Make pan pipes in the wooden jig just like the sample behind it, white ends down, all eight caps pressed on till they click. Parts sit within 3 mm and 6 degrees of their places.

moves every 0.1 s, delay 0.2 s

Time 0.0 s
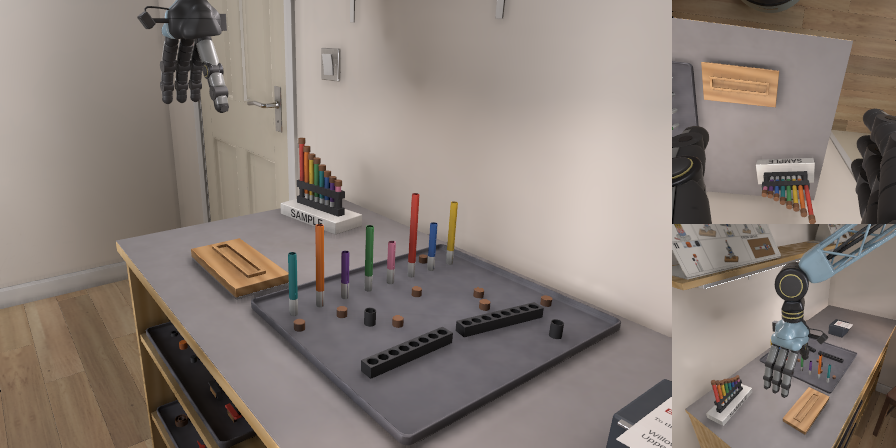C520 R432526513500600500438500579152t500408676i530590678m500590678r470590678e382398427

hold
B500500497
B500500488
B500500476
R502500499 B500500464
B500500454
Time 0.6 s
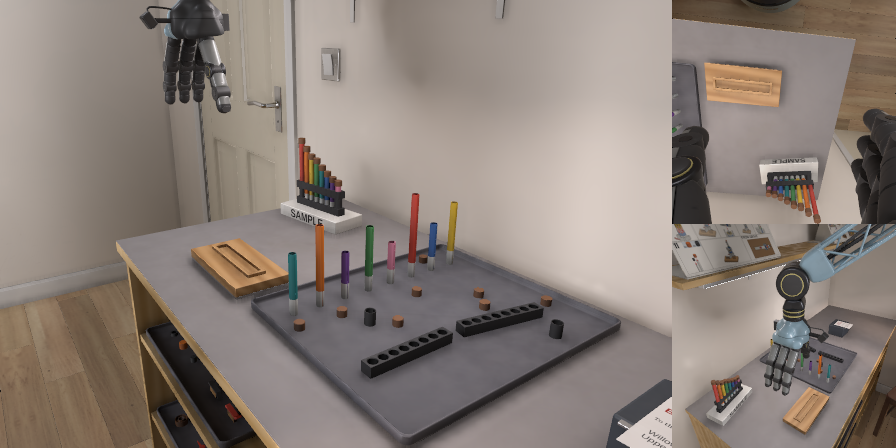C520 R436526509500600499441500581152t500408676i530590678m500590678r470590678e384398424

R501500498 B500500445
B500500437
B500500431
B500500427
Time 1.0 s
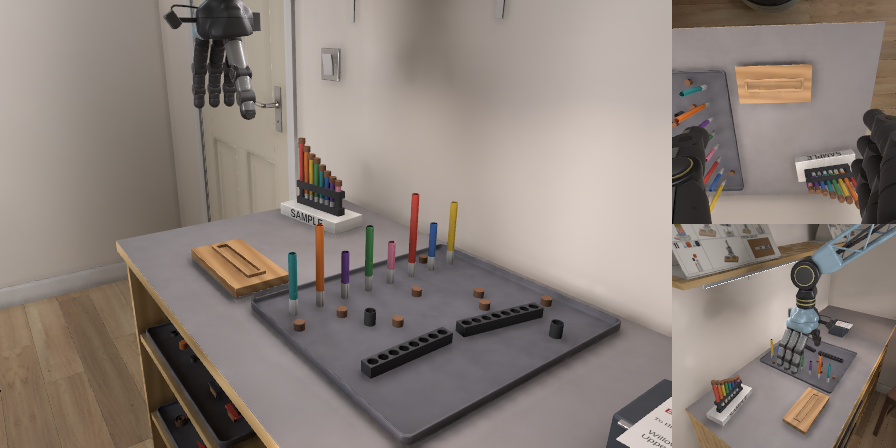C520 R455526488500600499454500589152t500408676i530590678m500590678r470590678e390398413

B500500425
B500500425
B500500428
B500500432
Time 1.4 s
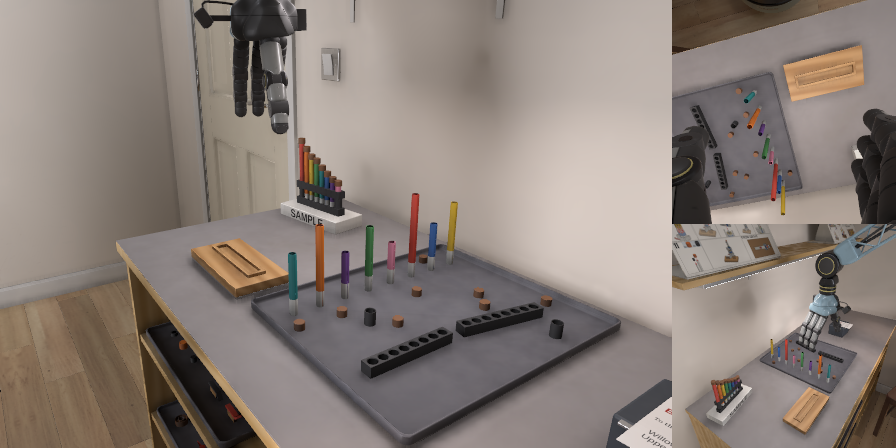C520 R476526454500600500475500597152t500408676i530590678m500590678r470590678e395398395

B500500438
B500500446
B500500456
B500500467
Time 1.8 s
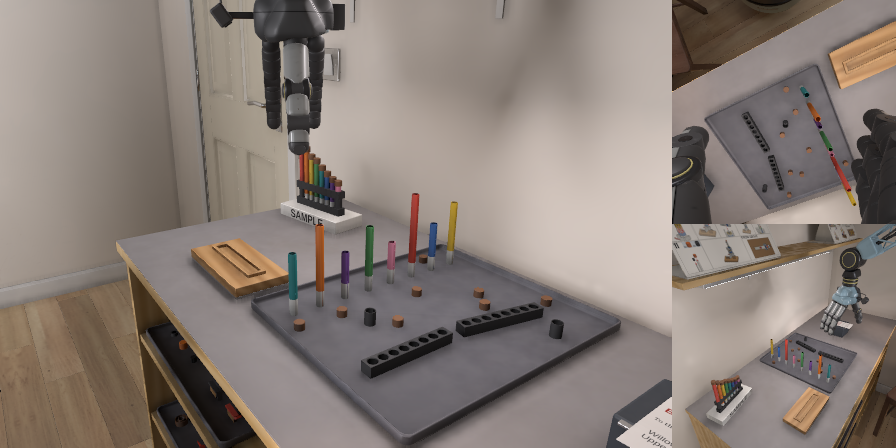C520 R487526423499600500493500600152t500408676i530590678m500590678r470590678e397398380

R500500501 B500500478
R500500502 B501500490
B507500498
B520500501
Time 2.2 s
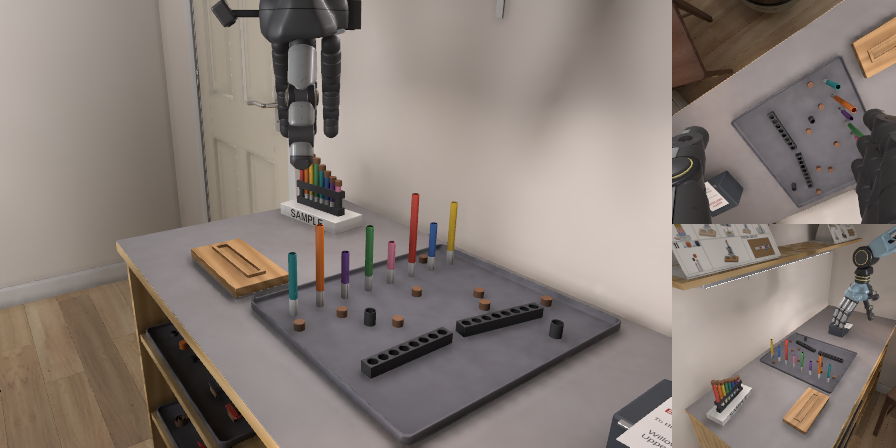C520 R489526411499600500500500600152t500408676i530590678m500590678r470590678e397398374

R501500500 B536500501
B548500500
R502501500 B556500500
B558500500
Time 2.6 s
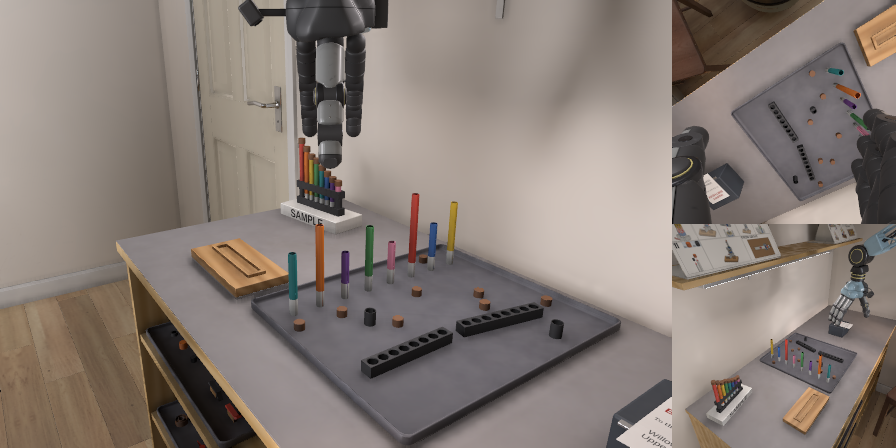C520 R503526411500600500500500600152t500408676i530590678m500590678r470590678e410398374

B555500500
B548500500
B536500500
B520500500
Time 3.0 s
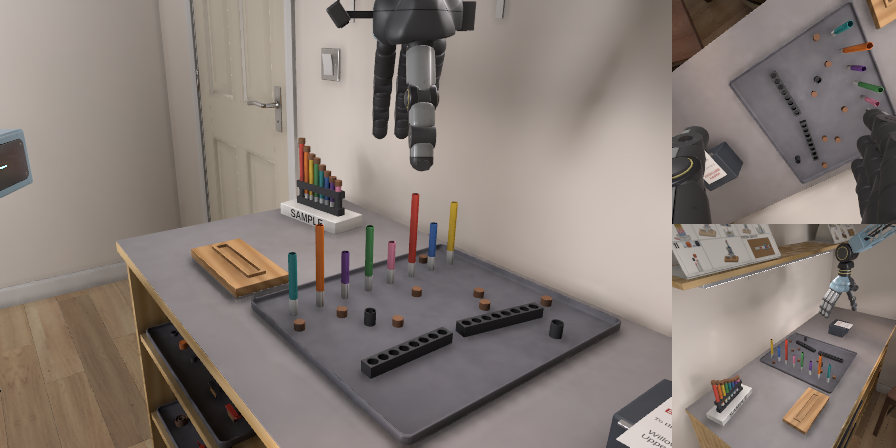C520 R526526411499600500500500600152t500408676i530590678m500590678r470590678e433398374

hold
R497498500
hold
hold
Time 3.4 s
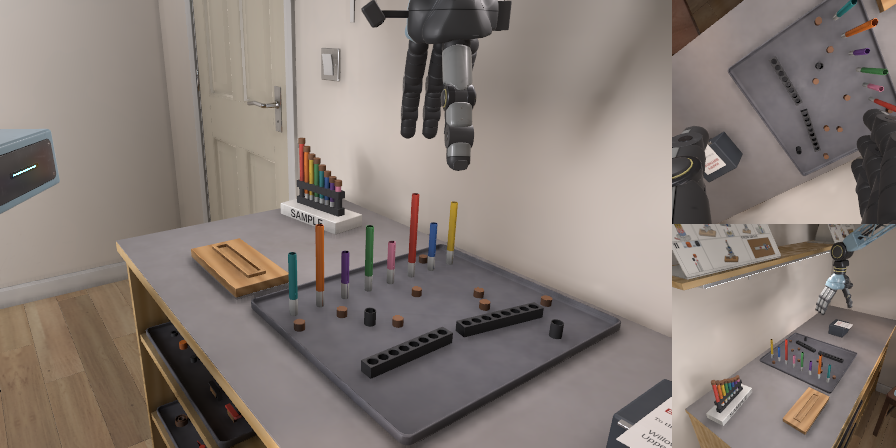C520 R530526411499600500500500600152t500408676i530590678m500590678r470590678e438398374

hold
hold
hold
hold
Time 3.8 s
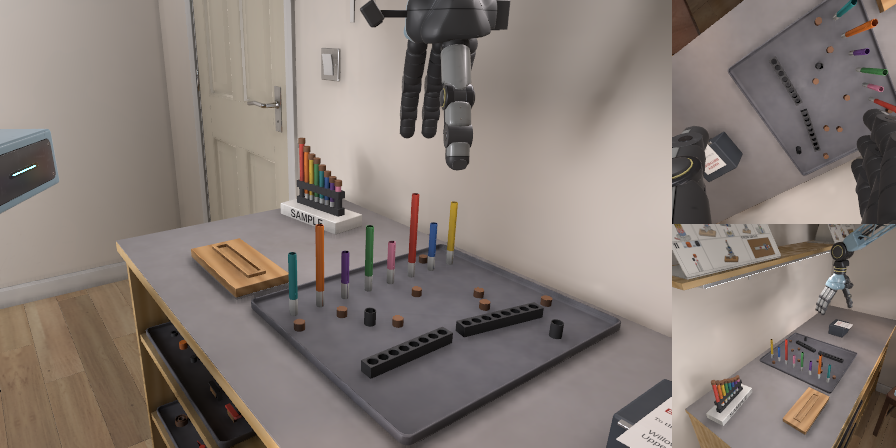C520 R531526411500600500500500600152t500408676i530590678m500590678r470590678e438398374

R499504500500498500500t500503500i500497500m500497500r500497500
R498509500500497500500t500507500i500493500m500493500r500493500
R497517501500495500500t500510500i500490500m500490500r500490500
R496523501500492500500t500510500i500490500m500490500r500490500
R495530501500489500500t500509499i500490499m500490499r500490499
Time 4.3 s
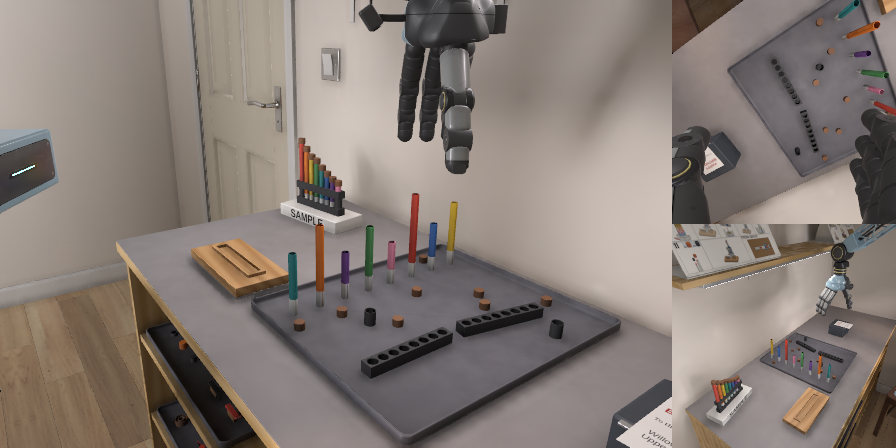C520 R530528411500600500497500600149t500413676i530585679m500585679r470585679e440399374

R495535500500487500500t500508499i500490499m500490499r500490499
R494541501500485500500t500507500i500489500m500489500r500489500
R492546501500484500500t500506500i500489500m500489500r500489500
R492547501500484500500t500507500i500489500m500489500r500489500
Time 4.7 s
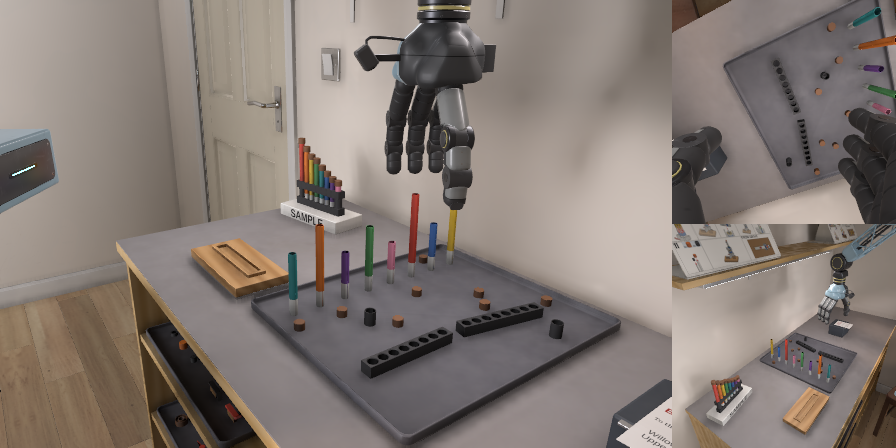C520 R528542412499600500480500598125t500423676i530572678m500572678r470572678e446404372

R492546500500484499500t500508500i500489500m500489500r500489500
R493545499501484499500t500508499i500489500m500489500r500489500
R493544499501485500500t500509499i500488500m500488500r500488500
R495541500500489500500t500509500i500488500m500488500r500488500
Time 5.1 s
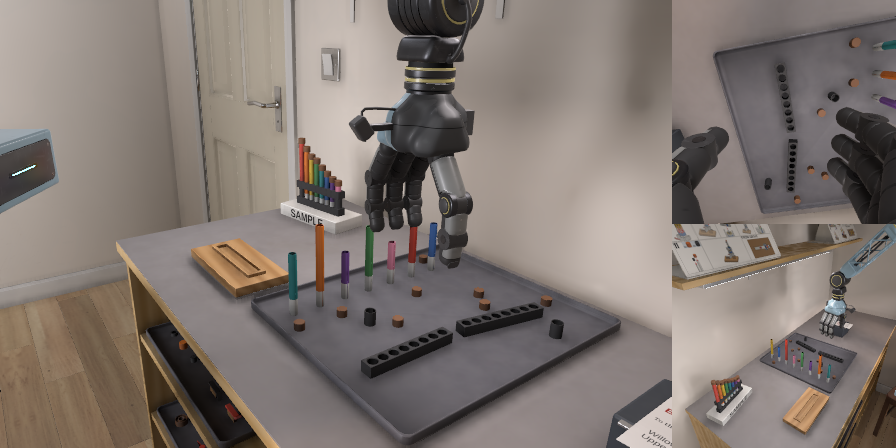C520 R525562412499600499457500590104t500431676i530559678m500559678r470559678e456412371

R496538501500493499500t500510500i500488500m500488500r500488500
R497531501t500511500i500488500m500488500r500488500
R499524500t500511500i500489500m500489500r500489500
R500517500t500510500i500495500m500495500r500495500
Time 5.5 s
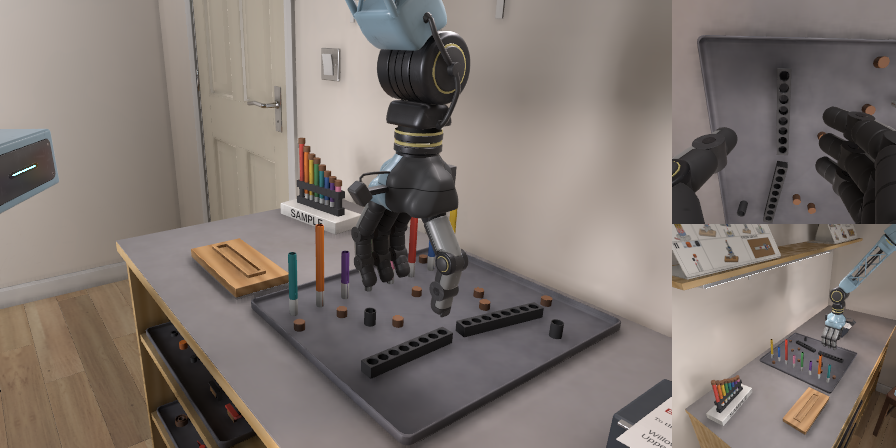C520 R523579412499600500444500583080t500441676i530545678m500545678r470545678e464421372

R500511500500500500500t500510500i500496500m500496500r500496500
R499506500t500511500
R500502499t500507500i500499500m500499500r500499500
Rt500506499i500495499m500495499r500495499
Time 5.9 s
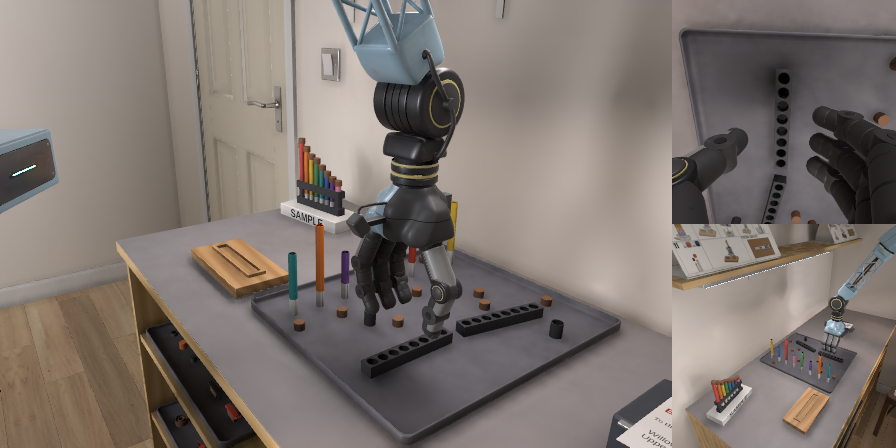C520 R523586412499600500444500583061t500452676i530537678m500537678r470537678e466424373

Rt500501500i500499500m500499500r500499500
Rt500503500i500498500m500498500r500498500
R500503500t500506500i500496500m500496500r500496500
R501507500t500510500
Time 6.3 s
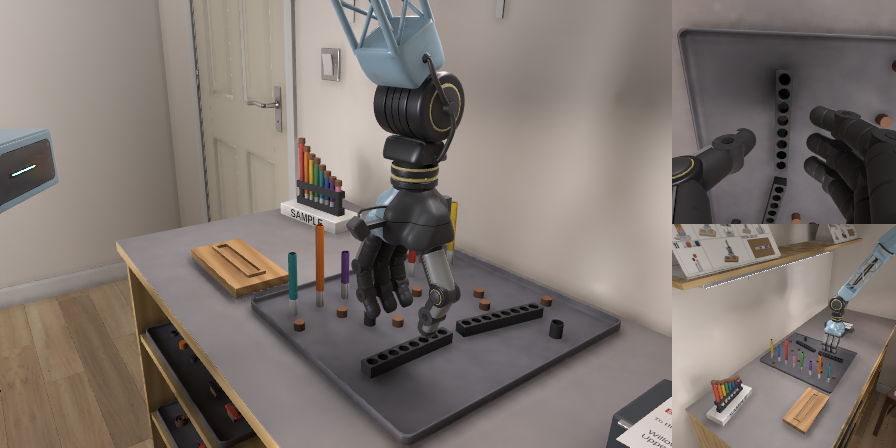C520 R523586412499600500444500583052t500458676i530534678m500534678r470534678e466424373

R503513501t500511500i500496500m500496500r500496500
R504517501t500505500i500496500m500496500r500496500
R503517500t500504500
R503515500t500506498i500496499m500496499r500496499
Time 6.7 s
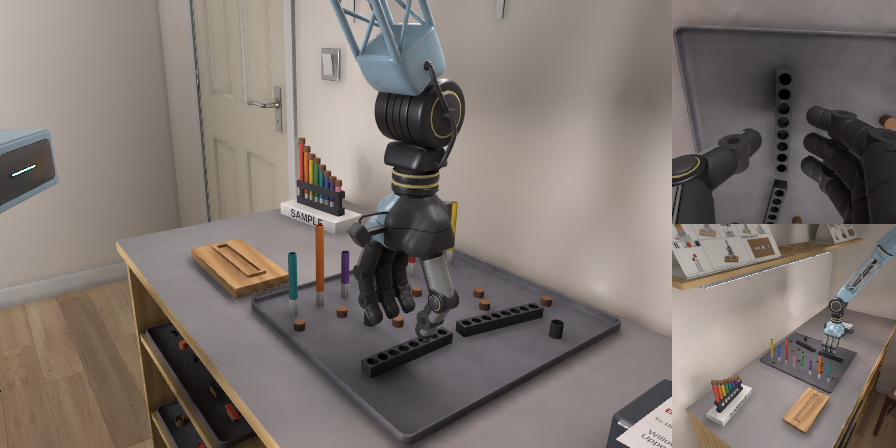C520 R524590412499600500444500583039t500467676i530530678m500530678r470530678e469428374

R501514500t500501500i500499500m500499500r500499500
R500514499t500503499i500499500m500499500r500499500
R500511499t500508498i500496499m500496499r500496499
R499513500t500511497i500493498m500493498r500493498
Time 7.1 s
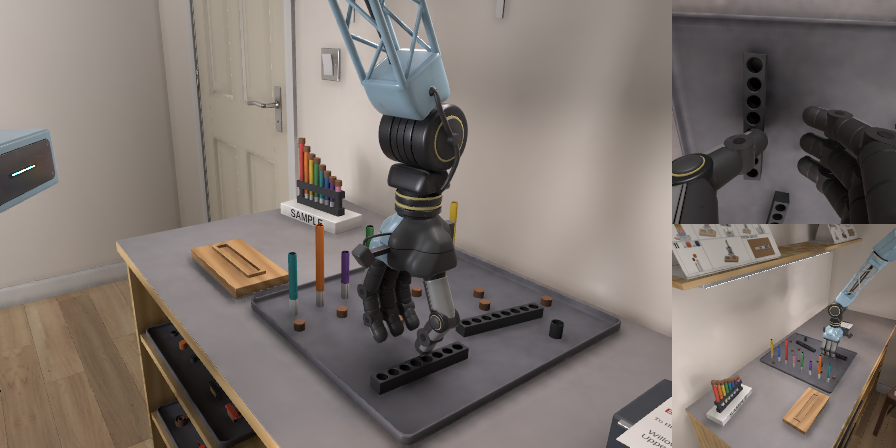C520 R525596412499600500444500583032t500472674i530527677m500527677r470527677e472431375

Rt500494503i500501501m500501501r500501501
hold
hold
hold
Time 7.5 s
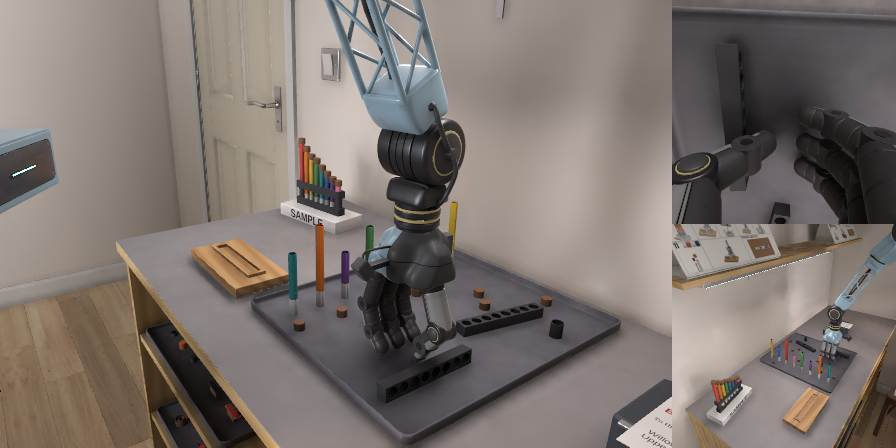C520 R525600412499600499444500583024t500477674i530524677m500524677r470524677e474433376

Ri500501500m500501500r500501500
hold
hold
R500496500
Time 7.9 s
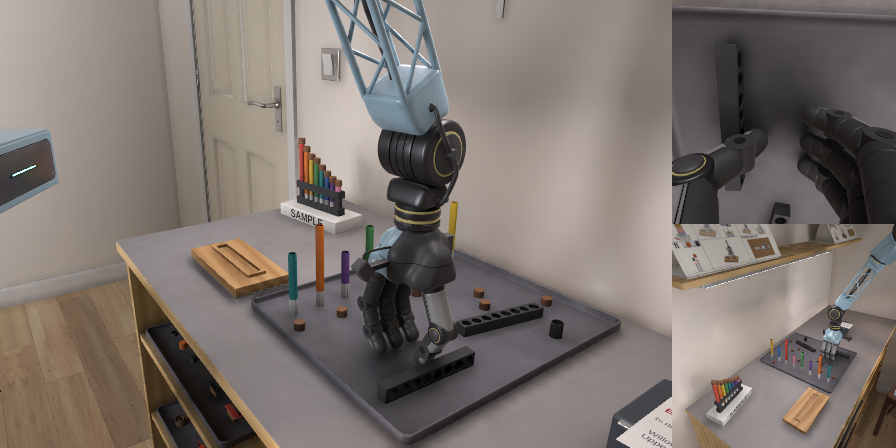C520 R525600412499600500444500583033t500470676i530527678m500527678r470527678e474433375

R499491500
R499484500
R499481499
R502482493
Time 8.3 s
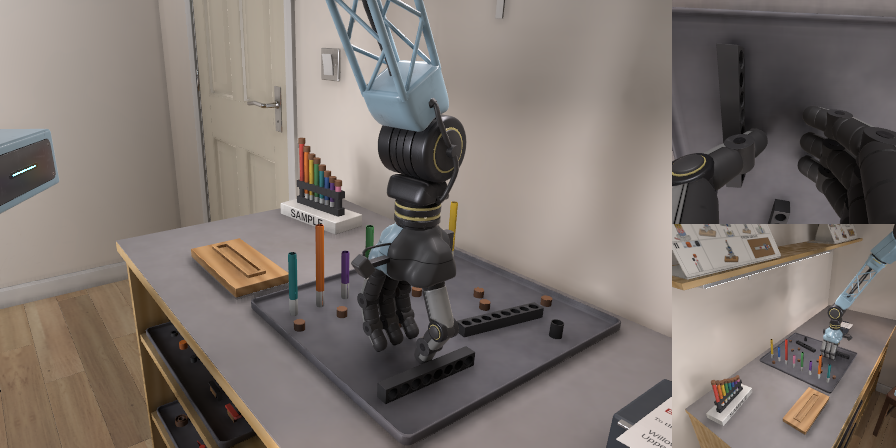C520 R524597412499600500444500583034t500470676i530528678m500528678r470528678e472431375

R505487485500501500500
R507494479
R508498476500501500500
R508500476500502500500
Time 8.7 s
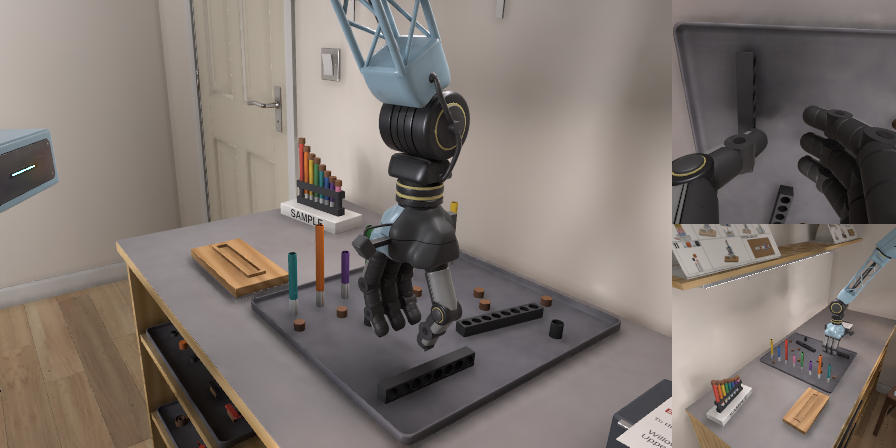C520 R526591408500600500445500583034t500470676i530528678m500528678r470528678e469427370

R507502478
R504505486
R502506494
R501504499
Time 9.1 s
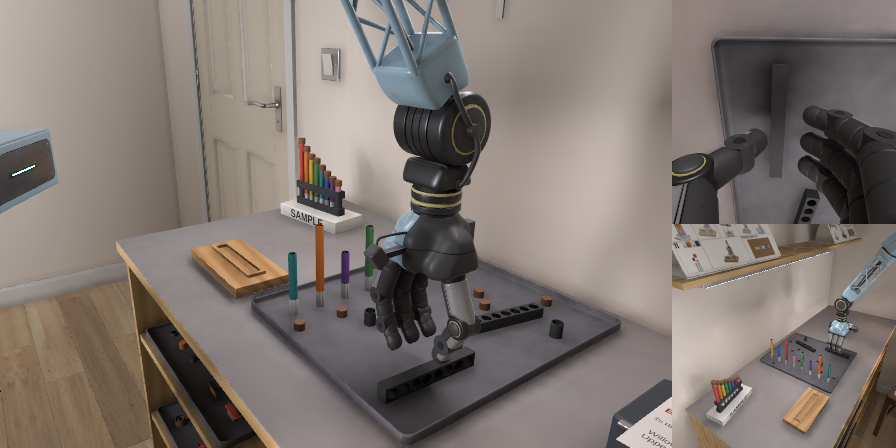C520 R529591399500600500446500584034t500470676i530528678m500528678r470528678e469429365

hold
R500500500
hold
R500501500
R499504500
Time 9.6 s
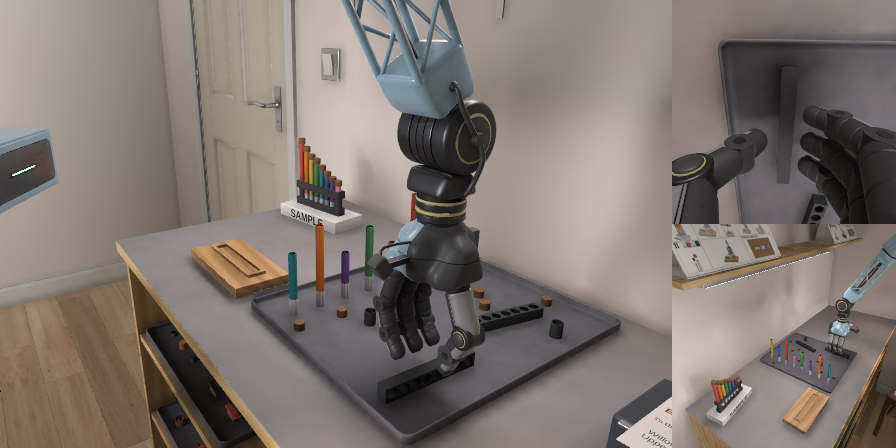C520 R529592398500600500446500584034t500470676i530528678m500528678r470528678e470429365

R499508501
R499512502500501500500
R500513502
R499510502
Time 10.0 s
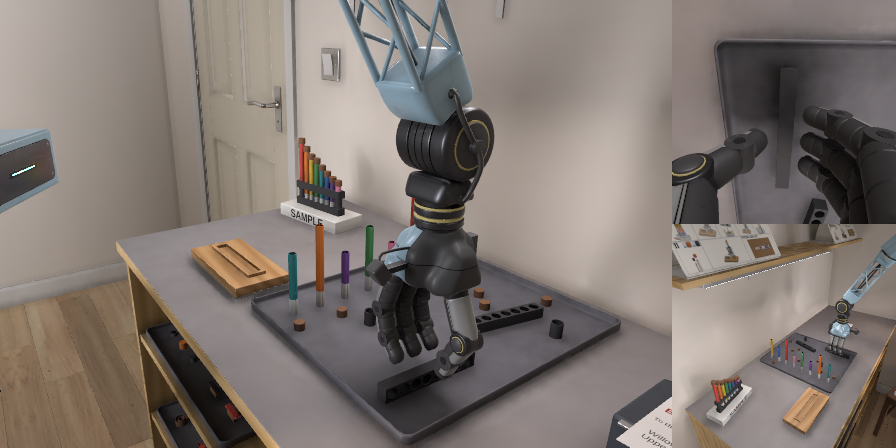C520 R529596398500600500447500585034t500470676i530528678m500528678r470528678e471431366

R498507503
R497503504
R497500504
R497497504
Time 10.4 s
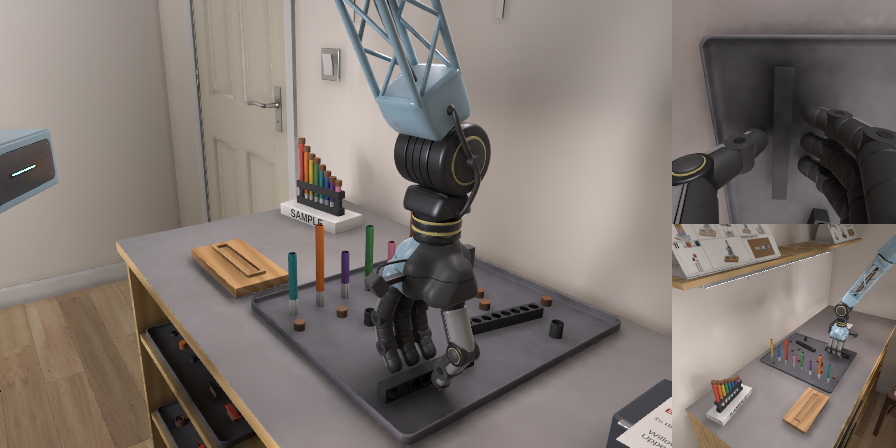C520 R528599399499600500447500585034t500470676i530528678m500528678r470528678e473433367

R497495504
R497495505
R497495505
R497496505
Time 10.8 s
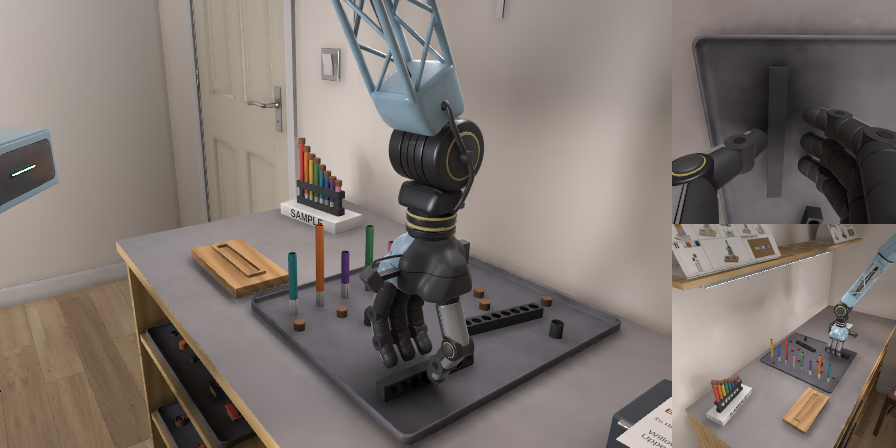C520 R527597401500600500447500585034t500470676i530528678m500528678r470528678e472432368

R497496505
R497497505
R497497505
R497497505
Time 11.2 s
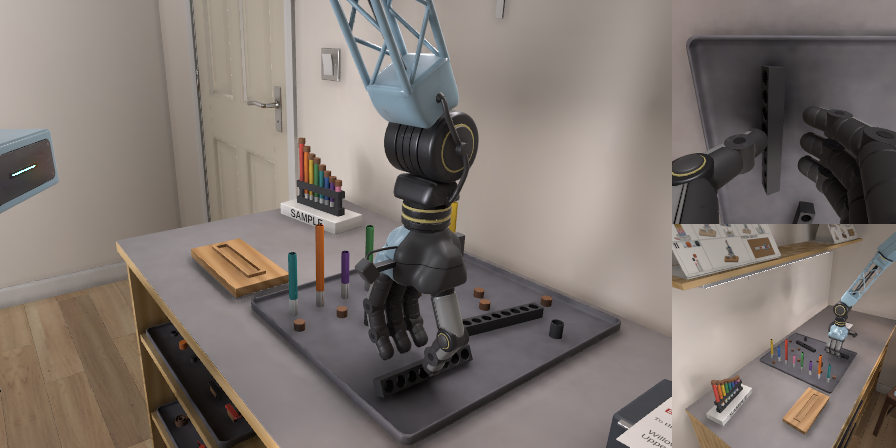C520 R526596403500600500447500585034t500470676i530528678m500528678r470528678e471430370

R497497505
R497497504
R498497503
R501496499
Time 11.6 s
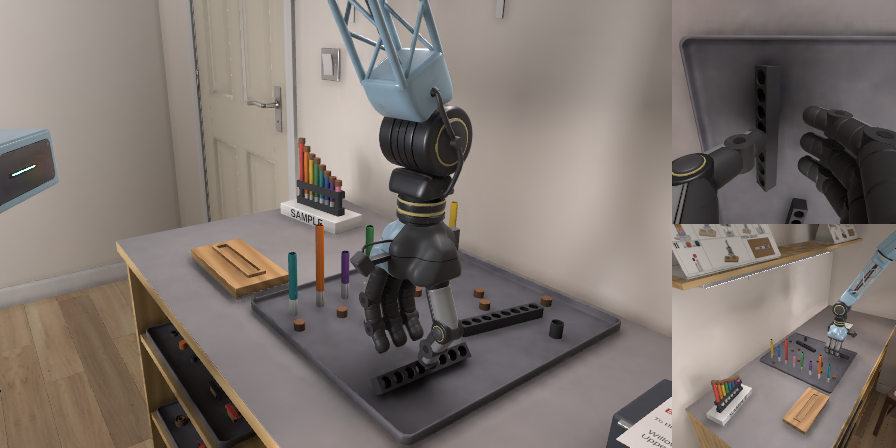C520 R524595405500600500447500585034t500470676i530528678m500528678r470528678e470429371

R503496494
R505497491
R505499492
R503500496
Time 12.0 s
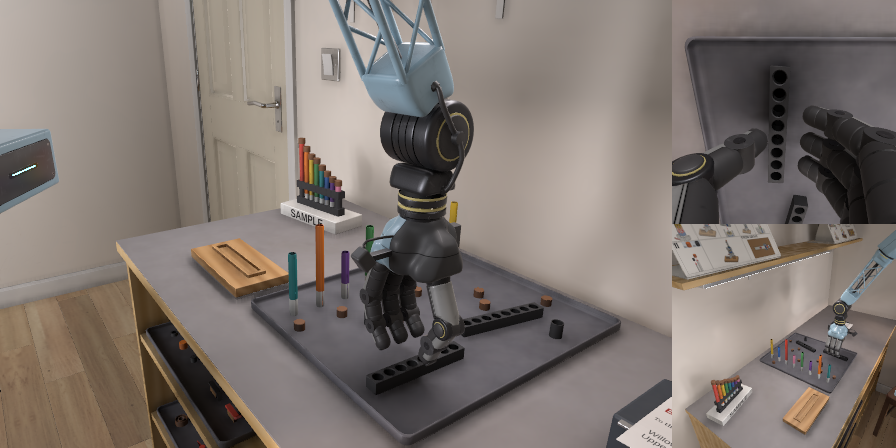C520 R525593404500600500447500585034t500470676i530528678m500528678r470528678e470428369

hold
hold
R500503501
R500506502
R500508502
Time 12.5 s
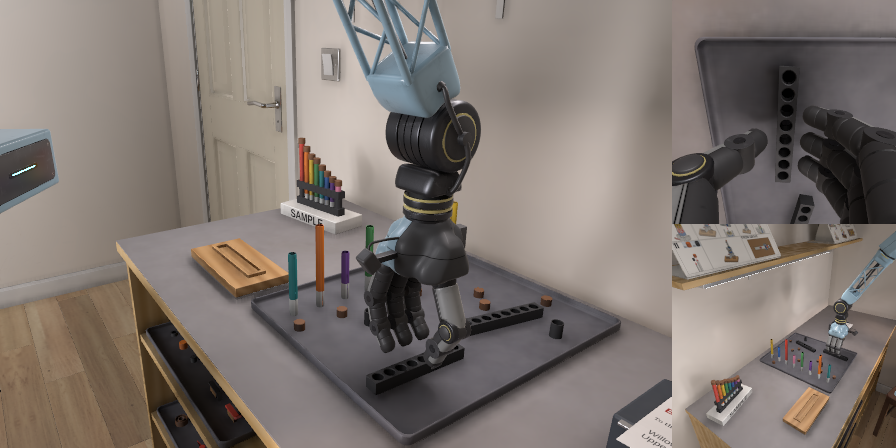C520 R526593403500600500447500585034t500470676i530528678m500528678r470528678e470429369

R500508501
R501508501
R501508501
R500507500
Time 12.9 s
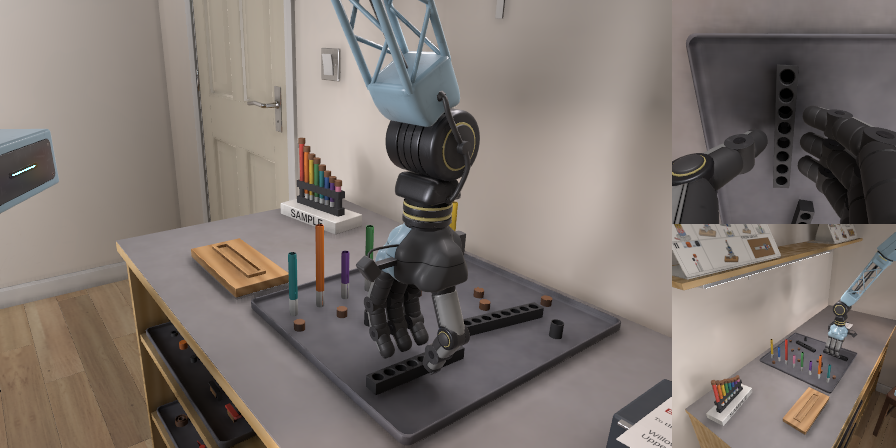C520 R526597403500600500447500585034t500470676i530528678m500528678r470528678e472432370

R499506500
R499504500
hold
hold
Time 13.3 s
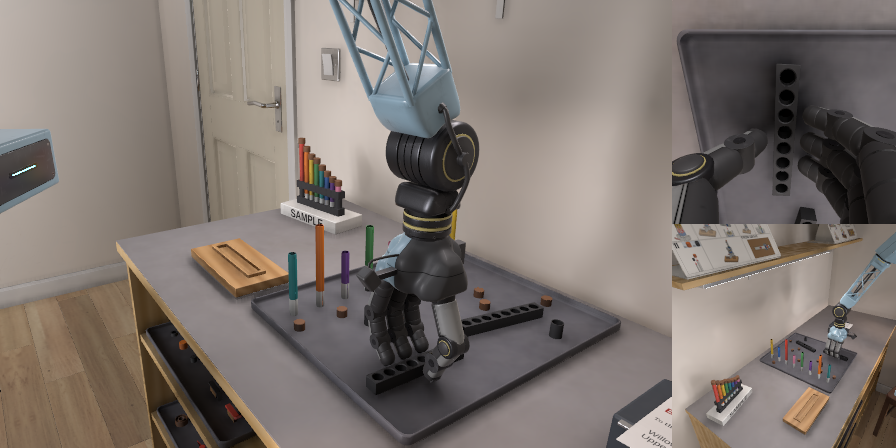C520 R526600404500600500447500585034t500470676i530528678m500528678r470528678e473433370

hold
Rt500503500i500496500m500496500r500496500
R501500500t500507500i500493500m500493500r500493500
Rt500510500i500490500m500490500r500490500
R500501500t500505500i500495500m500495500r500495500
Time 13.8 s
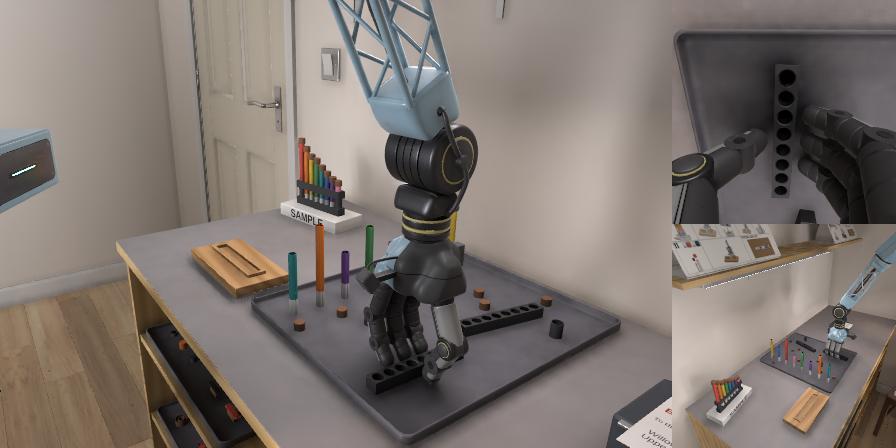C520 R526600404500600500447500585031t500471676i530526678m500526678r470526678e473433370

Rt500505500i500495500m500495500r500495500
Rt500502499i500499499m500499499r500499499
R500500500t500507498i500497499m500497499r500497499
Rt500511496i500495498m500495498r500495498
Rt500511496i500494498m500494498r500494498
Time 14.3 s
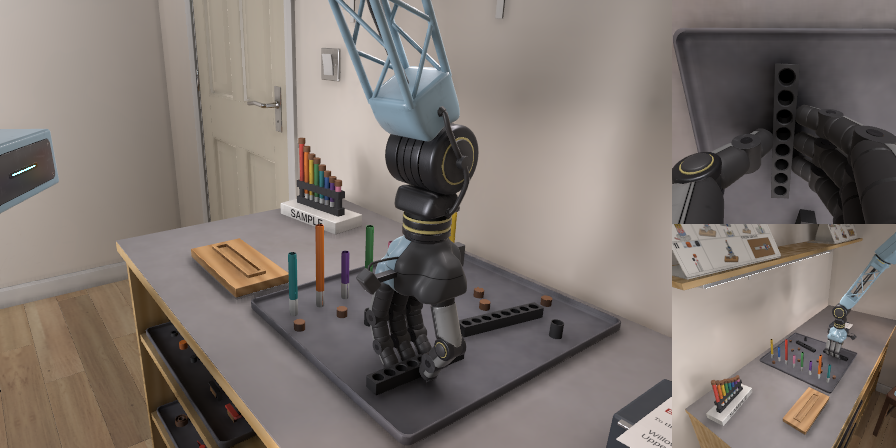C520 R527600404500600500447500585019t500477676i530520678m500520678r470520678e473433370

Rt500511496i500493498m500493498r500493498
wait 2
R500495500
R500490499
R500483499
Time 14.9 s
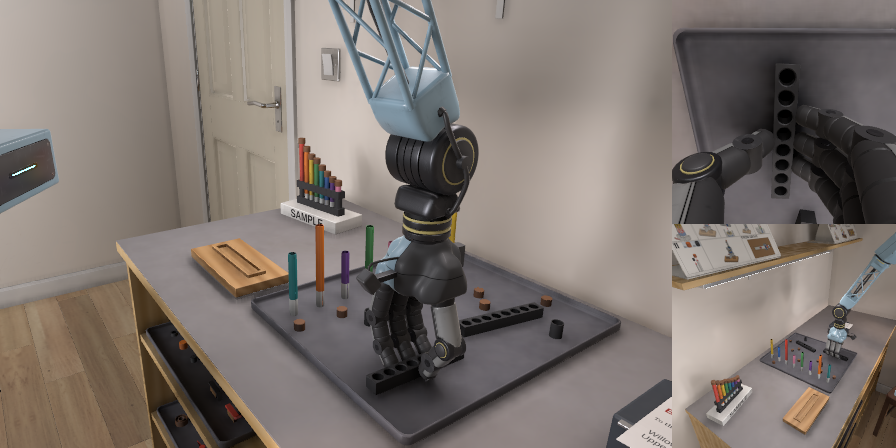C520 R527600404500600500447500585017t500478676i530519678m500519678r470519678e473433370

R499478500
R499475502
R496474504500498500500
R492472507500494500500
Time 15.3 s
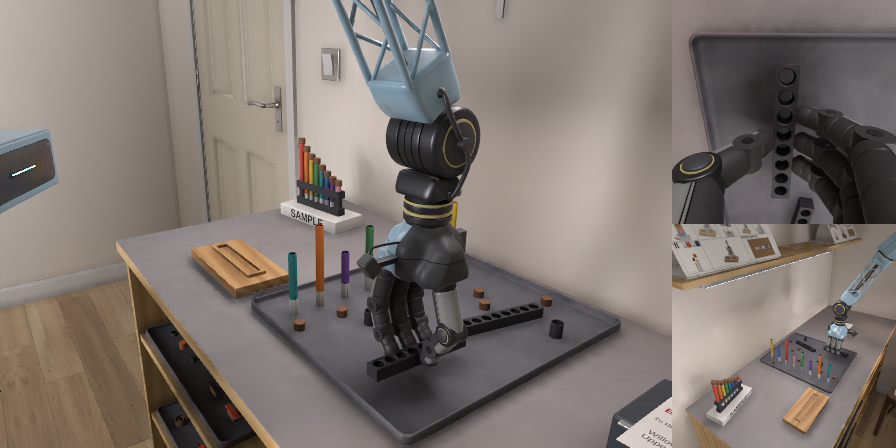C520 R527592404500600500447500585017t500478676i530519678m500519678r470519678e469427369

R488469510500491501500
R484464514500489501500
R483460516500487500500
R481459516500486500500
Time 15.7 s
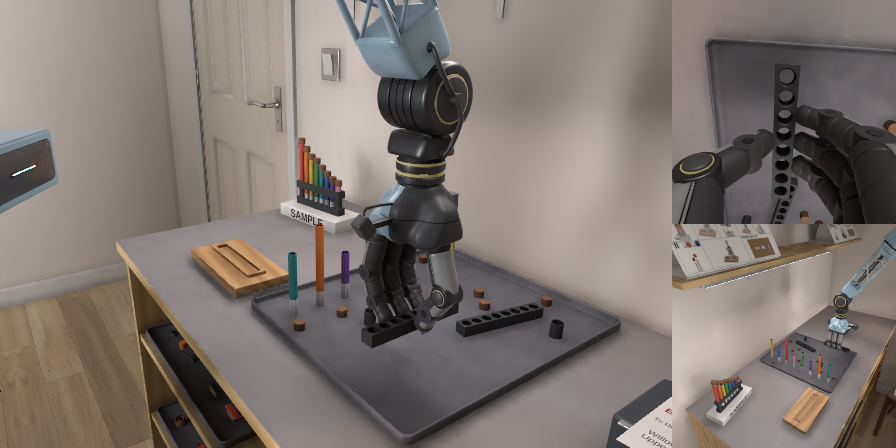C520 R522580407500600500439500579017t500478676i530519678m500519678r470519678e461418368

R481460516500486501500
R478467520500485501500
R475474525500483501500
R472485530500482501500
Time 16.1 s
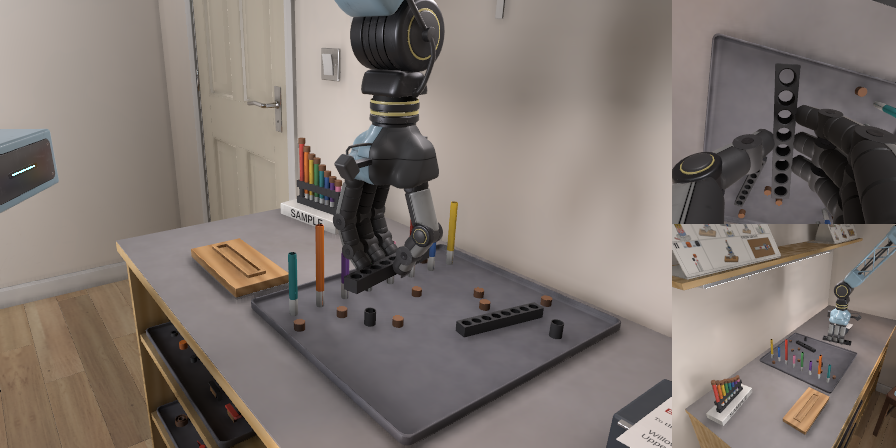C520 R515562414500600499424501565017t500478676i530519678m500519678r470519678e450407367

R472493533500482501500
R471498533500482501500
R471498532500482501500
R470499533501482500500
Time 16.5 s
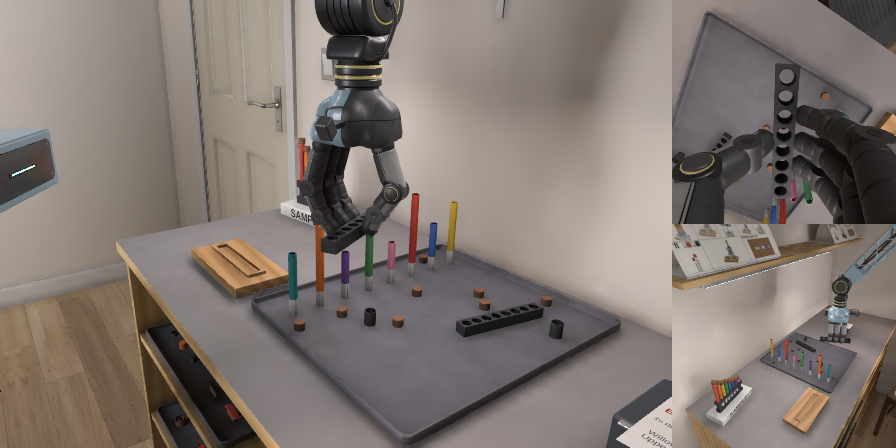C520 R503557427500600499410501543017t500478676i530519678m500519678r470519678e446404371

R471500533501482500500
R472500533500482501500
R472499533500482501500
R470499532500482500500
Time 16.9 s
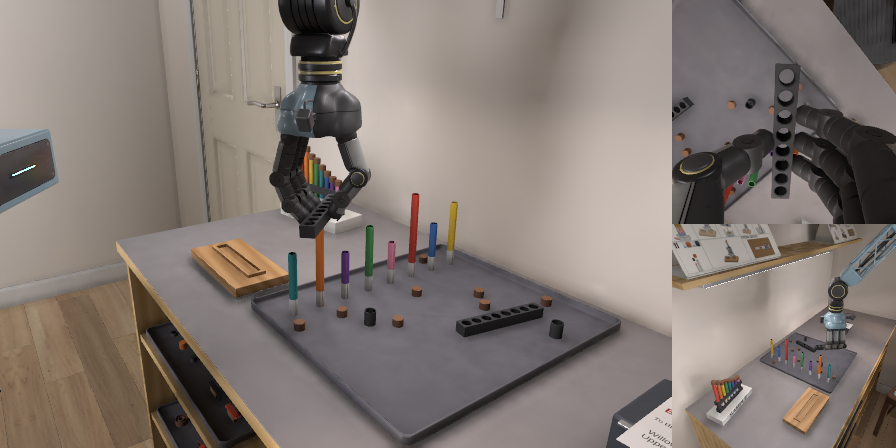C520 R490556441500600499402501518017t500478676i530519678m500519678r470519678e445403377

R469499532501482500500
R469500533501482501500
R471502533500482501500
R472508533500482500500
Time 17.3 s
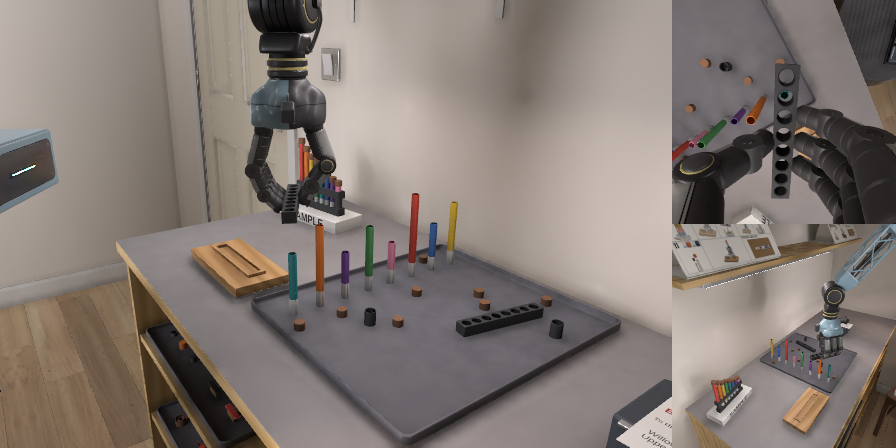C520 R478556454501600499400500491017t500478676i530519678m500519678r470519678e445403383

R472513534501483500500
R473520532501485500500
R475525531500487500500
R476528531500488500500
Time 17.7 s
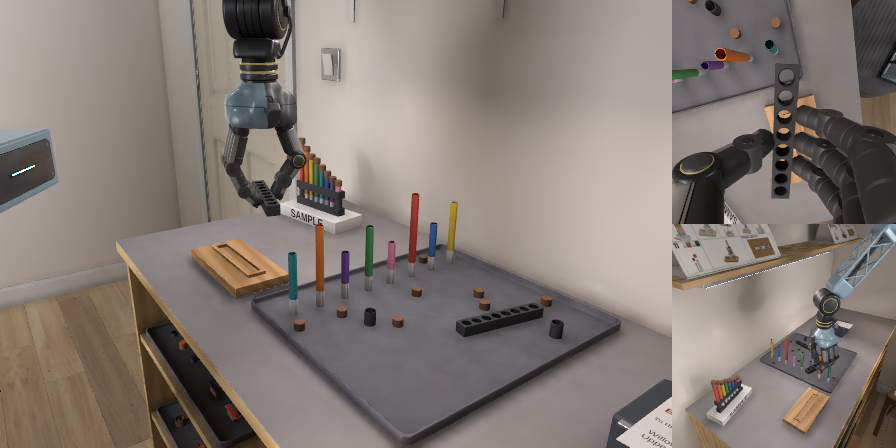C520 R465560469500600500406500466017t500478676i530519678m500519678r470519678e449407394

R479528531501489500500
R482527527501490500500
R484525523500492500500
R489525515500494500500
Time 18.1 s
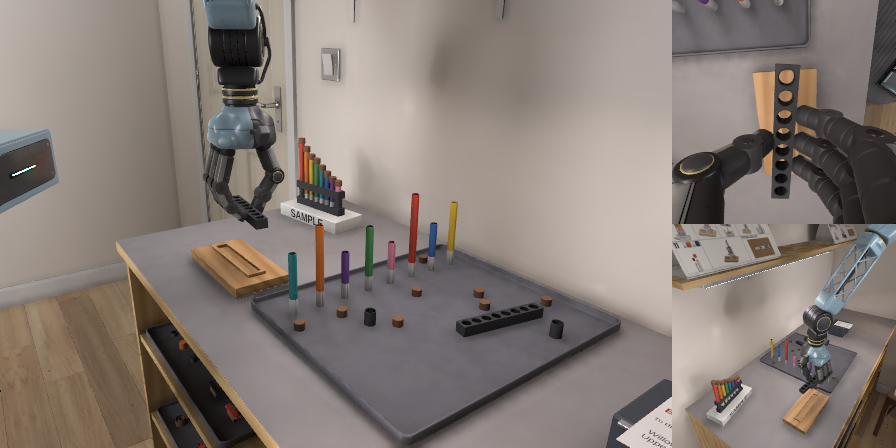C520 R456572482500600500413500450017t500478676i530519678m500519678r470519678e455416408

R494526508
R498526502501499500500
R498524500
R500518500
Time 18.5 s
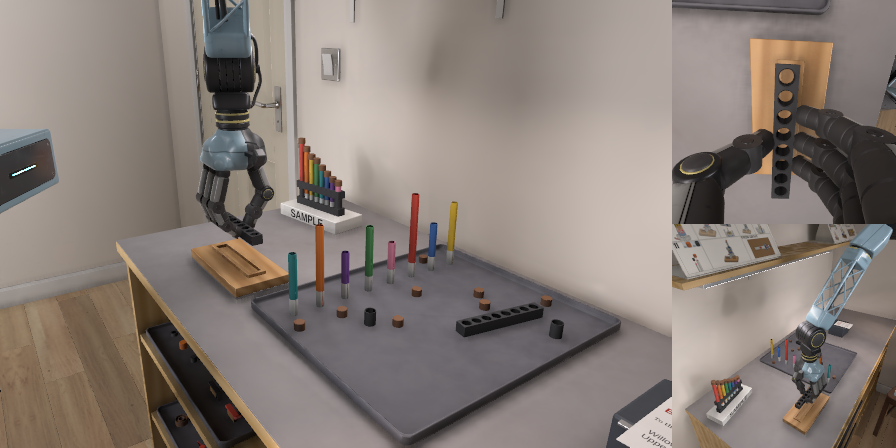C520 R452584487500600499417499444017t500478676i530519678m500519678r470519678e458424418

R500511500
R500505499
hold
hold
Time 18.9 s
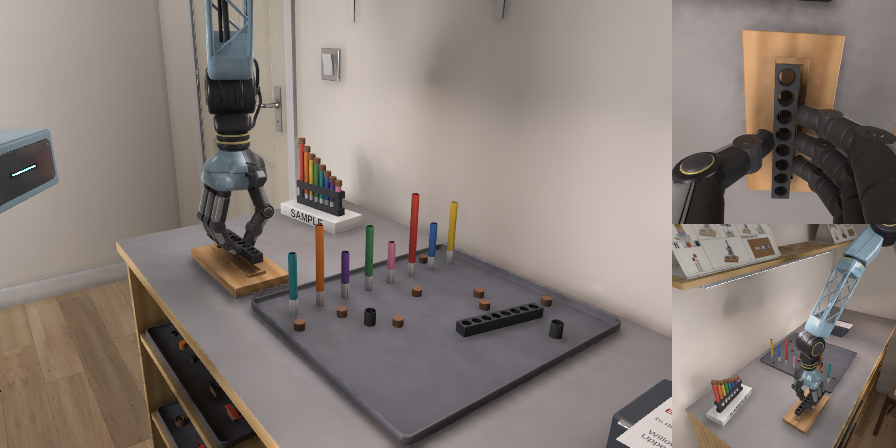C520 R452590488500600500417500444017t500478676i530519678m500519678r470519678e460427421

R500499500
hold
hold
R499503499
R497506498
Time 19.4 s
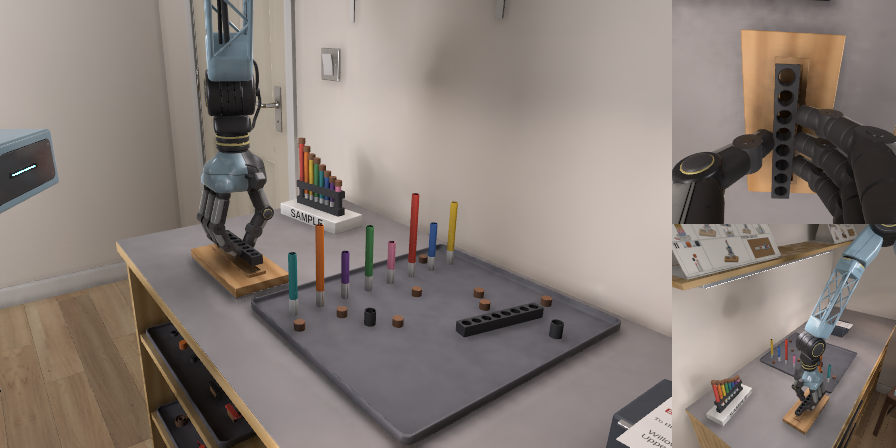C520 R452591487500600500417500444017t500478676i530519678m500519678r470519678e460427421

R496507498
R497506499
hold
hold
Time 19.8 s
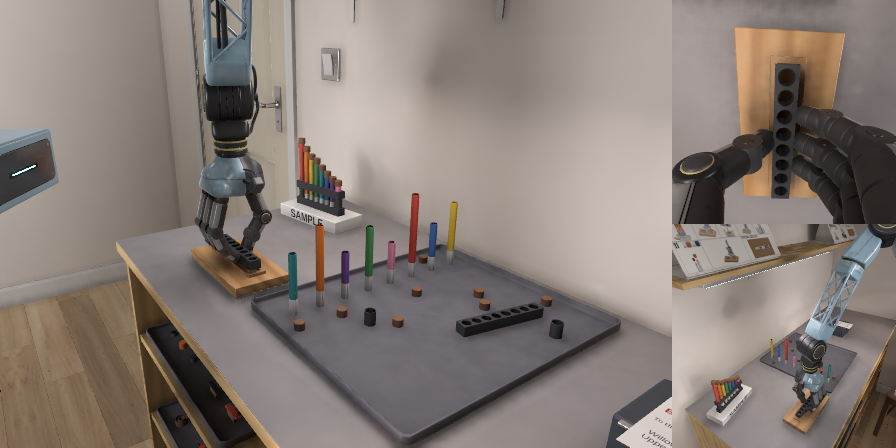C520 R451593487500600500418500443017t500478676i530519678m500519678r470519678e460428423

hold
R500501500
R500503500
R500504500
R499504499
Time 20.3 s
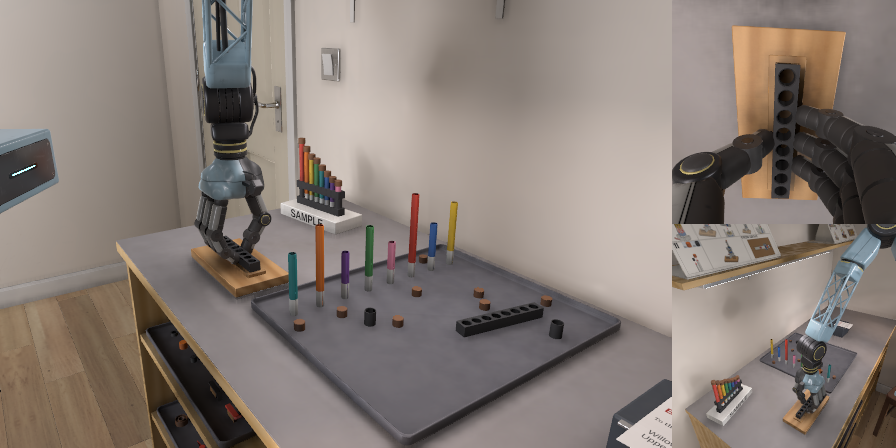C520 R451594487500600500417500444017t500479675i530519678m500519678r470519678e460428424

hold
hold
R500504500
hold
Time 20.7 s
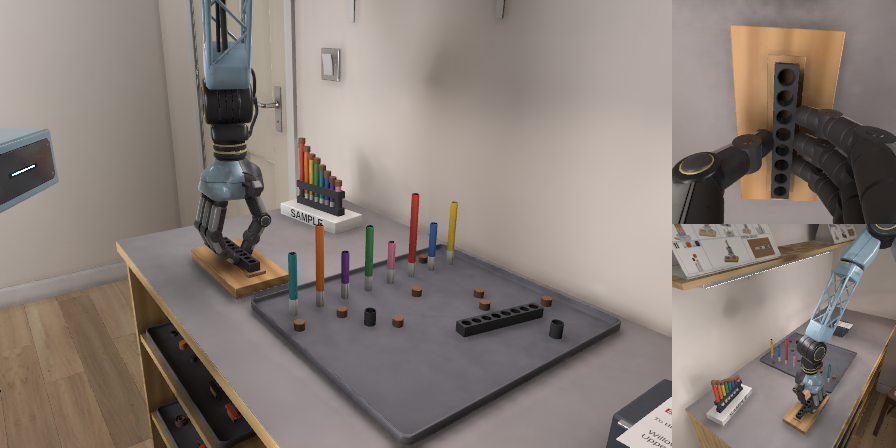C520 R450594487500600500417500444017t500478676i530518678m500518678r470518678e460428424

hold
R500502500
R500500500
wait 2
Rt500506498i500497499m500497499r500497499
Rt500499500i500499500m500499500r500499500
Ri500501500m500501500r500501500
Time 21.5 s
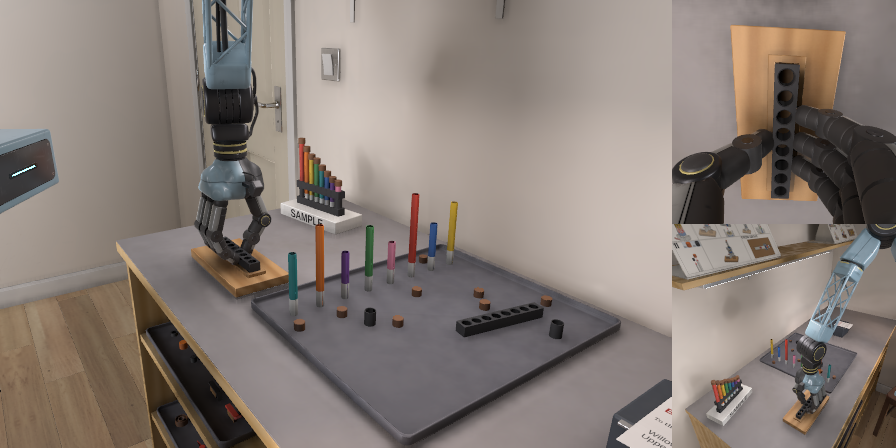C520 R450594487500600500417500444017t500478676i530518678m500518678r470519678e460428424

hold
Rt500500499i500502500m500502500r500502500
Rt500499500i500502500m500502500r500502500
Rt500495500i500507500m500506500r500506500
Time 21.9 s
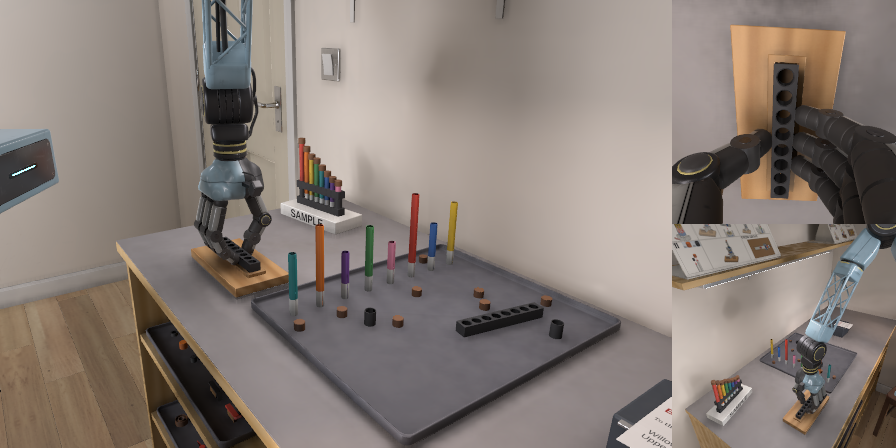C520 R450594487500600500417500444020t500476676i530519678m500519678r470519678e460428424

Rt500493500i500507500m500507500r500507500
Rt500495500
hold
hold
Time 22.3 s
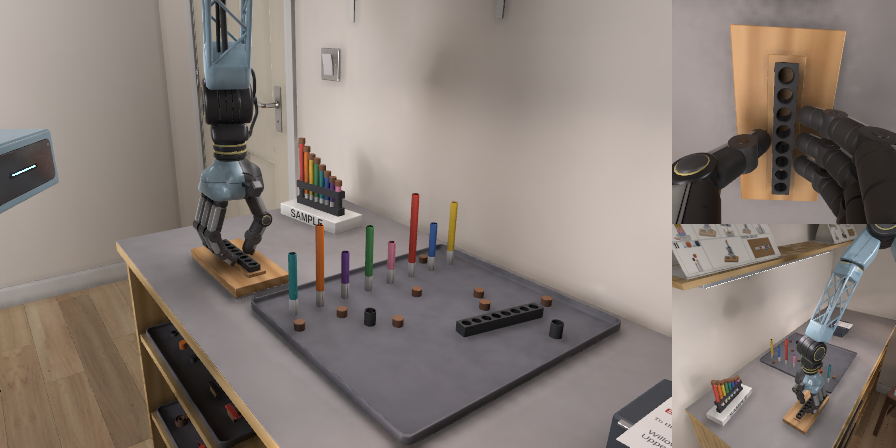C520 R450594487500600500417500444030t500471676i530525678m500525678r470525678e460428424

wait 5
R499496499
R499492499
R500487500
R501482500
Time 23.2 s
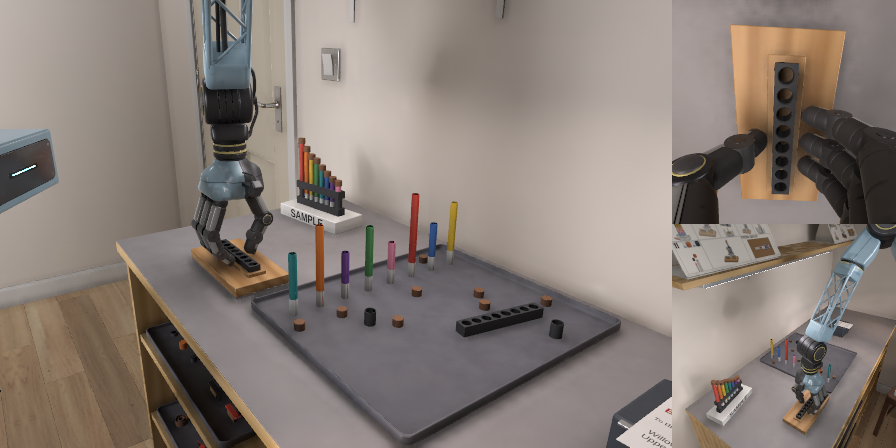C520 R450593487500600500417500443034t500470676i530527678m500527678r470527678e459427423

R501477500
R500474500
R500476500
R500480500
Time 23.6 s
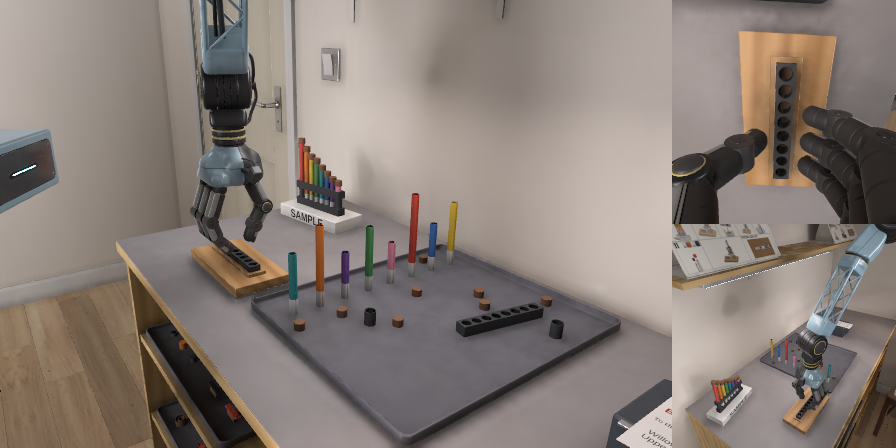C520 R450585487500600500417500444034t500470676i530527678m500527678r470527678e457422417

R500486500
R499491500
R499496500
hold
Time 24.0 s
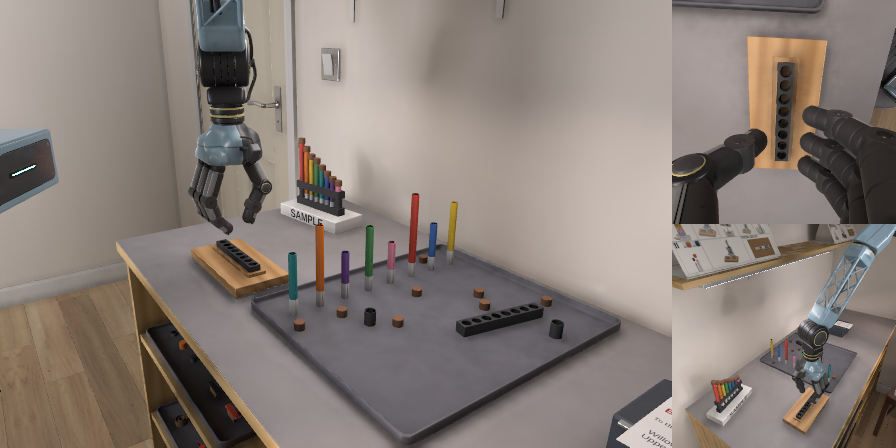C520 R450577487500600500417500444034t500470676i530527678m500527678r470527678e455418414

hold
Ri500501500m500501500r500501500
Rt500491504i500514503m500509503r500514503
R500500500t500471507i500545504m500529506r500545504
Rt500451504i500577491m500549503r500577491
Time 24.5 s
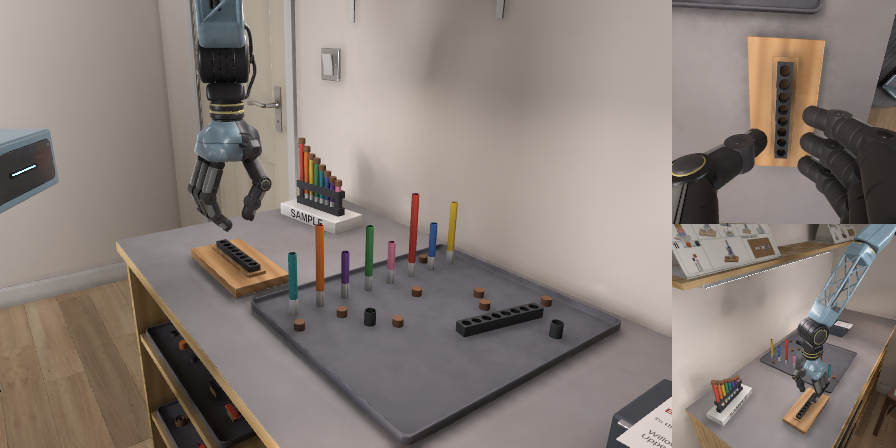C520 R450577487500600500417500444034t500470676i530528678m500528678r470528678e455418414

Rt500446497i500574482m500551497r500574482
Rt500463495m500537494
Rt500480495i500521487
Rt500489496i500514490r500514489
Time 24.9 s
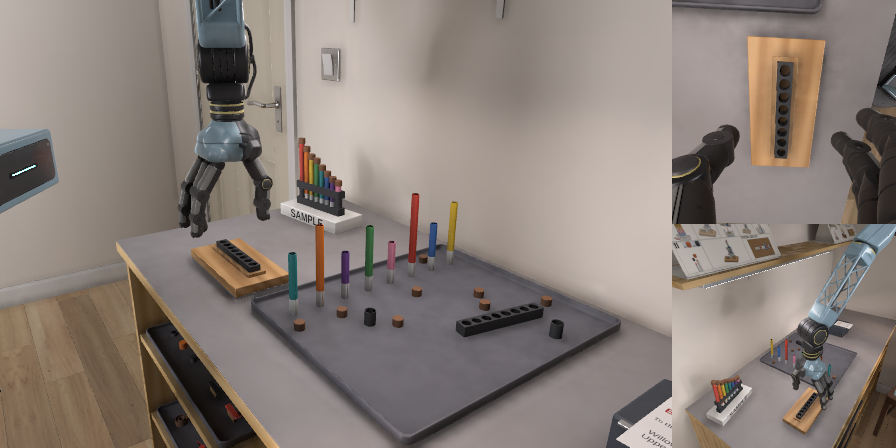C520 R450577487500600500417500444132t500422681i530605671m500578682r470605671e455418414

Ri500510492
Rt500498498m500499500
R502496499500501500500t500504499m500495500
R505492498500504500500t500508500m500492500
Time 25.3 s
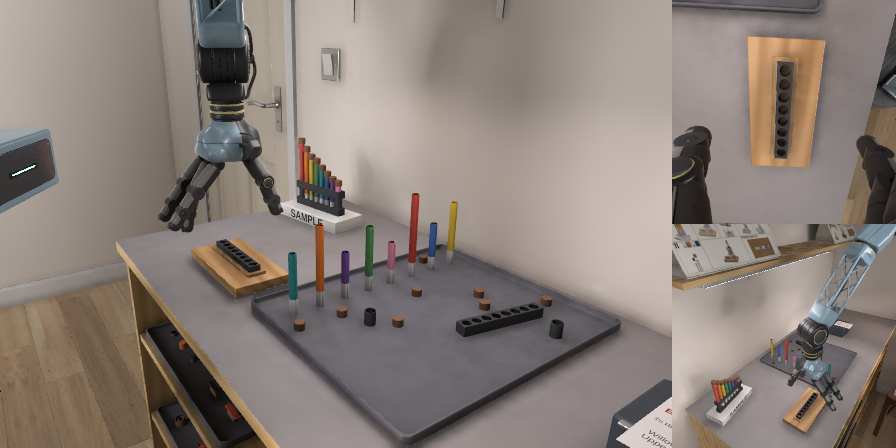C520 R450577487500600500417500444152t500408677i530623659m500590678r470623659e455418414

R509485497500507500500t500510499m500490499
R512480496500509500500t500510499m500490499
R515474495500512500500t500509499m500490499
R517471495500514500500t500507500m500490500
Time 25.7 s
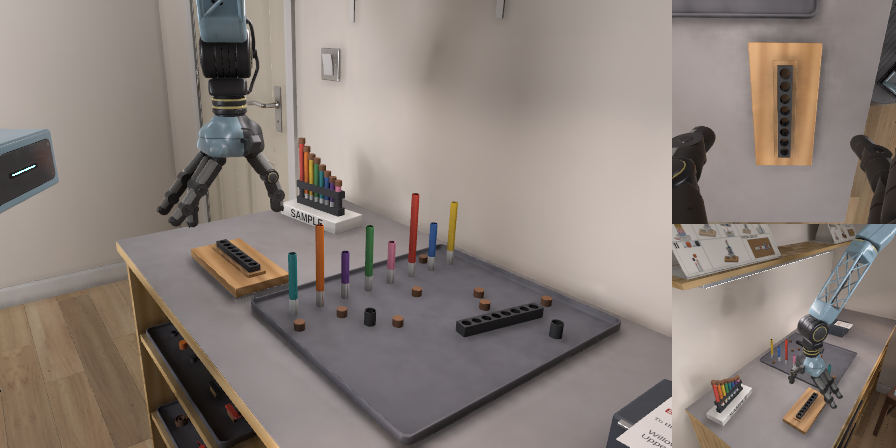C520 R453572486500600500414500450138t500418676i530620661m500580678r470624657e453414409

R519471495500515500500t500506500m500489500
R520476493499516500500t500506500m500489500
R521482493500515500500t500507500m500488500
R522489493500515500500t500508500m500489500
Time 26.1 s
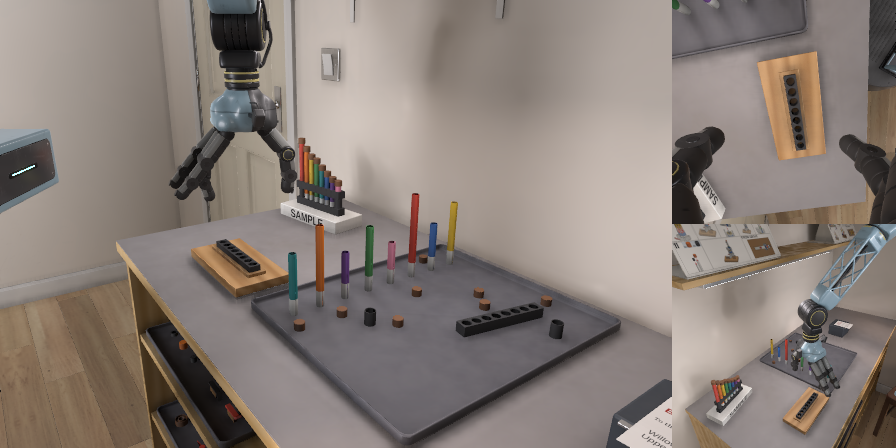C520 R460560484500600500405500469117t500426676i530620661m500567678r470624657e448408402

R522495494500514500500t500508500m500488500
R522499495500514500500t500509500m500488500
R522500495500514500500t500509500m500488500
R522500494500514500500t500509499m500488500
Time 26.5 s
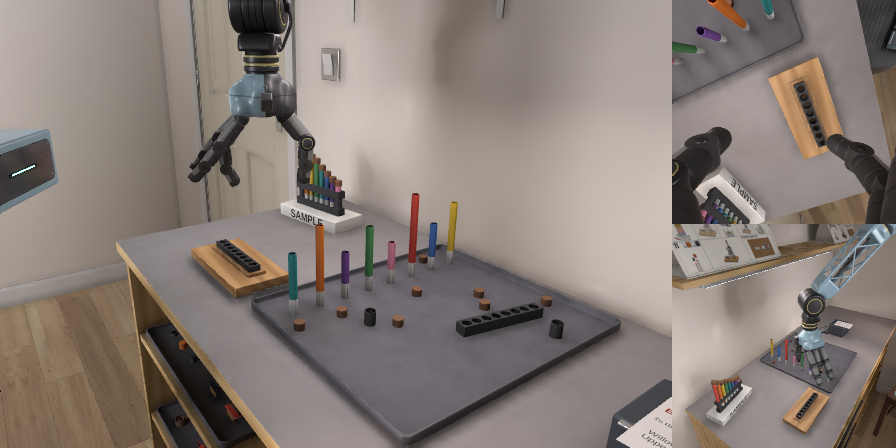C520 R470556481500600500400500490096t500434676i530620661m500553678r470624657e448407400

R522499493500514500500t500509499m500488500
R521499494500514500500t500509500m500488500
R522500494499514499500t500510500m500490500
R523501495499514499500t500511500m500495500
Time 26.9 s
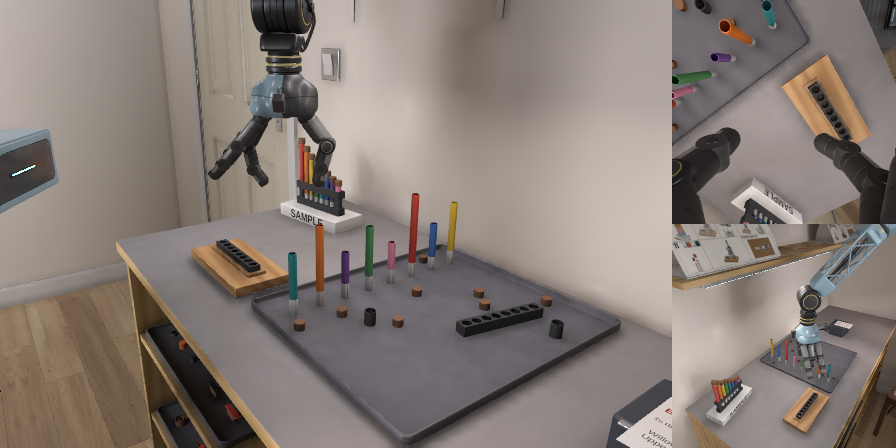C520 R479556479499600500401499511072t500444675i530620661m500539678r470624657e450408399

R524501495500514500500t500512500m500496500
R524500494500514500500t500512500m500498500
R524500494500514500500t500512500
R522500496500513500500t500502500m500496500
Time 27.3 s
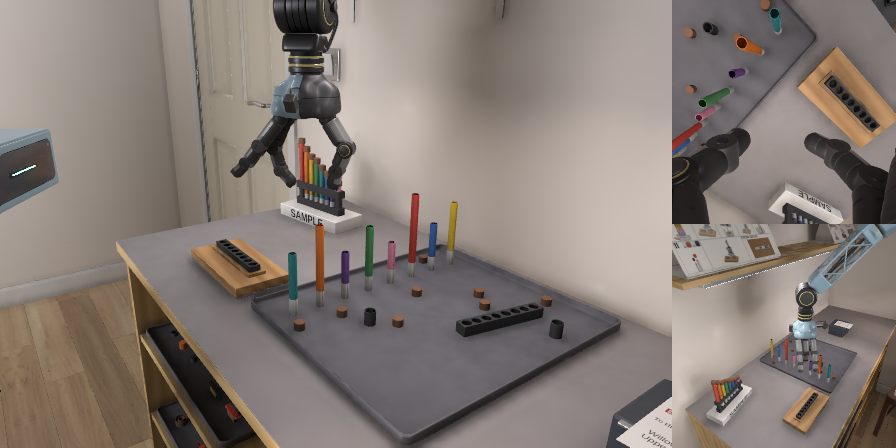C520 R489556477499600499405500532052t500456676i530620661m500531678r470624657e452410399

R522500495500513499500t500509498i500502498m500483495r500496504
R523499494500514499500t500502500i500504496m500501500r500501500
R522499494500514499500t500504500
R523500494500514500500t500502501i500503497
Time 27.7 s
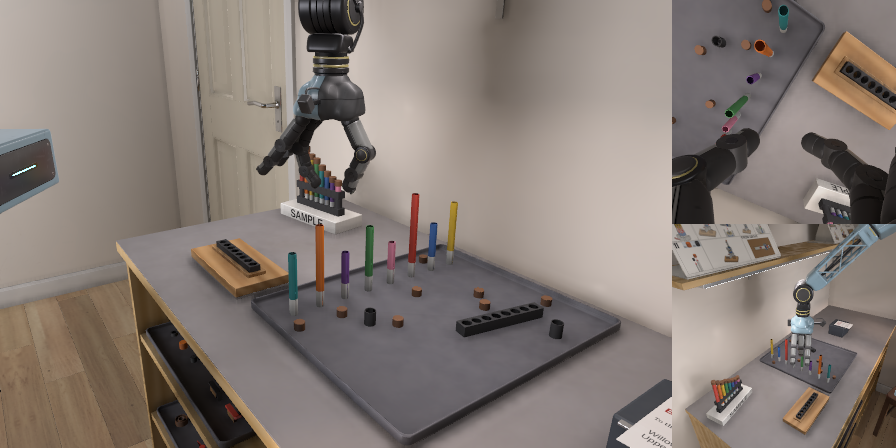C520 R498556474500600499414500550035t500464675i530620662m500522676r470623658e453412399

R522500494500514500500m500504501
R521500494500514500500
R519502494500512499500i500503497
R518504493500511499500i500503497
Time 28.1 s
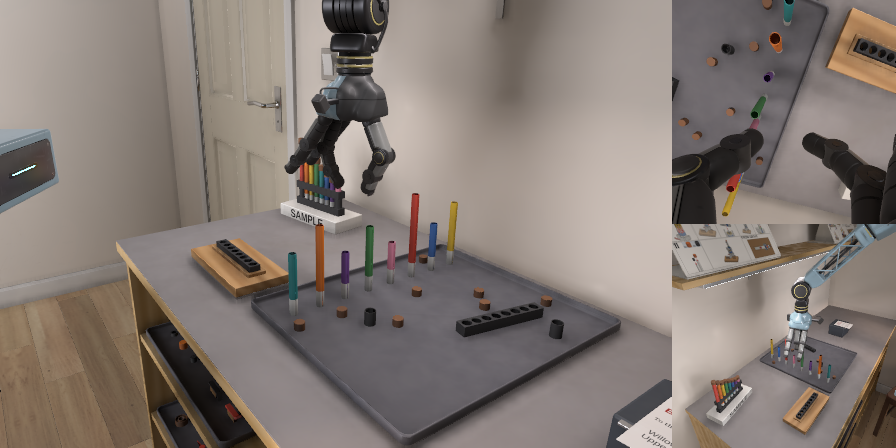C520 R508556472499600500426500567040t500467676i530618663m500530678r470624658e456414400

R516506492500511499500
R514506493500510500500i500505496
R510505495500507500500
R507504496500504499500
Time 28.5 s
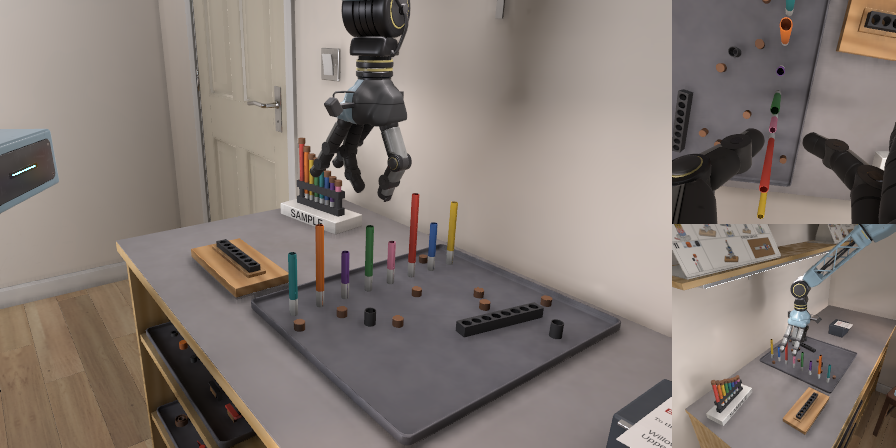C520 R515558469500600500439500579040t500467676i530615665m500530678r470624658e458417400

R503501498500502499500i500505496
Ri500505496
hold
hold
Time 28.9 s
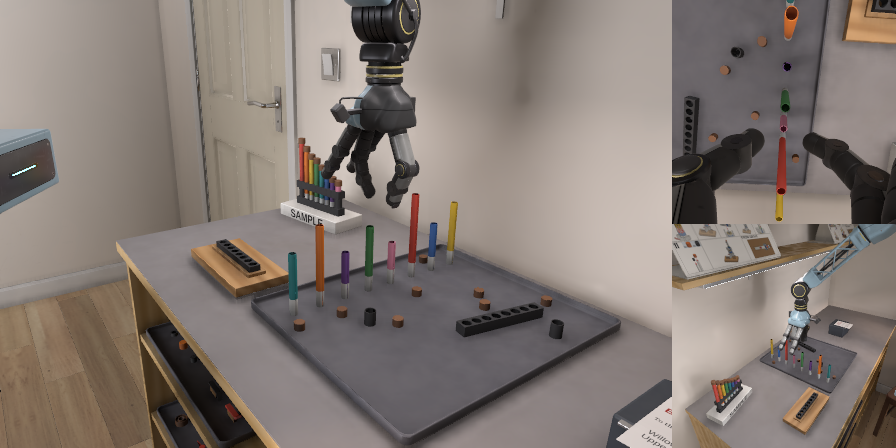C520 R518560468500600500443500582040t500467676i530621660m500530678r470624658e458417400

R503503502
R506508504
R510514506
R513519508
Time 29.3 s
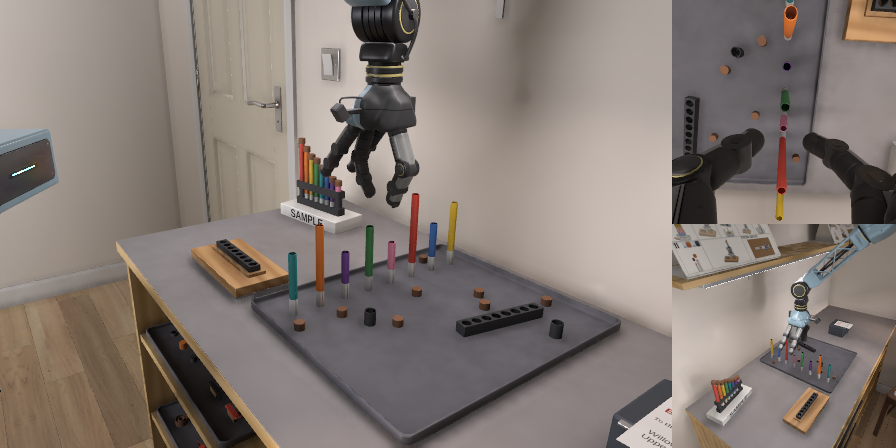C520 R519560468500600500443500582040t500467676i530625657m500530678r470624658e460419401

R516522511
R518523512
R519522512
R518521512
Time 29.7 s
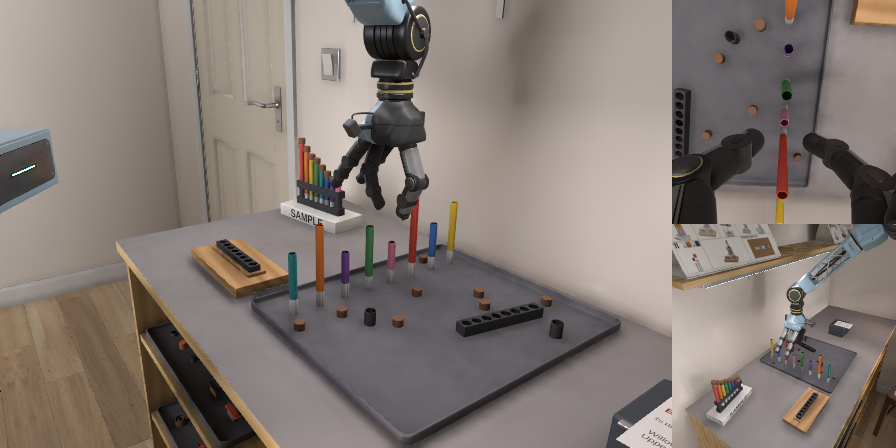C520 R525569472500600499443500582040t500467676i530625657m500530678r470624658e466428406

R515520511
R511519509
R508517506
R506515504
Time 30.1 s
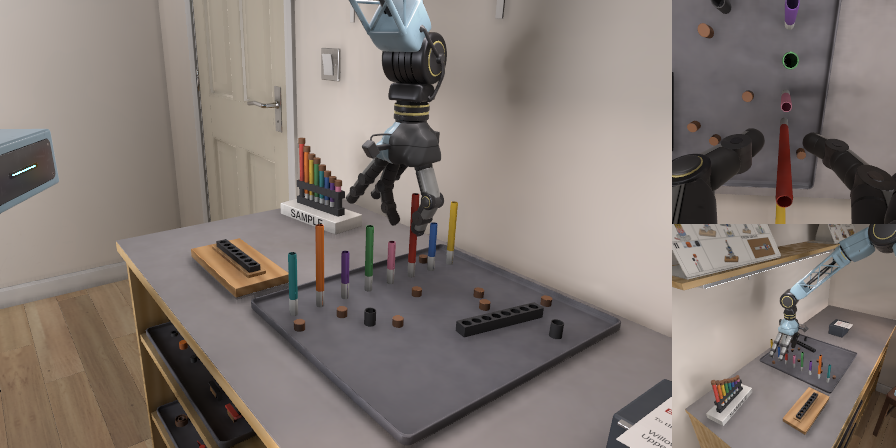C520 R532578477499600499443500582040t500467676i530625657m500530678r470624658e472438410

R504513502
R503510502
R502505501
hold
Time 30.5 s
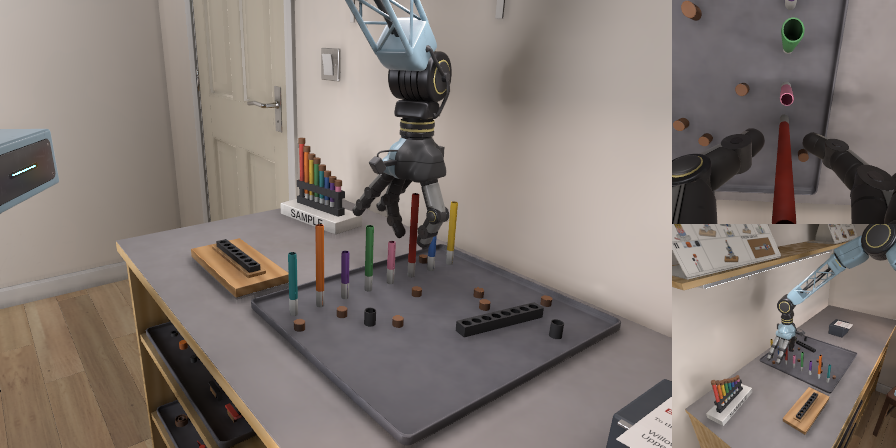C520 R534584479500600499443500582040t500467676i530625657m500530678r470624658e474442412

hold
hold
hold
Rt500502500m500499500
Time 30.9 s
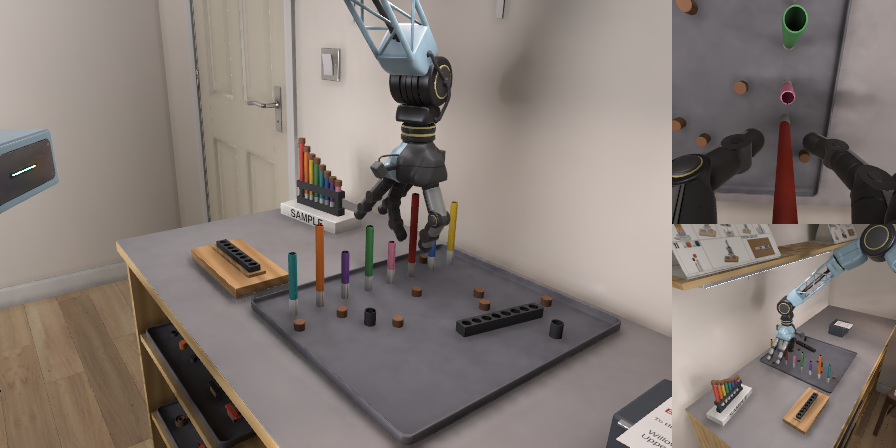C520 R534585479500600500443500582040t500467676i530625657m500530678r470624658e474443412

R499499501t500505500m500495500
hold
Rt500505500m500495500
Rt500505500m500495500
Rt500505500m500495500
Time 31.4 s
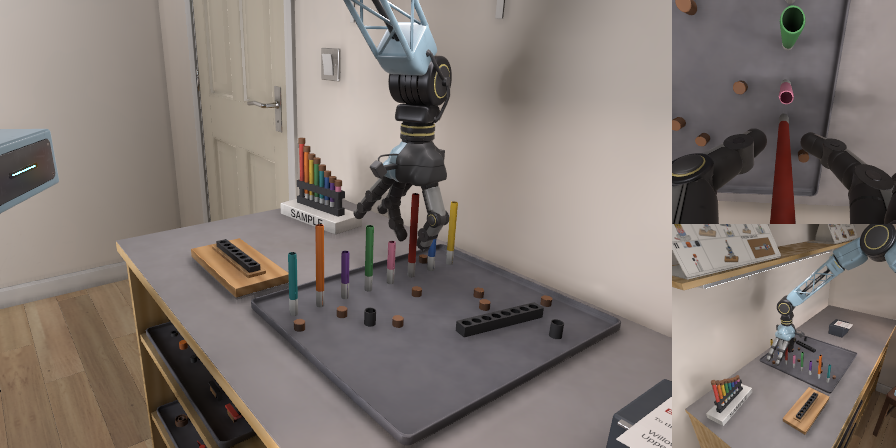C520 R534584480500600500443500582032t500471676i530625657m500526678r470624658e474442412

Rt500505500m500495500
Rt500505500m500495500
Rt500505500m500495500
Rt500505500m500495500
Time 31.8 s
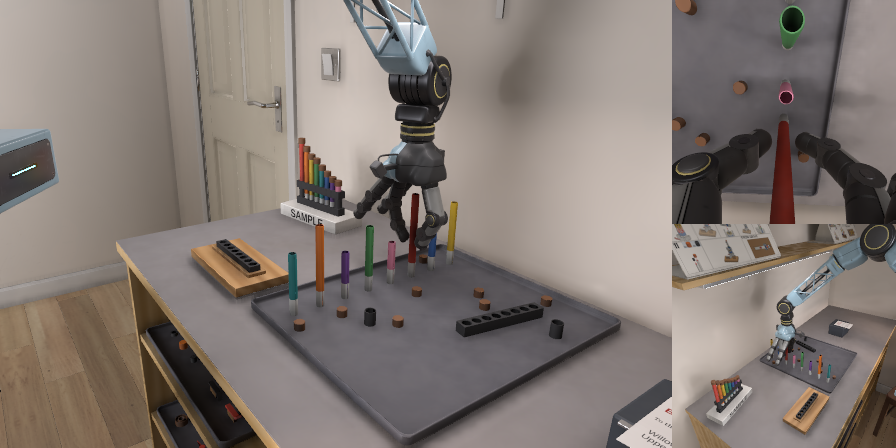C520 R534584480500600500443500582021t500476676i530625657m500521678r470624658e474442412

Rt500505500m500495500
Rt500505500m500495500
Rt500502500m500499500
Rt500502499i500499501m500495498r500500499
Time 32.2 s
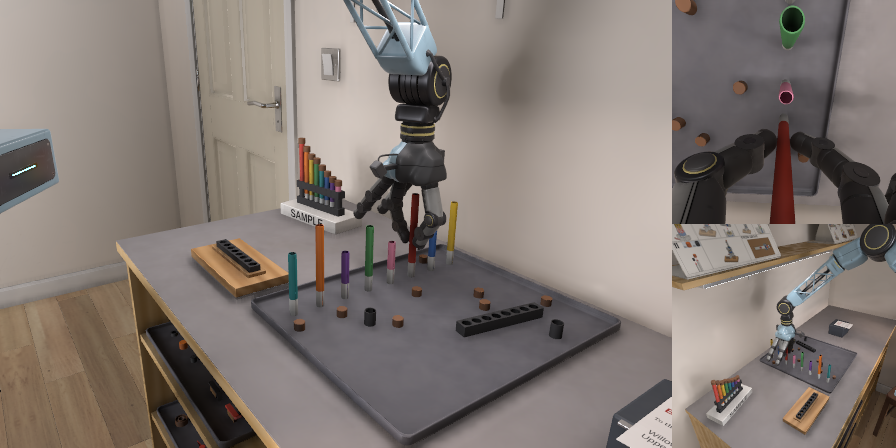C520 R534584480500600500443500582011t500481676i530625657m500516678r470624658e474442412

Rt500505498i500494505m500490496r500497503
Rt500508496i500493506m500486494r500493506
Ri500493506r500492507
R500495500t500509497i500492506r500491507
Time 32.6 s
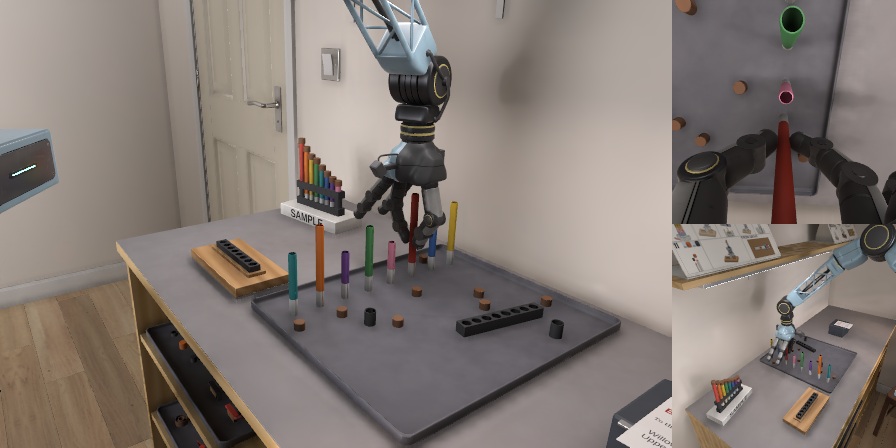C520 R534584480500600500443500582009t500482676i530622659m500515678r470620661e474442412

R499490500i500492506r500492506
R499484499i500492506r500495503
R498481500i500492505r500497502
R493482505500498500500i500492505
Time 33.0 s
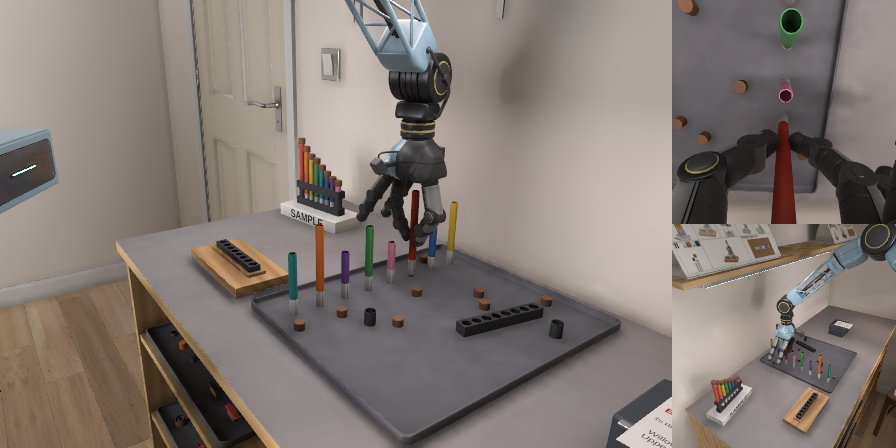C520 R534582480500600500443500582008t500483676i530613667m500514678r470611669e473440412

R485486510500497501500
R478490516500496501500i500494503
R475491519500496500500
R472491521500495500500i500495502
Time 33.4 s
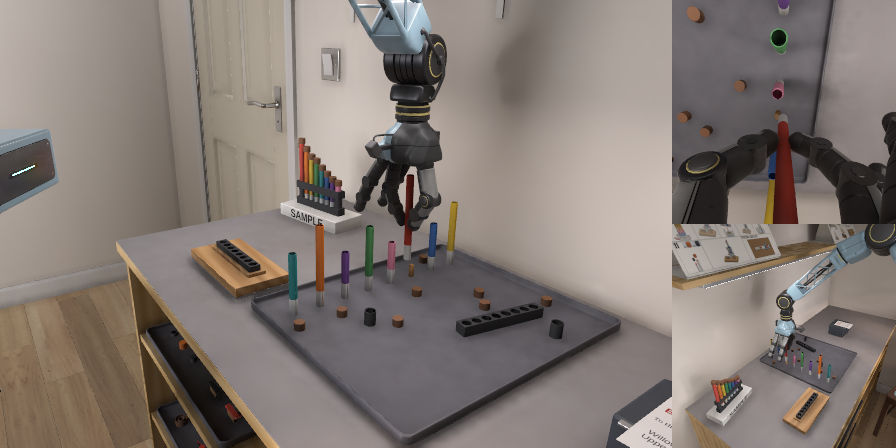C520 R530575482500600500441500581008t500483676i530605672m500514678r470606672e470435412

R470492521500494500500i500495502
R470492518500492500500i500495502
R468494514500489501500
R468496510500486501500
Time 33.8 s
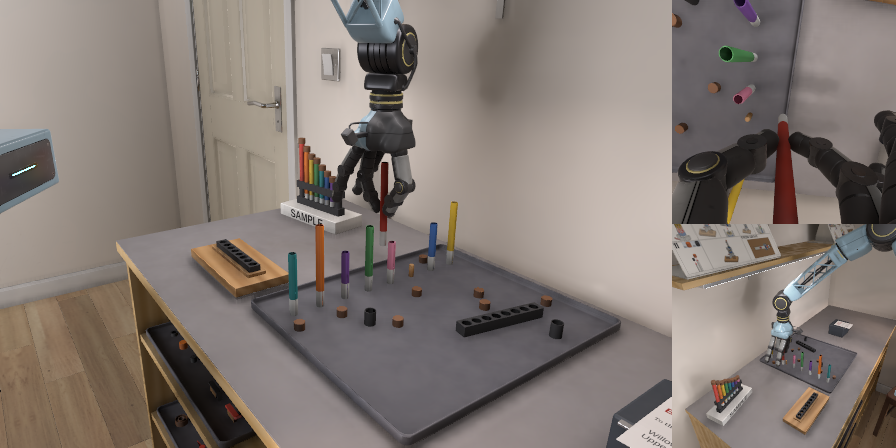C520 R518572491500600500434500576008t500483676i530598675m500514678r470606672e465430416

R469498506500483501500
R469499503500482500500
R470499502500482500500
R470498502500482500500
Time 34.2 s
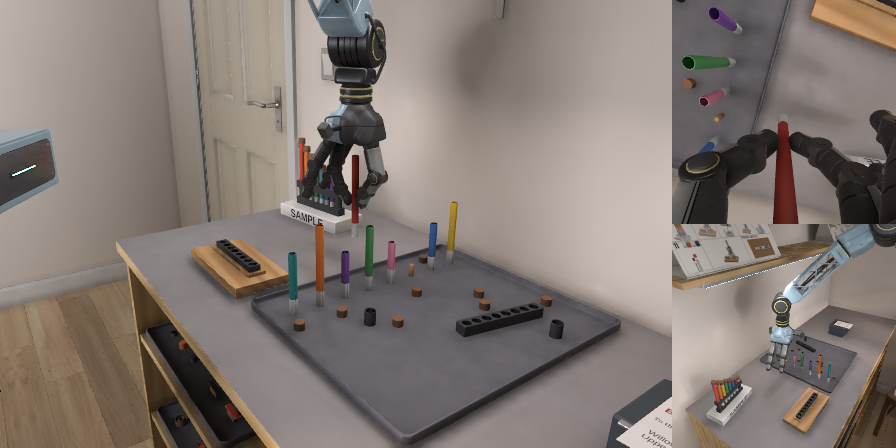C520 R504570495500600500419500559008t500483676i530596676m500514678r470606672e461426417

R469498502500482501500
R469498503500482501500
R470498503500482500500
R470498503500482500500
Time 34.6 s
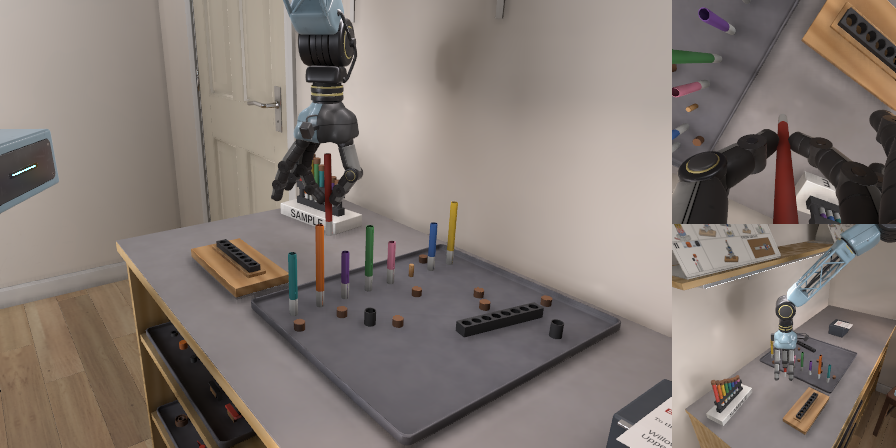C520 R491570496500600500407500536008t500483676i530596676m500514678r470606672e459423416

R470499502500483501500
R470499502500482501500
R471499502500482500500
R470498503500482500500
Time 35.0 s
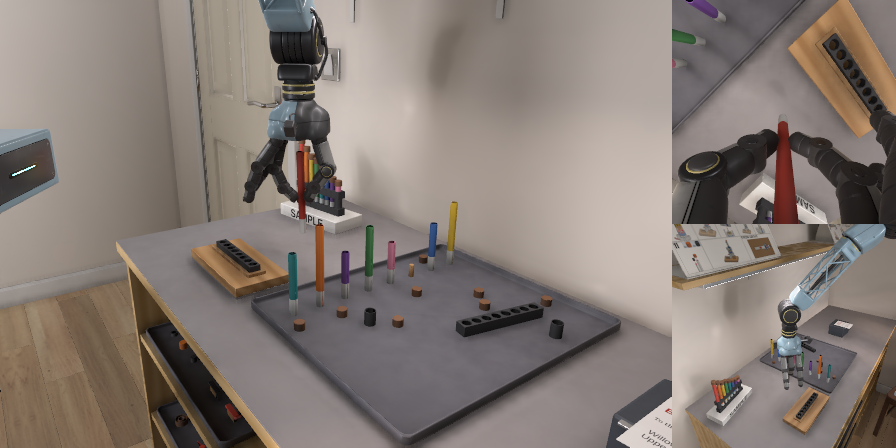C520 R479569497500600500401500510008t500483676i530596676m500514678r470606672e456420416

R470498502500482501500
R471498502500482501500
R471498501500483500500
R470497502500483500500
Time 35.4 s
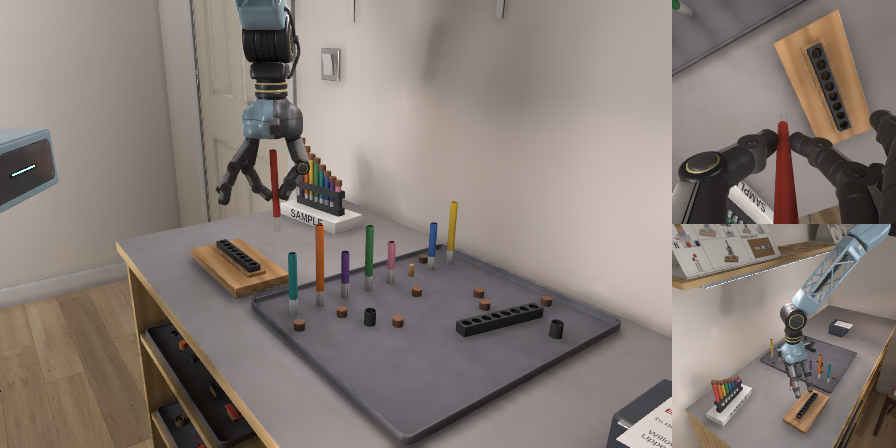C520 R466568498500600500401500483008t500483676i530596676m500514678r470606672e454418416

R470497502500483501500
R472499503500485501500e499500502
R474502503500487500500e499501505
R475505502500489500500
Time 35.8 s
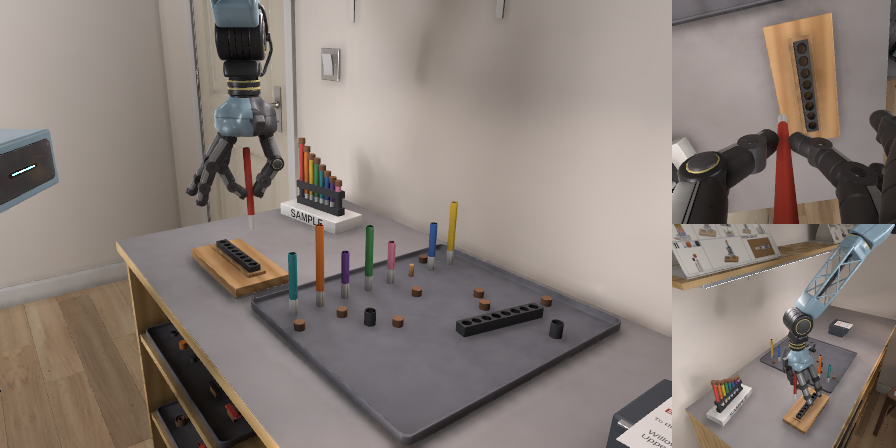C520 R453567499500600500409500459008t500483676i530596676m500514678r470606672e452417417

R478508501500491500500t500506498i500499501m500491497r500502499
R483511500500494500500t500505498m500493498
R489512500500496500500t500503499i500503499m500495499r500504497
R495511500i500506497m500494498r500504497
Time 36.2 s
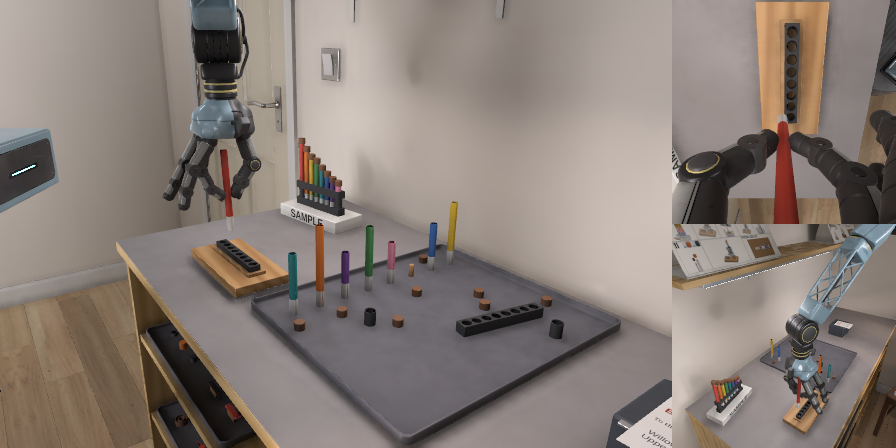C520 R444570500500600500416500445008t500483676i530595676m500515678r470607671e451417421

R498509499i500507496r500504497
Ri500506497r500501499
R500501500
Ri500503498r500498501
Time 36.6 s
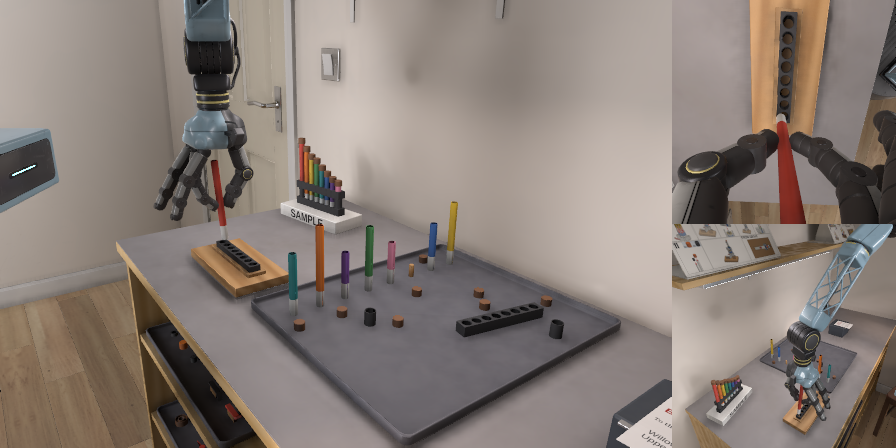C520 R441575500500600500418500443009t500483676i530601673m500515678r470611668e452419423

hold
R500500500r500497501
R500500500499500501500
R500501500499500502500r500497502
R501501501499500503500
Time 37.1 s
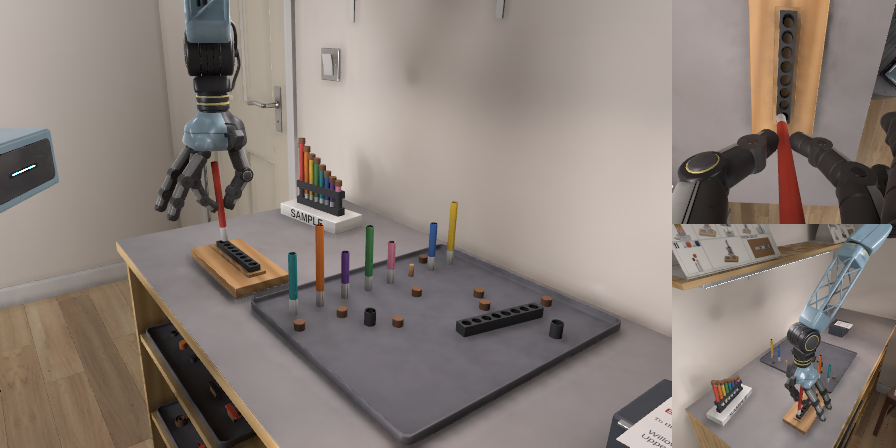C520 R441575500500600499418500443009t500483676i530604671m500515678r470606670e452420423

R501501501499500503500
R501501501498500503500
hold
hold
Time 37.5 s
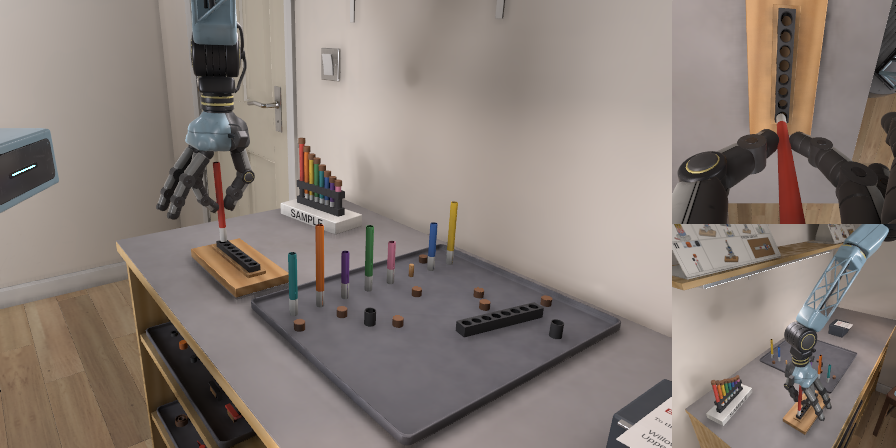C520 R442575500496600497418495443009t500483676i530604671m500515678r470605671e456423422

R500500500
hold
hold
R500501500500500501500
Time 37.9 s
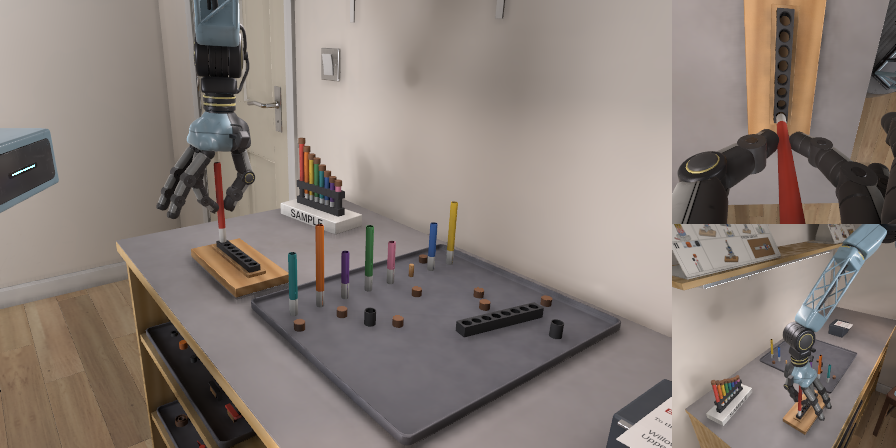C520 R442575500495600497418494443009t500483676i530604671m500515678r470605671e456423422

R500503500
R501504500
R500504500
R500505499
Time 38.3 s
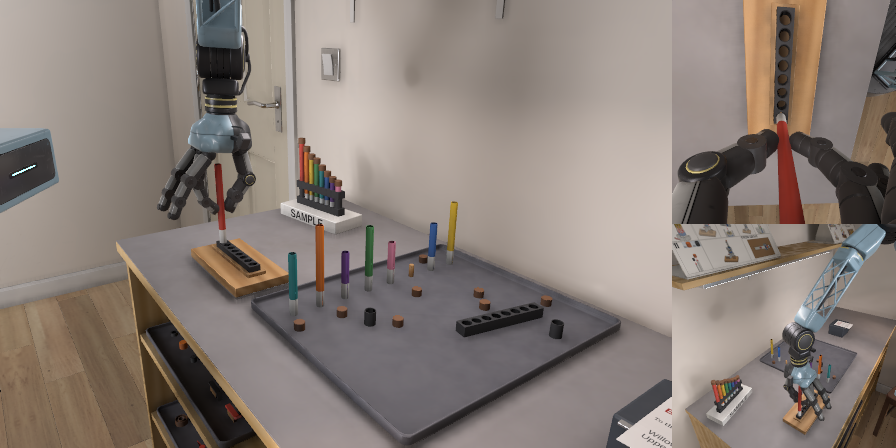C520 R442576500494600497418493443009t500483676i530604671m500515678r470605671e457424422

R500507499
R500508499
R499507500
hold
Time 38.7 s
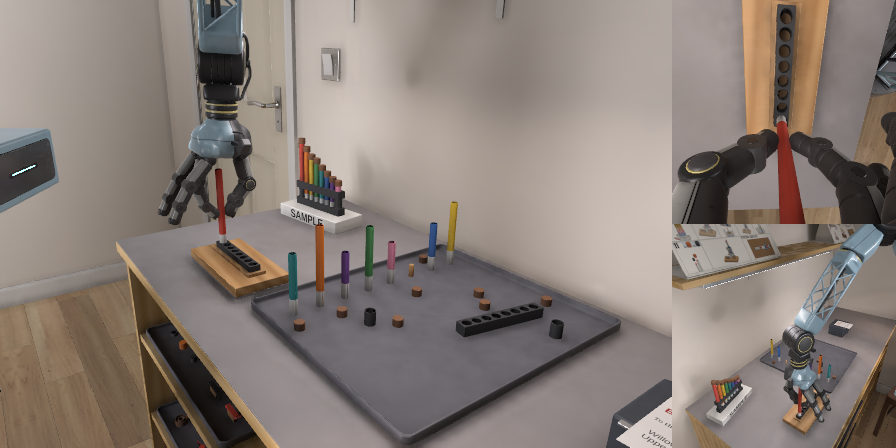C520 R442579500494600497418493443009t500483676i530604671m500515678r470605672e458426424

R500501500
Rt500504499i500499501m500492497r500499500
Rt500505498i500497502m500491496r500498501
Rt500504498i500496502m500492497r500498501
Rt500501499i500499500m500498499r500501500
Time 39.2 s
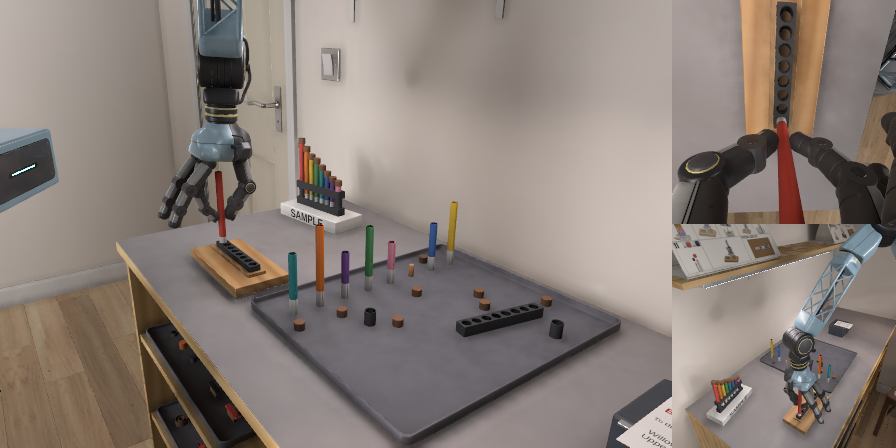C520 R442580500494600497418493443009t500483676i530604671m500515678r470604672e458426424

Rt500499500i500502499m500501500
hold
Rt500499500i500502499m500501500
Rt500498500m500501500
Rt500496500m500503500
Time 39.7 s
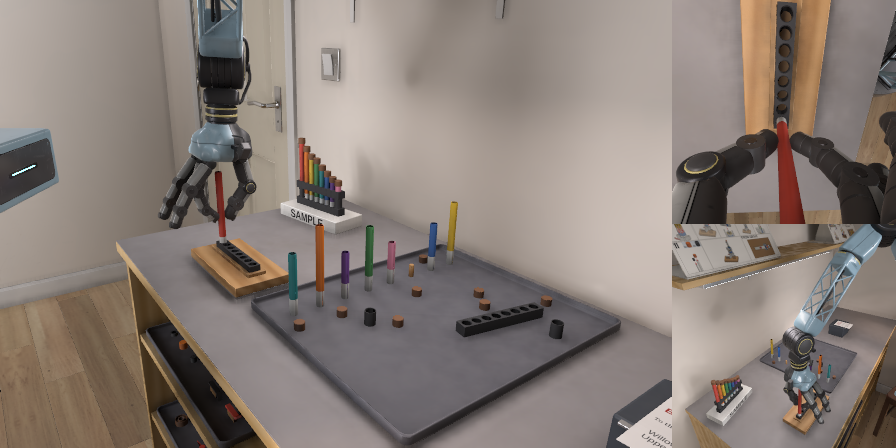C520 R442580500494600497418493443012t500481676i530604671m500517678r470605672e458426424

Rt500493500i500507496m500507500r500506496
Rt500491500i500513492m500509500r500512492
Rt500490500i500516489m500510500r500513491
Ri500513490r500511491
Ri500508493r500508493
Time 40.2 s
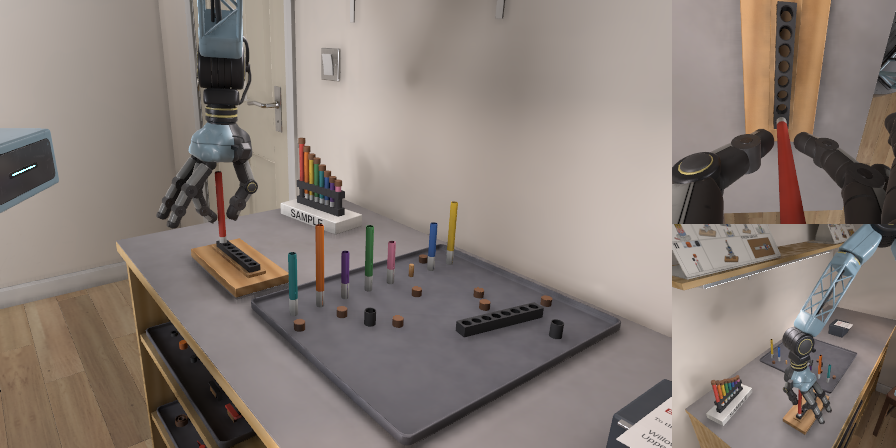C520 R442580500494600497418493443026t500474676i530613666m500524678r470613667e458426424

Ri500505496m500502500r500507494
hold
Ri500502499
hold
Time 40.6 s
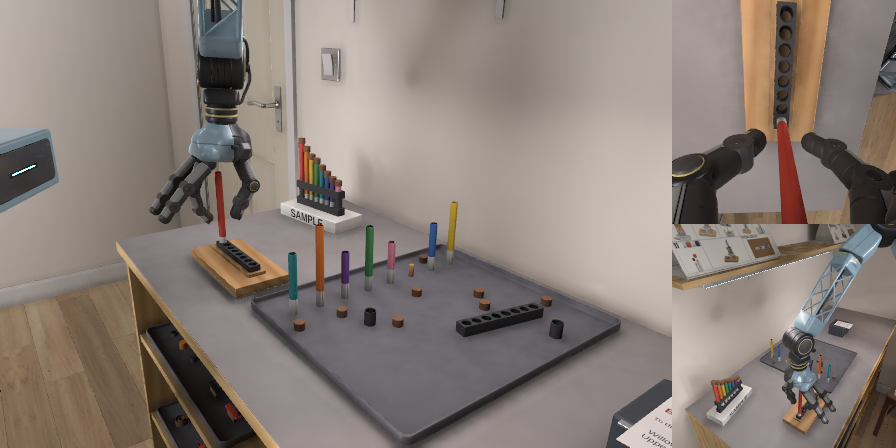C520 R442580500494600497418493443037t500469676i530624658m500529678r470623658e458426424

hold
hold
hold
Ri500502498
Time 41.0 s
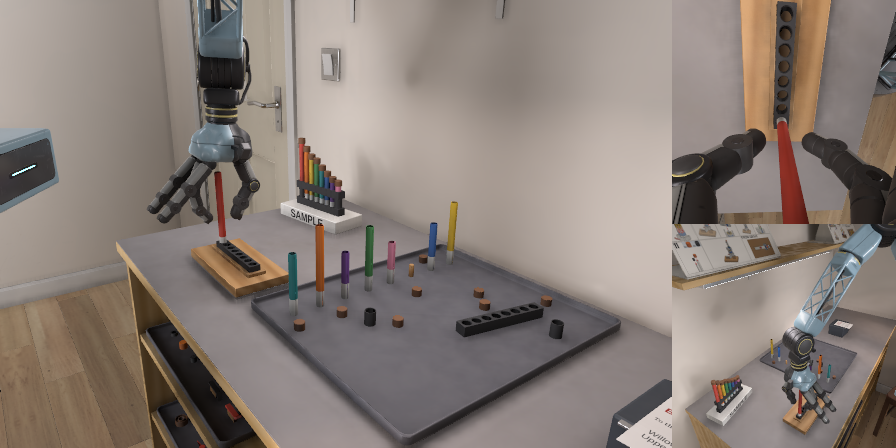C520 R442580500494600497418493443037t500469676i530623658m500529678r470624657e458426424

hold
hold
R502498497
R504494494
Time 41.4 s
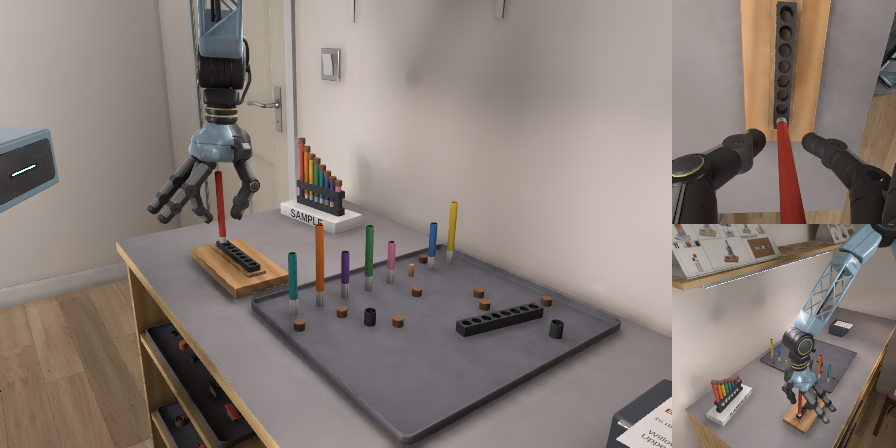C520 R442580500494600497418493443037t500469676i530623659m500529678r470624657e458426424

R507489489
R509485485
R512482482
R515480480500501500500
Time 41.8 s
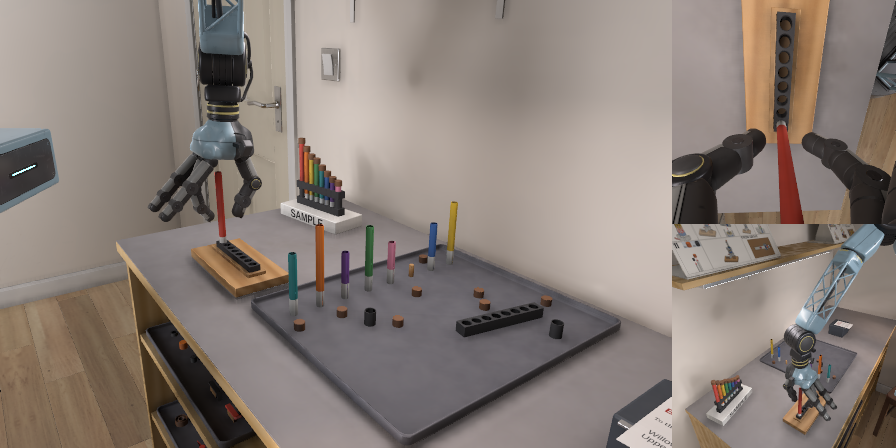C520 R444577497495600497418494443037t500469676i530623659m500529678r470624657e457423419

R519480481500505500500
R521483483500510500500
R524488487499513499500
R525491490499516499500
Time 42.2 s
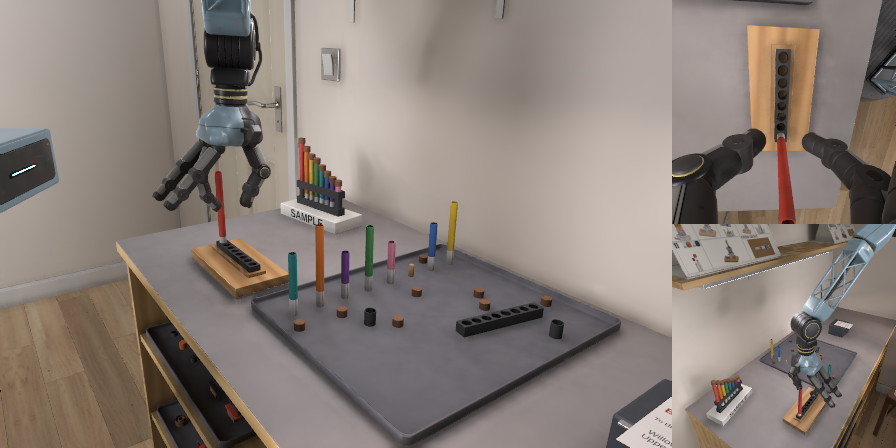C520 R451569489495600497415494447037t500469676i530623659m500529678r470624657e456417408

R525491491500518499500
R524490490500518498500
R524491489500518498500
R525491490500518499500
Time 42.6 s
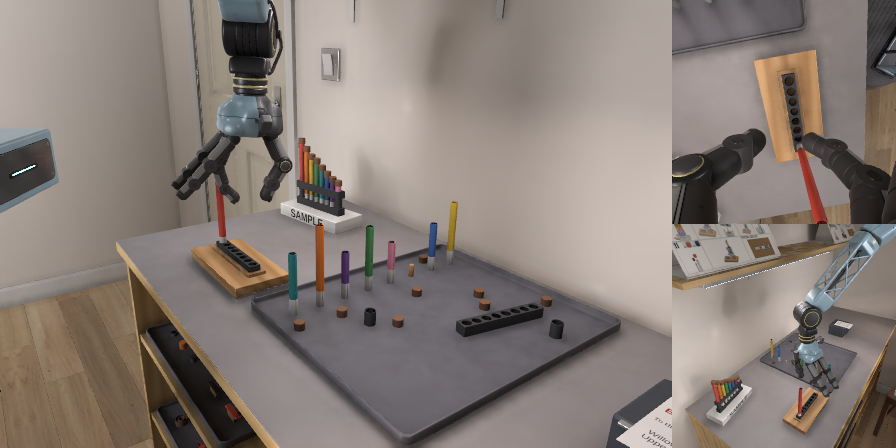C520 R461565485495600498405495469037t500469676i530623659m500529678r470624657e454413404

R526491491500518499500
R526491491500518498500
R525490492500518498500
R525490492500518499500
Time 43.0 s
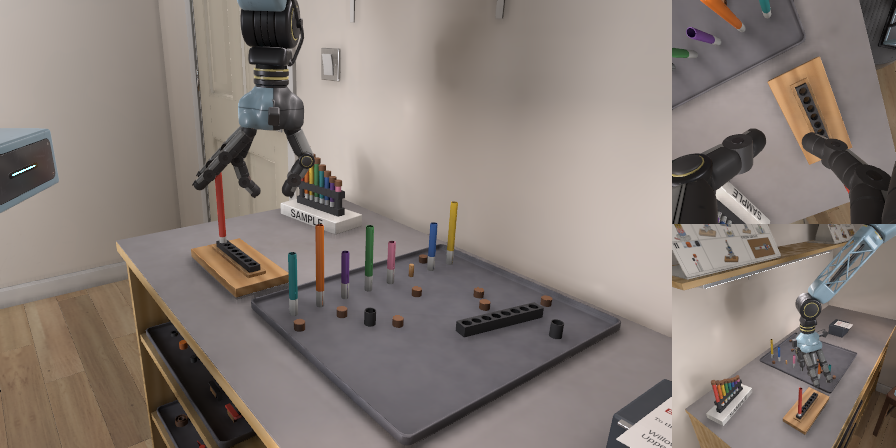C520 R472561481497600499400497496037t500469676i530623659m500529678r470624657e452411400

R526491492499518499500
R526493492499518499500
R526494493500517499500
R527497493501516499500
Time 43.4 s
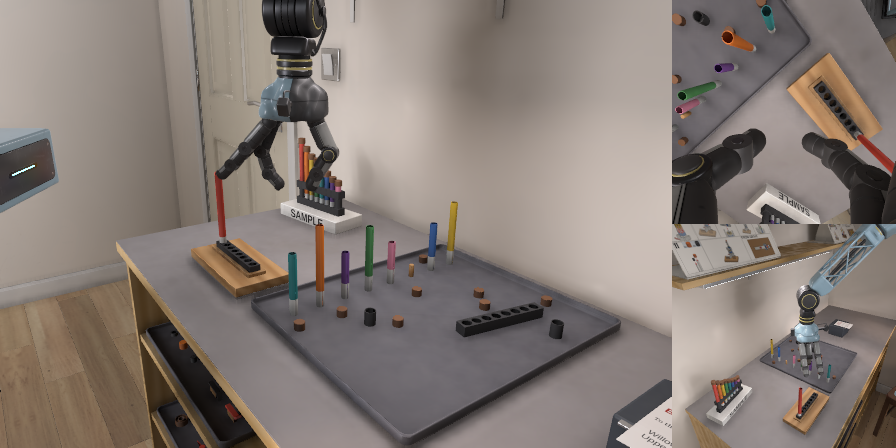C520 R483557477498600499403499523037t500469676i530623659m500529678r470624657e451409399

R528501494501516500500
R529504495501515501500
R530505495501515501500
R530505494501515501500
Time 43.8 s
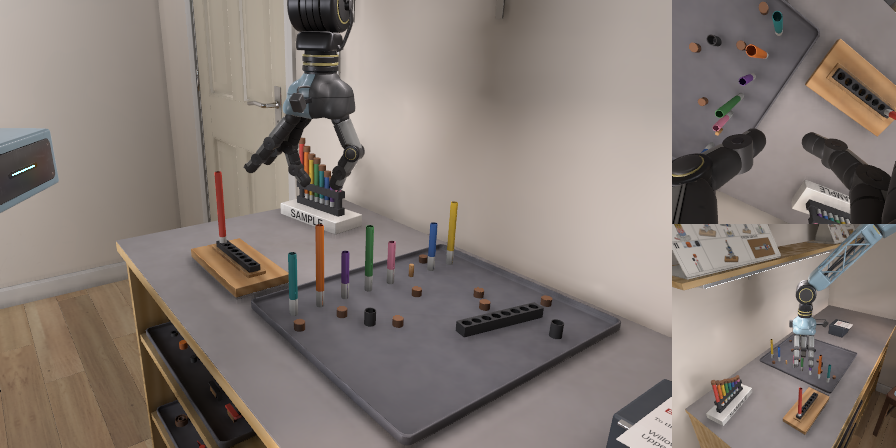C520 R495556475498600501411498546037t500469676i530623659m500529678r470624657e453412398

R529505495501515501500
R530505496501515500500
R531505496501516500500
R529505496501515501500
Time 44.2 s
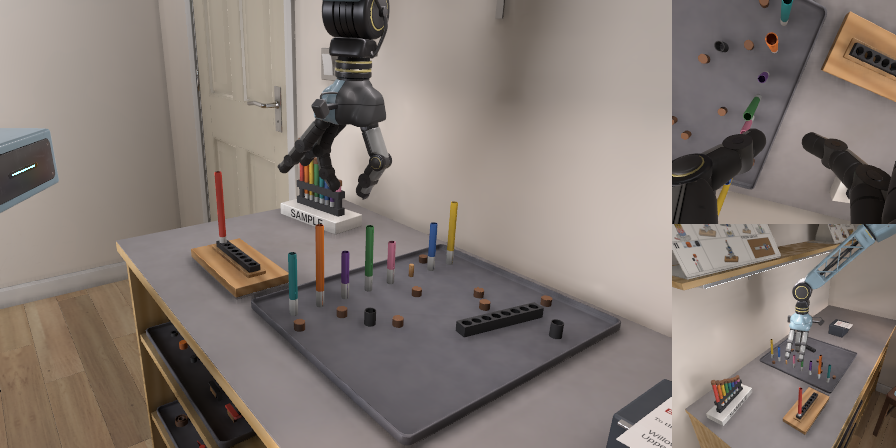C520 R507558473497600502424496564037t500469676i530623659m500529678r470624657e458416398

R527509495501514501500
R523515496501512500500
R515522498500507500500
R507527501500503500500
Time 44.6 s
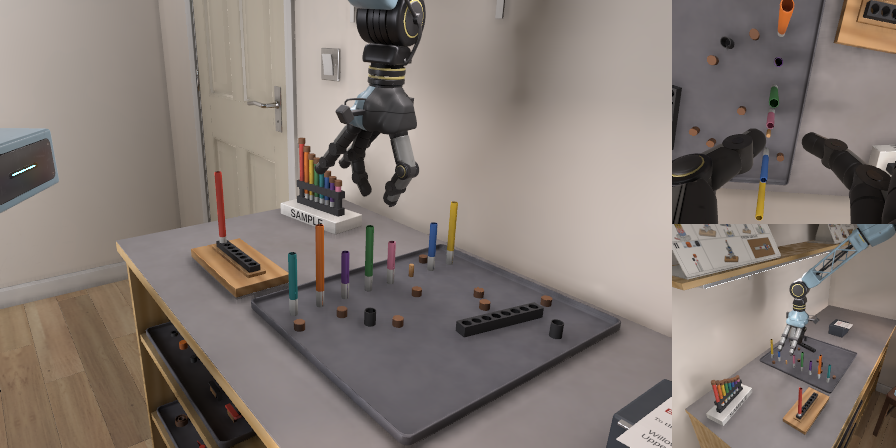C520 R519562471496600505439494579037t500469676i530623659m500529678r470624657e464422398

R504530503
R503530503
R502527502
R502523501
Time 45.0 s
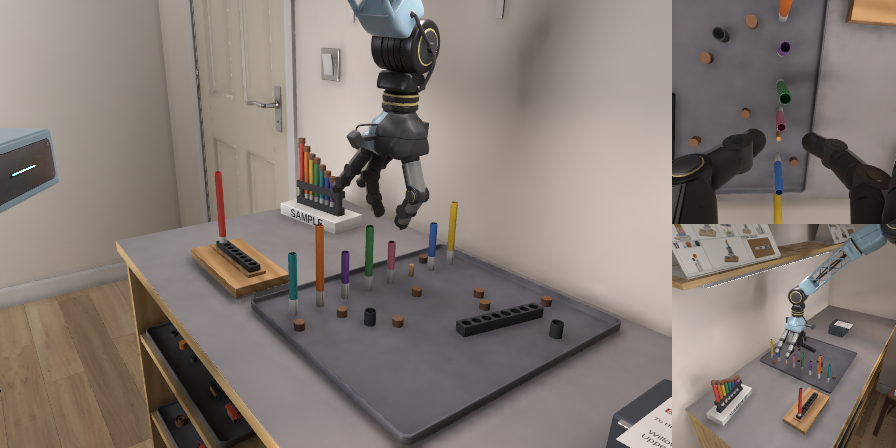C520 R523573472496600505443494582037t500469676i530623659m500529678r470624657e469430402

R501519501
R501516501
R500514500
R500511499
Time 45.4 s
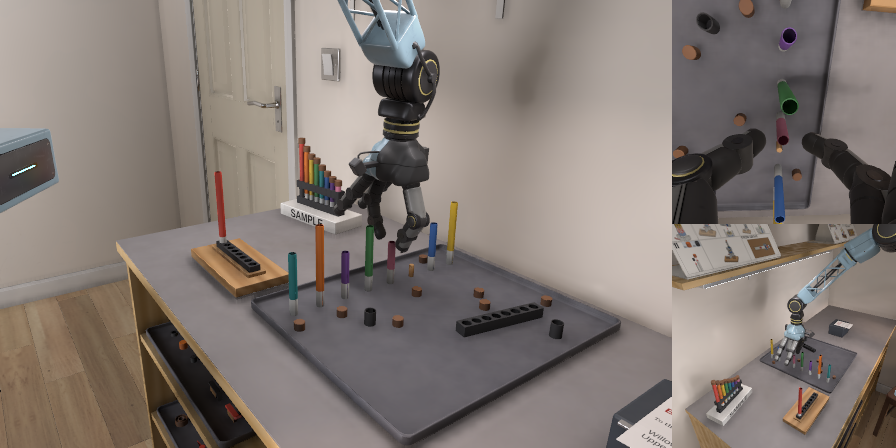C520 R524583472496600505443494582037t500469676i530623659m500529678r470624657e472436404

R500506499
R500502500
hold
hold
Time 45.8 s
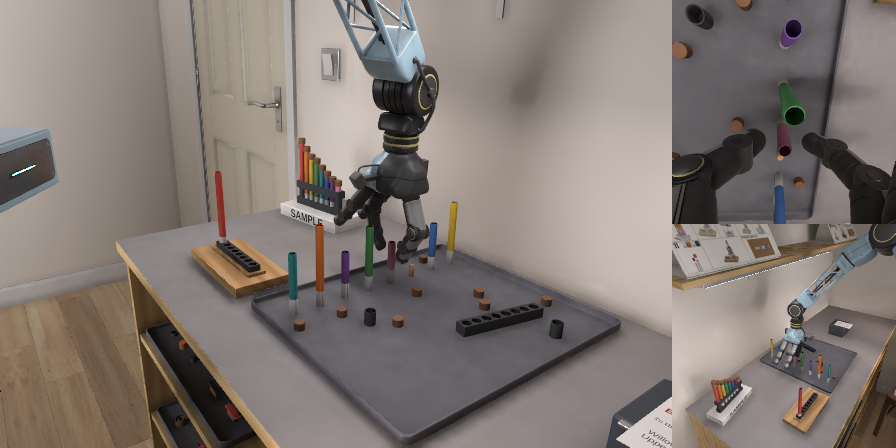C520 R524587472496600505443494582037t500469676i530623659m500529678r470624657e473437404

Rt500501500i500502498m500499500
R499500499t500504500m500495500
Rt500505500
Rm500495500
Rt500504500m500495500
Rt500504500m500495500
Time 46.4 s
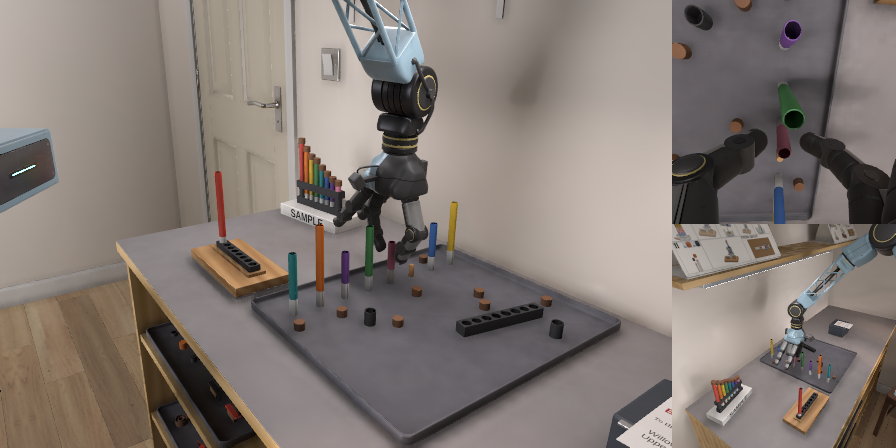C520 R523587472496600505443494582030t500472676i530622659m500525678r470624657e473437404

Rt500504500m500495500
Rt500504500m500495500
Rt500504500m500495500
Rt500504500m500495500
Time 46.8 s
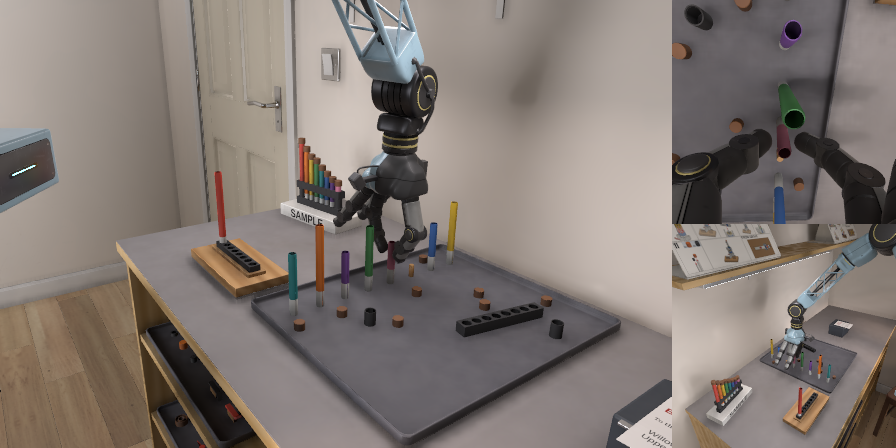C520 R524587472496600505443494582020t500476676i530622659m500520678r470624657e473437404

Rt500504500m500495500
Rt500504500m500495500
Rt500504500m500494500
Rt500502499i500502498m500495498
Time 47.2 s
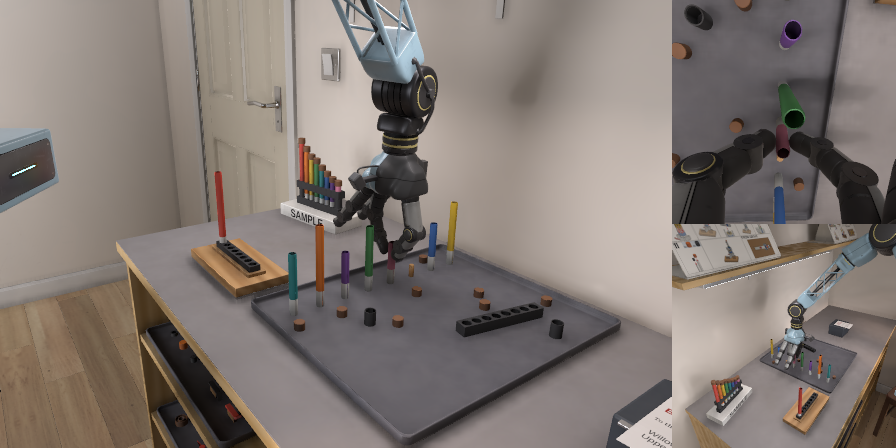C520 R524587472496600505443494582011t500480676i530622659m500515679r470624657e473437404

R500499499t500505498i500499501m500490495r500497503
R501495499t500508497i500495504m500486493r500493506
R501489500i500492507m500488494r500492506
R501484500t500509497i500491507m500487495r500492506
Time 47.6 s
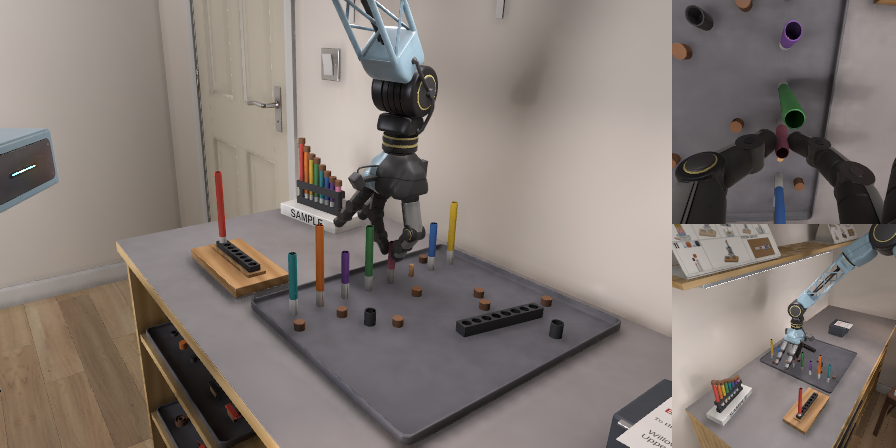C520 R524587472496600505443494582008t500481676i530620661m500513678r470622660e473437404

R500481500i500492506r500492506
R499480501i500494504r500492505
R497480503500499500500i500497502r500492505
R490484508500497500500r500492505
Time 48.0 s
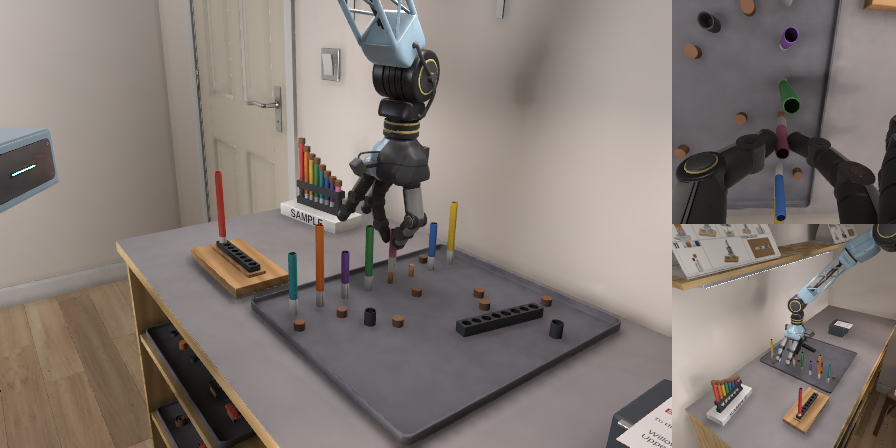C520 R524579472496600505443494582008t500482676i530609670m500513678r470612667e470433403

R483490514500495500500r500492505
R477493521500494500500r500492505
R474494524500493501500r500493504
R473496523499491501500
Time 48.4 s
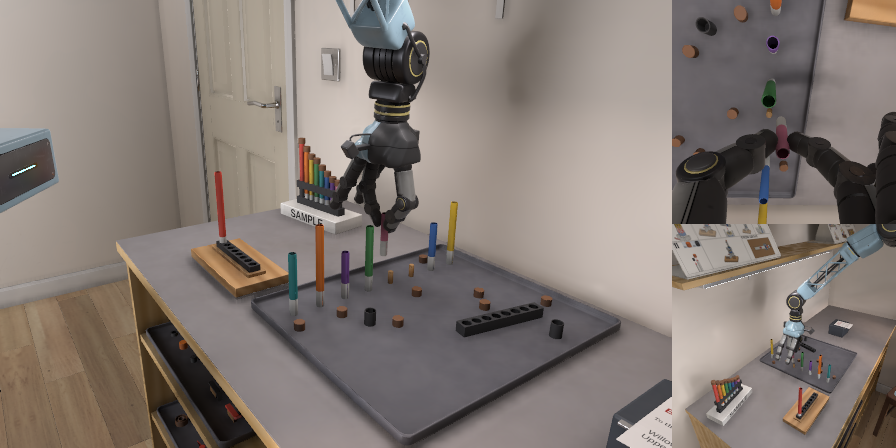C520 R517574478496600505438494578008t500482676i530606672m500513678r470602673e467429405

R475497519500489500500
R478498512500486500500
R482498503500484500500
R486499498500483501500
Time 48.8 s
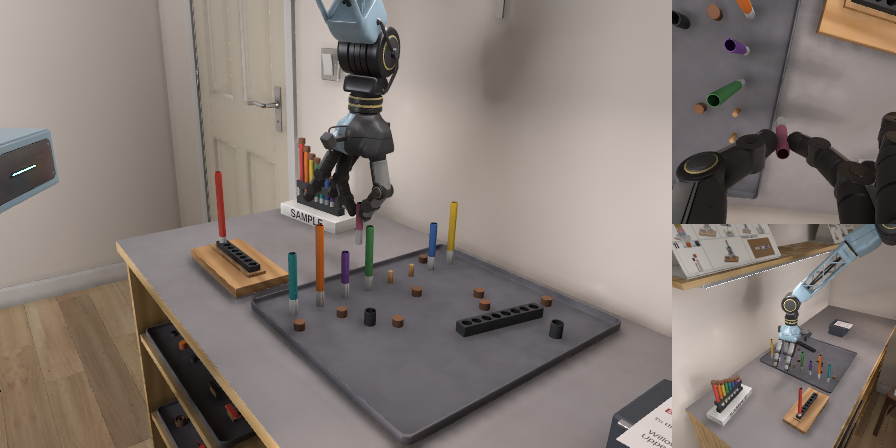C520 R507572486495600504426494567008t500482676i530606672m500513678r470598675e465427408

R487498497500482501500
R488498497500482500500
R487499497500482500500
R487499497500482501500
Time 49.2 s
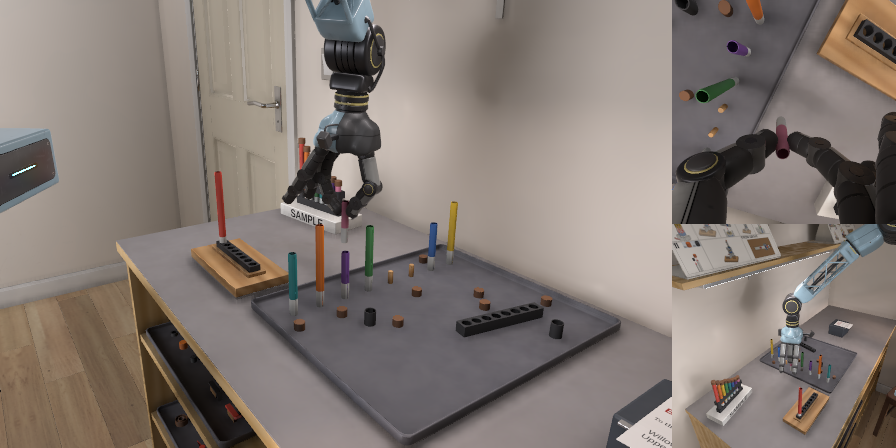C520 R501572485494600502411494546008t500482676i530606672m500513678r470598675e465426406

R487499497500482501500
R487499497500482500500
R487498498500482500500
R487499498500481500500
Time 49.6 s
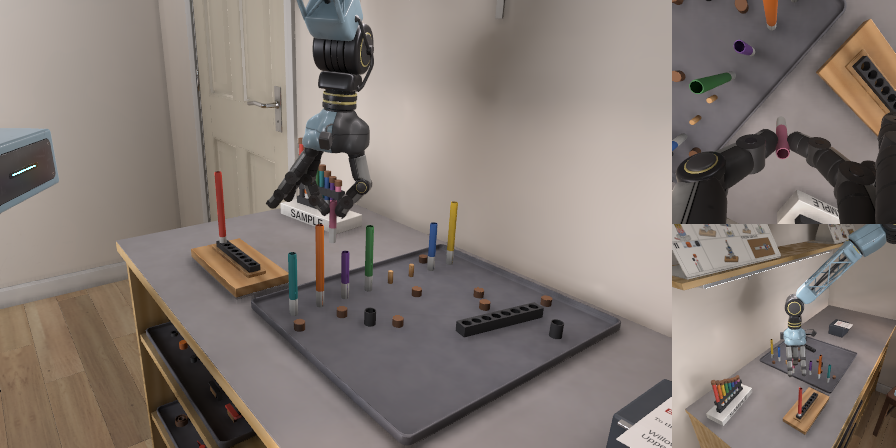C520 R496571483494600501402494520008t500482676i530606672m500513678r470598675e465426403

R488499497500482500500
R487499497500482500500
R486499497500482501500
R484499497500483501500
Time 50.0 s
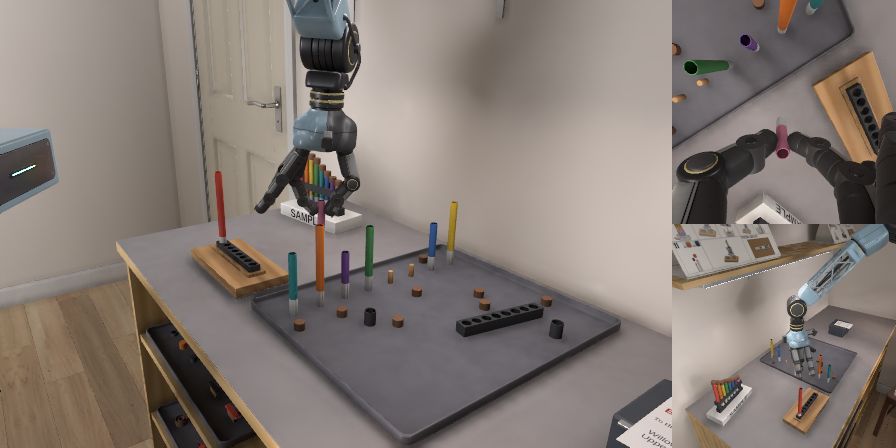C520 R490571482494600499400494493008t500482676i530606672m500513678r470598675e465425401

R482500496500485500500
R477500493500486500500
R473500491500487500500
R470501489500488500500
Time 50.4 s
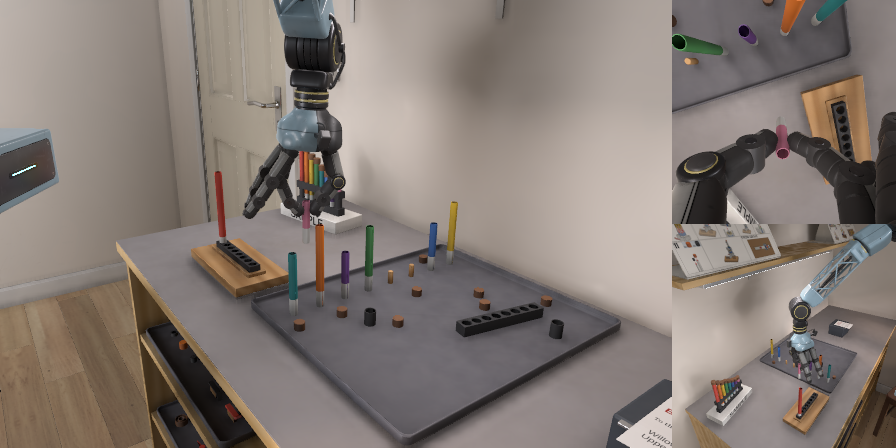C520 R482571481494600497405494470008t500482676i530606672m500513678r470598675e464424399

R468501490500488500500
R467500490500488501500
R469500490500489501500
R475502491500491500500
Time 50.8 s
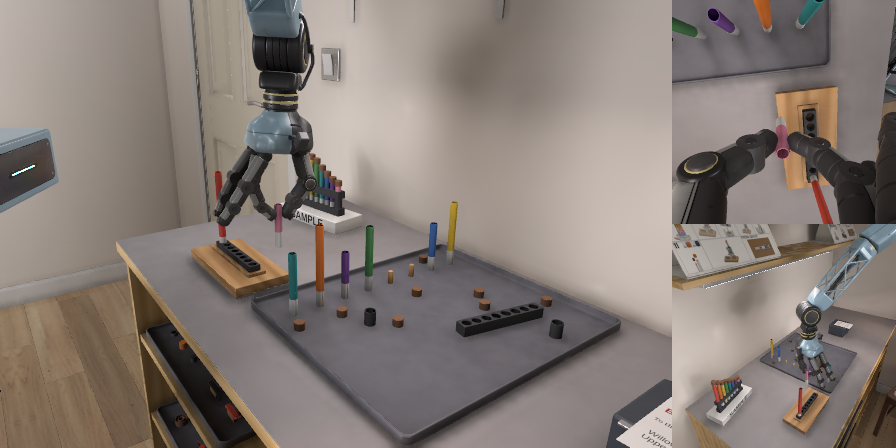C520 R469571476495600497412494453008t500482676i530606672m500513678r470598675e461419398

R481504494500493500500
R489508496500496501500
R496511498500498501500
R499512499
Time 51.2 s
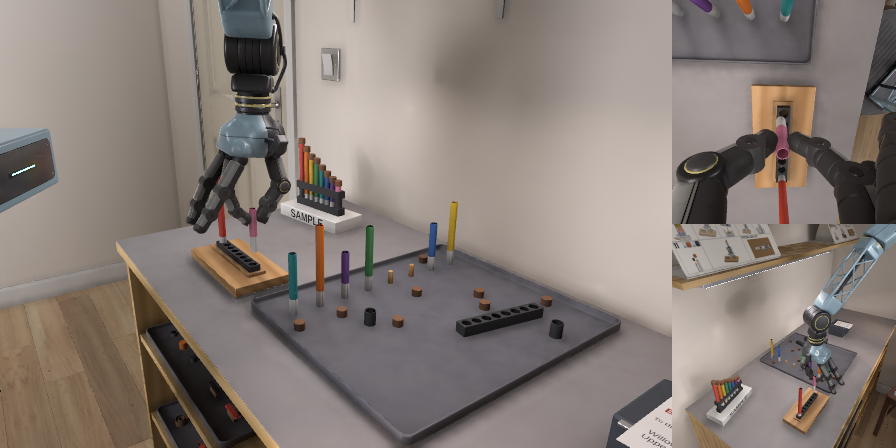C520 R461573473495600496417494444008t500482676i530606672m500513678r470598675e459417399

R500510500
R500505500
R500501500500500499500
hold
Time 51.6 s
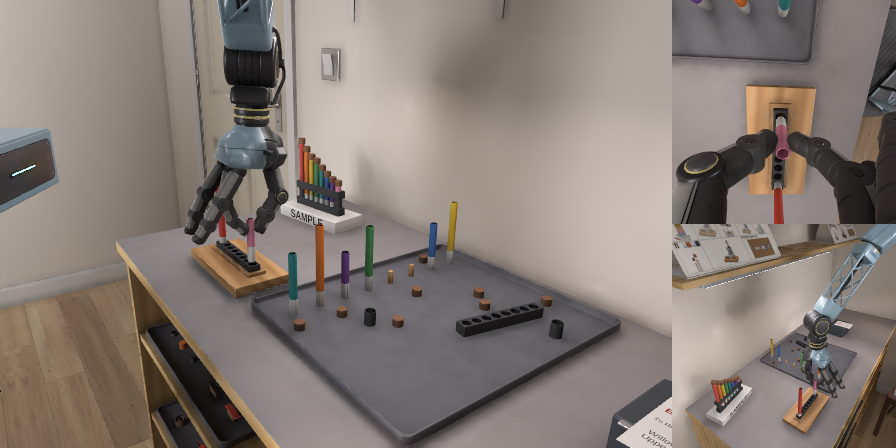C520 R460577473495600496418493444008t500482676i530606672m500513678r470598675e461420400

hold
R500500498501500500500
R500501497502500500500
R500501498
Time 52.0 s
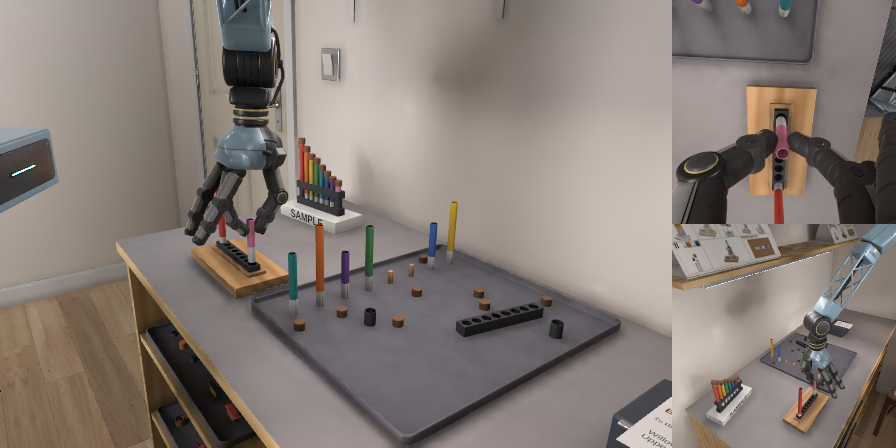C520 R460577473496600497418494443008t500482676i530606672m500513678r470598675e460419401

R500502499501500501500
R500503499501500501500
R500504498
R500506499
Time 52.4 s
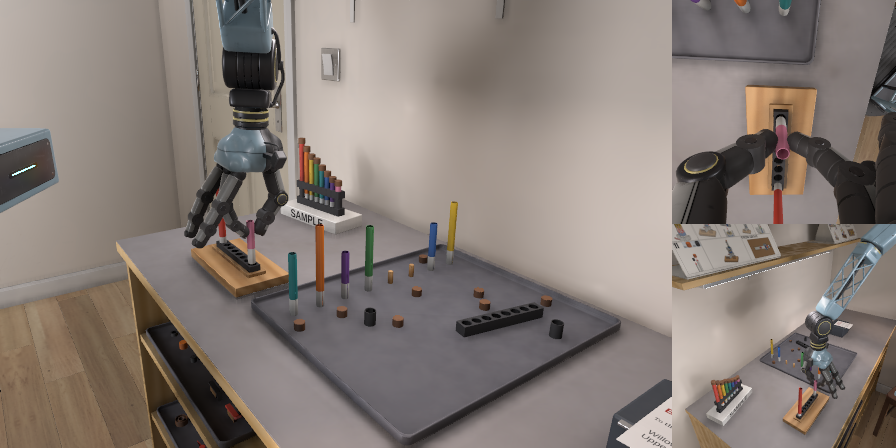C520 R461578472495600499418495443008t500482676i530606672m500513678r470598675e461420399

R500507500
R501508500
R500507500
hold
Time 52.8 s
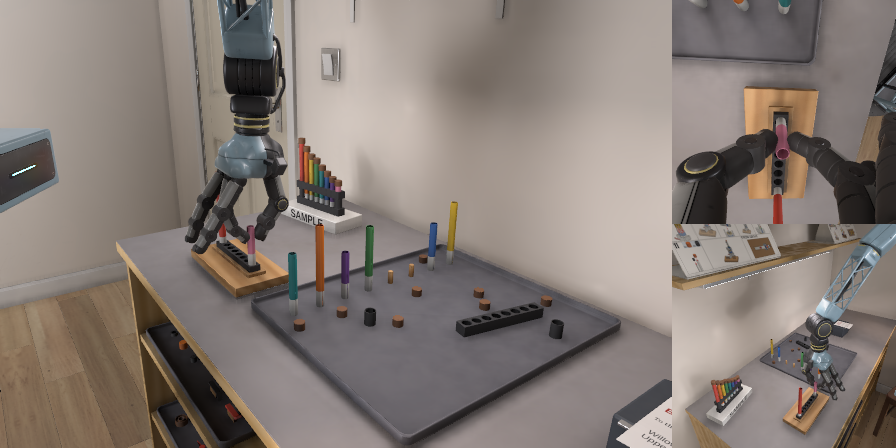C520 R461581472495600499418495443008t500482676i530606672m500513678r470598675e462421400

R499501500
hold
R500500500
hold
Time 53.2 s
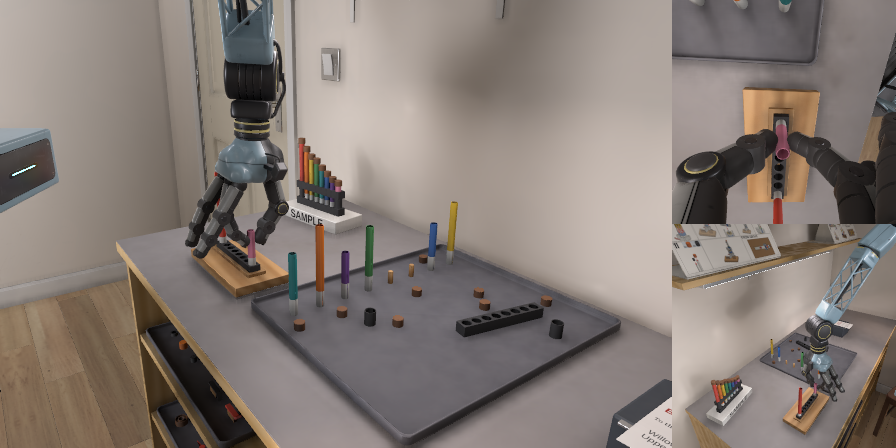C520 R460582472495600499418495443008t500482676i530606672m500513678r470598675e463422401

hold
Rt500504499i500501499m500494498
Rt500499500i500501500m500499500
Rm500501500
Rt500499500i500502499
Rt500499500m500501500
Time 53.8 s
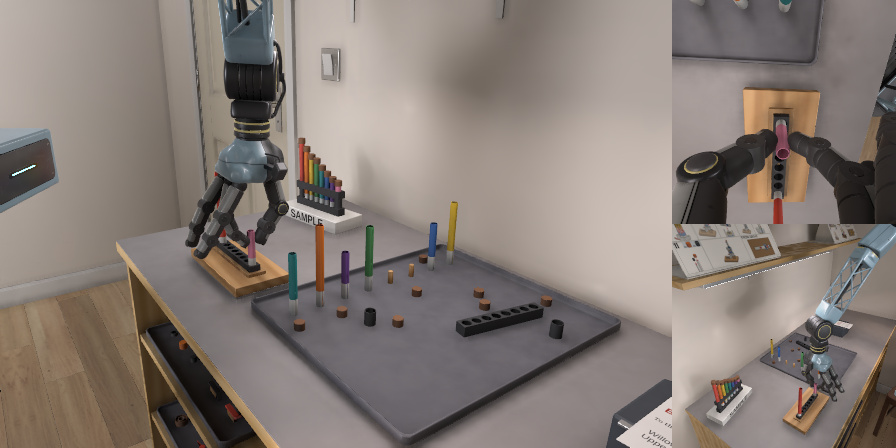C520 R461582472495600499418495443010t500481676i530605672m500514679r470598675e463422401

Ri500499501
Rt500495499i500501500m500505499r500502499
Rt500492499i500509493m500510499r500514492
Rt500489500i500513491m500512500r500516490
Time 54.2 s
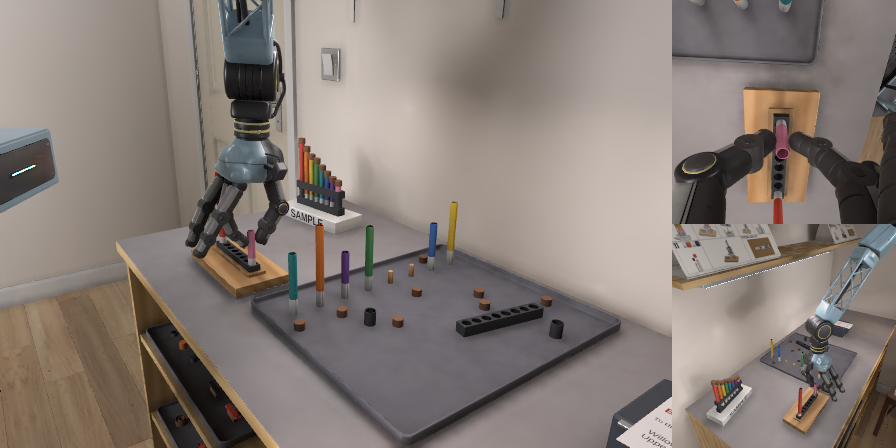C520 R461582472495600499418495443012t500479676i530606672m500515679r470598675e463422401

Ri500515489m500510500r500515490
Rt500496500i500511491r500512491
Rt500499500r500511491
Ri500504497r500509493
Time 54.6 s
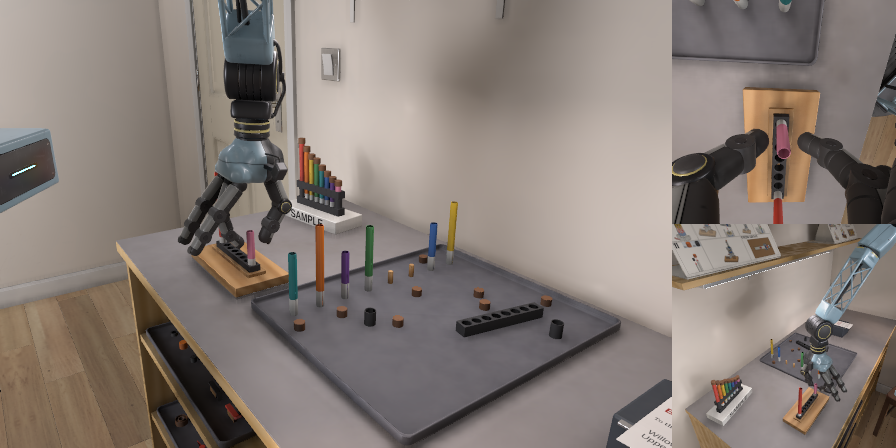C520 R461582472495600499418495443034t500470676i530620662m500527678r470614666e463422401

Ri500505496
hold
hold
R500496500
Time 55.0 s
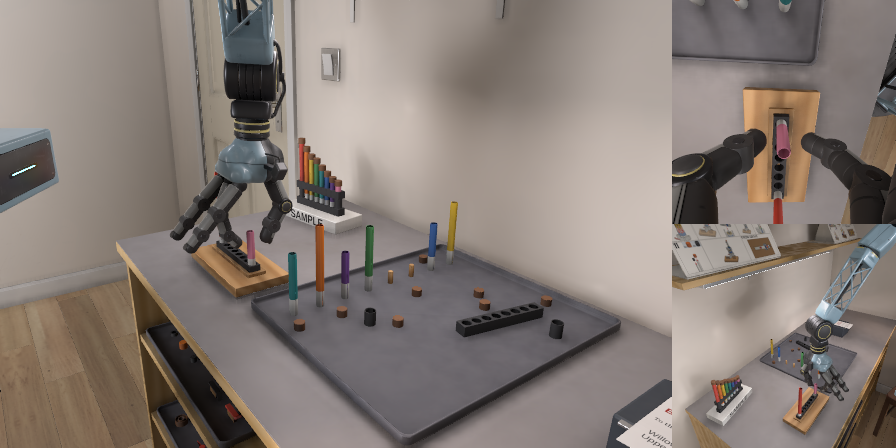C520 R461582472495600499418495443036t500469676i530624657m500529678r470625657e463422401

R500490500
R500482499
R500476498
R501469498
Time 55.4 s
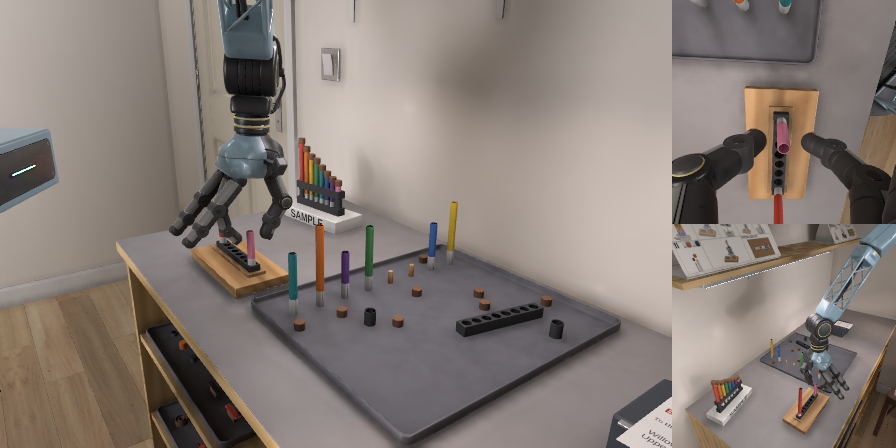C520 R460578472495600499418495443036t500469676i530623658m500529678r470624657e461420399

R501465498
R506466495
R512470490
R523478483
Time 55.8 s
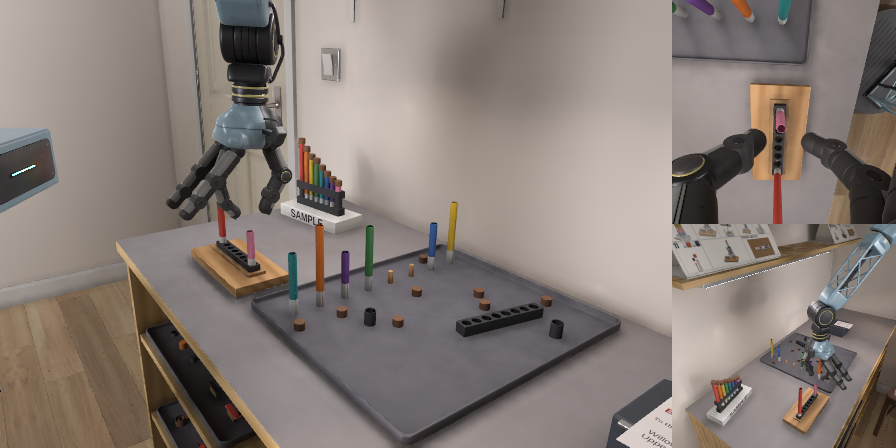C520 R461564471495600499418495443036t500469676i530623658m500529678r470624657e455412391

R532487476499500500500
R538494472499499500500
R539497471
R539499471499500500500
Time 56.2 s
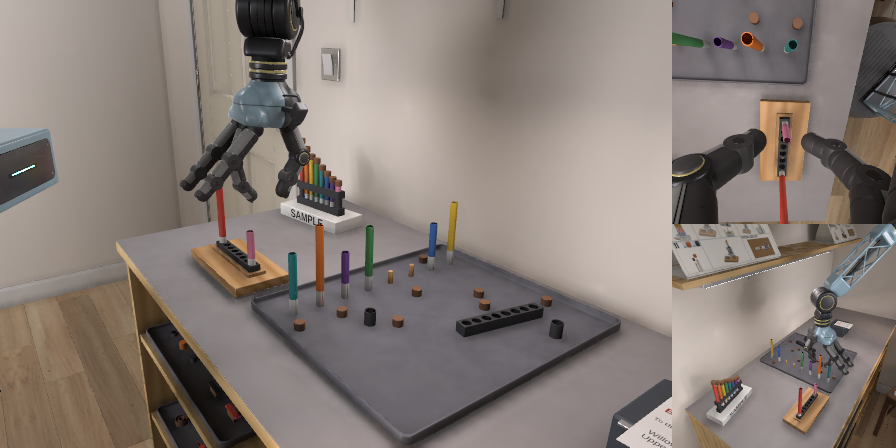C520 R474557462495600498418495443036t500469676i530623658m500529678r470624657e454410380

R539499470e508509476
R539499470
R540499470499500499500
R538502472
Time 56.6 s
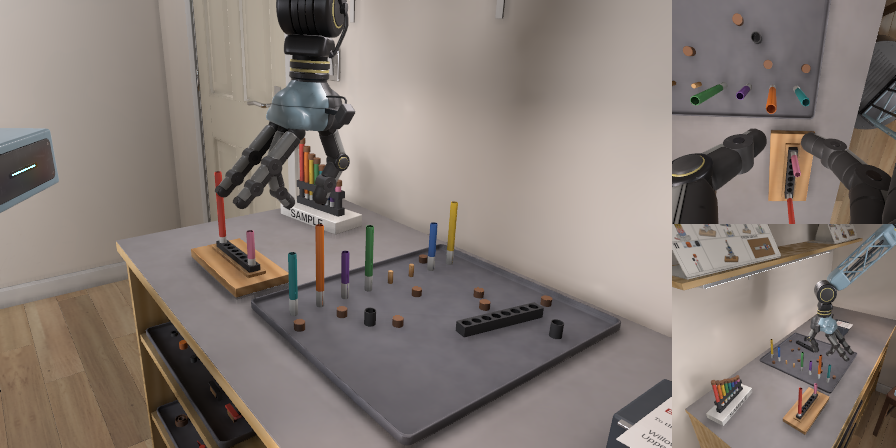C520 R490557449495600497418494443036t500469676i530623658m500529678r470624657e457414370

R535508474499499500500
R529518478
R522528484499500499500
R514535492
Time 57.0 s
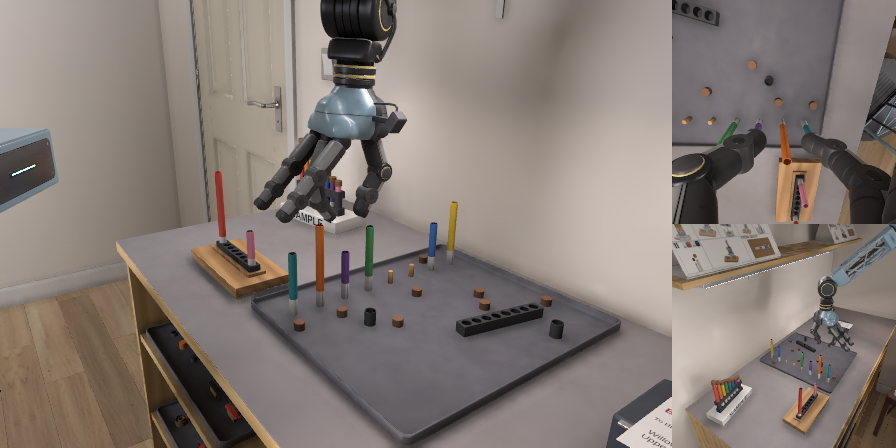C520 R505560438494600497419493442036t500469676i530623658m500529678r470624657e462420363

R509538498
R506540498
R505540498
R505536498
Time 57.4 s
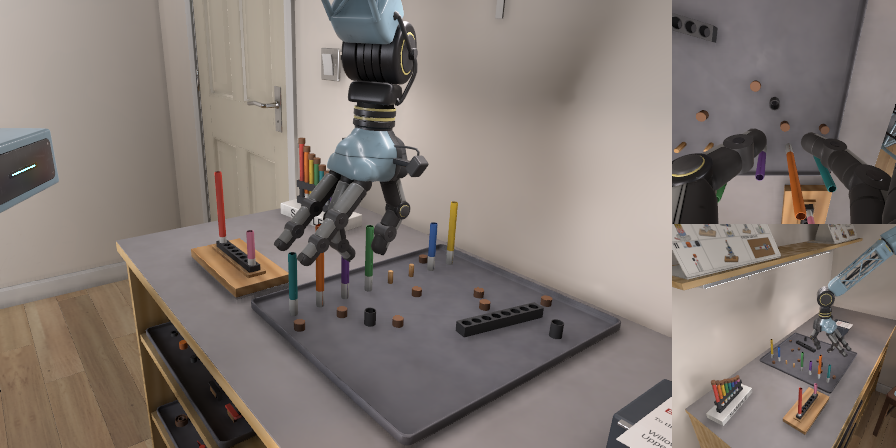C520 R510576436495600496419493442036t500469676i530623658m500529678r470624657e470430365

R505532498
R503525499
R501519500
R500515500
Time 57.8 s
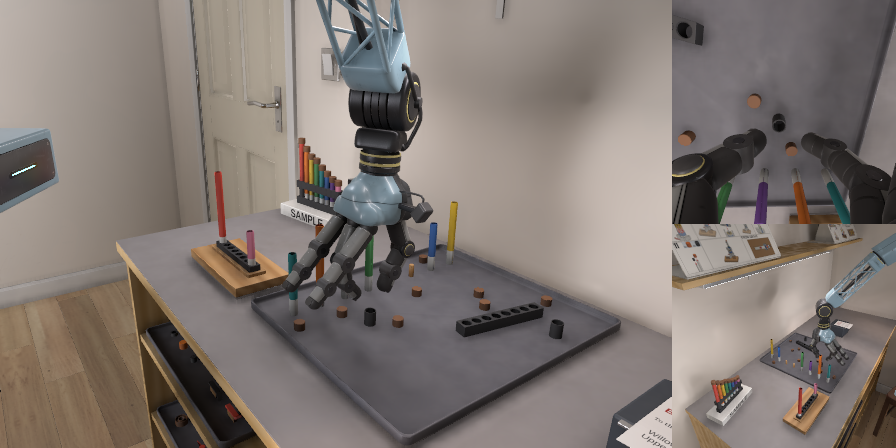C520 R512590435495600496419493442036t500469676i530623658m500529678r470624657e476438368

R499514500
R499513500
R499511500
R500506500
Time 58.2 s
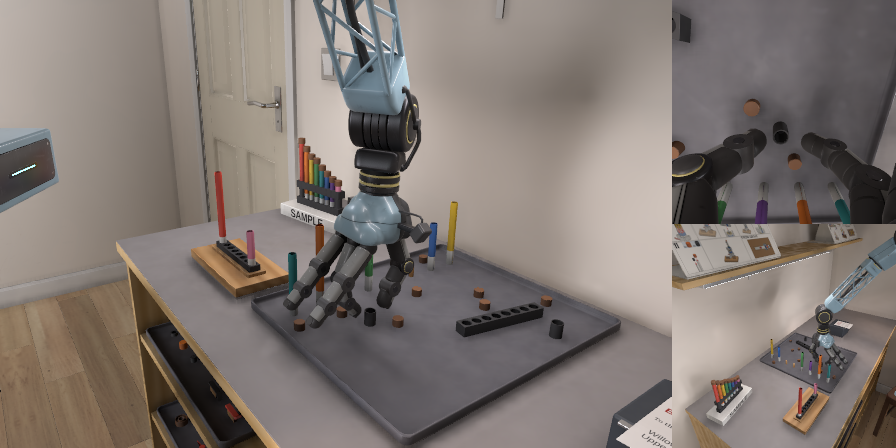C520 R512597435495600496419494442036t500469676i530623658m500529678r470624657e478442369

hold
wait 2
R501501500t500503500m500497500
R502502500t500505500m500495500
R502502500
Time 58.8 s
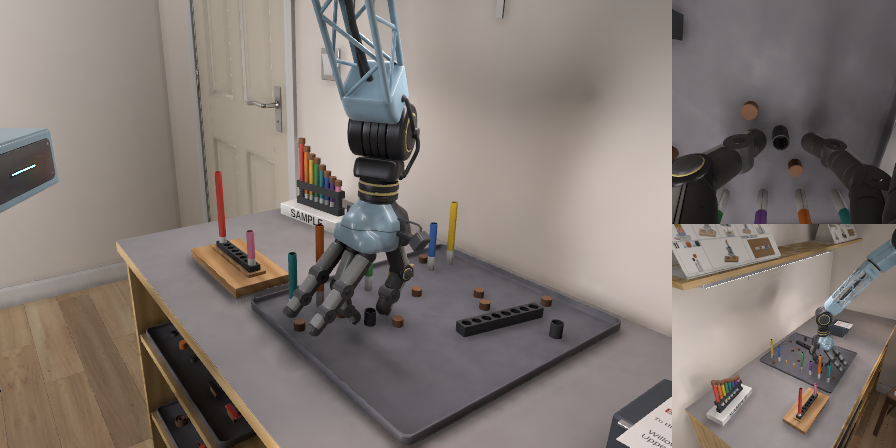C520 R512598435496600496419494442036t500469676i530623658m500529678r470624657e479443370

Rt500504500m500495500
Rt500504500m500495500
Rt500504500
Rt500504500m500495500
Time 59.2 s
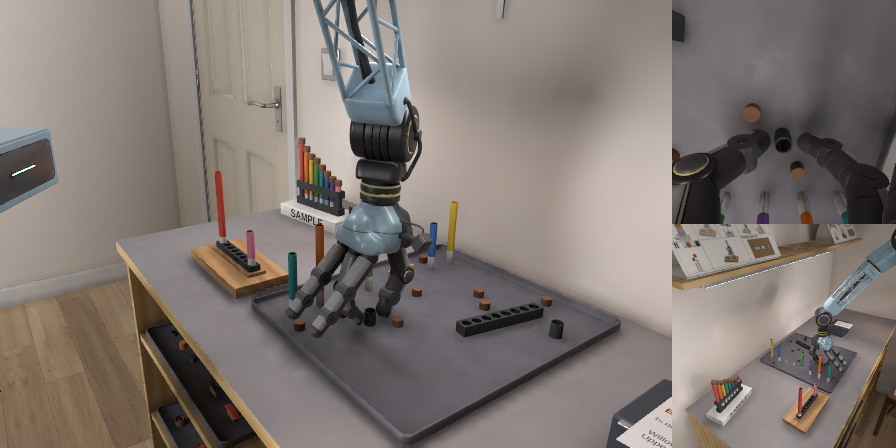C520 R513599435496600496419494442025t500474676i530623658m500523678r470624657e479444370

Rt500504500m500495500
Rt500504500m500495500
Rt500504500m500495500
Rt500501500i500501499m500497499
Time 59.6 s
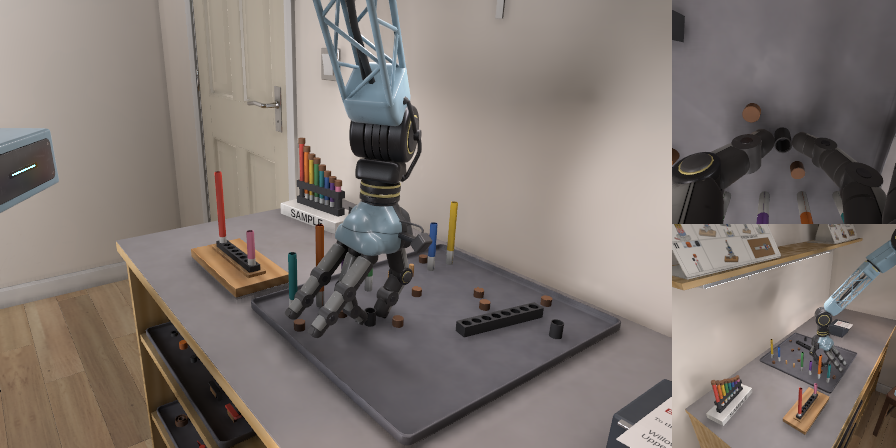C520 R513599435496600496419494442016t500478676i530623658m500518678r470624657e479444370

Rt500504499i500499501m500493497r500498502
Rt500507497i500495504m500488495r500494505
Rt500508497i500491507m500488495r500491508
R500499500t500509496i500491507m500487495r500491507
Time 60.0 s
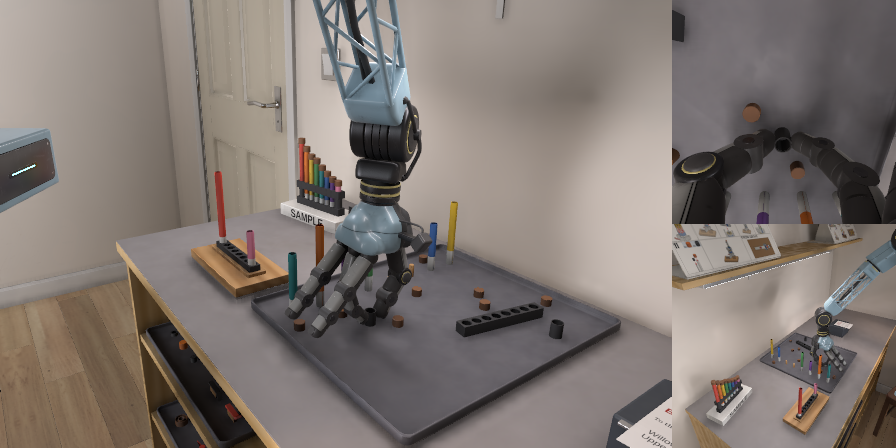C520 R513599435496600496419494442013t500479676i530622659m500516678r470624658e479444370

R500495500t500509497i500492506r500492506
R500490500t500508497i500492505r500492506
R500482500i500492505r500492505
R500475500i500492505r500493505
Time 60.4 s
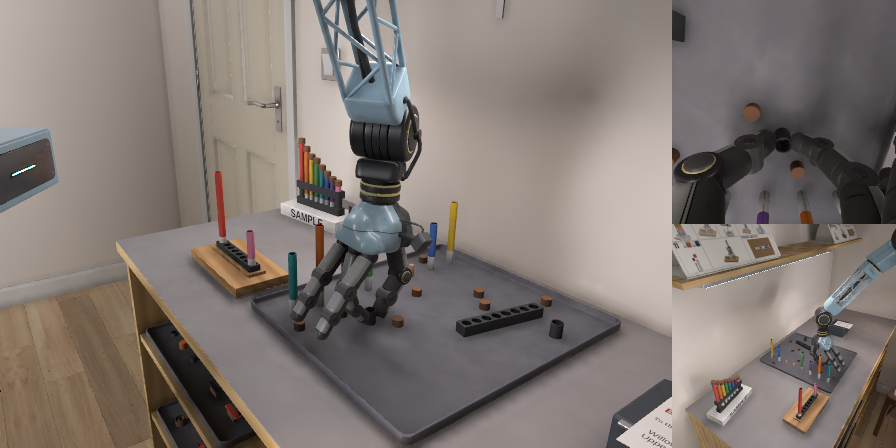C520 R513598435496600496419494442012t500480675i530612667m500516678r470613666e479442369

R500468499i500492505r500496502
R501464499r500496502e487482487
R501462500r500501499e486482487
R500462501e485480491
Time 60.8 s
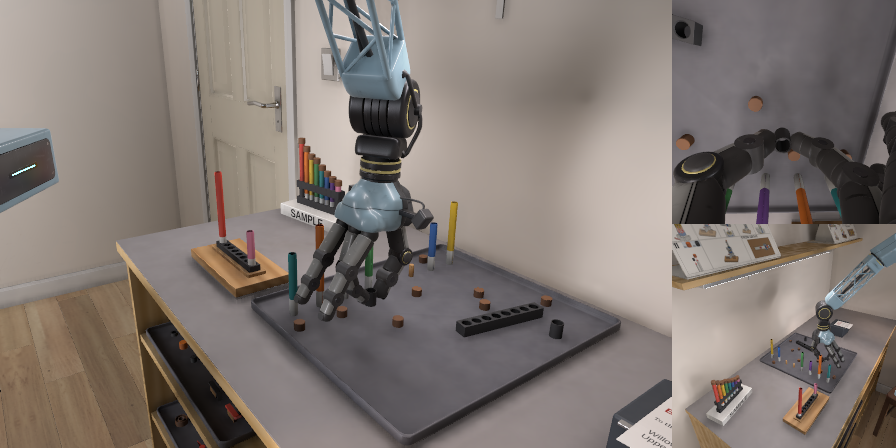C520 R513586435496600496419494442012t500480675i530602673m500516678r470606672e474435366

R497463503
R493464506
R487467511
R480470515
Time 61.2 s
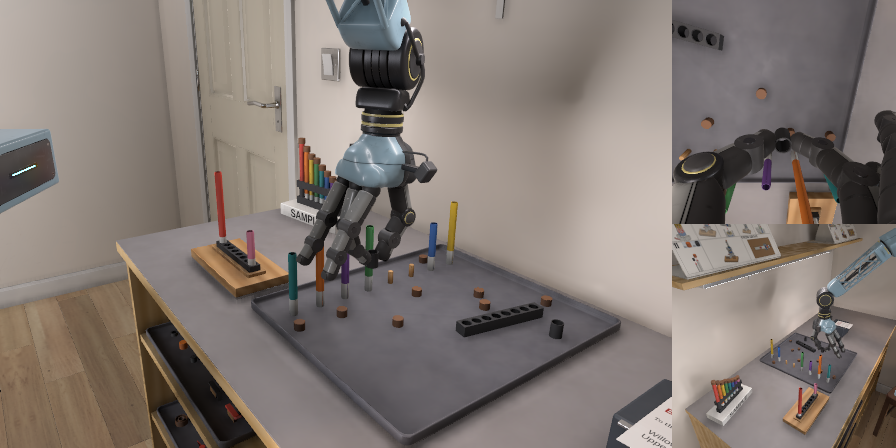C520 R512570436496600496419494442012t500480675i530600675m500516678r470603673e467426364

R472476521
R466482524
R463486527500501501500
R462487528
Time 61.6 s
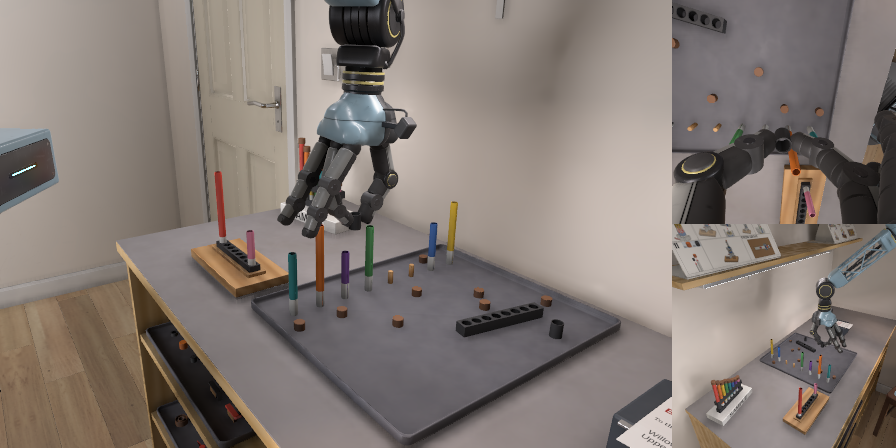C520 R502558443496600496419494442012t500480675i530600675m500516678r470603673e460417367

R463487529
R464487529
R465488529
R465488529
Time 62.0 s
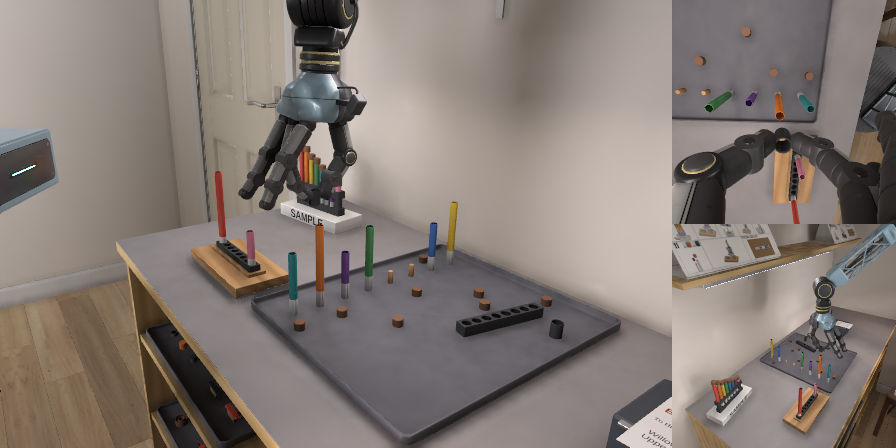C520 R487553455496600496418494443012t500480675i530600675m500516678r470603673e454411375

R467491528
R470493526
R472495526
R473496525
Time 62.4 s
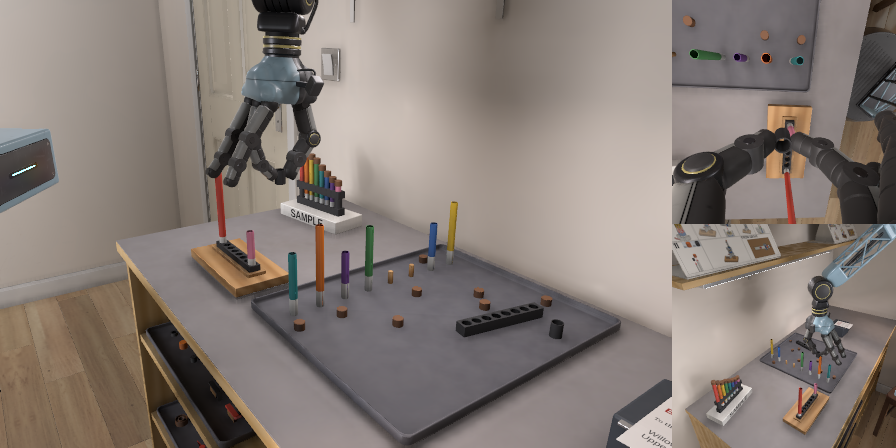C520 R472549467496600496418494443012t500480675i530600675m500516678r470603673e451407384

R474498526
R476500527
R477501527
R477500527
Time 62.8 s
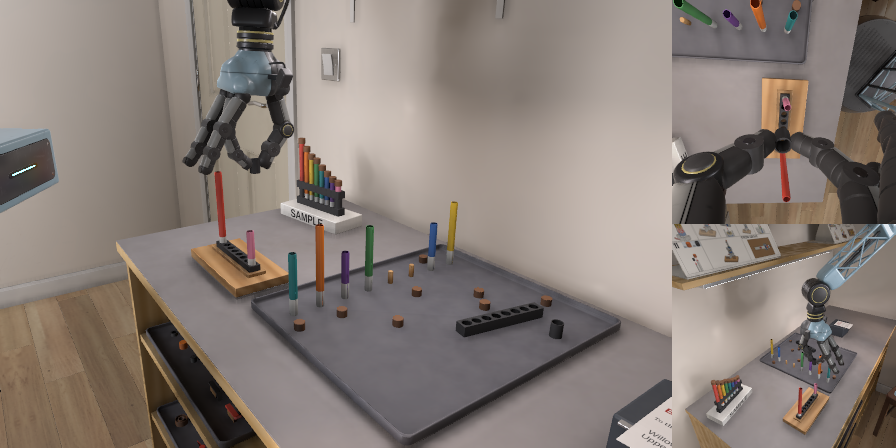C520 R461547478495600496418494443012t500480675i530600675m500516678r470603673e449407392

R476499527501501500500
R476499528
R476499526
R477499524
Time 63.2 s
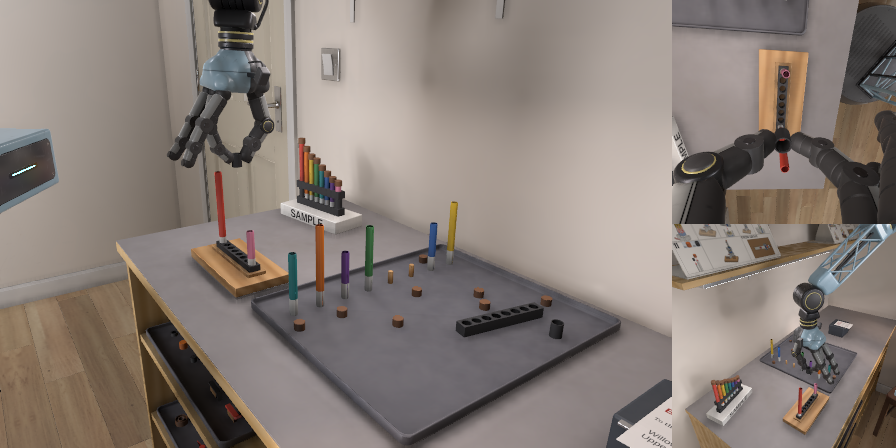C520 R451547490495600496418494444012t500480675i530600675m500516678r470603673e448408402

R482501519
R488504514
R494507507
R498508501
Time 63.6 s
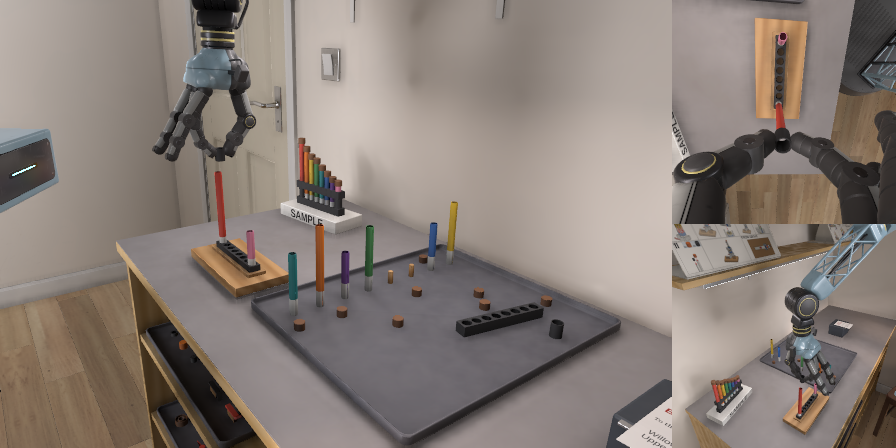C520 R442548499496600496418494444012t500480675i530600675m500516678r470603673e447409410

R500505499
hold
hold
hold
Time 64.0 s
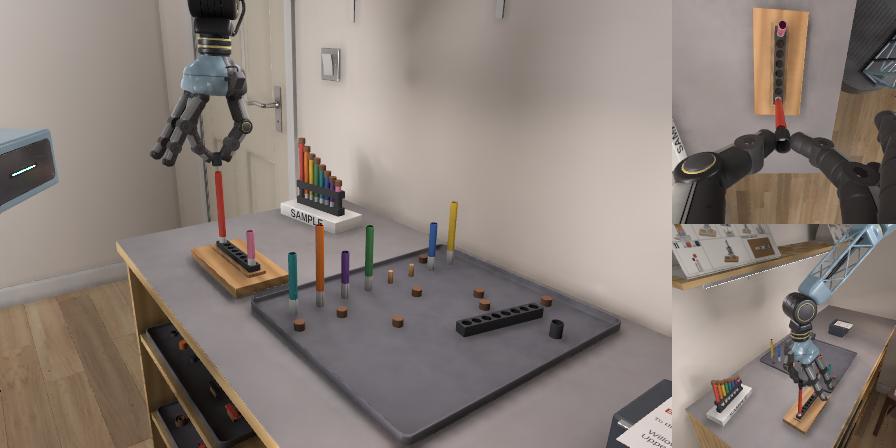C520 R441550500495600496418494444012t500480675i530600675m500516678r470603673e448410411

R500503499
R500506499
R500507500
R500506500
R500506500
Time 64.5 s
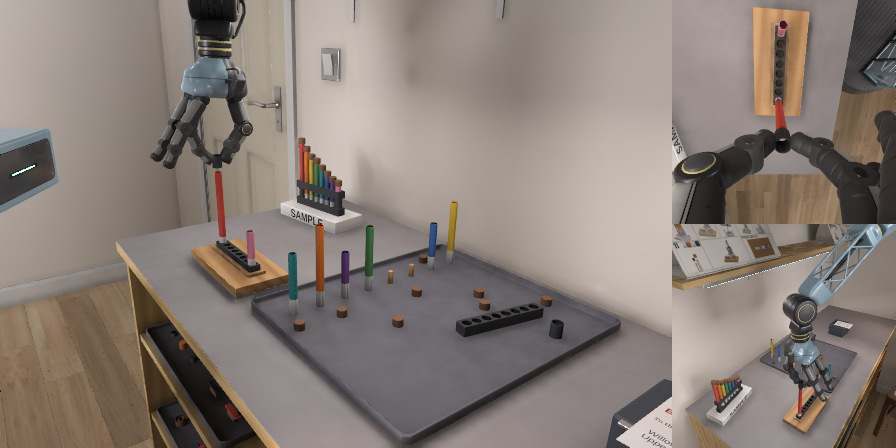C520 R441552500495600496418494443012t500480675i530600675m500516678r470603673e449411412

R500506500
R500505500
R500504500
R501504499
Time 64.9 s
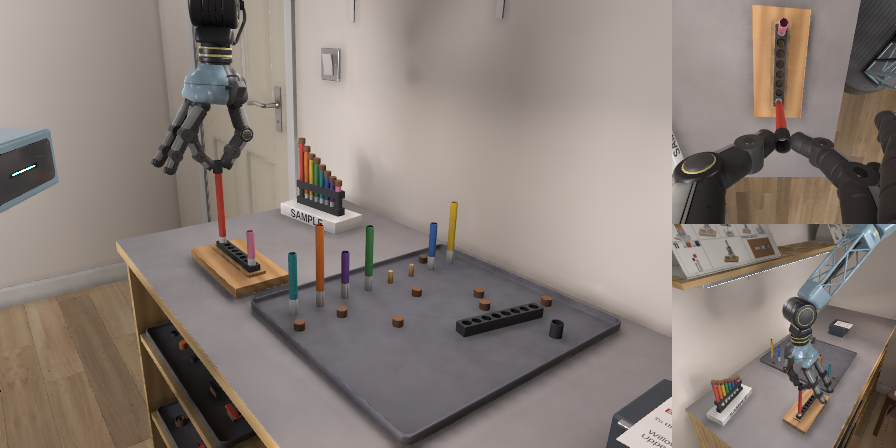C520 R441554500495600496418494443012t500480675i530600675m500516678r470603673e450413413

R501505499
R500505500
R499505500
R500504500
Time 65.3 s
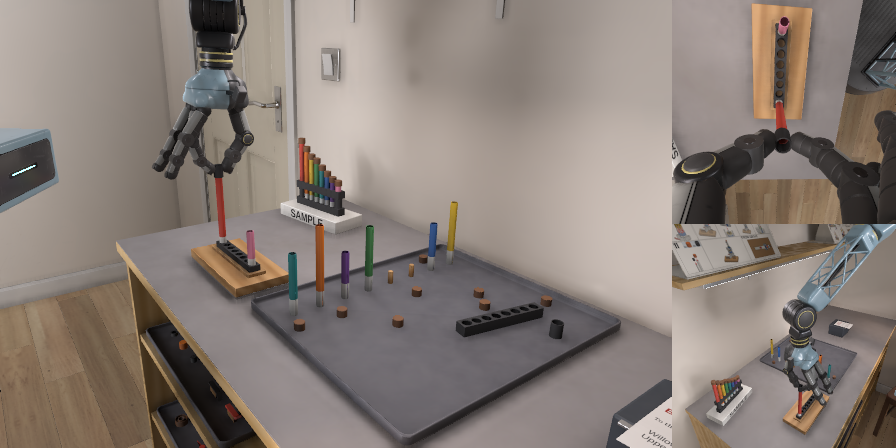C520 R442556500495600496418494444012t500480675i530600675m500516678r470603673e450414414

R500504500
hold
hold
hold
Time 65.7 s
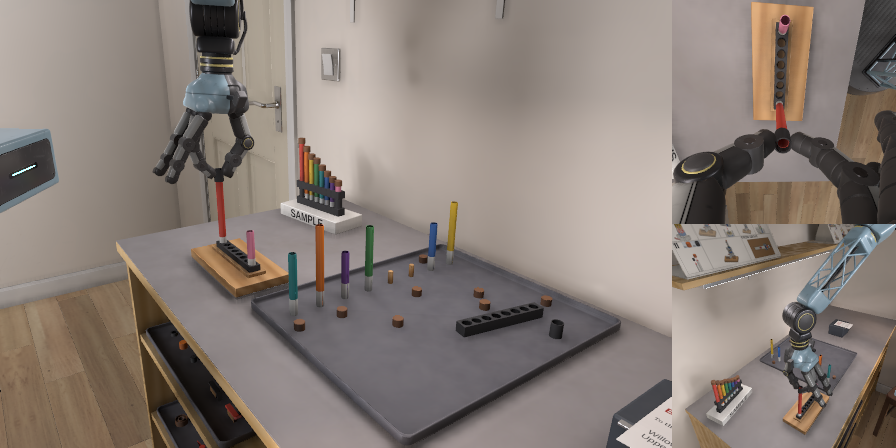C520 R441558500495600496418494443012t500480675i530600675m500516678r470603673e451414415

R500504500
R500509500
R500516500
R500521499
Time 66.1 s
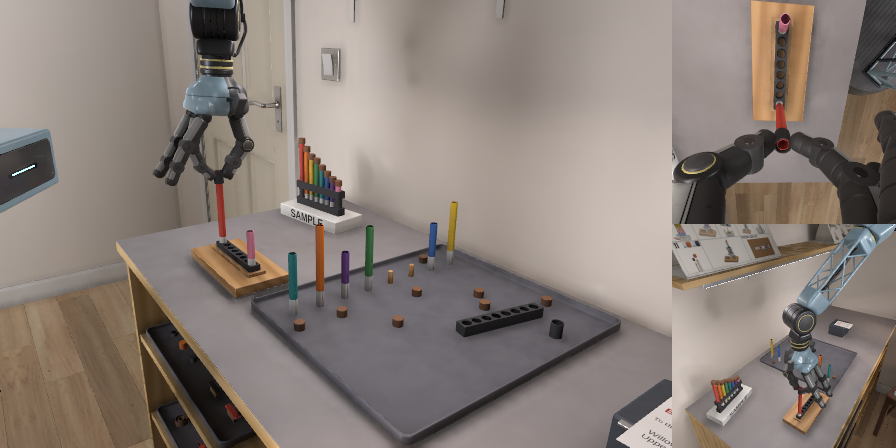C520 R441560500495600496418494443012t500480675i530600675m500516678r470604673e451415415

R500524499
R500525500
R500524500
R500523499
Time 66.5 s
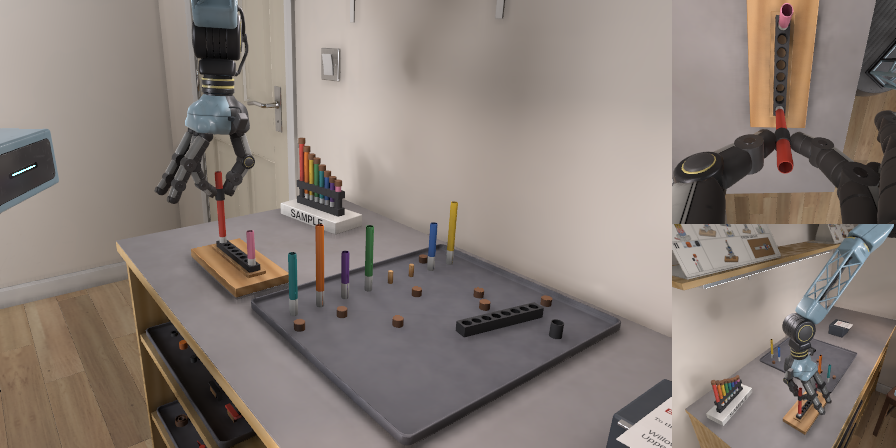C520 R441570500495600496418494443012t500480675i530600675m500516678r470604673e454420420

R499523500
R499522500
R499517500
R500511500
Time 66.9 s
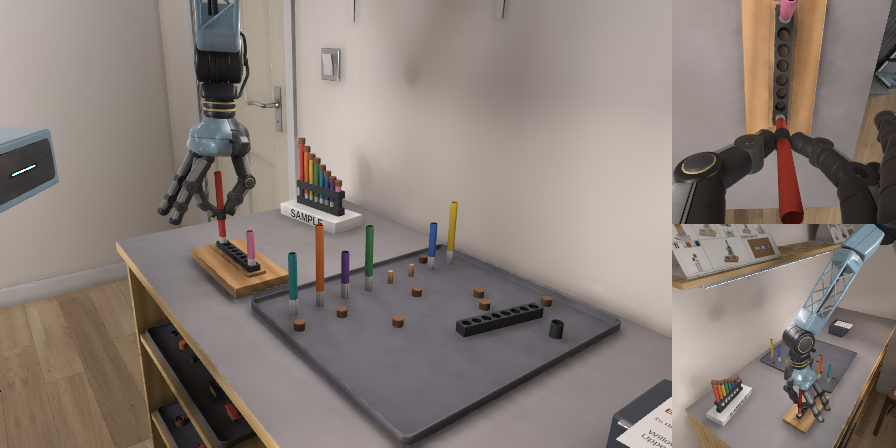C520 R441580500495600496418494443012t500480675i530600675m500516678r470604673e457426425

R500505500
hold
hold
hold
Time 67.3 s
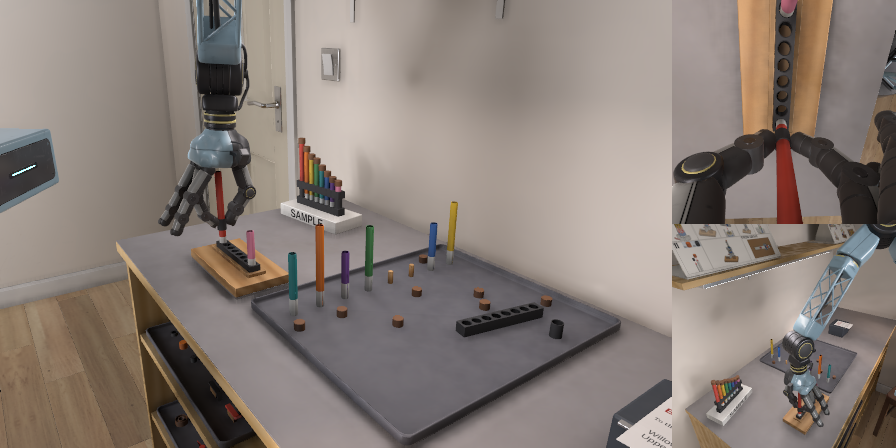C520 R441583500495600496418494443012t500480675i530600675m500516678r470604673e457427427

hold
Rt500506498m500491497r500503498
Rt500502499m500497499r500501499
Rt500499500m500501500r500501500
hold
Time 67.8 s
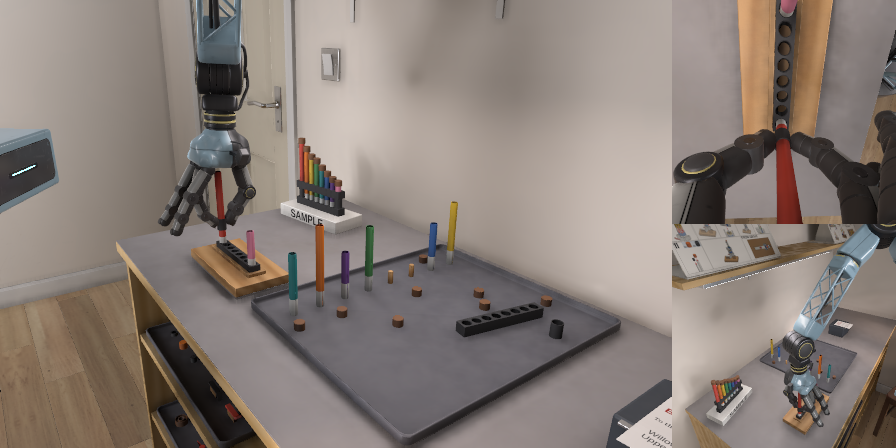C520 R441583500495600496418494443012t500480675i530600675m500516678r470603673e457427427

Rt500499500
Rt500499500m500501500
Rt500496500i500503498m500504500r500502499
Rt500492500i500510494m500509500r500509494
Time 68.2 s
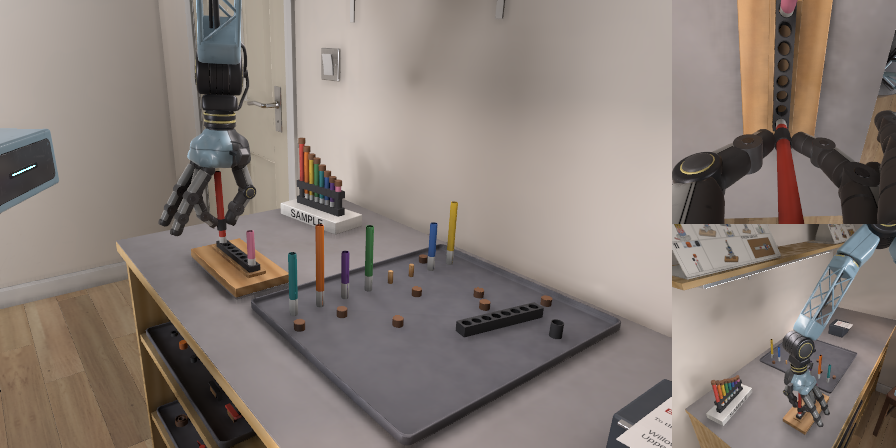C520 R441583500495600496418494443015t500479675i530600675m500517678r470603673e457427427

Rt500490500i500514491m500510500r500513491
Rt500493500i500518488r500508494
Rr500512490
Rt500499500i500510491r500510491
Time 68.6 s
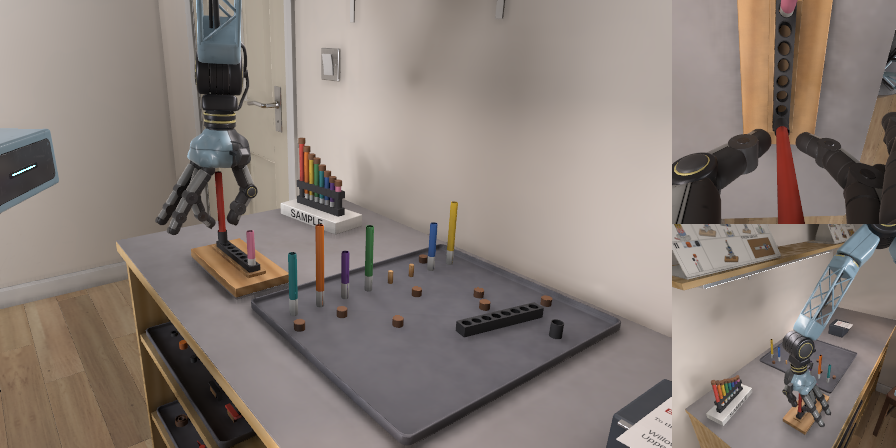C520 R441583500495600496418494443031t500471676i530610668m500526678r470612668e457427427

Ri500506495r500509492
hold
Ri500503498
hold
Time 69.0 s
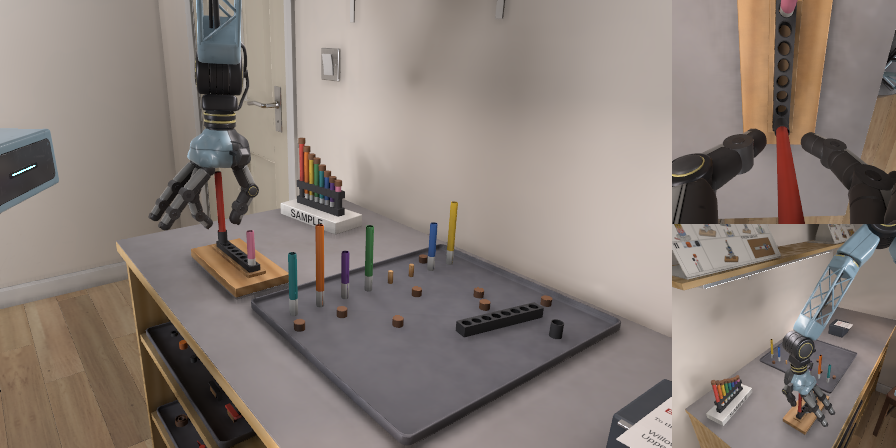C520 R441583500495600496418494443036t500469676i530623658m500528678r470623658e457427427

Rr500501499
Ri500501499
hold
R500496499
R501491499
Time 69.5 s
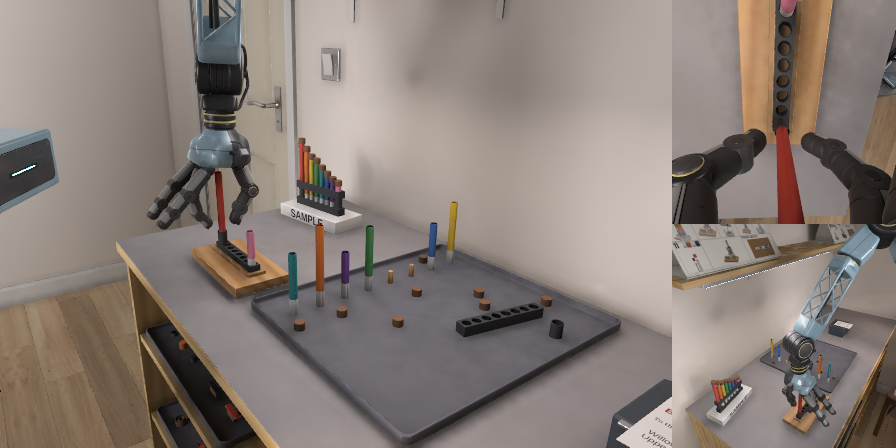C520 R441583500495600496418494443036t500469676i530623658m500528678r470624657e457427427

R501485498
R503483496
R506481490
R510481484
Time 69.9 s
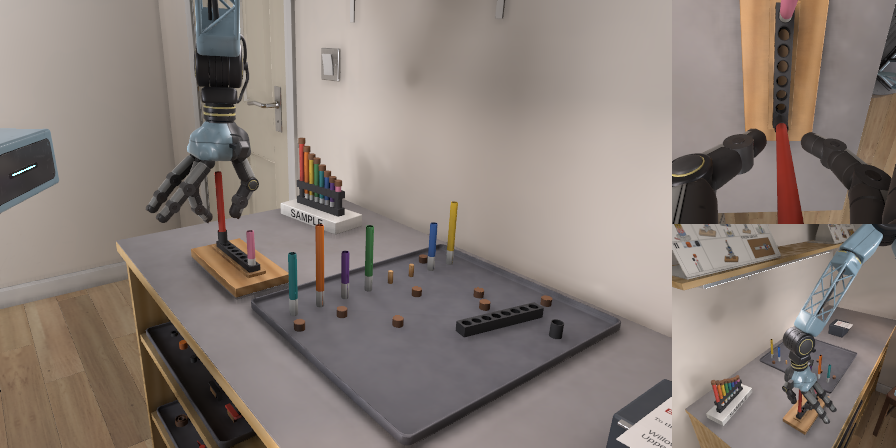C520 R442578500495600497418494443036t500469676i530623658m500528678r470624657e456424423

R513479479
R515477477
R517477477
R520479477
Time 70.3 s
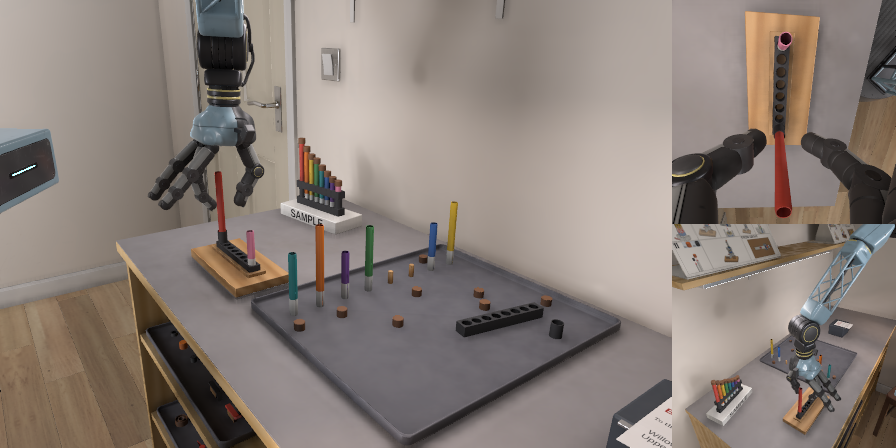C520 R447569492496600497418494443036t500469676i530623658m500528678r470624657e455417412

R526482476499501500500
R531485473499502500500
R534488472500502501500
R536490471500503501500
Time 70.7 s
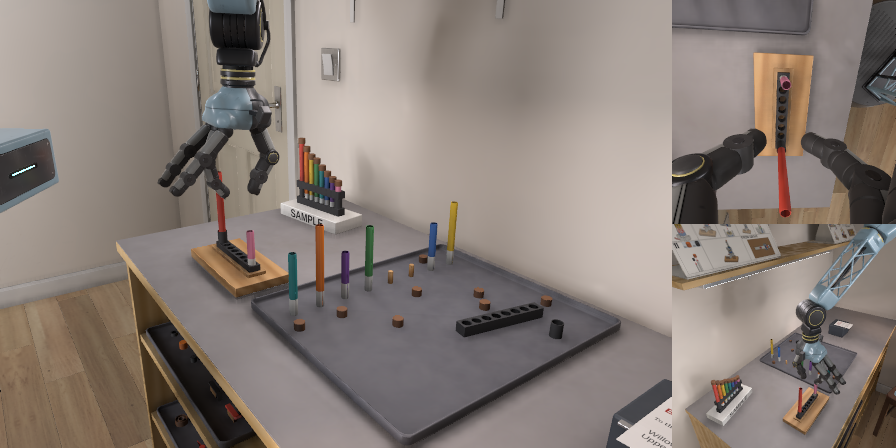C520 R457561481496600496417494445036t500469676i530623658m500528678r470624657e454412400

R538492471500503500500
R537491471499503500500
R537491471499503500500
R539492472500503500500
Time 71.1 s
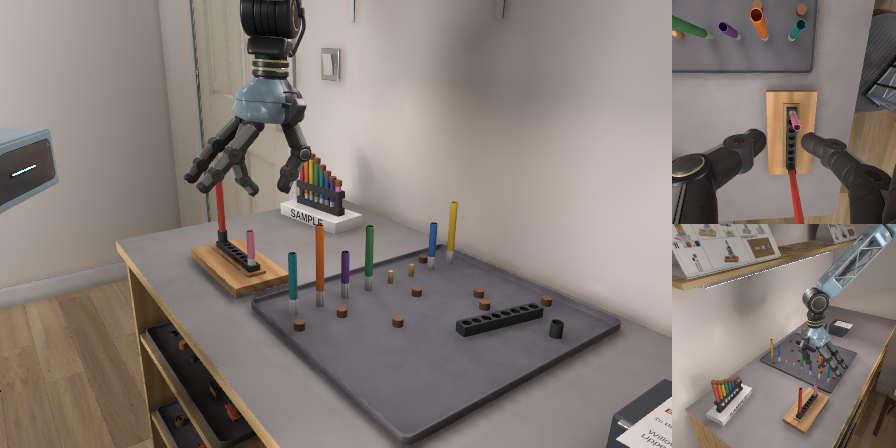C520 R473557469495600497415494448036t500469676i530623658m500528678r470624657e455412387

R540494474500503500500
R542496476500504499500
R543500479499504499500
R544503481499505500500
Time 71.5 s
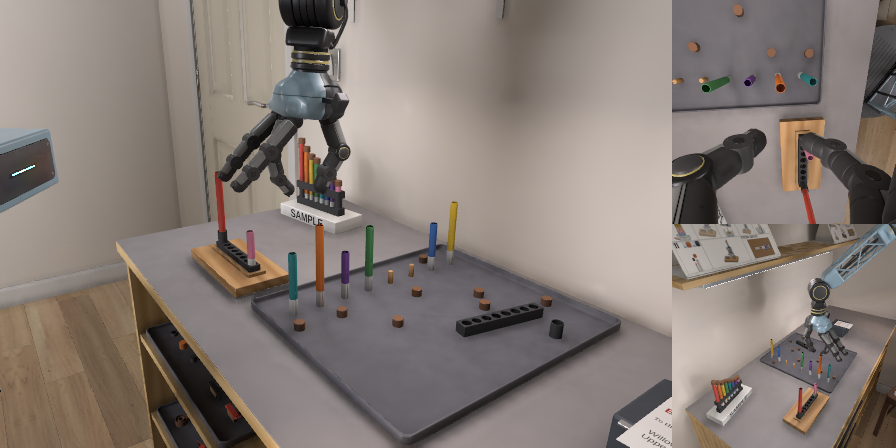C520 R490554458494600497413494452036t500469676i530623658m500528678r470624657e457413377

R545504482500505500500
R545505482500505499500
R545505482500505499500
R546506482500505499500
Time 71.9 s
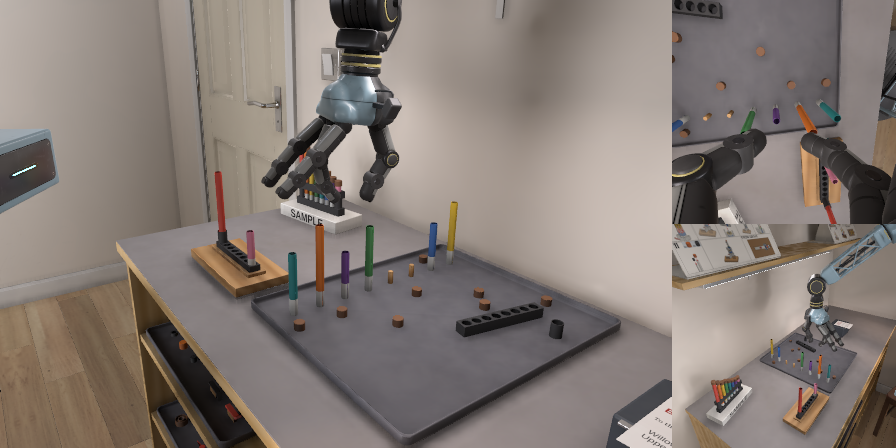C520 R509555450494600497409493458036t500469676i530623658m500528678r470624657e463420372

R546506482500505499500
R544504481500505499500e515520492
R544504482500505499500
R544506483500505499500
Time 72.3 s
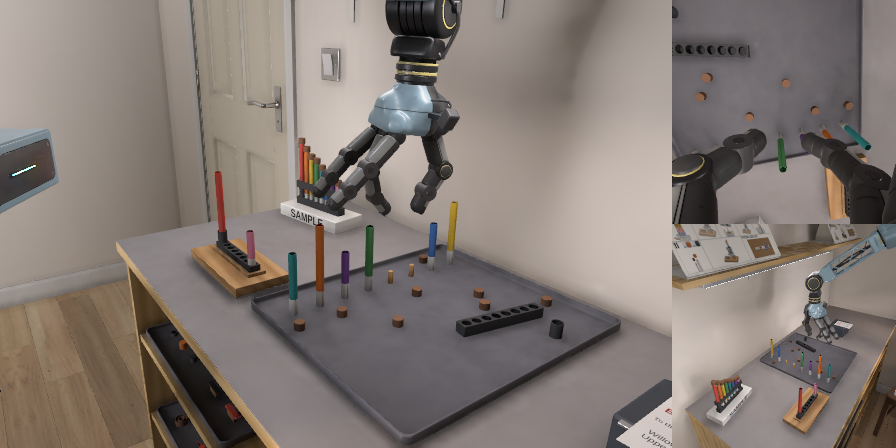C520 R529558442494600498407493465036t500469676i530623658m500528678r470624657e469428369

R543509484500504499500
R542512486500504499500
R539516486499504499500
R536518488499504499500
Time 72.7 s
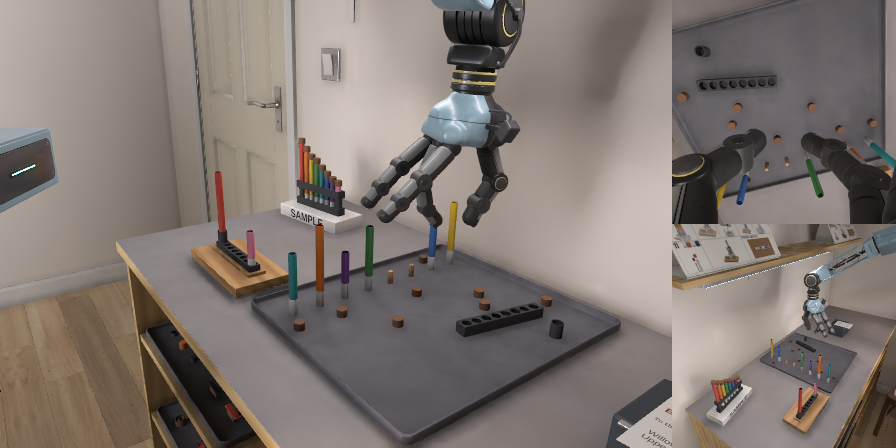C520 R547561436493600498405493471036t500469676i530623658m500528678r470624657e476438367

R533520490500503499500
R532523491500502499500
R531526493500502499500
R531526495500502499500
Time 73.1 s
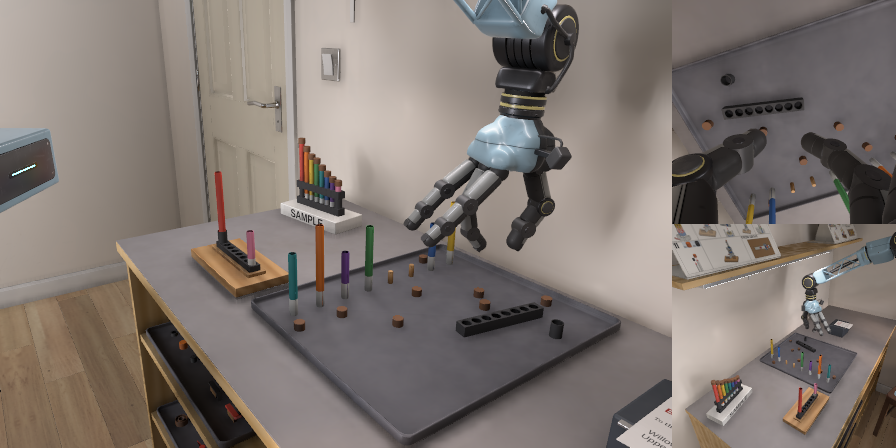C520 R562570431493600498403493476036t500469676i530623658m500528678r470624657e483451370

R531526494500502499500
R531526495500502498500
R528525496
R523522497500501499500
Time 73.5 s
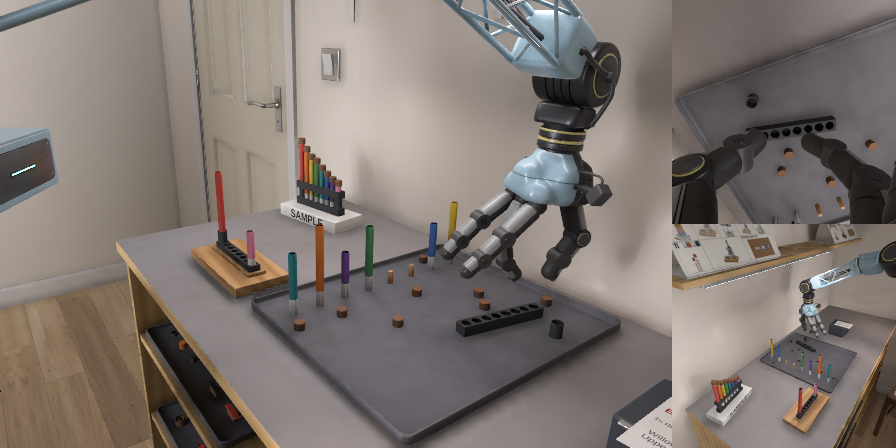C520 R575581428493600498403493479036t500469676i530623658m500528678r470624657e489466374

R515519497500501499500
R509517498
R504515499
R502515500
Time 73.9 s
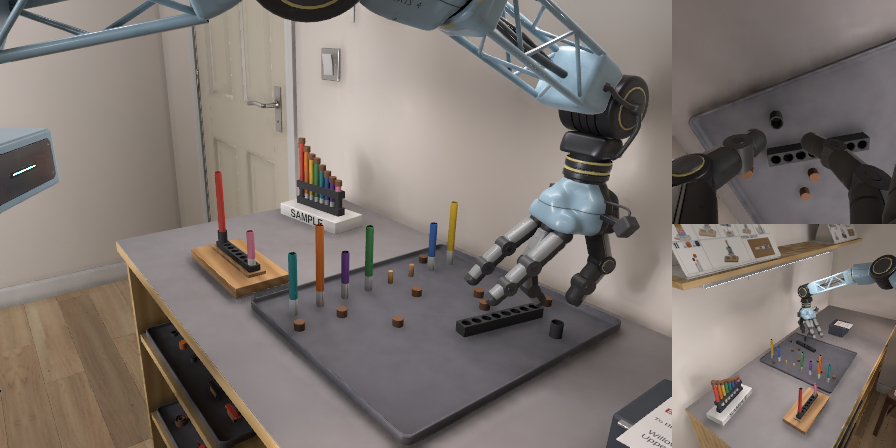C520 R582589427493600499402493480036t500469676i530623658m500528678r470624657e492477378

R502515500
R501515500
R500514500
R500511499
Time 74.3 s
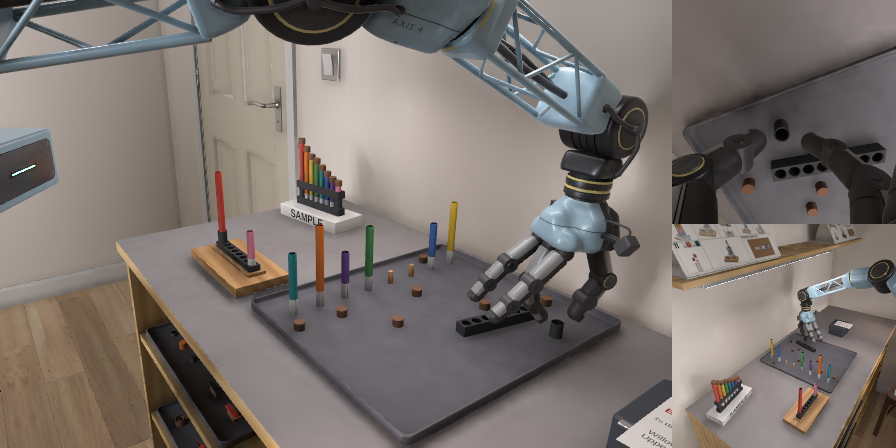C520 R583596427494600498402494480036t500469676i530623658m500528678r470624657e493482379

R500505499
hold
hold
R500500499t500501500m500498500
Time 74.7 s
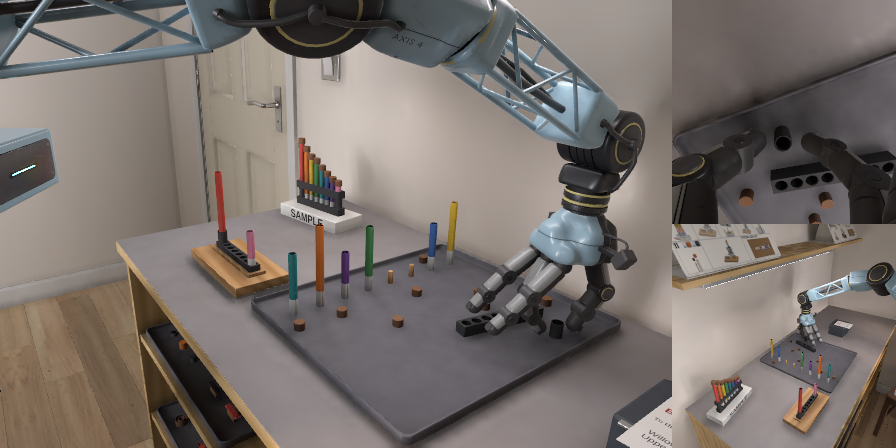C520 R583599427494600499402494480036t500469676i530623658m500528678r470624657e493484379

Rt500505500m500495500
R500500499t500508500m500491500
Rt500511500m500489500
Rt500501500i500501499m500498499r500500501
Rt500504499i500499500m500493498r500498502
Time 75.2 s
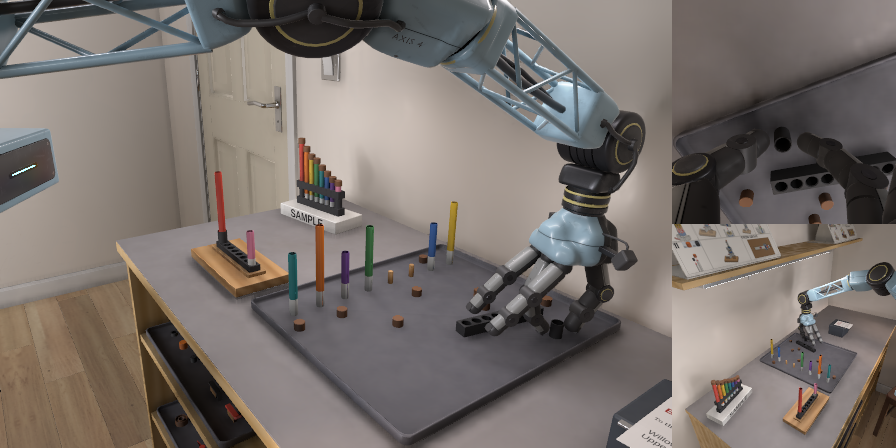C520 R583599427494600499402494480022t500476676i530623658m500521678r470624657e493484379

Rt500501500i500501498m500498500r500500501
Rt500504501m500497501
Rt500500501m500502501
Rt500501499i500505496m500496498r500499501
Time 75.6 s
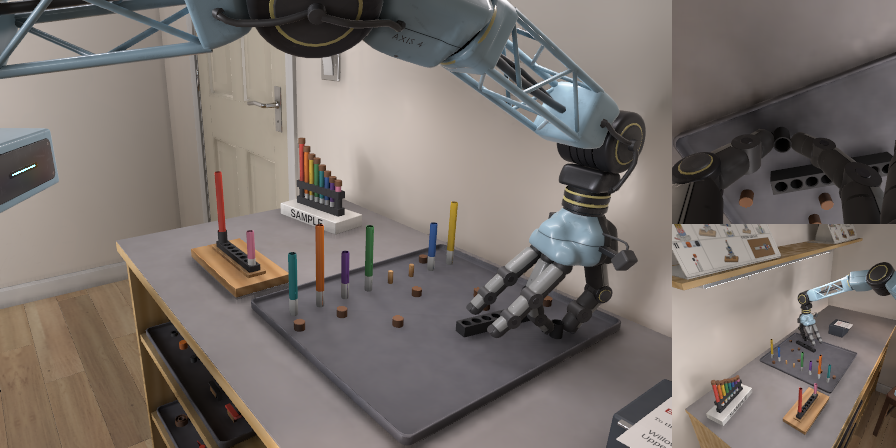C520 R583599427494600499402494480016t500478676i530619662m500517678r470624657e493484379

Rt500504498i500501499m500491496r500494505
Rt500507497i500497503m500488495r500493506
Ri500492506r500492506
Rt500508497i500492506r500492506
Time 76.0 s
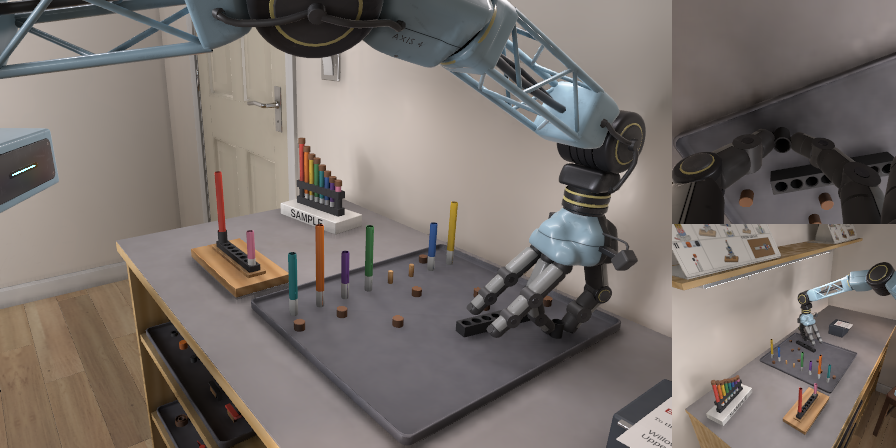C520 R583599427494600499402494480013t500479675i530618663m500515677r470620661e493484379

R500499500i500493505m500490497r500492506
R500495500i500493505r500492505
R500490500r500492505
R500482500r500492505e498490496
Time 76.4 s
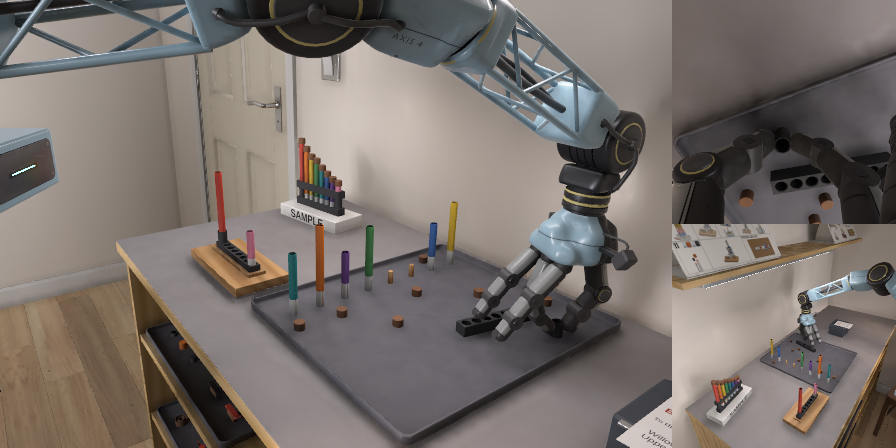C520 R583598427494600499402494480012t500480675i530610669m500515677r470611668e493483379

R499475500i500499500m500489496r500492505e497486495
R497470500i500501499r500492505e496481495
R494468501i500499500r500494503e495476494
R485469502500499500500i500496502e493469491
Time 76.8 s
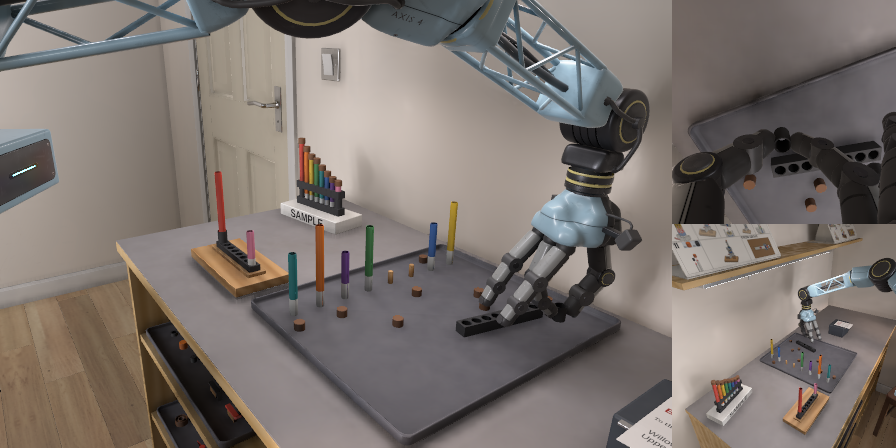C520 R583589427494600499402494480012t500480675i530606671m500515677r470601674e492477377

R475472504500498500500e490464488
R465477506500498501500i500495503r500497501e487462486
R460479508500497501500i500495502r500497501e486461487
R457481508500497501500e484462488
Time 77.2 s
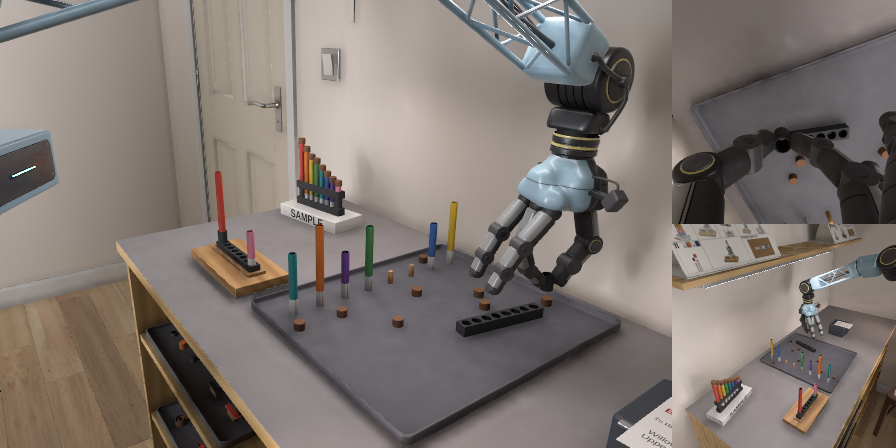C520 R573577428495600498403495478012t500480675i530602673m500515677r470597675e487462372

R456480509500496501500e483463490
R456480509500496501500i500496502e483465491
R456481509500497501500
R456482508500497502500
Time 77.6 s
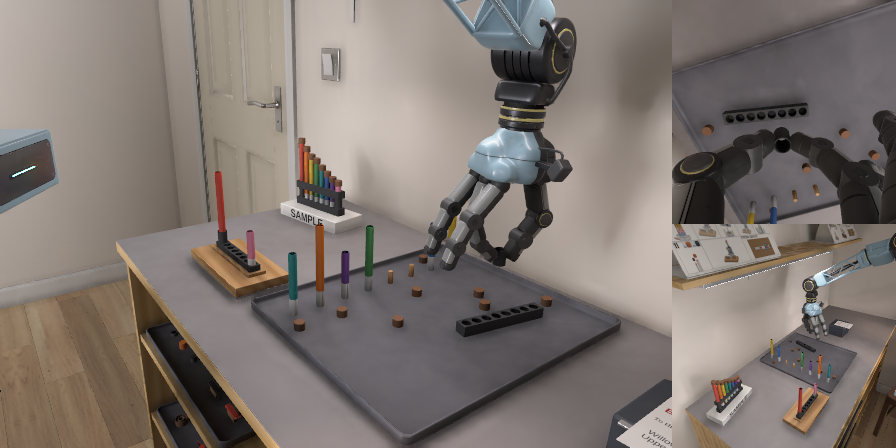C520 R555569432495600498404495473012t500480675i530598675m500515677r470595676e480445368

R456481508500497502500
R456481508500496501500
R456482510500496501500
R455484511500496501500
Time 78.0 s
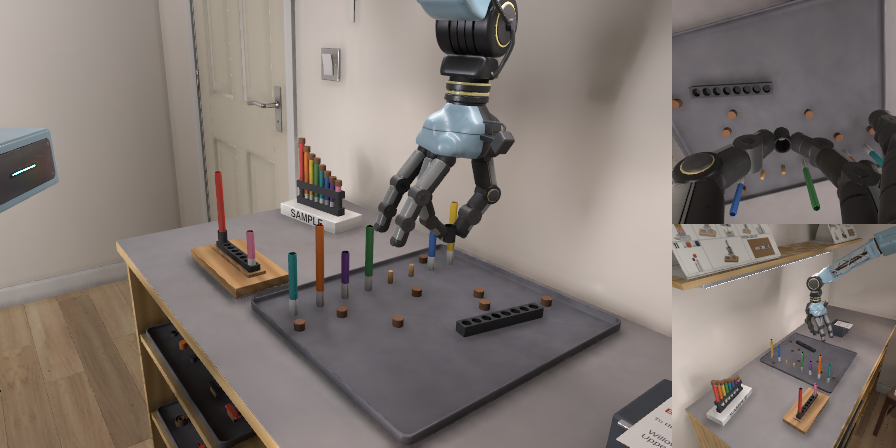C520 R536561435495600497405494468012t500480675i530595677m500515677r470595676e471431366

R455488512500496501500
R455490514500495501500
R456492517500494501500
R457494519500494501500
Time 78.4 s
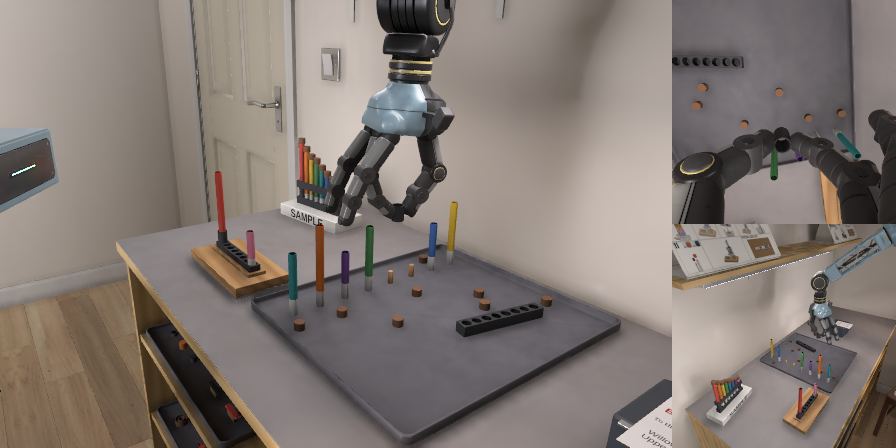C520 R517556440495600497408495462012t500480675i530595677m500515677r470595676e463420367

R457495520500494501500
R457498521501493501500
R457499522501493501500
R457500522500493501500
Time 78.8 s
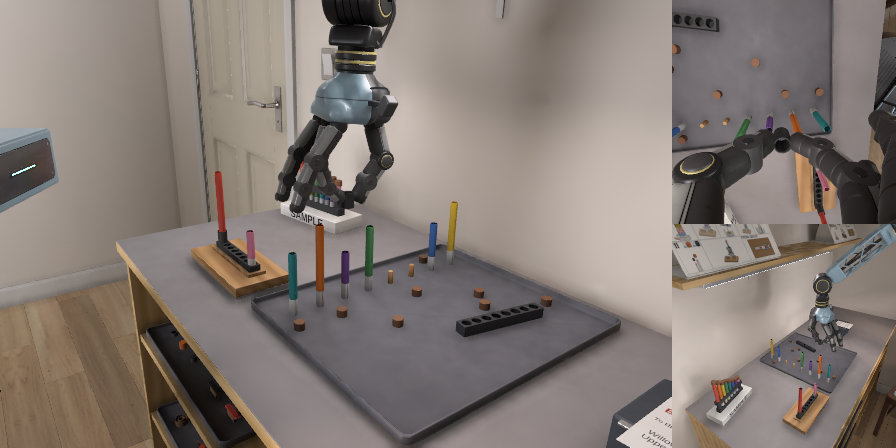C520 R499554448496600497412495454012t500480675i530595677m500515677r470595676e457413371

R458501521500494501500
R461505521500495501500
R466508520500496501500
R471511519500497500500
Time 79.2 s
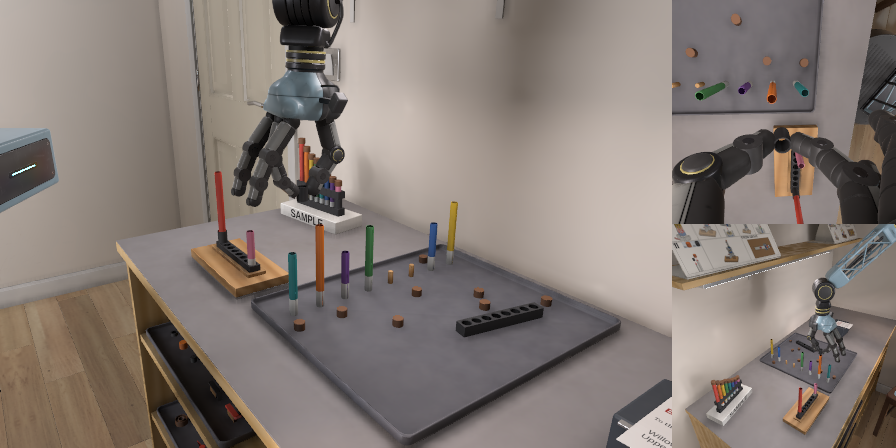C520 R481555458495600496416494446012t500480675i530595677m500515677r470595676e454410378

R474513519500498500500
R476514518
R477516517
R478516516
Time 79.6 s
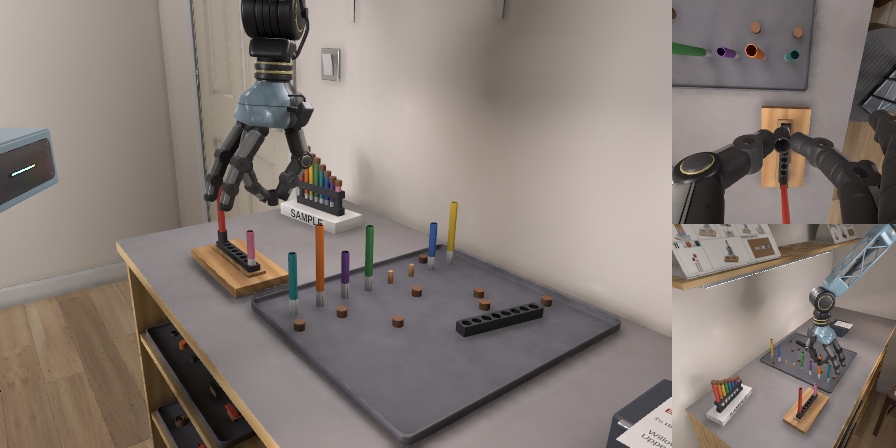C520 R469560466496600496418494443012t500480675i530595677m500515677r470595676e454411387

R480516515
R485514512
R491513507
R496510503
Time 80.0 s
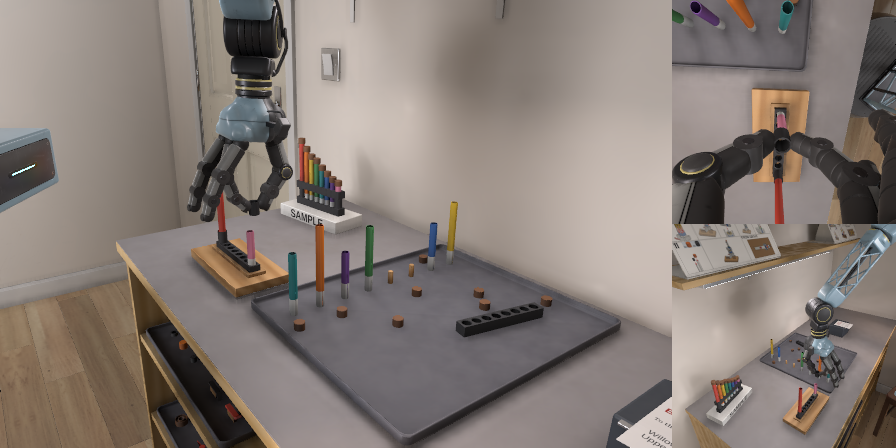C520 R461567472495600496418494444012t500480675i530595677m500515677r470595676e456414395

R498509501
R499505500
hold
hold
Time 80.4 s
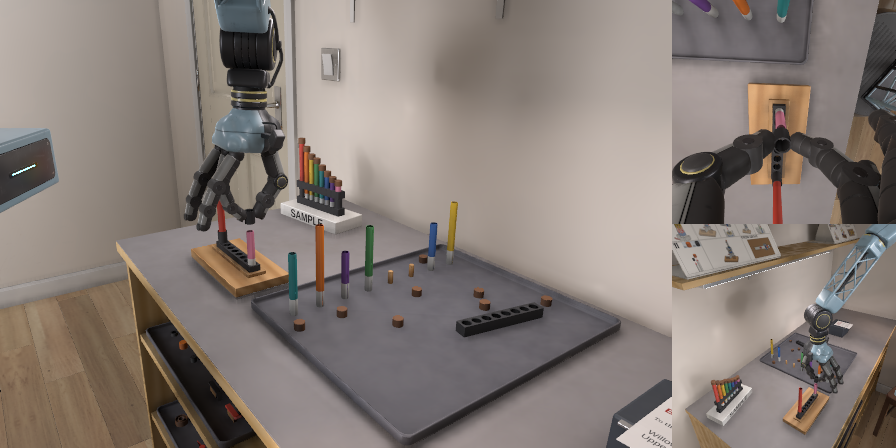C520 R460571473495600496418494443012t500480675i530595677m500515677r470595676e458416398

hold
hold
R500503500
R500506500
R500507501
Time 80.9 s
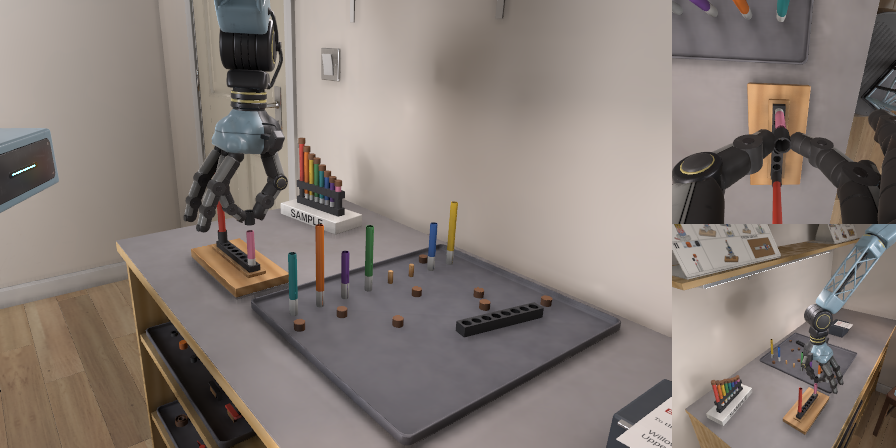C520 R460571473495600496418494443012t500480675i530595677m500515677r470595676e458416398

R500506500
hold
hold
R500500500
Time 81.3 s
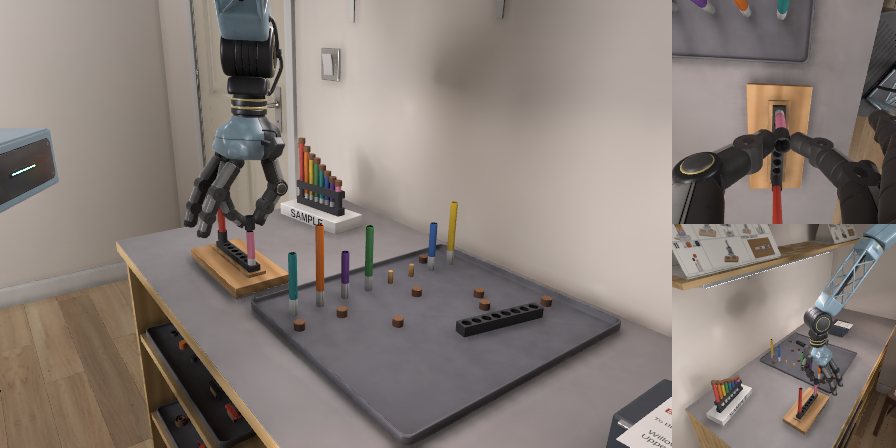C520 R460573473495600496418494443012t500480675i530595677m500515677r470595676e459417399

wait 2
R501502500
R500504500
R500506500
R500505500
R500505500
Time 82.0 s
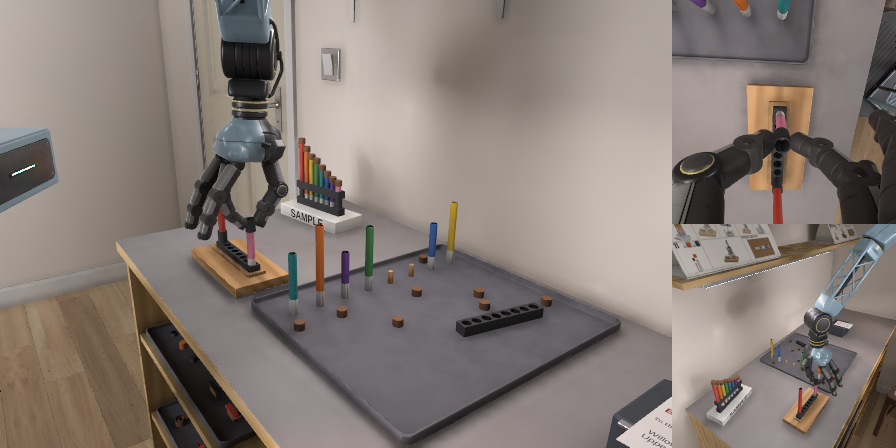C520 R460575473495600496418494443012t500480675i530595677m500515677r470595676e459418400

R500505500
R499507500
R500509500
R500514500
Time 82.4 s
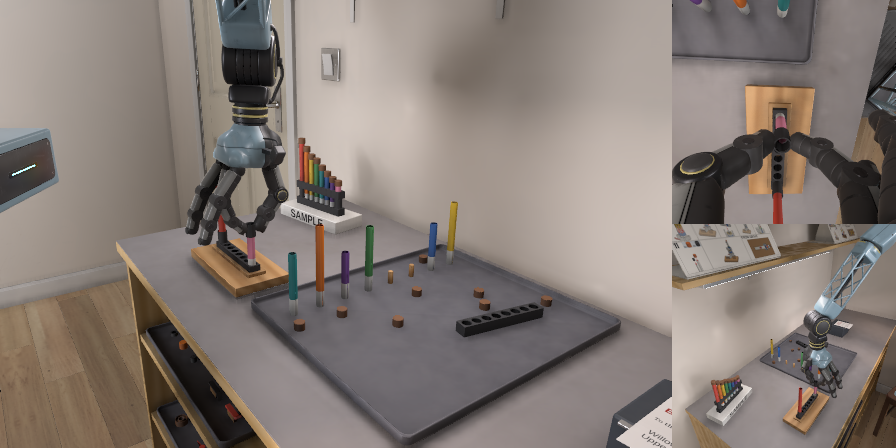C520 R460577473495600496418494443012t500480675i530595677m500515677r470595676e460420402

R500518500
R499520500
R499519500
R500516500
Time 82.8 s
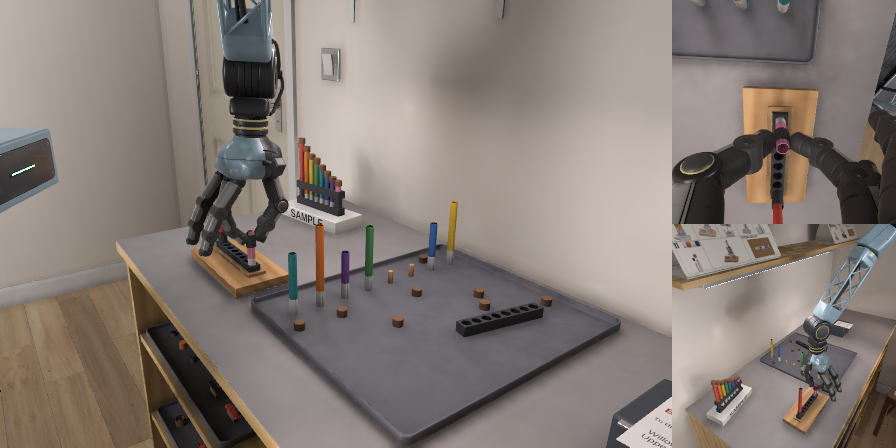C520 R460584473495600496418494443012t500480675i530595677m500515677r470595676e463424405

R501512499
R501506499
hold
hold
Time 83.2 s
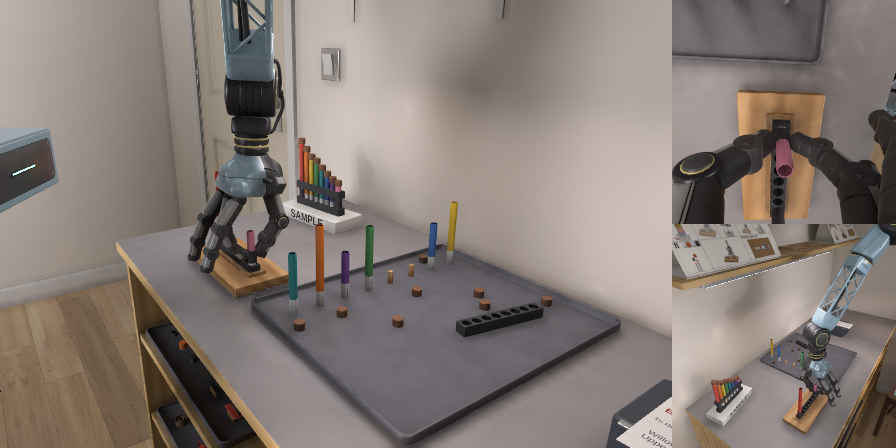C520 R460590473495600496418494443012t500480675i530595677m500515677r470595676e465427408

Rt500505499m500491497
Rt500502500m500497499
Rt500499500m500501500
hold
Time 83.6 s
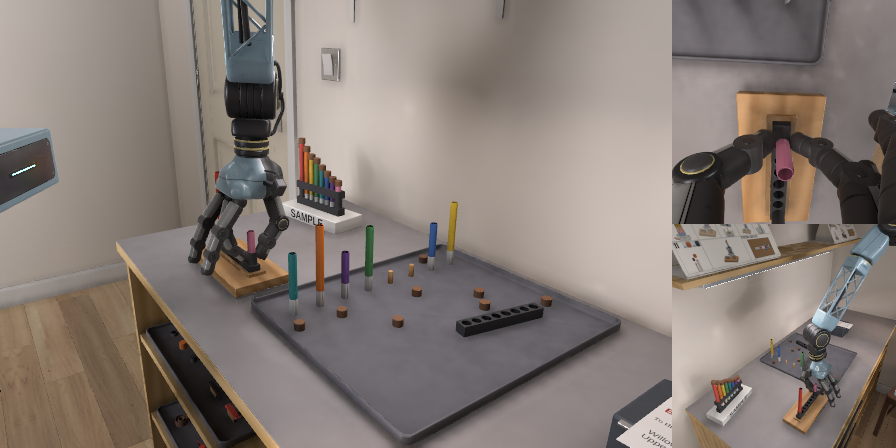C520 R460590473495600496418494443013t500479675i530595677m500515677r470595676e465427408

Rm500501500
Rt500499500
Rt500497500m500503500
Rt500492500i500510495m500509500r500510495
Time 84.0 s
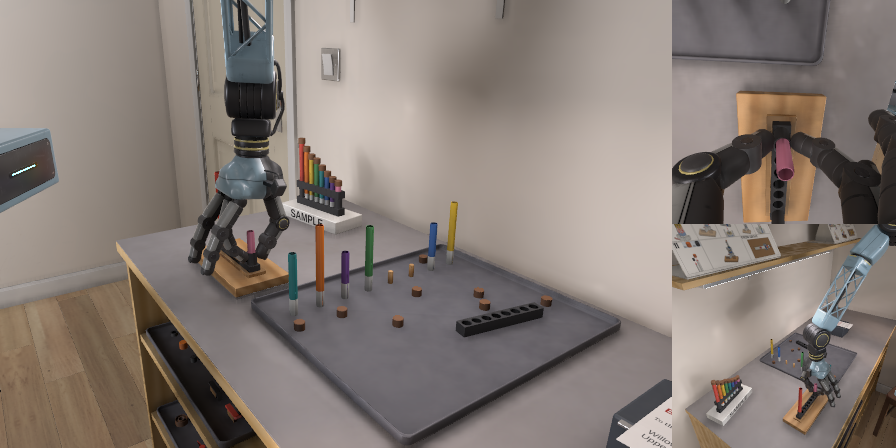C520 R460590473495600496418494443016t500478675i530595677m500517678r470595676e465427408

Rt500490500i500517491m500511500r500517491
Rt500493500i500521487r500517490
Rt500497500i500519487r500516489
Rr500514489
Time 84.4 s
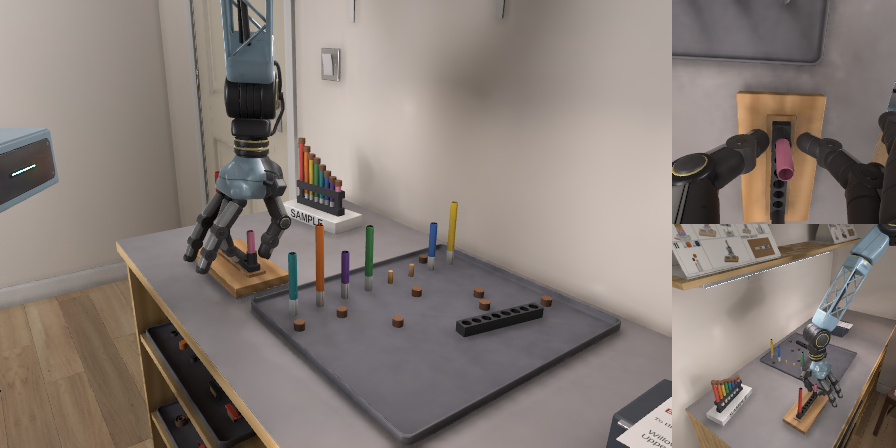C520 R460590473495600496418494443033t500470675i530610669m500527678r470609669e465427408

Ri500509493r500511492
Rr500507495
Rr500503497
Ri500502498
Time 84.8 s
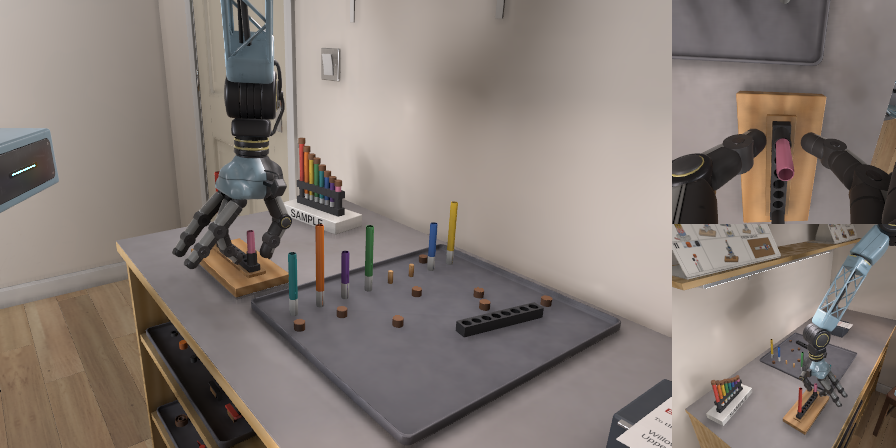C520 R460590473495600496418494443036t500469675i530623659m500528678r470624658e465427408

Rr500501499
R499499500r500505496
R499495500i500503497r500505496
R500490500
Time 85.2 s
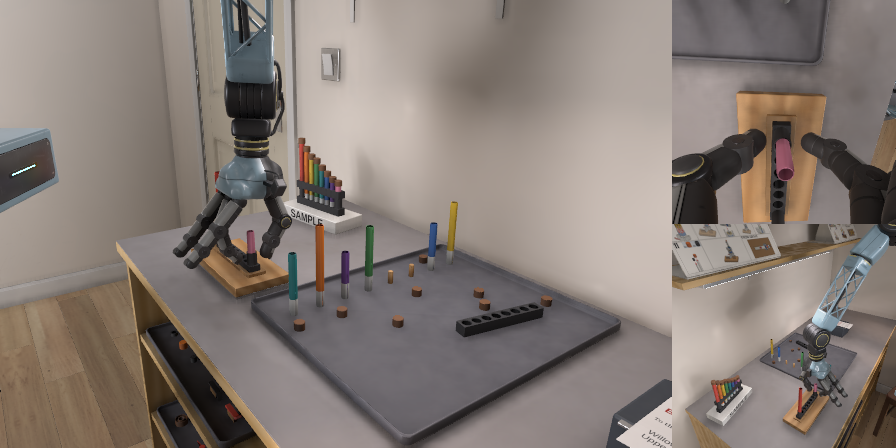C520 R460590473495600496418494443036t500469675i530622659m500528678r470622659e465427408

R500484500
R499478500i500504496
R499473500
R501469499e491485480
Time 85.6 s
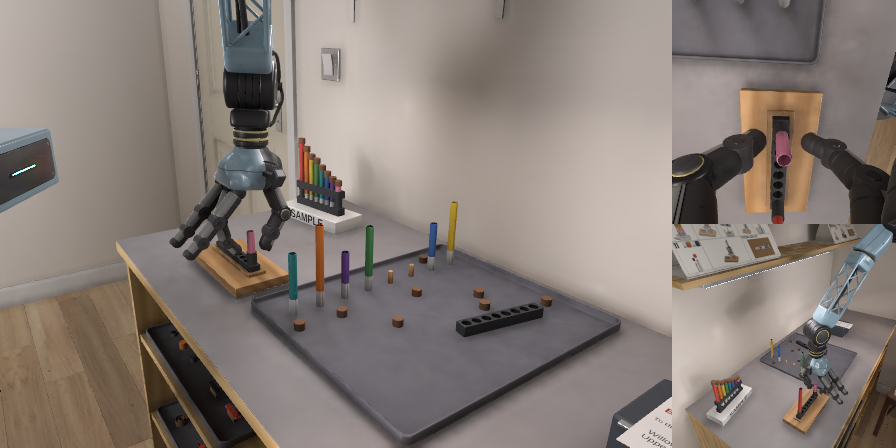C520 R460584473496600496418494443036t500469675i530622659m500528678r470624658e462423405

R504467498501500500500
R506467496501500499500
R508466494501500498500
R508466493501500498500
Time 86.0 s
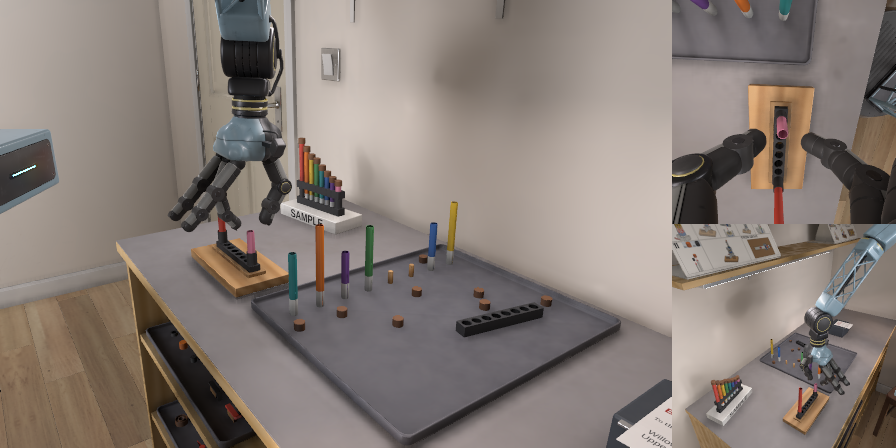C520 R461570472497600497418496443036t500469675i530622659m500528678r470624658e457415396

R508471493502500498500
R507477495
R505484498501500499500
R504489499
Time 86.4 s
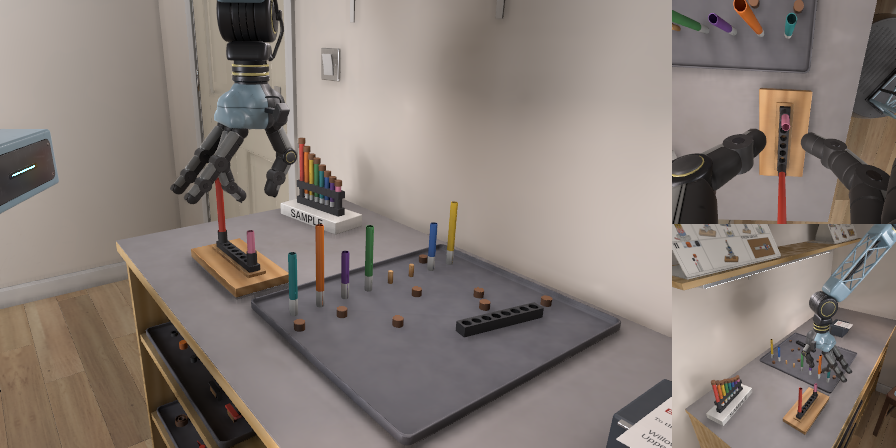C520 R464557470500600499418499443036t500469675i530622659m500528678r470624658e450407389

R502495499
hold
hold
hold
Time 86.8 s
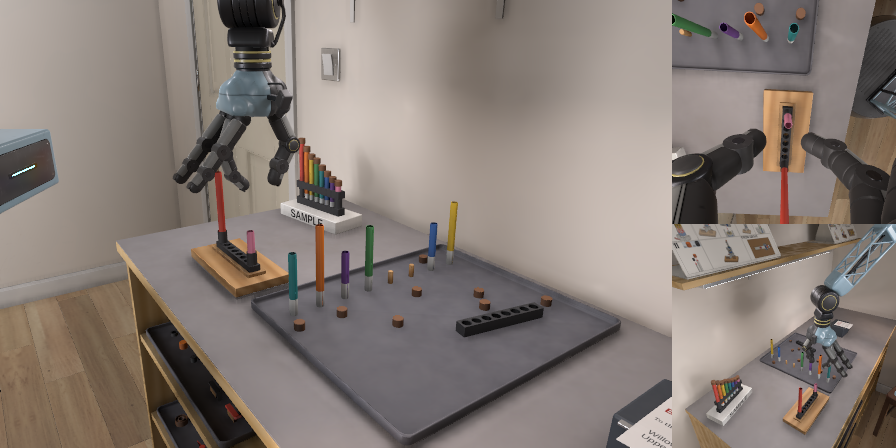C520 R466554470500600500418500443036t500469675i530622659m500528678r470624658e448406387

Rt500500501m500501501
Rt500491503i500499500m500509503r500497502
Rt500471507i500488509m500529506r500489509
Rt500452504i500476515m500543503r500477515
Rt500447497i500480512m500551497r500474514
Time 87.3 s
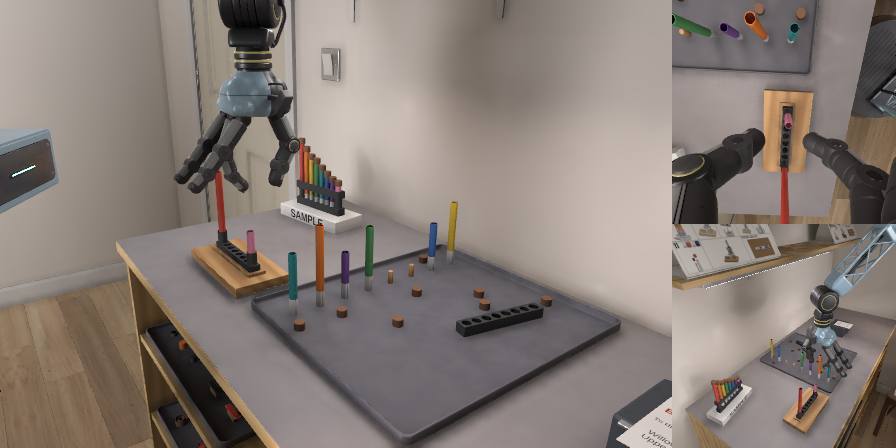C520 R465554470500600500418500443054t500461679i530617664m500538681r470618663e448406387

Rt500463495i500488506m500536495r500480510
Rt500480495i500498500m500521495
Rt500489496i500503497
hold
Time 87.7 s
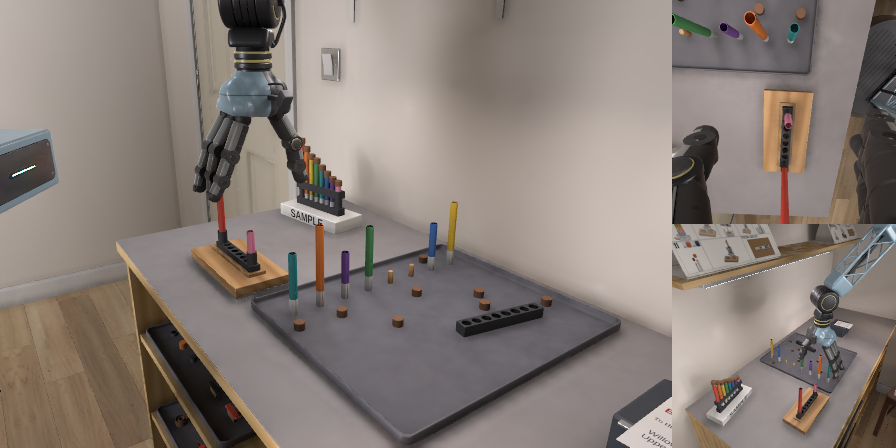C520 R465554470500600500418500443152t500412678i530590680m500588679r470591678e448406387

Rt500499499i500499498m500499500r500498500
R503500498500502500500t500504500i500496498m500495500r500495500
R507500496500504500500t500508500i500492498m500492500r500492500
R513500493500507500500t500510500i500492498m500490500r500490500
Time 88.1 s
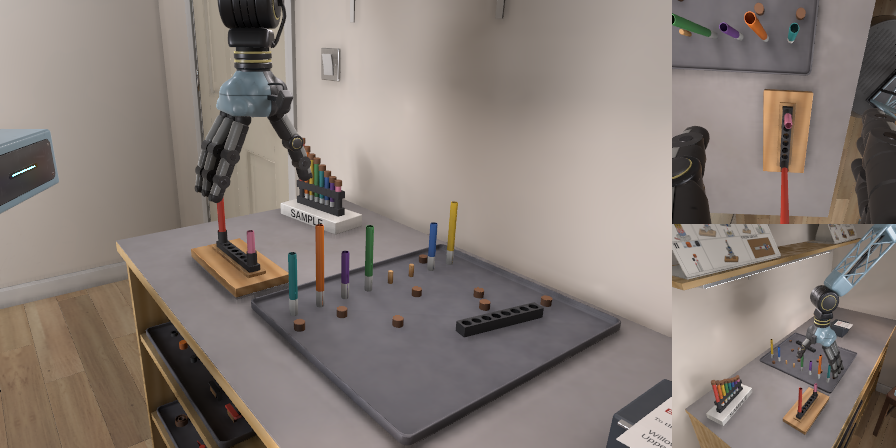C520 R466555469500600500417500444152t500410676i530587680m500588678r470588679e448406387

R518501490500509500500t500510499i500492498m500490499r500490499
R522501488500512500500t500508499i500491499m500489499r500490499
R525500487500514500500t500507499i500491499m500489499r500490499
R528500487500515500500t500506500i500490500m500489500r500490500
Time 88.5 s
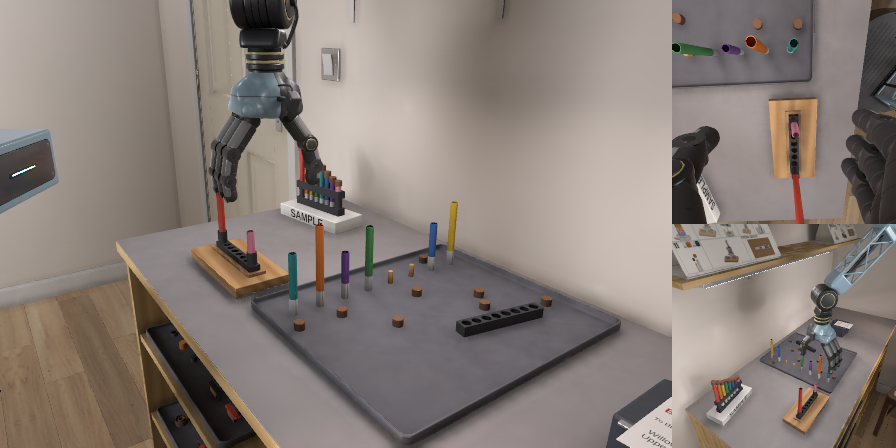C520 R473555466500600500411500455130t500421676i530576678m500575678r470575678e449406385

R528500487500515500500t500507500i500490500m500489500r500489500
R528500486500515500500t500507499i500489500m500489500r500489500
R527500486500515499500t500508499i500488500m500489500r500488500
R528499486500515499500t500508499i500488500m500489500r500489500
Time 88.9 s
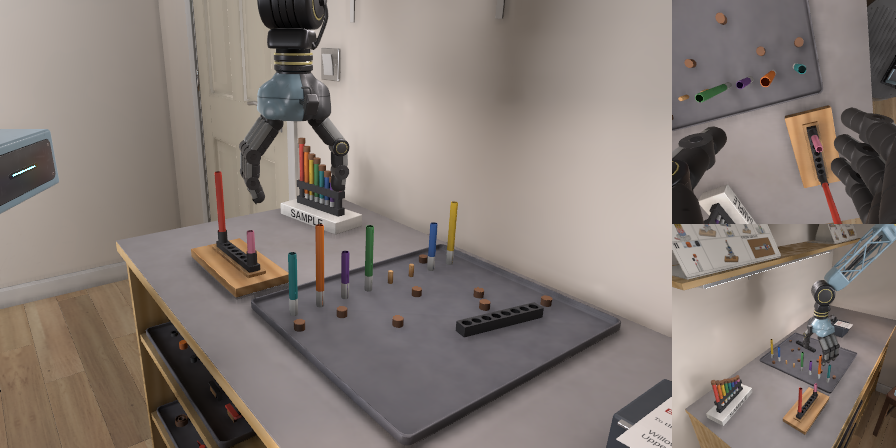C520 R485555460499600500403499476109t500429676i530564678m500561678r470562678e451407382

R528499486500514500500t500509500i500488500m500488500r500488500
R528500486500514500500t500510500i500488500m500488500r500488500
R528501486499515500500t500510500i500488500m500488500r500488500
R528500487499515499500t500511500i500488500m500488500r500488500
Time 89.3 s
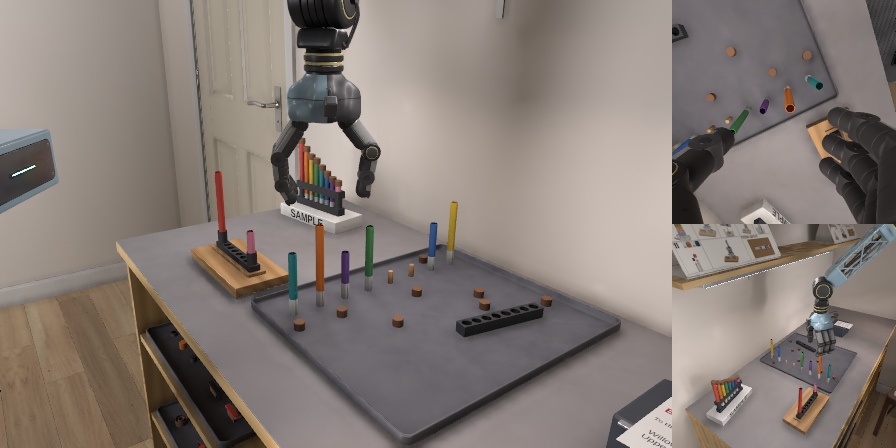C520 R497555454499600500400499498086t500438676i530549678m500548678r470549678e452409379

R528501486500515499500t500510500i500488500m500488500r500488500
R527503487500515499500t500511500i500488500m500488500r500488500
R528504488500515500500t500511500i500489500m500490500r500489500
R528506491500515500500t500512500i500495500m500496500r500495500
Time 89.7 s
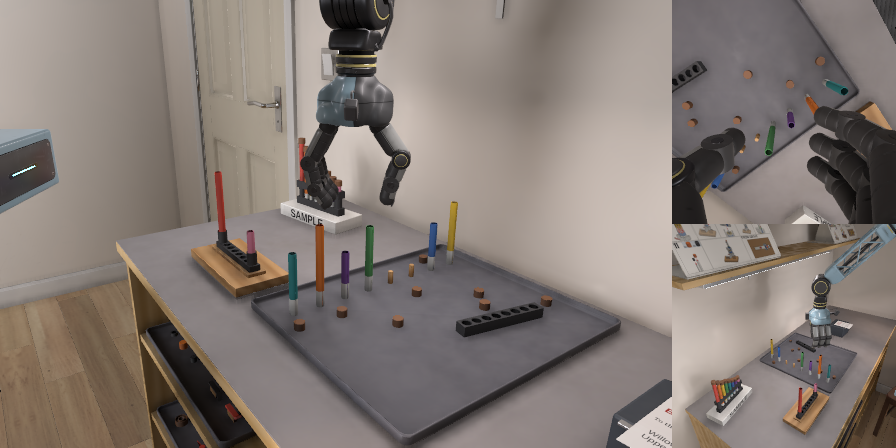C520 R509555448500600499402500520061t500449676i530535678m500534678r470535678e455411378

R530508491500515499500t500512500i500496500m500497500r500496500
R530511492500515499500t500512500
R530512492500515499500t500508500i500500501m500501500r500500501
R530513493500515500500t500506498i500495499m500496499r500496499
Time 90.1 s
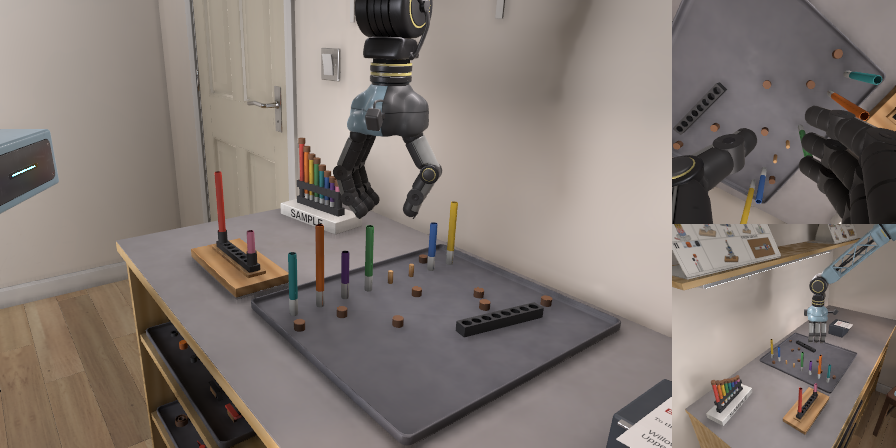C520 R521559445500600500409500542043t500462676i530529678m500528678r470528678e460416379

R530512494500514500500t500501500i500499500m500499500r500499500
R530513494500514499500t500503501
R530513494500515499500t500504500i500498500m500499500r500498500
R529513493500515499500t500514496i500493498m500494498r500493498
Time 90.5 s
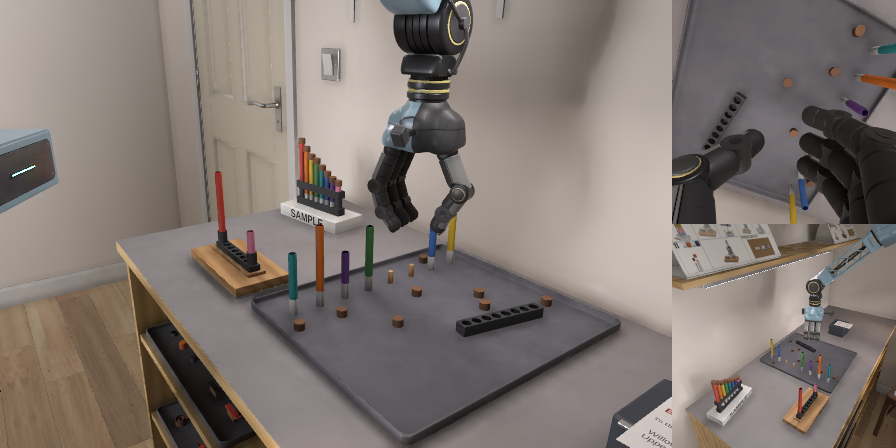C520 R534564442499600500420499560036t500467675i530527678m500527677r470527678e466424381

R529513494500515499500t500501500i500501500m500501500r500501500
R530512493500515499500t500499501m500502501
R531512493500515499500
R532513493500515499500
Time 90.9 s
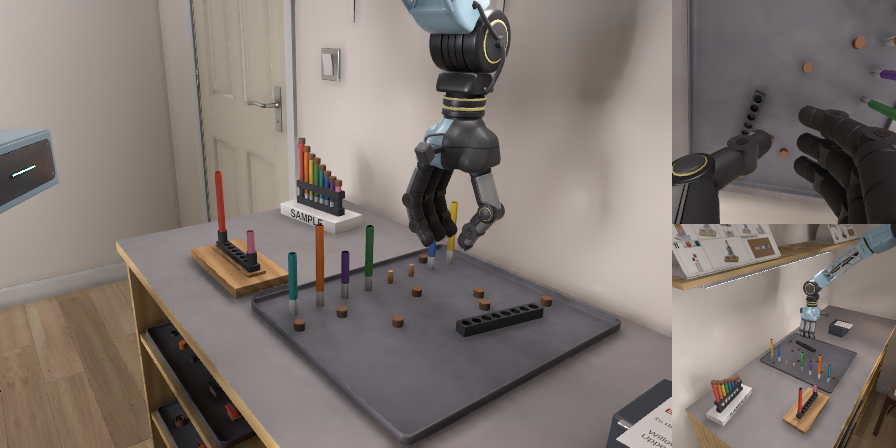C520 R547570439499600500436500577030t500473675i530526677m500526677r470525678e472432383

R531513494500514499500
R528514494500513499500
R524515495500512499500
R516518496500508499500
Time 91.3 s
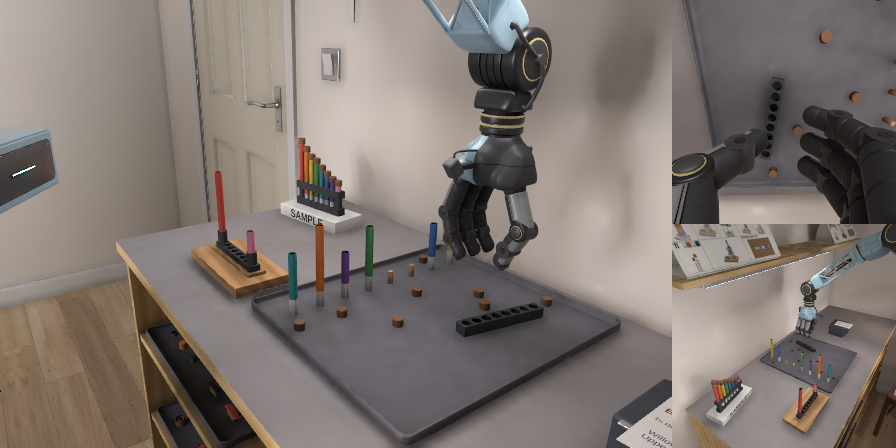C520 R560575437499600500453500588033t500471676i530527678m500527678r470527678e478441386

R508521498500504500500
R502522499
R500521500
R500516500500500499500
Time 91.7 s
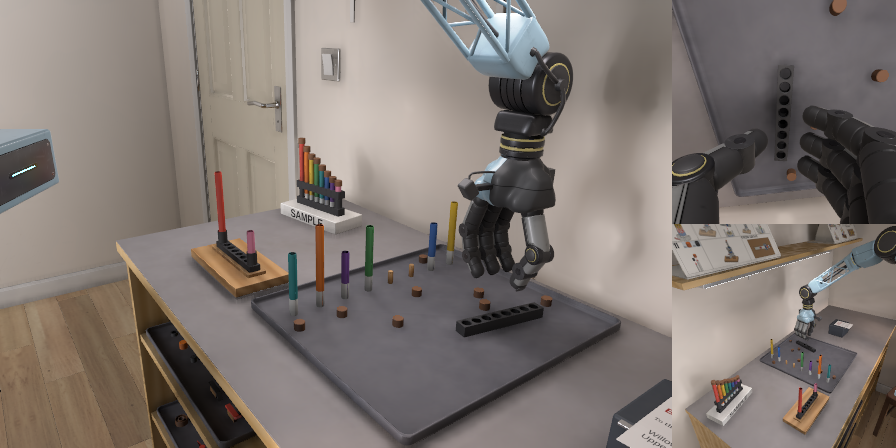C520 R564584435499600500460500592033t500471676i530527678m500527678r470527678e482449387

R501511499
R501506499
R500502500
hold
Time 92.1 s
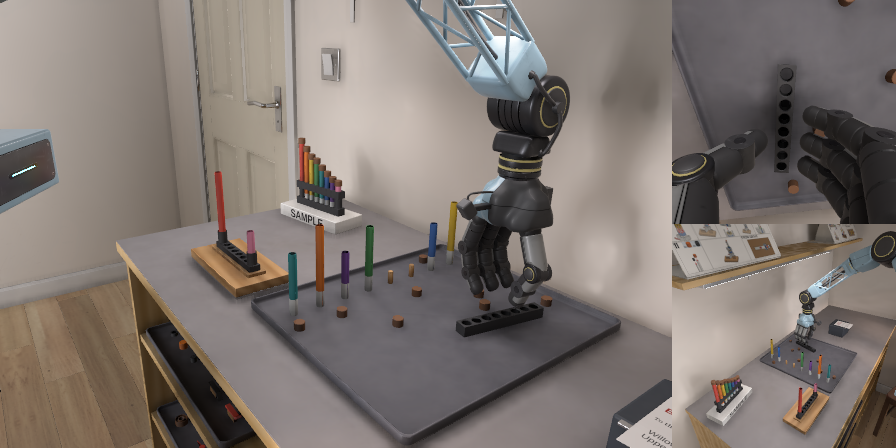C520 R564589435500600500460500592033t500471676i530527678m500527678r470527678e483452388

hold
R499503499
R498507498
R497510497
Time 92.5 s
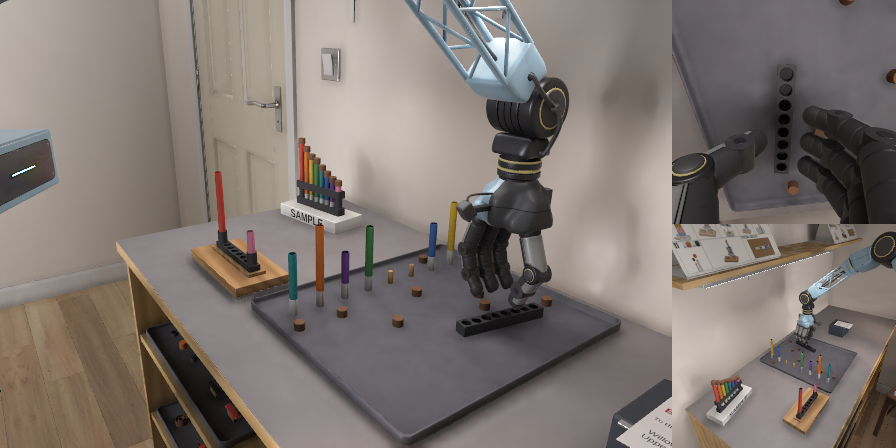C520 R564590435500600500460500592033t500471676i530527678m500527678r470527678e483452388

R498511497
R498511498
R499511499
R500510500
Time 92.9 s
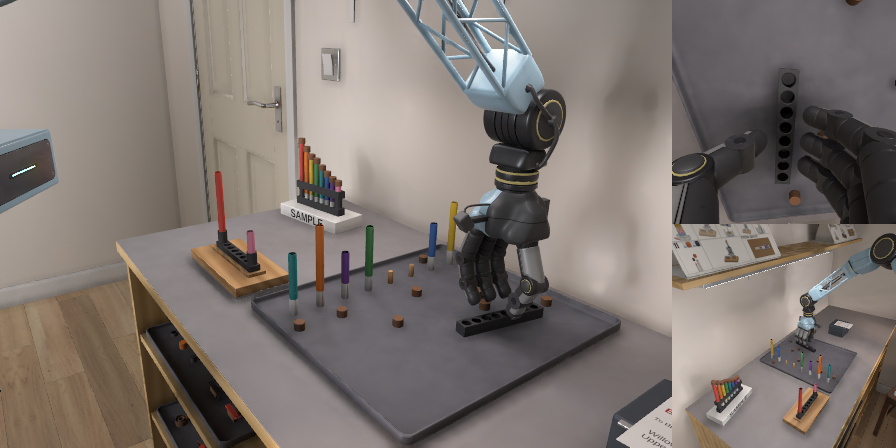C520 R563594434500600500460500592033t500471676i530527678m500527678r470527678e484454388

R500509500
R500508499
R500507499
hold
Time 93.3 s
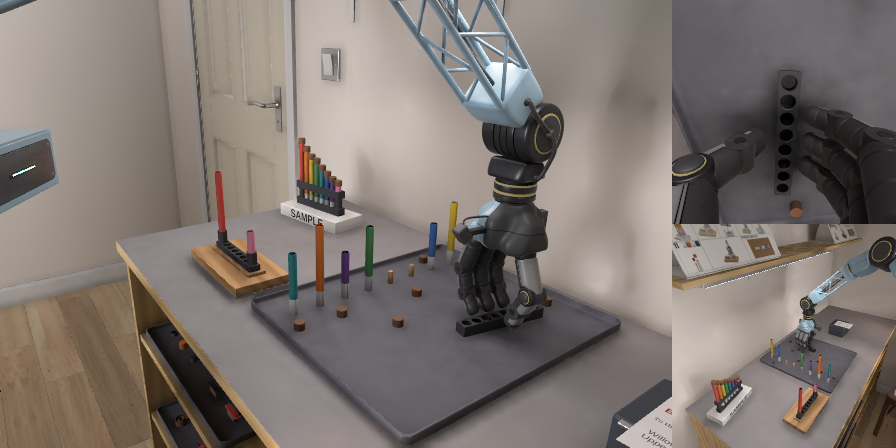C520 R563598434500600500460500592033t500471676i530527678m500527678r470527678e485457388

R500501500
hold
hold
R500501502t500502500i500499500m500498500r500499500
R499501503t500505500i500495500m500495500r500495500
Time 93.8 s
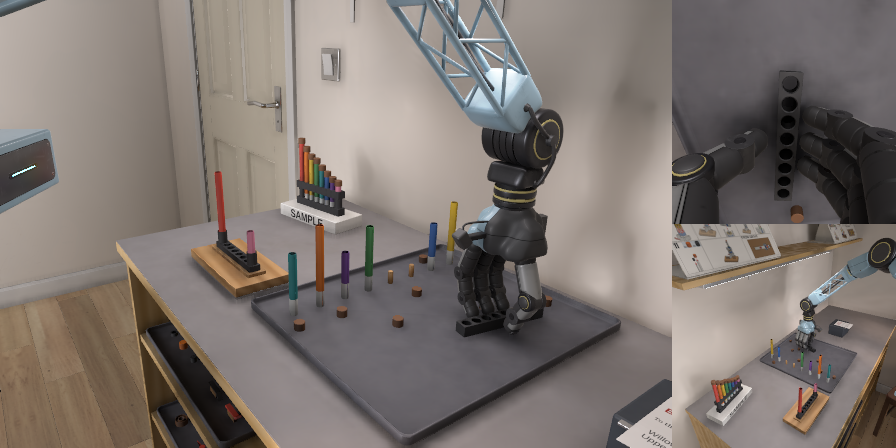C520 R563599434500600500460500592033t500471676i530527678m500527678r470527678e486457389

Rt500509500i500492500m500492500r500492500
Rt500505500i500490500m500495500r500494500
Rt500505500i500495500m500495500r500495500
Rt500501500i500499500m500499500r500499500
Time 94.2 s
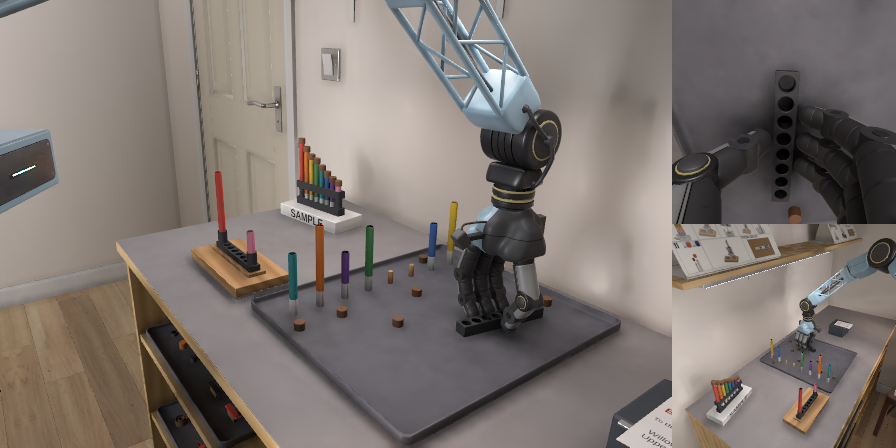C520 R563600435500600500460500592021t500477676i530521678m500521678r470521678e486458389

Rt500505498m500498499r500498499
R500500500t500509497i500498499m500497499r500497499
Rt500512495i500495498m500495498r500495498
Rt500511496
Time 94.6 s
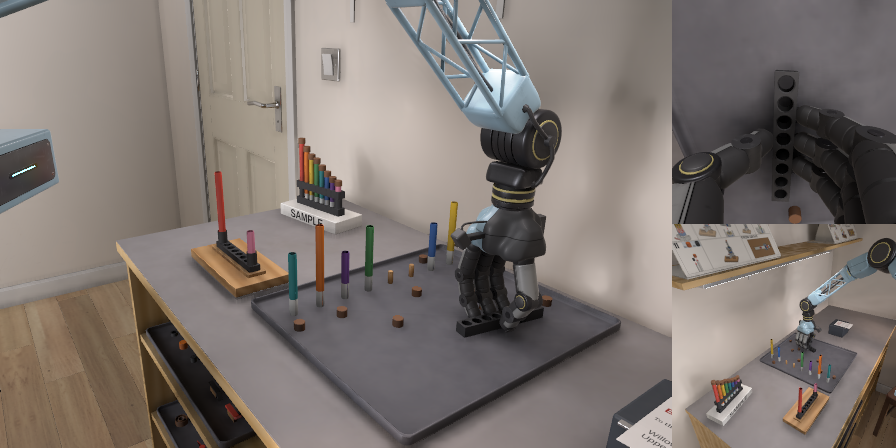C520 R563600435500600500460500592019t500478676i530520678m500520678r470520678e486458389

Ri500494498m500494498r500494498
hold
R500499500
R500495500
R500490500
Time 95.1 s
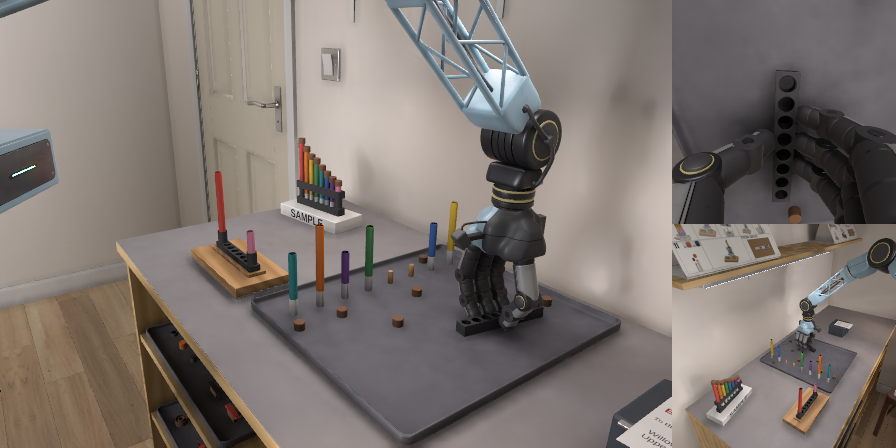C520 R563600435500600500460500592017t500479675i530520678m500520678r470520678e486458389

R500483500
R500478500
R499475500
R496475500500499500500
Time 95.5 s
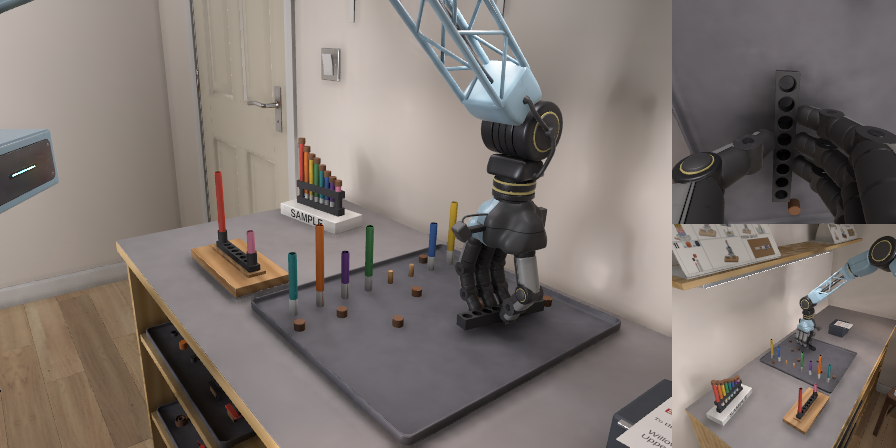C520 R563595435500600500460500592017t500479675i530520678m500520678r470520678e484453388

R490476500500496500500
R484475501500493500500
R475473502500490501500
R468471502499488501500
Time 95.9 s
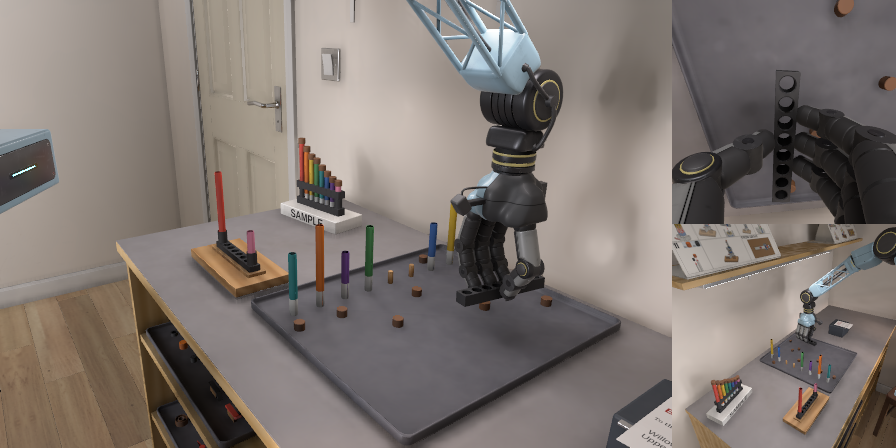C520 R560584435500600500457500590017t500479675i530520678m500520678r470520678e480444386

R464469503499487500500
R464468503500487501500
R465469503500487501500
R465470504500486501500
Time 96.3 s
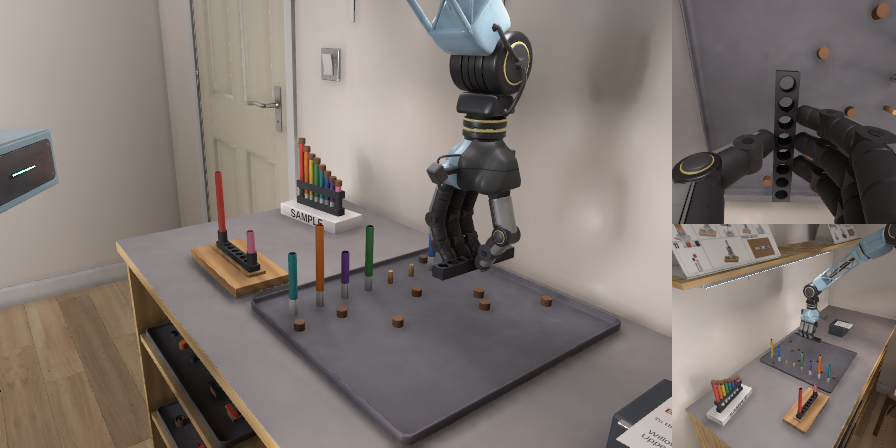C520 R547572436501600499442501581017t500479675i530520678m500520678r470520678e471429383

R463472506500485501500
R461475508500484501500
R461481511500483501500
R461485515500482502500
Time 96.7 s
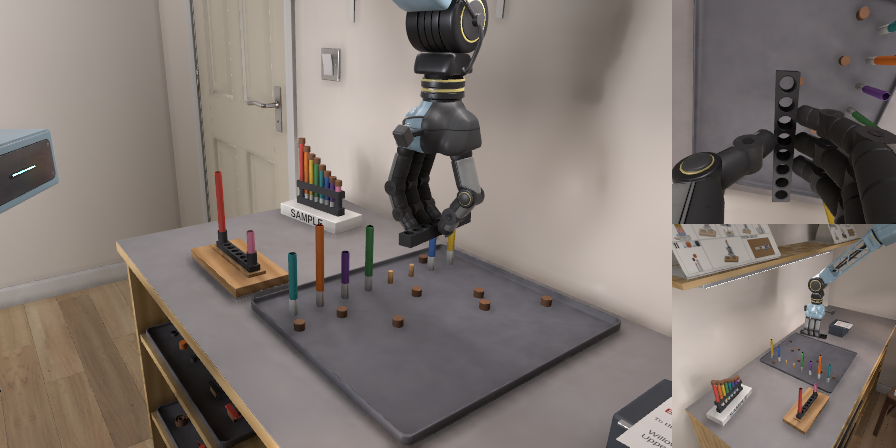C520 R532559438501600500426501567017t500479675i530520678m500520678r470520678e460417380

R462490518500481502500
R463494519500482501500e490490500
R464496520500482500500e491492501
R464496520500482501500
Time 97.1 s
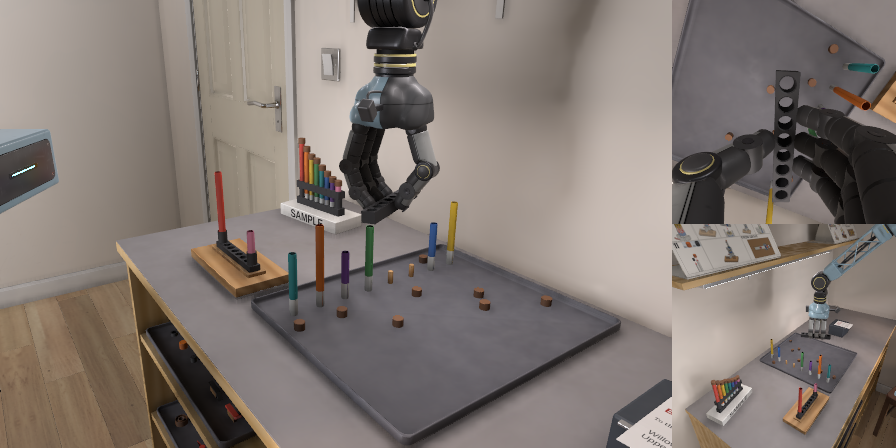C520 R515554445500600499411500545017t500479675i530520678m500520678r470520678e454410380

R463496519500482501500
R462495519500482501500
R462495520500482501500
R463494520500482501500
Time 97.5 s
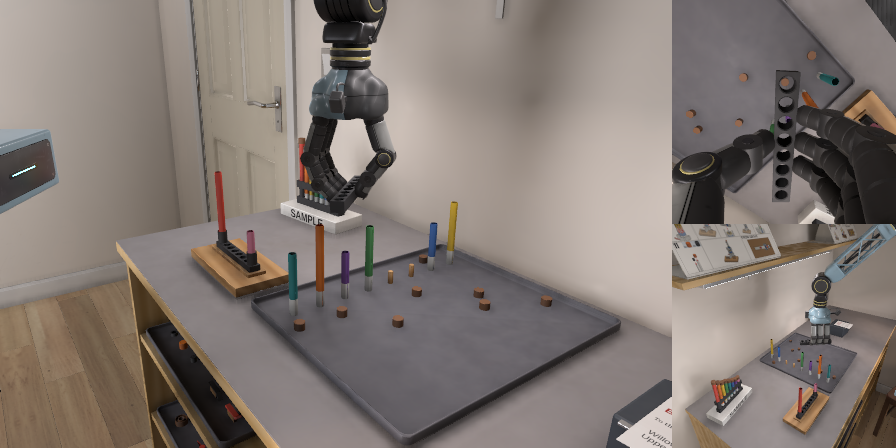C520 R500552453500600499402501520017t500479675i530520678m500520678r470520678e449406381

R464494520500482500500
R465495520500482500500
R465496519500482501500
R465496519500482501500
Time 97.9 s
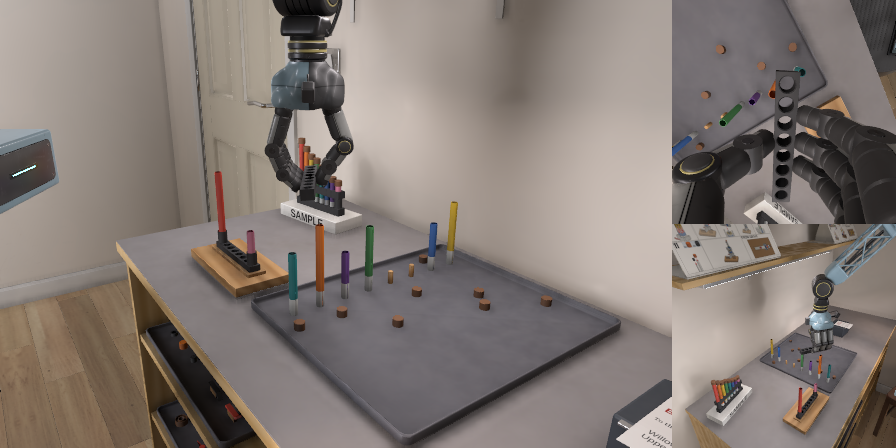C520 R484550461501600499400501493017t500479675i530520678m500520678r470520678e445403384

R466496519501483501500
R469497520501485500500
R473499520500487500500
R475500521500489501500
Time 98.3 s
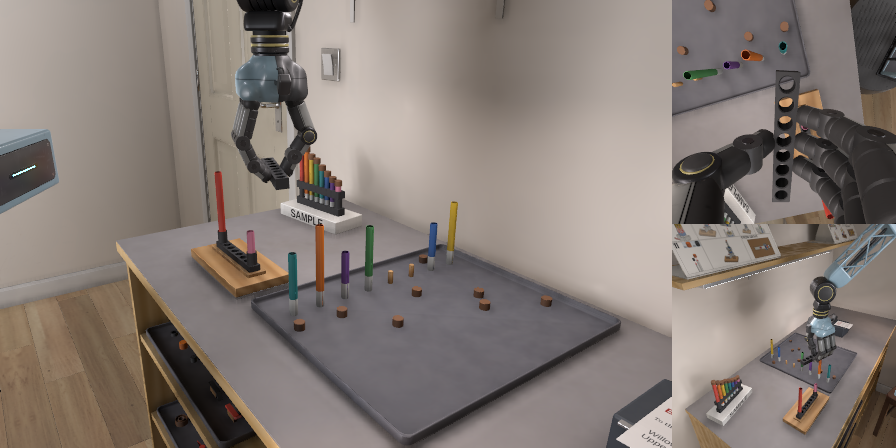C520 R469548470501600500405500468017t500479675i530520678m500520678r470520678e443402388

R477501522500490501500
R478502521500490501500
R480503520500491500500
R482503518501492500500
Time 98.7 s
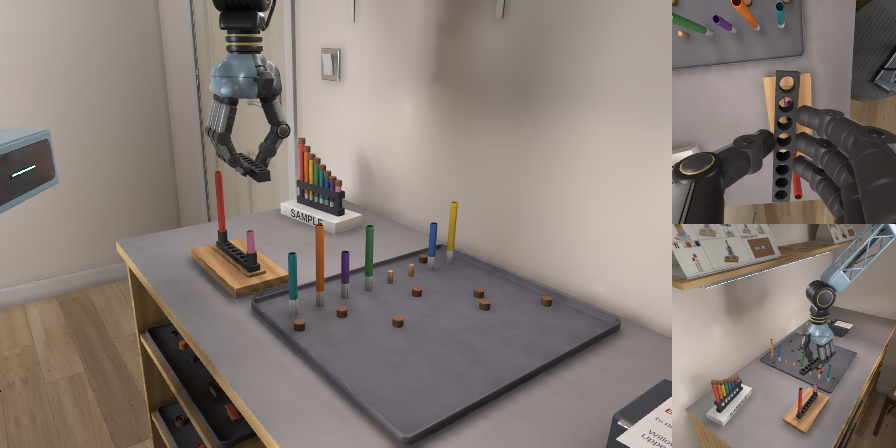C520 R459548479500600499412500453017t500479675i530520678m500520678r470520678e444403394

R487505513501494500500
R492507507
R496508502500499500500t500509497i500493497
R498507500
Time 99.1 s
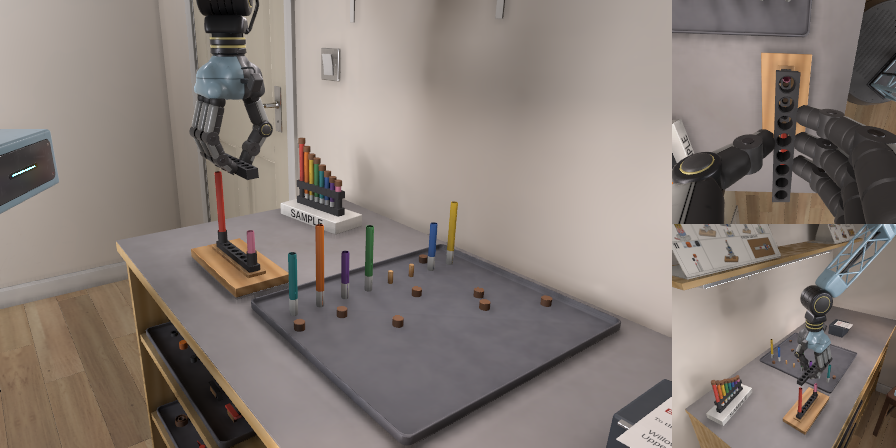C520 R452550485501600500417500444017t500479675i530520678m500520678r470520678e445405399

R499504500
R500502500
hold
hold
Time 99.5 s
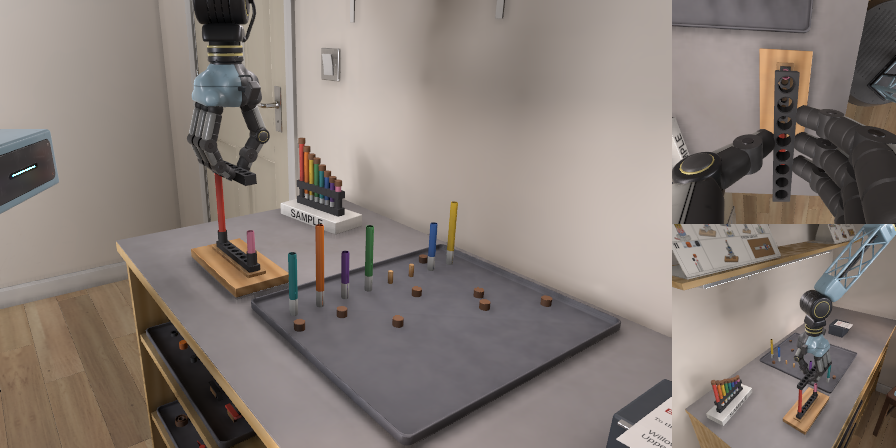C520 R451553486500600500418500443017t500479675i530519677m500520678r470520678e446406400

R500500500500500501500
R500501500500501501500
R501502499500501502500
R500502499500501502500
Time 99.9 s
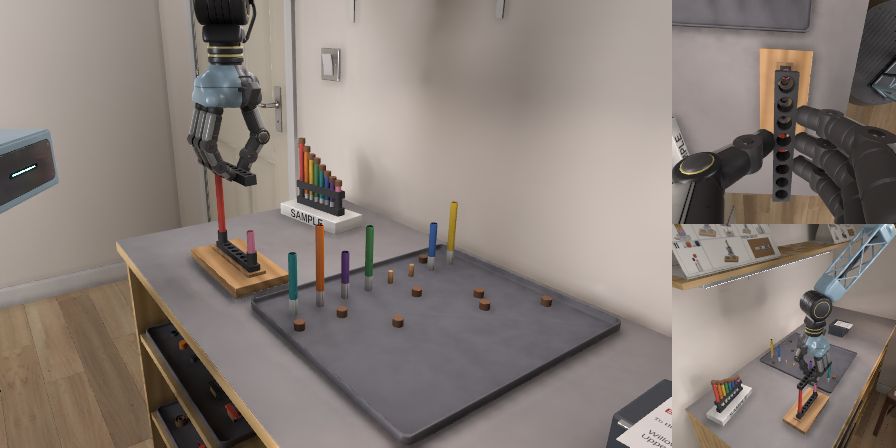C520 R451553486500600500417500443017t500479675i530519677m500520678r470520678e447406400

hold
R500500500
hold
hold
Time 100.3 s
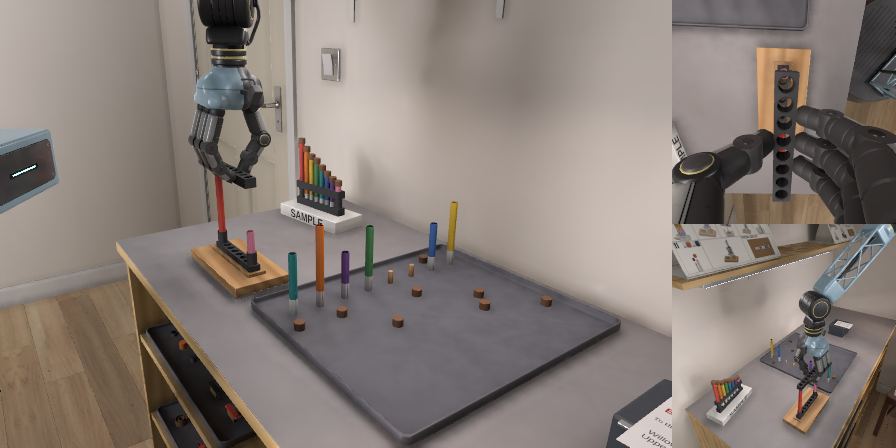C520 R452554485498600500417498445017t500479675i530519677m500520678r470520678e448407399

R500501500
R500503500
R500504500
R500503500
R500503499
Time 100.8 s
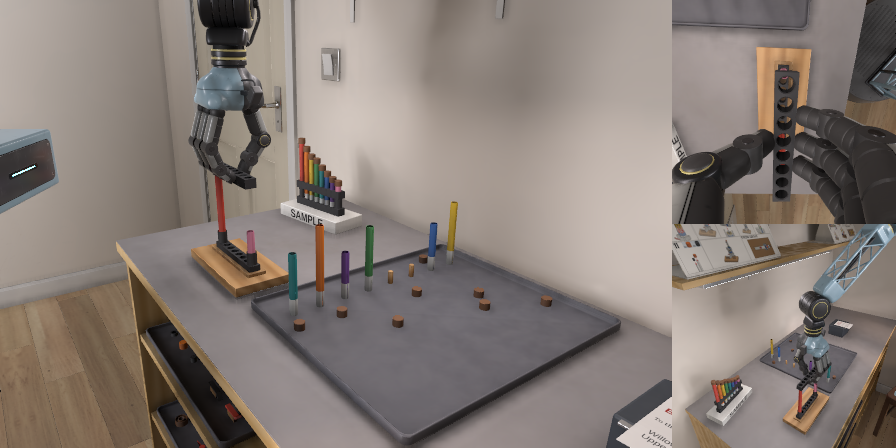C520 R452555486498600500417498445017t500479675i530519677m500520678r470520678e449408400

R500504499
R500504500
R500503500
R500502500
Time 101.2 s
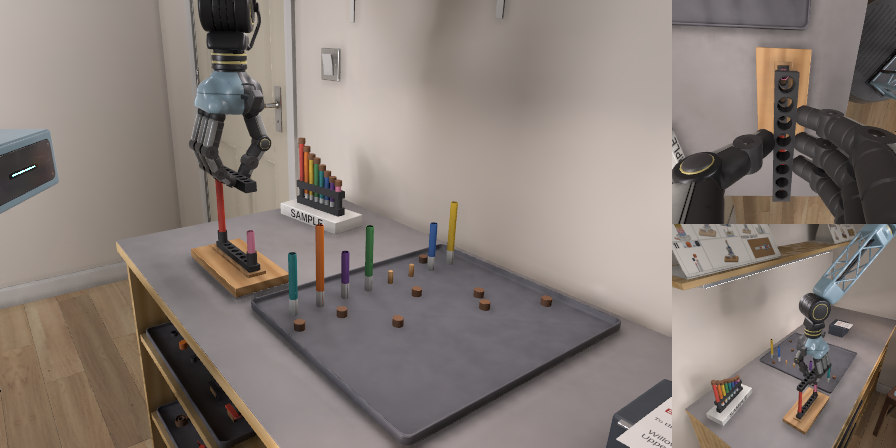C520 R452556485498600500417498445017t500479675i530519677m500520678r470520678e449409400

hold
hold
hold
R500504500
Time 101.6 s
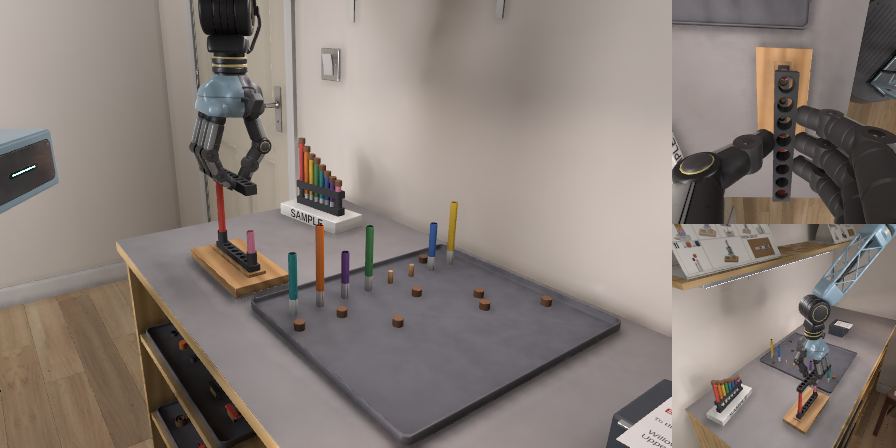C520 R452557486498600500417498445017t500479675i530519677m500520678r470520678e450409401

R500509500
R499515500i500495498m500494498r500493497
R499518499
R499519499
R499519499
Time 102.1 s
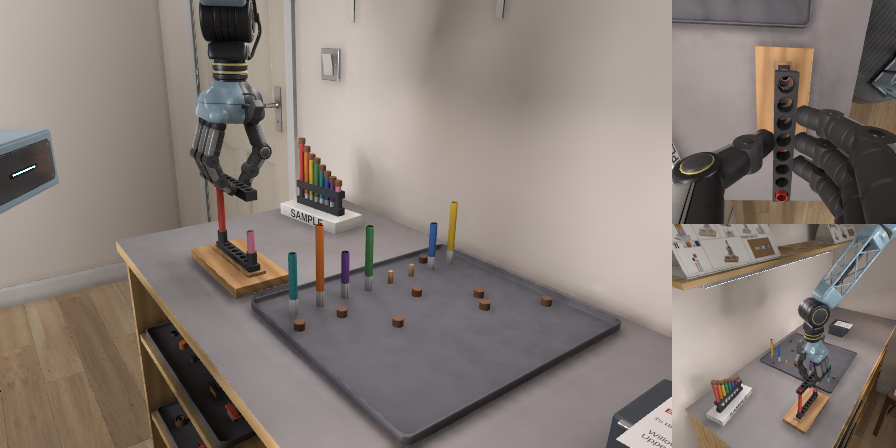C520 R452562485498600500417498445017t500479675i530519677m500520678r470519677e452412404

R500519499
R499517500
R499514500
R499511500
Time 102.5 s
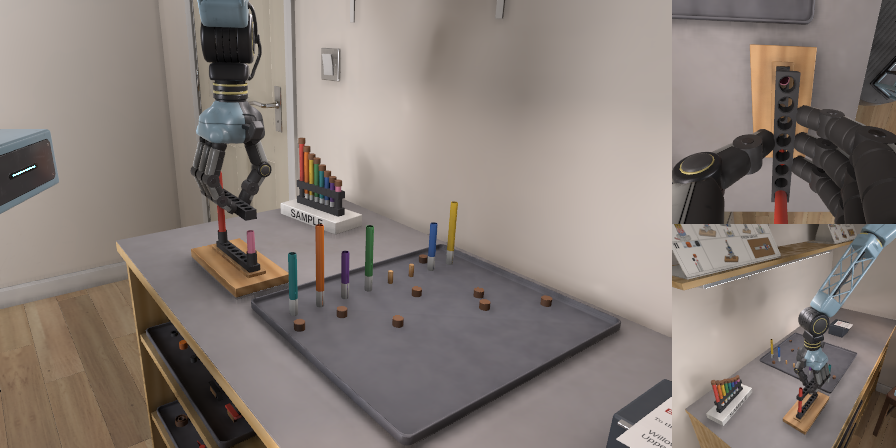C520 R451570485498600500417498445017t500479675i530520677m500519678r470519677e455416408

hold
R500501500
hold
hold
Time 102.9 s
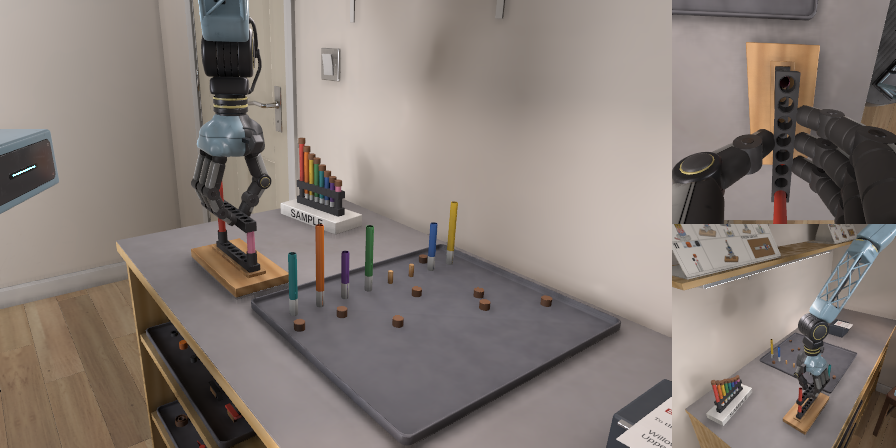C520 R451574485498600500417498445017t500479675i530520677m500519678r470519677e456417410

R501501500
R501501501499499499500
R501501501
hold
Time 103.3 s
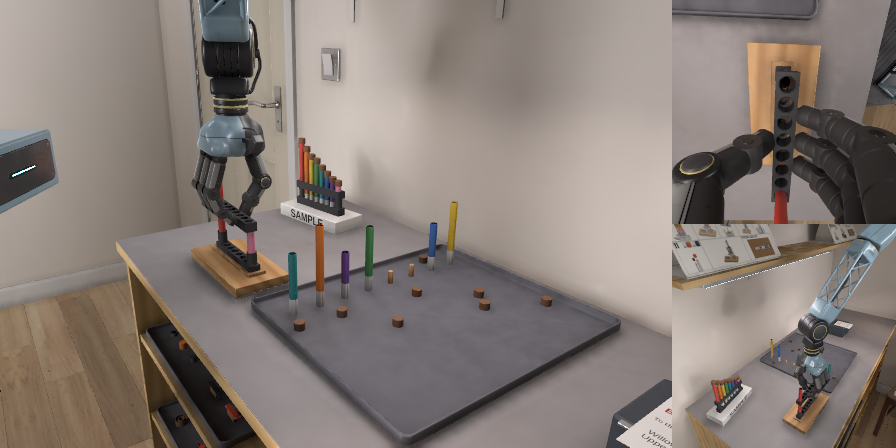C520 R451574486498600499417498444017t500479675i530520677m500519678r470519677e455417410

hold
hold
hold
R500501500
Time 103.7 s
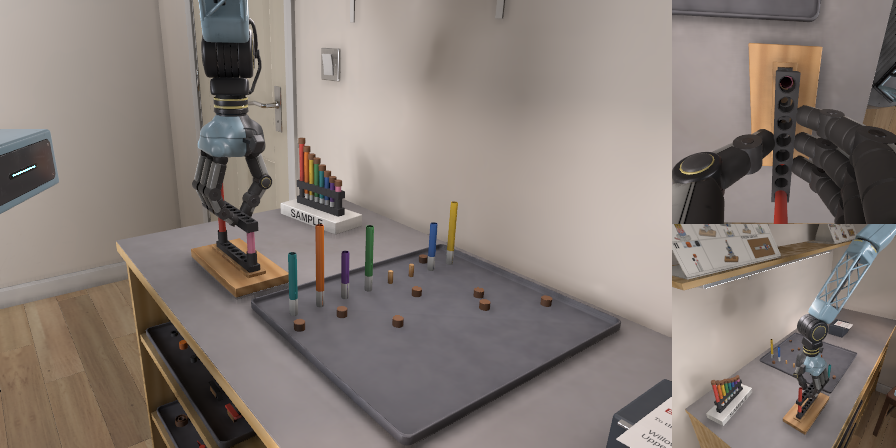C520 R452574486499600499417498444017t500479675i530520677m500519678r470519677e455417411

R500503500
R500504500i500494498r500495498
R500505500
R501504500
R501504500
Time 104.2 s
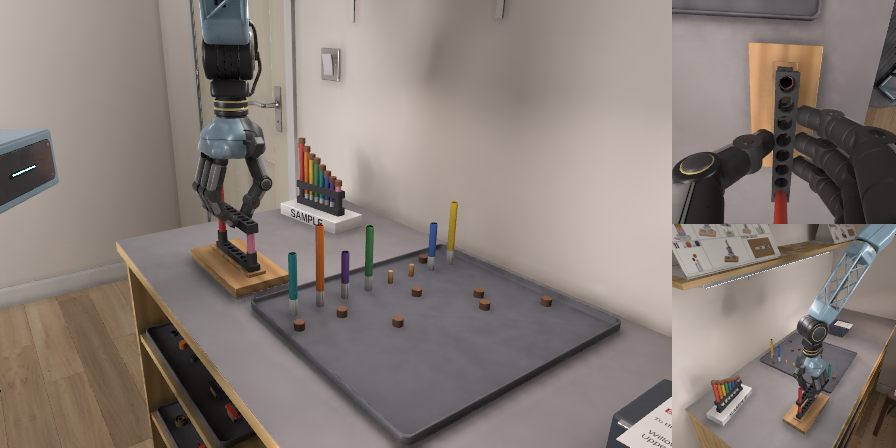C520 R452576486499600499417498444017t500479675i530519677m500519678r470519677e456418412

R500506500
R500508500
R500509500
R500510500
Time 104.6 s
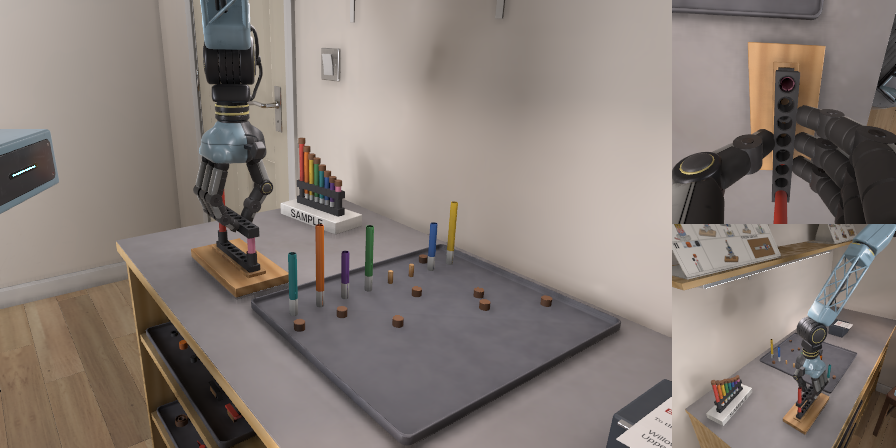C520 R452578486499600499417498444017t500479675i530519677m500519678r470520677e457420413

R500510499
R501510499
R500509500
R500508500
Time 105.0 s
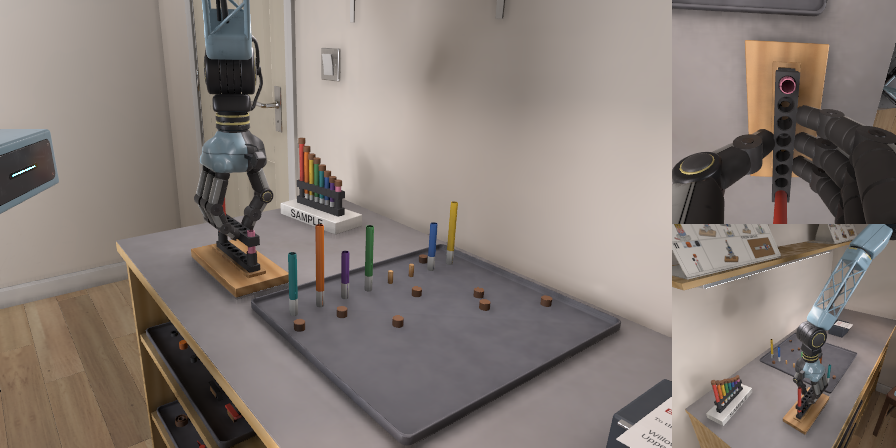C520 R452582486499600499417498444017t500479675i530519677m500519678r470520677e458422415

hold
R500501499
hold
hold
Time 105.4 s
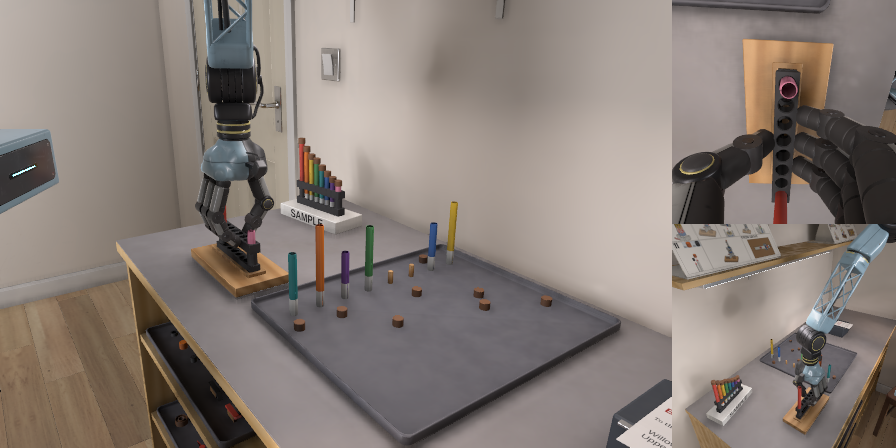C520 R452585486499600499417498444017t500479675i530519677m500519677r470519677e459424416

hold
R499500499
hold
R499500500500499500500
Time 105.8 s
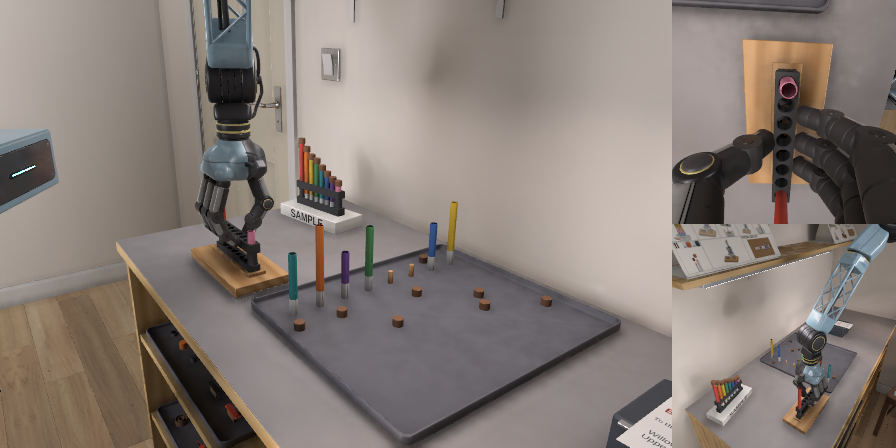C520 R452585486499600499417498444017t500479675i530519677m500519677r470519677e459423417

R500500500
hold
hold
hold
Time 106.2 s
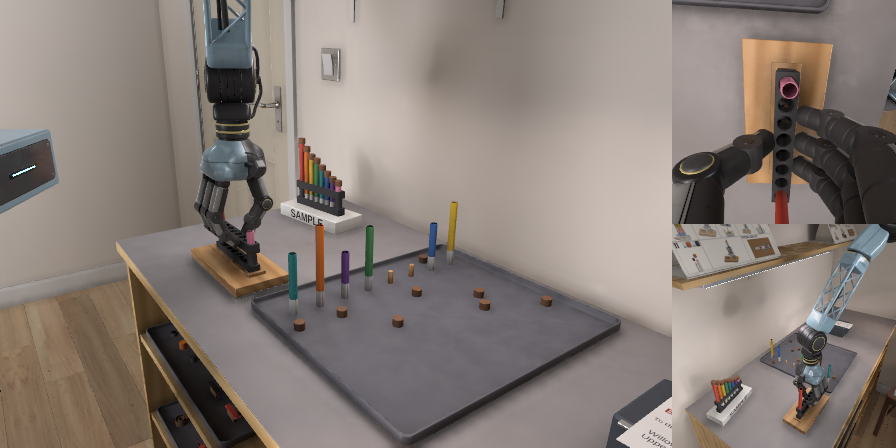C520 R452585486499600499418498443017t500479675i530519677m500519677r470519677e459423417

hold
hold
hold
hold
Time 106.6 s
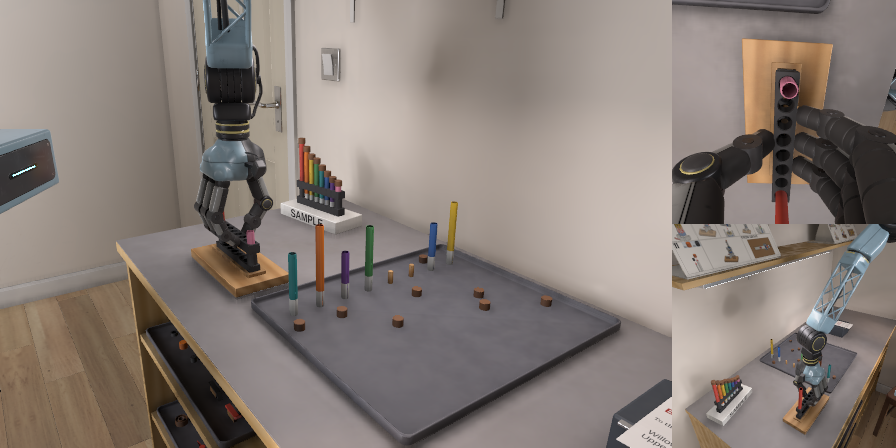C520 R452585486499600499418498443017t500479675i530519677m500519677r470520677e459423417

Rt500507498i500496499m500495499r500496499
Rt500502500i500498500m500498500r500499500
Rt500499500i500501500m500501500r500501500
hold
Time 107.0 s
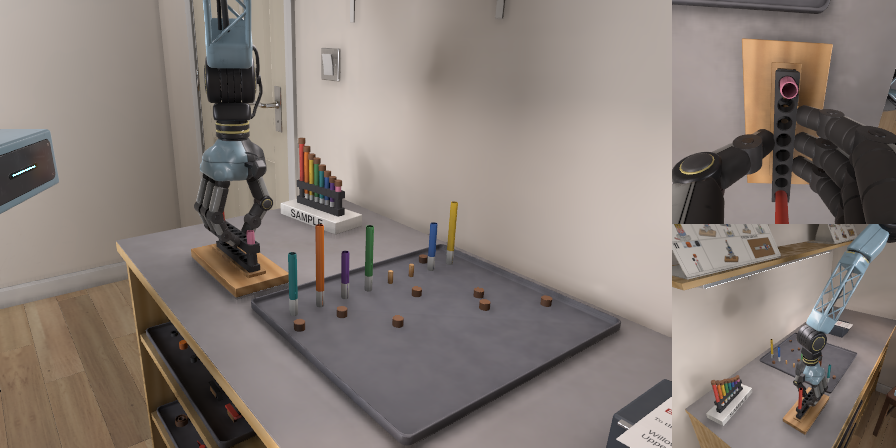C520 R452585486499600499418498443018t500478676i530520677m500520678r470520677e459423417

Ri500501500m500501500r500501500
Rt500499500i500501500m500501500r500501500
Rt500497500i500503500m500503500r500503500
Rt500493500i500506500m500506500r500506500
hold
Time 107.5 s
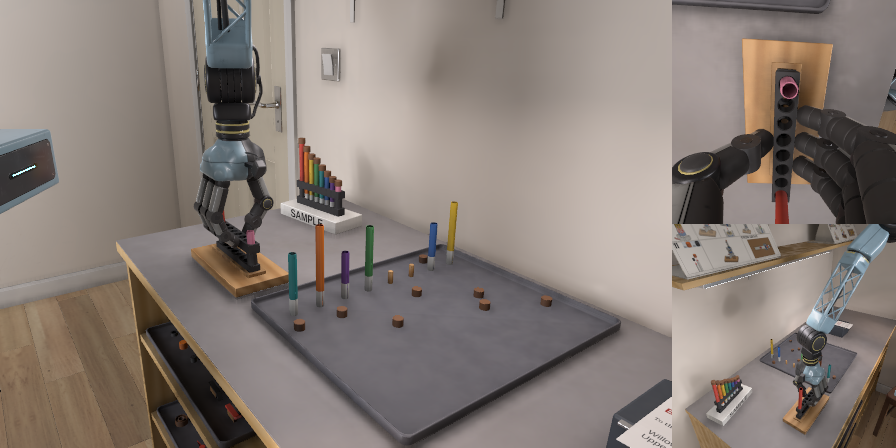C520 R452585486499600499418498443021t500477676i530521678m500521678r470521677e459423416

hold
Rt500498500m500502500
hold
hold
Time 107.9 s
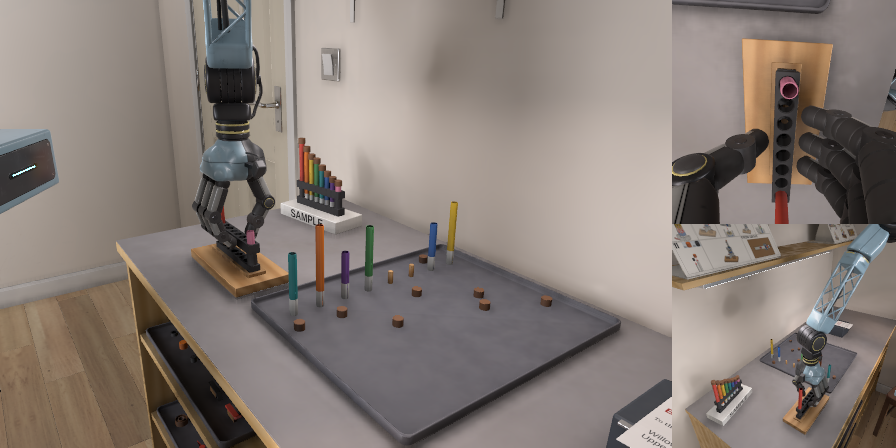C520 R452585486499600499418498443033t500470676i530527678m500527678r470527677e459424417

hold
R500496500
R500492500
R500486500
R500482500
R501480499
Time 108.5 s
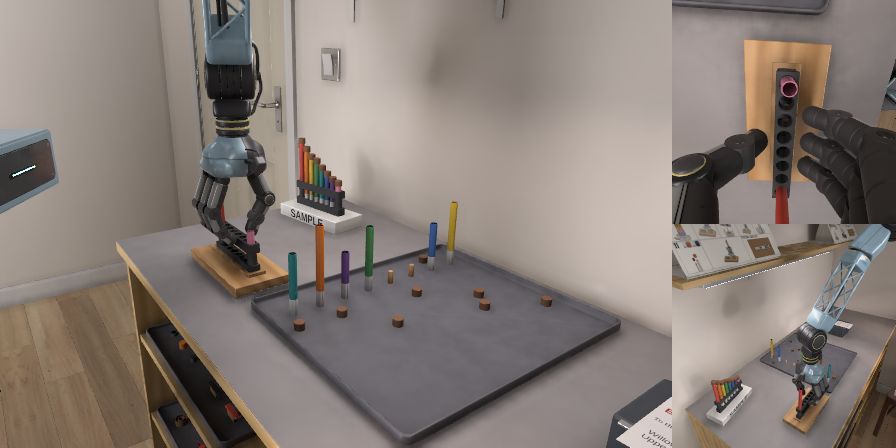C520 R452582486499600499418498443033t500470676i530527678m500527678r470527677e458422415

R502479498
R502476496
R503474493500500500500
R505471491
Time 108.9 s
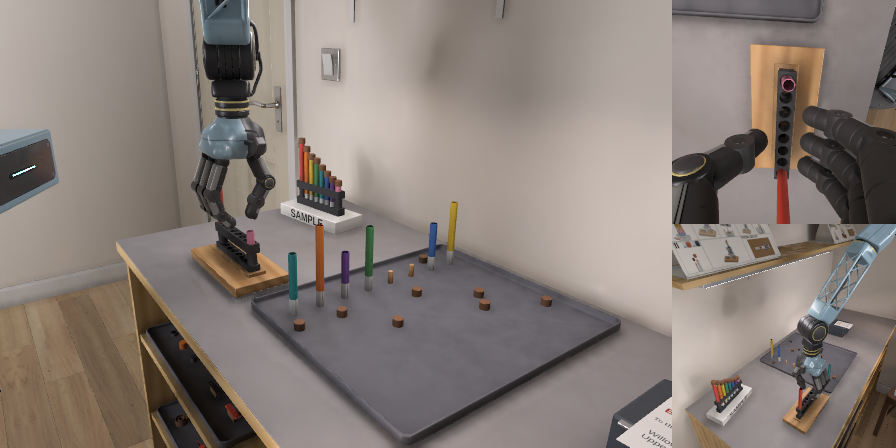C520 R452573485499600499418498443033t500470676i530527678m500527678r470527677e455416409

R505470491500500500500
R505473492500500499500
R504478494
R502485496500500500500
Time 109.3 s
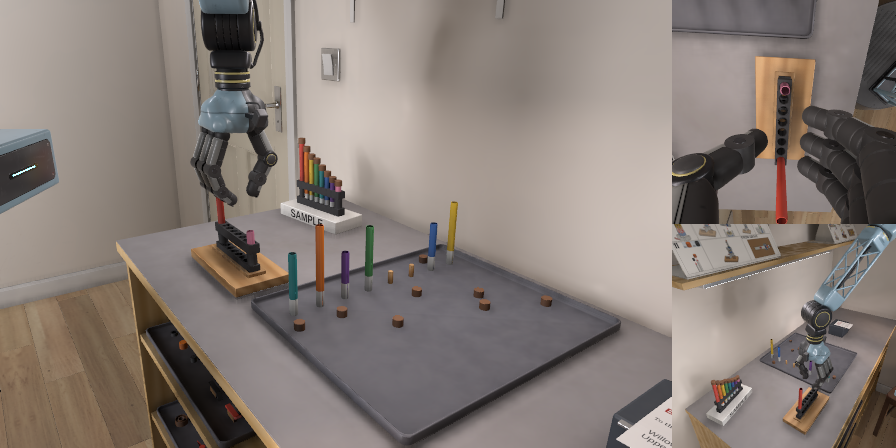C520 R455560481500600500418500443033t500470676i530527678m500527678r470527677e449409400

R502490498
hold
R500499500
hold
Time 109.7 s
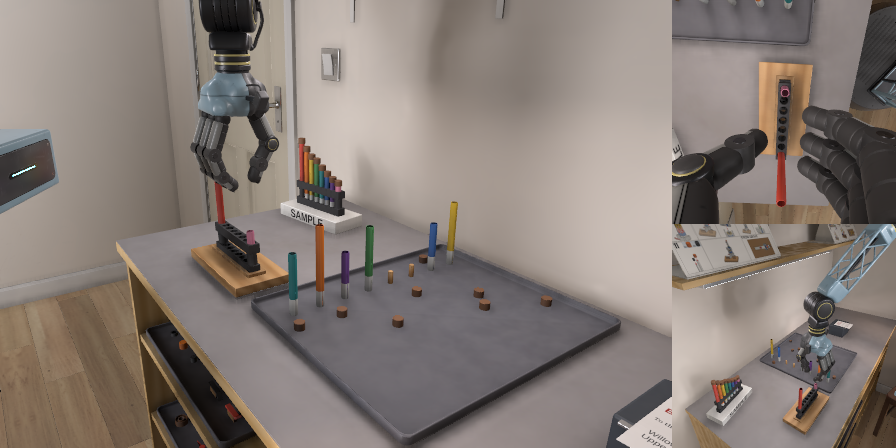C520 R455556480500600500418500443033t500470676i530527678m500527678r470527677e447406397

hold
Ri500501501m500501500r500501501
Rt500491504i500515504m500509503r500515504
Rt500470507i500545504m500529506r500545504
Rt500450504i500577490m500549503r500577491
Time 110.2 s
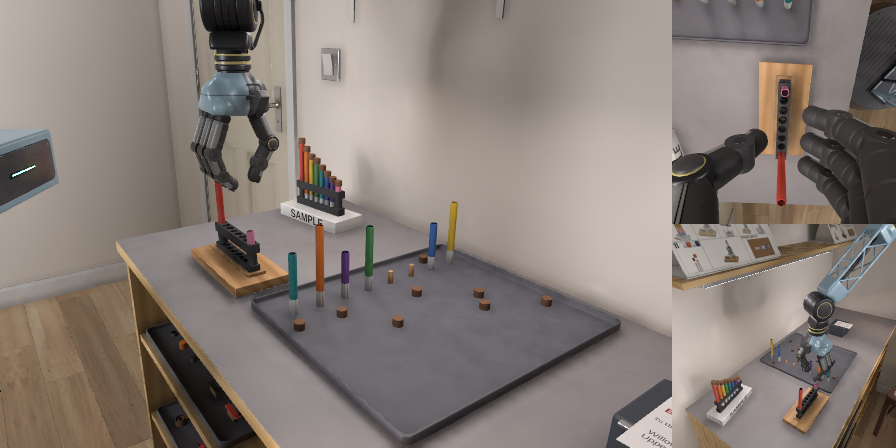C520 R455556480500600499418500443036t500469676i530530679m500529679r470530679e447406397

Rt500446497i500580477m500551497r500579477
Rt500463494m500537494r500554476
Rt500480494i500522487
Rt500489496i500509492r500511492
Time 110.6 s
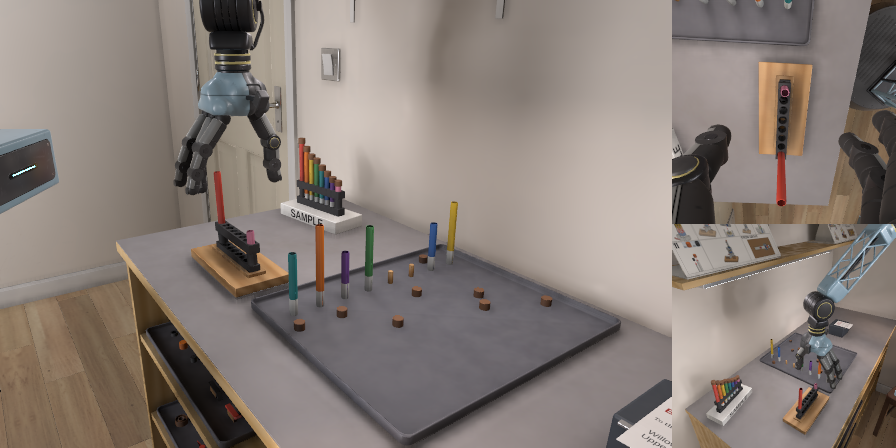C520 R455556480500600499418500443142t500417679i530616665m500583680r470614665e447406397

hold
R500500499t500498499m500499500
R502499498500502500500t500504500m500495500
R504499497500504500500t500509500m500491500
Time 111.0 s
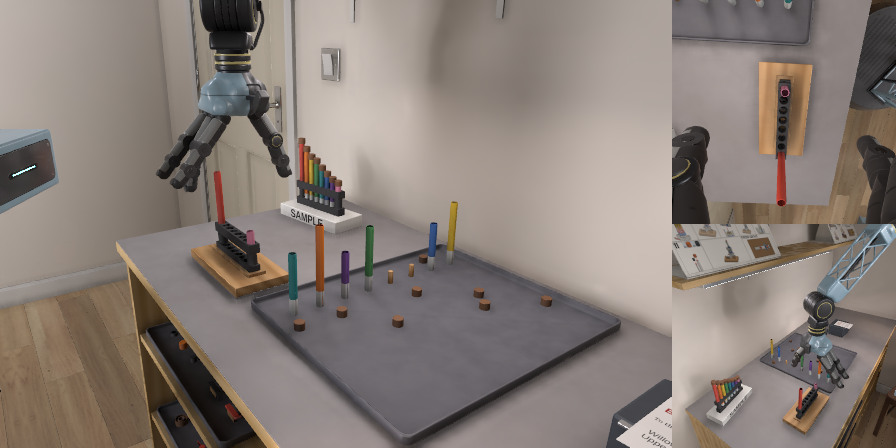C520 R455556480500600499418500443152t500408676i530621661m500590678r470625657e447406397

R507499495500508501500t500510500m500490500
R510499492500510501500t500510499m500490499
R513498489500512501500t500509499m500490499
R514498489500514501500t500507500m500489500
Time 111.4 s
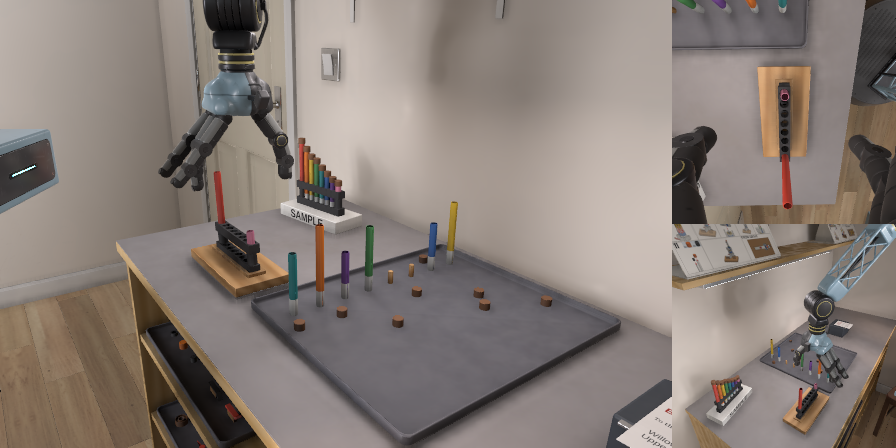C520 R458555478499600499412499452136t500419676i530620661m500578678r470625657e447406396

R514498489500515501500t500506500m500489500
R514498489500514501500t500506500m500489500
R515498489499514501500t500507500m500489500
R515498488499514501500t500508499m500489500
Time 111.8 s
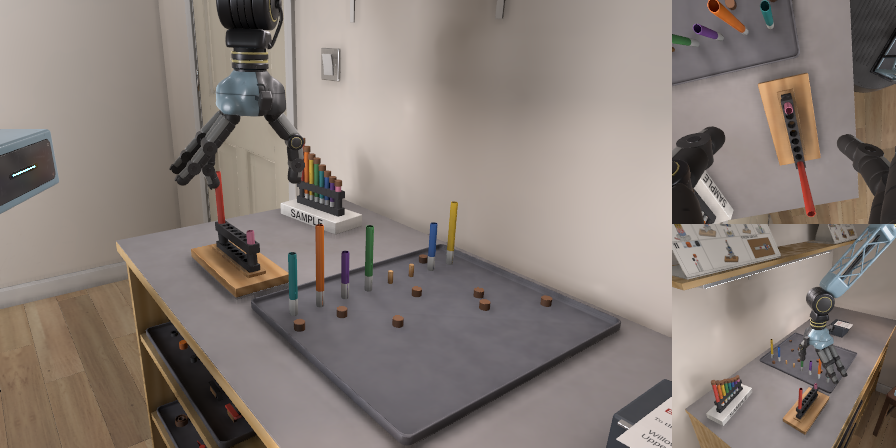C520 R464555473498600500404498471114t500427676i530620661m500565678r470625657e446405392

R515498489500514501500t500508499m500488500
R514498489500515501500t500509500m500488500
R514499489500515501500t500509500m500488500
R514499490499514501500t500509500m500488500
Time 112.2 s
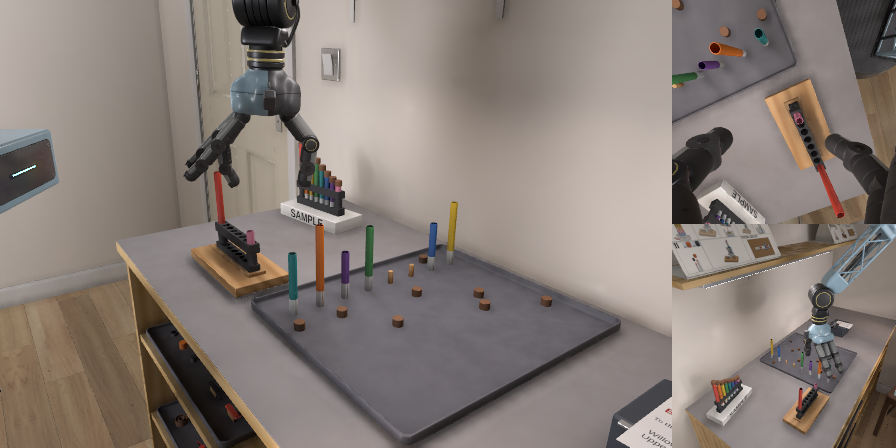C520 R470554469496600500400496493092t500435676i530620661m500551678r470625657e446404390

R514499490499514501500t500510500m500488500
R513499489500514501500t500510500m500488500
R512500489500514501500t500509500m500489500
R511500489500514500500t500510500m500495500
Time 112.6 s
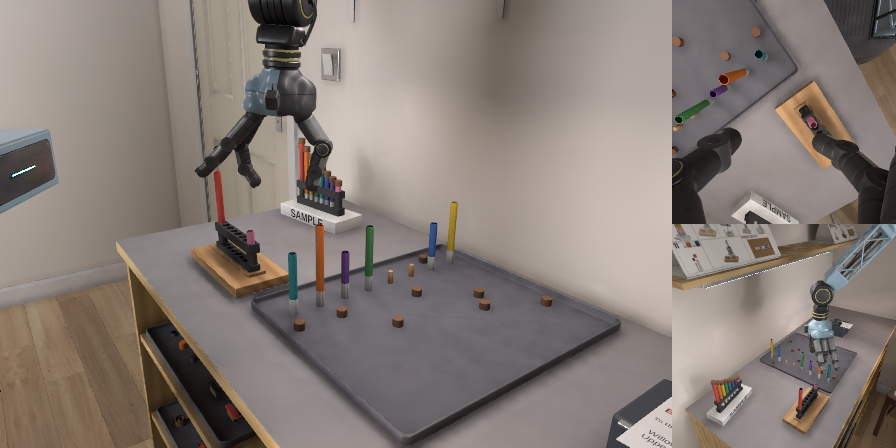C520 R476554464494600501401494514068t500446676i530620661m500537678r470625657e446404388

R511501490500514500500t500511500m500496500
R510501491500514500500t500512500
R509501491500514500500t500512500
R509502492500514500500t500508500
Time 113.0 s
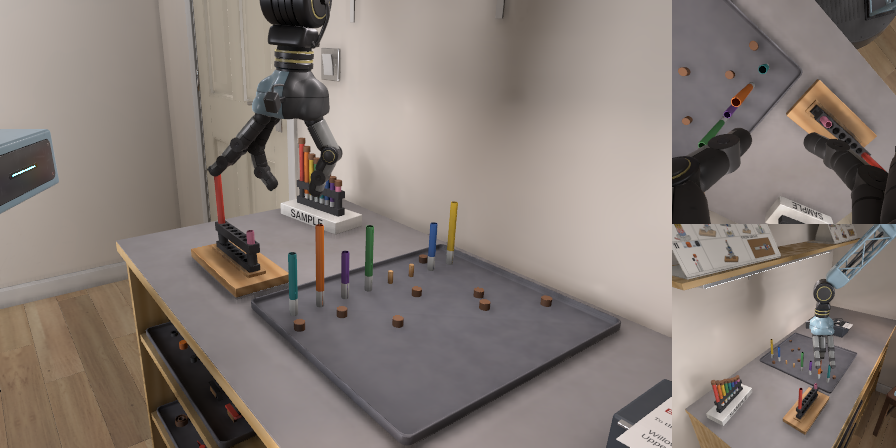C520 R481554460494600502406493534050t500457676i530620661m500531678r470625657e445403386

R509502492500515500500t500506498i500503497m500489497r500498501
R511503491500515500500t500501500i500504496m500499500r500499500
R511502491500514499500t500503500
R510502491500514499500t500506499i500504496m500495499r500500501
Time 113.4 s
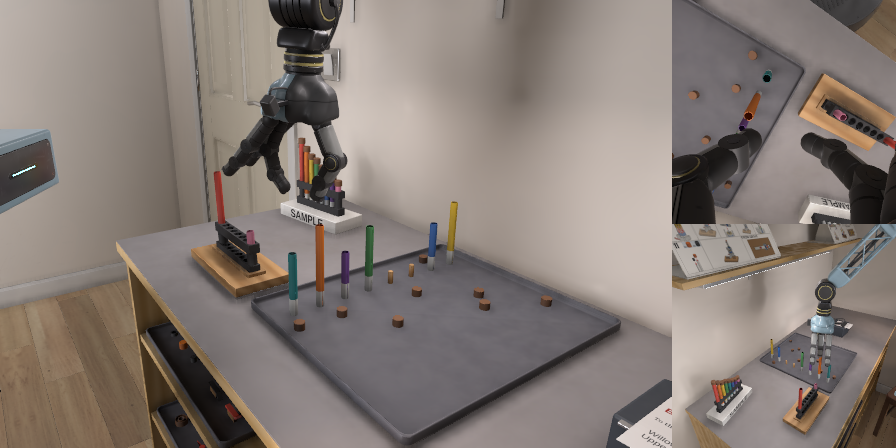C520 R485555457494600503416493554036t500465675i530619662m500524677r470623658e445403386

R509502491500514500500t500514497i500501499m500481494r500497503
R509502492500514500500t500501501i500505495m500503501r500501500
R509503491500514500500t500498501
R508503492500514500500i500507494
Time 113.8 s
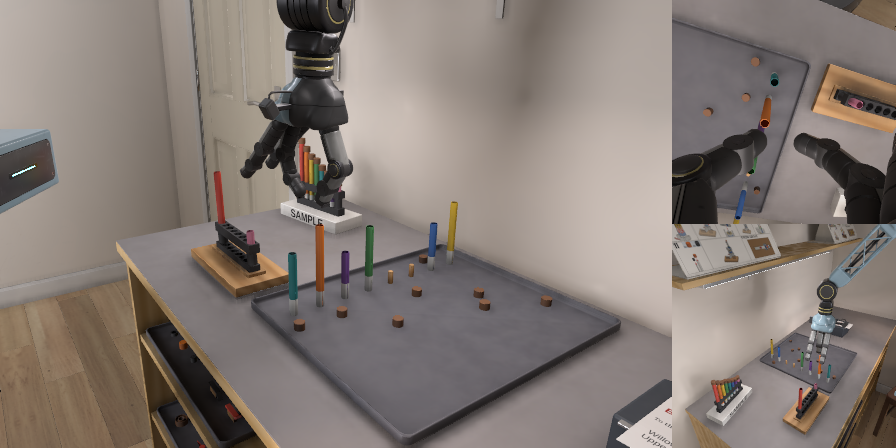C520 R489556453495600504429494570019t500473674i530618663m500516674r470622659e444403386

R508507493500511500500m500506501
R506512495500508500500i500503497
R503513497i500503497
R500510499
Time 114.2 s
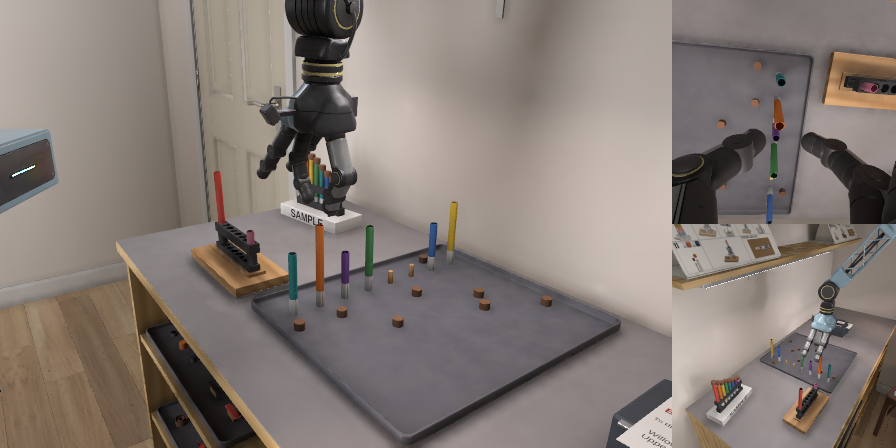C520 R492559450496600505442493581037t500469676i530623658m500529678r470625657e446404387

R499505500i500502498
hold
hold
hold
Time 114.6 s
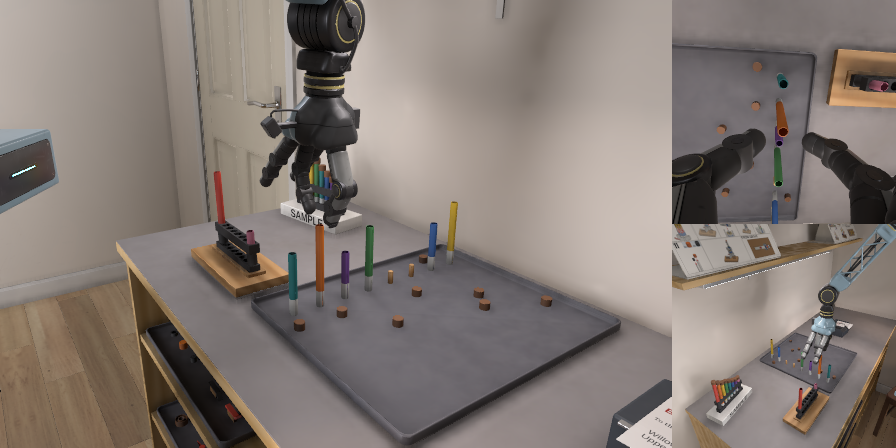C520 R492562450496600505443493582038t500468676i530624657m500529678r470625657e447405388

hold
R500505500
R500510500
R500516499
R500520499
R500525500
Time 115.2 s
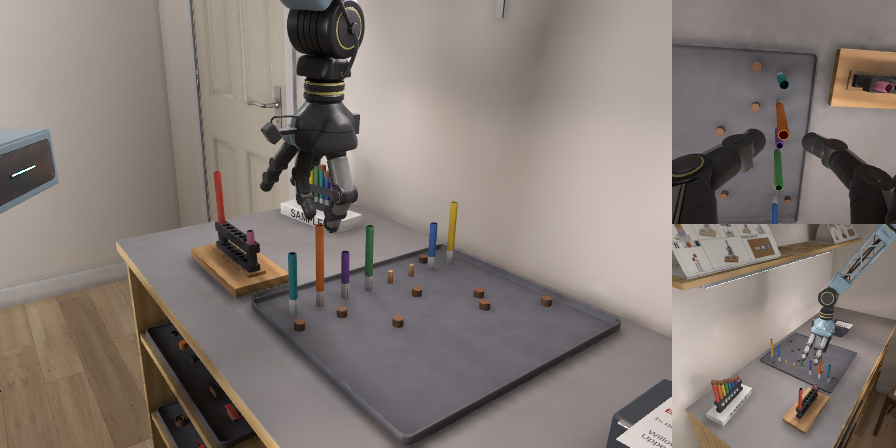C520 R492566450496600505443493582038t500468676i530625657m500529678r470625657e449407389

R500527501
R500525501
R500521500
R500517500
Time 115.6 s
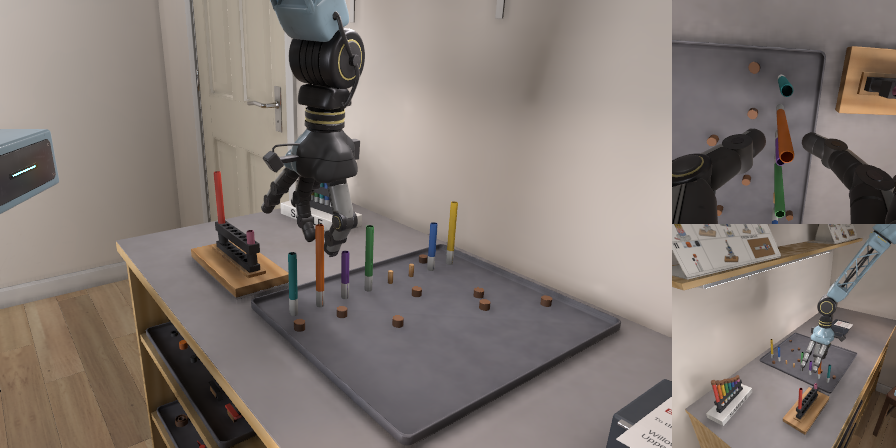C520 R492577450496600505443493582038t500468676i530625657m500529678r470625657e456413392

R500515500
R500512500
R499509500
hold
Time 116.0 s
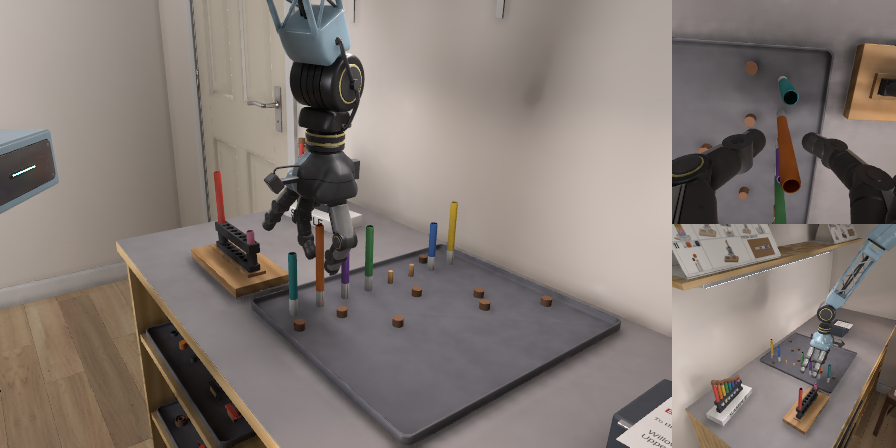C520 R493583450496600505443493582038t500468676i530625657m500529678r470625657e459417395

hold
R500500499
hold
hold
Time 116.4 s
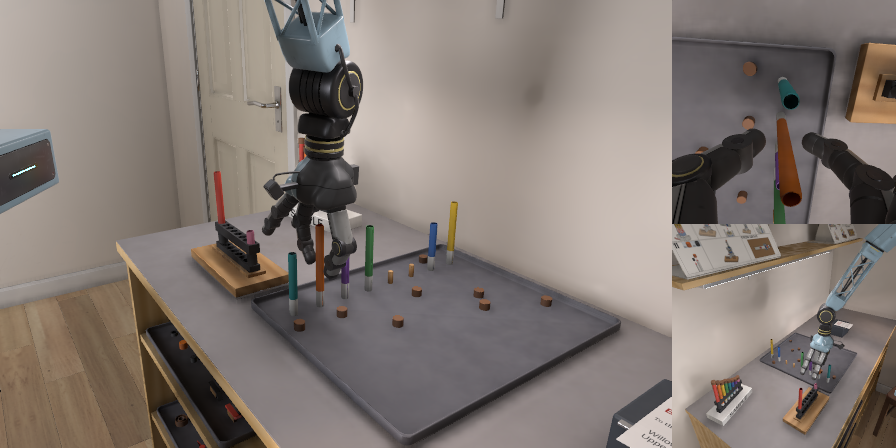C520 R492584450496600505443493582038t500468676i530625657m500529678r470625657e459417396

hold
R499499500t500503500m500496500
Rt500504500m500495500
R499499500t500504500m500495500
Rt500504500m500495500
R500500500500501500500t500504500m500495500
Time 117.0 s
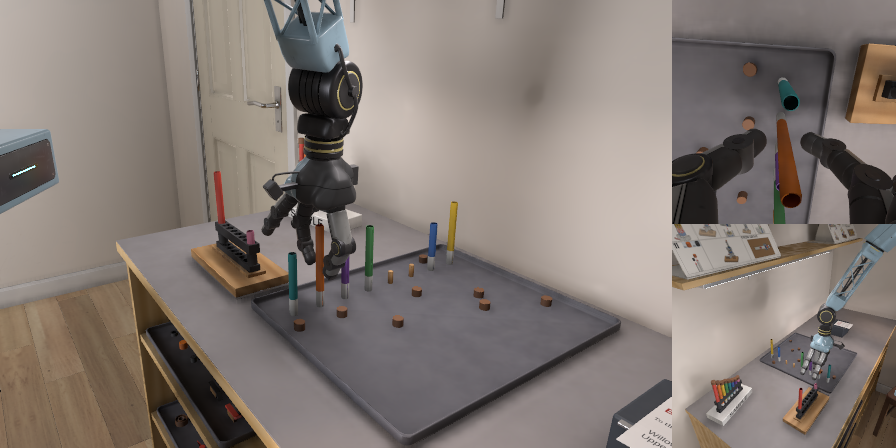C520 R492584450496600505443493582032t500471676i530625657m500526678r470625657e459417396

Rt500504500m500495500
Rt500504500m500495500
Rt500504501m500495500
Rt500504501m500495500
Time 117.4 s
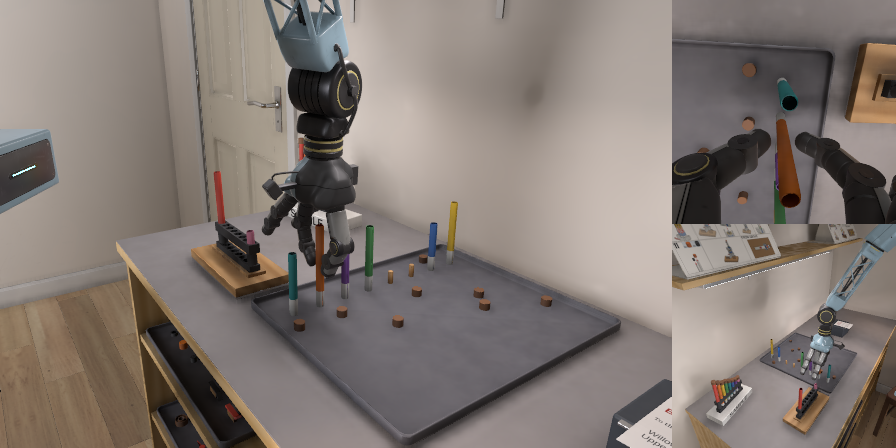C520 R492584450496600505443493582022t500475675i530625657m500521678r470625657e459417396

Rt500504500m500495500
Rt500506500m500495500
Rt500506500m500495500
Rt500501499m500498499
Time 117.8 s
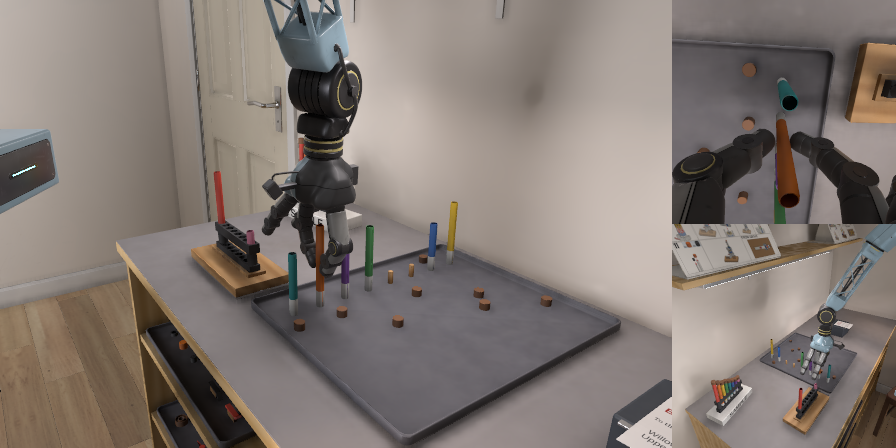C520 R492584450496600505443493582012t500479676i530625657m500515678r470625657e459417396

Rt500503498i500498502m500493497r500499501
R499499500t500506497i500493506m500488494r500495504
R499495500t500508497m500486494r500492507
R500490500t500508497i500492506r500492506
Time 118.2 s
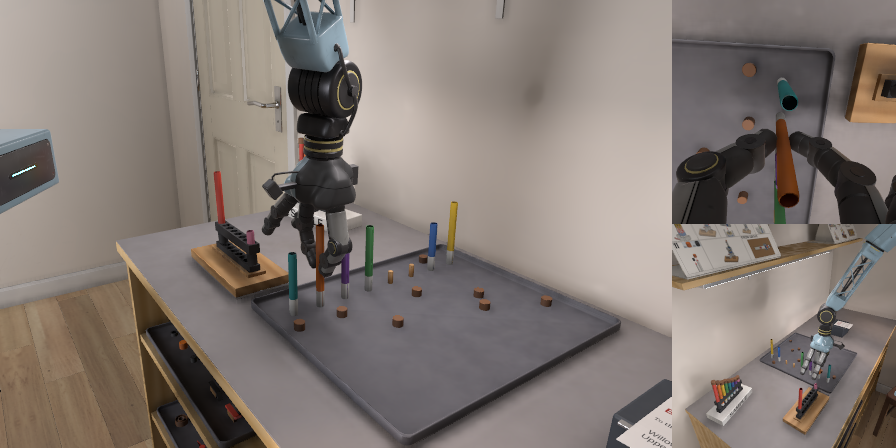C520 R492584450496600505443493582010t500481676i530624658m500514678r470624657e459417396

R500483499i500492506r500492506
R500478500i500492506r500492506
R499475501i500492505r500492505
R499475501500499500500t500508497i500492505r500492505
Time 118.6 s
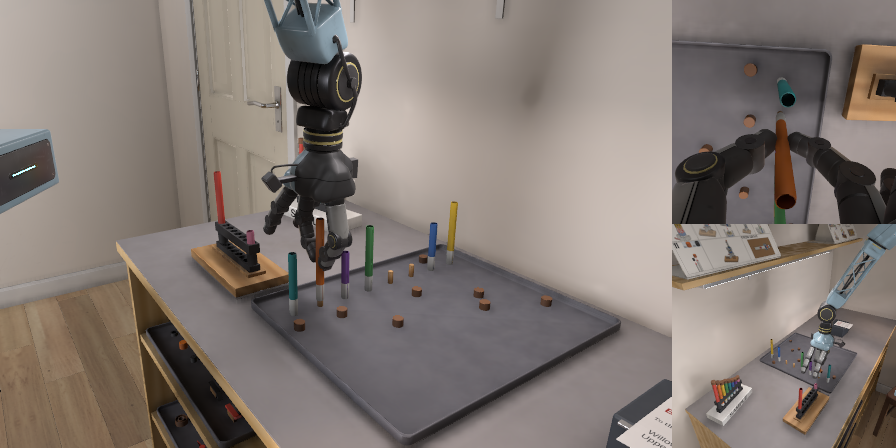C520 R492579450496600505443494582008t500481676i530614665m500513678r470614665e456413393

R498475502500496500500i500492505r500492505
R497477502499493500500i500492505r500492505
R495483504500489501500i500492505r500492504
R493488505500486501500
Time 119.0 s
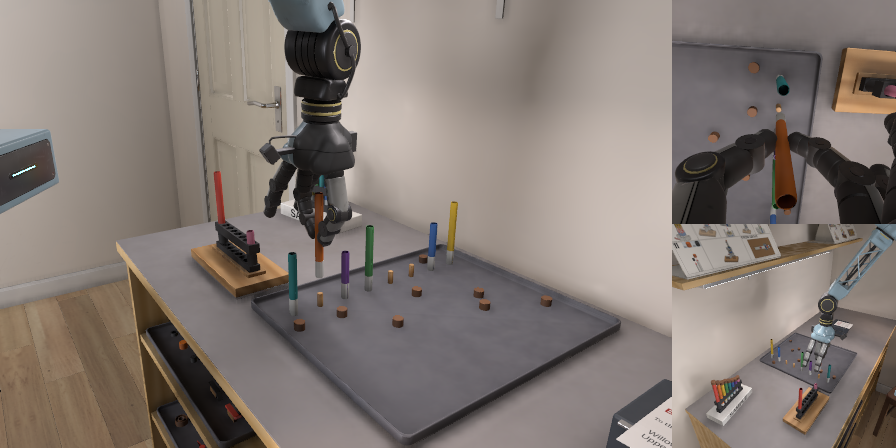C520 R491568451497600505440494580008t500481676i530605671m500513678r470605671e450407390

R492491505500483500500
R490491505500482500500r500496502
R490491506500482500500
R491491506500482501500
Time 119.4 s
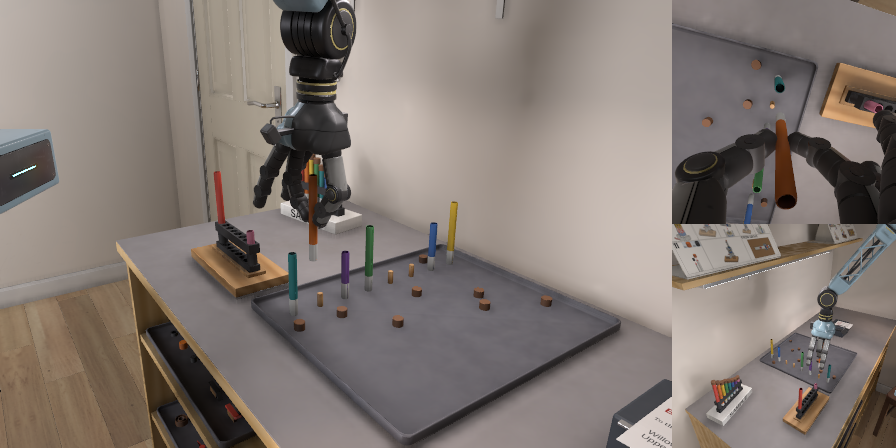C520 R488563453495600504424494565008t500481676i530598675m500513678r470598675e449406387

R491492506500481501500
R491492505500481500500
R491492506500482500500
R490491506500482500500
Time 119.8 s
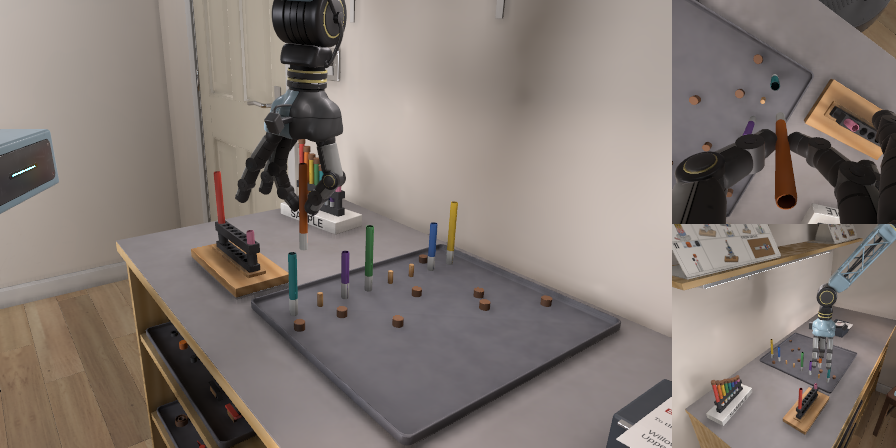C520 R484559455494600502409494542008t500481676i530598676m500513678r470595677e448406385

R489494507500482501500
R488496507500482501500
R487498509500481500500
R487498509500481500500
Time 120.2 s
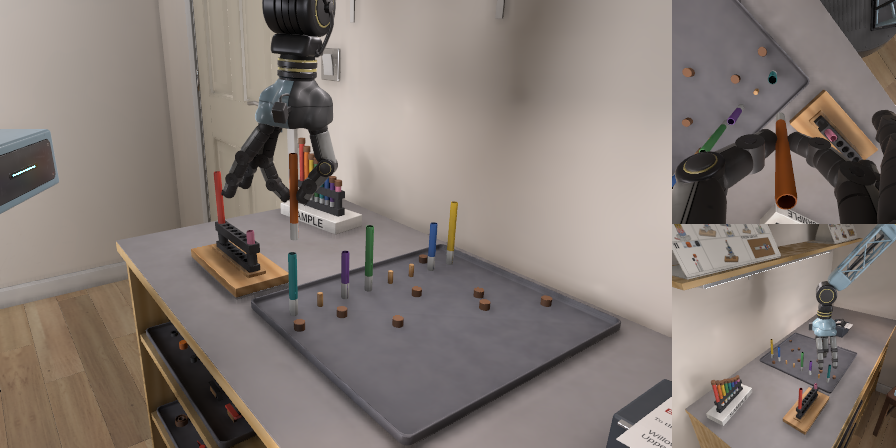C520 R480556458493600501401493516008t500481676i530598676m500513678r470595677e448406384

R486499509500482500500
R486500509500482500500
R485501510500482500500
R485500510500482500500
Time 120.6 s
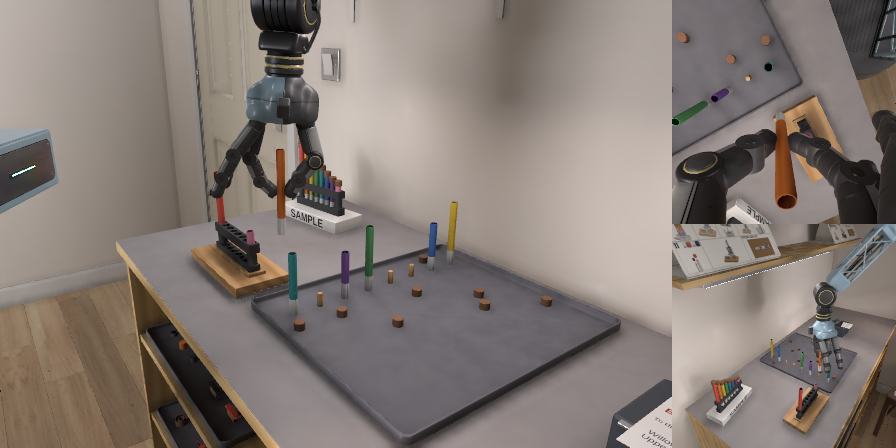C520 R474556461494600499401494488008t500481676i530598676m500513678r470595677e449406385

R486500509500482500500
R486500509500482500500
R485501510500483500500
R484501514500484500500
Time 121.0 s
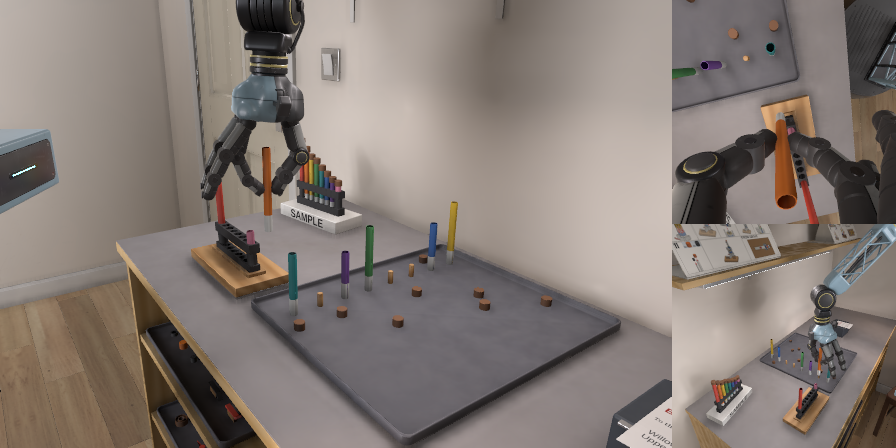C520 R468556466495600497408494462008t500481676i530598676m500513678r470595677e451408386

R483501519500489500500
R482501523500494500500
R481501526
R482501527
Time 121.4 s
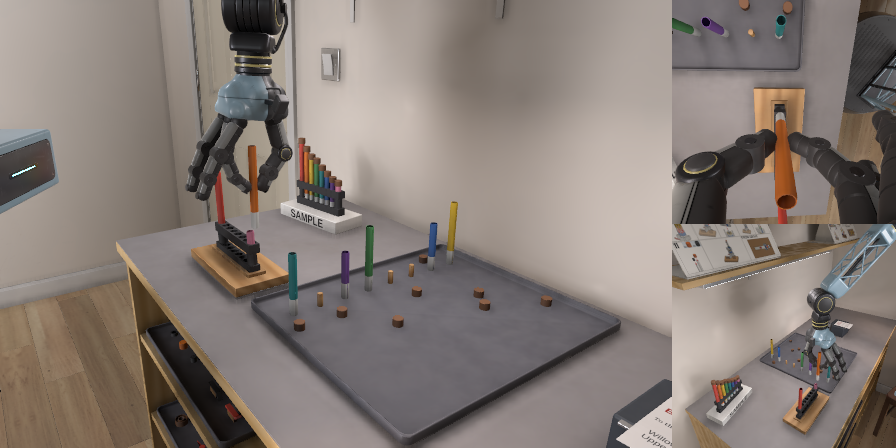C520 R461556472496600496417494445008t500481676i530598676m500513678r470595677e452409392

R482501527
R481501526501500501500
R481501526
R481502525
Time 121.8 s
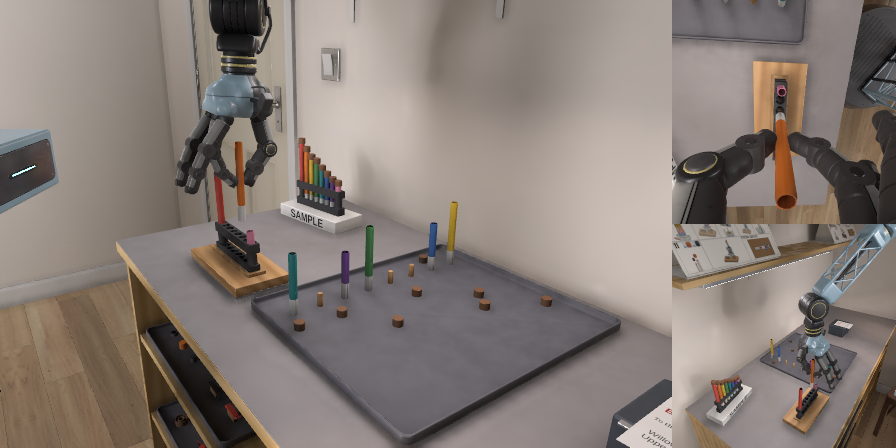C520 R453557484495600496418494444008t500481676i530598676m500513678r470595677e452411401

R483504523
R486505520
R491509512
R495513505
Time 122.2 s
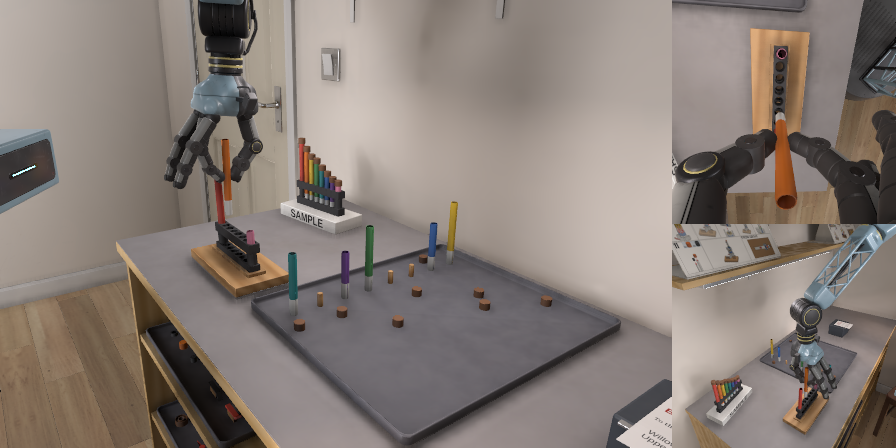C520 R446558494495600496418493444008t500481676i530598676m500513678r470595677e452414410

R499513501
R500510500
R500506500
hold
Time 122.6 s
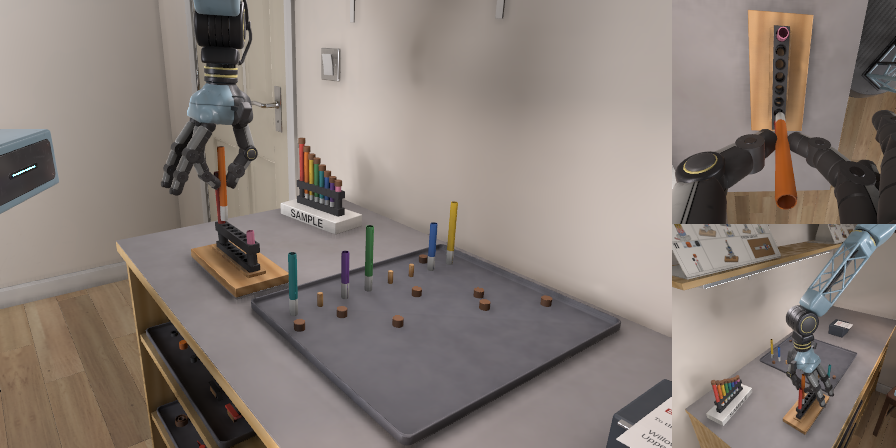C520 R444563496495600496418493444008t500481676i530598676m500513678r470595677e453417413

hold
hold
hold
R500500499500500499500
R501501499501500498500
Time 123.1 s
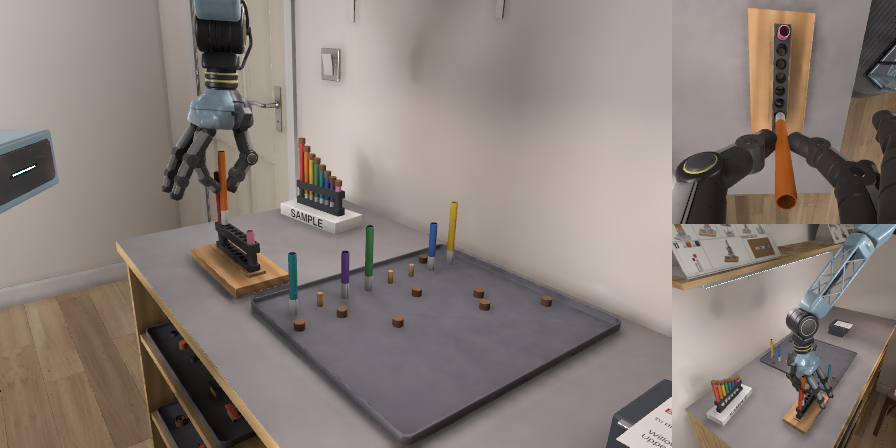C520 R444564496495600496418494444008t500481676i530598676m500513678r470595677e454417414

R501503500
R500504500
R500505501
R500506501
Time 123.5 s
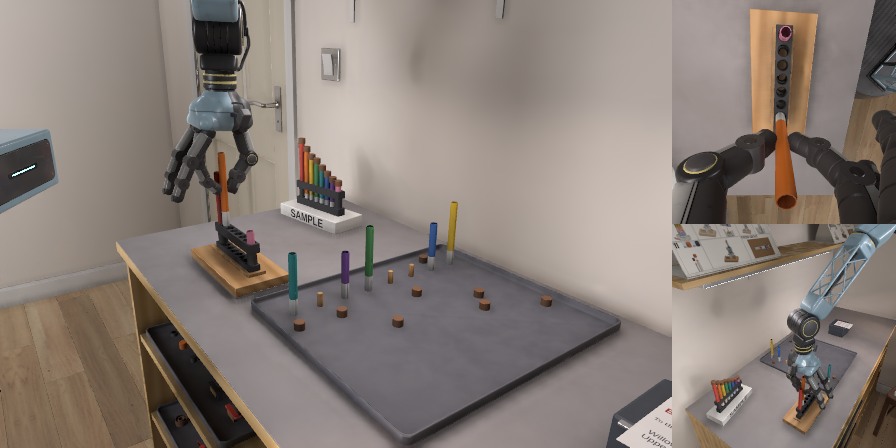C520 R444566496496600497418495444008t500481676i530598676m500513678r470595677e453416415

R500508500
R500511500
R500513500
R500513499
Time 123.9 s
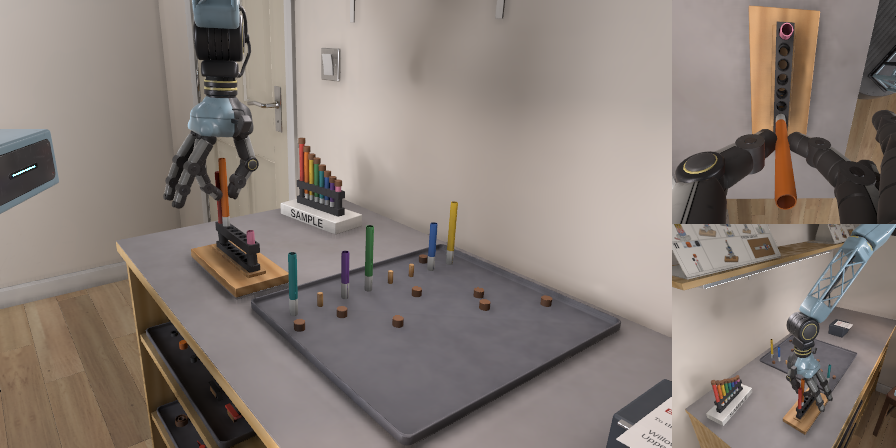C520 R444569497496600497418495443008t500481676i530598676m500513678r470595677e454418416

R500511499
R500509499
R500506500t500509497m500488496
hold
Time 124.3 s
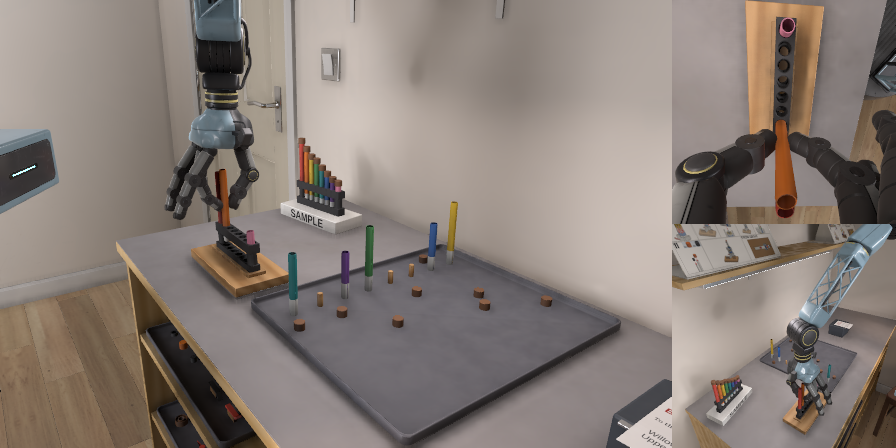C520 R444574496496600497418495444008t500481676i530598676m500513678r470595677e455421419

hold
R500499499
hold
hold
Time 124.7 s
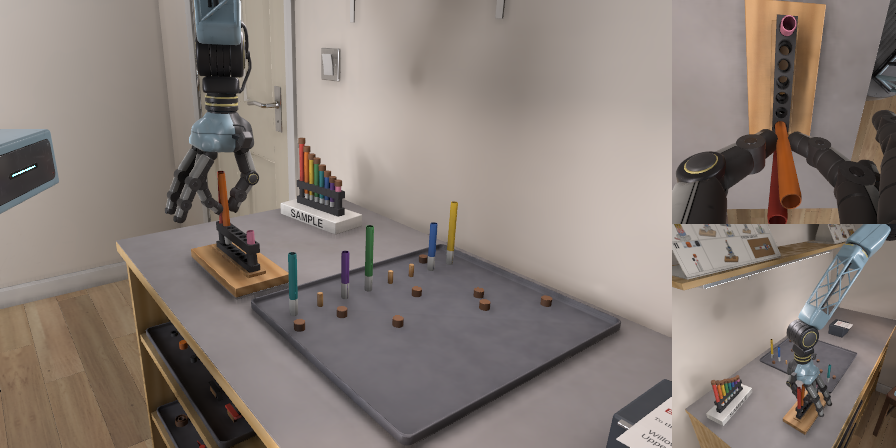C520 R444575496496600497418496444008t500482675i530598676m500513678r470595677e456421419

R500500500
R500500500499500501500
R500500500499500502500
R500500500499500502500
R500500500
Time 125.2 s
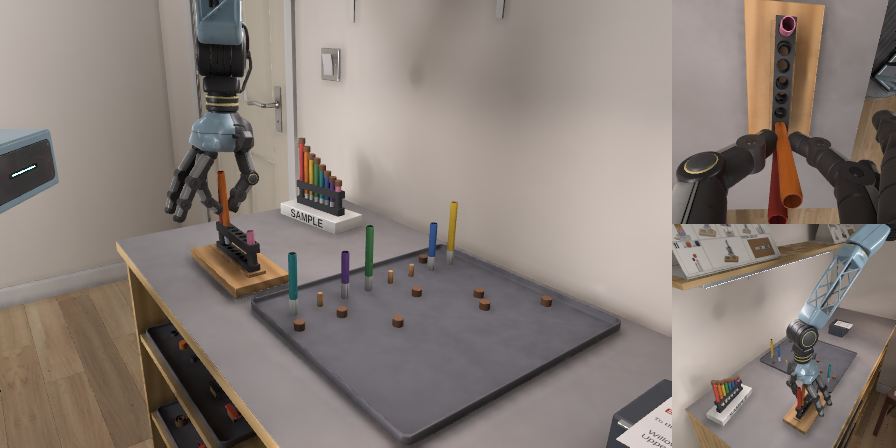C520 R444575496495600496418494444008t500482675i530598676m500513678r470595677e456422419

R500501500499500501500
hold
hold
hold
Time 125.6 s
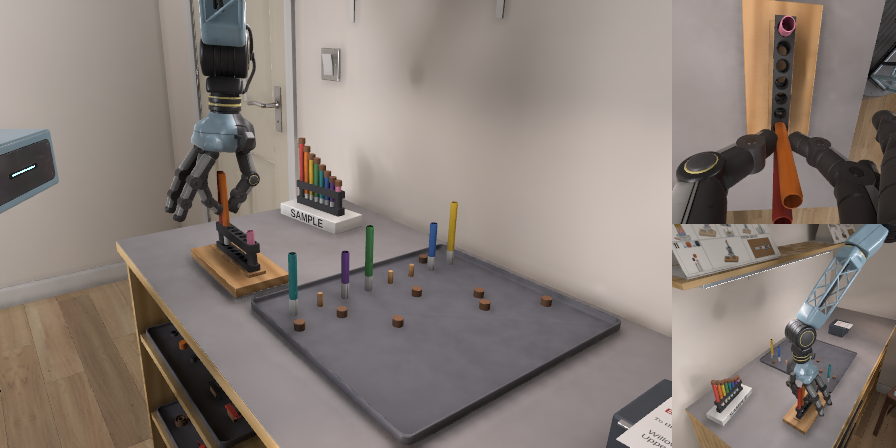C520 R444575496493600495418492444008t500482675i530598676m500513678r470595677e458423419

R499500500
R499501499
R499502499
R499503500
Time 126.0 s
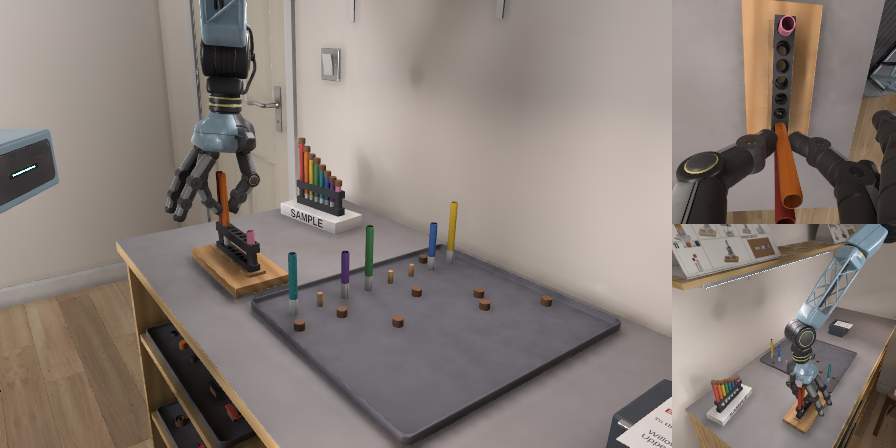C520 R444575496493600495418492444008t500482675i530598676m500513678r470595677e458423419

R500503500
R500502500
R500501499
hold
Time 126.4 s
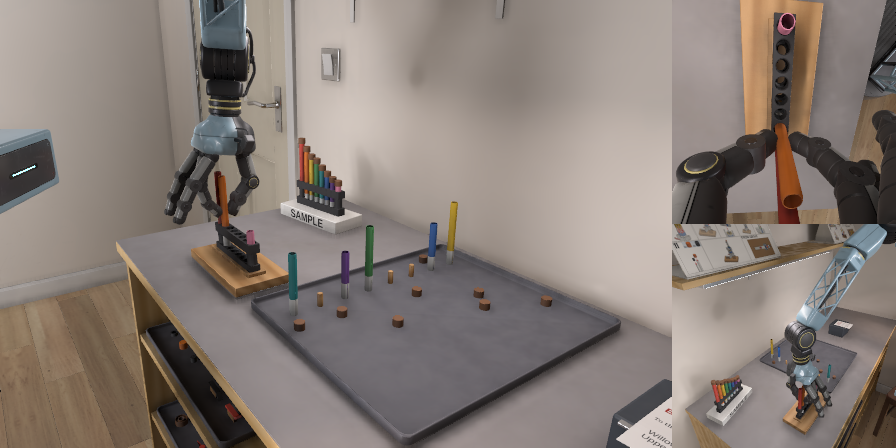C520 R444576496493600495418492444008t500482675i530598676m500513678r470595677e458424420

hold
R500500500
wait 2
R500502500t500507497m500487494
R500505499
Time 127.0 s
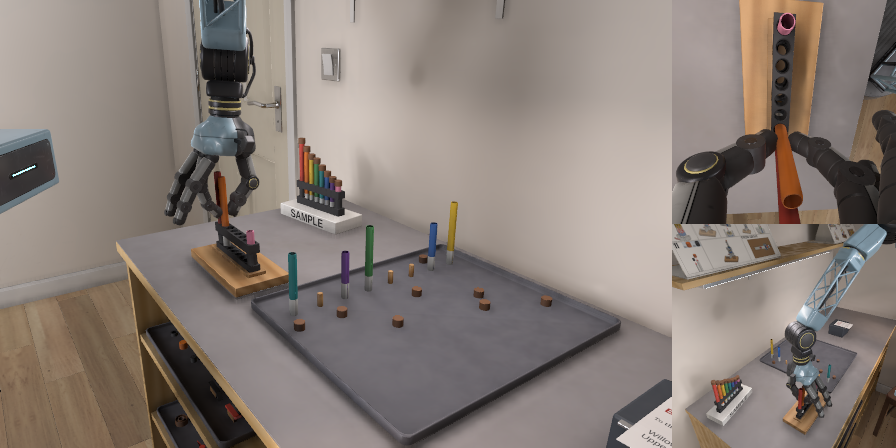C520 R444577496494600495418492444008t500482675i530598676m500513678r470595677e458424420

R500506500
R500505500
R500503500
hold
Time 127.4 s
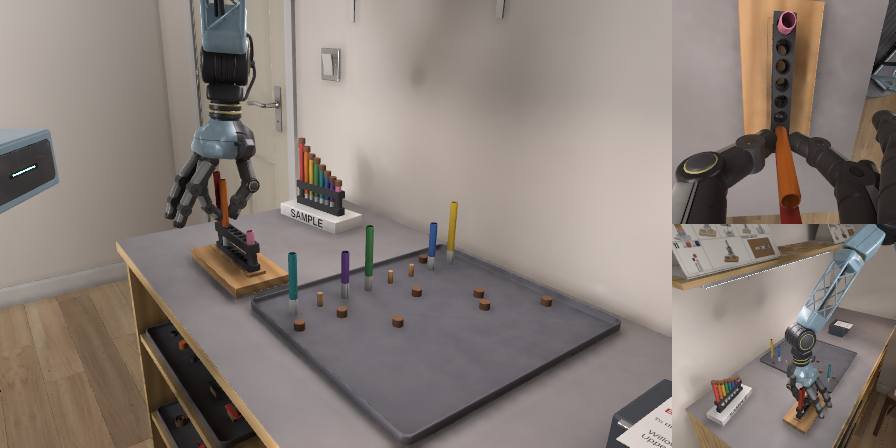C520 R444579496493600495418492444008t500481675i530598676m500513678r470595677e459425421

hold
hold
Rt500504499m500494498
Rt500501500m500499500
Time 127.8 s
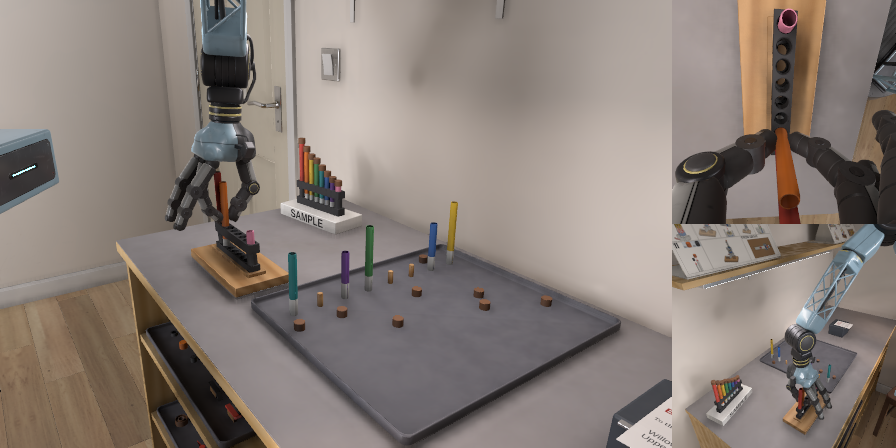C520 R444579496494600495418492444008t500481675i530598676m500513678r470595677e459426421

Rt500499500m500501500
hold
Rt500499499m500500499
Rt500498500m500501500
Rt500494500i500502499m500505500r500502499
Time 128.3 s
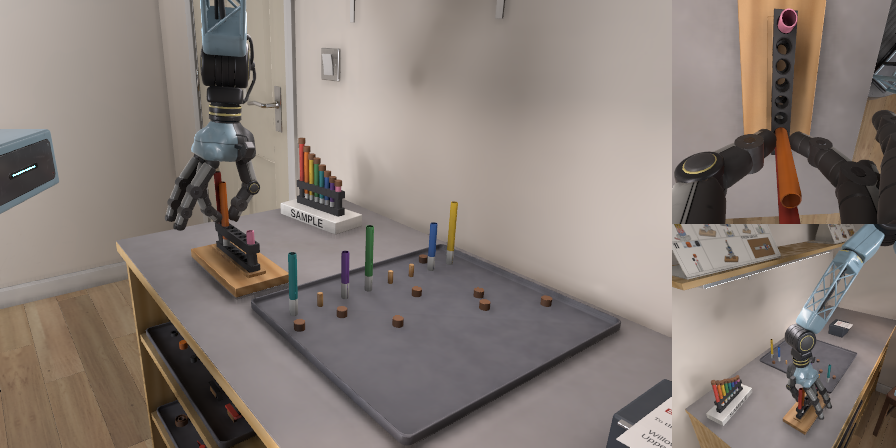C520 R444579496494600495418492444012t500480676i530598676m500515678r470595677e459426421

Rt500490500i500514492m500511500r500516491
Rt500489500i500516491m500513500r500517491
Ri500514491r500516490
Rt500496500i500508494m500506500r500515489
Ri500505496r500512491
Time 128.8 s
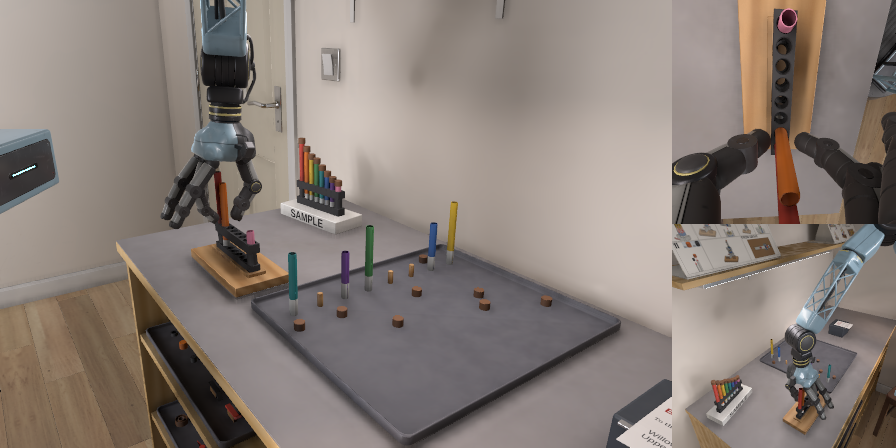C520 R444579496494600495418492444032t500471676i530612668m500526678r470609669e459426421

Ri500506496r500510492
hold
Ri500505496r500503498
Ri500508493
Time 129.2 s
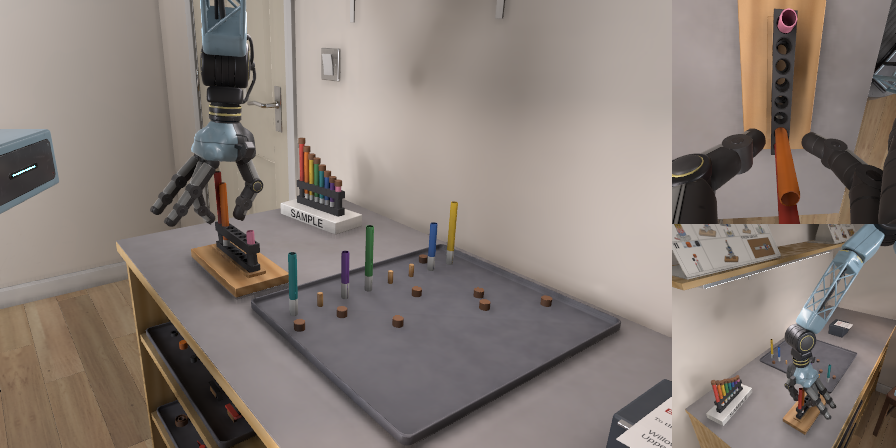C520 R444579496493600495418492444038t500468676i530616665m500529678r470623659e459426421

hold
R501498498
R502494496i500504496
R505488493r500501499
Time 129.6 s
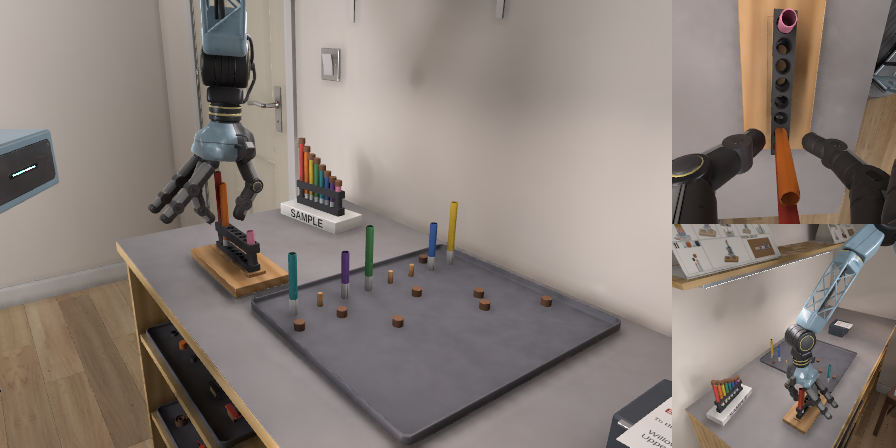C520 R444579496493600495418492444038t500468676i530622660m500529678r470624658e459425421

R507482490
R509478487
R510474485i500503497r500502498
R512473485500501501500
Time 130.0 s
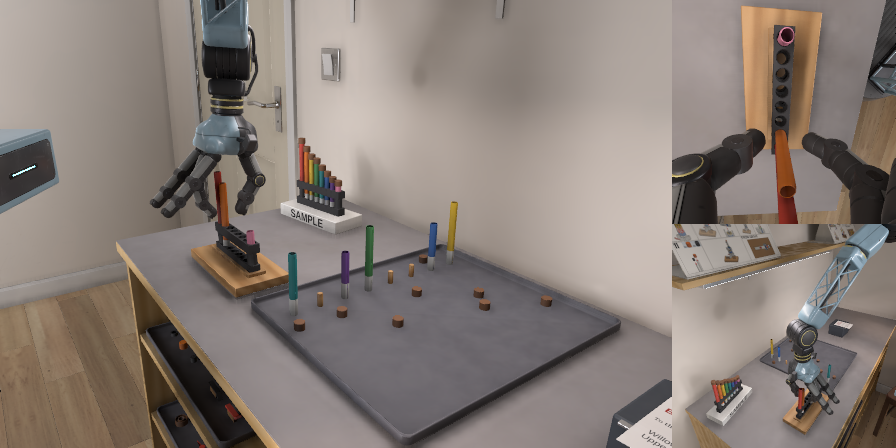C520 R446573493494600495418492444038t500468676i530622660m500529678r470623658e457421414

R515474485500504501500
R519481486499509500500
R522488491500513500500i500503497
R524493494500517500500
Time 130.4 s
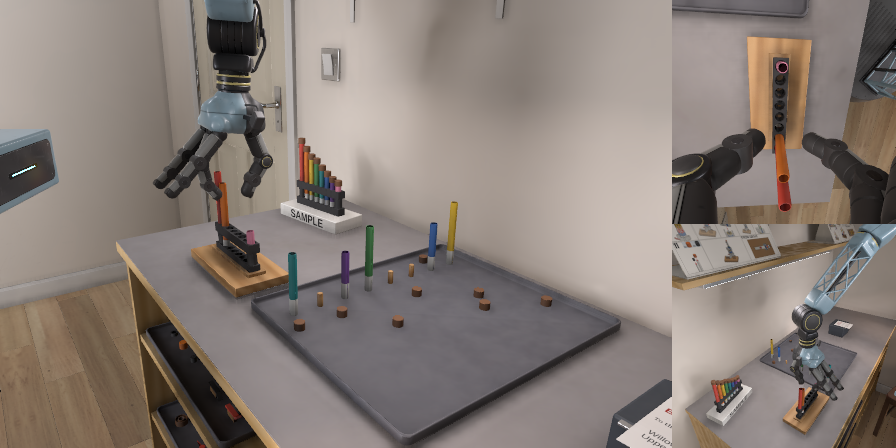C520 R452562487493600496416492447038t500468676i530621660m500529678r470623659e454414404

R526495493500518500500
R525495493499518499500i500503497
R525496494500518499500
R525496496500518499500i500503497
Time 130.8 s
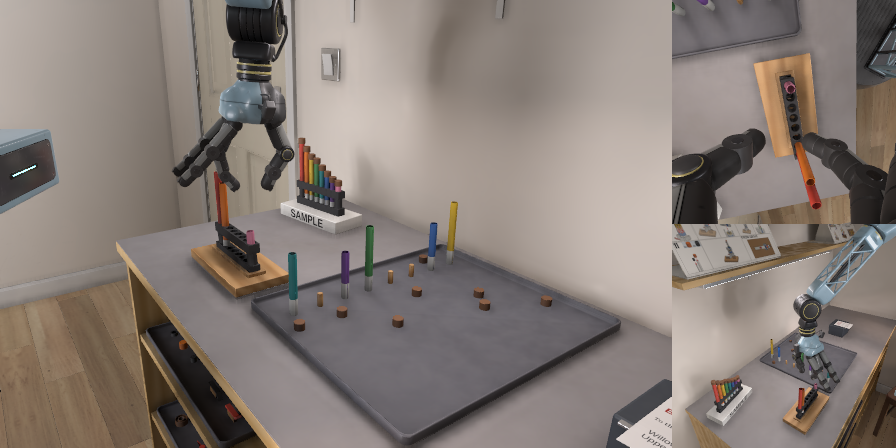C520 R462559483492600497405492469038t500468676i530620661m500529678r470623659e454413400

R525497494500518500500i500503497
R525496494500518500500i500503497
R524496494500518499500i500503497
R525496495500518499500
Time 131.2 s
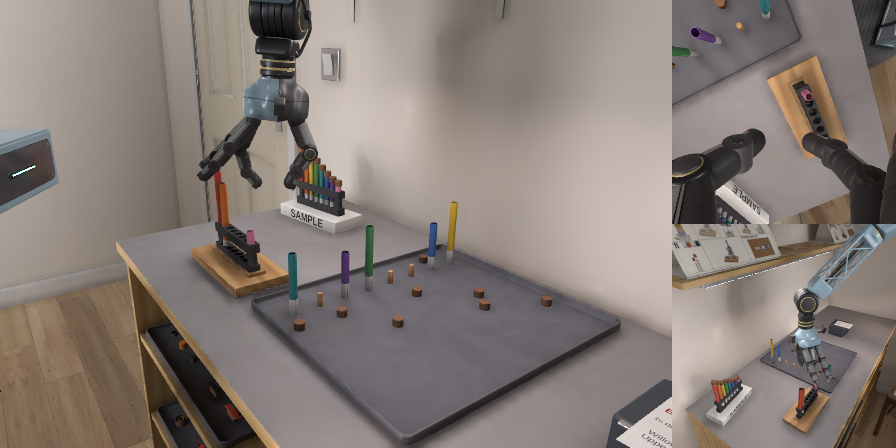C520 R473558481492600499400492496038t500468676i530618663m500529678r470623659e454412398

R526497495500518499500
R529499495500517499500
R530501496500516499500
R530504496500516500500i500506495
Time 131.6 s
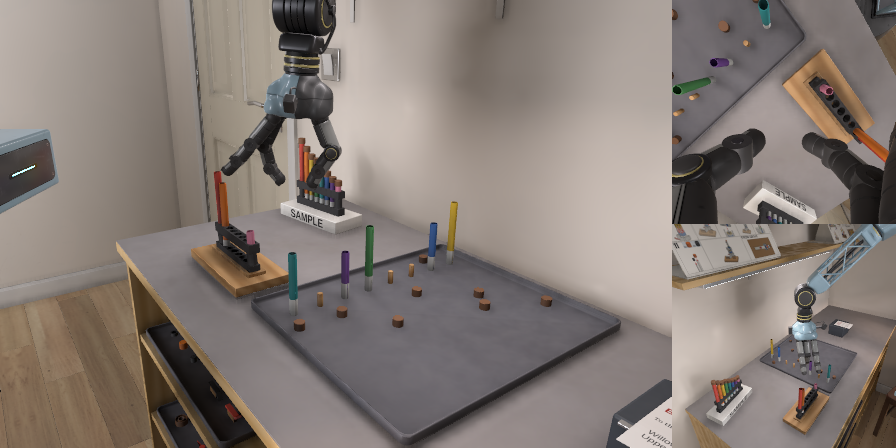C520 R484556479493600501403493523038t500468676i530616665m500529678r470623659e454412397

R531506496500516500500
R533507496500516500500
R534508497500515499500i500505496
R534509498500515499500i500505496
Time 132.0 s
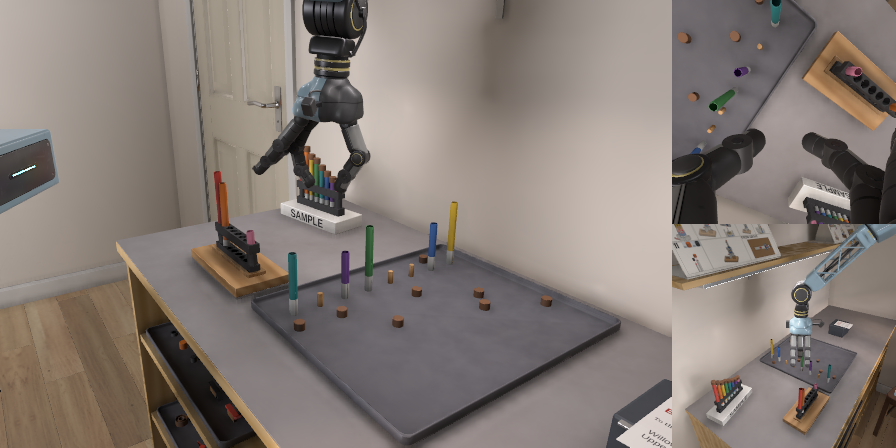C520 R497558478494600503411493545038t500468676i530618663m500529678r470623659e458416398

R534509497500515499500i500505496
R534509497500516499500i500504496
R534509497500516499500
R533510499500515499500
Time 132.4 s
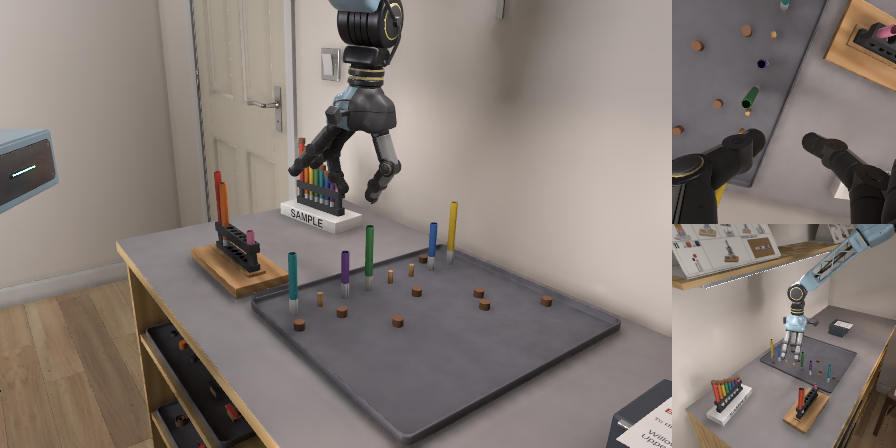C520 R512562477494600504424493564038t500468676i530622659m500529678r470623659e463422400

R534510500500514499500
R533512502500511500500
R530513508500507499500
R527515513500504499500
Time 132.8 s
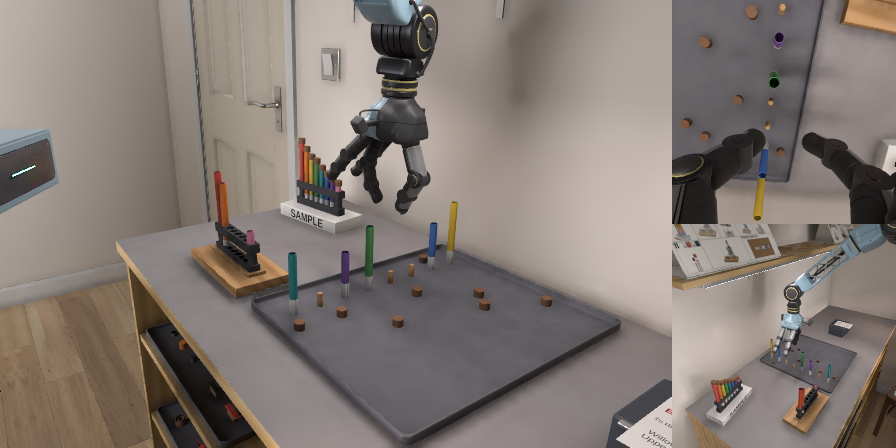C520 R526566476496600504439494579038t500468676i530624657m500529678r470623659e469430403

R525514516
R525515516
R525515517
R524516517
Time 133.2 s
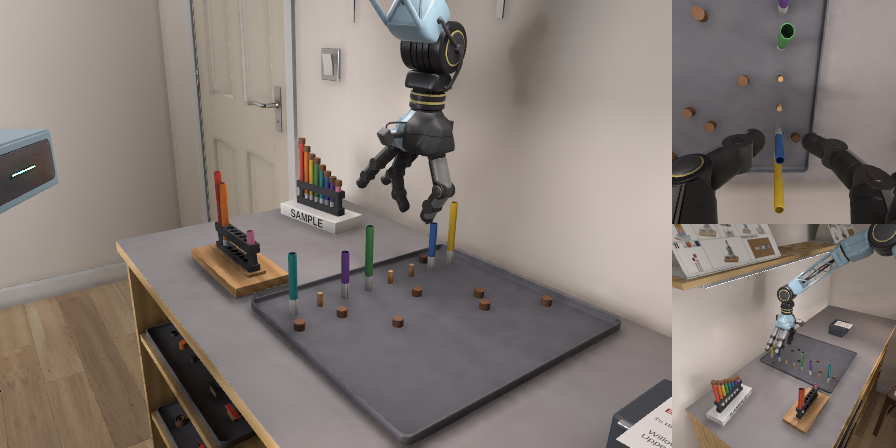C520 R538572482495600504444494582038t500468676i530624657m500529678r470623659e475442409

R524516516
R521514514
R516511512
R513509510
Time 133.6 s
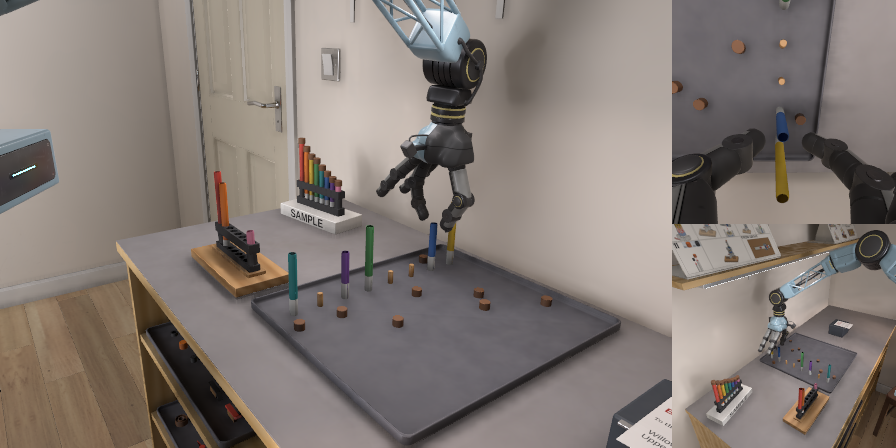C520 R548579489495600504443494582038t500468676i530624657m500529678r470623659e479455415

R511508509
R511507507
R509506505
R506503504
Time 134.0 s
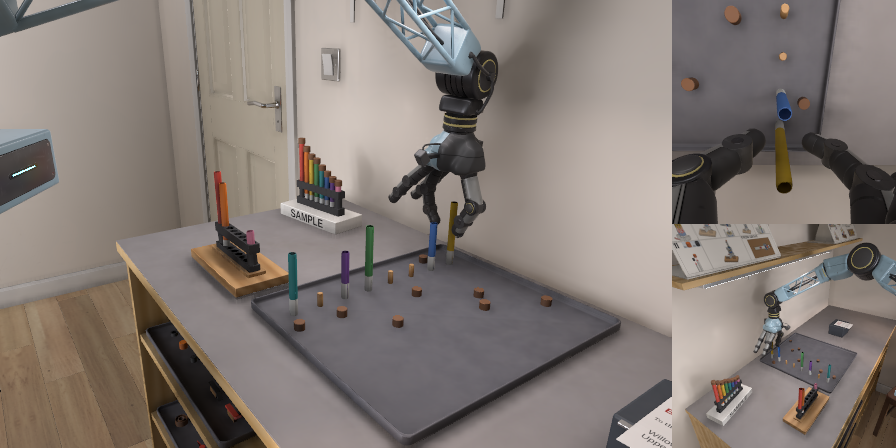C520 R554583493496600504443494582038t500468676i530624657m500529678r470623659e481463419

R502502502
hold
hold
hold
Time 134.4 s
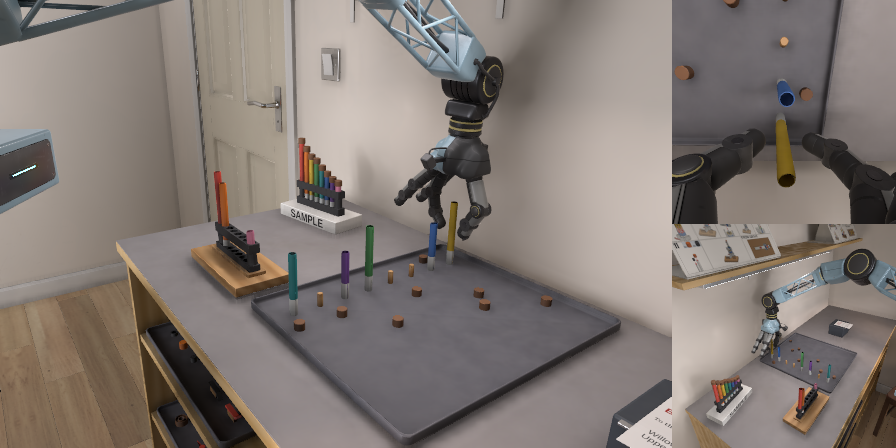C520 R556584495496600505443494582038t500468676i530624657m500529678r470623659e481466421

Rt500503500m500496500r500502498
R500499499t500505500m500495500
Rm500495500
Rt500505500m500495500
Rt500505500m500495500
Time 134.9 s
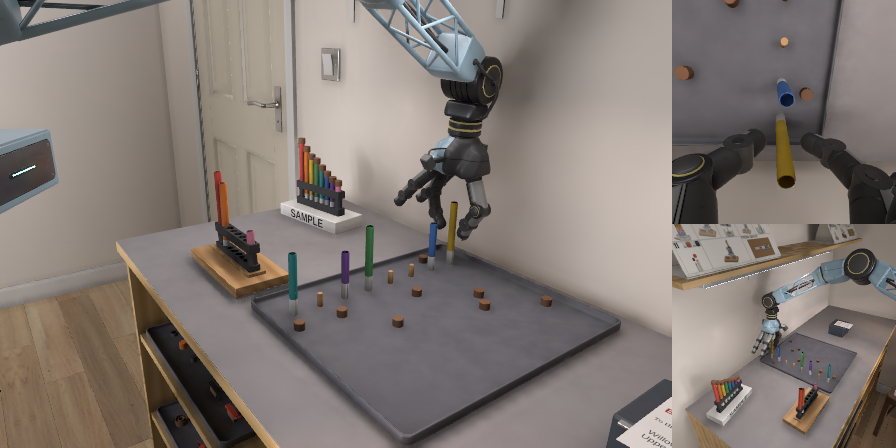C520 R556584494496600505443494582032t500471676i530624657m500526678r470622659e481465420

Rm500495500
Rt500504500m500495500
Rt500504500m500495500
Rt500504500m500495500
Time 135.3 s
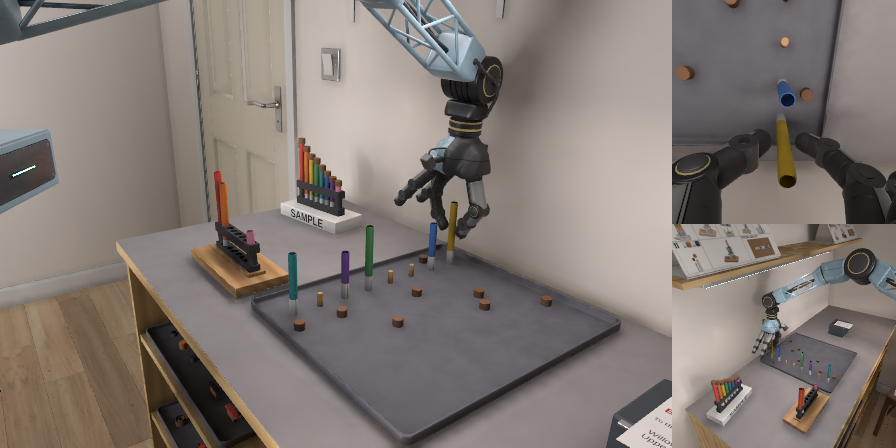C520 R556584494496600505443494582021t500476676i530624657m500521678r470622659e481465420

Rt500504500m500495500
Rt500504500m500495500
Rt500504500m500495500
Rt500501500m500497499
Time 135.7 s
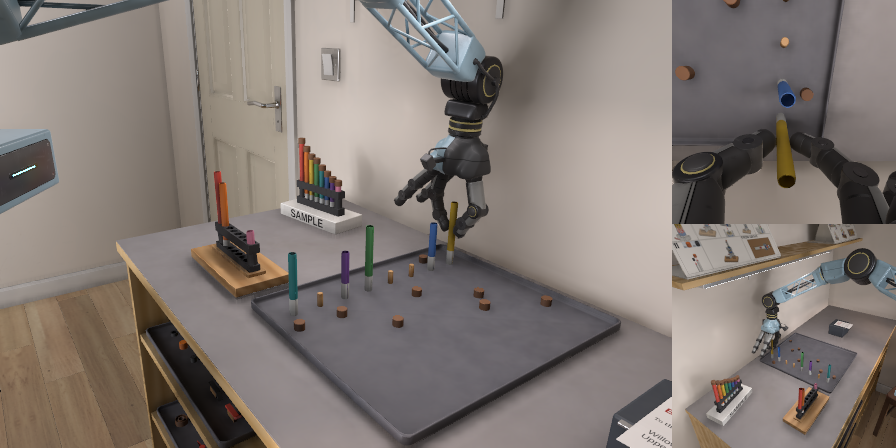C520 R556584494496600505443494582012t500480676i530624657m500515678r470622659e481465420

Rt500504498i500496503m500492496r500500499
Rt500507497i500493506m500487494r500496503
Ri500492506m500487494r500492506
Rt500509497i500492506m500487495r500493505
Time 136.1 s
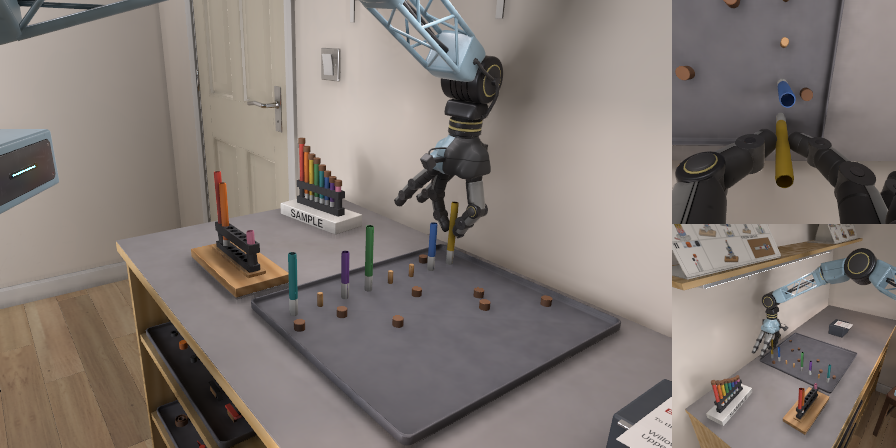C520 R556584494496600505443494582009t500481676i530621660m500513678r470619662e481465420

Ri500492506r500496503
Ri500492505r500499501
Rt500508497i500492505
Ri500492505r500501499
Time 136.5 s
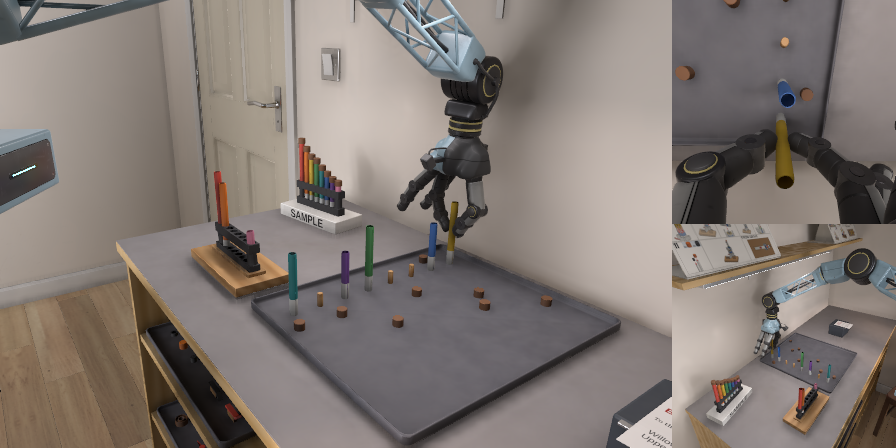C520 R556584494496600505443494582008t500482675i530612667m500513678r470607671e481465420

Ri500492505
Ri500492504
Ri500492504r500497502
Ri500493504r500495503
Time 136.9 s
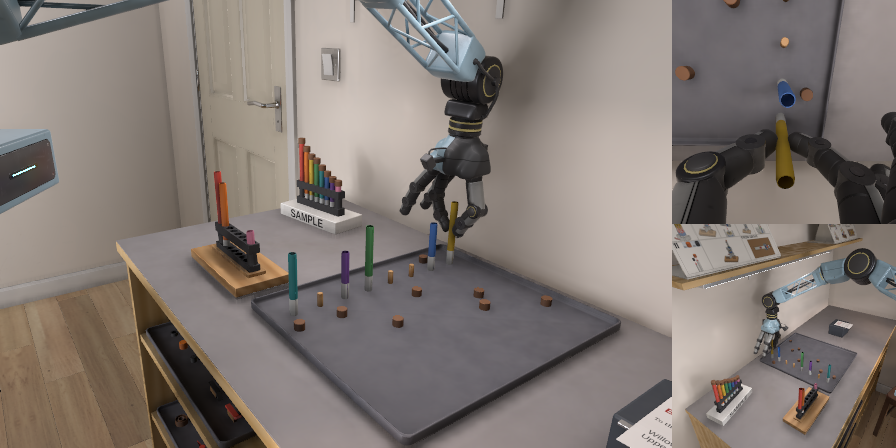C520 R556584494496600505443494582008t500482675i530602672m500513678r470608670e481465420

hold
Ri500497502r500498501
Rr500498501
hold
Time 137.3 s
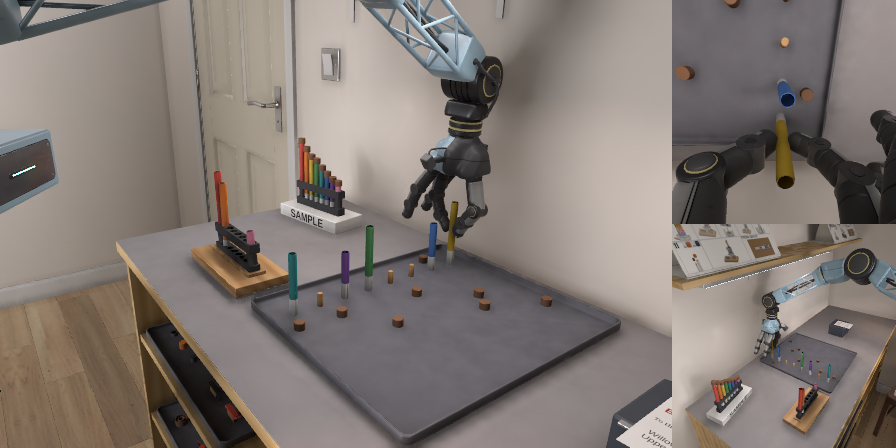C520 R556584494496600505443494582008t500482675i530595676m500513678r470603673e481465420

R501497500
R501493500r500498501
R500489500
R499486499
R499485500
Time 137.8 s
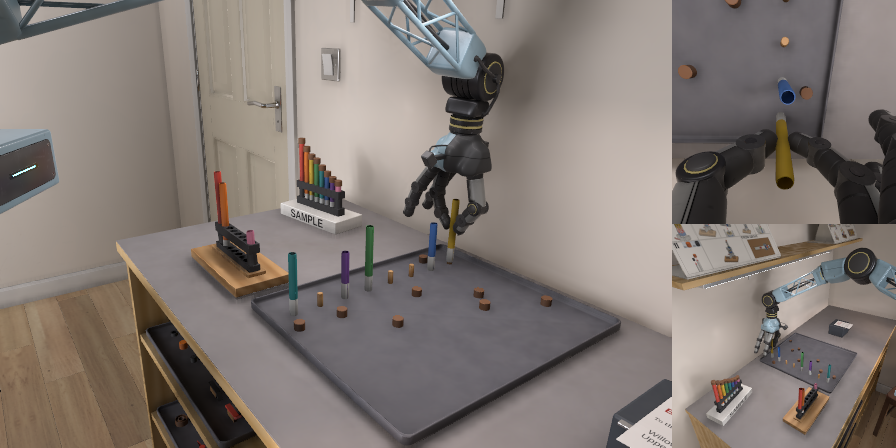C520 R556582495496600505443494582008t500482675i530595676m500513678r470601674e481464420

R498485501r500498501
R493488504
R485493509
R478497513
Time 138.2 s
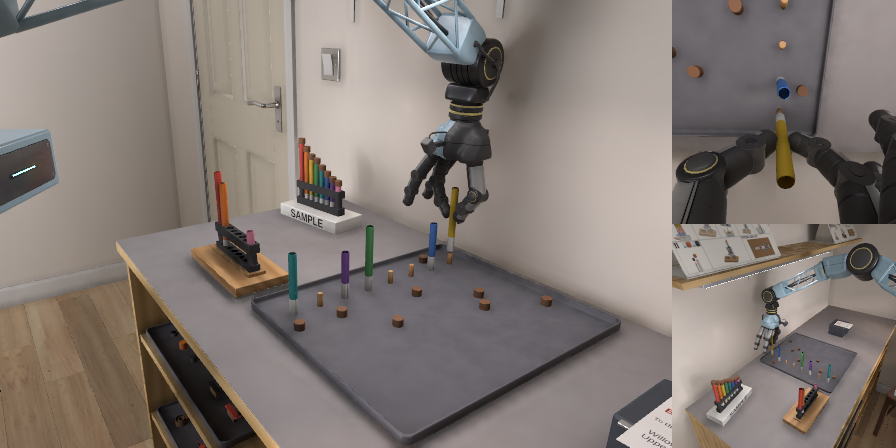C520 R555576495496600505443494582008t500482675i530595676m500513678r470600674e480460420

R475498516
R473498515500499500500
R471499513
R469499506500497500500
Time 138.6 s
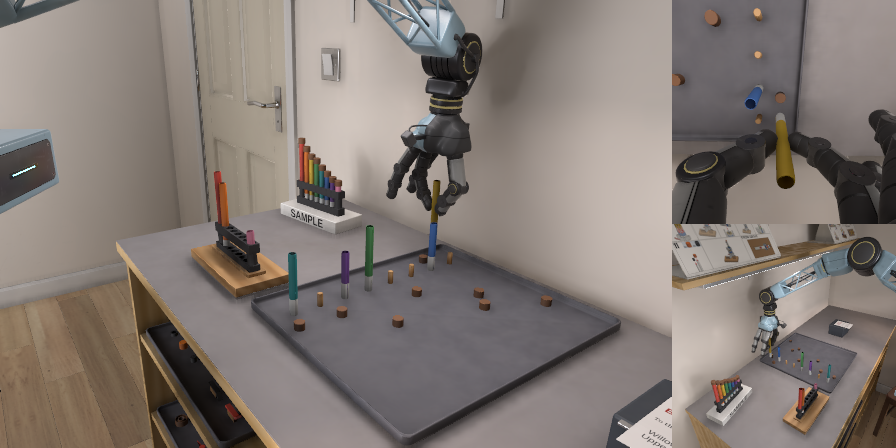C520 R545575501497600505443494582008t500482675i530595676m500513678r470600675e476454422

R466498496500493501500
R463496486500490501500
R461496480500488501500
R459495478500487501500e492472476
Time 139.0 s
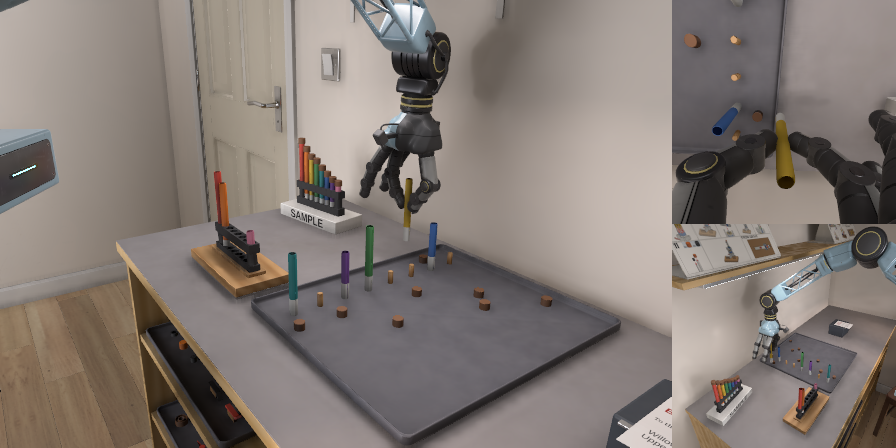C520 R530574500496600504436494577008t500482675i530595676m500513678r470600675e472444420

R458495477500487501500
R460494477500486501500
R462493480500484501500
R468491483500482501500
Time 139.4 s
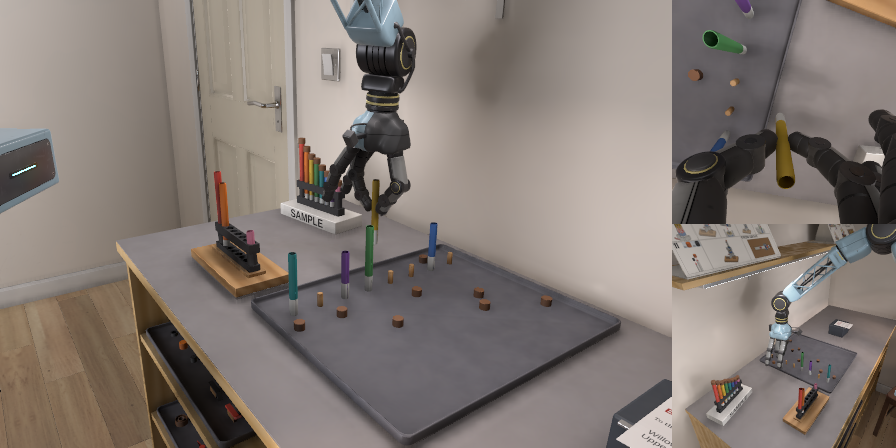C520 R513572491496600503422494562008t500482675i530595676m500513678r470600675e468432411

R475490486500482501500
R479489489500482501500
R481489491499482501500
R481489491499482501500
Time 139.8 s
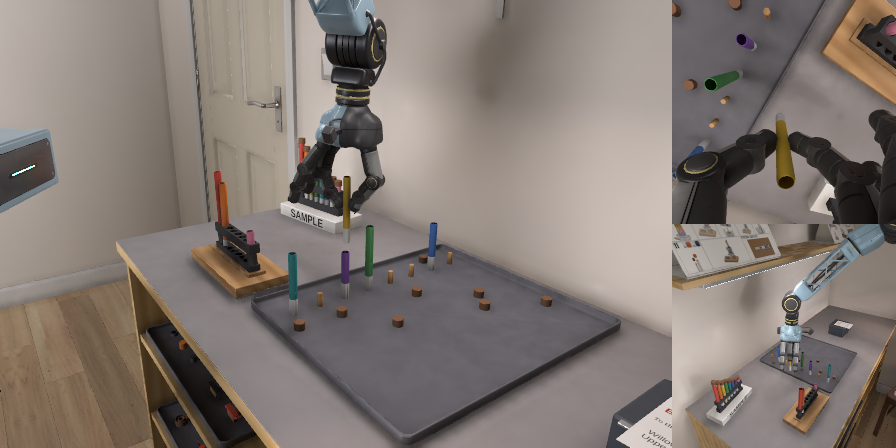C520 R501568485495600503408494540008t500482675i530595676m500513678r470600675e464425404

R482489491500482501500
R483488490500482501500
R483488490500482501500
R483488491500482500500
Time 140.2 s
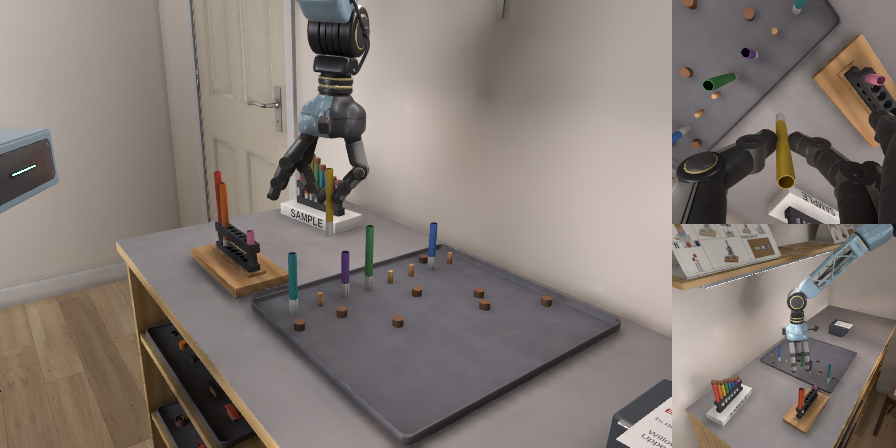C520 R493564481494600501401494514008t500482675i530595676m500513678r470600675e462420399

R483488492500482500500
R481489491500482500500
R480490490500482501500
R477492489499482501500
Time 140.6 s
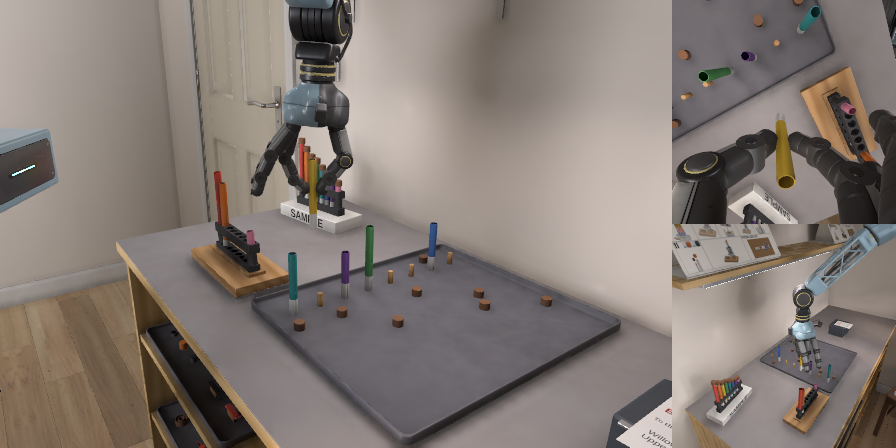C520 R486559477494600499401494487008t500482675i530595676m500513678r470600675e459416394

R472495488499482500500
R468498488500482500500
R466498488500482501500
R467500493500484501500
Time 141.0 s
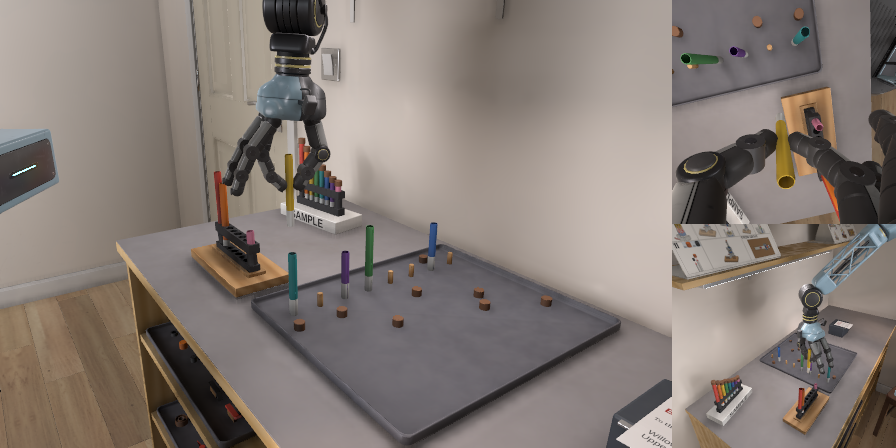C520 R475556472495600497408494461008t500482675i530595676m500513678r470599675e455411389

R469501502500488500500
R473501513500492500500
R478501521
R482501525499499501500
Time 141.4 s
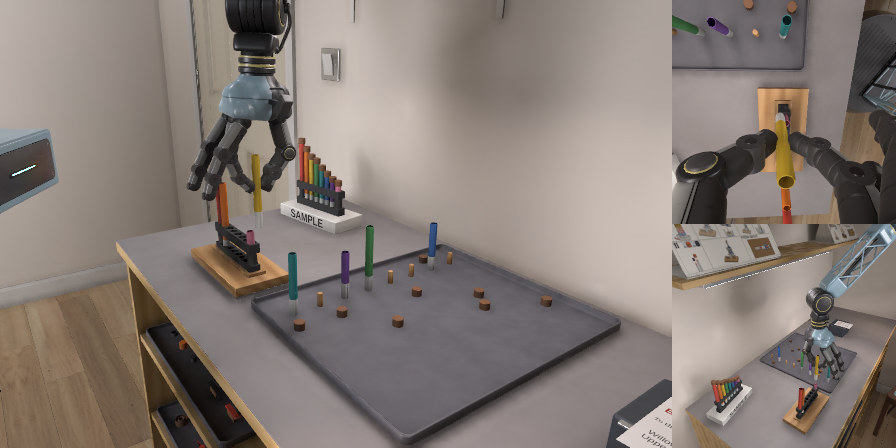C520 R461556472496600496417495444008t500482675i530595676m500513678r470599675e452409391

R482502526
R481502526
R481502525501500500500
R482503524
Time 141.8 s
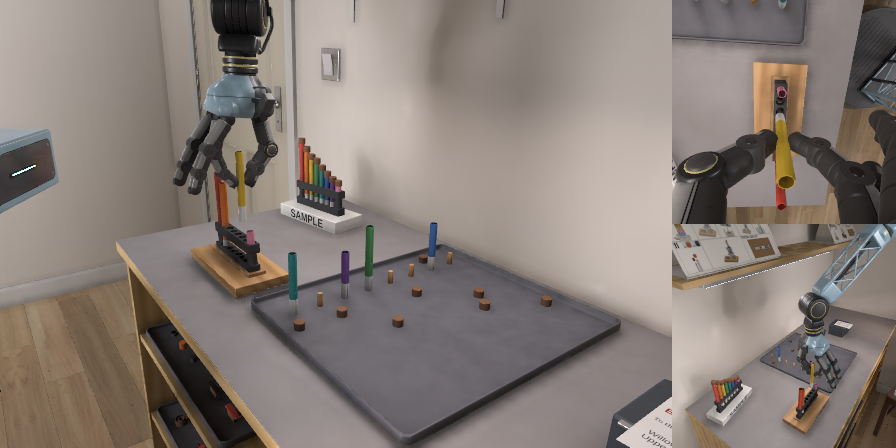C520 R454557483495600495418493443008t500482675i530595676m500513678r470599675e452411400

R485504521
R490507515
R495512508
R498513503
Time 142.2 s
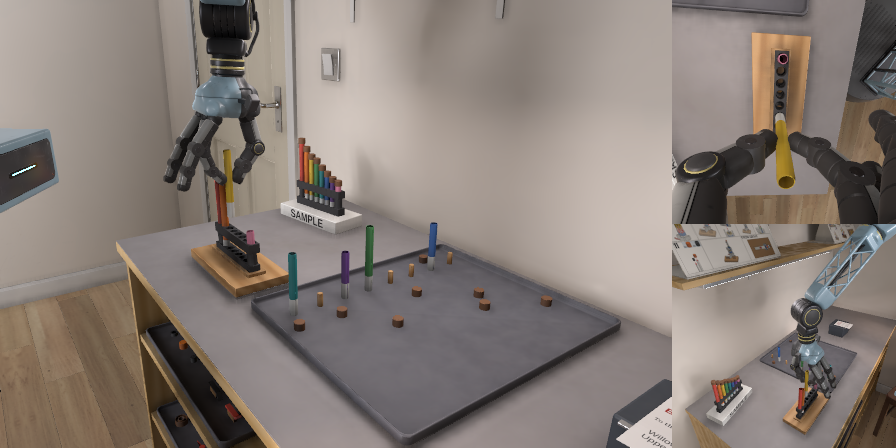C520 R447559492495600496418494443008t500482675i530595676m500513678r470599675e452413408

R500512501
R500508500
hold
hold
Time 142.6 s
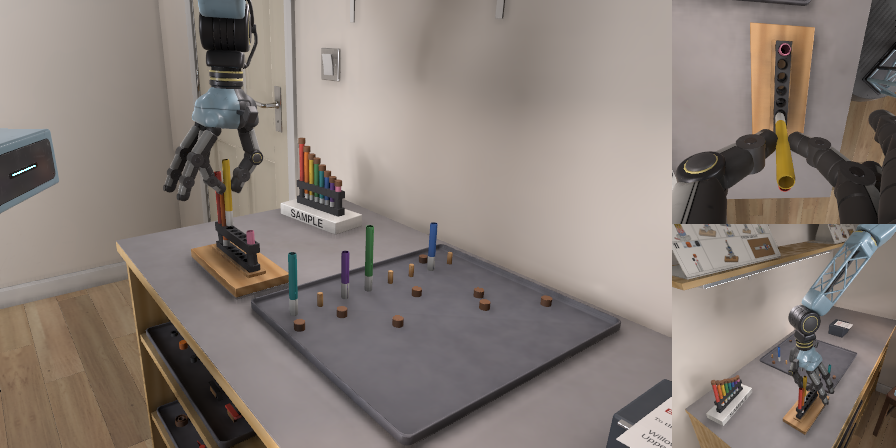C520 R447564493495600496418494443008t500482675i530595676m500513678r470599675e454416411

hold
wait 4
R500501498
R500502497
R501503497
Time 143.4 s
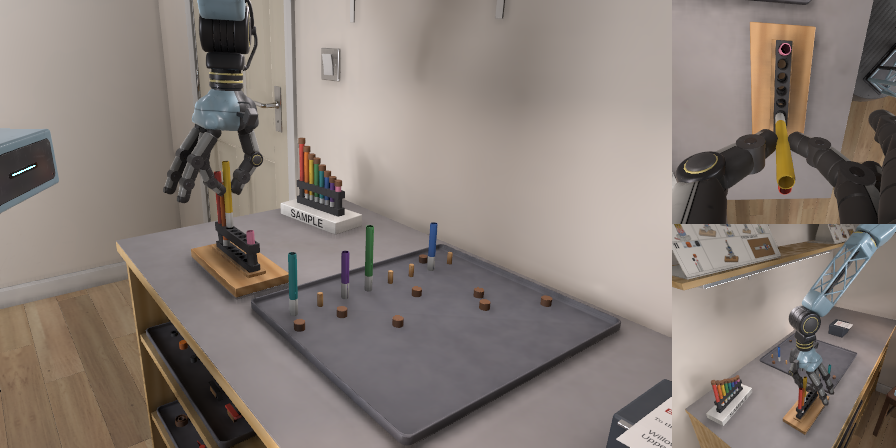C520 R447564493495600496418494443008t500482675i530595676m500513678r470599675e454416411

R501504499
R500505500
R500507500
R500509500
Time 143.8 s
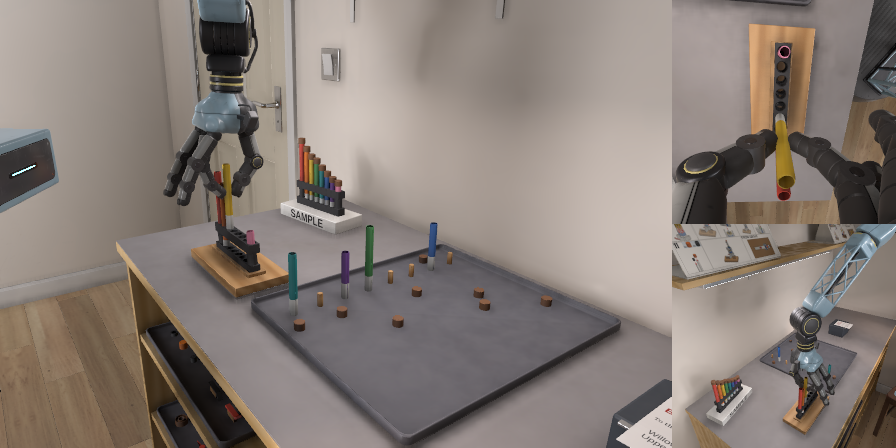C520 R447566492495600496418494443008t500482675i530595676m500513678r470599675e455417411

R500511500
R499512500
R499512499
R500511499
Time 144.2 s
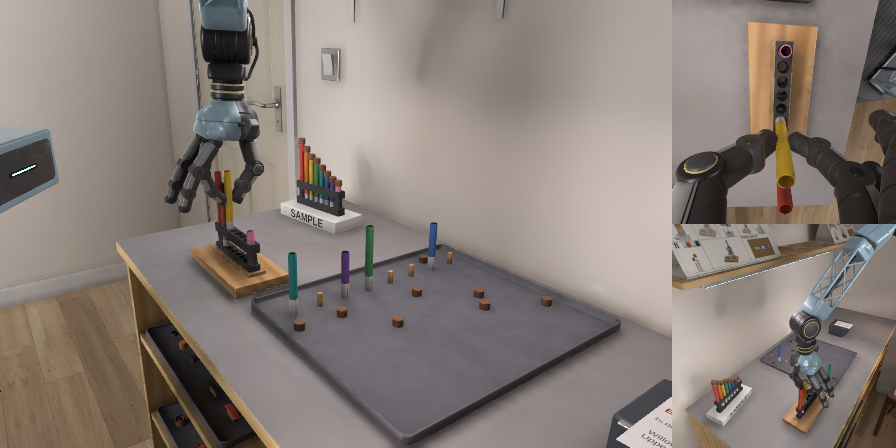C520 R447570492495600496418494443008t500482675i530595676m500513678r470599675e456419414

R500508500
R499505500
hold
R500500500
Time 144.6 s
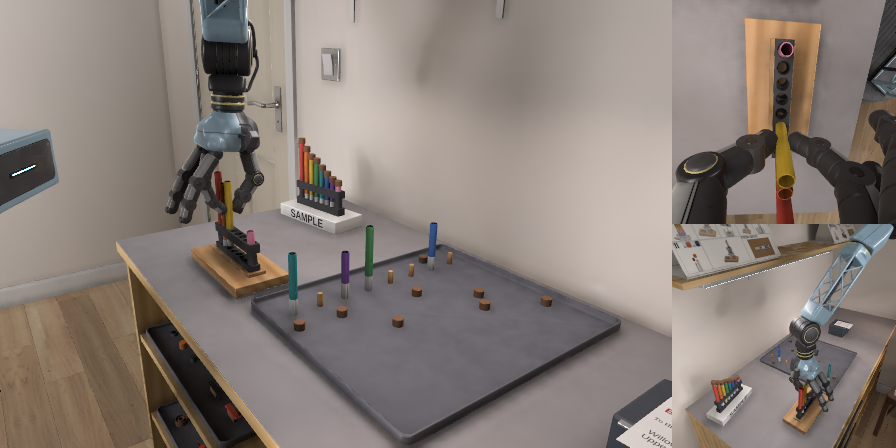C520 R447574492495600496418494443008t500482675i530595676m500513678r470599675e457421415

hold
hold
R500501500
R500502500
R500503500
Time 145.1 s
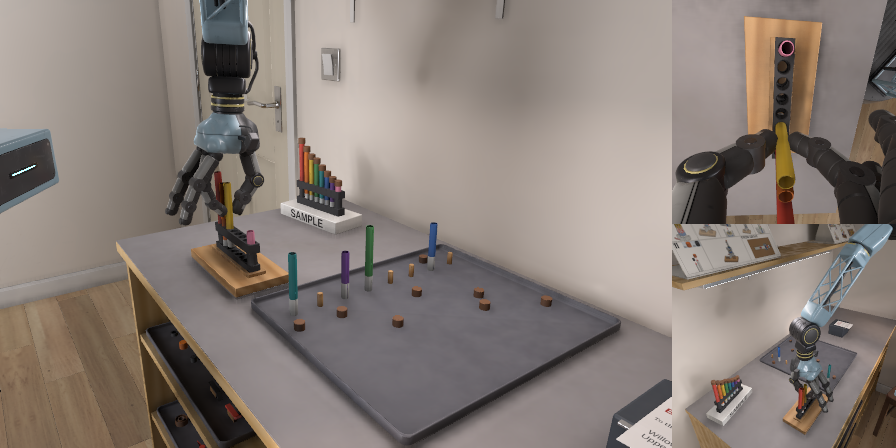C520 R447575492495600496418494443008t500482675i530595676m500513678r470599675e457421416

R500503500
R500503500
R500503500
hold
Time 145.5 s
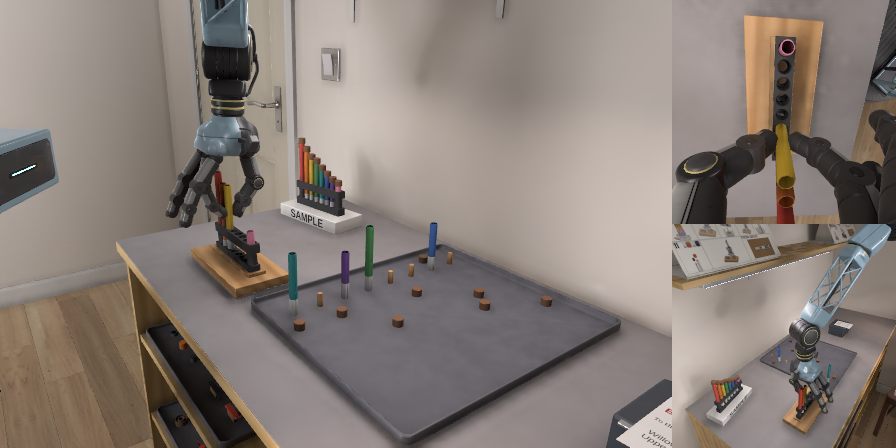C520 R447576492495600496418494443008t500482675i530595676m500513678r470599675e458422416

hold
hold
hold
R500501499
R500503499
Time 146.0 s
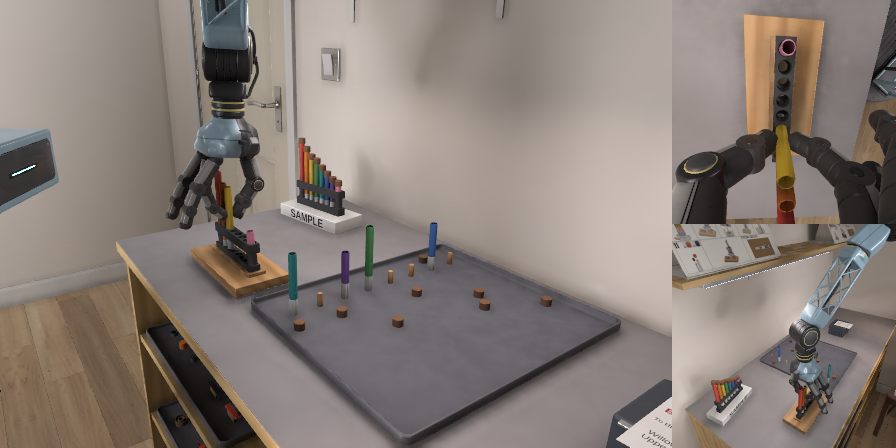C520 R447577492495600496418494443008t500482675i530595676m500513678r470599675e458422417

R500505500
R500505501
R500504500
R500503499
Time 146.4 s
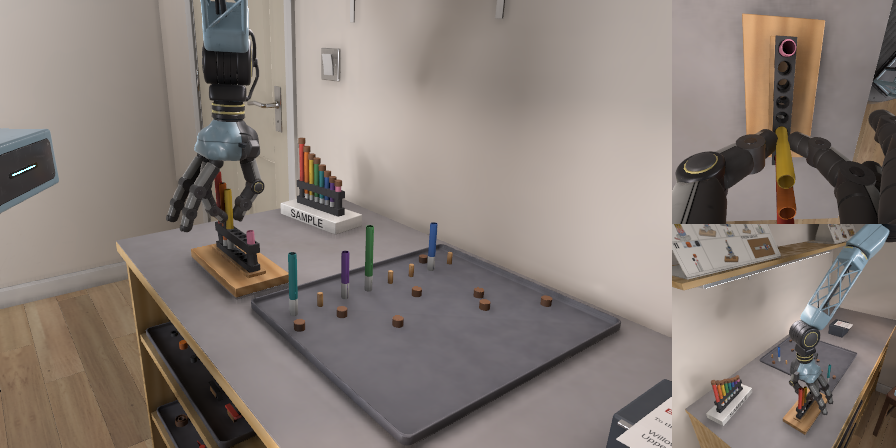C520 R447578492495600496418494443008t500482675i530595676m500513678r470599675e458423418

R500502499
hold
hold
hold
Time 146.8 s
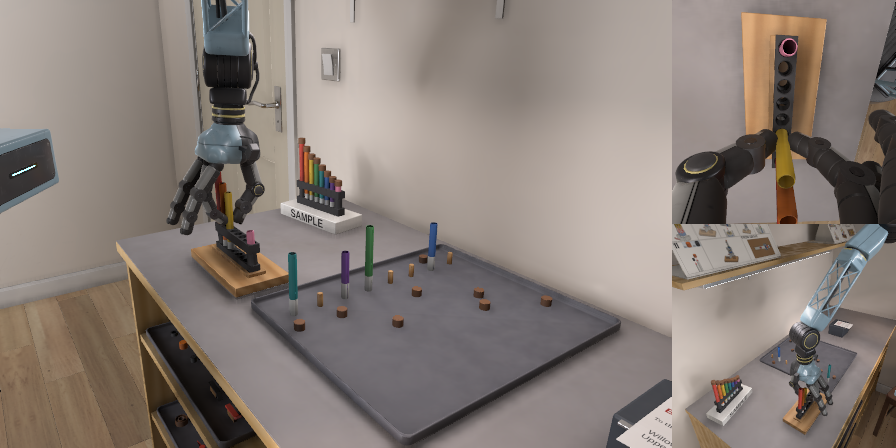C520 R447579492495600496418494443009t500481676i530595676m500514678r470599675e458424418

R500500500t500504499m500494498
Rt500499500m500499500
Rm500501500
hold
Rt500499500m500501500
hold
Rt500495500i500502499m500505500r500502499
Rt500491500i500515492m500510500r500513492
Rt500489500i500520488m500513500r500515490
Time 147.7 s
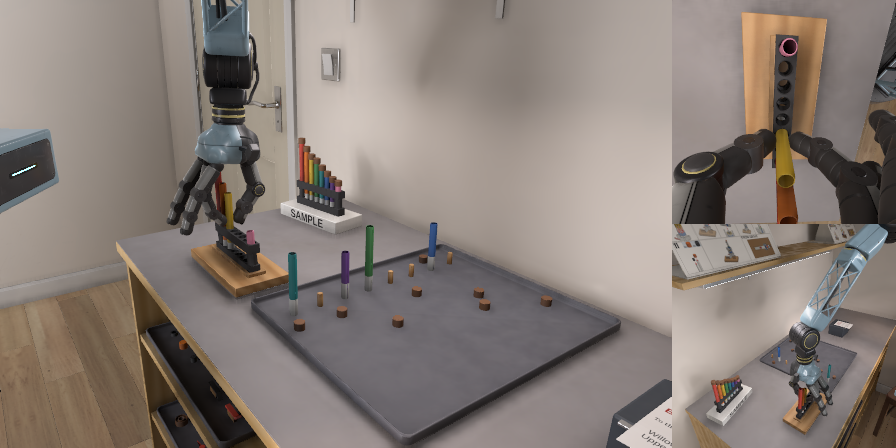C520 R447579492495600496418494443014t500479676i530595676m500516679r470600675e458424418

Rt500491500i500520487r500515490
Rt500495500i500516489r500514490
Ri500511492r500511492
Ri500507494r500507494
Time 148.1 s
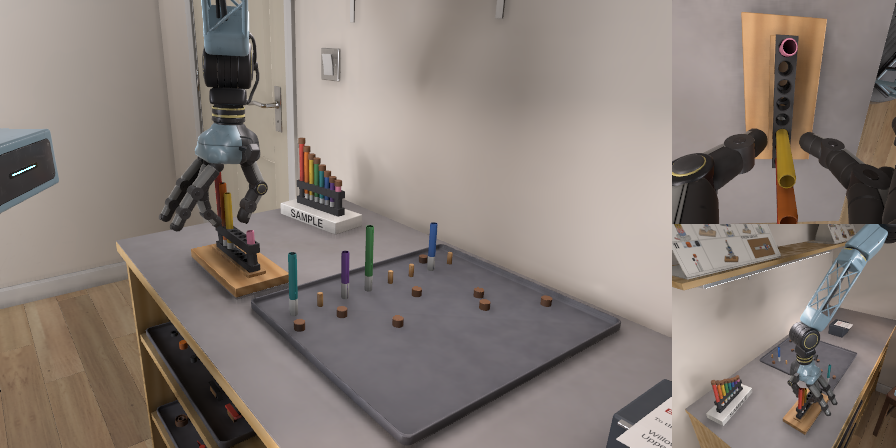C520 R447579492495600496418494443036t500469676i530617663m500528679r470617663e458424418

hold
Ri500501499r500502498
Ri500505496r500504496
Ri500505496
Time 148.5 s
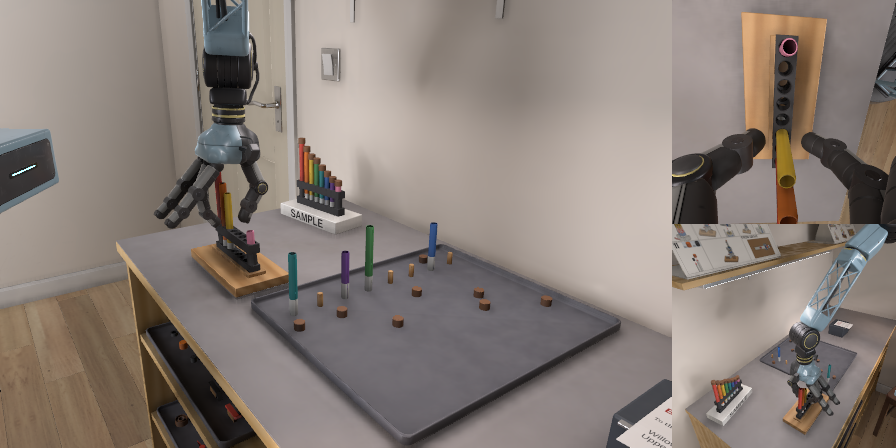C520 R447579492495600496418494443037t500468676i530620661m500529679r470621660e458424418

hold
Rr500503497
R501498499
R502494496
R504488493
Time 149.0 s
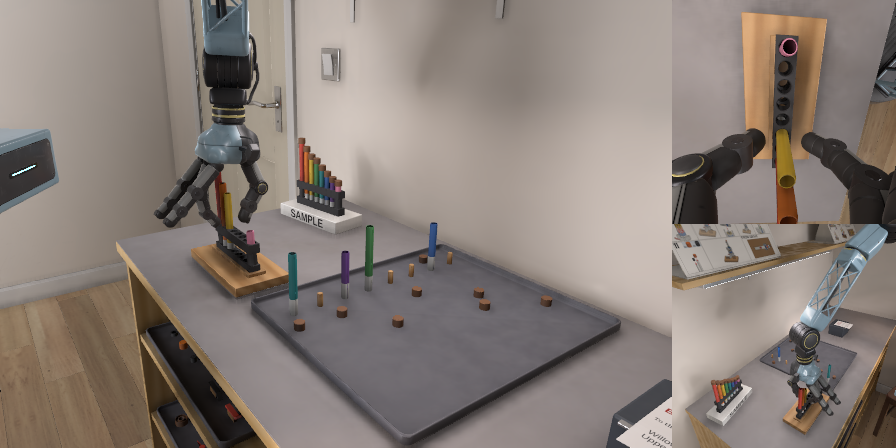C520 R447579492495600496418494443037t500468676i530624658m500529679r470621660e458424418

R507482490r500503497
R509477487
R510474484500500500500
R513473483500502500500r500503497
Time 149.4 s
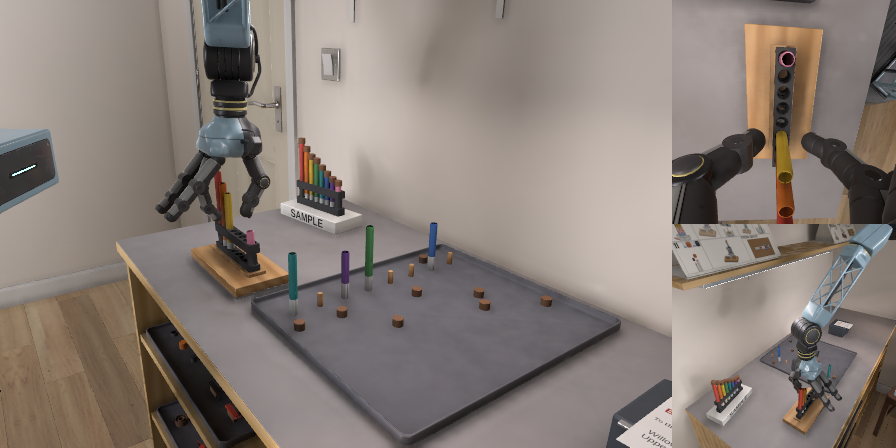C520 R449573489495600497418494443037t500468676i530623658m500529679r470620661e457419411

R517476484500505500500
R520482487500510500500r500503497
R521490490500514501500r500503497
R521495493500517501500r500506494
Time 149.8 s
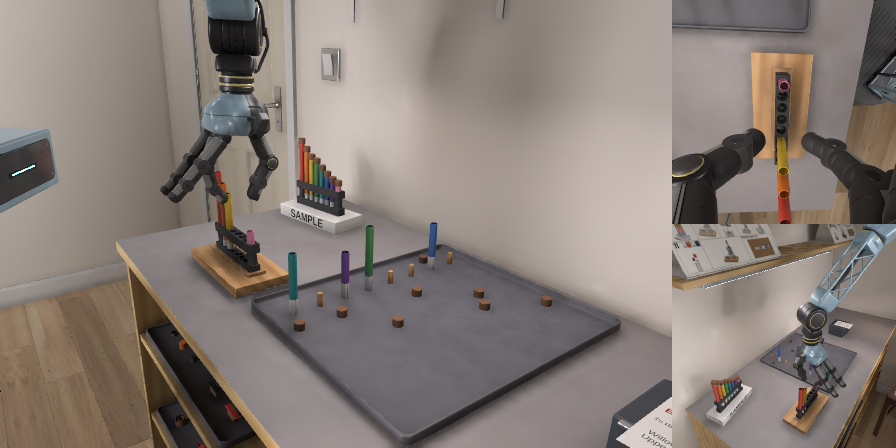C520 R456563482496600497415495447037t500468676i530623658m500529679r470618662e453412401

R522497494500519500500
R523497495499519500500
R522498495499518500500
R523498495500518500500
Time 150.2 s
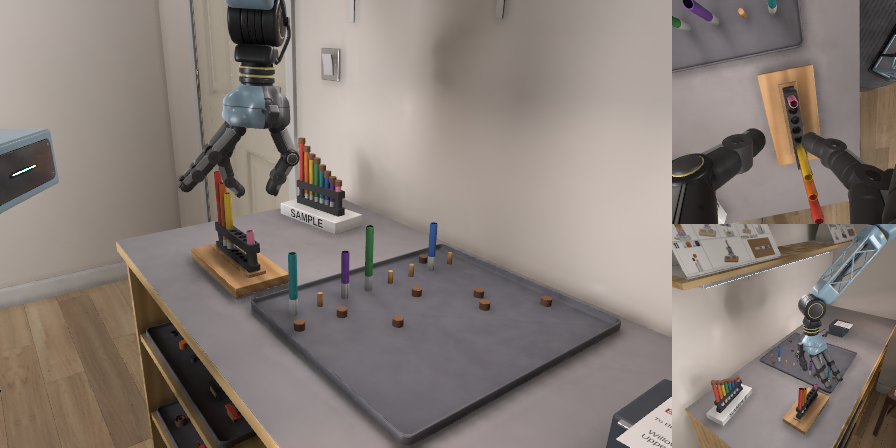C520 R465560479494600499404494471037t500468676i530623658m500529679r470618662e453411398

R522497494500518500500
R521497493500519500500
R521499494500518500500
R521499494500518500500
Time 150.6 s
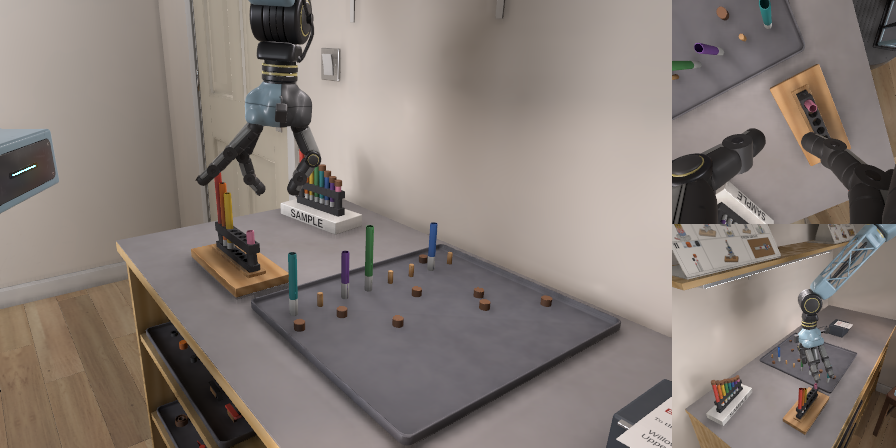C520 R474559477493600499400493498037t500468676i530623658m500529679r470619662e453411396

R522500493500518500500
R523502492500519499500
R524505490500519499500
R524507489500518500500
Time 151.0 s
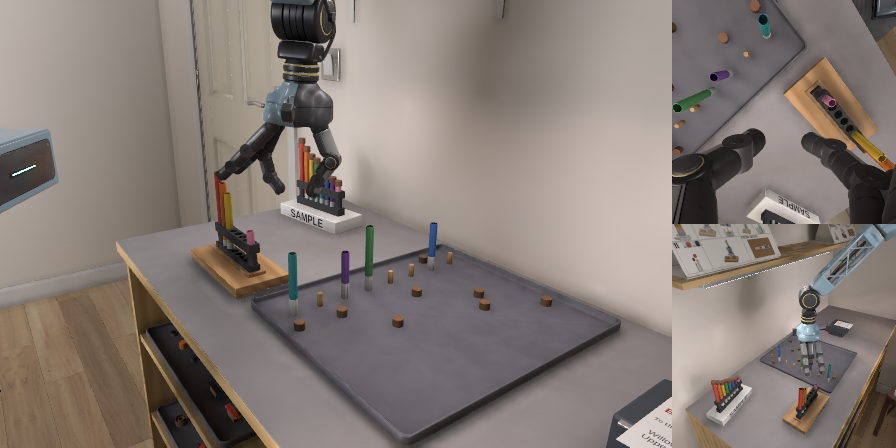C520 R483559474493600501403493525037t500468676i530623658m500529679r470619662e454412395

R524508489500518500500
R524509489500518500500
R523510489500518499500
R524510488500518499500
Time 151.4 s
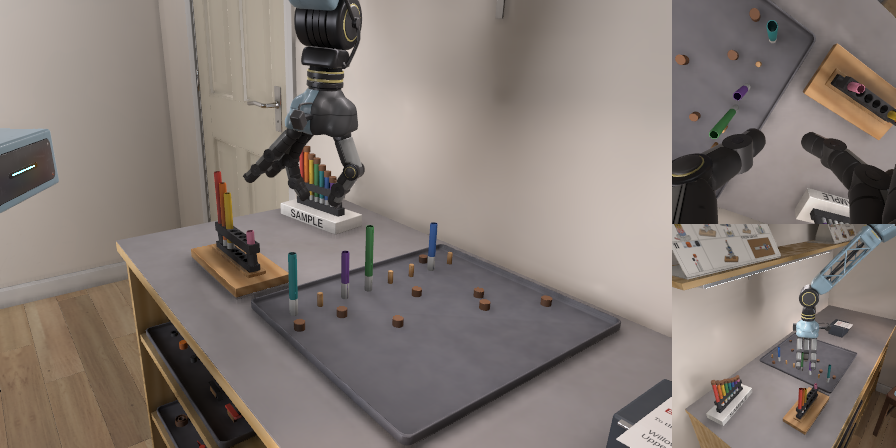C520 R494562470494600503414493551037t500468676i530623658m500529679r470619662e456414395

R524509488500518500500
R522509489500516500500
R519509491500514499500
R514511494500511499500
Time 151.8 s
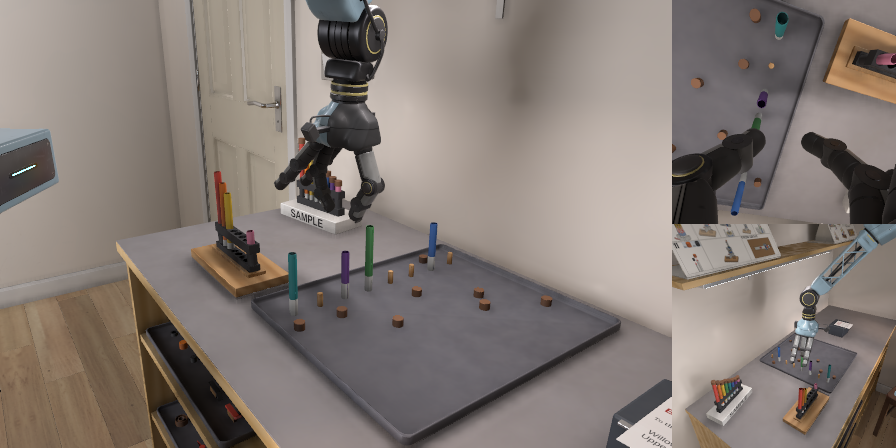C520 R504567465495600504431493572037t500468676i530623658m500529679r470619662e459417395

R512512497500508499500
R510515499500505500500
R507516501
R505515502
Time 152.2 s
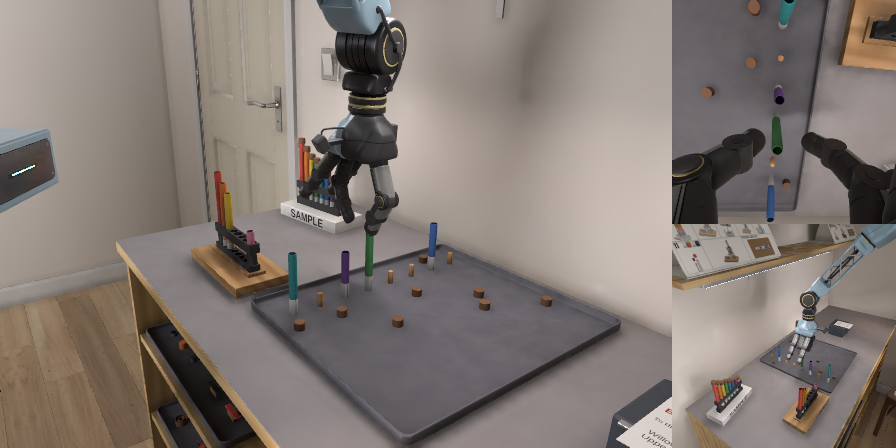C520 R510572463496600505442494581037t500468676i530623658m500529679r470619662e462420397

R504514502500500499500
R503515502
R503515503
R502513503
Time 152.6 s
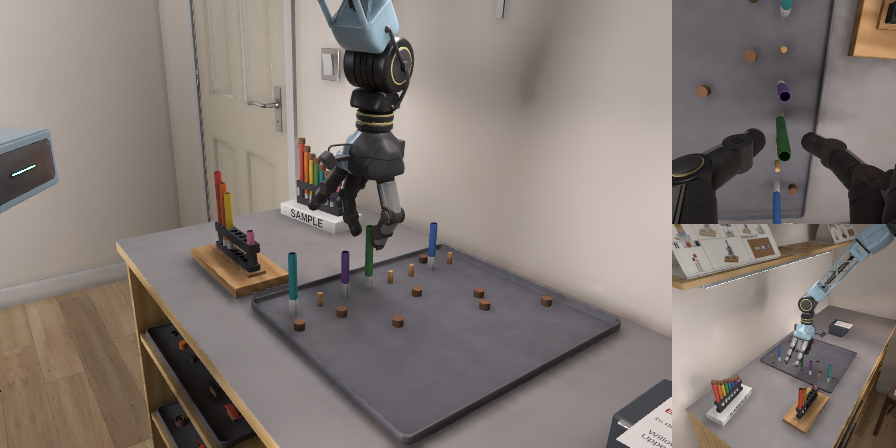C520 R512578464496600505443494582037t500468676i530623658m500529679r470619662e466425399

R502511502
R502507500
hold
R500501499
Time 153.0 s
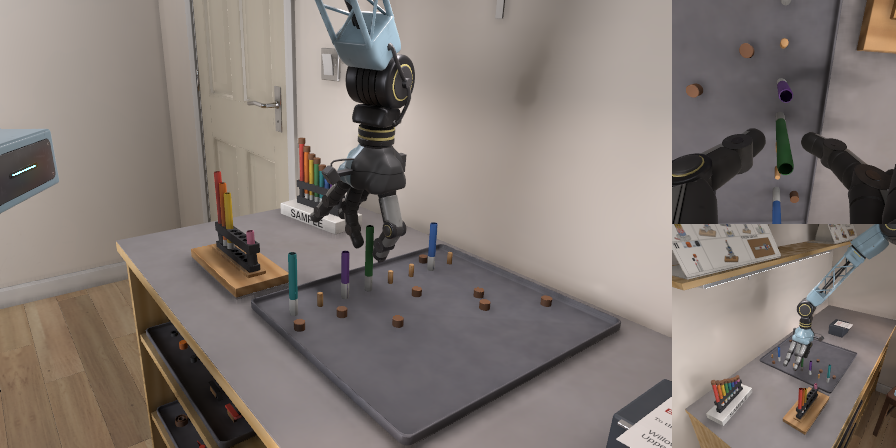C520 R513584465496600505443494582037t500468676i530623658m500529679r470619662e468428401

hold
R500500500
Rt500504500m500495500
Rt500505500m500494500
R499500500t500505500m500494500
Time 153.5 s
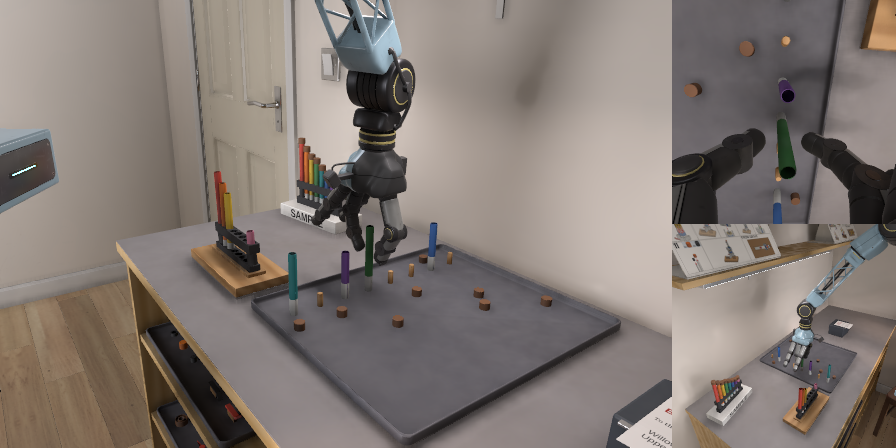C520 R513584465496600505443494582036t500468676i530623658m500528679r470619662e468429401

Rt500505500m500494500
Rt500505500m500494500
Rt500505500m500494500
Rt500505500m500494499
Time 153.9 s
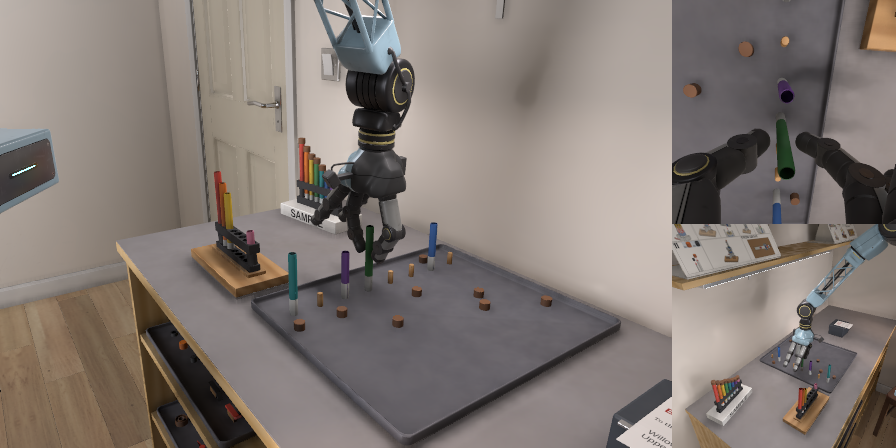C520 R513584465496600505443494582023t500474676i530623658m500521679r470619662e468428401

Rt500505500m500494499
Rt500505500m500494500
Rt500505500m500495500
Rt500501499m500498499
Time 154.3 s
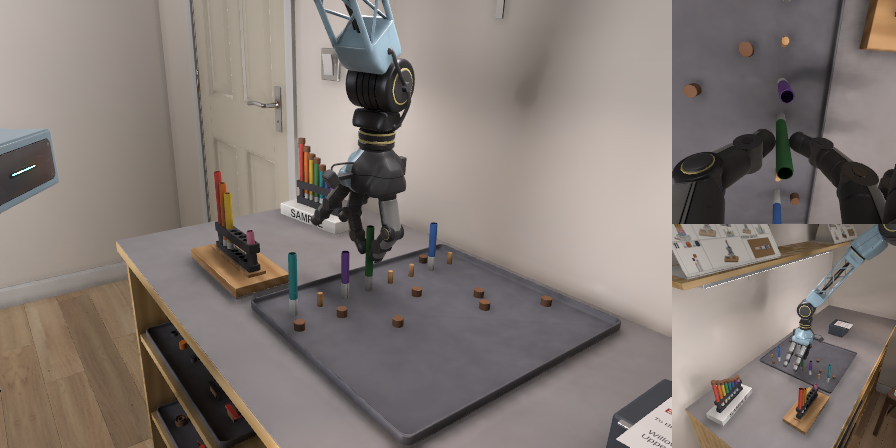C520 R513584465496600505443494582011t500480676i530623658m500514678r470619662e468428401

Rt500504498i500499500m500493496r500504496
Rt500507497i500495504m500488494r500500499
Rt500508497i500492507m500487495r500496503
Rt500508497i500493506r500495504
R500497500i500494504r500496503
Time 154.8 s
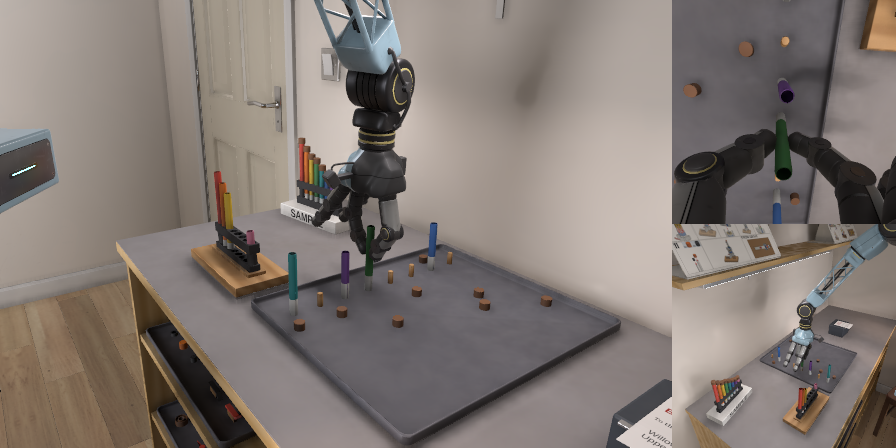C520 R513584465496600505443494582009t500481676i530617663m500513677r470616664e468428401

R500492500t500508497i500495504r500497502
R500486500i500497502
R500480499
R499477501500499500500
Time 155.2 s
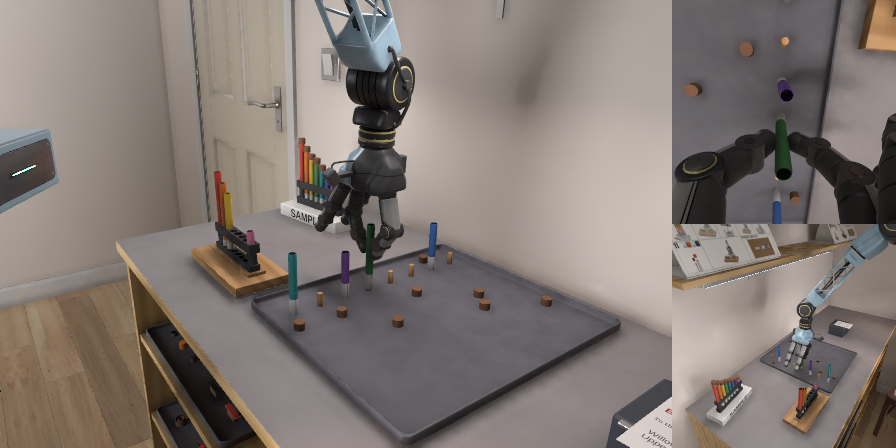C520 R513582465496600505443494582008t500481675i530608670m500513678r470608670e467427400

R496477504500497500500i500499501r500502499
R492479508500494501500
R487480512499489501500
R483482514499485500500
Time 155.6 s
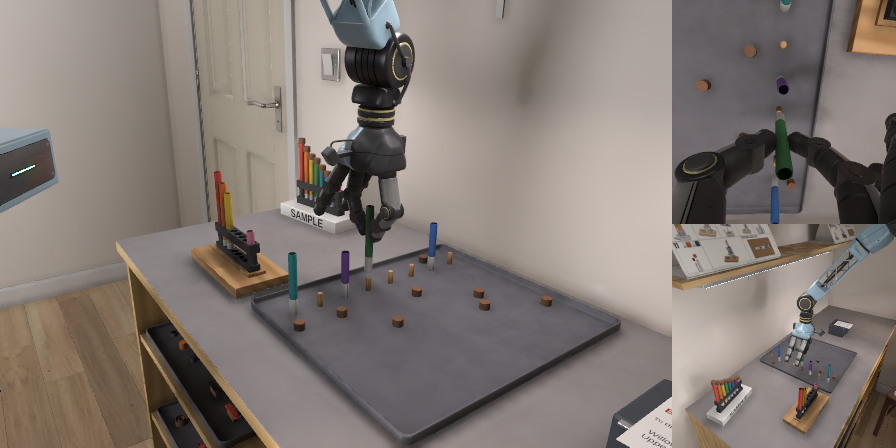C520 R512573466497600505440494580008t500481675i530609670m500513678r470607671e463421398

R481482514500483500500
R481485511500482501500
R484489507500481501500
R485493504500481500500
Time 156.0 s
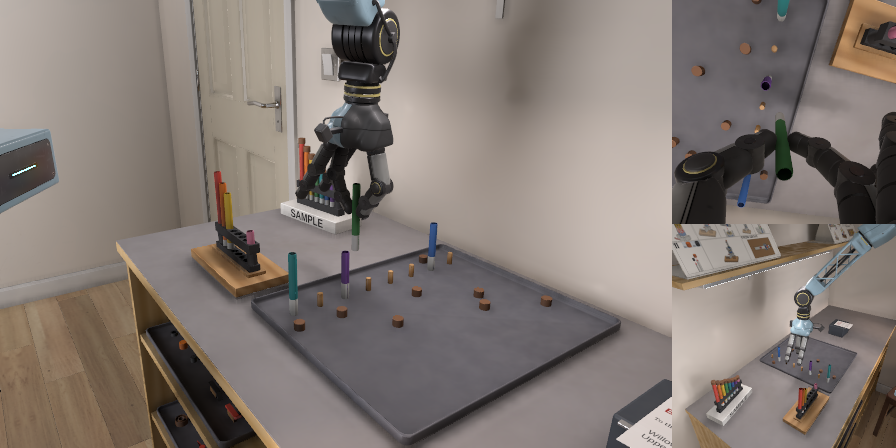C520 R505565472495600504424494565008t500481675i530606672m500513678r470608670e460418398

R484493503500482500500
R483494502500482501500
R485494501500482501500
R486495501500482500500
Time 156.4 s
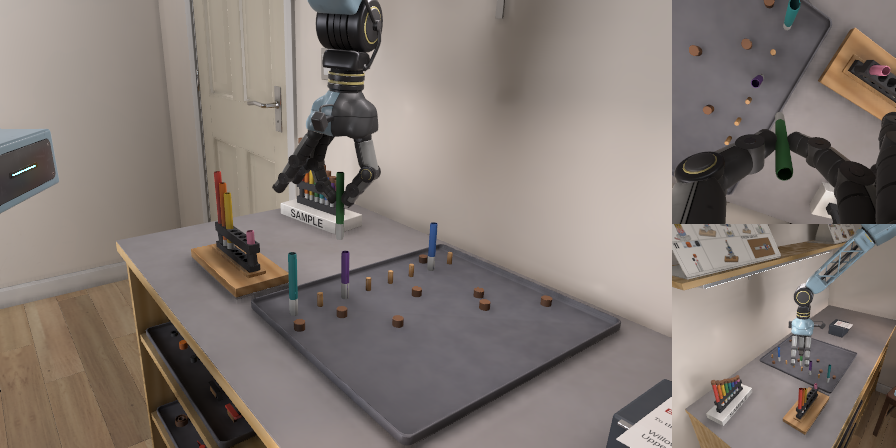C520 R498562473494600502409494542008t500481675i530606672m500513678r470608670e459416396

R485494501500482500500
R485494502500482500500
R486495502500482501500
R486495502500482501500
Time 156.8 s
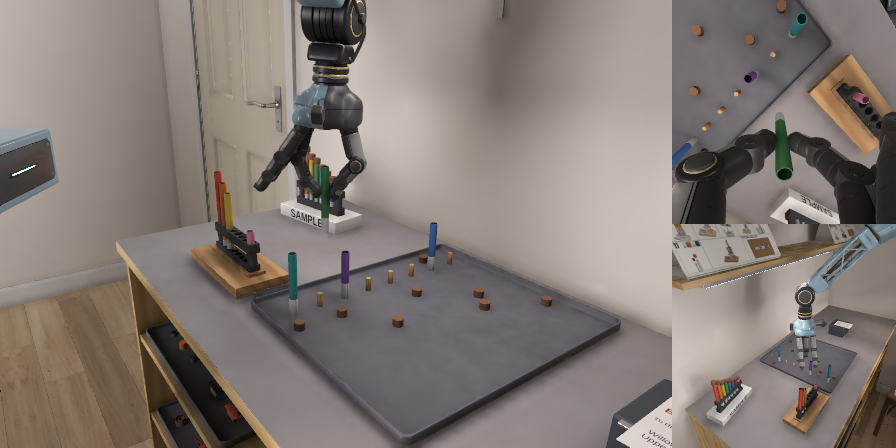C520 R492559474494600500401494515008t500481675i530606672m500513678r470608670e458415394

R486495502500482500500
R484495500500482500500
R481496499500481500500
R477497496500482501500
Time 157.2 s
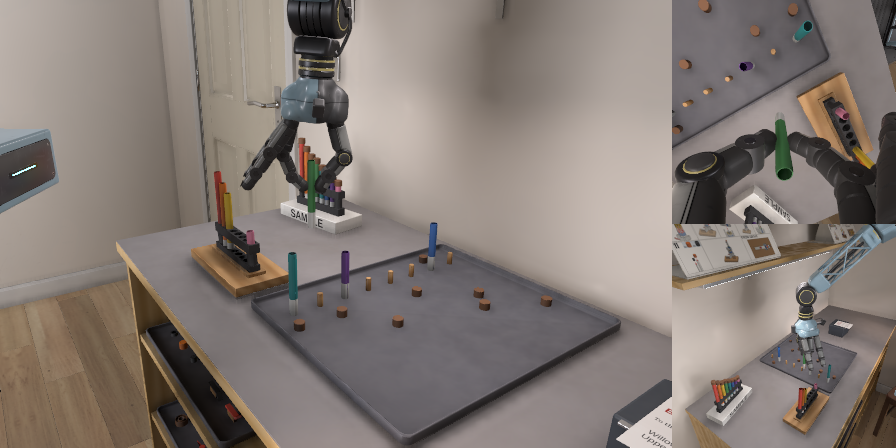C520 R486557475494600499401494489008t500481675i530606672m500513678r470608670e457414392

R473498493500482501500
R469498490500482500500
R465498489500482500500
R466499495500485500500
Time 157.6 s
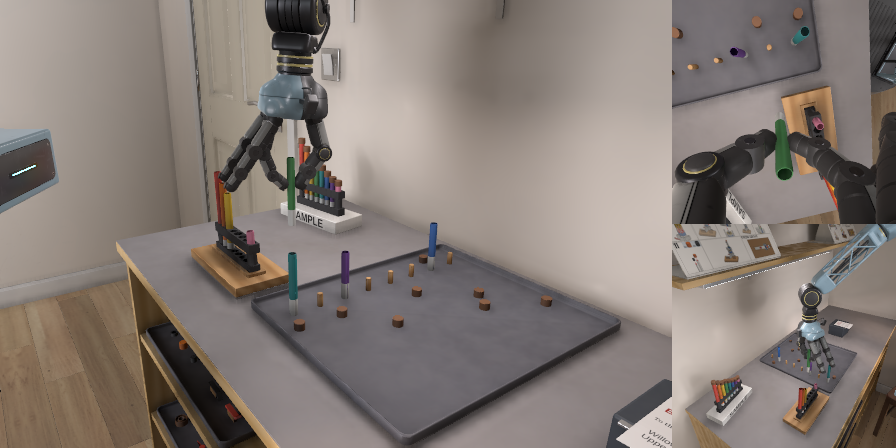C520 R476556472494600497408493462008t500481675i530606672m500513678r470608670e454411389

R470500505500489500500
R474502516500494501500
R477502523
R481502526
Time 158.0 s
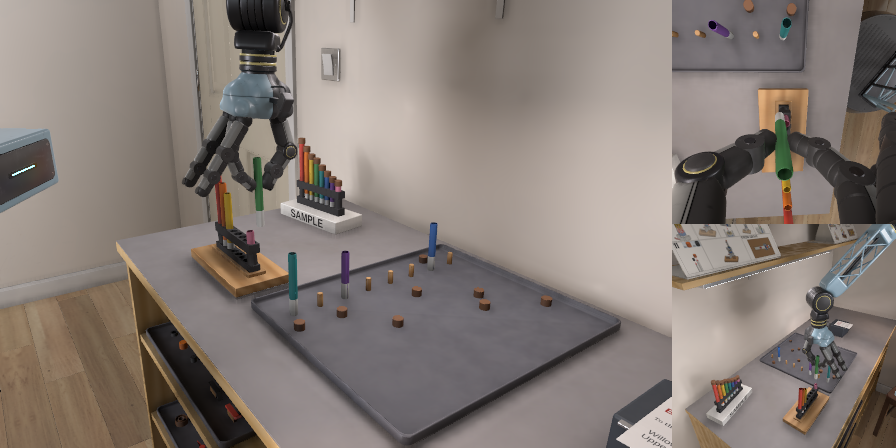C520 R462556472496600496417494444008t500481675i530606672m500513678r470608670e451409391

R482502527500499500500
R483503525
R485504521
R489508515
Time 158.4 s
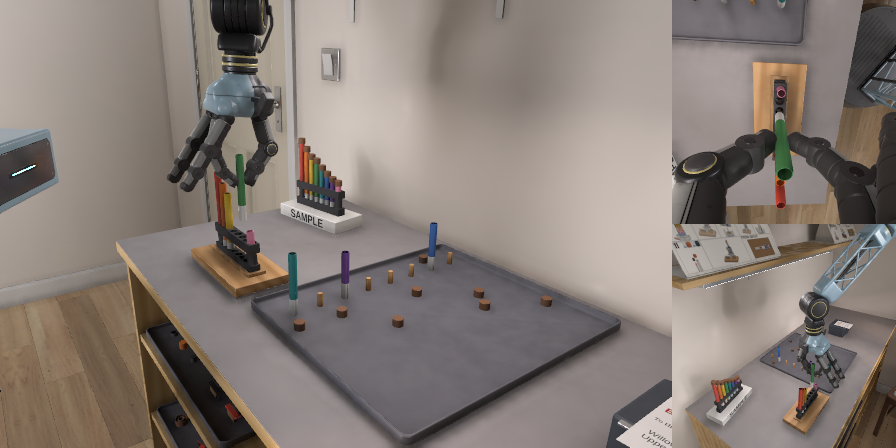C520 R454557483495600496418494443008t500481675i530606672m500513678r470608670e452411401

R493512509
R496514504
R499512501
R500508500
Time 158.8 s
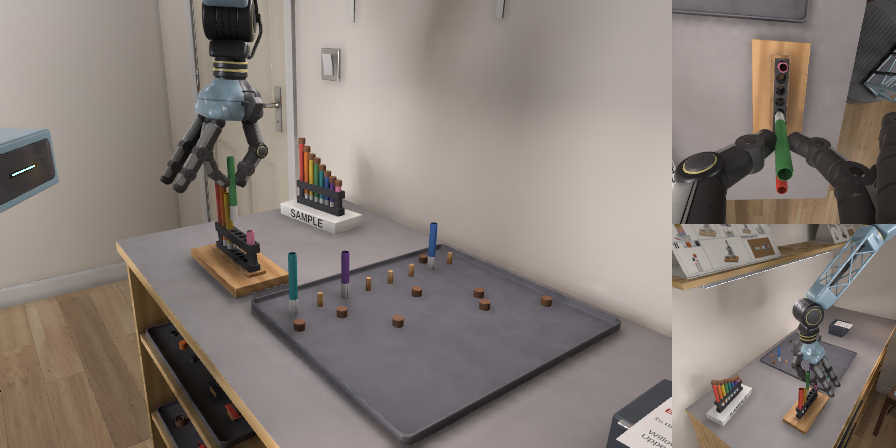C520 R449561489495600496418493443008t500481675i530606672m500513678r470608670e453414407

hold
hold
hold
R499502498501500500500
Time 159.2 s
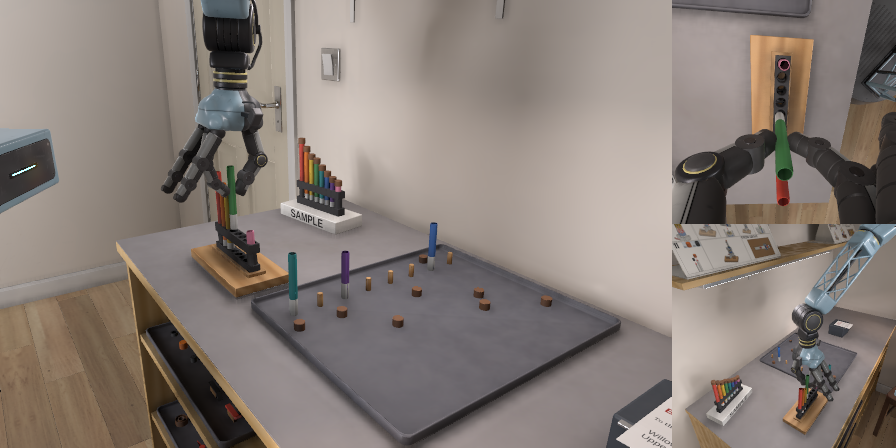C520 R449564489495600496418494443008t500481675i530606672m500513678r470608670e454415408

R499504497
R500504498
R501504500
R501505501
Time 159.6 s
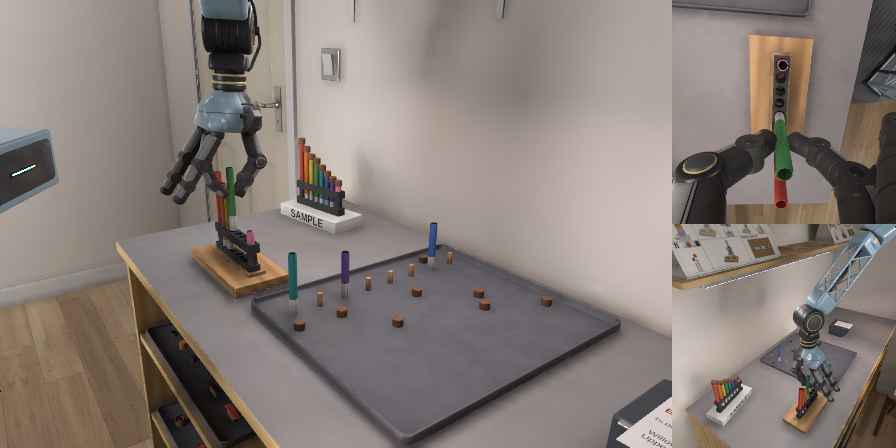C520 R449565488495600497418494443008t500481675i530606672m500513678r470608670e454415408

R501506500
R500509499
R500512499
R500512500
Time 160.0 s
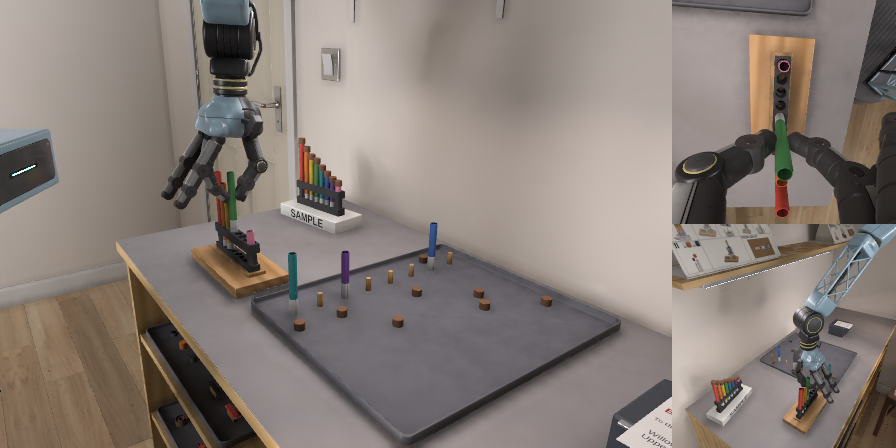C520 R450567488495600497418494443008t500481675i530606672m500513678r470608670e455416409

R500512500
R500511499
R500509499
R500504500
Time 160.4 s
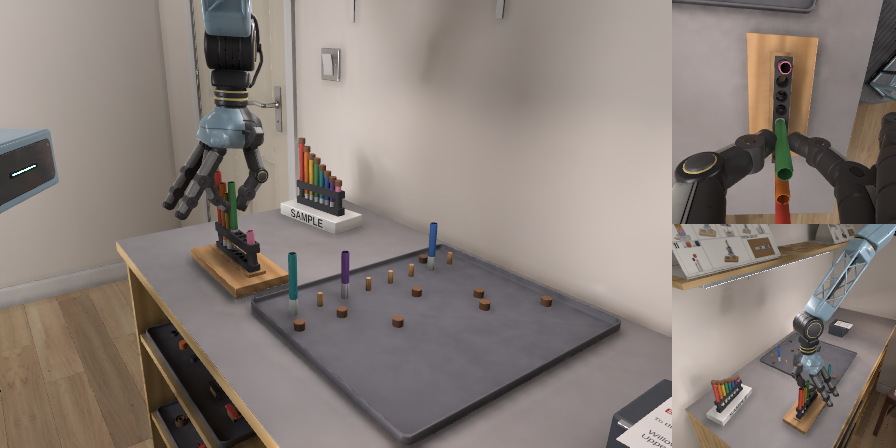C520 R449573488495600497418494443008t500481675i530606672m500513678r470608670e457419412

R500501500
hold
hold
R499501500
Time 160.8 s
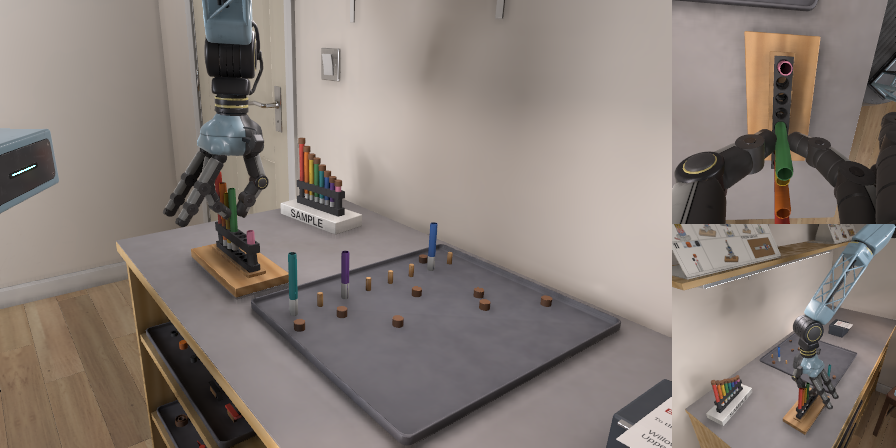C520 R449574488495600497418494443008t500481675i530606672m500513678r470608670e457420412

R499503501
R499504501
R500503501
R500503500
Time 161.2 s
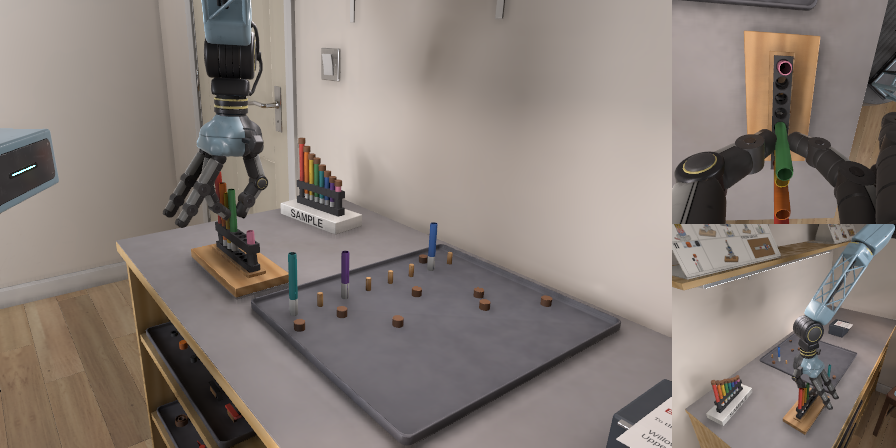C520 R449575488495600497418494443008t500481675i530606672m500513678r470608670e458420413

R500503499
hold
hold
hold
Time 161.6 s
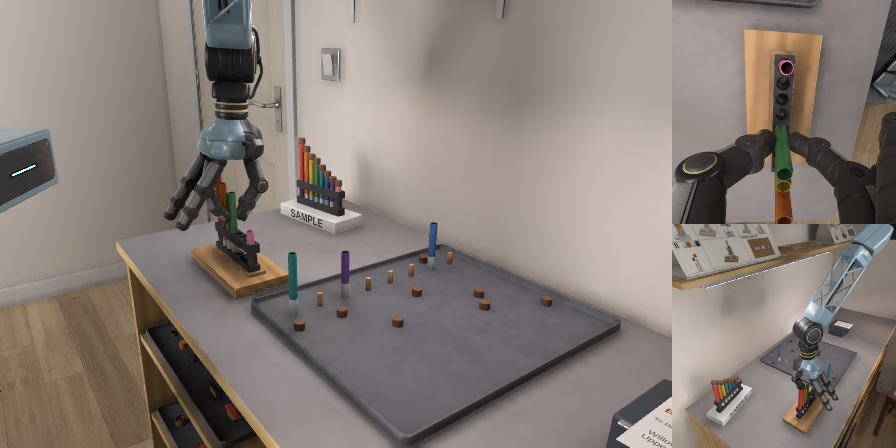C520 R449577488495600497418494443008t500481675i530606672m500513678r470608670e458421414

R500502500
R500504500
R500504500
R500504500
R500504500
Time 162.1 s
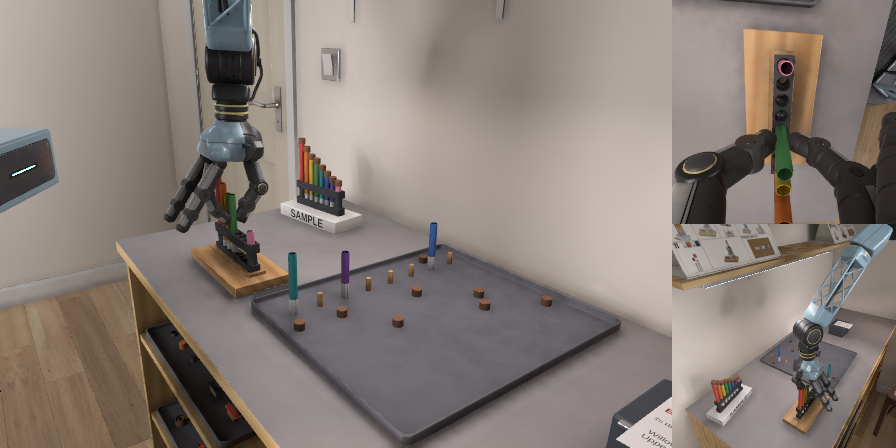C520 R449578489495600497418494443008t500481675i530606672m500513678r470608670e458422414

R500504499
hold
hold
hold
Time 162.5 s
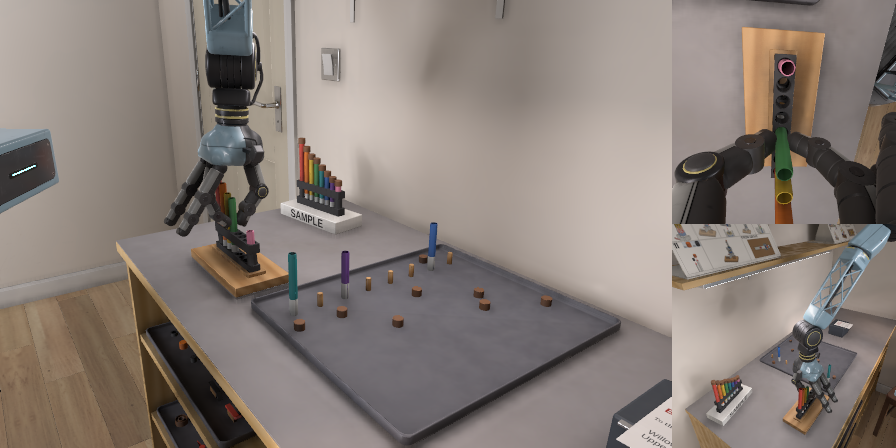C520 R449579488495600497418494443008t500481675i530606672m500513678r470608670e459423415

Rt500504499m500494498
R500500500t500501500i500501500m500499500
Rt500499500m500501500
hold
Rt500499499i500501500m500501499
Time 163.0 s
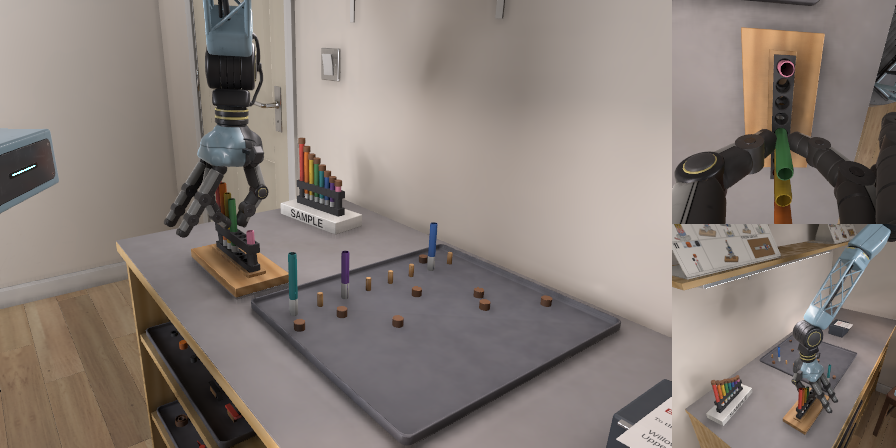C520 R449579488495600497418494443010t500480676i530606672m500514678r470608670e459423415

Rt500498500
Rt500494500m500505500r500501499
Rt500491500i500509494m500511500r500509494
Rt500489500i500511492m500513500r500512490
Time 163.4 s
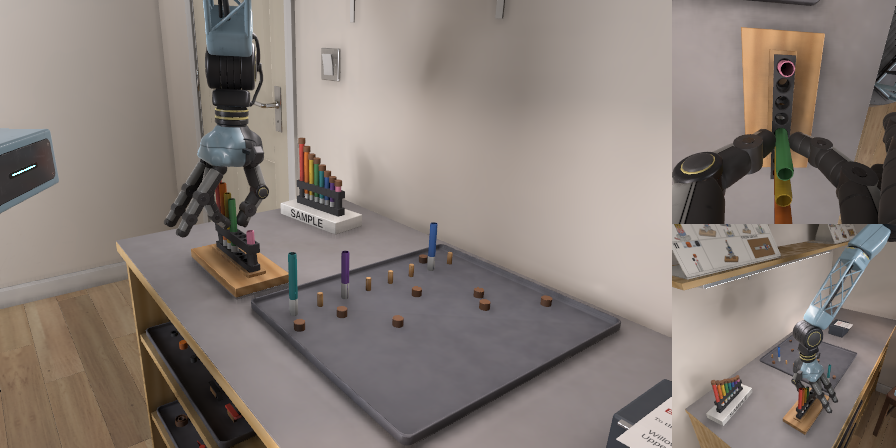C520 R449579488495600497418494443013t500479675i530607671m500515678r470608670e459423415

Rm500511500
Rt500496500i500505496r500509492
Ri500505496r500507495
Ri500505496
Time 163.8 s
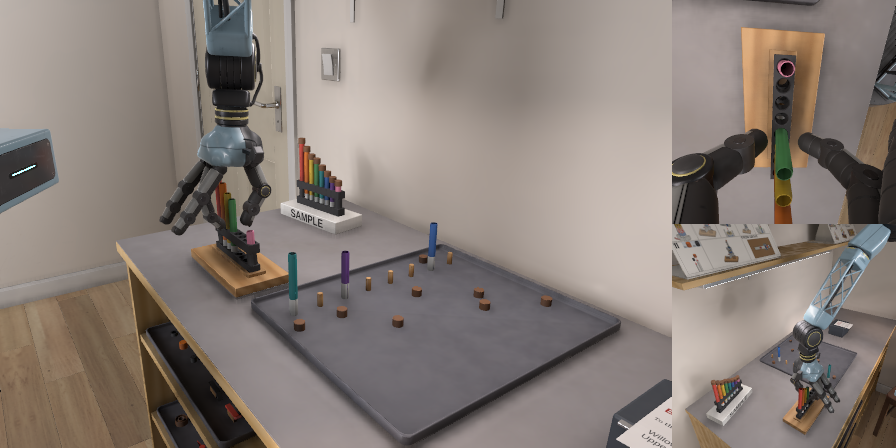C520 R449579488495600497418494443036t500469676i530614666m500528678r470618662e459423415

Ri500505496
Ri500505496
Ri500505496
Ri500505495
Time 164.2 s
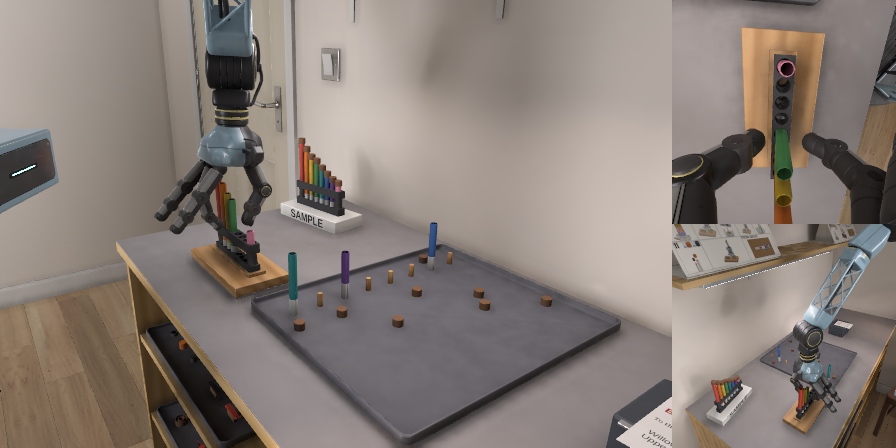C520 R449579488495600497418494443038t500468676i530618663m500530678r470624657e459423415

R501498499i500504496r500500499
R503495496i500504496
R505489492i500503497r500501499
R507483488
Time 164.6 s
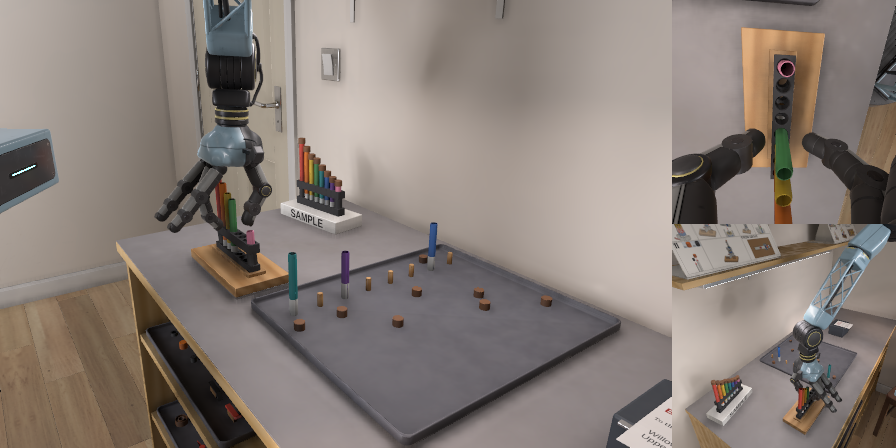C520 R450579488495600497418494443038t500468676i530620661m500530678r470623658e459422414

R509478485
R512476484i500503497
R513476482500503500500i500503497
R513479481500507501500i500503497
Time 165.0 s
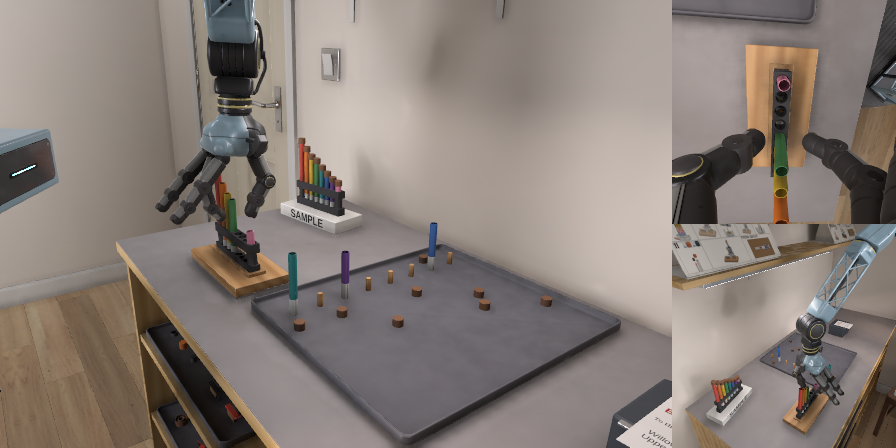C520 R453571483495600497418495443038t500468676i530619662m500530678r470625656e456416405

R512484482500512501500i500507494
R511491486500515500500
R510496488499517500500
R511497488499518500500i500503497
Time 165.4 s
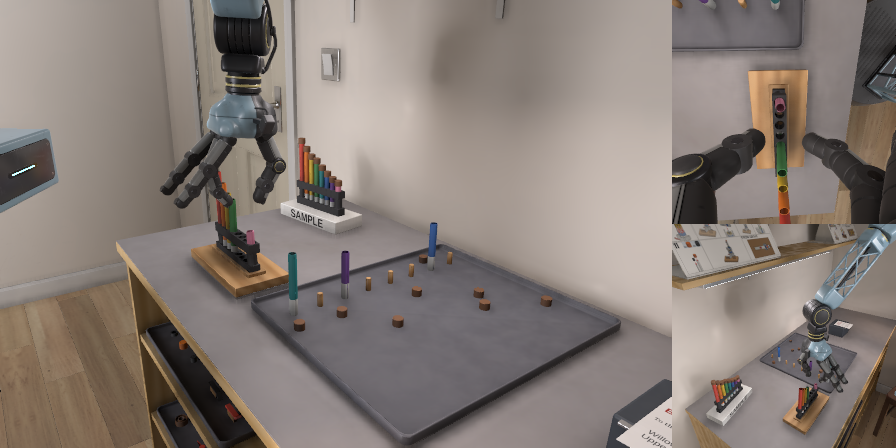C520 R458563475495600498411494454038t500468676i530620661m500530678r470625657e453411396

R512497487499518500500
R511497487500518500500
R510497488500518500500
R510496487500518500500
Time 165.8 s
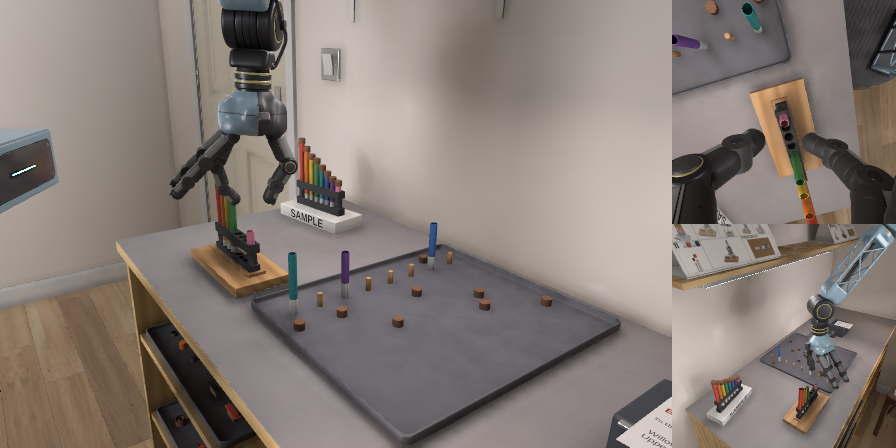C520 R463562470494600499402494479038t500468676i530624657m500530678r470625657e450408394

R510496486500518501500
R511496487500518501500
R512498487499518500500
R511499487499518500500
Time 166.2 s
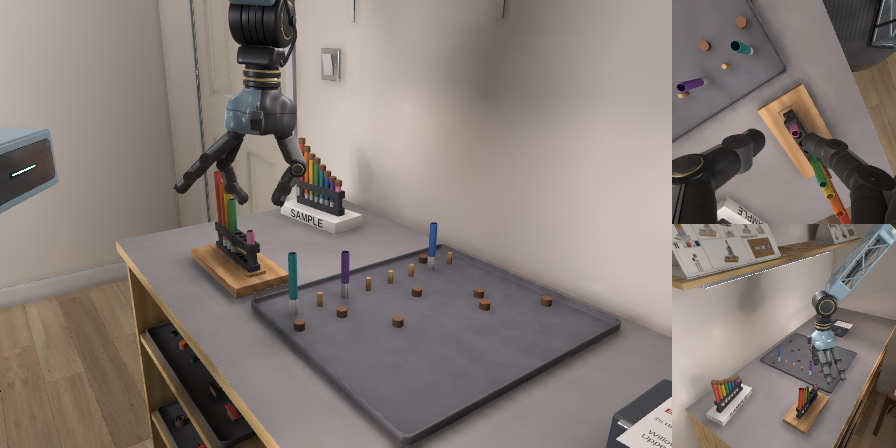C520 R467561465493600501400493506038t500468676i530625657m500530678r470625657e447405391

R510501486500518500500
R510504484500518500500
R509506484500518500500
R509508484500518499500
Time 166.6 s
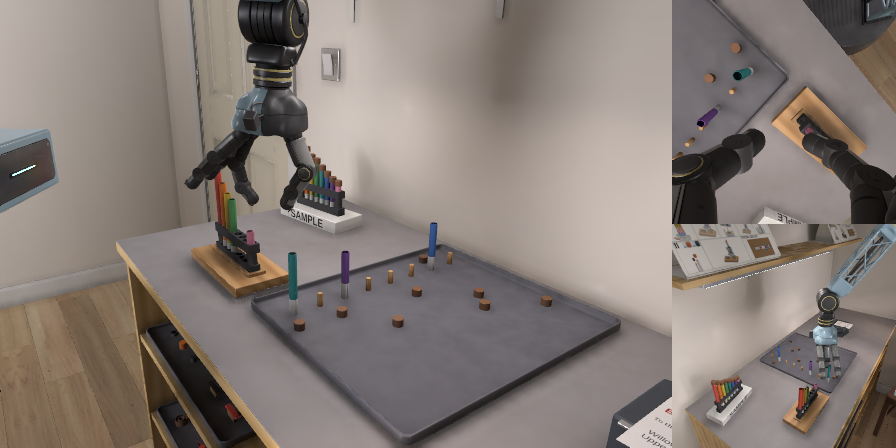C520 R472561459494600502406493532038t500468676i530625657m500530678r470625657e445403389

R509508484500518499500
R510508483500518500500
R510508483500518500500
R509508484500517500500
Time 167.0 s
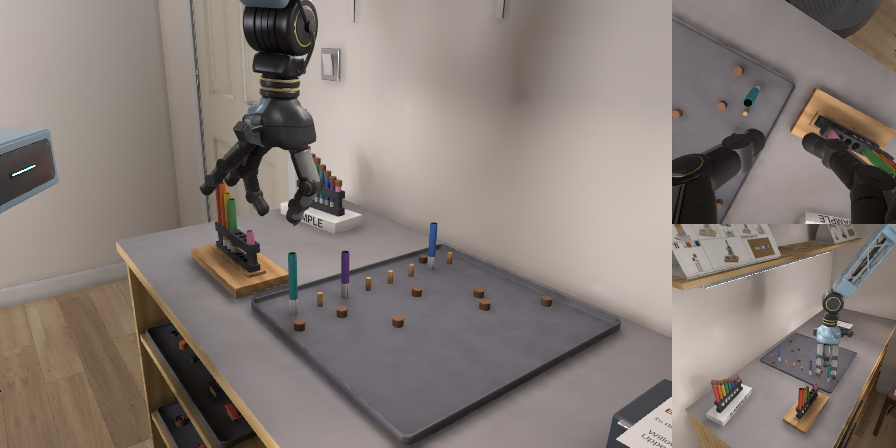C520 R476564453495600504418494557038t500468676i530625657m500530678r470625657e445403389

R508507486500516500500
R508507487499514500500
R506510489499511500500
R504513493500507499500
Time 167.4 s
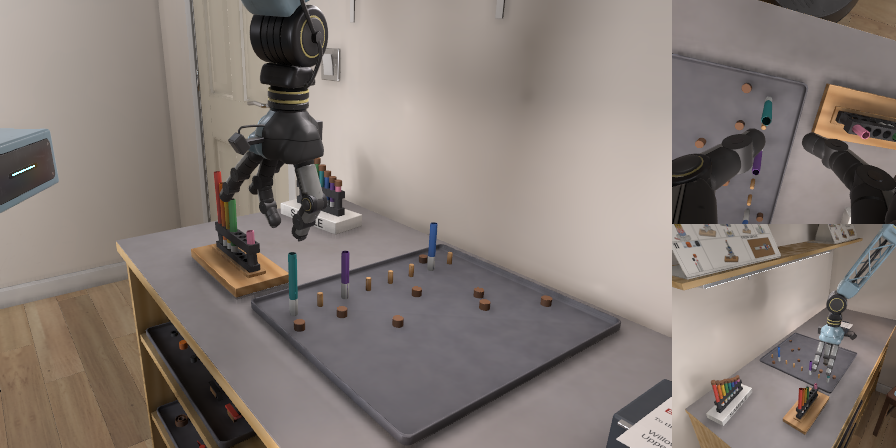C520 R480567446495600505434493575038t500468676i530625657m500530678r470625657e445403388

R502515495500505499500
R501515498
R500515499500501500500
R499516499
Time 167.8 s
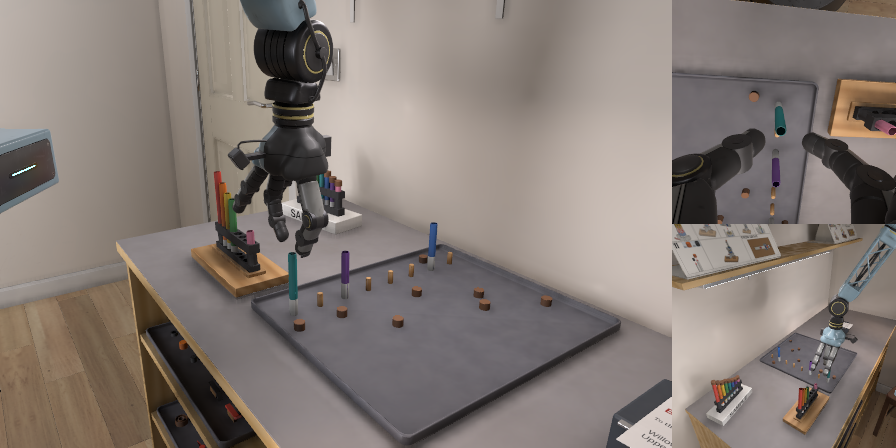C520 R481573443496600505443494582038t500468676i530625657m500530678r470625657e448406391

R499516499
R499515500
R500514500
R500512499
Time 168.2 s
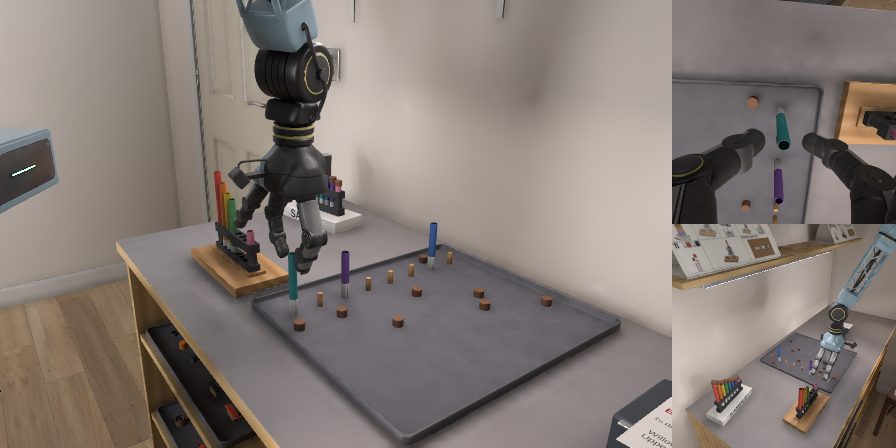C520 R481580443496600505443494582038t500468676i530625657m500530678r470625657e452410393

R500508500
hold
hold
hold
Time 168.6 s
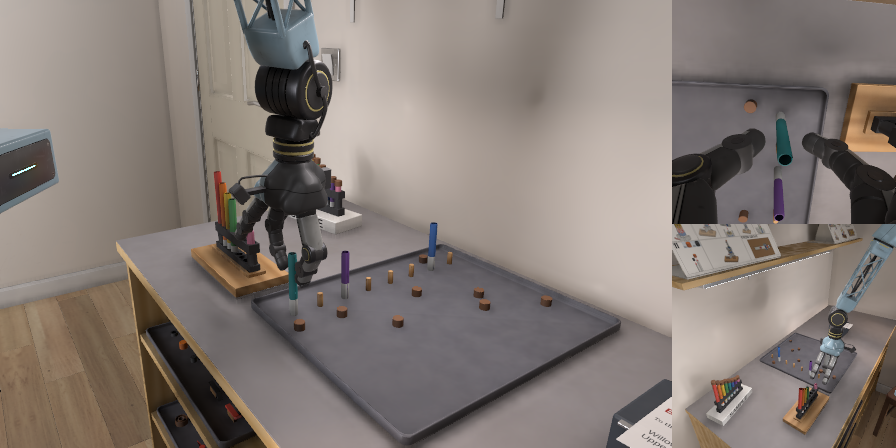C520 R481584443496600505443494582038t500468676i530625657m500530678r470625657e454412395

R499500499t500503500m500497500
Rt500504500m500496500
Rt500504500m500496500
Rt500504500m500496500
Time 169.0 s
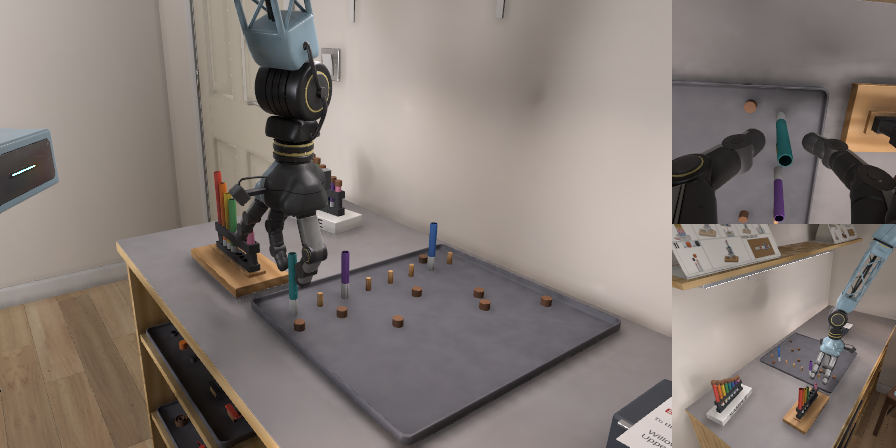C520 R481584443496600505443494582036t500469676i530625657m500529678r470625657e454412395

Rt500504500m500496500
Rt500504500m500496500
Rt500504500m500496500
Rt500504500m500496500
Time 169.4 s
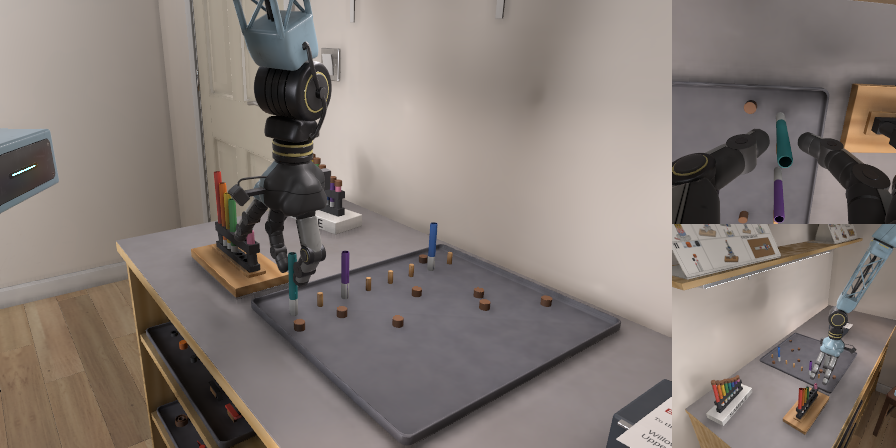C520 R481584443496600505443494582027t500474676i530625657m500524678r470625657e454412395

Rt500504500m500496500
Rt500504500m500496500
Rt500504500m500496500
Rt500504500m500496500
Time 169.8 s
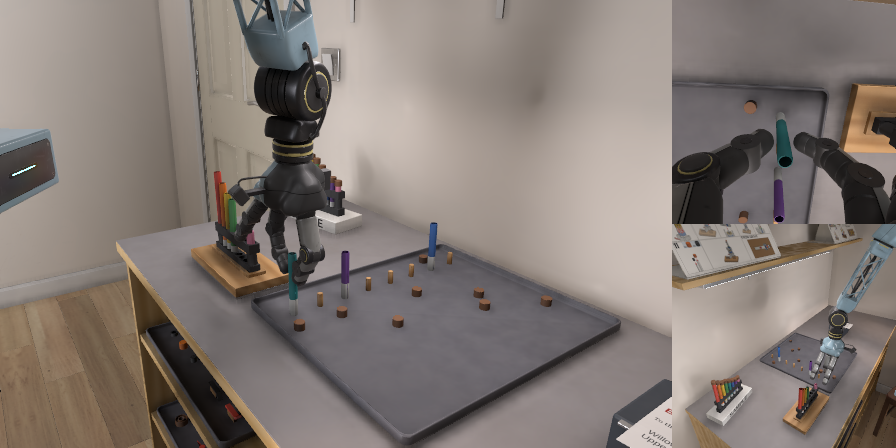C520 R481584443496600505443494582018t500478675i530625657m500519678r470625657e454412395

Rt500504500m500496500
Rt500504500m500496500
Rt500501500m500497499r500499501
Rt500503499i500496504m500493497r500496504
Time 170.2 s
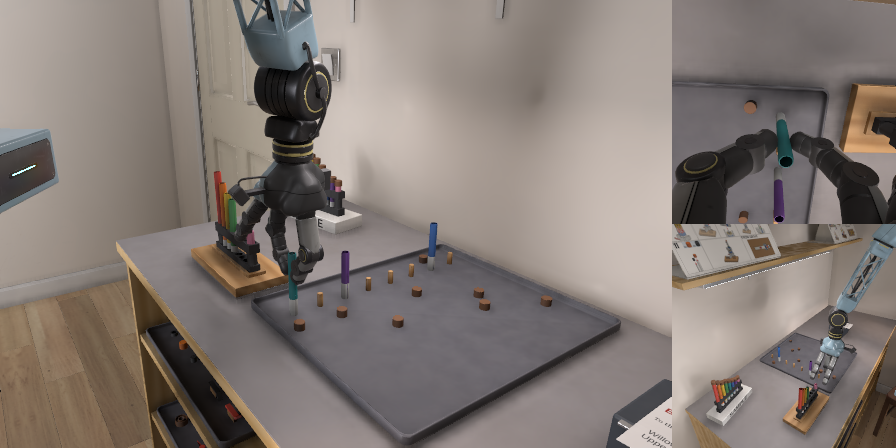C520 R481584443496600505443494582010t500482676i530625657m500516678r470625657e454412395

Rt500506497i500493506m500488495r500493506
Rt500507497i500493506m500488495r500493506
Rt500509497i500492506m500487495r500492506
Rt500508497i500492506r500492506
Ri500492506r500492506
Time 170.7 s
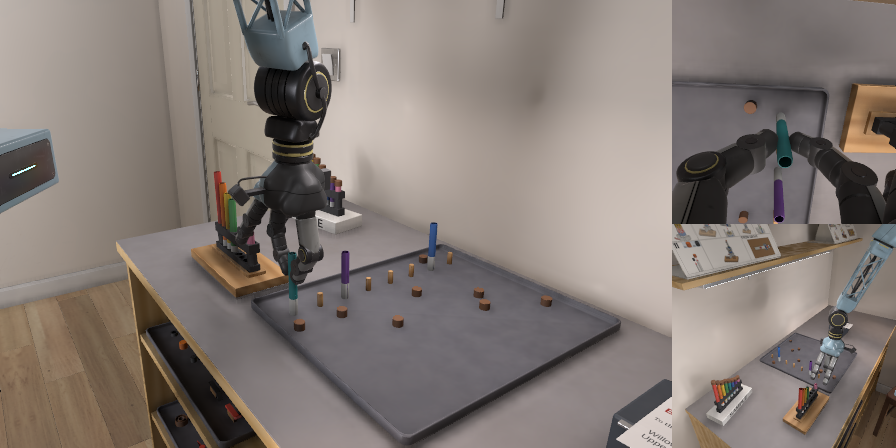C520 R481584443496600505443494582008t500482675i530618662m500514678r470618662e454412395

R500499499i500492505r500492505
R500495499i500492505r500492505
R500490499i500492505r500492505
R500483500i500492505r500492504
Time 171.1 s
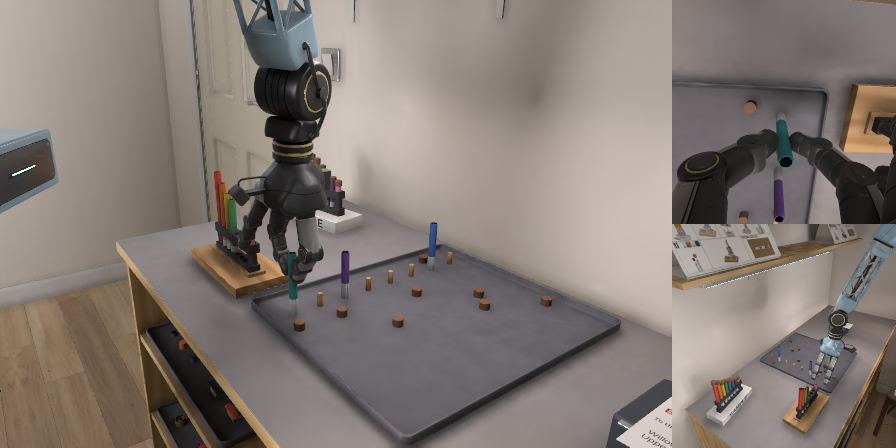C520 R481584443496600505443494582008t500483675i530608669m500514678r470609669e454411395

R500479500
R500476500500499500500
R499476501500497500500i500499500r500495502
R499480503500493500500
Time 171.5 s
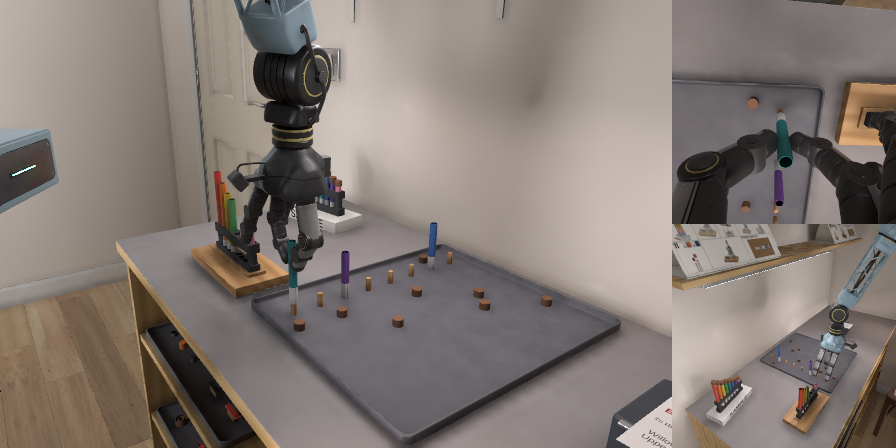C520 R481576442497600505443494582008t500483675i530600674m500514678r470599674e449406391

R498487504500488501500
R497490506500485501500i500497501r500498501
R497490507500483500500
R497489507500482500500
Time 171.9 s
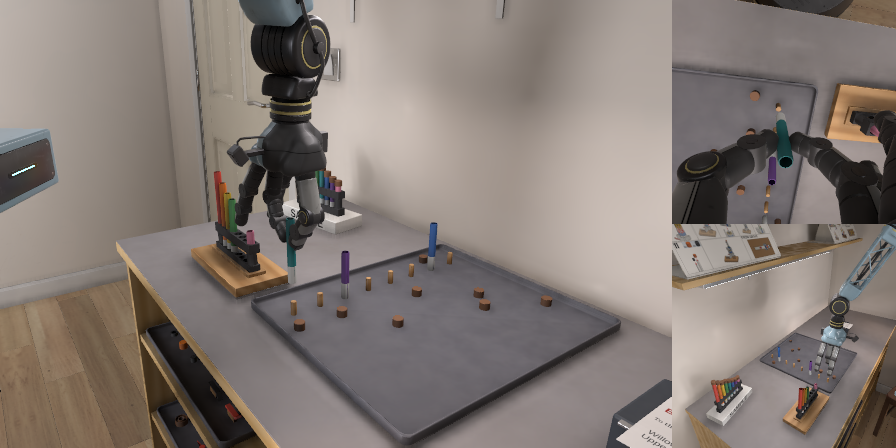C520 R480569444496600504433494574008t500483675i530599674m500514678r470596676e446404387

R497489507500482500500i500497501
R497490506500483501500
R496490506500483501500
R496490507500482500500
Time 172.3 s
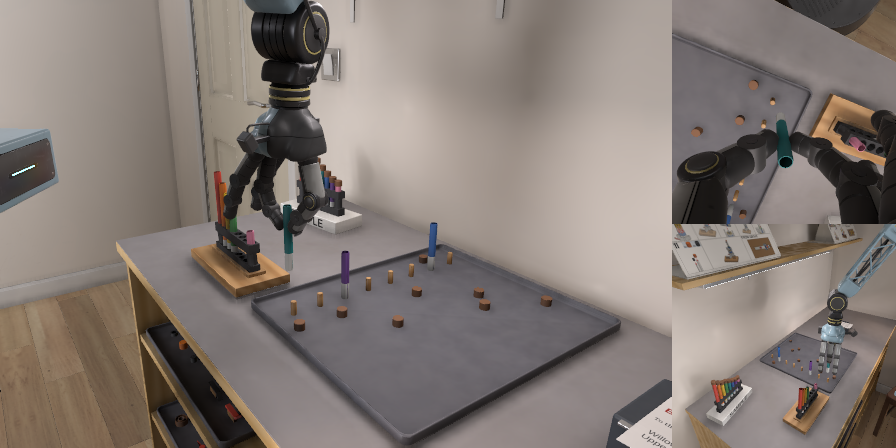C520 R479564447495600503416494554008t500483675i530596676m500514678r470595676e446403384

R496489507500482500500
R495490508500482500500
R494492508500483500500
R493494510500483500500
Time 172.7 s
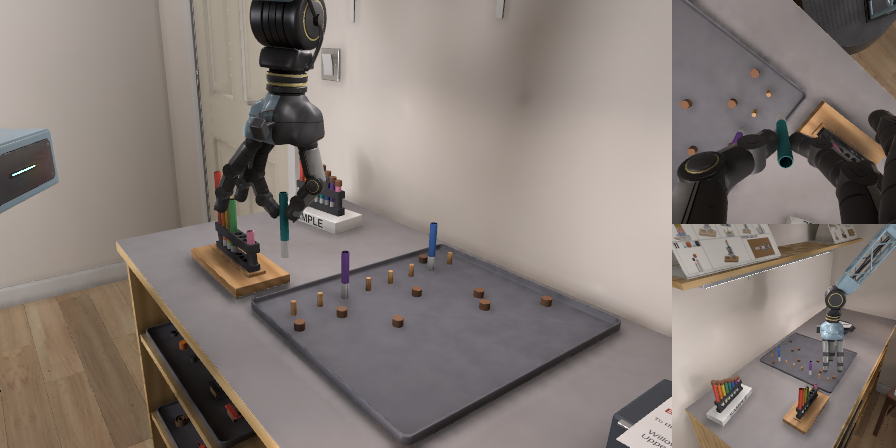C520 R477560450494600501405494530008t500483675i530594676m500514678r470595676e445403382

R492496513500482500500
R491497514500482500500
R490497514500482500500
R489498514500483501500
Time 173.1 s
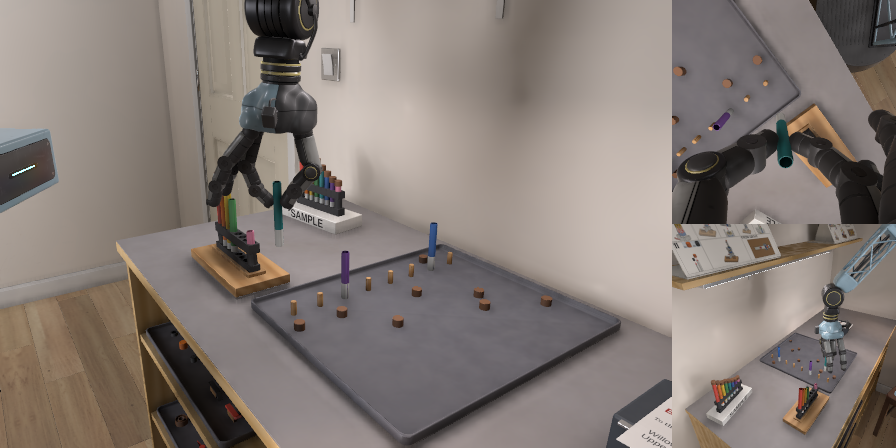C520 R474558454494600500400494504008t500483675i530594676m500514678r470595676e447404382

R489498514500483501500
R490498514500482500500
R489497514500482500500
R489498514500483500500
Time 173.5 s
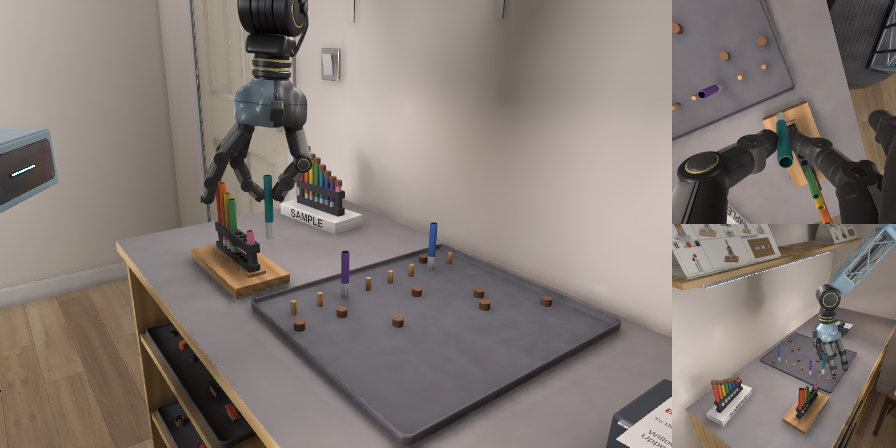C520 R470557460494600498403493478008t500483675i530594676m500514678r470595676e449406384

R489499515501483500500
R488499516501484500500
R486499518500486500500
R485501521500491500500
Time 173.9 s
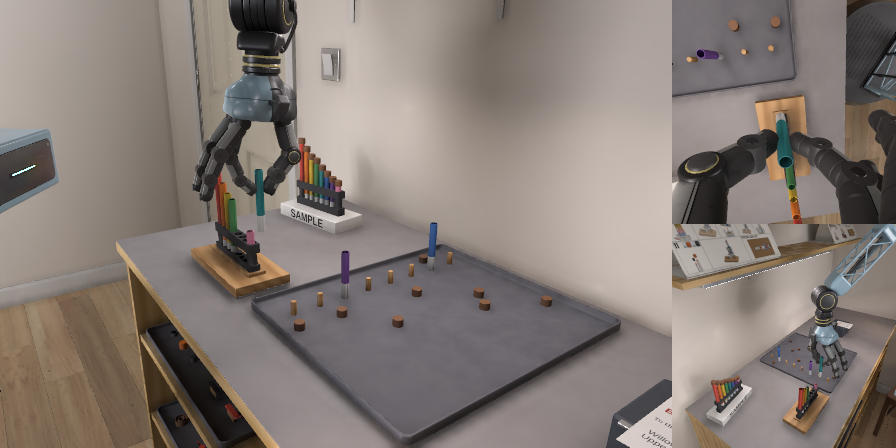C520 R465556466495600497412494453008t500483675i530594676m500514678r470595676e451408386

R484503524500496500500
R483503525
R483504524
R486505521
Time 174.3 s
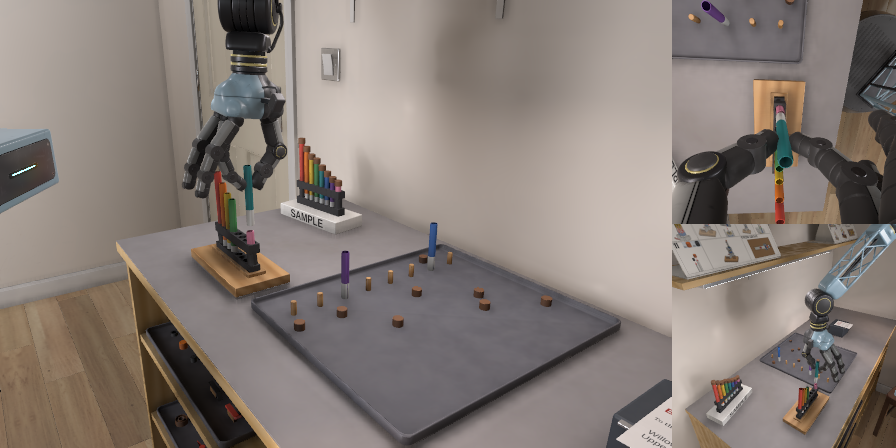C520 R459556476495600496418494444008t500483675i530594676m500514678r470595676e452410394

R489507517
R493510511
R496513505
R498512501
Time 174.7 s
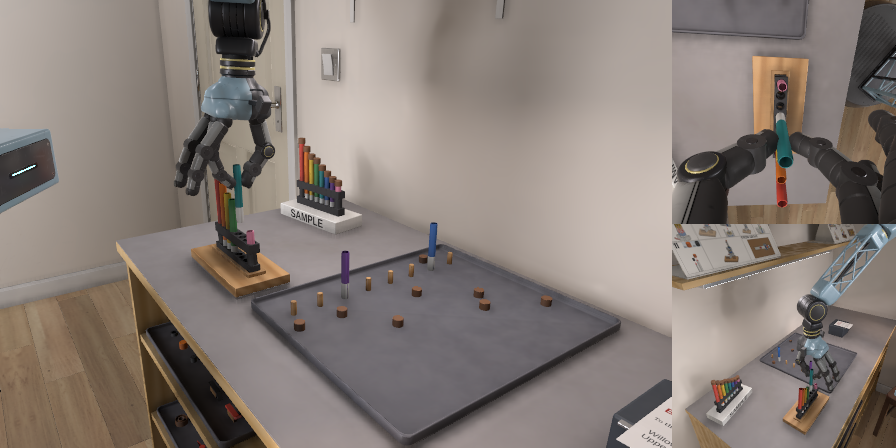C520 R453559484495600496418494444008t500483675i530594676m500514678r470595676e453412402

R500510500
R500505500
hold
hold
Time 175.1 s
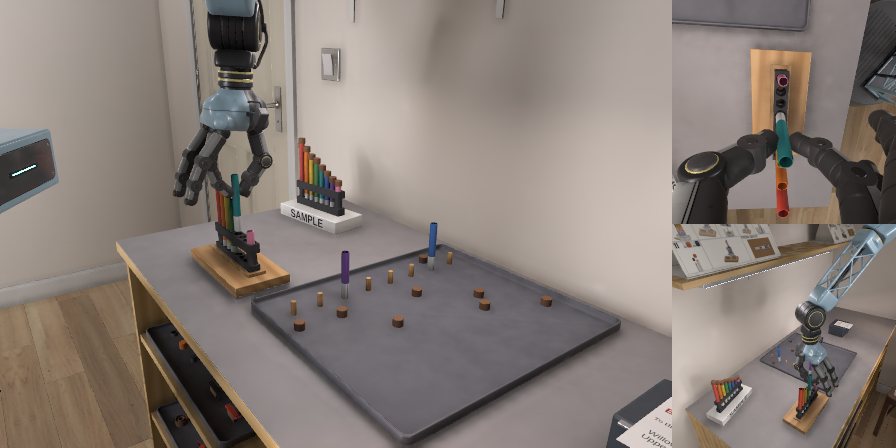C520 R453564485495600496418494444008t500483675i530594676m500514678r470595676e455415404

R500501499501499500500
R500503499
R499504499501500501500
R499504500
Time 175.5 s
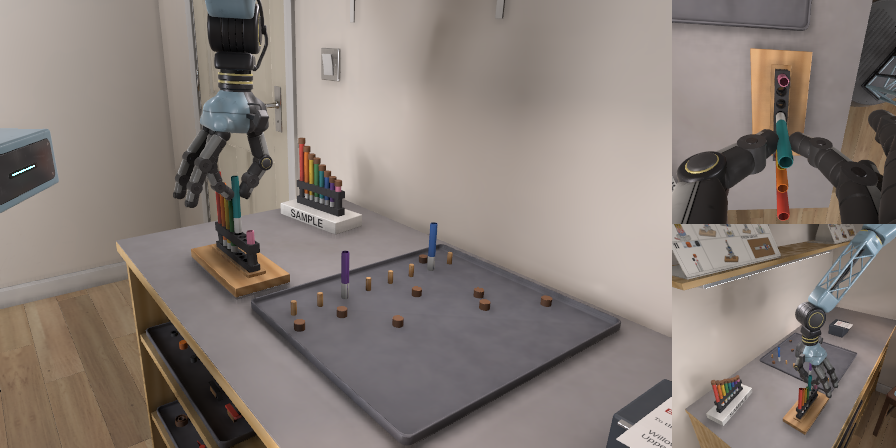C520 R453564485495600497418494443008t500483675i530594676m500514678r470595676e455415404

R500505500
R500506500
R500509500
R500512500
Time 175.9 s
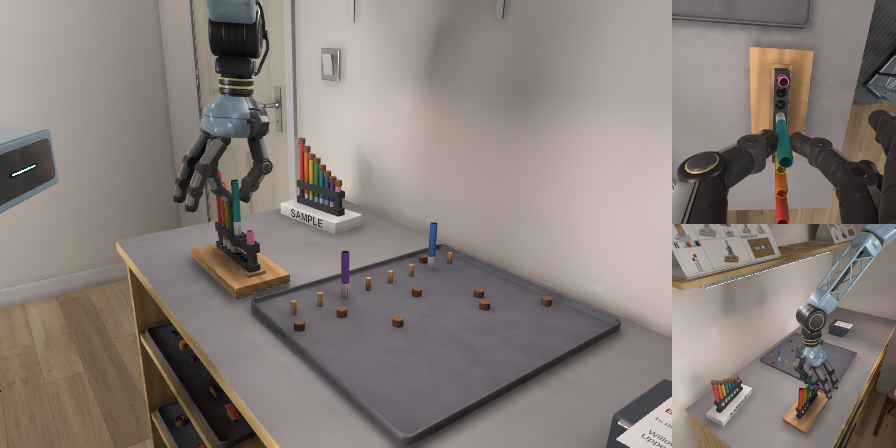C520 R452566485494600497418494443008t500483675i530594676m500514678r470595676e456416404

R500513499
R500513500
R500511500
R500509500
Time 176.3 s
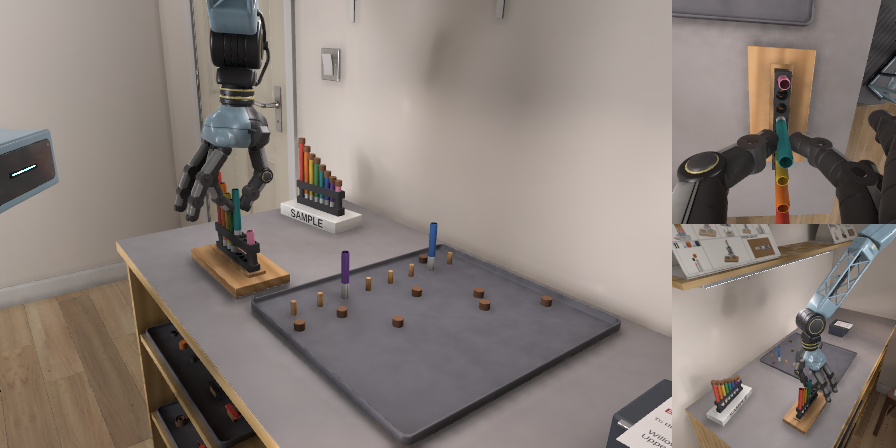C520 R452571485494600497418494443008t500483675i530594676m500514678r470595676e458419407

R500505500
hold
hold
R500501500
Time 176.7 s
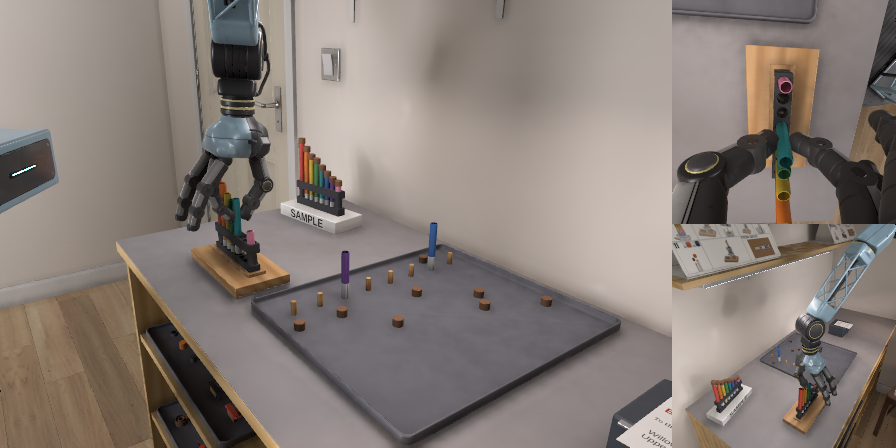C520 R452575485494600497418494443008t500483675i530594676m500514678r470595676e459420408

R500502500
R500504500
R500504499
R499505499
R499506499
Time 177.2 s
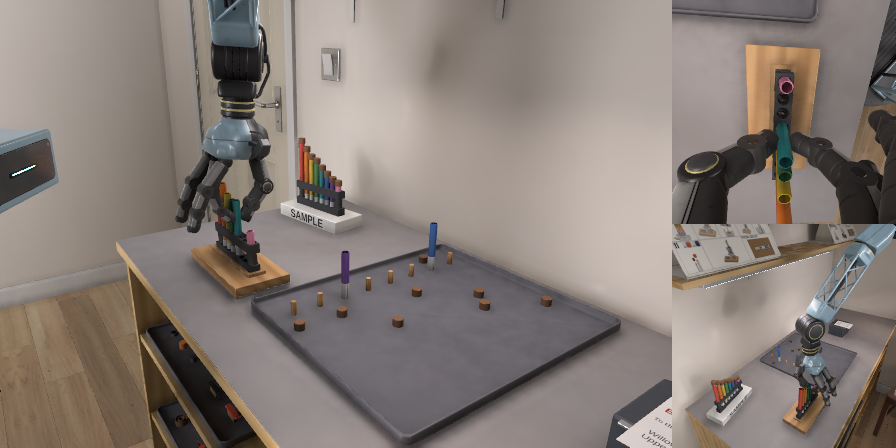C520 R452576485494600497418494443008t500483675i530594676m500514678r470595676e460421409

R499507500
R500506500
hold
hold
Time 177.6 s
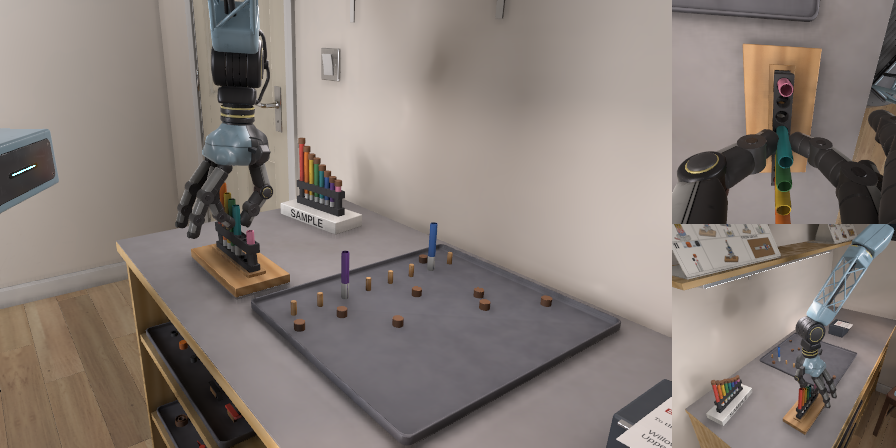C520 R452579485494600497418494443008t500483675i530594676m500514678r470595676e461423410

hold
Rt500504498m500494498
Rt500499500m500499500
Rm500501500
hold
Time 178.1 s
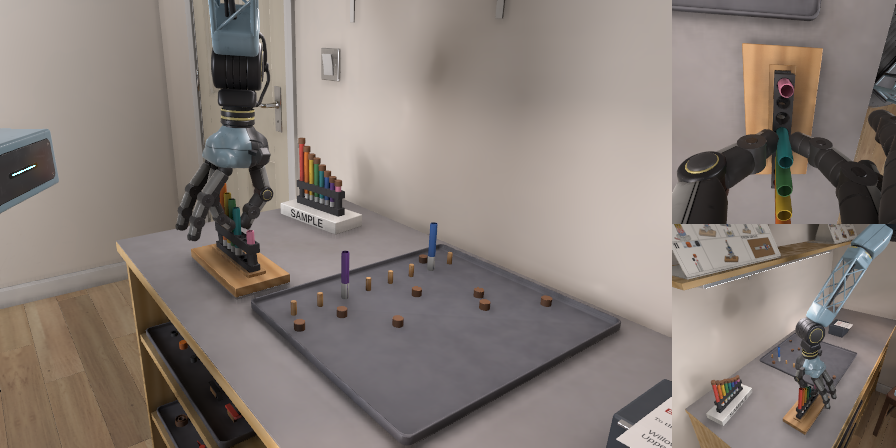C520 R452579485494600497418494443009t500482675i530594676m500515678r470595676e461423410

Rt500499500m500501500
hold
Rt500495500i500502499m500505500r500502499
Rt500491500i500515492m500509500r500515492
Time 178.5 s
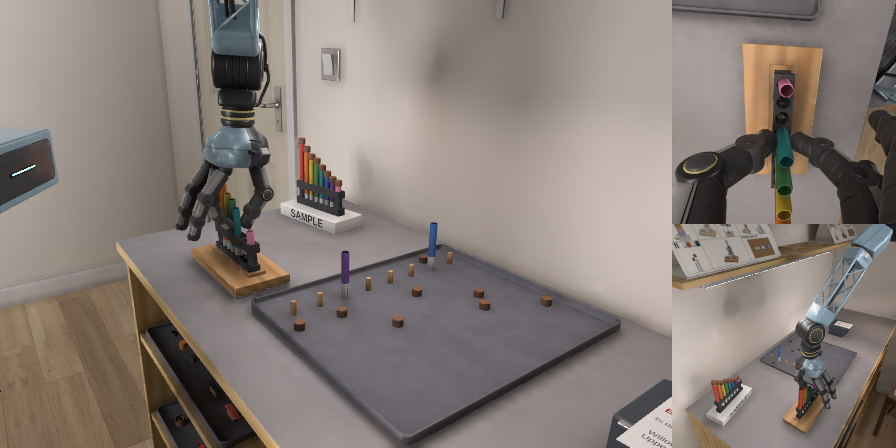C520 R452579485494600497418494443012t500481676i530594676m500516678r470595676e461423410

Rt500488500i500520489m500512500r500517491
Rt500491500i500520488r500517490
Ri500516488r500516489
Ri500511491r500513490
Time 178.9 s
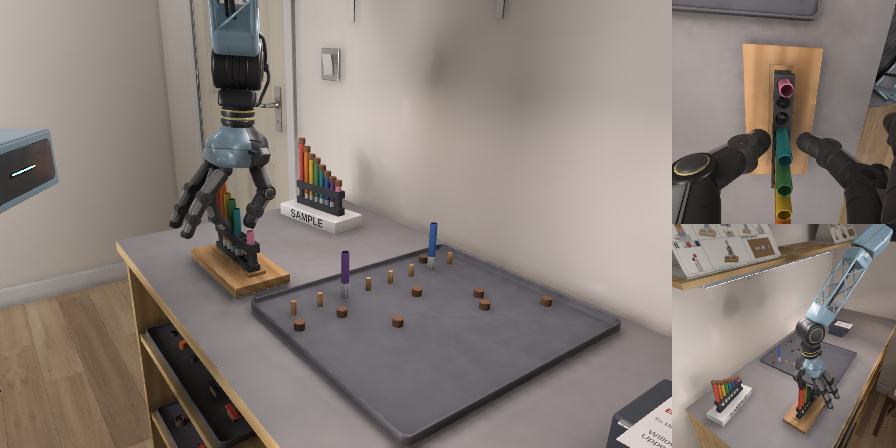C520 R452579485494600497418494443033t500471676i530612667m500527678r470610668e461423410

Ri500508494m500501500r500509492
Rr500505496
hold
hold
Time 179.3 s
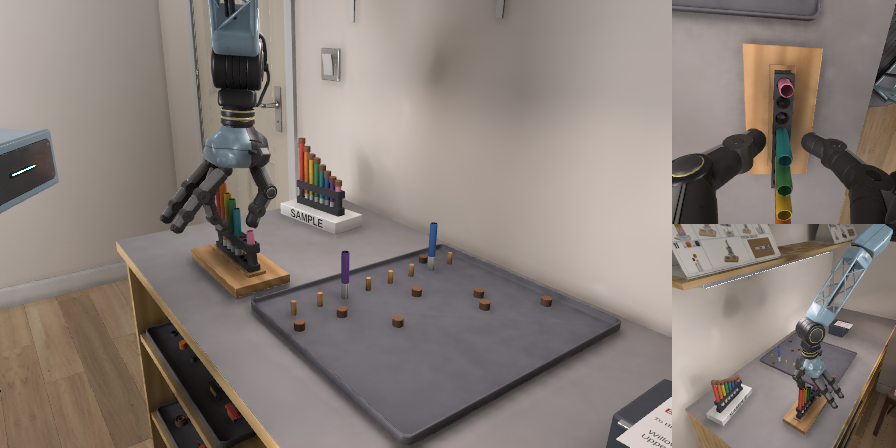C520 R452579485494600497418494443037t500469676i530625657m500529678r470623658e461423410

R501496497
R503491494
R507485491
R510481488
R512478484500501500500
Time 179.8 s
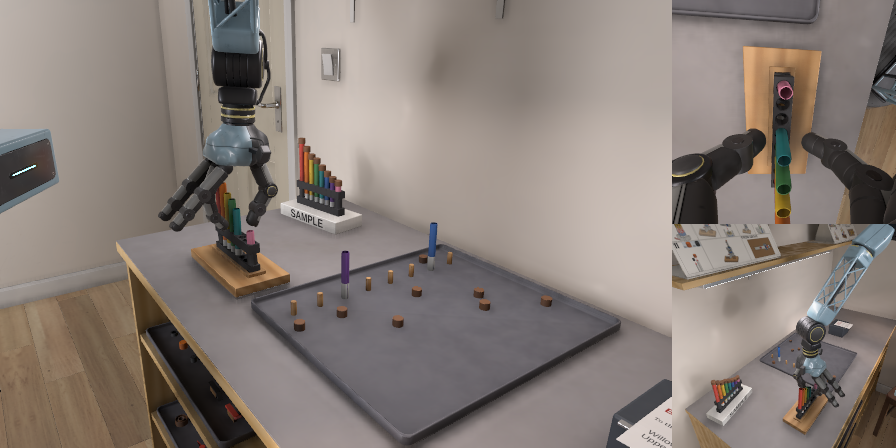C520 R453576483494600497418494443037t500469676i530624657m500529678r470625657e459420407

R514477483500503500500
R517481486500508500500
R520487492500513500500
R519493495499516500500
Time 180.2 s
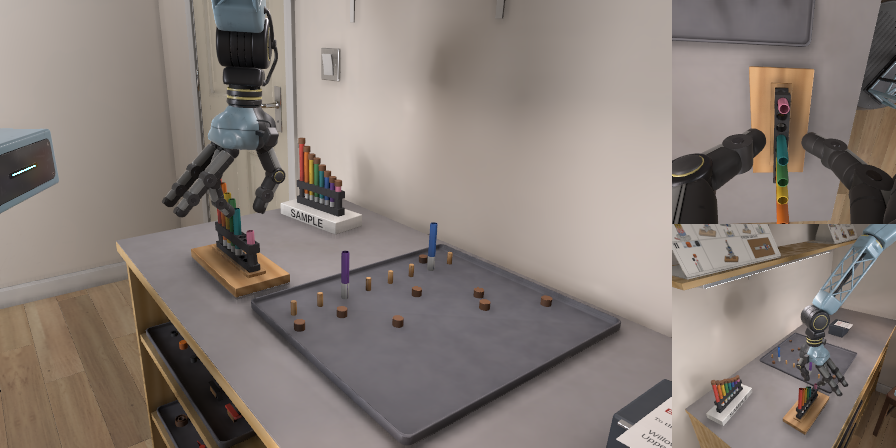C520 R459567477495600498416494446037t500469676i530624657m500529678r470625657e456414397

R519496496499518500500
R519497497500518500500
R520497496500518500500
R520497497499518500500
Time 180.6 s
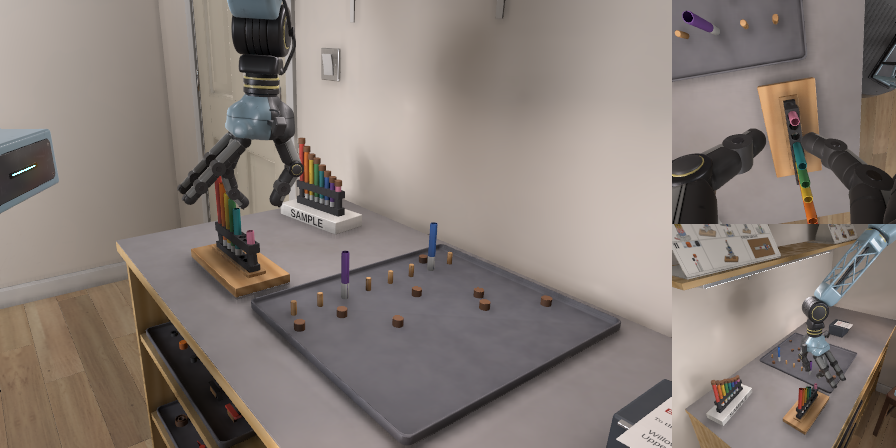C520 R467564475494600499405494468037t500469676i530624657m500529678r470625657e456413395

R520498498499519500500
R520498498500519500500
R520497497500518500500
R520498497500518500500
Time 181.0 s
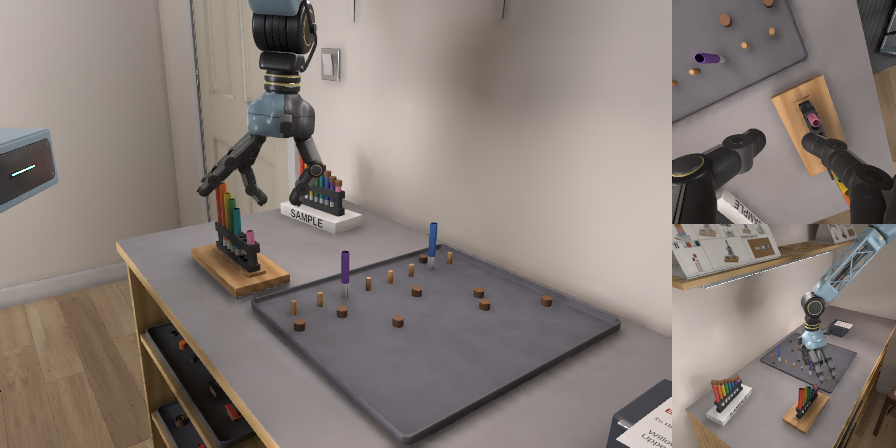C520 R475563474493600500400493495037t500469676i530624657m500529678r470625657e455413395

R521499499500518500500
R523501498500518500500
R524501497499518499500
R527503495499519499500
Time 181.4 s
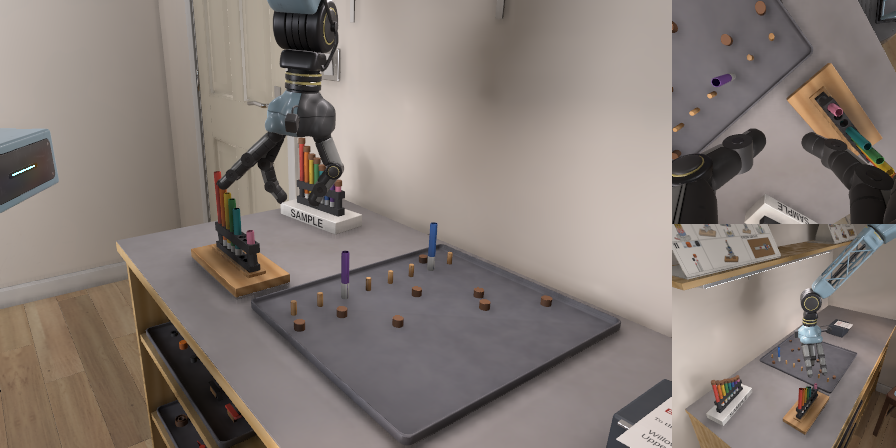C520 R484563473493600501403493522037t500469676i530624657m500529678r470625657e456414395

R529505496500518499500
R530506494500518500500
R531505493500518500500
R530504494500518499500
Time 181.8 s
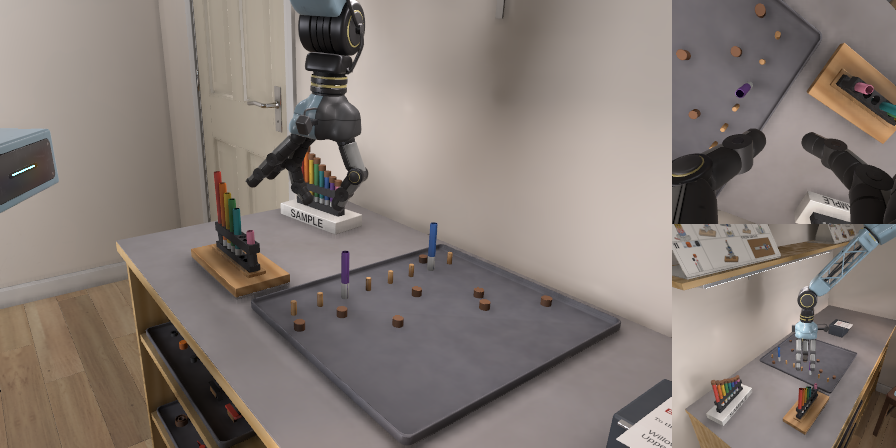C520 R496564471494600502412494548037t500469676i530624657m500529678r470625657e459416396

R530505495500518499500
R530506496500518499500
R531508497500518500500
R531509503500514499500
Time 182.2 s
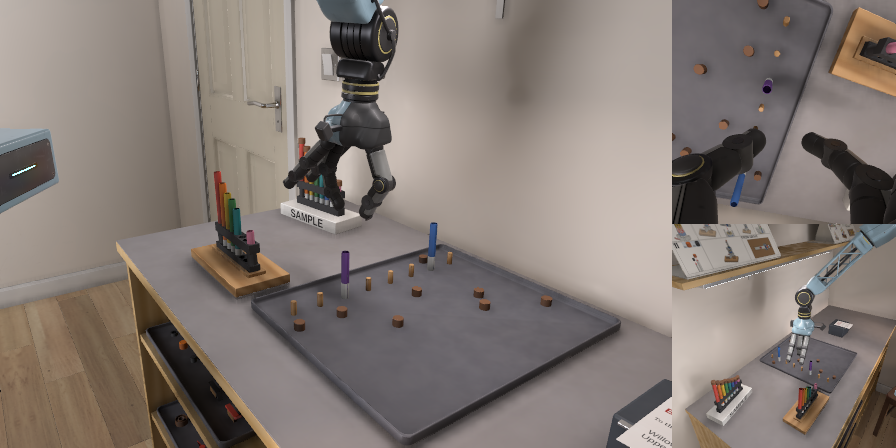C520 R509566469495600504428494570037t500469676i530624657m500529678r470625657e462420397

R530511509501509499500
R529513514501505499500
R527514516
R526513518
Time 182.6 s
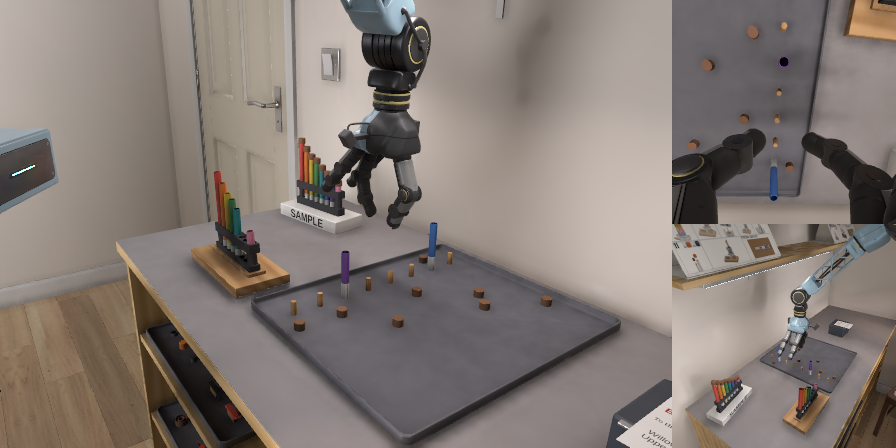C520 R522571471496600505442493582037t500469676i530624657m500529678r470625657e468429401

R526513518
R525514517
R524514517
R520511514
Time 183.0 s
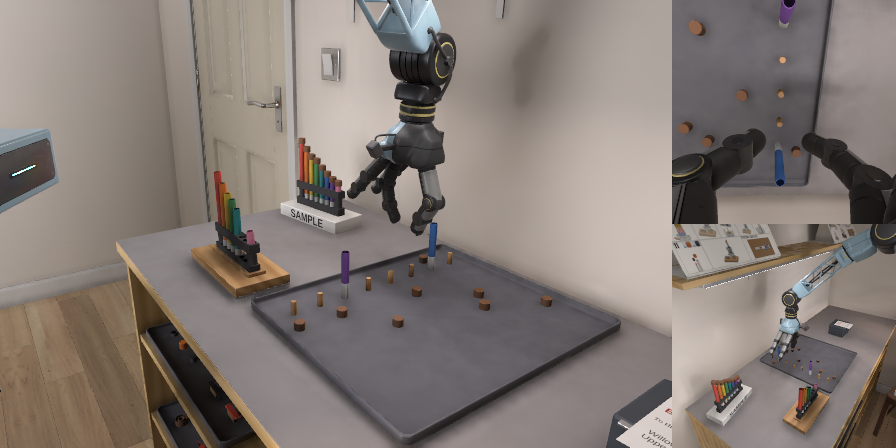C520 R533577479496600505443493582037t500469676i530624657m500529678r470625657e474440407

R516508512
R514507509
R512507509
R510507507
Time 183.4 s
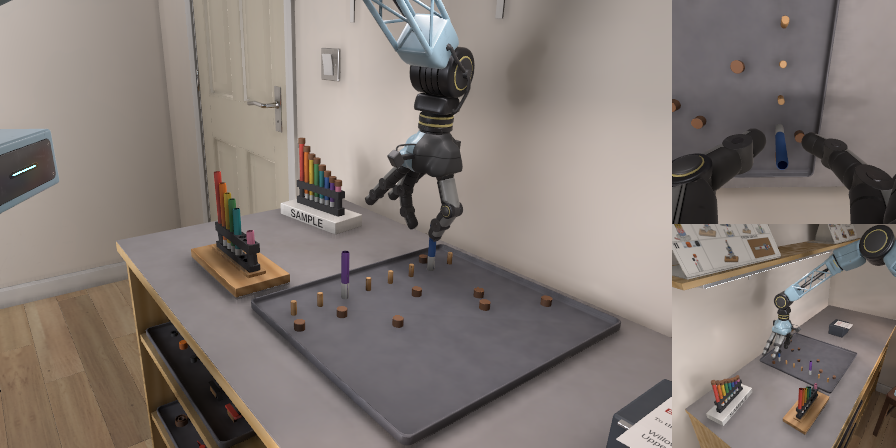C520 R541581484496600505443493582037t500469676i530624657m500529678r470625657e478449411

R507505505
R504502502
hold
hold
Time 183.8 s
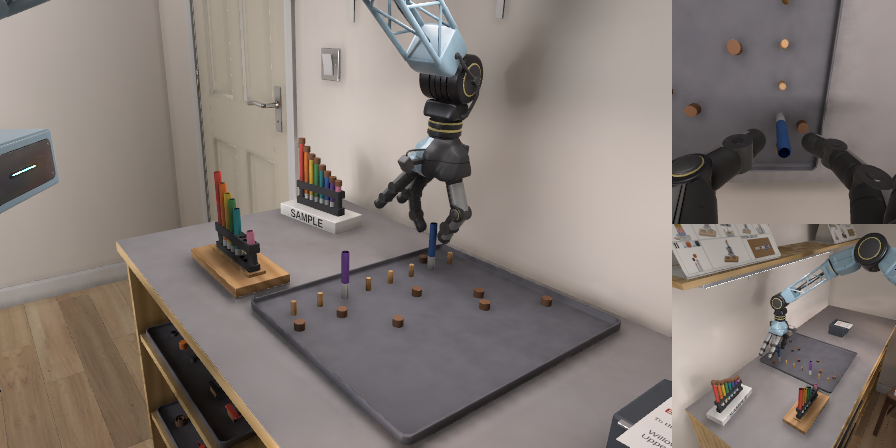C520 R545584487496600505443493582037t500469676i530624657m500529678r470625657e479453413

hold
R500501499t500503500m500496500
R500502499t500505500m500495500
Rm500495500
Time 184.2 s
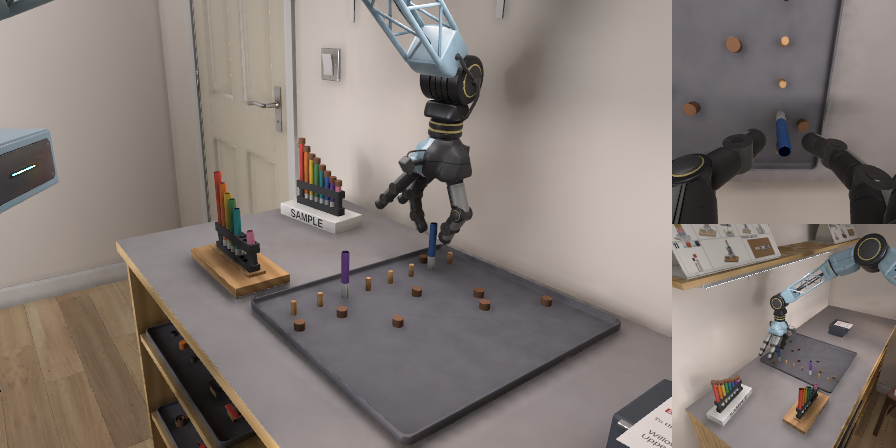C520 R545584487496600505443494582036t500469676i530624657m500529678r470625657e479453413

Rt500505500m500495500
Rt500505500m500495500
Rm500495500
Rt500504500m500495500
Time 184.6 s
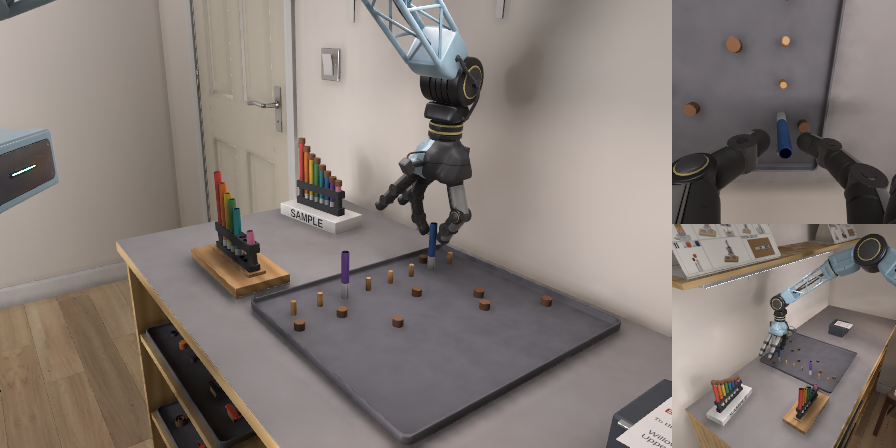C520 R545584487496600505443494582024t500475676i530624657m500522678r470625657e479453413

Rt500504500m500495500
Rt500504500m500495500
Rt500504500m500495500
Rt500504500m500495500
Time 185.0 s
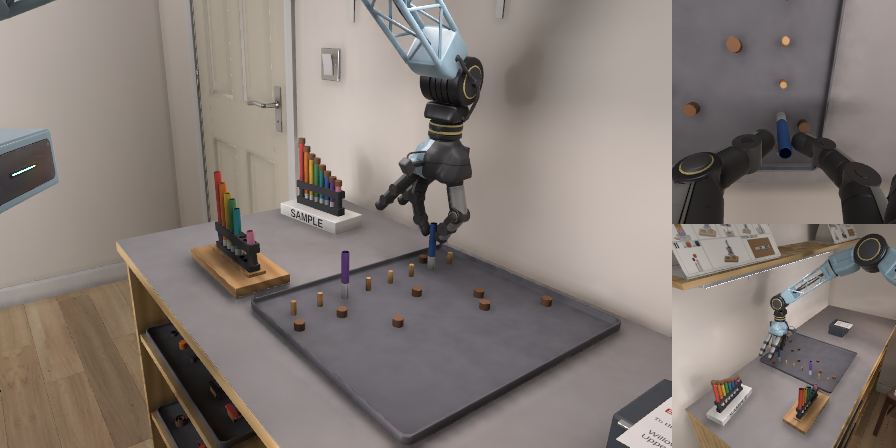C520 R545584487496600505443494582014t500479676i530624657m500517678r470625657e479453413

Rt500504500m500494500
Rt500502499m500495498
Rt500505498i500497503m500491496r500497503
Rt500508496i500492506m500487493r500492506
Ri500492506r500492506
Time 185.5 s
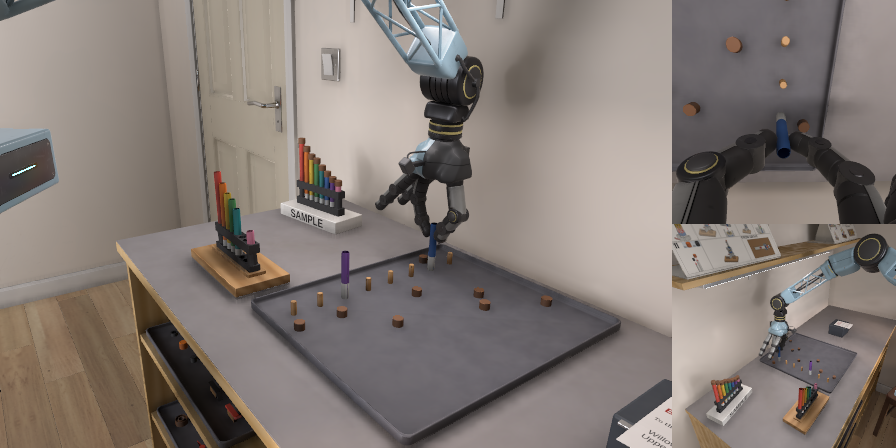C520 R545584487496600505443494582010t500481676i530624657m500514679r470624657e479453413

Rt500509497i500492506m500487495r500492506
Ri500492506r500492506
Ri500492505r500492505
R500495500i500492505r500492505
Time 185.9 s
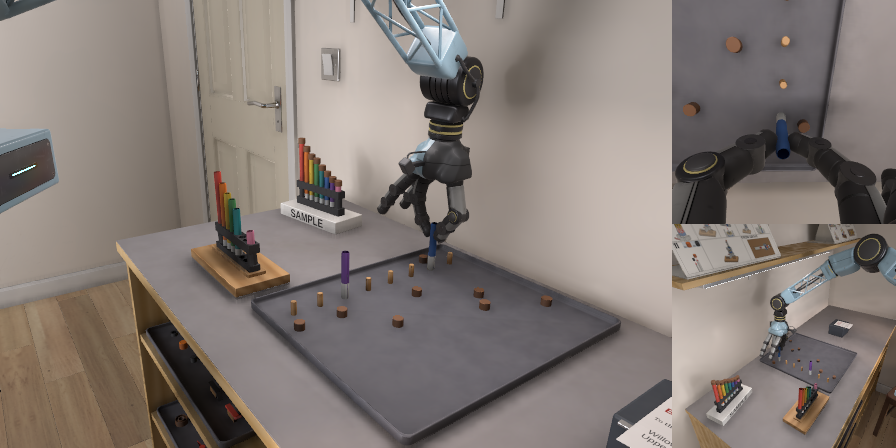C520 R545584487496600505443494582008t500482675i530615664m500513678r470615664e479453413

R500490500i500492505m500486494r500492505
R499484499i500492505r500492505
R498481499i500492505r500492505
R493481499499499500500i500492504r500492504
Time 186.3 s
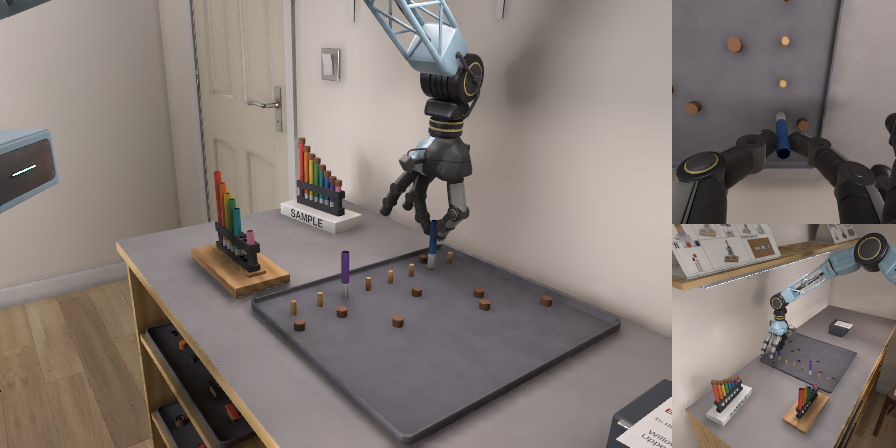C520 R545581487496600505443494582008t500482675i530605671m500513678r470606671e478451413

R486485498499497500500
R475492497500493501500
R466495495500491501500i500497501r500497501
R459496495500489500500
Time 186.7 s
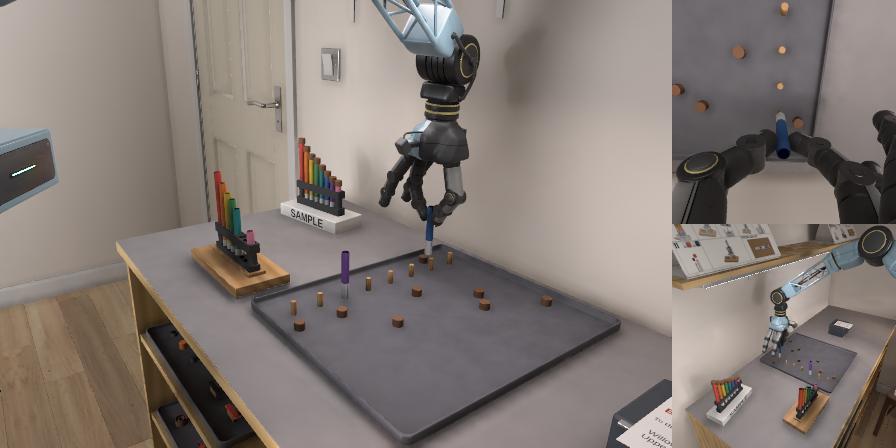C520 R541575486497600504440494580008t500482675i530597675m500513678r470597675e475444411

R456495495500488500500
R459493493500485501500
R464491492500483501500
R470490493500482501500
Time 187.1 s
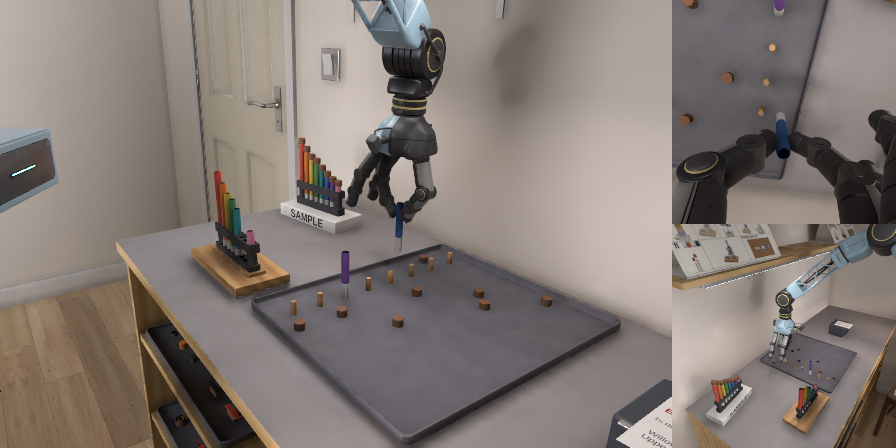C520 R524573484496600504428494569008t500482675i530594676m500513678r470595676e470433407

R474490493500482501500
R476489493500482501500
R476489493499481501500
R477488493499482501500
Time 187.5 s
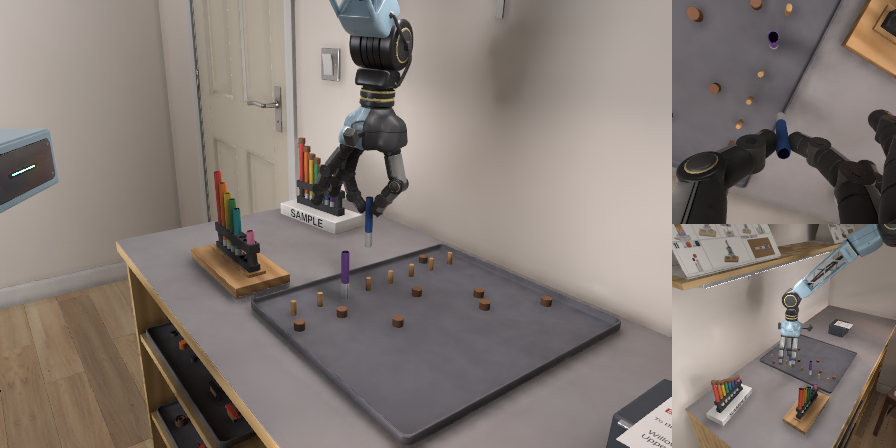C520 R511569481495600503412494547008t500482675i530594676m500513678r470594676e466426402

R477488493500482501500
R478489492500482500500
R478488493500482500500
R477488495500482501500
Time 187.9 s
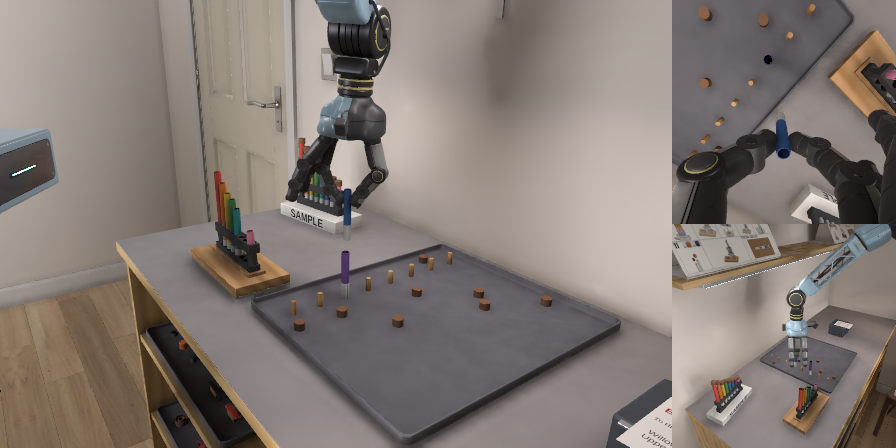C520 R501564478494600501403494522008t500482675i530594676m500513678r470594676e463421397

R478488494500482501500
R476489493500482501500
R474491493500482501500
R472493493499481500500
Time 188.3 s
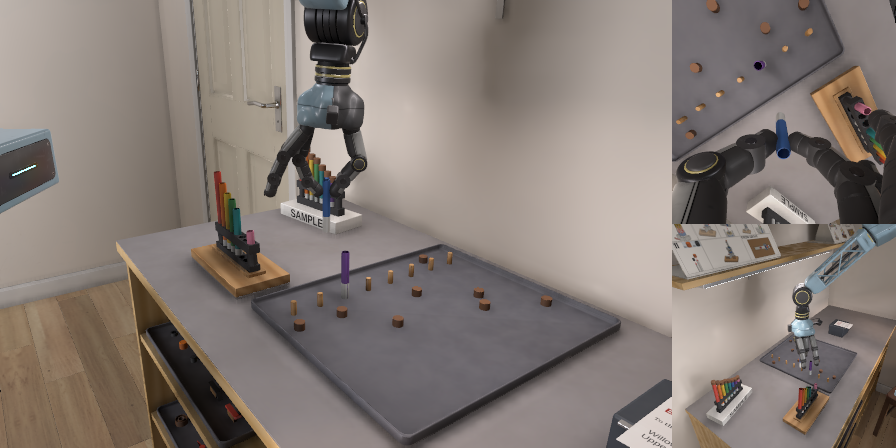C520 R492559475494600500400494495008t500482675i530594676m500513678r470594676e459416393

R469495493499481500500
R466496492500482500500
R465497492500483501500
R467499493500484501500
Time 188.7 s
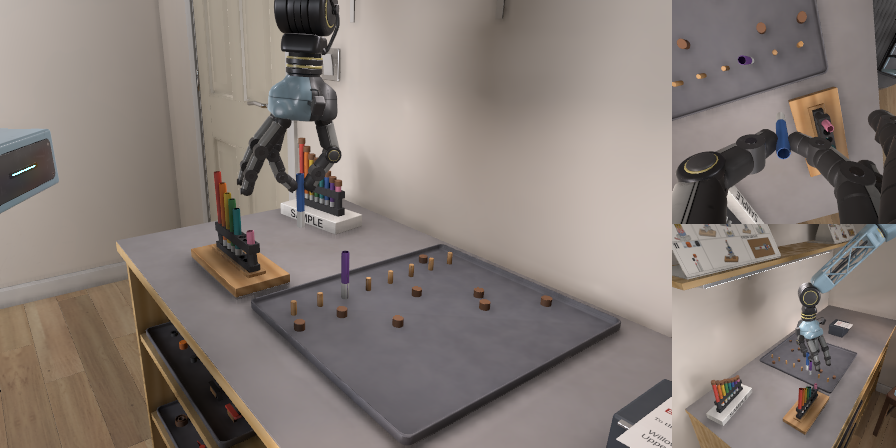C520 R479556472495600497406494467008t500482675i530594676m500513678r470594676e454411390

R471500496500485500500
R475499501500489500500
R479498508500494501500
R483499515500497501500
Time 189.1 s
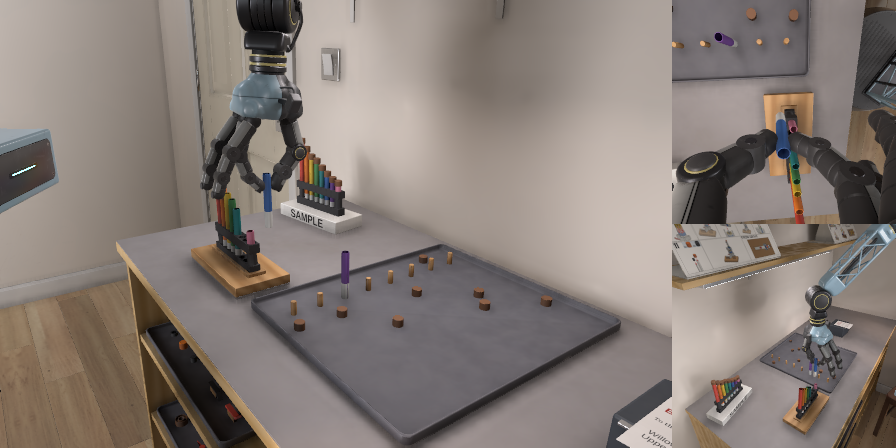C520 R466556470496600496416495447008t500482675i530594676m500513678r470594676e451408389

R485501519
R486500519
R488500518
R491505513
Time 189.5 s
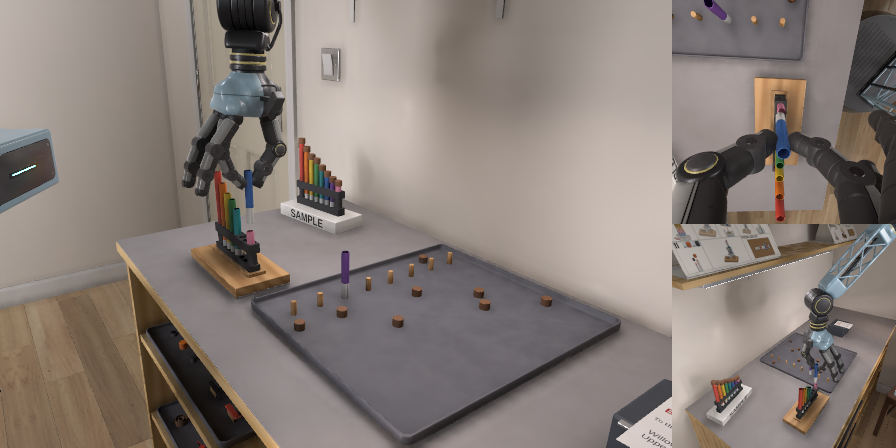C520 R459556476495600496418494443008t500482675i530594676m500513678r470594676e451409394

R494511507
R497514502
R499514500
R500512499
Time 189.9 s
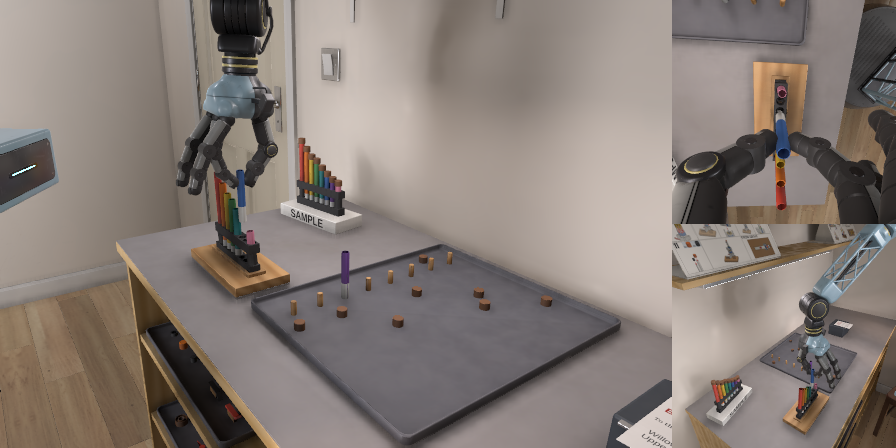C520 R455559481495600496418494443008t500482675i530594676m500513678r470594676e452411399

R500510499
R499506500
hold
hold
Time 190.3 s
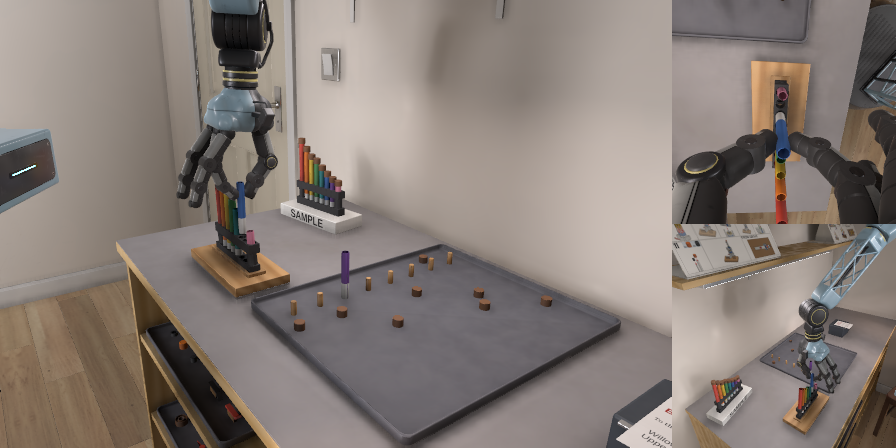C520 R455564481495600496418494443008t500482675i530594676m500513678r470594676e454413401

hold
R500501500
R500502500501500499500
R500503499502500499500
R499503498
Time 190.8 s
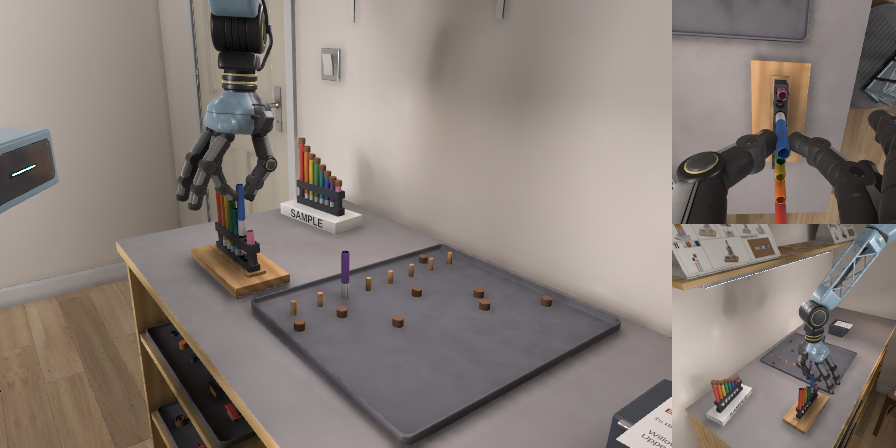C520 R455564481495600496418494443008t500482675i530594676m500513678r470594676e454413401

R500504499501500500500
R500505500
R500506500
R499507499
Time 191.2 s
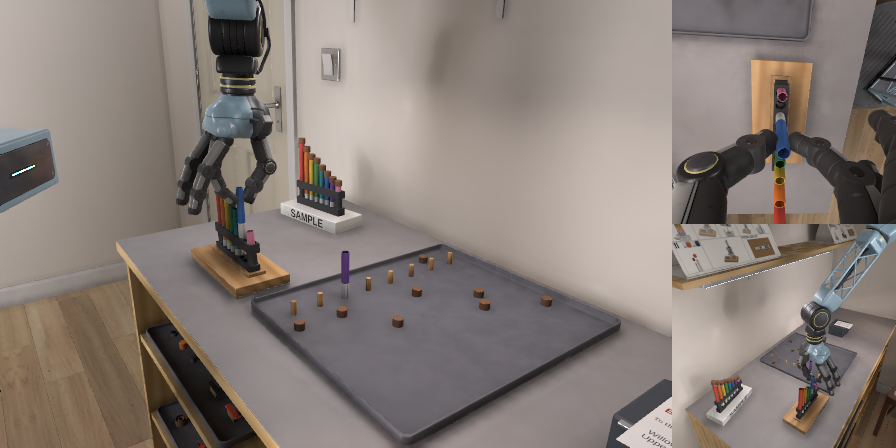C520 R455566481496600498418496443008t500482675i530594676m500513678r470594676e454413401

R500509499
R500511500
R500512500
R500512500
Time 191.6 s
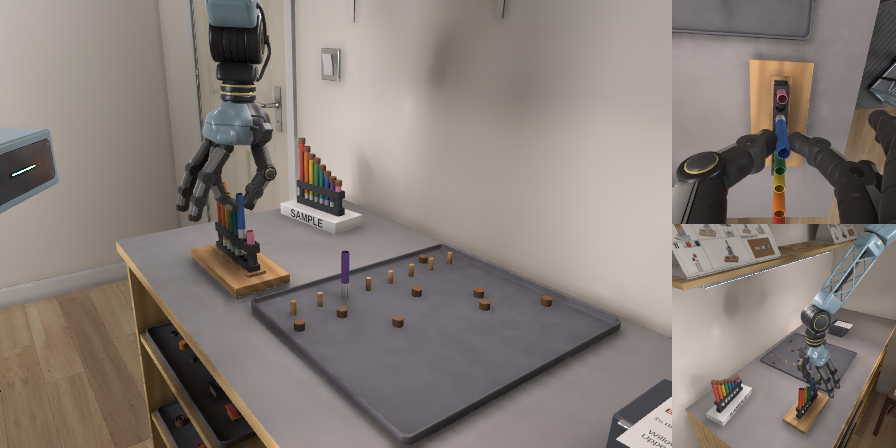C520 R455569480496600498418496443008t500482675i530594676m500513678r470594676e456415403

R500510500
R500508500
R500505500
hold
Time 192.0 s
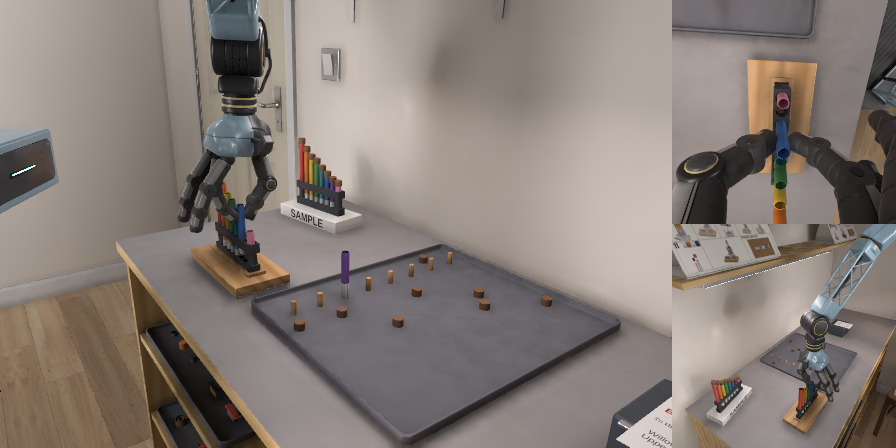C520 R455574480496600498418496443008t500482675i530594676m500513678r470594676e458418406

hold
hold
R499501500
R499502501
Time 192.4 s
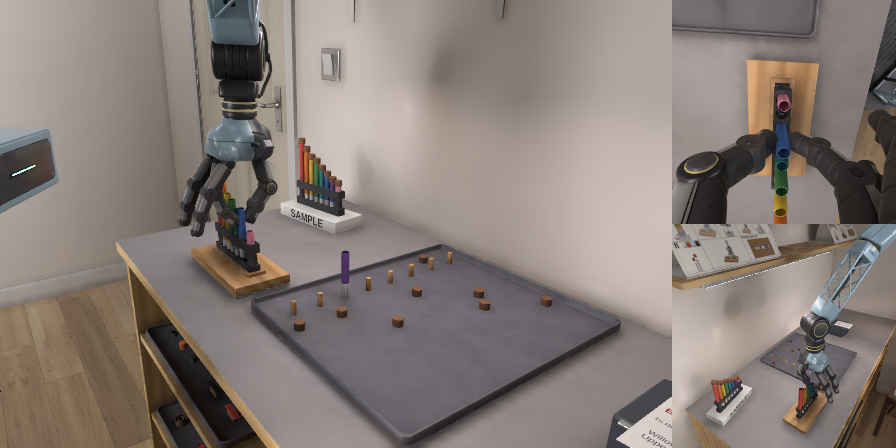C520 R455575480496600498418496443008t500482675i530594676m500513678r470594676e458418406

R499503501
R500504500
R500505500
R500506500
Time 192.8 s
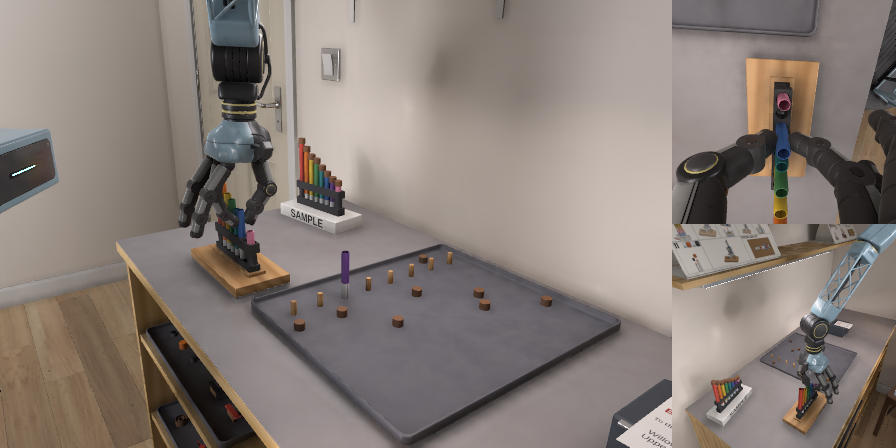C520 R455576481496600498418496443008t500482675i530594676m500513678r470594676e458419407

R500506500
R500505499
R500503499
hold
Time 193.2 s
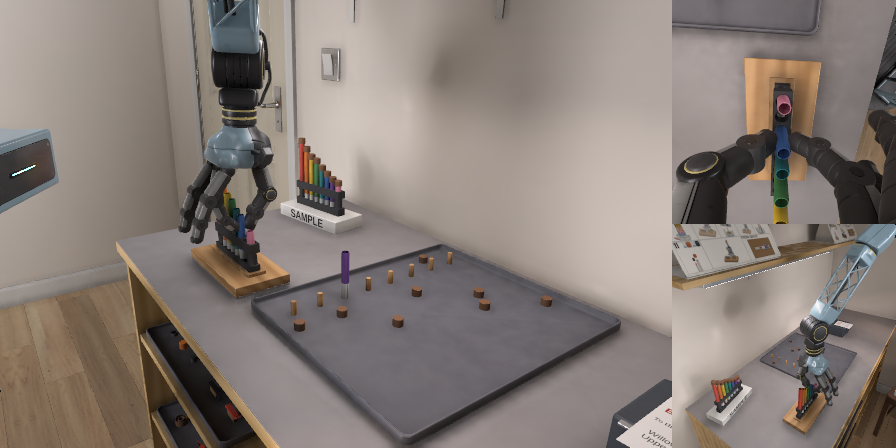C520 R455579481496600498418496443008t500482675i530594676m500513678r470594676e459420408

hold
R500500500
hold
hold
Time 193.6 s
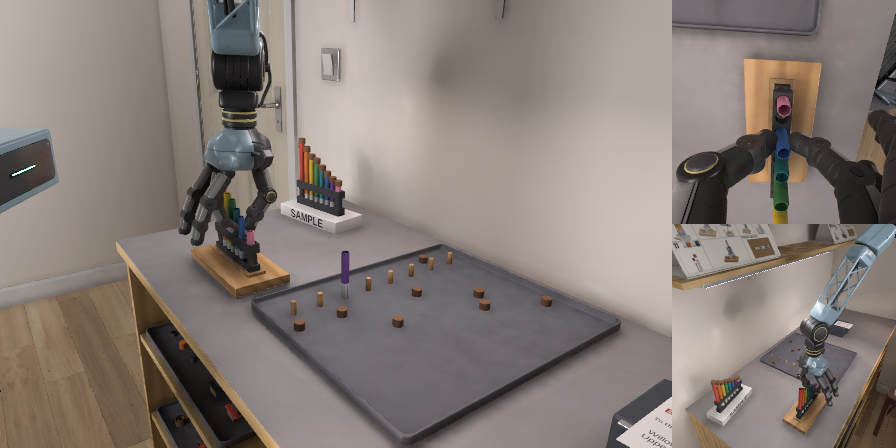C520 R455579481496600498418496443008t500482675i530594676m500513678r470594676e459420408

hold
Rt500506498m500490496
Rt500502499m500497499
Rt500499500m500501500
hold
Rt500499500
Rt500499500m500501500
Rt500497500m500503500
Rt500492500i500510495m500509500r500510495
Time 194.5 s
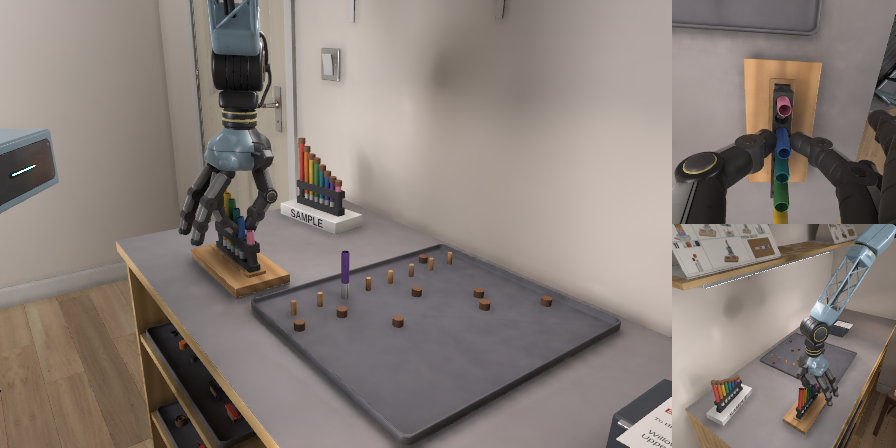C520 R455579481496600498418496443012t500480676i530594676m500515678r470594676e459420408

Rt500490500i500519489m500511500r500519489
Rt500489500i500520489m500511500r500520489
Rt500493500i500519487r500519487
Rt500497500i500513491r500512491
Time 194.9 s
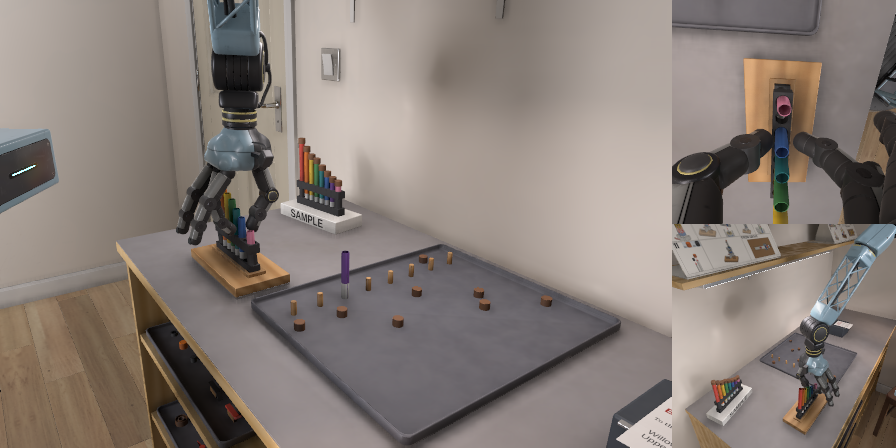C520 R455579481496600498418496443028t500473676i530607670m500524678r470607670e459420408

Ri500508493r500508493
Ri500505496r500505496
hold
hold
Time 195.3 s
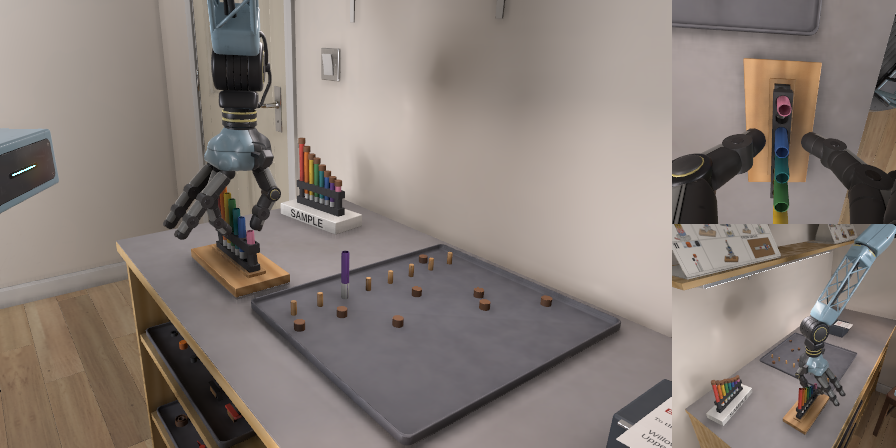C520 R455579481496600498418496443037t500468676i530622659m500529679r470622659e459420408

R502496498
R504492495
R506485491
R509481487r500500499
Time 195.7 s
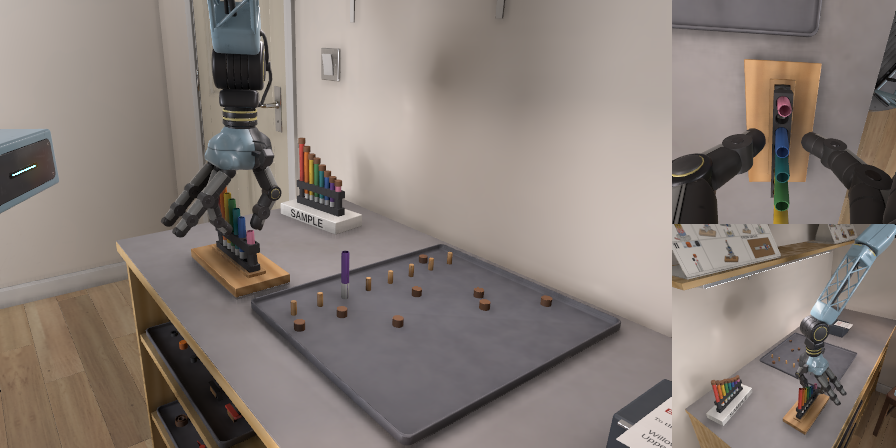C520 R455578480496600498418496443037t500468676i530624657m500529679r470624657e459419407

R512478485500503500500
R514480485500507500500r500501499
R516486488500512501500i500500499
R517494492499515501500
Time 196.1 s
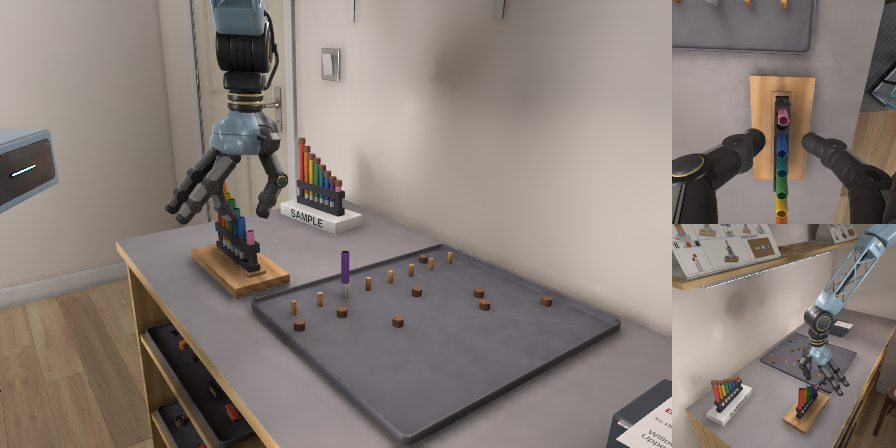C520 R460569474496600499415496447037t500468676i530624657m500529679r470624657e456414398

R518498494499517501500i500501499
R517498495499518500500i500505496
R517498494499519500500i500505496
R516498495500518500500i500503497
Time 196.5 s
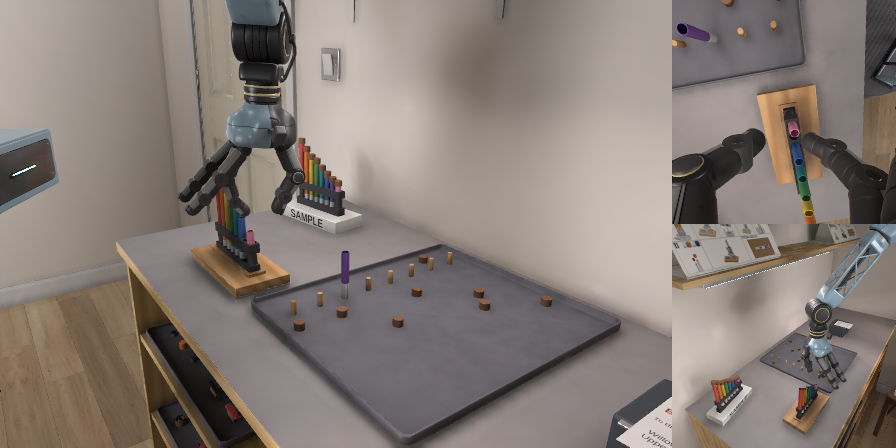C520 R468567471495600499405495469037t500468676i530622659m500529679r470625657e455413395

R517499495500518500500
R517498494500518500500
R516498494499518501500
R516498495499518501500i500503497
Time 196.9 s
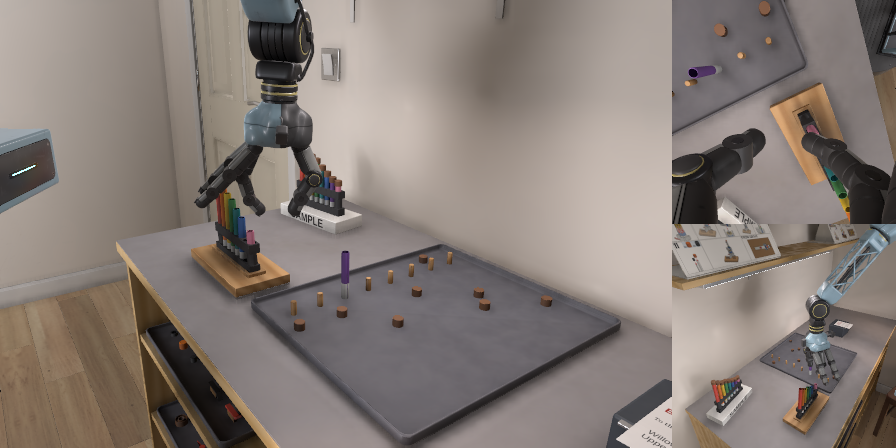C520 R475566469494600500400494496037t500468676i530622659m500529679r470625657e454412394

R516499495500518500500
R516500494500518500500
R516502493500518500500i500504496
R517504492500518500500
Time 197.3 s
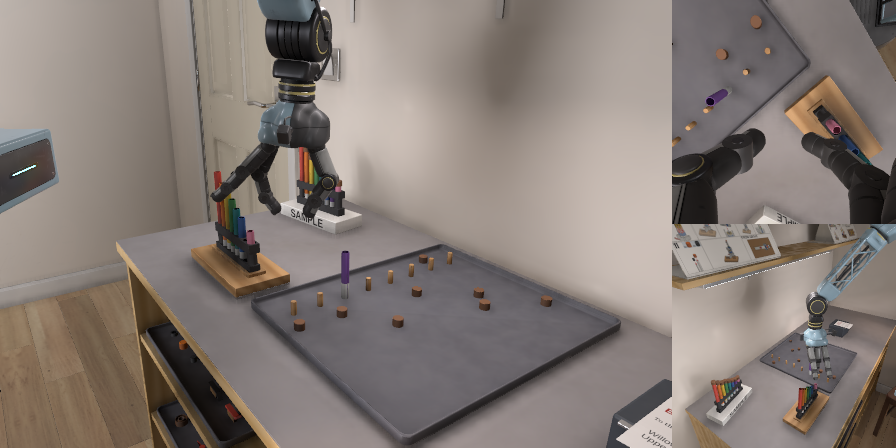C520 R481566467493600501403493523037t500468676i530622660m500529679r470625657e454412394

R517506491500518500500
R517507490500518499500
R517508490500518499500
R517508490500518500500
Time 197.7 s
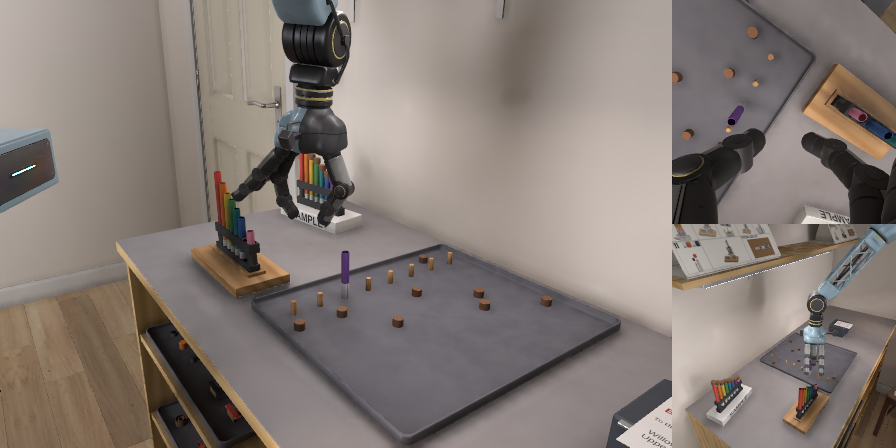C520 R489568463494600503413493548037t500468676i530622659m500529679r470625657e455413394

R517507490500518500500
R517507490500517500500
R515506492500516499500
R514507493500514499500
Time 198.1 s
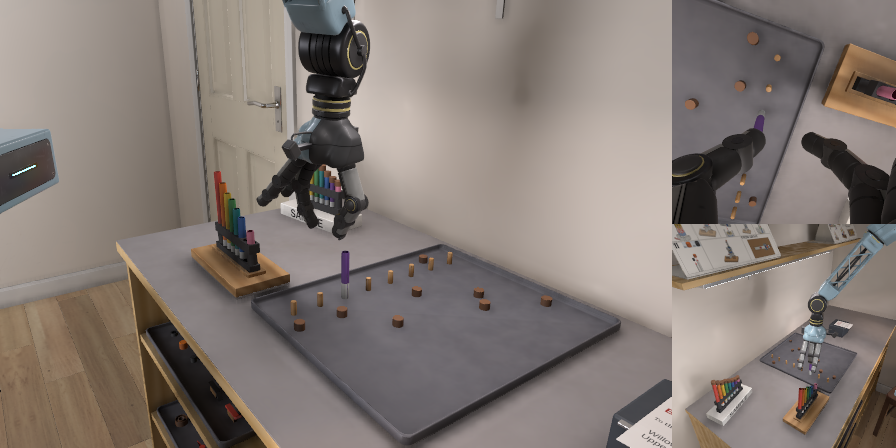C520 R496572459495600504429493570037t500468676i530622659m500529679r470625657e457414394

R512508494499511500500
R509511497500507500500
R506514499500504500500
R504515500500502499500
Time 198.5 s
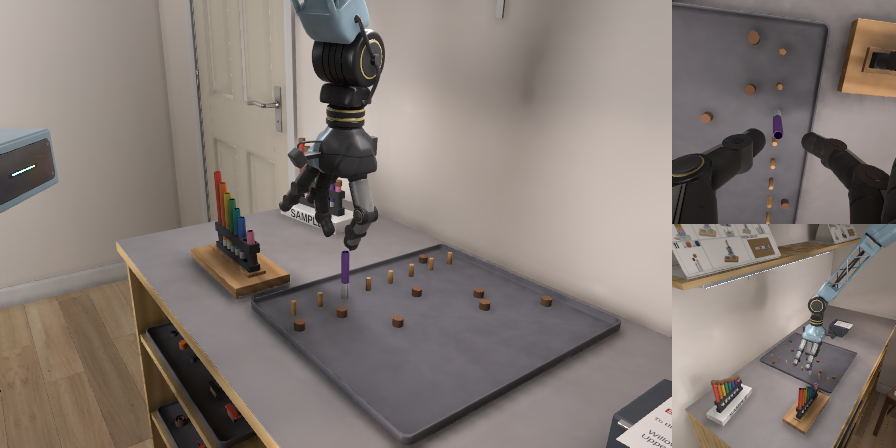C520 R501575457496600505441493581037t500468676i530622659m500529679r470625657e459417395

R503515501500501499500
R502515501
R502513501
R501510501
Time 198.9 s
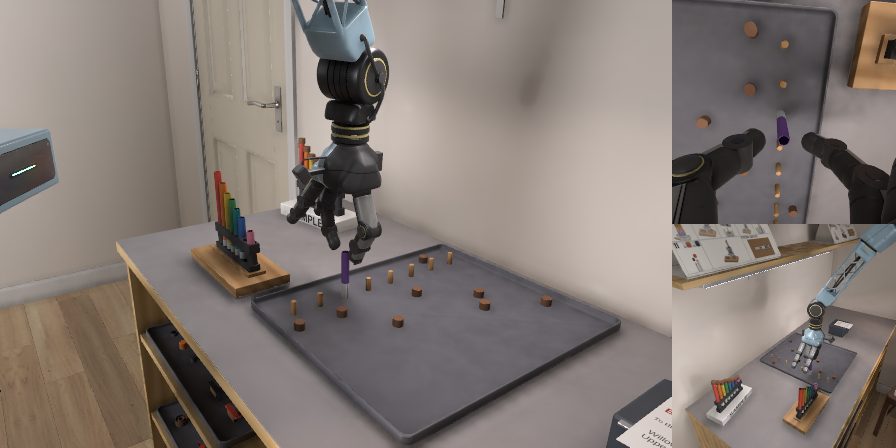C520 R502582457496600505443494582037t500468676i530622659m500529679r470625657e462421398

R500505501
R500502500
hold
hold
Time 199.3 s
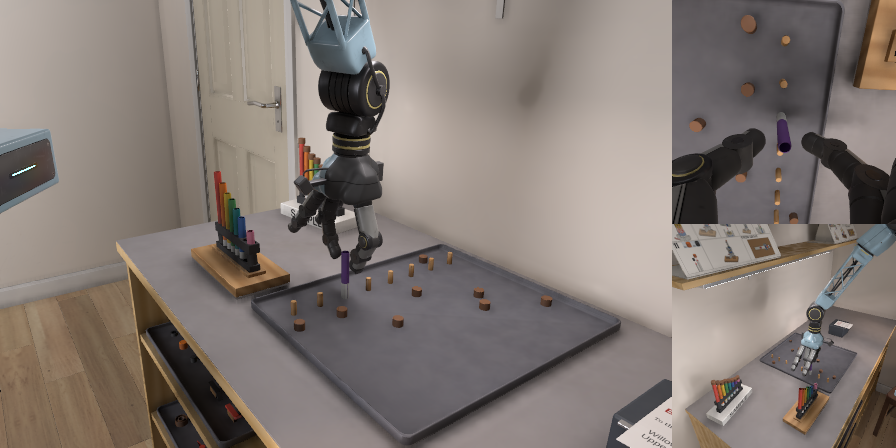C520 R503585457496600505443494582037t500468676i530622659m500529679r470625657e464423399

R499500500t500502500i500503497m500497500
R498499500t500505500m500494500
Rt500505500
Rt500505500i500503497m500494500
Rt500505500m500494500
Rt500505500m500494500
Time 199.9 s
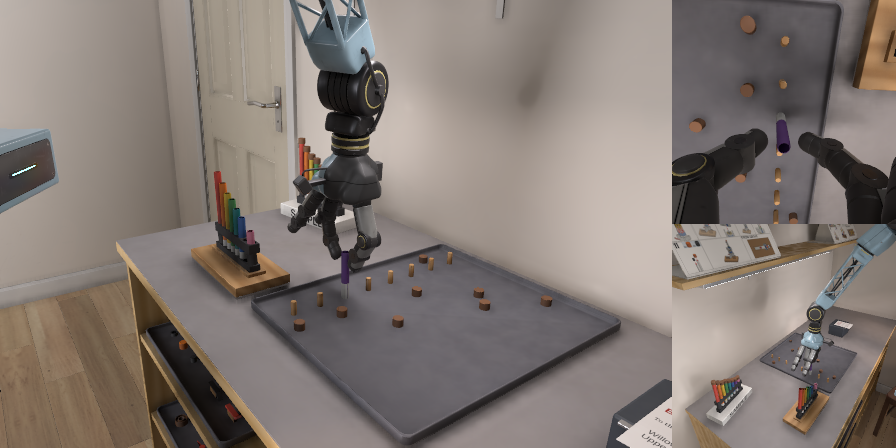C520 R502585458497600505443494582028t500472676i530621660m500524679r470625657e463422399

Rt500505500m500494499
Rt500505500m500494499
Rt500505500m500494500
Rt500505500m500495500
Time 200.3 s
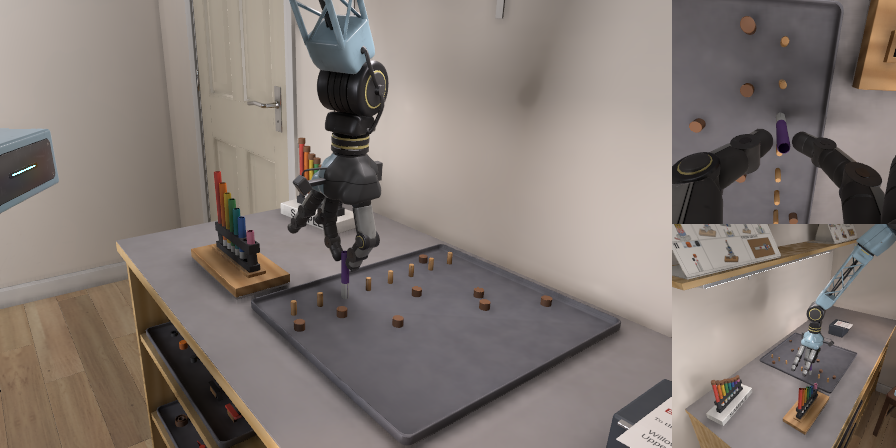C520 R502585458496600505443494582016t500477676i530621661m500517678r470625657e463422399

Rt500505500m500499500
Rt500502499i500503497m500496498r500499501
Rt500505498i500500499m500490496r500494505
Rt500507496i500496503m500485493r500493506
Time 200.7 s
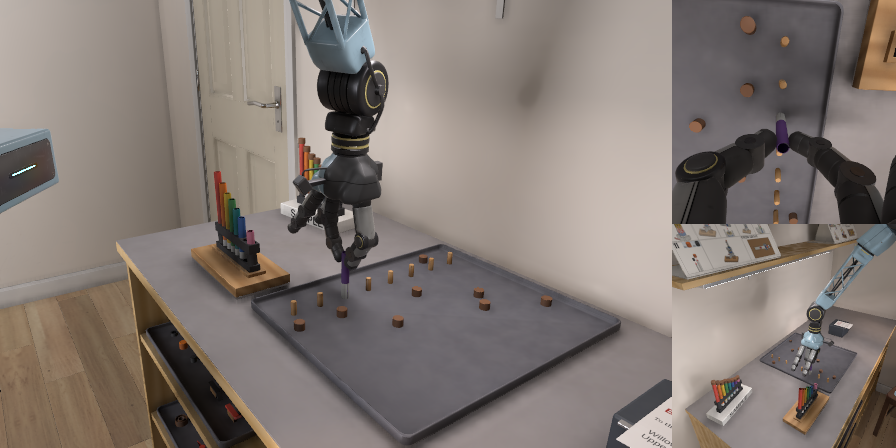C520 R502585458496600505443494582010t500481676i530621661m500515679r470625657e463422399

Ri500494505m500486494r500493506
Rt500509497i500494504r500492506
Ri500496503m500487495r500492506
Ri500497502r500492506
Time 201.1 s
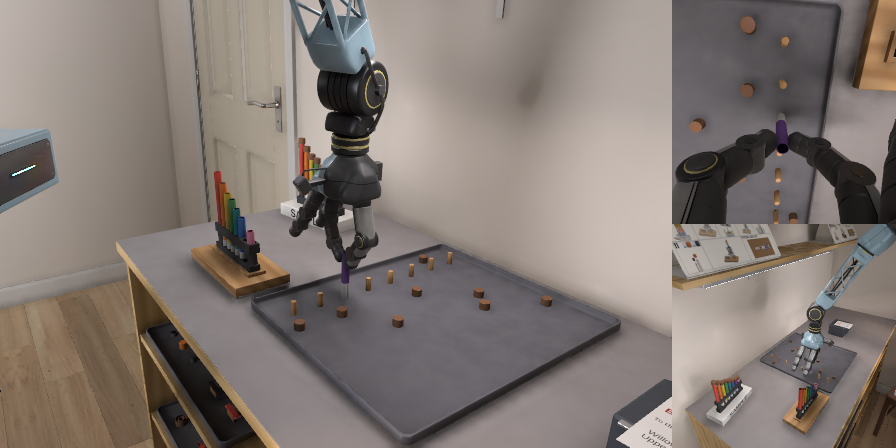C520 R502585458496600505443494582008t500481675i530613667m500513677r470618663e463422399

Ri500495503r500492505
R500495500t500508497i500497502r500492505
R500490500i500497502r500493504
R500483499i500497502r500492504
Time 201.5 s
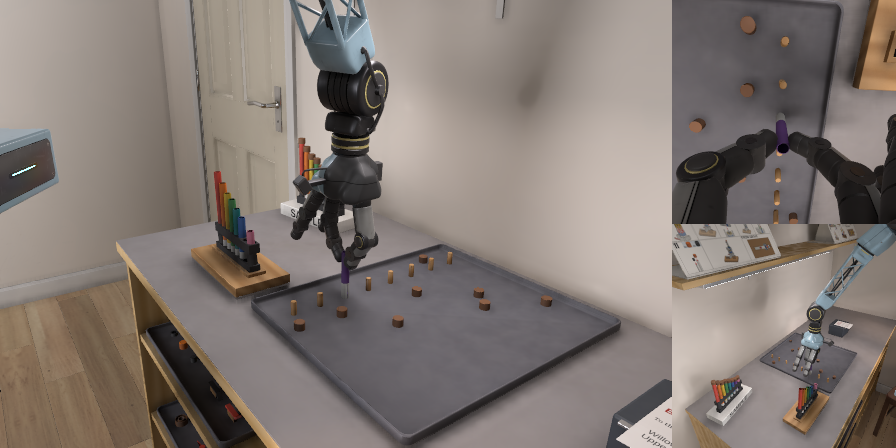C520 R502585458496600505443494582008t500482676i530607670m500513678r470608670e463422399

R499478500i500498501
R498477501500498500500r500494503
R497480502500495501500i500499500r500495502
R495484504500491501500i500498501r500495502
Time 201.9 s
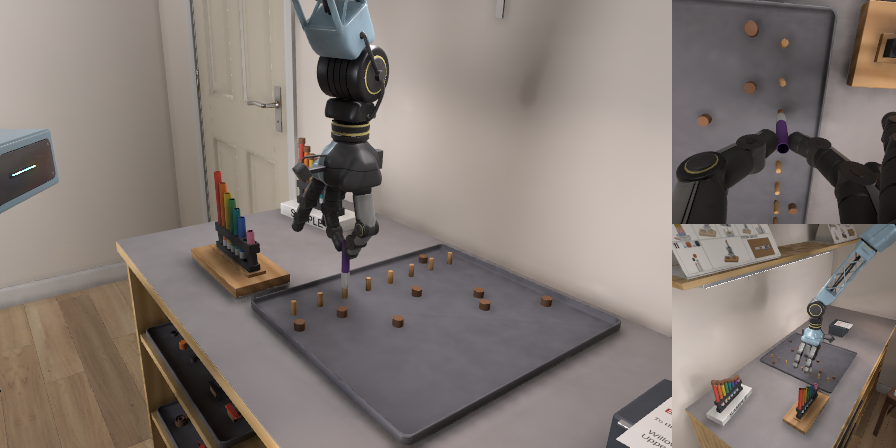C520 R502577458497600505443494582008t500482676i530605672m500513678r470600674e459417396

R492488505500487500500i500497502
R489489507500484500500i500496502
R488489507500483500500
R488489507500482500500i500499500
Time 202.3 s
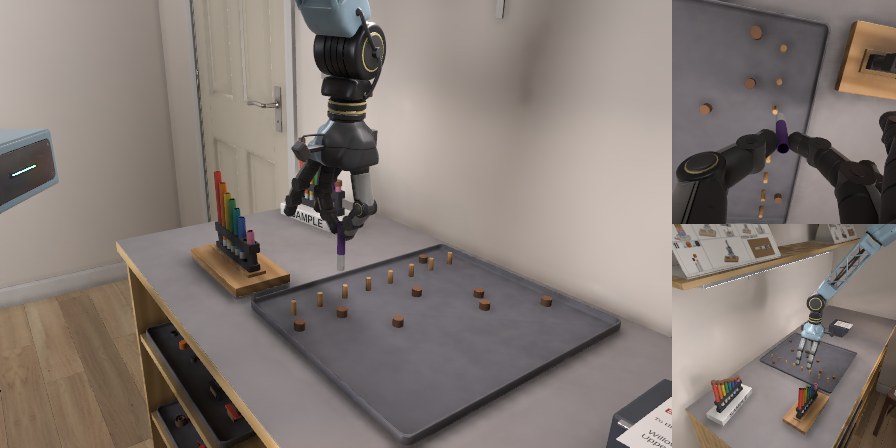C520 R499571459496600504431494572008t500482676i530603673m500513678r470595676e457414394

R488489508500482500500i500498501
R488489509500482501500
R488489508500482501500
R488489507500482500500
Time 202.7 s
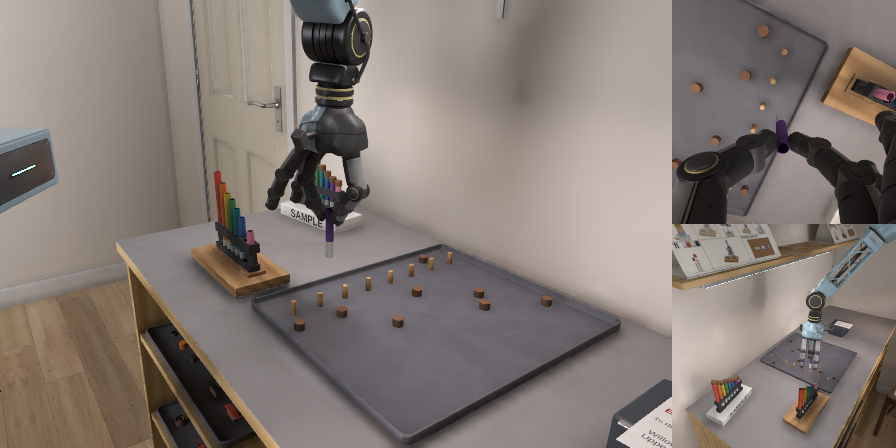C520 R494566463495600503414494551008t500482676i530600674m500513678r470594676e456413392

R488489507500482500500
R487488508500482500500
R488489507500482500500
R486491507500482500500
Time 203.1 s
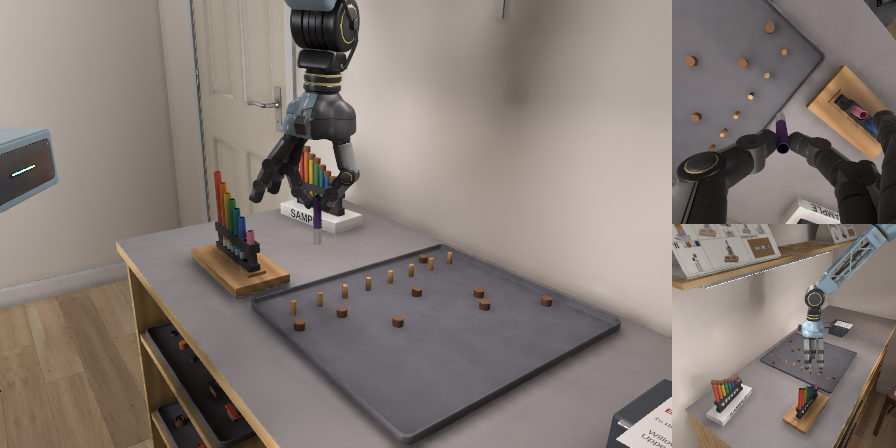C520 R489561466494600501404494526008t500482676i530598675m500513678r470594676e454411390

R483494506500483501500
R480497504500483501500
R479498503500482500500
R478498504500482500500
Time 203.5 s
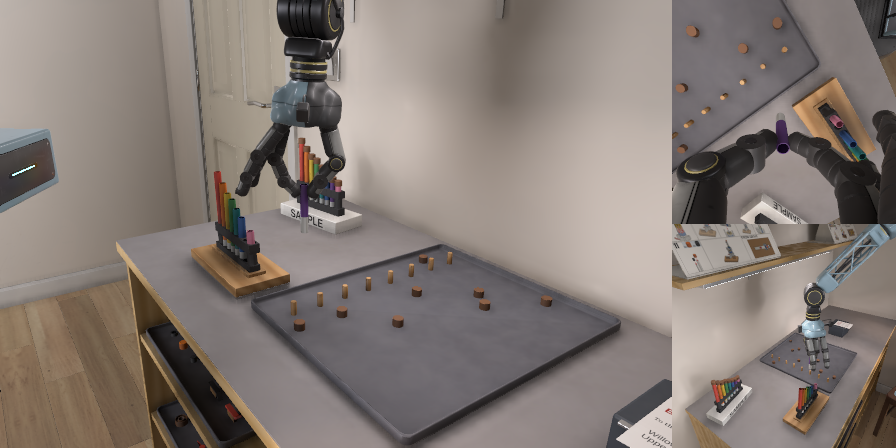C520 R483558469494600500400494500008t500482676i530598675m500513678r470594676e453410390

R478498504500482500500
R479498503500482501500
R478498502500482501500
R478499503500483500500
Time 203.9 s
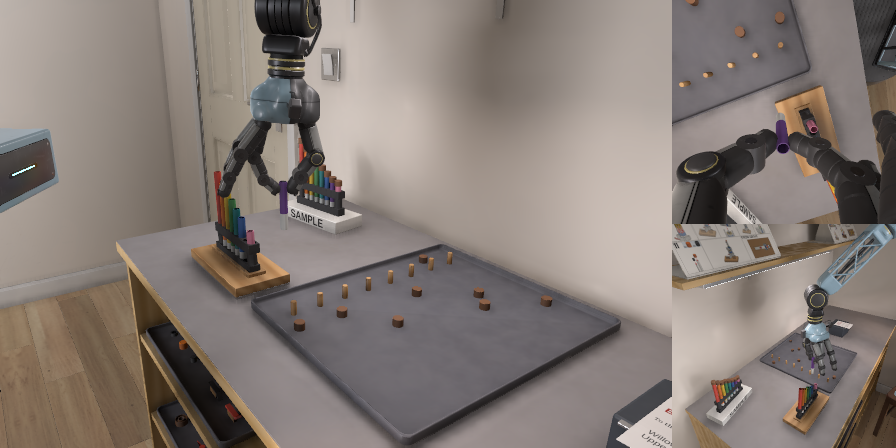C520 R474557470494600498404494474008t500482676i530598675m500513678r470594676e452409389

R479499503500484500500
R481499504500486500500
R484499505500489500500
R485499511500493500500
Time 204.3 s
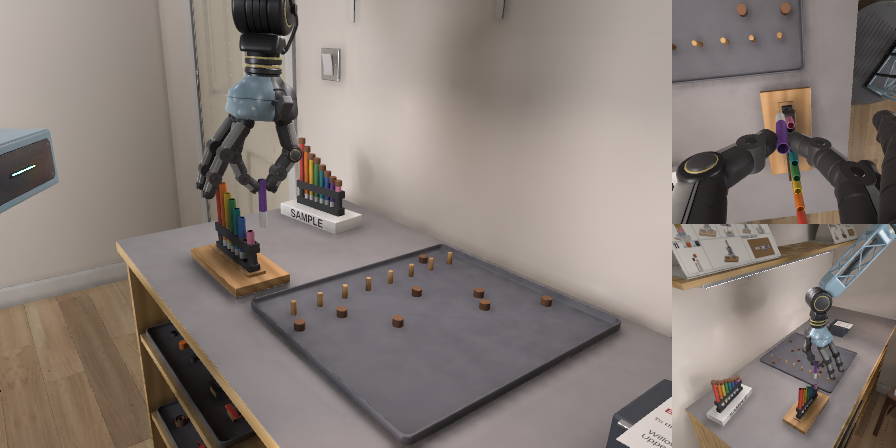C520 R465556471495600497413494451008t500482676i530598675m500513678r470594676e451408390

R487500515
R492505513
R496511508
R498514503
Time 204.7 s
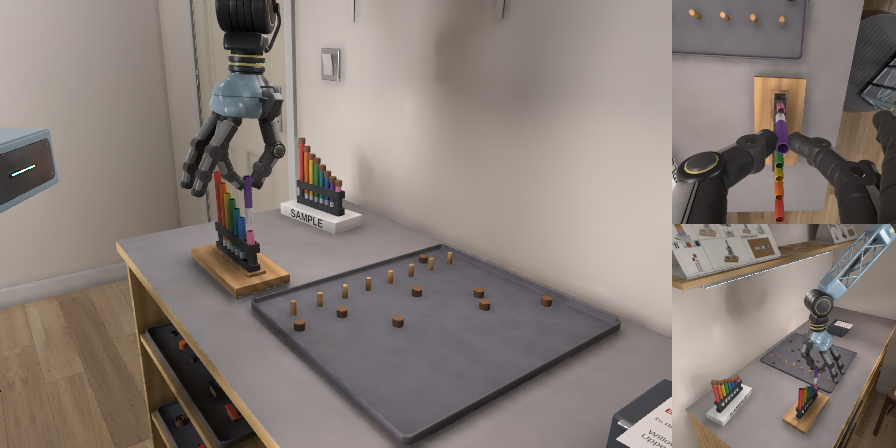C520 R459556476496600496418494443008t500482676i530598675m500513678r470594676e451409394

R499515501
R500513499
R500510499
R499505500
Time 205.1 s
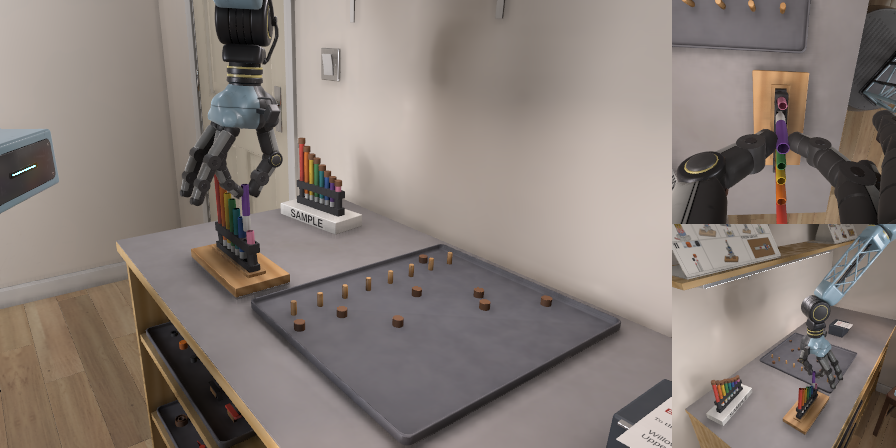C520 R458562477495600496418494444008t500482676i530598675m500513678r470594676e454412398

hold
hold
hold
R500501499501499500500
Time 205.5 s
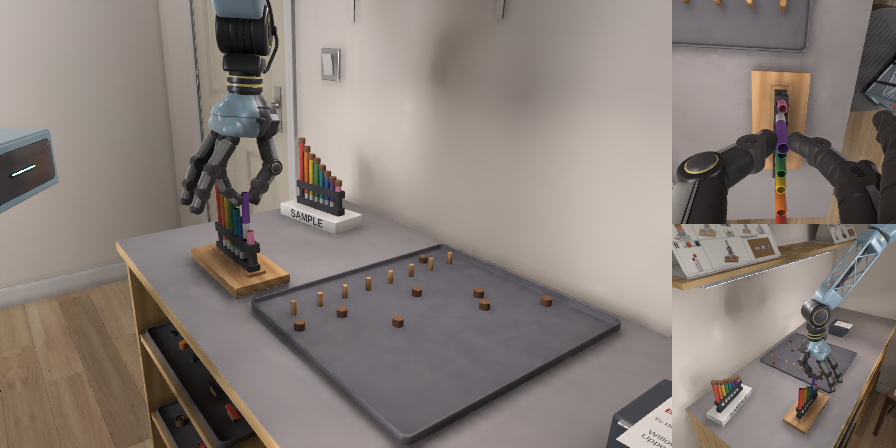C520 R458564477495600496418494444008t500482676i530598675m500513678r470594676e455413398

R500501498
R500501498502500501500
R500501499503500501500
R500502499
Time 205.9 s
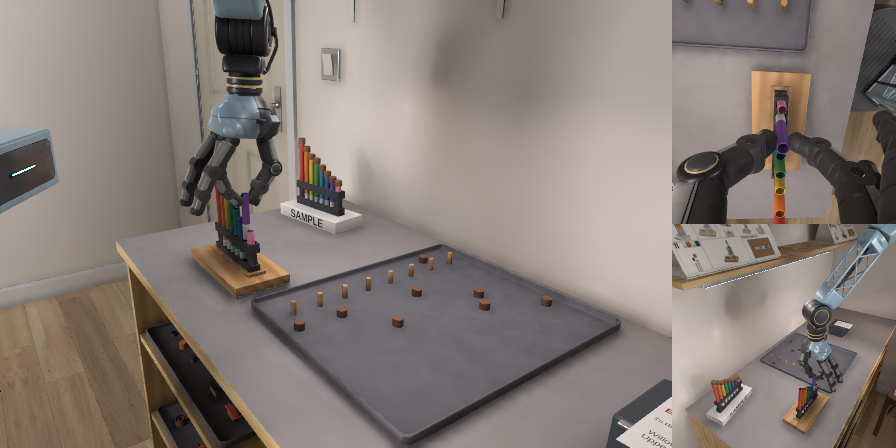C520 R458565477495600498418494443008t500482676i530598675m500513678r470594676e455413397

R500502498502500500500
R500503499
R500504499
R499506500
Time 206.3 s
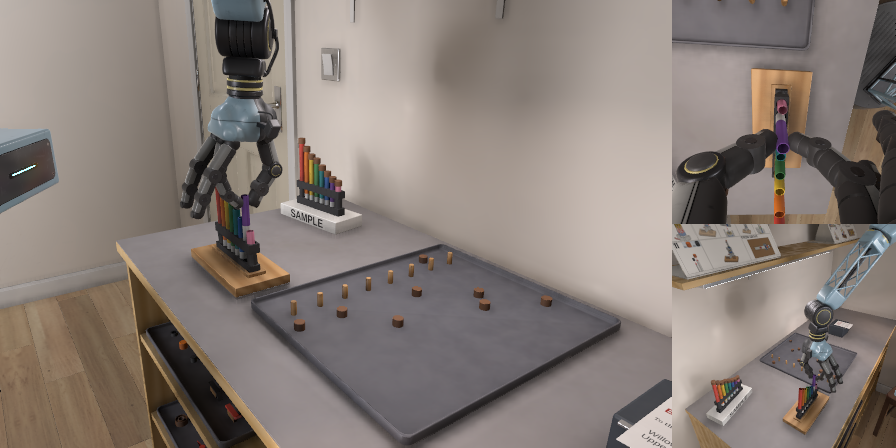C520 R458566476494600501418496443008t500482676i530598675m500513678r470594676e456413396

R499507500
R499509499
R499511499
R499513500
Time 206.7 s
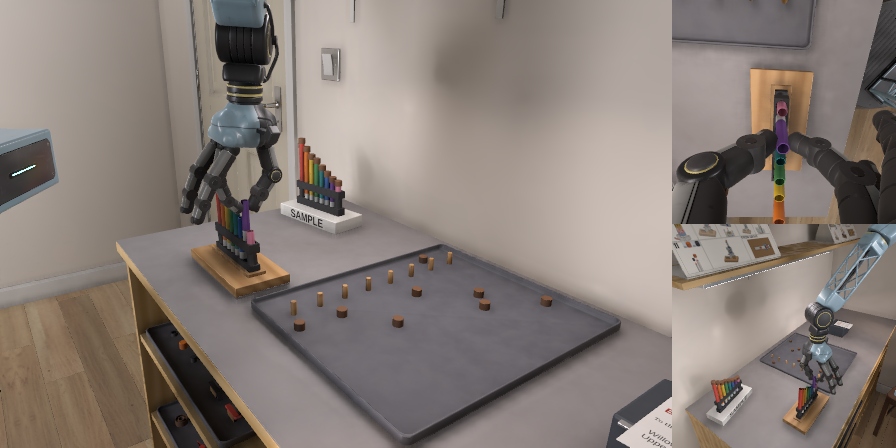C520 R458569476494600501418496443008t500482676i530598675m500513678r470594676e457415397

R500513500
R500511500
R500508500
R500505500
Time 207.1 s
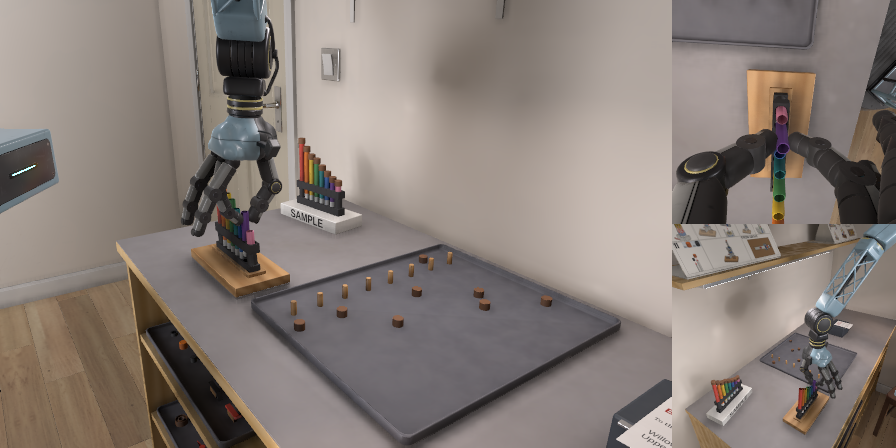C520 R457574476494600501418496443008t500482676i530598675m500513678r470594676e459418400

hold
hold
hold
R500501500
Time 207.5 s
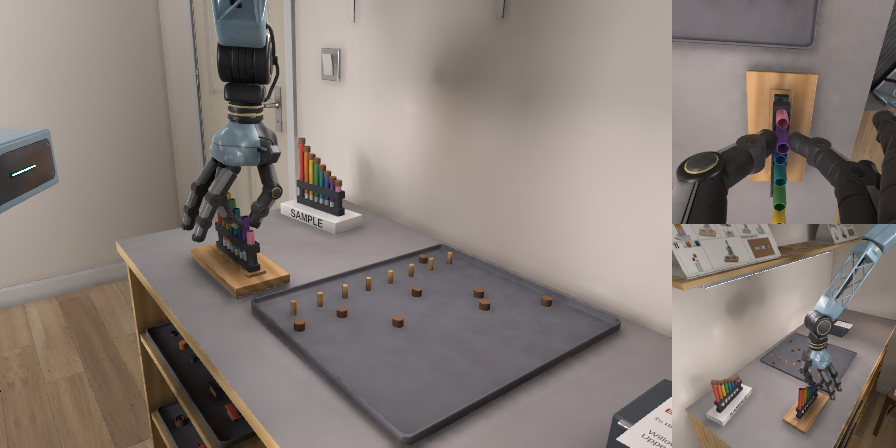C520 R457576476494600501418496443008t500482676i530598675m500513678r470594676e459418401

R500502500
R500503501
R500504501
R500505500
R500506499
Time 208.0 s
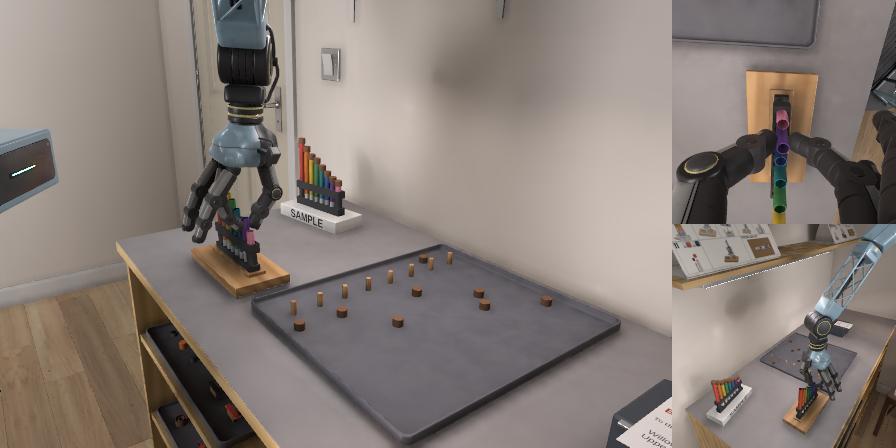C520 R457577477494600501418496443008t500482676i530598675m500513678r470594676e460419401

R500506499
R500505499
hold
hold
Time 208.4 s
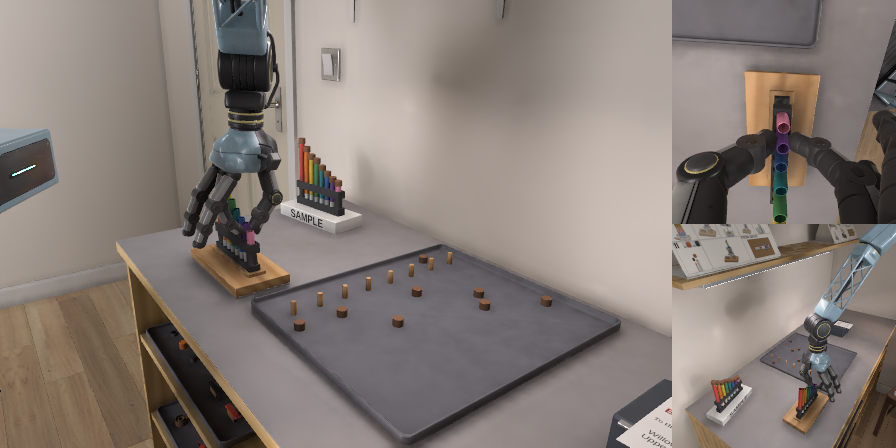C520 R458579477494600501418496443008t500482676i530598675m500513678r470594676e461420403

R500500500
hold
Rt500506497i500499500m500490496
Rt500502499i500499500m500497499
Rt500499500i500501500m500501500
Ri500501500
Rt500499500m500501500
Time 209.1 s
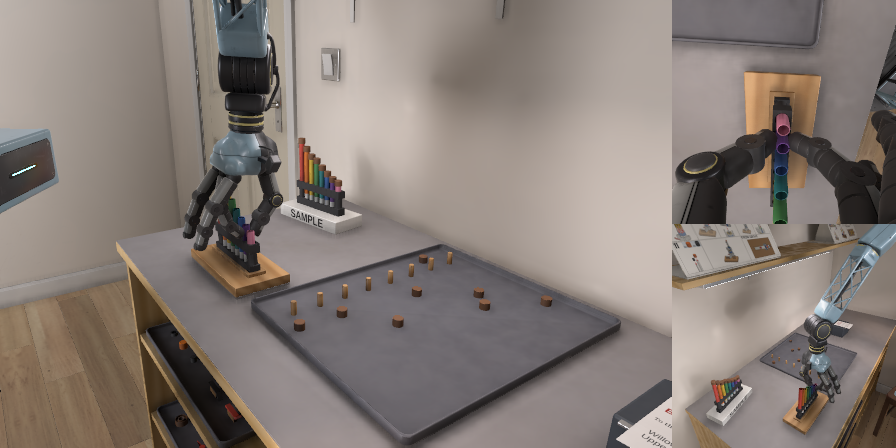C520 R458580477494600501418496443011t500481676i530599675m500515678r470594676e461421403

Rt500499500
Rt500497500m500503500
Rt500493500i500508495m500508500r500510495
Rt500490500i500514491m500511500r500517491
Rt500489500i500515490m500512500r500517491
Rt500493500i500516489m500508500r500516489
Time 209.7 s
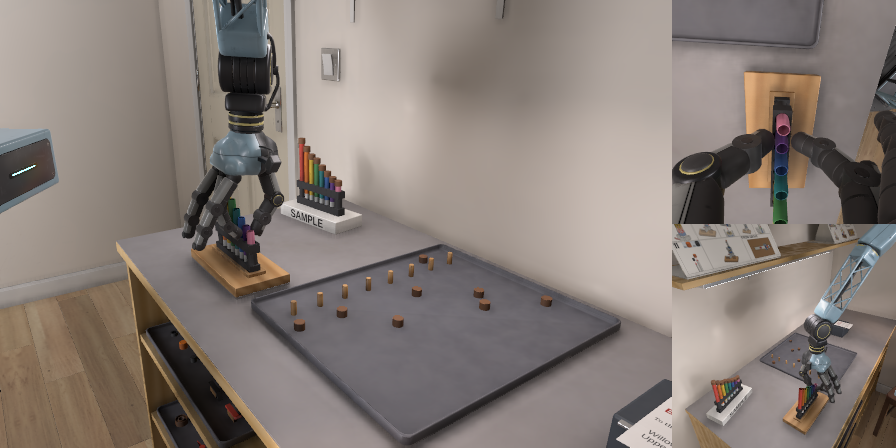C520 R458580476494600501418496443023t500475676i530605672m500522678r470602672e461421403

Rt500497500i500513490r500514489
Ri500510492r500511491
hold
Ri500503497r500504497
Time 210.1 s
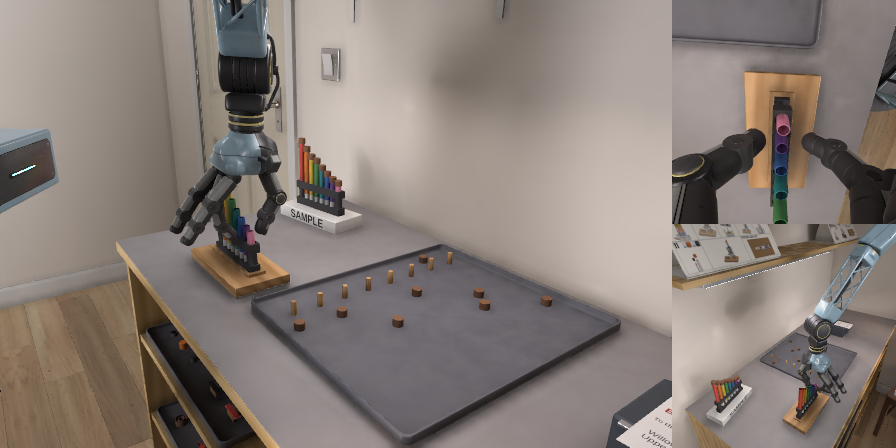C520 R458580476494600501418496443037t500468676i530621660m500529678r470620660e461421403

hold
Ri500501499
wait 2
R501496498
R503491496
R505485493
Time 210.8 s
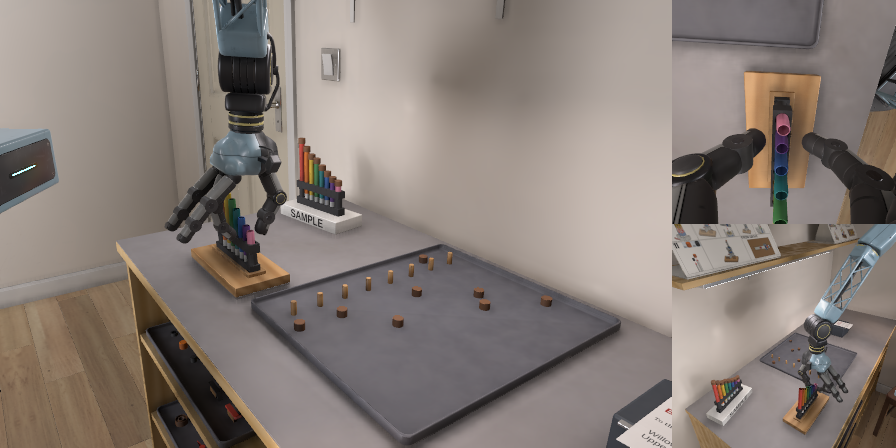C520 R458579476494600501418496443038t500468676i530625657m500529678r470625657e461420402

R507481490
R510480485500501500500
R514483479499503500500
R518490471499504499500
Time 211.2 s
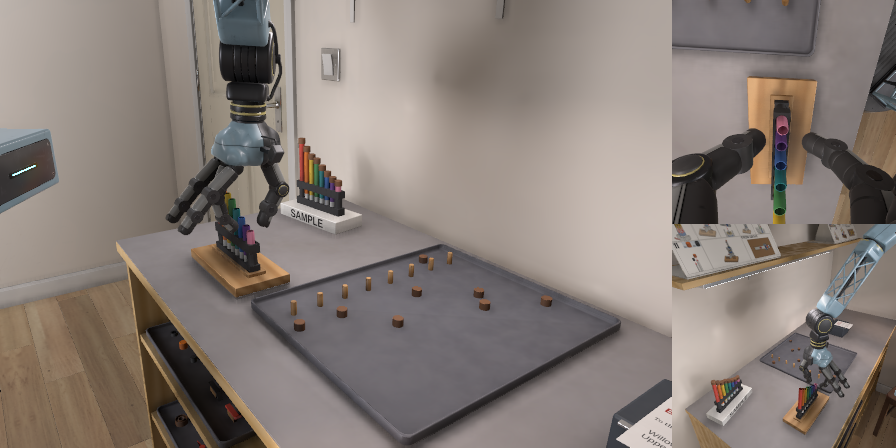C520 R460573473495600501418496443038t500468676i530625657m500529678r470625657e458416395

R520498464498505499500
R521502460498506499500
R522504460499507498500
R522508461499507498500
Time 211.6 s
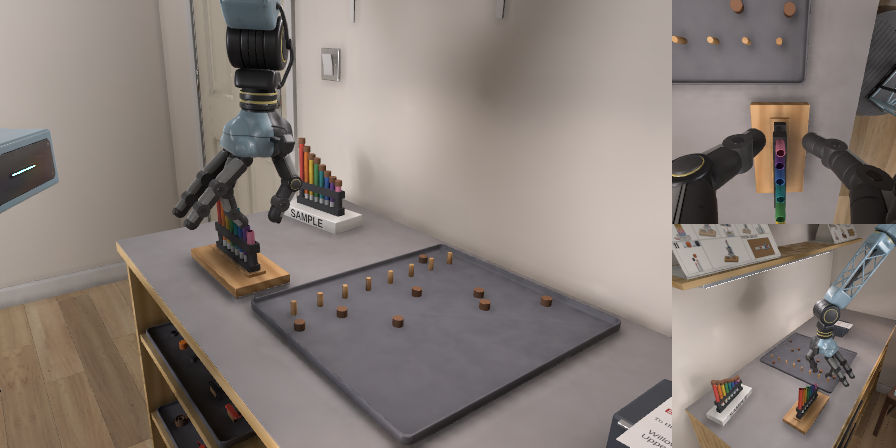C520 R468570460496600499414496449038t500468676i530625657m500529678r470625657e456412385

R523512461499506498500
R522514463500506498500
R519515467500505498500
R515513473500504499500
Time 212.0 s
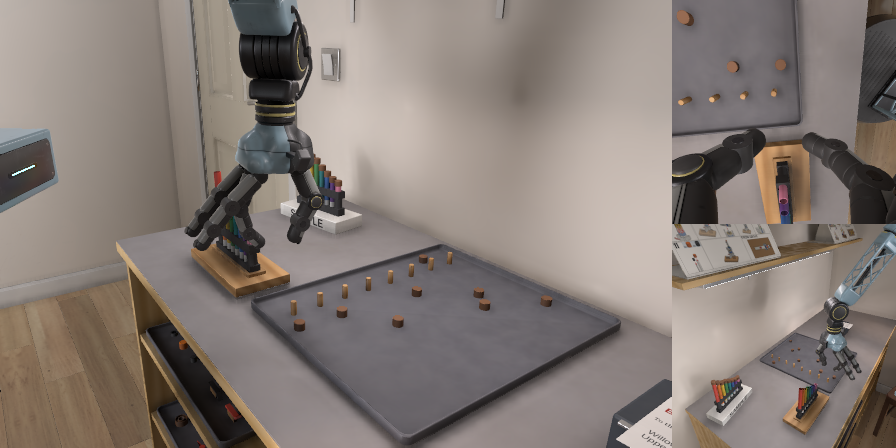C520 R478574443498600499410498457038t500468676i530625657m500530678r470625657e456412377

R512510479500504499500
R509507485
R505504491500501499500
R503502496500501499500
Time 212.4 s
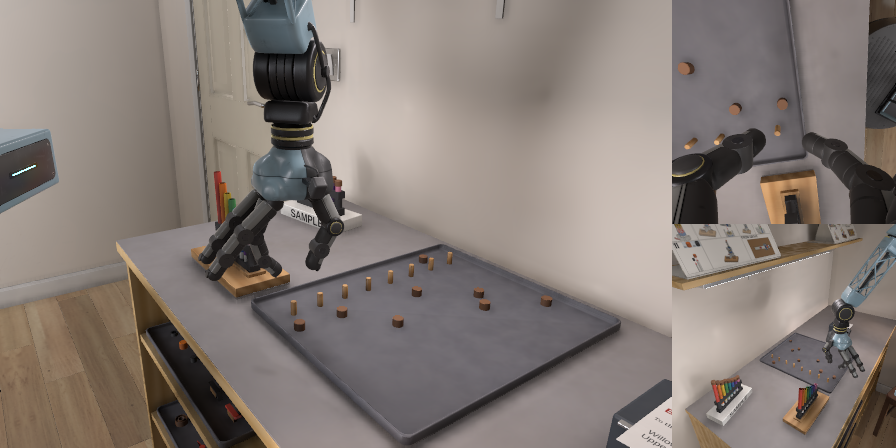C520 R484579433500600499407499463038t500468676i530625657m500530678r470625657e458414373

hold
hold
hold
Rt500499500
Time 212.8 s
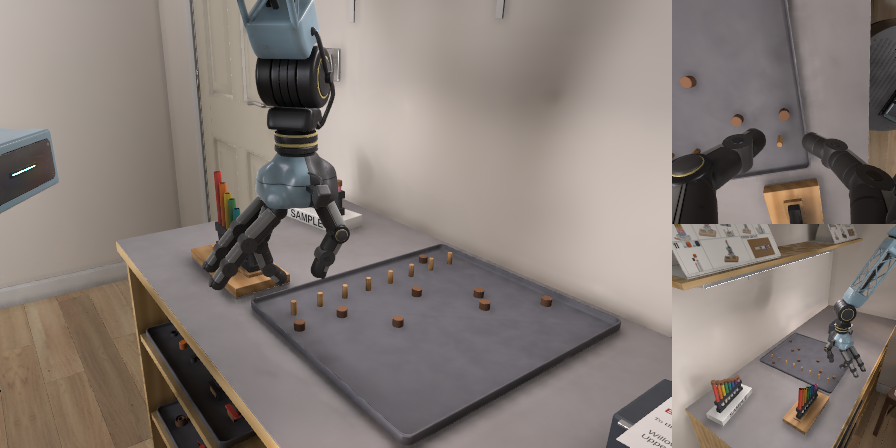C520 R485579431500600500407500464038t500468676i530625657m500530678r470625657e458414373

Rt500491503m500509502
Rt500471506m500528505
Rt500452503m500543503
Rt500449498m500551498
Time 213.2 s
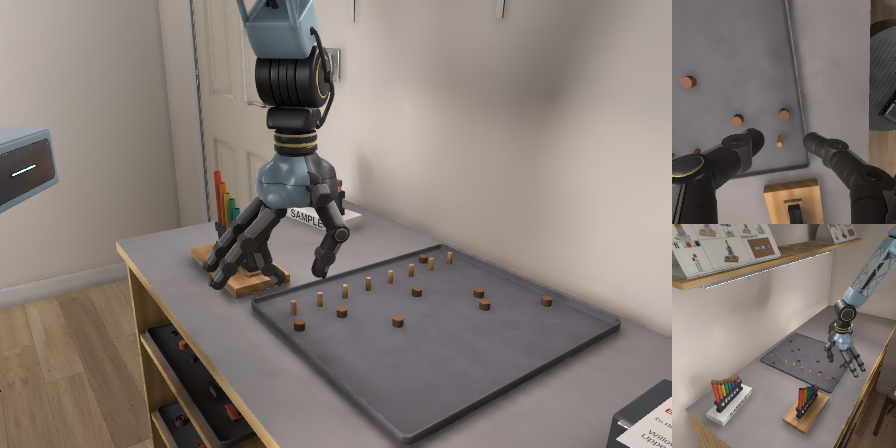C520 R485579431500600500407500464055t500460679i530625657m500539681r470625657e457414373

Rt500464495m500537495
hold
Rt500489496
hold
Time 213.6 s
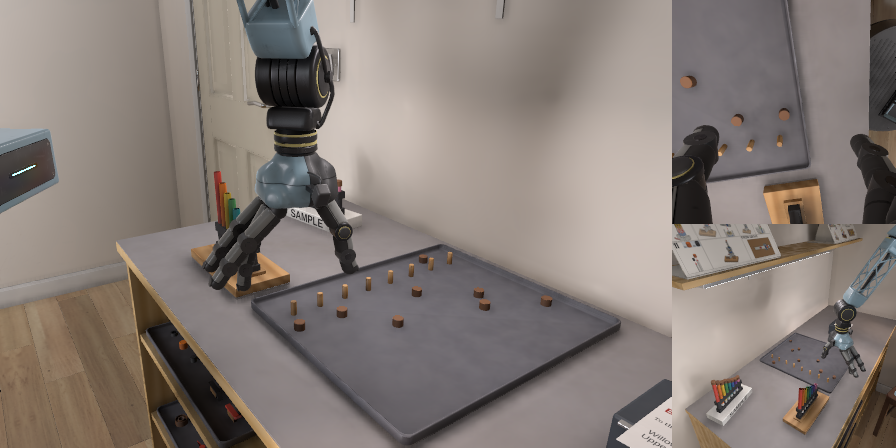C520 R485579431500600500407500464152t500413678i530625657m500589679r470625657e457414373

Rt500498499m500499500
R500502500t500504500m500495500
R500504500t500508500m500492500
R500505500t500510499m500490499
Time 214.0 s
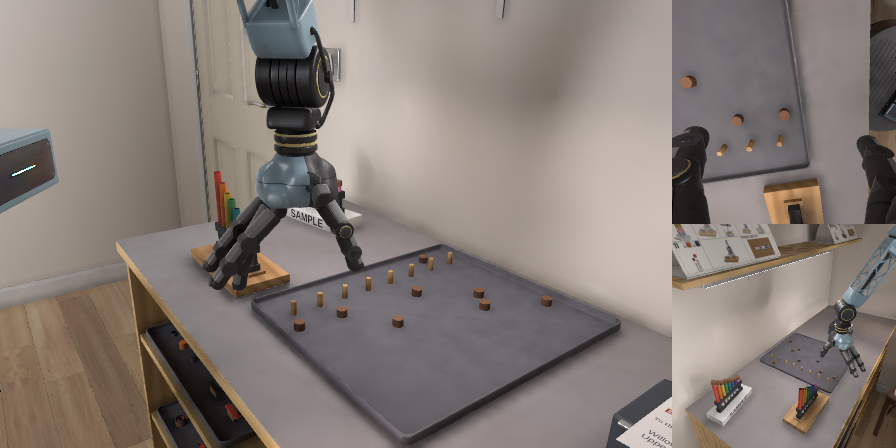C520 R485580431500600500407500464152t500410676i530625657m500588679r470625657e458414373

R500504501t500510499m500490499
R500504501t500509499m500490499
R500505500t500507500m500490500
R500506499t500506500m500489500
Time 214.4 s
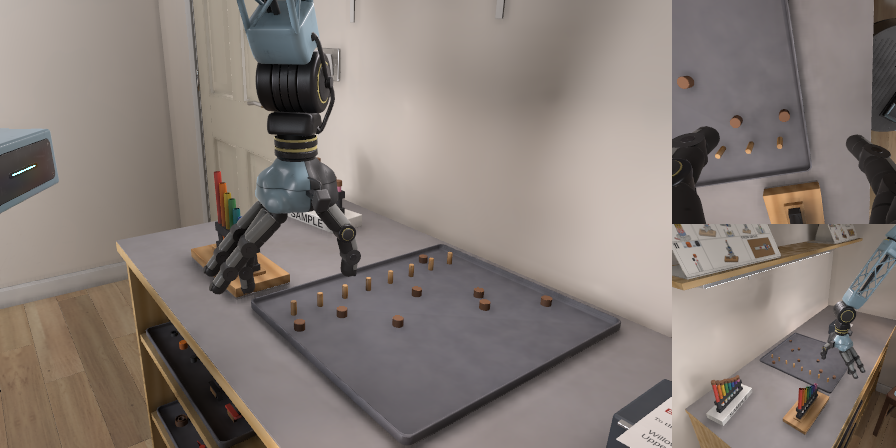C520 R485582431500600499407500464130t500422676i530625657m500575678r470625657e459415374

R500506499t500506500m500489500
R500505500t500507500m500489500
R500505500t500508500m500489500
R500505500t500508500m500488500
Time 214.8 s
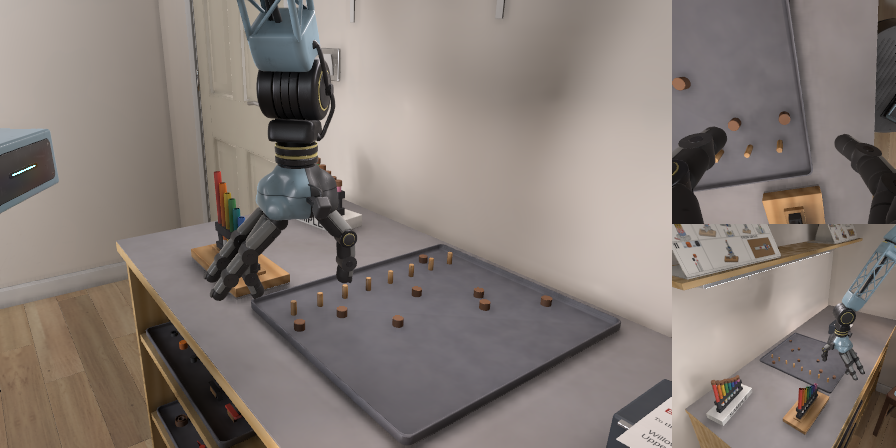C520 R485584431500600500407500464110t500429676i530625657m500562678r470625657e460417375

R500505500t500509500m500488500
R500505500t500509500m500488496
R500505500t500509499m500488490
R500505501t500509500m500489486
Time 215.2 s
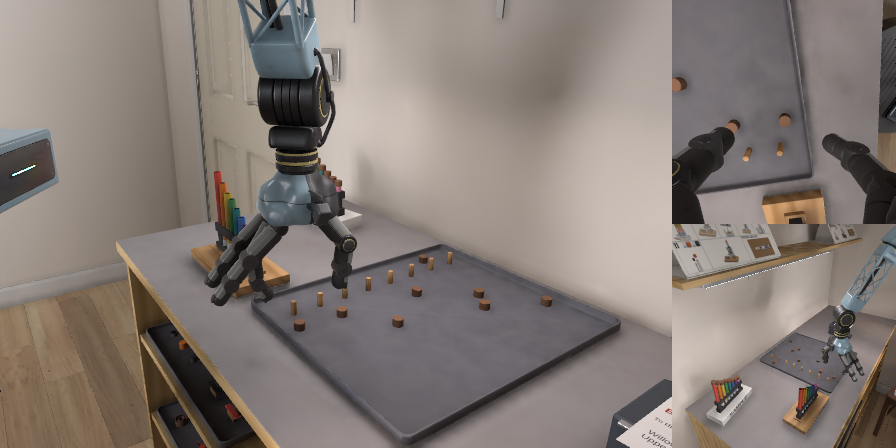C520 R485586431500600499407500464087t500438676i530625657m500548677r470625657e462418376

R500505501t500509500m500490486
R499505500t500509499m500490491
R499505499t500510495m500490496
R499505499t500511489m500492499
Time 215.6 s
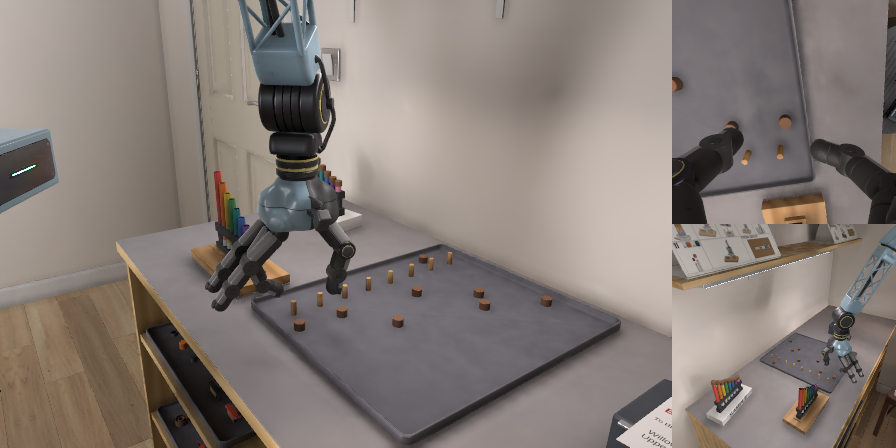C520 R485589432500600500407500464063t500447676i530625657m500533661r470625657e463419378

R499505500t500512485
Rt500511486
Rt500510491
R500500500t500508496
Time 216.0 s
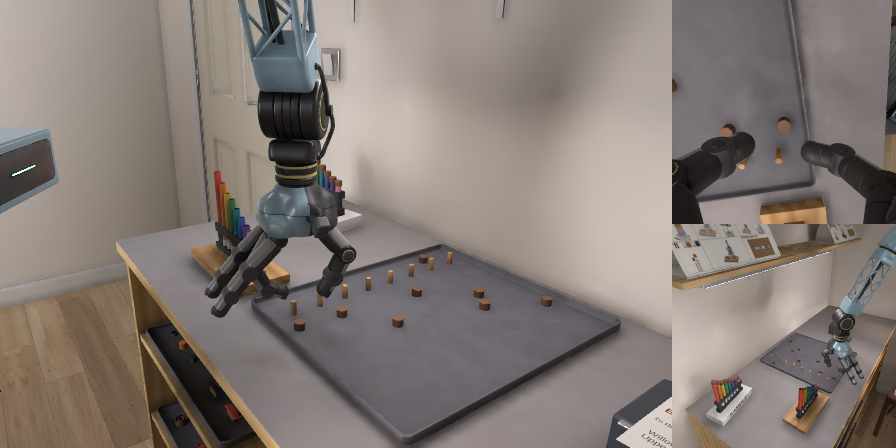C520 R485591431500600500407500464040t500462662i530625657m500526660r470625657e464420379

Rt500506499
Rt500498503m500499500
Rt500503501
Rt500503500
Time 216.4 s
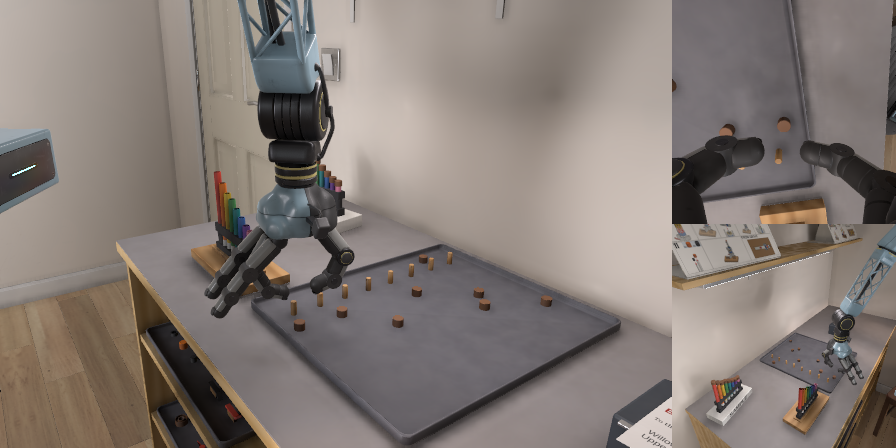C520 R485591431500600499407500464033t500469658i530625657m500525660r470625657e464420379

hold
hold
R500500500500501500500
R500500500500503500500
R500501500500506500500
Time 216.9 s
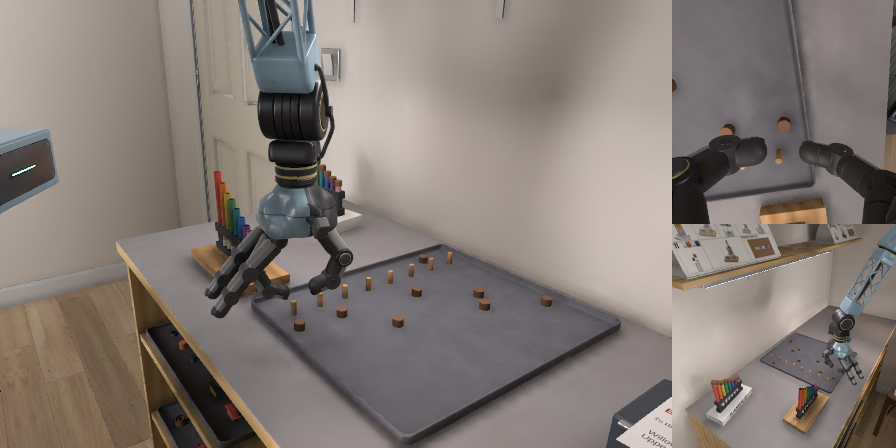C520 R485591431500600499407500464029t500472658i530625657m500525660r470625657e464420379

R500502500500509500500
R500503500500512500500
R500503499500514500500
R499503500500516500500
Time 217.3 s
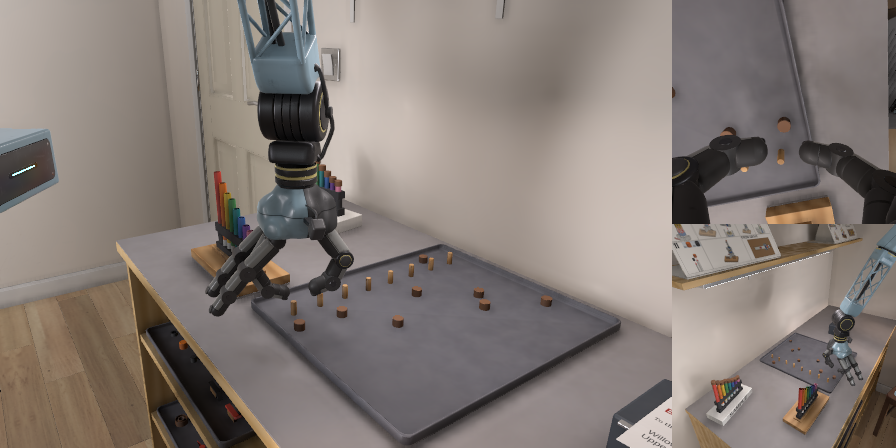C520 R485591431500600499404500474029t500472658i530625657m500525660r470625657e464420381

R499504500500517500500
R500505501500517500500
R501505500500517500500
R500504500500517500500
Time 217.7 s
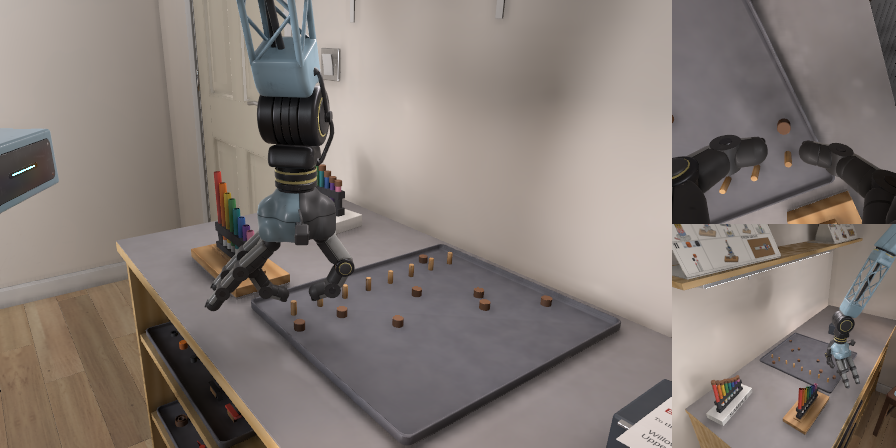C520 R484593432500600500400500497029t500472658i530625657m500525660r470625657e463420386

R500504500500517500500
R500504500500517500500
R500504500500517500500
R500504499500517500500
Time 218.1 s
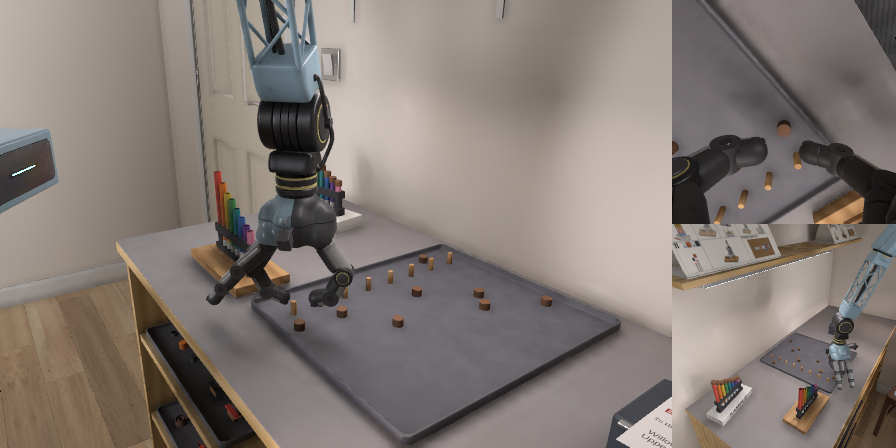C520 R485595431500600500403500523029t500472658i530625657m500525660r470625657e463420391

R500504500500517500500
R500504500500515500500
R499503500500513500500
R499503499500511500500
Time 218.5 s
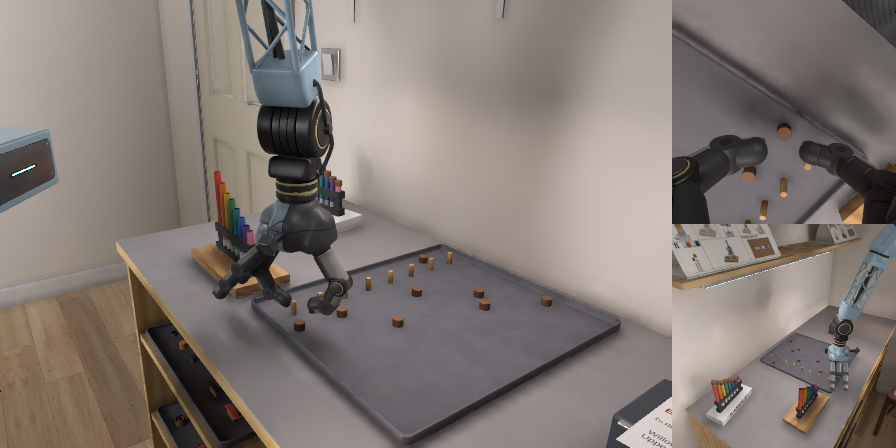C520 R485597431500600500412500547029t500472658i530625657m500525660r470625657e462420395

R500503500500508500500
R500506500500505500500
R500508500500503500500
R500509500
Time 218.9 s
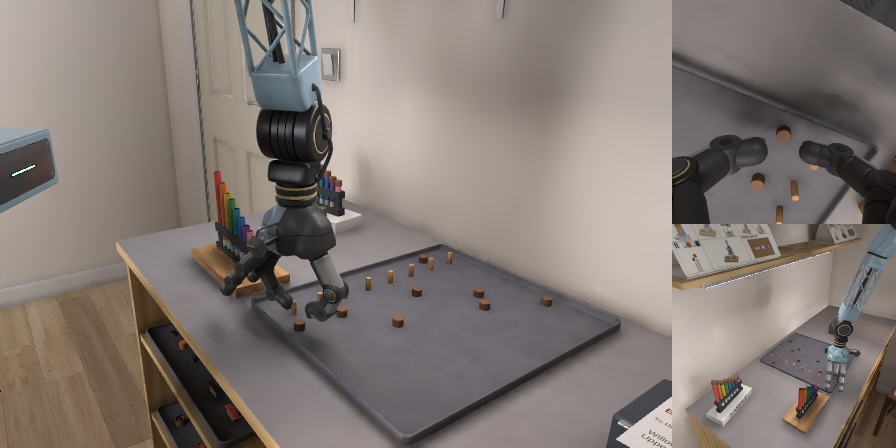C520 R484598432500600500419500559029t500472658i530625657m500525660r470625657e462421398

R500509500
R500508500
R500507500
R500504500
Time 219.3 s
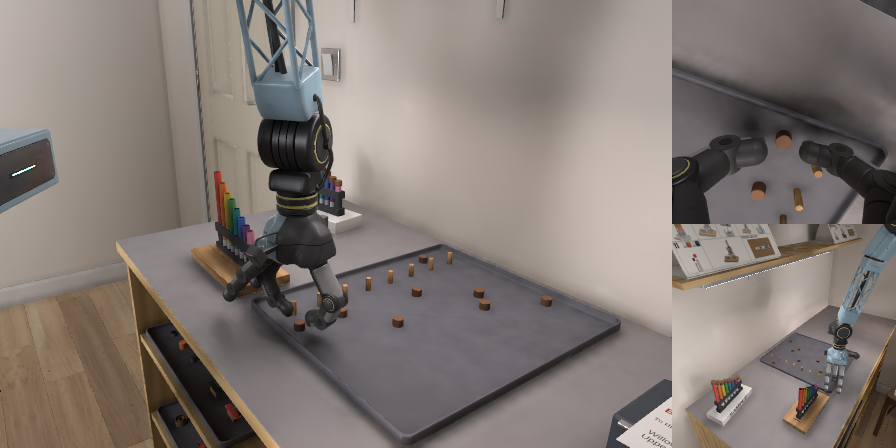C520 R484602431500600500420500561029t500472658i530625657m500525660r470625657e464424401

hold
hold
R499502499
R499504499
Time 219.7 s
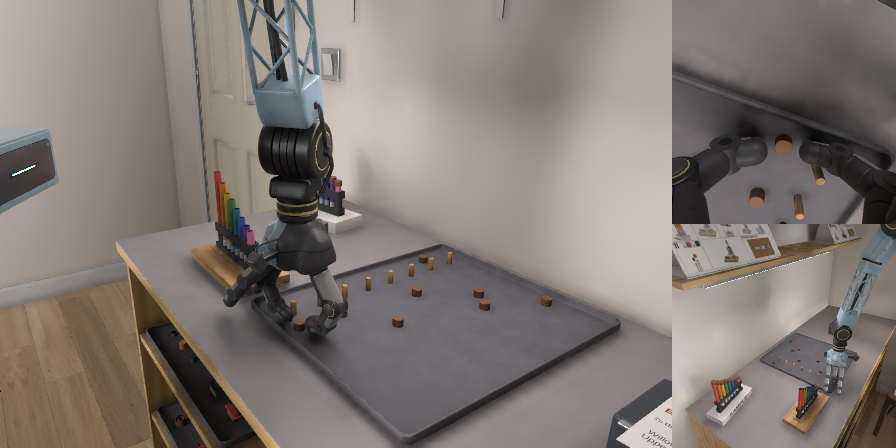C520 R484604432500600500420500561029t500472658i530625657m500525660r470625657e465424401

R499504500
hold
hold
hold
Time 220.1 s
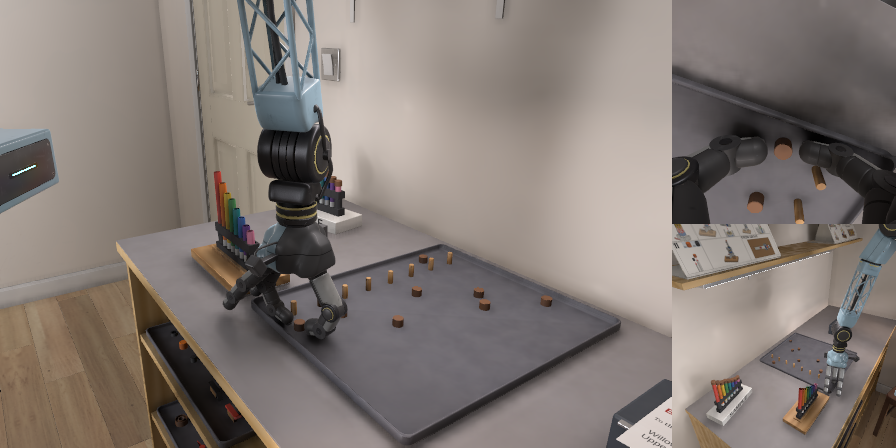C520 R484605431500600500420500561029t500472658i530625657m500525660r470625657e465425403

Rt500503500m500497500
Rt500504500m500495500
Rt500504500m500495500
Rt500504500m500495500
Rt500504500m500495500
Rm500495500
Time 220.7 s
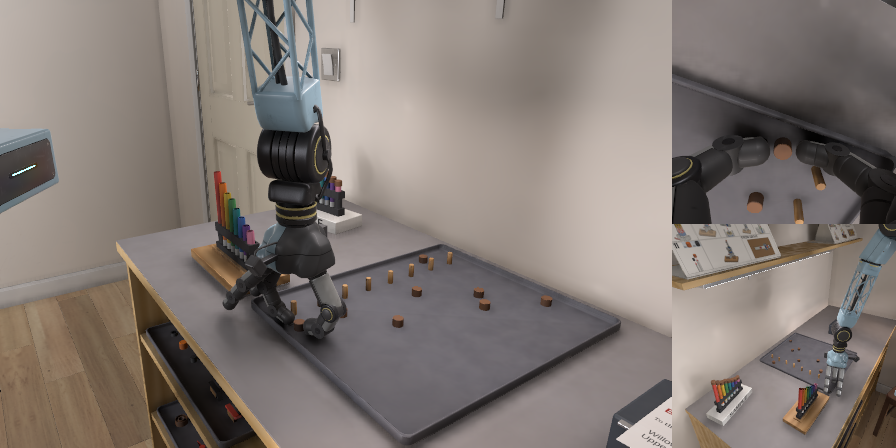C520 R484605431500600500420500561021t500475658i530625657m500520660r470625657e465425403

Rt500504500m500495500
Rt500499499m500499499
Rt500501498i500497503m500497498r500497503
Rt500502498i500493506m500496497r500493506
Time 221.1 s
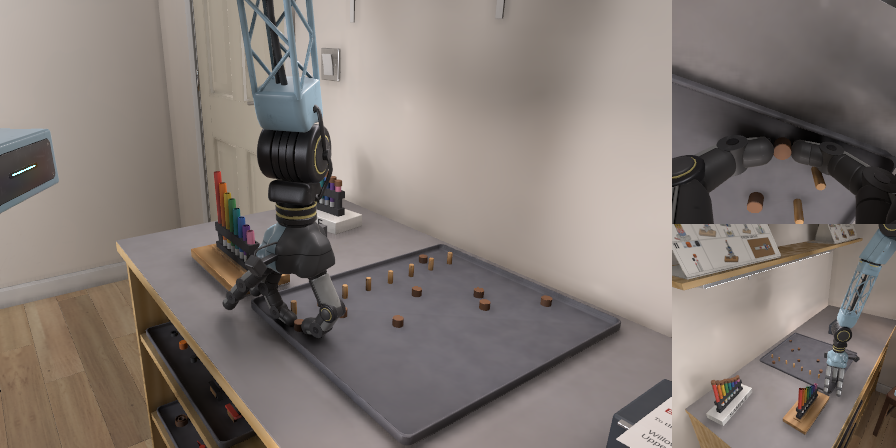C520 R484605431500600500420500561014t500478659i530625657m500516661r470625657e465425403

Rt500503499i500493506m500495498r500493506
Rt500503499i500492506r500492506
Ri500492506r500492506
R500500499t500503499i500492506
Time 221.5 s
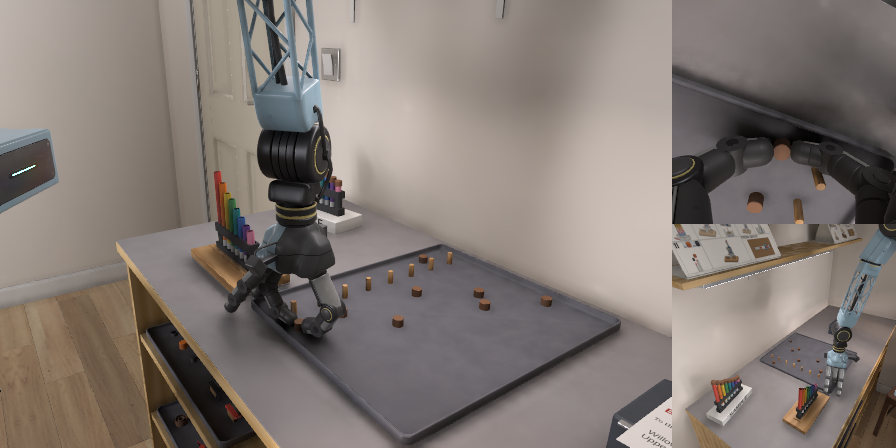C520 R484605432500600500420500560014t500478657i530619662m500515659r470620661e465425403

Ri500492505r500492506
Ri500492505r500492506
R501500499499501499500i500492505
Ri500492505m500495498r500492506
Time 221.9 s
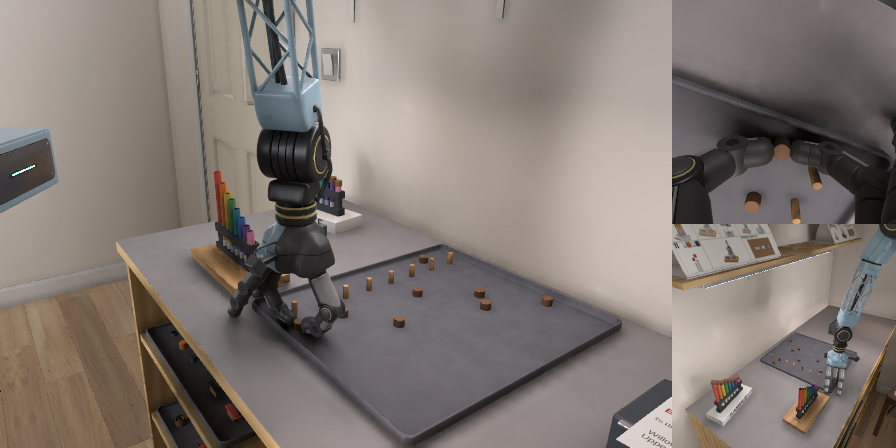C520 R484605432499600500420499560013t500478658i530609669m500515660r470617663e465425402

R501499500
R501497500i500495503r500492505
R501495499
R501493500r500494504
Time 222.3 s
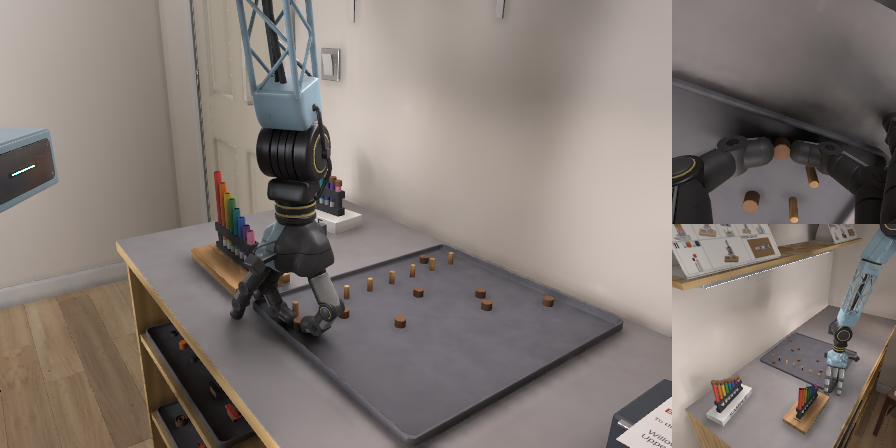C520 R484604432499600500421499561013t500478658i530604672m500515660r470614666e465424402

R501492500r500493504
R500492500
R500492500
R500492500i500499500r500495503
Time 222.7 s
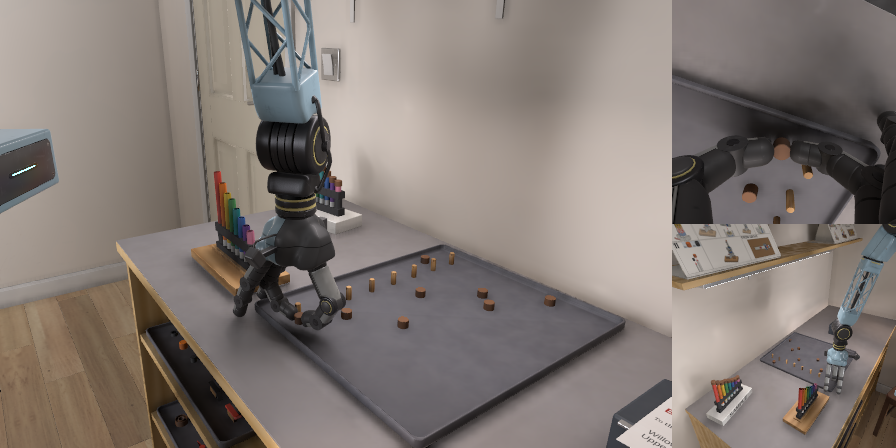C520 R484601431500600499421501561013t500478658i530602673m500515660r470607670e463422401

R501492500
R500492500
R500494500
hold
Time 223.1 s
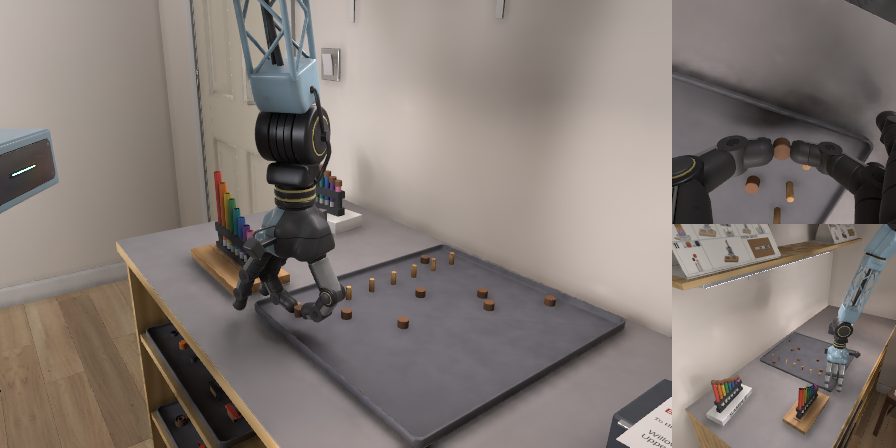C520 R484598432500600499421501561013t500478658i530601674m500515660r470602673e461420399

hold
hold
R499497501500498500500
R498493502500496500500
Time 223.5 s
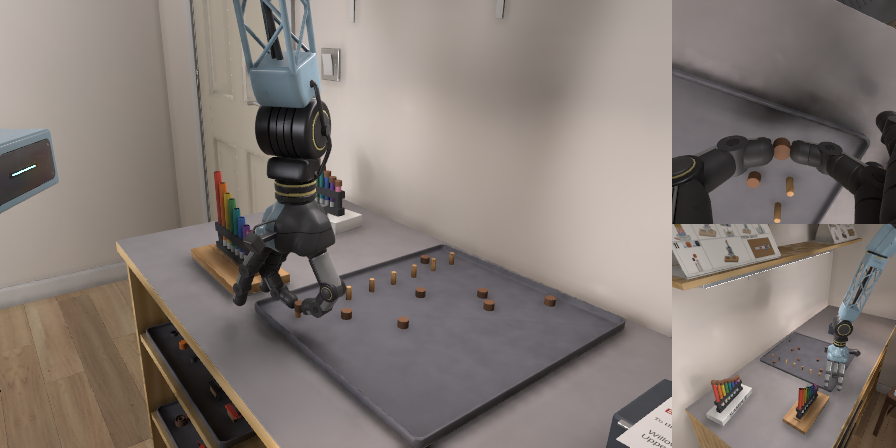C520 R484597432500600499421501561013t500478658i530601673m500515660r470601674e461419398

R497488505500493500500
R496484507500491501500
R495479509500488501500
R494477510500486500500
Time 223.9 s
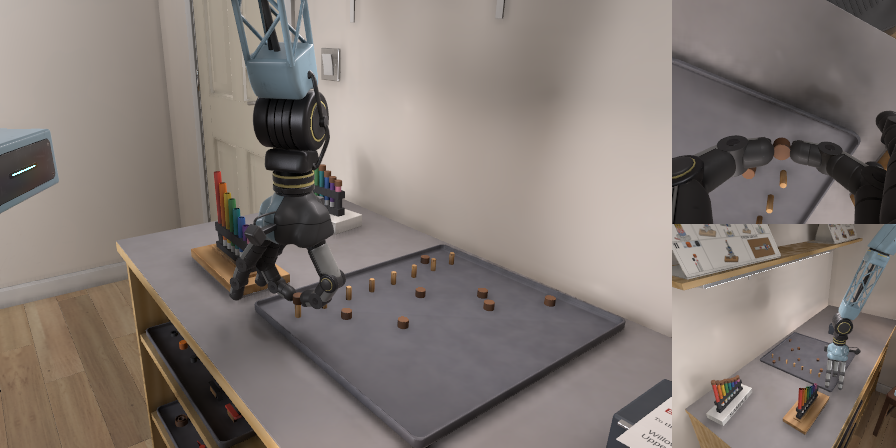C520 R483592434500600499415500553013t500478658i530601673m500515660r470601674e459416395

R492477513500484500500
R491481515500482501500
R491487517500482501500
R491491518501482501500
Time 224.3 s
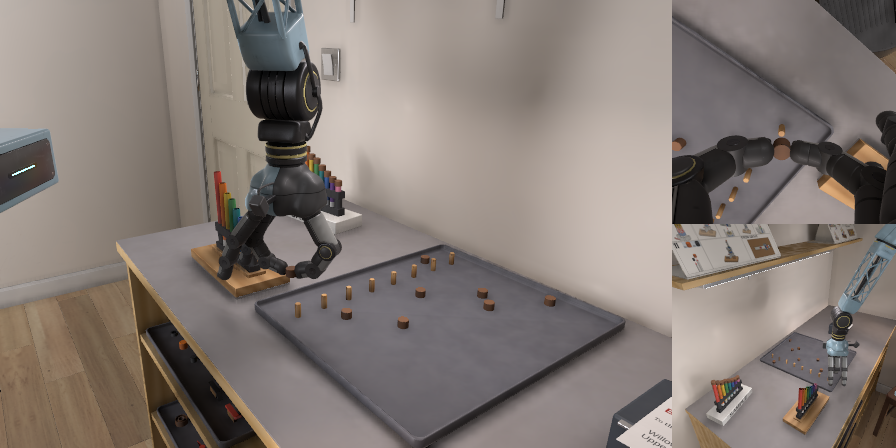C520 R480583439500600499405500532013t500478658i530601673m500515660r470601674e455412391

R490494519501482501500
R490495518500482500500
R489495518500482500500
R489494519500483500500
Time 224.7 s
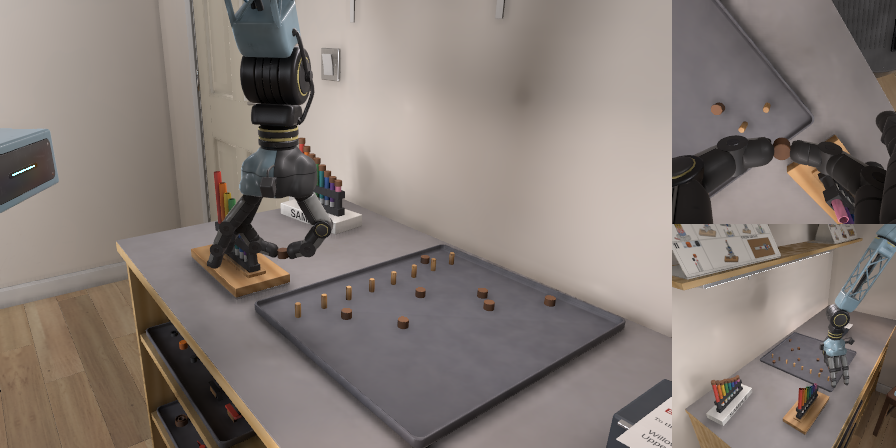C520 R476580446500600499400500506013t500478658i530601673m500515660r470601674e455412390

R490494517500483501500
R490494518500482501500
R490494518500482501500
R490494518501482500500
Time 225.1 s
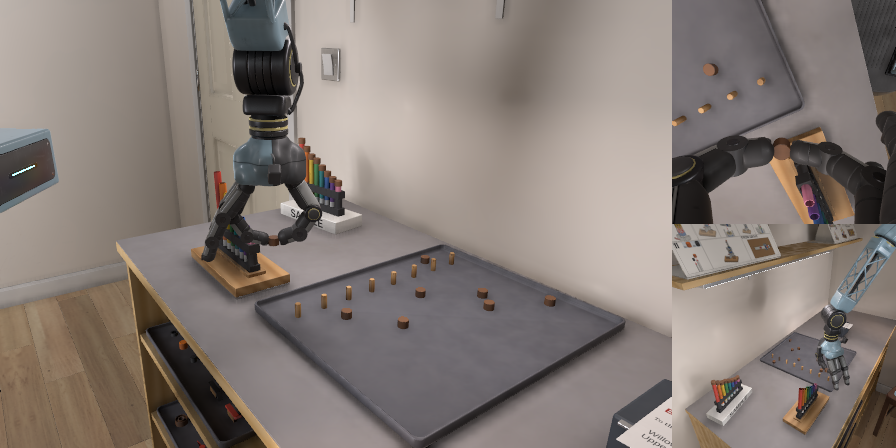C520 R472577454499600499402499479013t500478658i530601673m500515660r470601674e455412392

R490494517501483500500
R490495517500484501500
R491496515500486501500
R492498513500488500500
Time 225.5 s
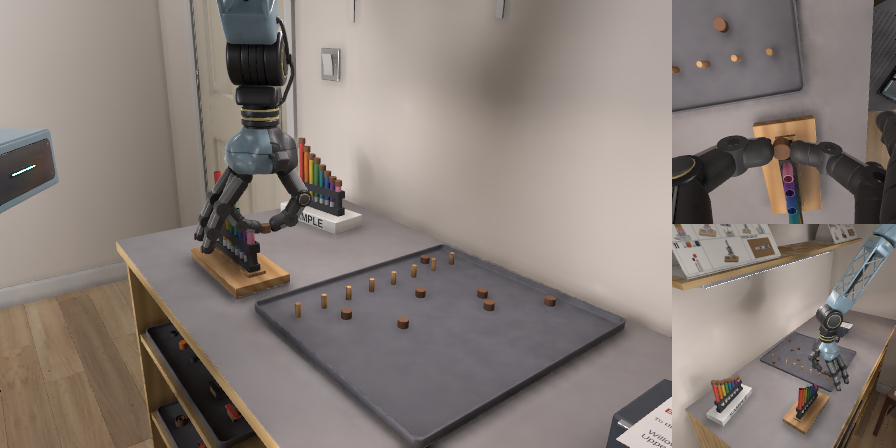C520 R467575462499600499411499455013t500478658i530601673m500515660r470601674e457414393

R491500513500492500500
R491503515500496500500
R491506515500498500500
R491507513
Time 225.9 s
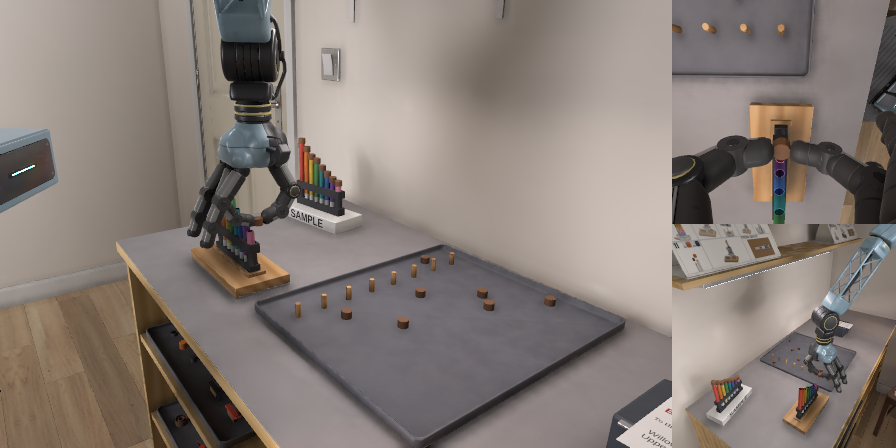C520 R464575468499600499417498444013t500478658i530601673m500515660r470601674e458415396

R492506510
R494504508
hold
hold
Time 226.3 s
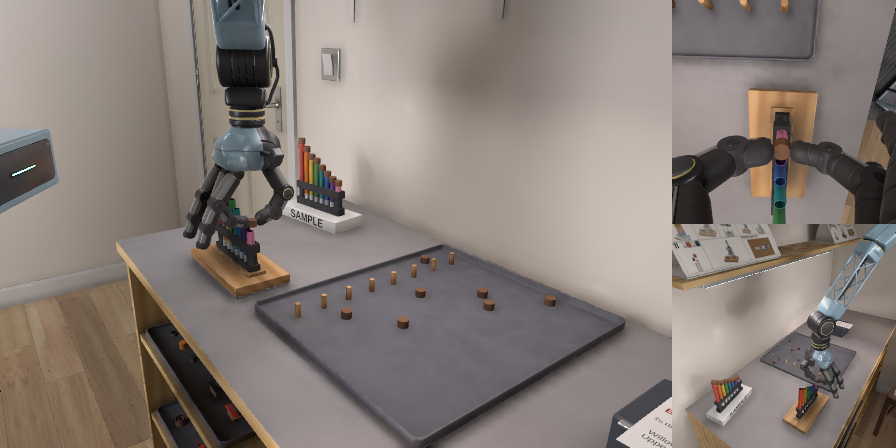C520 R460577472499600498418498443013t500478658i530601673m500515660r470601674e458417402

hold
R500502500
R499505501
R499506500499500500500
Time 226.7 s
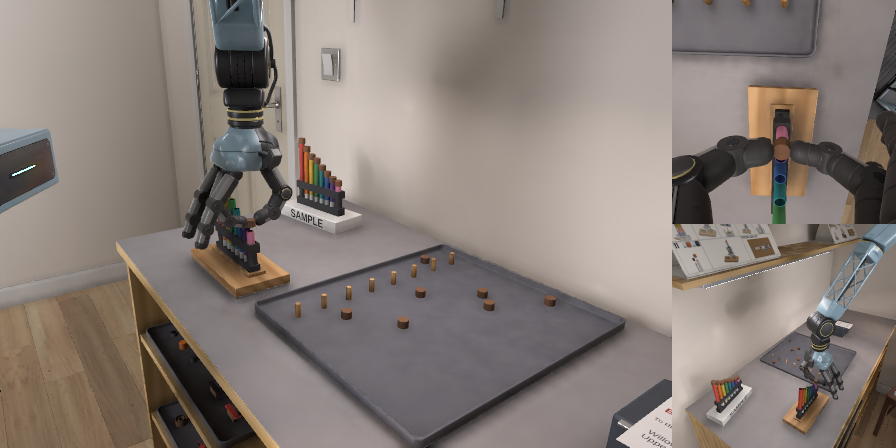C520 R460578473499600499418498444013t500478658i530601673m500515660r470601674e458417402

R499505500
R499504500499500500500
R500503500
R500503499
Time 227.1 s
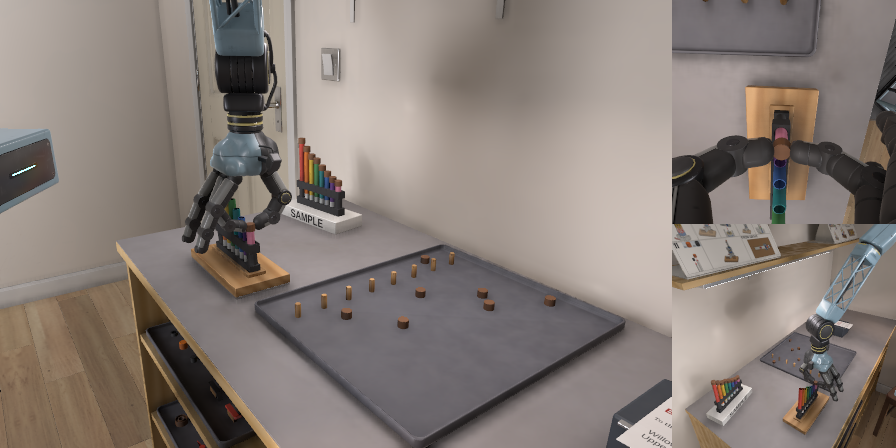C520 R460580473499600497418498443013t500478658i530601673m500515660r470601674e459419404

R500502499
hold
R500500500
hold
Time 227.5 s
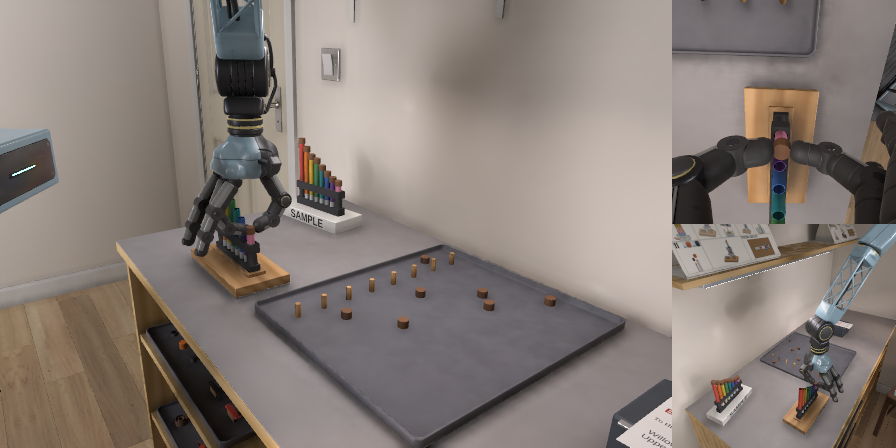C520 R460581473499600497418498443013t500478658i530601673m500515660r470601674e459419405

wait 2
R500501500t500506498i500502499m500490495r500502499
Rt500510496m500484491
R499502500t500513494i500499501m500480488r500499500
R499502500i500496502
R500502500t500513494i500494503m500480488r500497501
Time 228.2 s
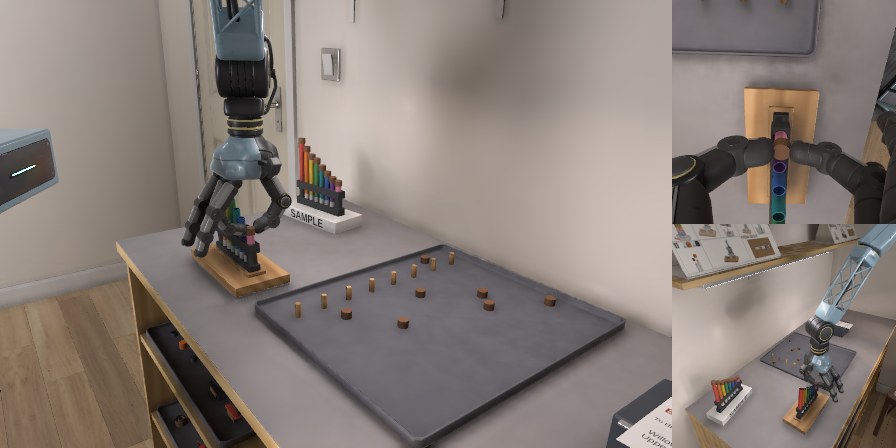C520 R460581473499600497418498444012t500479658i530602673m500514659r470602673e460420405

R501502500r500495502
R500502500i500497501
R500502500
hold
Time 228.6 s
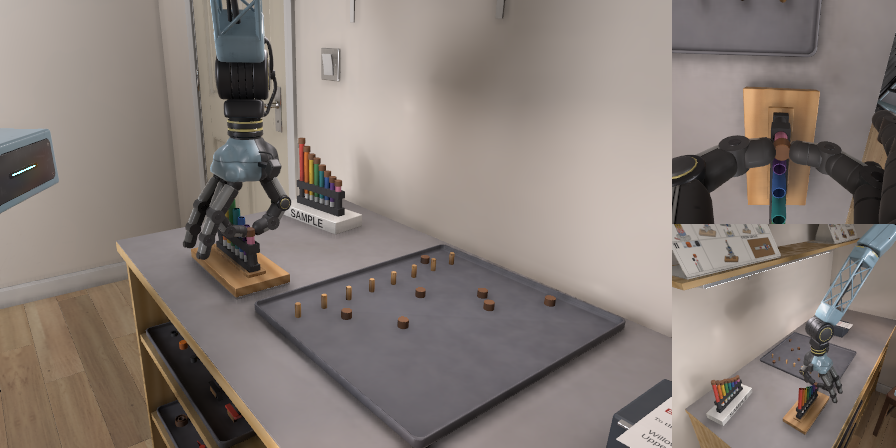C520 R460582473499600497417498444011t500480657i530597675m500514659r470598675e460420405

hold
R500502500
R500503500
Rt500512494i500499501r500499501
R500504500
hold
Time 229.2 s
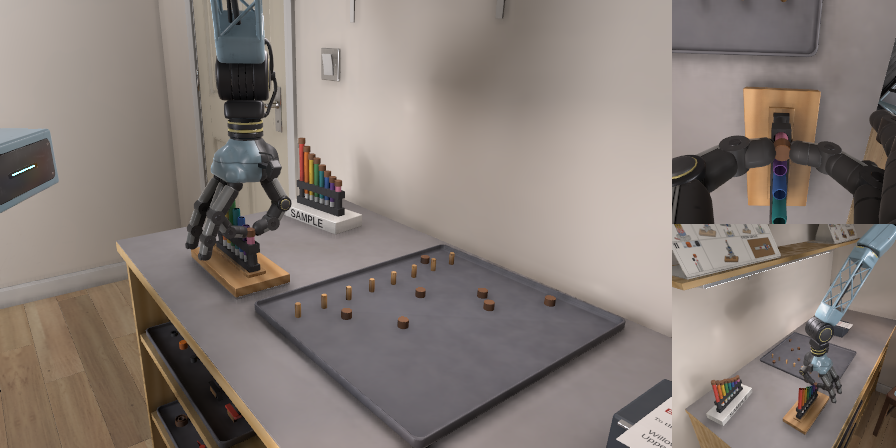C520 R460583473499600497418498444011t500480657i530595676m500514659r470596676e460420406

R499505499
hold
R500505499
R500504500
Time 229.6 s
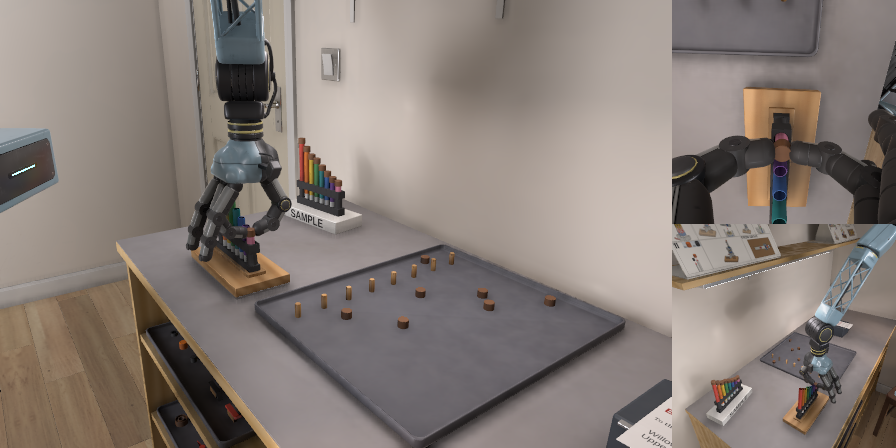C520 R460583473499600497418498444010t500480657i530595677m500514659r470595676e460421406

hold
hold
R500505500t500514493m500475485
R500506500t500515493m500474484
R500506500
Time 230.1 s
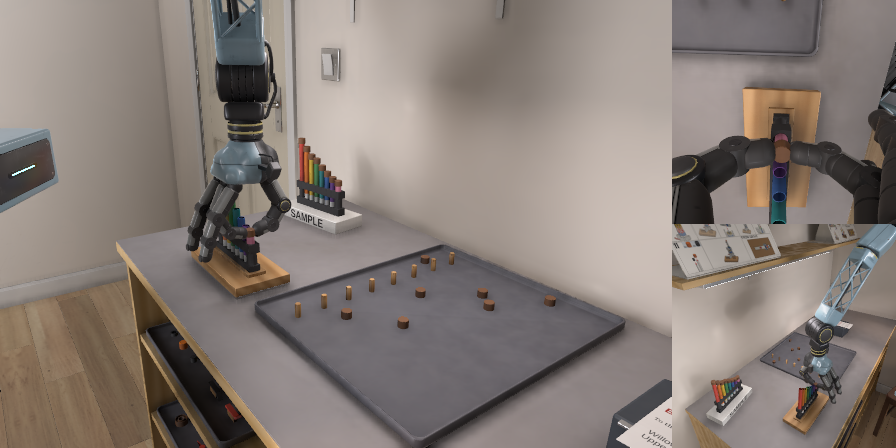C520 R460583473499600497418498443010t500481656i530595677m500514658r470595676e460421406

R500506499t500515493
R500507499
R499508500
hold
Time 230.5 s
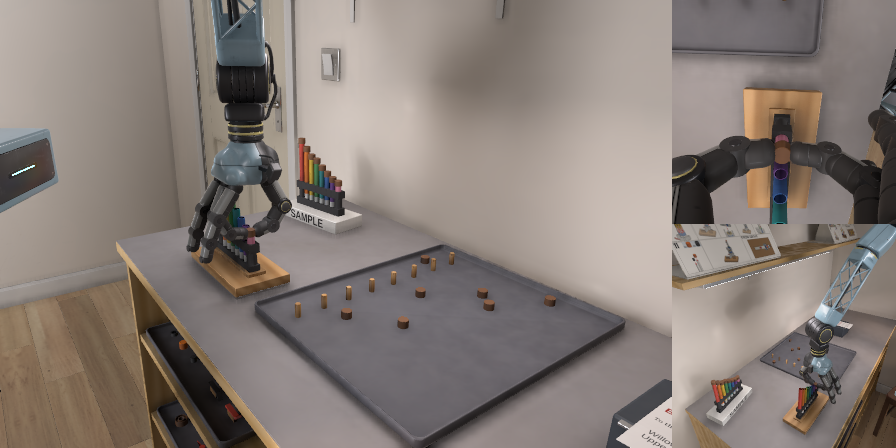C520 R460584473499600497418498443009t500481656i530595677m500514658r470595676e461421406

hold
hold
hold
R500501500
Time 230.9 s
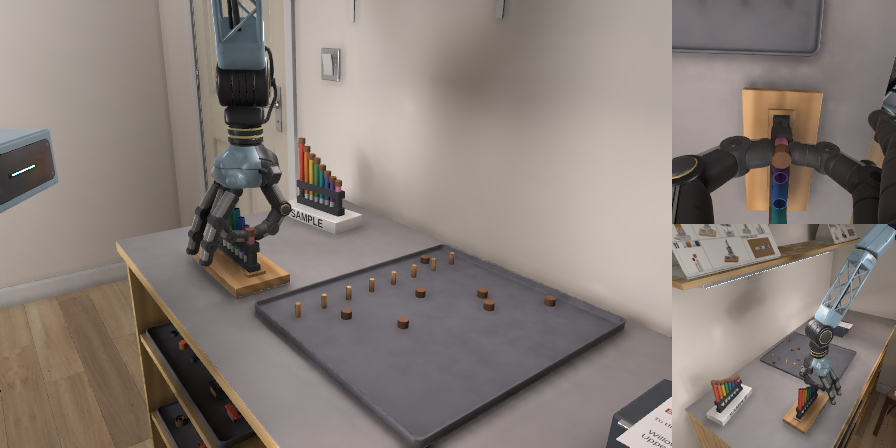C520 R460585473499600497418498443008t500481656i530595677m500513657r470595676e461422407

R500500500e504503496
Re504503496
hold
hold
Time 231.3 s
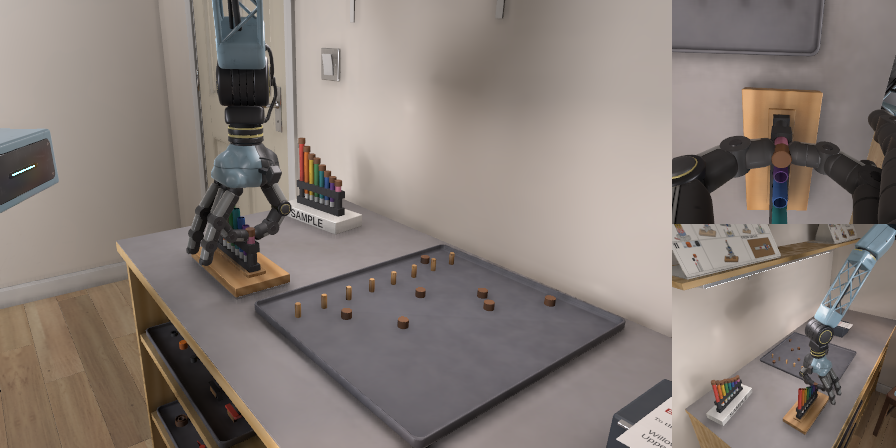C520 R460585473499600497417498444008t500481657i530595677m500512657r470595676e462422406

R500499500t500514493m500478487r500499500
R500498500t500511495i500499500m500483491r500498500
R500497500t500508497m500487495
R500497500t500506498m500490496
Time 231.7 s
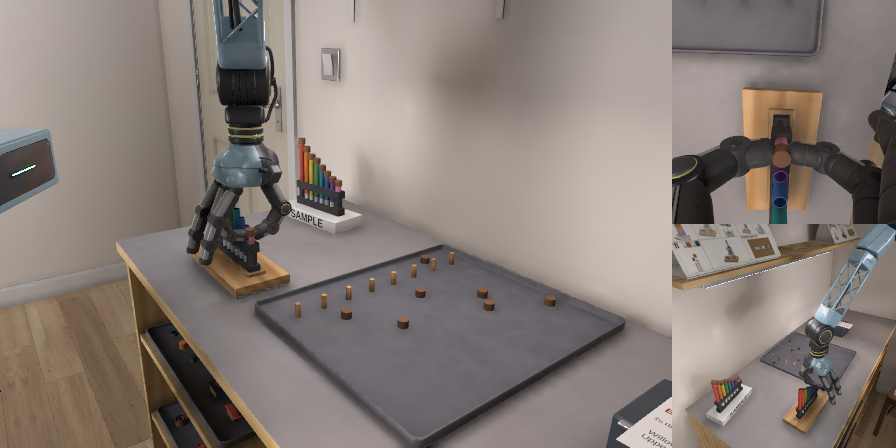C520 R460584473499600497418498444008t500481657i530594677m500513658r470594677e462422406

R500497499t500505498m500491497r500501500
R500496499t500504498m500493497
R500496500i500501500m500494497
R501497500t500503498m500494497
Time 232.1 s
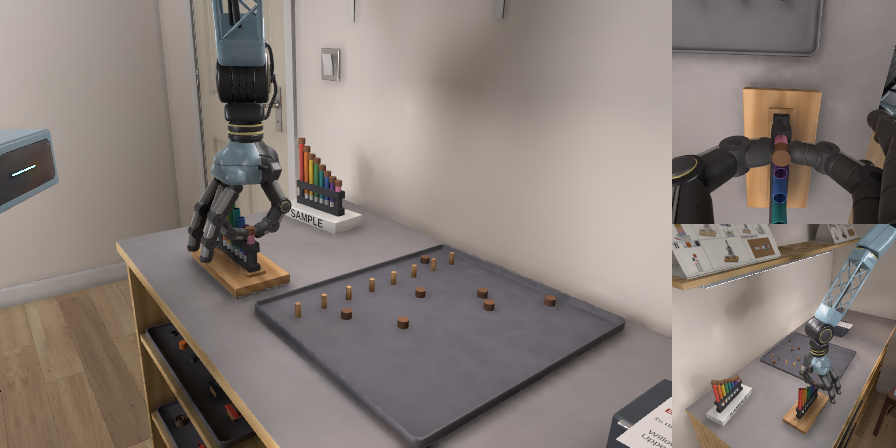C520 R460583473499600497418498443010t500480658i530593677m500513659r470594676e461421405

R501498500m500495497
R500499500m500495498
hold
Rt500503499i500501499r500501499
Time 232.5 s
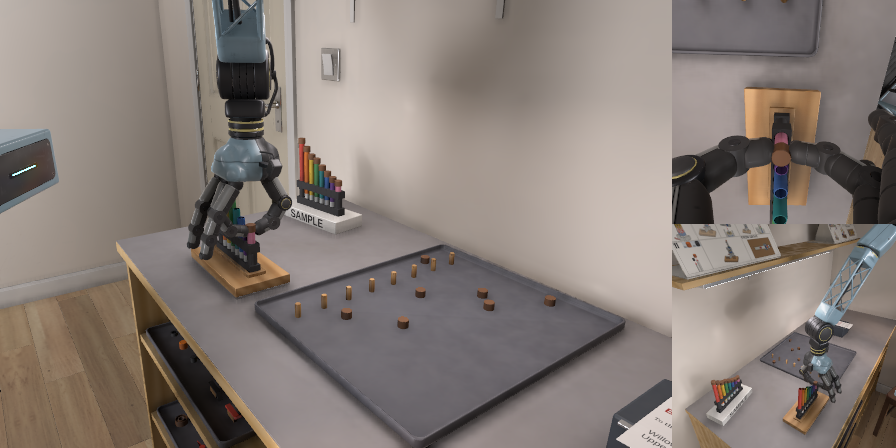C520 R460582473499600497418498444010t500480658i530595677m500513659r470594677e461421404

Ri500502499m500496498r500502499
Rr500503499
R500498500i500503499r500503499
Ri500502499r500502499
R499498499i500502499r500502499
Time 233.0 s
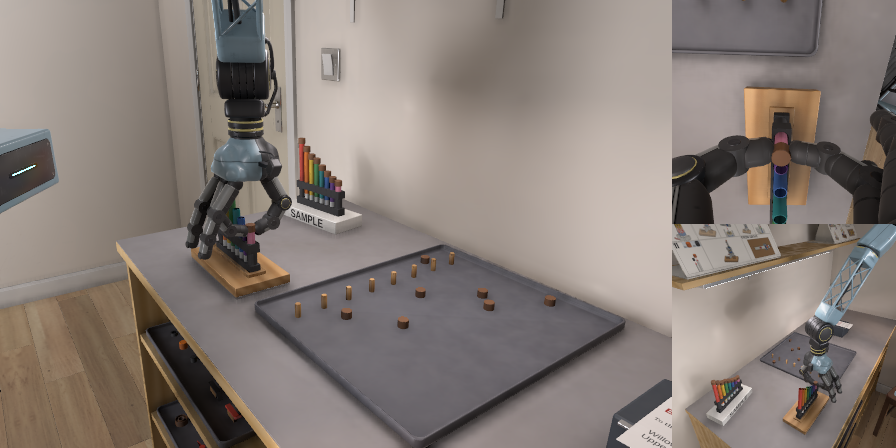C520 R460582473499600497418498444011t500479658i530597676m500514659r470597675e461421404

hold
R500499500
hold
hold
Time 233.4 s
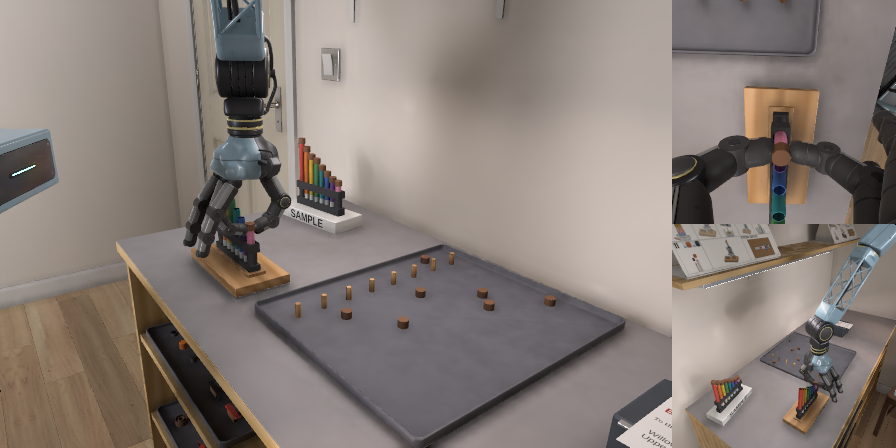C520 R460581473499600497418498444011t500479658i530598675m500514659r470599675e460420404

Ri500502499m500497499r500501499
Rt500502499i500504498r500503498
Ri500506497m500498500r500506497
Ri500507496r500507496
Ri500507496r500507496
Ri500506496m500498499r500506496
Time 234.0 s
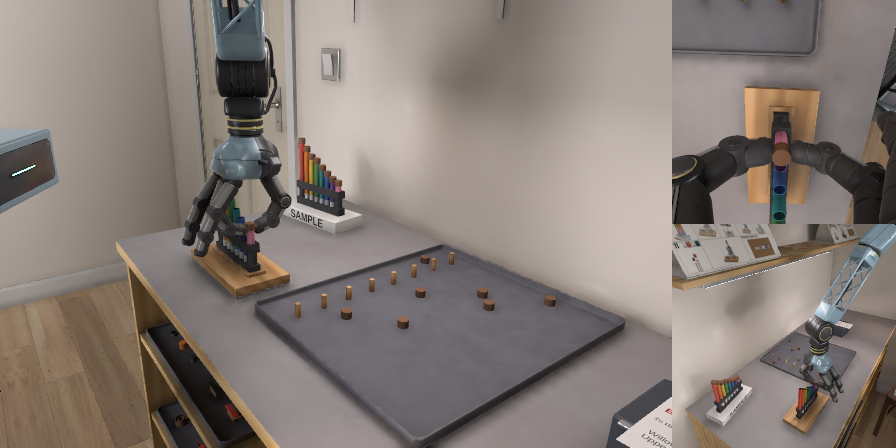C520 R460581473499600497418498444011t500479658i530604672m500514660r470604672e460420404

Rt500501499i500506496r500506497
Ri500505497r500505497
Ri500504497r500504498
Ri500503498r500502498
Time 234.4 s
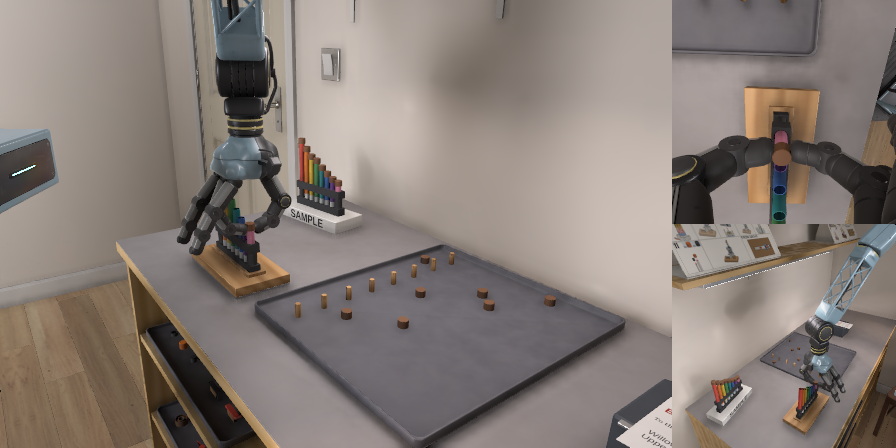C520 R460581473499600497418498444012t500479658i530611667m500514660r470611667e460420404

Rr500502498
Ri500502499
Rr500502499
R500501500
R500503500
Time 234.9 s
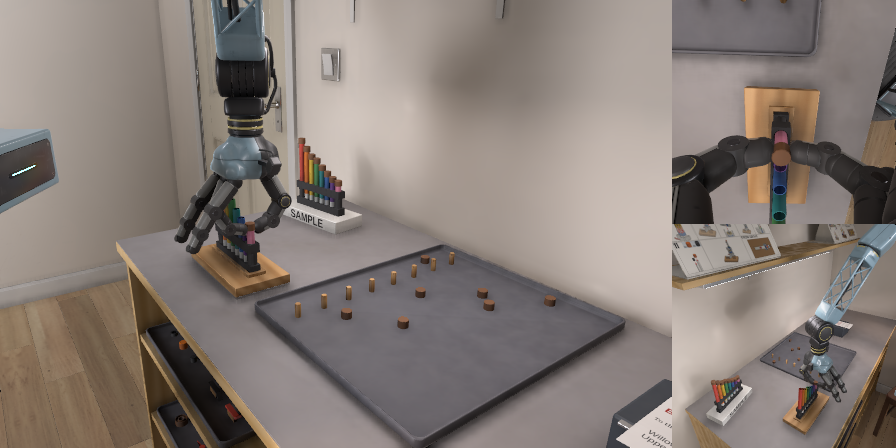C520 R460581473499600497418498444012t500479658i530615665m500514660r470614665e460420404

R500504500
R500505500
R500505499
R500504499
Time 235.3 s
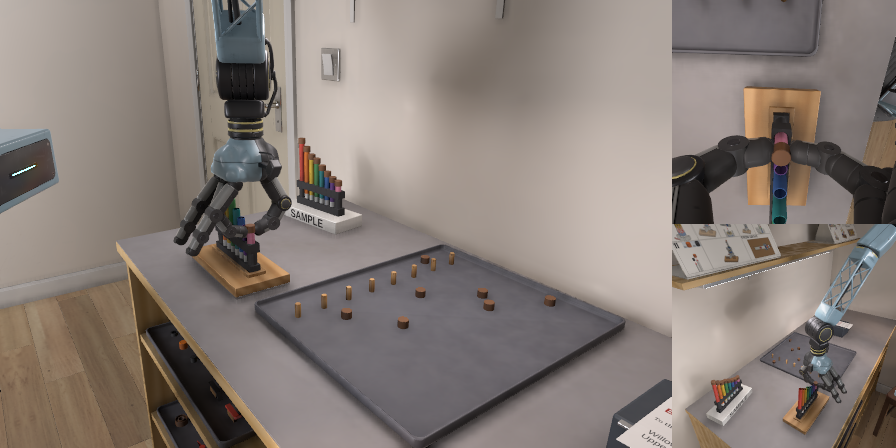C520 R460583473499600497418498443012t500479658i530615665m500514660r470615665e461421405

R500502500
hold
hold
hold
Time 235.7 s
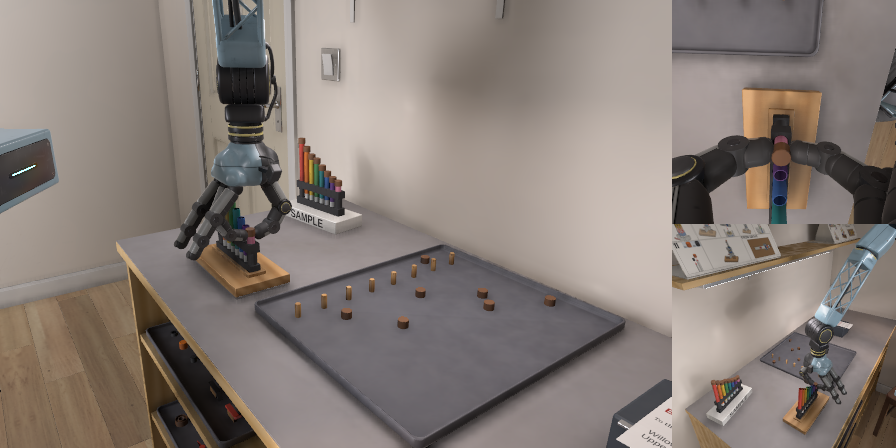C520 R460584473499600497418497444012t500479658i530615665m500514660r470615665e462422405

Rt500501500m500499500
Rt500501500m500499500
Rt500499500m500501500
hold
Rt500498500m500502500
hold
Rt500495500i500501500m500506500r500501500
Ri500505496m500507500r500505496
Rt500498500i500507494r500507494
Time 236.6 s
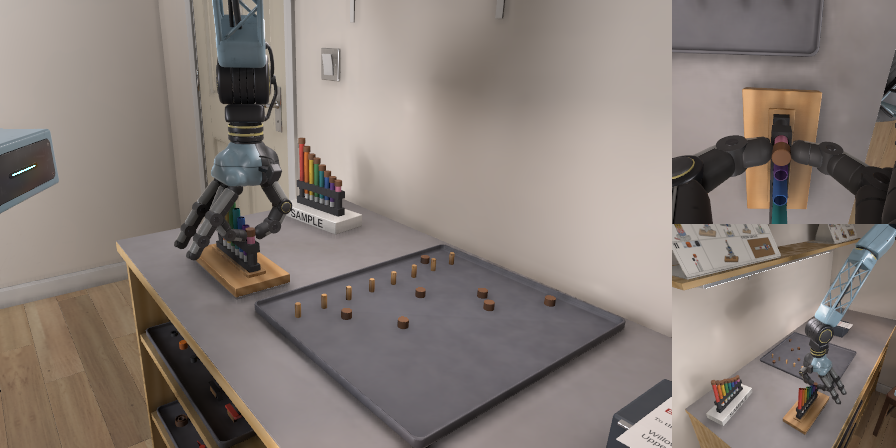C520 R460584473499600497418498444017t500477658i530615665m500517660r470615665e461422405

Ri500507494r500507494
Ri500506495r500505495
Rr500503497
Rr500502498
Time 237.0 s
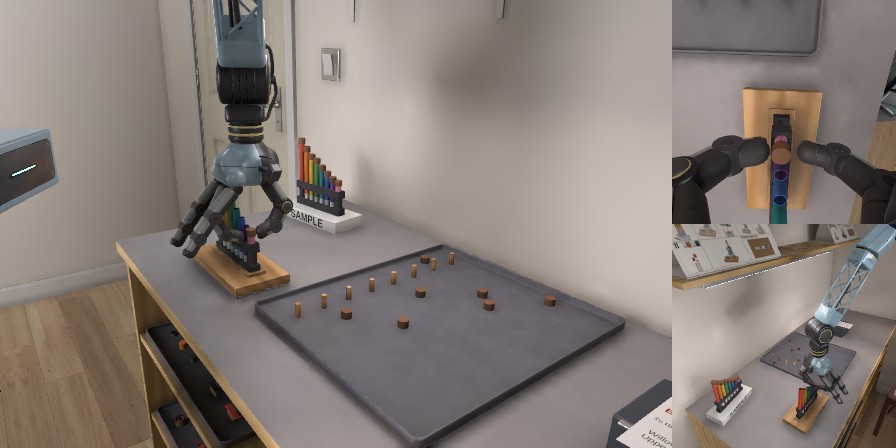C520 R460584473499600497418498444025t500474658i530623659m500523660r470622659e461422405

hold
hold
R500497500
R499493499
R499489499
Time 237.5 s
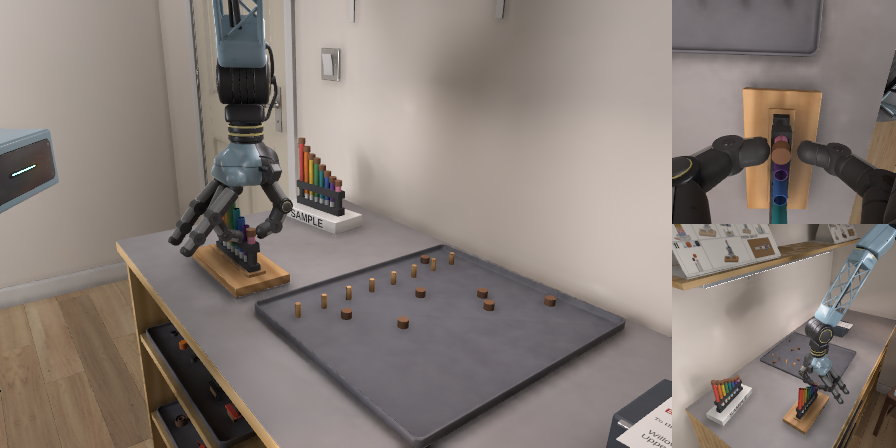C520 R460584473499600497418498443025t500474658i530625657m500523660r470624657e461422405

R499487499
R500489500
R500492500
R500495501
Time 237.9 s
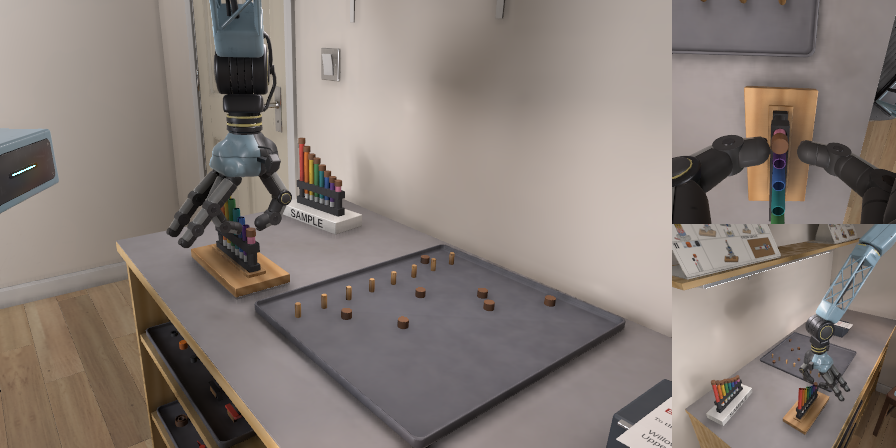C520 R459579473499600497418498444025t500474658i530625657m500523660r470624657e459419403

R500498500
hold
hold
Rt500502500m500498500
Rt500505500m500495500
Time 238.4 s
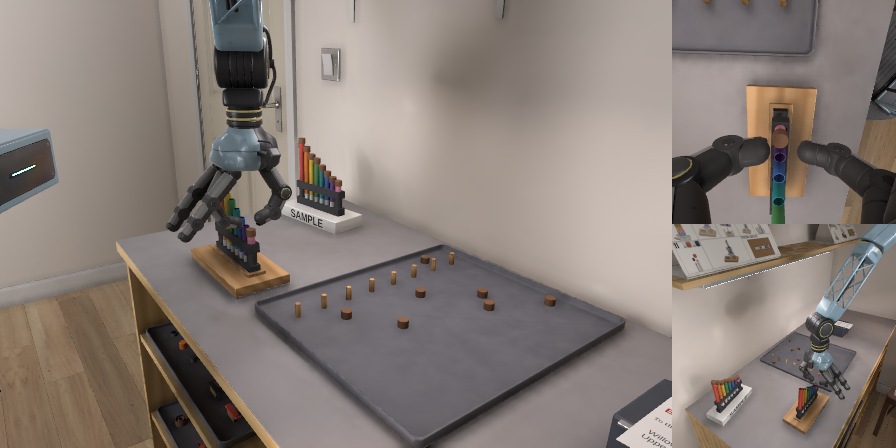C520 R459578473499600497418498443025t500475658i530625657m500523660r470624657e459418402

Rm500495500
Rt500505500m500495500
Rm500495500
Rt500503500m500495500
Rt500504499m500495500
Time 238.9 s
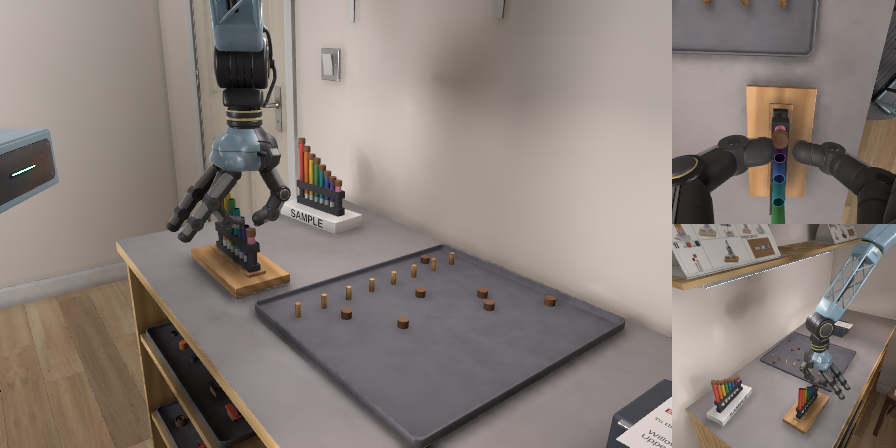C520 R459578473499600497418498444014t500480658i530625657m500517660r470624657e459418402

Rt500504499m500495500
Rt500504500m500495500
Rt500504500m500495500
Rt500504500m500496500
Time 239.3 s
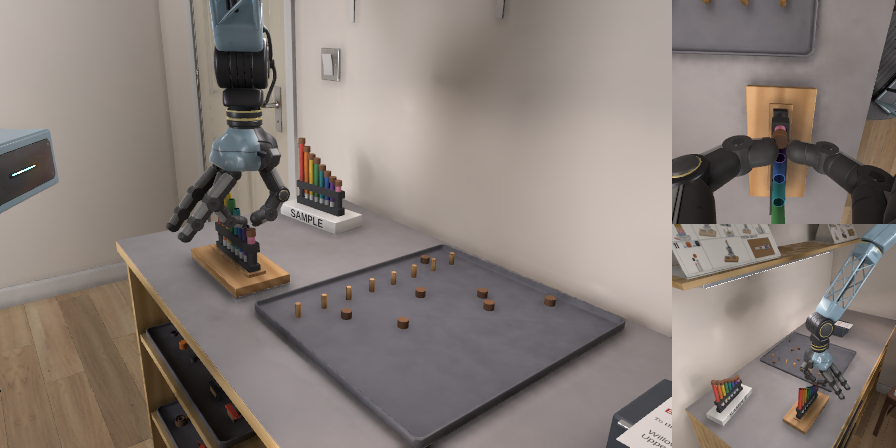C520 R459578473499600497418498443004t500484658i530625657m500511660r470624657e459418402

Rt500505500m500497500
Rt500505500
Rt500500499m500499499
Rt500502498i500499501m500494497r500498502
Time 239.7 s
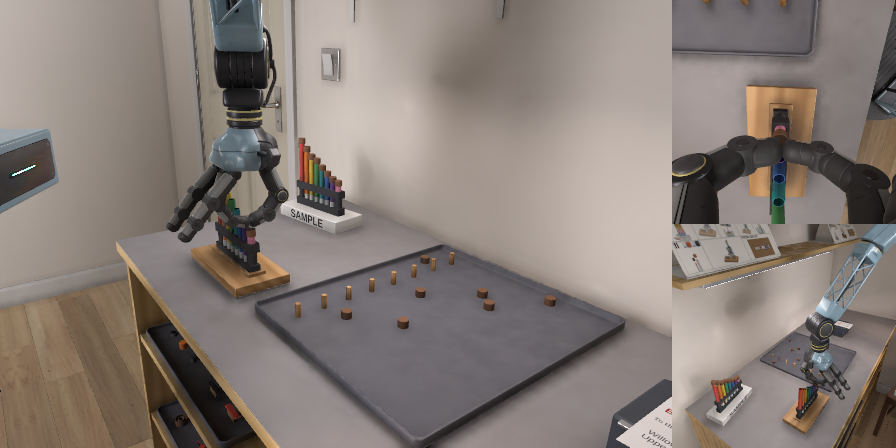C520 R459578473499600497418498443000t500488659i530625657m500508661r470624657e459418402

Rt500505496i500496504m500489494r500495504
Rt500509494i500492507m500485491r500493506
Ri500491507r500492506
R500502500i500492506r500492506
R500503500i500492506r500492506
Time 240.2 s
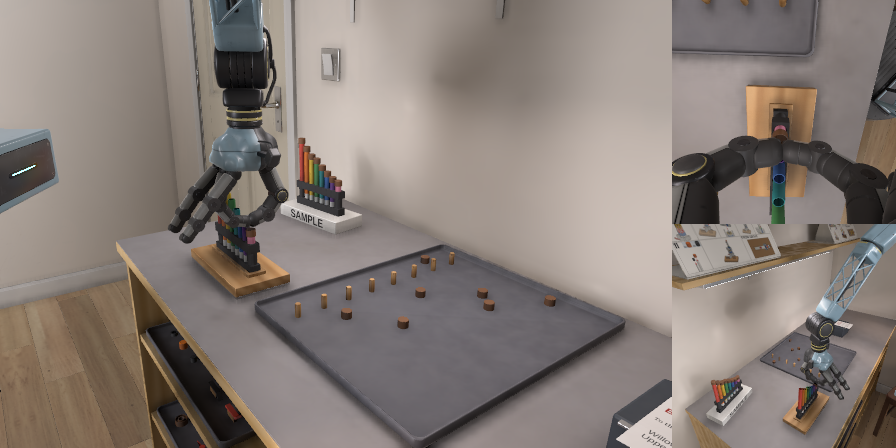C520 R459578473499600497418498443000t500488657i530620662m500506660r470619661e459418402

R500504500i500492505r500492505
R500504500i500492505r500492505
R500504501i500493504r500492505
R500503501t500508496i500493504r500492505
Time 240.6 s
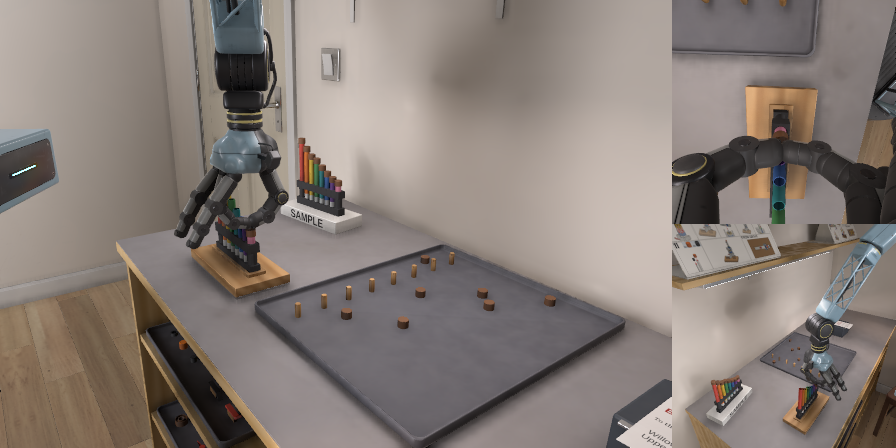C520 R460579473499600497418497444000t500488657i530609669m500506659r470610668e460419403

R500505500i500493504r500492504
R500506500i500494503r500491504
R500508500i500496502r500493503
R500509500i500497501
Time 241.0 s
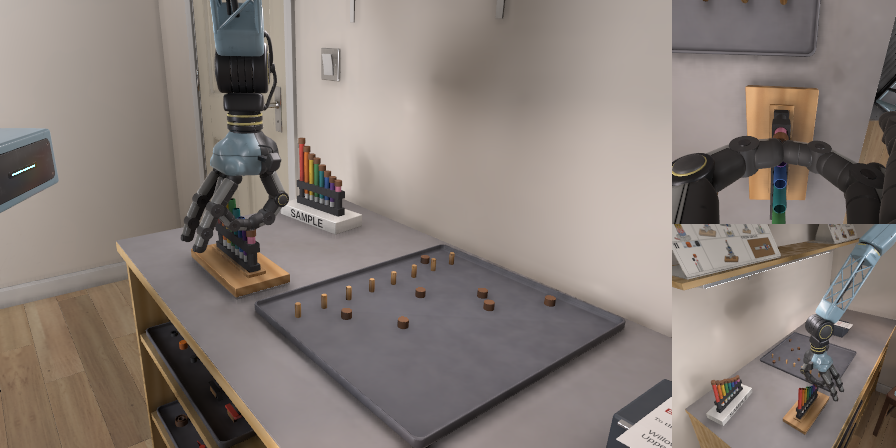C520 R460580473499600497417498444000t500489656i530601674m500506659r470600673e460419403

R500509499i500497501
Ri500497501
Ri500497501
hold
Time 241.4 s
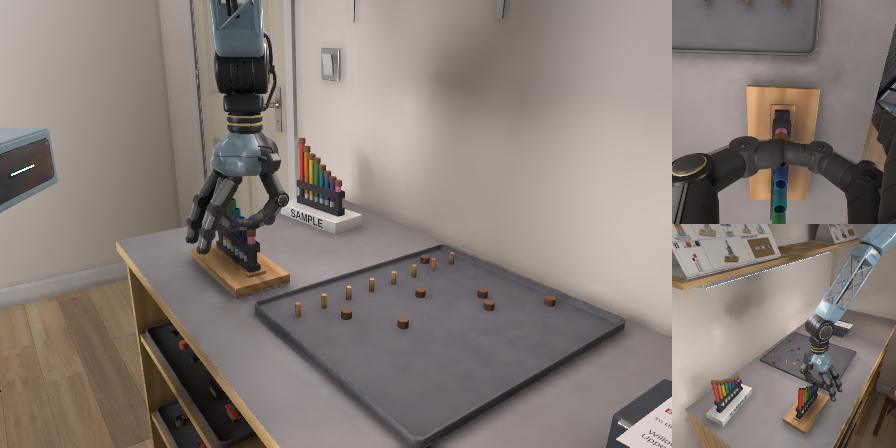C520 R460580473499600498417498444000t500489656i530596676m500507658r470595676e460419404

hold
hold
hold
hold
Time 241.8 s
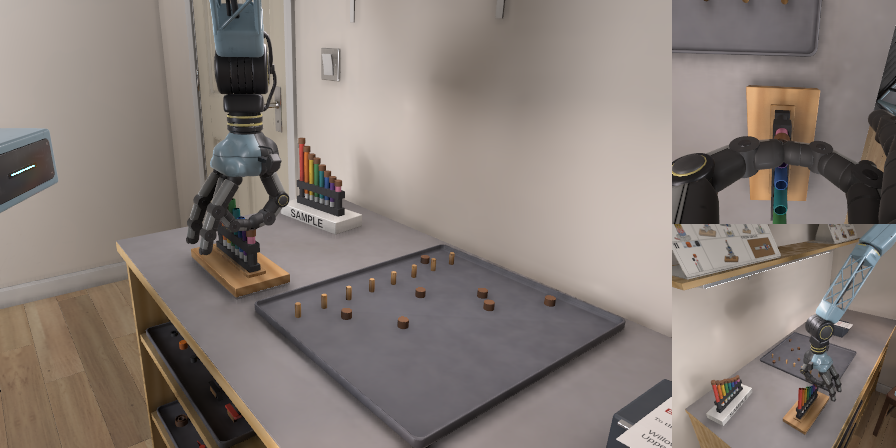C520 R460580473500600498417498444000t500489655i530594676m500506658r470595676e460420404

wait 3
R500504499
R500500499
R500496499
R499491500
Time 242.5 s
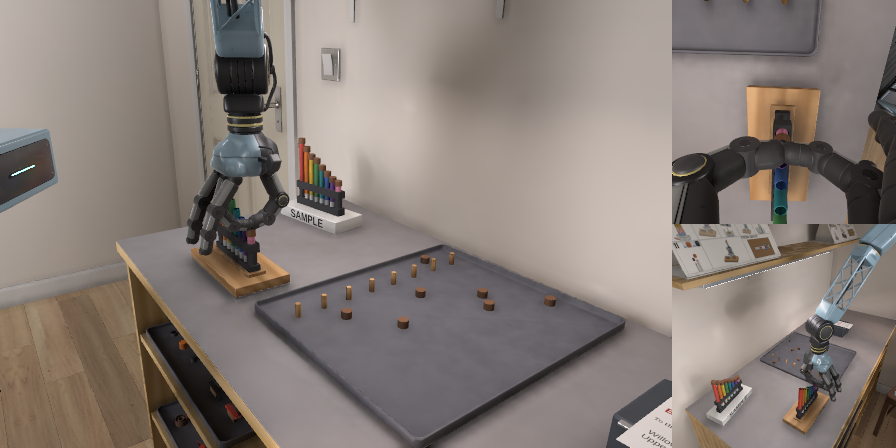C520 R460580473499600497417498444000t500489655i530594676m500506658r470595676e460419403

R499489500
R500491500
hold
hold
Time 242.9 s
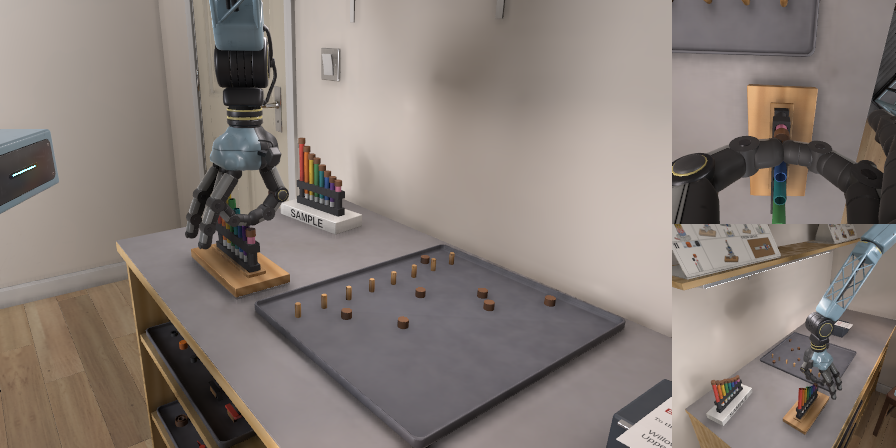C520 R460576473499600497418498444000t500489657i530594676m500506659r470595676e458417401

hold
hold
R504500497t500506496i500503499m500489493r500503499
R508500493t500497499i500514493m500501497r500514493
R514501489501501500500t500488502i500519489m500513500r500518490
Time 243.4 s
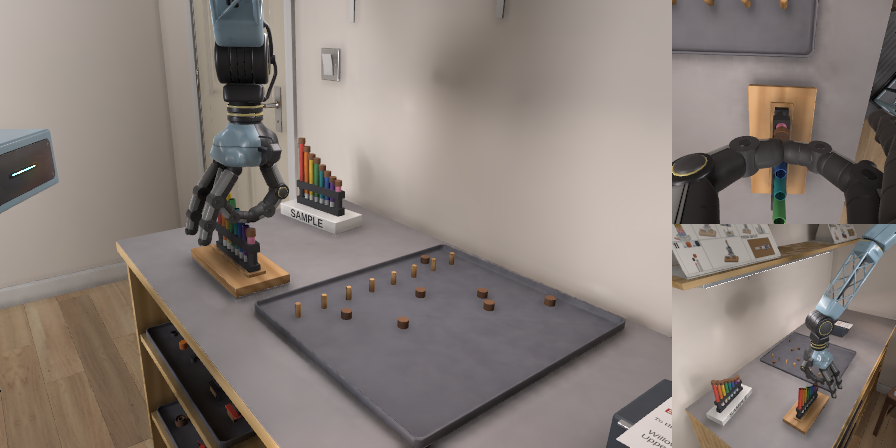C520 R460576473499600497418498443000t500489657i530594676m500506659r470595676e458417401

R520502487t500486501i500521487m500518501r500522486
R528502482501502500500t500488502i500518487r500518487
R534503478501502499500t500493500i500512491
R538504476501502499500i500507494r500506495
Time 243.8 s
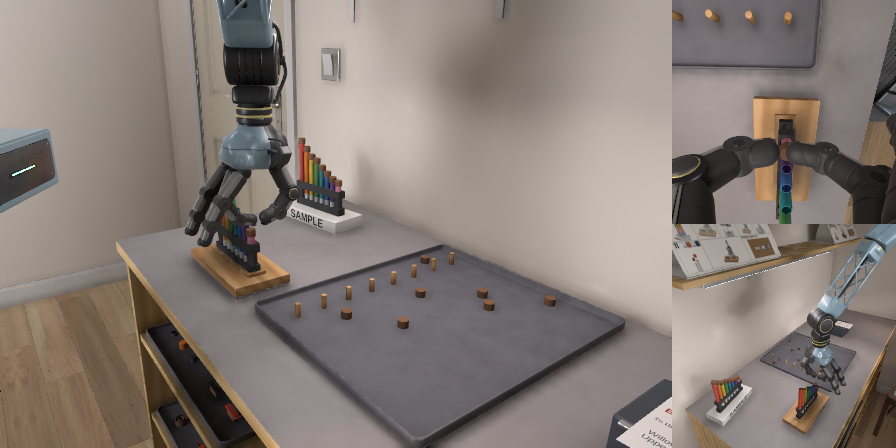C520 R467576468499600498417498444017t500479658i530615665m500519659r470615664e461418395

R540505476501503499500
R541508476
R539512476500502499500r500501499
R538516477500502499500
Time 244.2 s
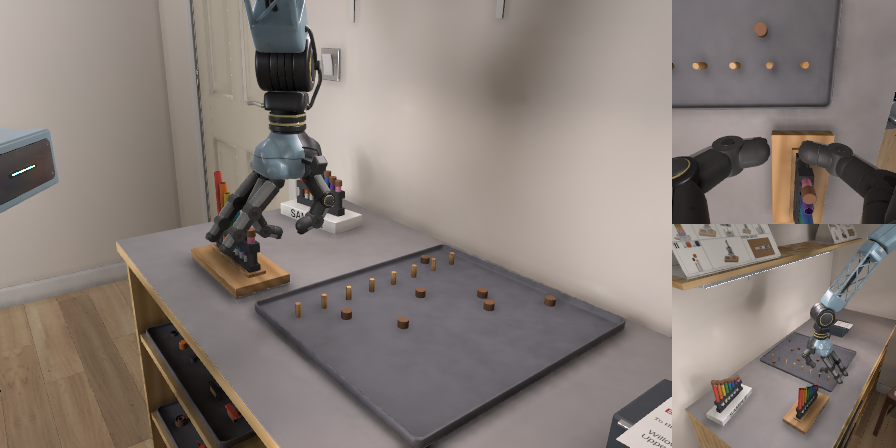C520 R483578458500600500415499447027t500474657i530624657m500524660r470624658e465422384

R538518478500502499500
R539519476500502499500
R539519476500502499500
R539519476500502499500
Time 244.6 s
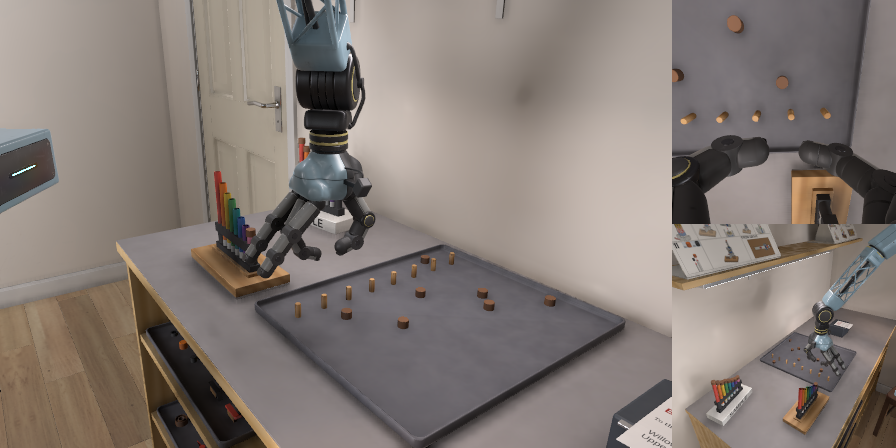C520 R500585449500600499414500450027t500474657i530624657m500524660r470625657e471430377

R537520477500502500500
R532518480500502500500
R527515483500502499500
R521512487
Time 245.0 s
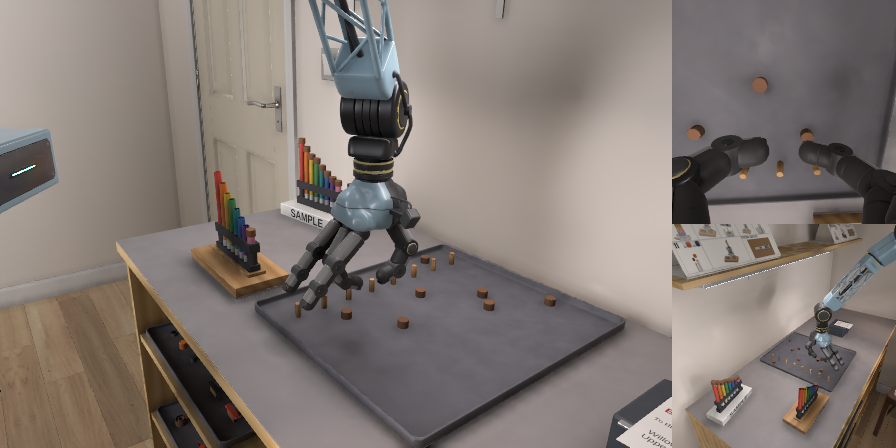C520 R516593439499600499412499452027t500474658i530624657m500524660r470625657e477440371

R516511490500501499500
R510510494
R505509498
R502509500
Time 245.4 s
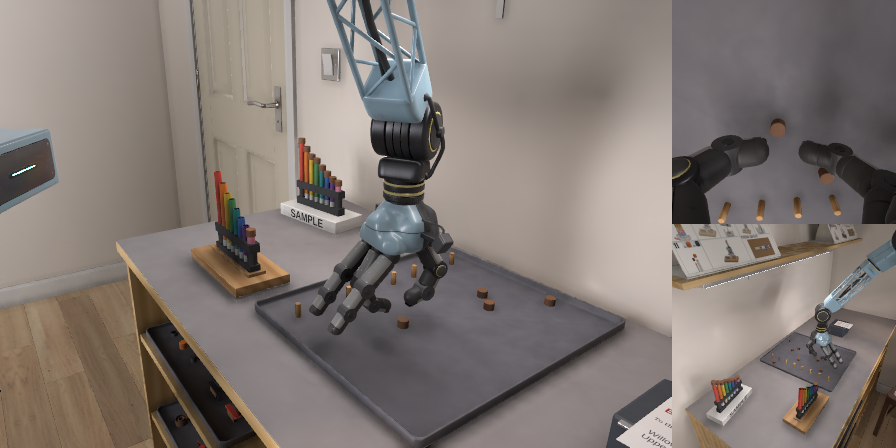C520 R525599434500600500411500454027t500474658i530624657m500524660r470625657e480445368

R501510500
R500510499
R500508499
R500505500
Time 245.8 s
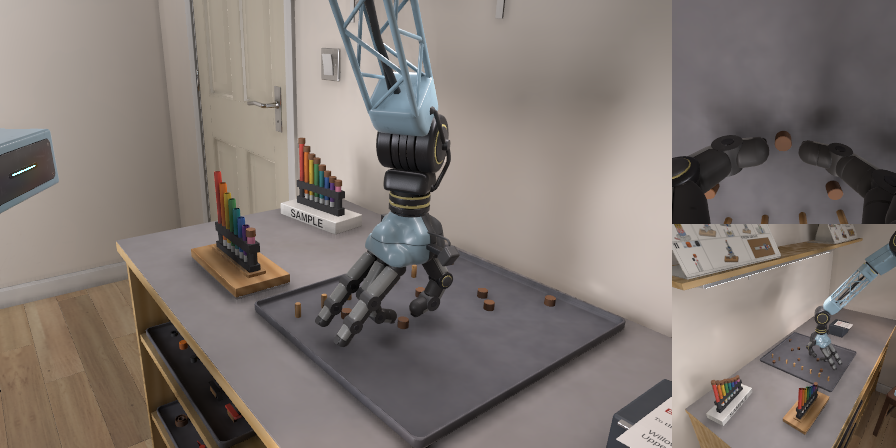C520 R525603433500600500411500454027t500474658i530624657m500524660r470625657e482448369

hold
hold
hold
Rt500504500m500497500
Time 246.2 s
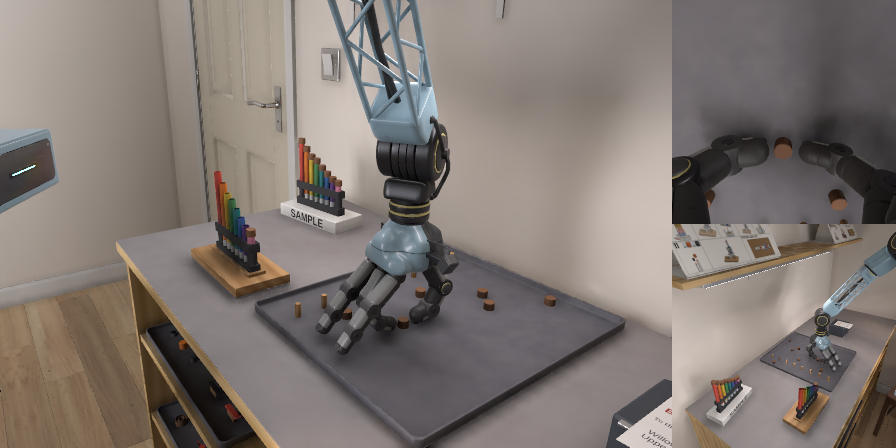C520 R525605433500600500411500454027t500474658i530624657m500524660r470625657e482449370

R499500500t500505500m500495500
hold
Rt500504500m500495500
Rm500495500
Rt500503500m500495500
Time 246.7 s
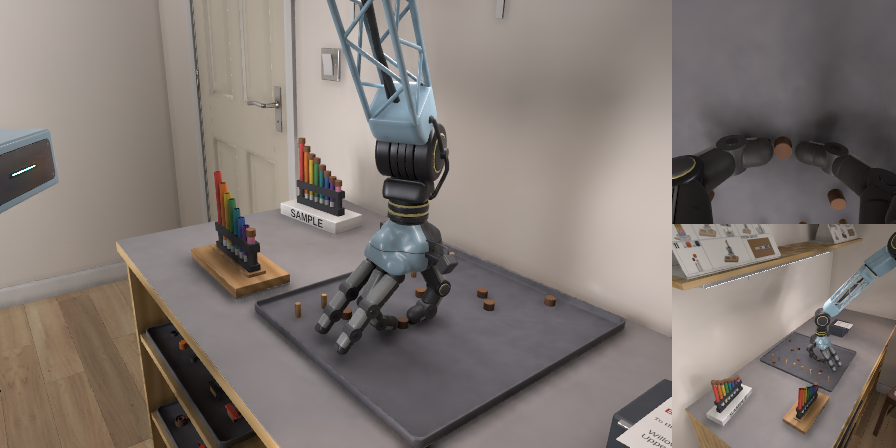C520 R525605433500600500411500454018t500478658i530624657m500519660r470625657e482449370

Rt500499500m500499500
Rt500500499i500497503m500497498r500497503
Rt500501498i500493506m500496497r500493506
Rt500503498i500493506m500495497r500493506
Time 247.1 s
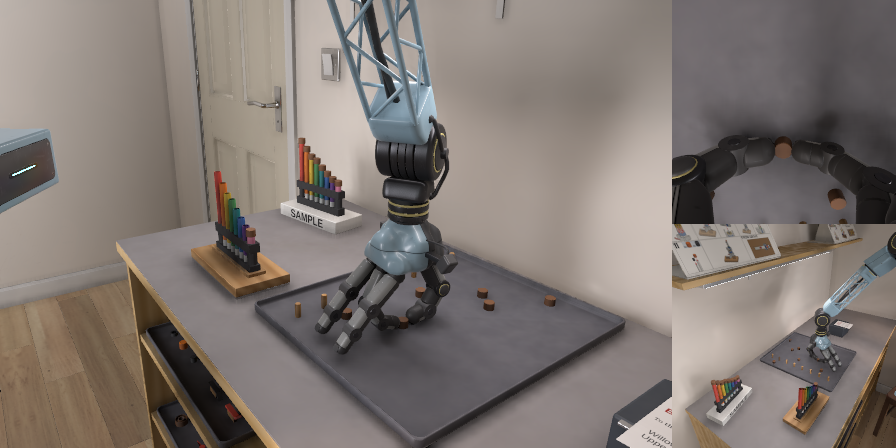C520 R525605433500600500411500454015t500479658i530624657m500517660r470624657e482449370

Ri500492506m500496499r500492506
Rt500503499i500492506r500492506
Ri500492506r500492506
Ri500492505m500496498r500492505
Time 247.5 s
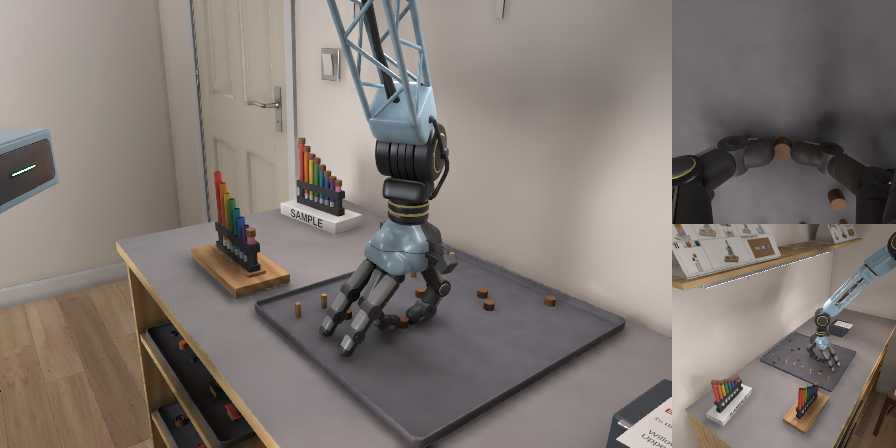C520 R525605433500600499411500454014t500479657i530616664m500516660r470616664e482449370

Rt500503499i500492505r500492505
Ri500492505m500495498r500492505
Ri500492505r500492505
hold
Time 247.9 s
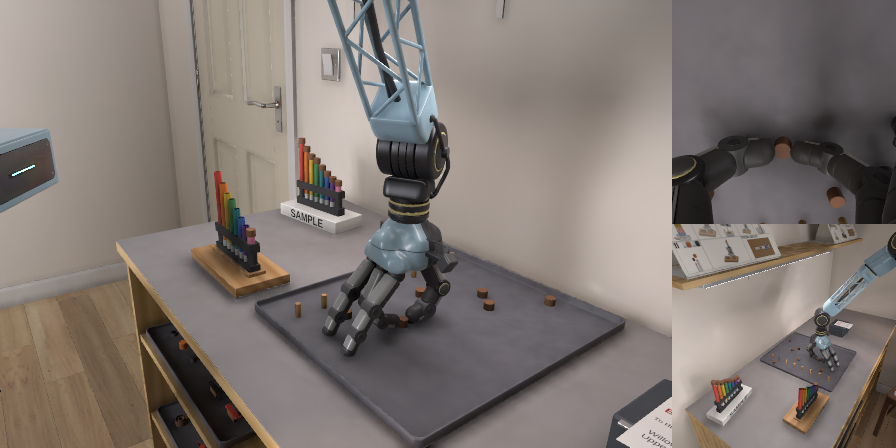C520 R525604433499600499411499454013t500479657i530611667m500516660r470611667e482449370

Ri500492505r500492505
hold
Ri500492505r500492505
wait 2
R501499500
R501495500
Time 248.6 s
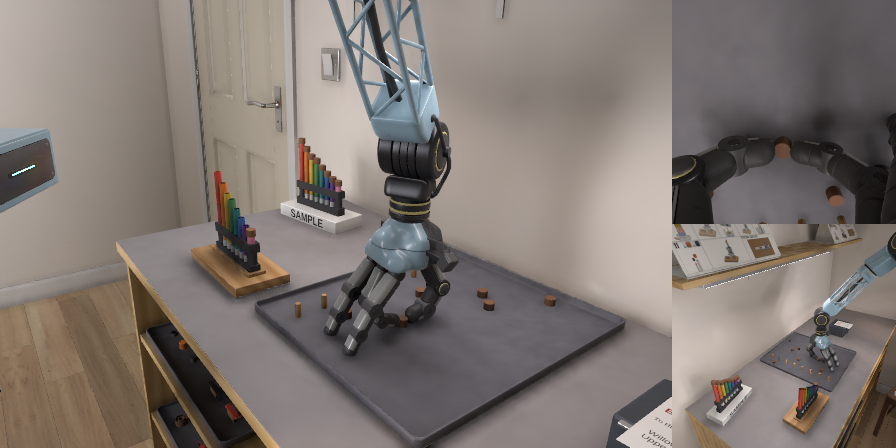C520 R525604433499600499411498454013t500479657i530608669m500516660r470608669e482449370

R501492500
R500491500
R498490500i500498501r500497501
R497489501
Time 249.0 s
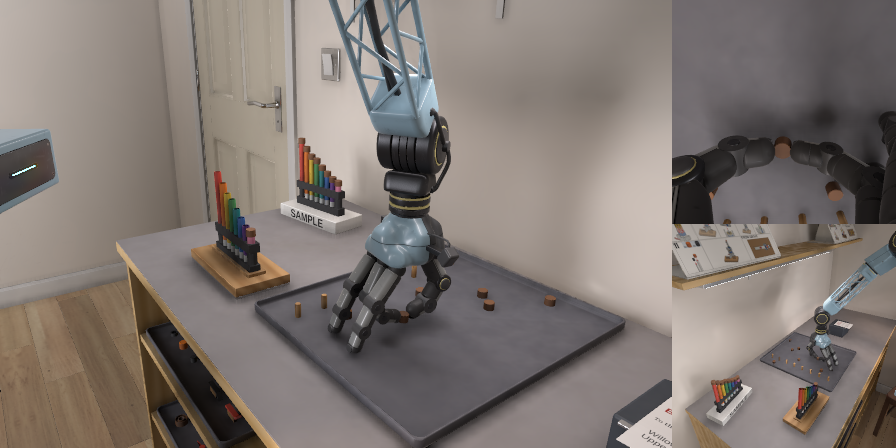C520 R525601434500600499411500454013t500479657i530602673m500516660r470602673e481447369

R492487504
R487484508500499500500
R481479511
R476474513500498500500
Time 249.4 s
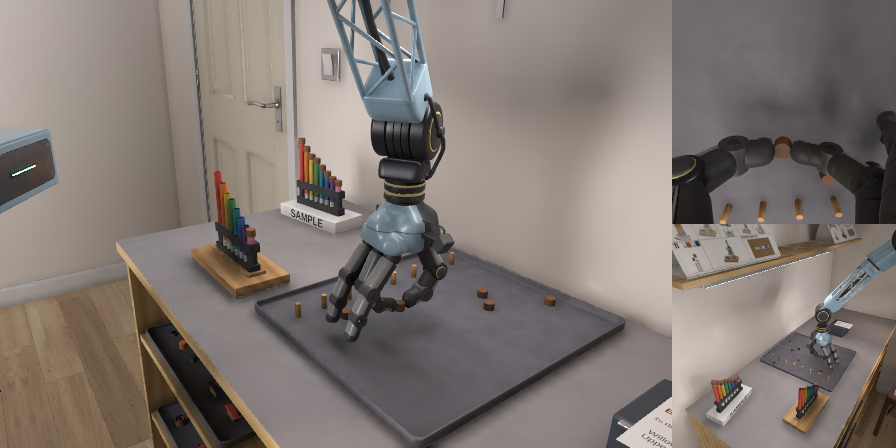C520 R522596435501600500412500453013t500479657i530601673m500516660r470600674e478442370

R471473515
R468474517500498501500
R465480520500497501500
R462485522
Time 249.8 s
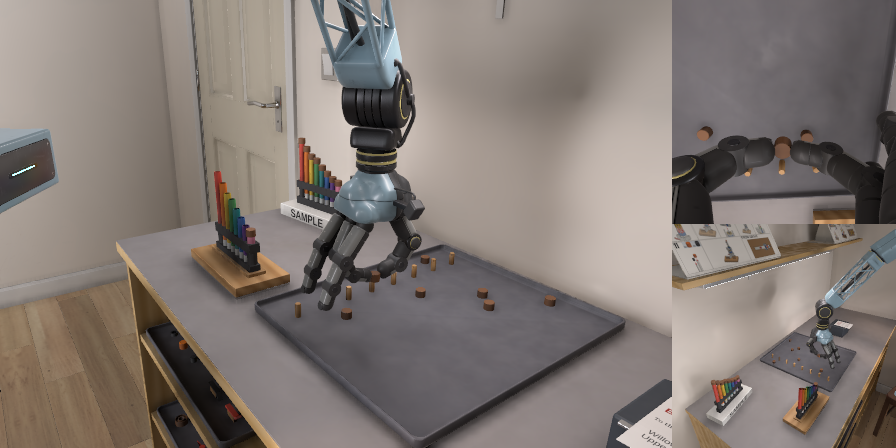C520 R510585442501600500413501451013t500479657i530601673m500516660r470600674e472431373

R461489524500498501500e490487515
R461490524499498501500
R460491524499498501500
R459492524500498501500
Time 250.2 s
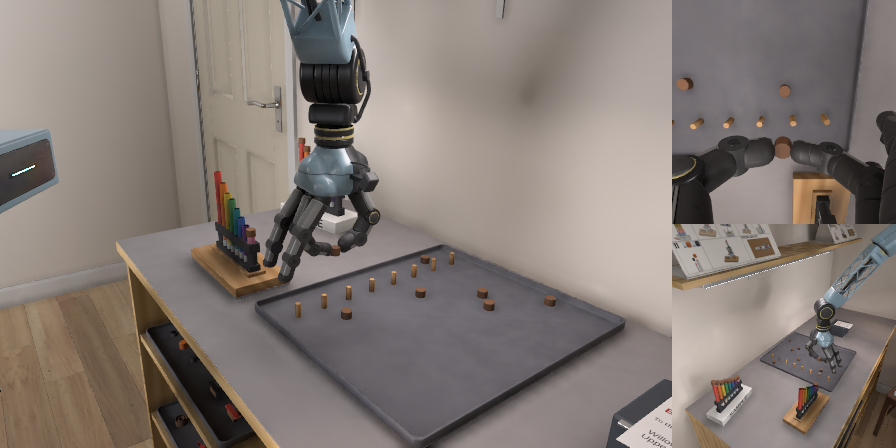C520 R494579451501600499414500448013t500479657i530601673m500516660r470600674e466424380

R459491524500497501500
R460490523
R462490522500498501500
R465492520500498501500
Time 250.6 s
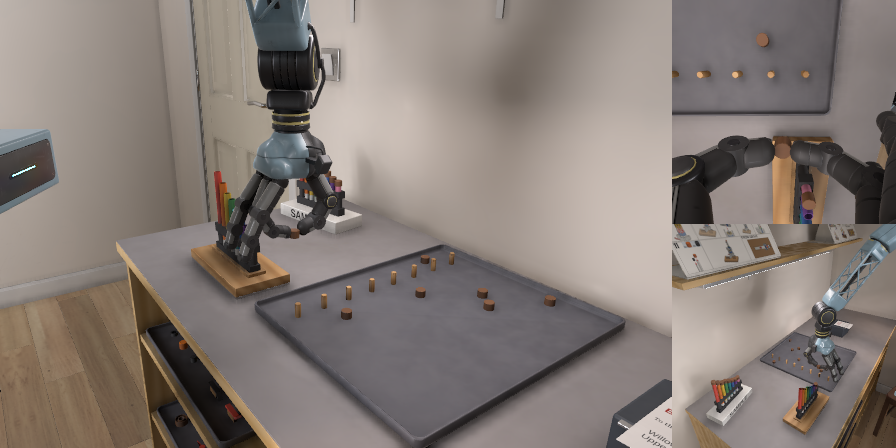C520 R477575461500600499416500446013t500479657i530601673m500516660r470600674e461418389

R472494516500498501500
R478497515
R483501514
R487503514500499501500
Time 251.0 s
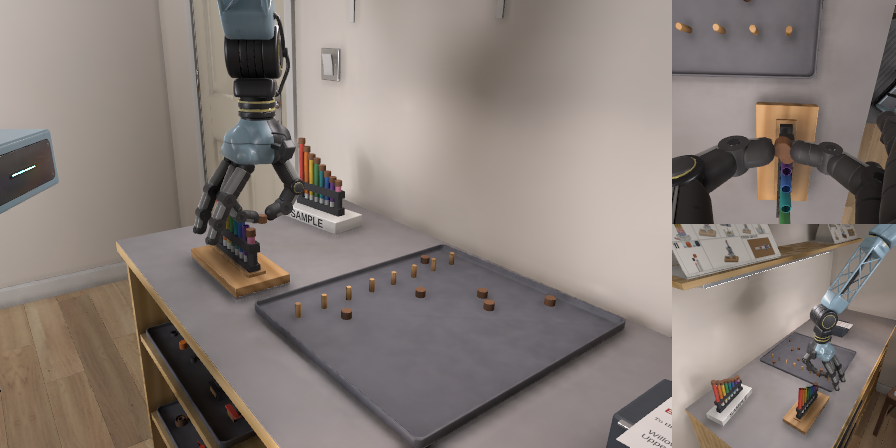C520 R464573469500600499417499444013t500479657i530601673m500516660r470600674e457415396

R490505514
R491506513
R493506511
R495504509
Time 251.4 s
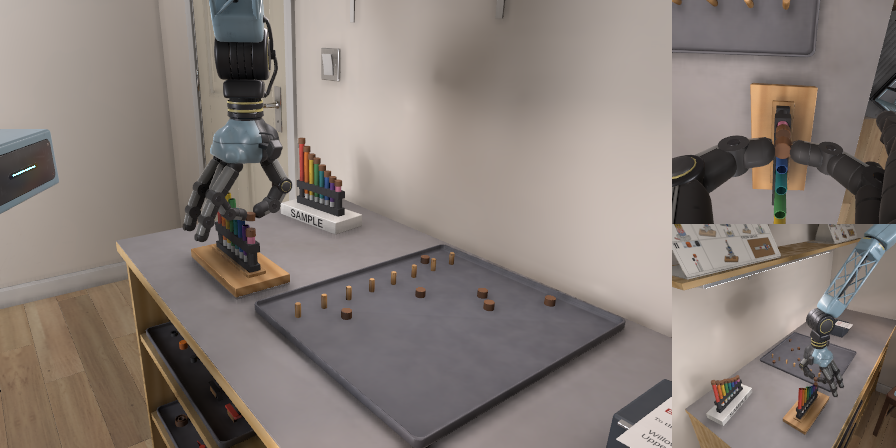C520 R459575475499600499418498443013t500479657i530601673m500516660r470600674e457417401

R497502505
hold
hold
hold
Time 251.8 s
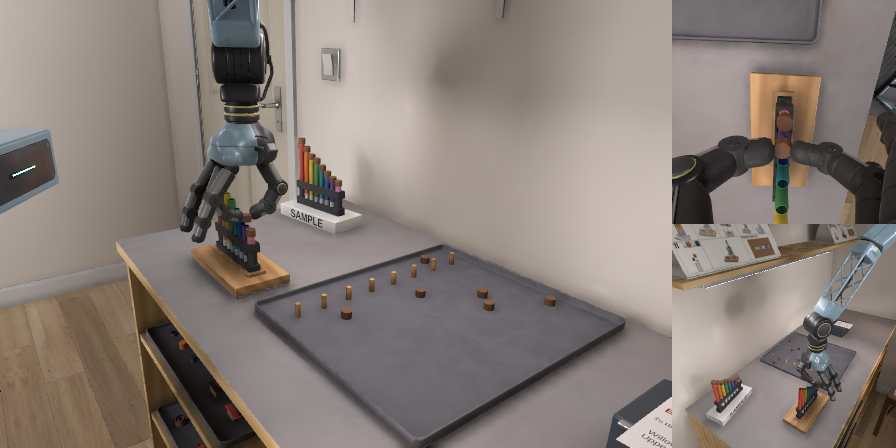C520 R458576477499600499418498443013t500479657i530601673m500516660r470600674e458418404

R500501499501500499500
R499502499
R498503500501500499500
R498504500502500498500
R498504500
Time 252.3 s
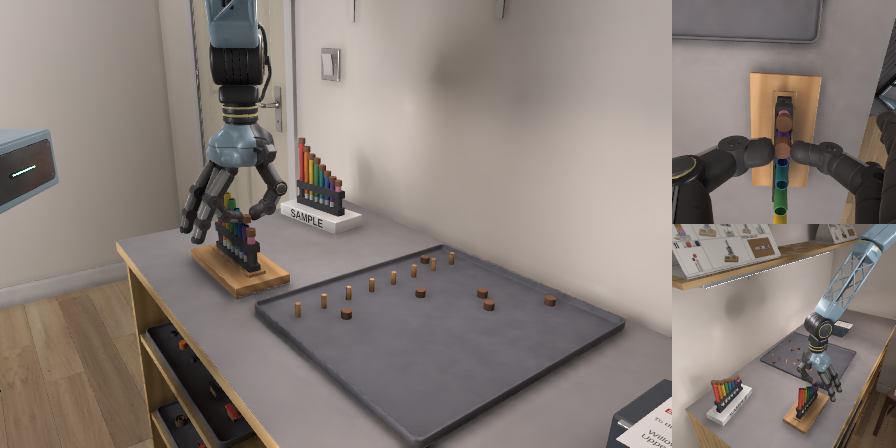C520 R457577477500600500418500443013t500479657i530601673m500516660r470600674e457417405

R498503500501500499500
R500503500
R500503500
R500503500
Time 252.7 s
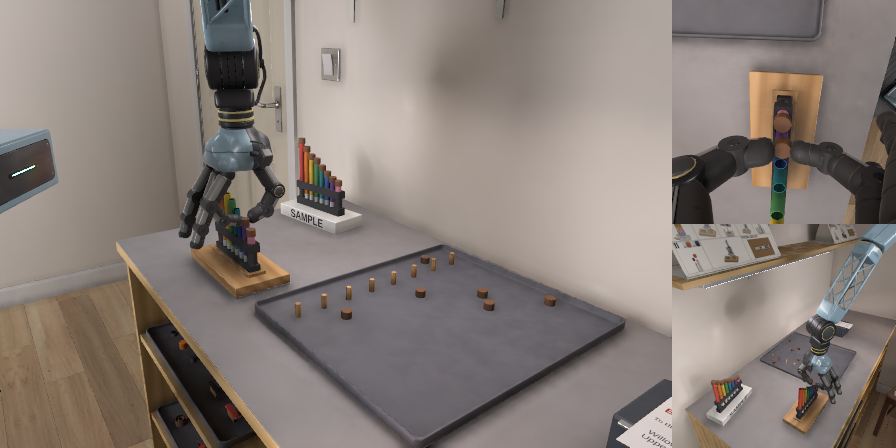C520 R457578477502600502418502443013t500479657i530601673m500516660r470600674e456417406

R500503500
hold
hold
hold
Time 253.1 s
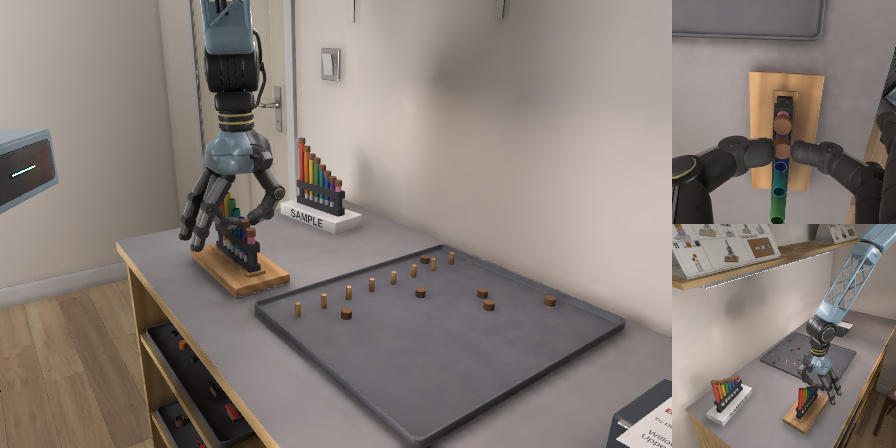C520 R457580477502600502418502443013t500479657i530601673m500516660r470600674e456417407

hold
R500501500t500507497i500502498m500489494r500504498
R500502500t500513494m500481489
R500502500t500517491i500499500m500474483r500501500
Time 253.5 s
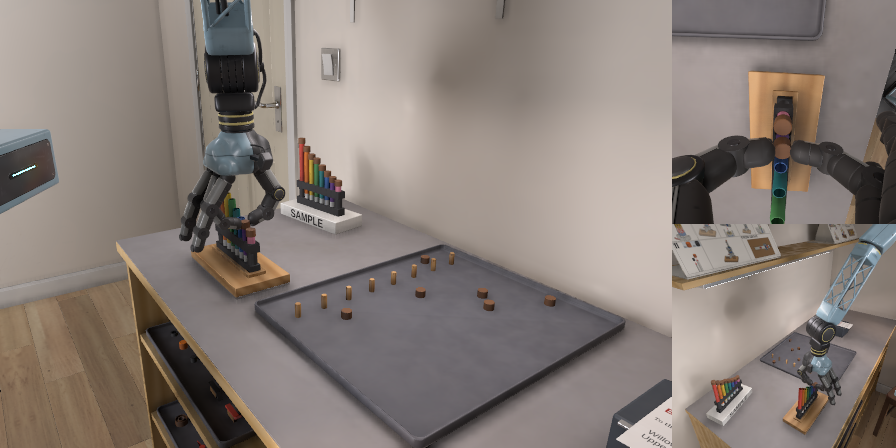C520 R457580477502600502418502443013t500479657i530601673m500516660r470600674e456417407

R500501499499500501500i500496502r500496502
R500501499t500516491i500495503m500474484r500494503
R500502500t500516491i500495503r500494503
R499502500i500496502r500496502
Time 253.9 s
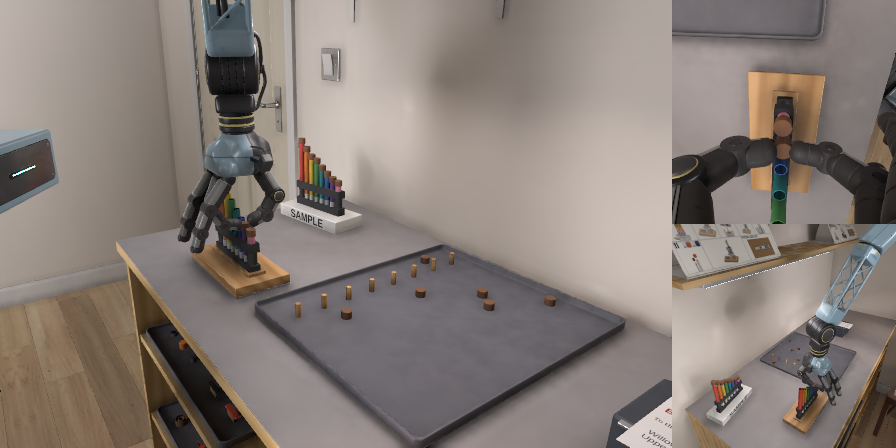C520 R457580477501600501418501443011t500481657i530600673m500515659r470601673e457418407

R499502500
R500503500
R500504500
R500505500
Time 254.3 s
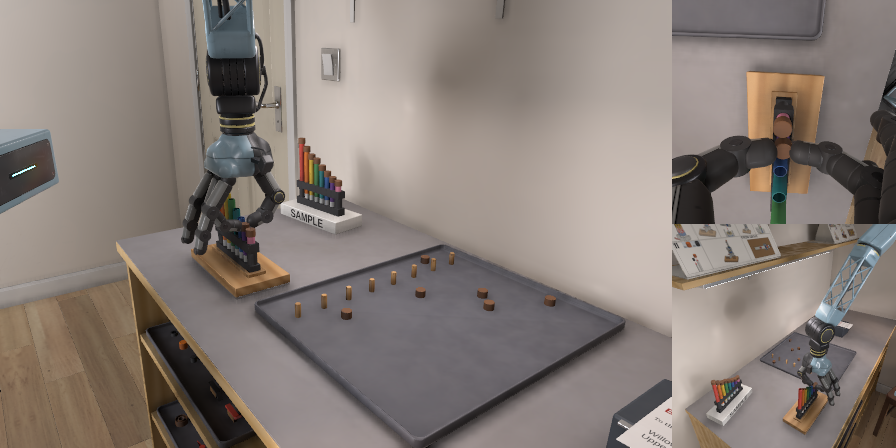C520 R457581477501600501418501443010t500481657i530595676m500515659r470596676e458419408

R500506499
R500506499
R500507500
hold
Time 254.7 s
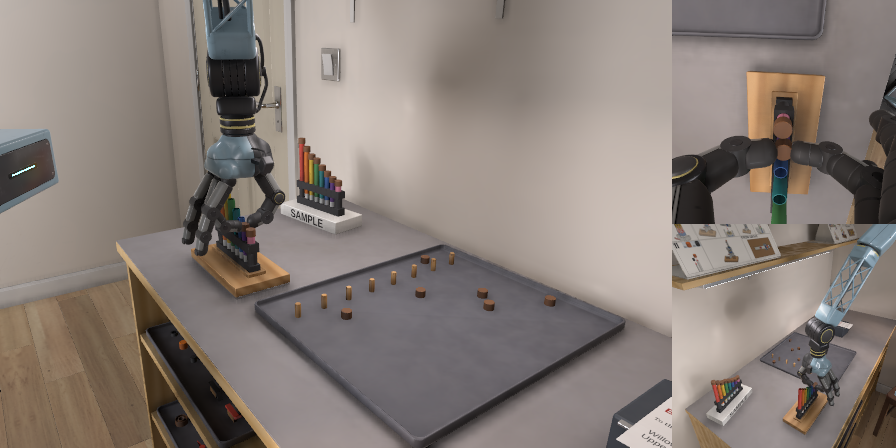C520 R457581477501600501418501443010t500482656i530595676m500515659r470596676e458419408

hold
R500506499
hold
hold
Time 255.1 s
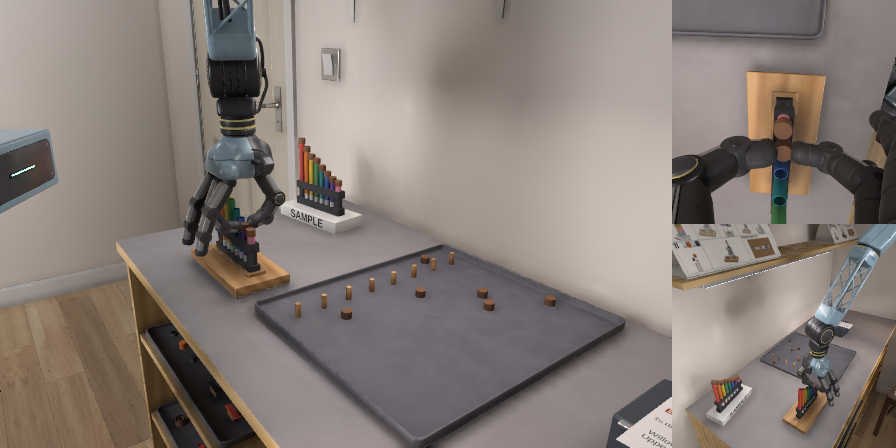C520 R457582477501600501418501443010t500482656i530595676m500515658r470596676e458419408

R500504499
R499502499
R499500499
R500498500
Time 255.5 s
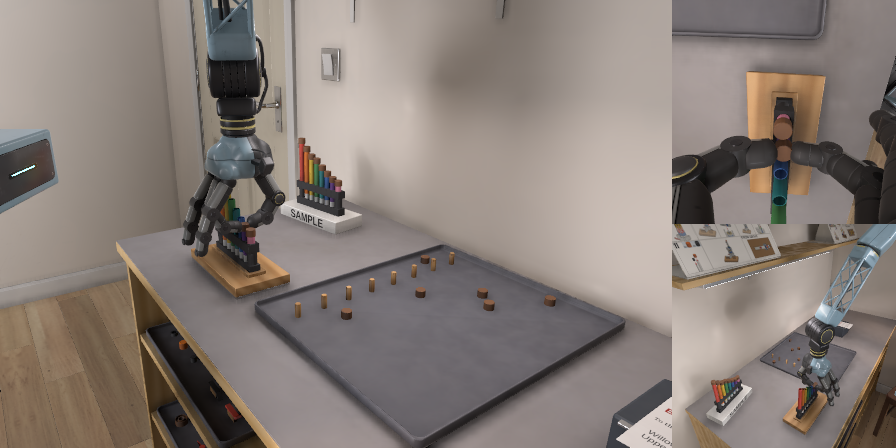C520 R457581477501600501418501443010t500482656i530595676m500515658r470596676e458419408

R500497500
R500496500
hold
hold
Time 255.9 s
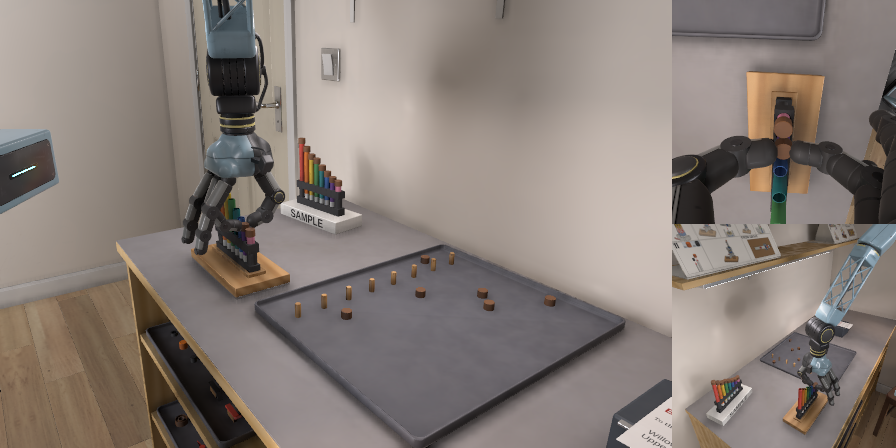C520 R457580477501600501418501443010t500482657i530595676m500515659r470596676e457418407

hold
Rt500514492i500499501m500475484r500498501
Rt500511494i500497501m500480488r500497501
Rt500508496m500485492r500496501
Rt500505498m500489495r500498501
Rt500504498i500501500m500491496
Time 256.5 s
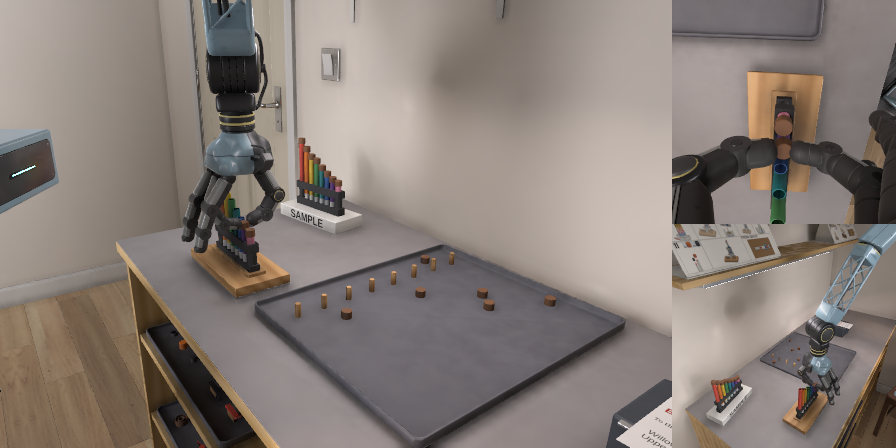C520 R457580477501600501418501443011t500481657i530593677m500515660r470593677e457418407

Rt500504499m500493497r500501500
Rt500503499m500494497r500501499
Ri500502499m500495498r500503498
Ri500505497r500506497
Rt500503499i500508496m500496498r500508496
Rt500502499i500506497m500497498r500506498
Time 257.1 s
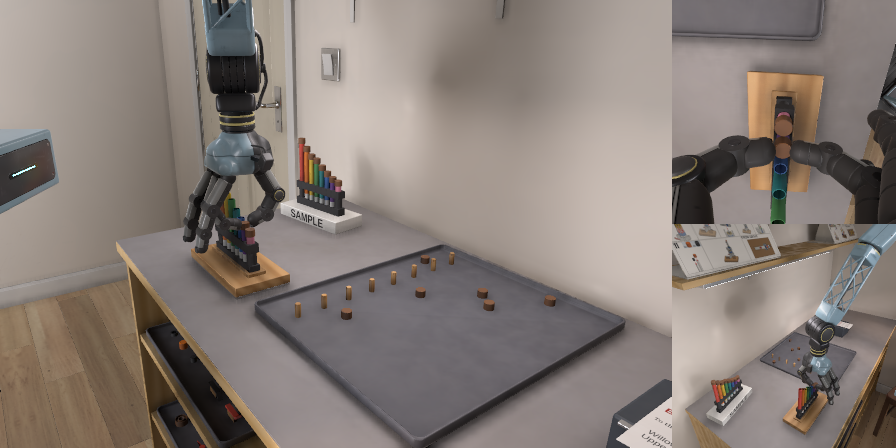C520 R457580477501600501418501443013t500480658i530594676m500516660r470594676e457418407

Rt500501500i500499501m500499500r500499501
R500501500t500499500i500494503m500499500r500494503
Rm500501500
Rt500499500
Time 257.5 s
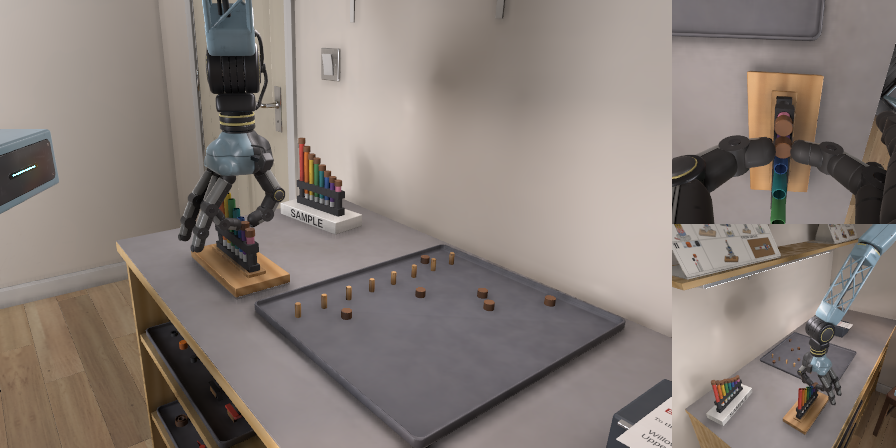C520 R457580477501600501418501443014t500480658i530599674m500517661r470600674e457418407

Rt500499499m500501499r500499500
Rt500497499i500502499m500503499r500502499
Rt500492500i500511494m500508499r500511494
Rt500494500i500517491m500506500r500517491
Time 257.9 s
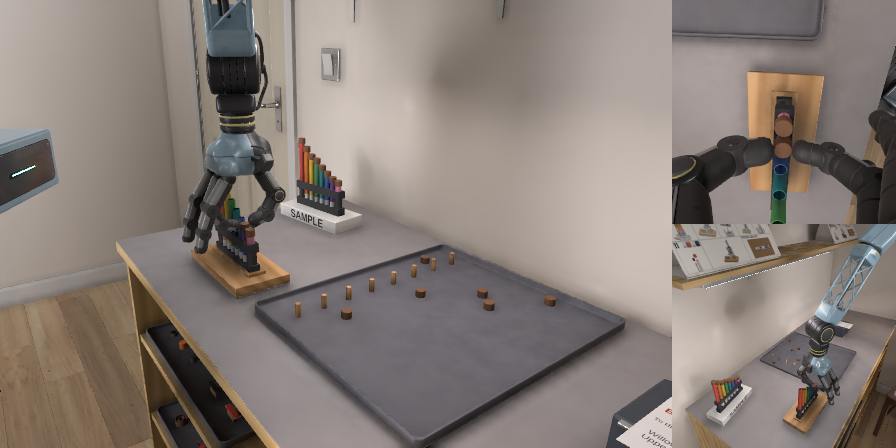C520 R457580477501600501418501443017t500478658i530595676m500518660r470595676e457418407

Rt500498500i500517490r500517490
Ri500516489r500515490
R501496498i500514490r500513490
R503492495i500510492r500510492
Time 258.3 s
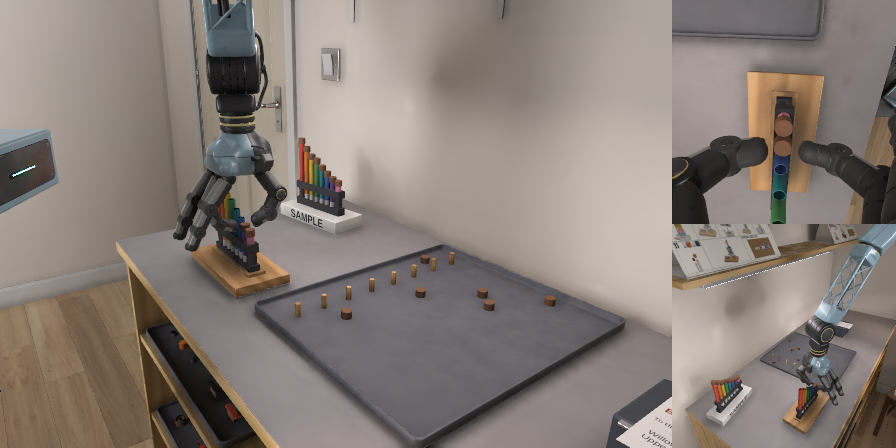C520 R457580477501600501418501443027t500473657i530613666m500524660r470613666e457418407

R508488491i500506495r500507495
R513487488r500504497
R522491487
R530497488500501501500i500501499
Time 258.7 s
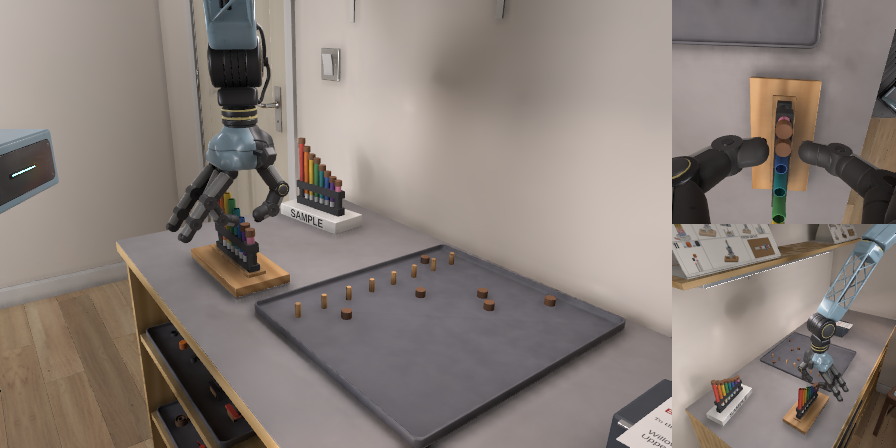C520 R460576474501600501418501443027t500474658i530623658m500524660r470625657e456415402

R539501488r500502498
R545502487499501500500r500504496
R547503487
R547505487
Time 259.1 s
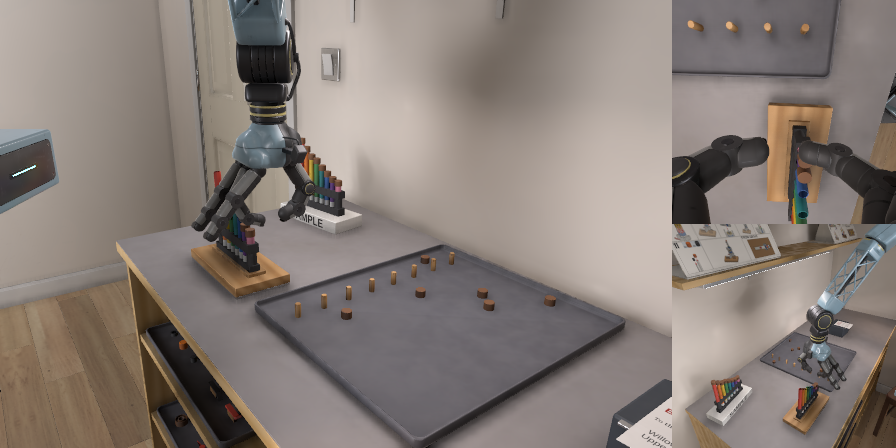C520 R475575469500600500417500444027t500474658i530624657m500524660r470622660e462419393

R547508488
R546511489500501500500
R546514492
R546516493
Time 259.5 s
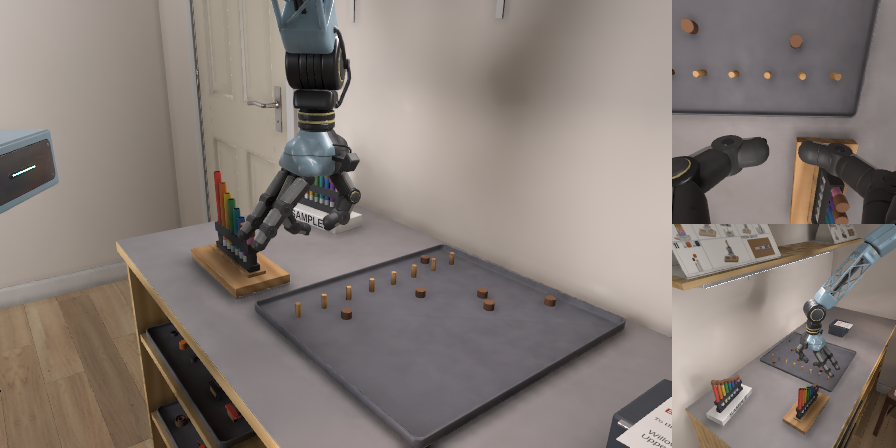C520 R495578464499600500417499444027t500474658i530624657m500524660r470622660e469427386

R545518494
R544520495500500498500
R543522496500499498500
R542522496e518532497
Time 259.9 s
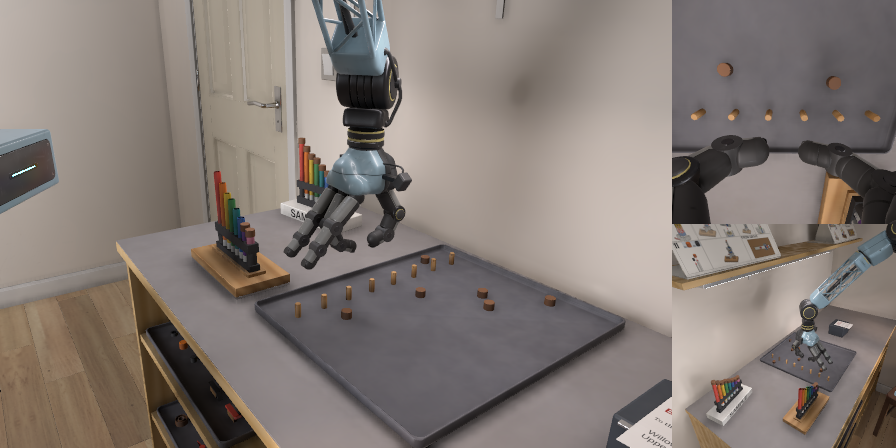C520 R515586461499600500417499444027t500474658i530624657m500524660r470622660e477439384

R538521496
R532520495
R523516498
R516513499
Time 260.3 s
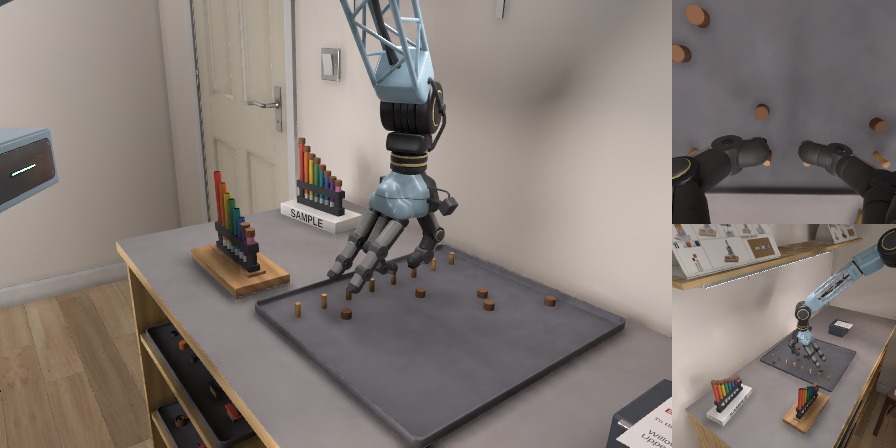C520 R531595459500600500417499444027t500474658i530624657m500524660r470622660e484453383

R510511500
R505510500
R502509500
R501510499
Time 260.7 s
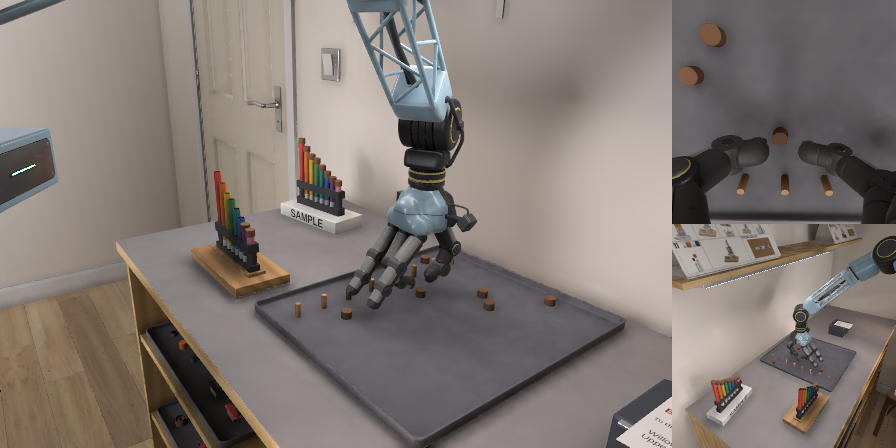C520 R536600459500600500417500444027t500474658i530624657m500524660r470622660e486458384

R500510500
R499508500
R499504500
R500501500
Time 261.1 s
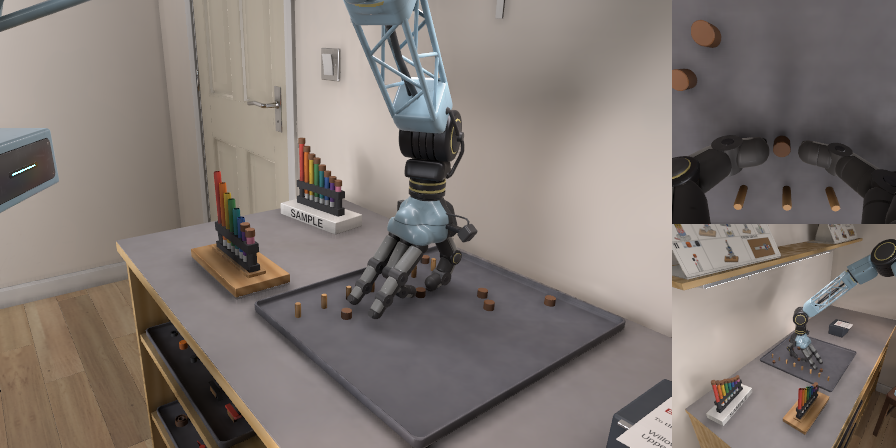C520 R536604459501600500417500444027t500474658i530624657m500524660r470622660e487461385

hold
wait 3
R500501501t500503500m500496500r500503497
Rt500505500m500495500
Rm500495500
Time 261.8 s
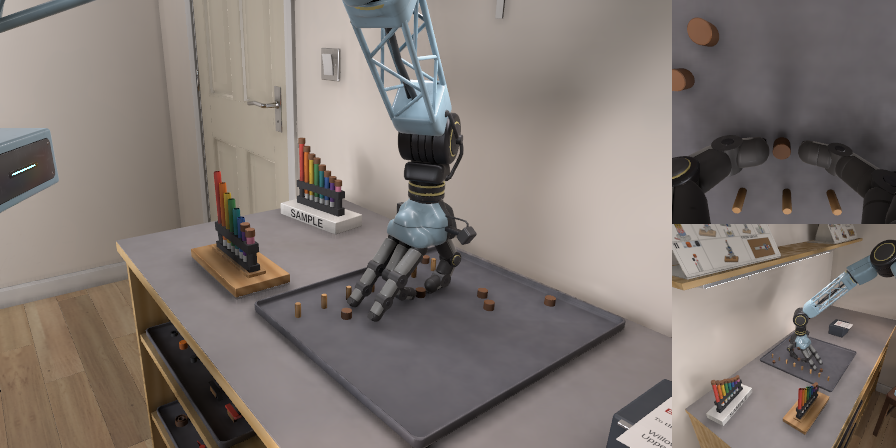C520 R536605459501600500417500444027t500474657i530624657m500524660r470622660e487461385

Rt500504500m500495500
Rt500503500m500495500
Rt500503500m500495500
Rt500499500m500499499
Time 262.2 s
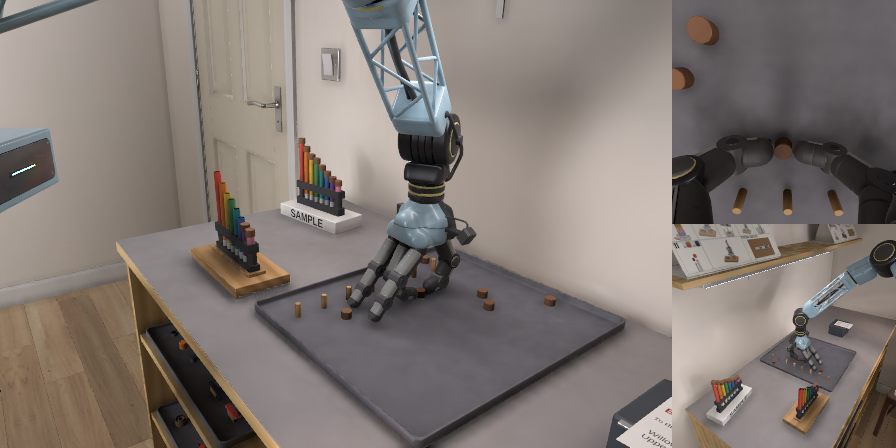C520 R536605459501600500417500444016t500479658i530624657m500518660r470621660e487461385

Rt500500499i500497503m500497498r500502498
Rt500501498i500493506m500496497r500497502
Rt500503499i500493506m500495498r500495504
Rt500503499i500492506r500495504
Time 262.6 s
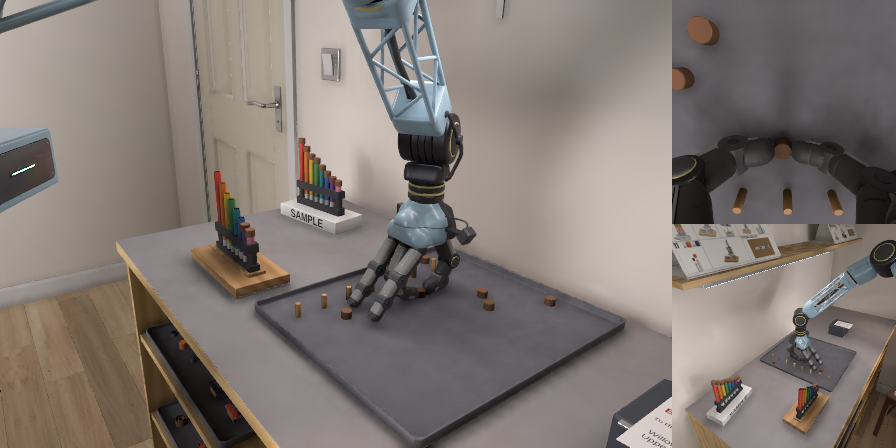C520 R536605459501600500417500444015t500478658i530623658m500517660r470620661e487461385

R500497501i500492506r500495504
R500494501t500503499i500492506
R500491500i500492505m500495498r500497502
R500489499i500492505r500498501
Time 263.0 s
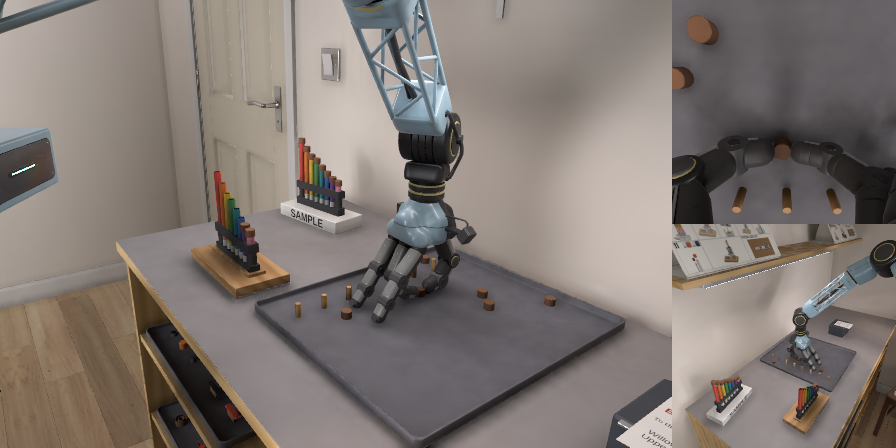C520 R536604460500600500417500444014t500479657i530614666m500516660r470614666e487460385

R499489499
R498489500i500493504
R495488500
R492486500
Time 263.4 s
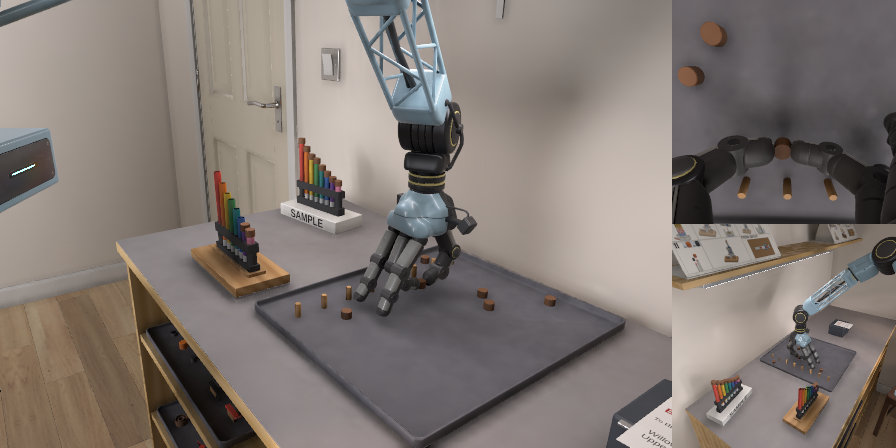C520 R536600459501600500417500444013t500479658i530605671m500516660r470607671e486457384

R486482500
R480478501
R473474502500499501500
R466474504
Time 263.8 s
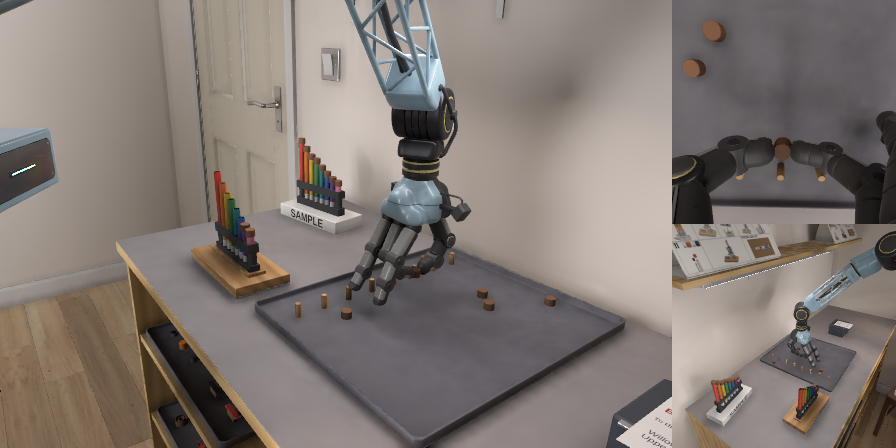C520 R531593459501600500417501444013t500479658i530601673m500516660r470606672e482449383

R460478506
R457483508
R456487510
R456488510
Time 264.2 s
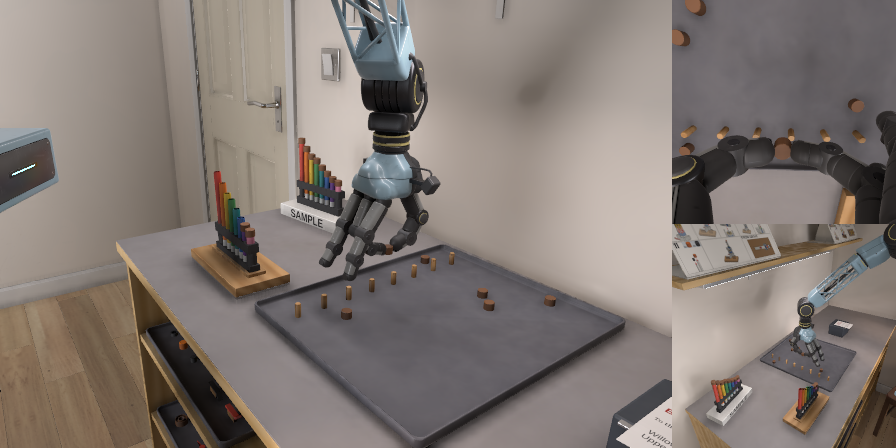C520 R516583461501600500418501443013t500479658i530601673m500516660r470606672e476436384

R456490510e486482508
R456491510e487484509
R455492510e486483510
R455490509
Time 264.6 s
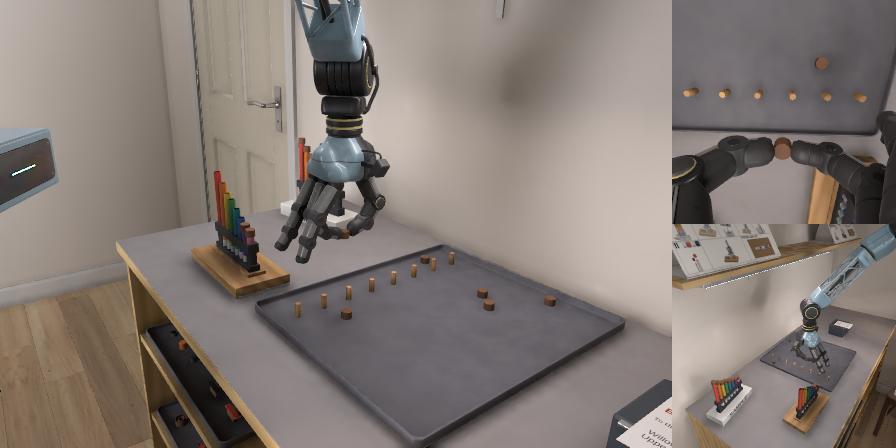C520 R497579466501600500418501443013t500479658i530601673m500516660r470606672e469428388

R454490508
R455490508
R457491508499500501500
R461491508
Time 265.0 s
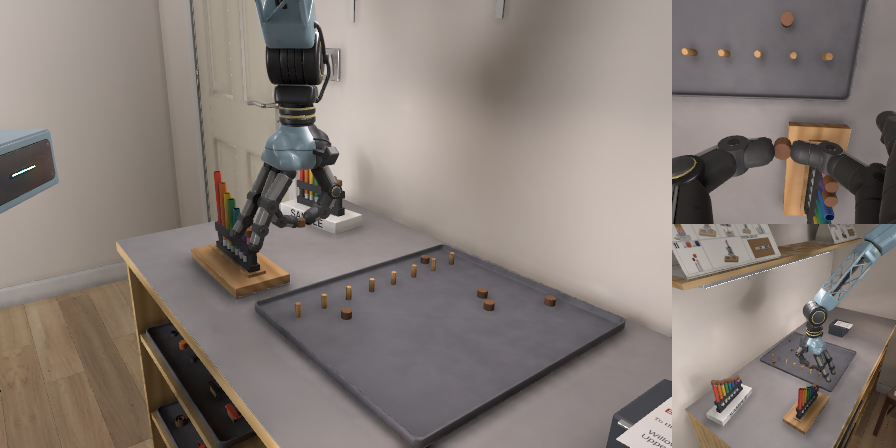C520 R478575469501600500418501443013t500479658i530601673m500516660r470606672e461419393

R467493509
R474495509
R480499510
R485501511
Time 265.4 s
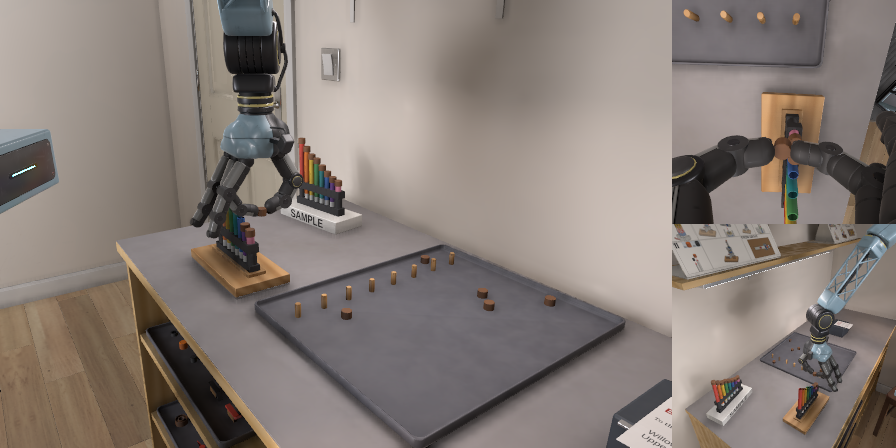C520 R462571473501600499418500443013t500479658i530601673m500516660r470606672e456414399

R488504512
R491505512
R493504511
R494503508
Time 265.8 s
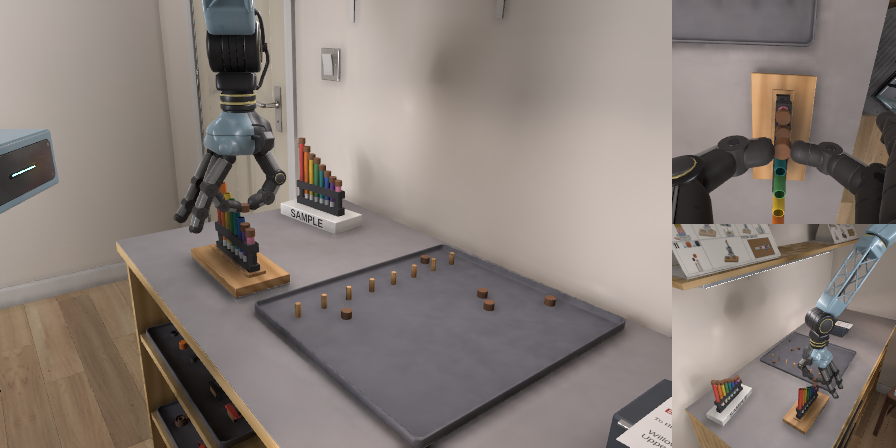C520 R456572478500600499418499443013t500479658i530601673m500516660r470606672e455415404

R497501504
hold
R500500500
hold
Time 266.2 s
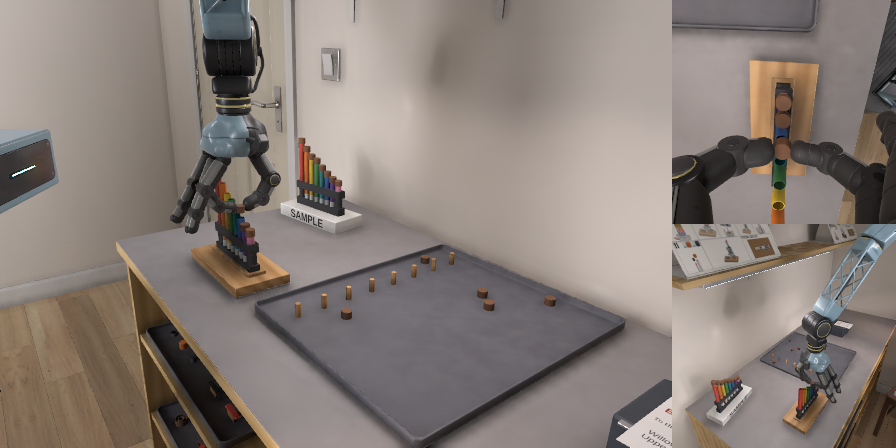C520 R454573481500600499418499443013t500479658i530601673m500516660r470606672e455416406

hold
hold
R500502500i500499500m500496499
R500505501
R500506501
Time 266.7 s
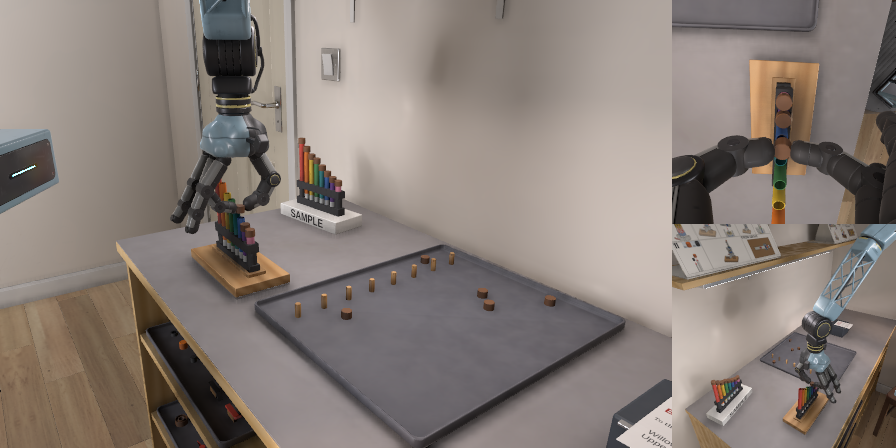C520 R454574481500600499418499443013t500479658i530600674m500516660r470606672e455416406

R500506500
R500504500
R500504500
R500503500
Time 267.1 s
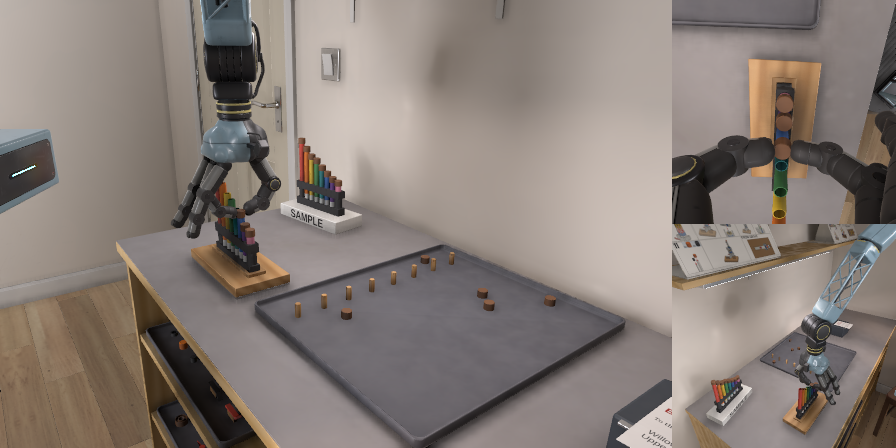C520 R454576481500600499418499443013t500479658i530600674m500516660r470606672e456417408

R500503500
hold
hold
hold
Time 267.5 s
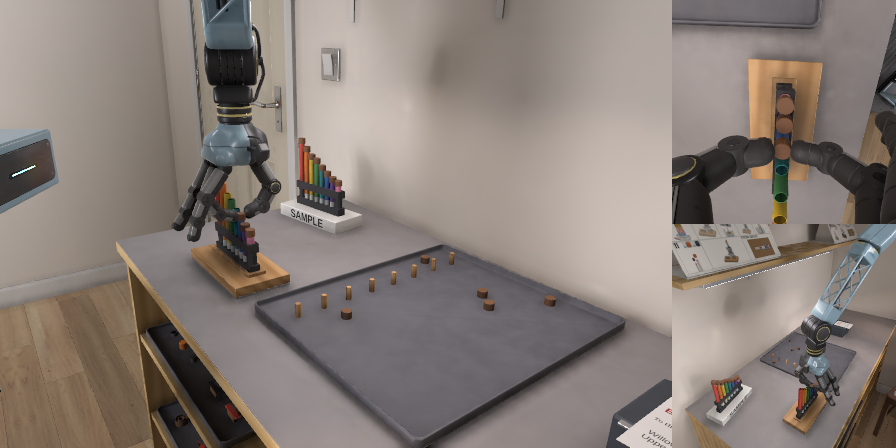C520 R454577481500600499418499443013t500479658i530600674m500516660r470606672e457418409

R500500499
hold
Rt500505498i500502499m500493497r500506496
R500501500t500510495i500504498m500485492r500507495
Rt500516491i500503499m500477485
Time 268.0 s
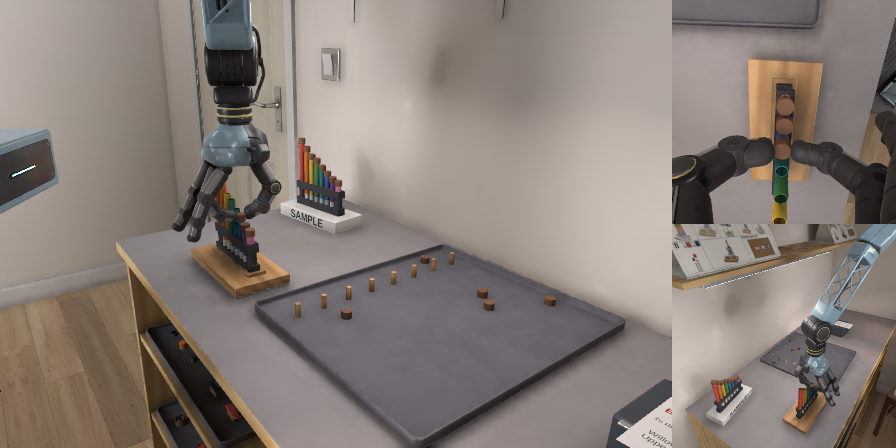C520 R454577481500600499418499443013t500479658i530600674m500516660r470606672e457418409

R500502500t500517490i500498501m500474483r500503498
R499502500t500517490i500495503m500473483r500501499
R499503500i500494503
R500503500t500516491i500495502r500499500
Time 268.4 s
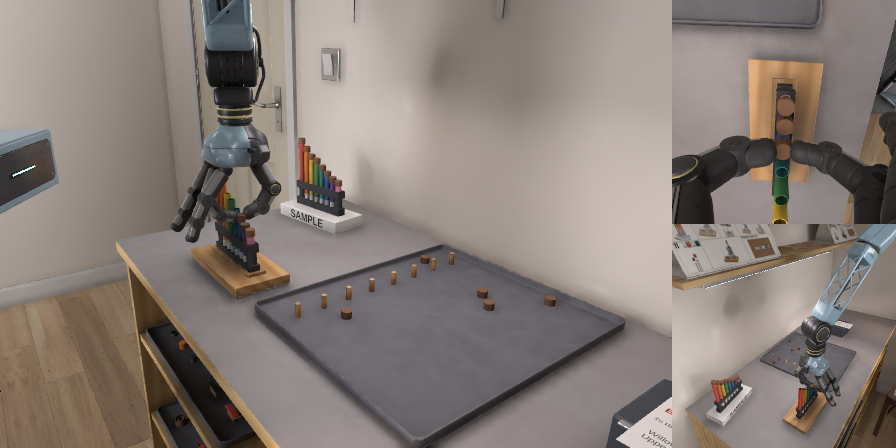C520 R454578481500600499418499443010t500481657i530602673m500515660r470609670e457418409

R500503500
R500504500
R500505499
R500505499
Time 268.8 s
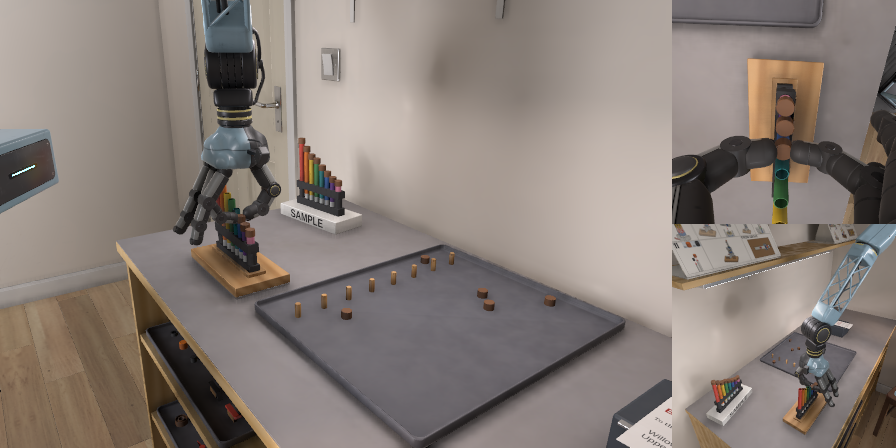C520 R454579481500600499418499443010t500481656i530596676m500515660r470602674e457419410

R500505499
Ri500499501
hold
hold
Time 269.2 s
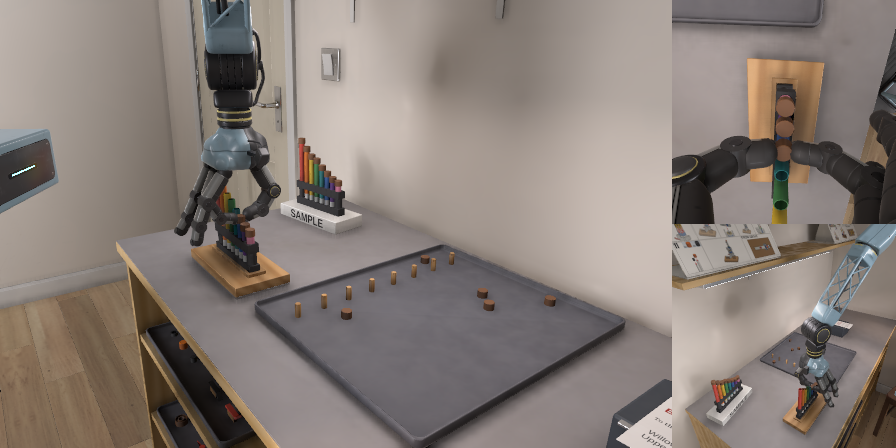C520 R454579481500600499418499443010t500482656i530595676m500515659r470602674e457419410

R500503499
R500501499
R500500500
R500500500
R500500500
hold
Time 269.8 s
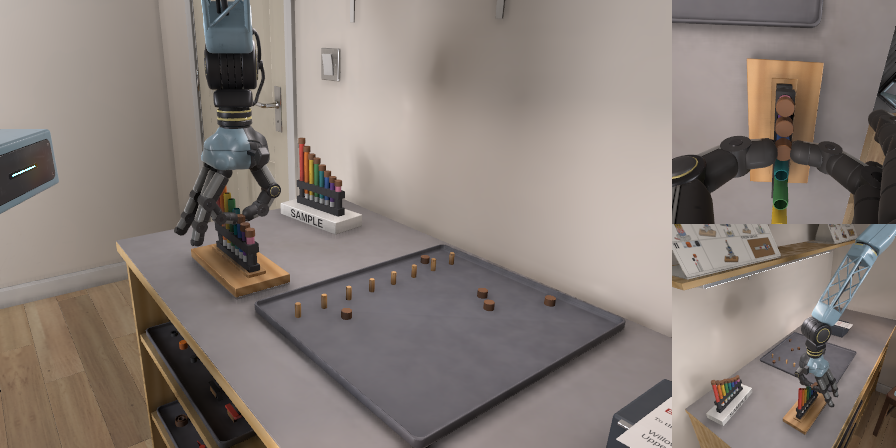C520 R454579481500600499418499443010t500482656i530595676m500515660r470602674e457419409

hold
R500499500t500513494i500499500m500477486r500506497
Rt500509496i500498501m500482490r500505497
R500498500t500506498m500487494
R500497500t500505498m500489495
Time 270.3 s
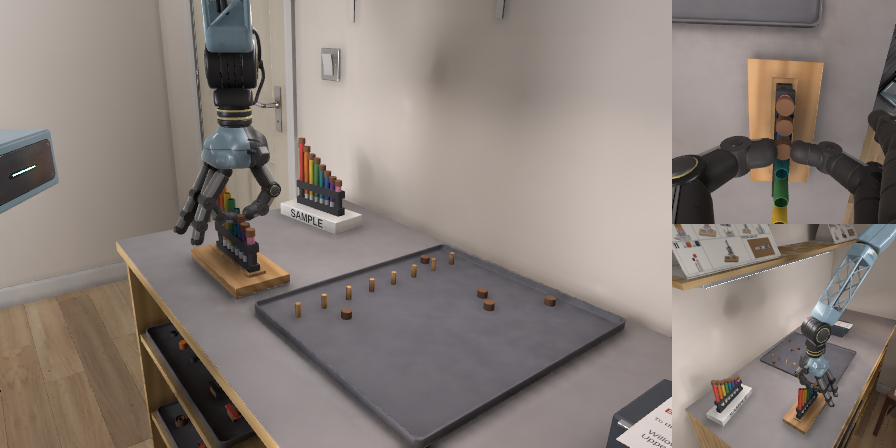C520 R454578481500600499418499443011t500481657i530594677m500515660r470605672e457419409

R500497500t500504499i500501500m500491496
R500498500t500504498i500501499m500492496
Rt500503499i500501499m500493497r500501499
R500499500i500502499m500494497r500502499
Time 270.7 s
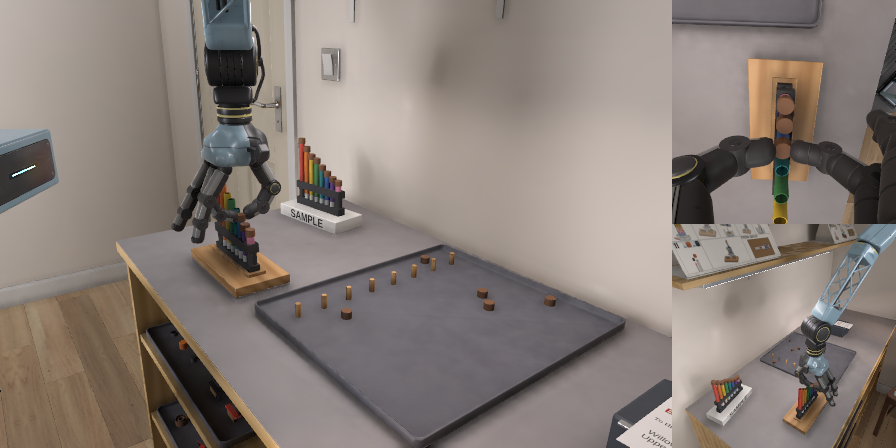C520 R454577481500600499418499443012t500480658i530593677m500515661r470606671e457418409

Rt500503499i500505498m500495497r500502498
Ri500507497
Rt500503499i500507496r500502498
Ri500507496r500499500
Rt500502499i500504498m500496498
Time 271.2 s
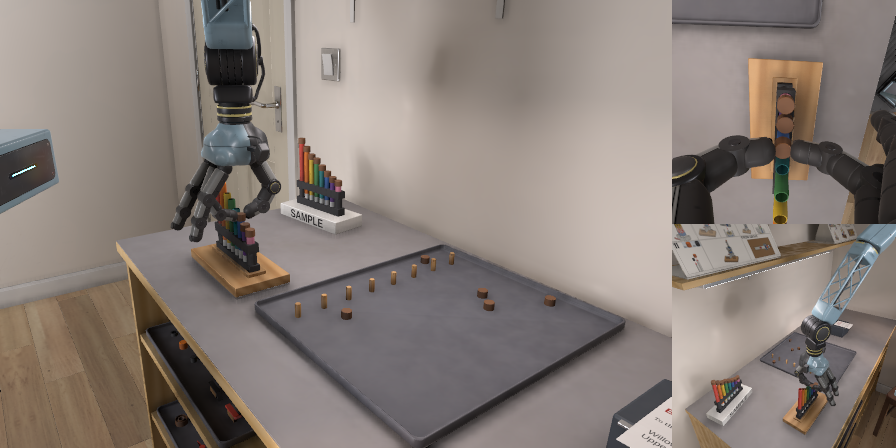C520 R454577481500600499418499443013t500480658i530599675m500516661r470608670e457418409

R500502499t500501500i500499501m500499500r500499501
R500503499t500499500i500496503m500501500
Rr500501500
Rt500499500
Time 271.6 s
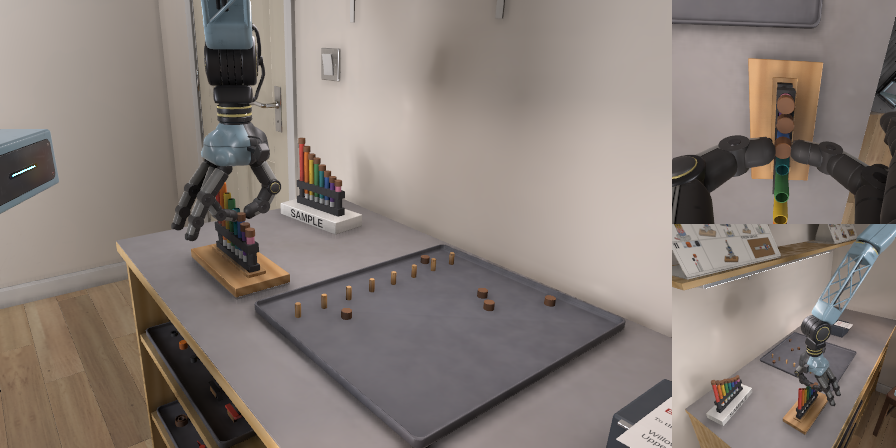C520 R454578481500600499418499443014t500479658i530603672m500517661r470607670e457418409

Rt500498500m500501500
Rt500496500i500499500m500503500
Rt500492500i500508495m500508499r500505496
Rt500495500i500514491m500506499r500511492
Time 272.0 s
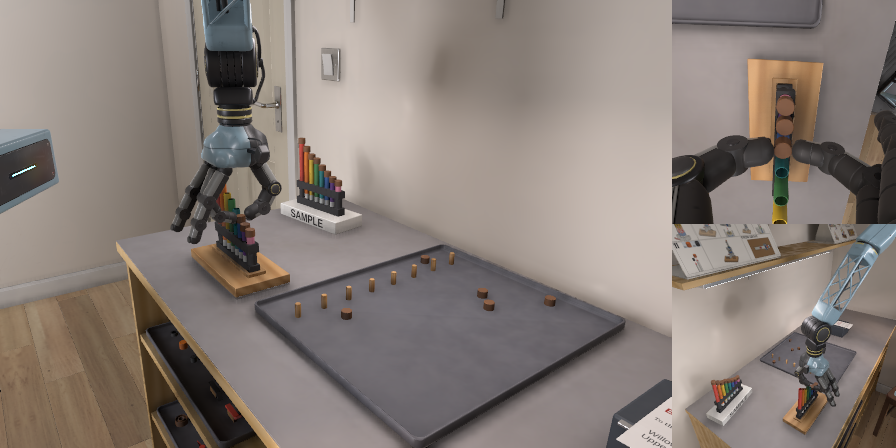C520 R454578481500600499418499443018t500477658i530599675m500518661r470608670e457418409

Rt500498499i500519487r500512491
Ri500516489r500511491
Rt500501500i500512491r500507494
R502497497i500507494
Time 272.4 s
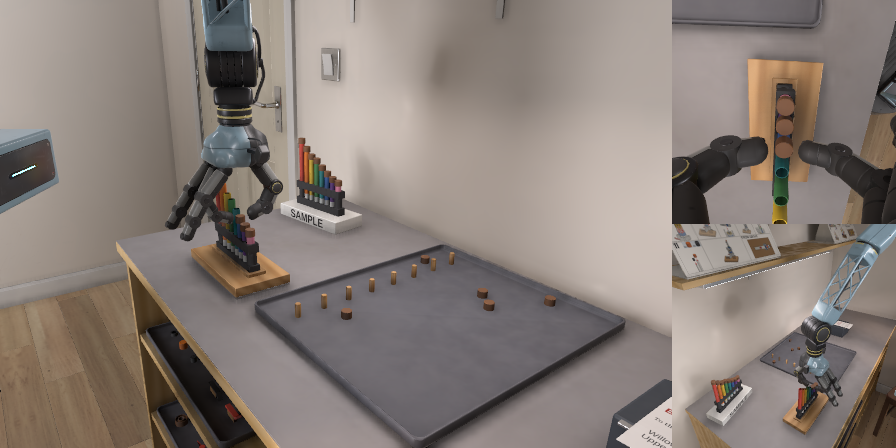C520 R454578481500600499418499443028t500473658i530617663m500524660r470620661e457418409

R504493494r500503498
R508490490i500504497
R513489487
R522493486500501500500
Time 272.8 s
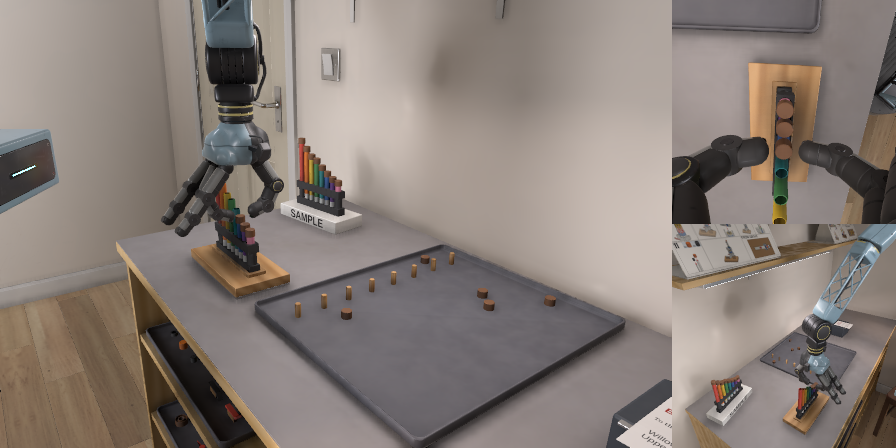C520 R456575479500600499418499443027t500474658i530621661m500524660r470625657e456417406

R530498486500502500500i500502498r500501499
R539503486500502500500
R544504486500502500500r500502498
R546505485501503500500
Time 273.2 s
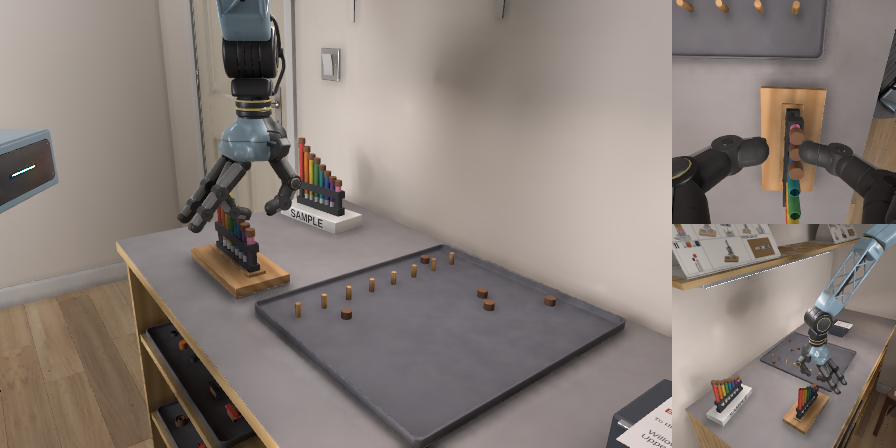C520 R468574473500600499417499445027t500474658i530625656m500524660r470623659e459418398

R546505484501503500500
R545505484500503499500
R545506485500503499500
R545508487500503499500
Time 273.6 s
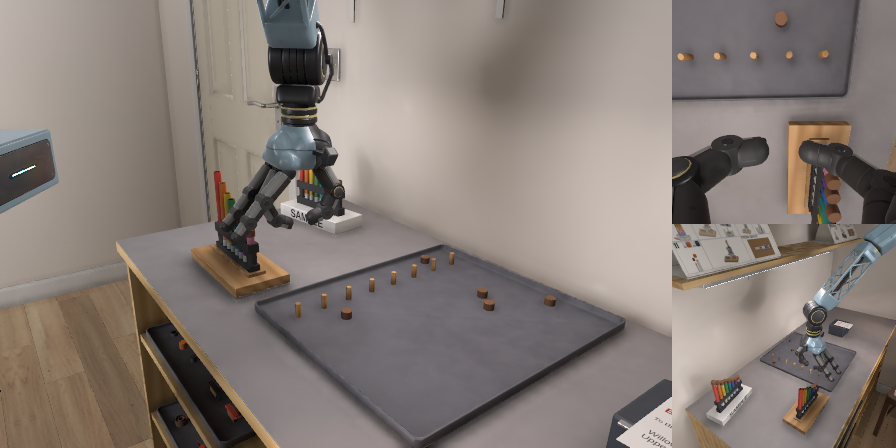C520 R488576467499600500414499448027t500474658i530625656m500524660r470623659e466424389

R546509487500503499500
R546510488500503499500
R546512488500503499500
R545514488500503499500
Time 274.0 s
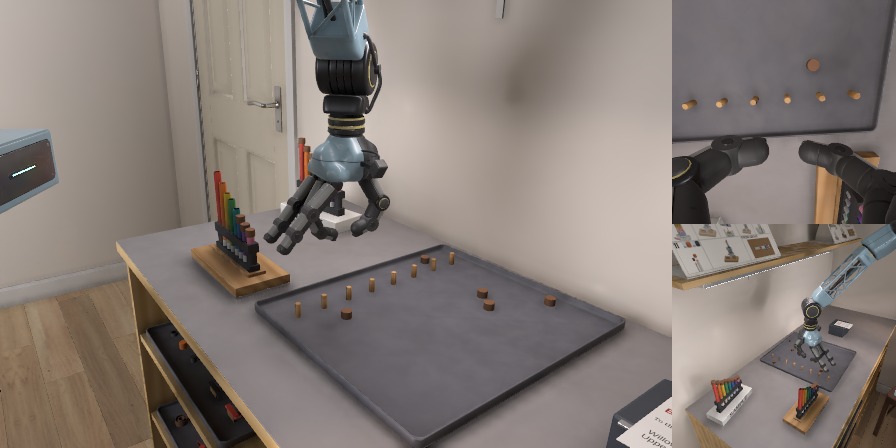C520 R507580461500600500412500452027t500474658i530625656m500524660r470623659e472432384

R544514488500503499500
R544514489500503499500e516527492
R544515490500503499500
R544516490500503499500
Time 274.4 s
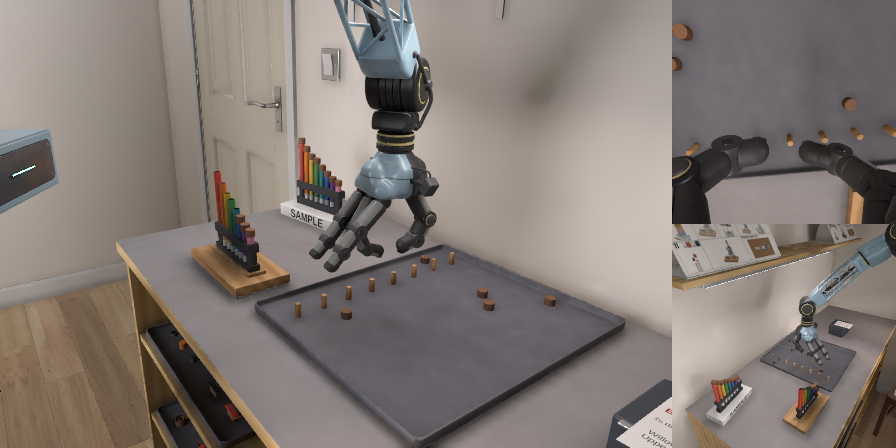C520 R526586456500600499410499456027t500474658i530625656m500524660r470623659e479443381

R544516491500503499500
R544515491500503499500
R543515491500503499500
R539514492500503499500
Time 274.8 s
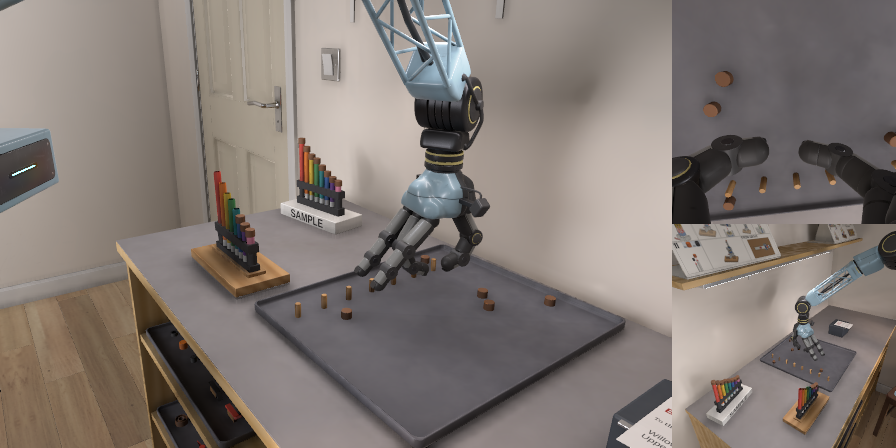C520 R545592452499600499409499460027t500474658i530625656m500524660r470623659e485456380

R533512493
R525510493500502498500
R518509495
R511508497
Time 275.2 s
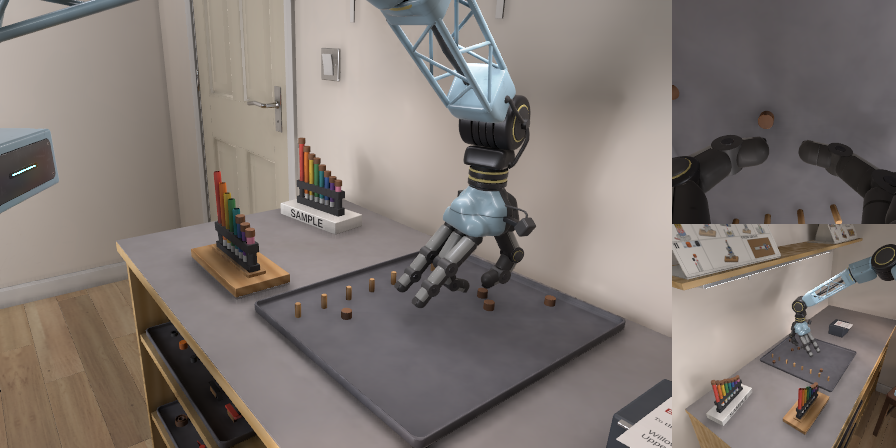C520 R560598449499600499407499463027t500474658i530625656m500524660r470623659e489467381

R506508499
R502509500
R500509501
R500509500
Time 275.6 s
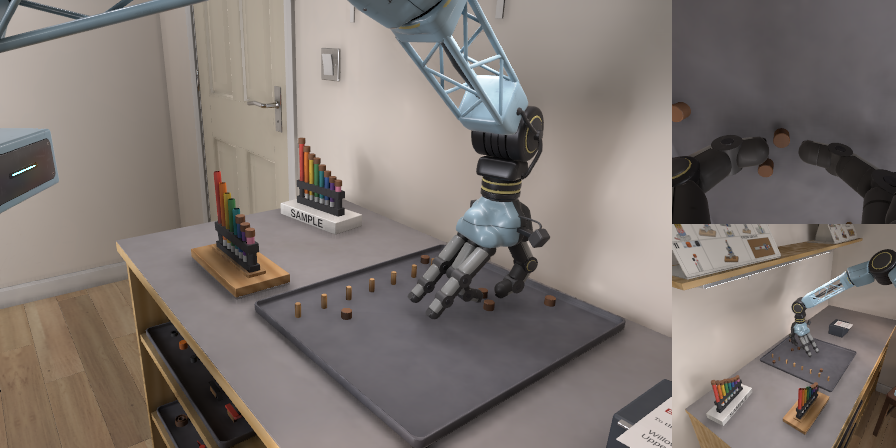C520 R563602448500600499407500463027t500474658i530625656m500524660r470623659e490471382

R500508500
R500505499
hold
hold
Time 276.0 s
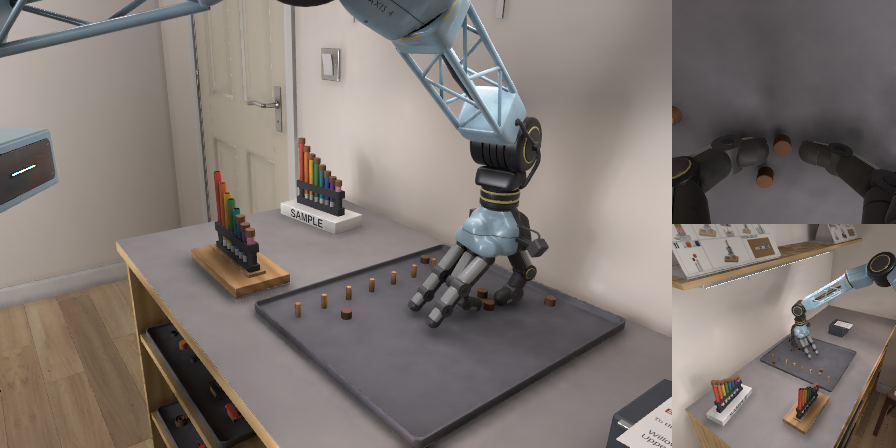C520 R563605448501600499407500463027t500474658i530625656m500524660r470623659e491473383

hold
R501500500t500502500m500498500r500502498
R501500499t500505500m500495500
Rm500495500
Rt500504500m500495500
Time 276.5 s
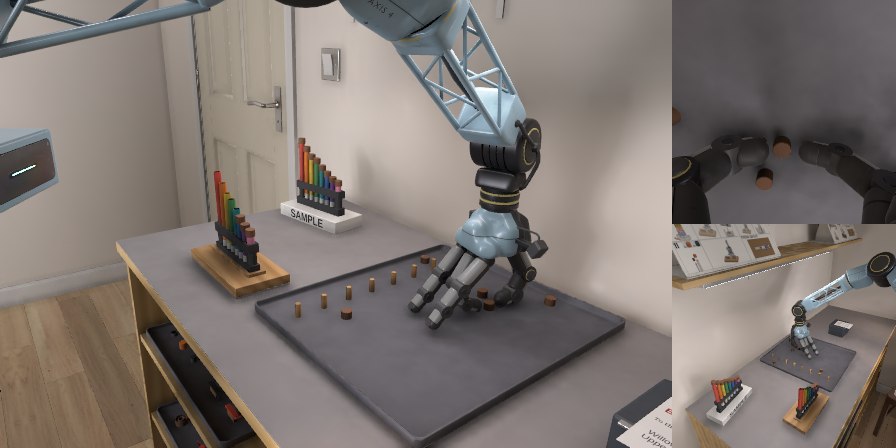C520 R563605448501600499407501463026t500474658i530625656m500524660r470622659e491473383

R500499500t500503500m500495500
Rt500503500m500495500
Rt500503500m500494500
Rt500500499i500498502m500497498r500502498
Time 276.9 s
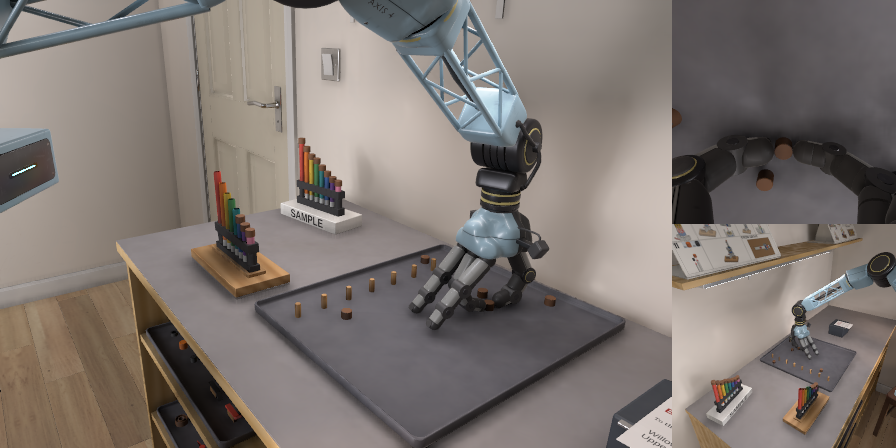C520 R563605448501600499407500463016t500479658i530625656m500518661r470622660e491473383

Rt500501498i500493506m500496497r500498501
Ri500493506r500495504
Rt500504498i500493506m500494498r500494505
R500496500i500492506m500495498r500495503
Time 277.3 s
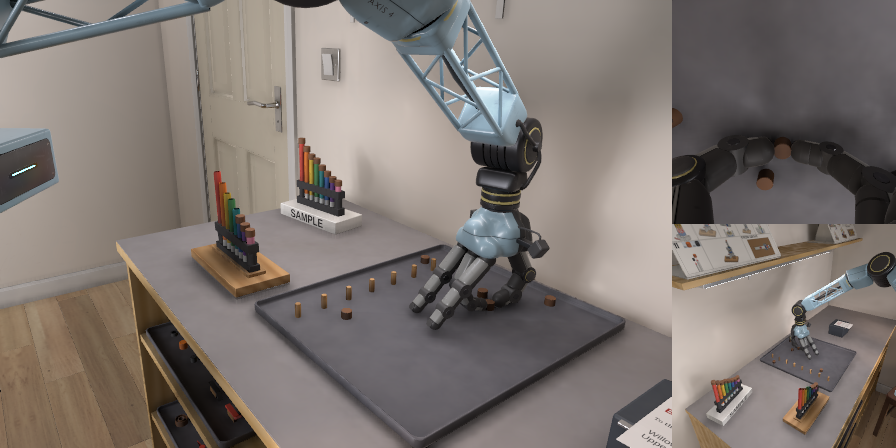C520 R563605448501600499407500463014t500478658i530622660m500516660r470619662e491473383

R501493500i500492506r500496503
R500490500i500492506r500497502
R500489500i500492505r500494504
R500489500r500495503
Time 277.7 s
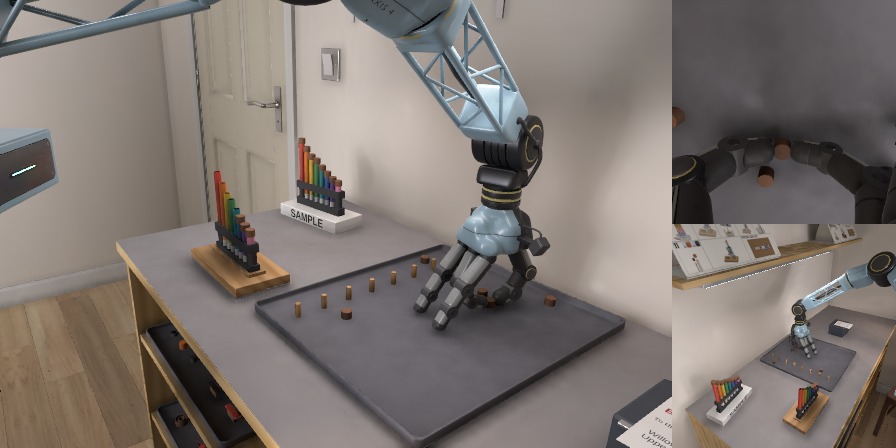C520 R563603448501600499407500463013t500479658i530613667m500516660r470613667e490471382

R498489500
R494489501i500496502r500496502
R489488502i500495502r500496502
R482486504500499501500i500495502r500495502
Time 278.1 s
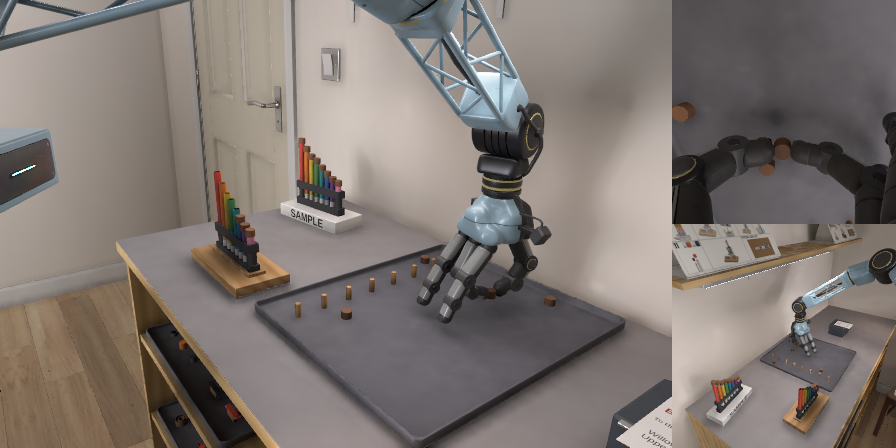C520 R563598448501600499407501463013t500479658i530606671m500516660r470607670e489467382

R476482505500498501500i500497502r500495502
R470478506500497501500e490473492
R466476508500497501500e488471493
R462478509500497501500e487470496
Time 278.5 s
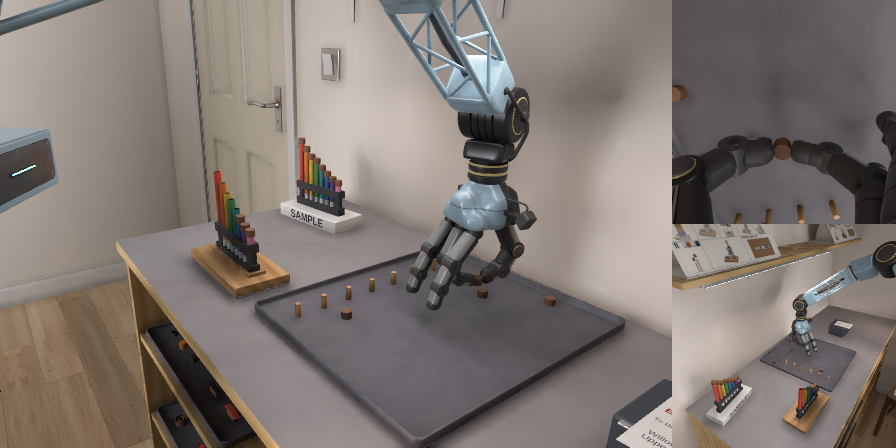C520 R554592450501600499408500461013t500479658i530601673m500516660r470601673e486457380

R458482511500497501500e486470499
R455486512500497501500e487472501
R455489513500497501500e487475504
R456490514e487477506
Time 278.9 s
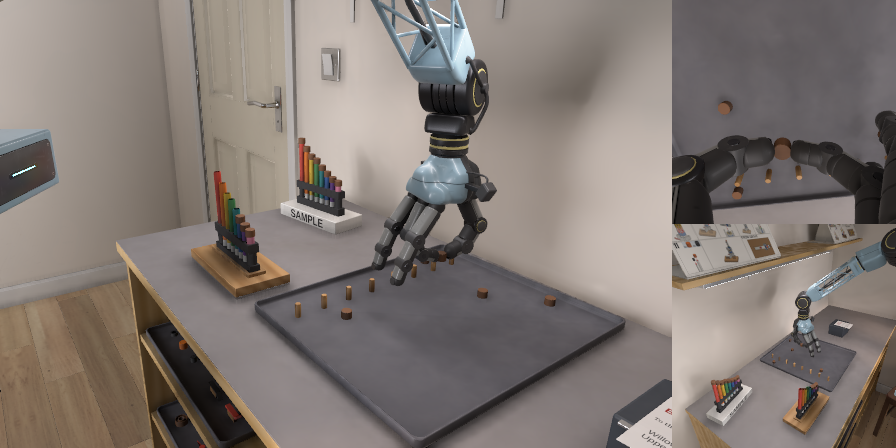C520 R538583454501600500410500457013t500479658i530600674m500516660r470600673e480444379

R455491514500498501500e487479507
R455491513500497501500e487479507
R454492512500497501500e487480508
R454492513500497501500e487481510
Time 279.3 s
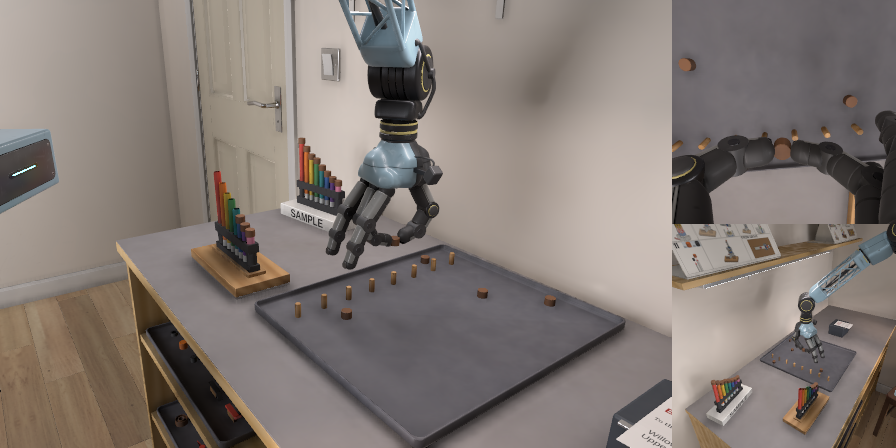C520 R519579460501600500411501454013t500479658i530600674m500516660r470600673e474434382

R455492514500497501500e487483511
R456491514500497501500e487483511
R456490513e486483511
R456491512499498501500e486484512
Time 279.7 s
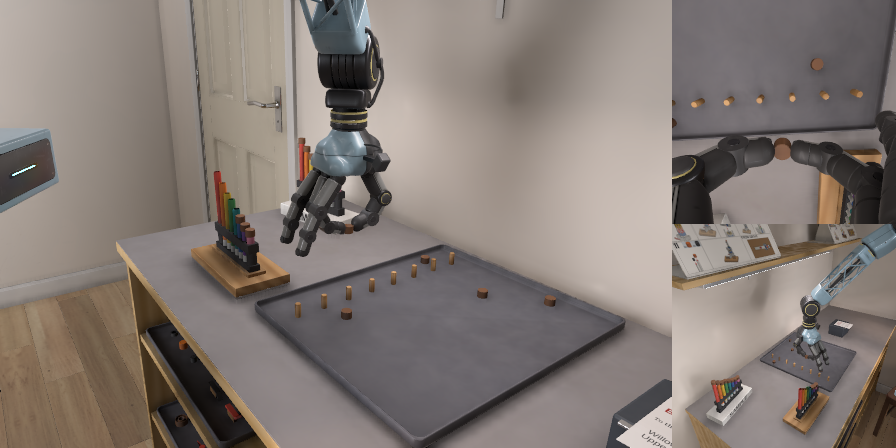C520 R499576465500600500413500450013t500479658i530600674m500516660r470600673e468426387

R456492512499497501500e486486512
R456492513500497501500e486486513
R456492512500497501500e486486513
R458492511500497501500e486487513
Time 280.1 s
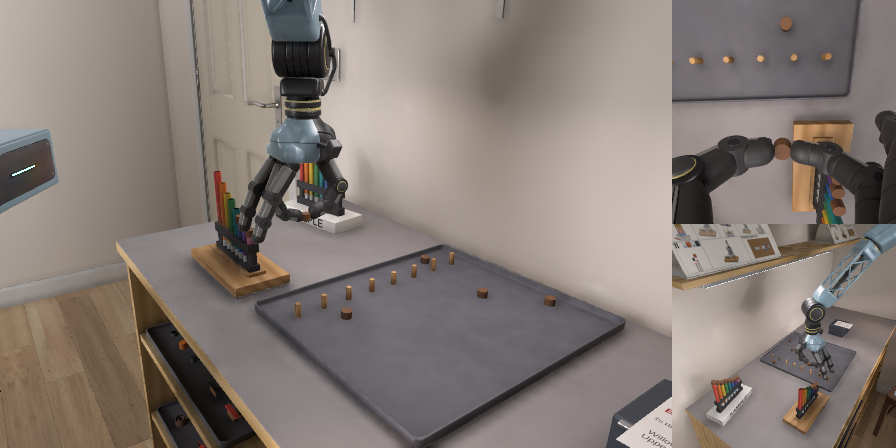C520 R480572470500600499415500447013t500479658i530600674m500516660r470600673e461419393

R461494511500497501500e487490512
R467495511e490492512
R473497511500499500500e493495511
R480499511
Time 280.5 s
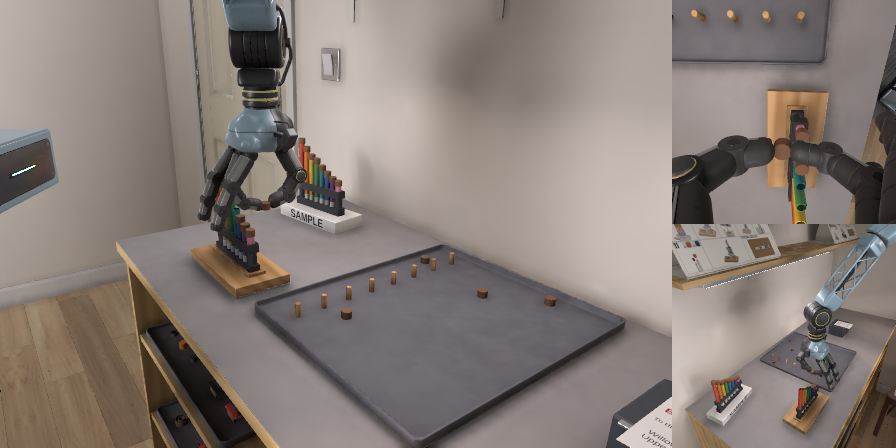C520 R463569475500600499417500444013t500479658i530600674m500516660r470600673e455414399

R485501512500499501500
R489503513
R491505513
R492504512
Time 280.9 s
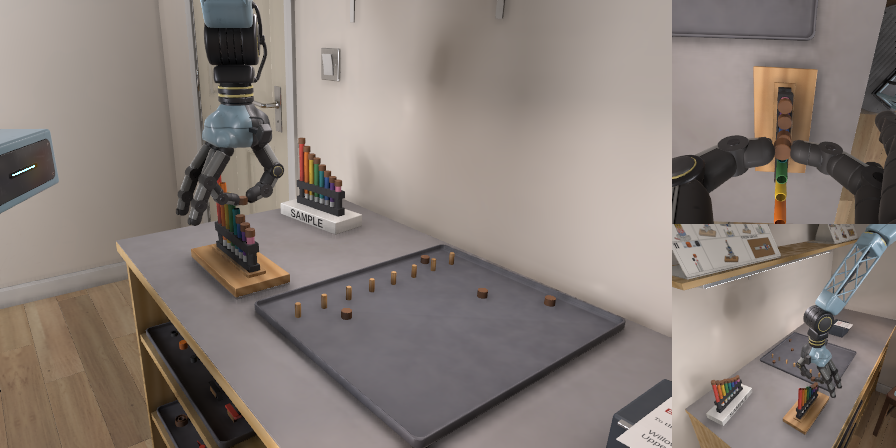C520 R455569480500600499418499443013t500479658i530600674m500516660r470600673e454414404

R493503509
hold
hold
hold
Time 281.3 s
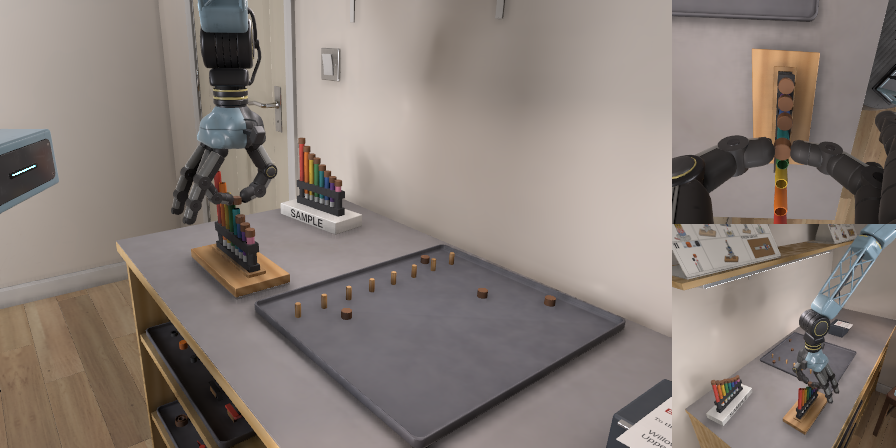C520 R452571485499600499418499443013t500479658i530600674m500516660r470600673e455415408

hold
R500502500
R499504500
R499505500
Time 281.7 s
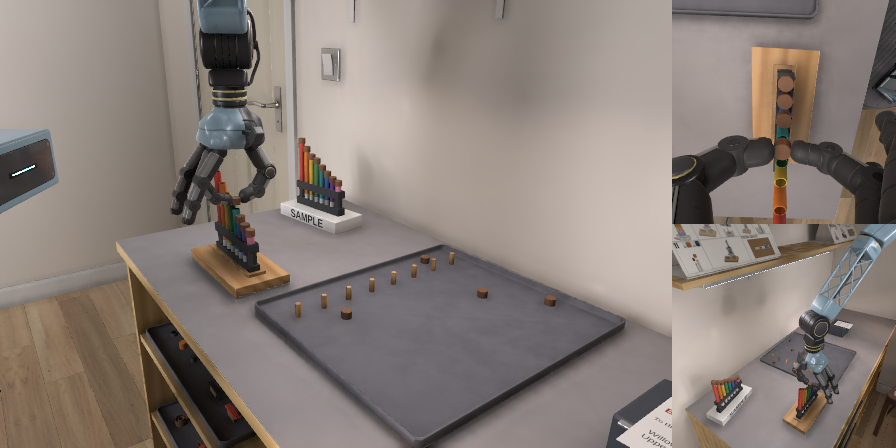C520 R452571485499600499418499443013t500479658i530600674m500516660r470600673e455416408

R499505500
R500504500
R500503500
R500502500
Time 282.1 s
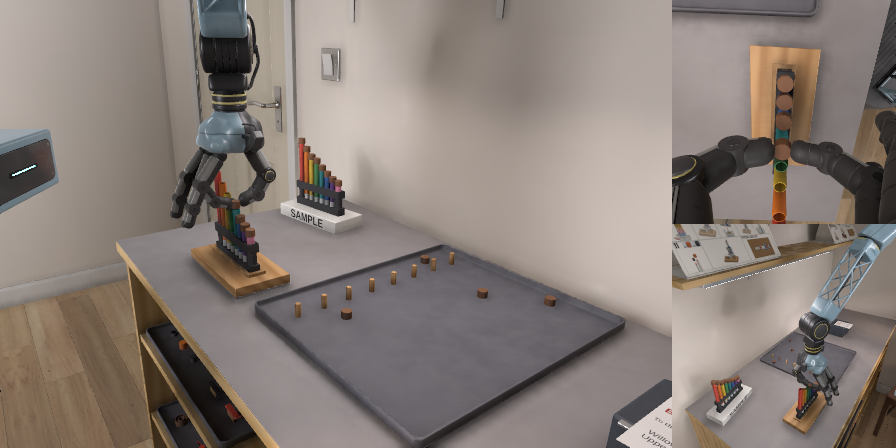C520 R451573485499600499418499443013t500479658i530600674m500516660r470600673e455417409

R500503500
hold
hold
hold
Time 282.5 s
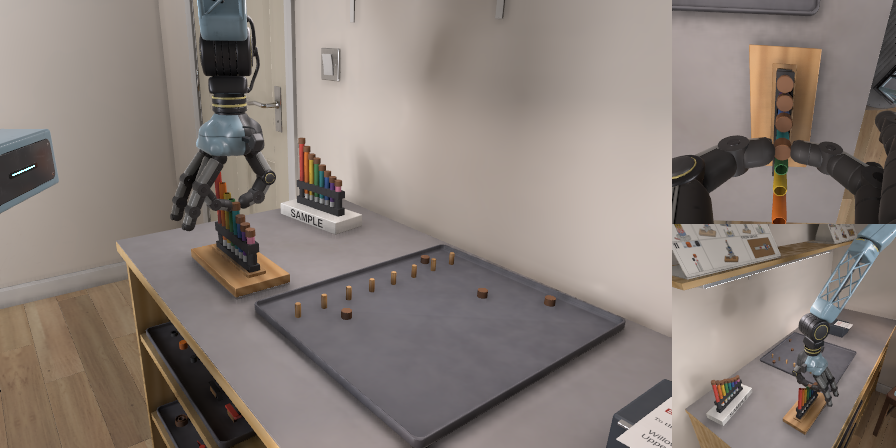C520 R452574485499600499418499443013t500479658i530600674m500516660r470600673e456417410

R500500500t500505498i500502499m500492496r500502500
R500501500t500510495i500504498m500484491r500504498
R500502500t500516492i500502498m500476485r500502499
R500503499t500517491i500499500m500473483r500497501
Rt500515492i500496502m500475484r500494503
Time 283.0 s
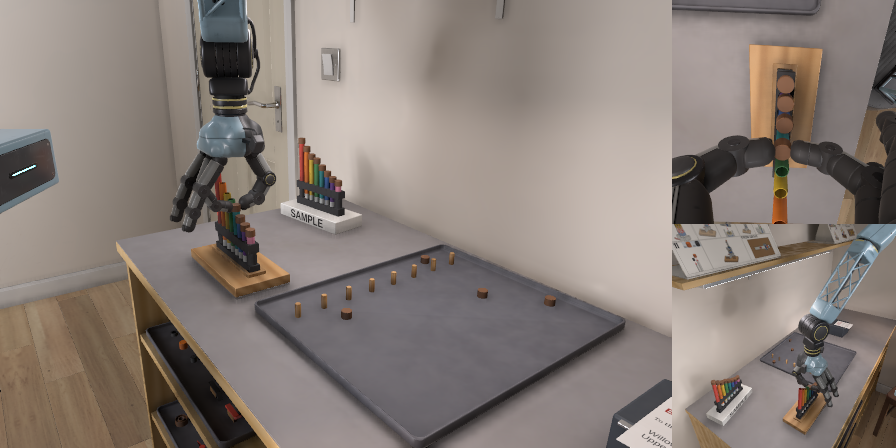C520 R452574485499600499418499443012t500480657i530603673m500515660r470603672e456417410

R499502499t500512494i500492504m500480488r500491504
R499503500t500509496i500492504m500484491
R500503500i500495502
R500504500m500483490r500499501
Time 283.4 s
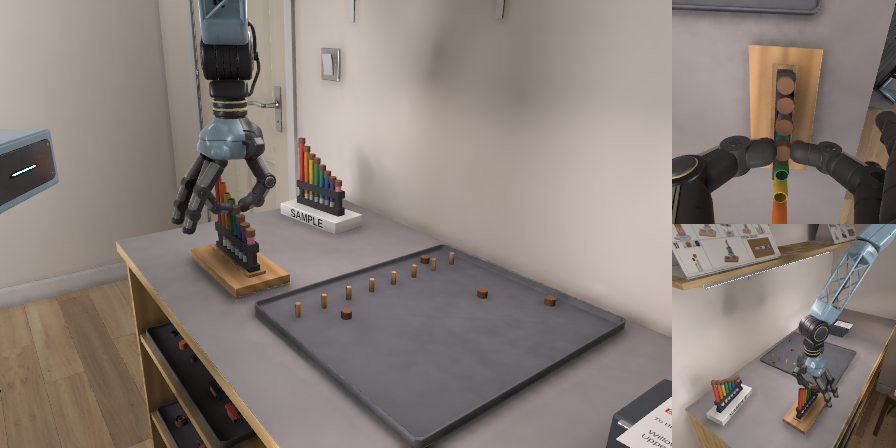C520 R451575485499600499418499443011t500481657i530597675m500515660r470596675e456418410

R500505499t500511494m500480488
Rt500513493m500478487
Rt500515493m500476486
Rt500516492m500474484
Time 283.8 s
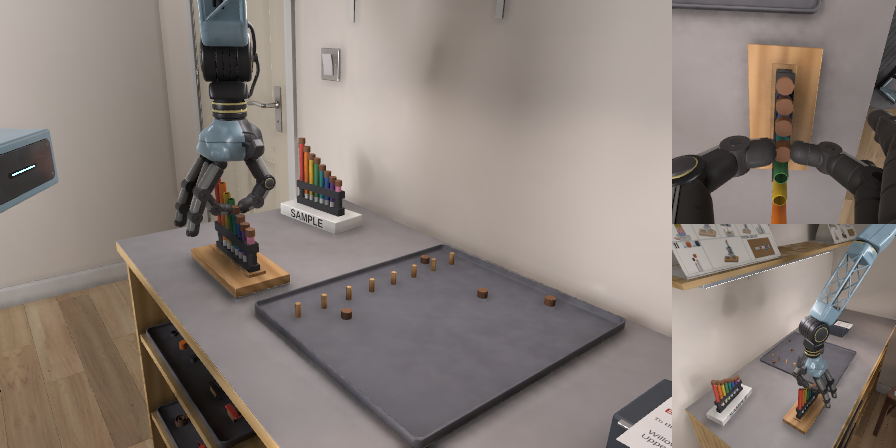C520 R452576485499600499418499443011t500481657i530594676m500515659r470594676e456418411

hold
hold
R500502500
R500500500
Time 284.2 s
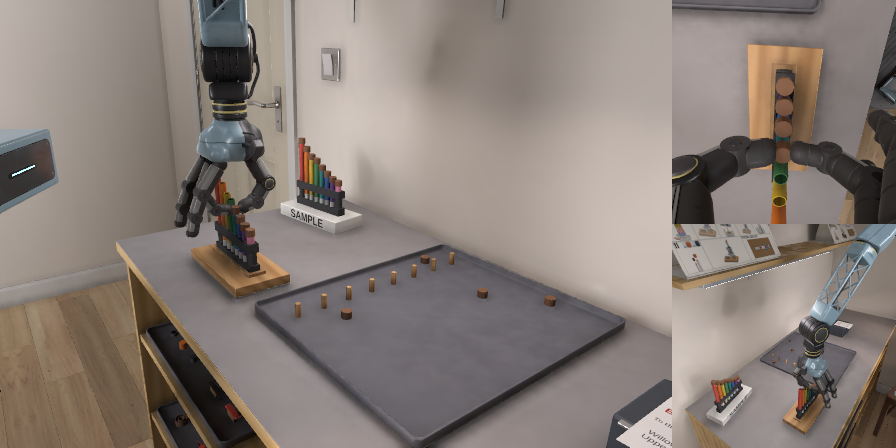C520 R451576485499600499418499443010t500481657i530594676m500515659r470594677e456418411

R500499499
R500499499
R500499500t500513493i500499501m500478487r500499500
R500499500t500510495i500496502m500483491r500495502
Rt500507497m500487494r500496501
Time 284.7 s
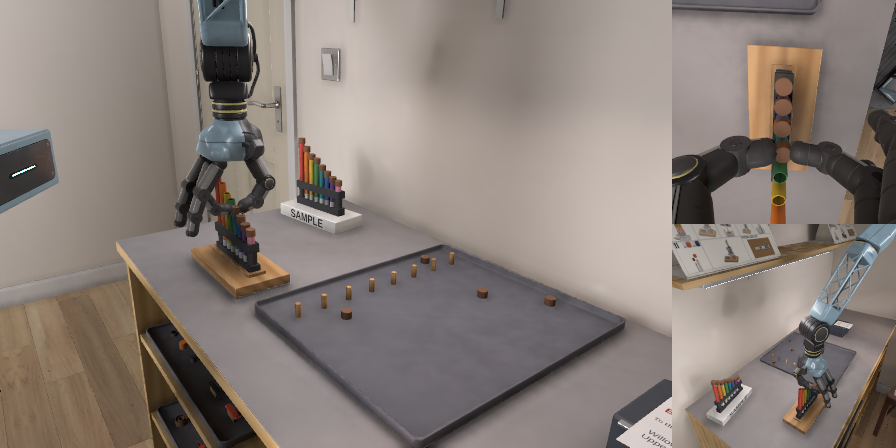C520 R451576485499600499418499443010t500481657i530594676m500515659r470594677e456418410

Ri500499500r500499500
Ri500502499r500502499
Rt500506497m500488494r500503499
R500499500t500504498m500491496
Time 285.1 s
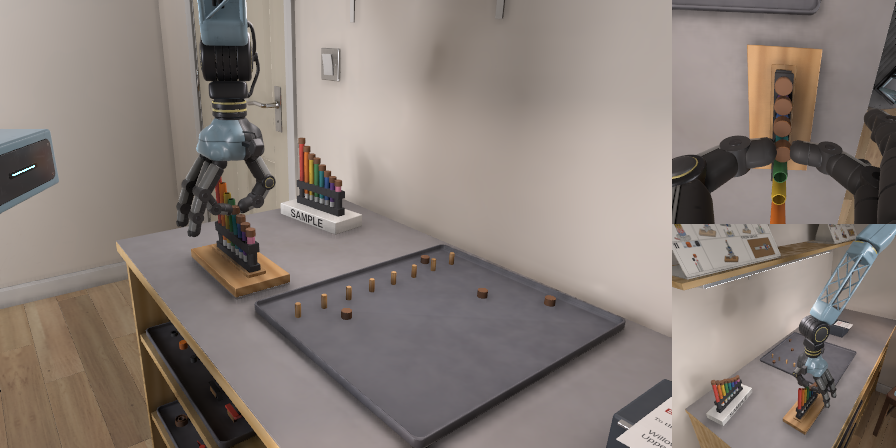C520 R451576485499600499418499443011t500481658i530592677m500515660r470592677e456418410

R500498500t500503499m500493497
R500497500t500503499i500502499m500495498r500502499
R500497500t500502499i500505498r500505498
R500497500i500509496m500496498r500508496
R500497500i500511495r500510495
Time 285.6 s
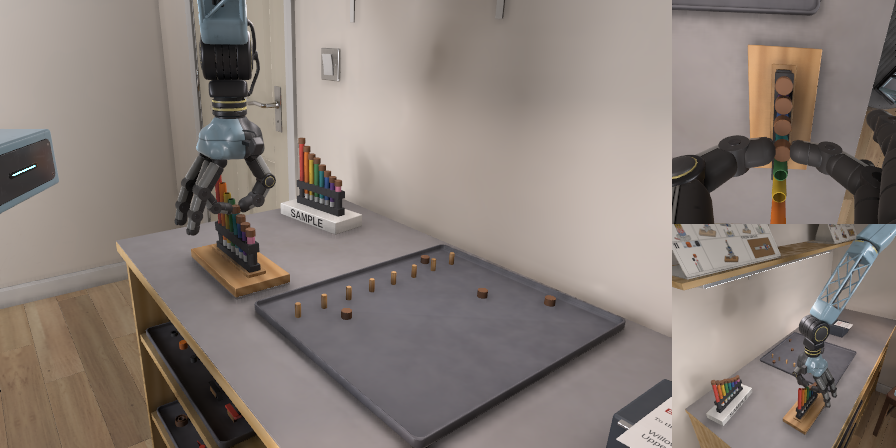C520 R452575485499600499418499443012t500480658i530594677m500515660r470594676e456417410

Ri500510495r500510495
Ri500507495r500508496
Ri500505497r500506497
hold
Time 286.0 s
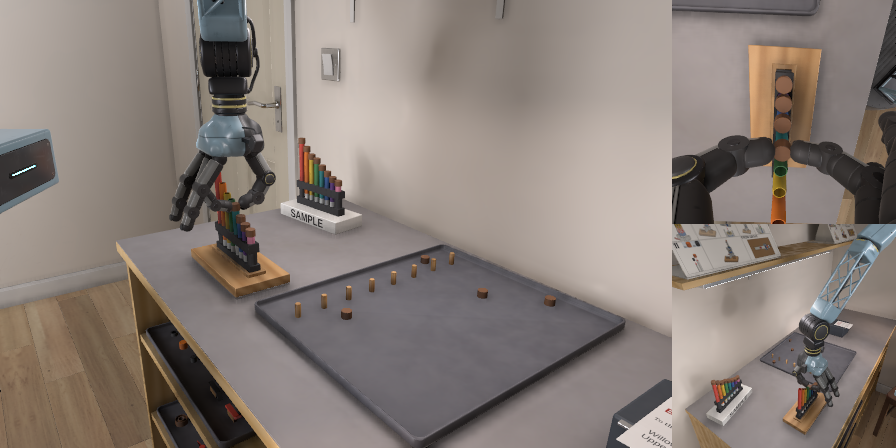C520 R451574485499600499418499443013t500479658i530606671m500516660r470605671e456417409

hold
R501501499
R501503499i500501499r500501499
R501504499
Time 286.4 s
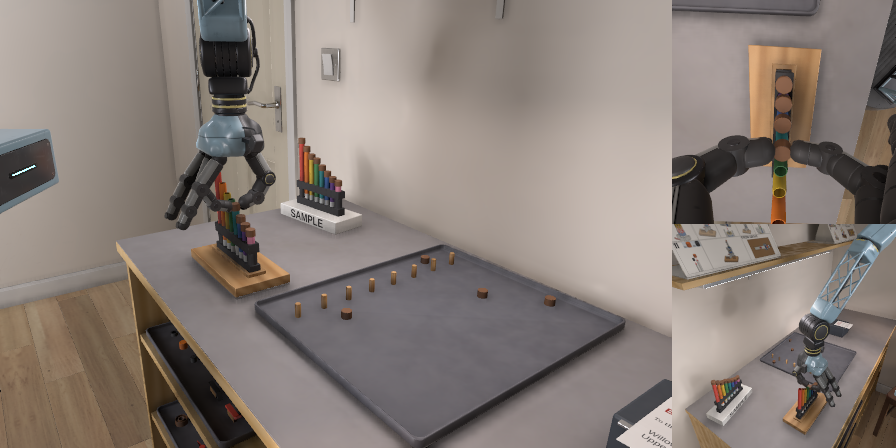C520 R452574485499600499418499443013t500479658i530610669m500516660r470610669e456417409

R501503499
hold
hold
hold
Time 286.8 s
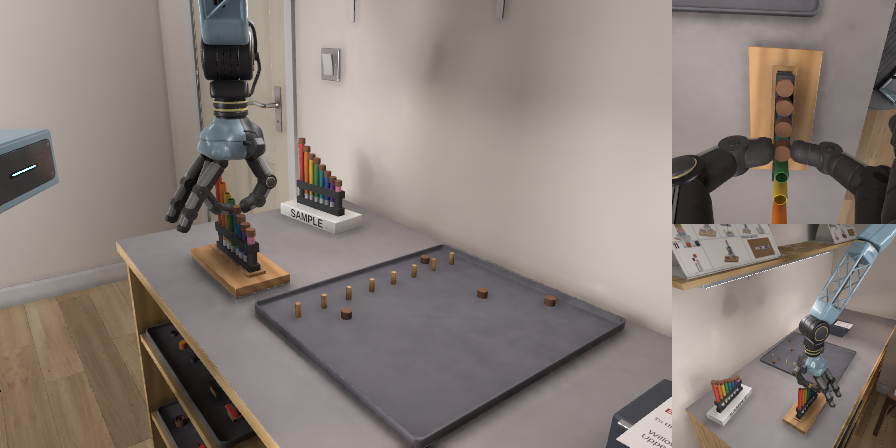C520 R452575484499600499418499443013t500479658i530610668m500516660r470610668e456418410

Rt500501499m500498499
Rt500501500m500499500
Rt500499500m500501500
Rt500499500
Rt500498500m500501500
Rm500501500
Rt500494500i500501499m500506500r500501499
Ri500507495m500507500r500507495
Rt500496500i500510492r500511492
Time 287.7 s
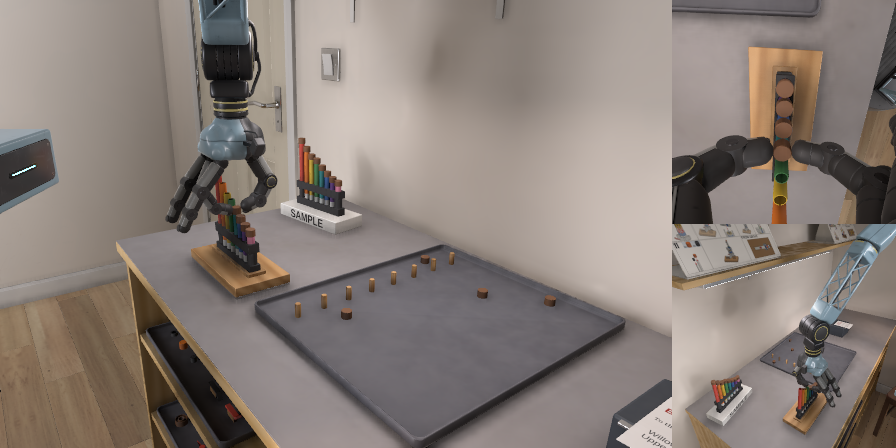C520 R452575484499600499418499443017t500477658i530611668m500518661r470610668e456418410

Rt500499500i500511492r500511492
Ri500508494r500508494
Rt500501500i500505496
Rm500500499r500502498
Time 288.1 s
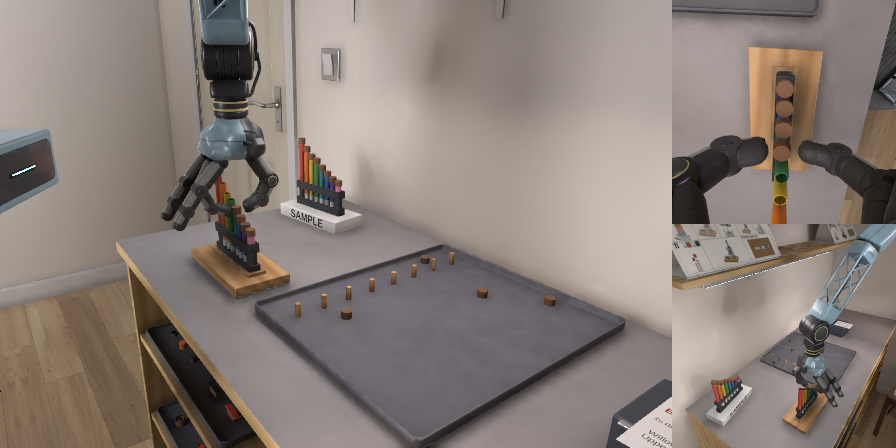C520 R452575484499600499418499443028t500473658i530621660m500524661r470622660e456418410

hold
Ri500502498
Rr500503497
hold
R501499498
R503496495
R507492492
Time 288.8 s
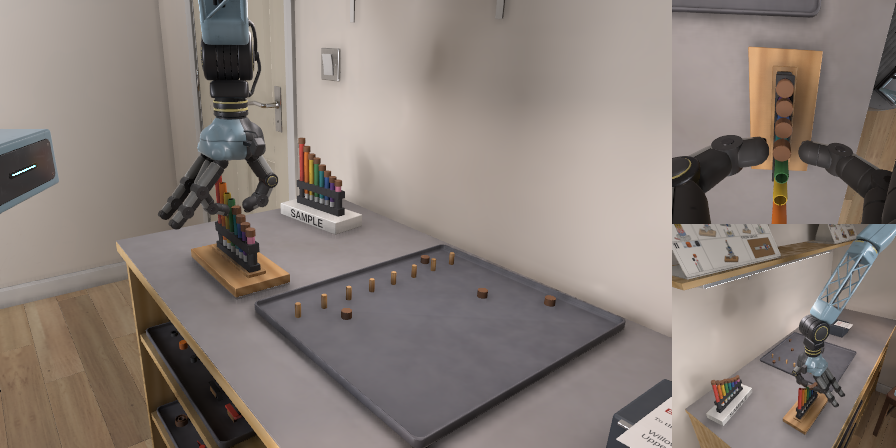C520 R452575484499600499418499443027t500474658i530623659m500524660r470622659e456418409

R511489489
R518492487500501499500
R527497486
R535501486500502500500
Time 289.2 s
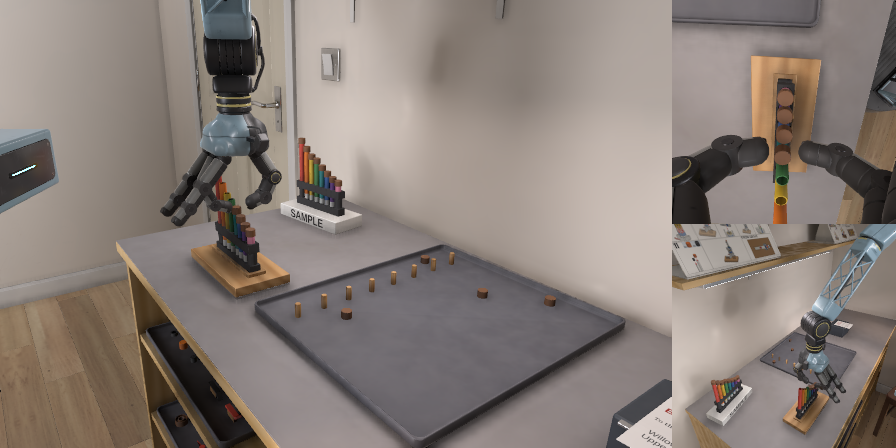C520 R456572481500600499418499443027t500474658i530623659m500524660r470622659e456415404

R542504486500503500500
R545505486500503500500
R545505486500502500500
R546505486500502500500
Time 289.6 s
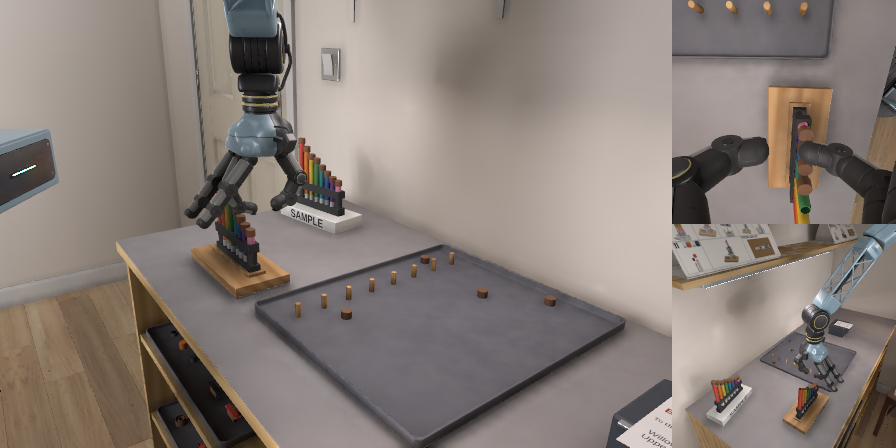C520 R471572475500600499416500446027t500474658i530623659m500524660r470622659e461419396

R547505486500503499500
R547506487500503499500
R547507487500503499500
R546509488500503499500
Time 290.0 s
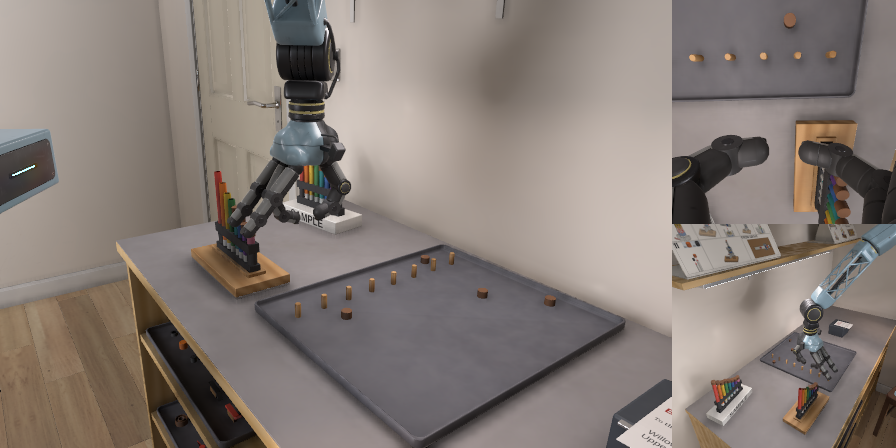C520 R491575469500600499414499449027t500474658i530623659m500524660r470622659e468426389

R546512491500503499500
R546514493500503499500
R547516494501503499500
R546516494500503499500
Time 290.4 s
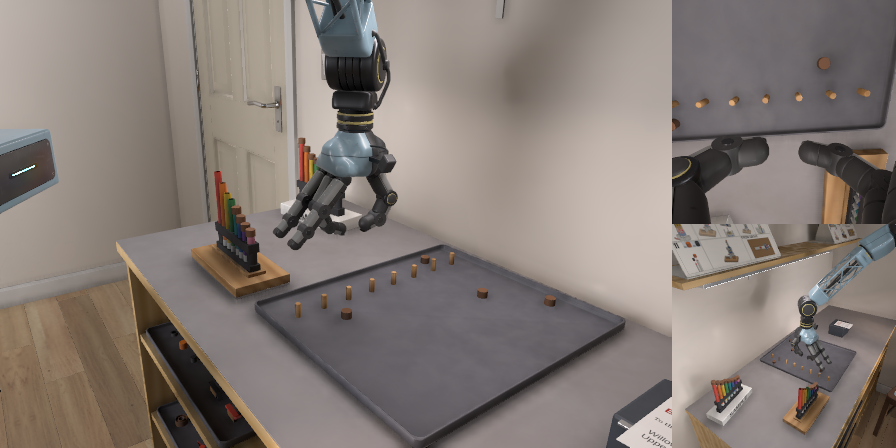C520 R511579465500600499412499452027t500474658i530623659m500524660r470622659e475435386

R546516494500503499500
R545516496500503499500
R545517495500503499500
R545517495500503499500
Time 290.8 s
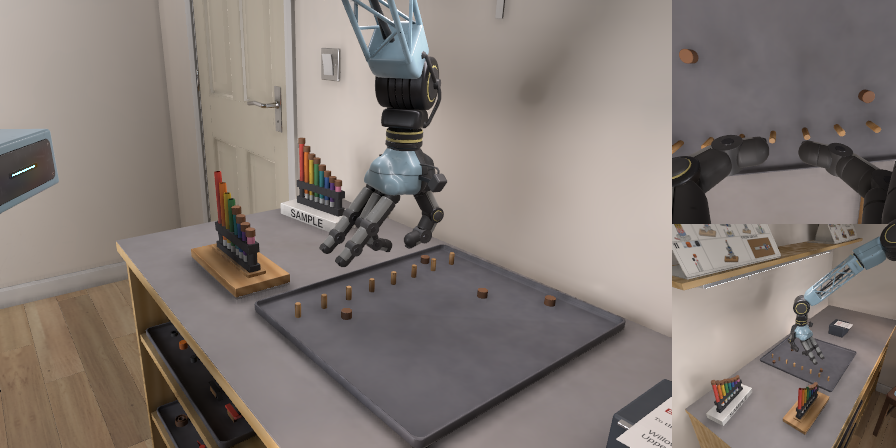C520 R531586462499600499410499456027t500474658i530623659m500524660r470622659e482448385

R544518496500503498500
R540517496500503498500
R537515497501503499500e510531503
R531513497e508527502
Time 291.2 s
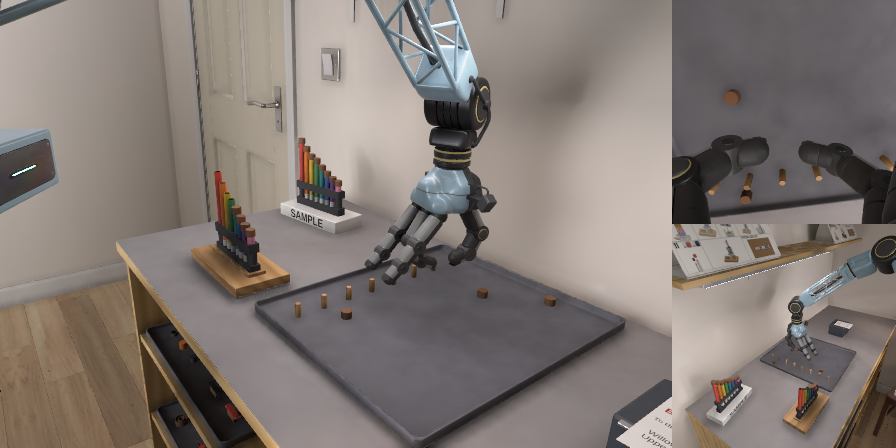C520 R550593460499600499408499460027t500474658i530623659m500524660r470622659e487462388

R524511497500502499500e506521504
R515509499
R508509500
R504509500
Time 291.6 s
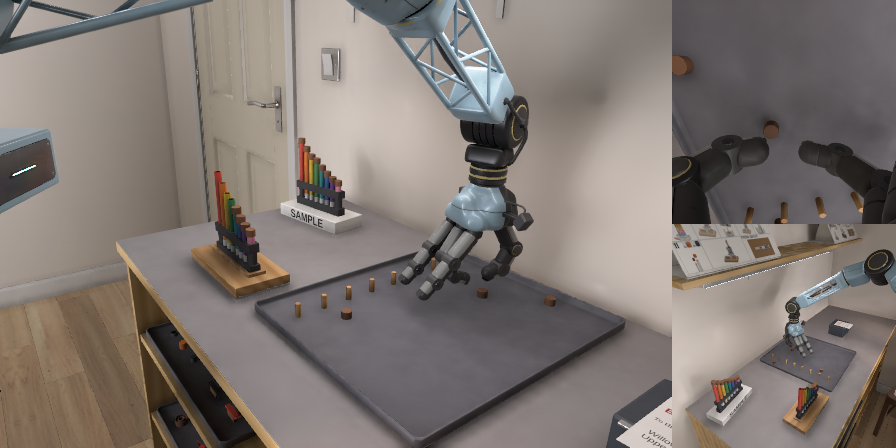C520 R562599459499600500407499463027t500474658i530623659m500524660r470622659e490472389

R502509500
R500509500500500499500
R499509500
R499507500
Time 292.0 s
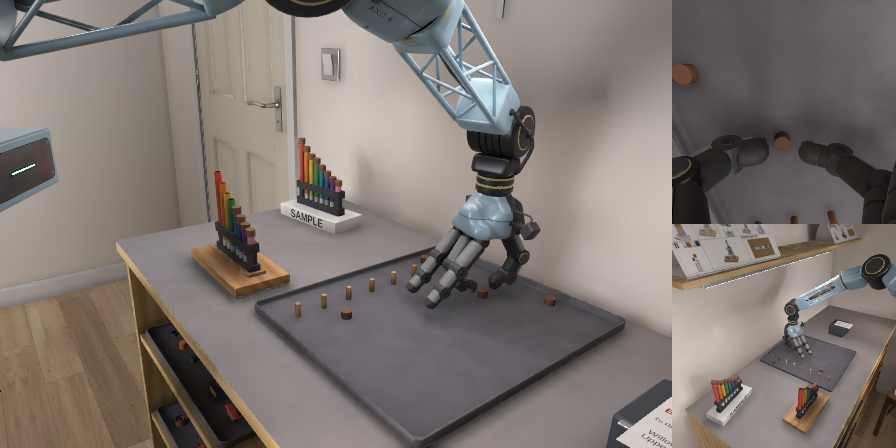C520 R563603459500600500407500463027t500474658i530623659m500524660r470622659e491475390

hold
hold
hold
R500499500t500503500i500502498m500497500r500502498
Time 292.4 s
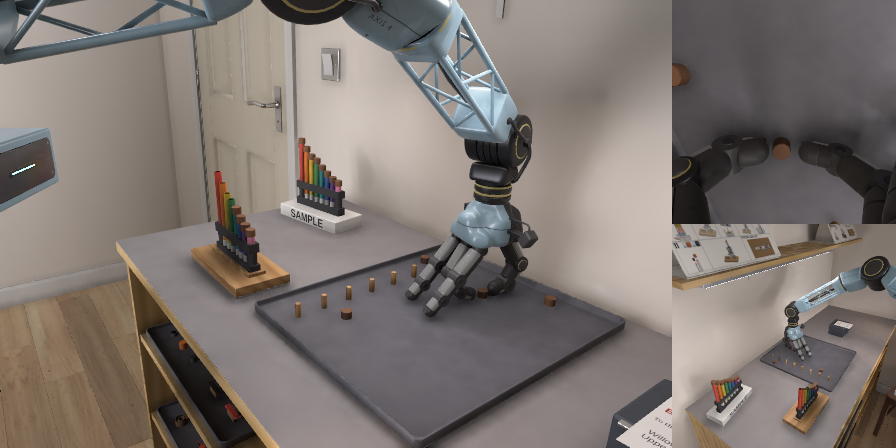C520 R563605459500600500407500463027t500474658i530623659m500524660r470622659e491476390

R501499500t500505500m500495500
hold
Rt500504500m500495500r500503497
Rt500503500m500495500
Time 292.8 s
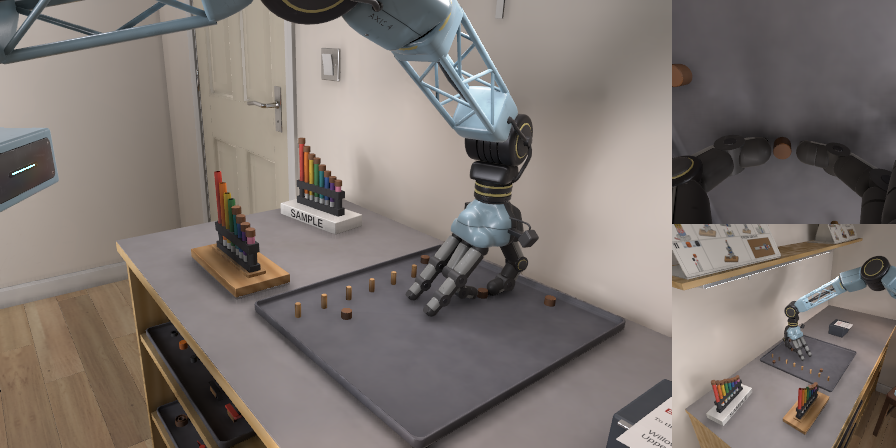C520 R563605459500600500407500463020t500477658i530622659m500520660r470621660e491476390

Rt500503500m500495500
Rt500499499m500499500
Rt500500498i500501499m500498498r500502498
Rt500501498i500497503m500496497r500498501
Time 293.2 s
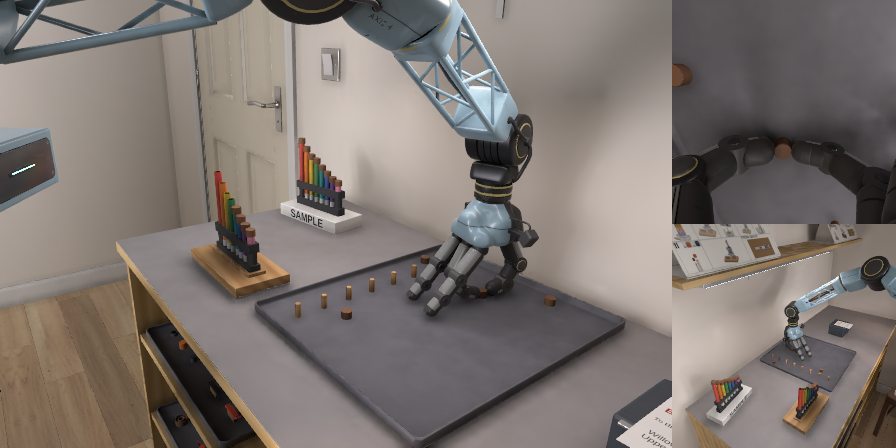C520 R563605459500600500407500463015t500479658i530622659m500517660r470621661e491476390

Ri500494505r500495504
R500499500t500503499i500493506m500496499r500495504
R500496500i500493505r500496503
R500493500i500495504r500496503
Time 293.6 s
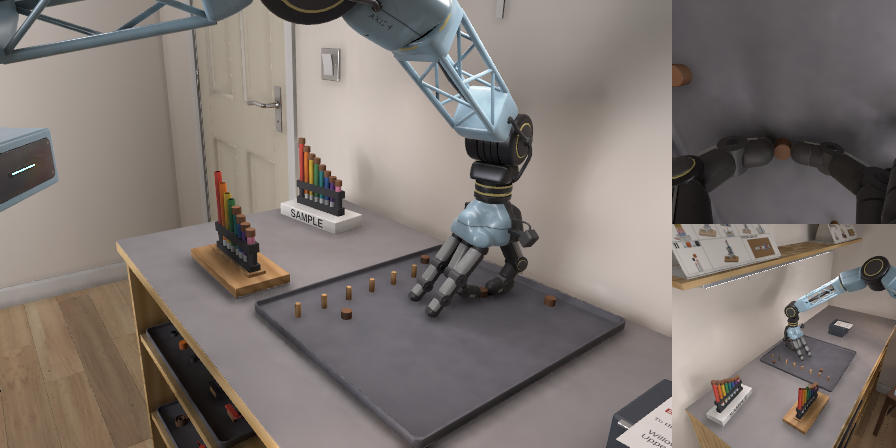C520 R563605459500600500407500463014t500479657i530617664m500516659r470615665e491476390

R500491501t500503499i500497502
R500490501m500496498
R500489500
R498489499
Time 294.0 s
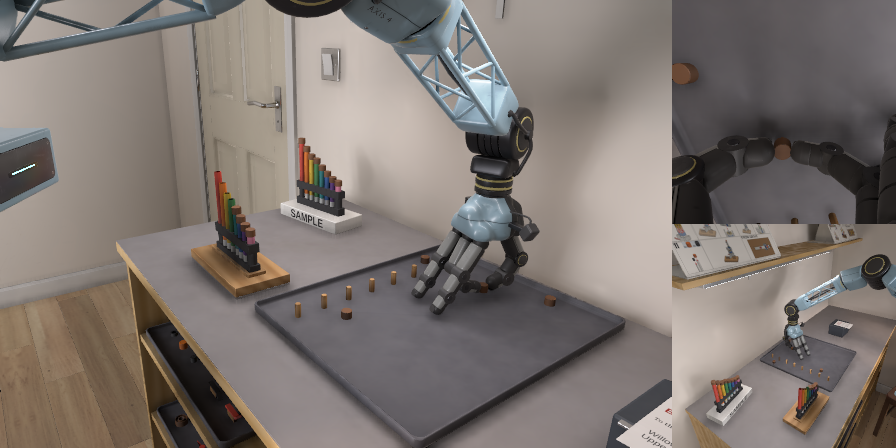C520 R563601459500600500407500463014t500479657i530609670m500516660r470610669e491474390

R494489500
R489488502500499500500
R482484503
R476481503500498501500
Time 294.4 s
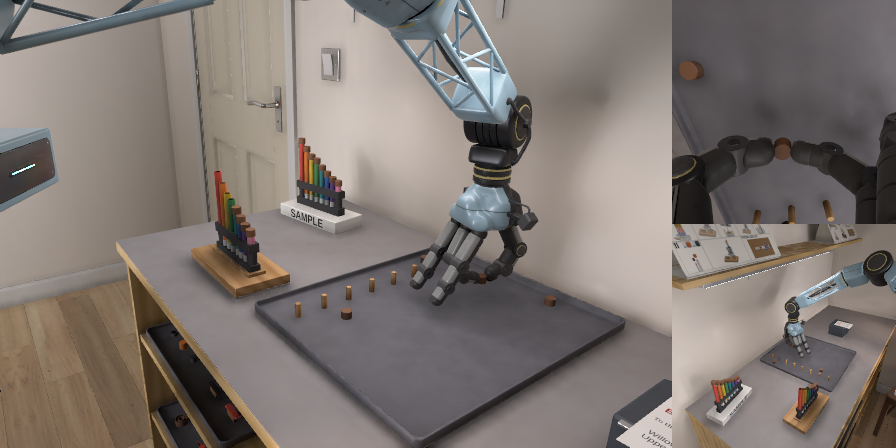C520 R561597459501600500407501463014t500479657i530608671m500516660r470610669e490469389

R470477503500497501500
R464476504500497501500
R460477506500497501500
R457480507500497501500e487470495
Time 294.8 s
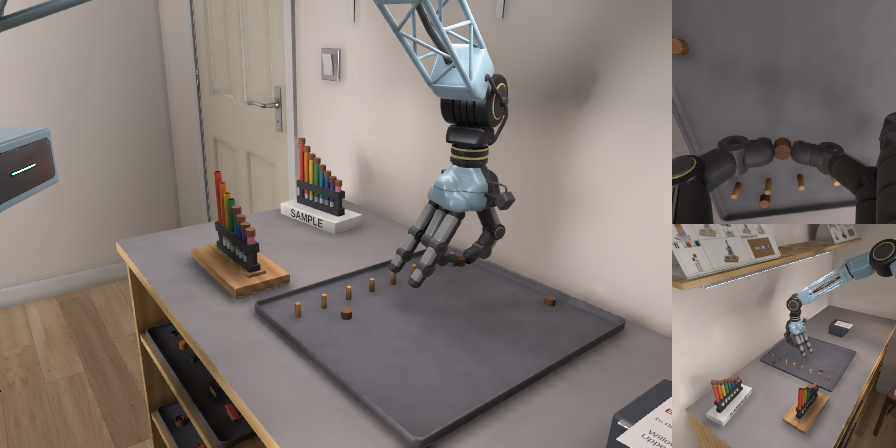C520 R549588461501600500408501460014t500479657i530608671m500516659r470610669e485456386

R456485509500498501500e487473497
R455488510500498501500e487475501
R453490511500497501500e487476504
R452491511499497501500e486477505
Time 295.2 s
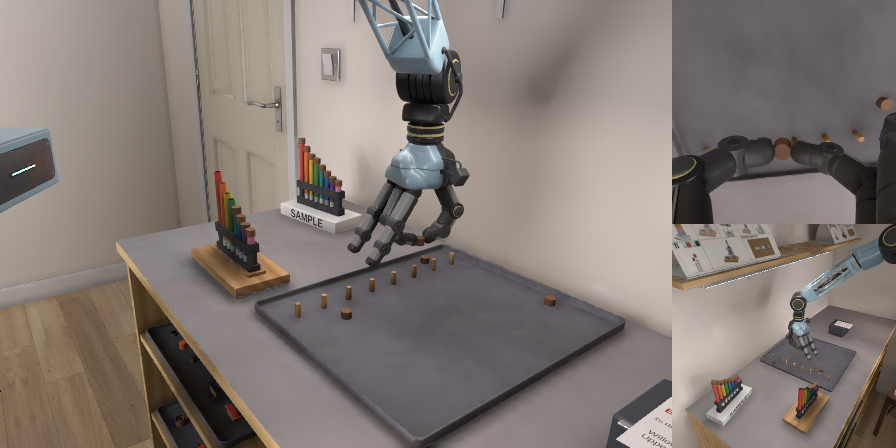C520 R530581464501600500410501457014t500479657i530608671m500516659r470610669e479443385

R453490511500497501500
R454488511500497501500
R455487511500497501500
R455488511
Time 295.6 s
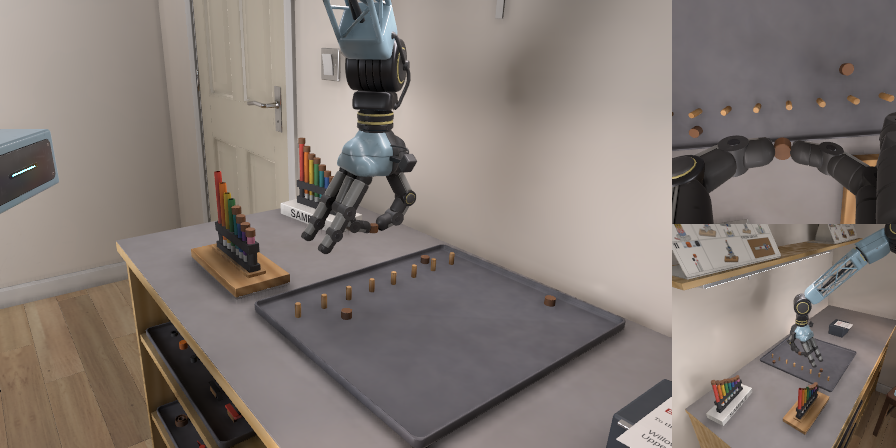C520 R510576469501600500412501453014t500479657i530608671m500516659r470610669e473433388

R455490511500498501500
R455491510499497501500
R454492509499497501500
R453491510500497501500
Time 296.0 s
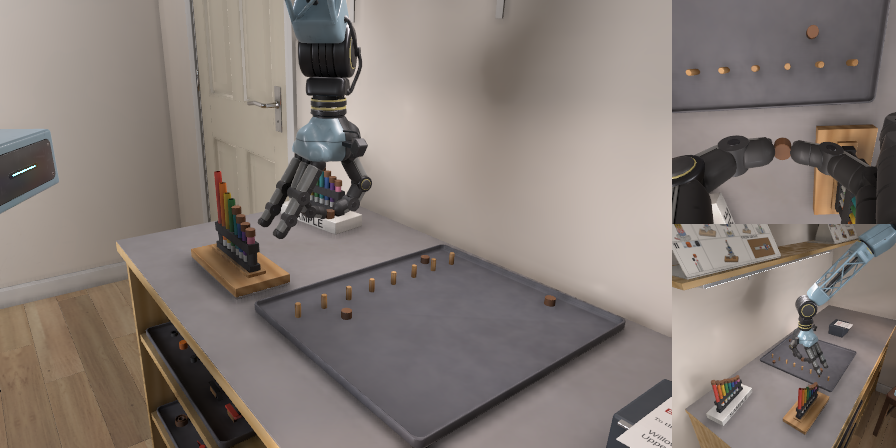C520 R491572473501600499414500450013t500479657i530608671m500516659r470610669e466424392

R454490509500497501500
R455489508500497501500
R457489508500497501500
R460490508
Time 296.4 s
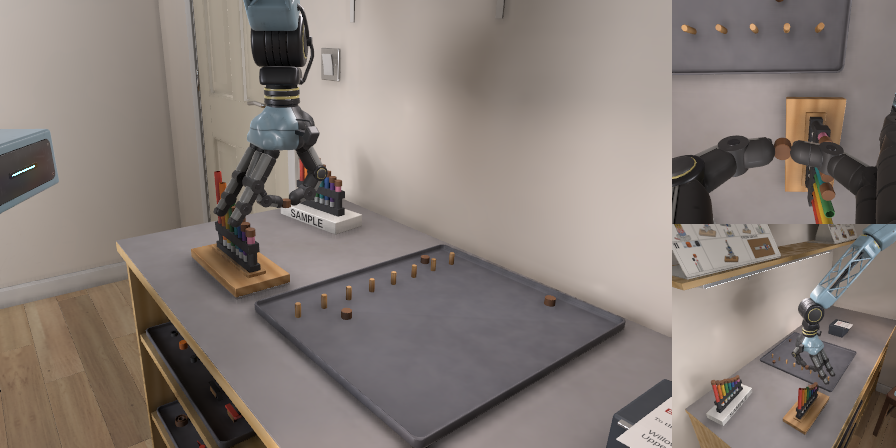C520 R471568477500600499416500446013t500479657i530608671m500516659r470610669e458416397

R465493509500498501500
R472496510
R480499511
R485502511
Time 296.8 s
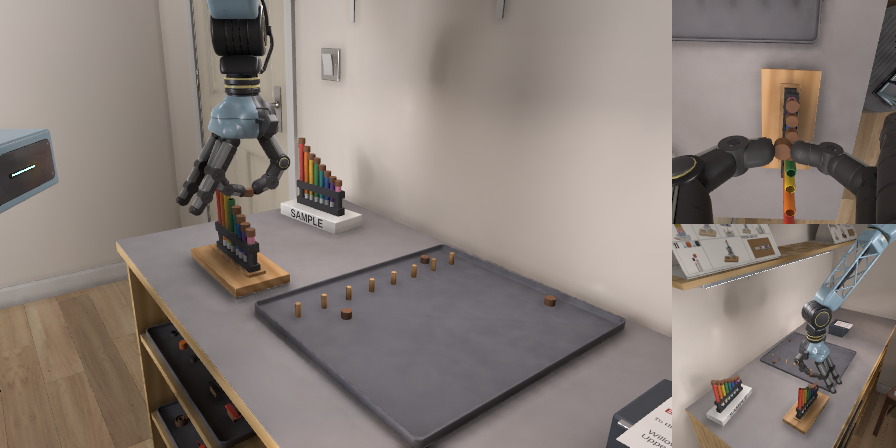C520 R456565481500600499417500444013t500479657i530608671m500516659r470610669e452412402

R488504512
R490506513
R492505512500499500500
R494503509
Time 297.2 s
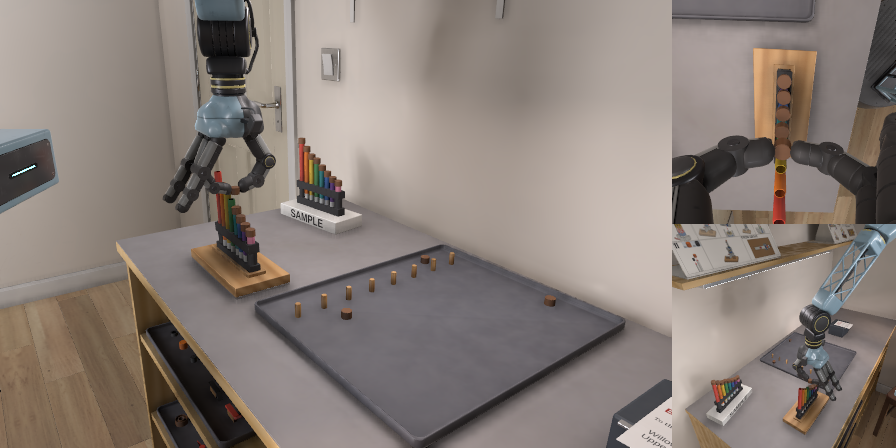C520 R451566486500600499417499444013t500479657i530608671m500516659r470610669e452413407

hold
R499500501
hold
hold
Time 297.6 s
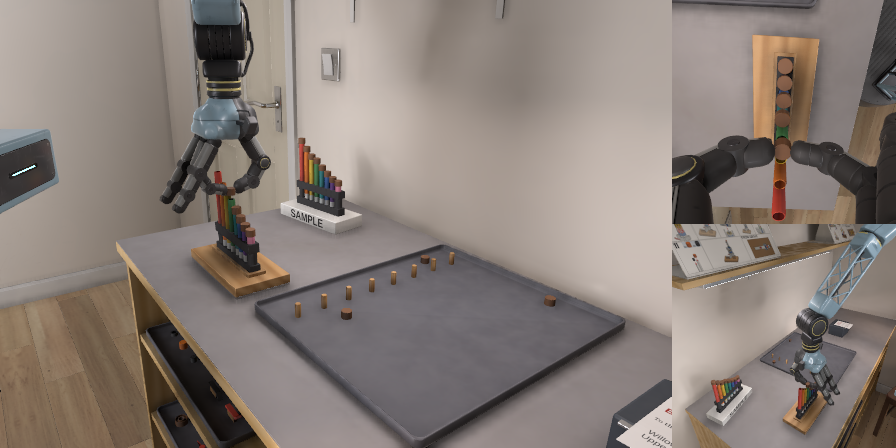C520 R449567489500600499418499443013t500479657i530608671m500516659r470610669e452414410

R500502500
R500504499
R500505499
R500504500
R500503501
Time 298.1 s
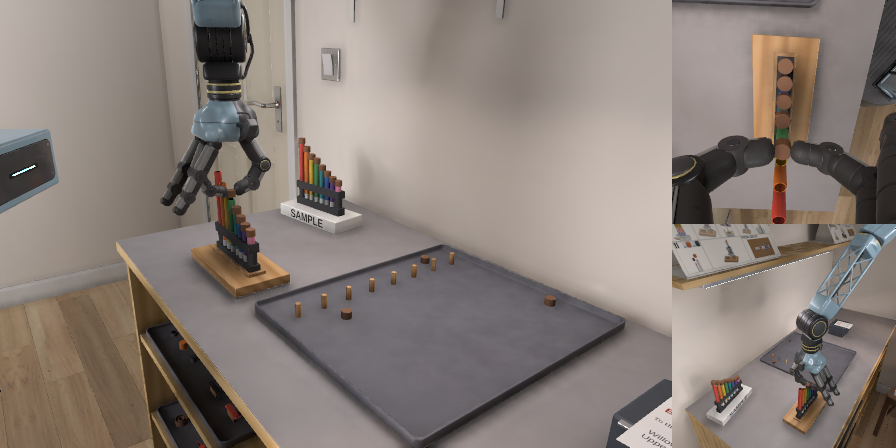C520 R449569488500600499418499443013t500479657i530608671m500516659r470610669e452414410

R500503501
R499503500
R499503500
hold
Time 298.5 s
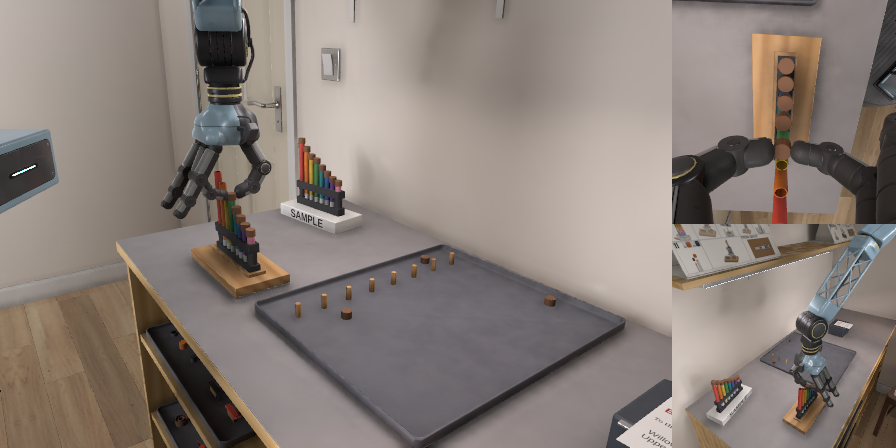C520 R449570489500600499418499443013t500479657i530608671m500516659r470610669e453415411

hold
hold
R500501499t500504499m500492497
Rt500509496i500506496m500485491r500503498
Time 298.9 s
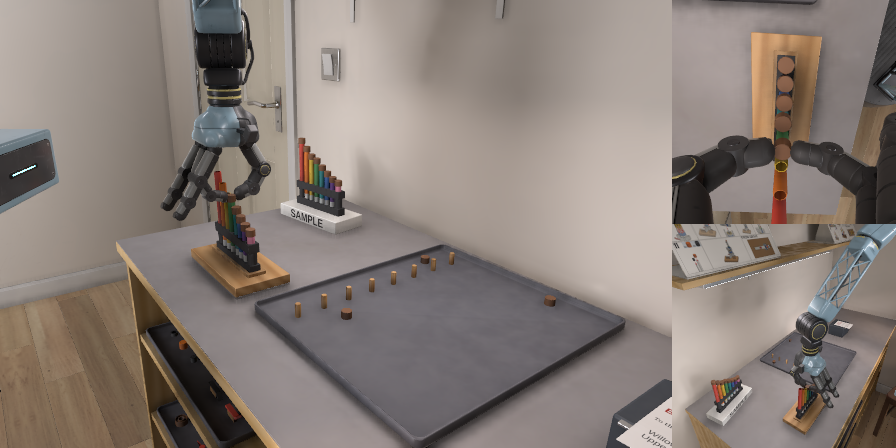C520 R449571489500600499418499443013t500479657i530608671m500516659r470610669e453415412

R500502499t500515492i500505497m500476485
R500502499t500517491i500502498m500475483r500501499
R500502499t500517491i500499501m500475484r500498501
R500502500i500496502r500497502
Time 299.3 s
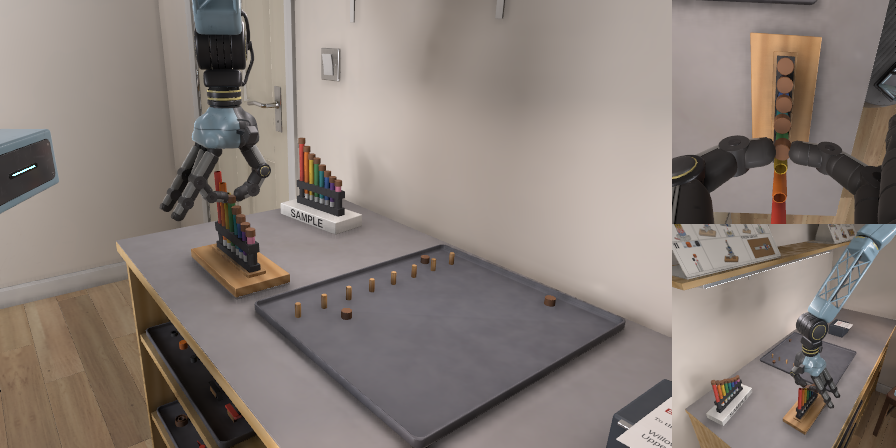C520 R449571488500600499418499443011t500480657i530611668m500515659r470612668e453416412

R500503500i500494504r500495503
R500503500i500495503r500494503
R500504499i500495503m500474484r500496503
R500505499r500495502
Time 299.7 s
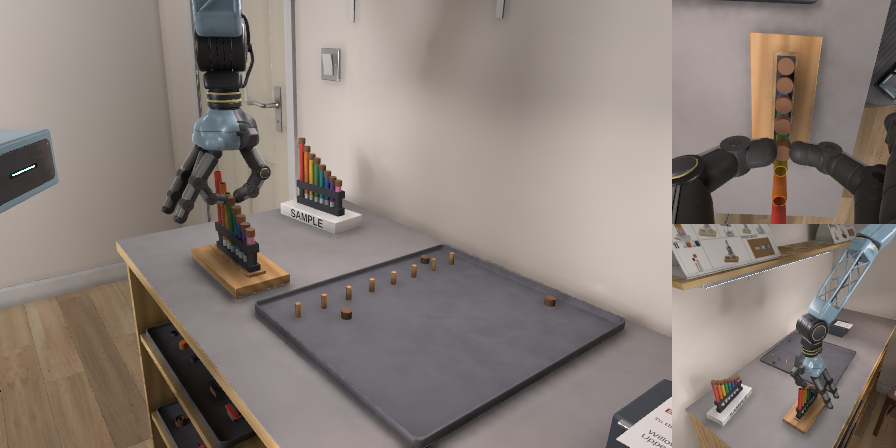C520 R449572489500600499418500443010t500481657i530606672m500515659r470606671e454416412

R500505499
R501506499t500515493i500497501r500502499
hold
hold
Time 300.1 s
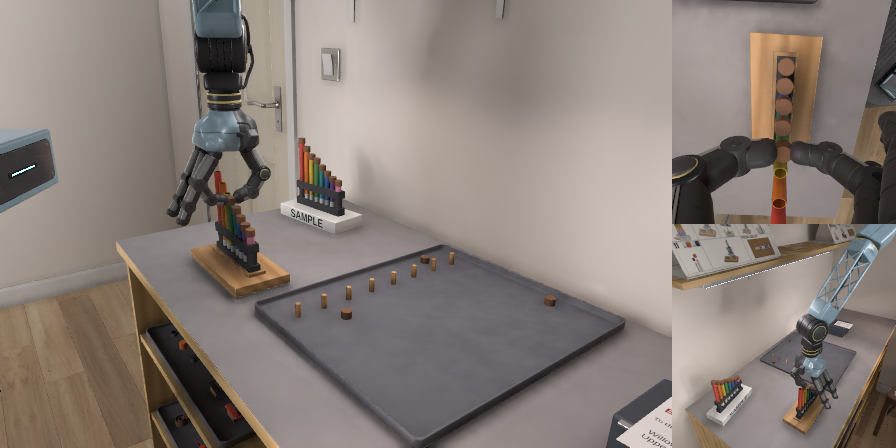C520 R449573488500600500418500443010t500482656i530602673m500515658r470598676e454416412

Ri500496502
hold
hold
R500503500
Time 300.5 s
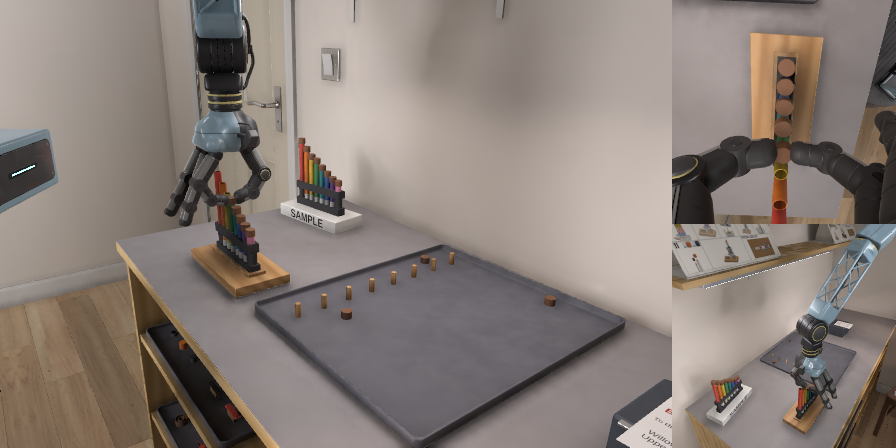C520 R449573488500600500418500443010t500481656i530598675m500515658r470606672e454416412

R499502500
R500501500
R500500500
R500500500
hold
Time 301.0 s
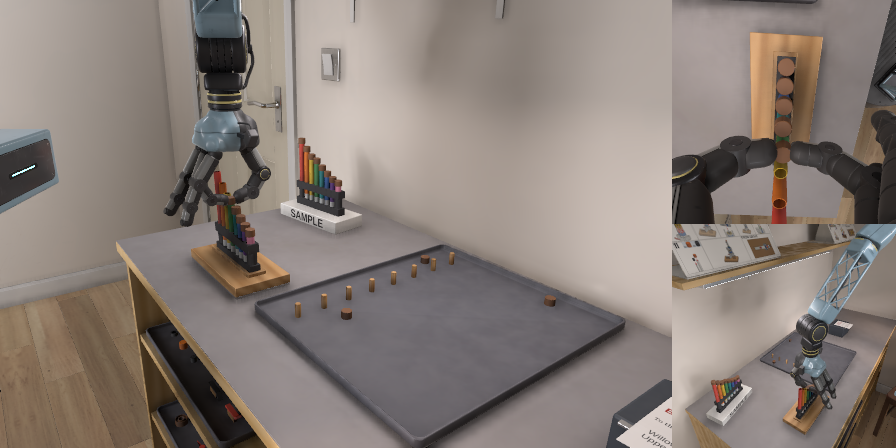C520 R449572488500600499418500443010t500481657i530597676m500515658r470606672e454416412

hold
R500499500t500512494i500498501m500478487
Rt500509496i500497501m500483491r500501499
R500498499t500506498m500488494
R500497499t500502500i500497501m500494498r500499500
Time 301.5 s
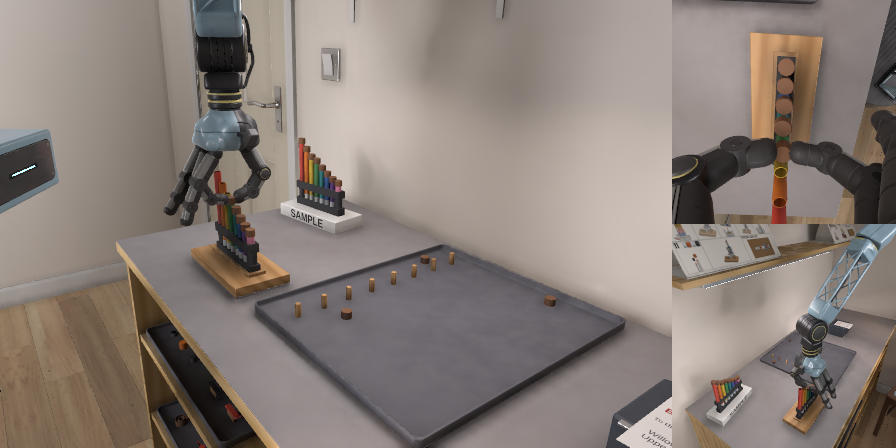C520 R449572489500600499418499443010t500481657i530596676m500515659r470606672e454416412

Rt500501500i500501499m500497499r500505497
R499498500t500501500i500508496r500510494
Ri500512494r500512492
Ri500512494r500510493
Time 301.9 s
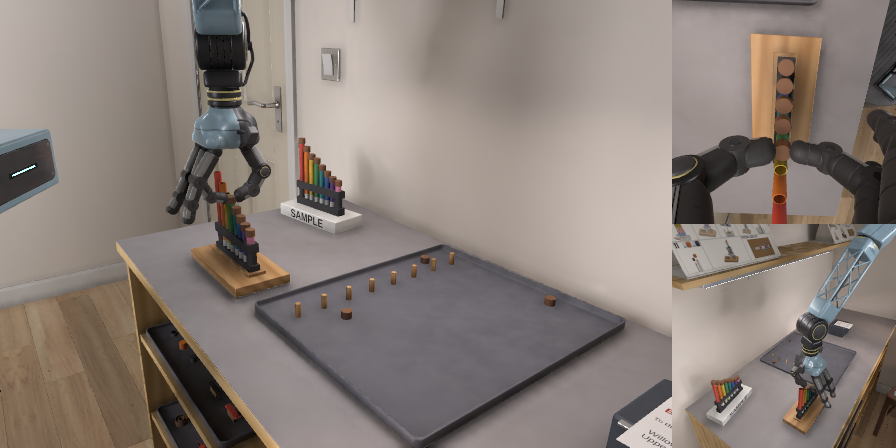C520 R449571488500600499418500443013t500480658i530594677m500516660r470603674e453415411

Ri500509495
hold
R500500500t500502499i500504498r500504497
hold
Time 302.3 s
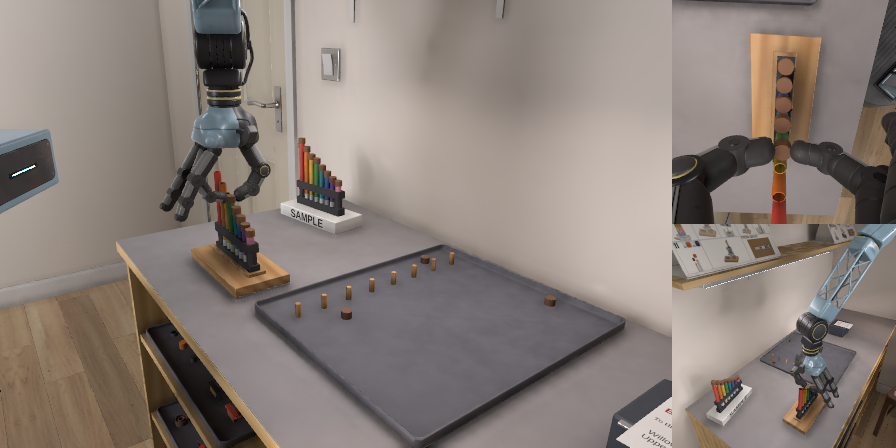C520 R449571488500600499418499443013t500479659i530607670m500516660r470613667e453415411

hold
R501501500
R501502499i500501499r500501499
hold
hold
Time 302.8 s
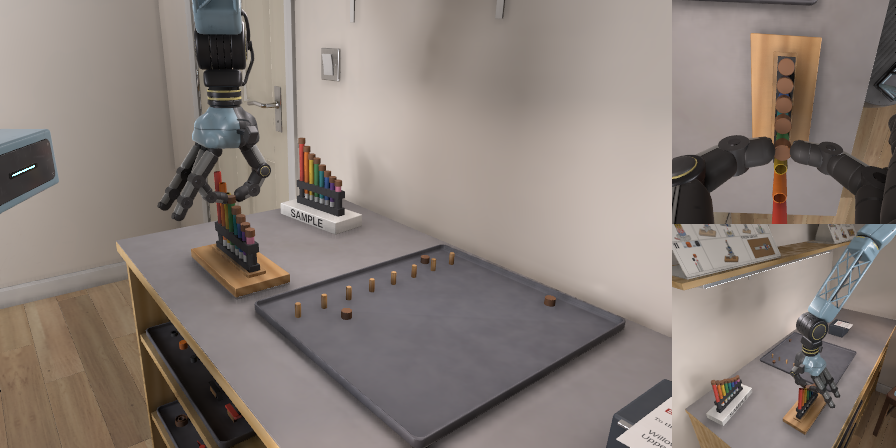C520 R449571488500600499418499443013t500479659i530610668m500516660r470615665e453416412

hold
Rt500501499i500499500m500498499r500502498
Rt500499500i500499500m500499500r500501499
Rm500501500
Rt500499500i500501500
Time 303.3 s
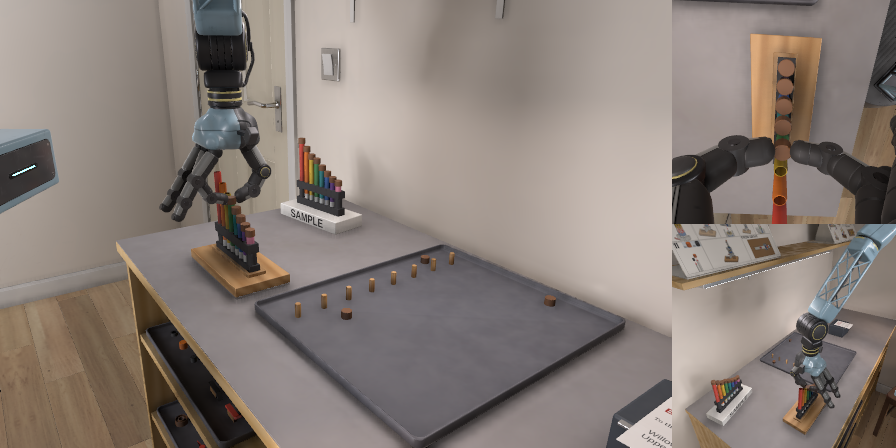C520 R449571488500600499418499443014t500479658i530610668m500516660r470612668e453416412

Rt500499500m500501500
Rt500498500m500502500
Rt500494500m500506499r500505497
Ri500506495m500507500r500507495
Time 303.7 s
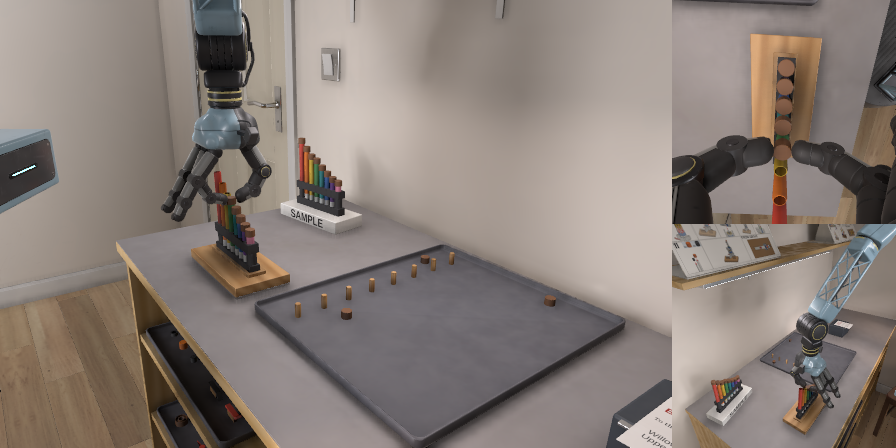C520 R449571488500600499418499443017t500477659i530611668m500518661r470610669e453416412

Rt500497500i500510492m500505500
Ri500511491r500508493
Rt500501499i500508494r500507494
Ri500505496r500505496
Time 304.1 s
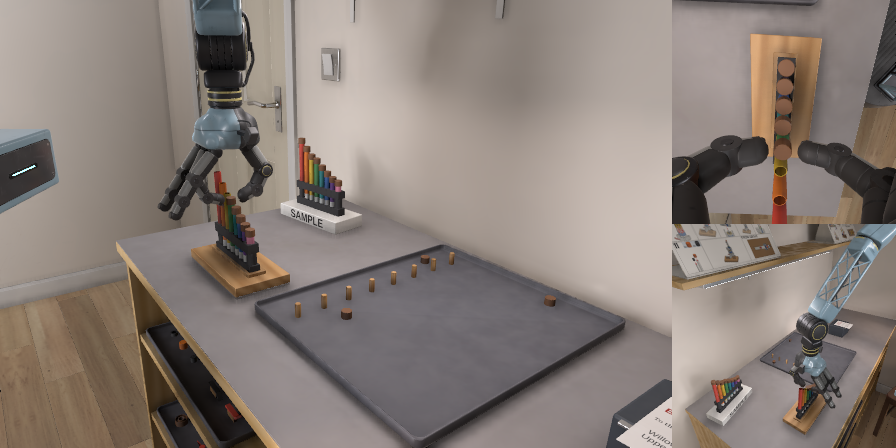C520 R449571488500600499418499443027t500473658i530619661m500524660r470617664e453416412

Rr500509492
Rr500505496
Ri500502498r500504496
hold
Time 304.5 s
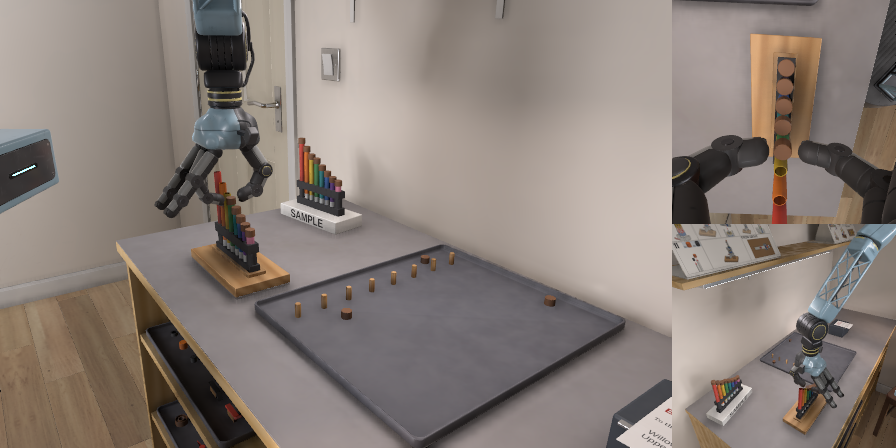C520 R449571488500600499418499443026t500474658i530622659m500524660r470622659e453416412

hold
R503497497
R506494493
R510491488500501500500
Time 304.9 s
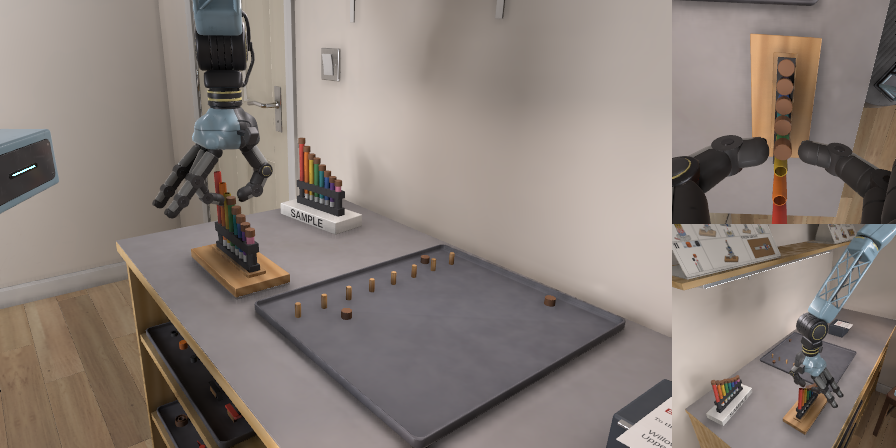C520 R450571488500600499418499443026t500474658i530622659m500524660r470624657e453415411

R514491484500502500500
R522494484500506500500
R531499485501509500500
R540504485501512500500
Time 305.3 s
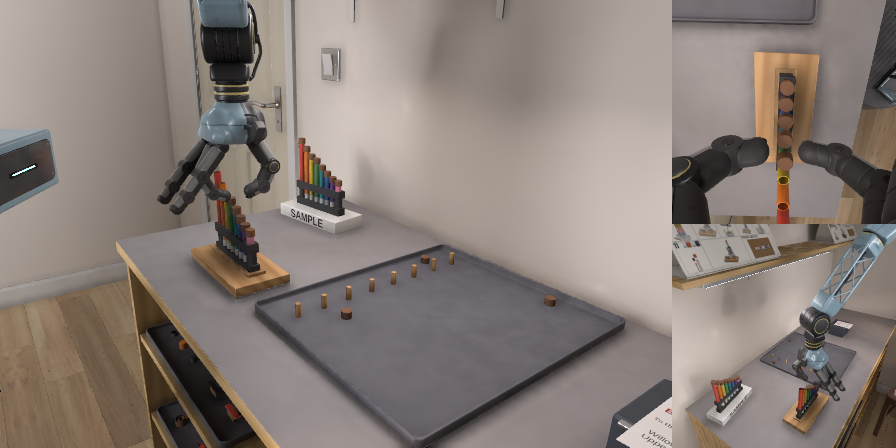C520 R456568482500600499416500446026t500474658i530622659m500524660r470624657e453413404

R545506483501514500500
R545507481501514500500
R544507482501514500500
R545507482501515500500
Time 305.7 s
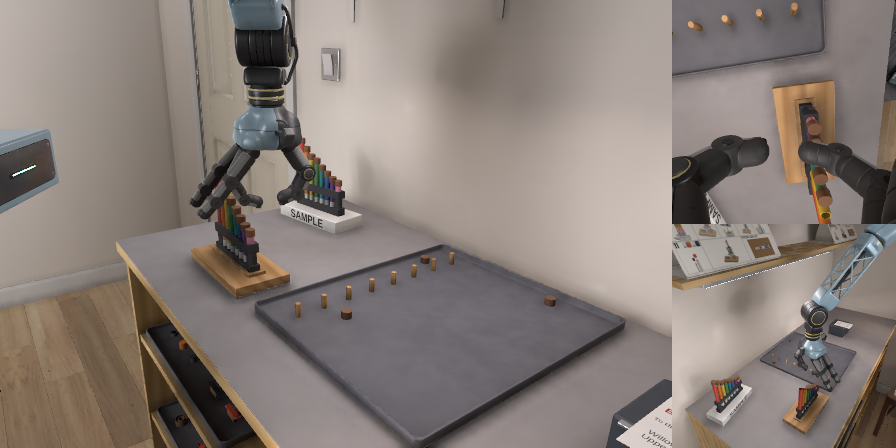C520 R474570475500600501407500463026t500474658i530622659m500524660r470624657e458416397

R546506482501515500500
R545507483501514500500
R546508483501514499500
R546508485501514499500
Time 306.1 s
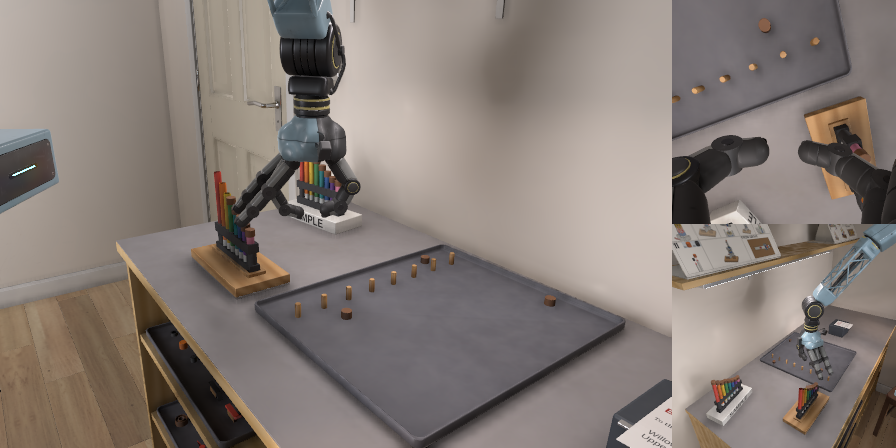C520 R493573468499600502401499484026t500474658i530622659m500524660r470624657e464421391

R546508486501514499500
R545509489501514500500
R545510490501514500500
R546510491501514499500
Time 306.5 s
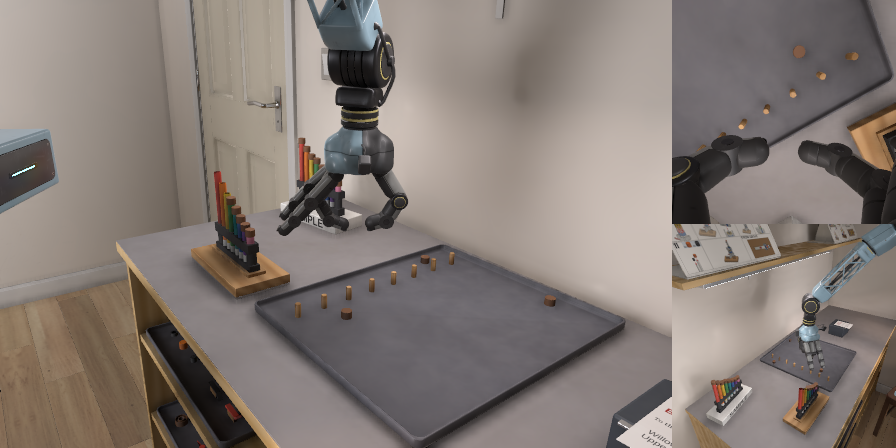C520 R512577462499600504400499505026t500474658i530622659m500524660r470624657e469428387

R546510491501514499500
R547511490501513499500
R548511490501513499500e515525496
R547511490501514499500e515526497
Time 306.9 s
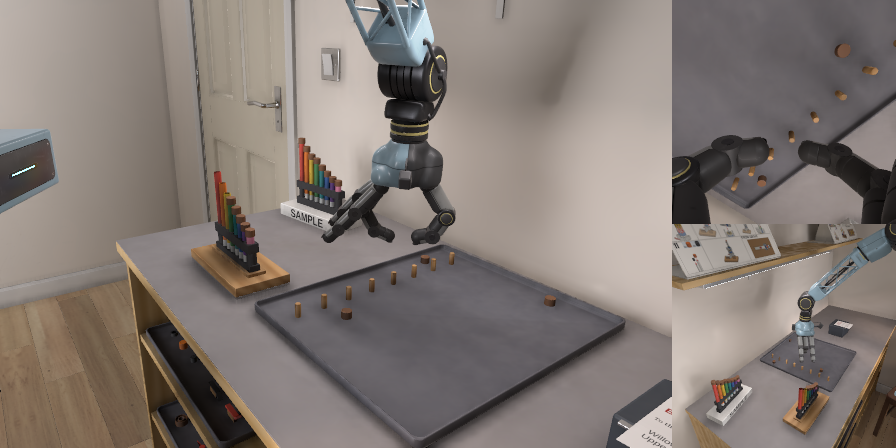C520 R532581458500600505403499525026t500474658i530622659m500524660r470624657e476437386

R547511491501514499500
R547511491501513499500
R547511490501513499500
R546511491501513499500
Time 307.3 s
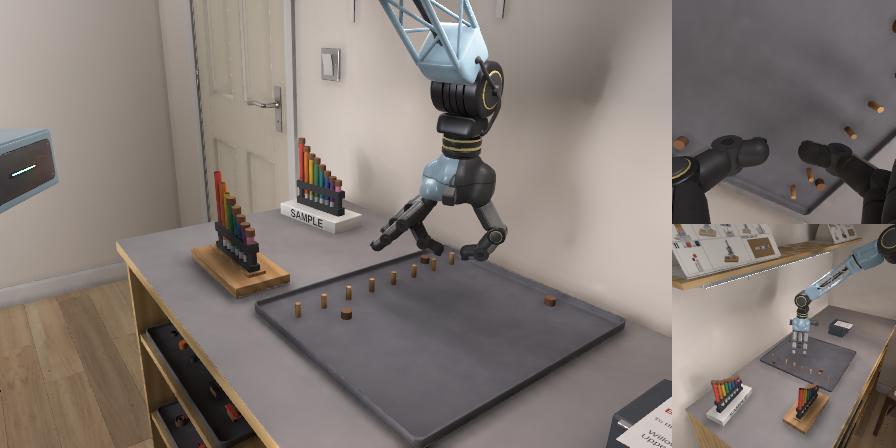C520 R553586454501600506410498544026t500474658i530622659m500524660r470624657e483450385

R546511493501512498500
R546514495501510498500
R545516497500508499500
R540516501500506499500
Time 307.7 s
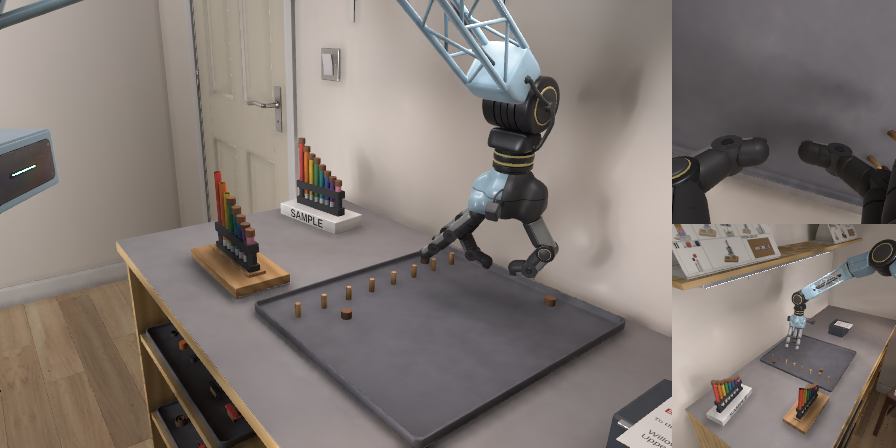C520 R572591451503600507419498559026t500474658i530622659m500524660r470624657e488464388

R534515505
R526512505500502498500
R519511504
R512510502
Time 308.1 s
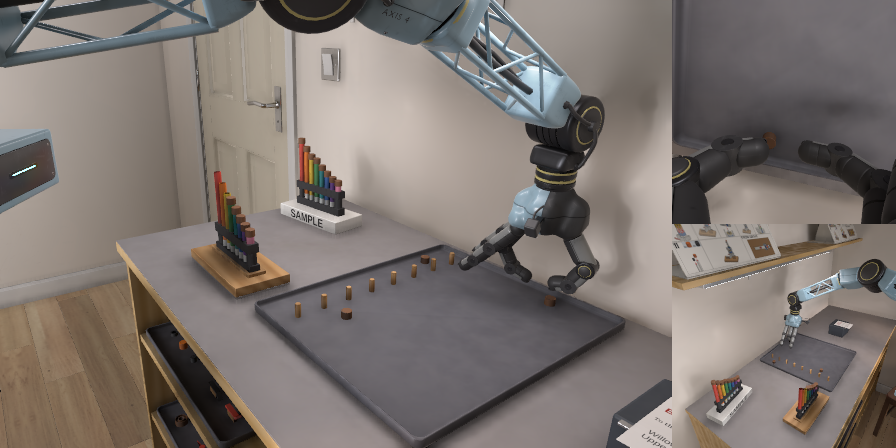C520 R587597452503600507423497564026t500474658i530622659m500524660r470624657e492482395

R506510501500500499500
R503510501
R501510501
R499510500
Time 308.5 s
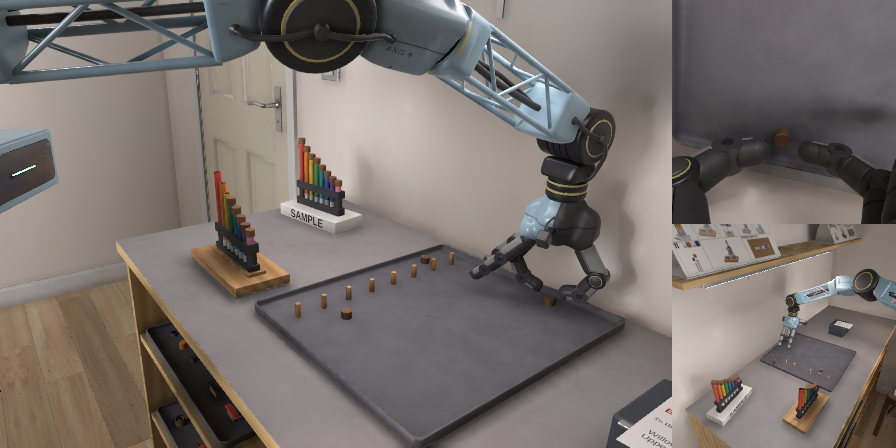C520 R591601453504600507424498565026t500474658i530622659m500524660r470624657e492489398

R499508499
R500504499
hold
R500500500
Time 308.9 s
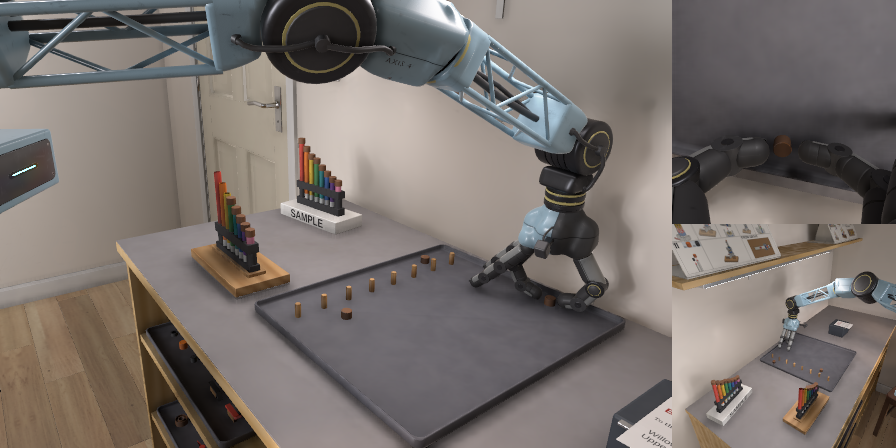C520 R591605453504600507424498565026t500474658i530622659m500524660r470624657e492491398

hold
Rt500502500m500498500
Rt500505500m500495500
R499499499m500495500
Rm500495500
Rt500503500m500495500
Rt500503500m500495500
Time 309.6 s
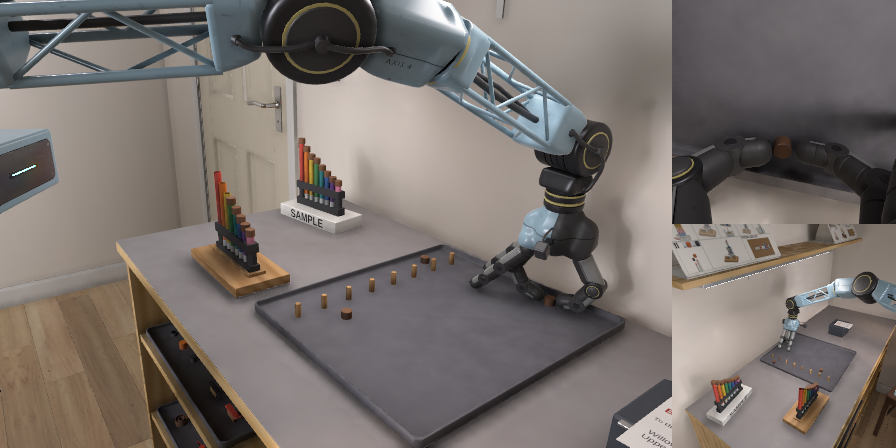C520 R590605452504600507424499565018t500478657i530622659m500520660r470624657e492491398

Rt500499500m500498500
Rt500500499i500502498m500498498r500499501
Rt500501499i500498502m500496497r500494505
Ri500494505r500493506
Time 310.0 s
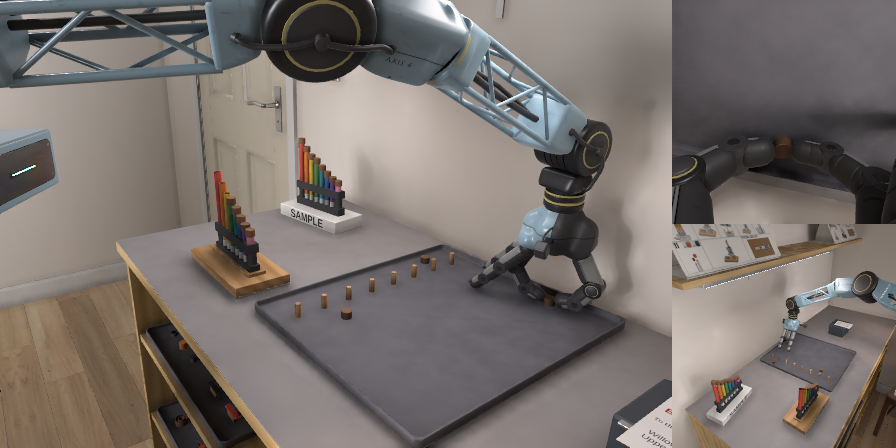C520 R590605452504600507424498565015t500479658i530622659m500517661r470624657e492491398

Rt500503499i500493506m500495499r500492506
Ri500493505m500496499r500492506
Ri500495504r500492506
Rt500504498i500495504m500496498r500492505
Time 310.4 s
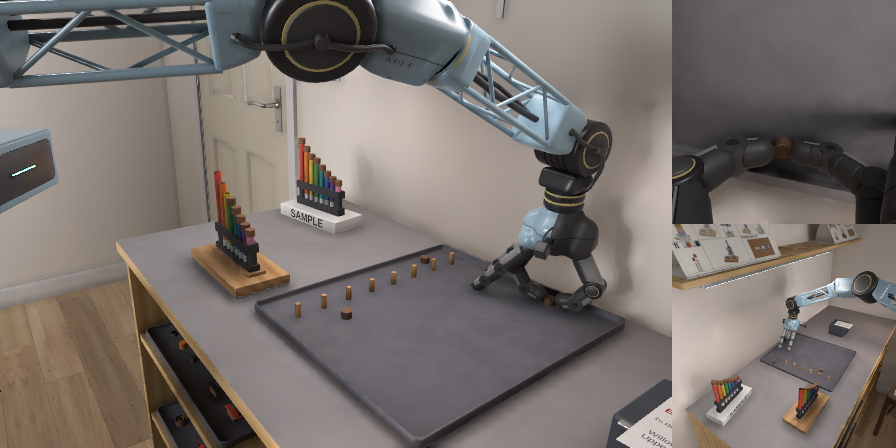C520 R590605452504600507424498565013t500478658i530617664m500515660r470617663e492491398

Ri500494504r500492505
Ri500495503r500492505
R501497500t500503499r500493504
R501493499i500493505r500493504
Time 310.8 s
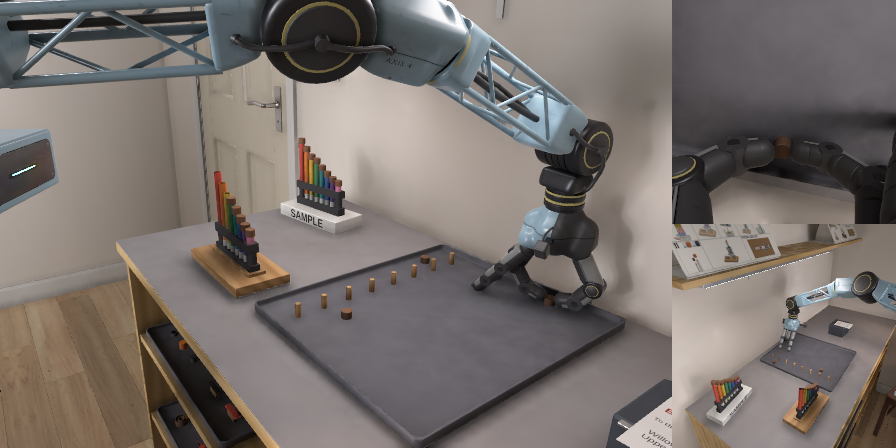C520 R590605452504600508424498565013t500479657i530615665m500515660r470608669e492491398

R500490500i500492505
R499489500i500493505
R498490500
R497490499
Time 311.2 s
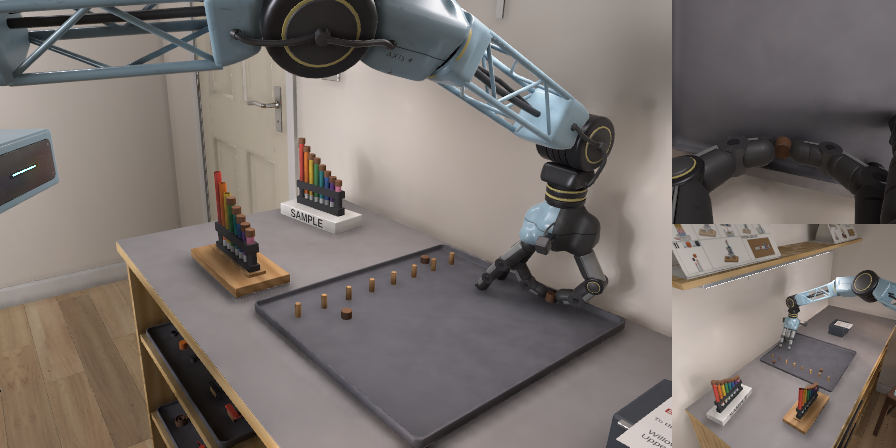C520 R590602452504600508424498565013t500479658i530607670m500515660r470601673e492488398

R492490499i500500499
R486489499500499500500
R479487500500498500500
R472485499500497501500i500496502
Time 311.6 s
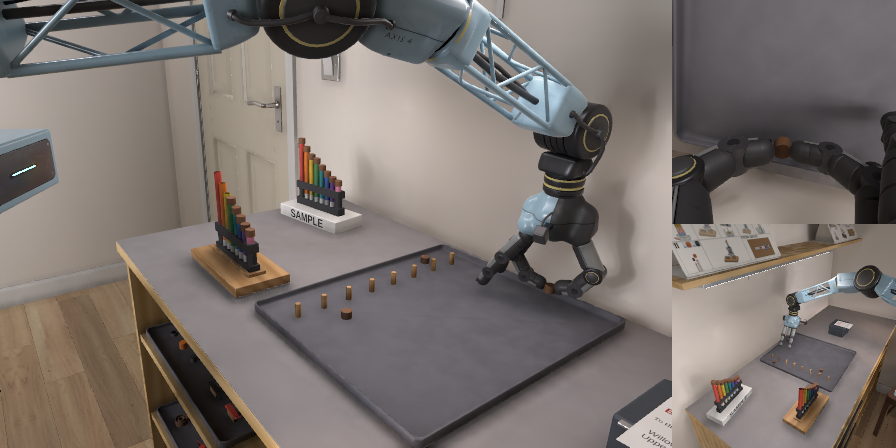C520 R588598452504600507424499565013t500479658i530604672m500515660r470600674e491481395

R465484499500496501500
R460483499500495501500
R456482501500492501500e488459483
R454482502500489501500e487462483
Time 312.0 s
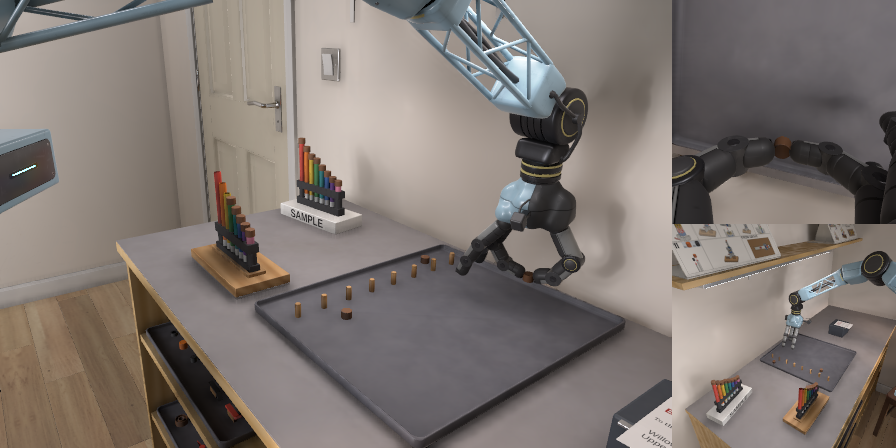C520 R575592452504600507421499561013t500479658i530602673m500515660r470600674e488463389

R454484505500486501500
R454485508500484501500
R455486510500483501500
R455486510500483501500
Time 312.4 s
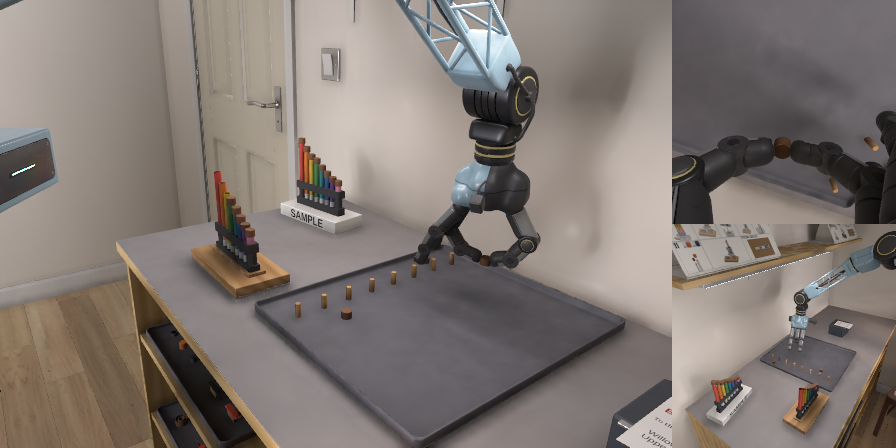C520 R556584453503600508411499546013t500479658i530601674m500515660r470600674e482448384

R455486509500483502500
R455486509500482502500
R455486508500482501500
R456485510500483501500
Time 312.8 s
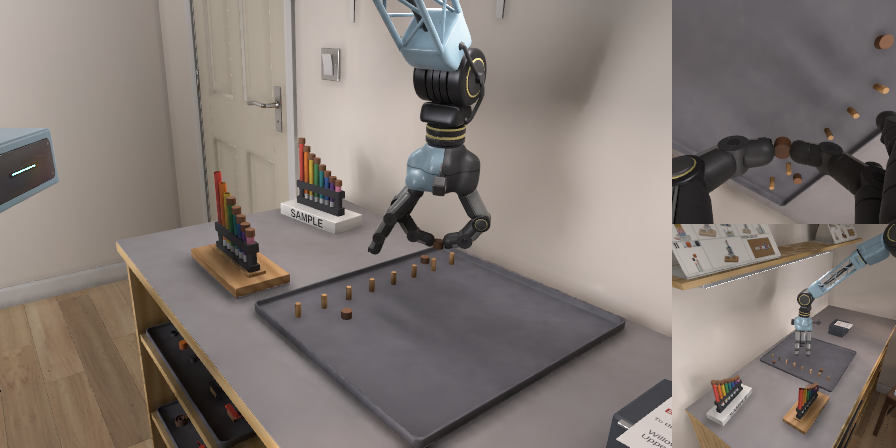C520 R537579457501600508403499523013t500479658i530601674m500515660r470600674e476437381

R456485509500483501500
R456486509500483501500
R456487510500484501500
R456487512500485501500
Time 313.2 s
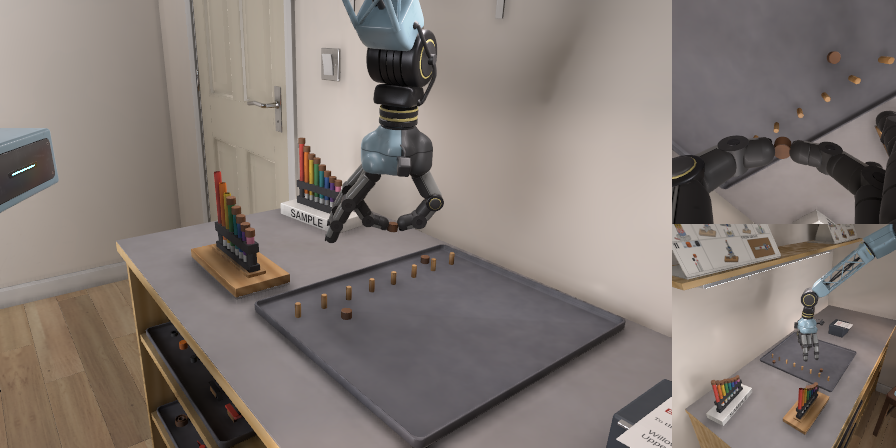C520 R518573461499600508400499497013t500479658i530601674m500515660r470600674e470428380

R455490515500486501500
R456492516500488501500
R455494518500490501500
R456495518500490501500
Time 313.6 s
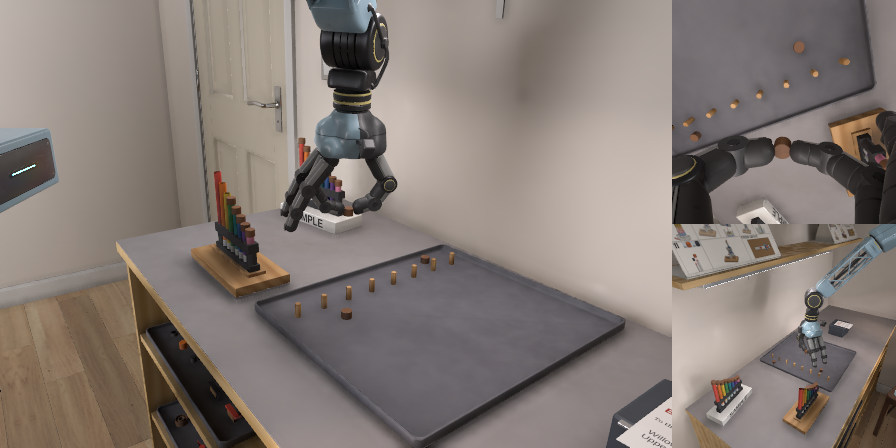C520 R499568466497600508403499475013t500479658i530601674m500515660r470600674e465421382

R456496518500490501500
R457495518500490501500
R456495519500491501500
R456494519500491501500
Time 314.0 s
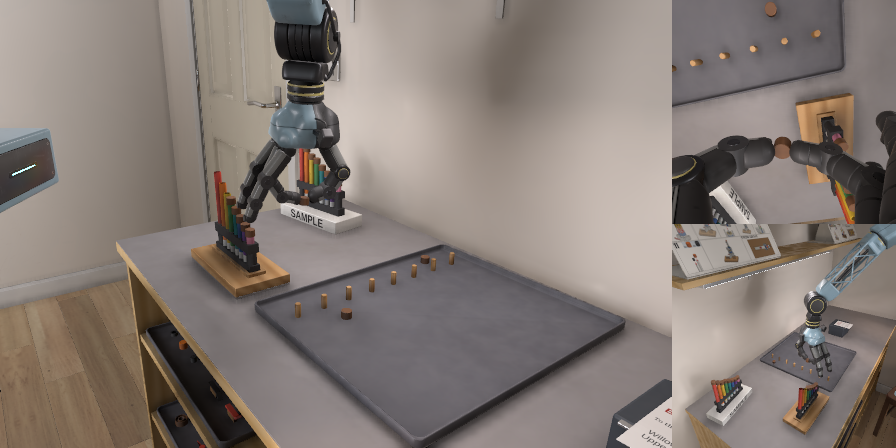C520 R480566473496600507408499462013t500479658i530601674m500515660r470600674e460417388

R457495518500491501500
R460497516500491501500
R466498514500493501500
R473499512500495501500
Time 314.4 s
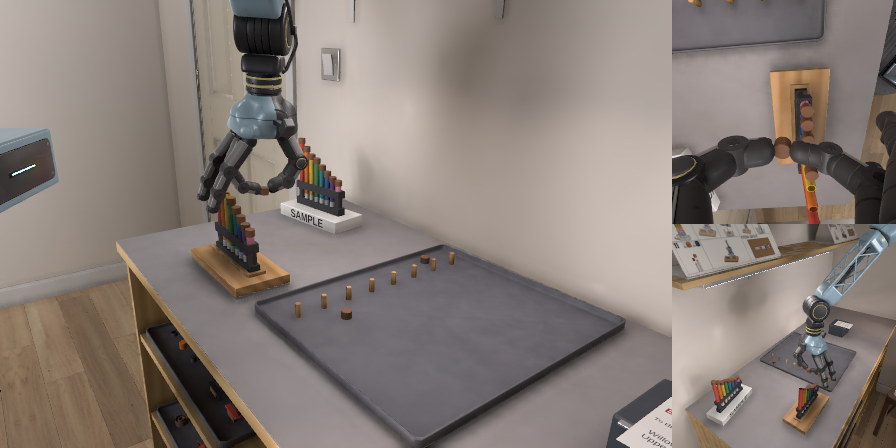C520 R461564481494600506414498449013t500479658i530601674m500515660r470600674e456414395

R480500512500496500500
R485502513
R488502514
R490503514
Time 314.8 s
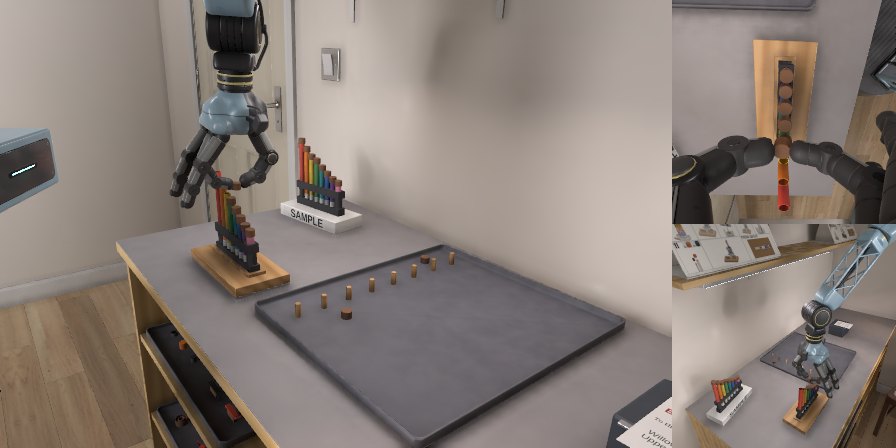C520 R451564487494600505418498443013t500479658i530601674m500515660r470600674e455413401

R492503511
R494503508
R497501504
hold
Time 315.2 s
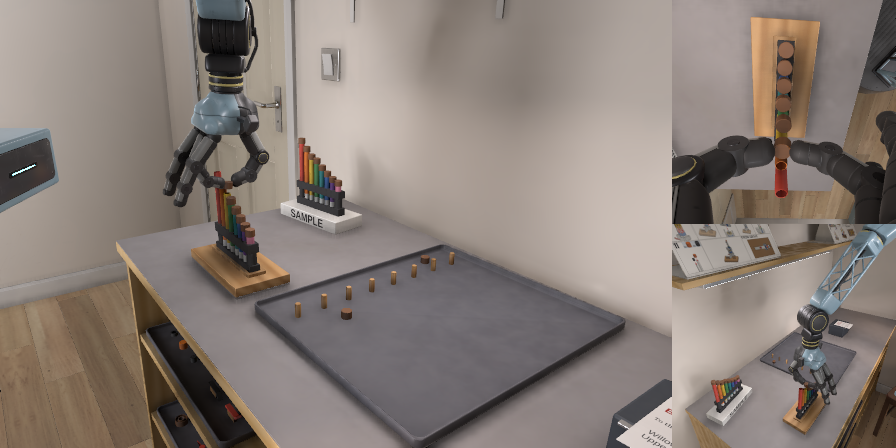C520 R447565492494600505418498443013t500479658i530601674m500515660r470600674e455415406

hold
hold
R500502500
R500504500
R500505500
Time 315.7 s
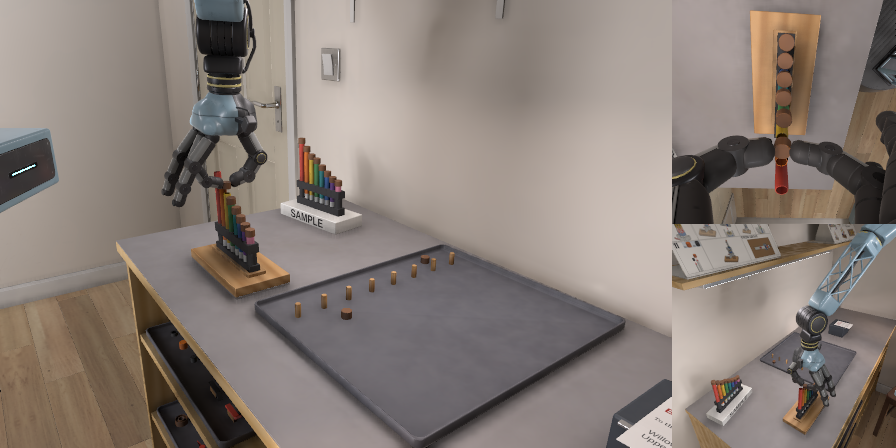C520 R446565493494600505418498443013t500479658i530601674m500515660r470600674e455415406

R500504500
R500503499
R500503499
R500503499
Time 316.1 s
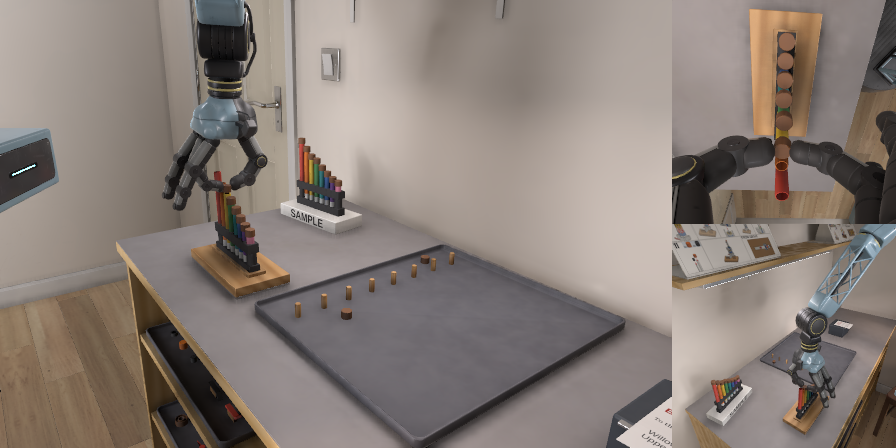C520 R446567493494600506418498443013t500479658i530601674m500515660r470600674e455416407

R501503500
hold
hold
hold
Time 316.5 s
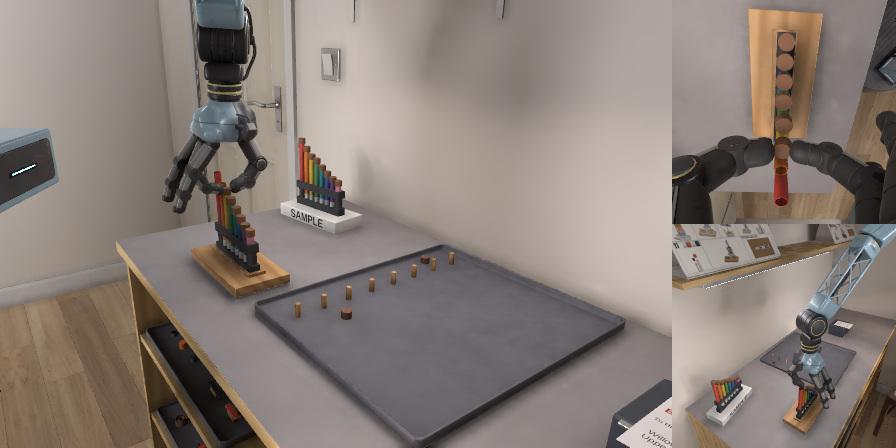C520 R446568493494600505418498443013t500479658i530601674m500515660r470600674e456417408

R499501499t500505498i500501499m500494498r500502499
R500502499t500510495i500503498m500486493r500504498
R500502499t500516491i500502499m500477486r500502499
R500502499t500517490i500498501m500474484r500498501
R500502499t500517490i500495503m500473483r500495503
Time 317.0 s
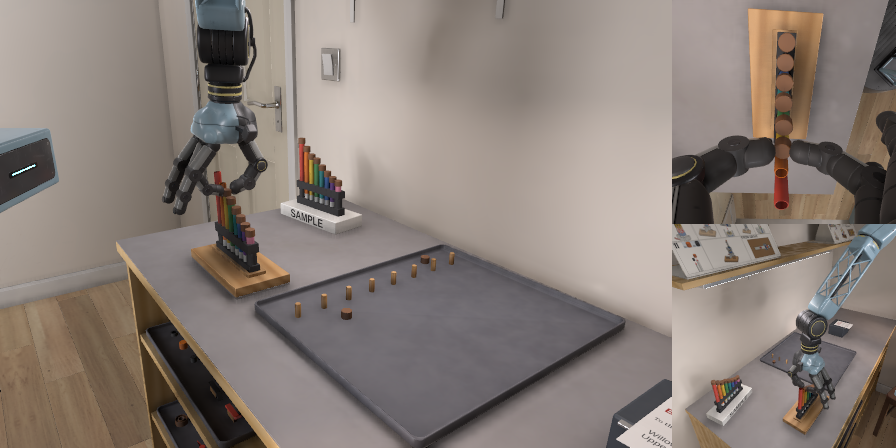C520 R446569493494600505418498443011t500480657i530602672m500515660r470603672e456417408

R500502500t500516491i500494503r500494503
R500503500i500495502r500495502
R500504500m500472482
R500506499
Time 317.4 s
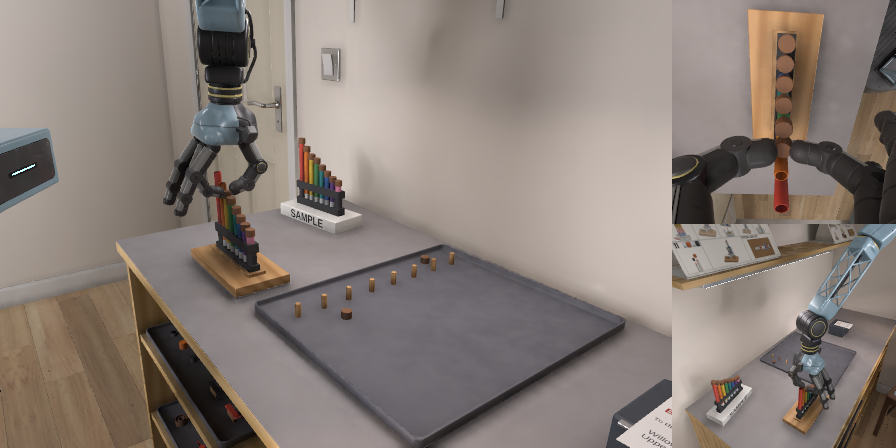C520 R446569492494600506418498443010t500482656i530598675m500515661r470598675e456417408

R500507499
hold
R499508500i500499501m500472481r500499501
hold
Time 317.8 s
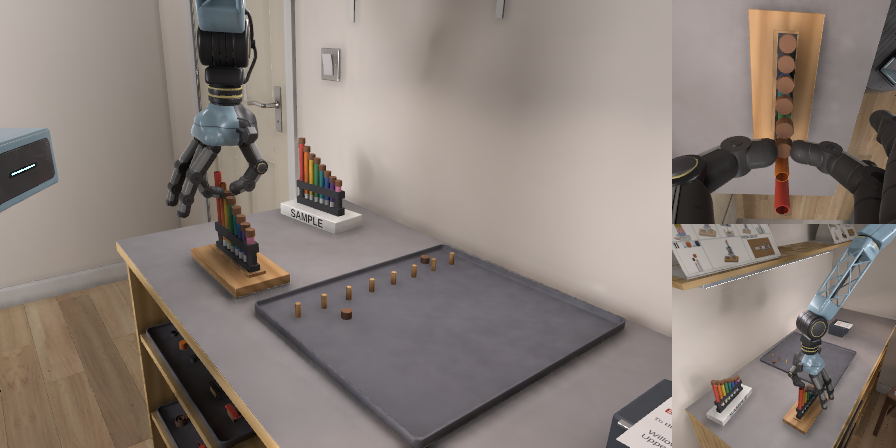C520 R447570492494600506418498443010t500482656i530595676m500516660r470596676e456417408

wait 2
R500505499
R500503499
R499501499
R499500499
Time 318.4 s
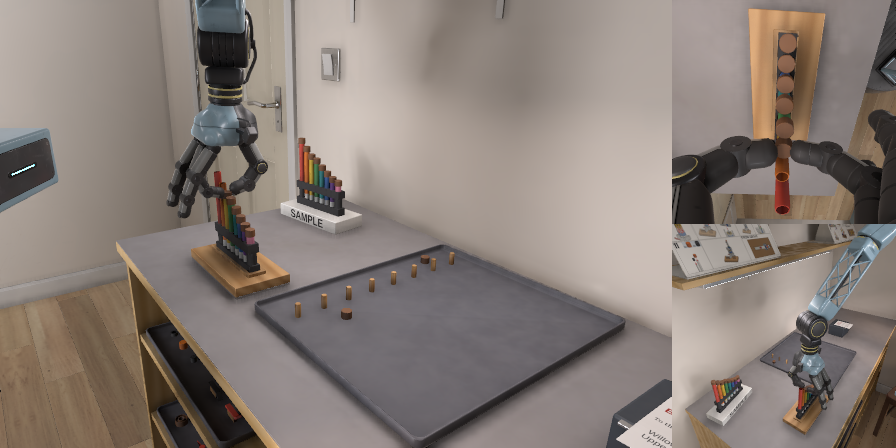C520 R447570492494600506418498443010t500482656i530594676m500516660r470595677e456417408

R499500500
hold
hold
hold
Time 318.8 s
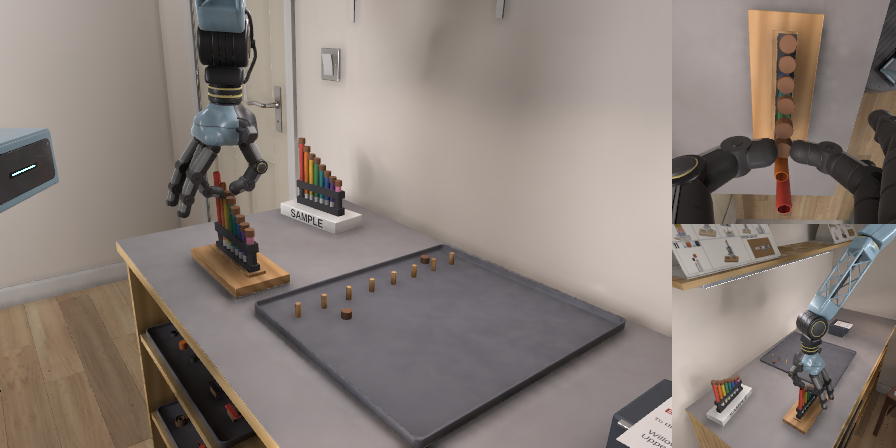C520 R446569492494600506418498443010t500482656i530594676m500515661r470595677e456417408

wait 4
R499499500t500513494i500499500m500476485r500499500
R499498499t500509496i500498501m500481489r500498501
R500497499t500506497m500486492
R500497500t500505497m500489494
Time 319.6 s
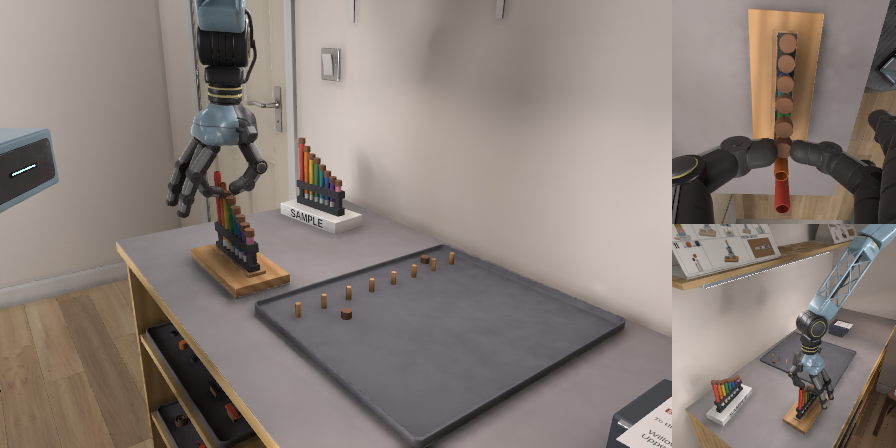C520 R446569492494600506418498443010t500482657i530594677m500515661r470594677e456416408

R500497500t500504498i500501500m500492496r500500499
R500497500t500503498i500501499m500493496r500501499
Rt500503499i500501499m500494497
Ri500503499m500495497r500503499
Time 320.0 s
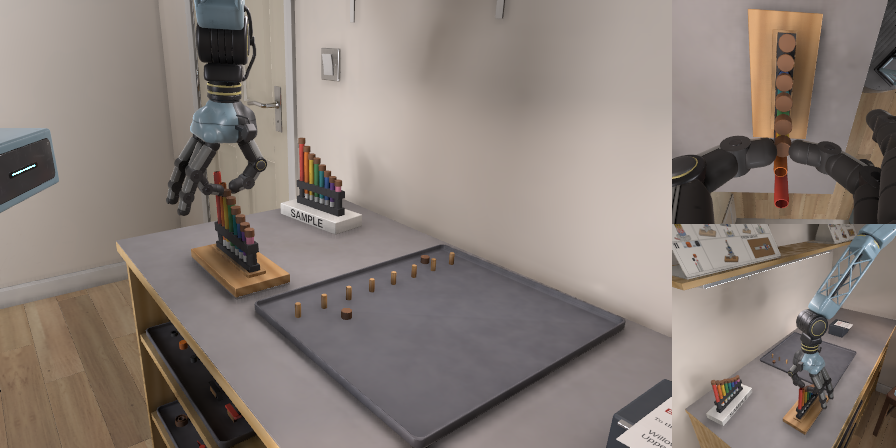C520 R446568492494600506418498443010t500481657i530593677m500515661r470592677e455416408

Rt500502499i500505498r500505498
Ri500507497m500496498r500507497
Ri500507496r500508496
Ri500507496r500507496
Ri500506496m500497498r500506497
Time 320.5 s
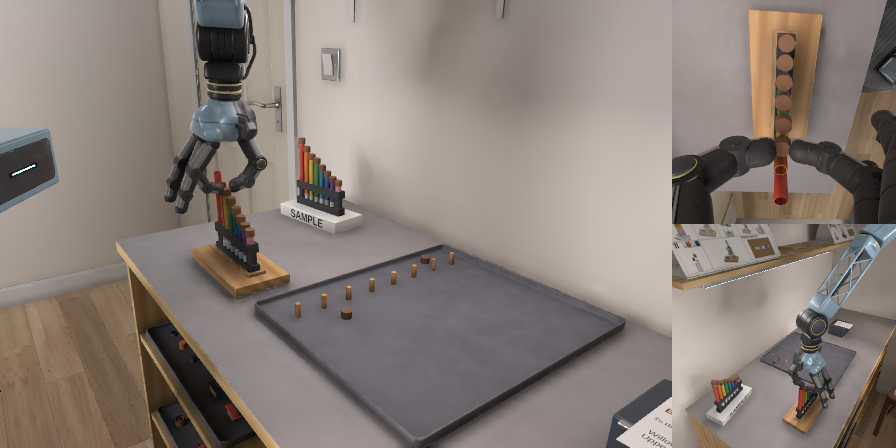C520 R446568492494600506418498443011t500480657i530599675m500515661r470599674e455416407

Ri500505497r500505497
R500502500i500504498r500504498
R501503499i500503498r500503498
R501503499i500502499r500503498
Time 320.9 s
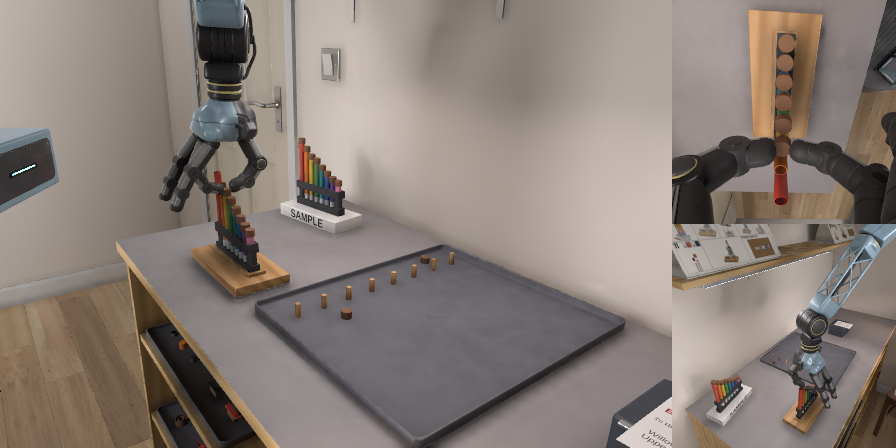C520 R446568492494600506418498443011t500480657i530606670m500515661r470606670e455416408

Ri500502499
hold
hold
Rt500501500m500498500
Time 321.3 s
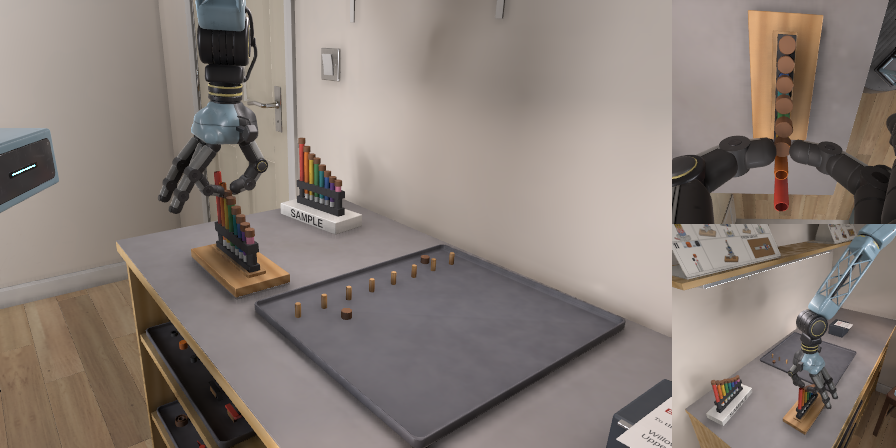C520 R446569492494600505418498443011t500480657i530610668m500515661r470609668e456417408

Rt500500501i500499500m500499500
Rt500499500m500501500
hold
Rt500498500m500502500
Rt500498500
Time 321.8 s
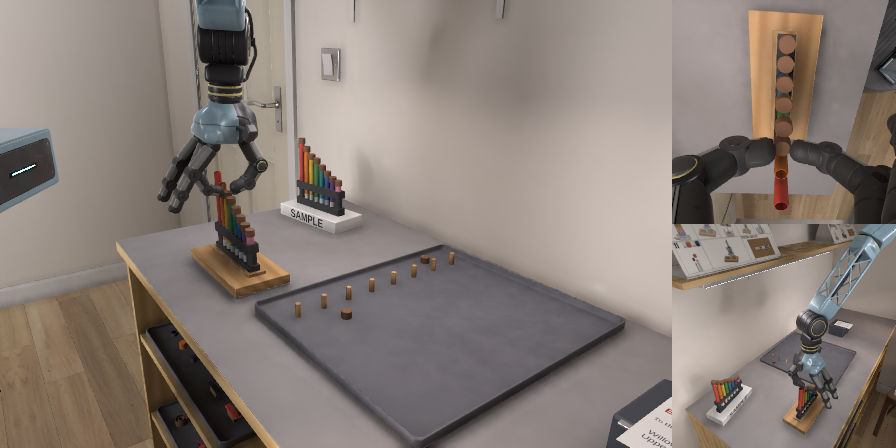C520 R446569492494600506418498443012t500480657i530609669m500516661r470609668e456416408

Rt500495500i500501500m500505500
Rt500494500i500508495m500507499r500508495
Rt500496500i500511493r500511492
Ri500511491r500512491
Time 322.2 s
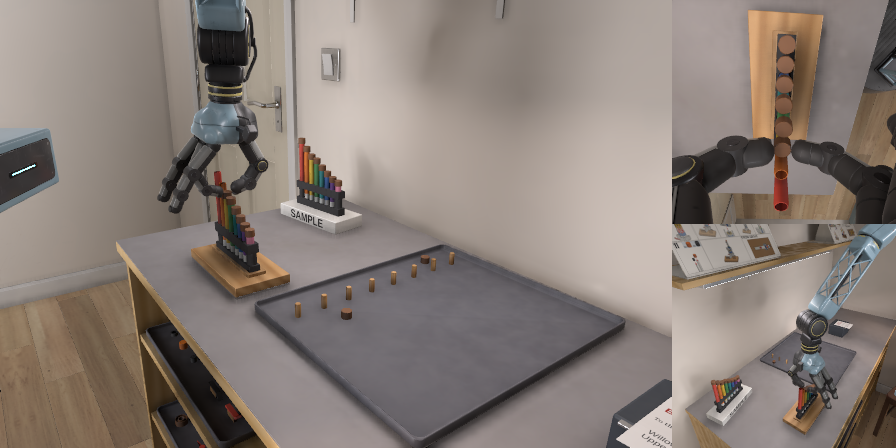C520 R446569492494600505418498443019t500477657i530610668m500519661r470610668e456417408

Ri500508493
Ri500505495r500505496
Ri500504497
Rt500500501r500502498
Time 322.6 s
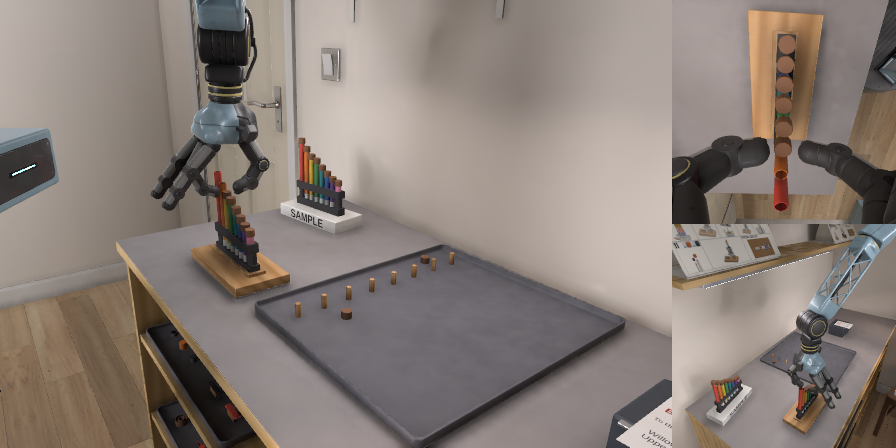C520 R446569492494600505418498443026t500474657i530622659m500524660r470622659e456417408

hold
hold
R502498497
R505496493
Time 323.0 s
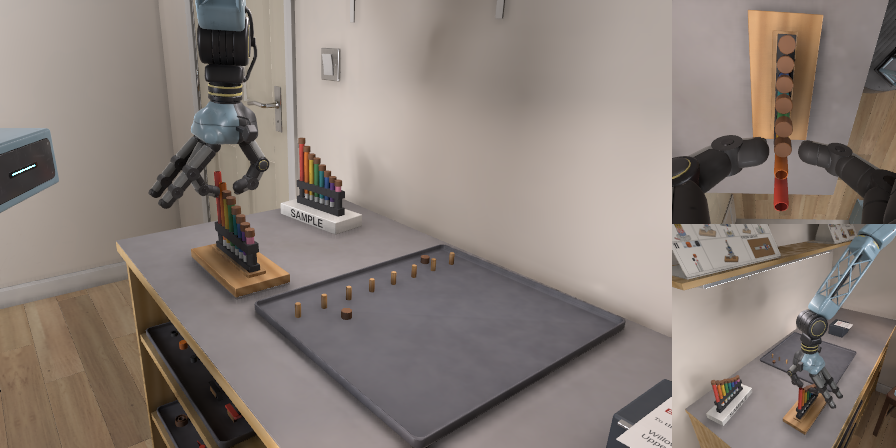C520 R446569492494600505418498443027t500474658i530625657m500524660r470624657e456417408

R510494488
R514493486
R521496487499501500500
R528500490499502499500
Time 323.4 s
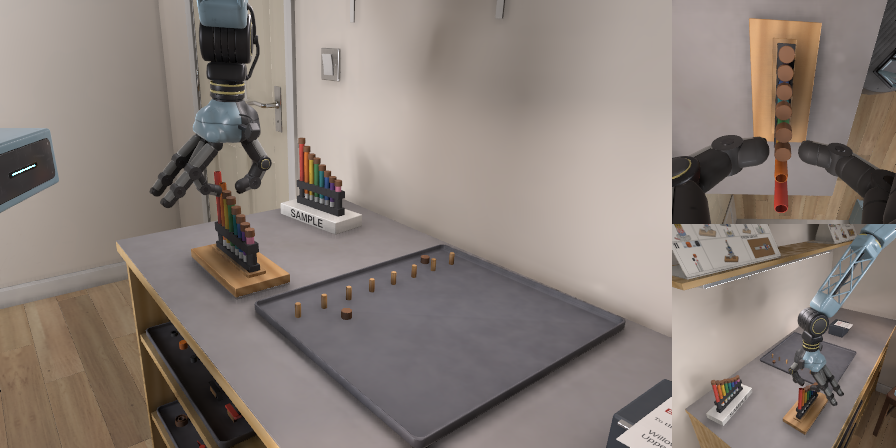C520 R449567489494600506418498443027t500474658i530625657m500524660r470625657e456415403

R536505493499503498500
R541506493498503498500
R544506493498504498500
R545505493498504498500
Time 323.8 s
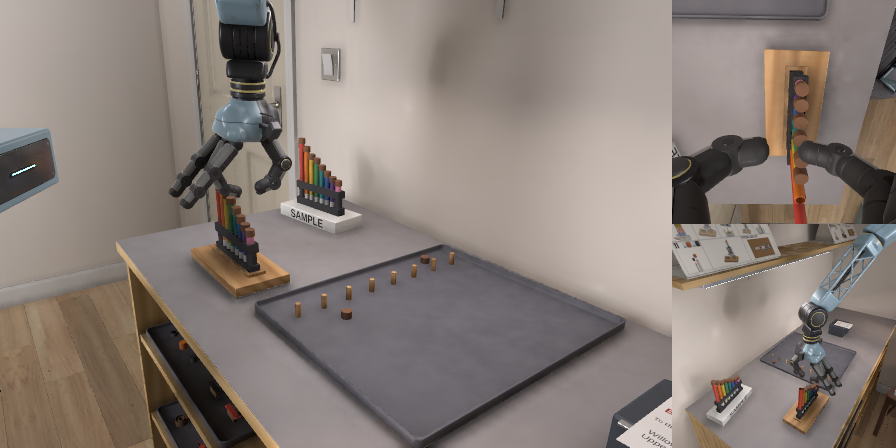C520 R462567485496600504416499446027t500474658i530625657m500524660r470625657e460418399

R545505494498504498500
R545507495498504498500
R546509497498504498500
R546511500499504498500e516521501
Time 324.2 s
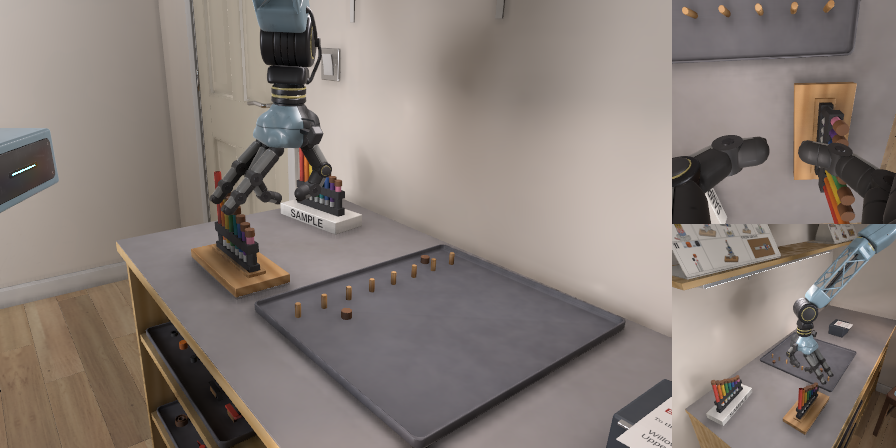C520 R482570482497600501413498451027t500474658i530625657m500524660r470625657e465424397

R546512504499504498500e516524503
R544513508500503498500
R542514512500503498500
R541516513500503499500
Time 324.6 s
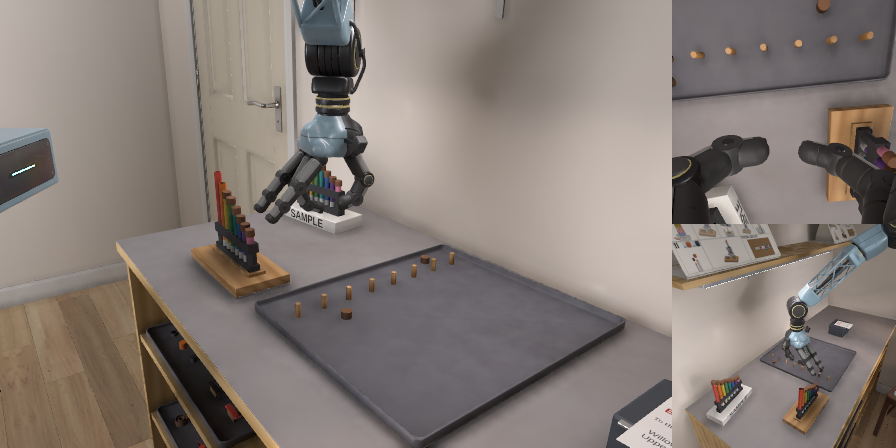C520 R501575483499600500410499456027t500474658i530625657m500524660r470625657e472434398

R542518514500503499500
R542518513500503499500
R541517513500503499500
R540517513501504499500
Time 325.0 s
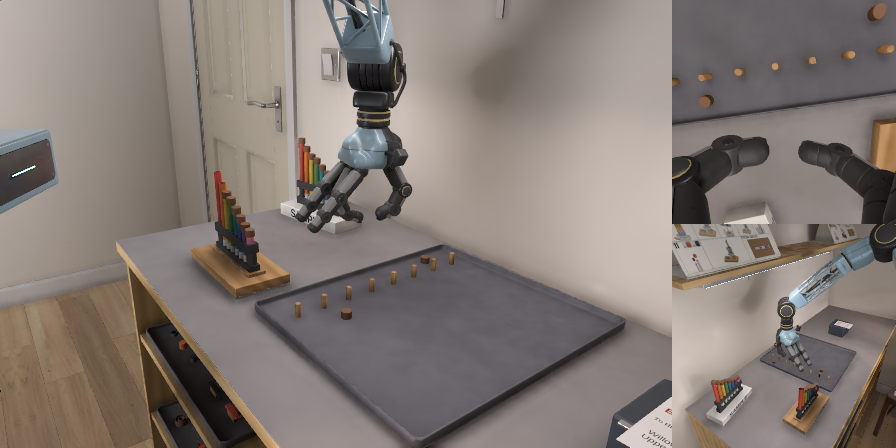C520 R519582488499600499409499460027t500474658i530625657m500524660r470625657e479448403

R537518512501503498500
R533519510500502498500
R525518509
R519516508
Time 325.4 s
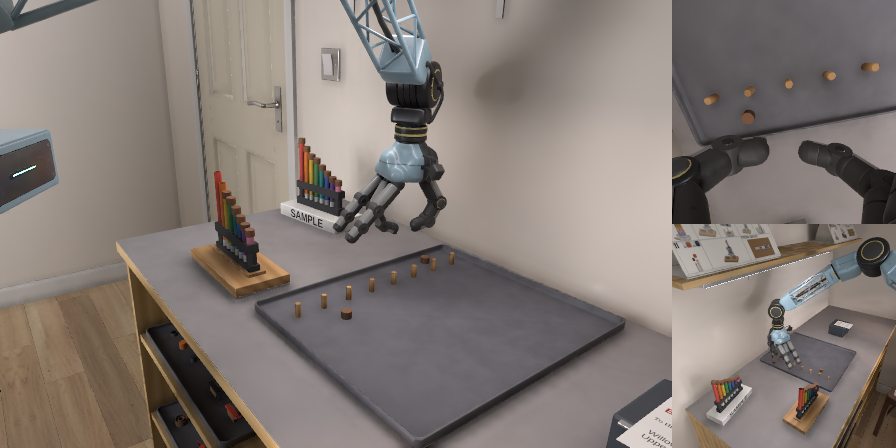C520 R536589493499600499407499464027t500474658i530625657m500524660r470625657e484463410

R511513505
R506511502
R503510501501500499500
R502510500
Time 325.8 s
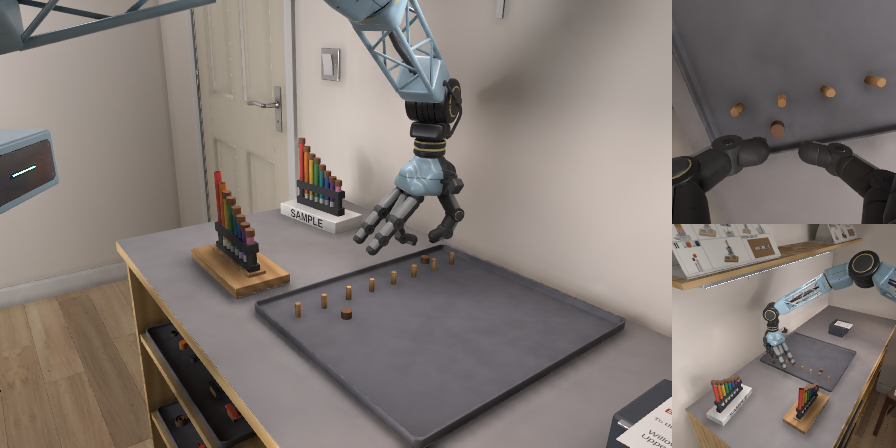C520 R543596496500600499407499464027t500474658i530625657m500524660r470625657e485470414

R501510500
R500510500
R499510500
R499510499
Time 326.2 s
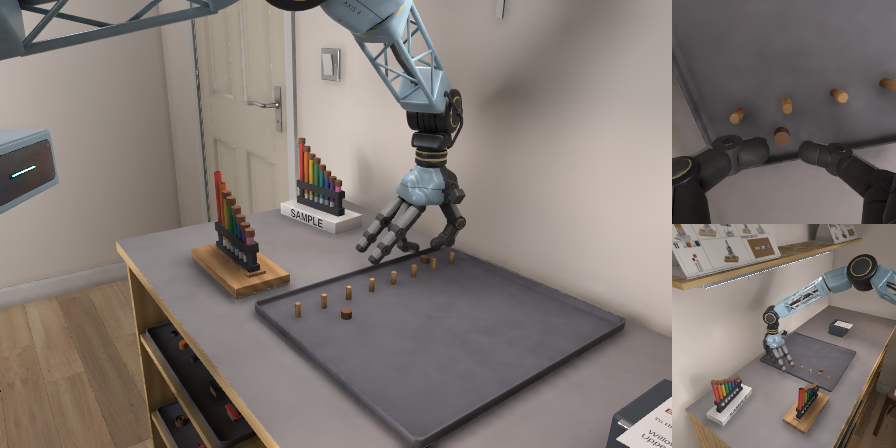C520 R544600496500600500407500464027t500474658i530625657m500524660r470625657e486473414

R499510500
R500508500
R500504500
hold
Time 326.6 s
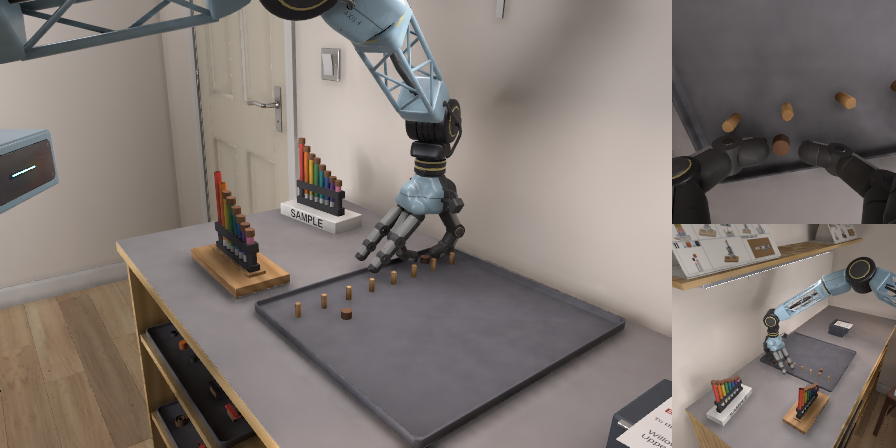C520 R543605496500600500407500464027t500474658i530625657m500524660r470625657e486476415

hold
hold
Rt500502500m500498500
R501499500t500505500m500495500
Rm500495500
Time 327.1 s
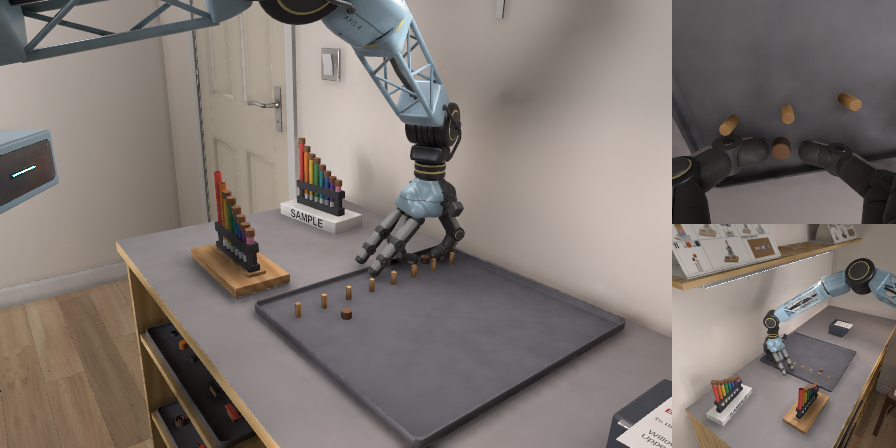C520 R543605496500600500407500464026t500474658i530625657m500524660r470625657e486476415

R500500500t500504500m500495500
Rt500503500m500495500
Rt500503500m500495500
Rt500499500m500499500
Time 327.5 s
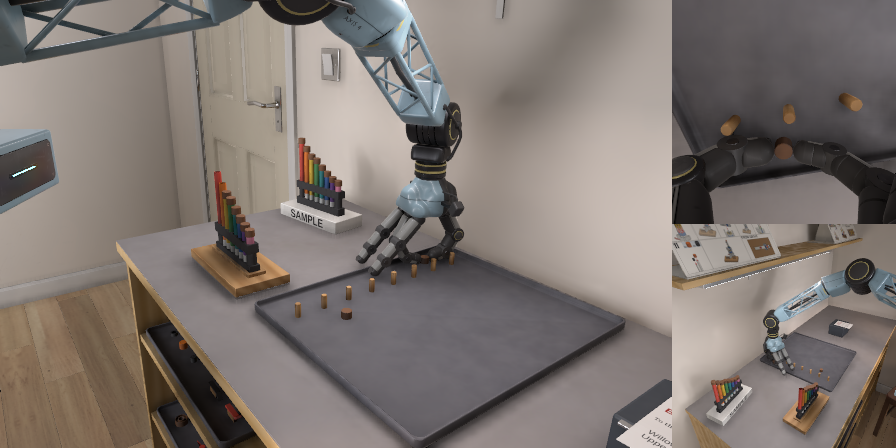C520 R544605496500600500407500464016t500479658i530625657m500518660r470625657e486476415

Rt500500499i500499501m500497498r500498502
Rt500501498i500495505m500496497r500493506
Ri500491507
R500499500t500503498i500491507m500495498r500492506
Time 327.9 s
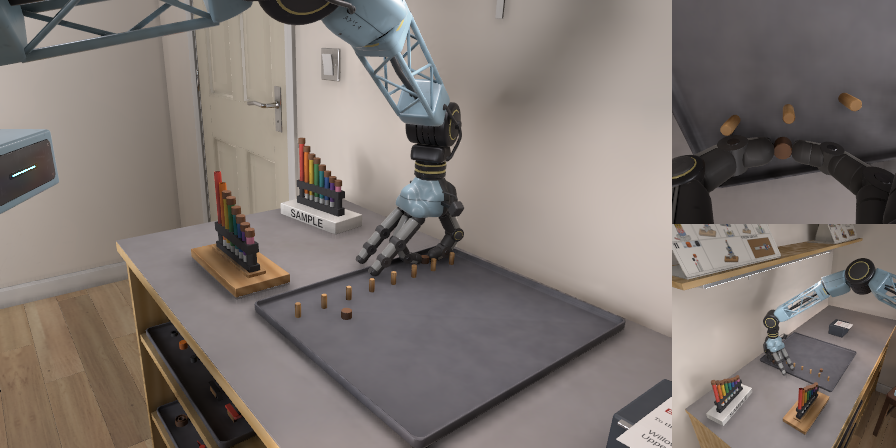C520 R544605496500600500407500464015t500478658i530623658m500516660r470623659e486476415

R500495500t500503499i500492506r500492506
R500492500i500492506m500496499r500492506
R500490500i500492505r500492505
R500489500i500492505r500492505
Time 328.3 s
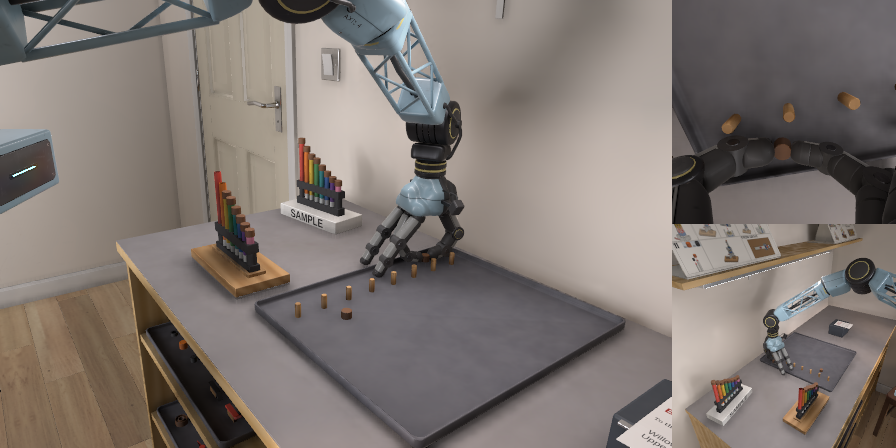C520 R544603496500600500407500464014t500479657i530613666m500516660r470613666e486475415

R500489500t500503499i500494504m500495498r500492505
R500489500i500493504r500492504
R500489500e500495496
R500489500e500495496
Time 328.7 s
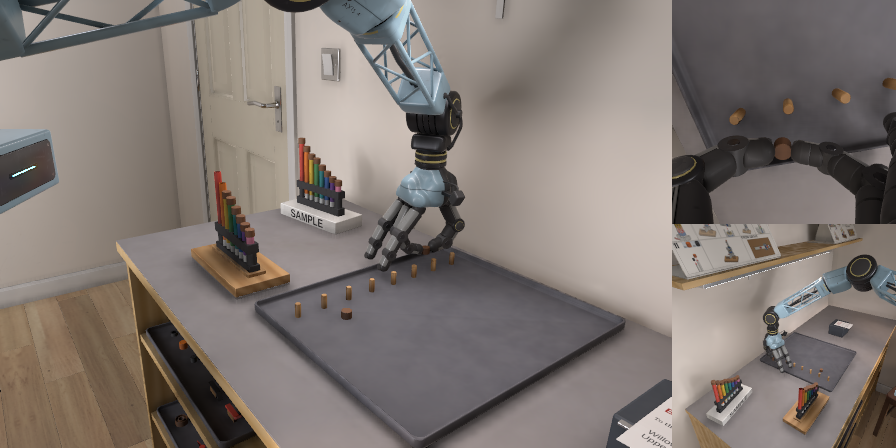C520 R544599496500600500407500464013t500479657i530605672m500516660r470604672e485472414

R497489498e499492496
R492488497
R485486495500499500500
R479483494
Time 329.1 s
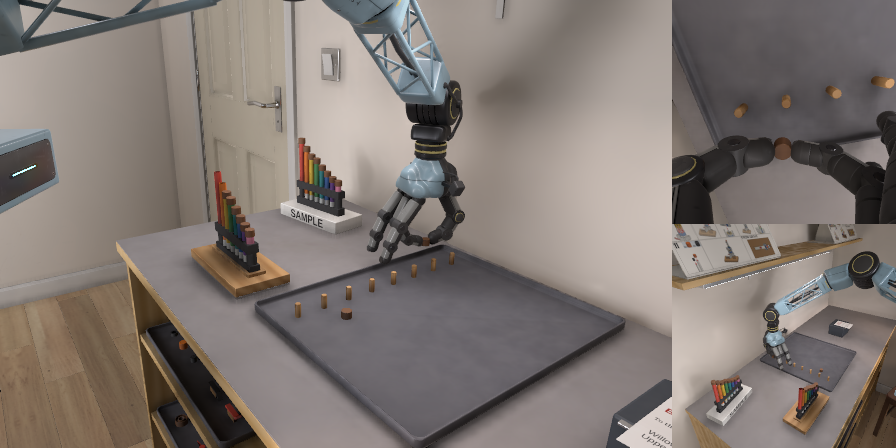C520 R542594495500600500407500464013t500479657i530601673m500516660r470600673e485468412

R472479492500498501500
R467476490500498501500
R462475488500497501500
R458476488499496501500
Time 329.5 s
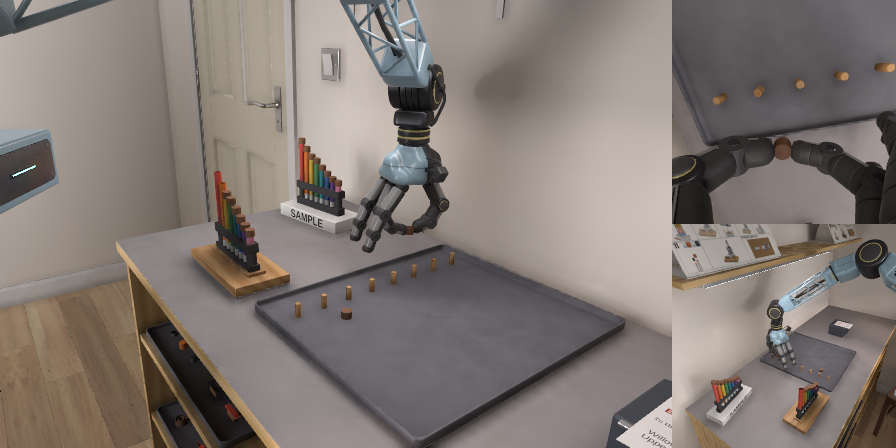C520 R531586492501600500408501462013t500479657i530601673m500516660r470600673e482455407

R457478487499496501500
R457479487500496501500
R457479487500496501500e485469485
R457479487499496501500e484471486
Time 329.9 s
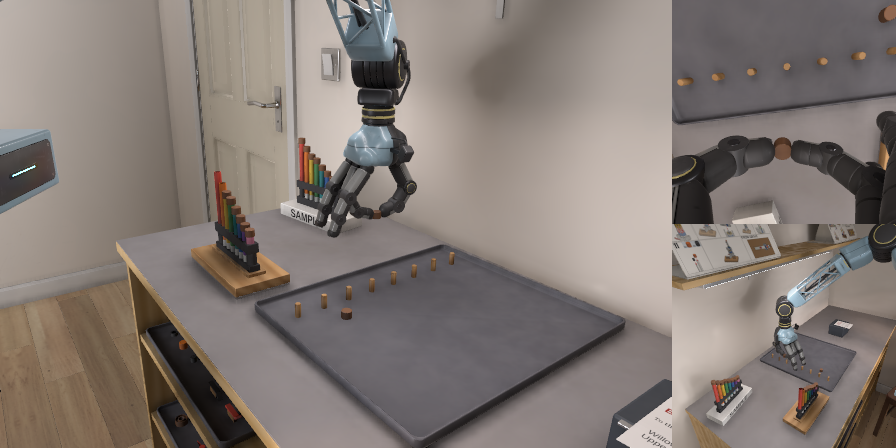C520 R513576487501600500410501457013t500479657i530601673m500516660r470600673e475439401

R457479488499495501500
R458479488500495501500
R458479489500496501500
R457481491500496502500
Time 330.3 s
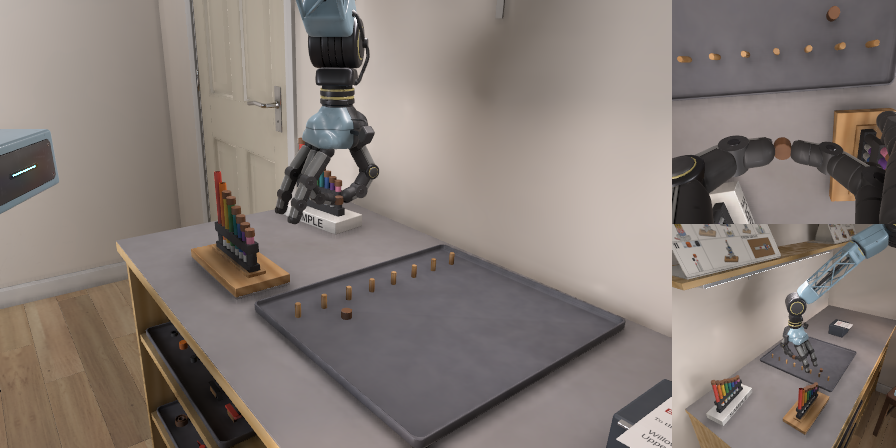C520 R495567481501600500413501451013t500479657i530601673m500516660r470600673e467426395

R455484497499496502500
R454488502499497501500
R453492509500497501500
R453495514
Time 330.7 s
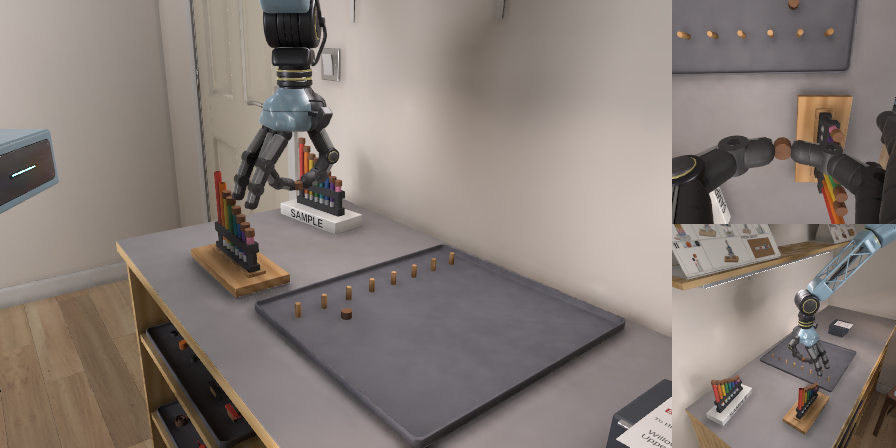C520 R476561480501600500416501446013t500479657i530601673m500516660r470600673e458415394

R455497516499498501500
R458498516
R464499514
R472499512500499501500
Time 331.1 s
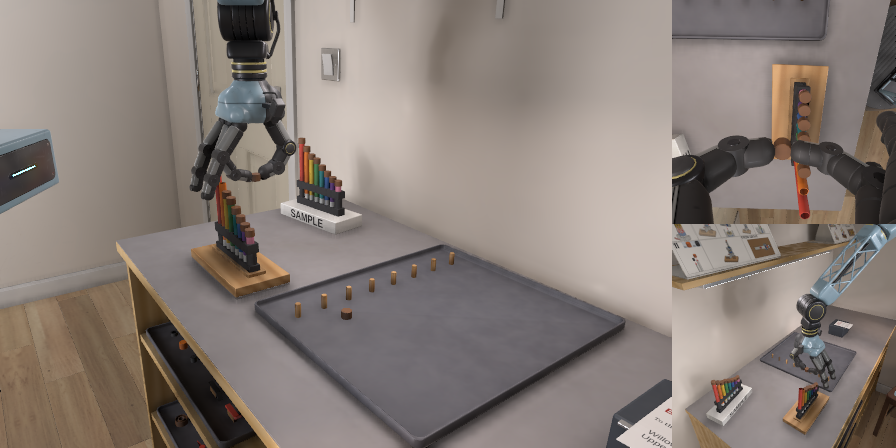C520 R457559486501600499417500444013t500479657i530601673m500516660r470600673e451411402

R480501512
R485504513
R488504514
R489503514
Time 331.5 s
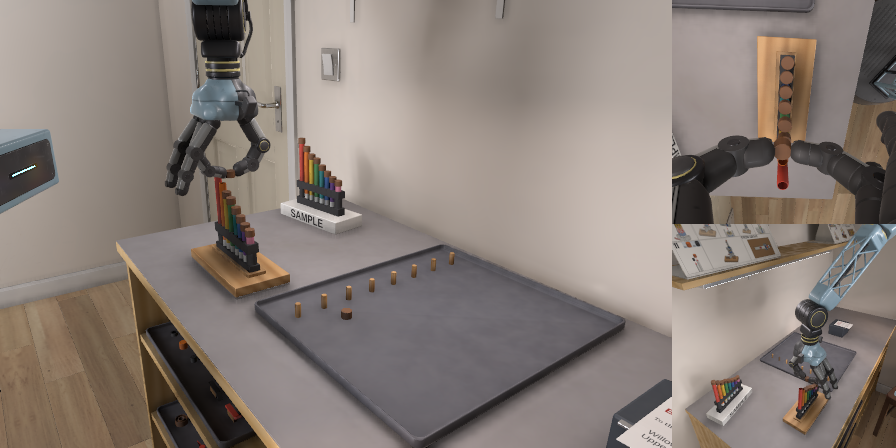C520 R448560491500600499418499443013t500479657i530601673m500516660r470600673e449411408

R491503512
R493503509
hold
R499500501
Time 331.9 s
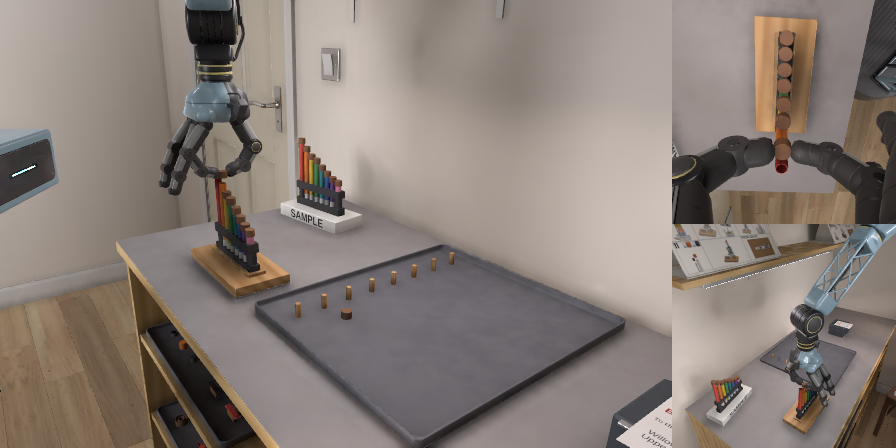C520 R444561496500600499418499443013t500479657i530601673m500516660r470600673e449412413

hold
hold
R500502500
R500504499
R500505499
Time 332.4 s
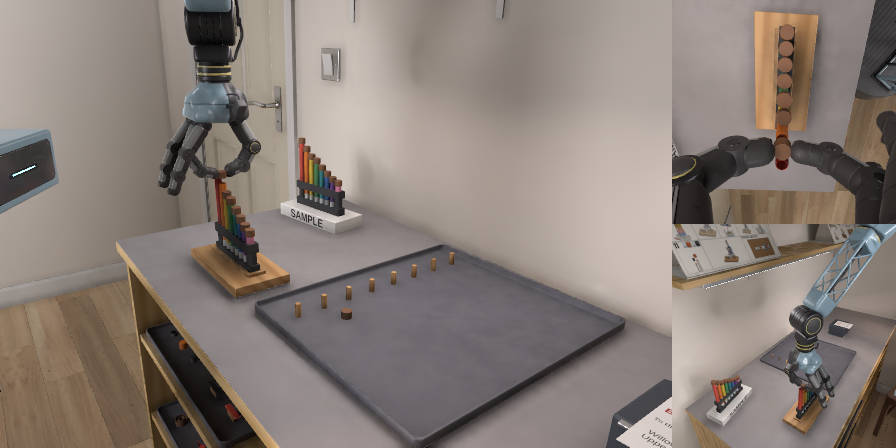C520 R443561497500600499418499443013t500479657i530601673m500516660r470600673e449413413

R500505499
R500504499
R501503500
R501503500
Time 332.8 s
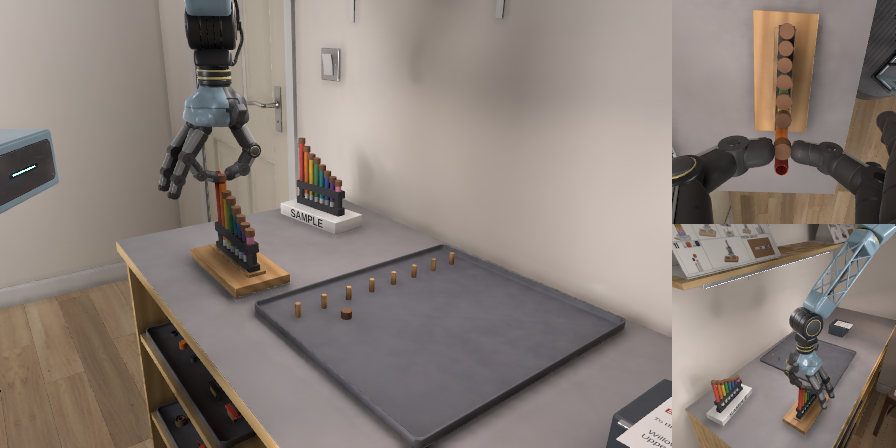C520 R443564496500600499418499443013t500479657i530601673m500516660r470600673e450414414

R500503500
hold
hold
hold
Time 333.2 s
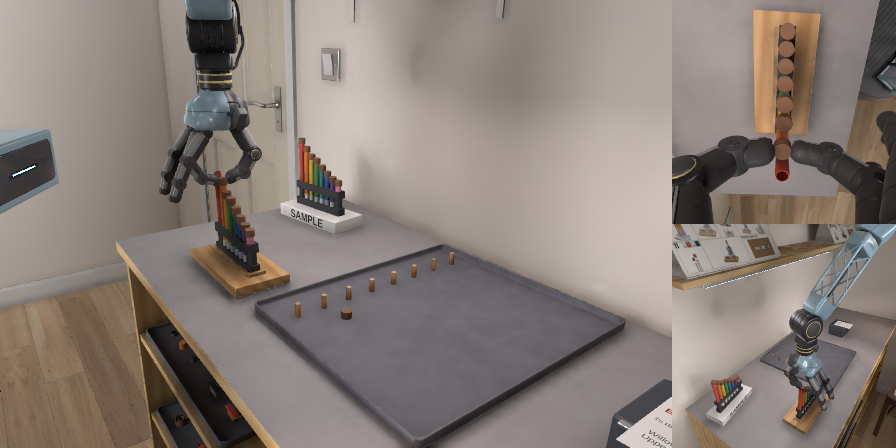C520 R444565496500600499418499443013t500479657i530601673m500516660r470600673e450414415

R500501499t500507497i500502499m500489494r500504499
Rt500512494m500480488
R500502500t500517491i500499500m500474482r500500501
Ri500496502m500474483r500496502
R500502500i500495502r500497502
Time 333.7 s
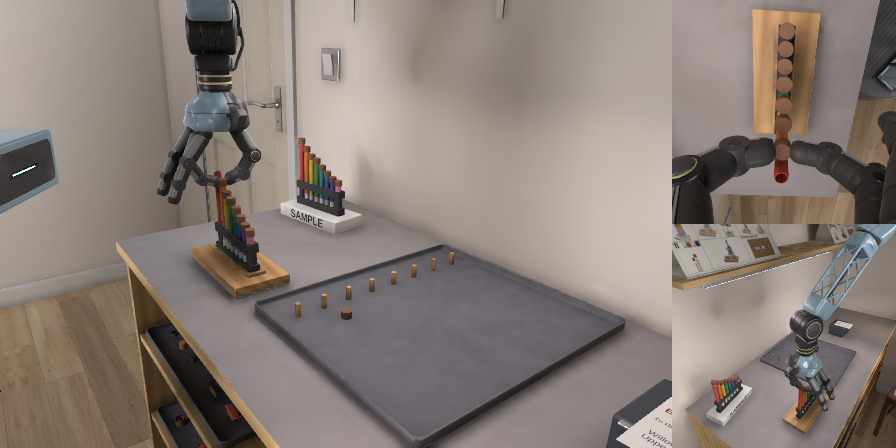C520 R444565496500600499418499443011t500480657i530602673m500515659r470604672e451414415

R500503499i500495502r500497501
R500503499i500496502r500497501
R500502500
R500502500r500496501
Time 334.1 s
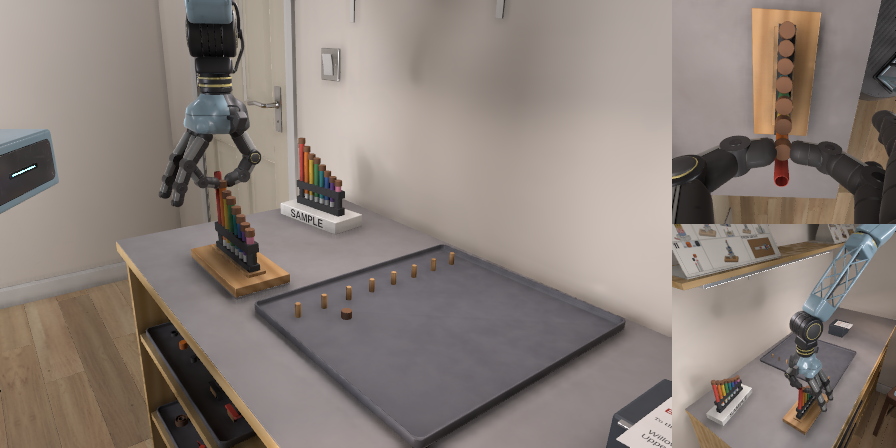C520 R444566496500600499418499443011t500481657i530596675m500515659r470599675e451415415

R500503500
R500504500
R500505499
hold
hold
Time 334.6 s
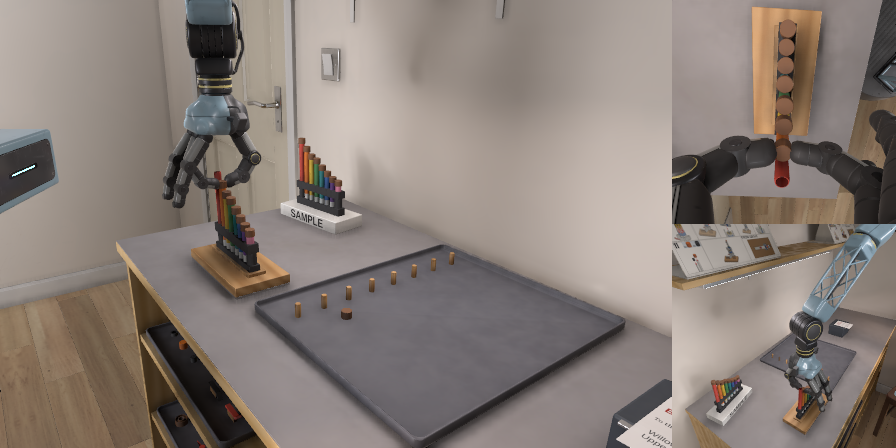C520 R443567497500600499418499443010t500481656i530595676m500515658r470595676e451415416

hold
R500503500
R500501500
R500500500
R500499499
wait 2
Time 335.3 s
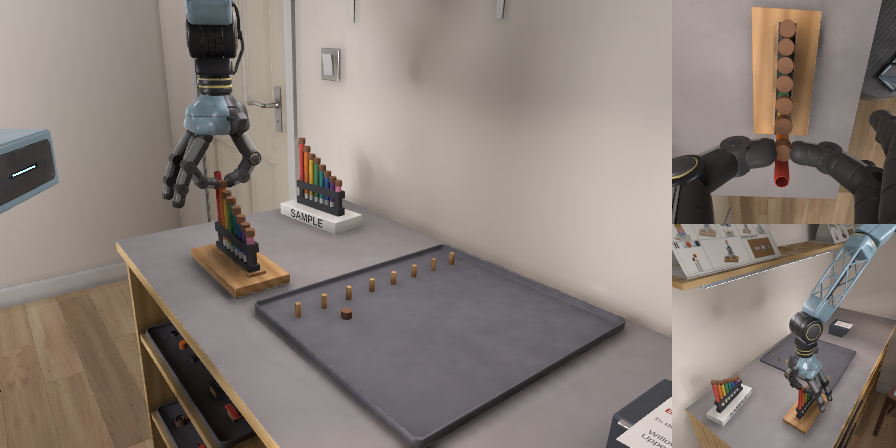C520 R443567496500600499418499443010t500481657i530595676m500515659r470595676e451415416

hold
R500499500t500512494i500498501m500478487r500499501
R500498500t500509496i500497501m500483491r500498501
R501497500t500506498m500487494
R501496500t500505498i500499500m500490495
R500496500t500504499i500501500m500492496r500501500
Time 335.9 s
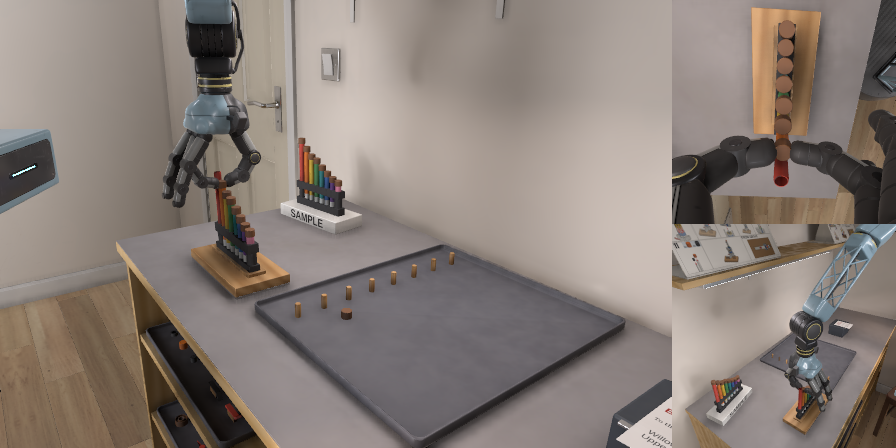C520 R443566496500600499418499443011t500481657i530593677m500515659r470594676e451415415

R500497500t500503499m500493497r500501500
Rm500494497
Rt500503499i500502499r500502499
Ri500505498m500495498r500504498
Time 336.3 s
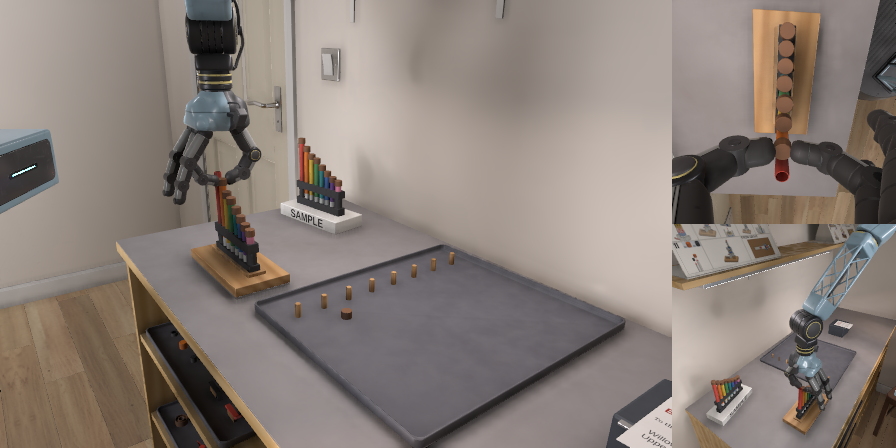C520 R444565496500600499418499443012t500480658i530594677m500515660r470594676e450414415

Rt500502499i500507497r500507497
Ri500507496m500496498r500507496
Ri500507496r500507496
Ri500506496r500506497
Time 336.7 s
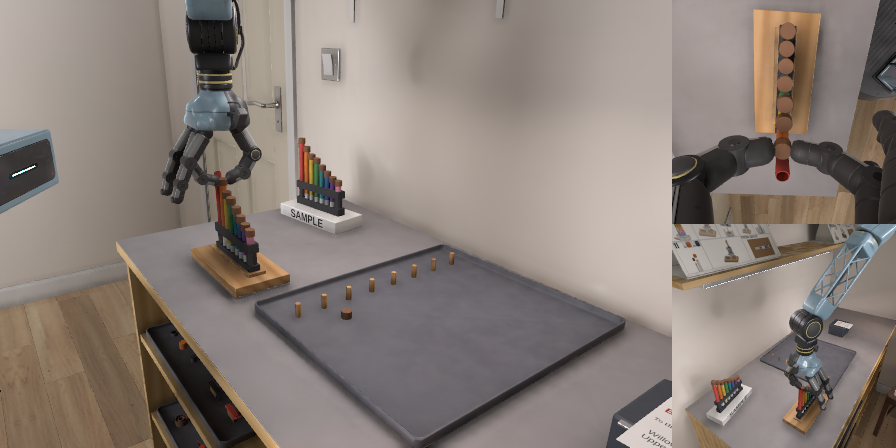C520 R444565496500600499418499443013t500479658i530600674m500516660r470600674e450414415

R500501500i500506497r500506497
R500502500
R500503500i500503498r500503498
R500503500i500502499
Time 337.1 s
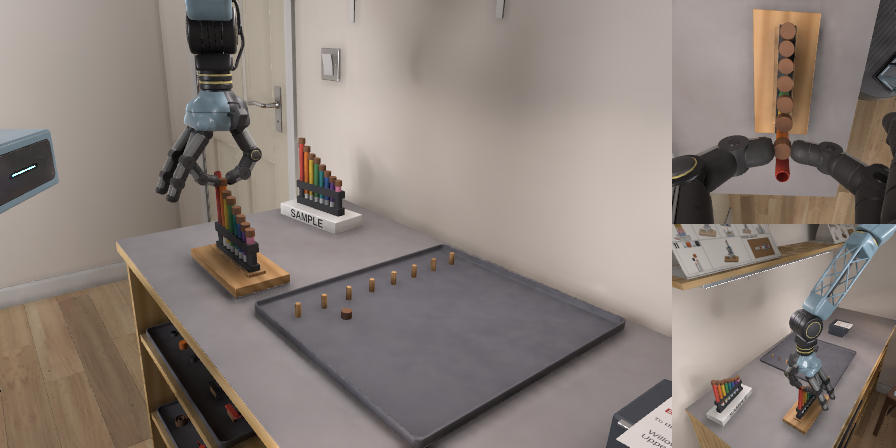C520 R444565497500600499418499443013t500479658i530607670m500516660r470607670e451414415

hold
Ri500502499r500501499
Rm500496498r500501499
hold
Rt500502499m500497498
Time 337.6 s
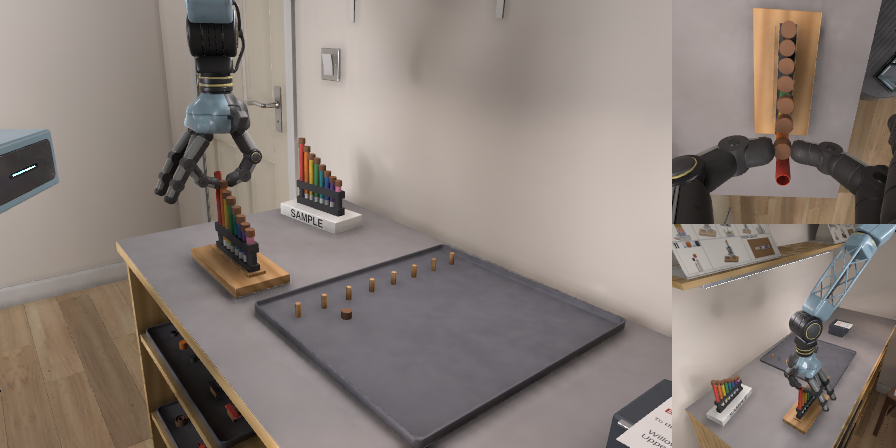C520 R444566497500600499418499443013t500479658i530610668m500516660r470610668e451415415

Rt500501500m500499500
Rt500499500m500501500r500499501
hold
Rt500498500
Rm500501500
Rt500496500m500503500
Rt500494500i500505497m500507500r500505496
Rt500496500i500509493r500510493
Ri500511492r500512491
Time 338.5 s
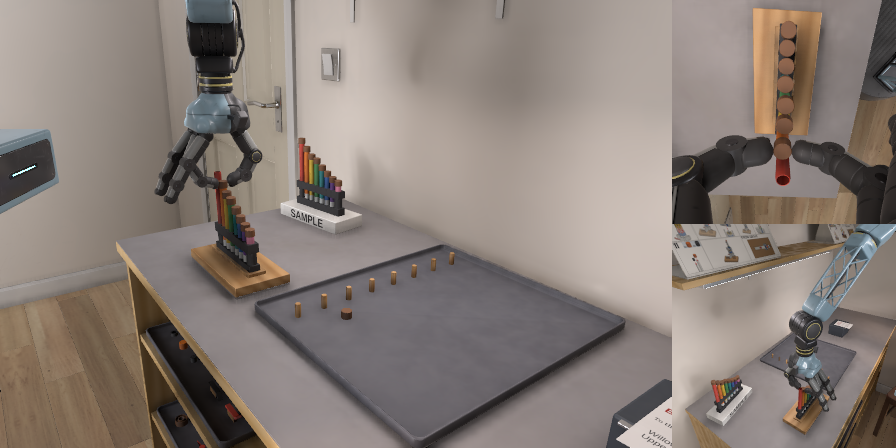C520 R444566497500600499418499443019t500476658i530610668m500519661r470609669e451415415

Ri500505496r500510493
Ri500504497r500507495
Rt500501500i500505496r500504497
Ri500505495
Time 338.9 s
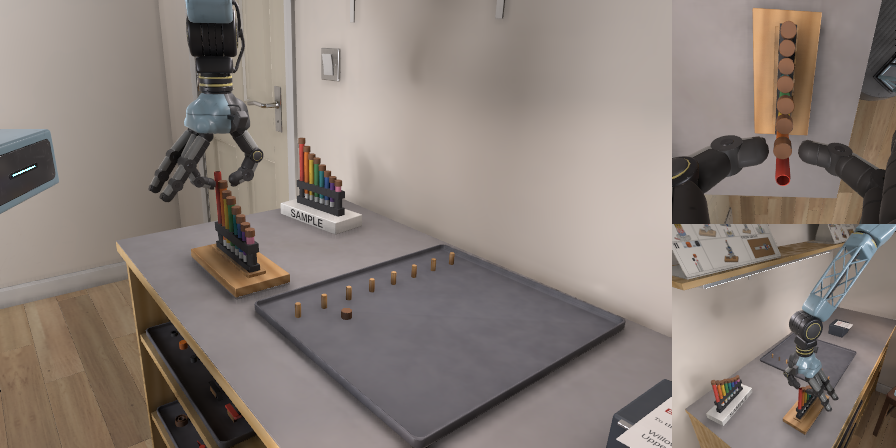C520 R444566497500600499418499443028t500473658i530618663m500524661r470622659e451415415

Rr500501499
Ri500505496
Ri500503497
R500499499i500503497
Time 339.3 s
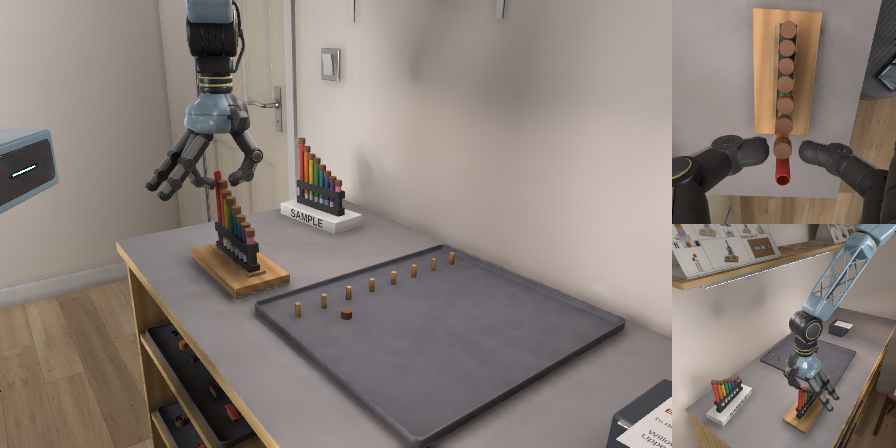C520 R444566497500600499418499443027t500474658i530620661m500524661r470623658e451415415

R502498496i500505496r500502498
R505497492i500503497
R510495486
R513494482500502500500i500505496
R517497480500507500500i500503497
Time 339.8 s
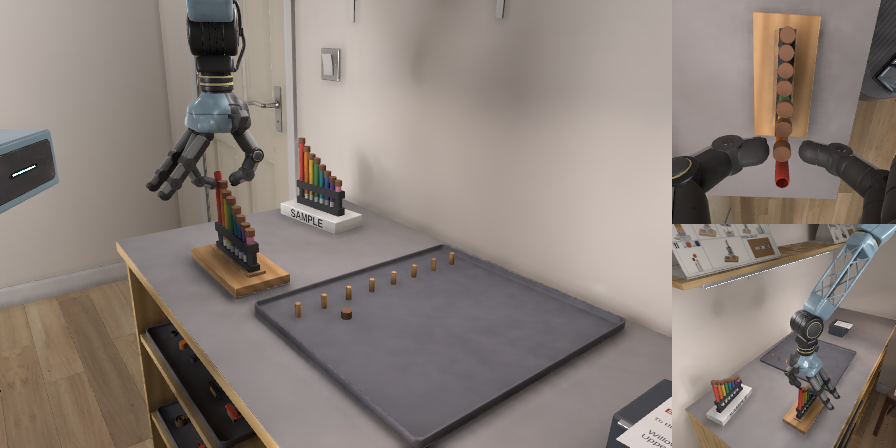C520 R445565494500600499418499443027t500474658i530620661m500524661r470623659e451414412

R519500480500511500500
R522503478500515500500i500505496
R523503476500518499500i500503497
R524503475500519499500
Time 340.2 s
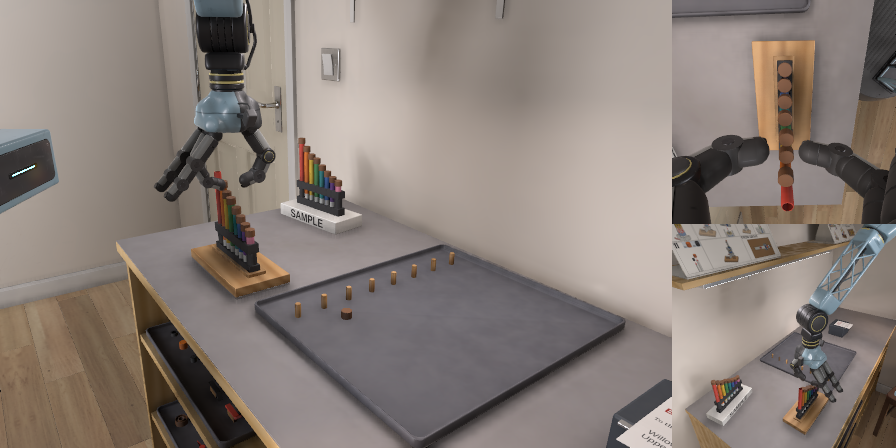C520 R453564486500600499412499453027t500474658i530619662m500524661r470623659e451411406

R524504475500518500500i500505496
R525505475500518500500i500503497
R525505474500518500500
R524504475500518500500i500505496
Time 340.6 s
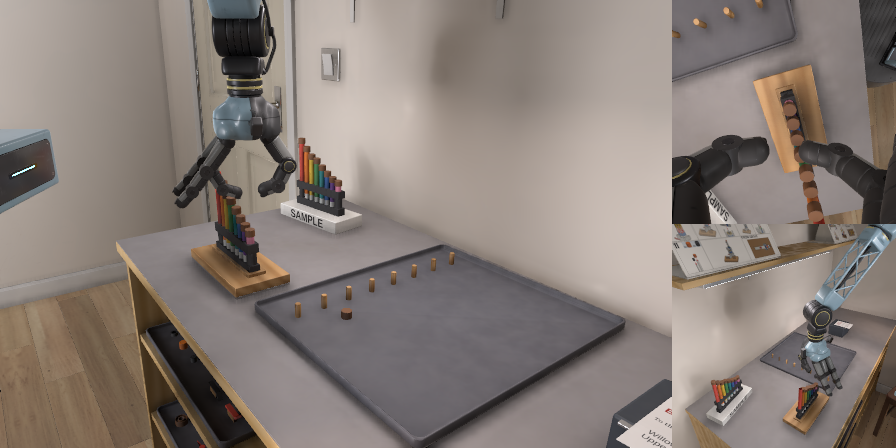C520 R463566476500600500402500479027t500474658i530620661m500524661r470623659e450409400

R525504476500518500500i500503497
R525504476499518500500i500506495
R525504477499518499500
R523504479500518499500
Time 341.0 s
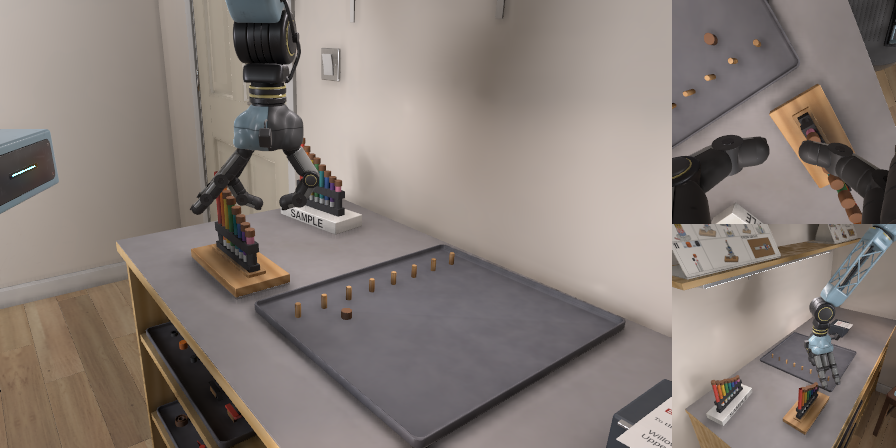C520 R474568465499600500400499506027t500474658i530620661m500524661r470623659e451409395

R521504481500518500500
R517506484500518500500
R514507488500518499500
R511508491500518499500
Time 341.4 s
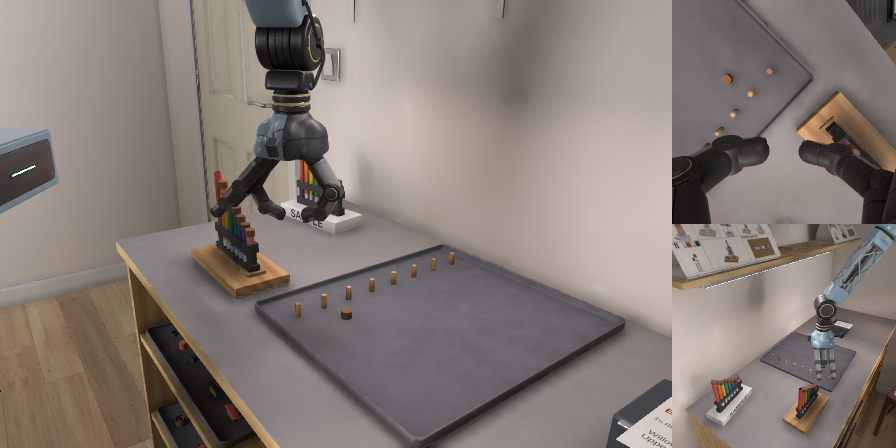C520 R483570456499600500405499533027t500474658i530624658m500524661r470623659e452410392

R510508492500518500500
R509508492500519500500
R508508493499519500500
R507508494499518500500
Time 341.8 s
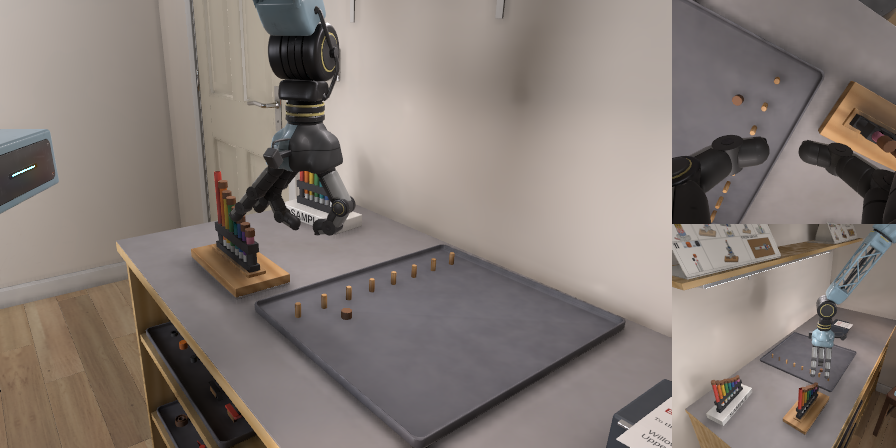C520 R488573452499600500418500557027t500474658i530624657m500524661r470623659e453411394

R508508494500517500500
R509507492500518499500
R508506492500518499500
R508507493500518500500
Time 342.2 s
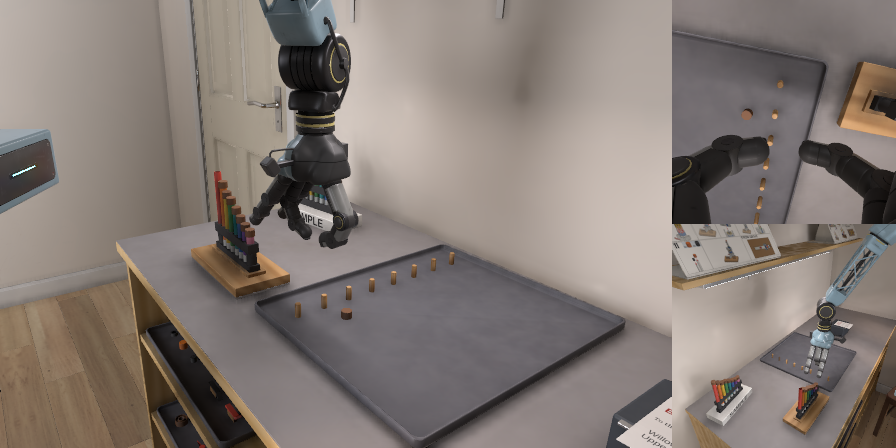C520 R491577450499600500436500577027t500474658i530624657m500524661r470623659e454412397

R509509493500518500500
R509508493500518500500
R507507494500518500500
R507507493500518500500
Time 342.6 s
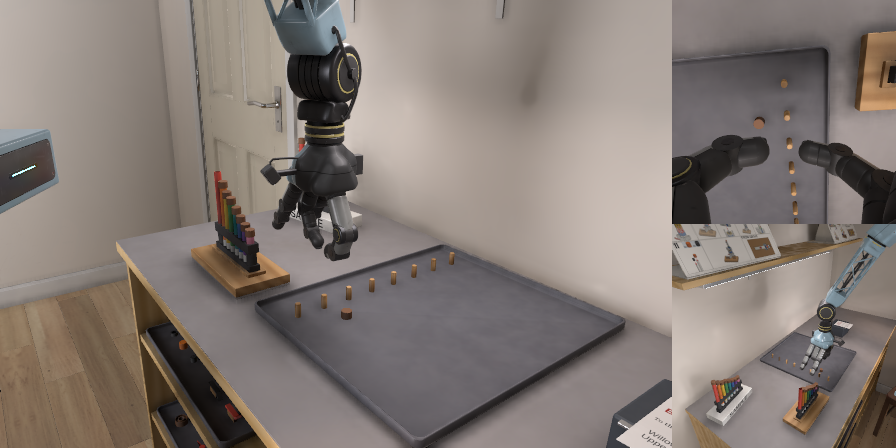C520 R495580447499600500460500591027t500474658i530624657m500524661r470623659e455414399

R508508493500518500500
R509507493500518500500
R508507493500518499500
R508508493500518499500
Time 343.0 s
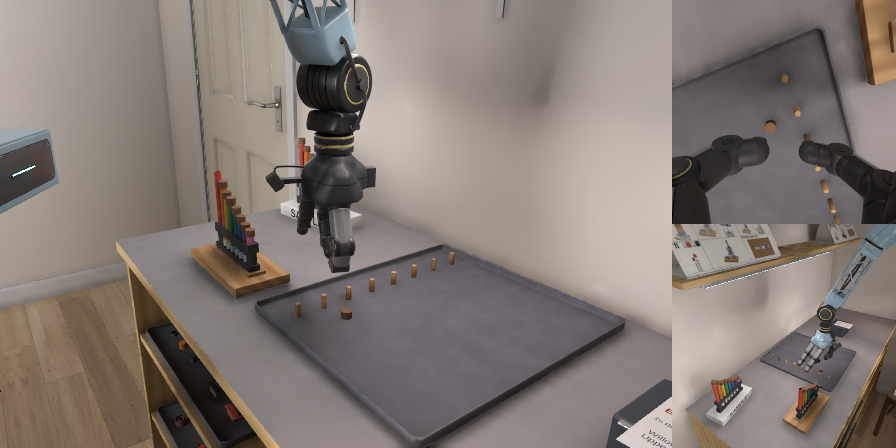C520 R498584444499600500486500599027t500474658i530624657m500524661r470623659e456416401

R507509494500518500500
R505511496500518500500
R503512497499518500500
R502512499499517500500
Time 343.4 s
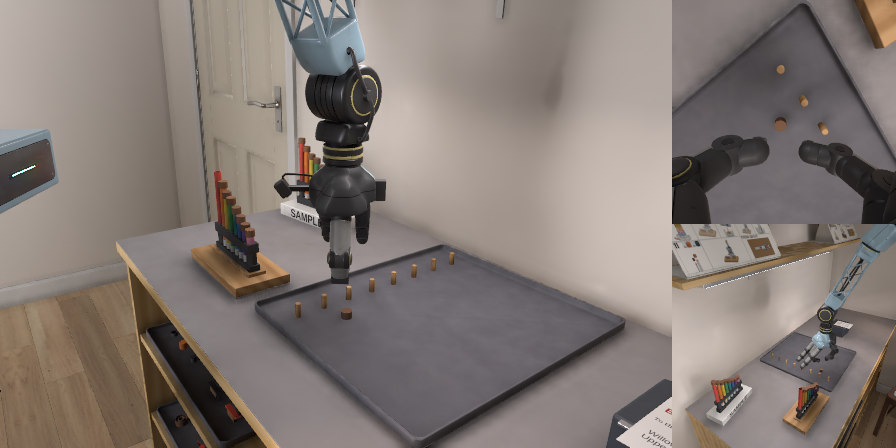C520 R502587441499600500513500599027t500474658i530624657m500524661r470623659e458418405

R503511499500516499500
R502510499500514499500
R501509499500511500500
R502510500500508500500
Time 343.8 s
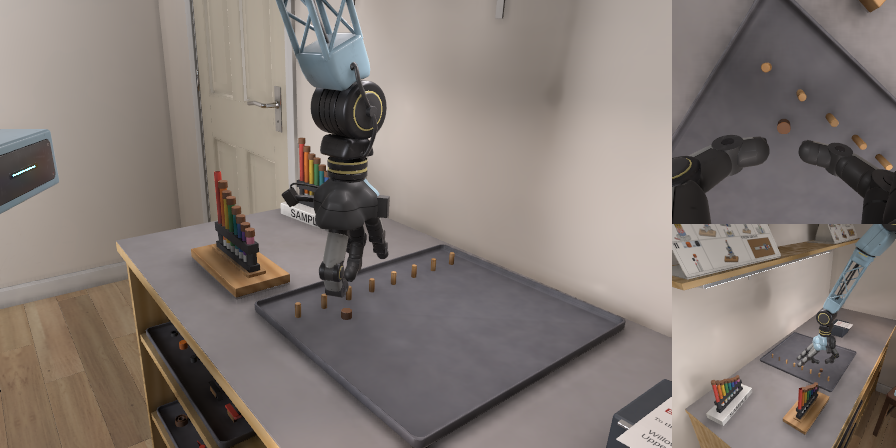C520 R503592441500600500537500593027t500474658i530624657m500524661r470623659e459421410

R502510500500505500500
R500510500
R499510500500501499500
R499510499
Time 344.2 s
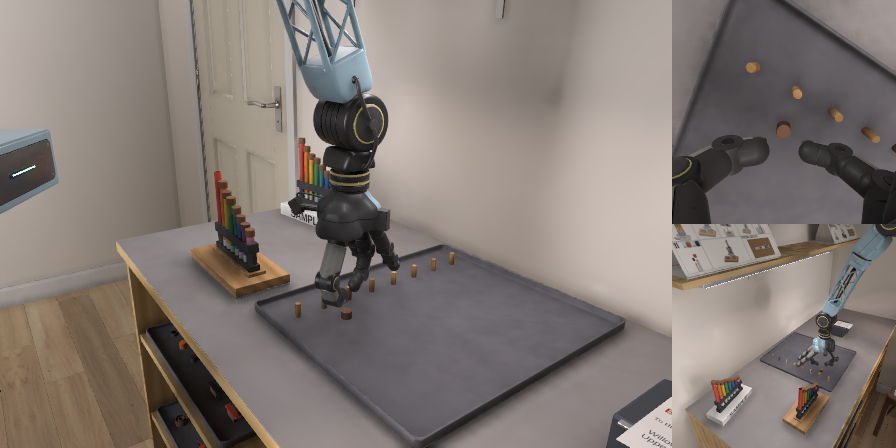C520 R503596441499600500547501588027t500474658i530624657m500524661r470623659e461424412

R500510500
R500510500
R500510500
R500509500
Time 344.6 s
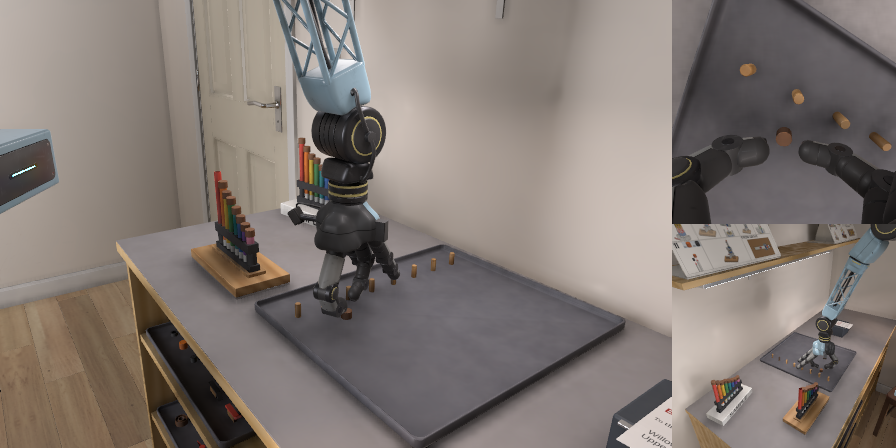C520 R503601441500600500548500588027t500474658i530624657m500524661r470623659e463427414

R500508500
hold
hold
R500500500
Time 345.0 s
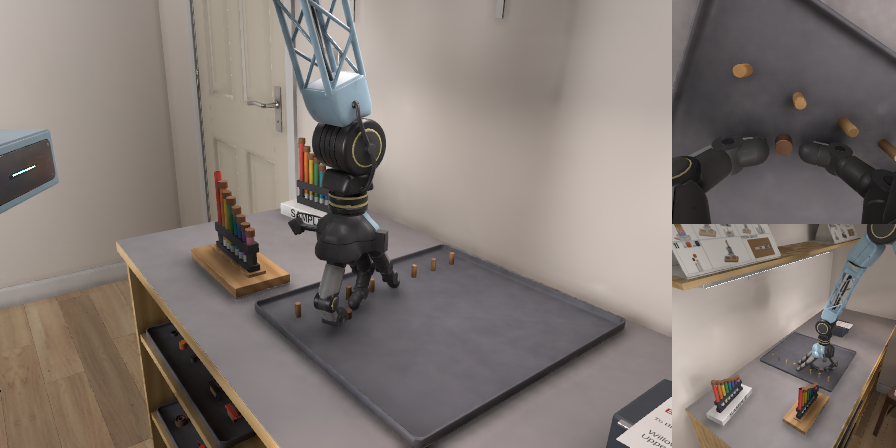C520 R503605441500600500548500588027t500474658i530624657m500524661r470623659e464429415

hold
Rt500502500m500498500r500502498
Rt500505500m500494500
R499501500
Rt500504500m500494500
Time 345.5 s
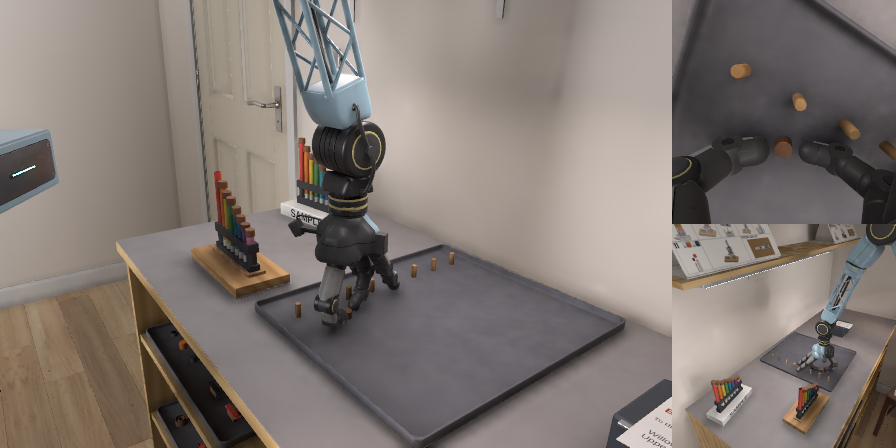C520 R503605441500600500548500588026t500475658i530624657m500524661r470622659e464429415

Rt500503500m500494500
Rt500503500m500494500
Rt500499499m500498499
R500500500t500501498i500498501m500496497r500501499
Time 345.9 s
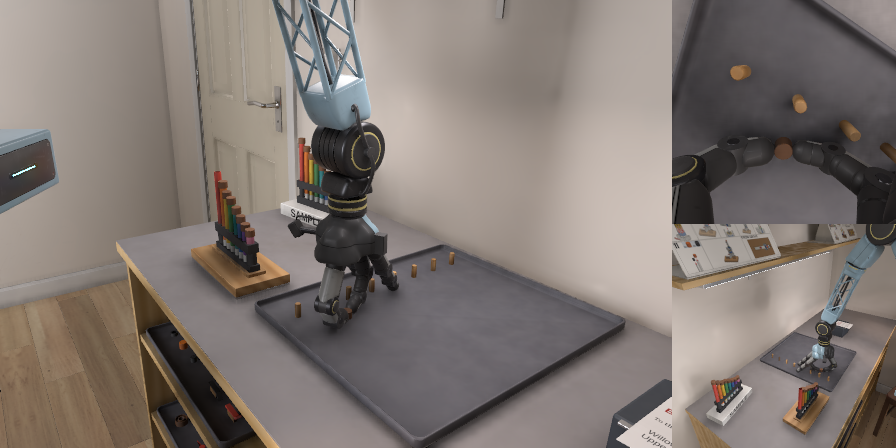C520 R503605441500600500548500588015t500479659i530624657m500517661r470622660e464430415

Ri500494505r500496503
Rt500504498i500491507m500495497r500494505
Ri500494505m500495498r500494505
Ri500495504r500495504
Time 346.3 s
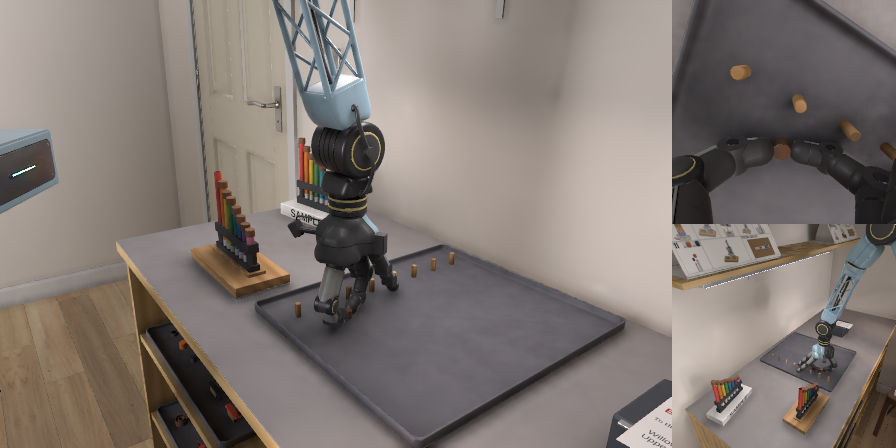C520 R503605441500600500548500588014t500478658i530619662m500516660r470618663e464430415

R499498499i500496503r500496503
R499495499r500496503
R500492499
R500490500
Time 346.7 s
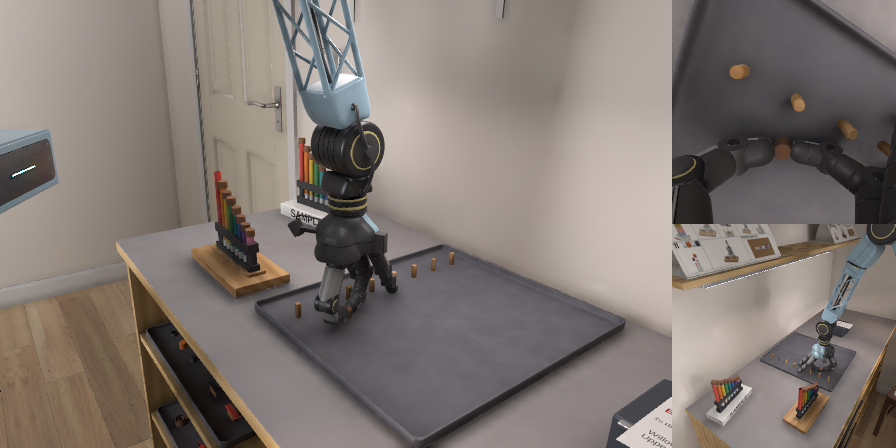C520 R503604441500600501548499588013t500479657i530614666m500516660r470614666e464429414

R500489500i500498501
R500489500
R500489500500500501500i500498501r500499500
R500489501i500496502
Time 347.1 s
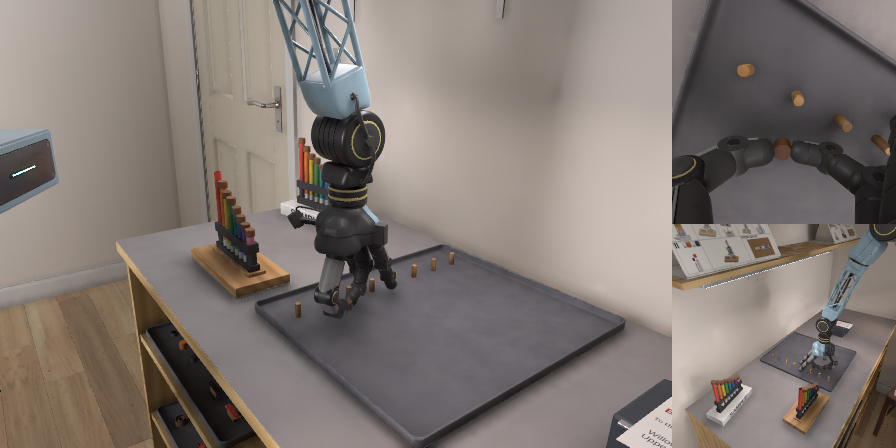C520 R503600441500600500548500588013t500479657i530610669m500516660r470612668e462425413

R501490501
R500490500500499500500i500495503r500496503
R499490500500497500500i500495503r500493504
R498489500500494500500r500494503
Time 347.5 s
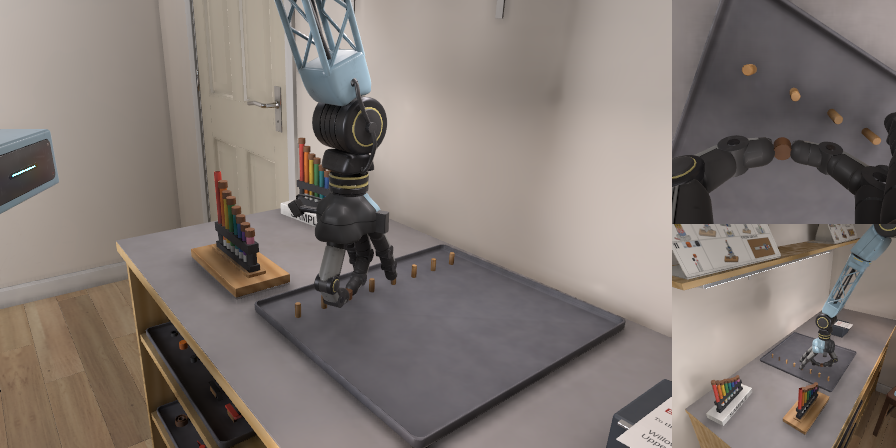C520 R503596441500600500547500588013t500479657i530606671m500516660r470610668e460423411

R498488501500491500500r500499501
R498487501500488500500r500497501
R497485500500486501500
R497482501500484501500i500499500r500501499
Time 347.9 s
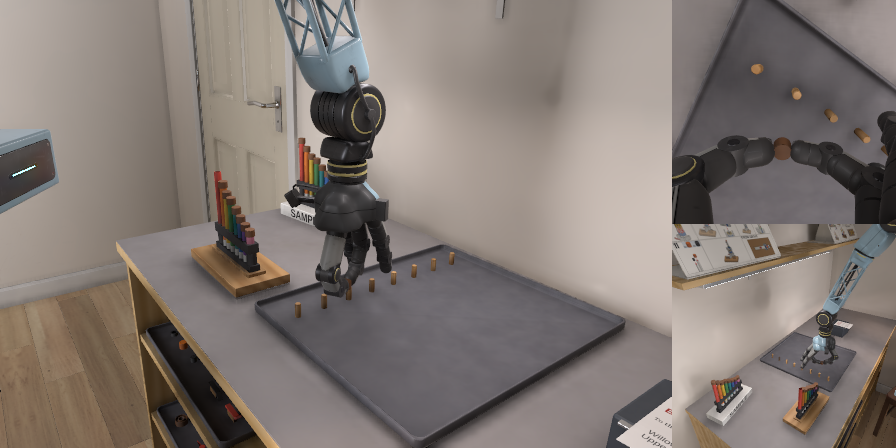C520 R503591441500600500538500593013t500479657i530602673m500516660r470606671e458419409

R497480501500482500500r500498501
R495481502500482500500
R494483503500482500500
R492486505500482501500
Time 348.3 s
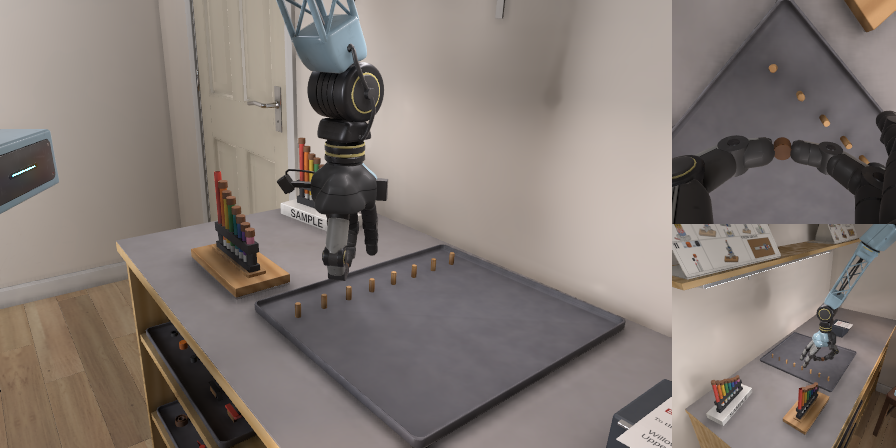C520 R501583442500600500514500599013t500479657i530601674m500516660r470603673e455414403

R491487507500482501500
R491488508500482500500
R490490507500482500500
R490490507500482500500
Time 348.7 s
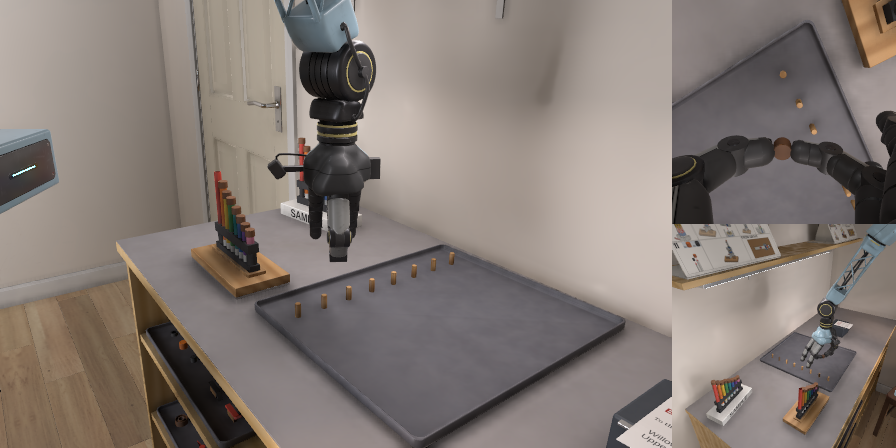C520 R498577444499600500487500599013t500479657i530601673m500516660r470600674e452411399

R490489507500482500500
R490489508500482500500
R490490509500482501500
R491490508500482501500
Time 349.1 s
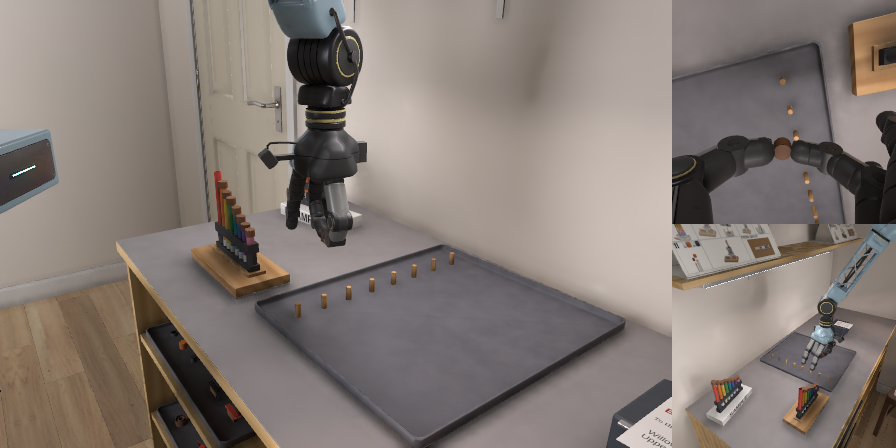C520 R493572447500600499461501592013t500479657i530601673m500516660r470600674e449408397

R491489508500482500500
R490489508500482500500
R490490508500482500500
R491491507501482501500
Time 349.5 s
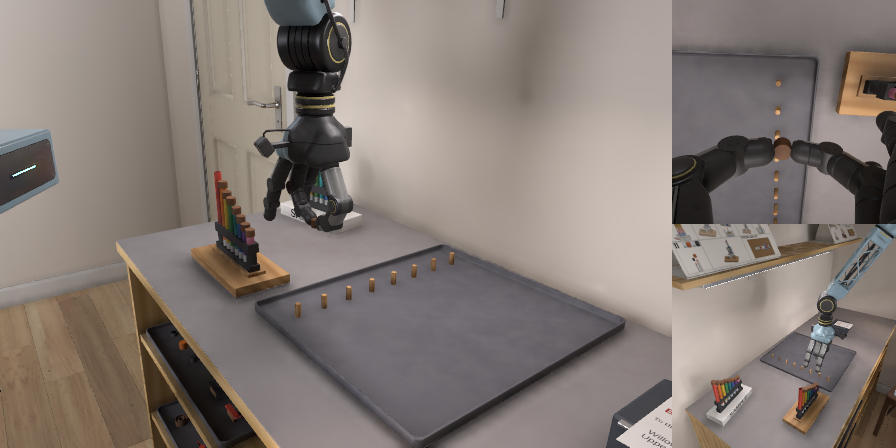C520 R489568451500600499438501578013t500479657i530601673m500516660r470600674e448406395

R490490508501482501500
R490490508500482500500
R490490509500482500500
R490490509500482500500
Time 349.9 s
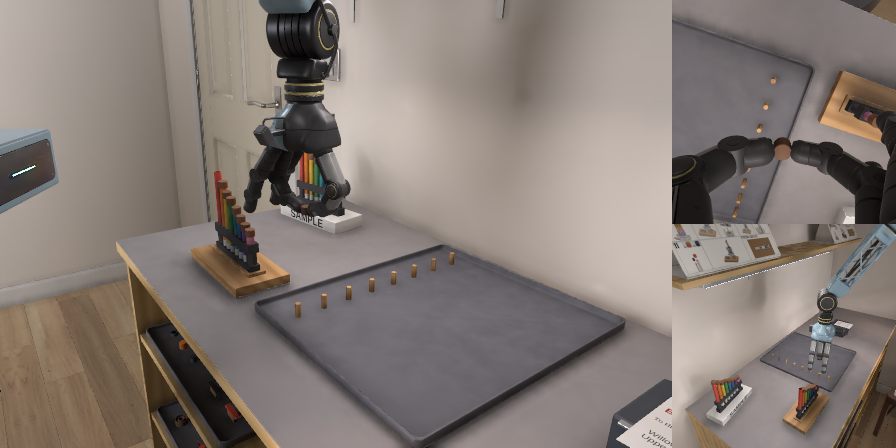C520 R485564454500600500419500558013t500479657i530601673m500516660r470600674e446405392

R490490508500482500500
R489490508500482500500
R488490511500482501500
R486491514500482501500
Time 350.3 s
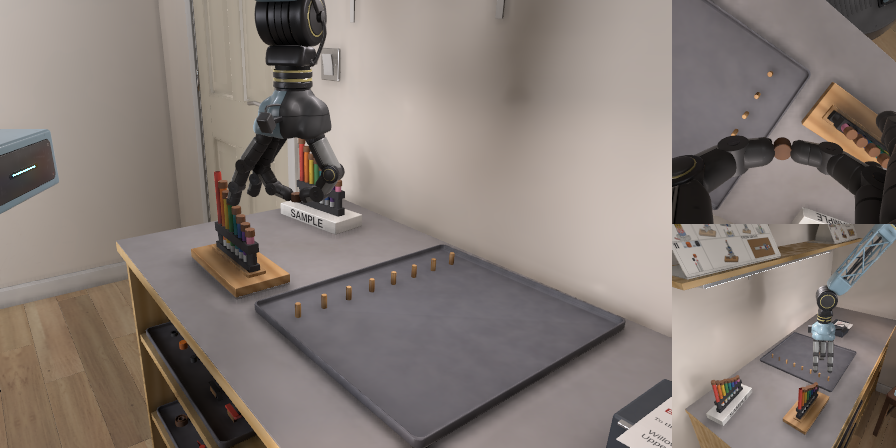C520 R481560458500600499406501534013t500479657i530601673m500516660r470600674e445403390

R482494517500482500500
R478496520500482500500
R476497523500482500500
R475498526500482501500
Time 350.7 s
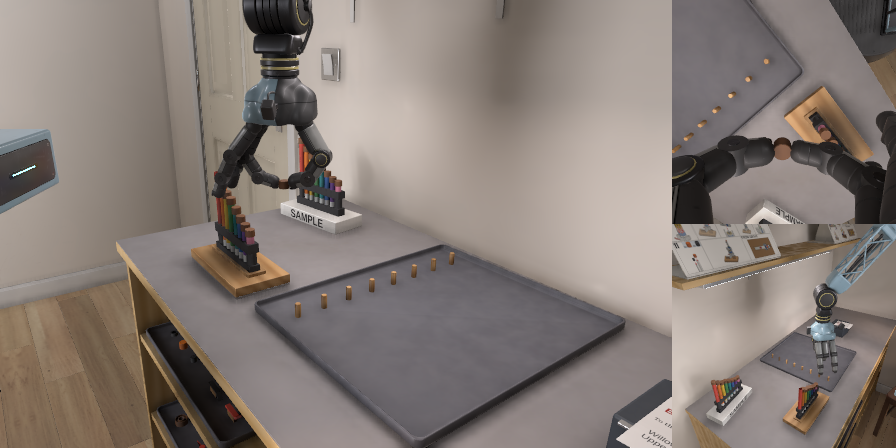C520 R474556464500600499400500508013t500479657i530601673m500516660r470600674e444403391

R474499527500482501500
R473499528501482500500
R473498528501482500500
R473498528500482501500
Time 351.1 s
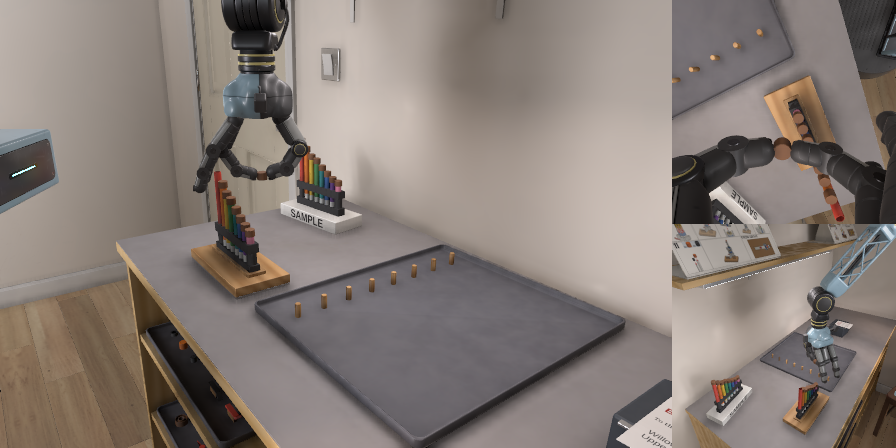C520 R463556475500600499402500481013t500479657i530601673m500516660r470600674e445404397

R474499527500483501500
R476500525500484500500
R479500521501486500500
R482500518501489500500
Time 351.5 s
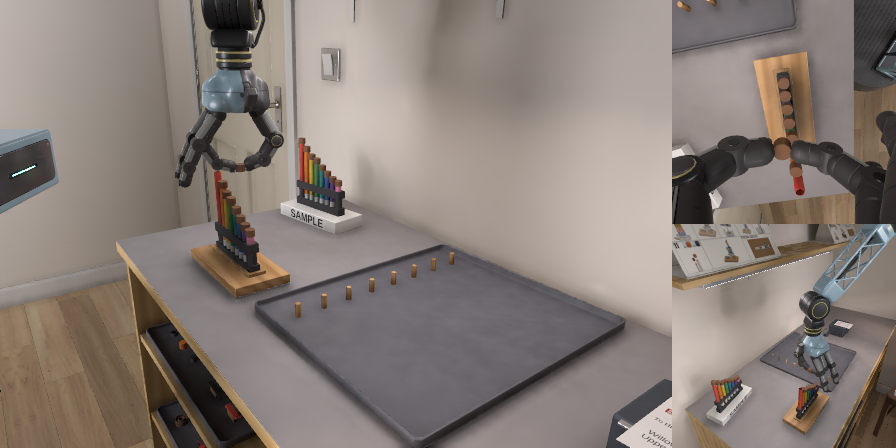C520 R452555487500600499410499456013t500479657i530601673m500516660r470600674e446407404

R486501515500493500500
R487502514500496500500
R489503514
R490504513
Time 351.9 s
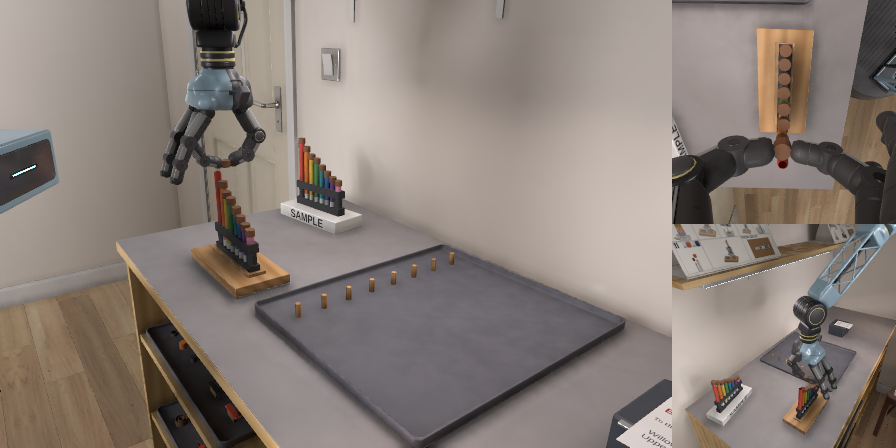C520 R445555494500600499417500444013t500479657i530601673m500516660r470600674e447409409

R492503511
R494503509
hold
R499500501
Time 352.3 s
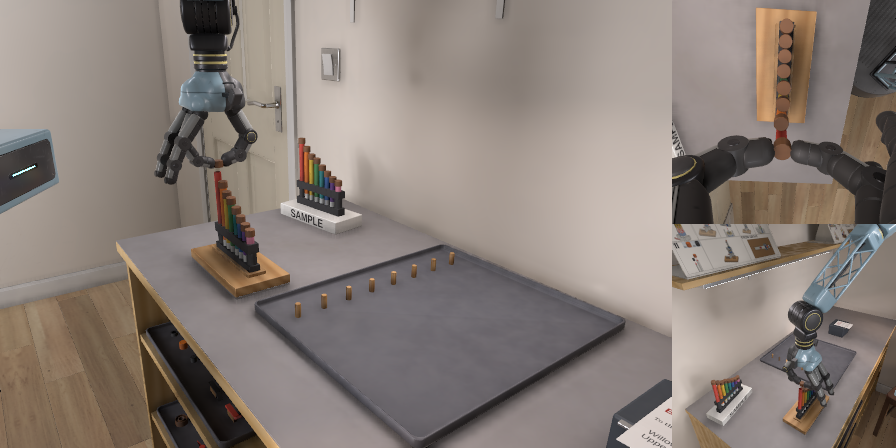C520 R441557500500600499418499443013t500479657i530601673m500516660r470600674e447411414

hold
hold
R500502500
R499504500
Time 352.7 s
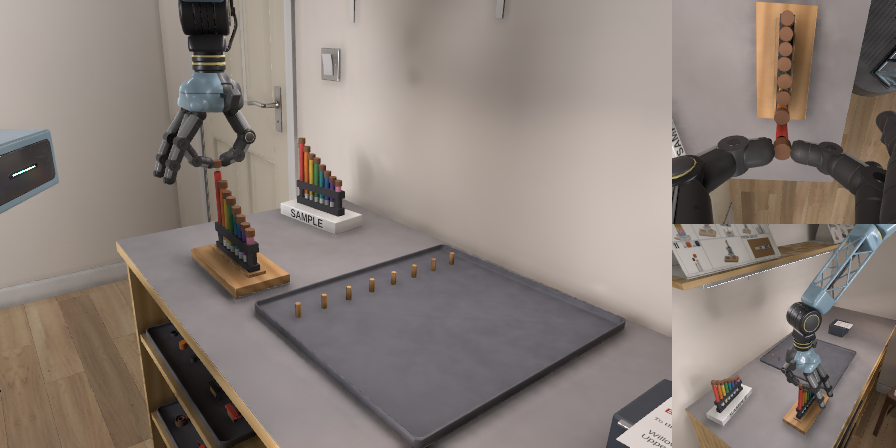C520 R441557500500600499418500443013t500479657i530601673m500516660r470600674e447411414

R499505500
R500505500
R500505500
R500504500
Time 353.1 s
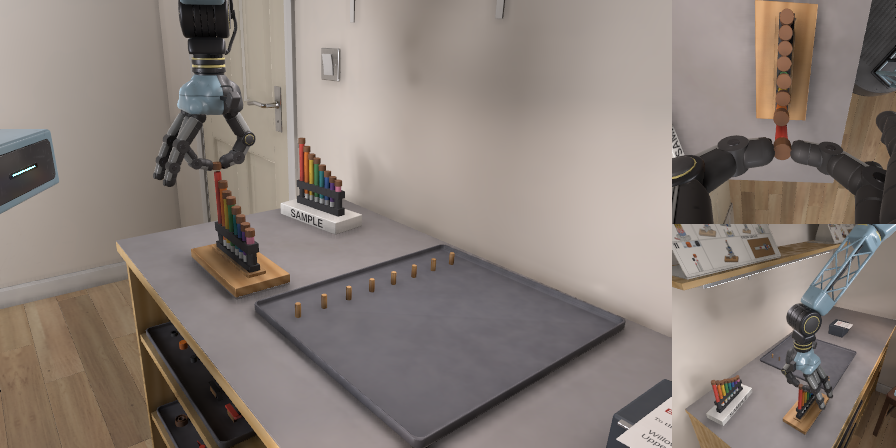C520 R440559500500600499418500443013t500479657i530601673m500516660r470600674e448412415

R500503500
R500502500
hold
hold
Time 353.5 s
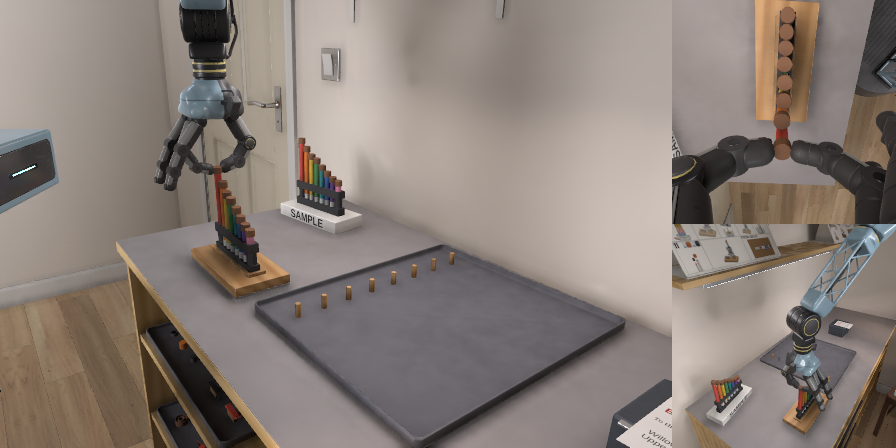C520 R441560500500600499418500443013t500479657i530601673m500516660r470600674e448413416

hold
R500501500t500506498i500503499m500488494r500503498
Rt500512494m500480487r500504498
R500502499t500517491i500499500m500474482r500501499
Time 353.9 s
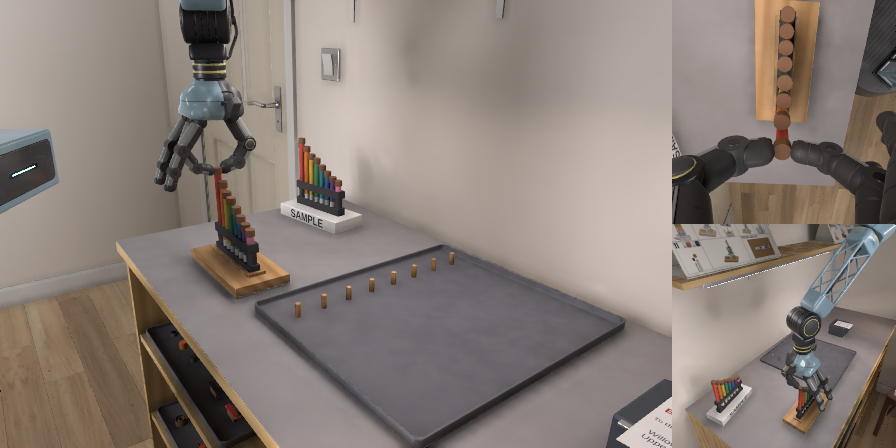C520 R441561500500600499418500443013t500479657i530601673m500516660r470600674e448413416

R501502499i500497501r500496502
R501502499i500496502m500474483
R500502500i500495502r500495503
R500502500i500495502r500496502
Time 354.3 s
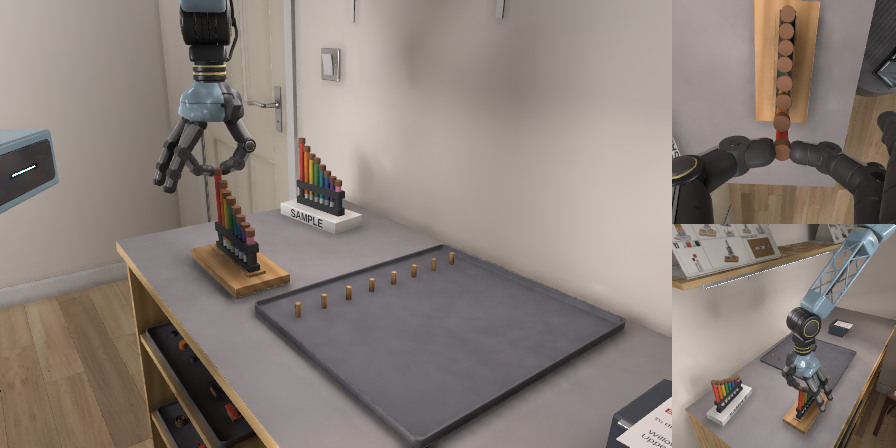C520 R441562500500600499418500443011t500480657i530601673m500515659r470600674e449413416

R500503499
R500503499
R500503499
R500504500
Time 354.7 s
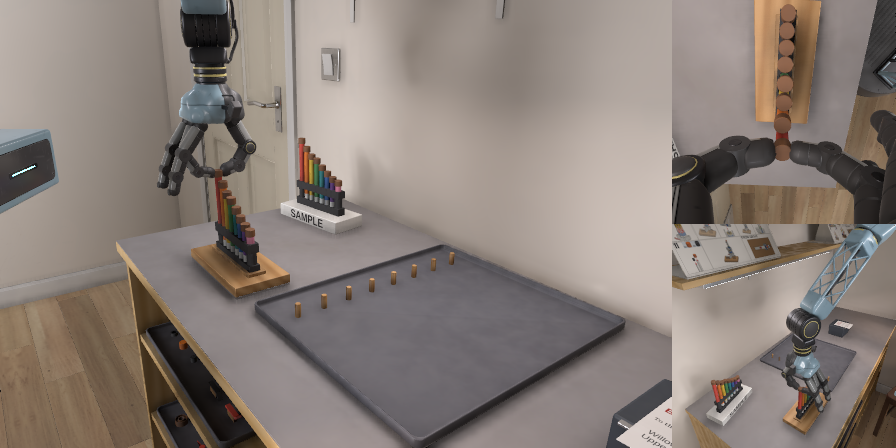C520 R441562500500600499418500443010t500481657i530596675m500515659r470596676e449413417

R500505500
hold
hold
hold
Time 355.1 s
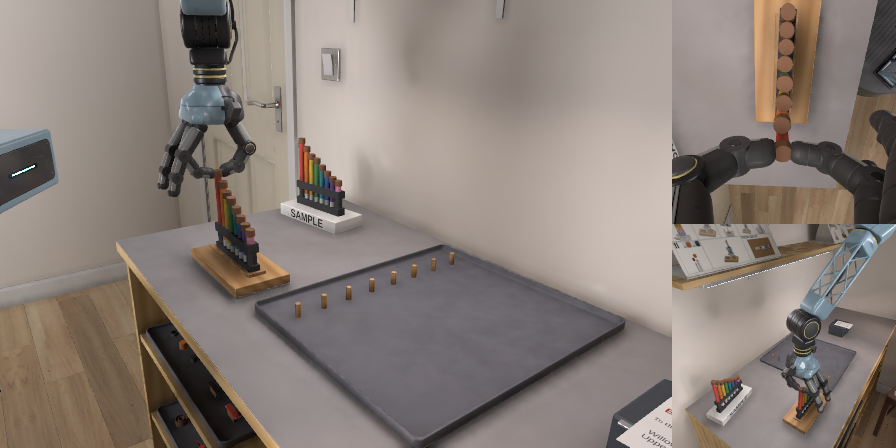C520 R441563501500600500418500443010t500481656i530595676m500515658r470596676e449414417

R501502499
R501501499
R501500499
R500499499
hold
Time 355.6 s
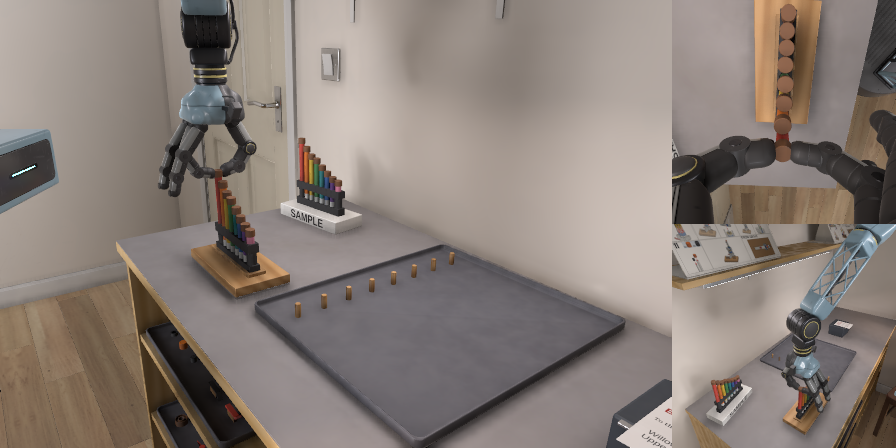C520 R441562500500600500418500443010t500481656i530595676m500515659r470596676e449414417

hold
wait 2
R500498500t500512495i500498501m500478487r500498501
R500497500t500509497i500497502m500482491r500497501
R500496500t500506498m500487494
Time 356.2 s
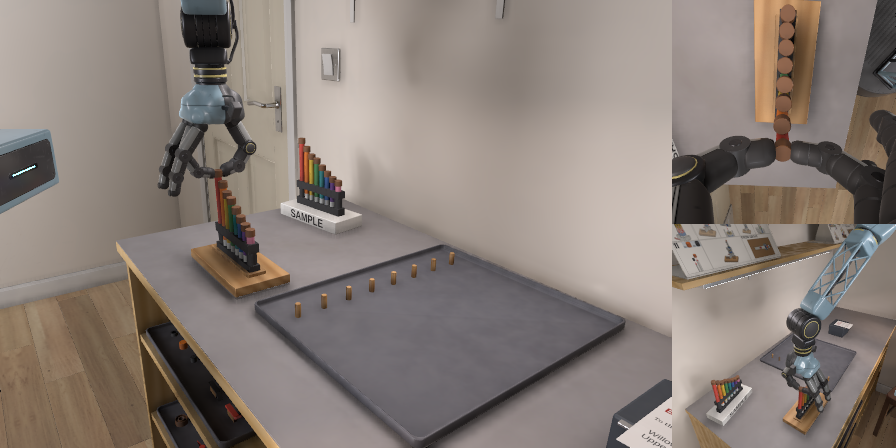C520 R441562500500600499418500443010t500481656i530595676m500515659r470596676e449413417

R500496500t500505498i500499501m500490495r500499500
R500497500t500504498m500492496
R500497500t500503499i500501499m500493497
R500497500t500502500m500496498
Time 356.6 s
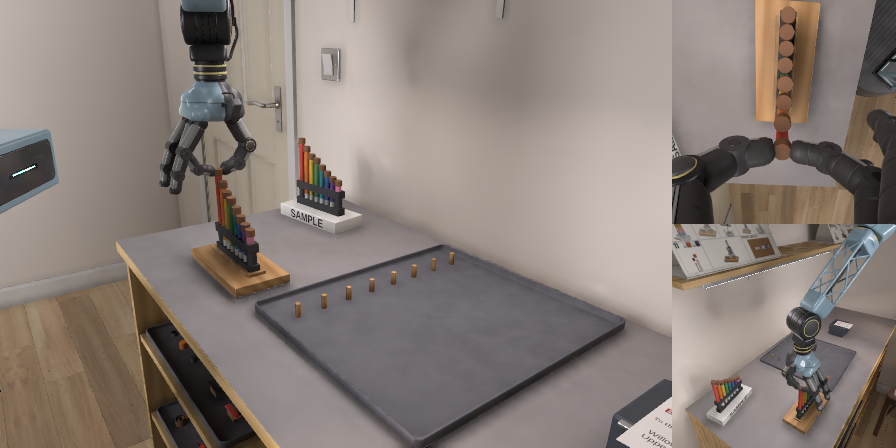C520 R441561500500600499418500443012t500480658i530593677m500515660r470593677e448413416

R500497499t500501499i500507497r500507497
R500496499i500511495r500511495
R500496500t500502499i500512494m500496498r500513494
Ri500509495r500510495
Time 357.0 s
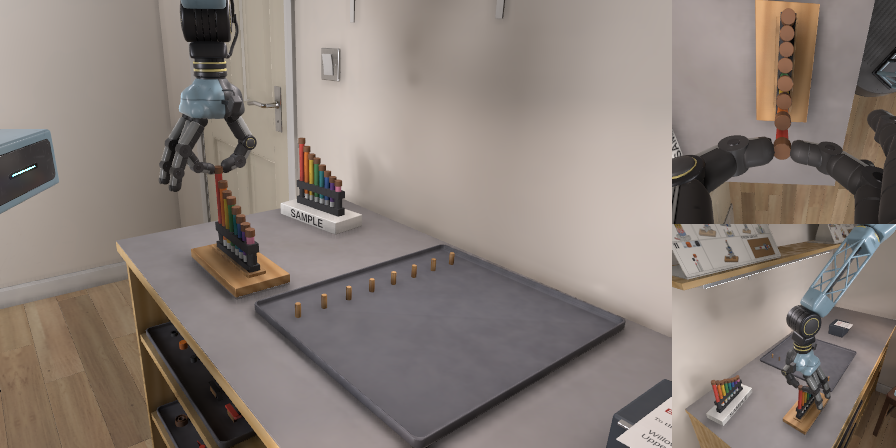C520 R441560500500600499418500443013t500479658i530597675m500515660r470596676e448412415

Ri500506496r500506496
hold
hold
R500501500i500502499r500502499
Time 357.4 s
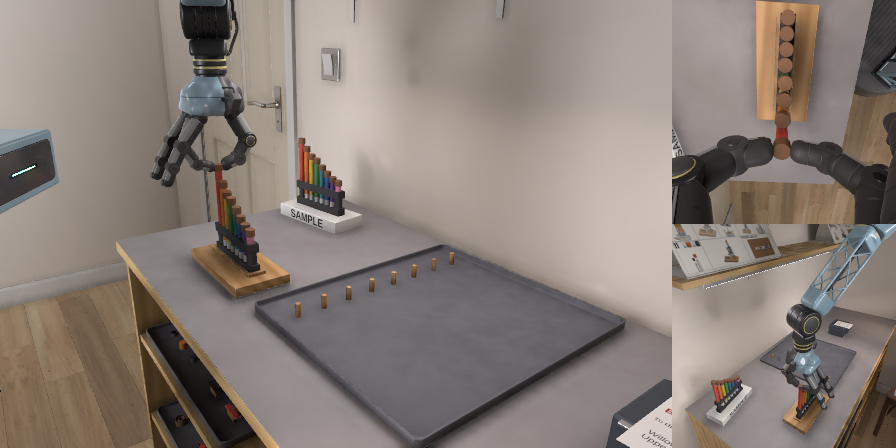C520 R441559500500600499418500443014t500478658i530608670m500515660r470608670e448412415

R499503499
R499505499
R499505499
R500505500
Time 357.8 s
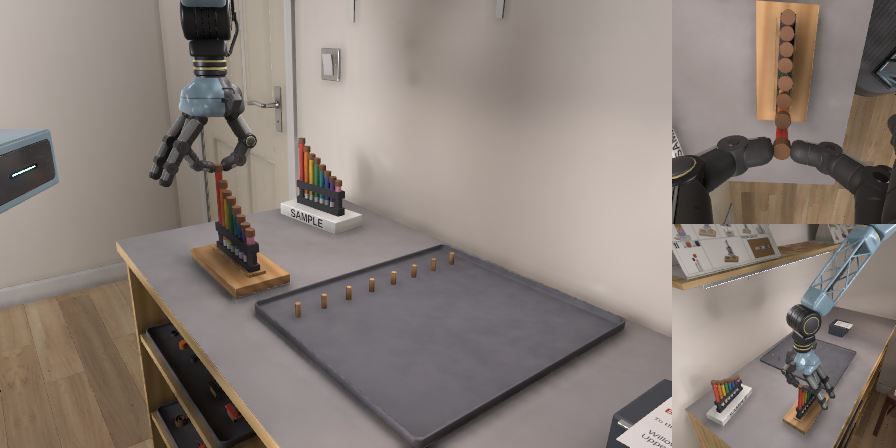C520 R441560500500600499418500443013t500478658i530610668m500515660r470610668e448412415

R500504499
hold
hold
R500500500
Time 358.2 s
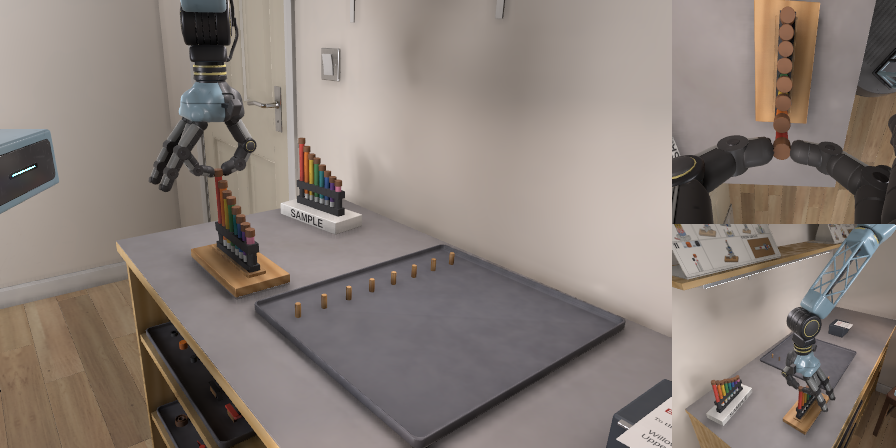C520 R441562500500600499418500443013t500478658i530610668m500515660r470610668e448413416

hold
Rt500502499m500497499
Rt500501500m500499500
Rt500499500m500501500
hold
Rt500498500
Rm500501500
Rt500496500m500503500
Rt500494500i500505497m500508500r500505497
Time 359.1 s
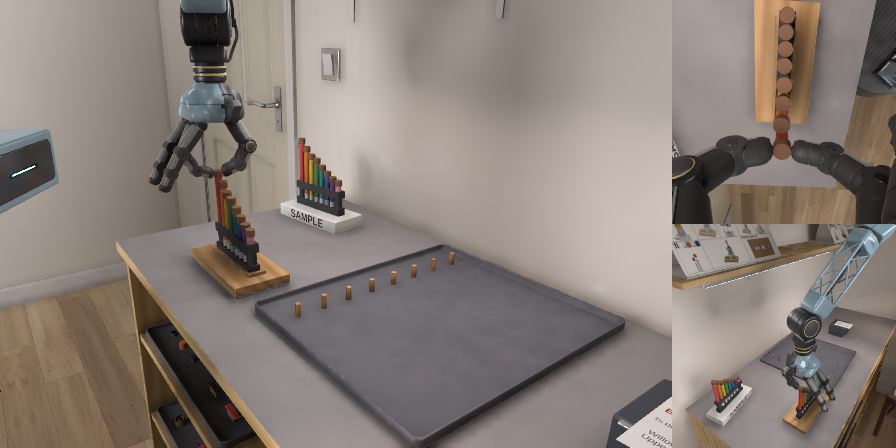C520 R441562500500600499418500443017t500477658i530610668m500517660r470610668e448413416

Rt500496500i500509493m500507500r500509493
Rt500499500i500511492r500511492
Ri500509493r500509493
Ri500506495r500506495
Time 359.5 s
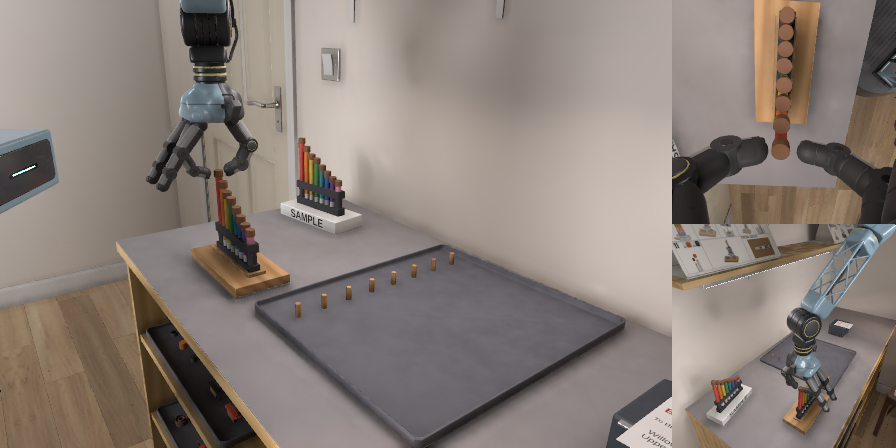C520 R441562500500600499418500443028t500473658i530618663m500524660r470617663e448413416

Rt500501500i500503497r500503497
Rr500502498
Ri500504496r500504496
hold
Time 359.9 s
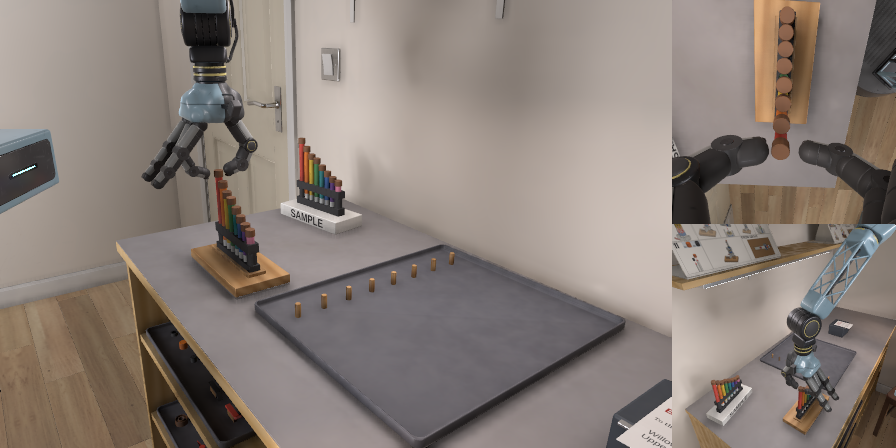C520 R441562500500600499418500443027t500474658i530621660m500524661r470621660e448413416

hold
R500495499t500497500m500503500r500505496
R500490499t500493500m500507500
R501485498t500491500m500508500r500503497
R502483496
R504483492500501500500
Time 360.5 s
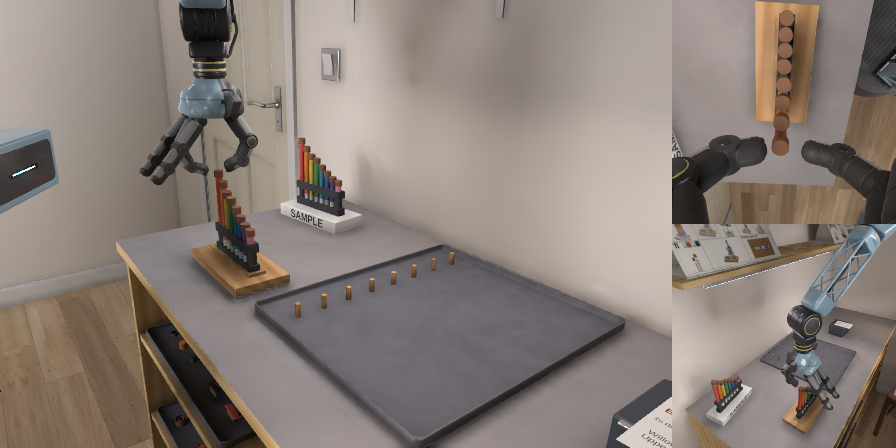C520 R441558500500600499418500443038t500469658i530622660m500530661r470625657e447411414

R507486487500502500500
R512492479500503500500
R516497471500504500500
R519499464500505500500
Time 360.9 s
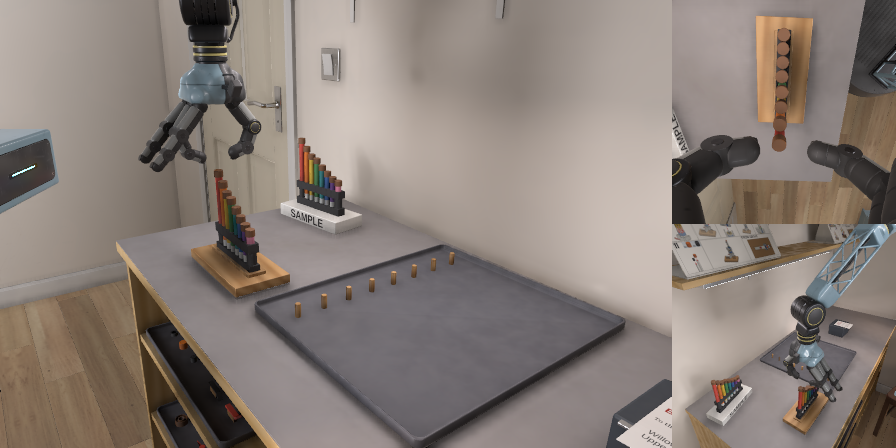C520 R444552494500600500416500445044t500465658i530622660m500533661r470625656e445407407

R521499461500506501500
R522499461499507500500
R523499460499506500500
R522499461500506500500
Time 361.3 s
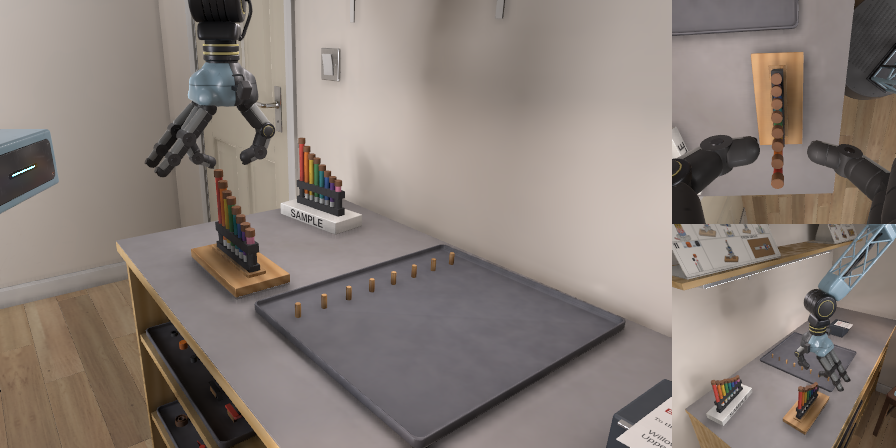C520 R453552478500600500412500453045t500465658i530622660m500533661r470625656e443403395

R522499459500506500500
R522499459499506500500
R522499460499507500500
R523499460500507500500
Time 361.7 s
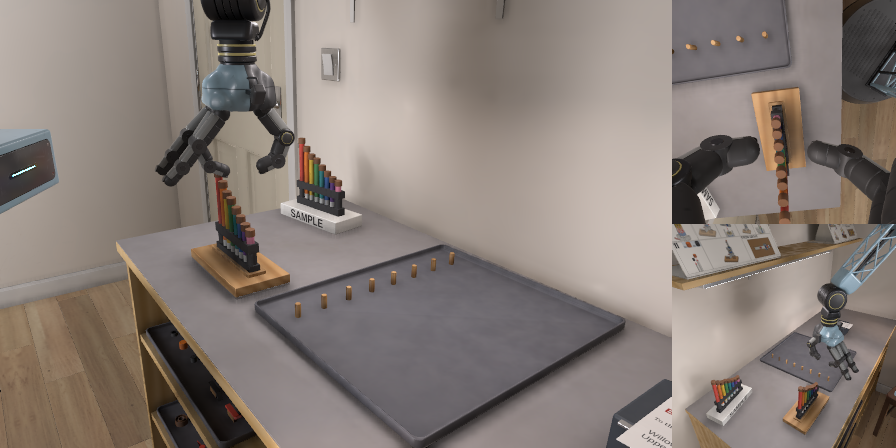C520 R462552461500600500408500461045t500465658i530622660m500533661r470625656e440400383

R524499460500506500500
R522499462500505500500
R520500467499505500500
R516500473499505499500
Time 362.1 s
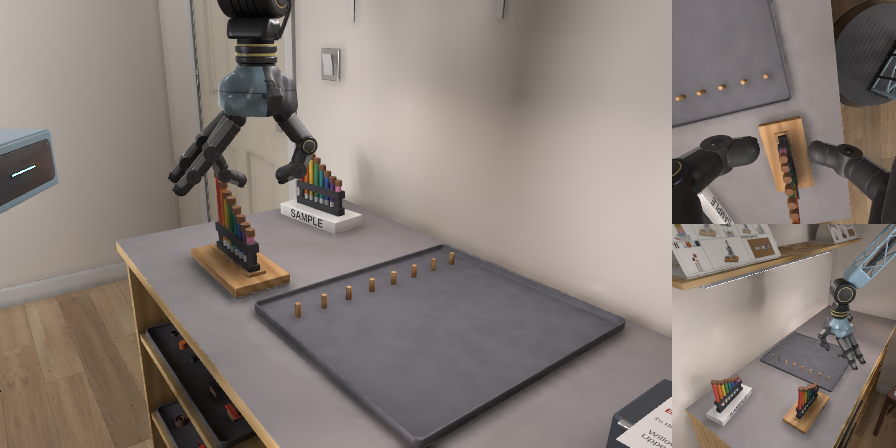C520 R472551445500600500405500469045t500465658i530622660m500533661r470625656e438398372

R512499478499504499500
R508499485
R505500491500501500500
R503501496
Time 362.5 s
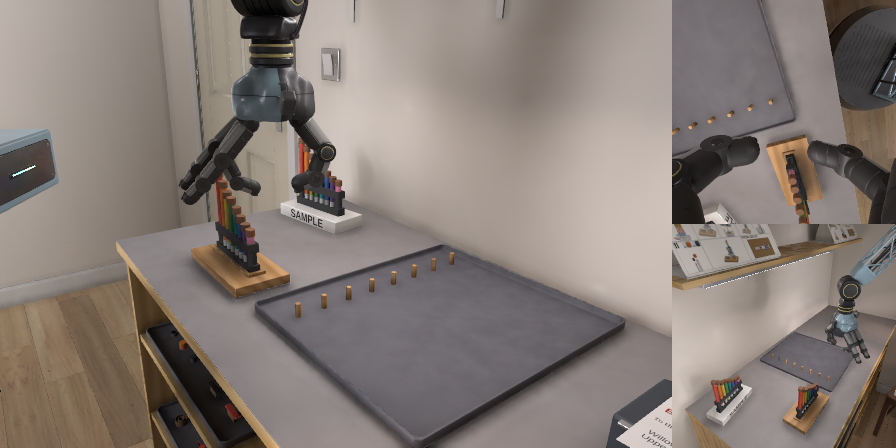C520 R477551435500600500403500474045t500465658i530622660m500533661r470625656e436397367

hold
hold
hold
hold
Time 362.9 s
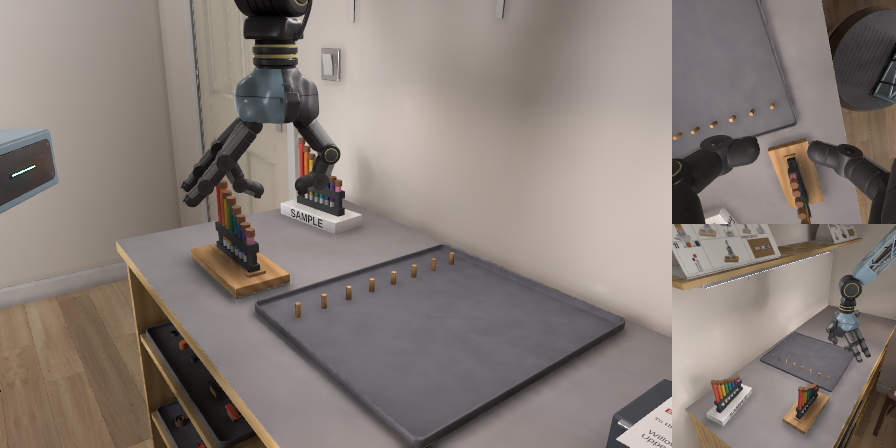C520 R478551434500600500403500475045t500465658i530622660m500533661r470625656e436398367

hold
hold
hold
hold
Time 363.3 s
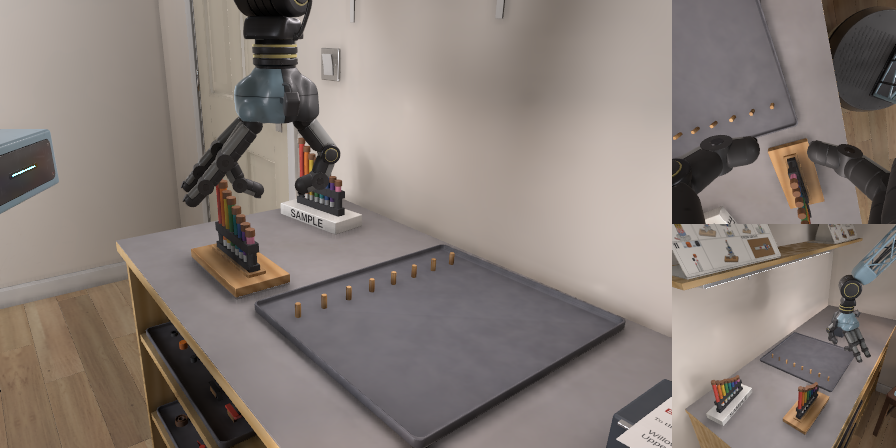C520 R478551434500600500403500475045t500465658i530622660m500533661r470625656e436398367

hold
hold
hold
hold
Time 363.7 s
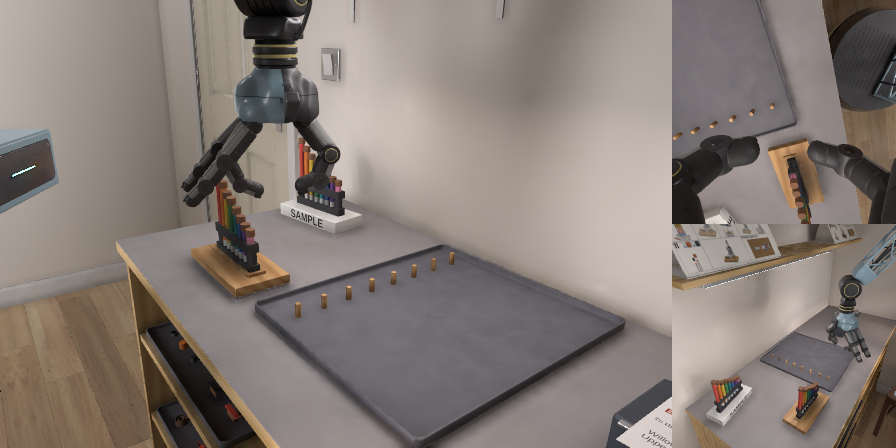C520 R478551434500600500403500475045t500465658i530622660m500533661r470625656e436398367

done
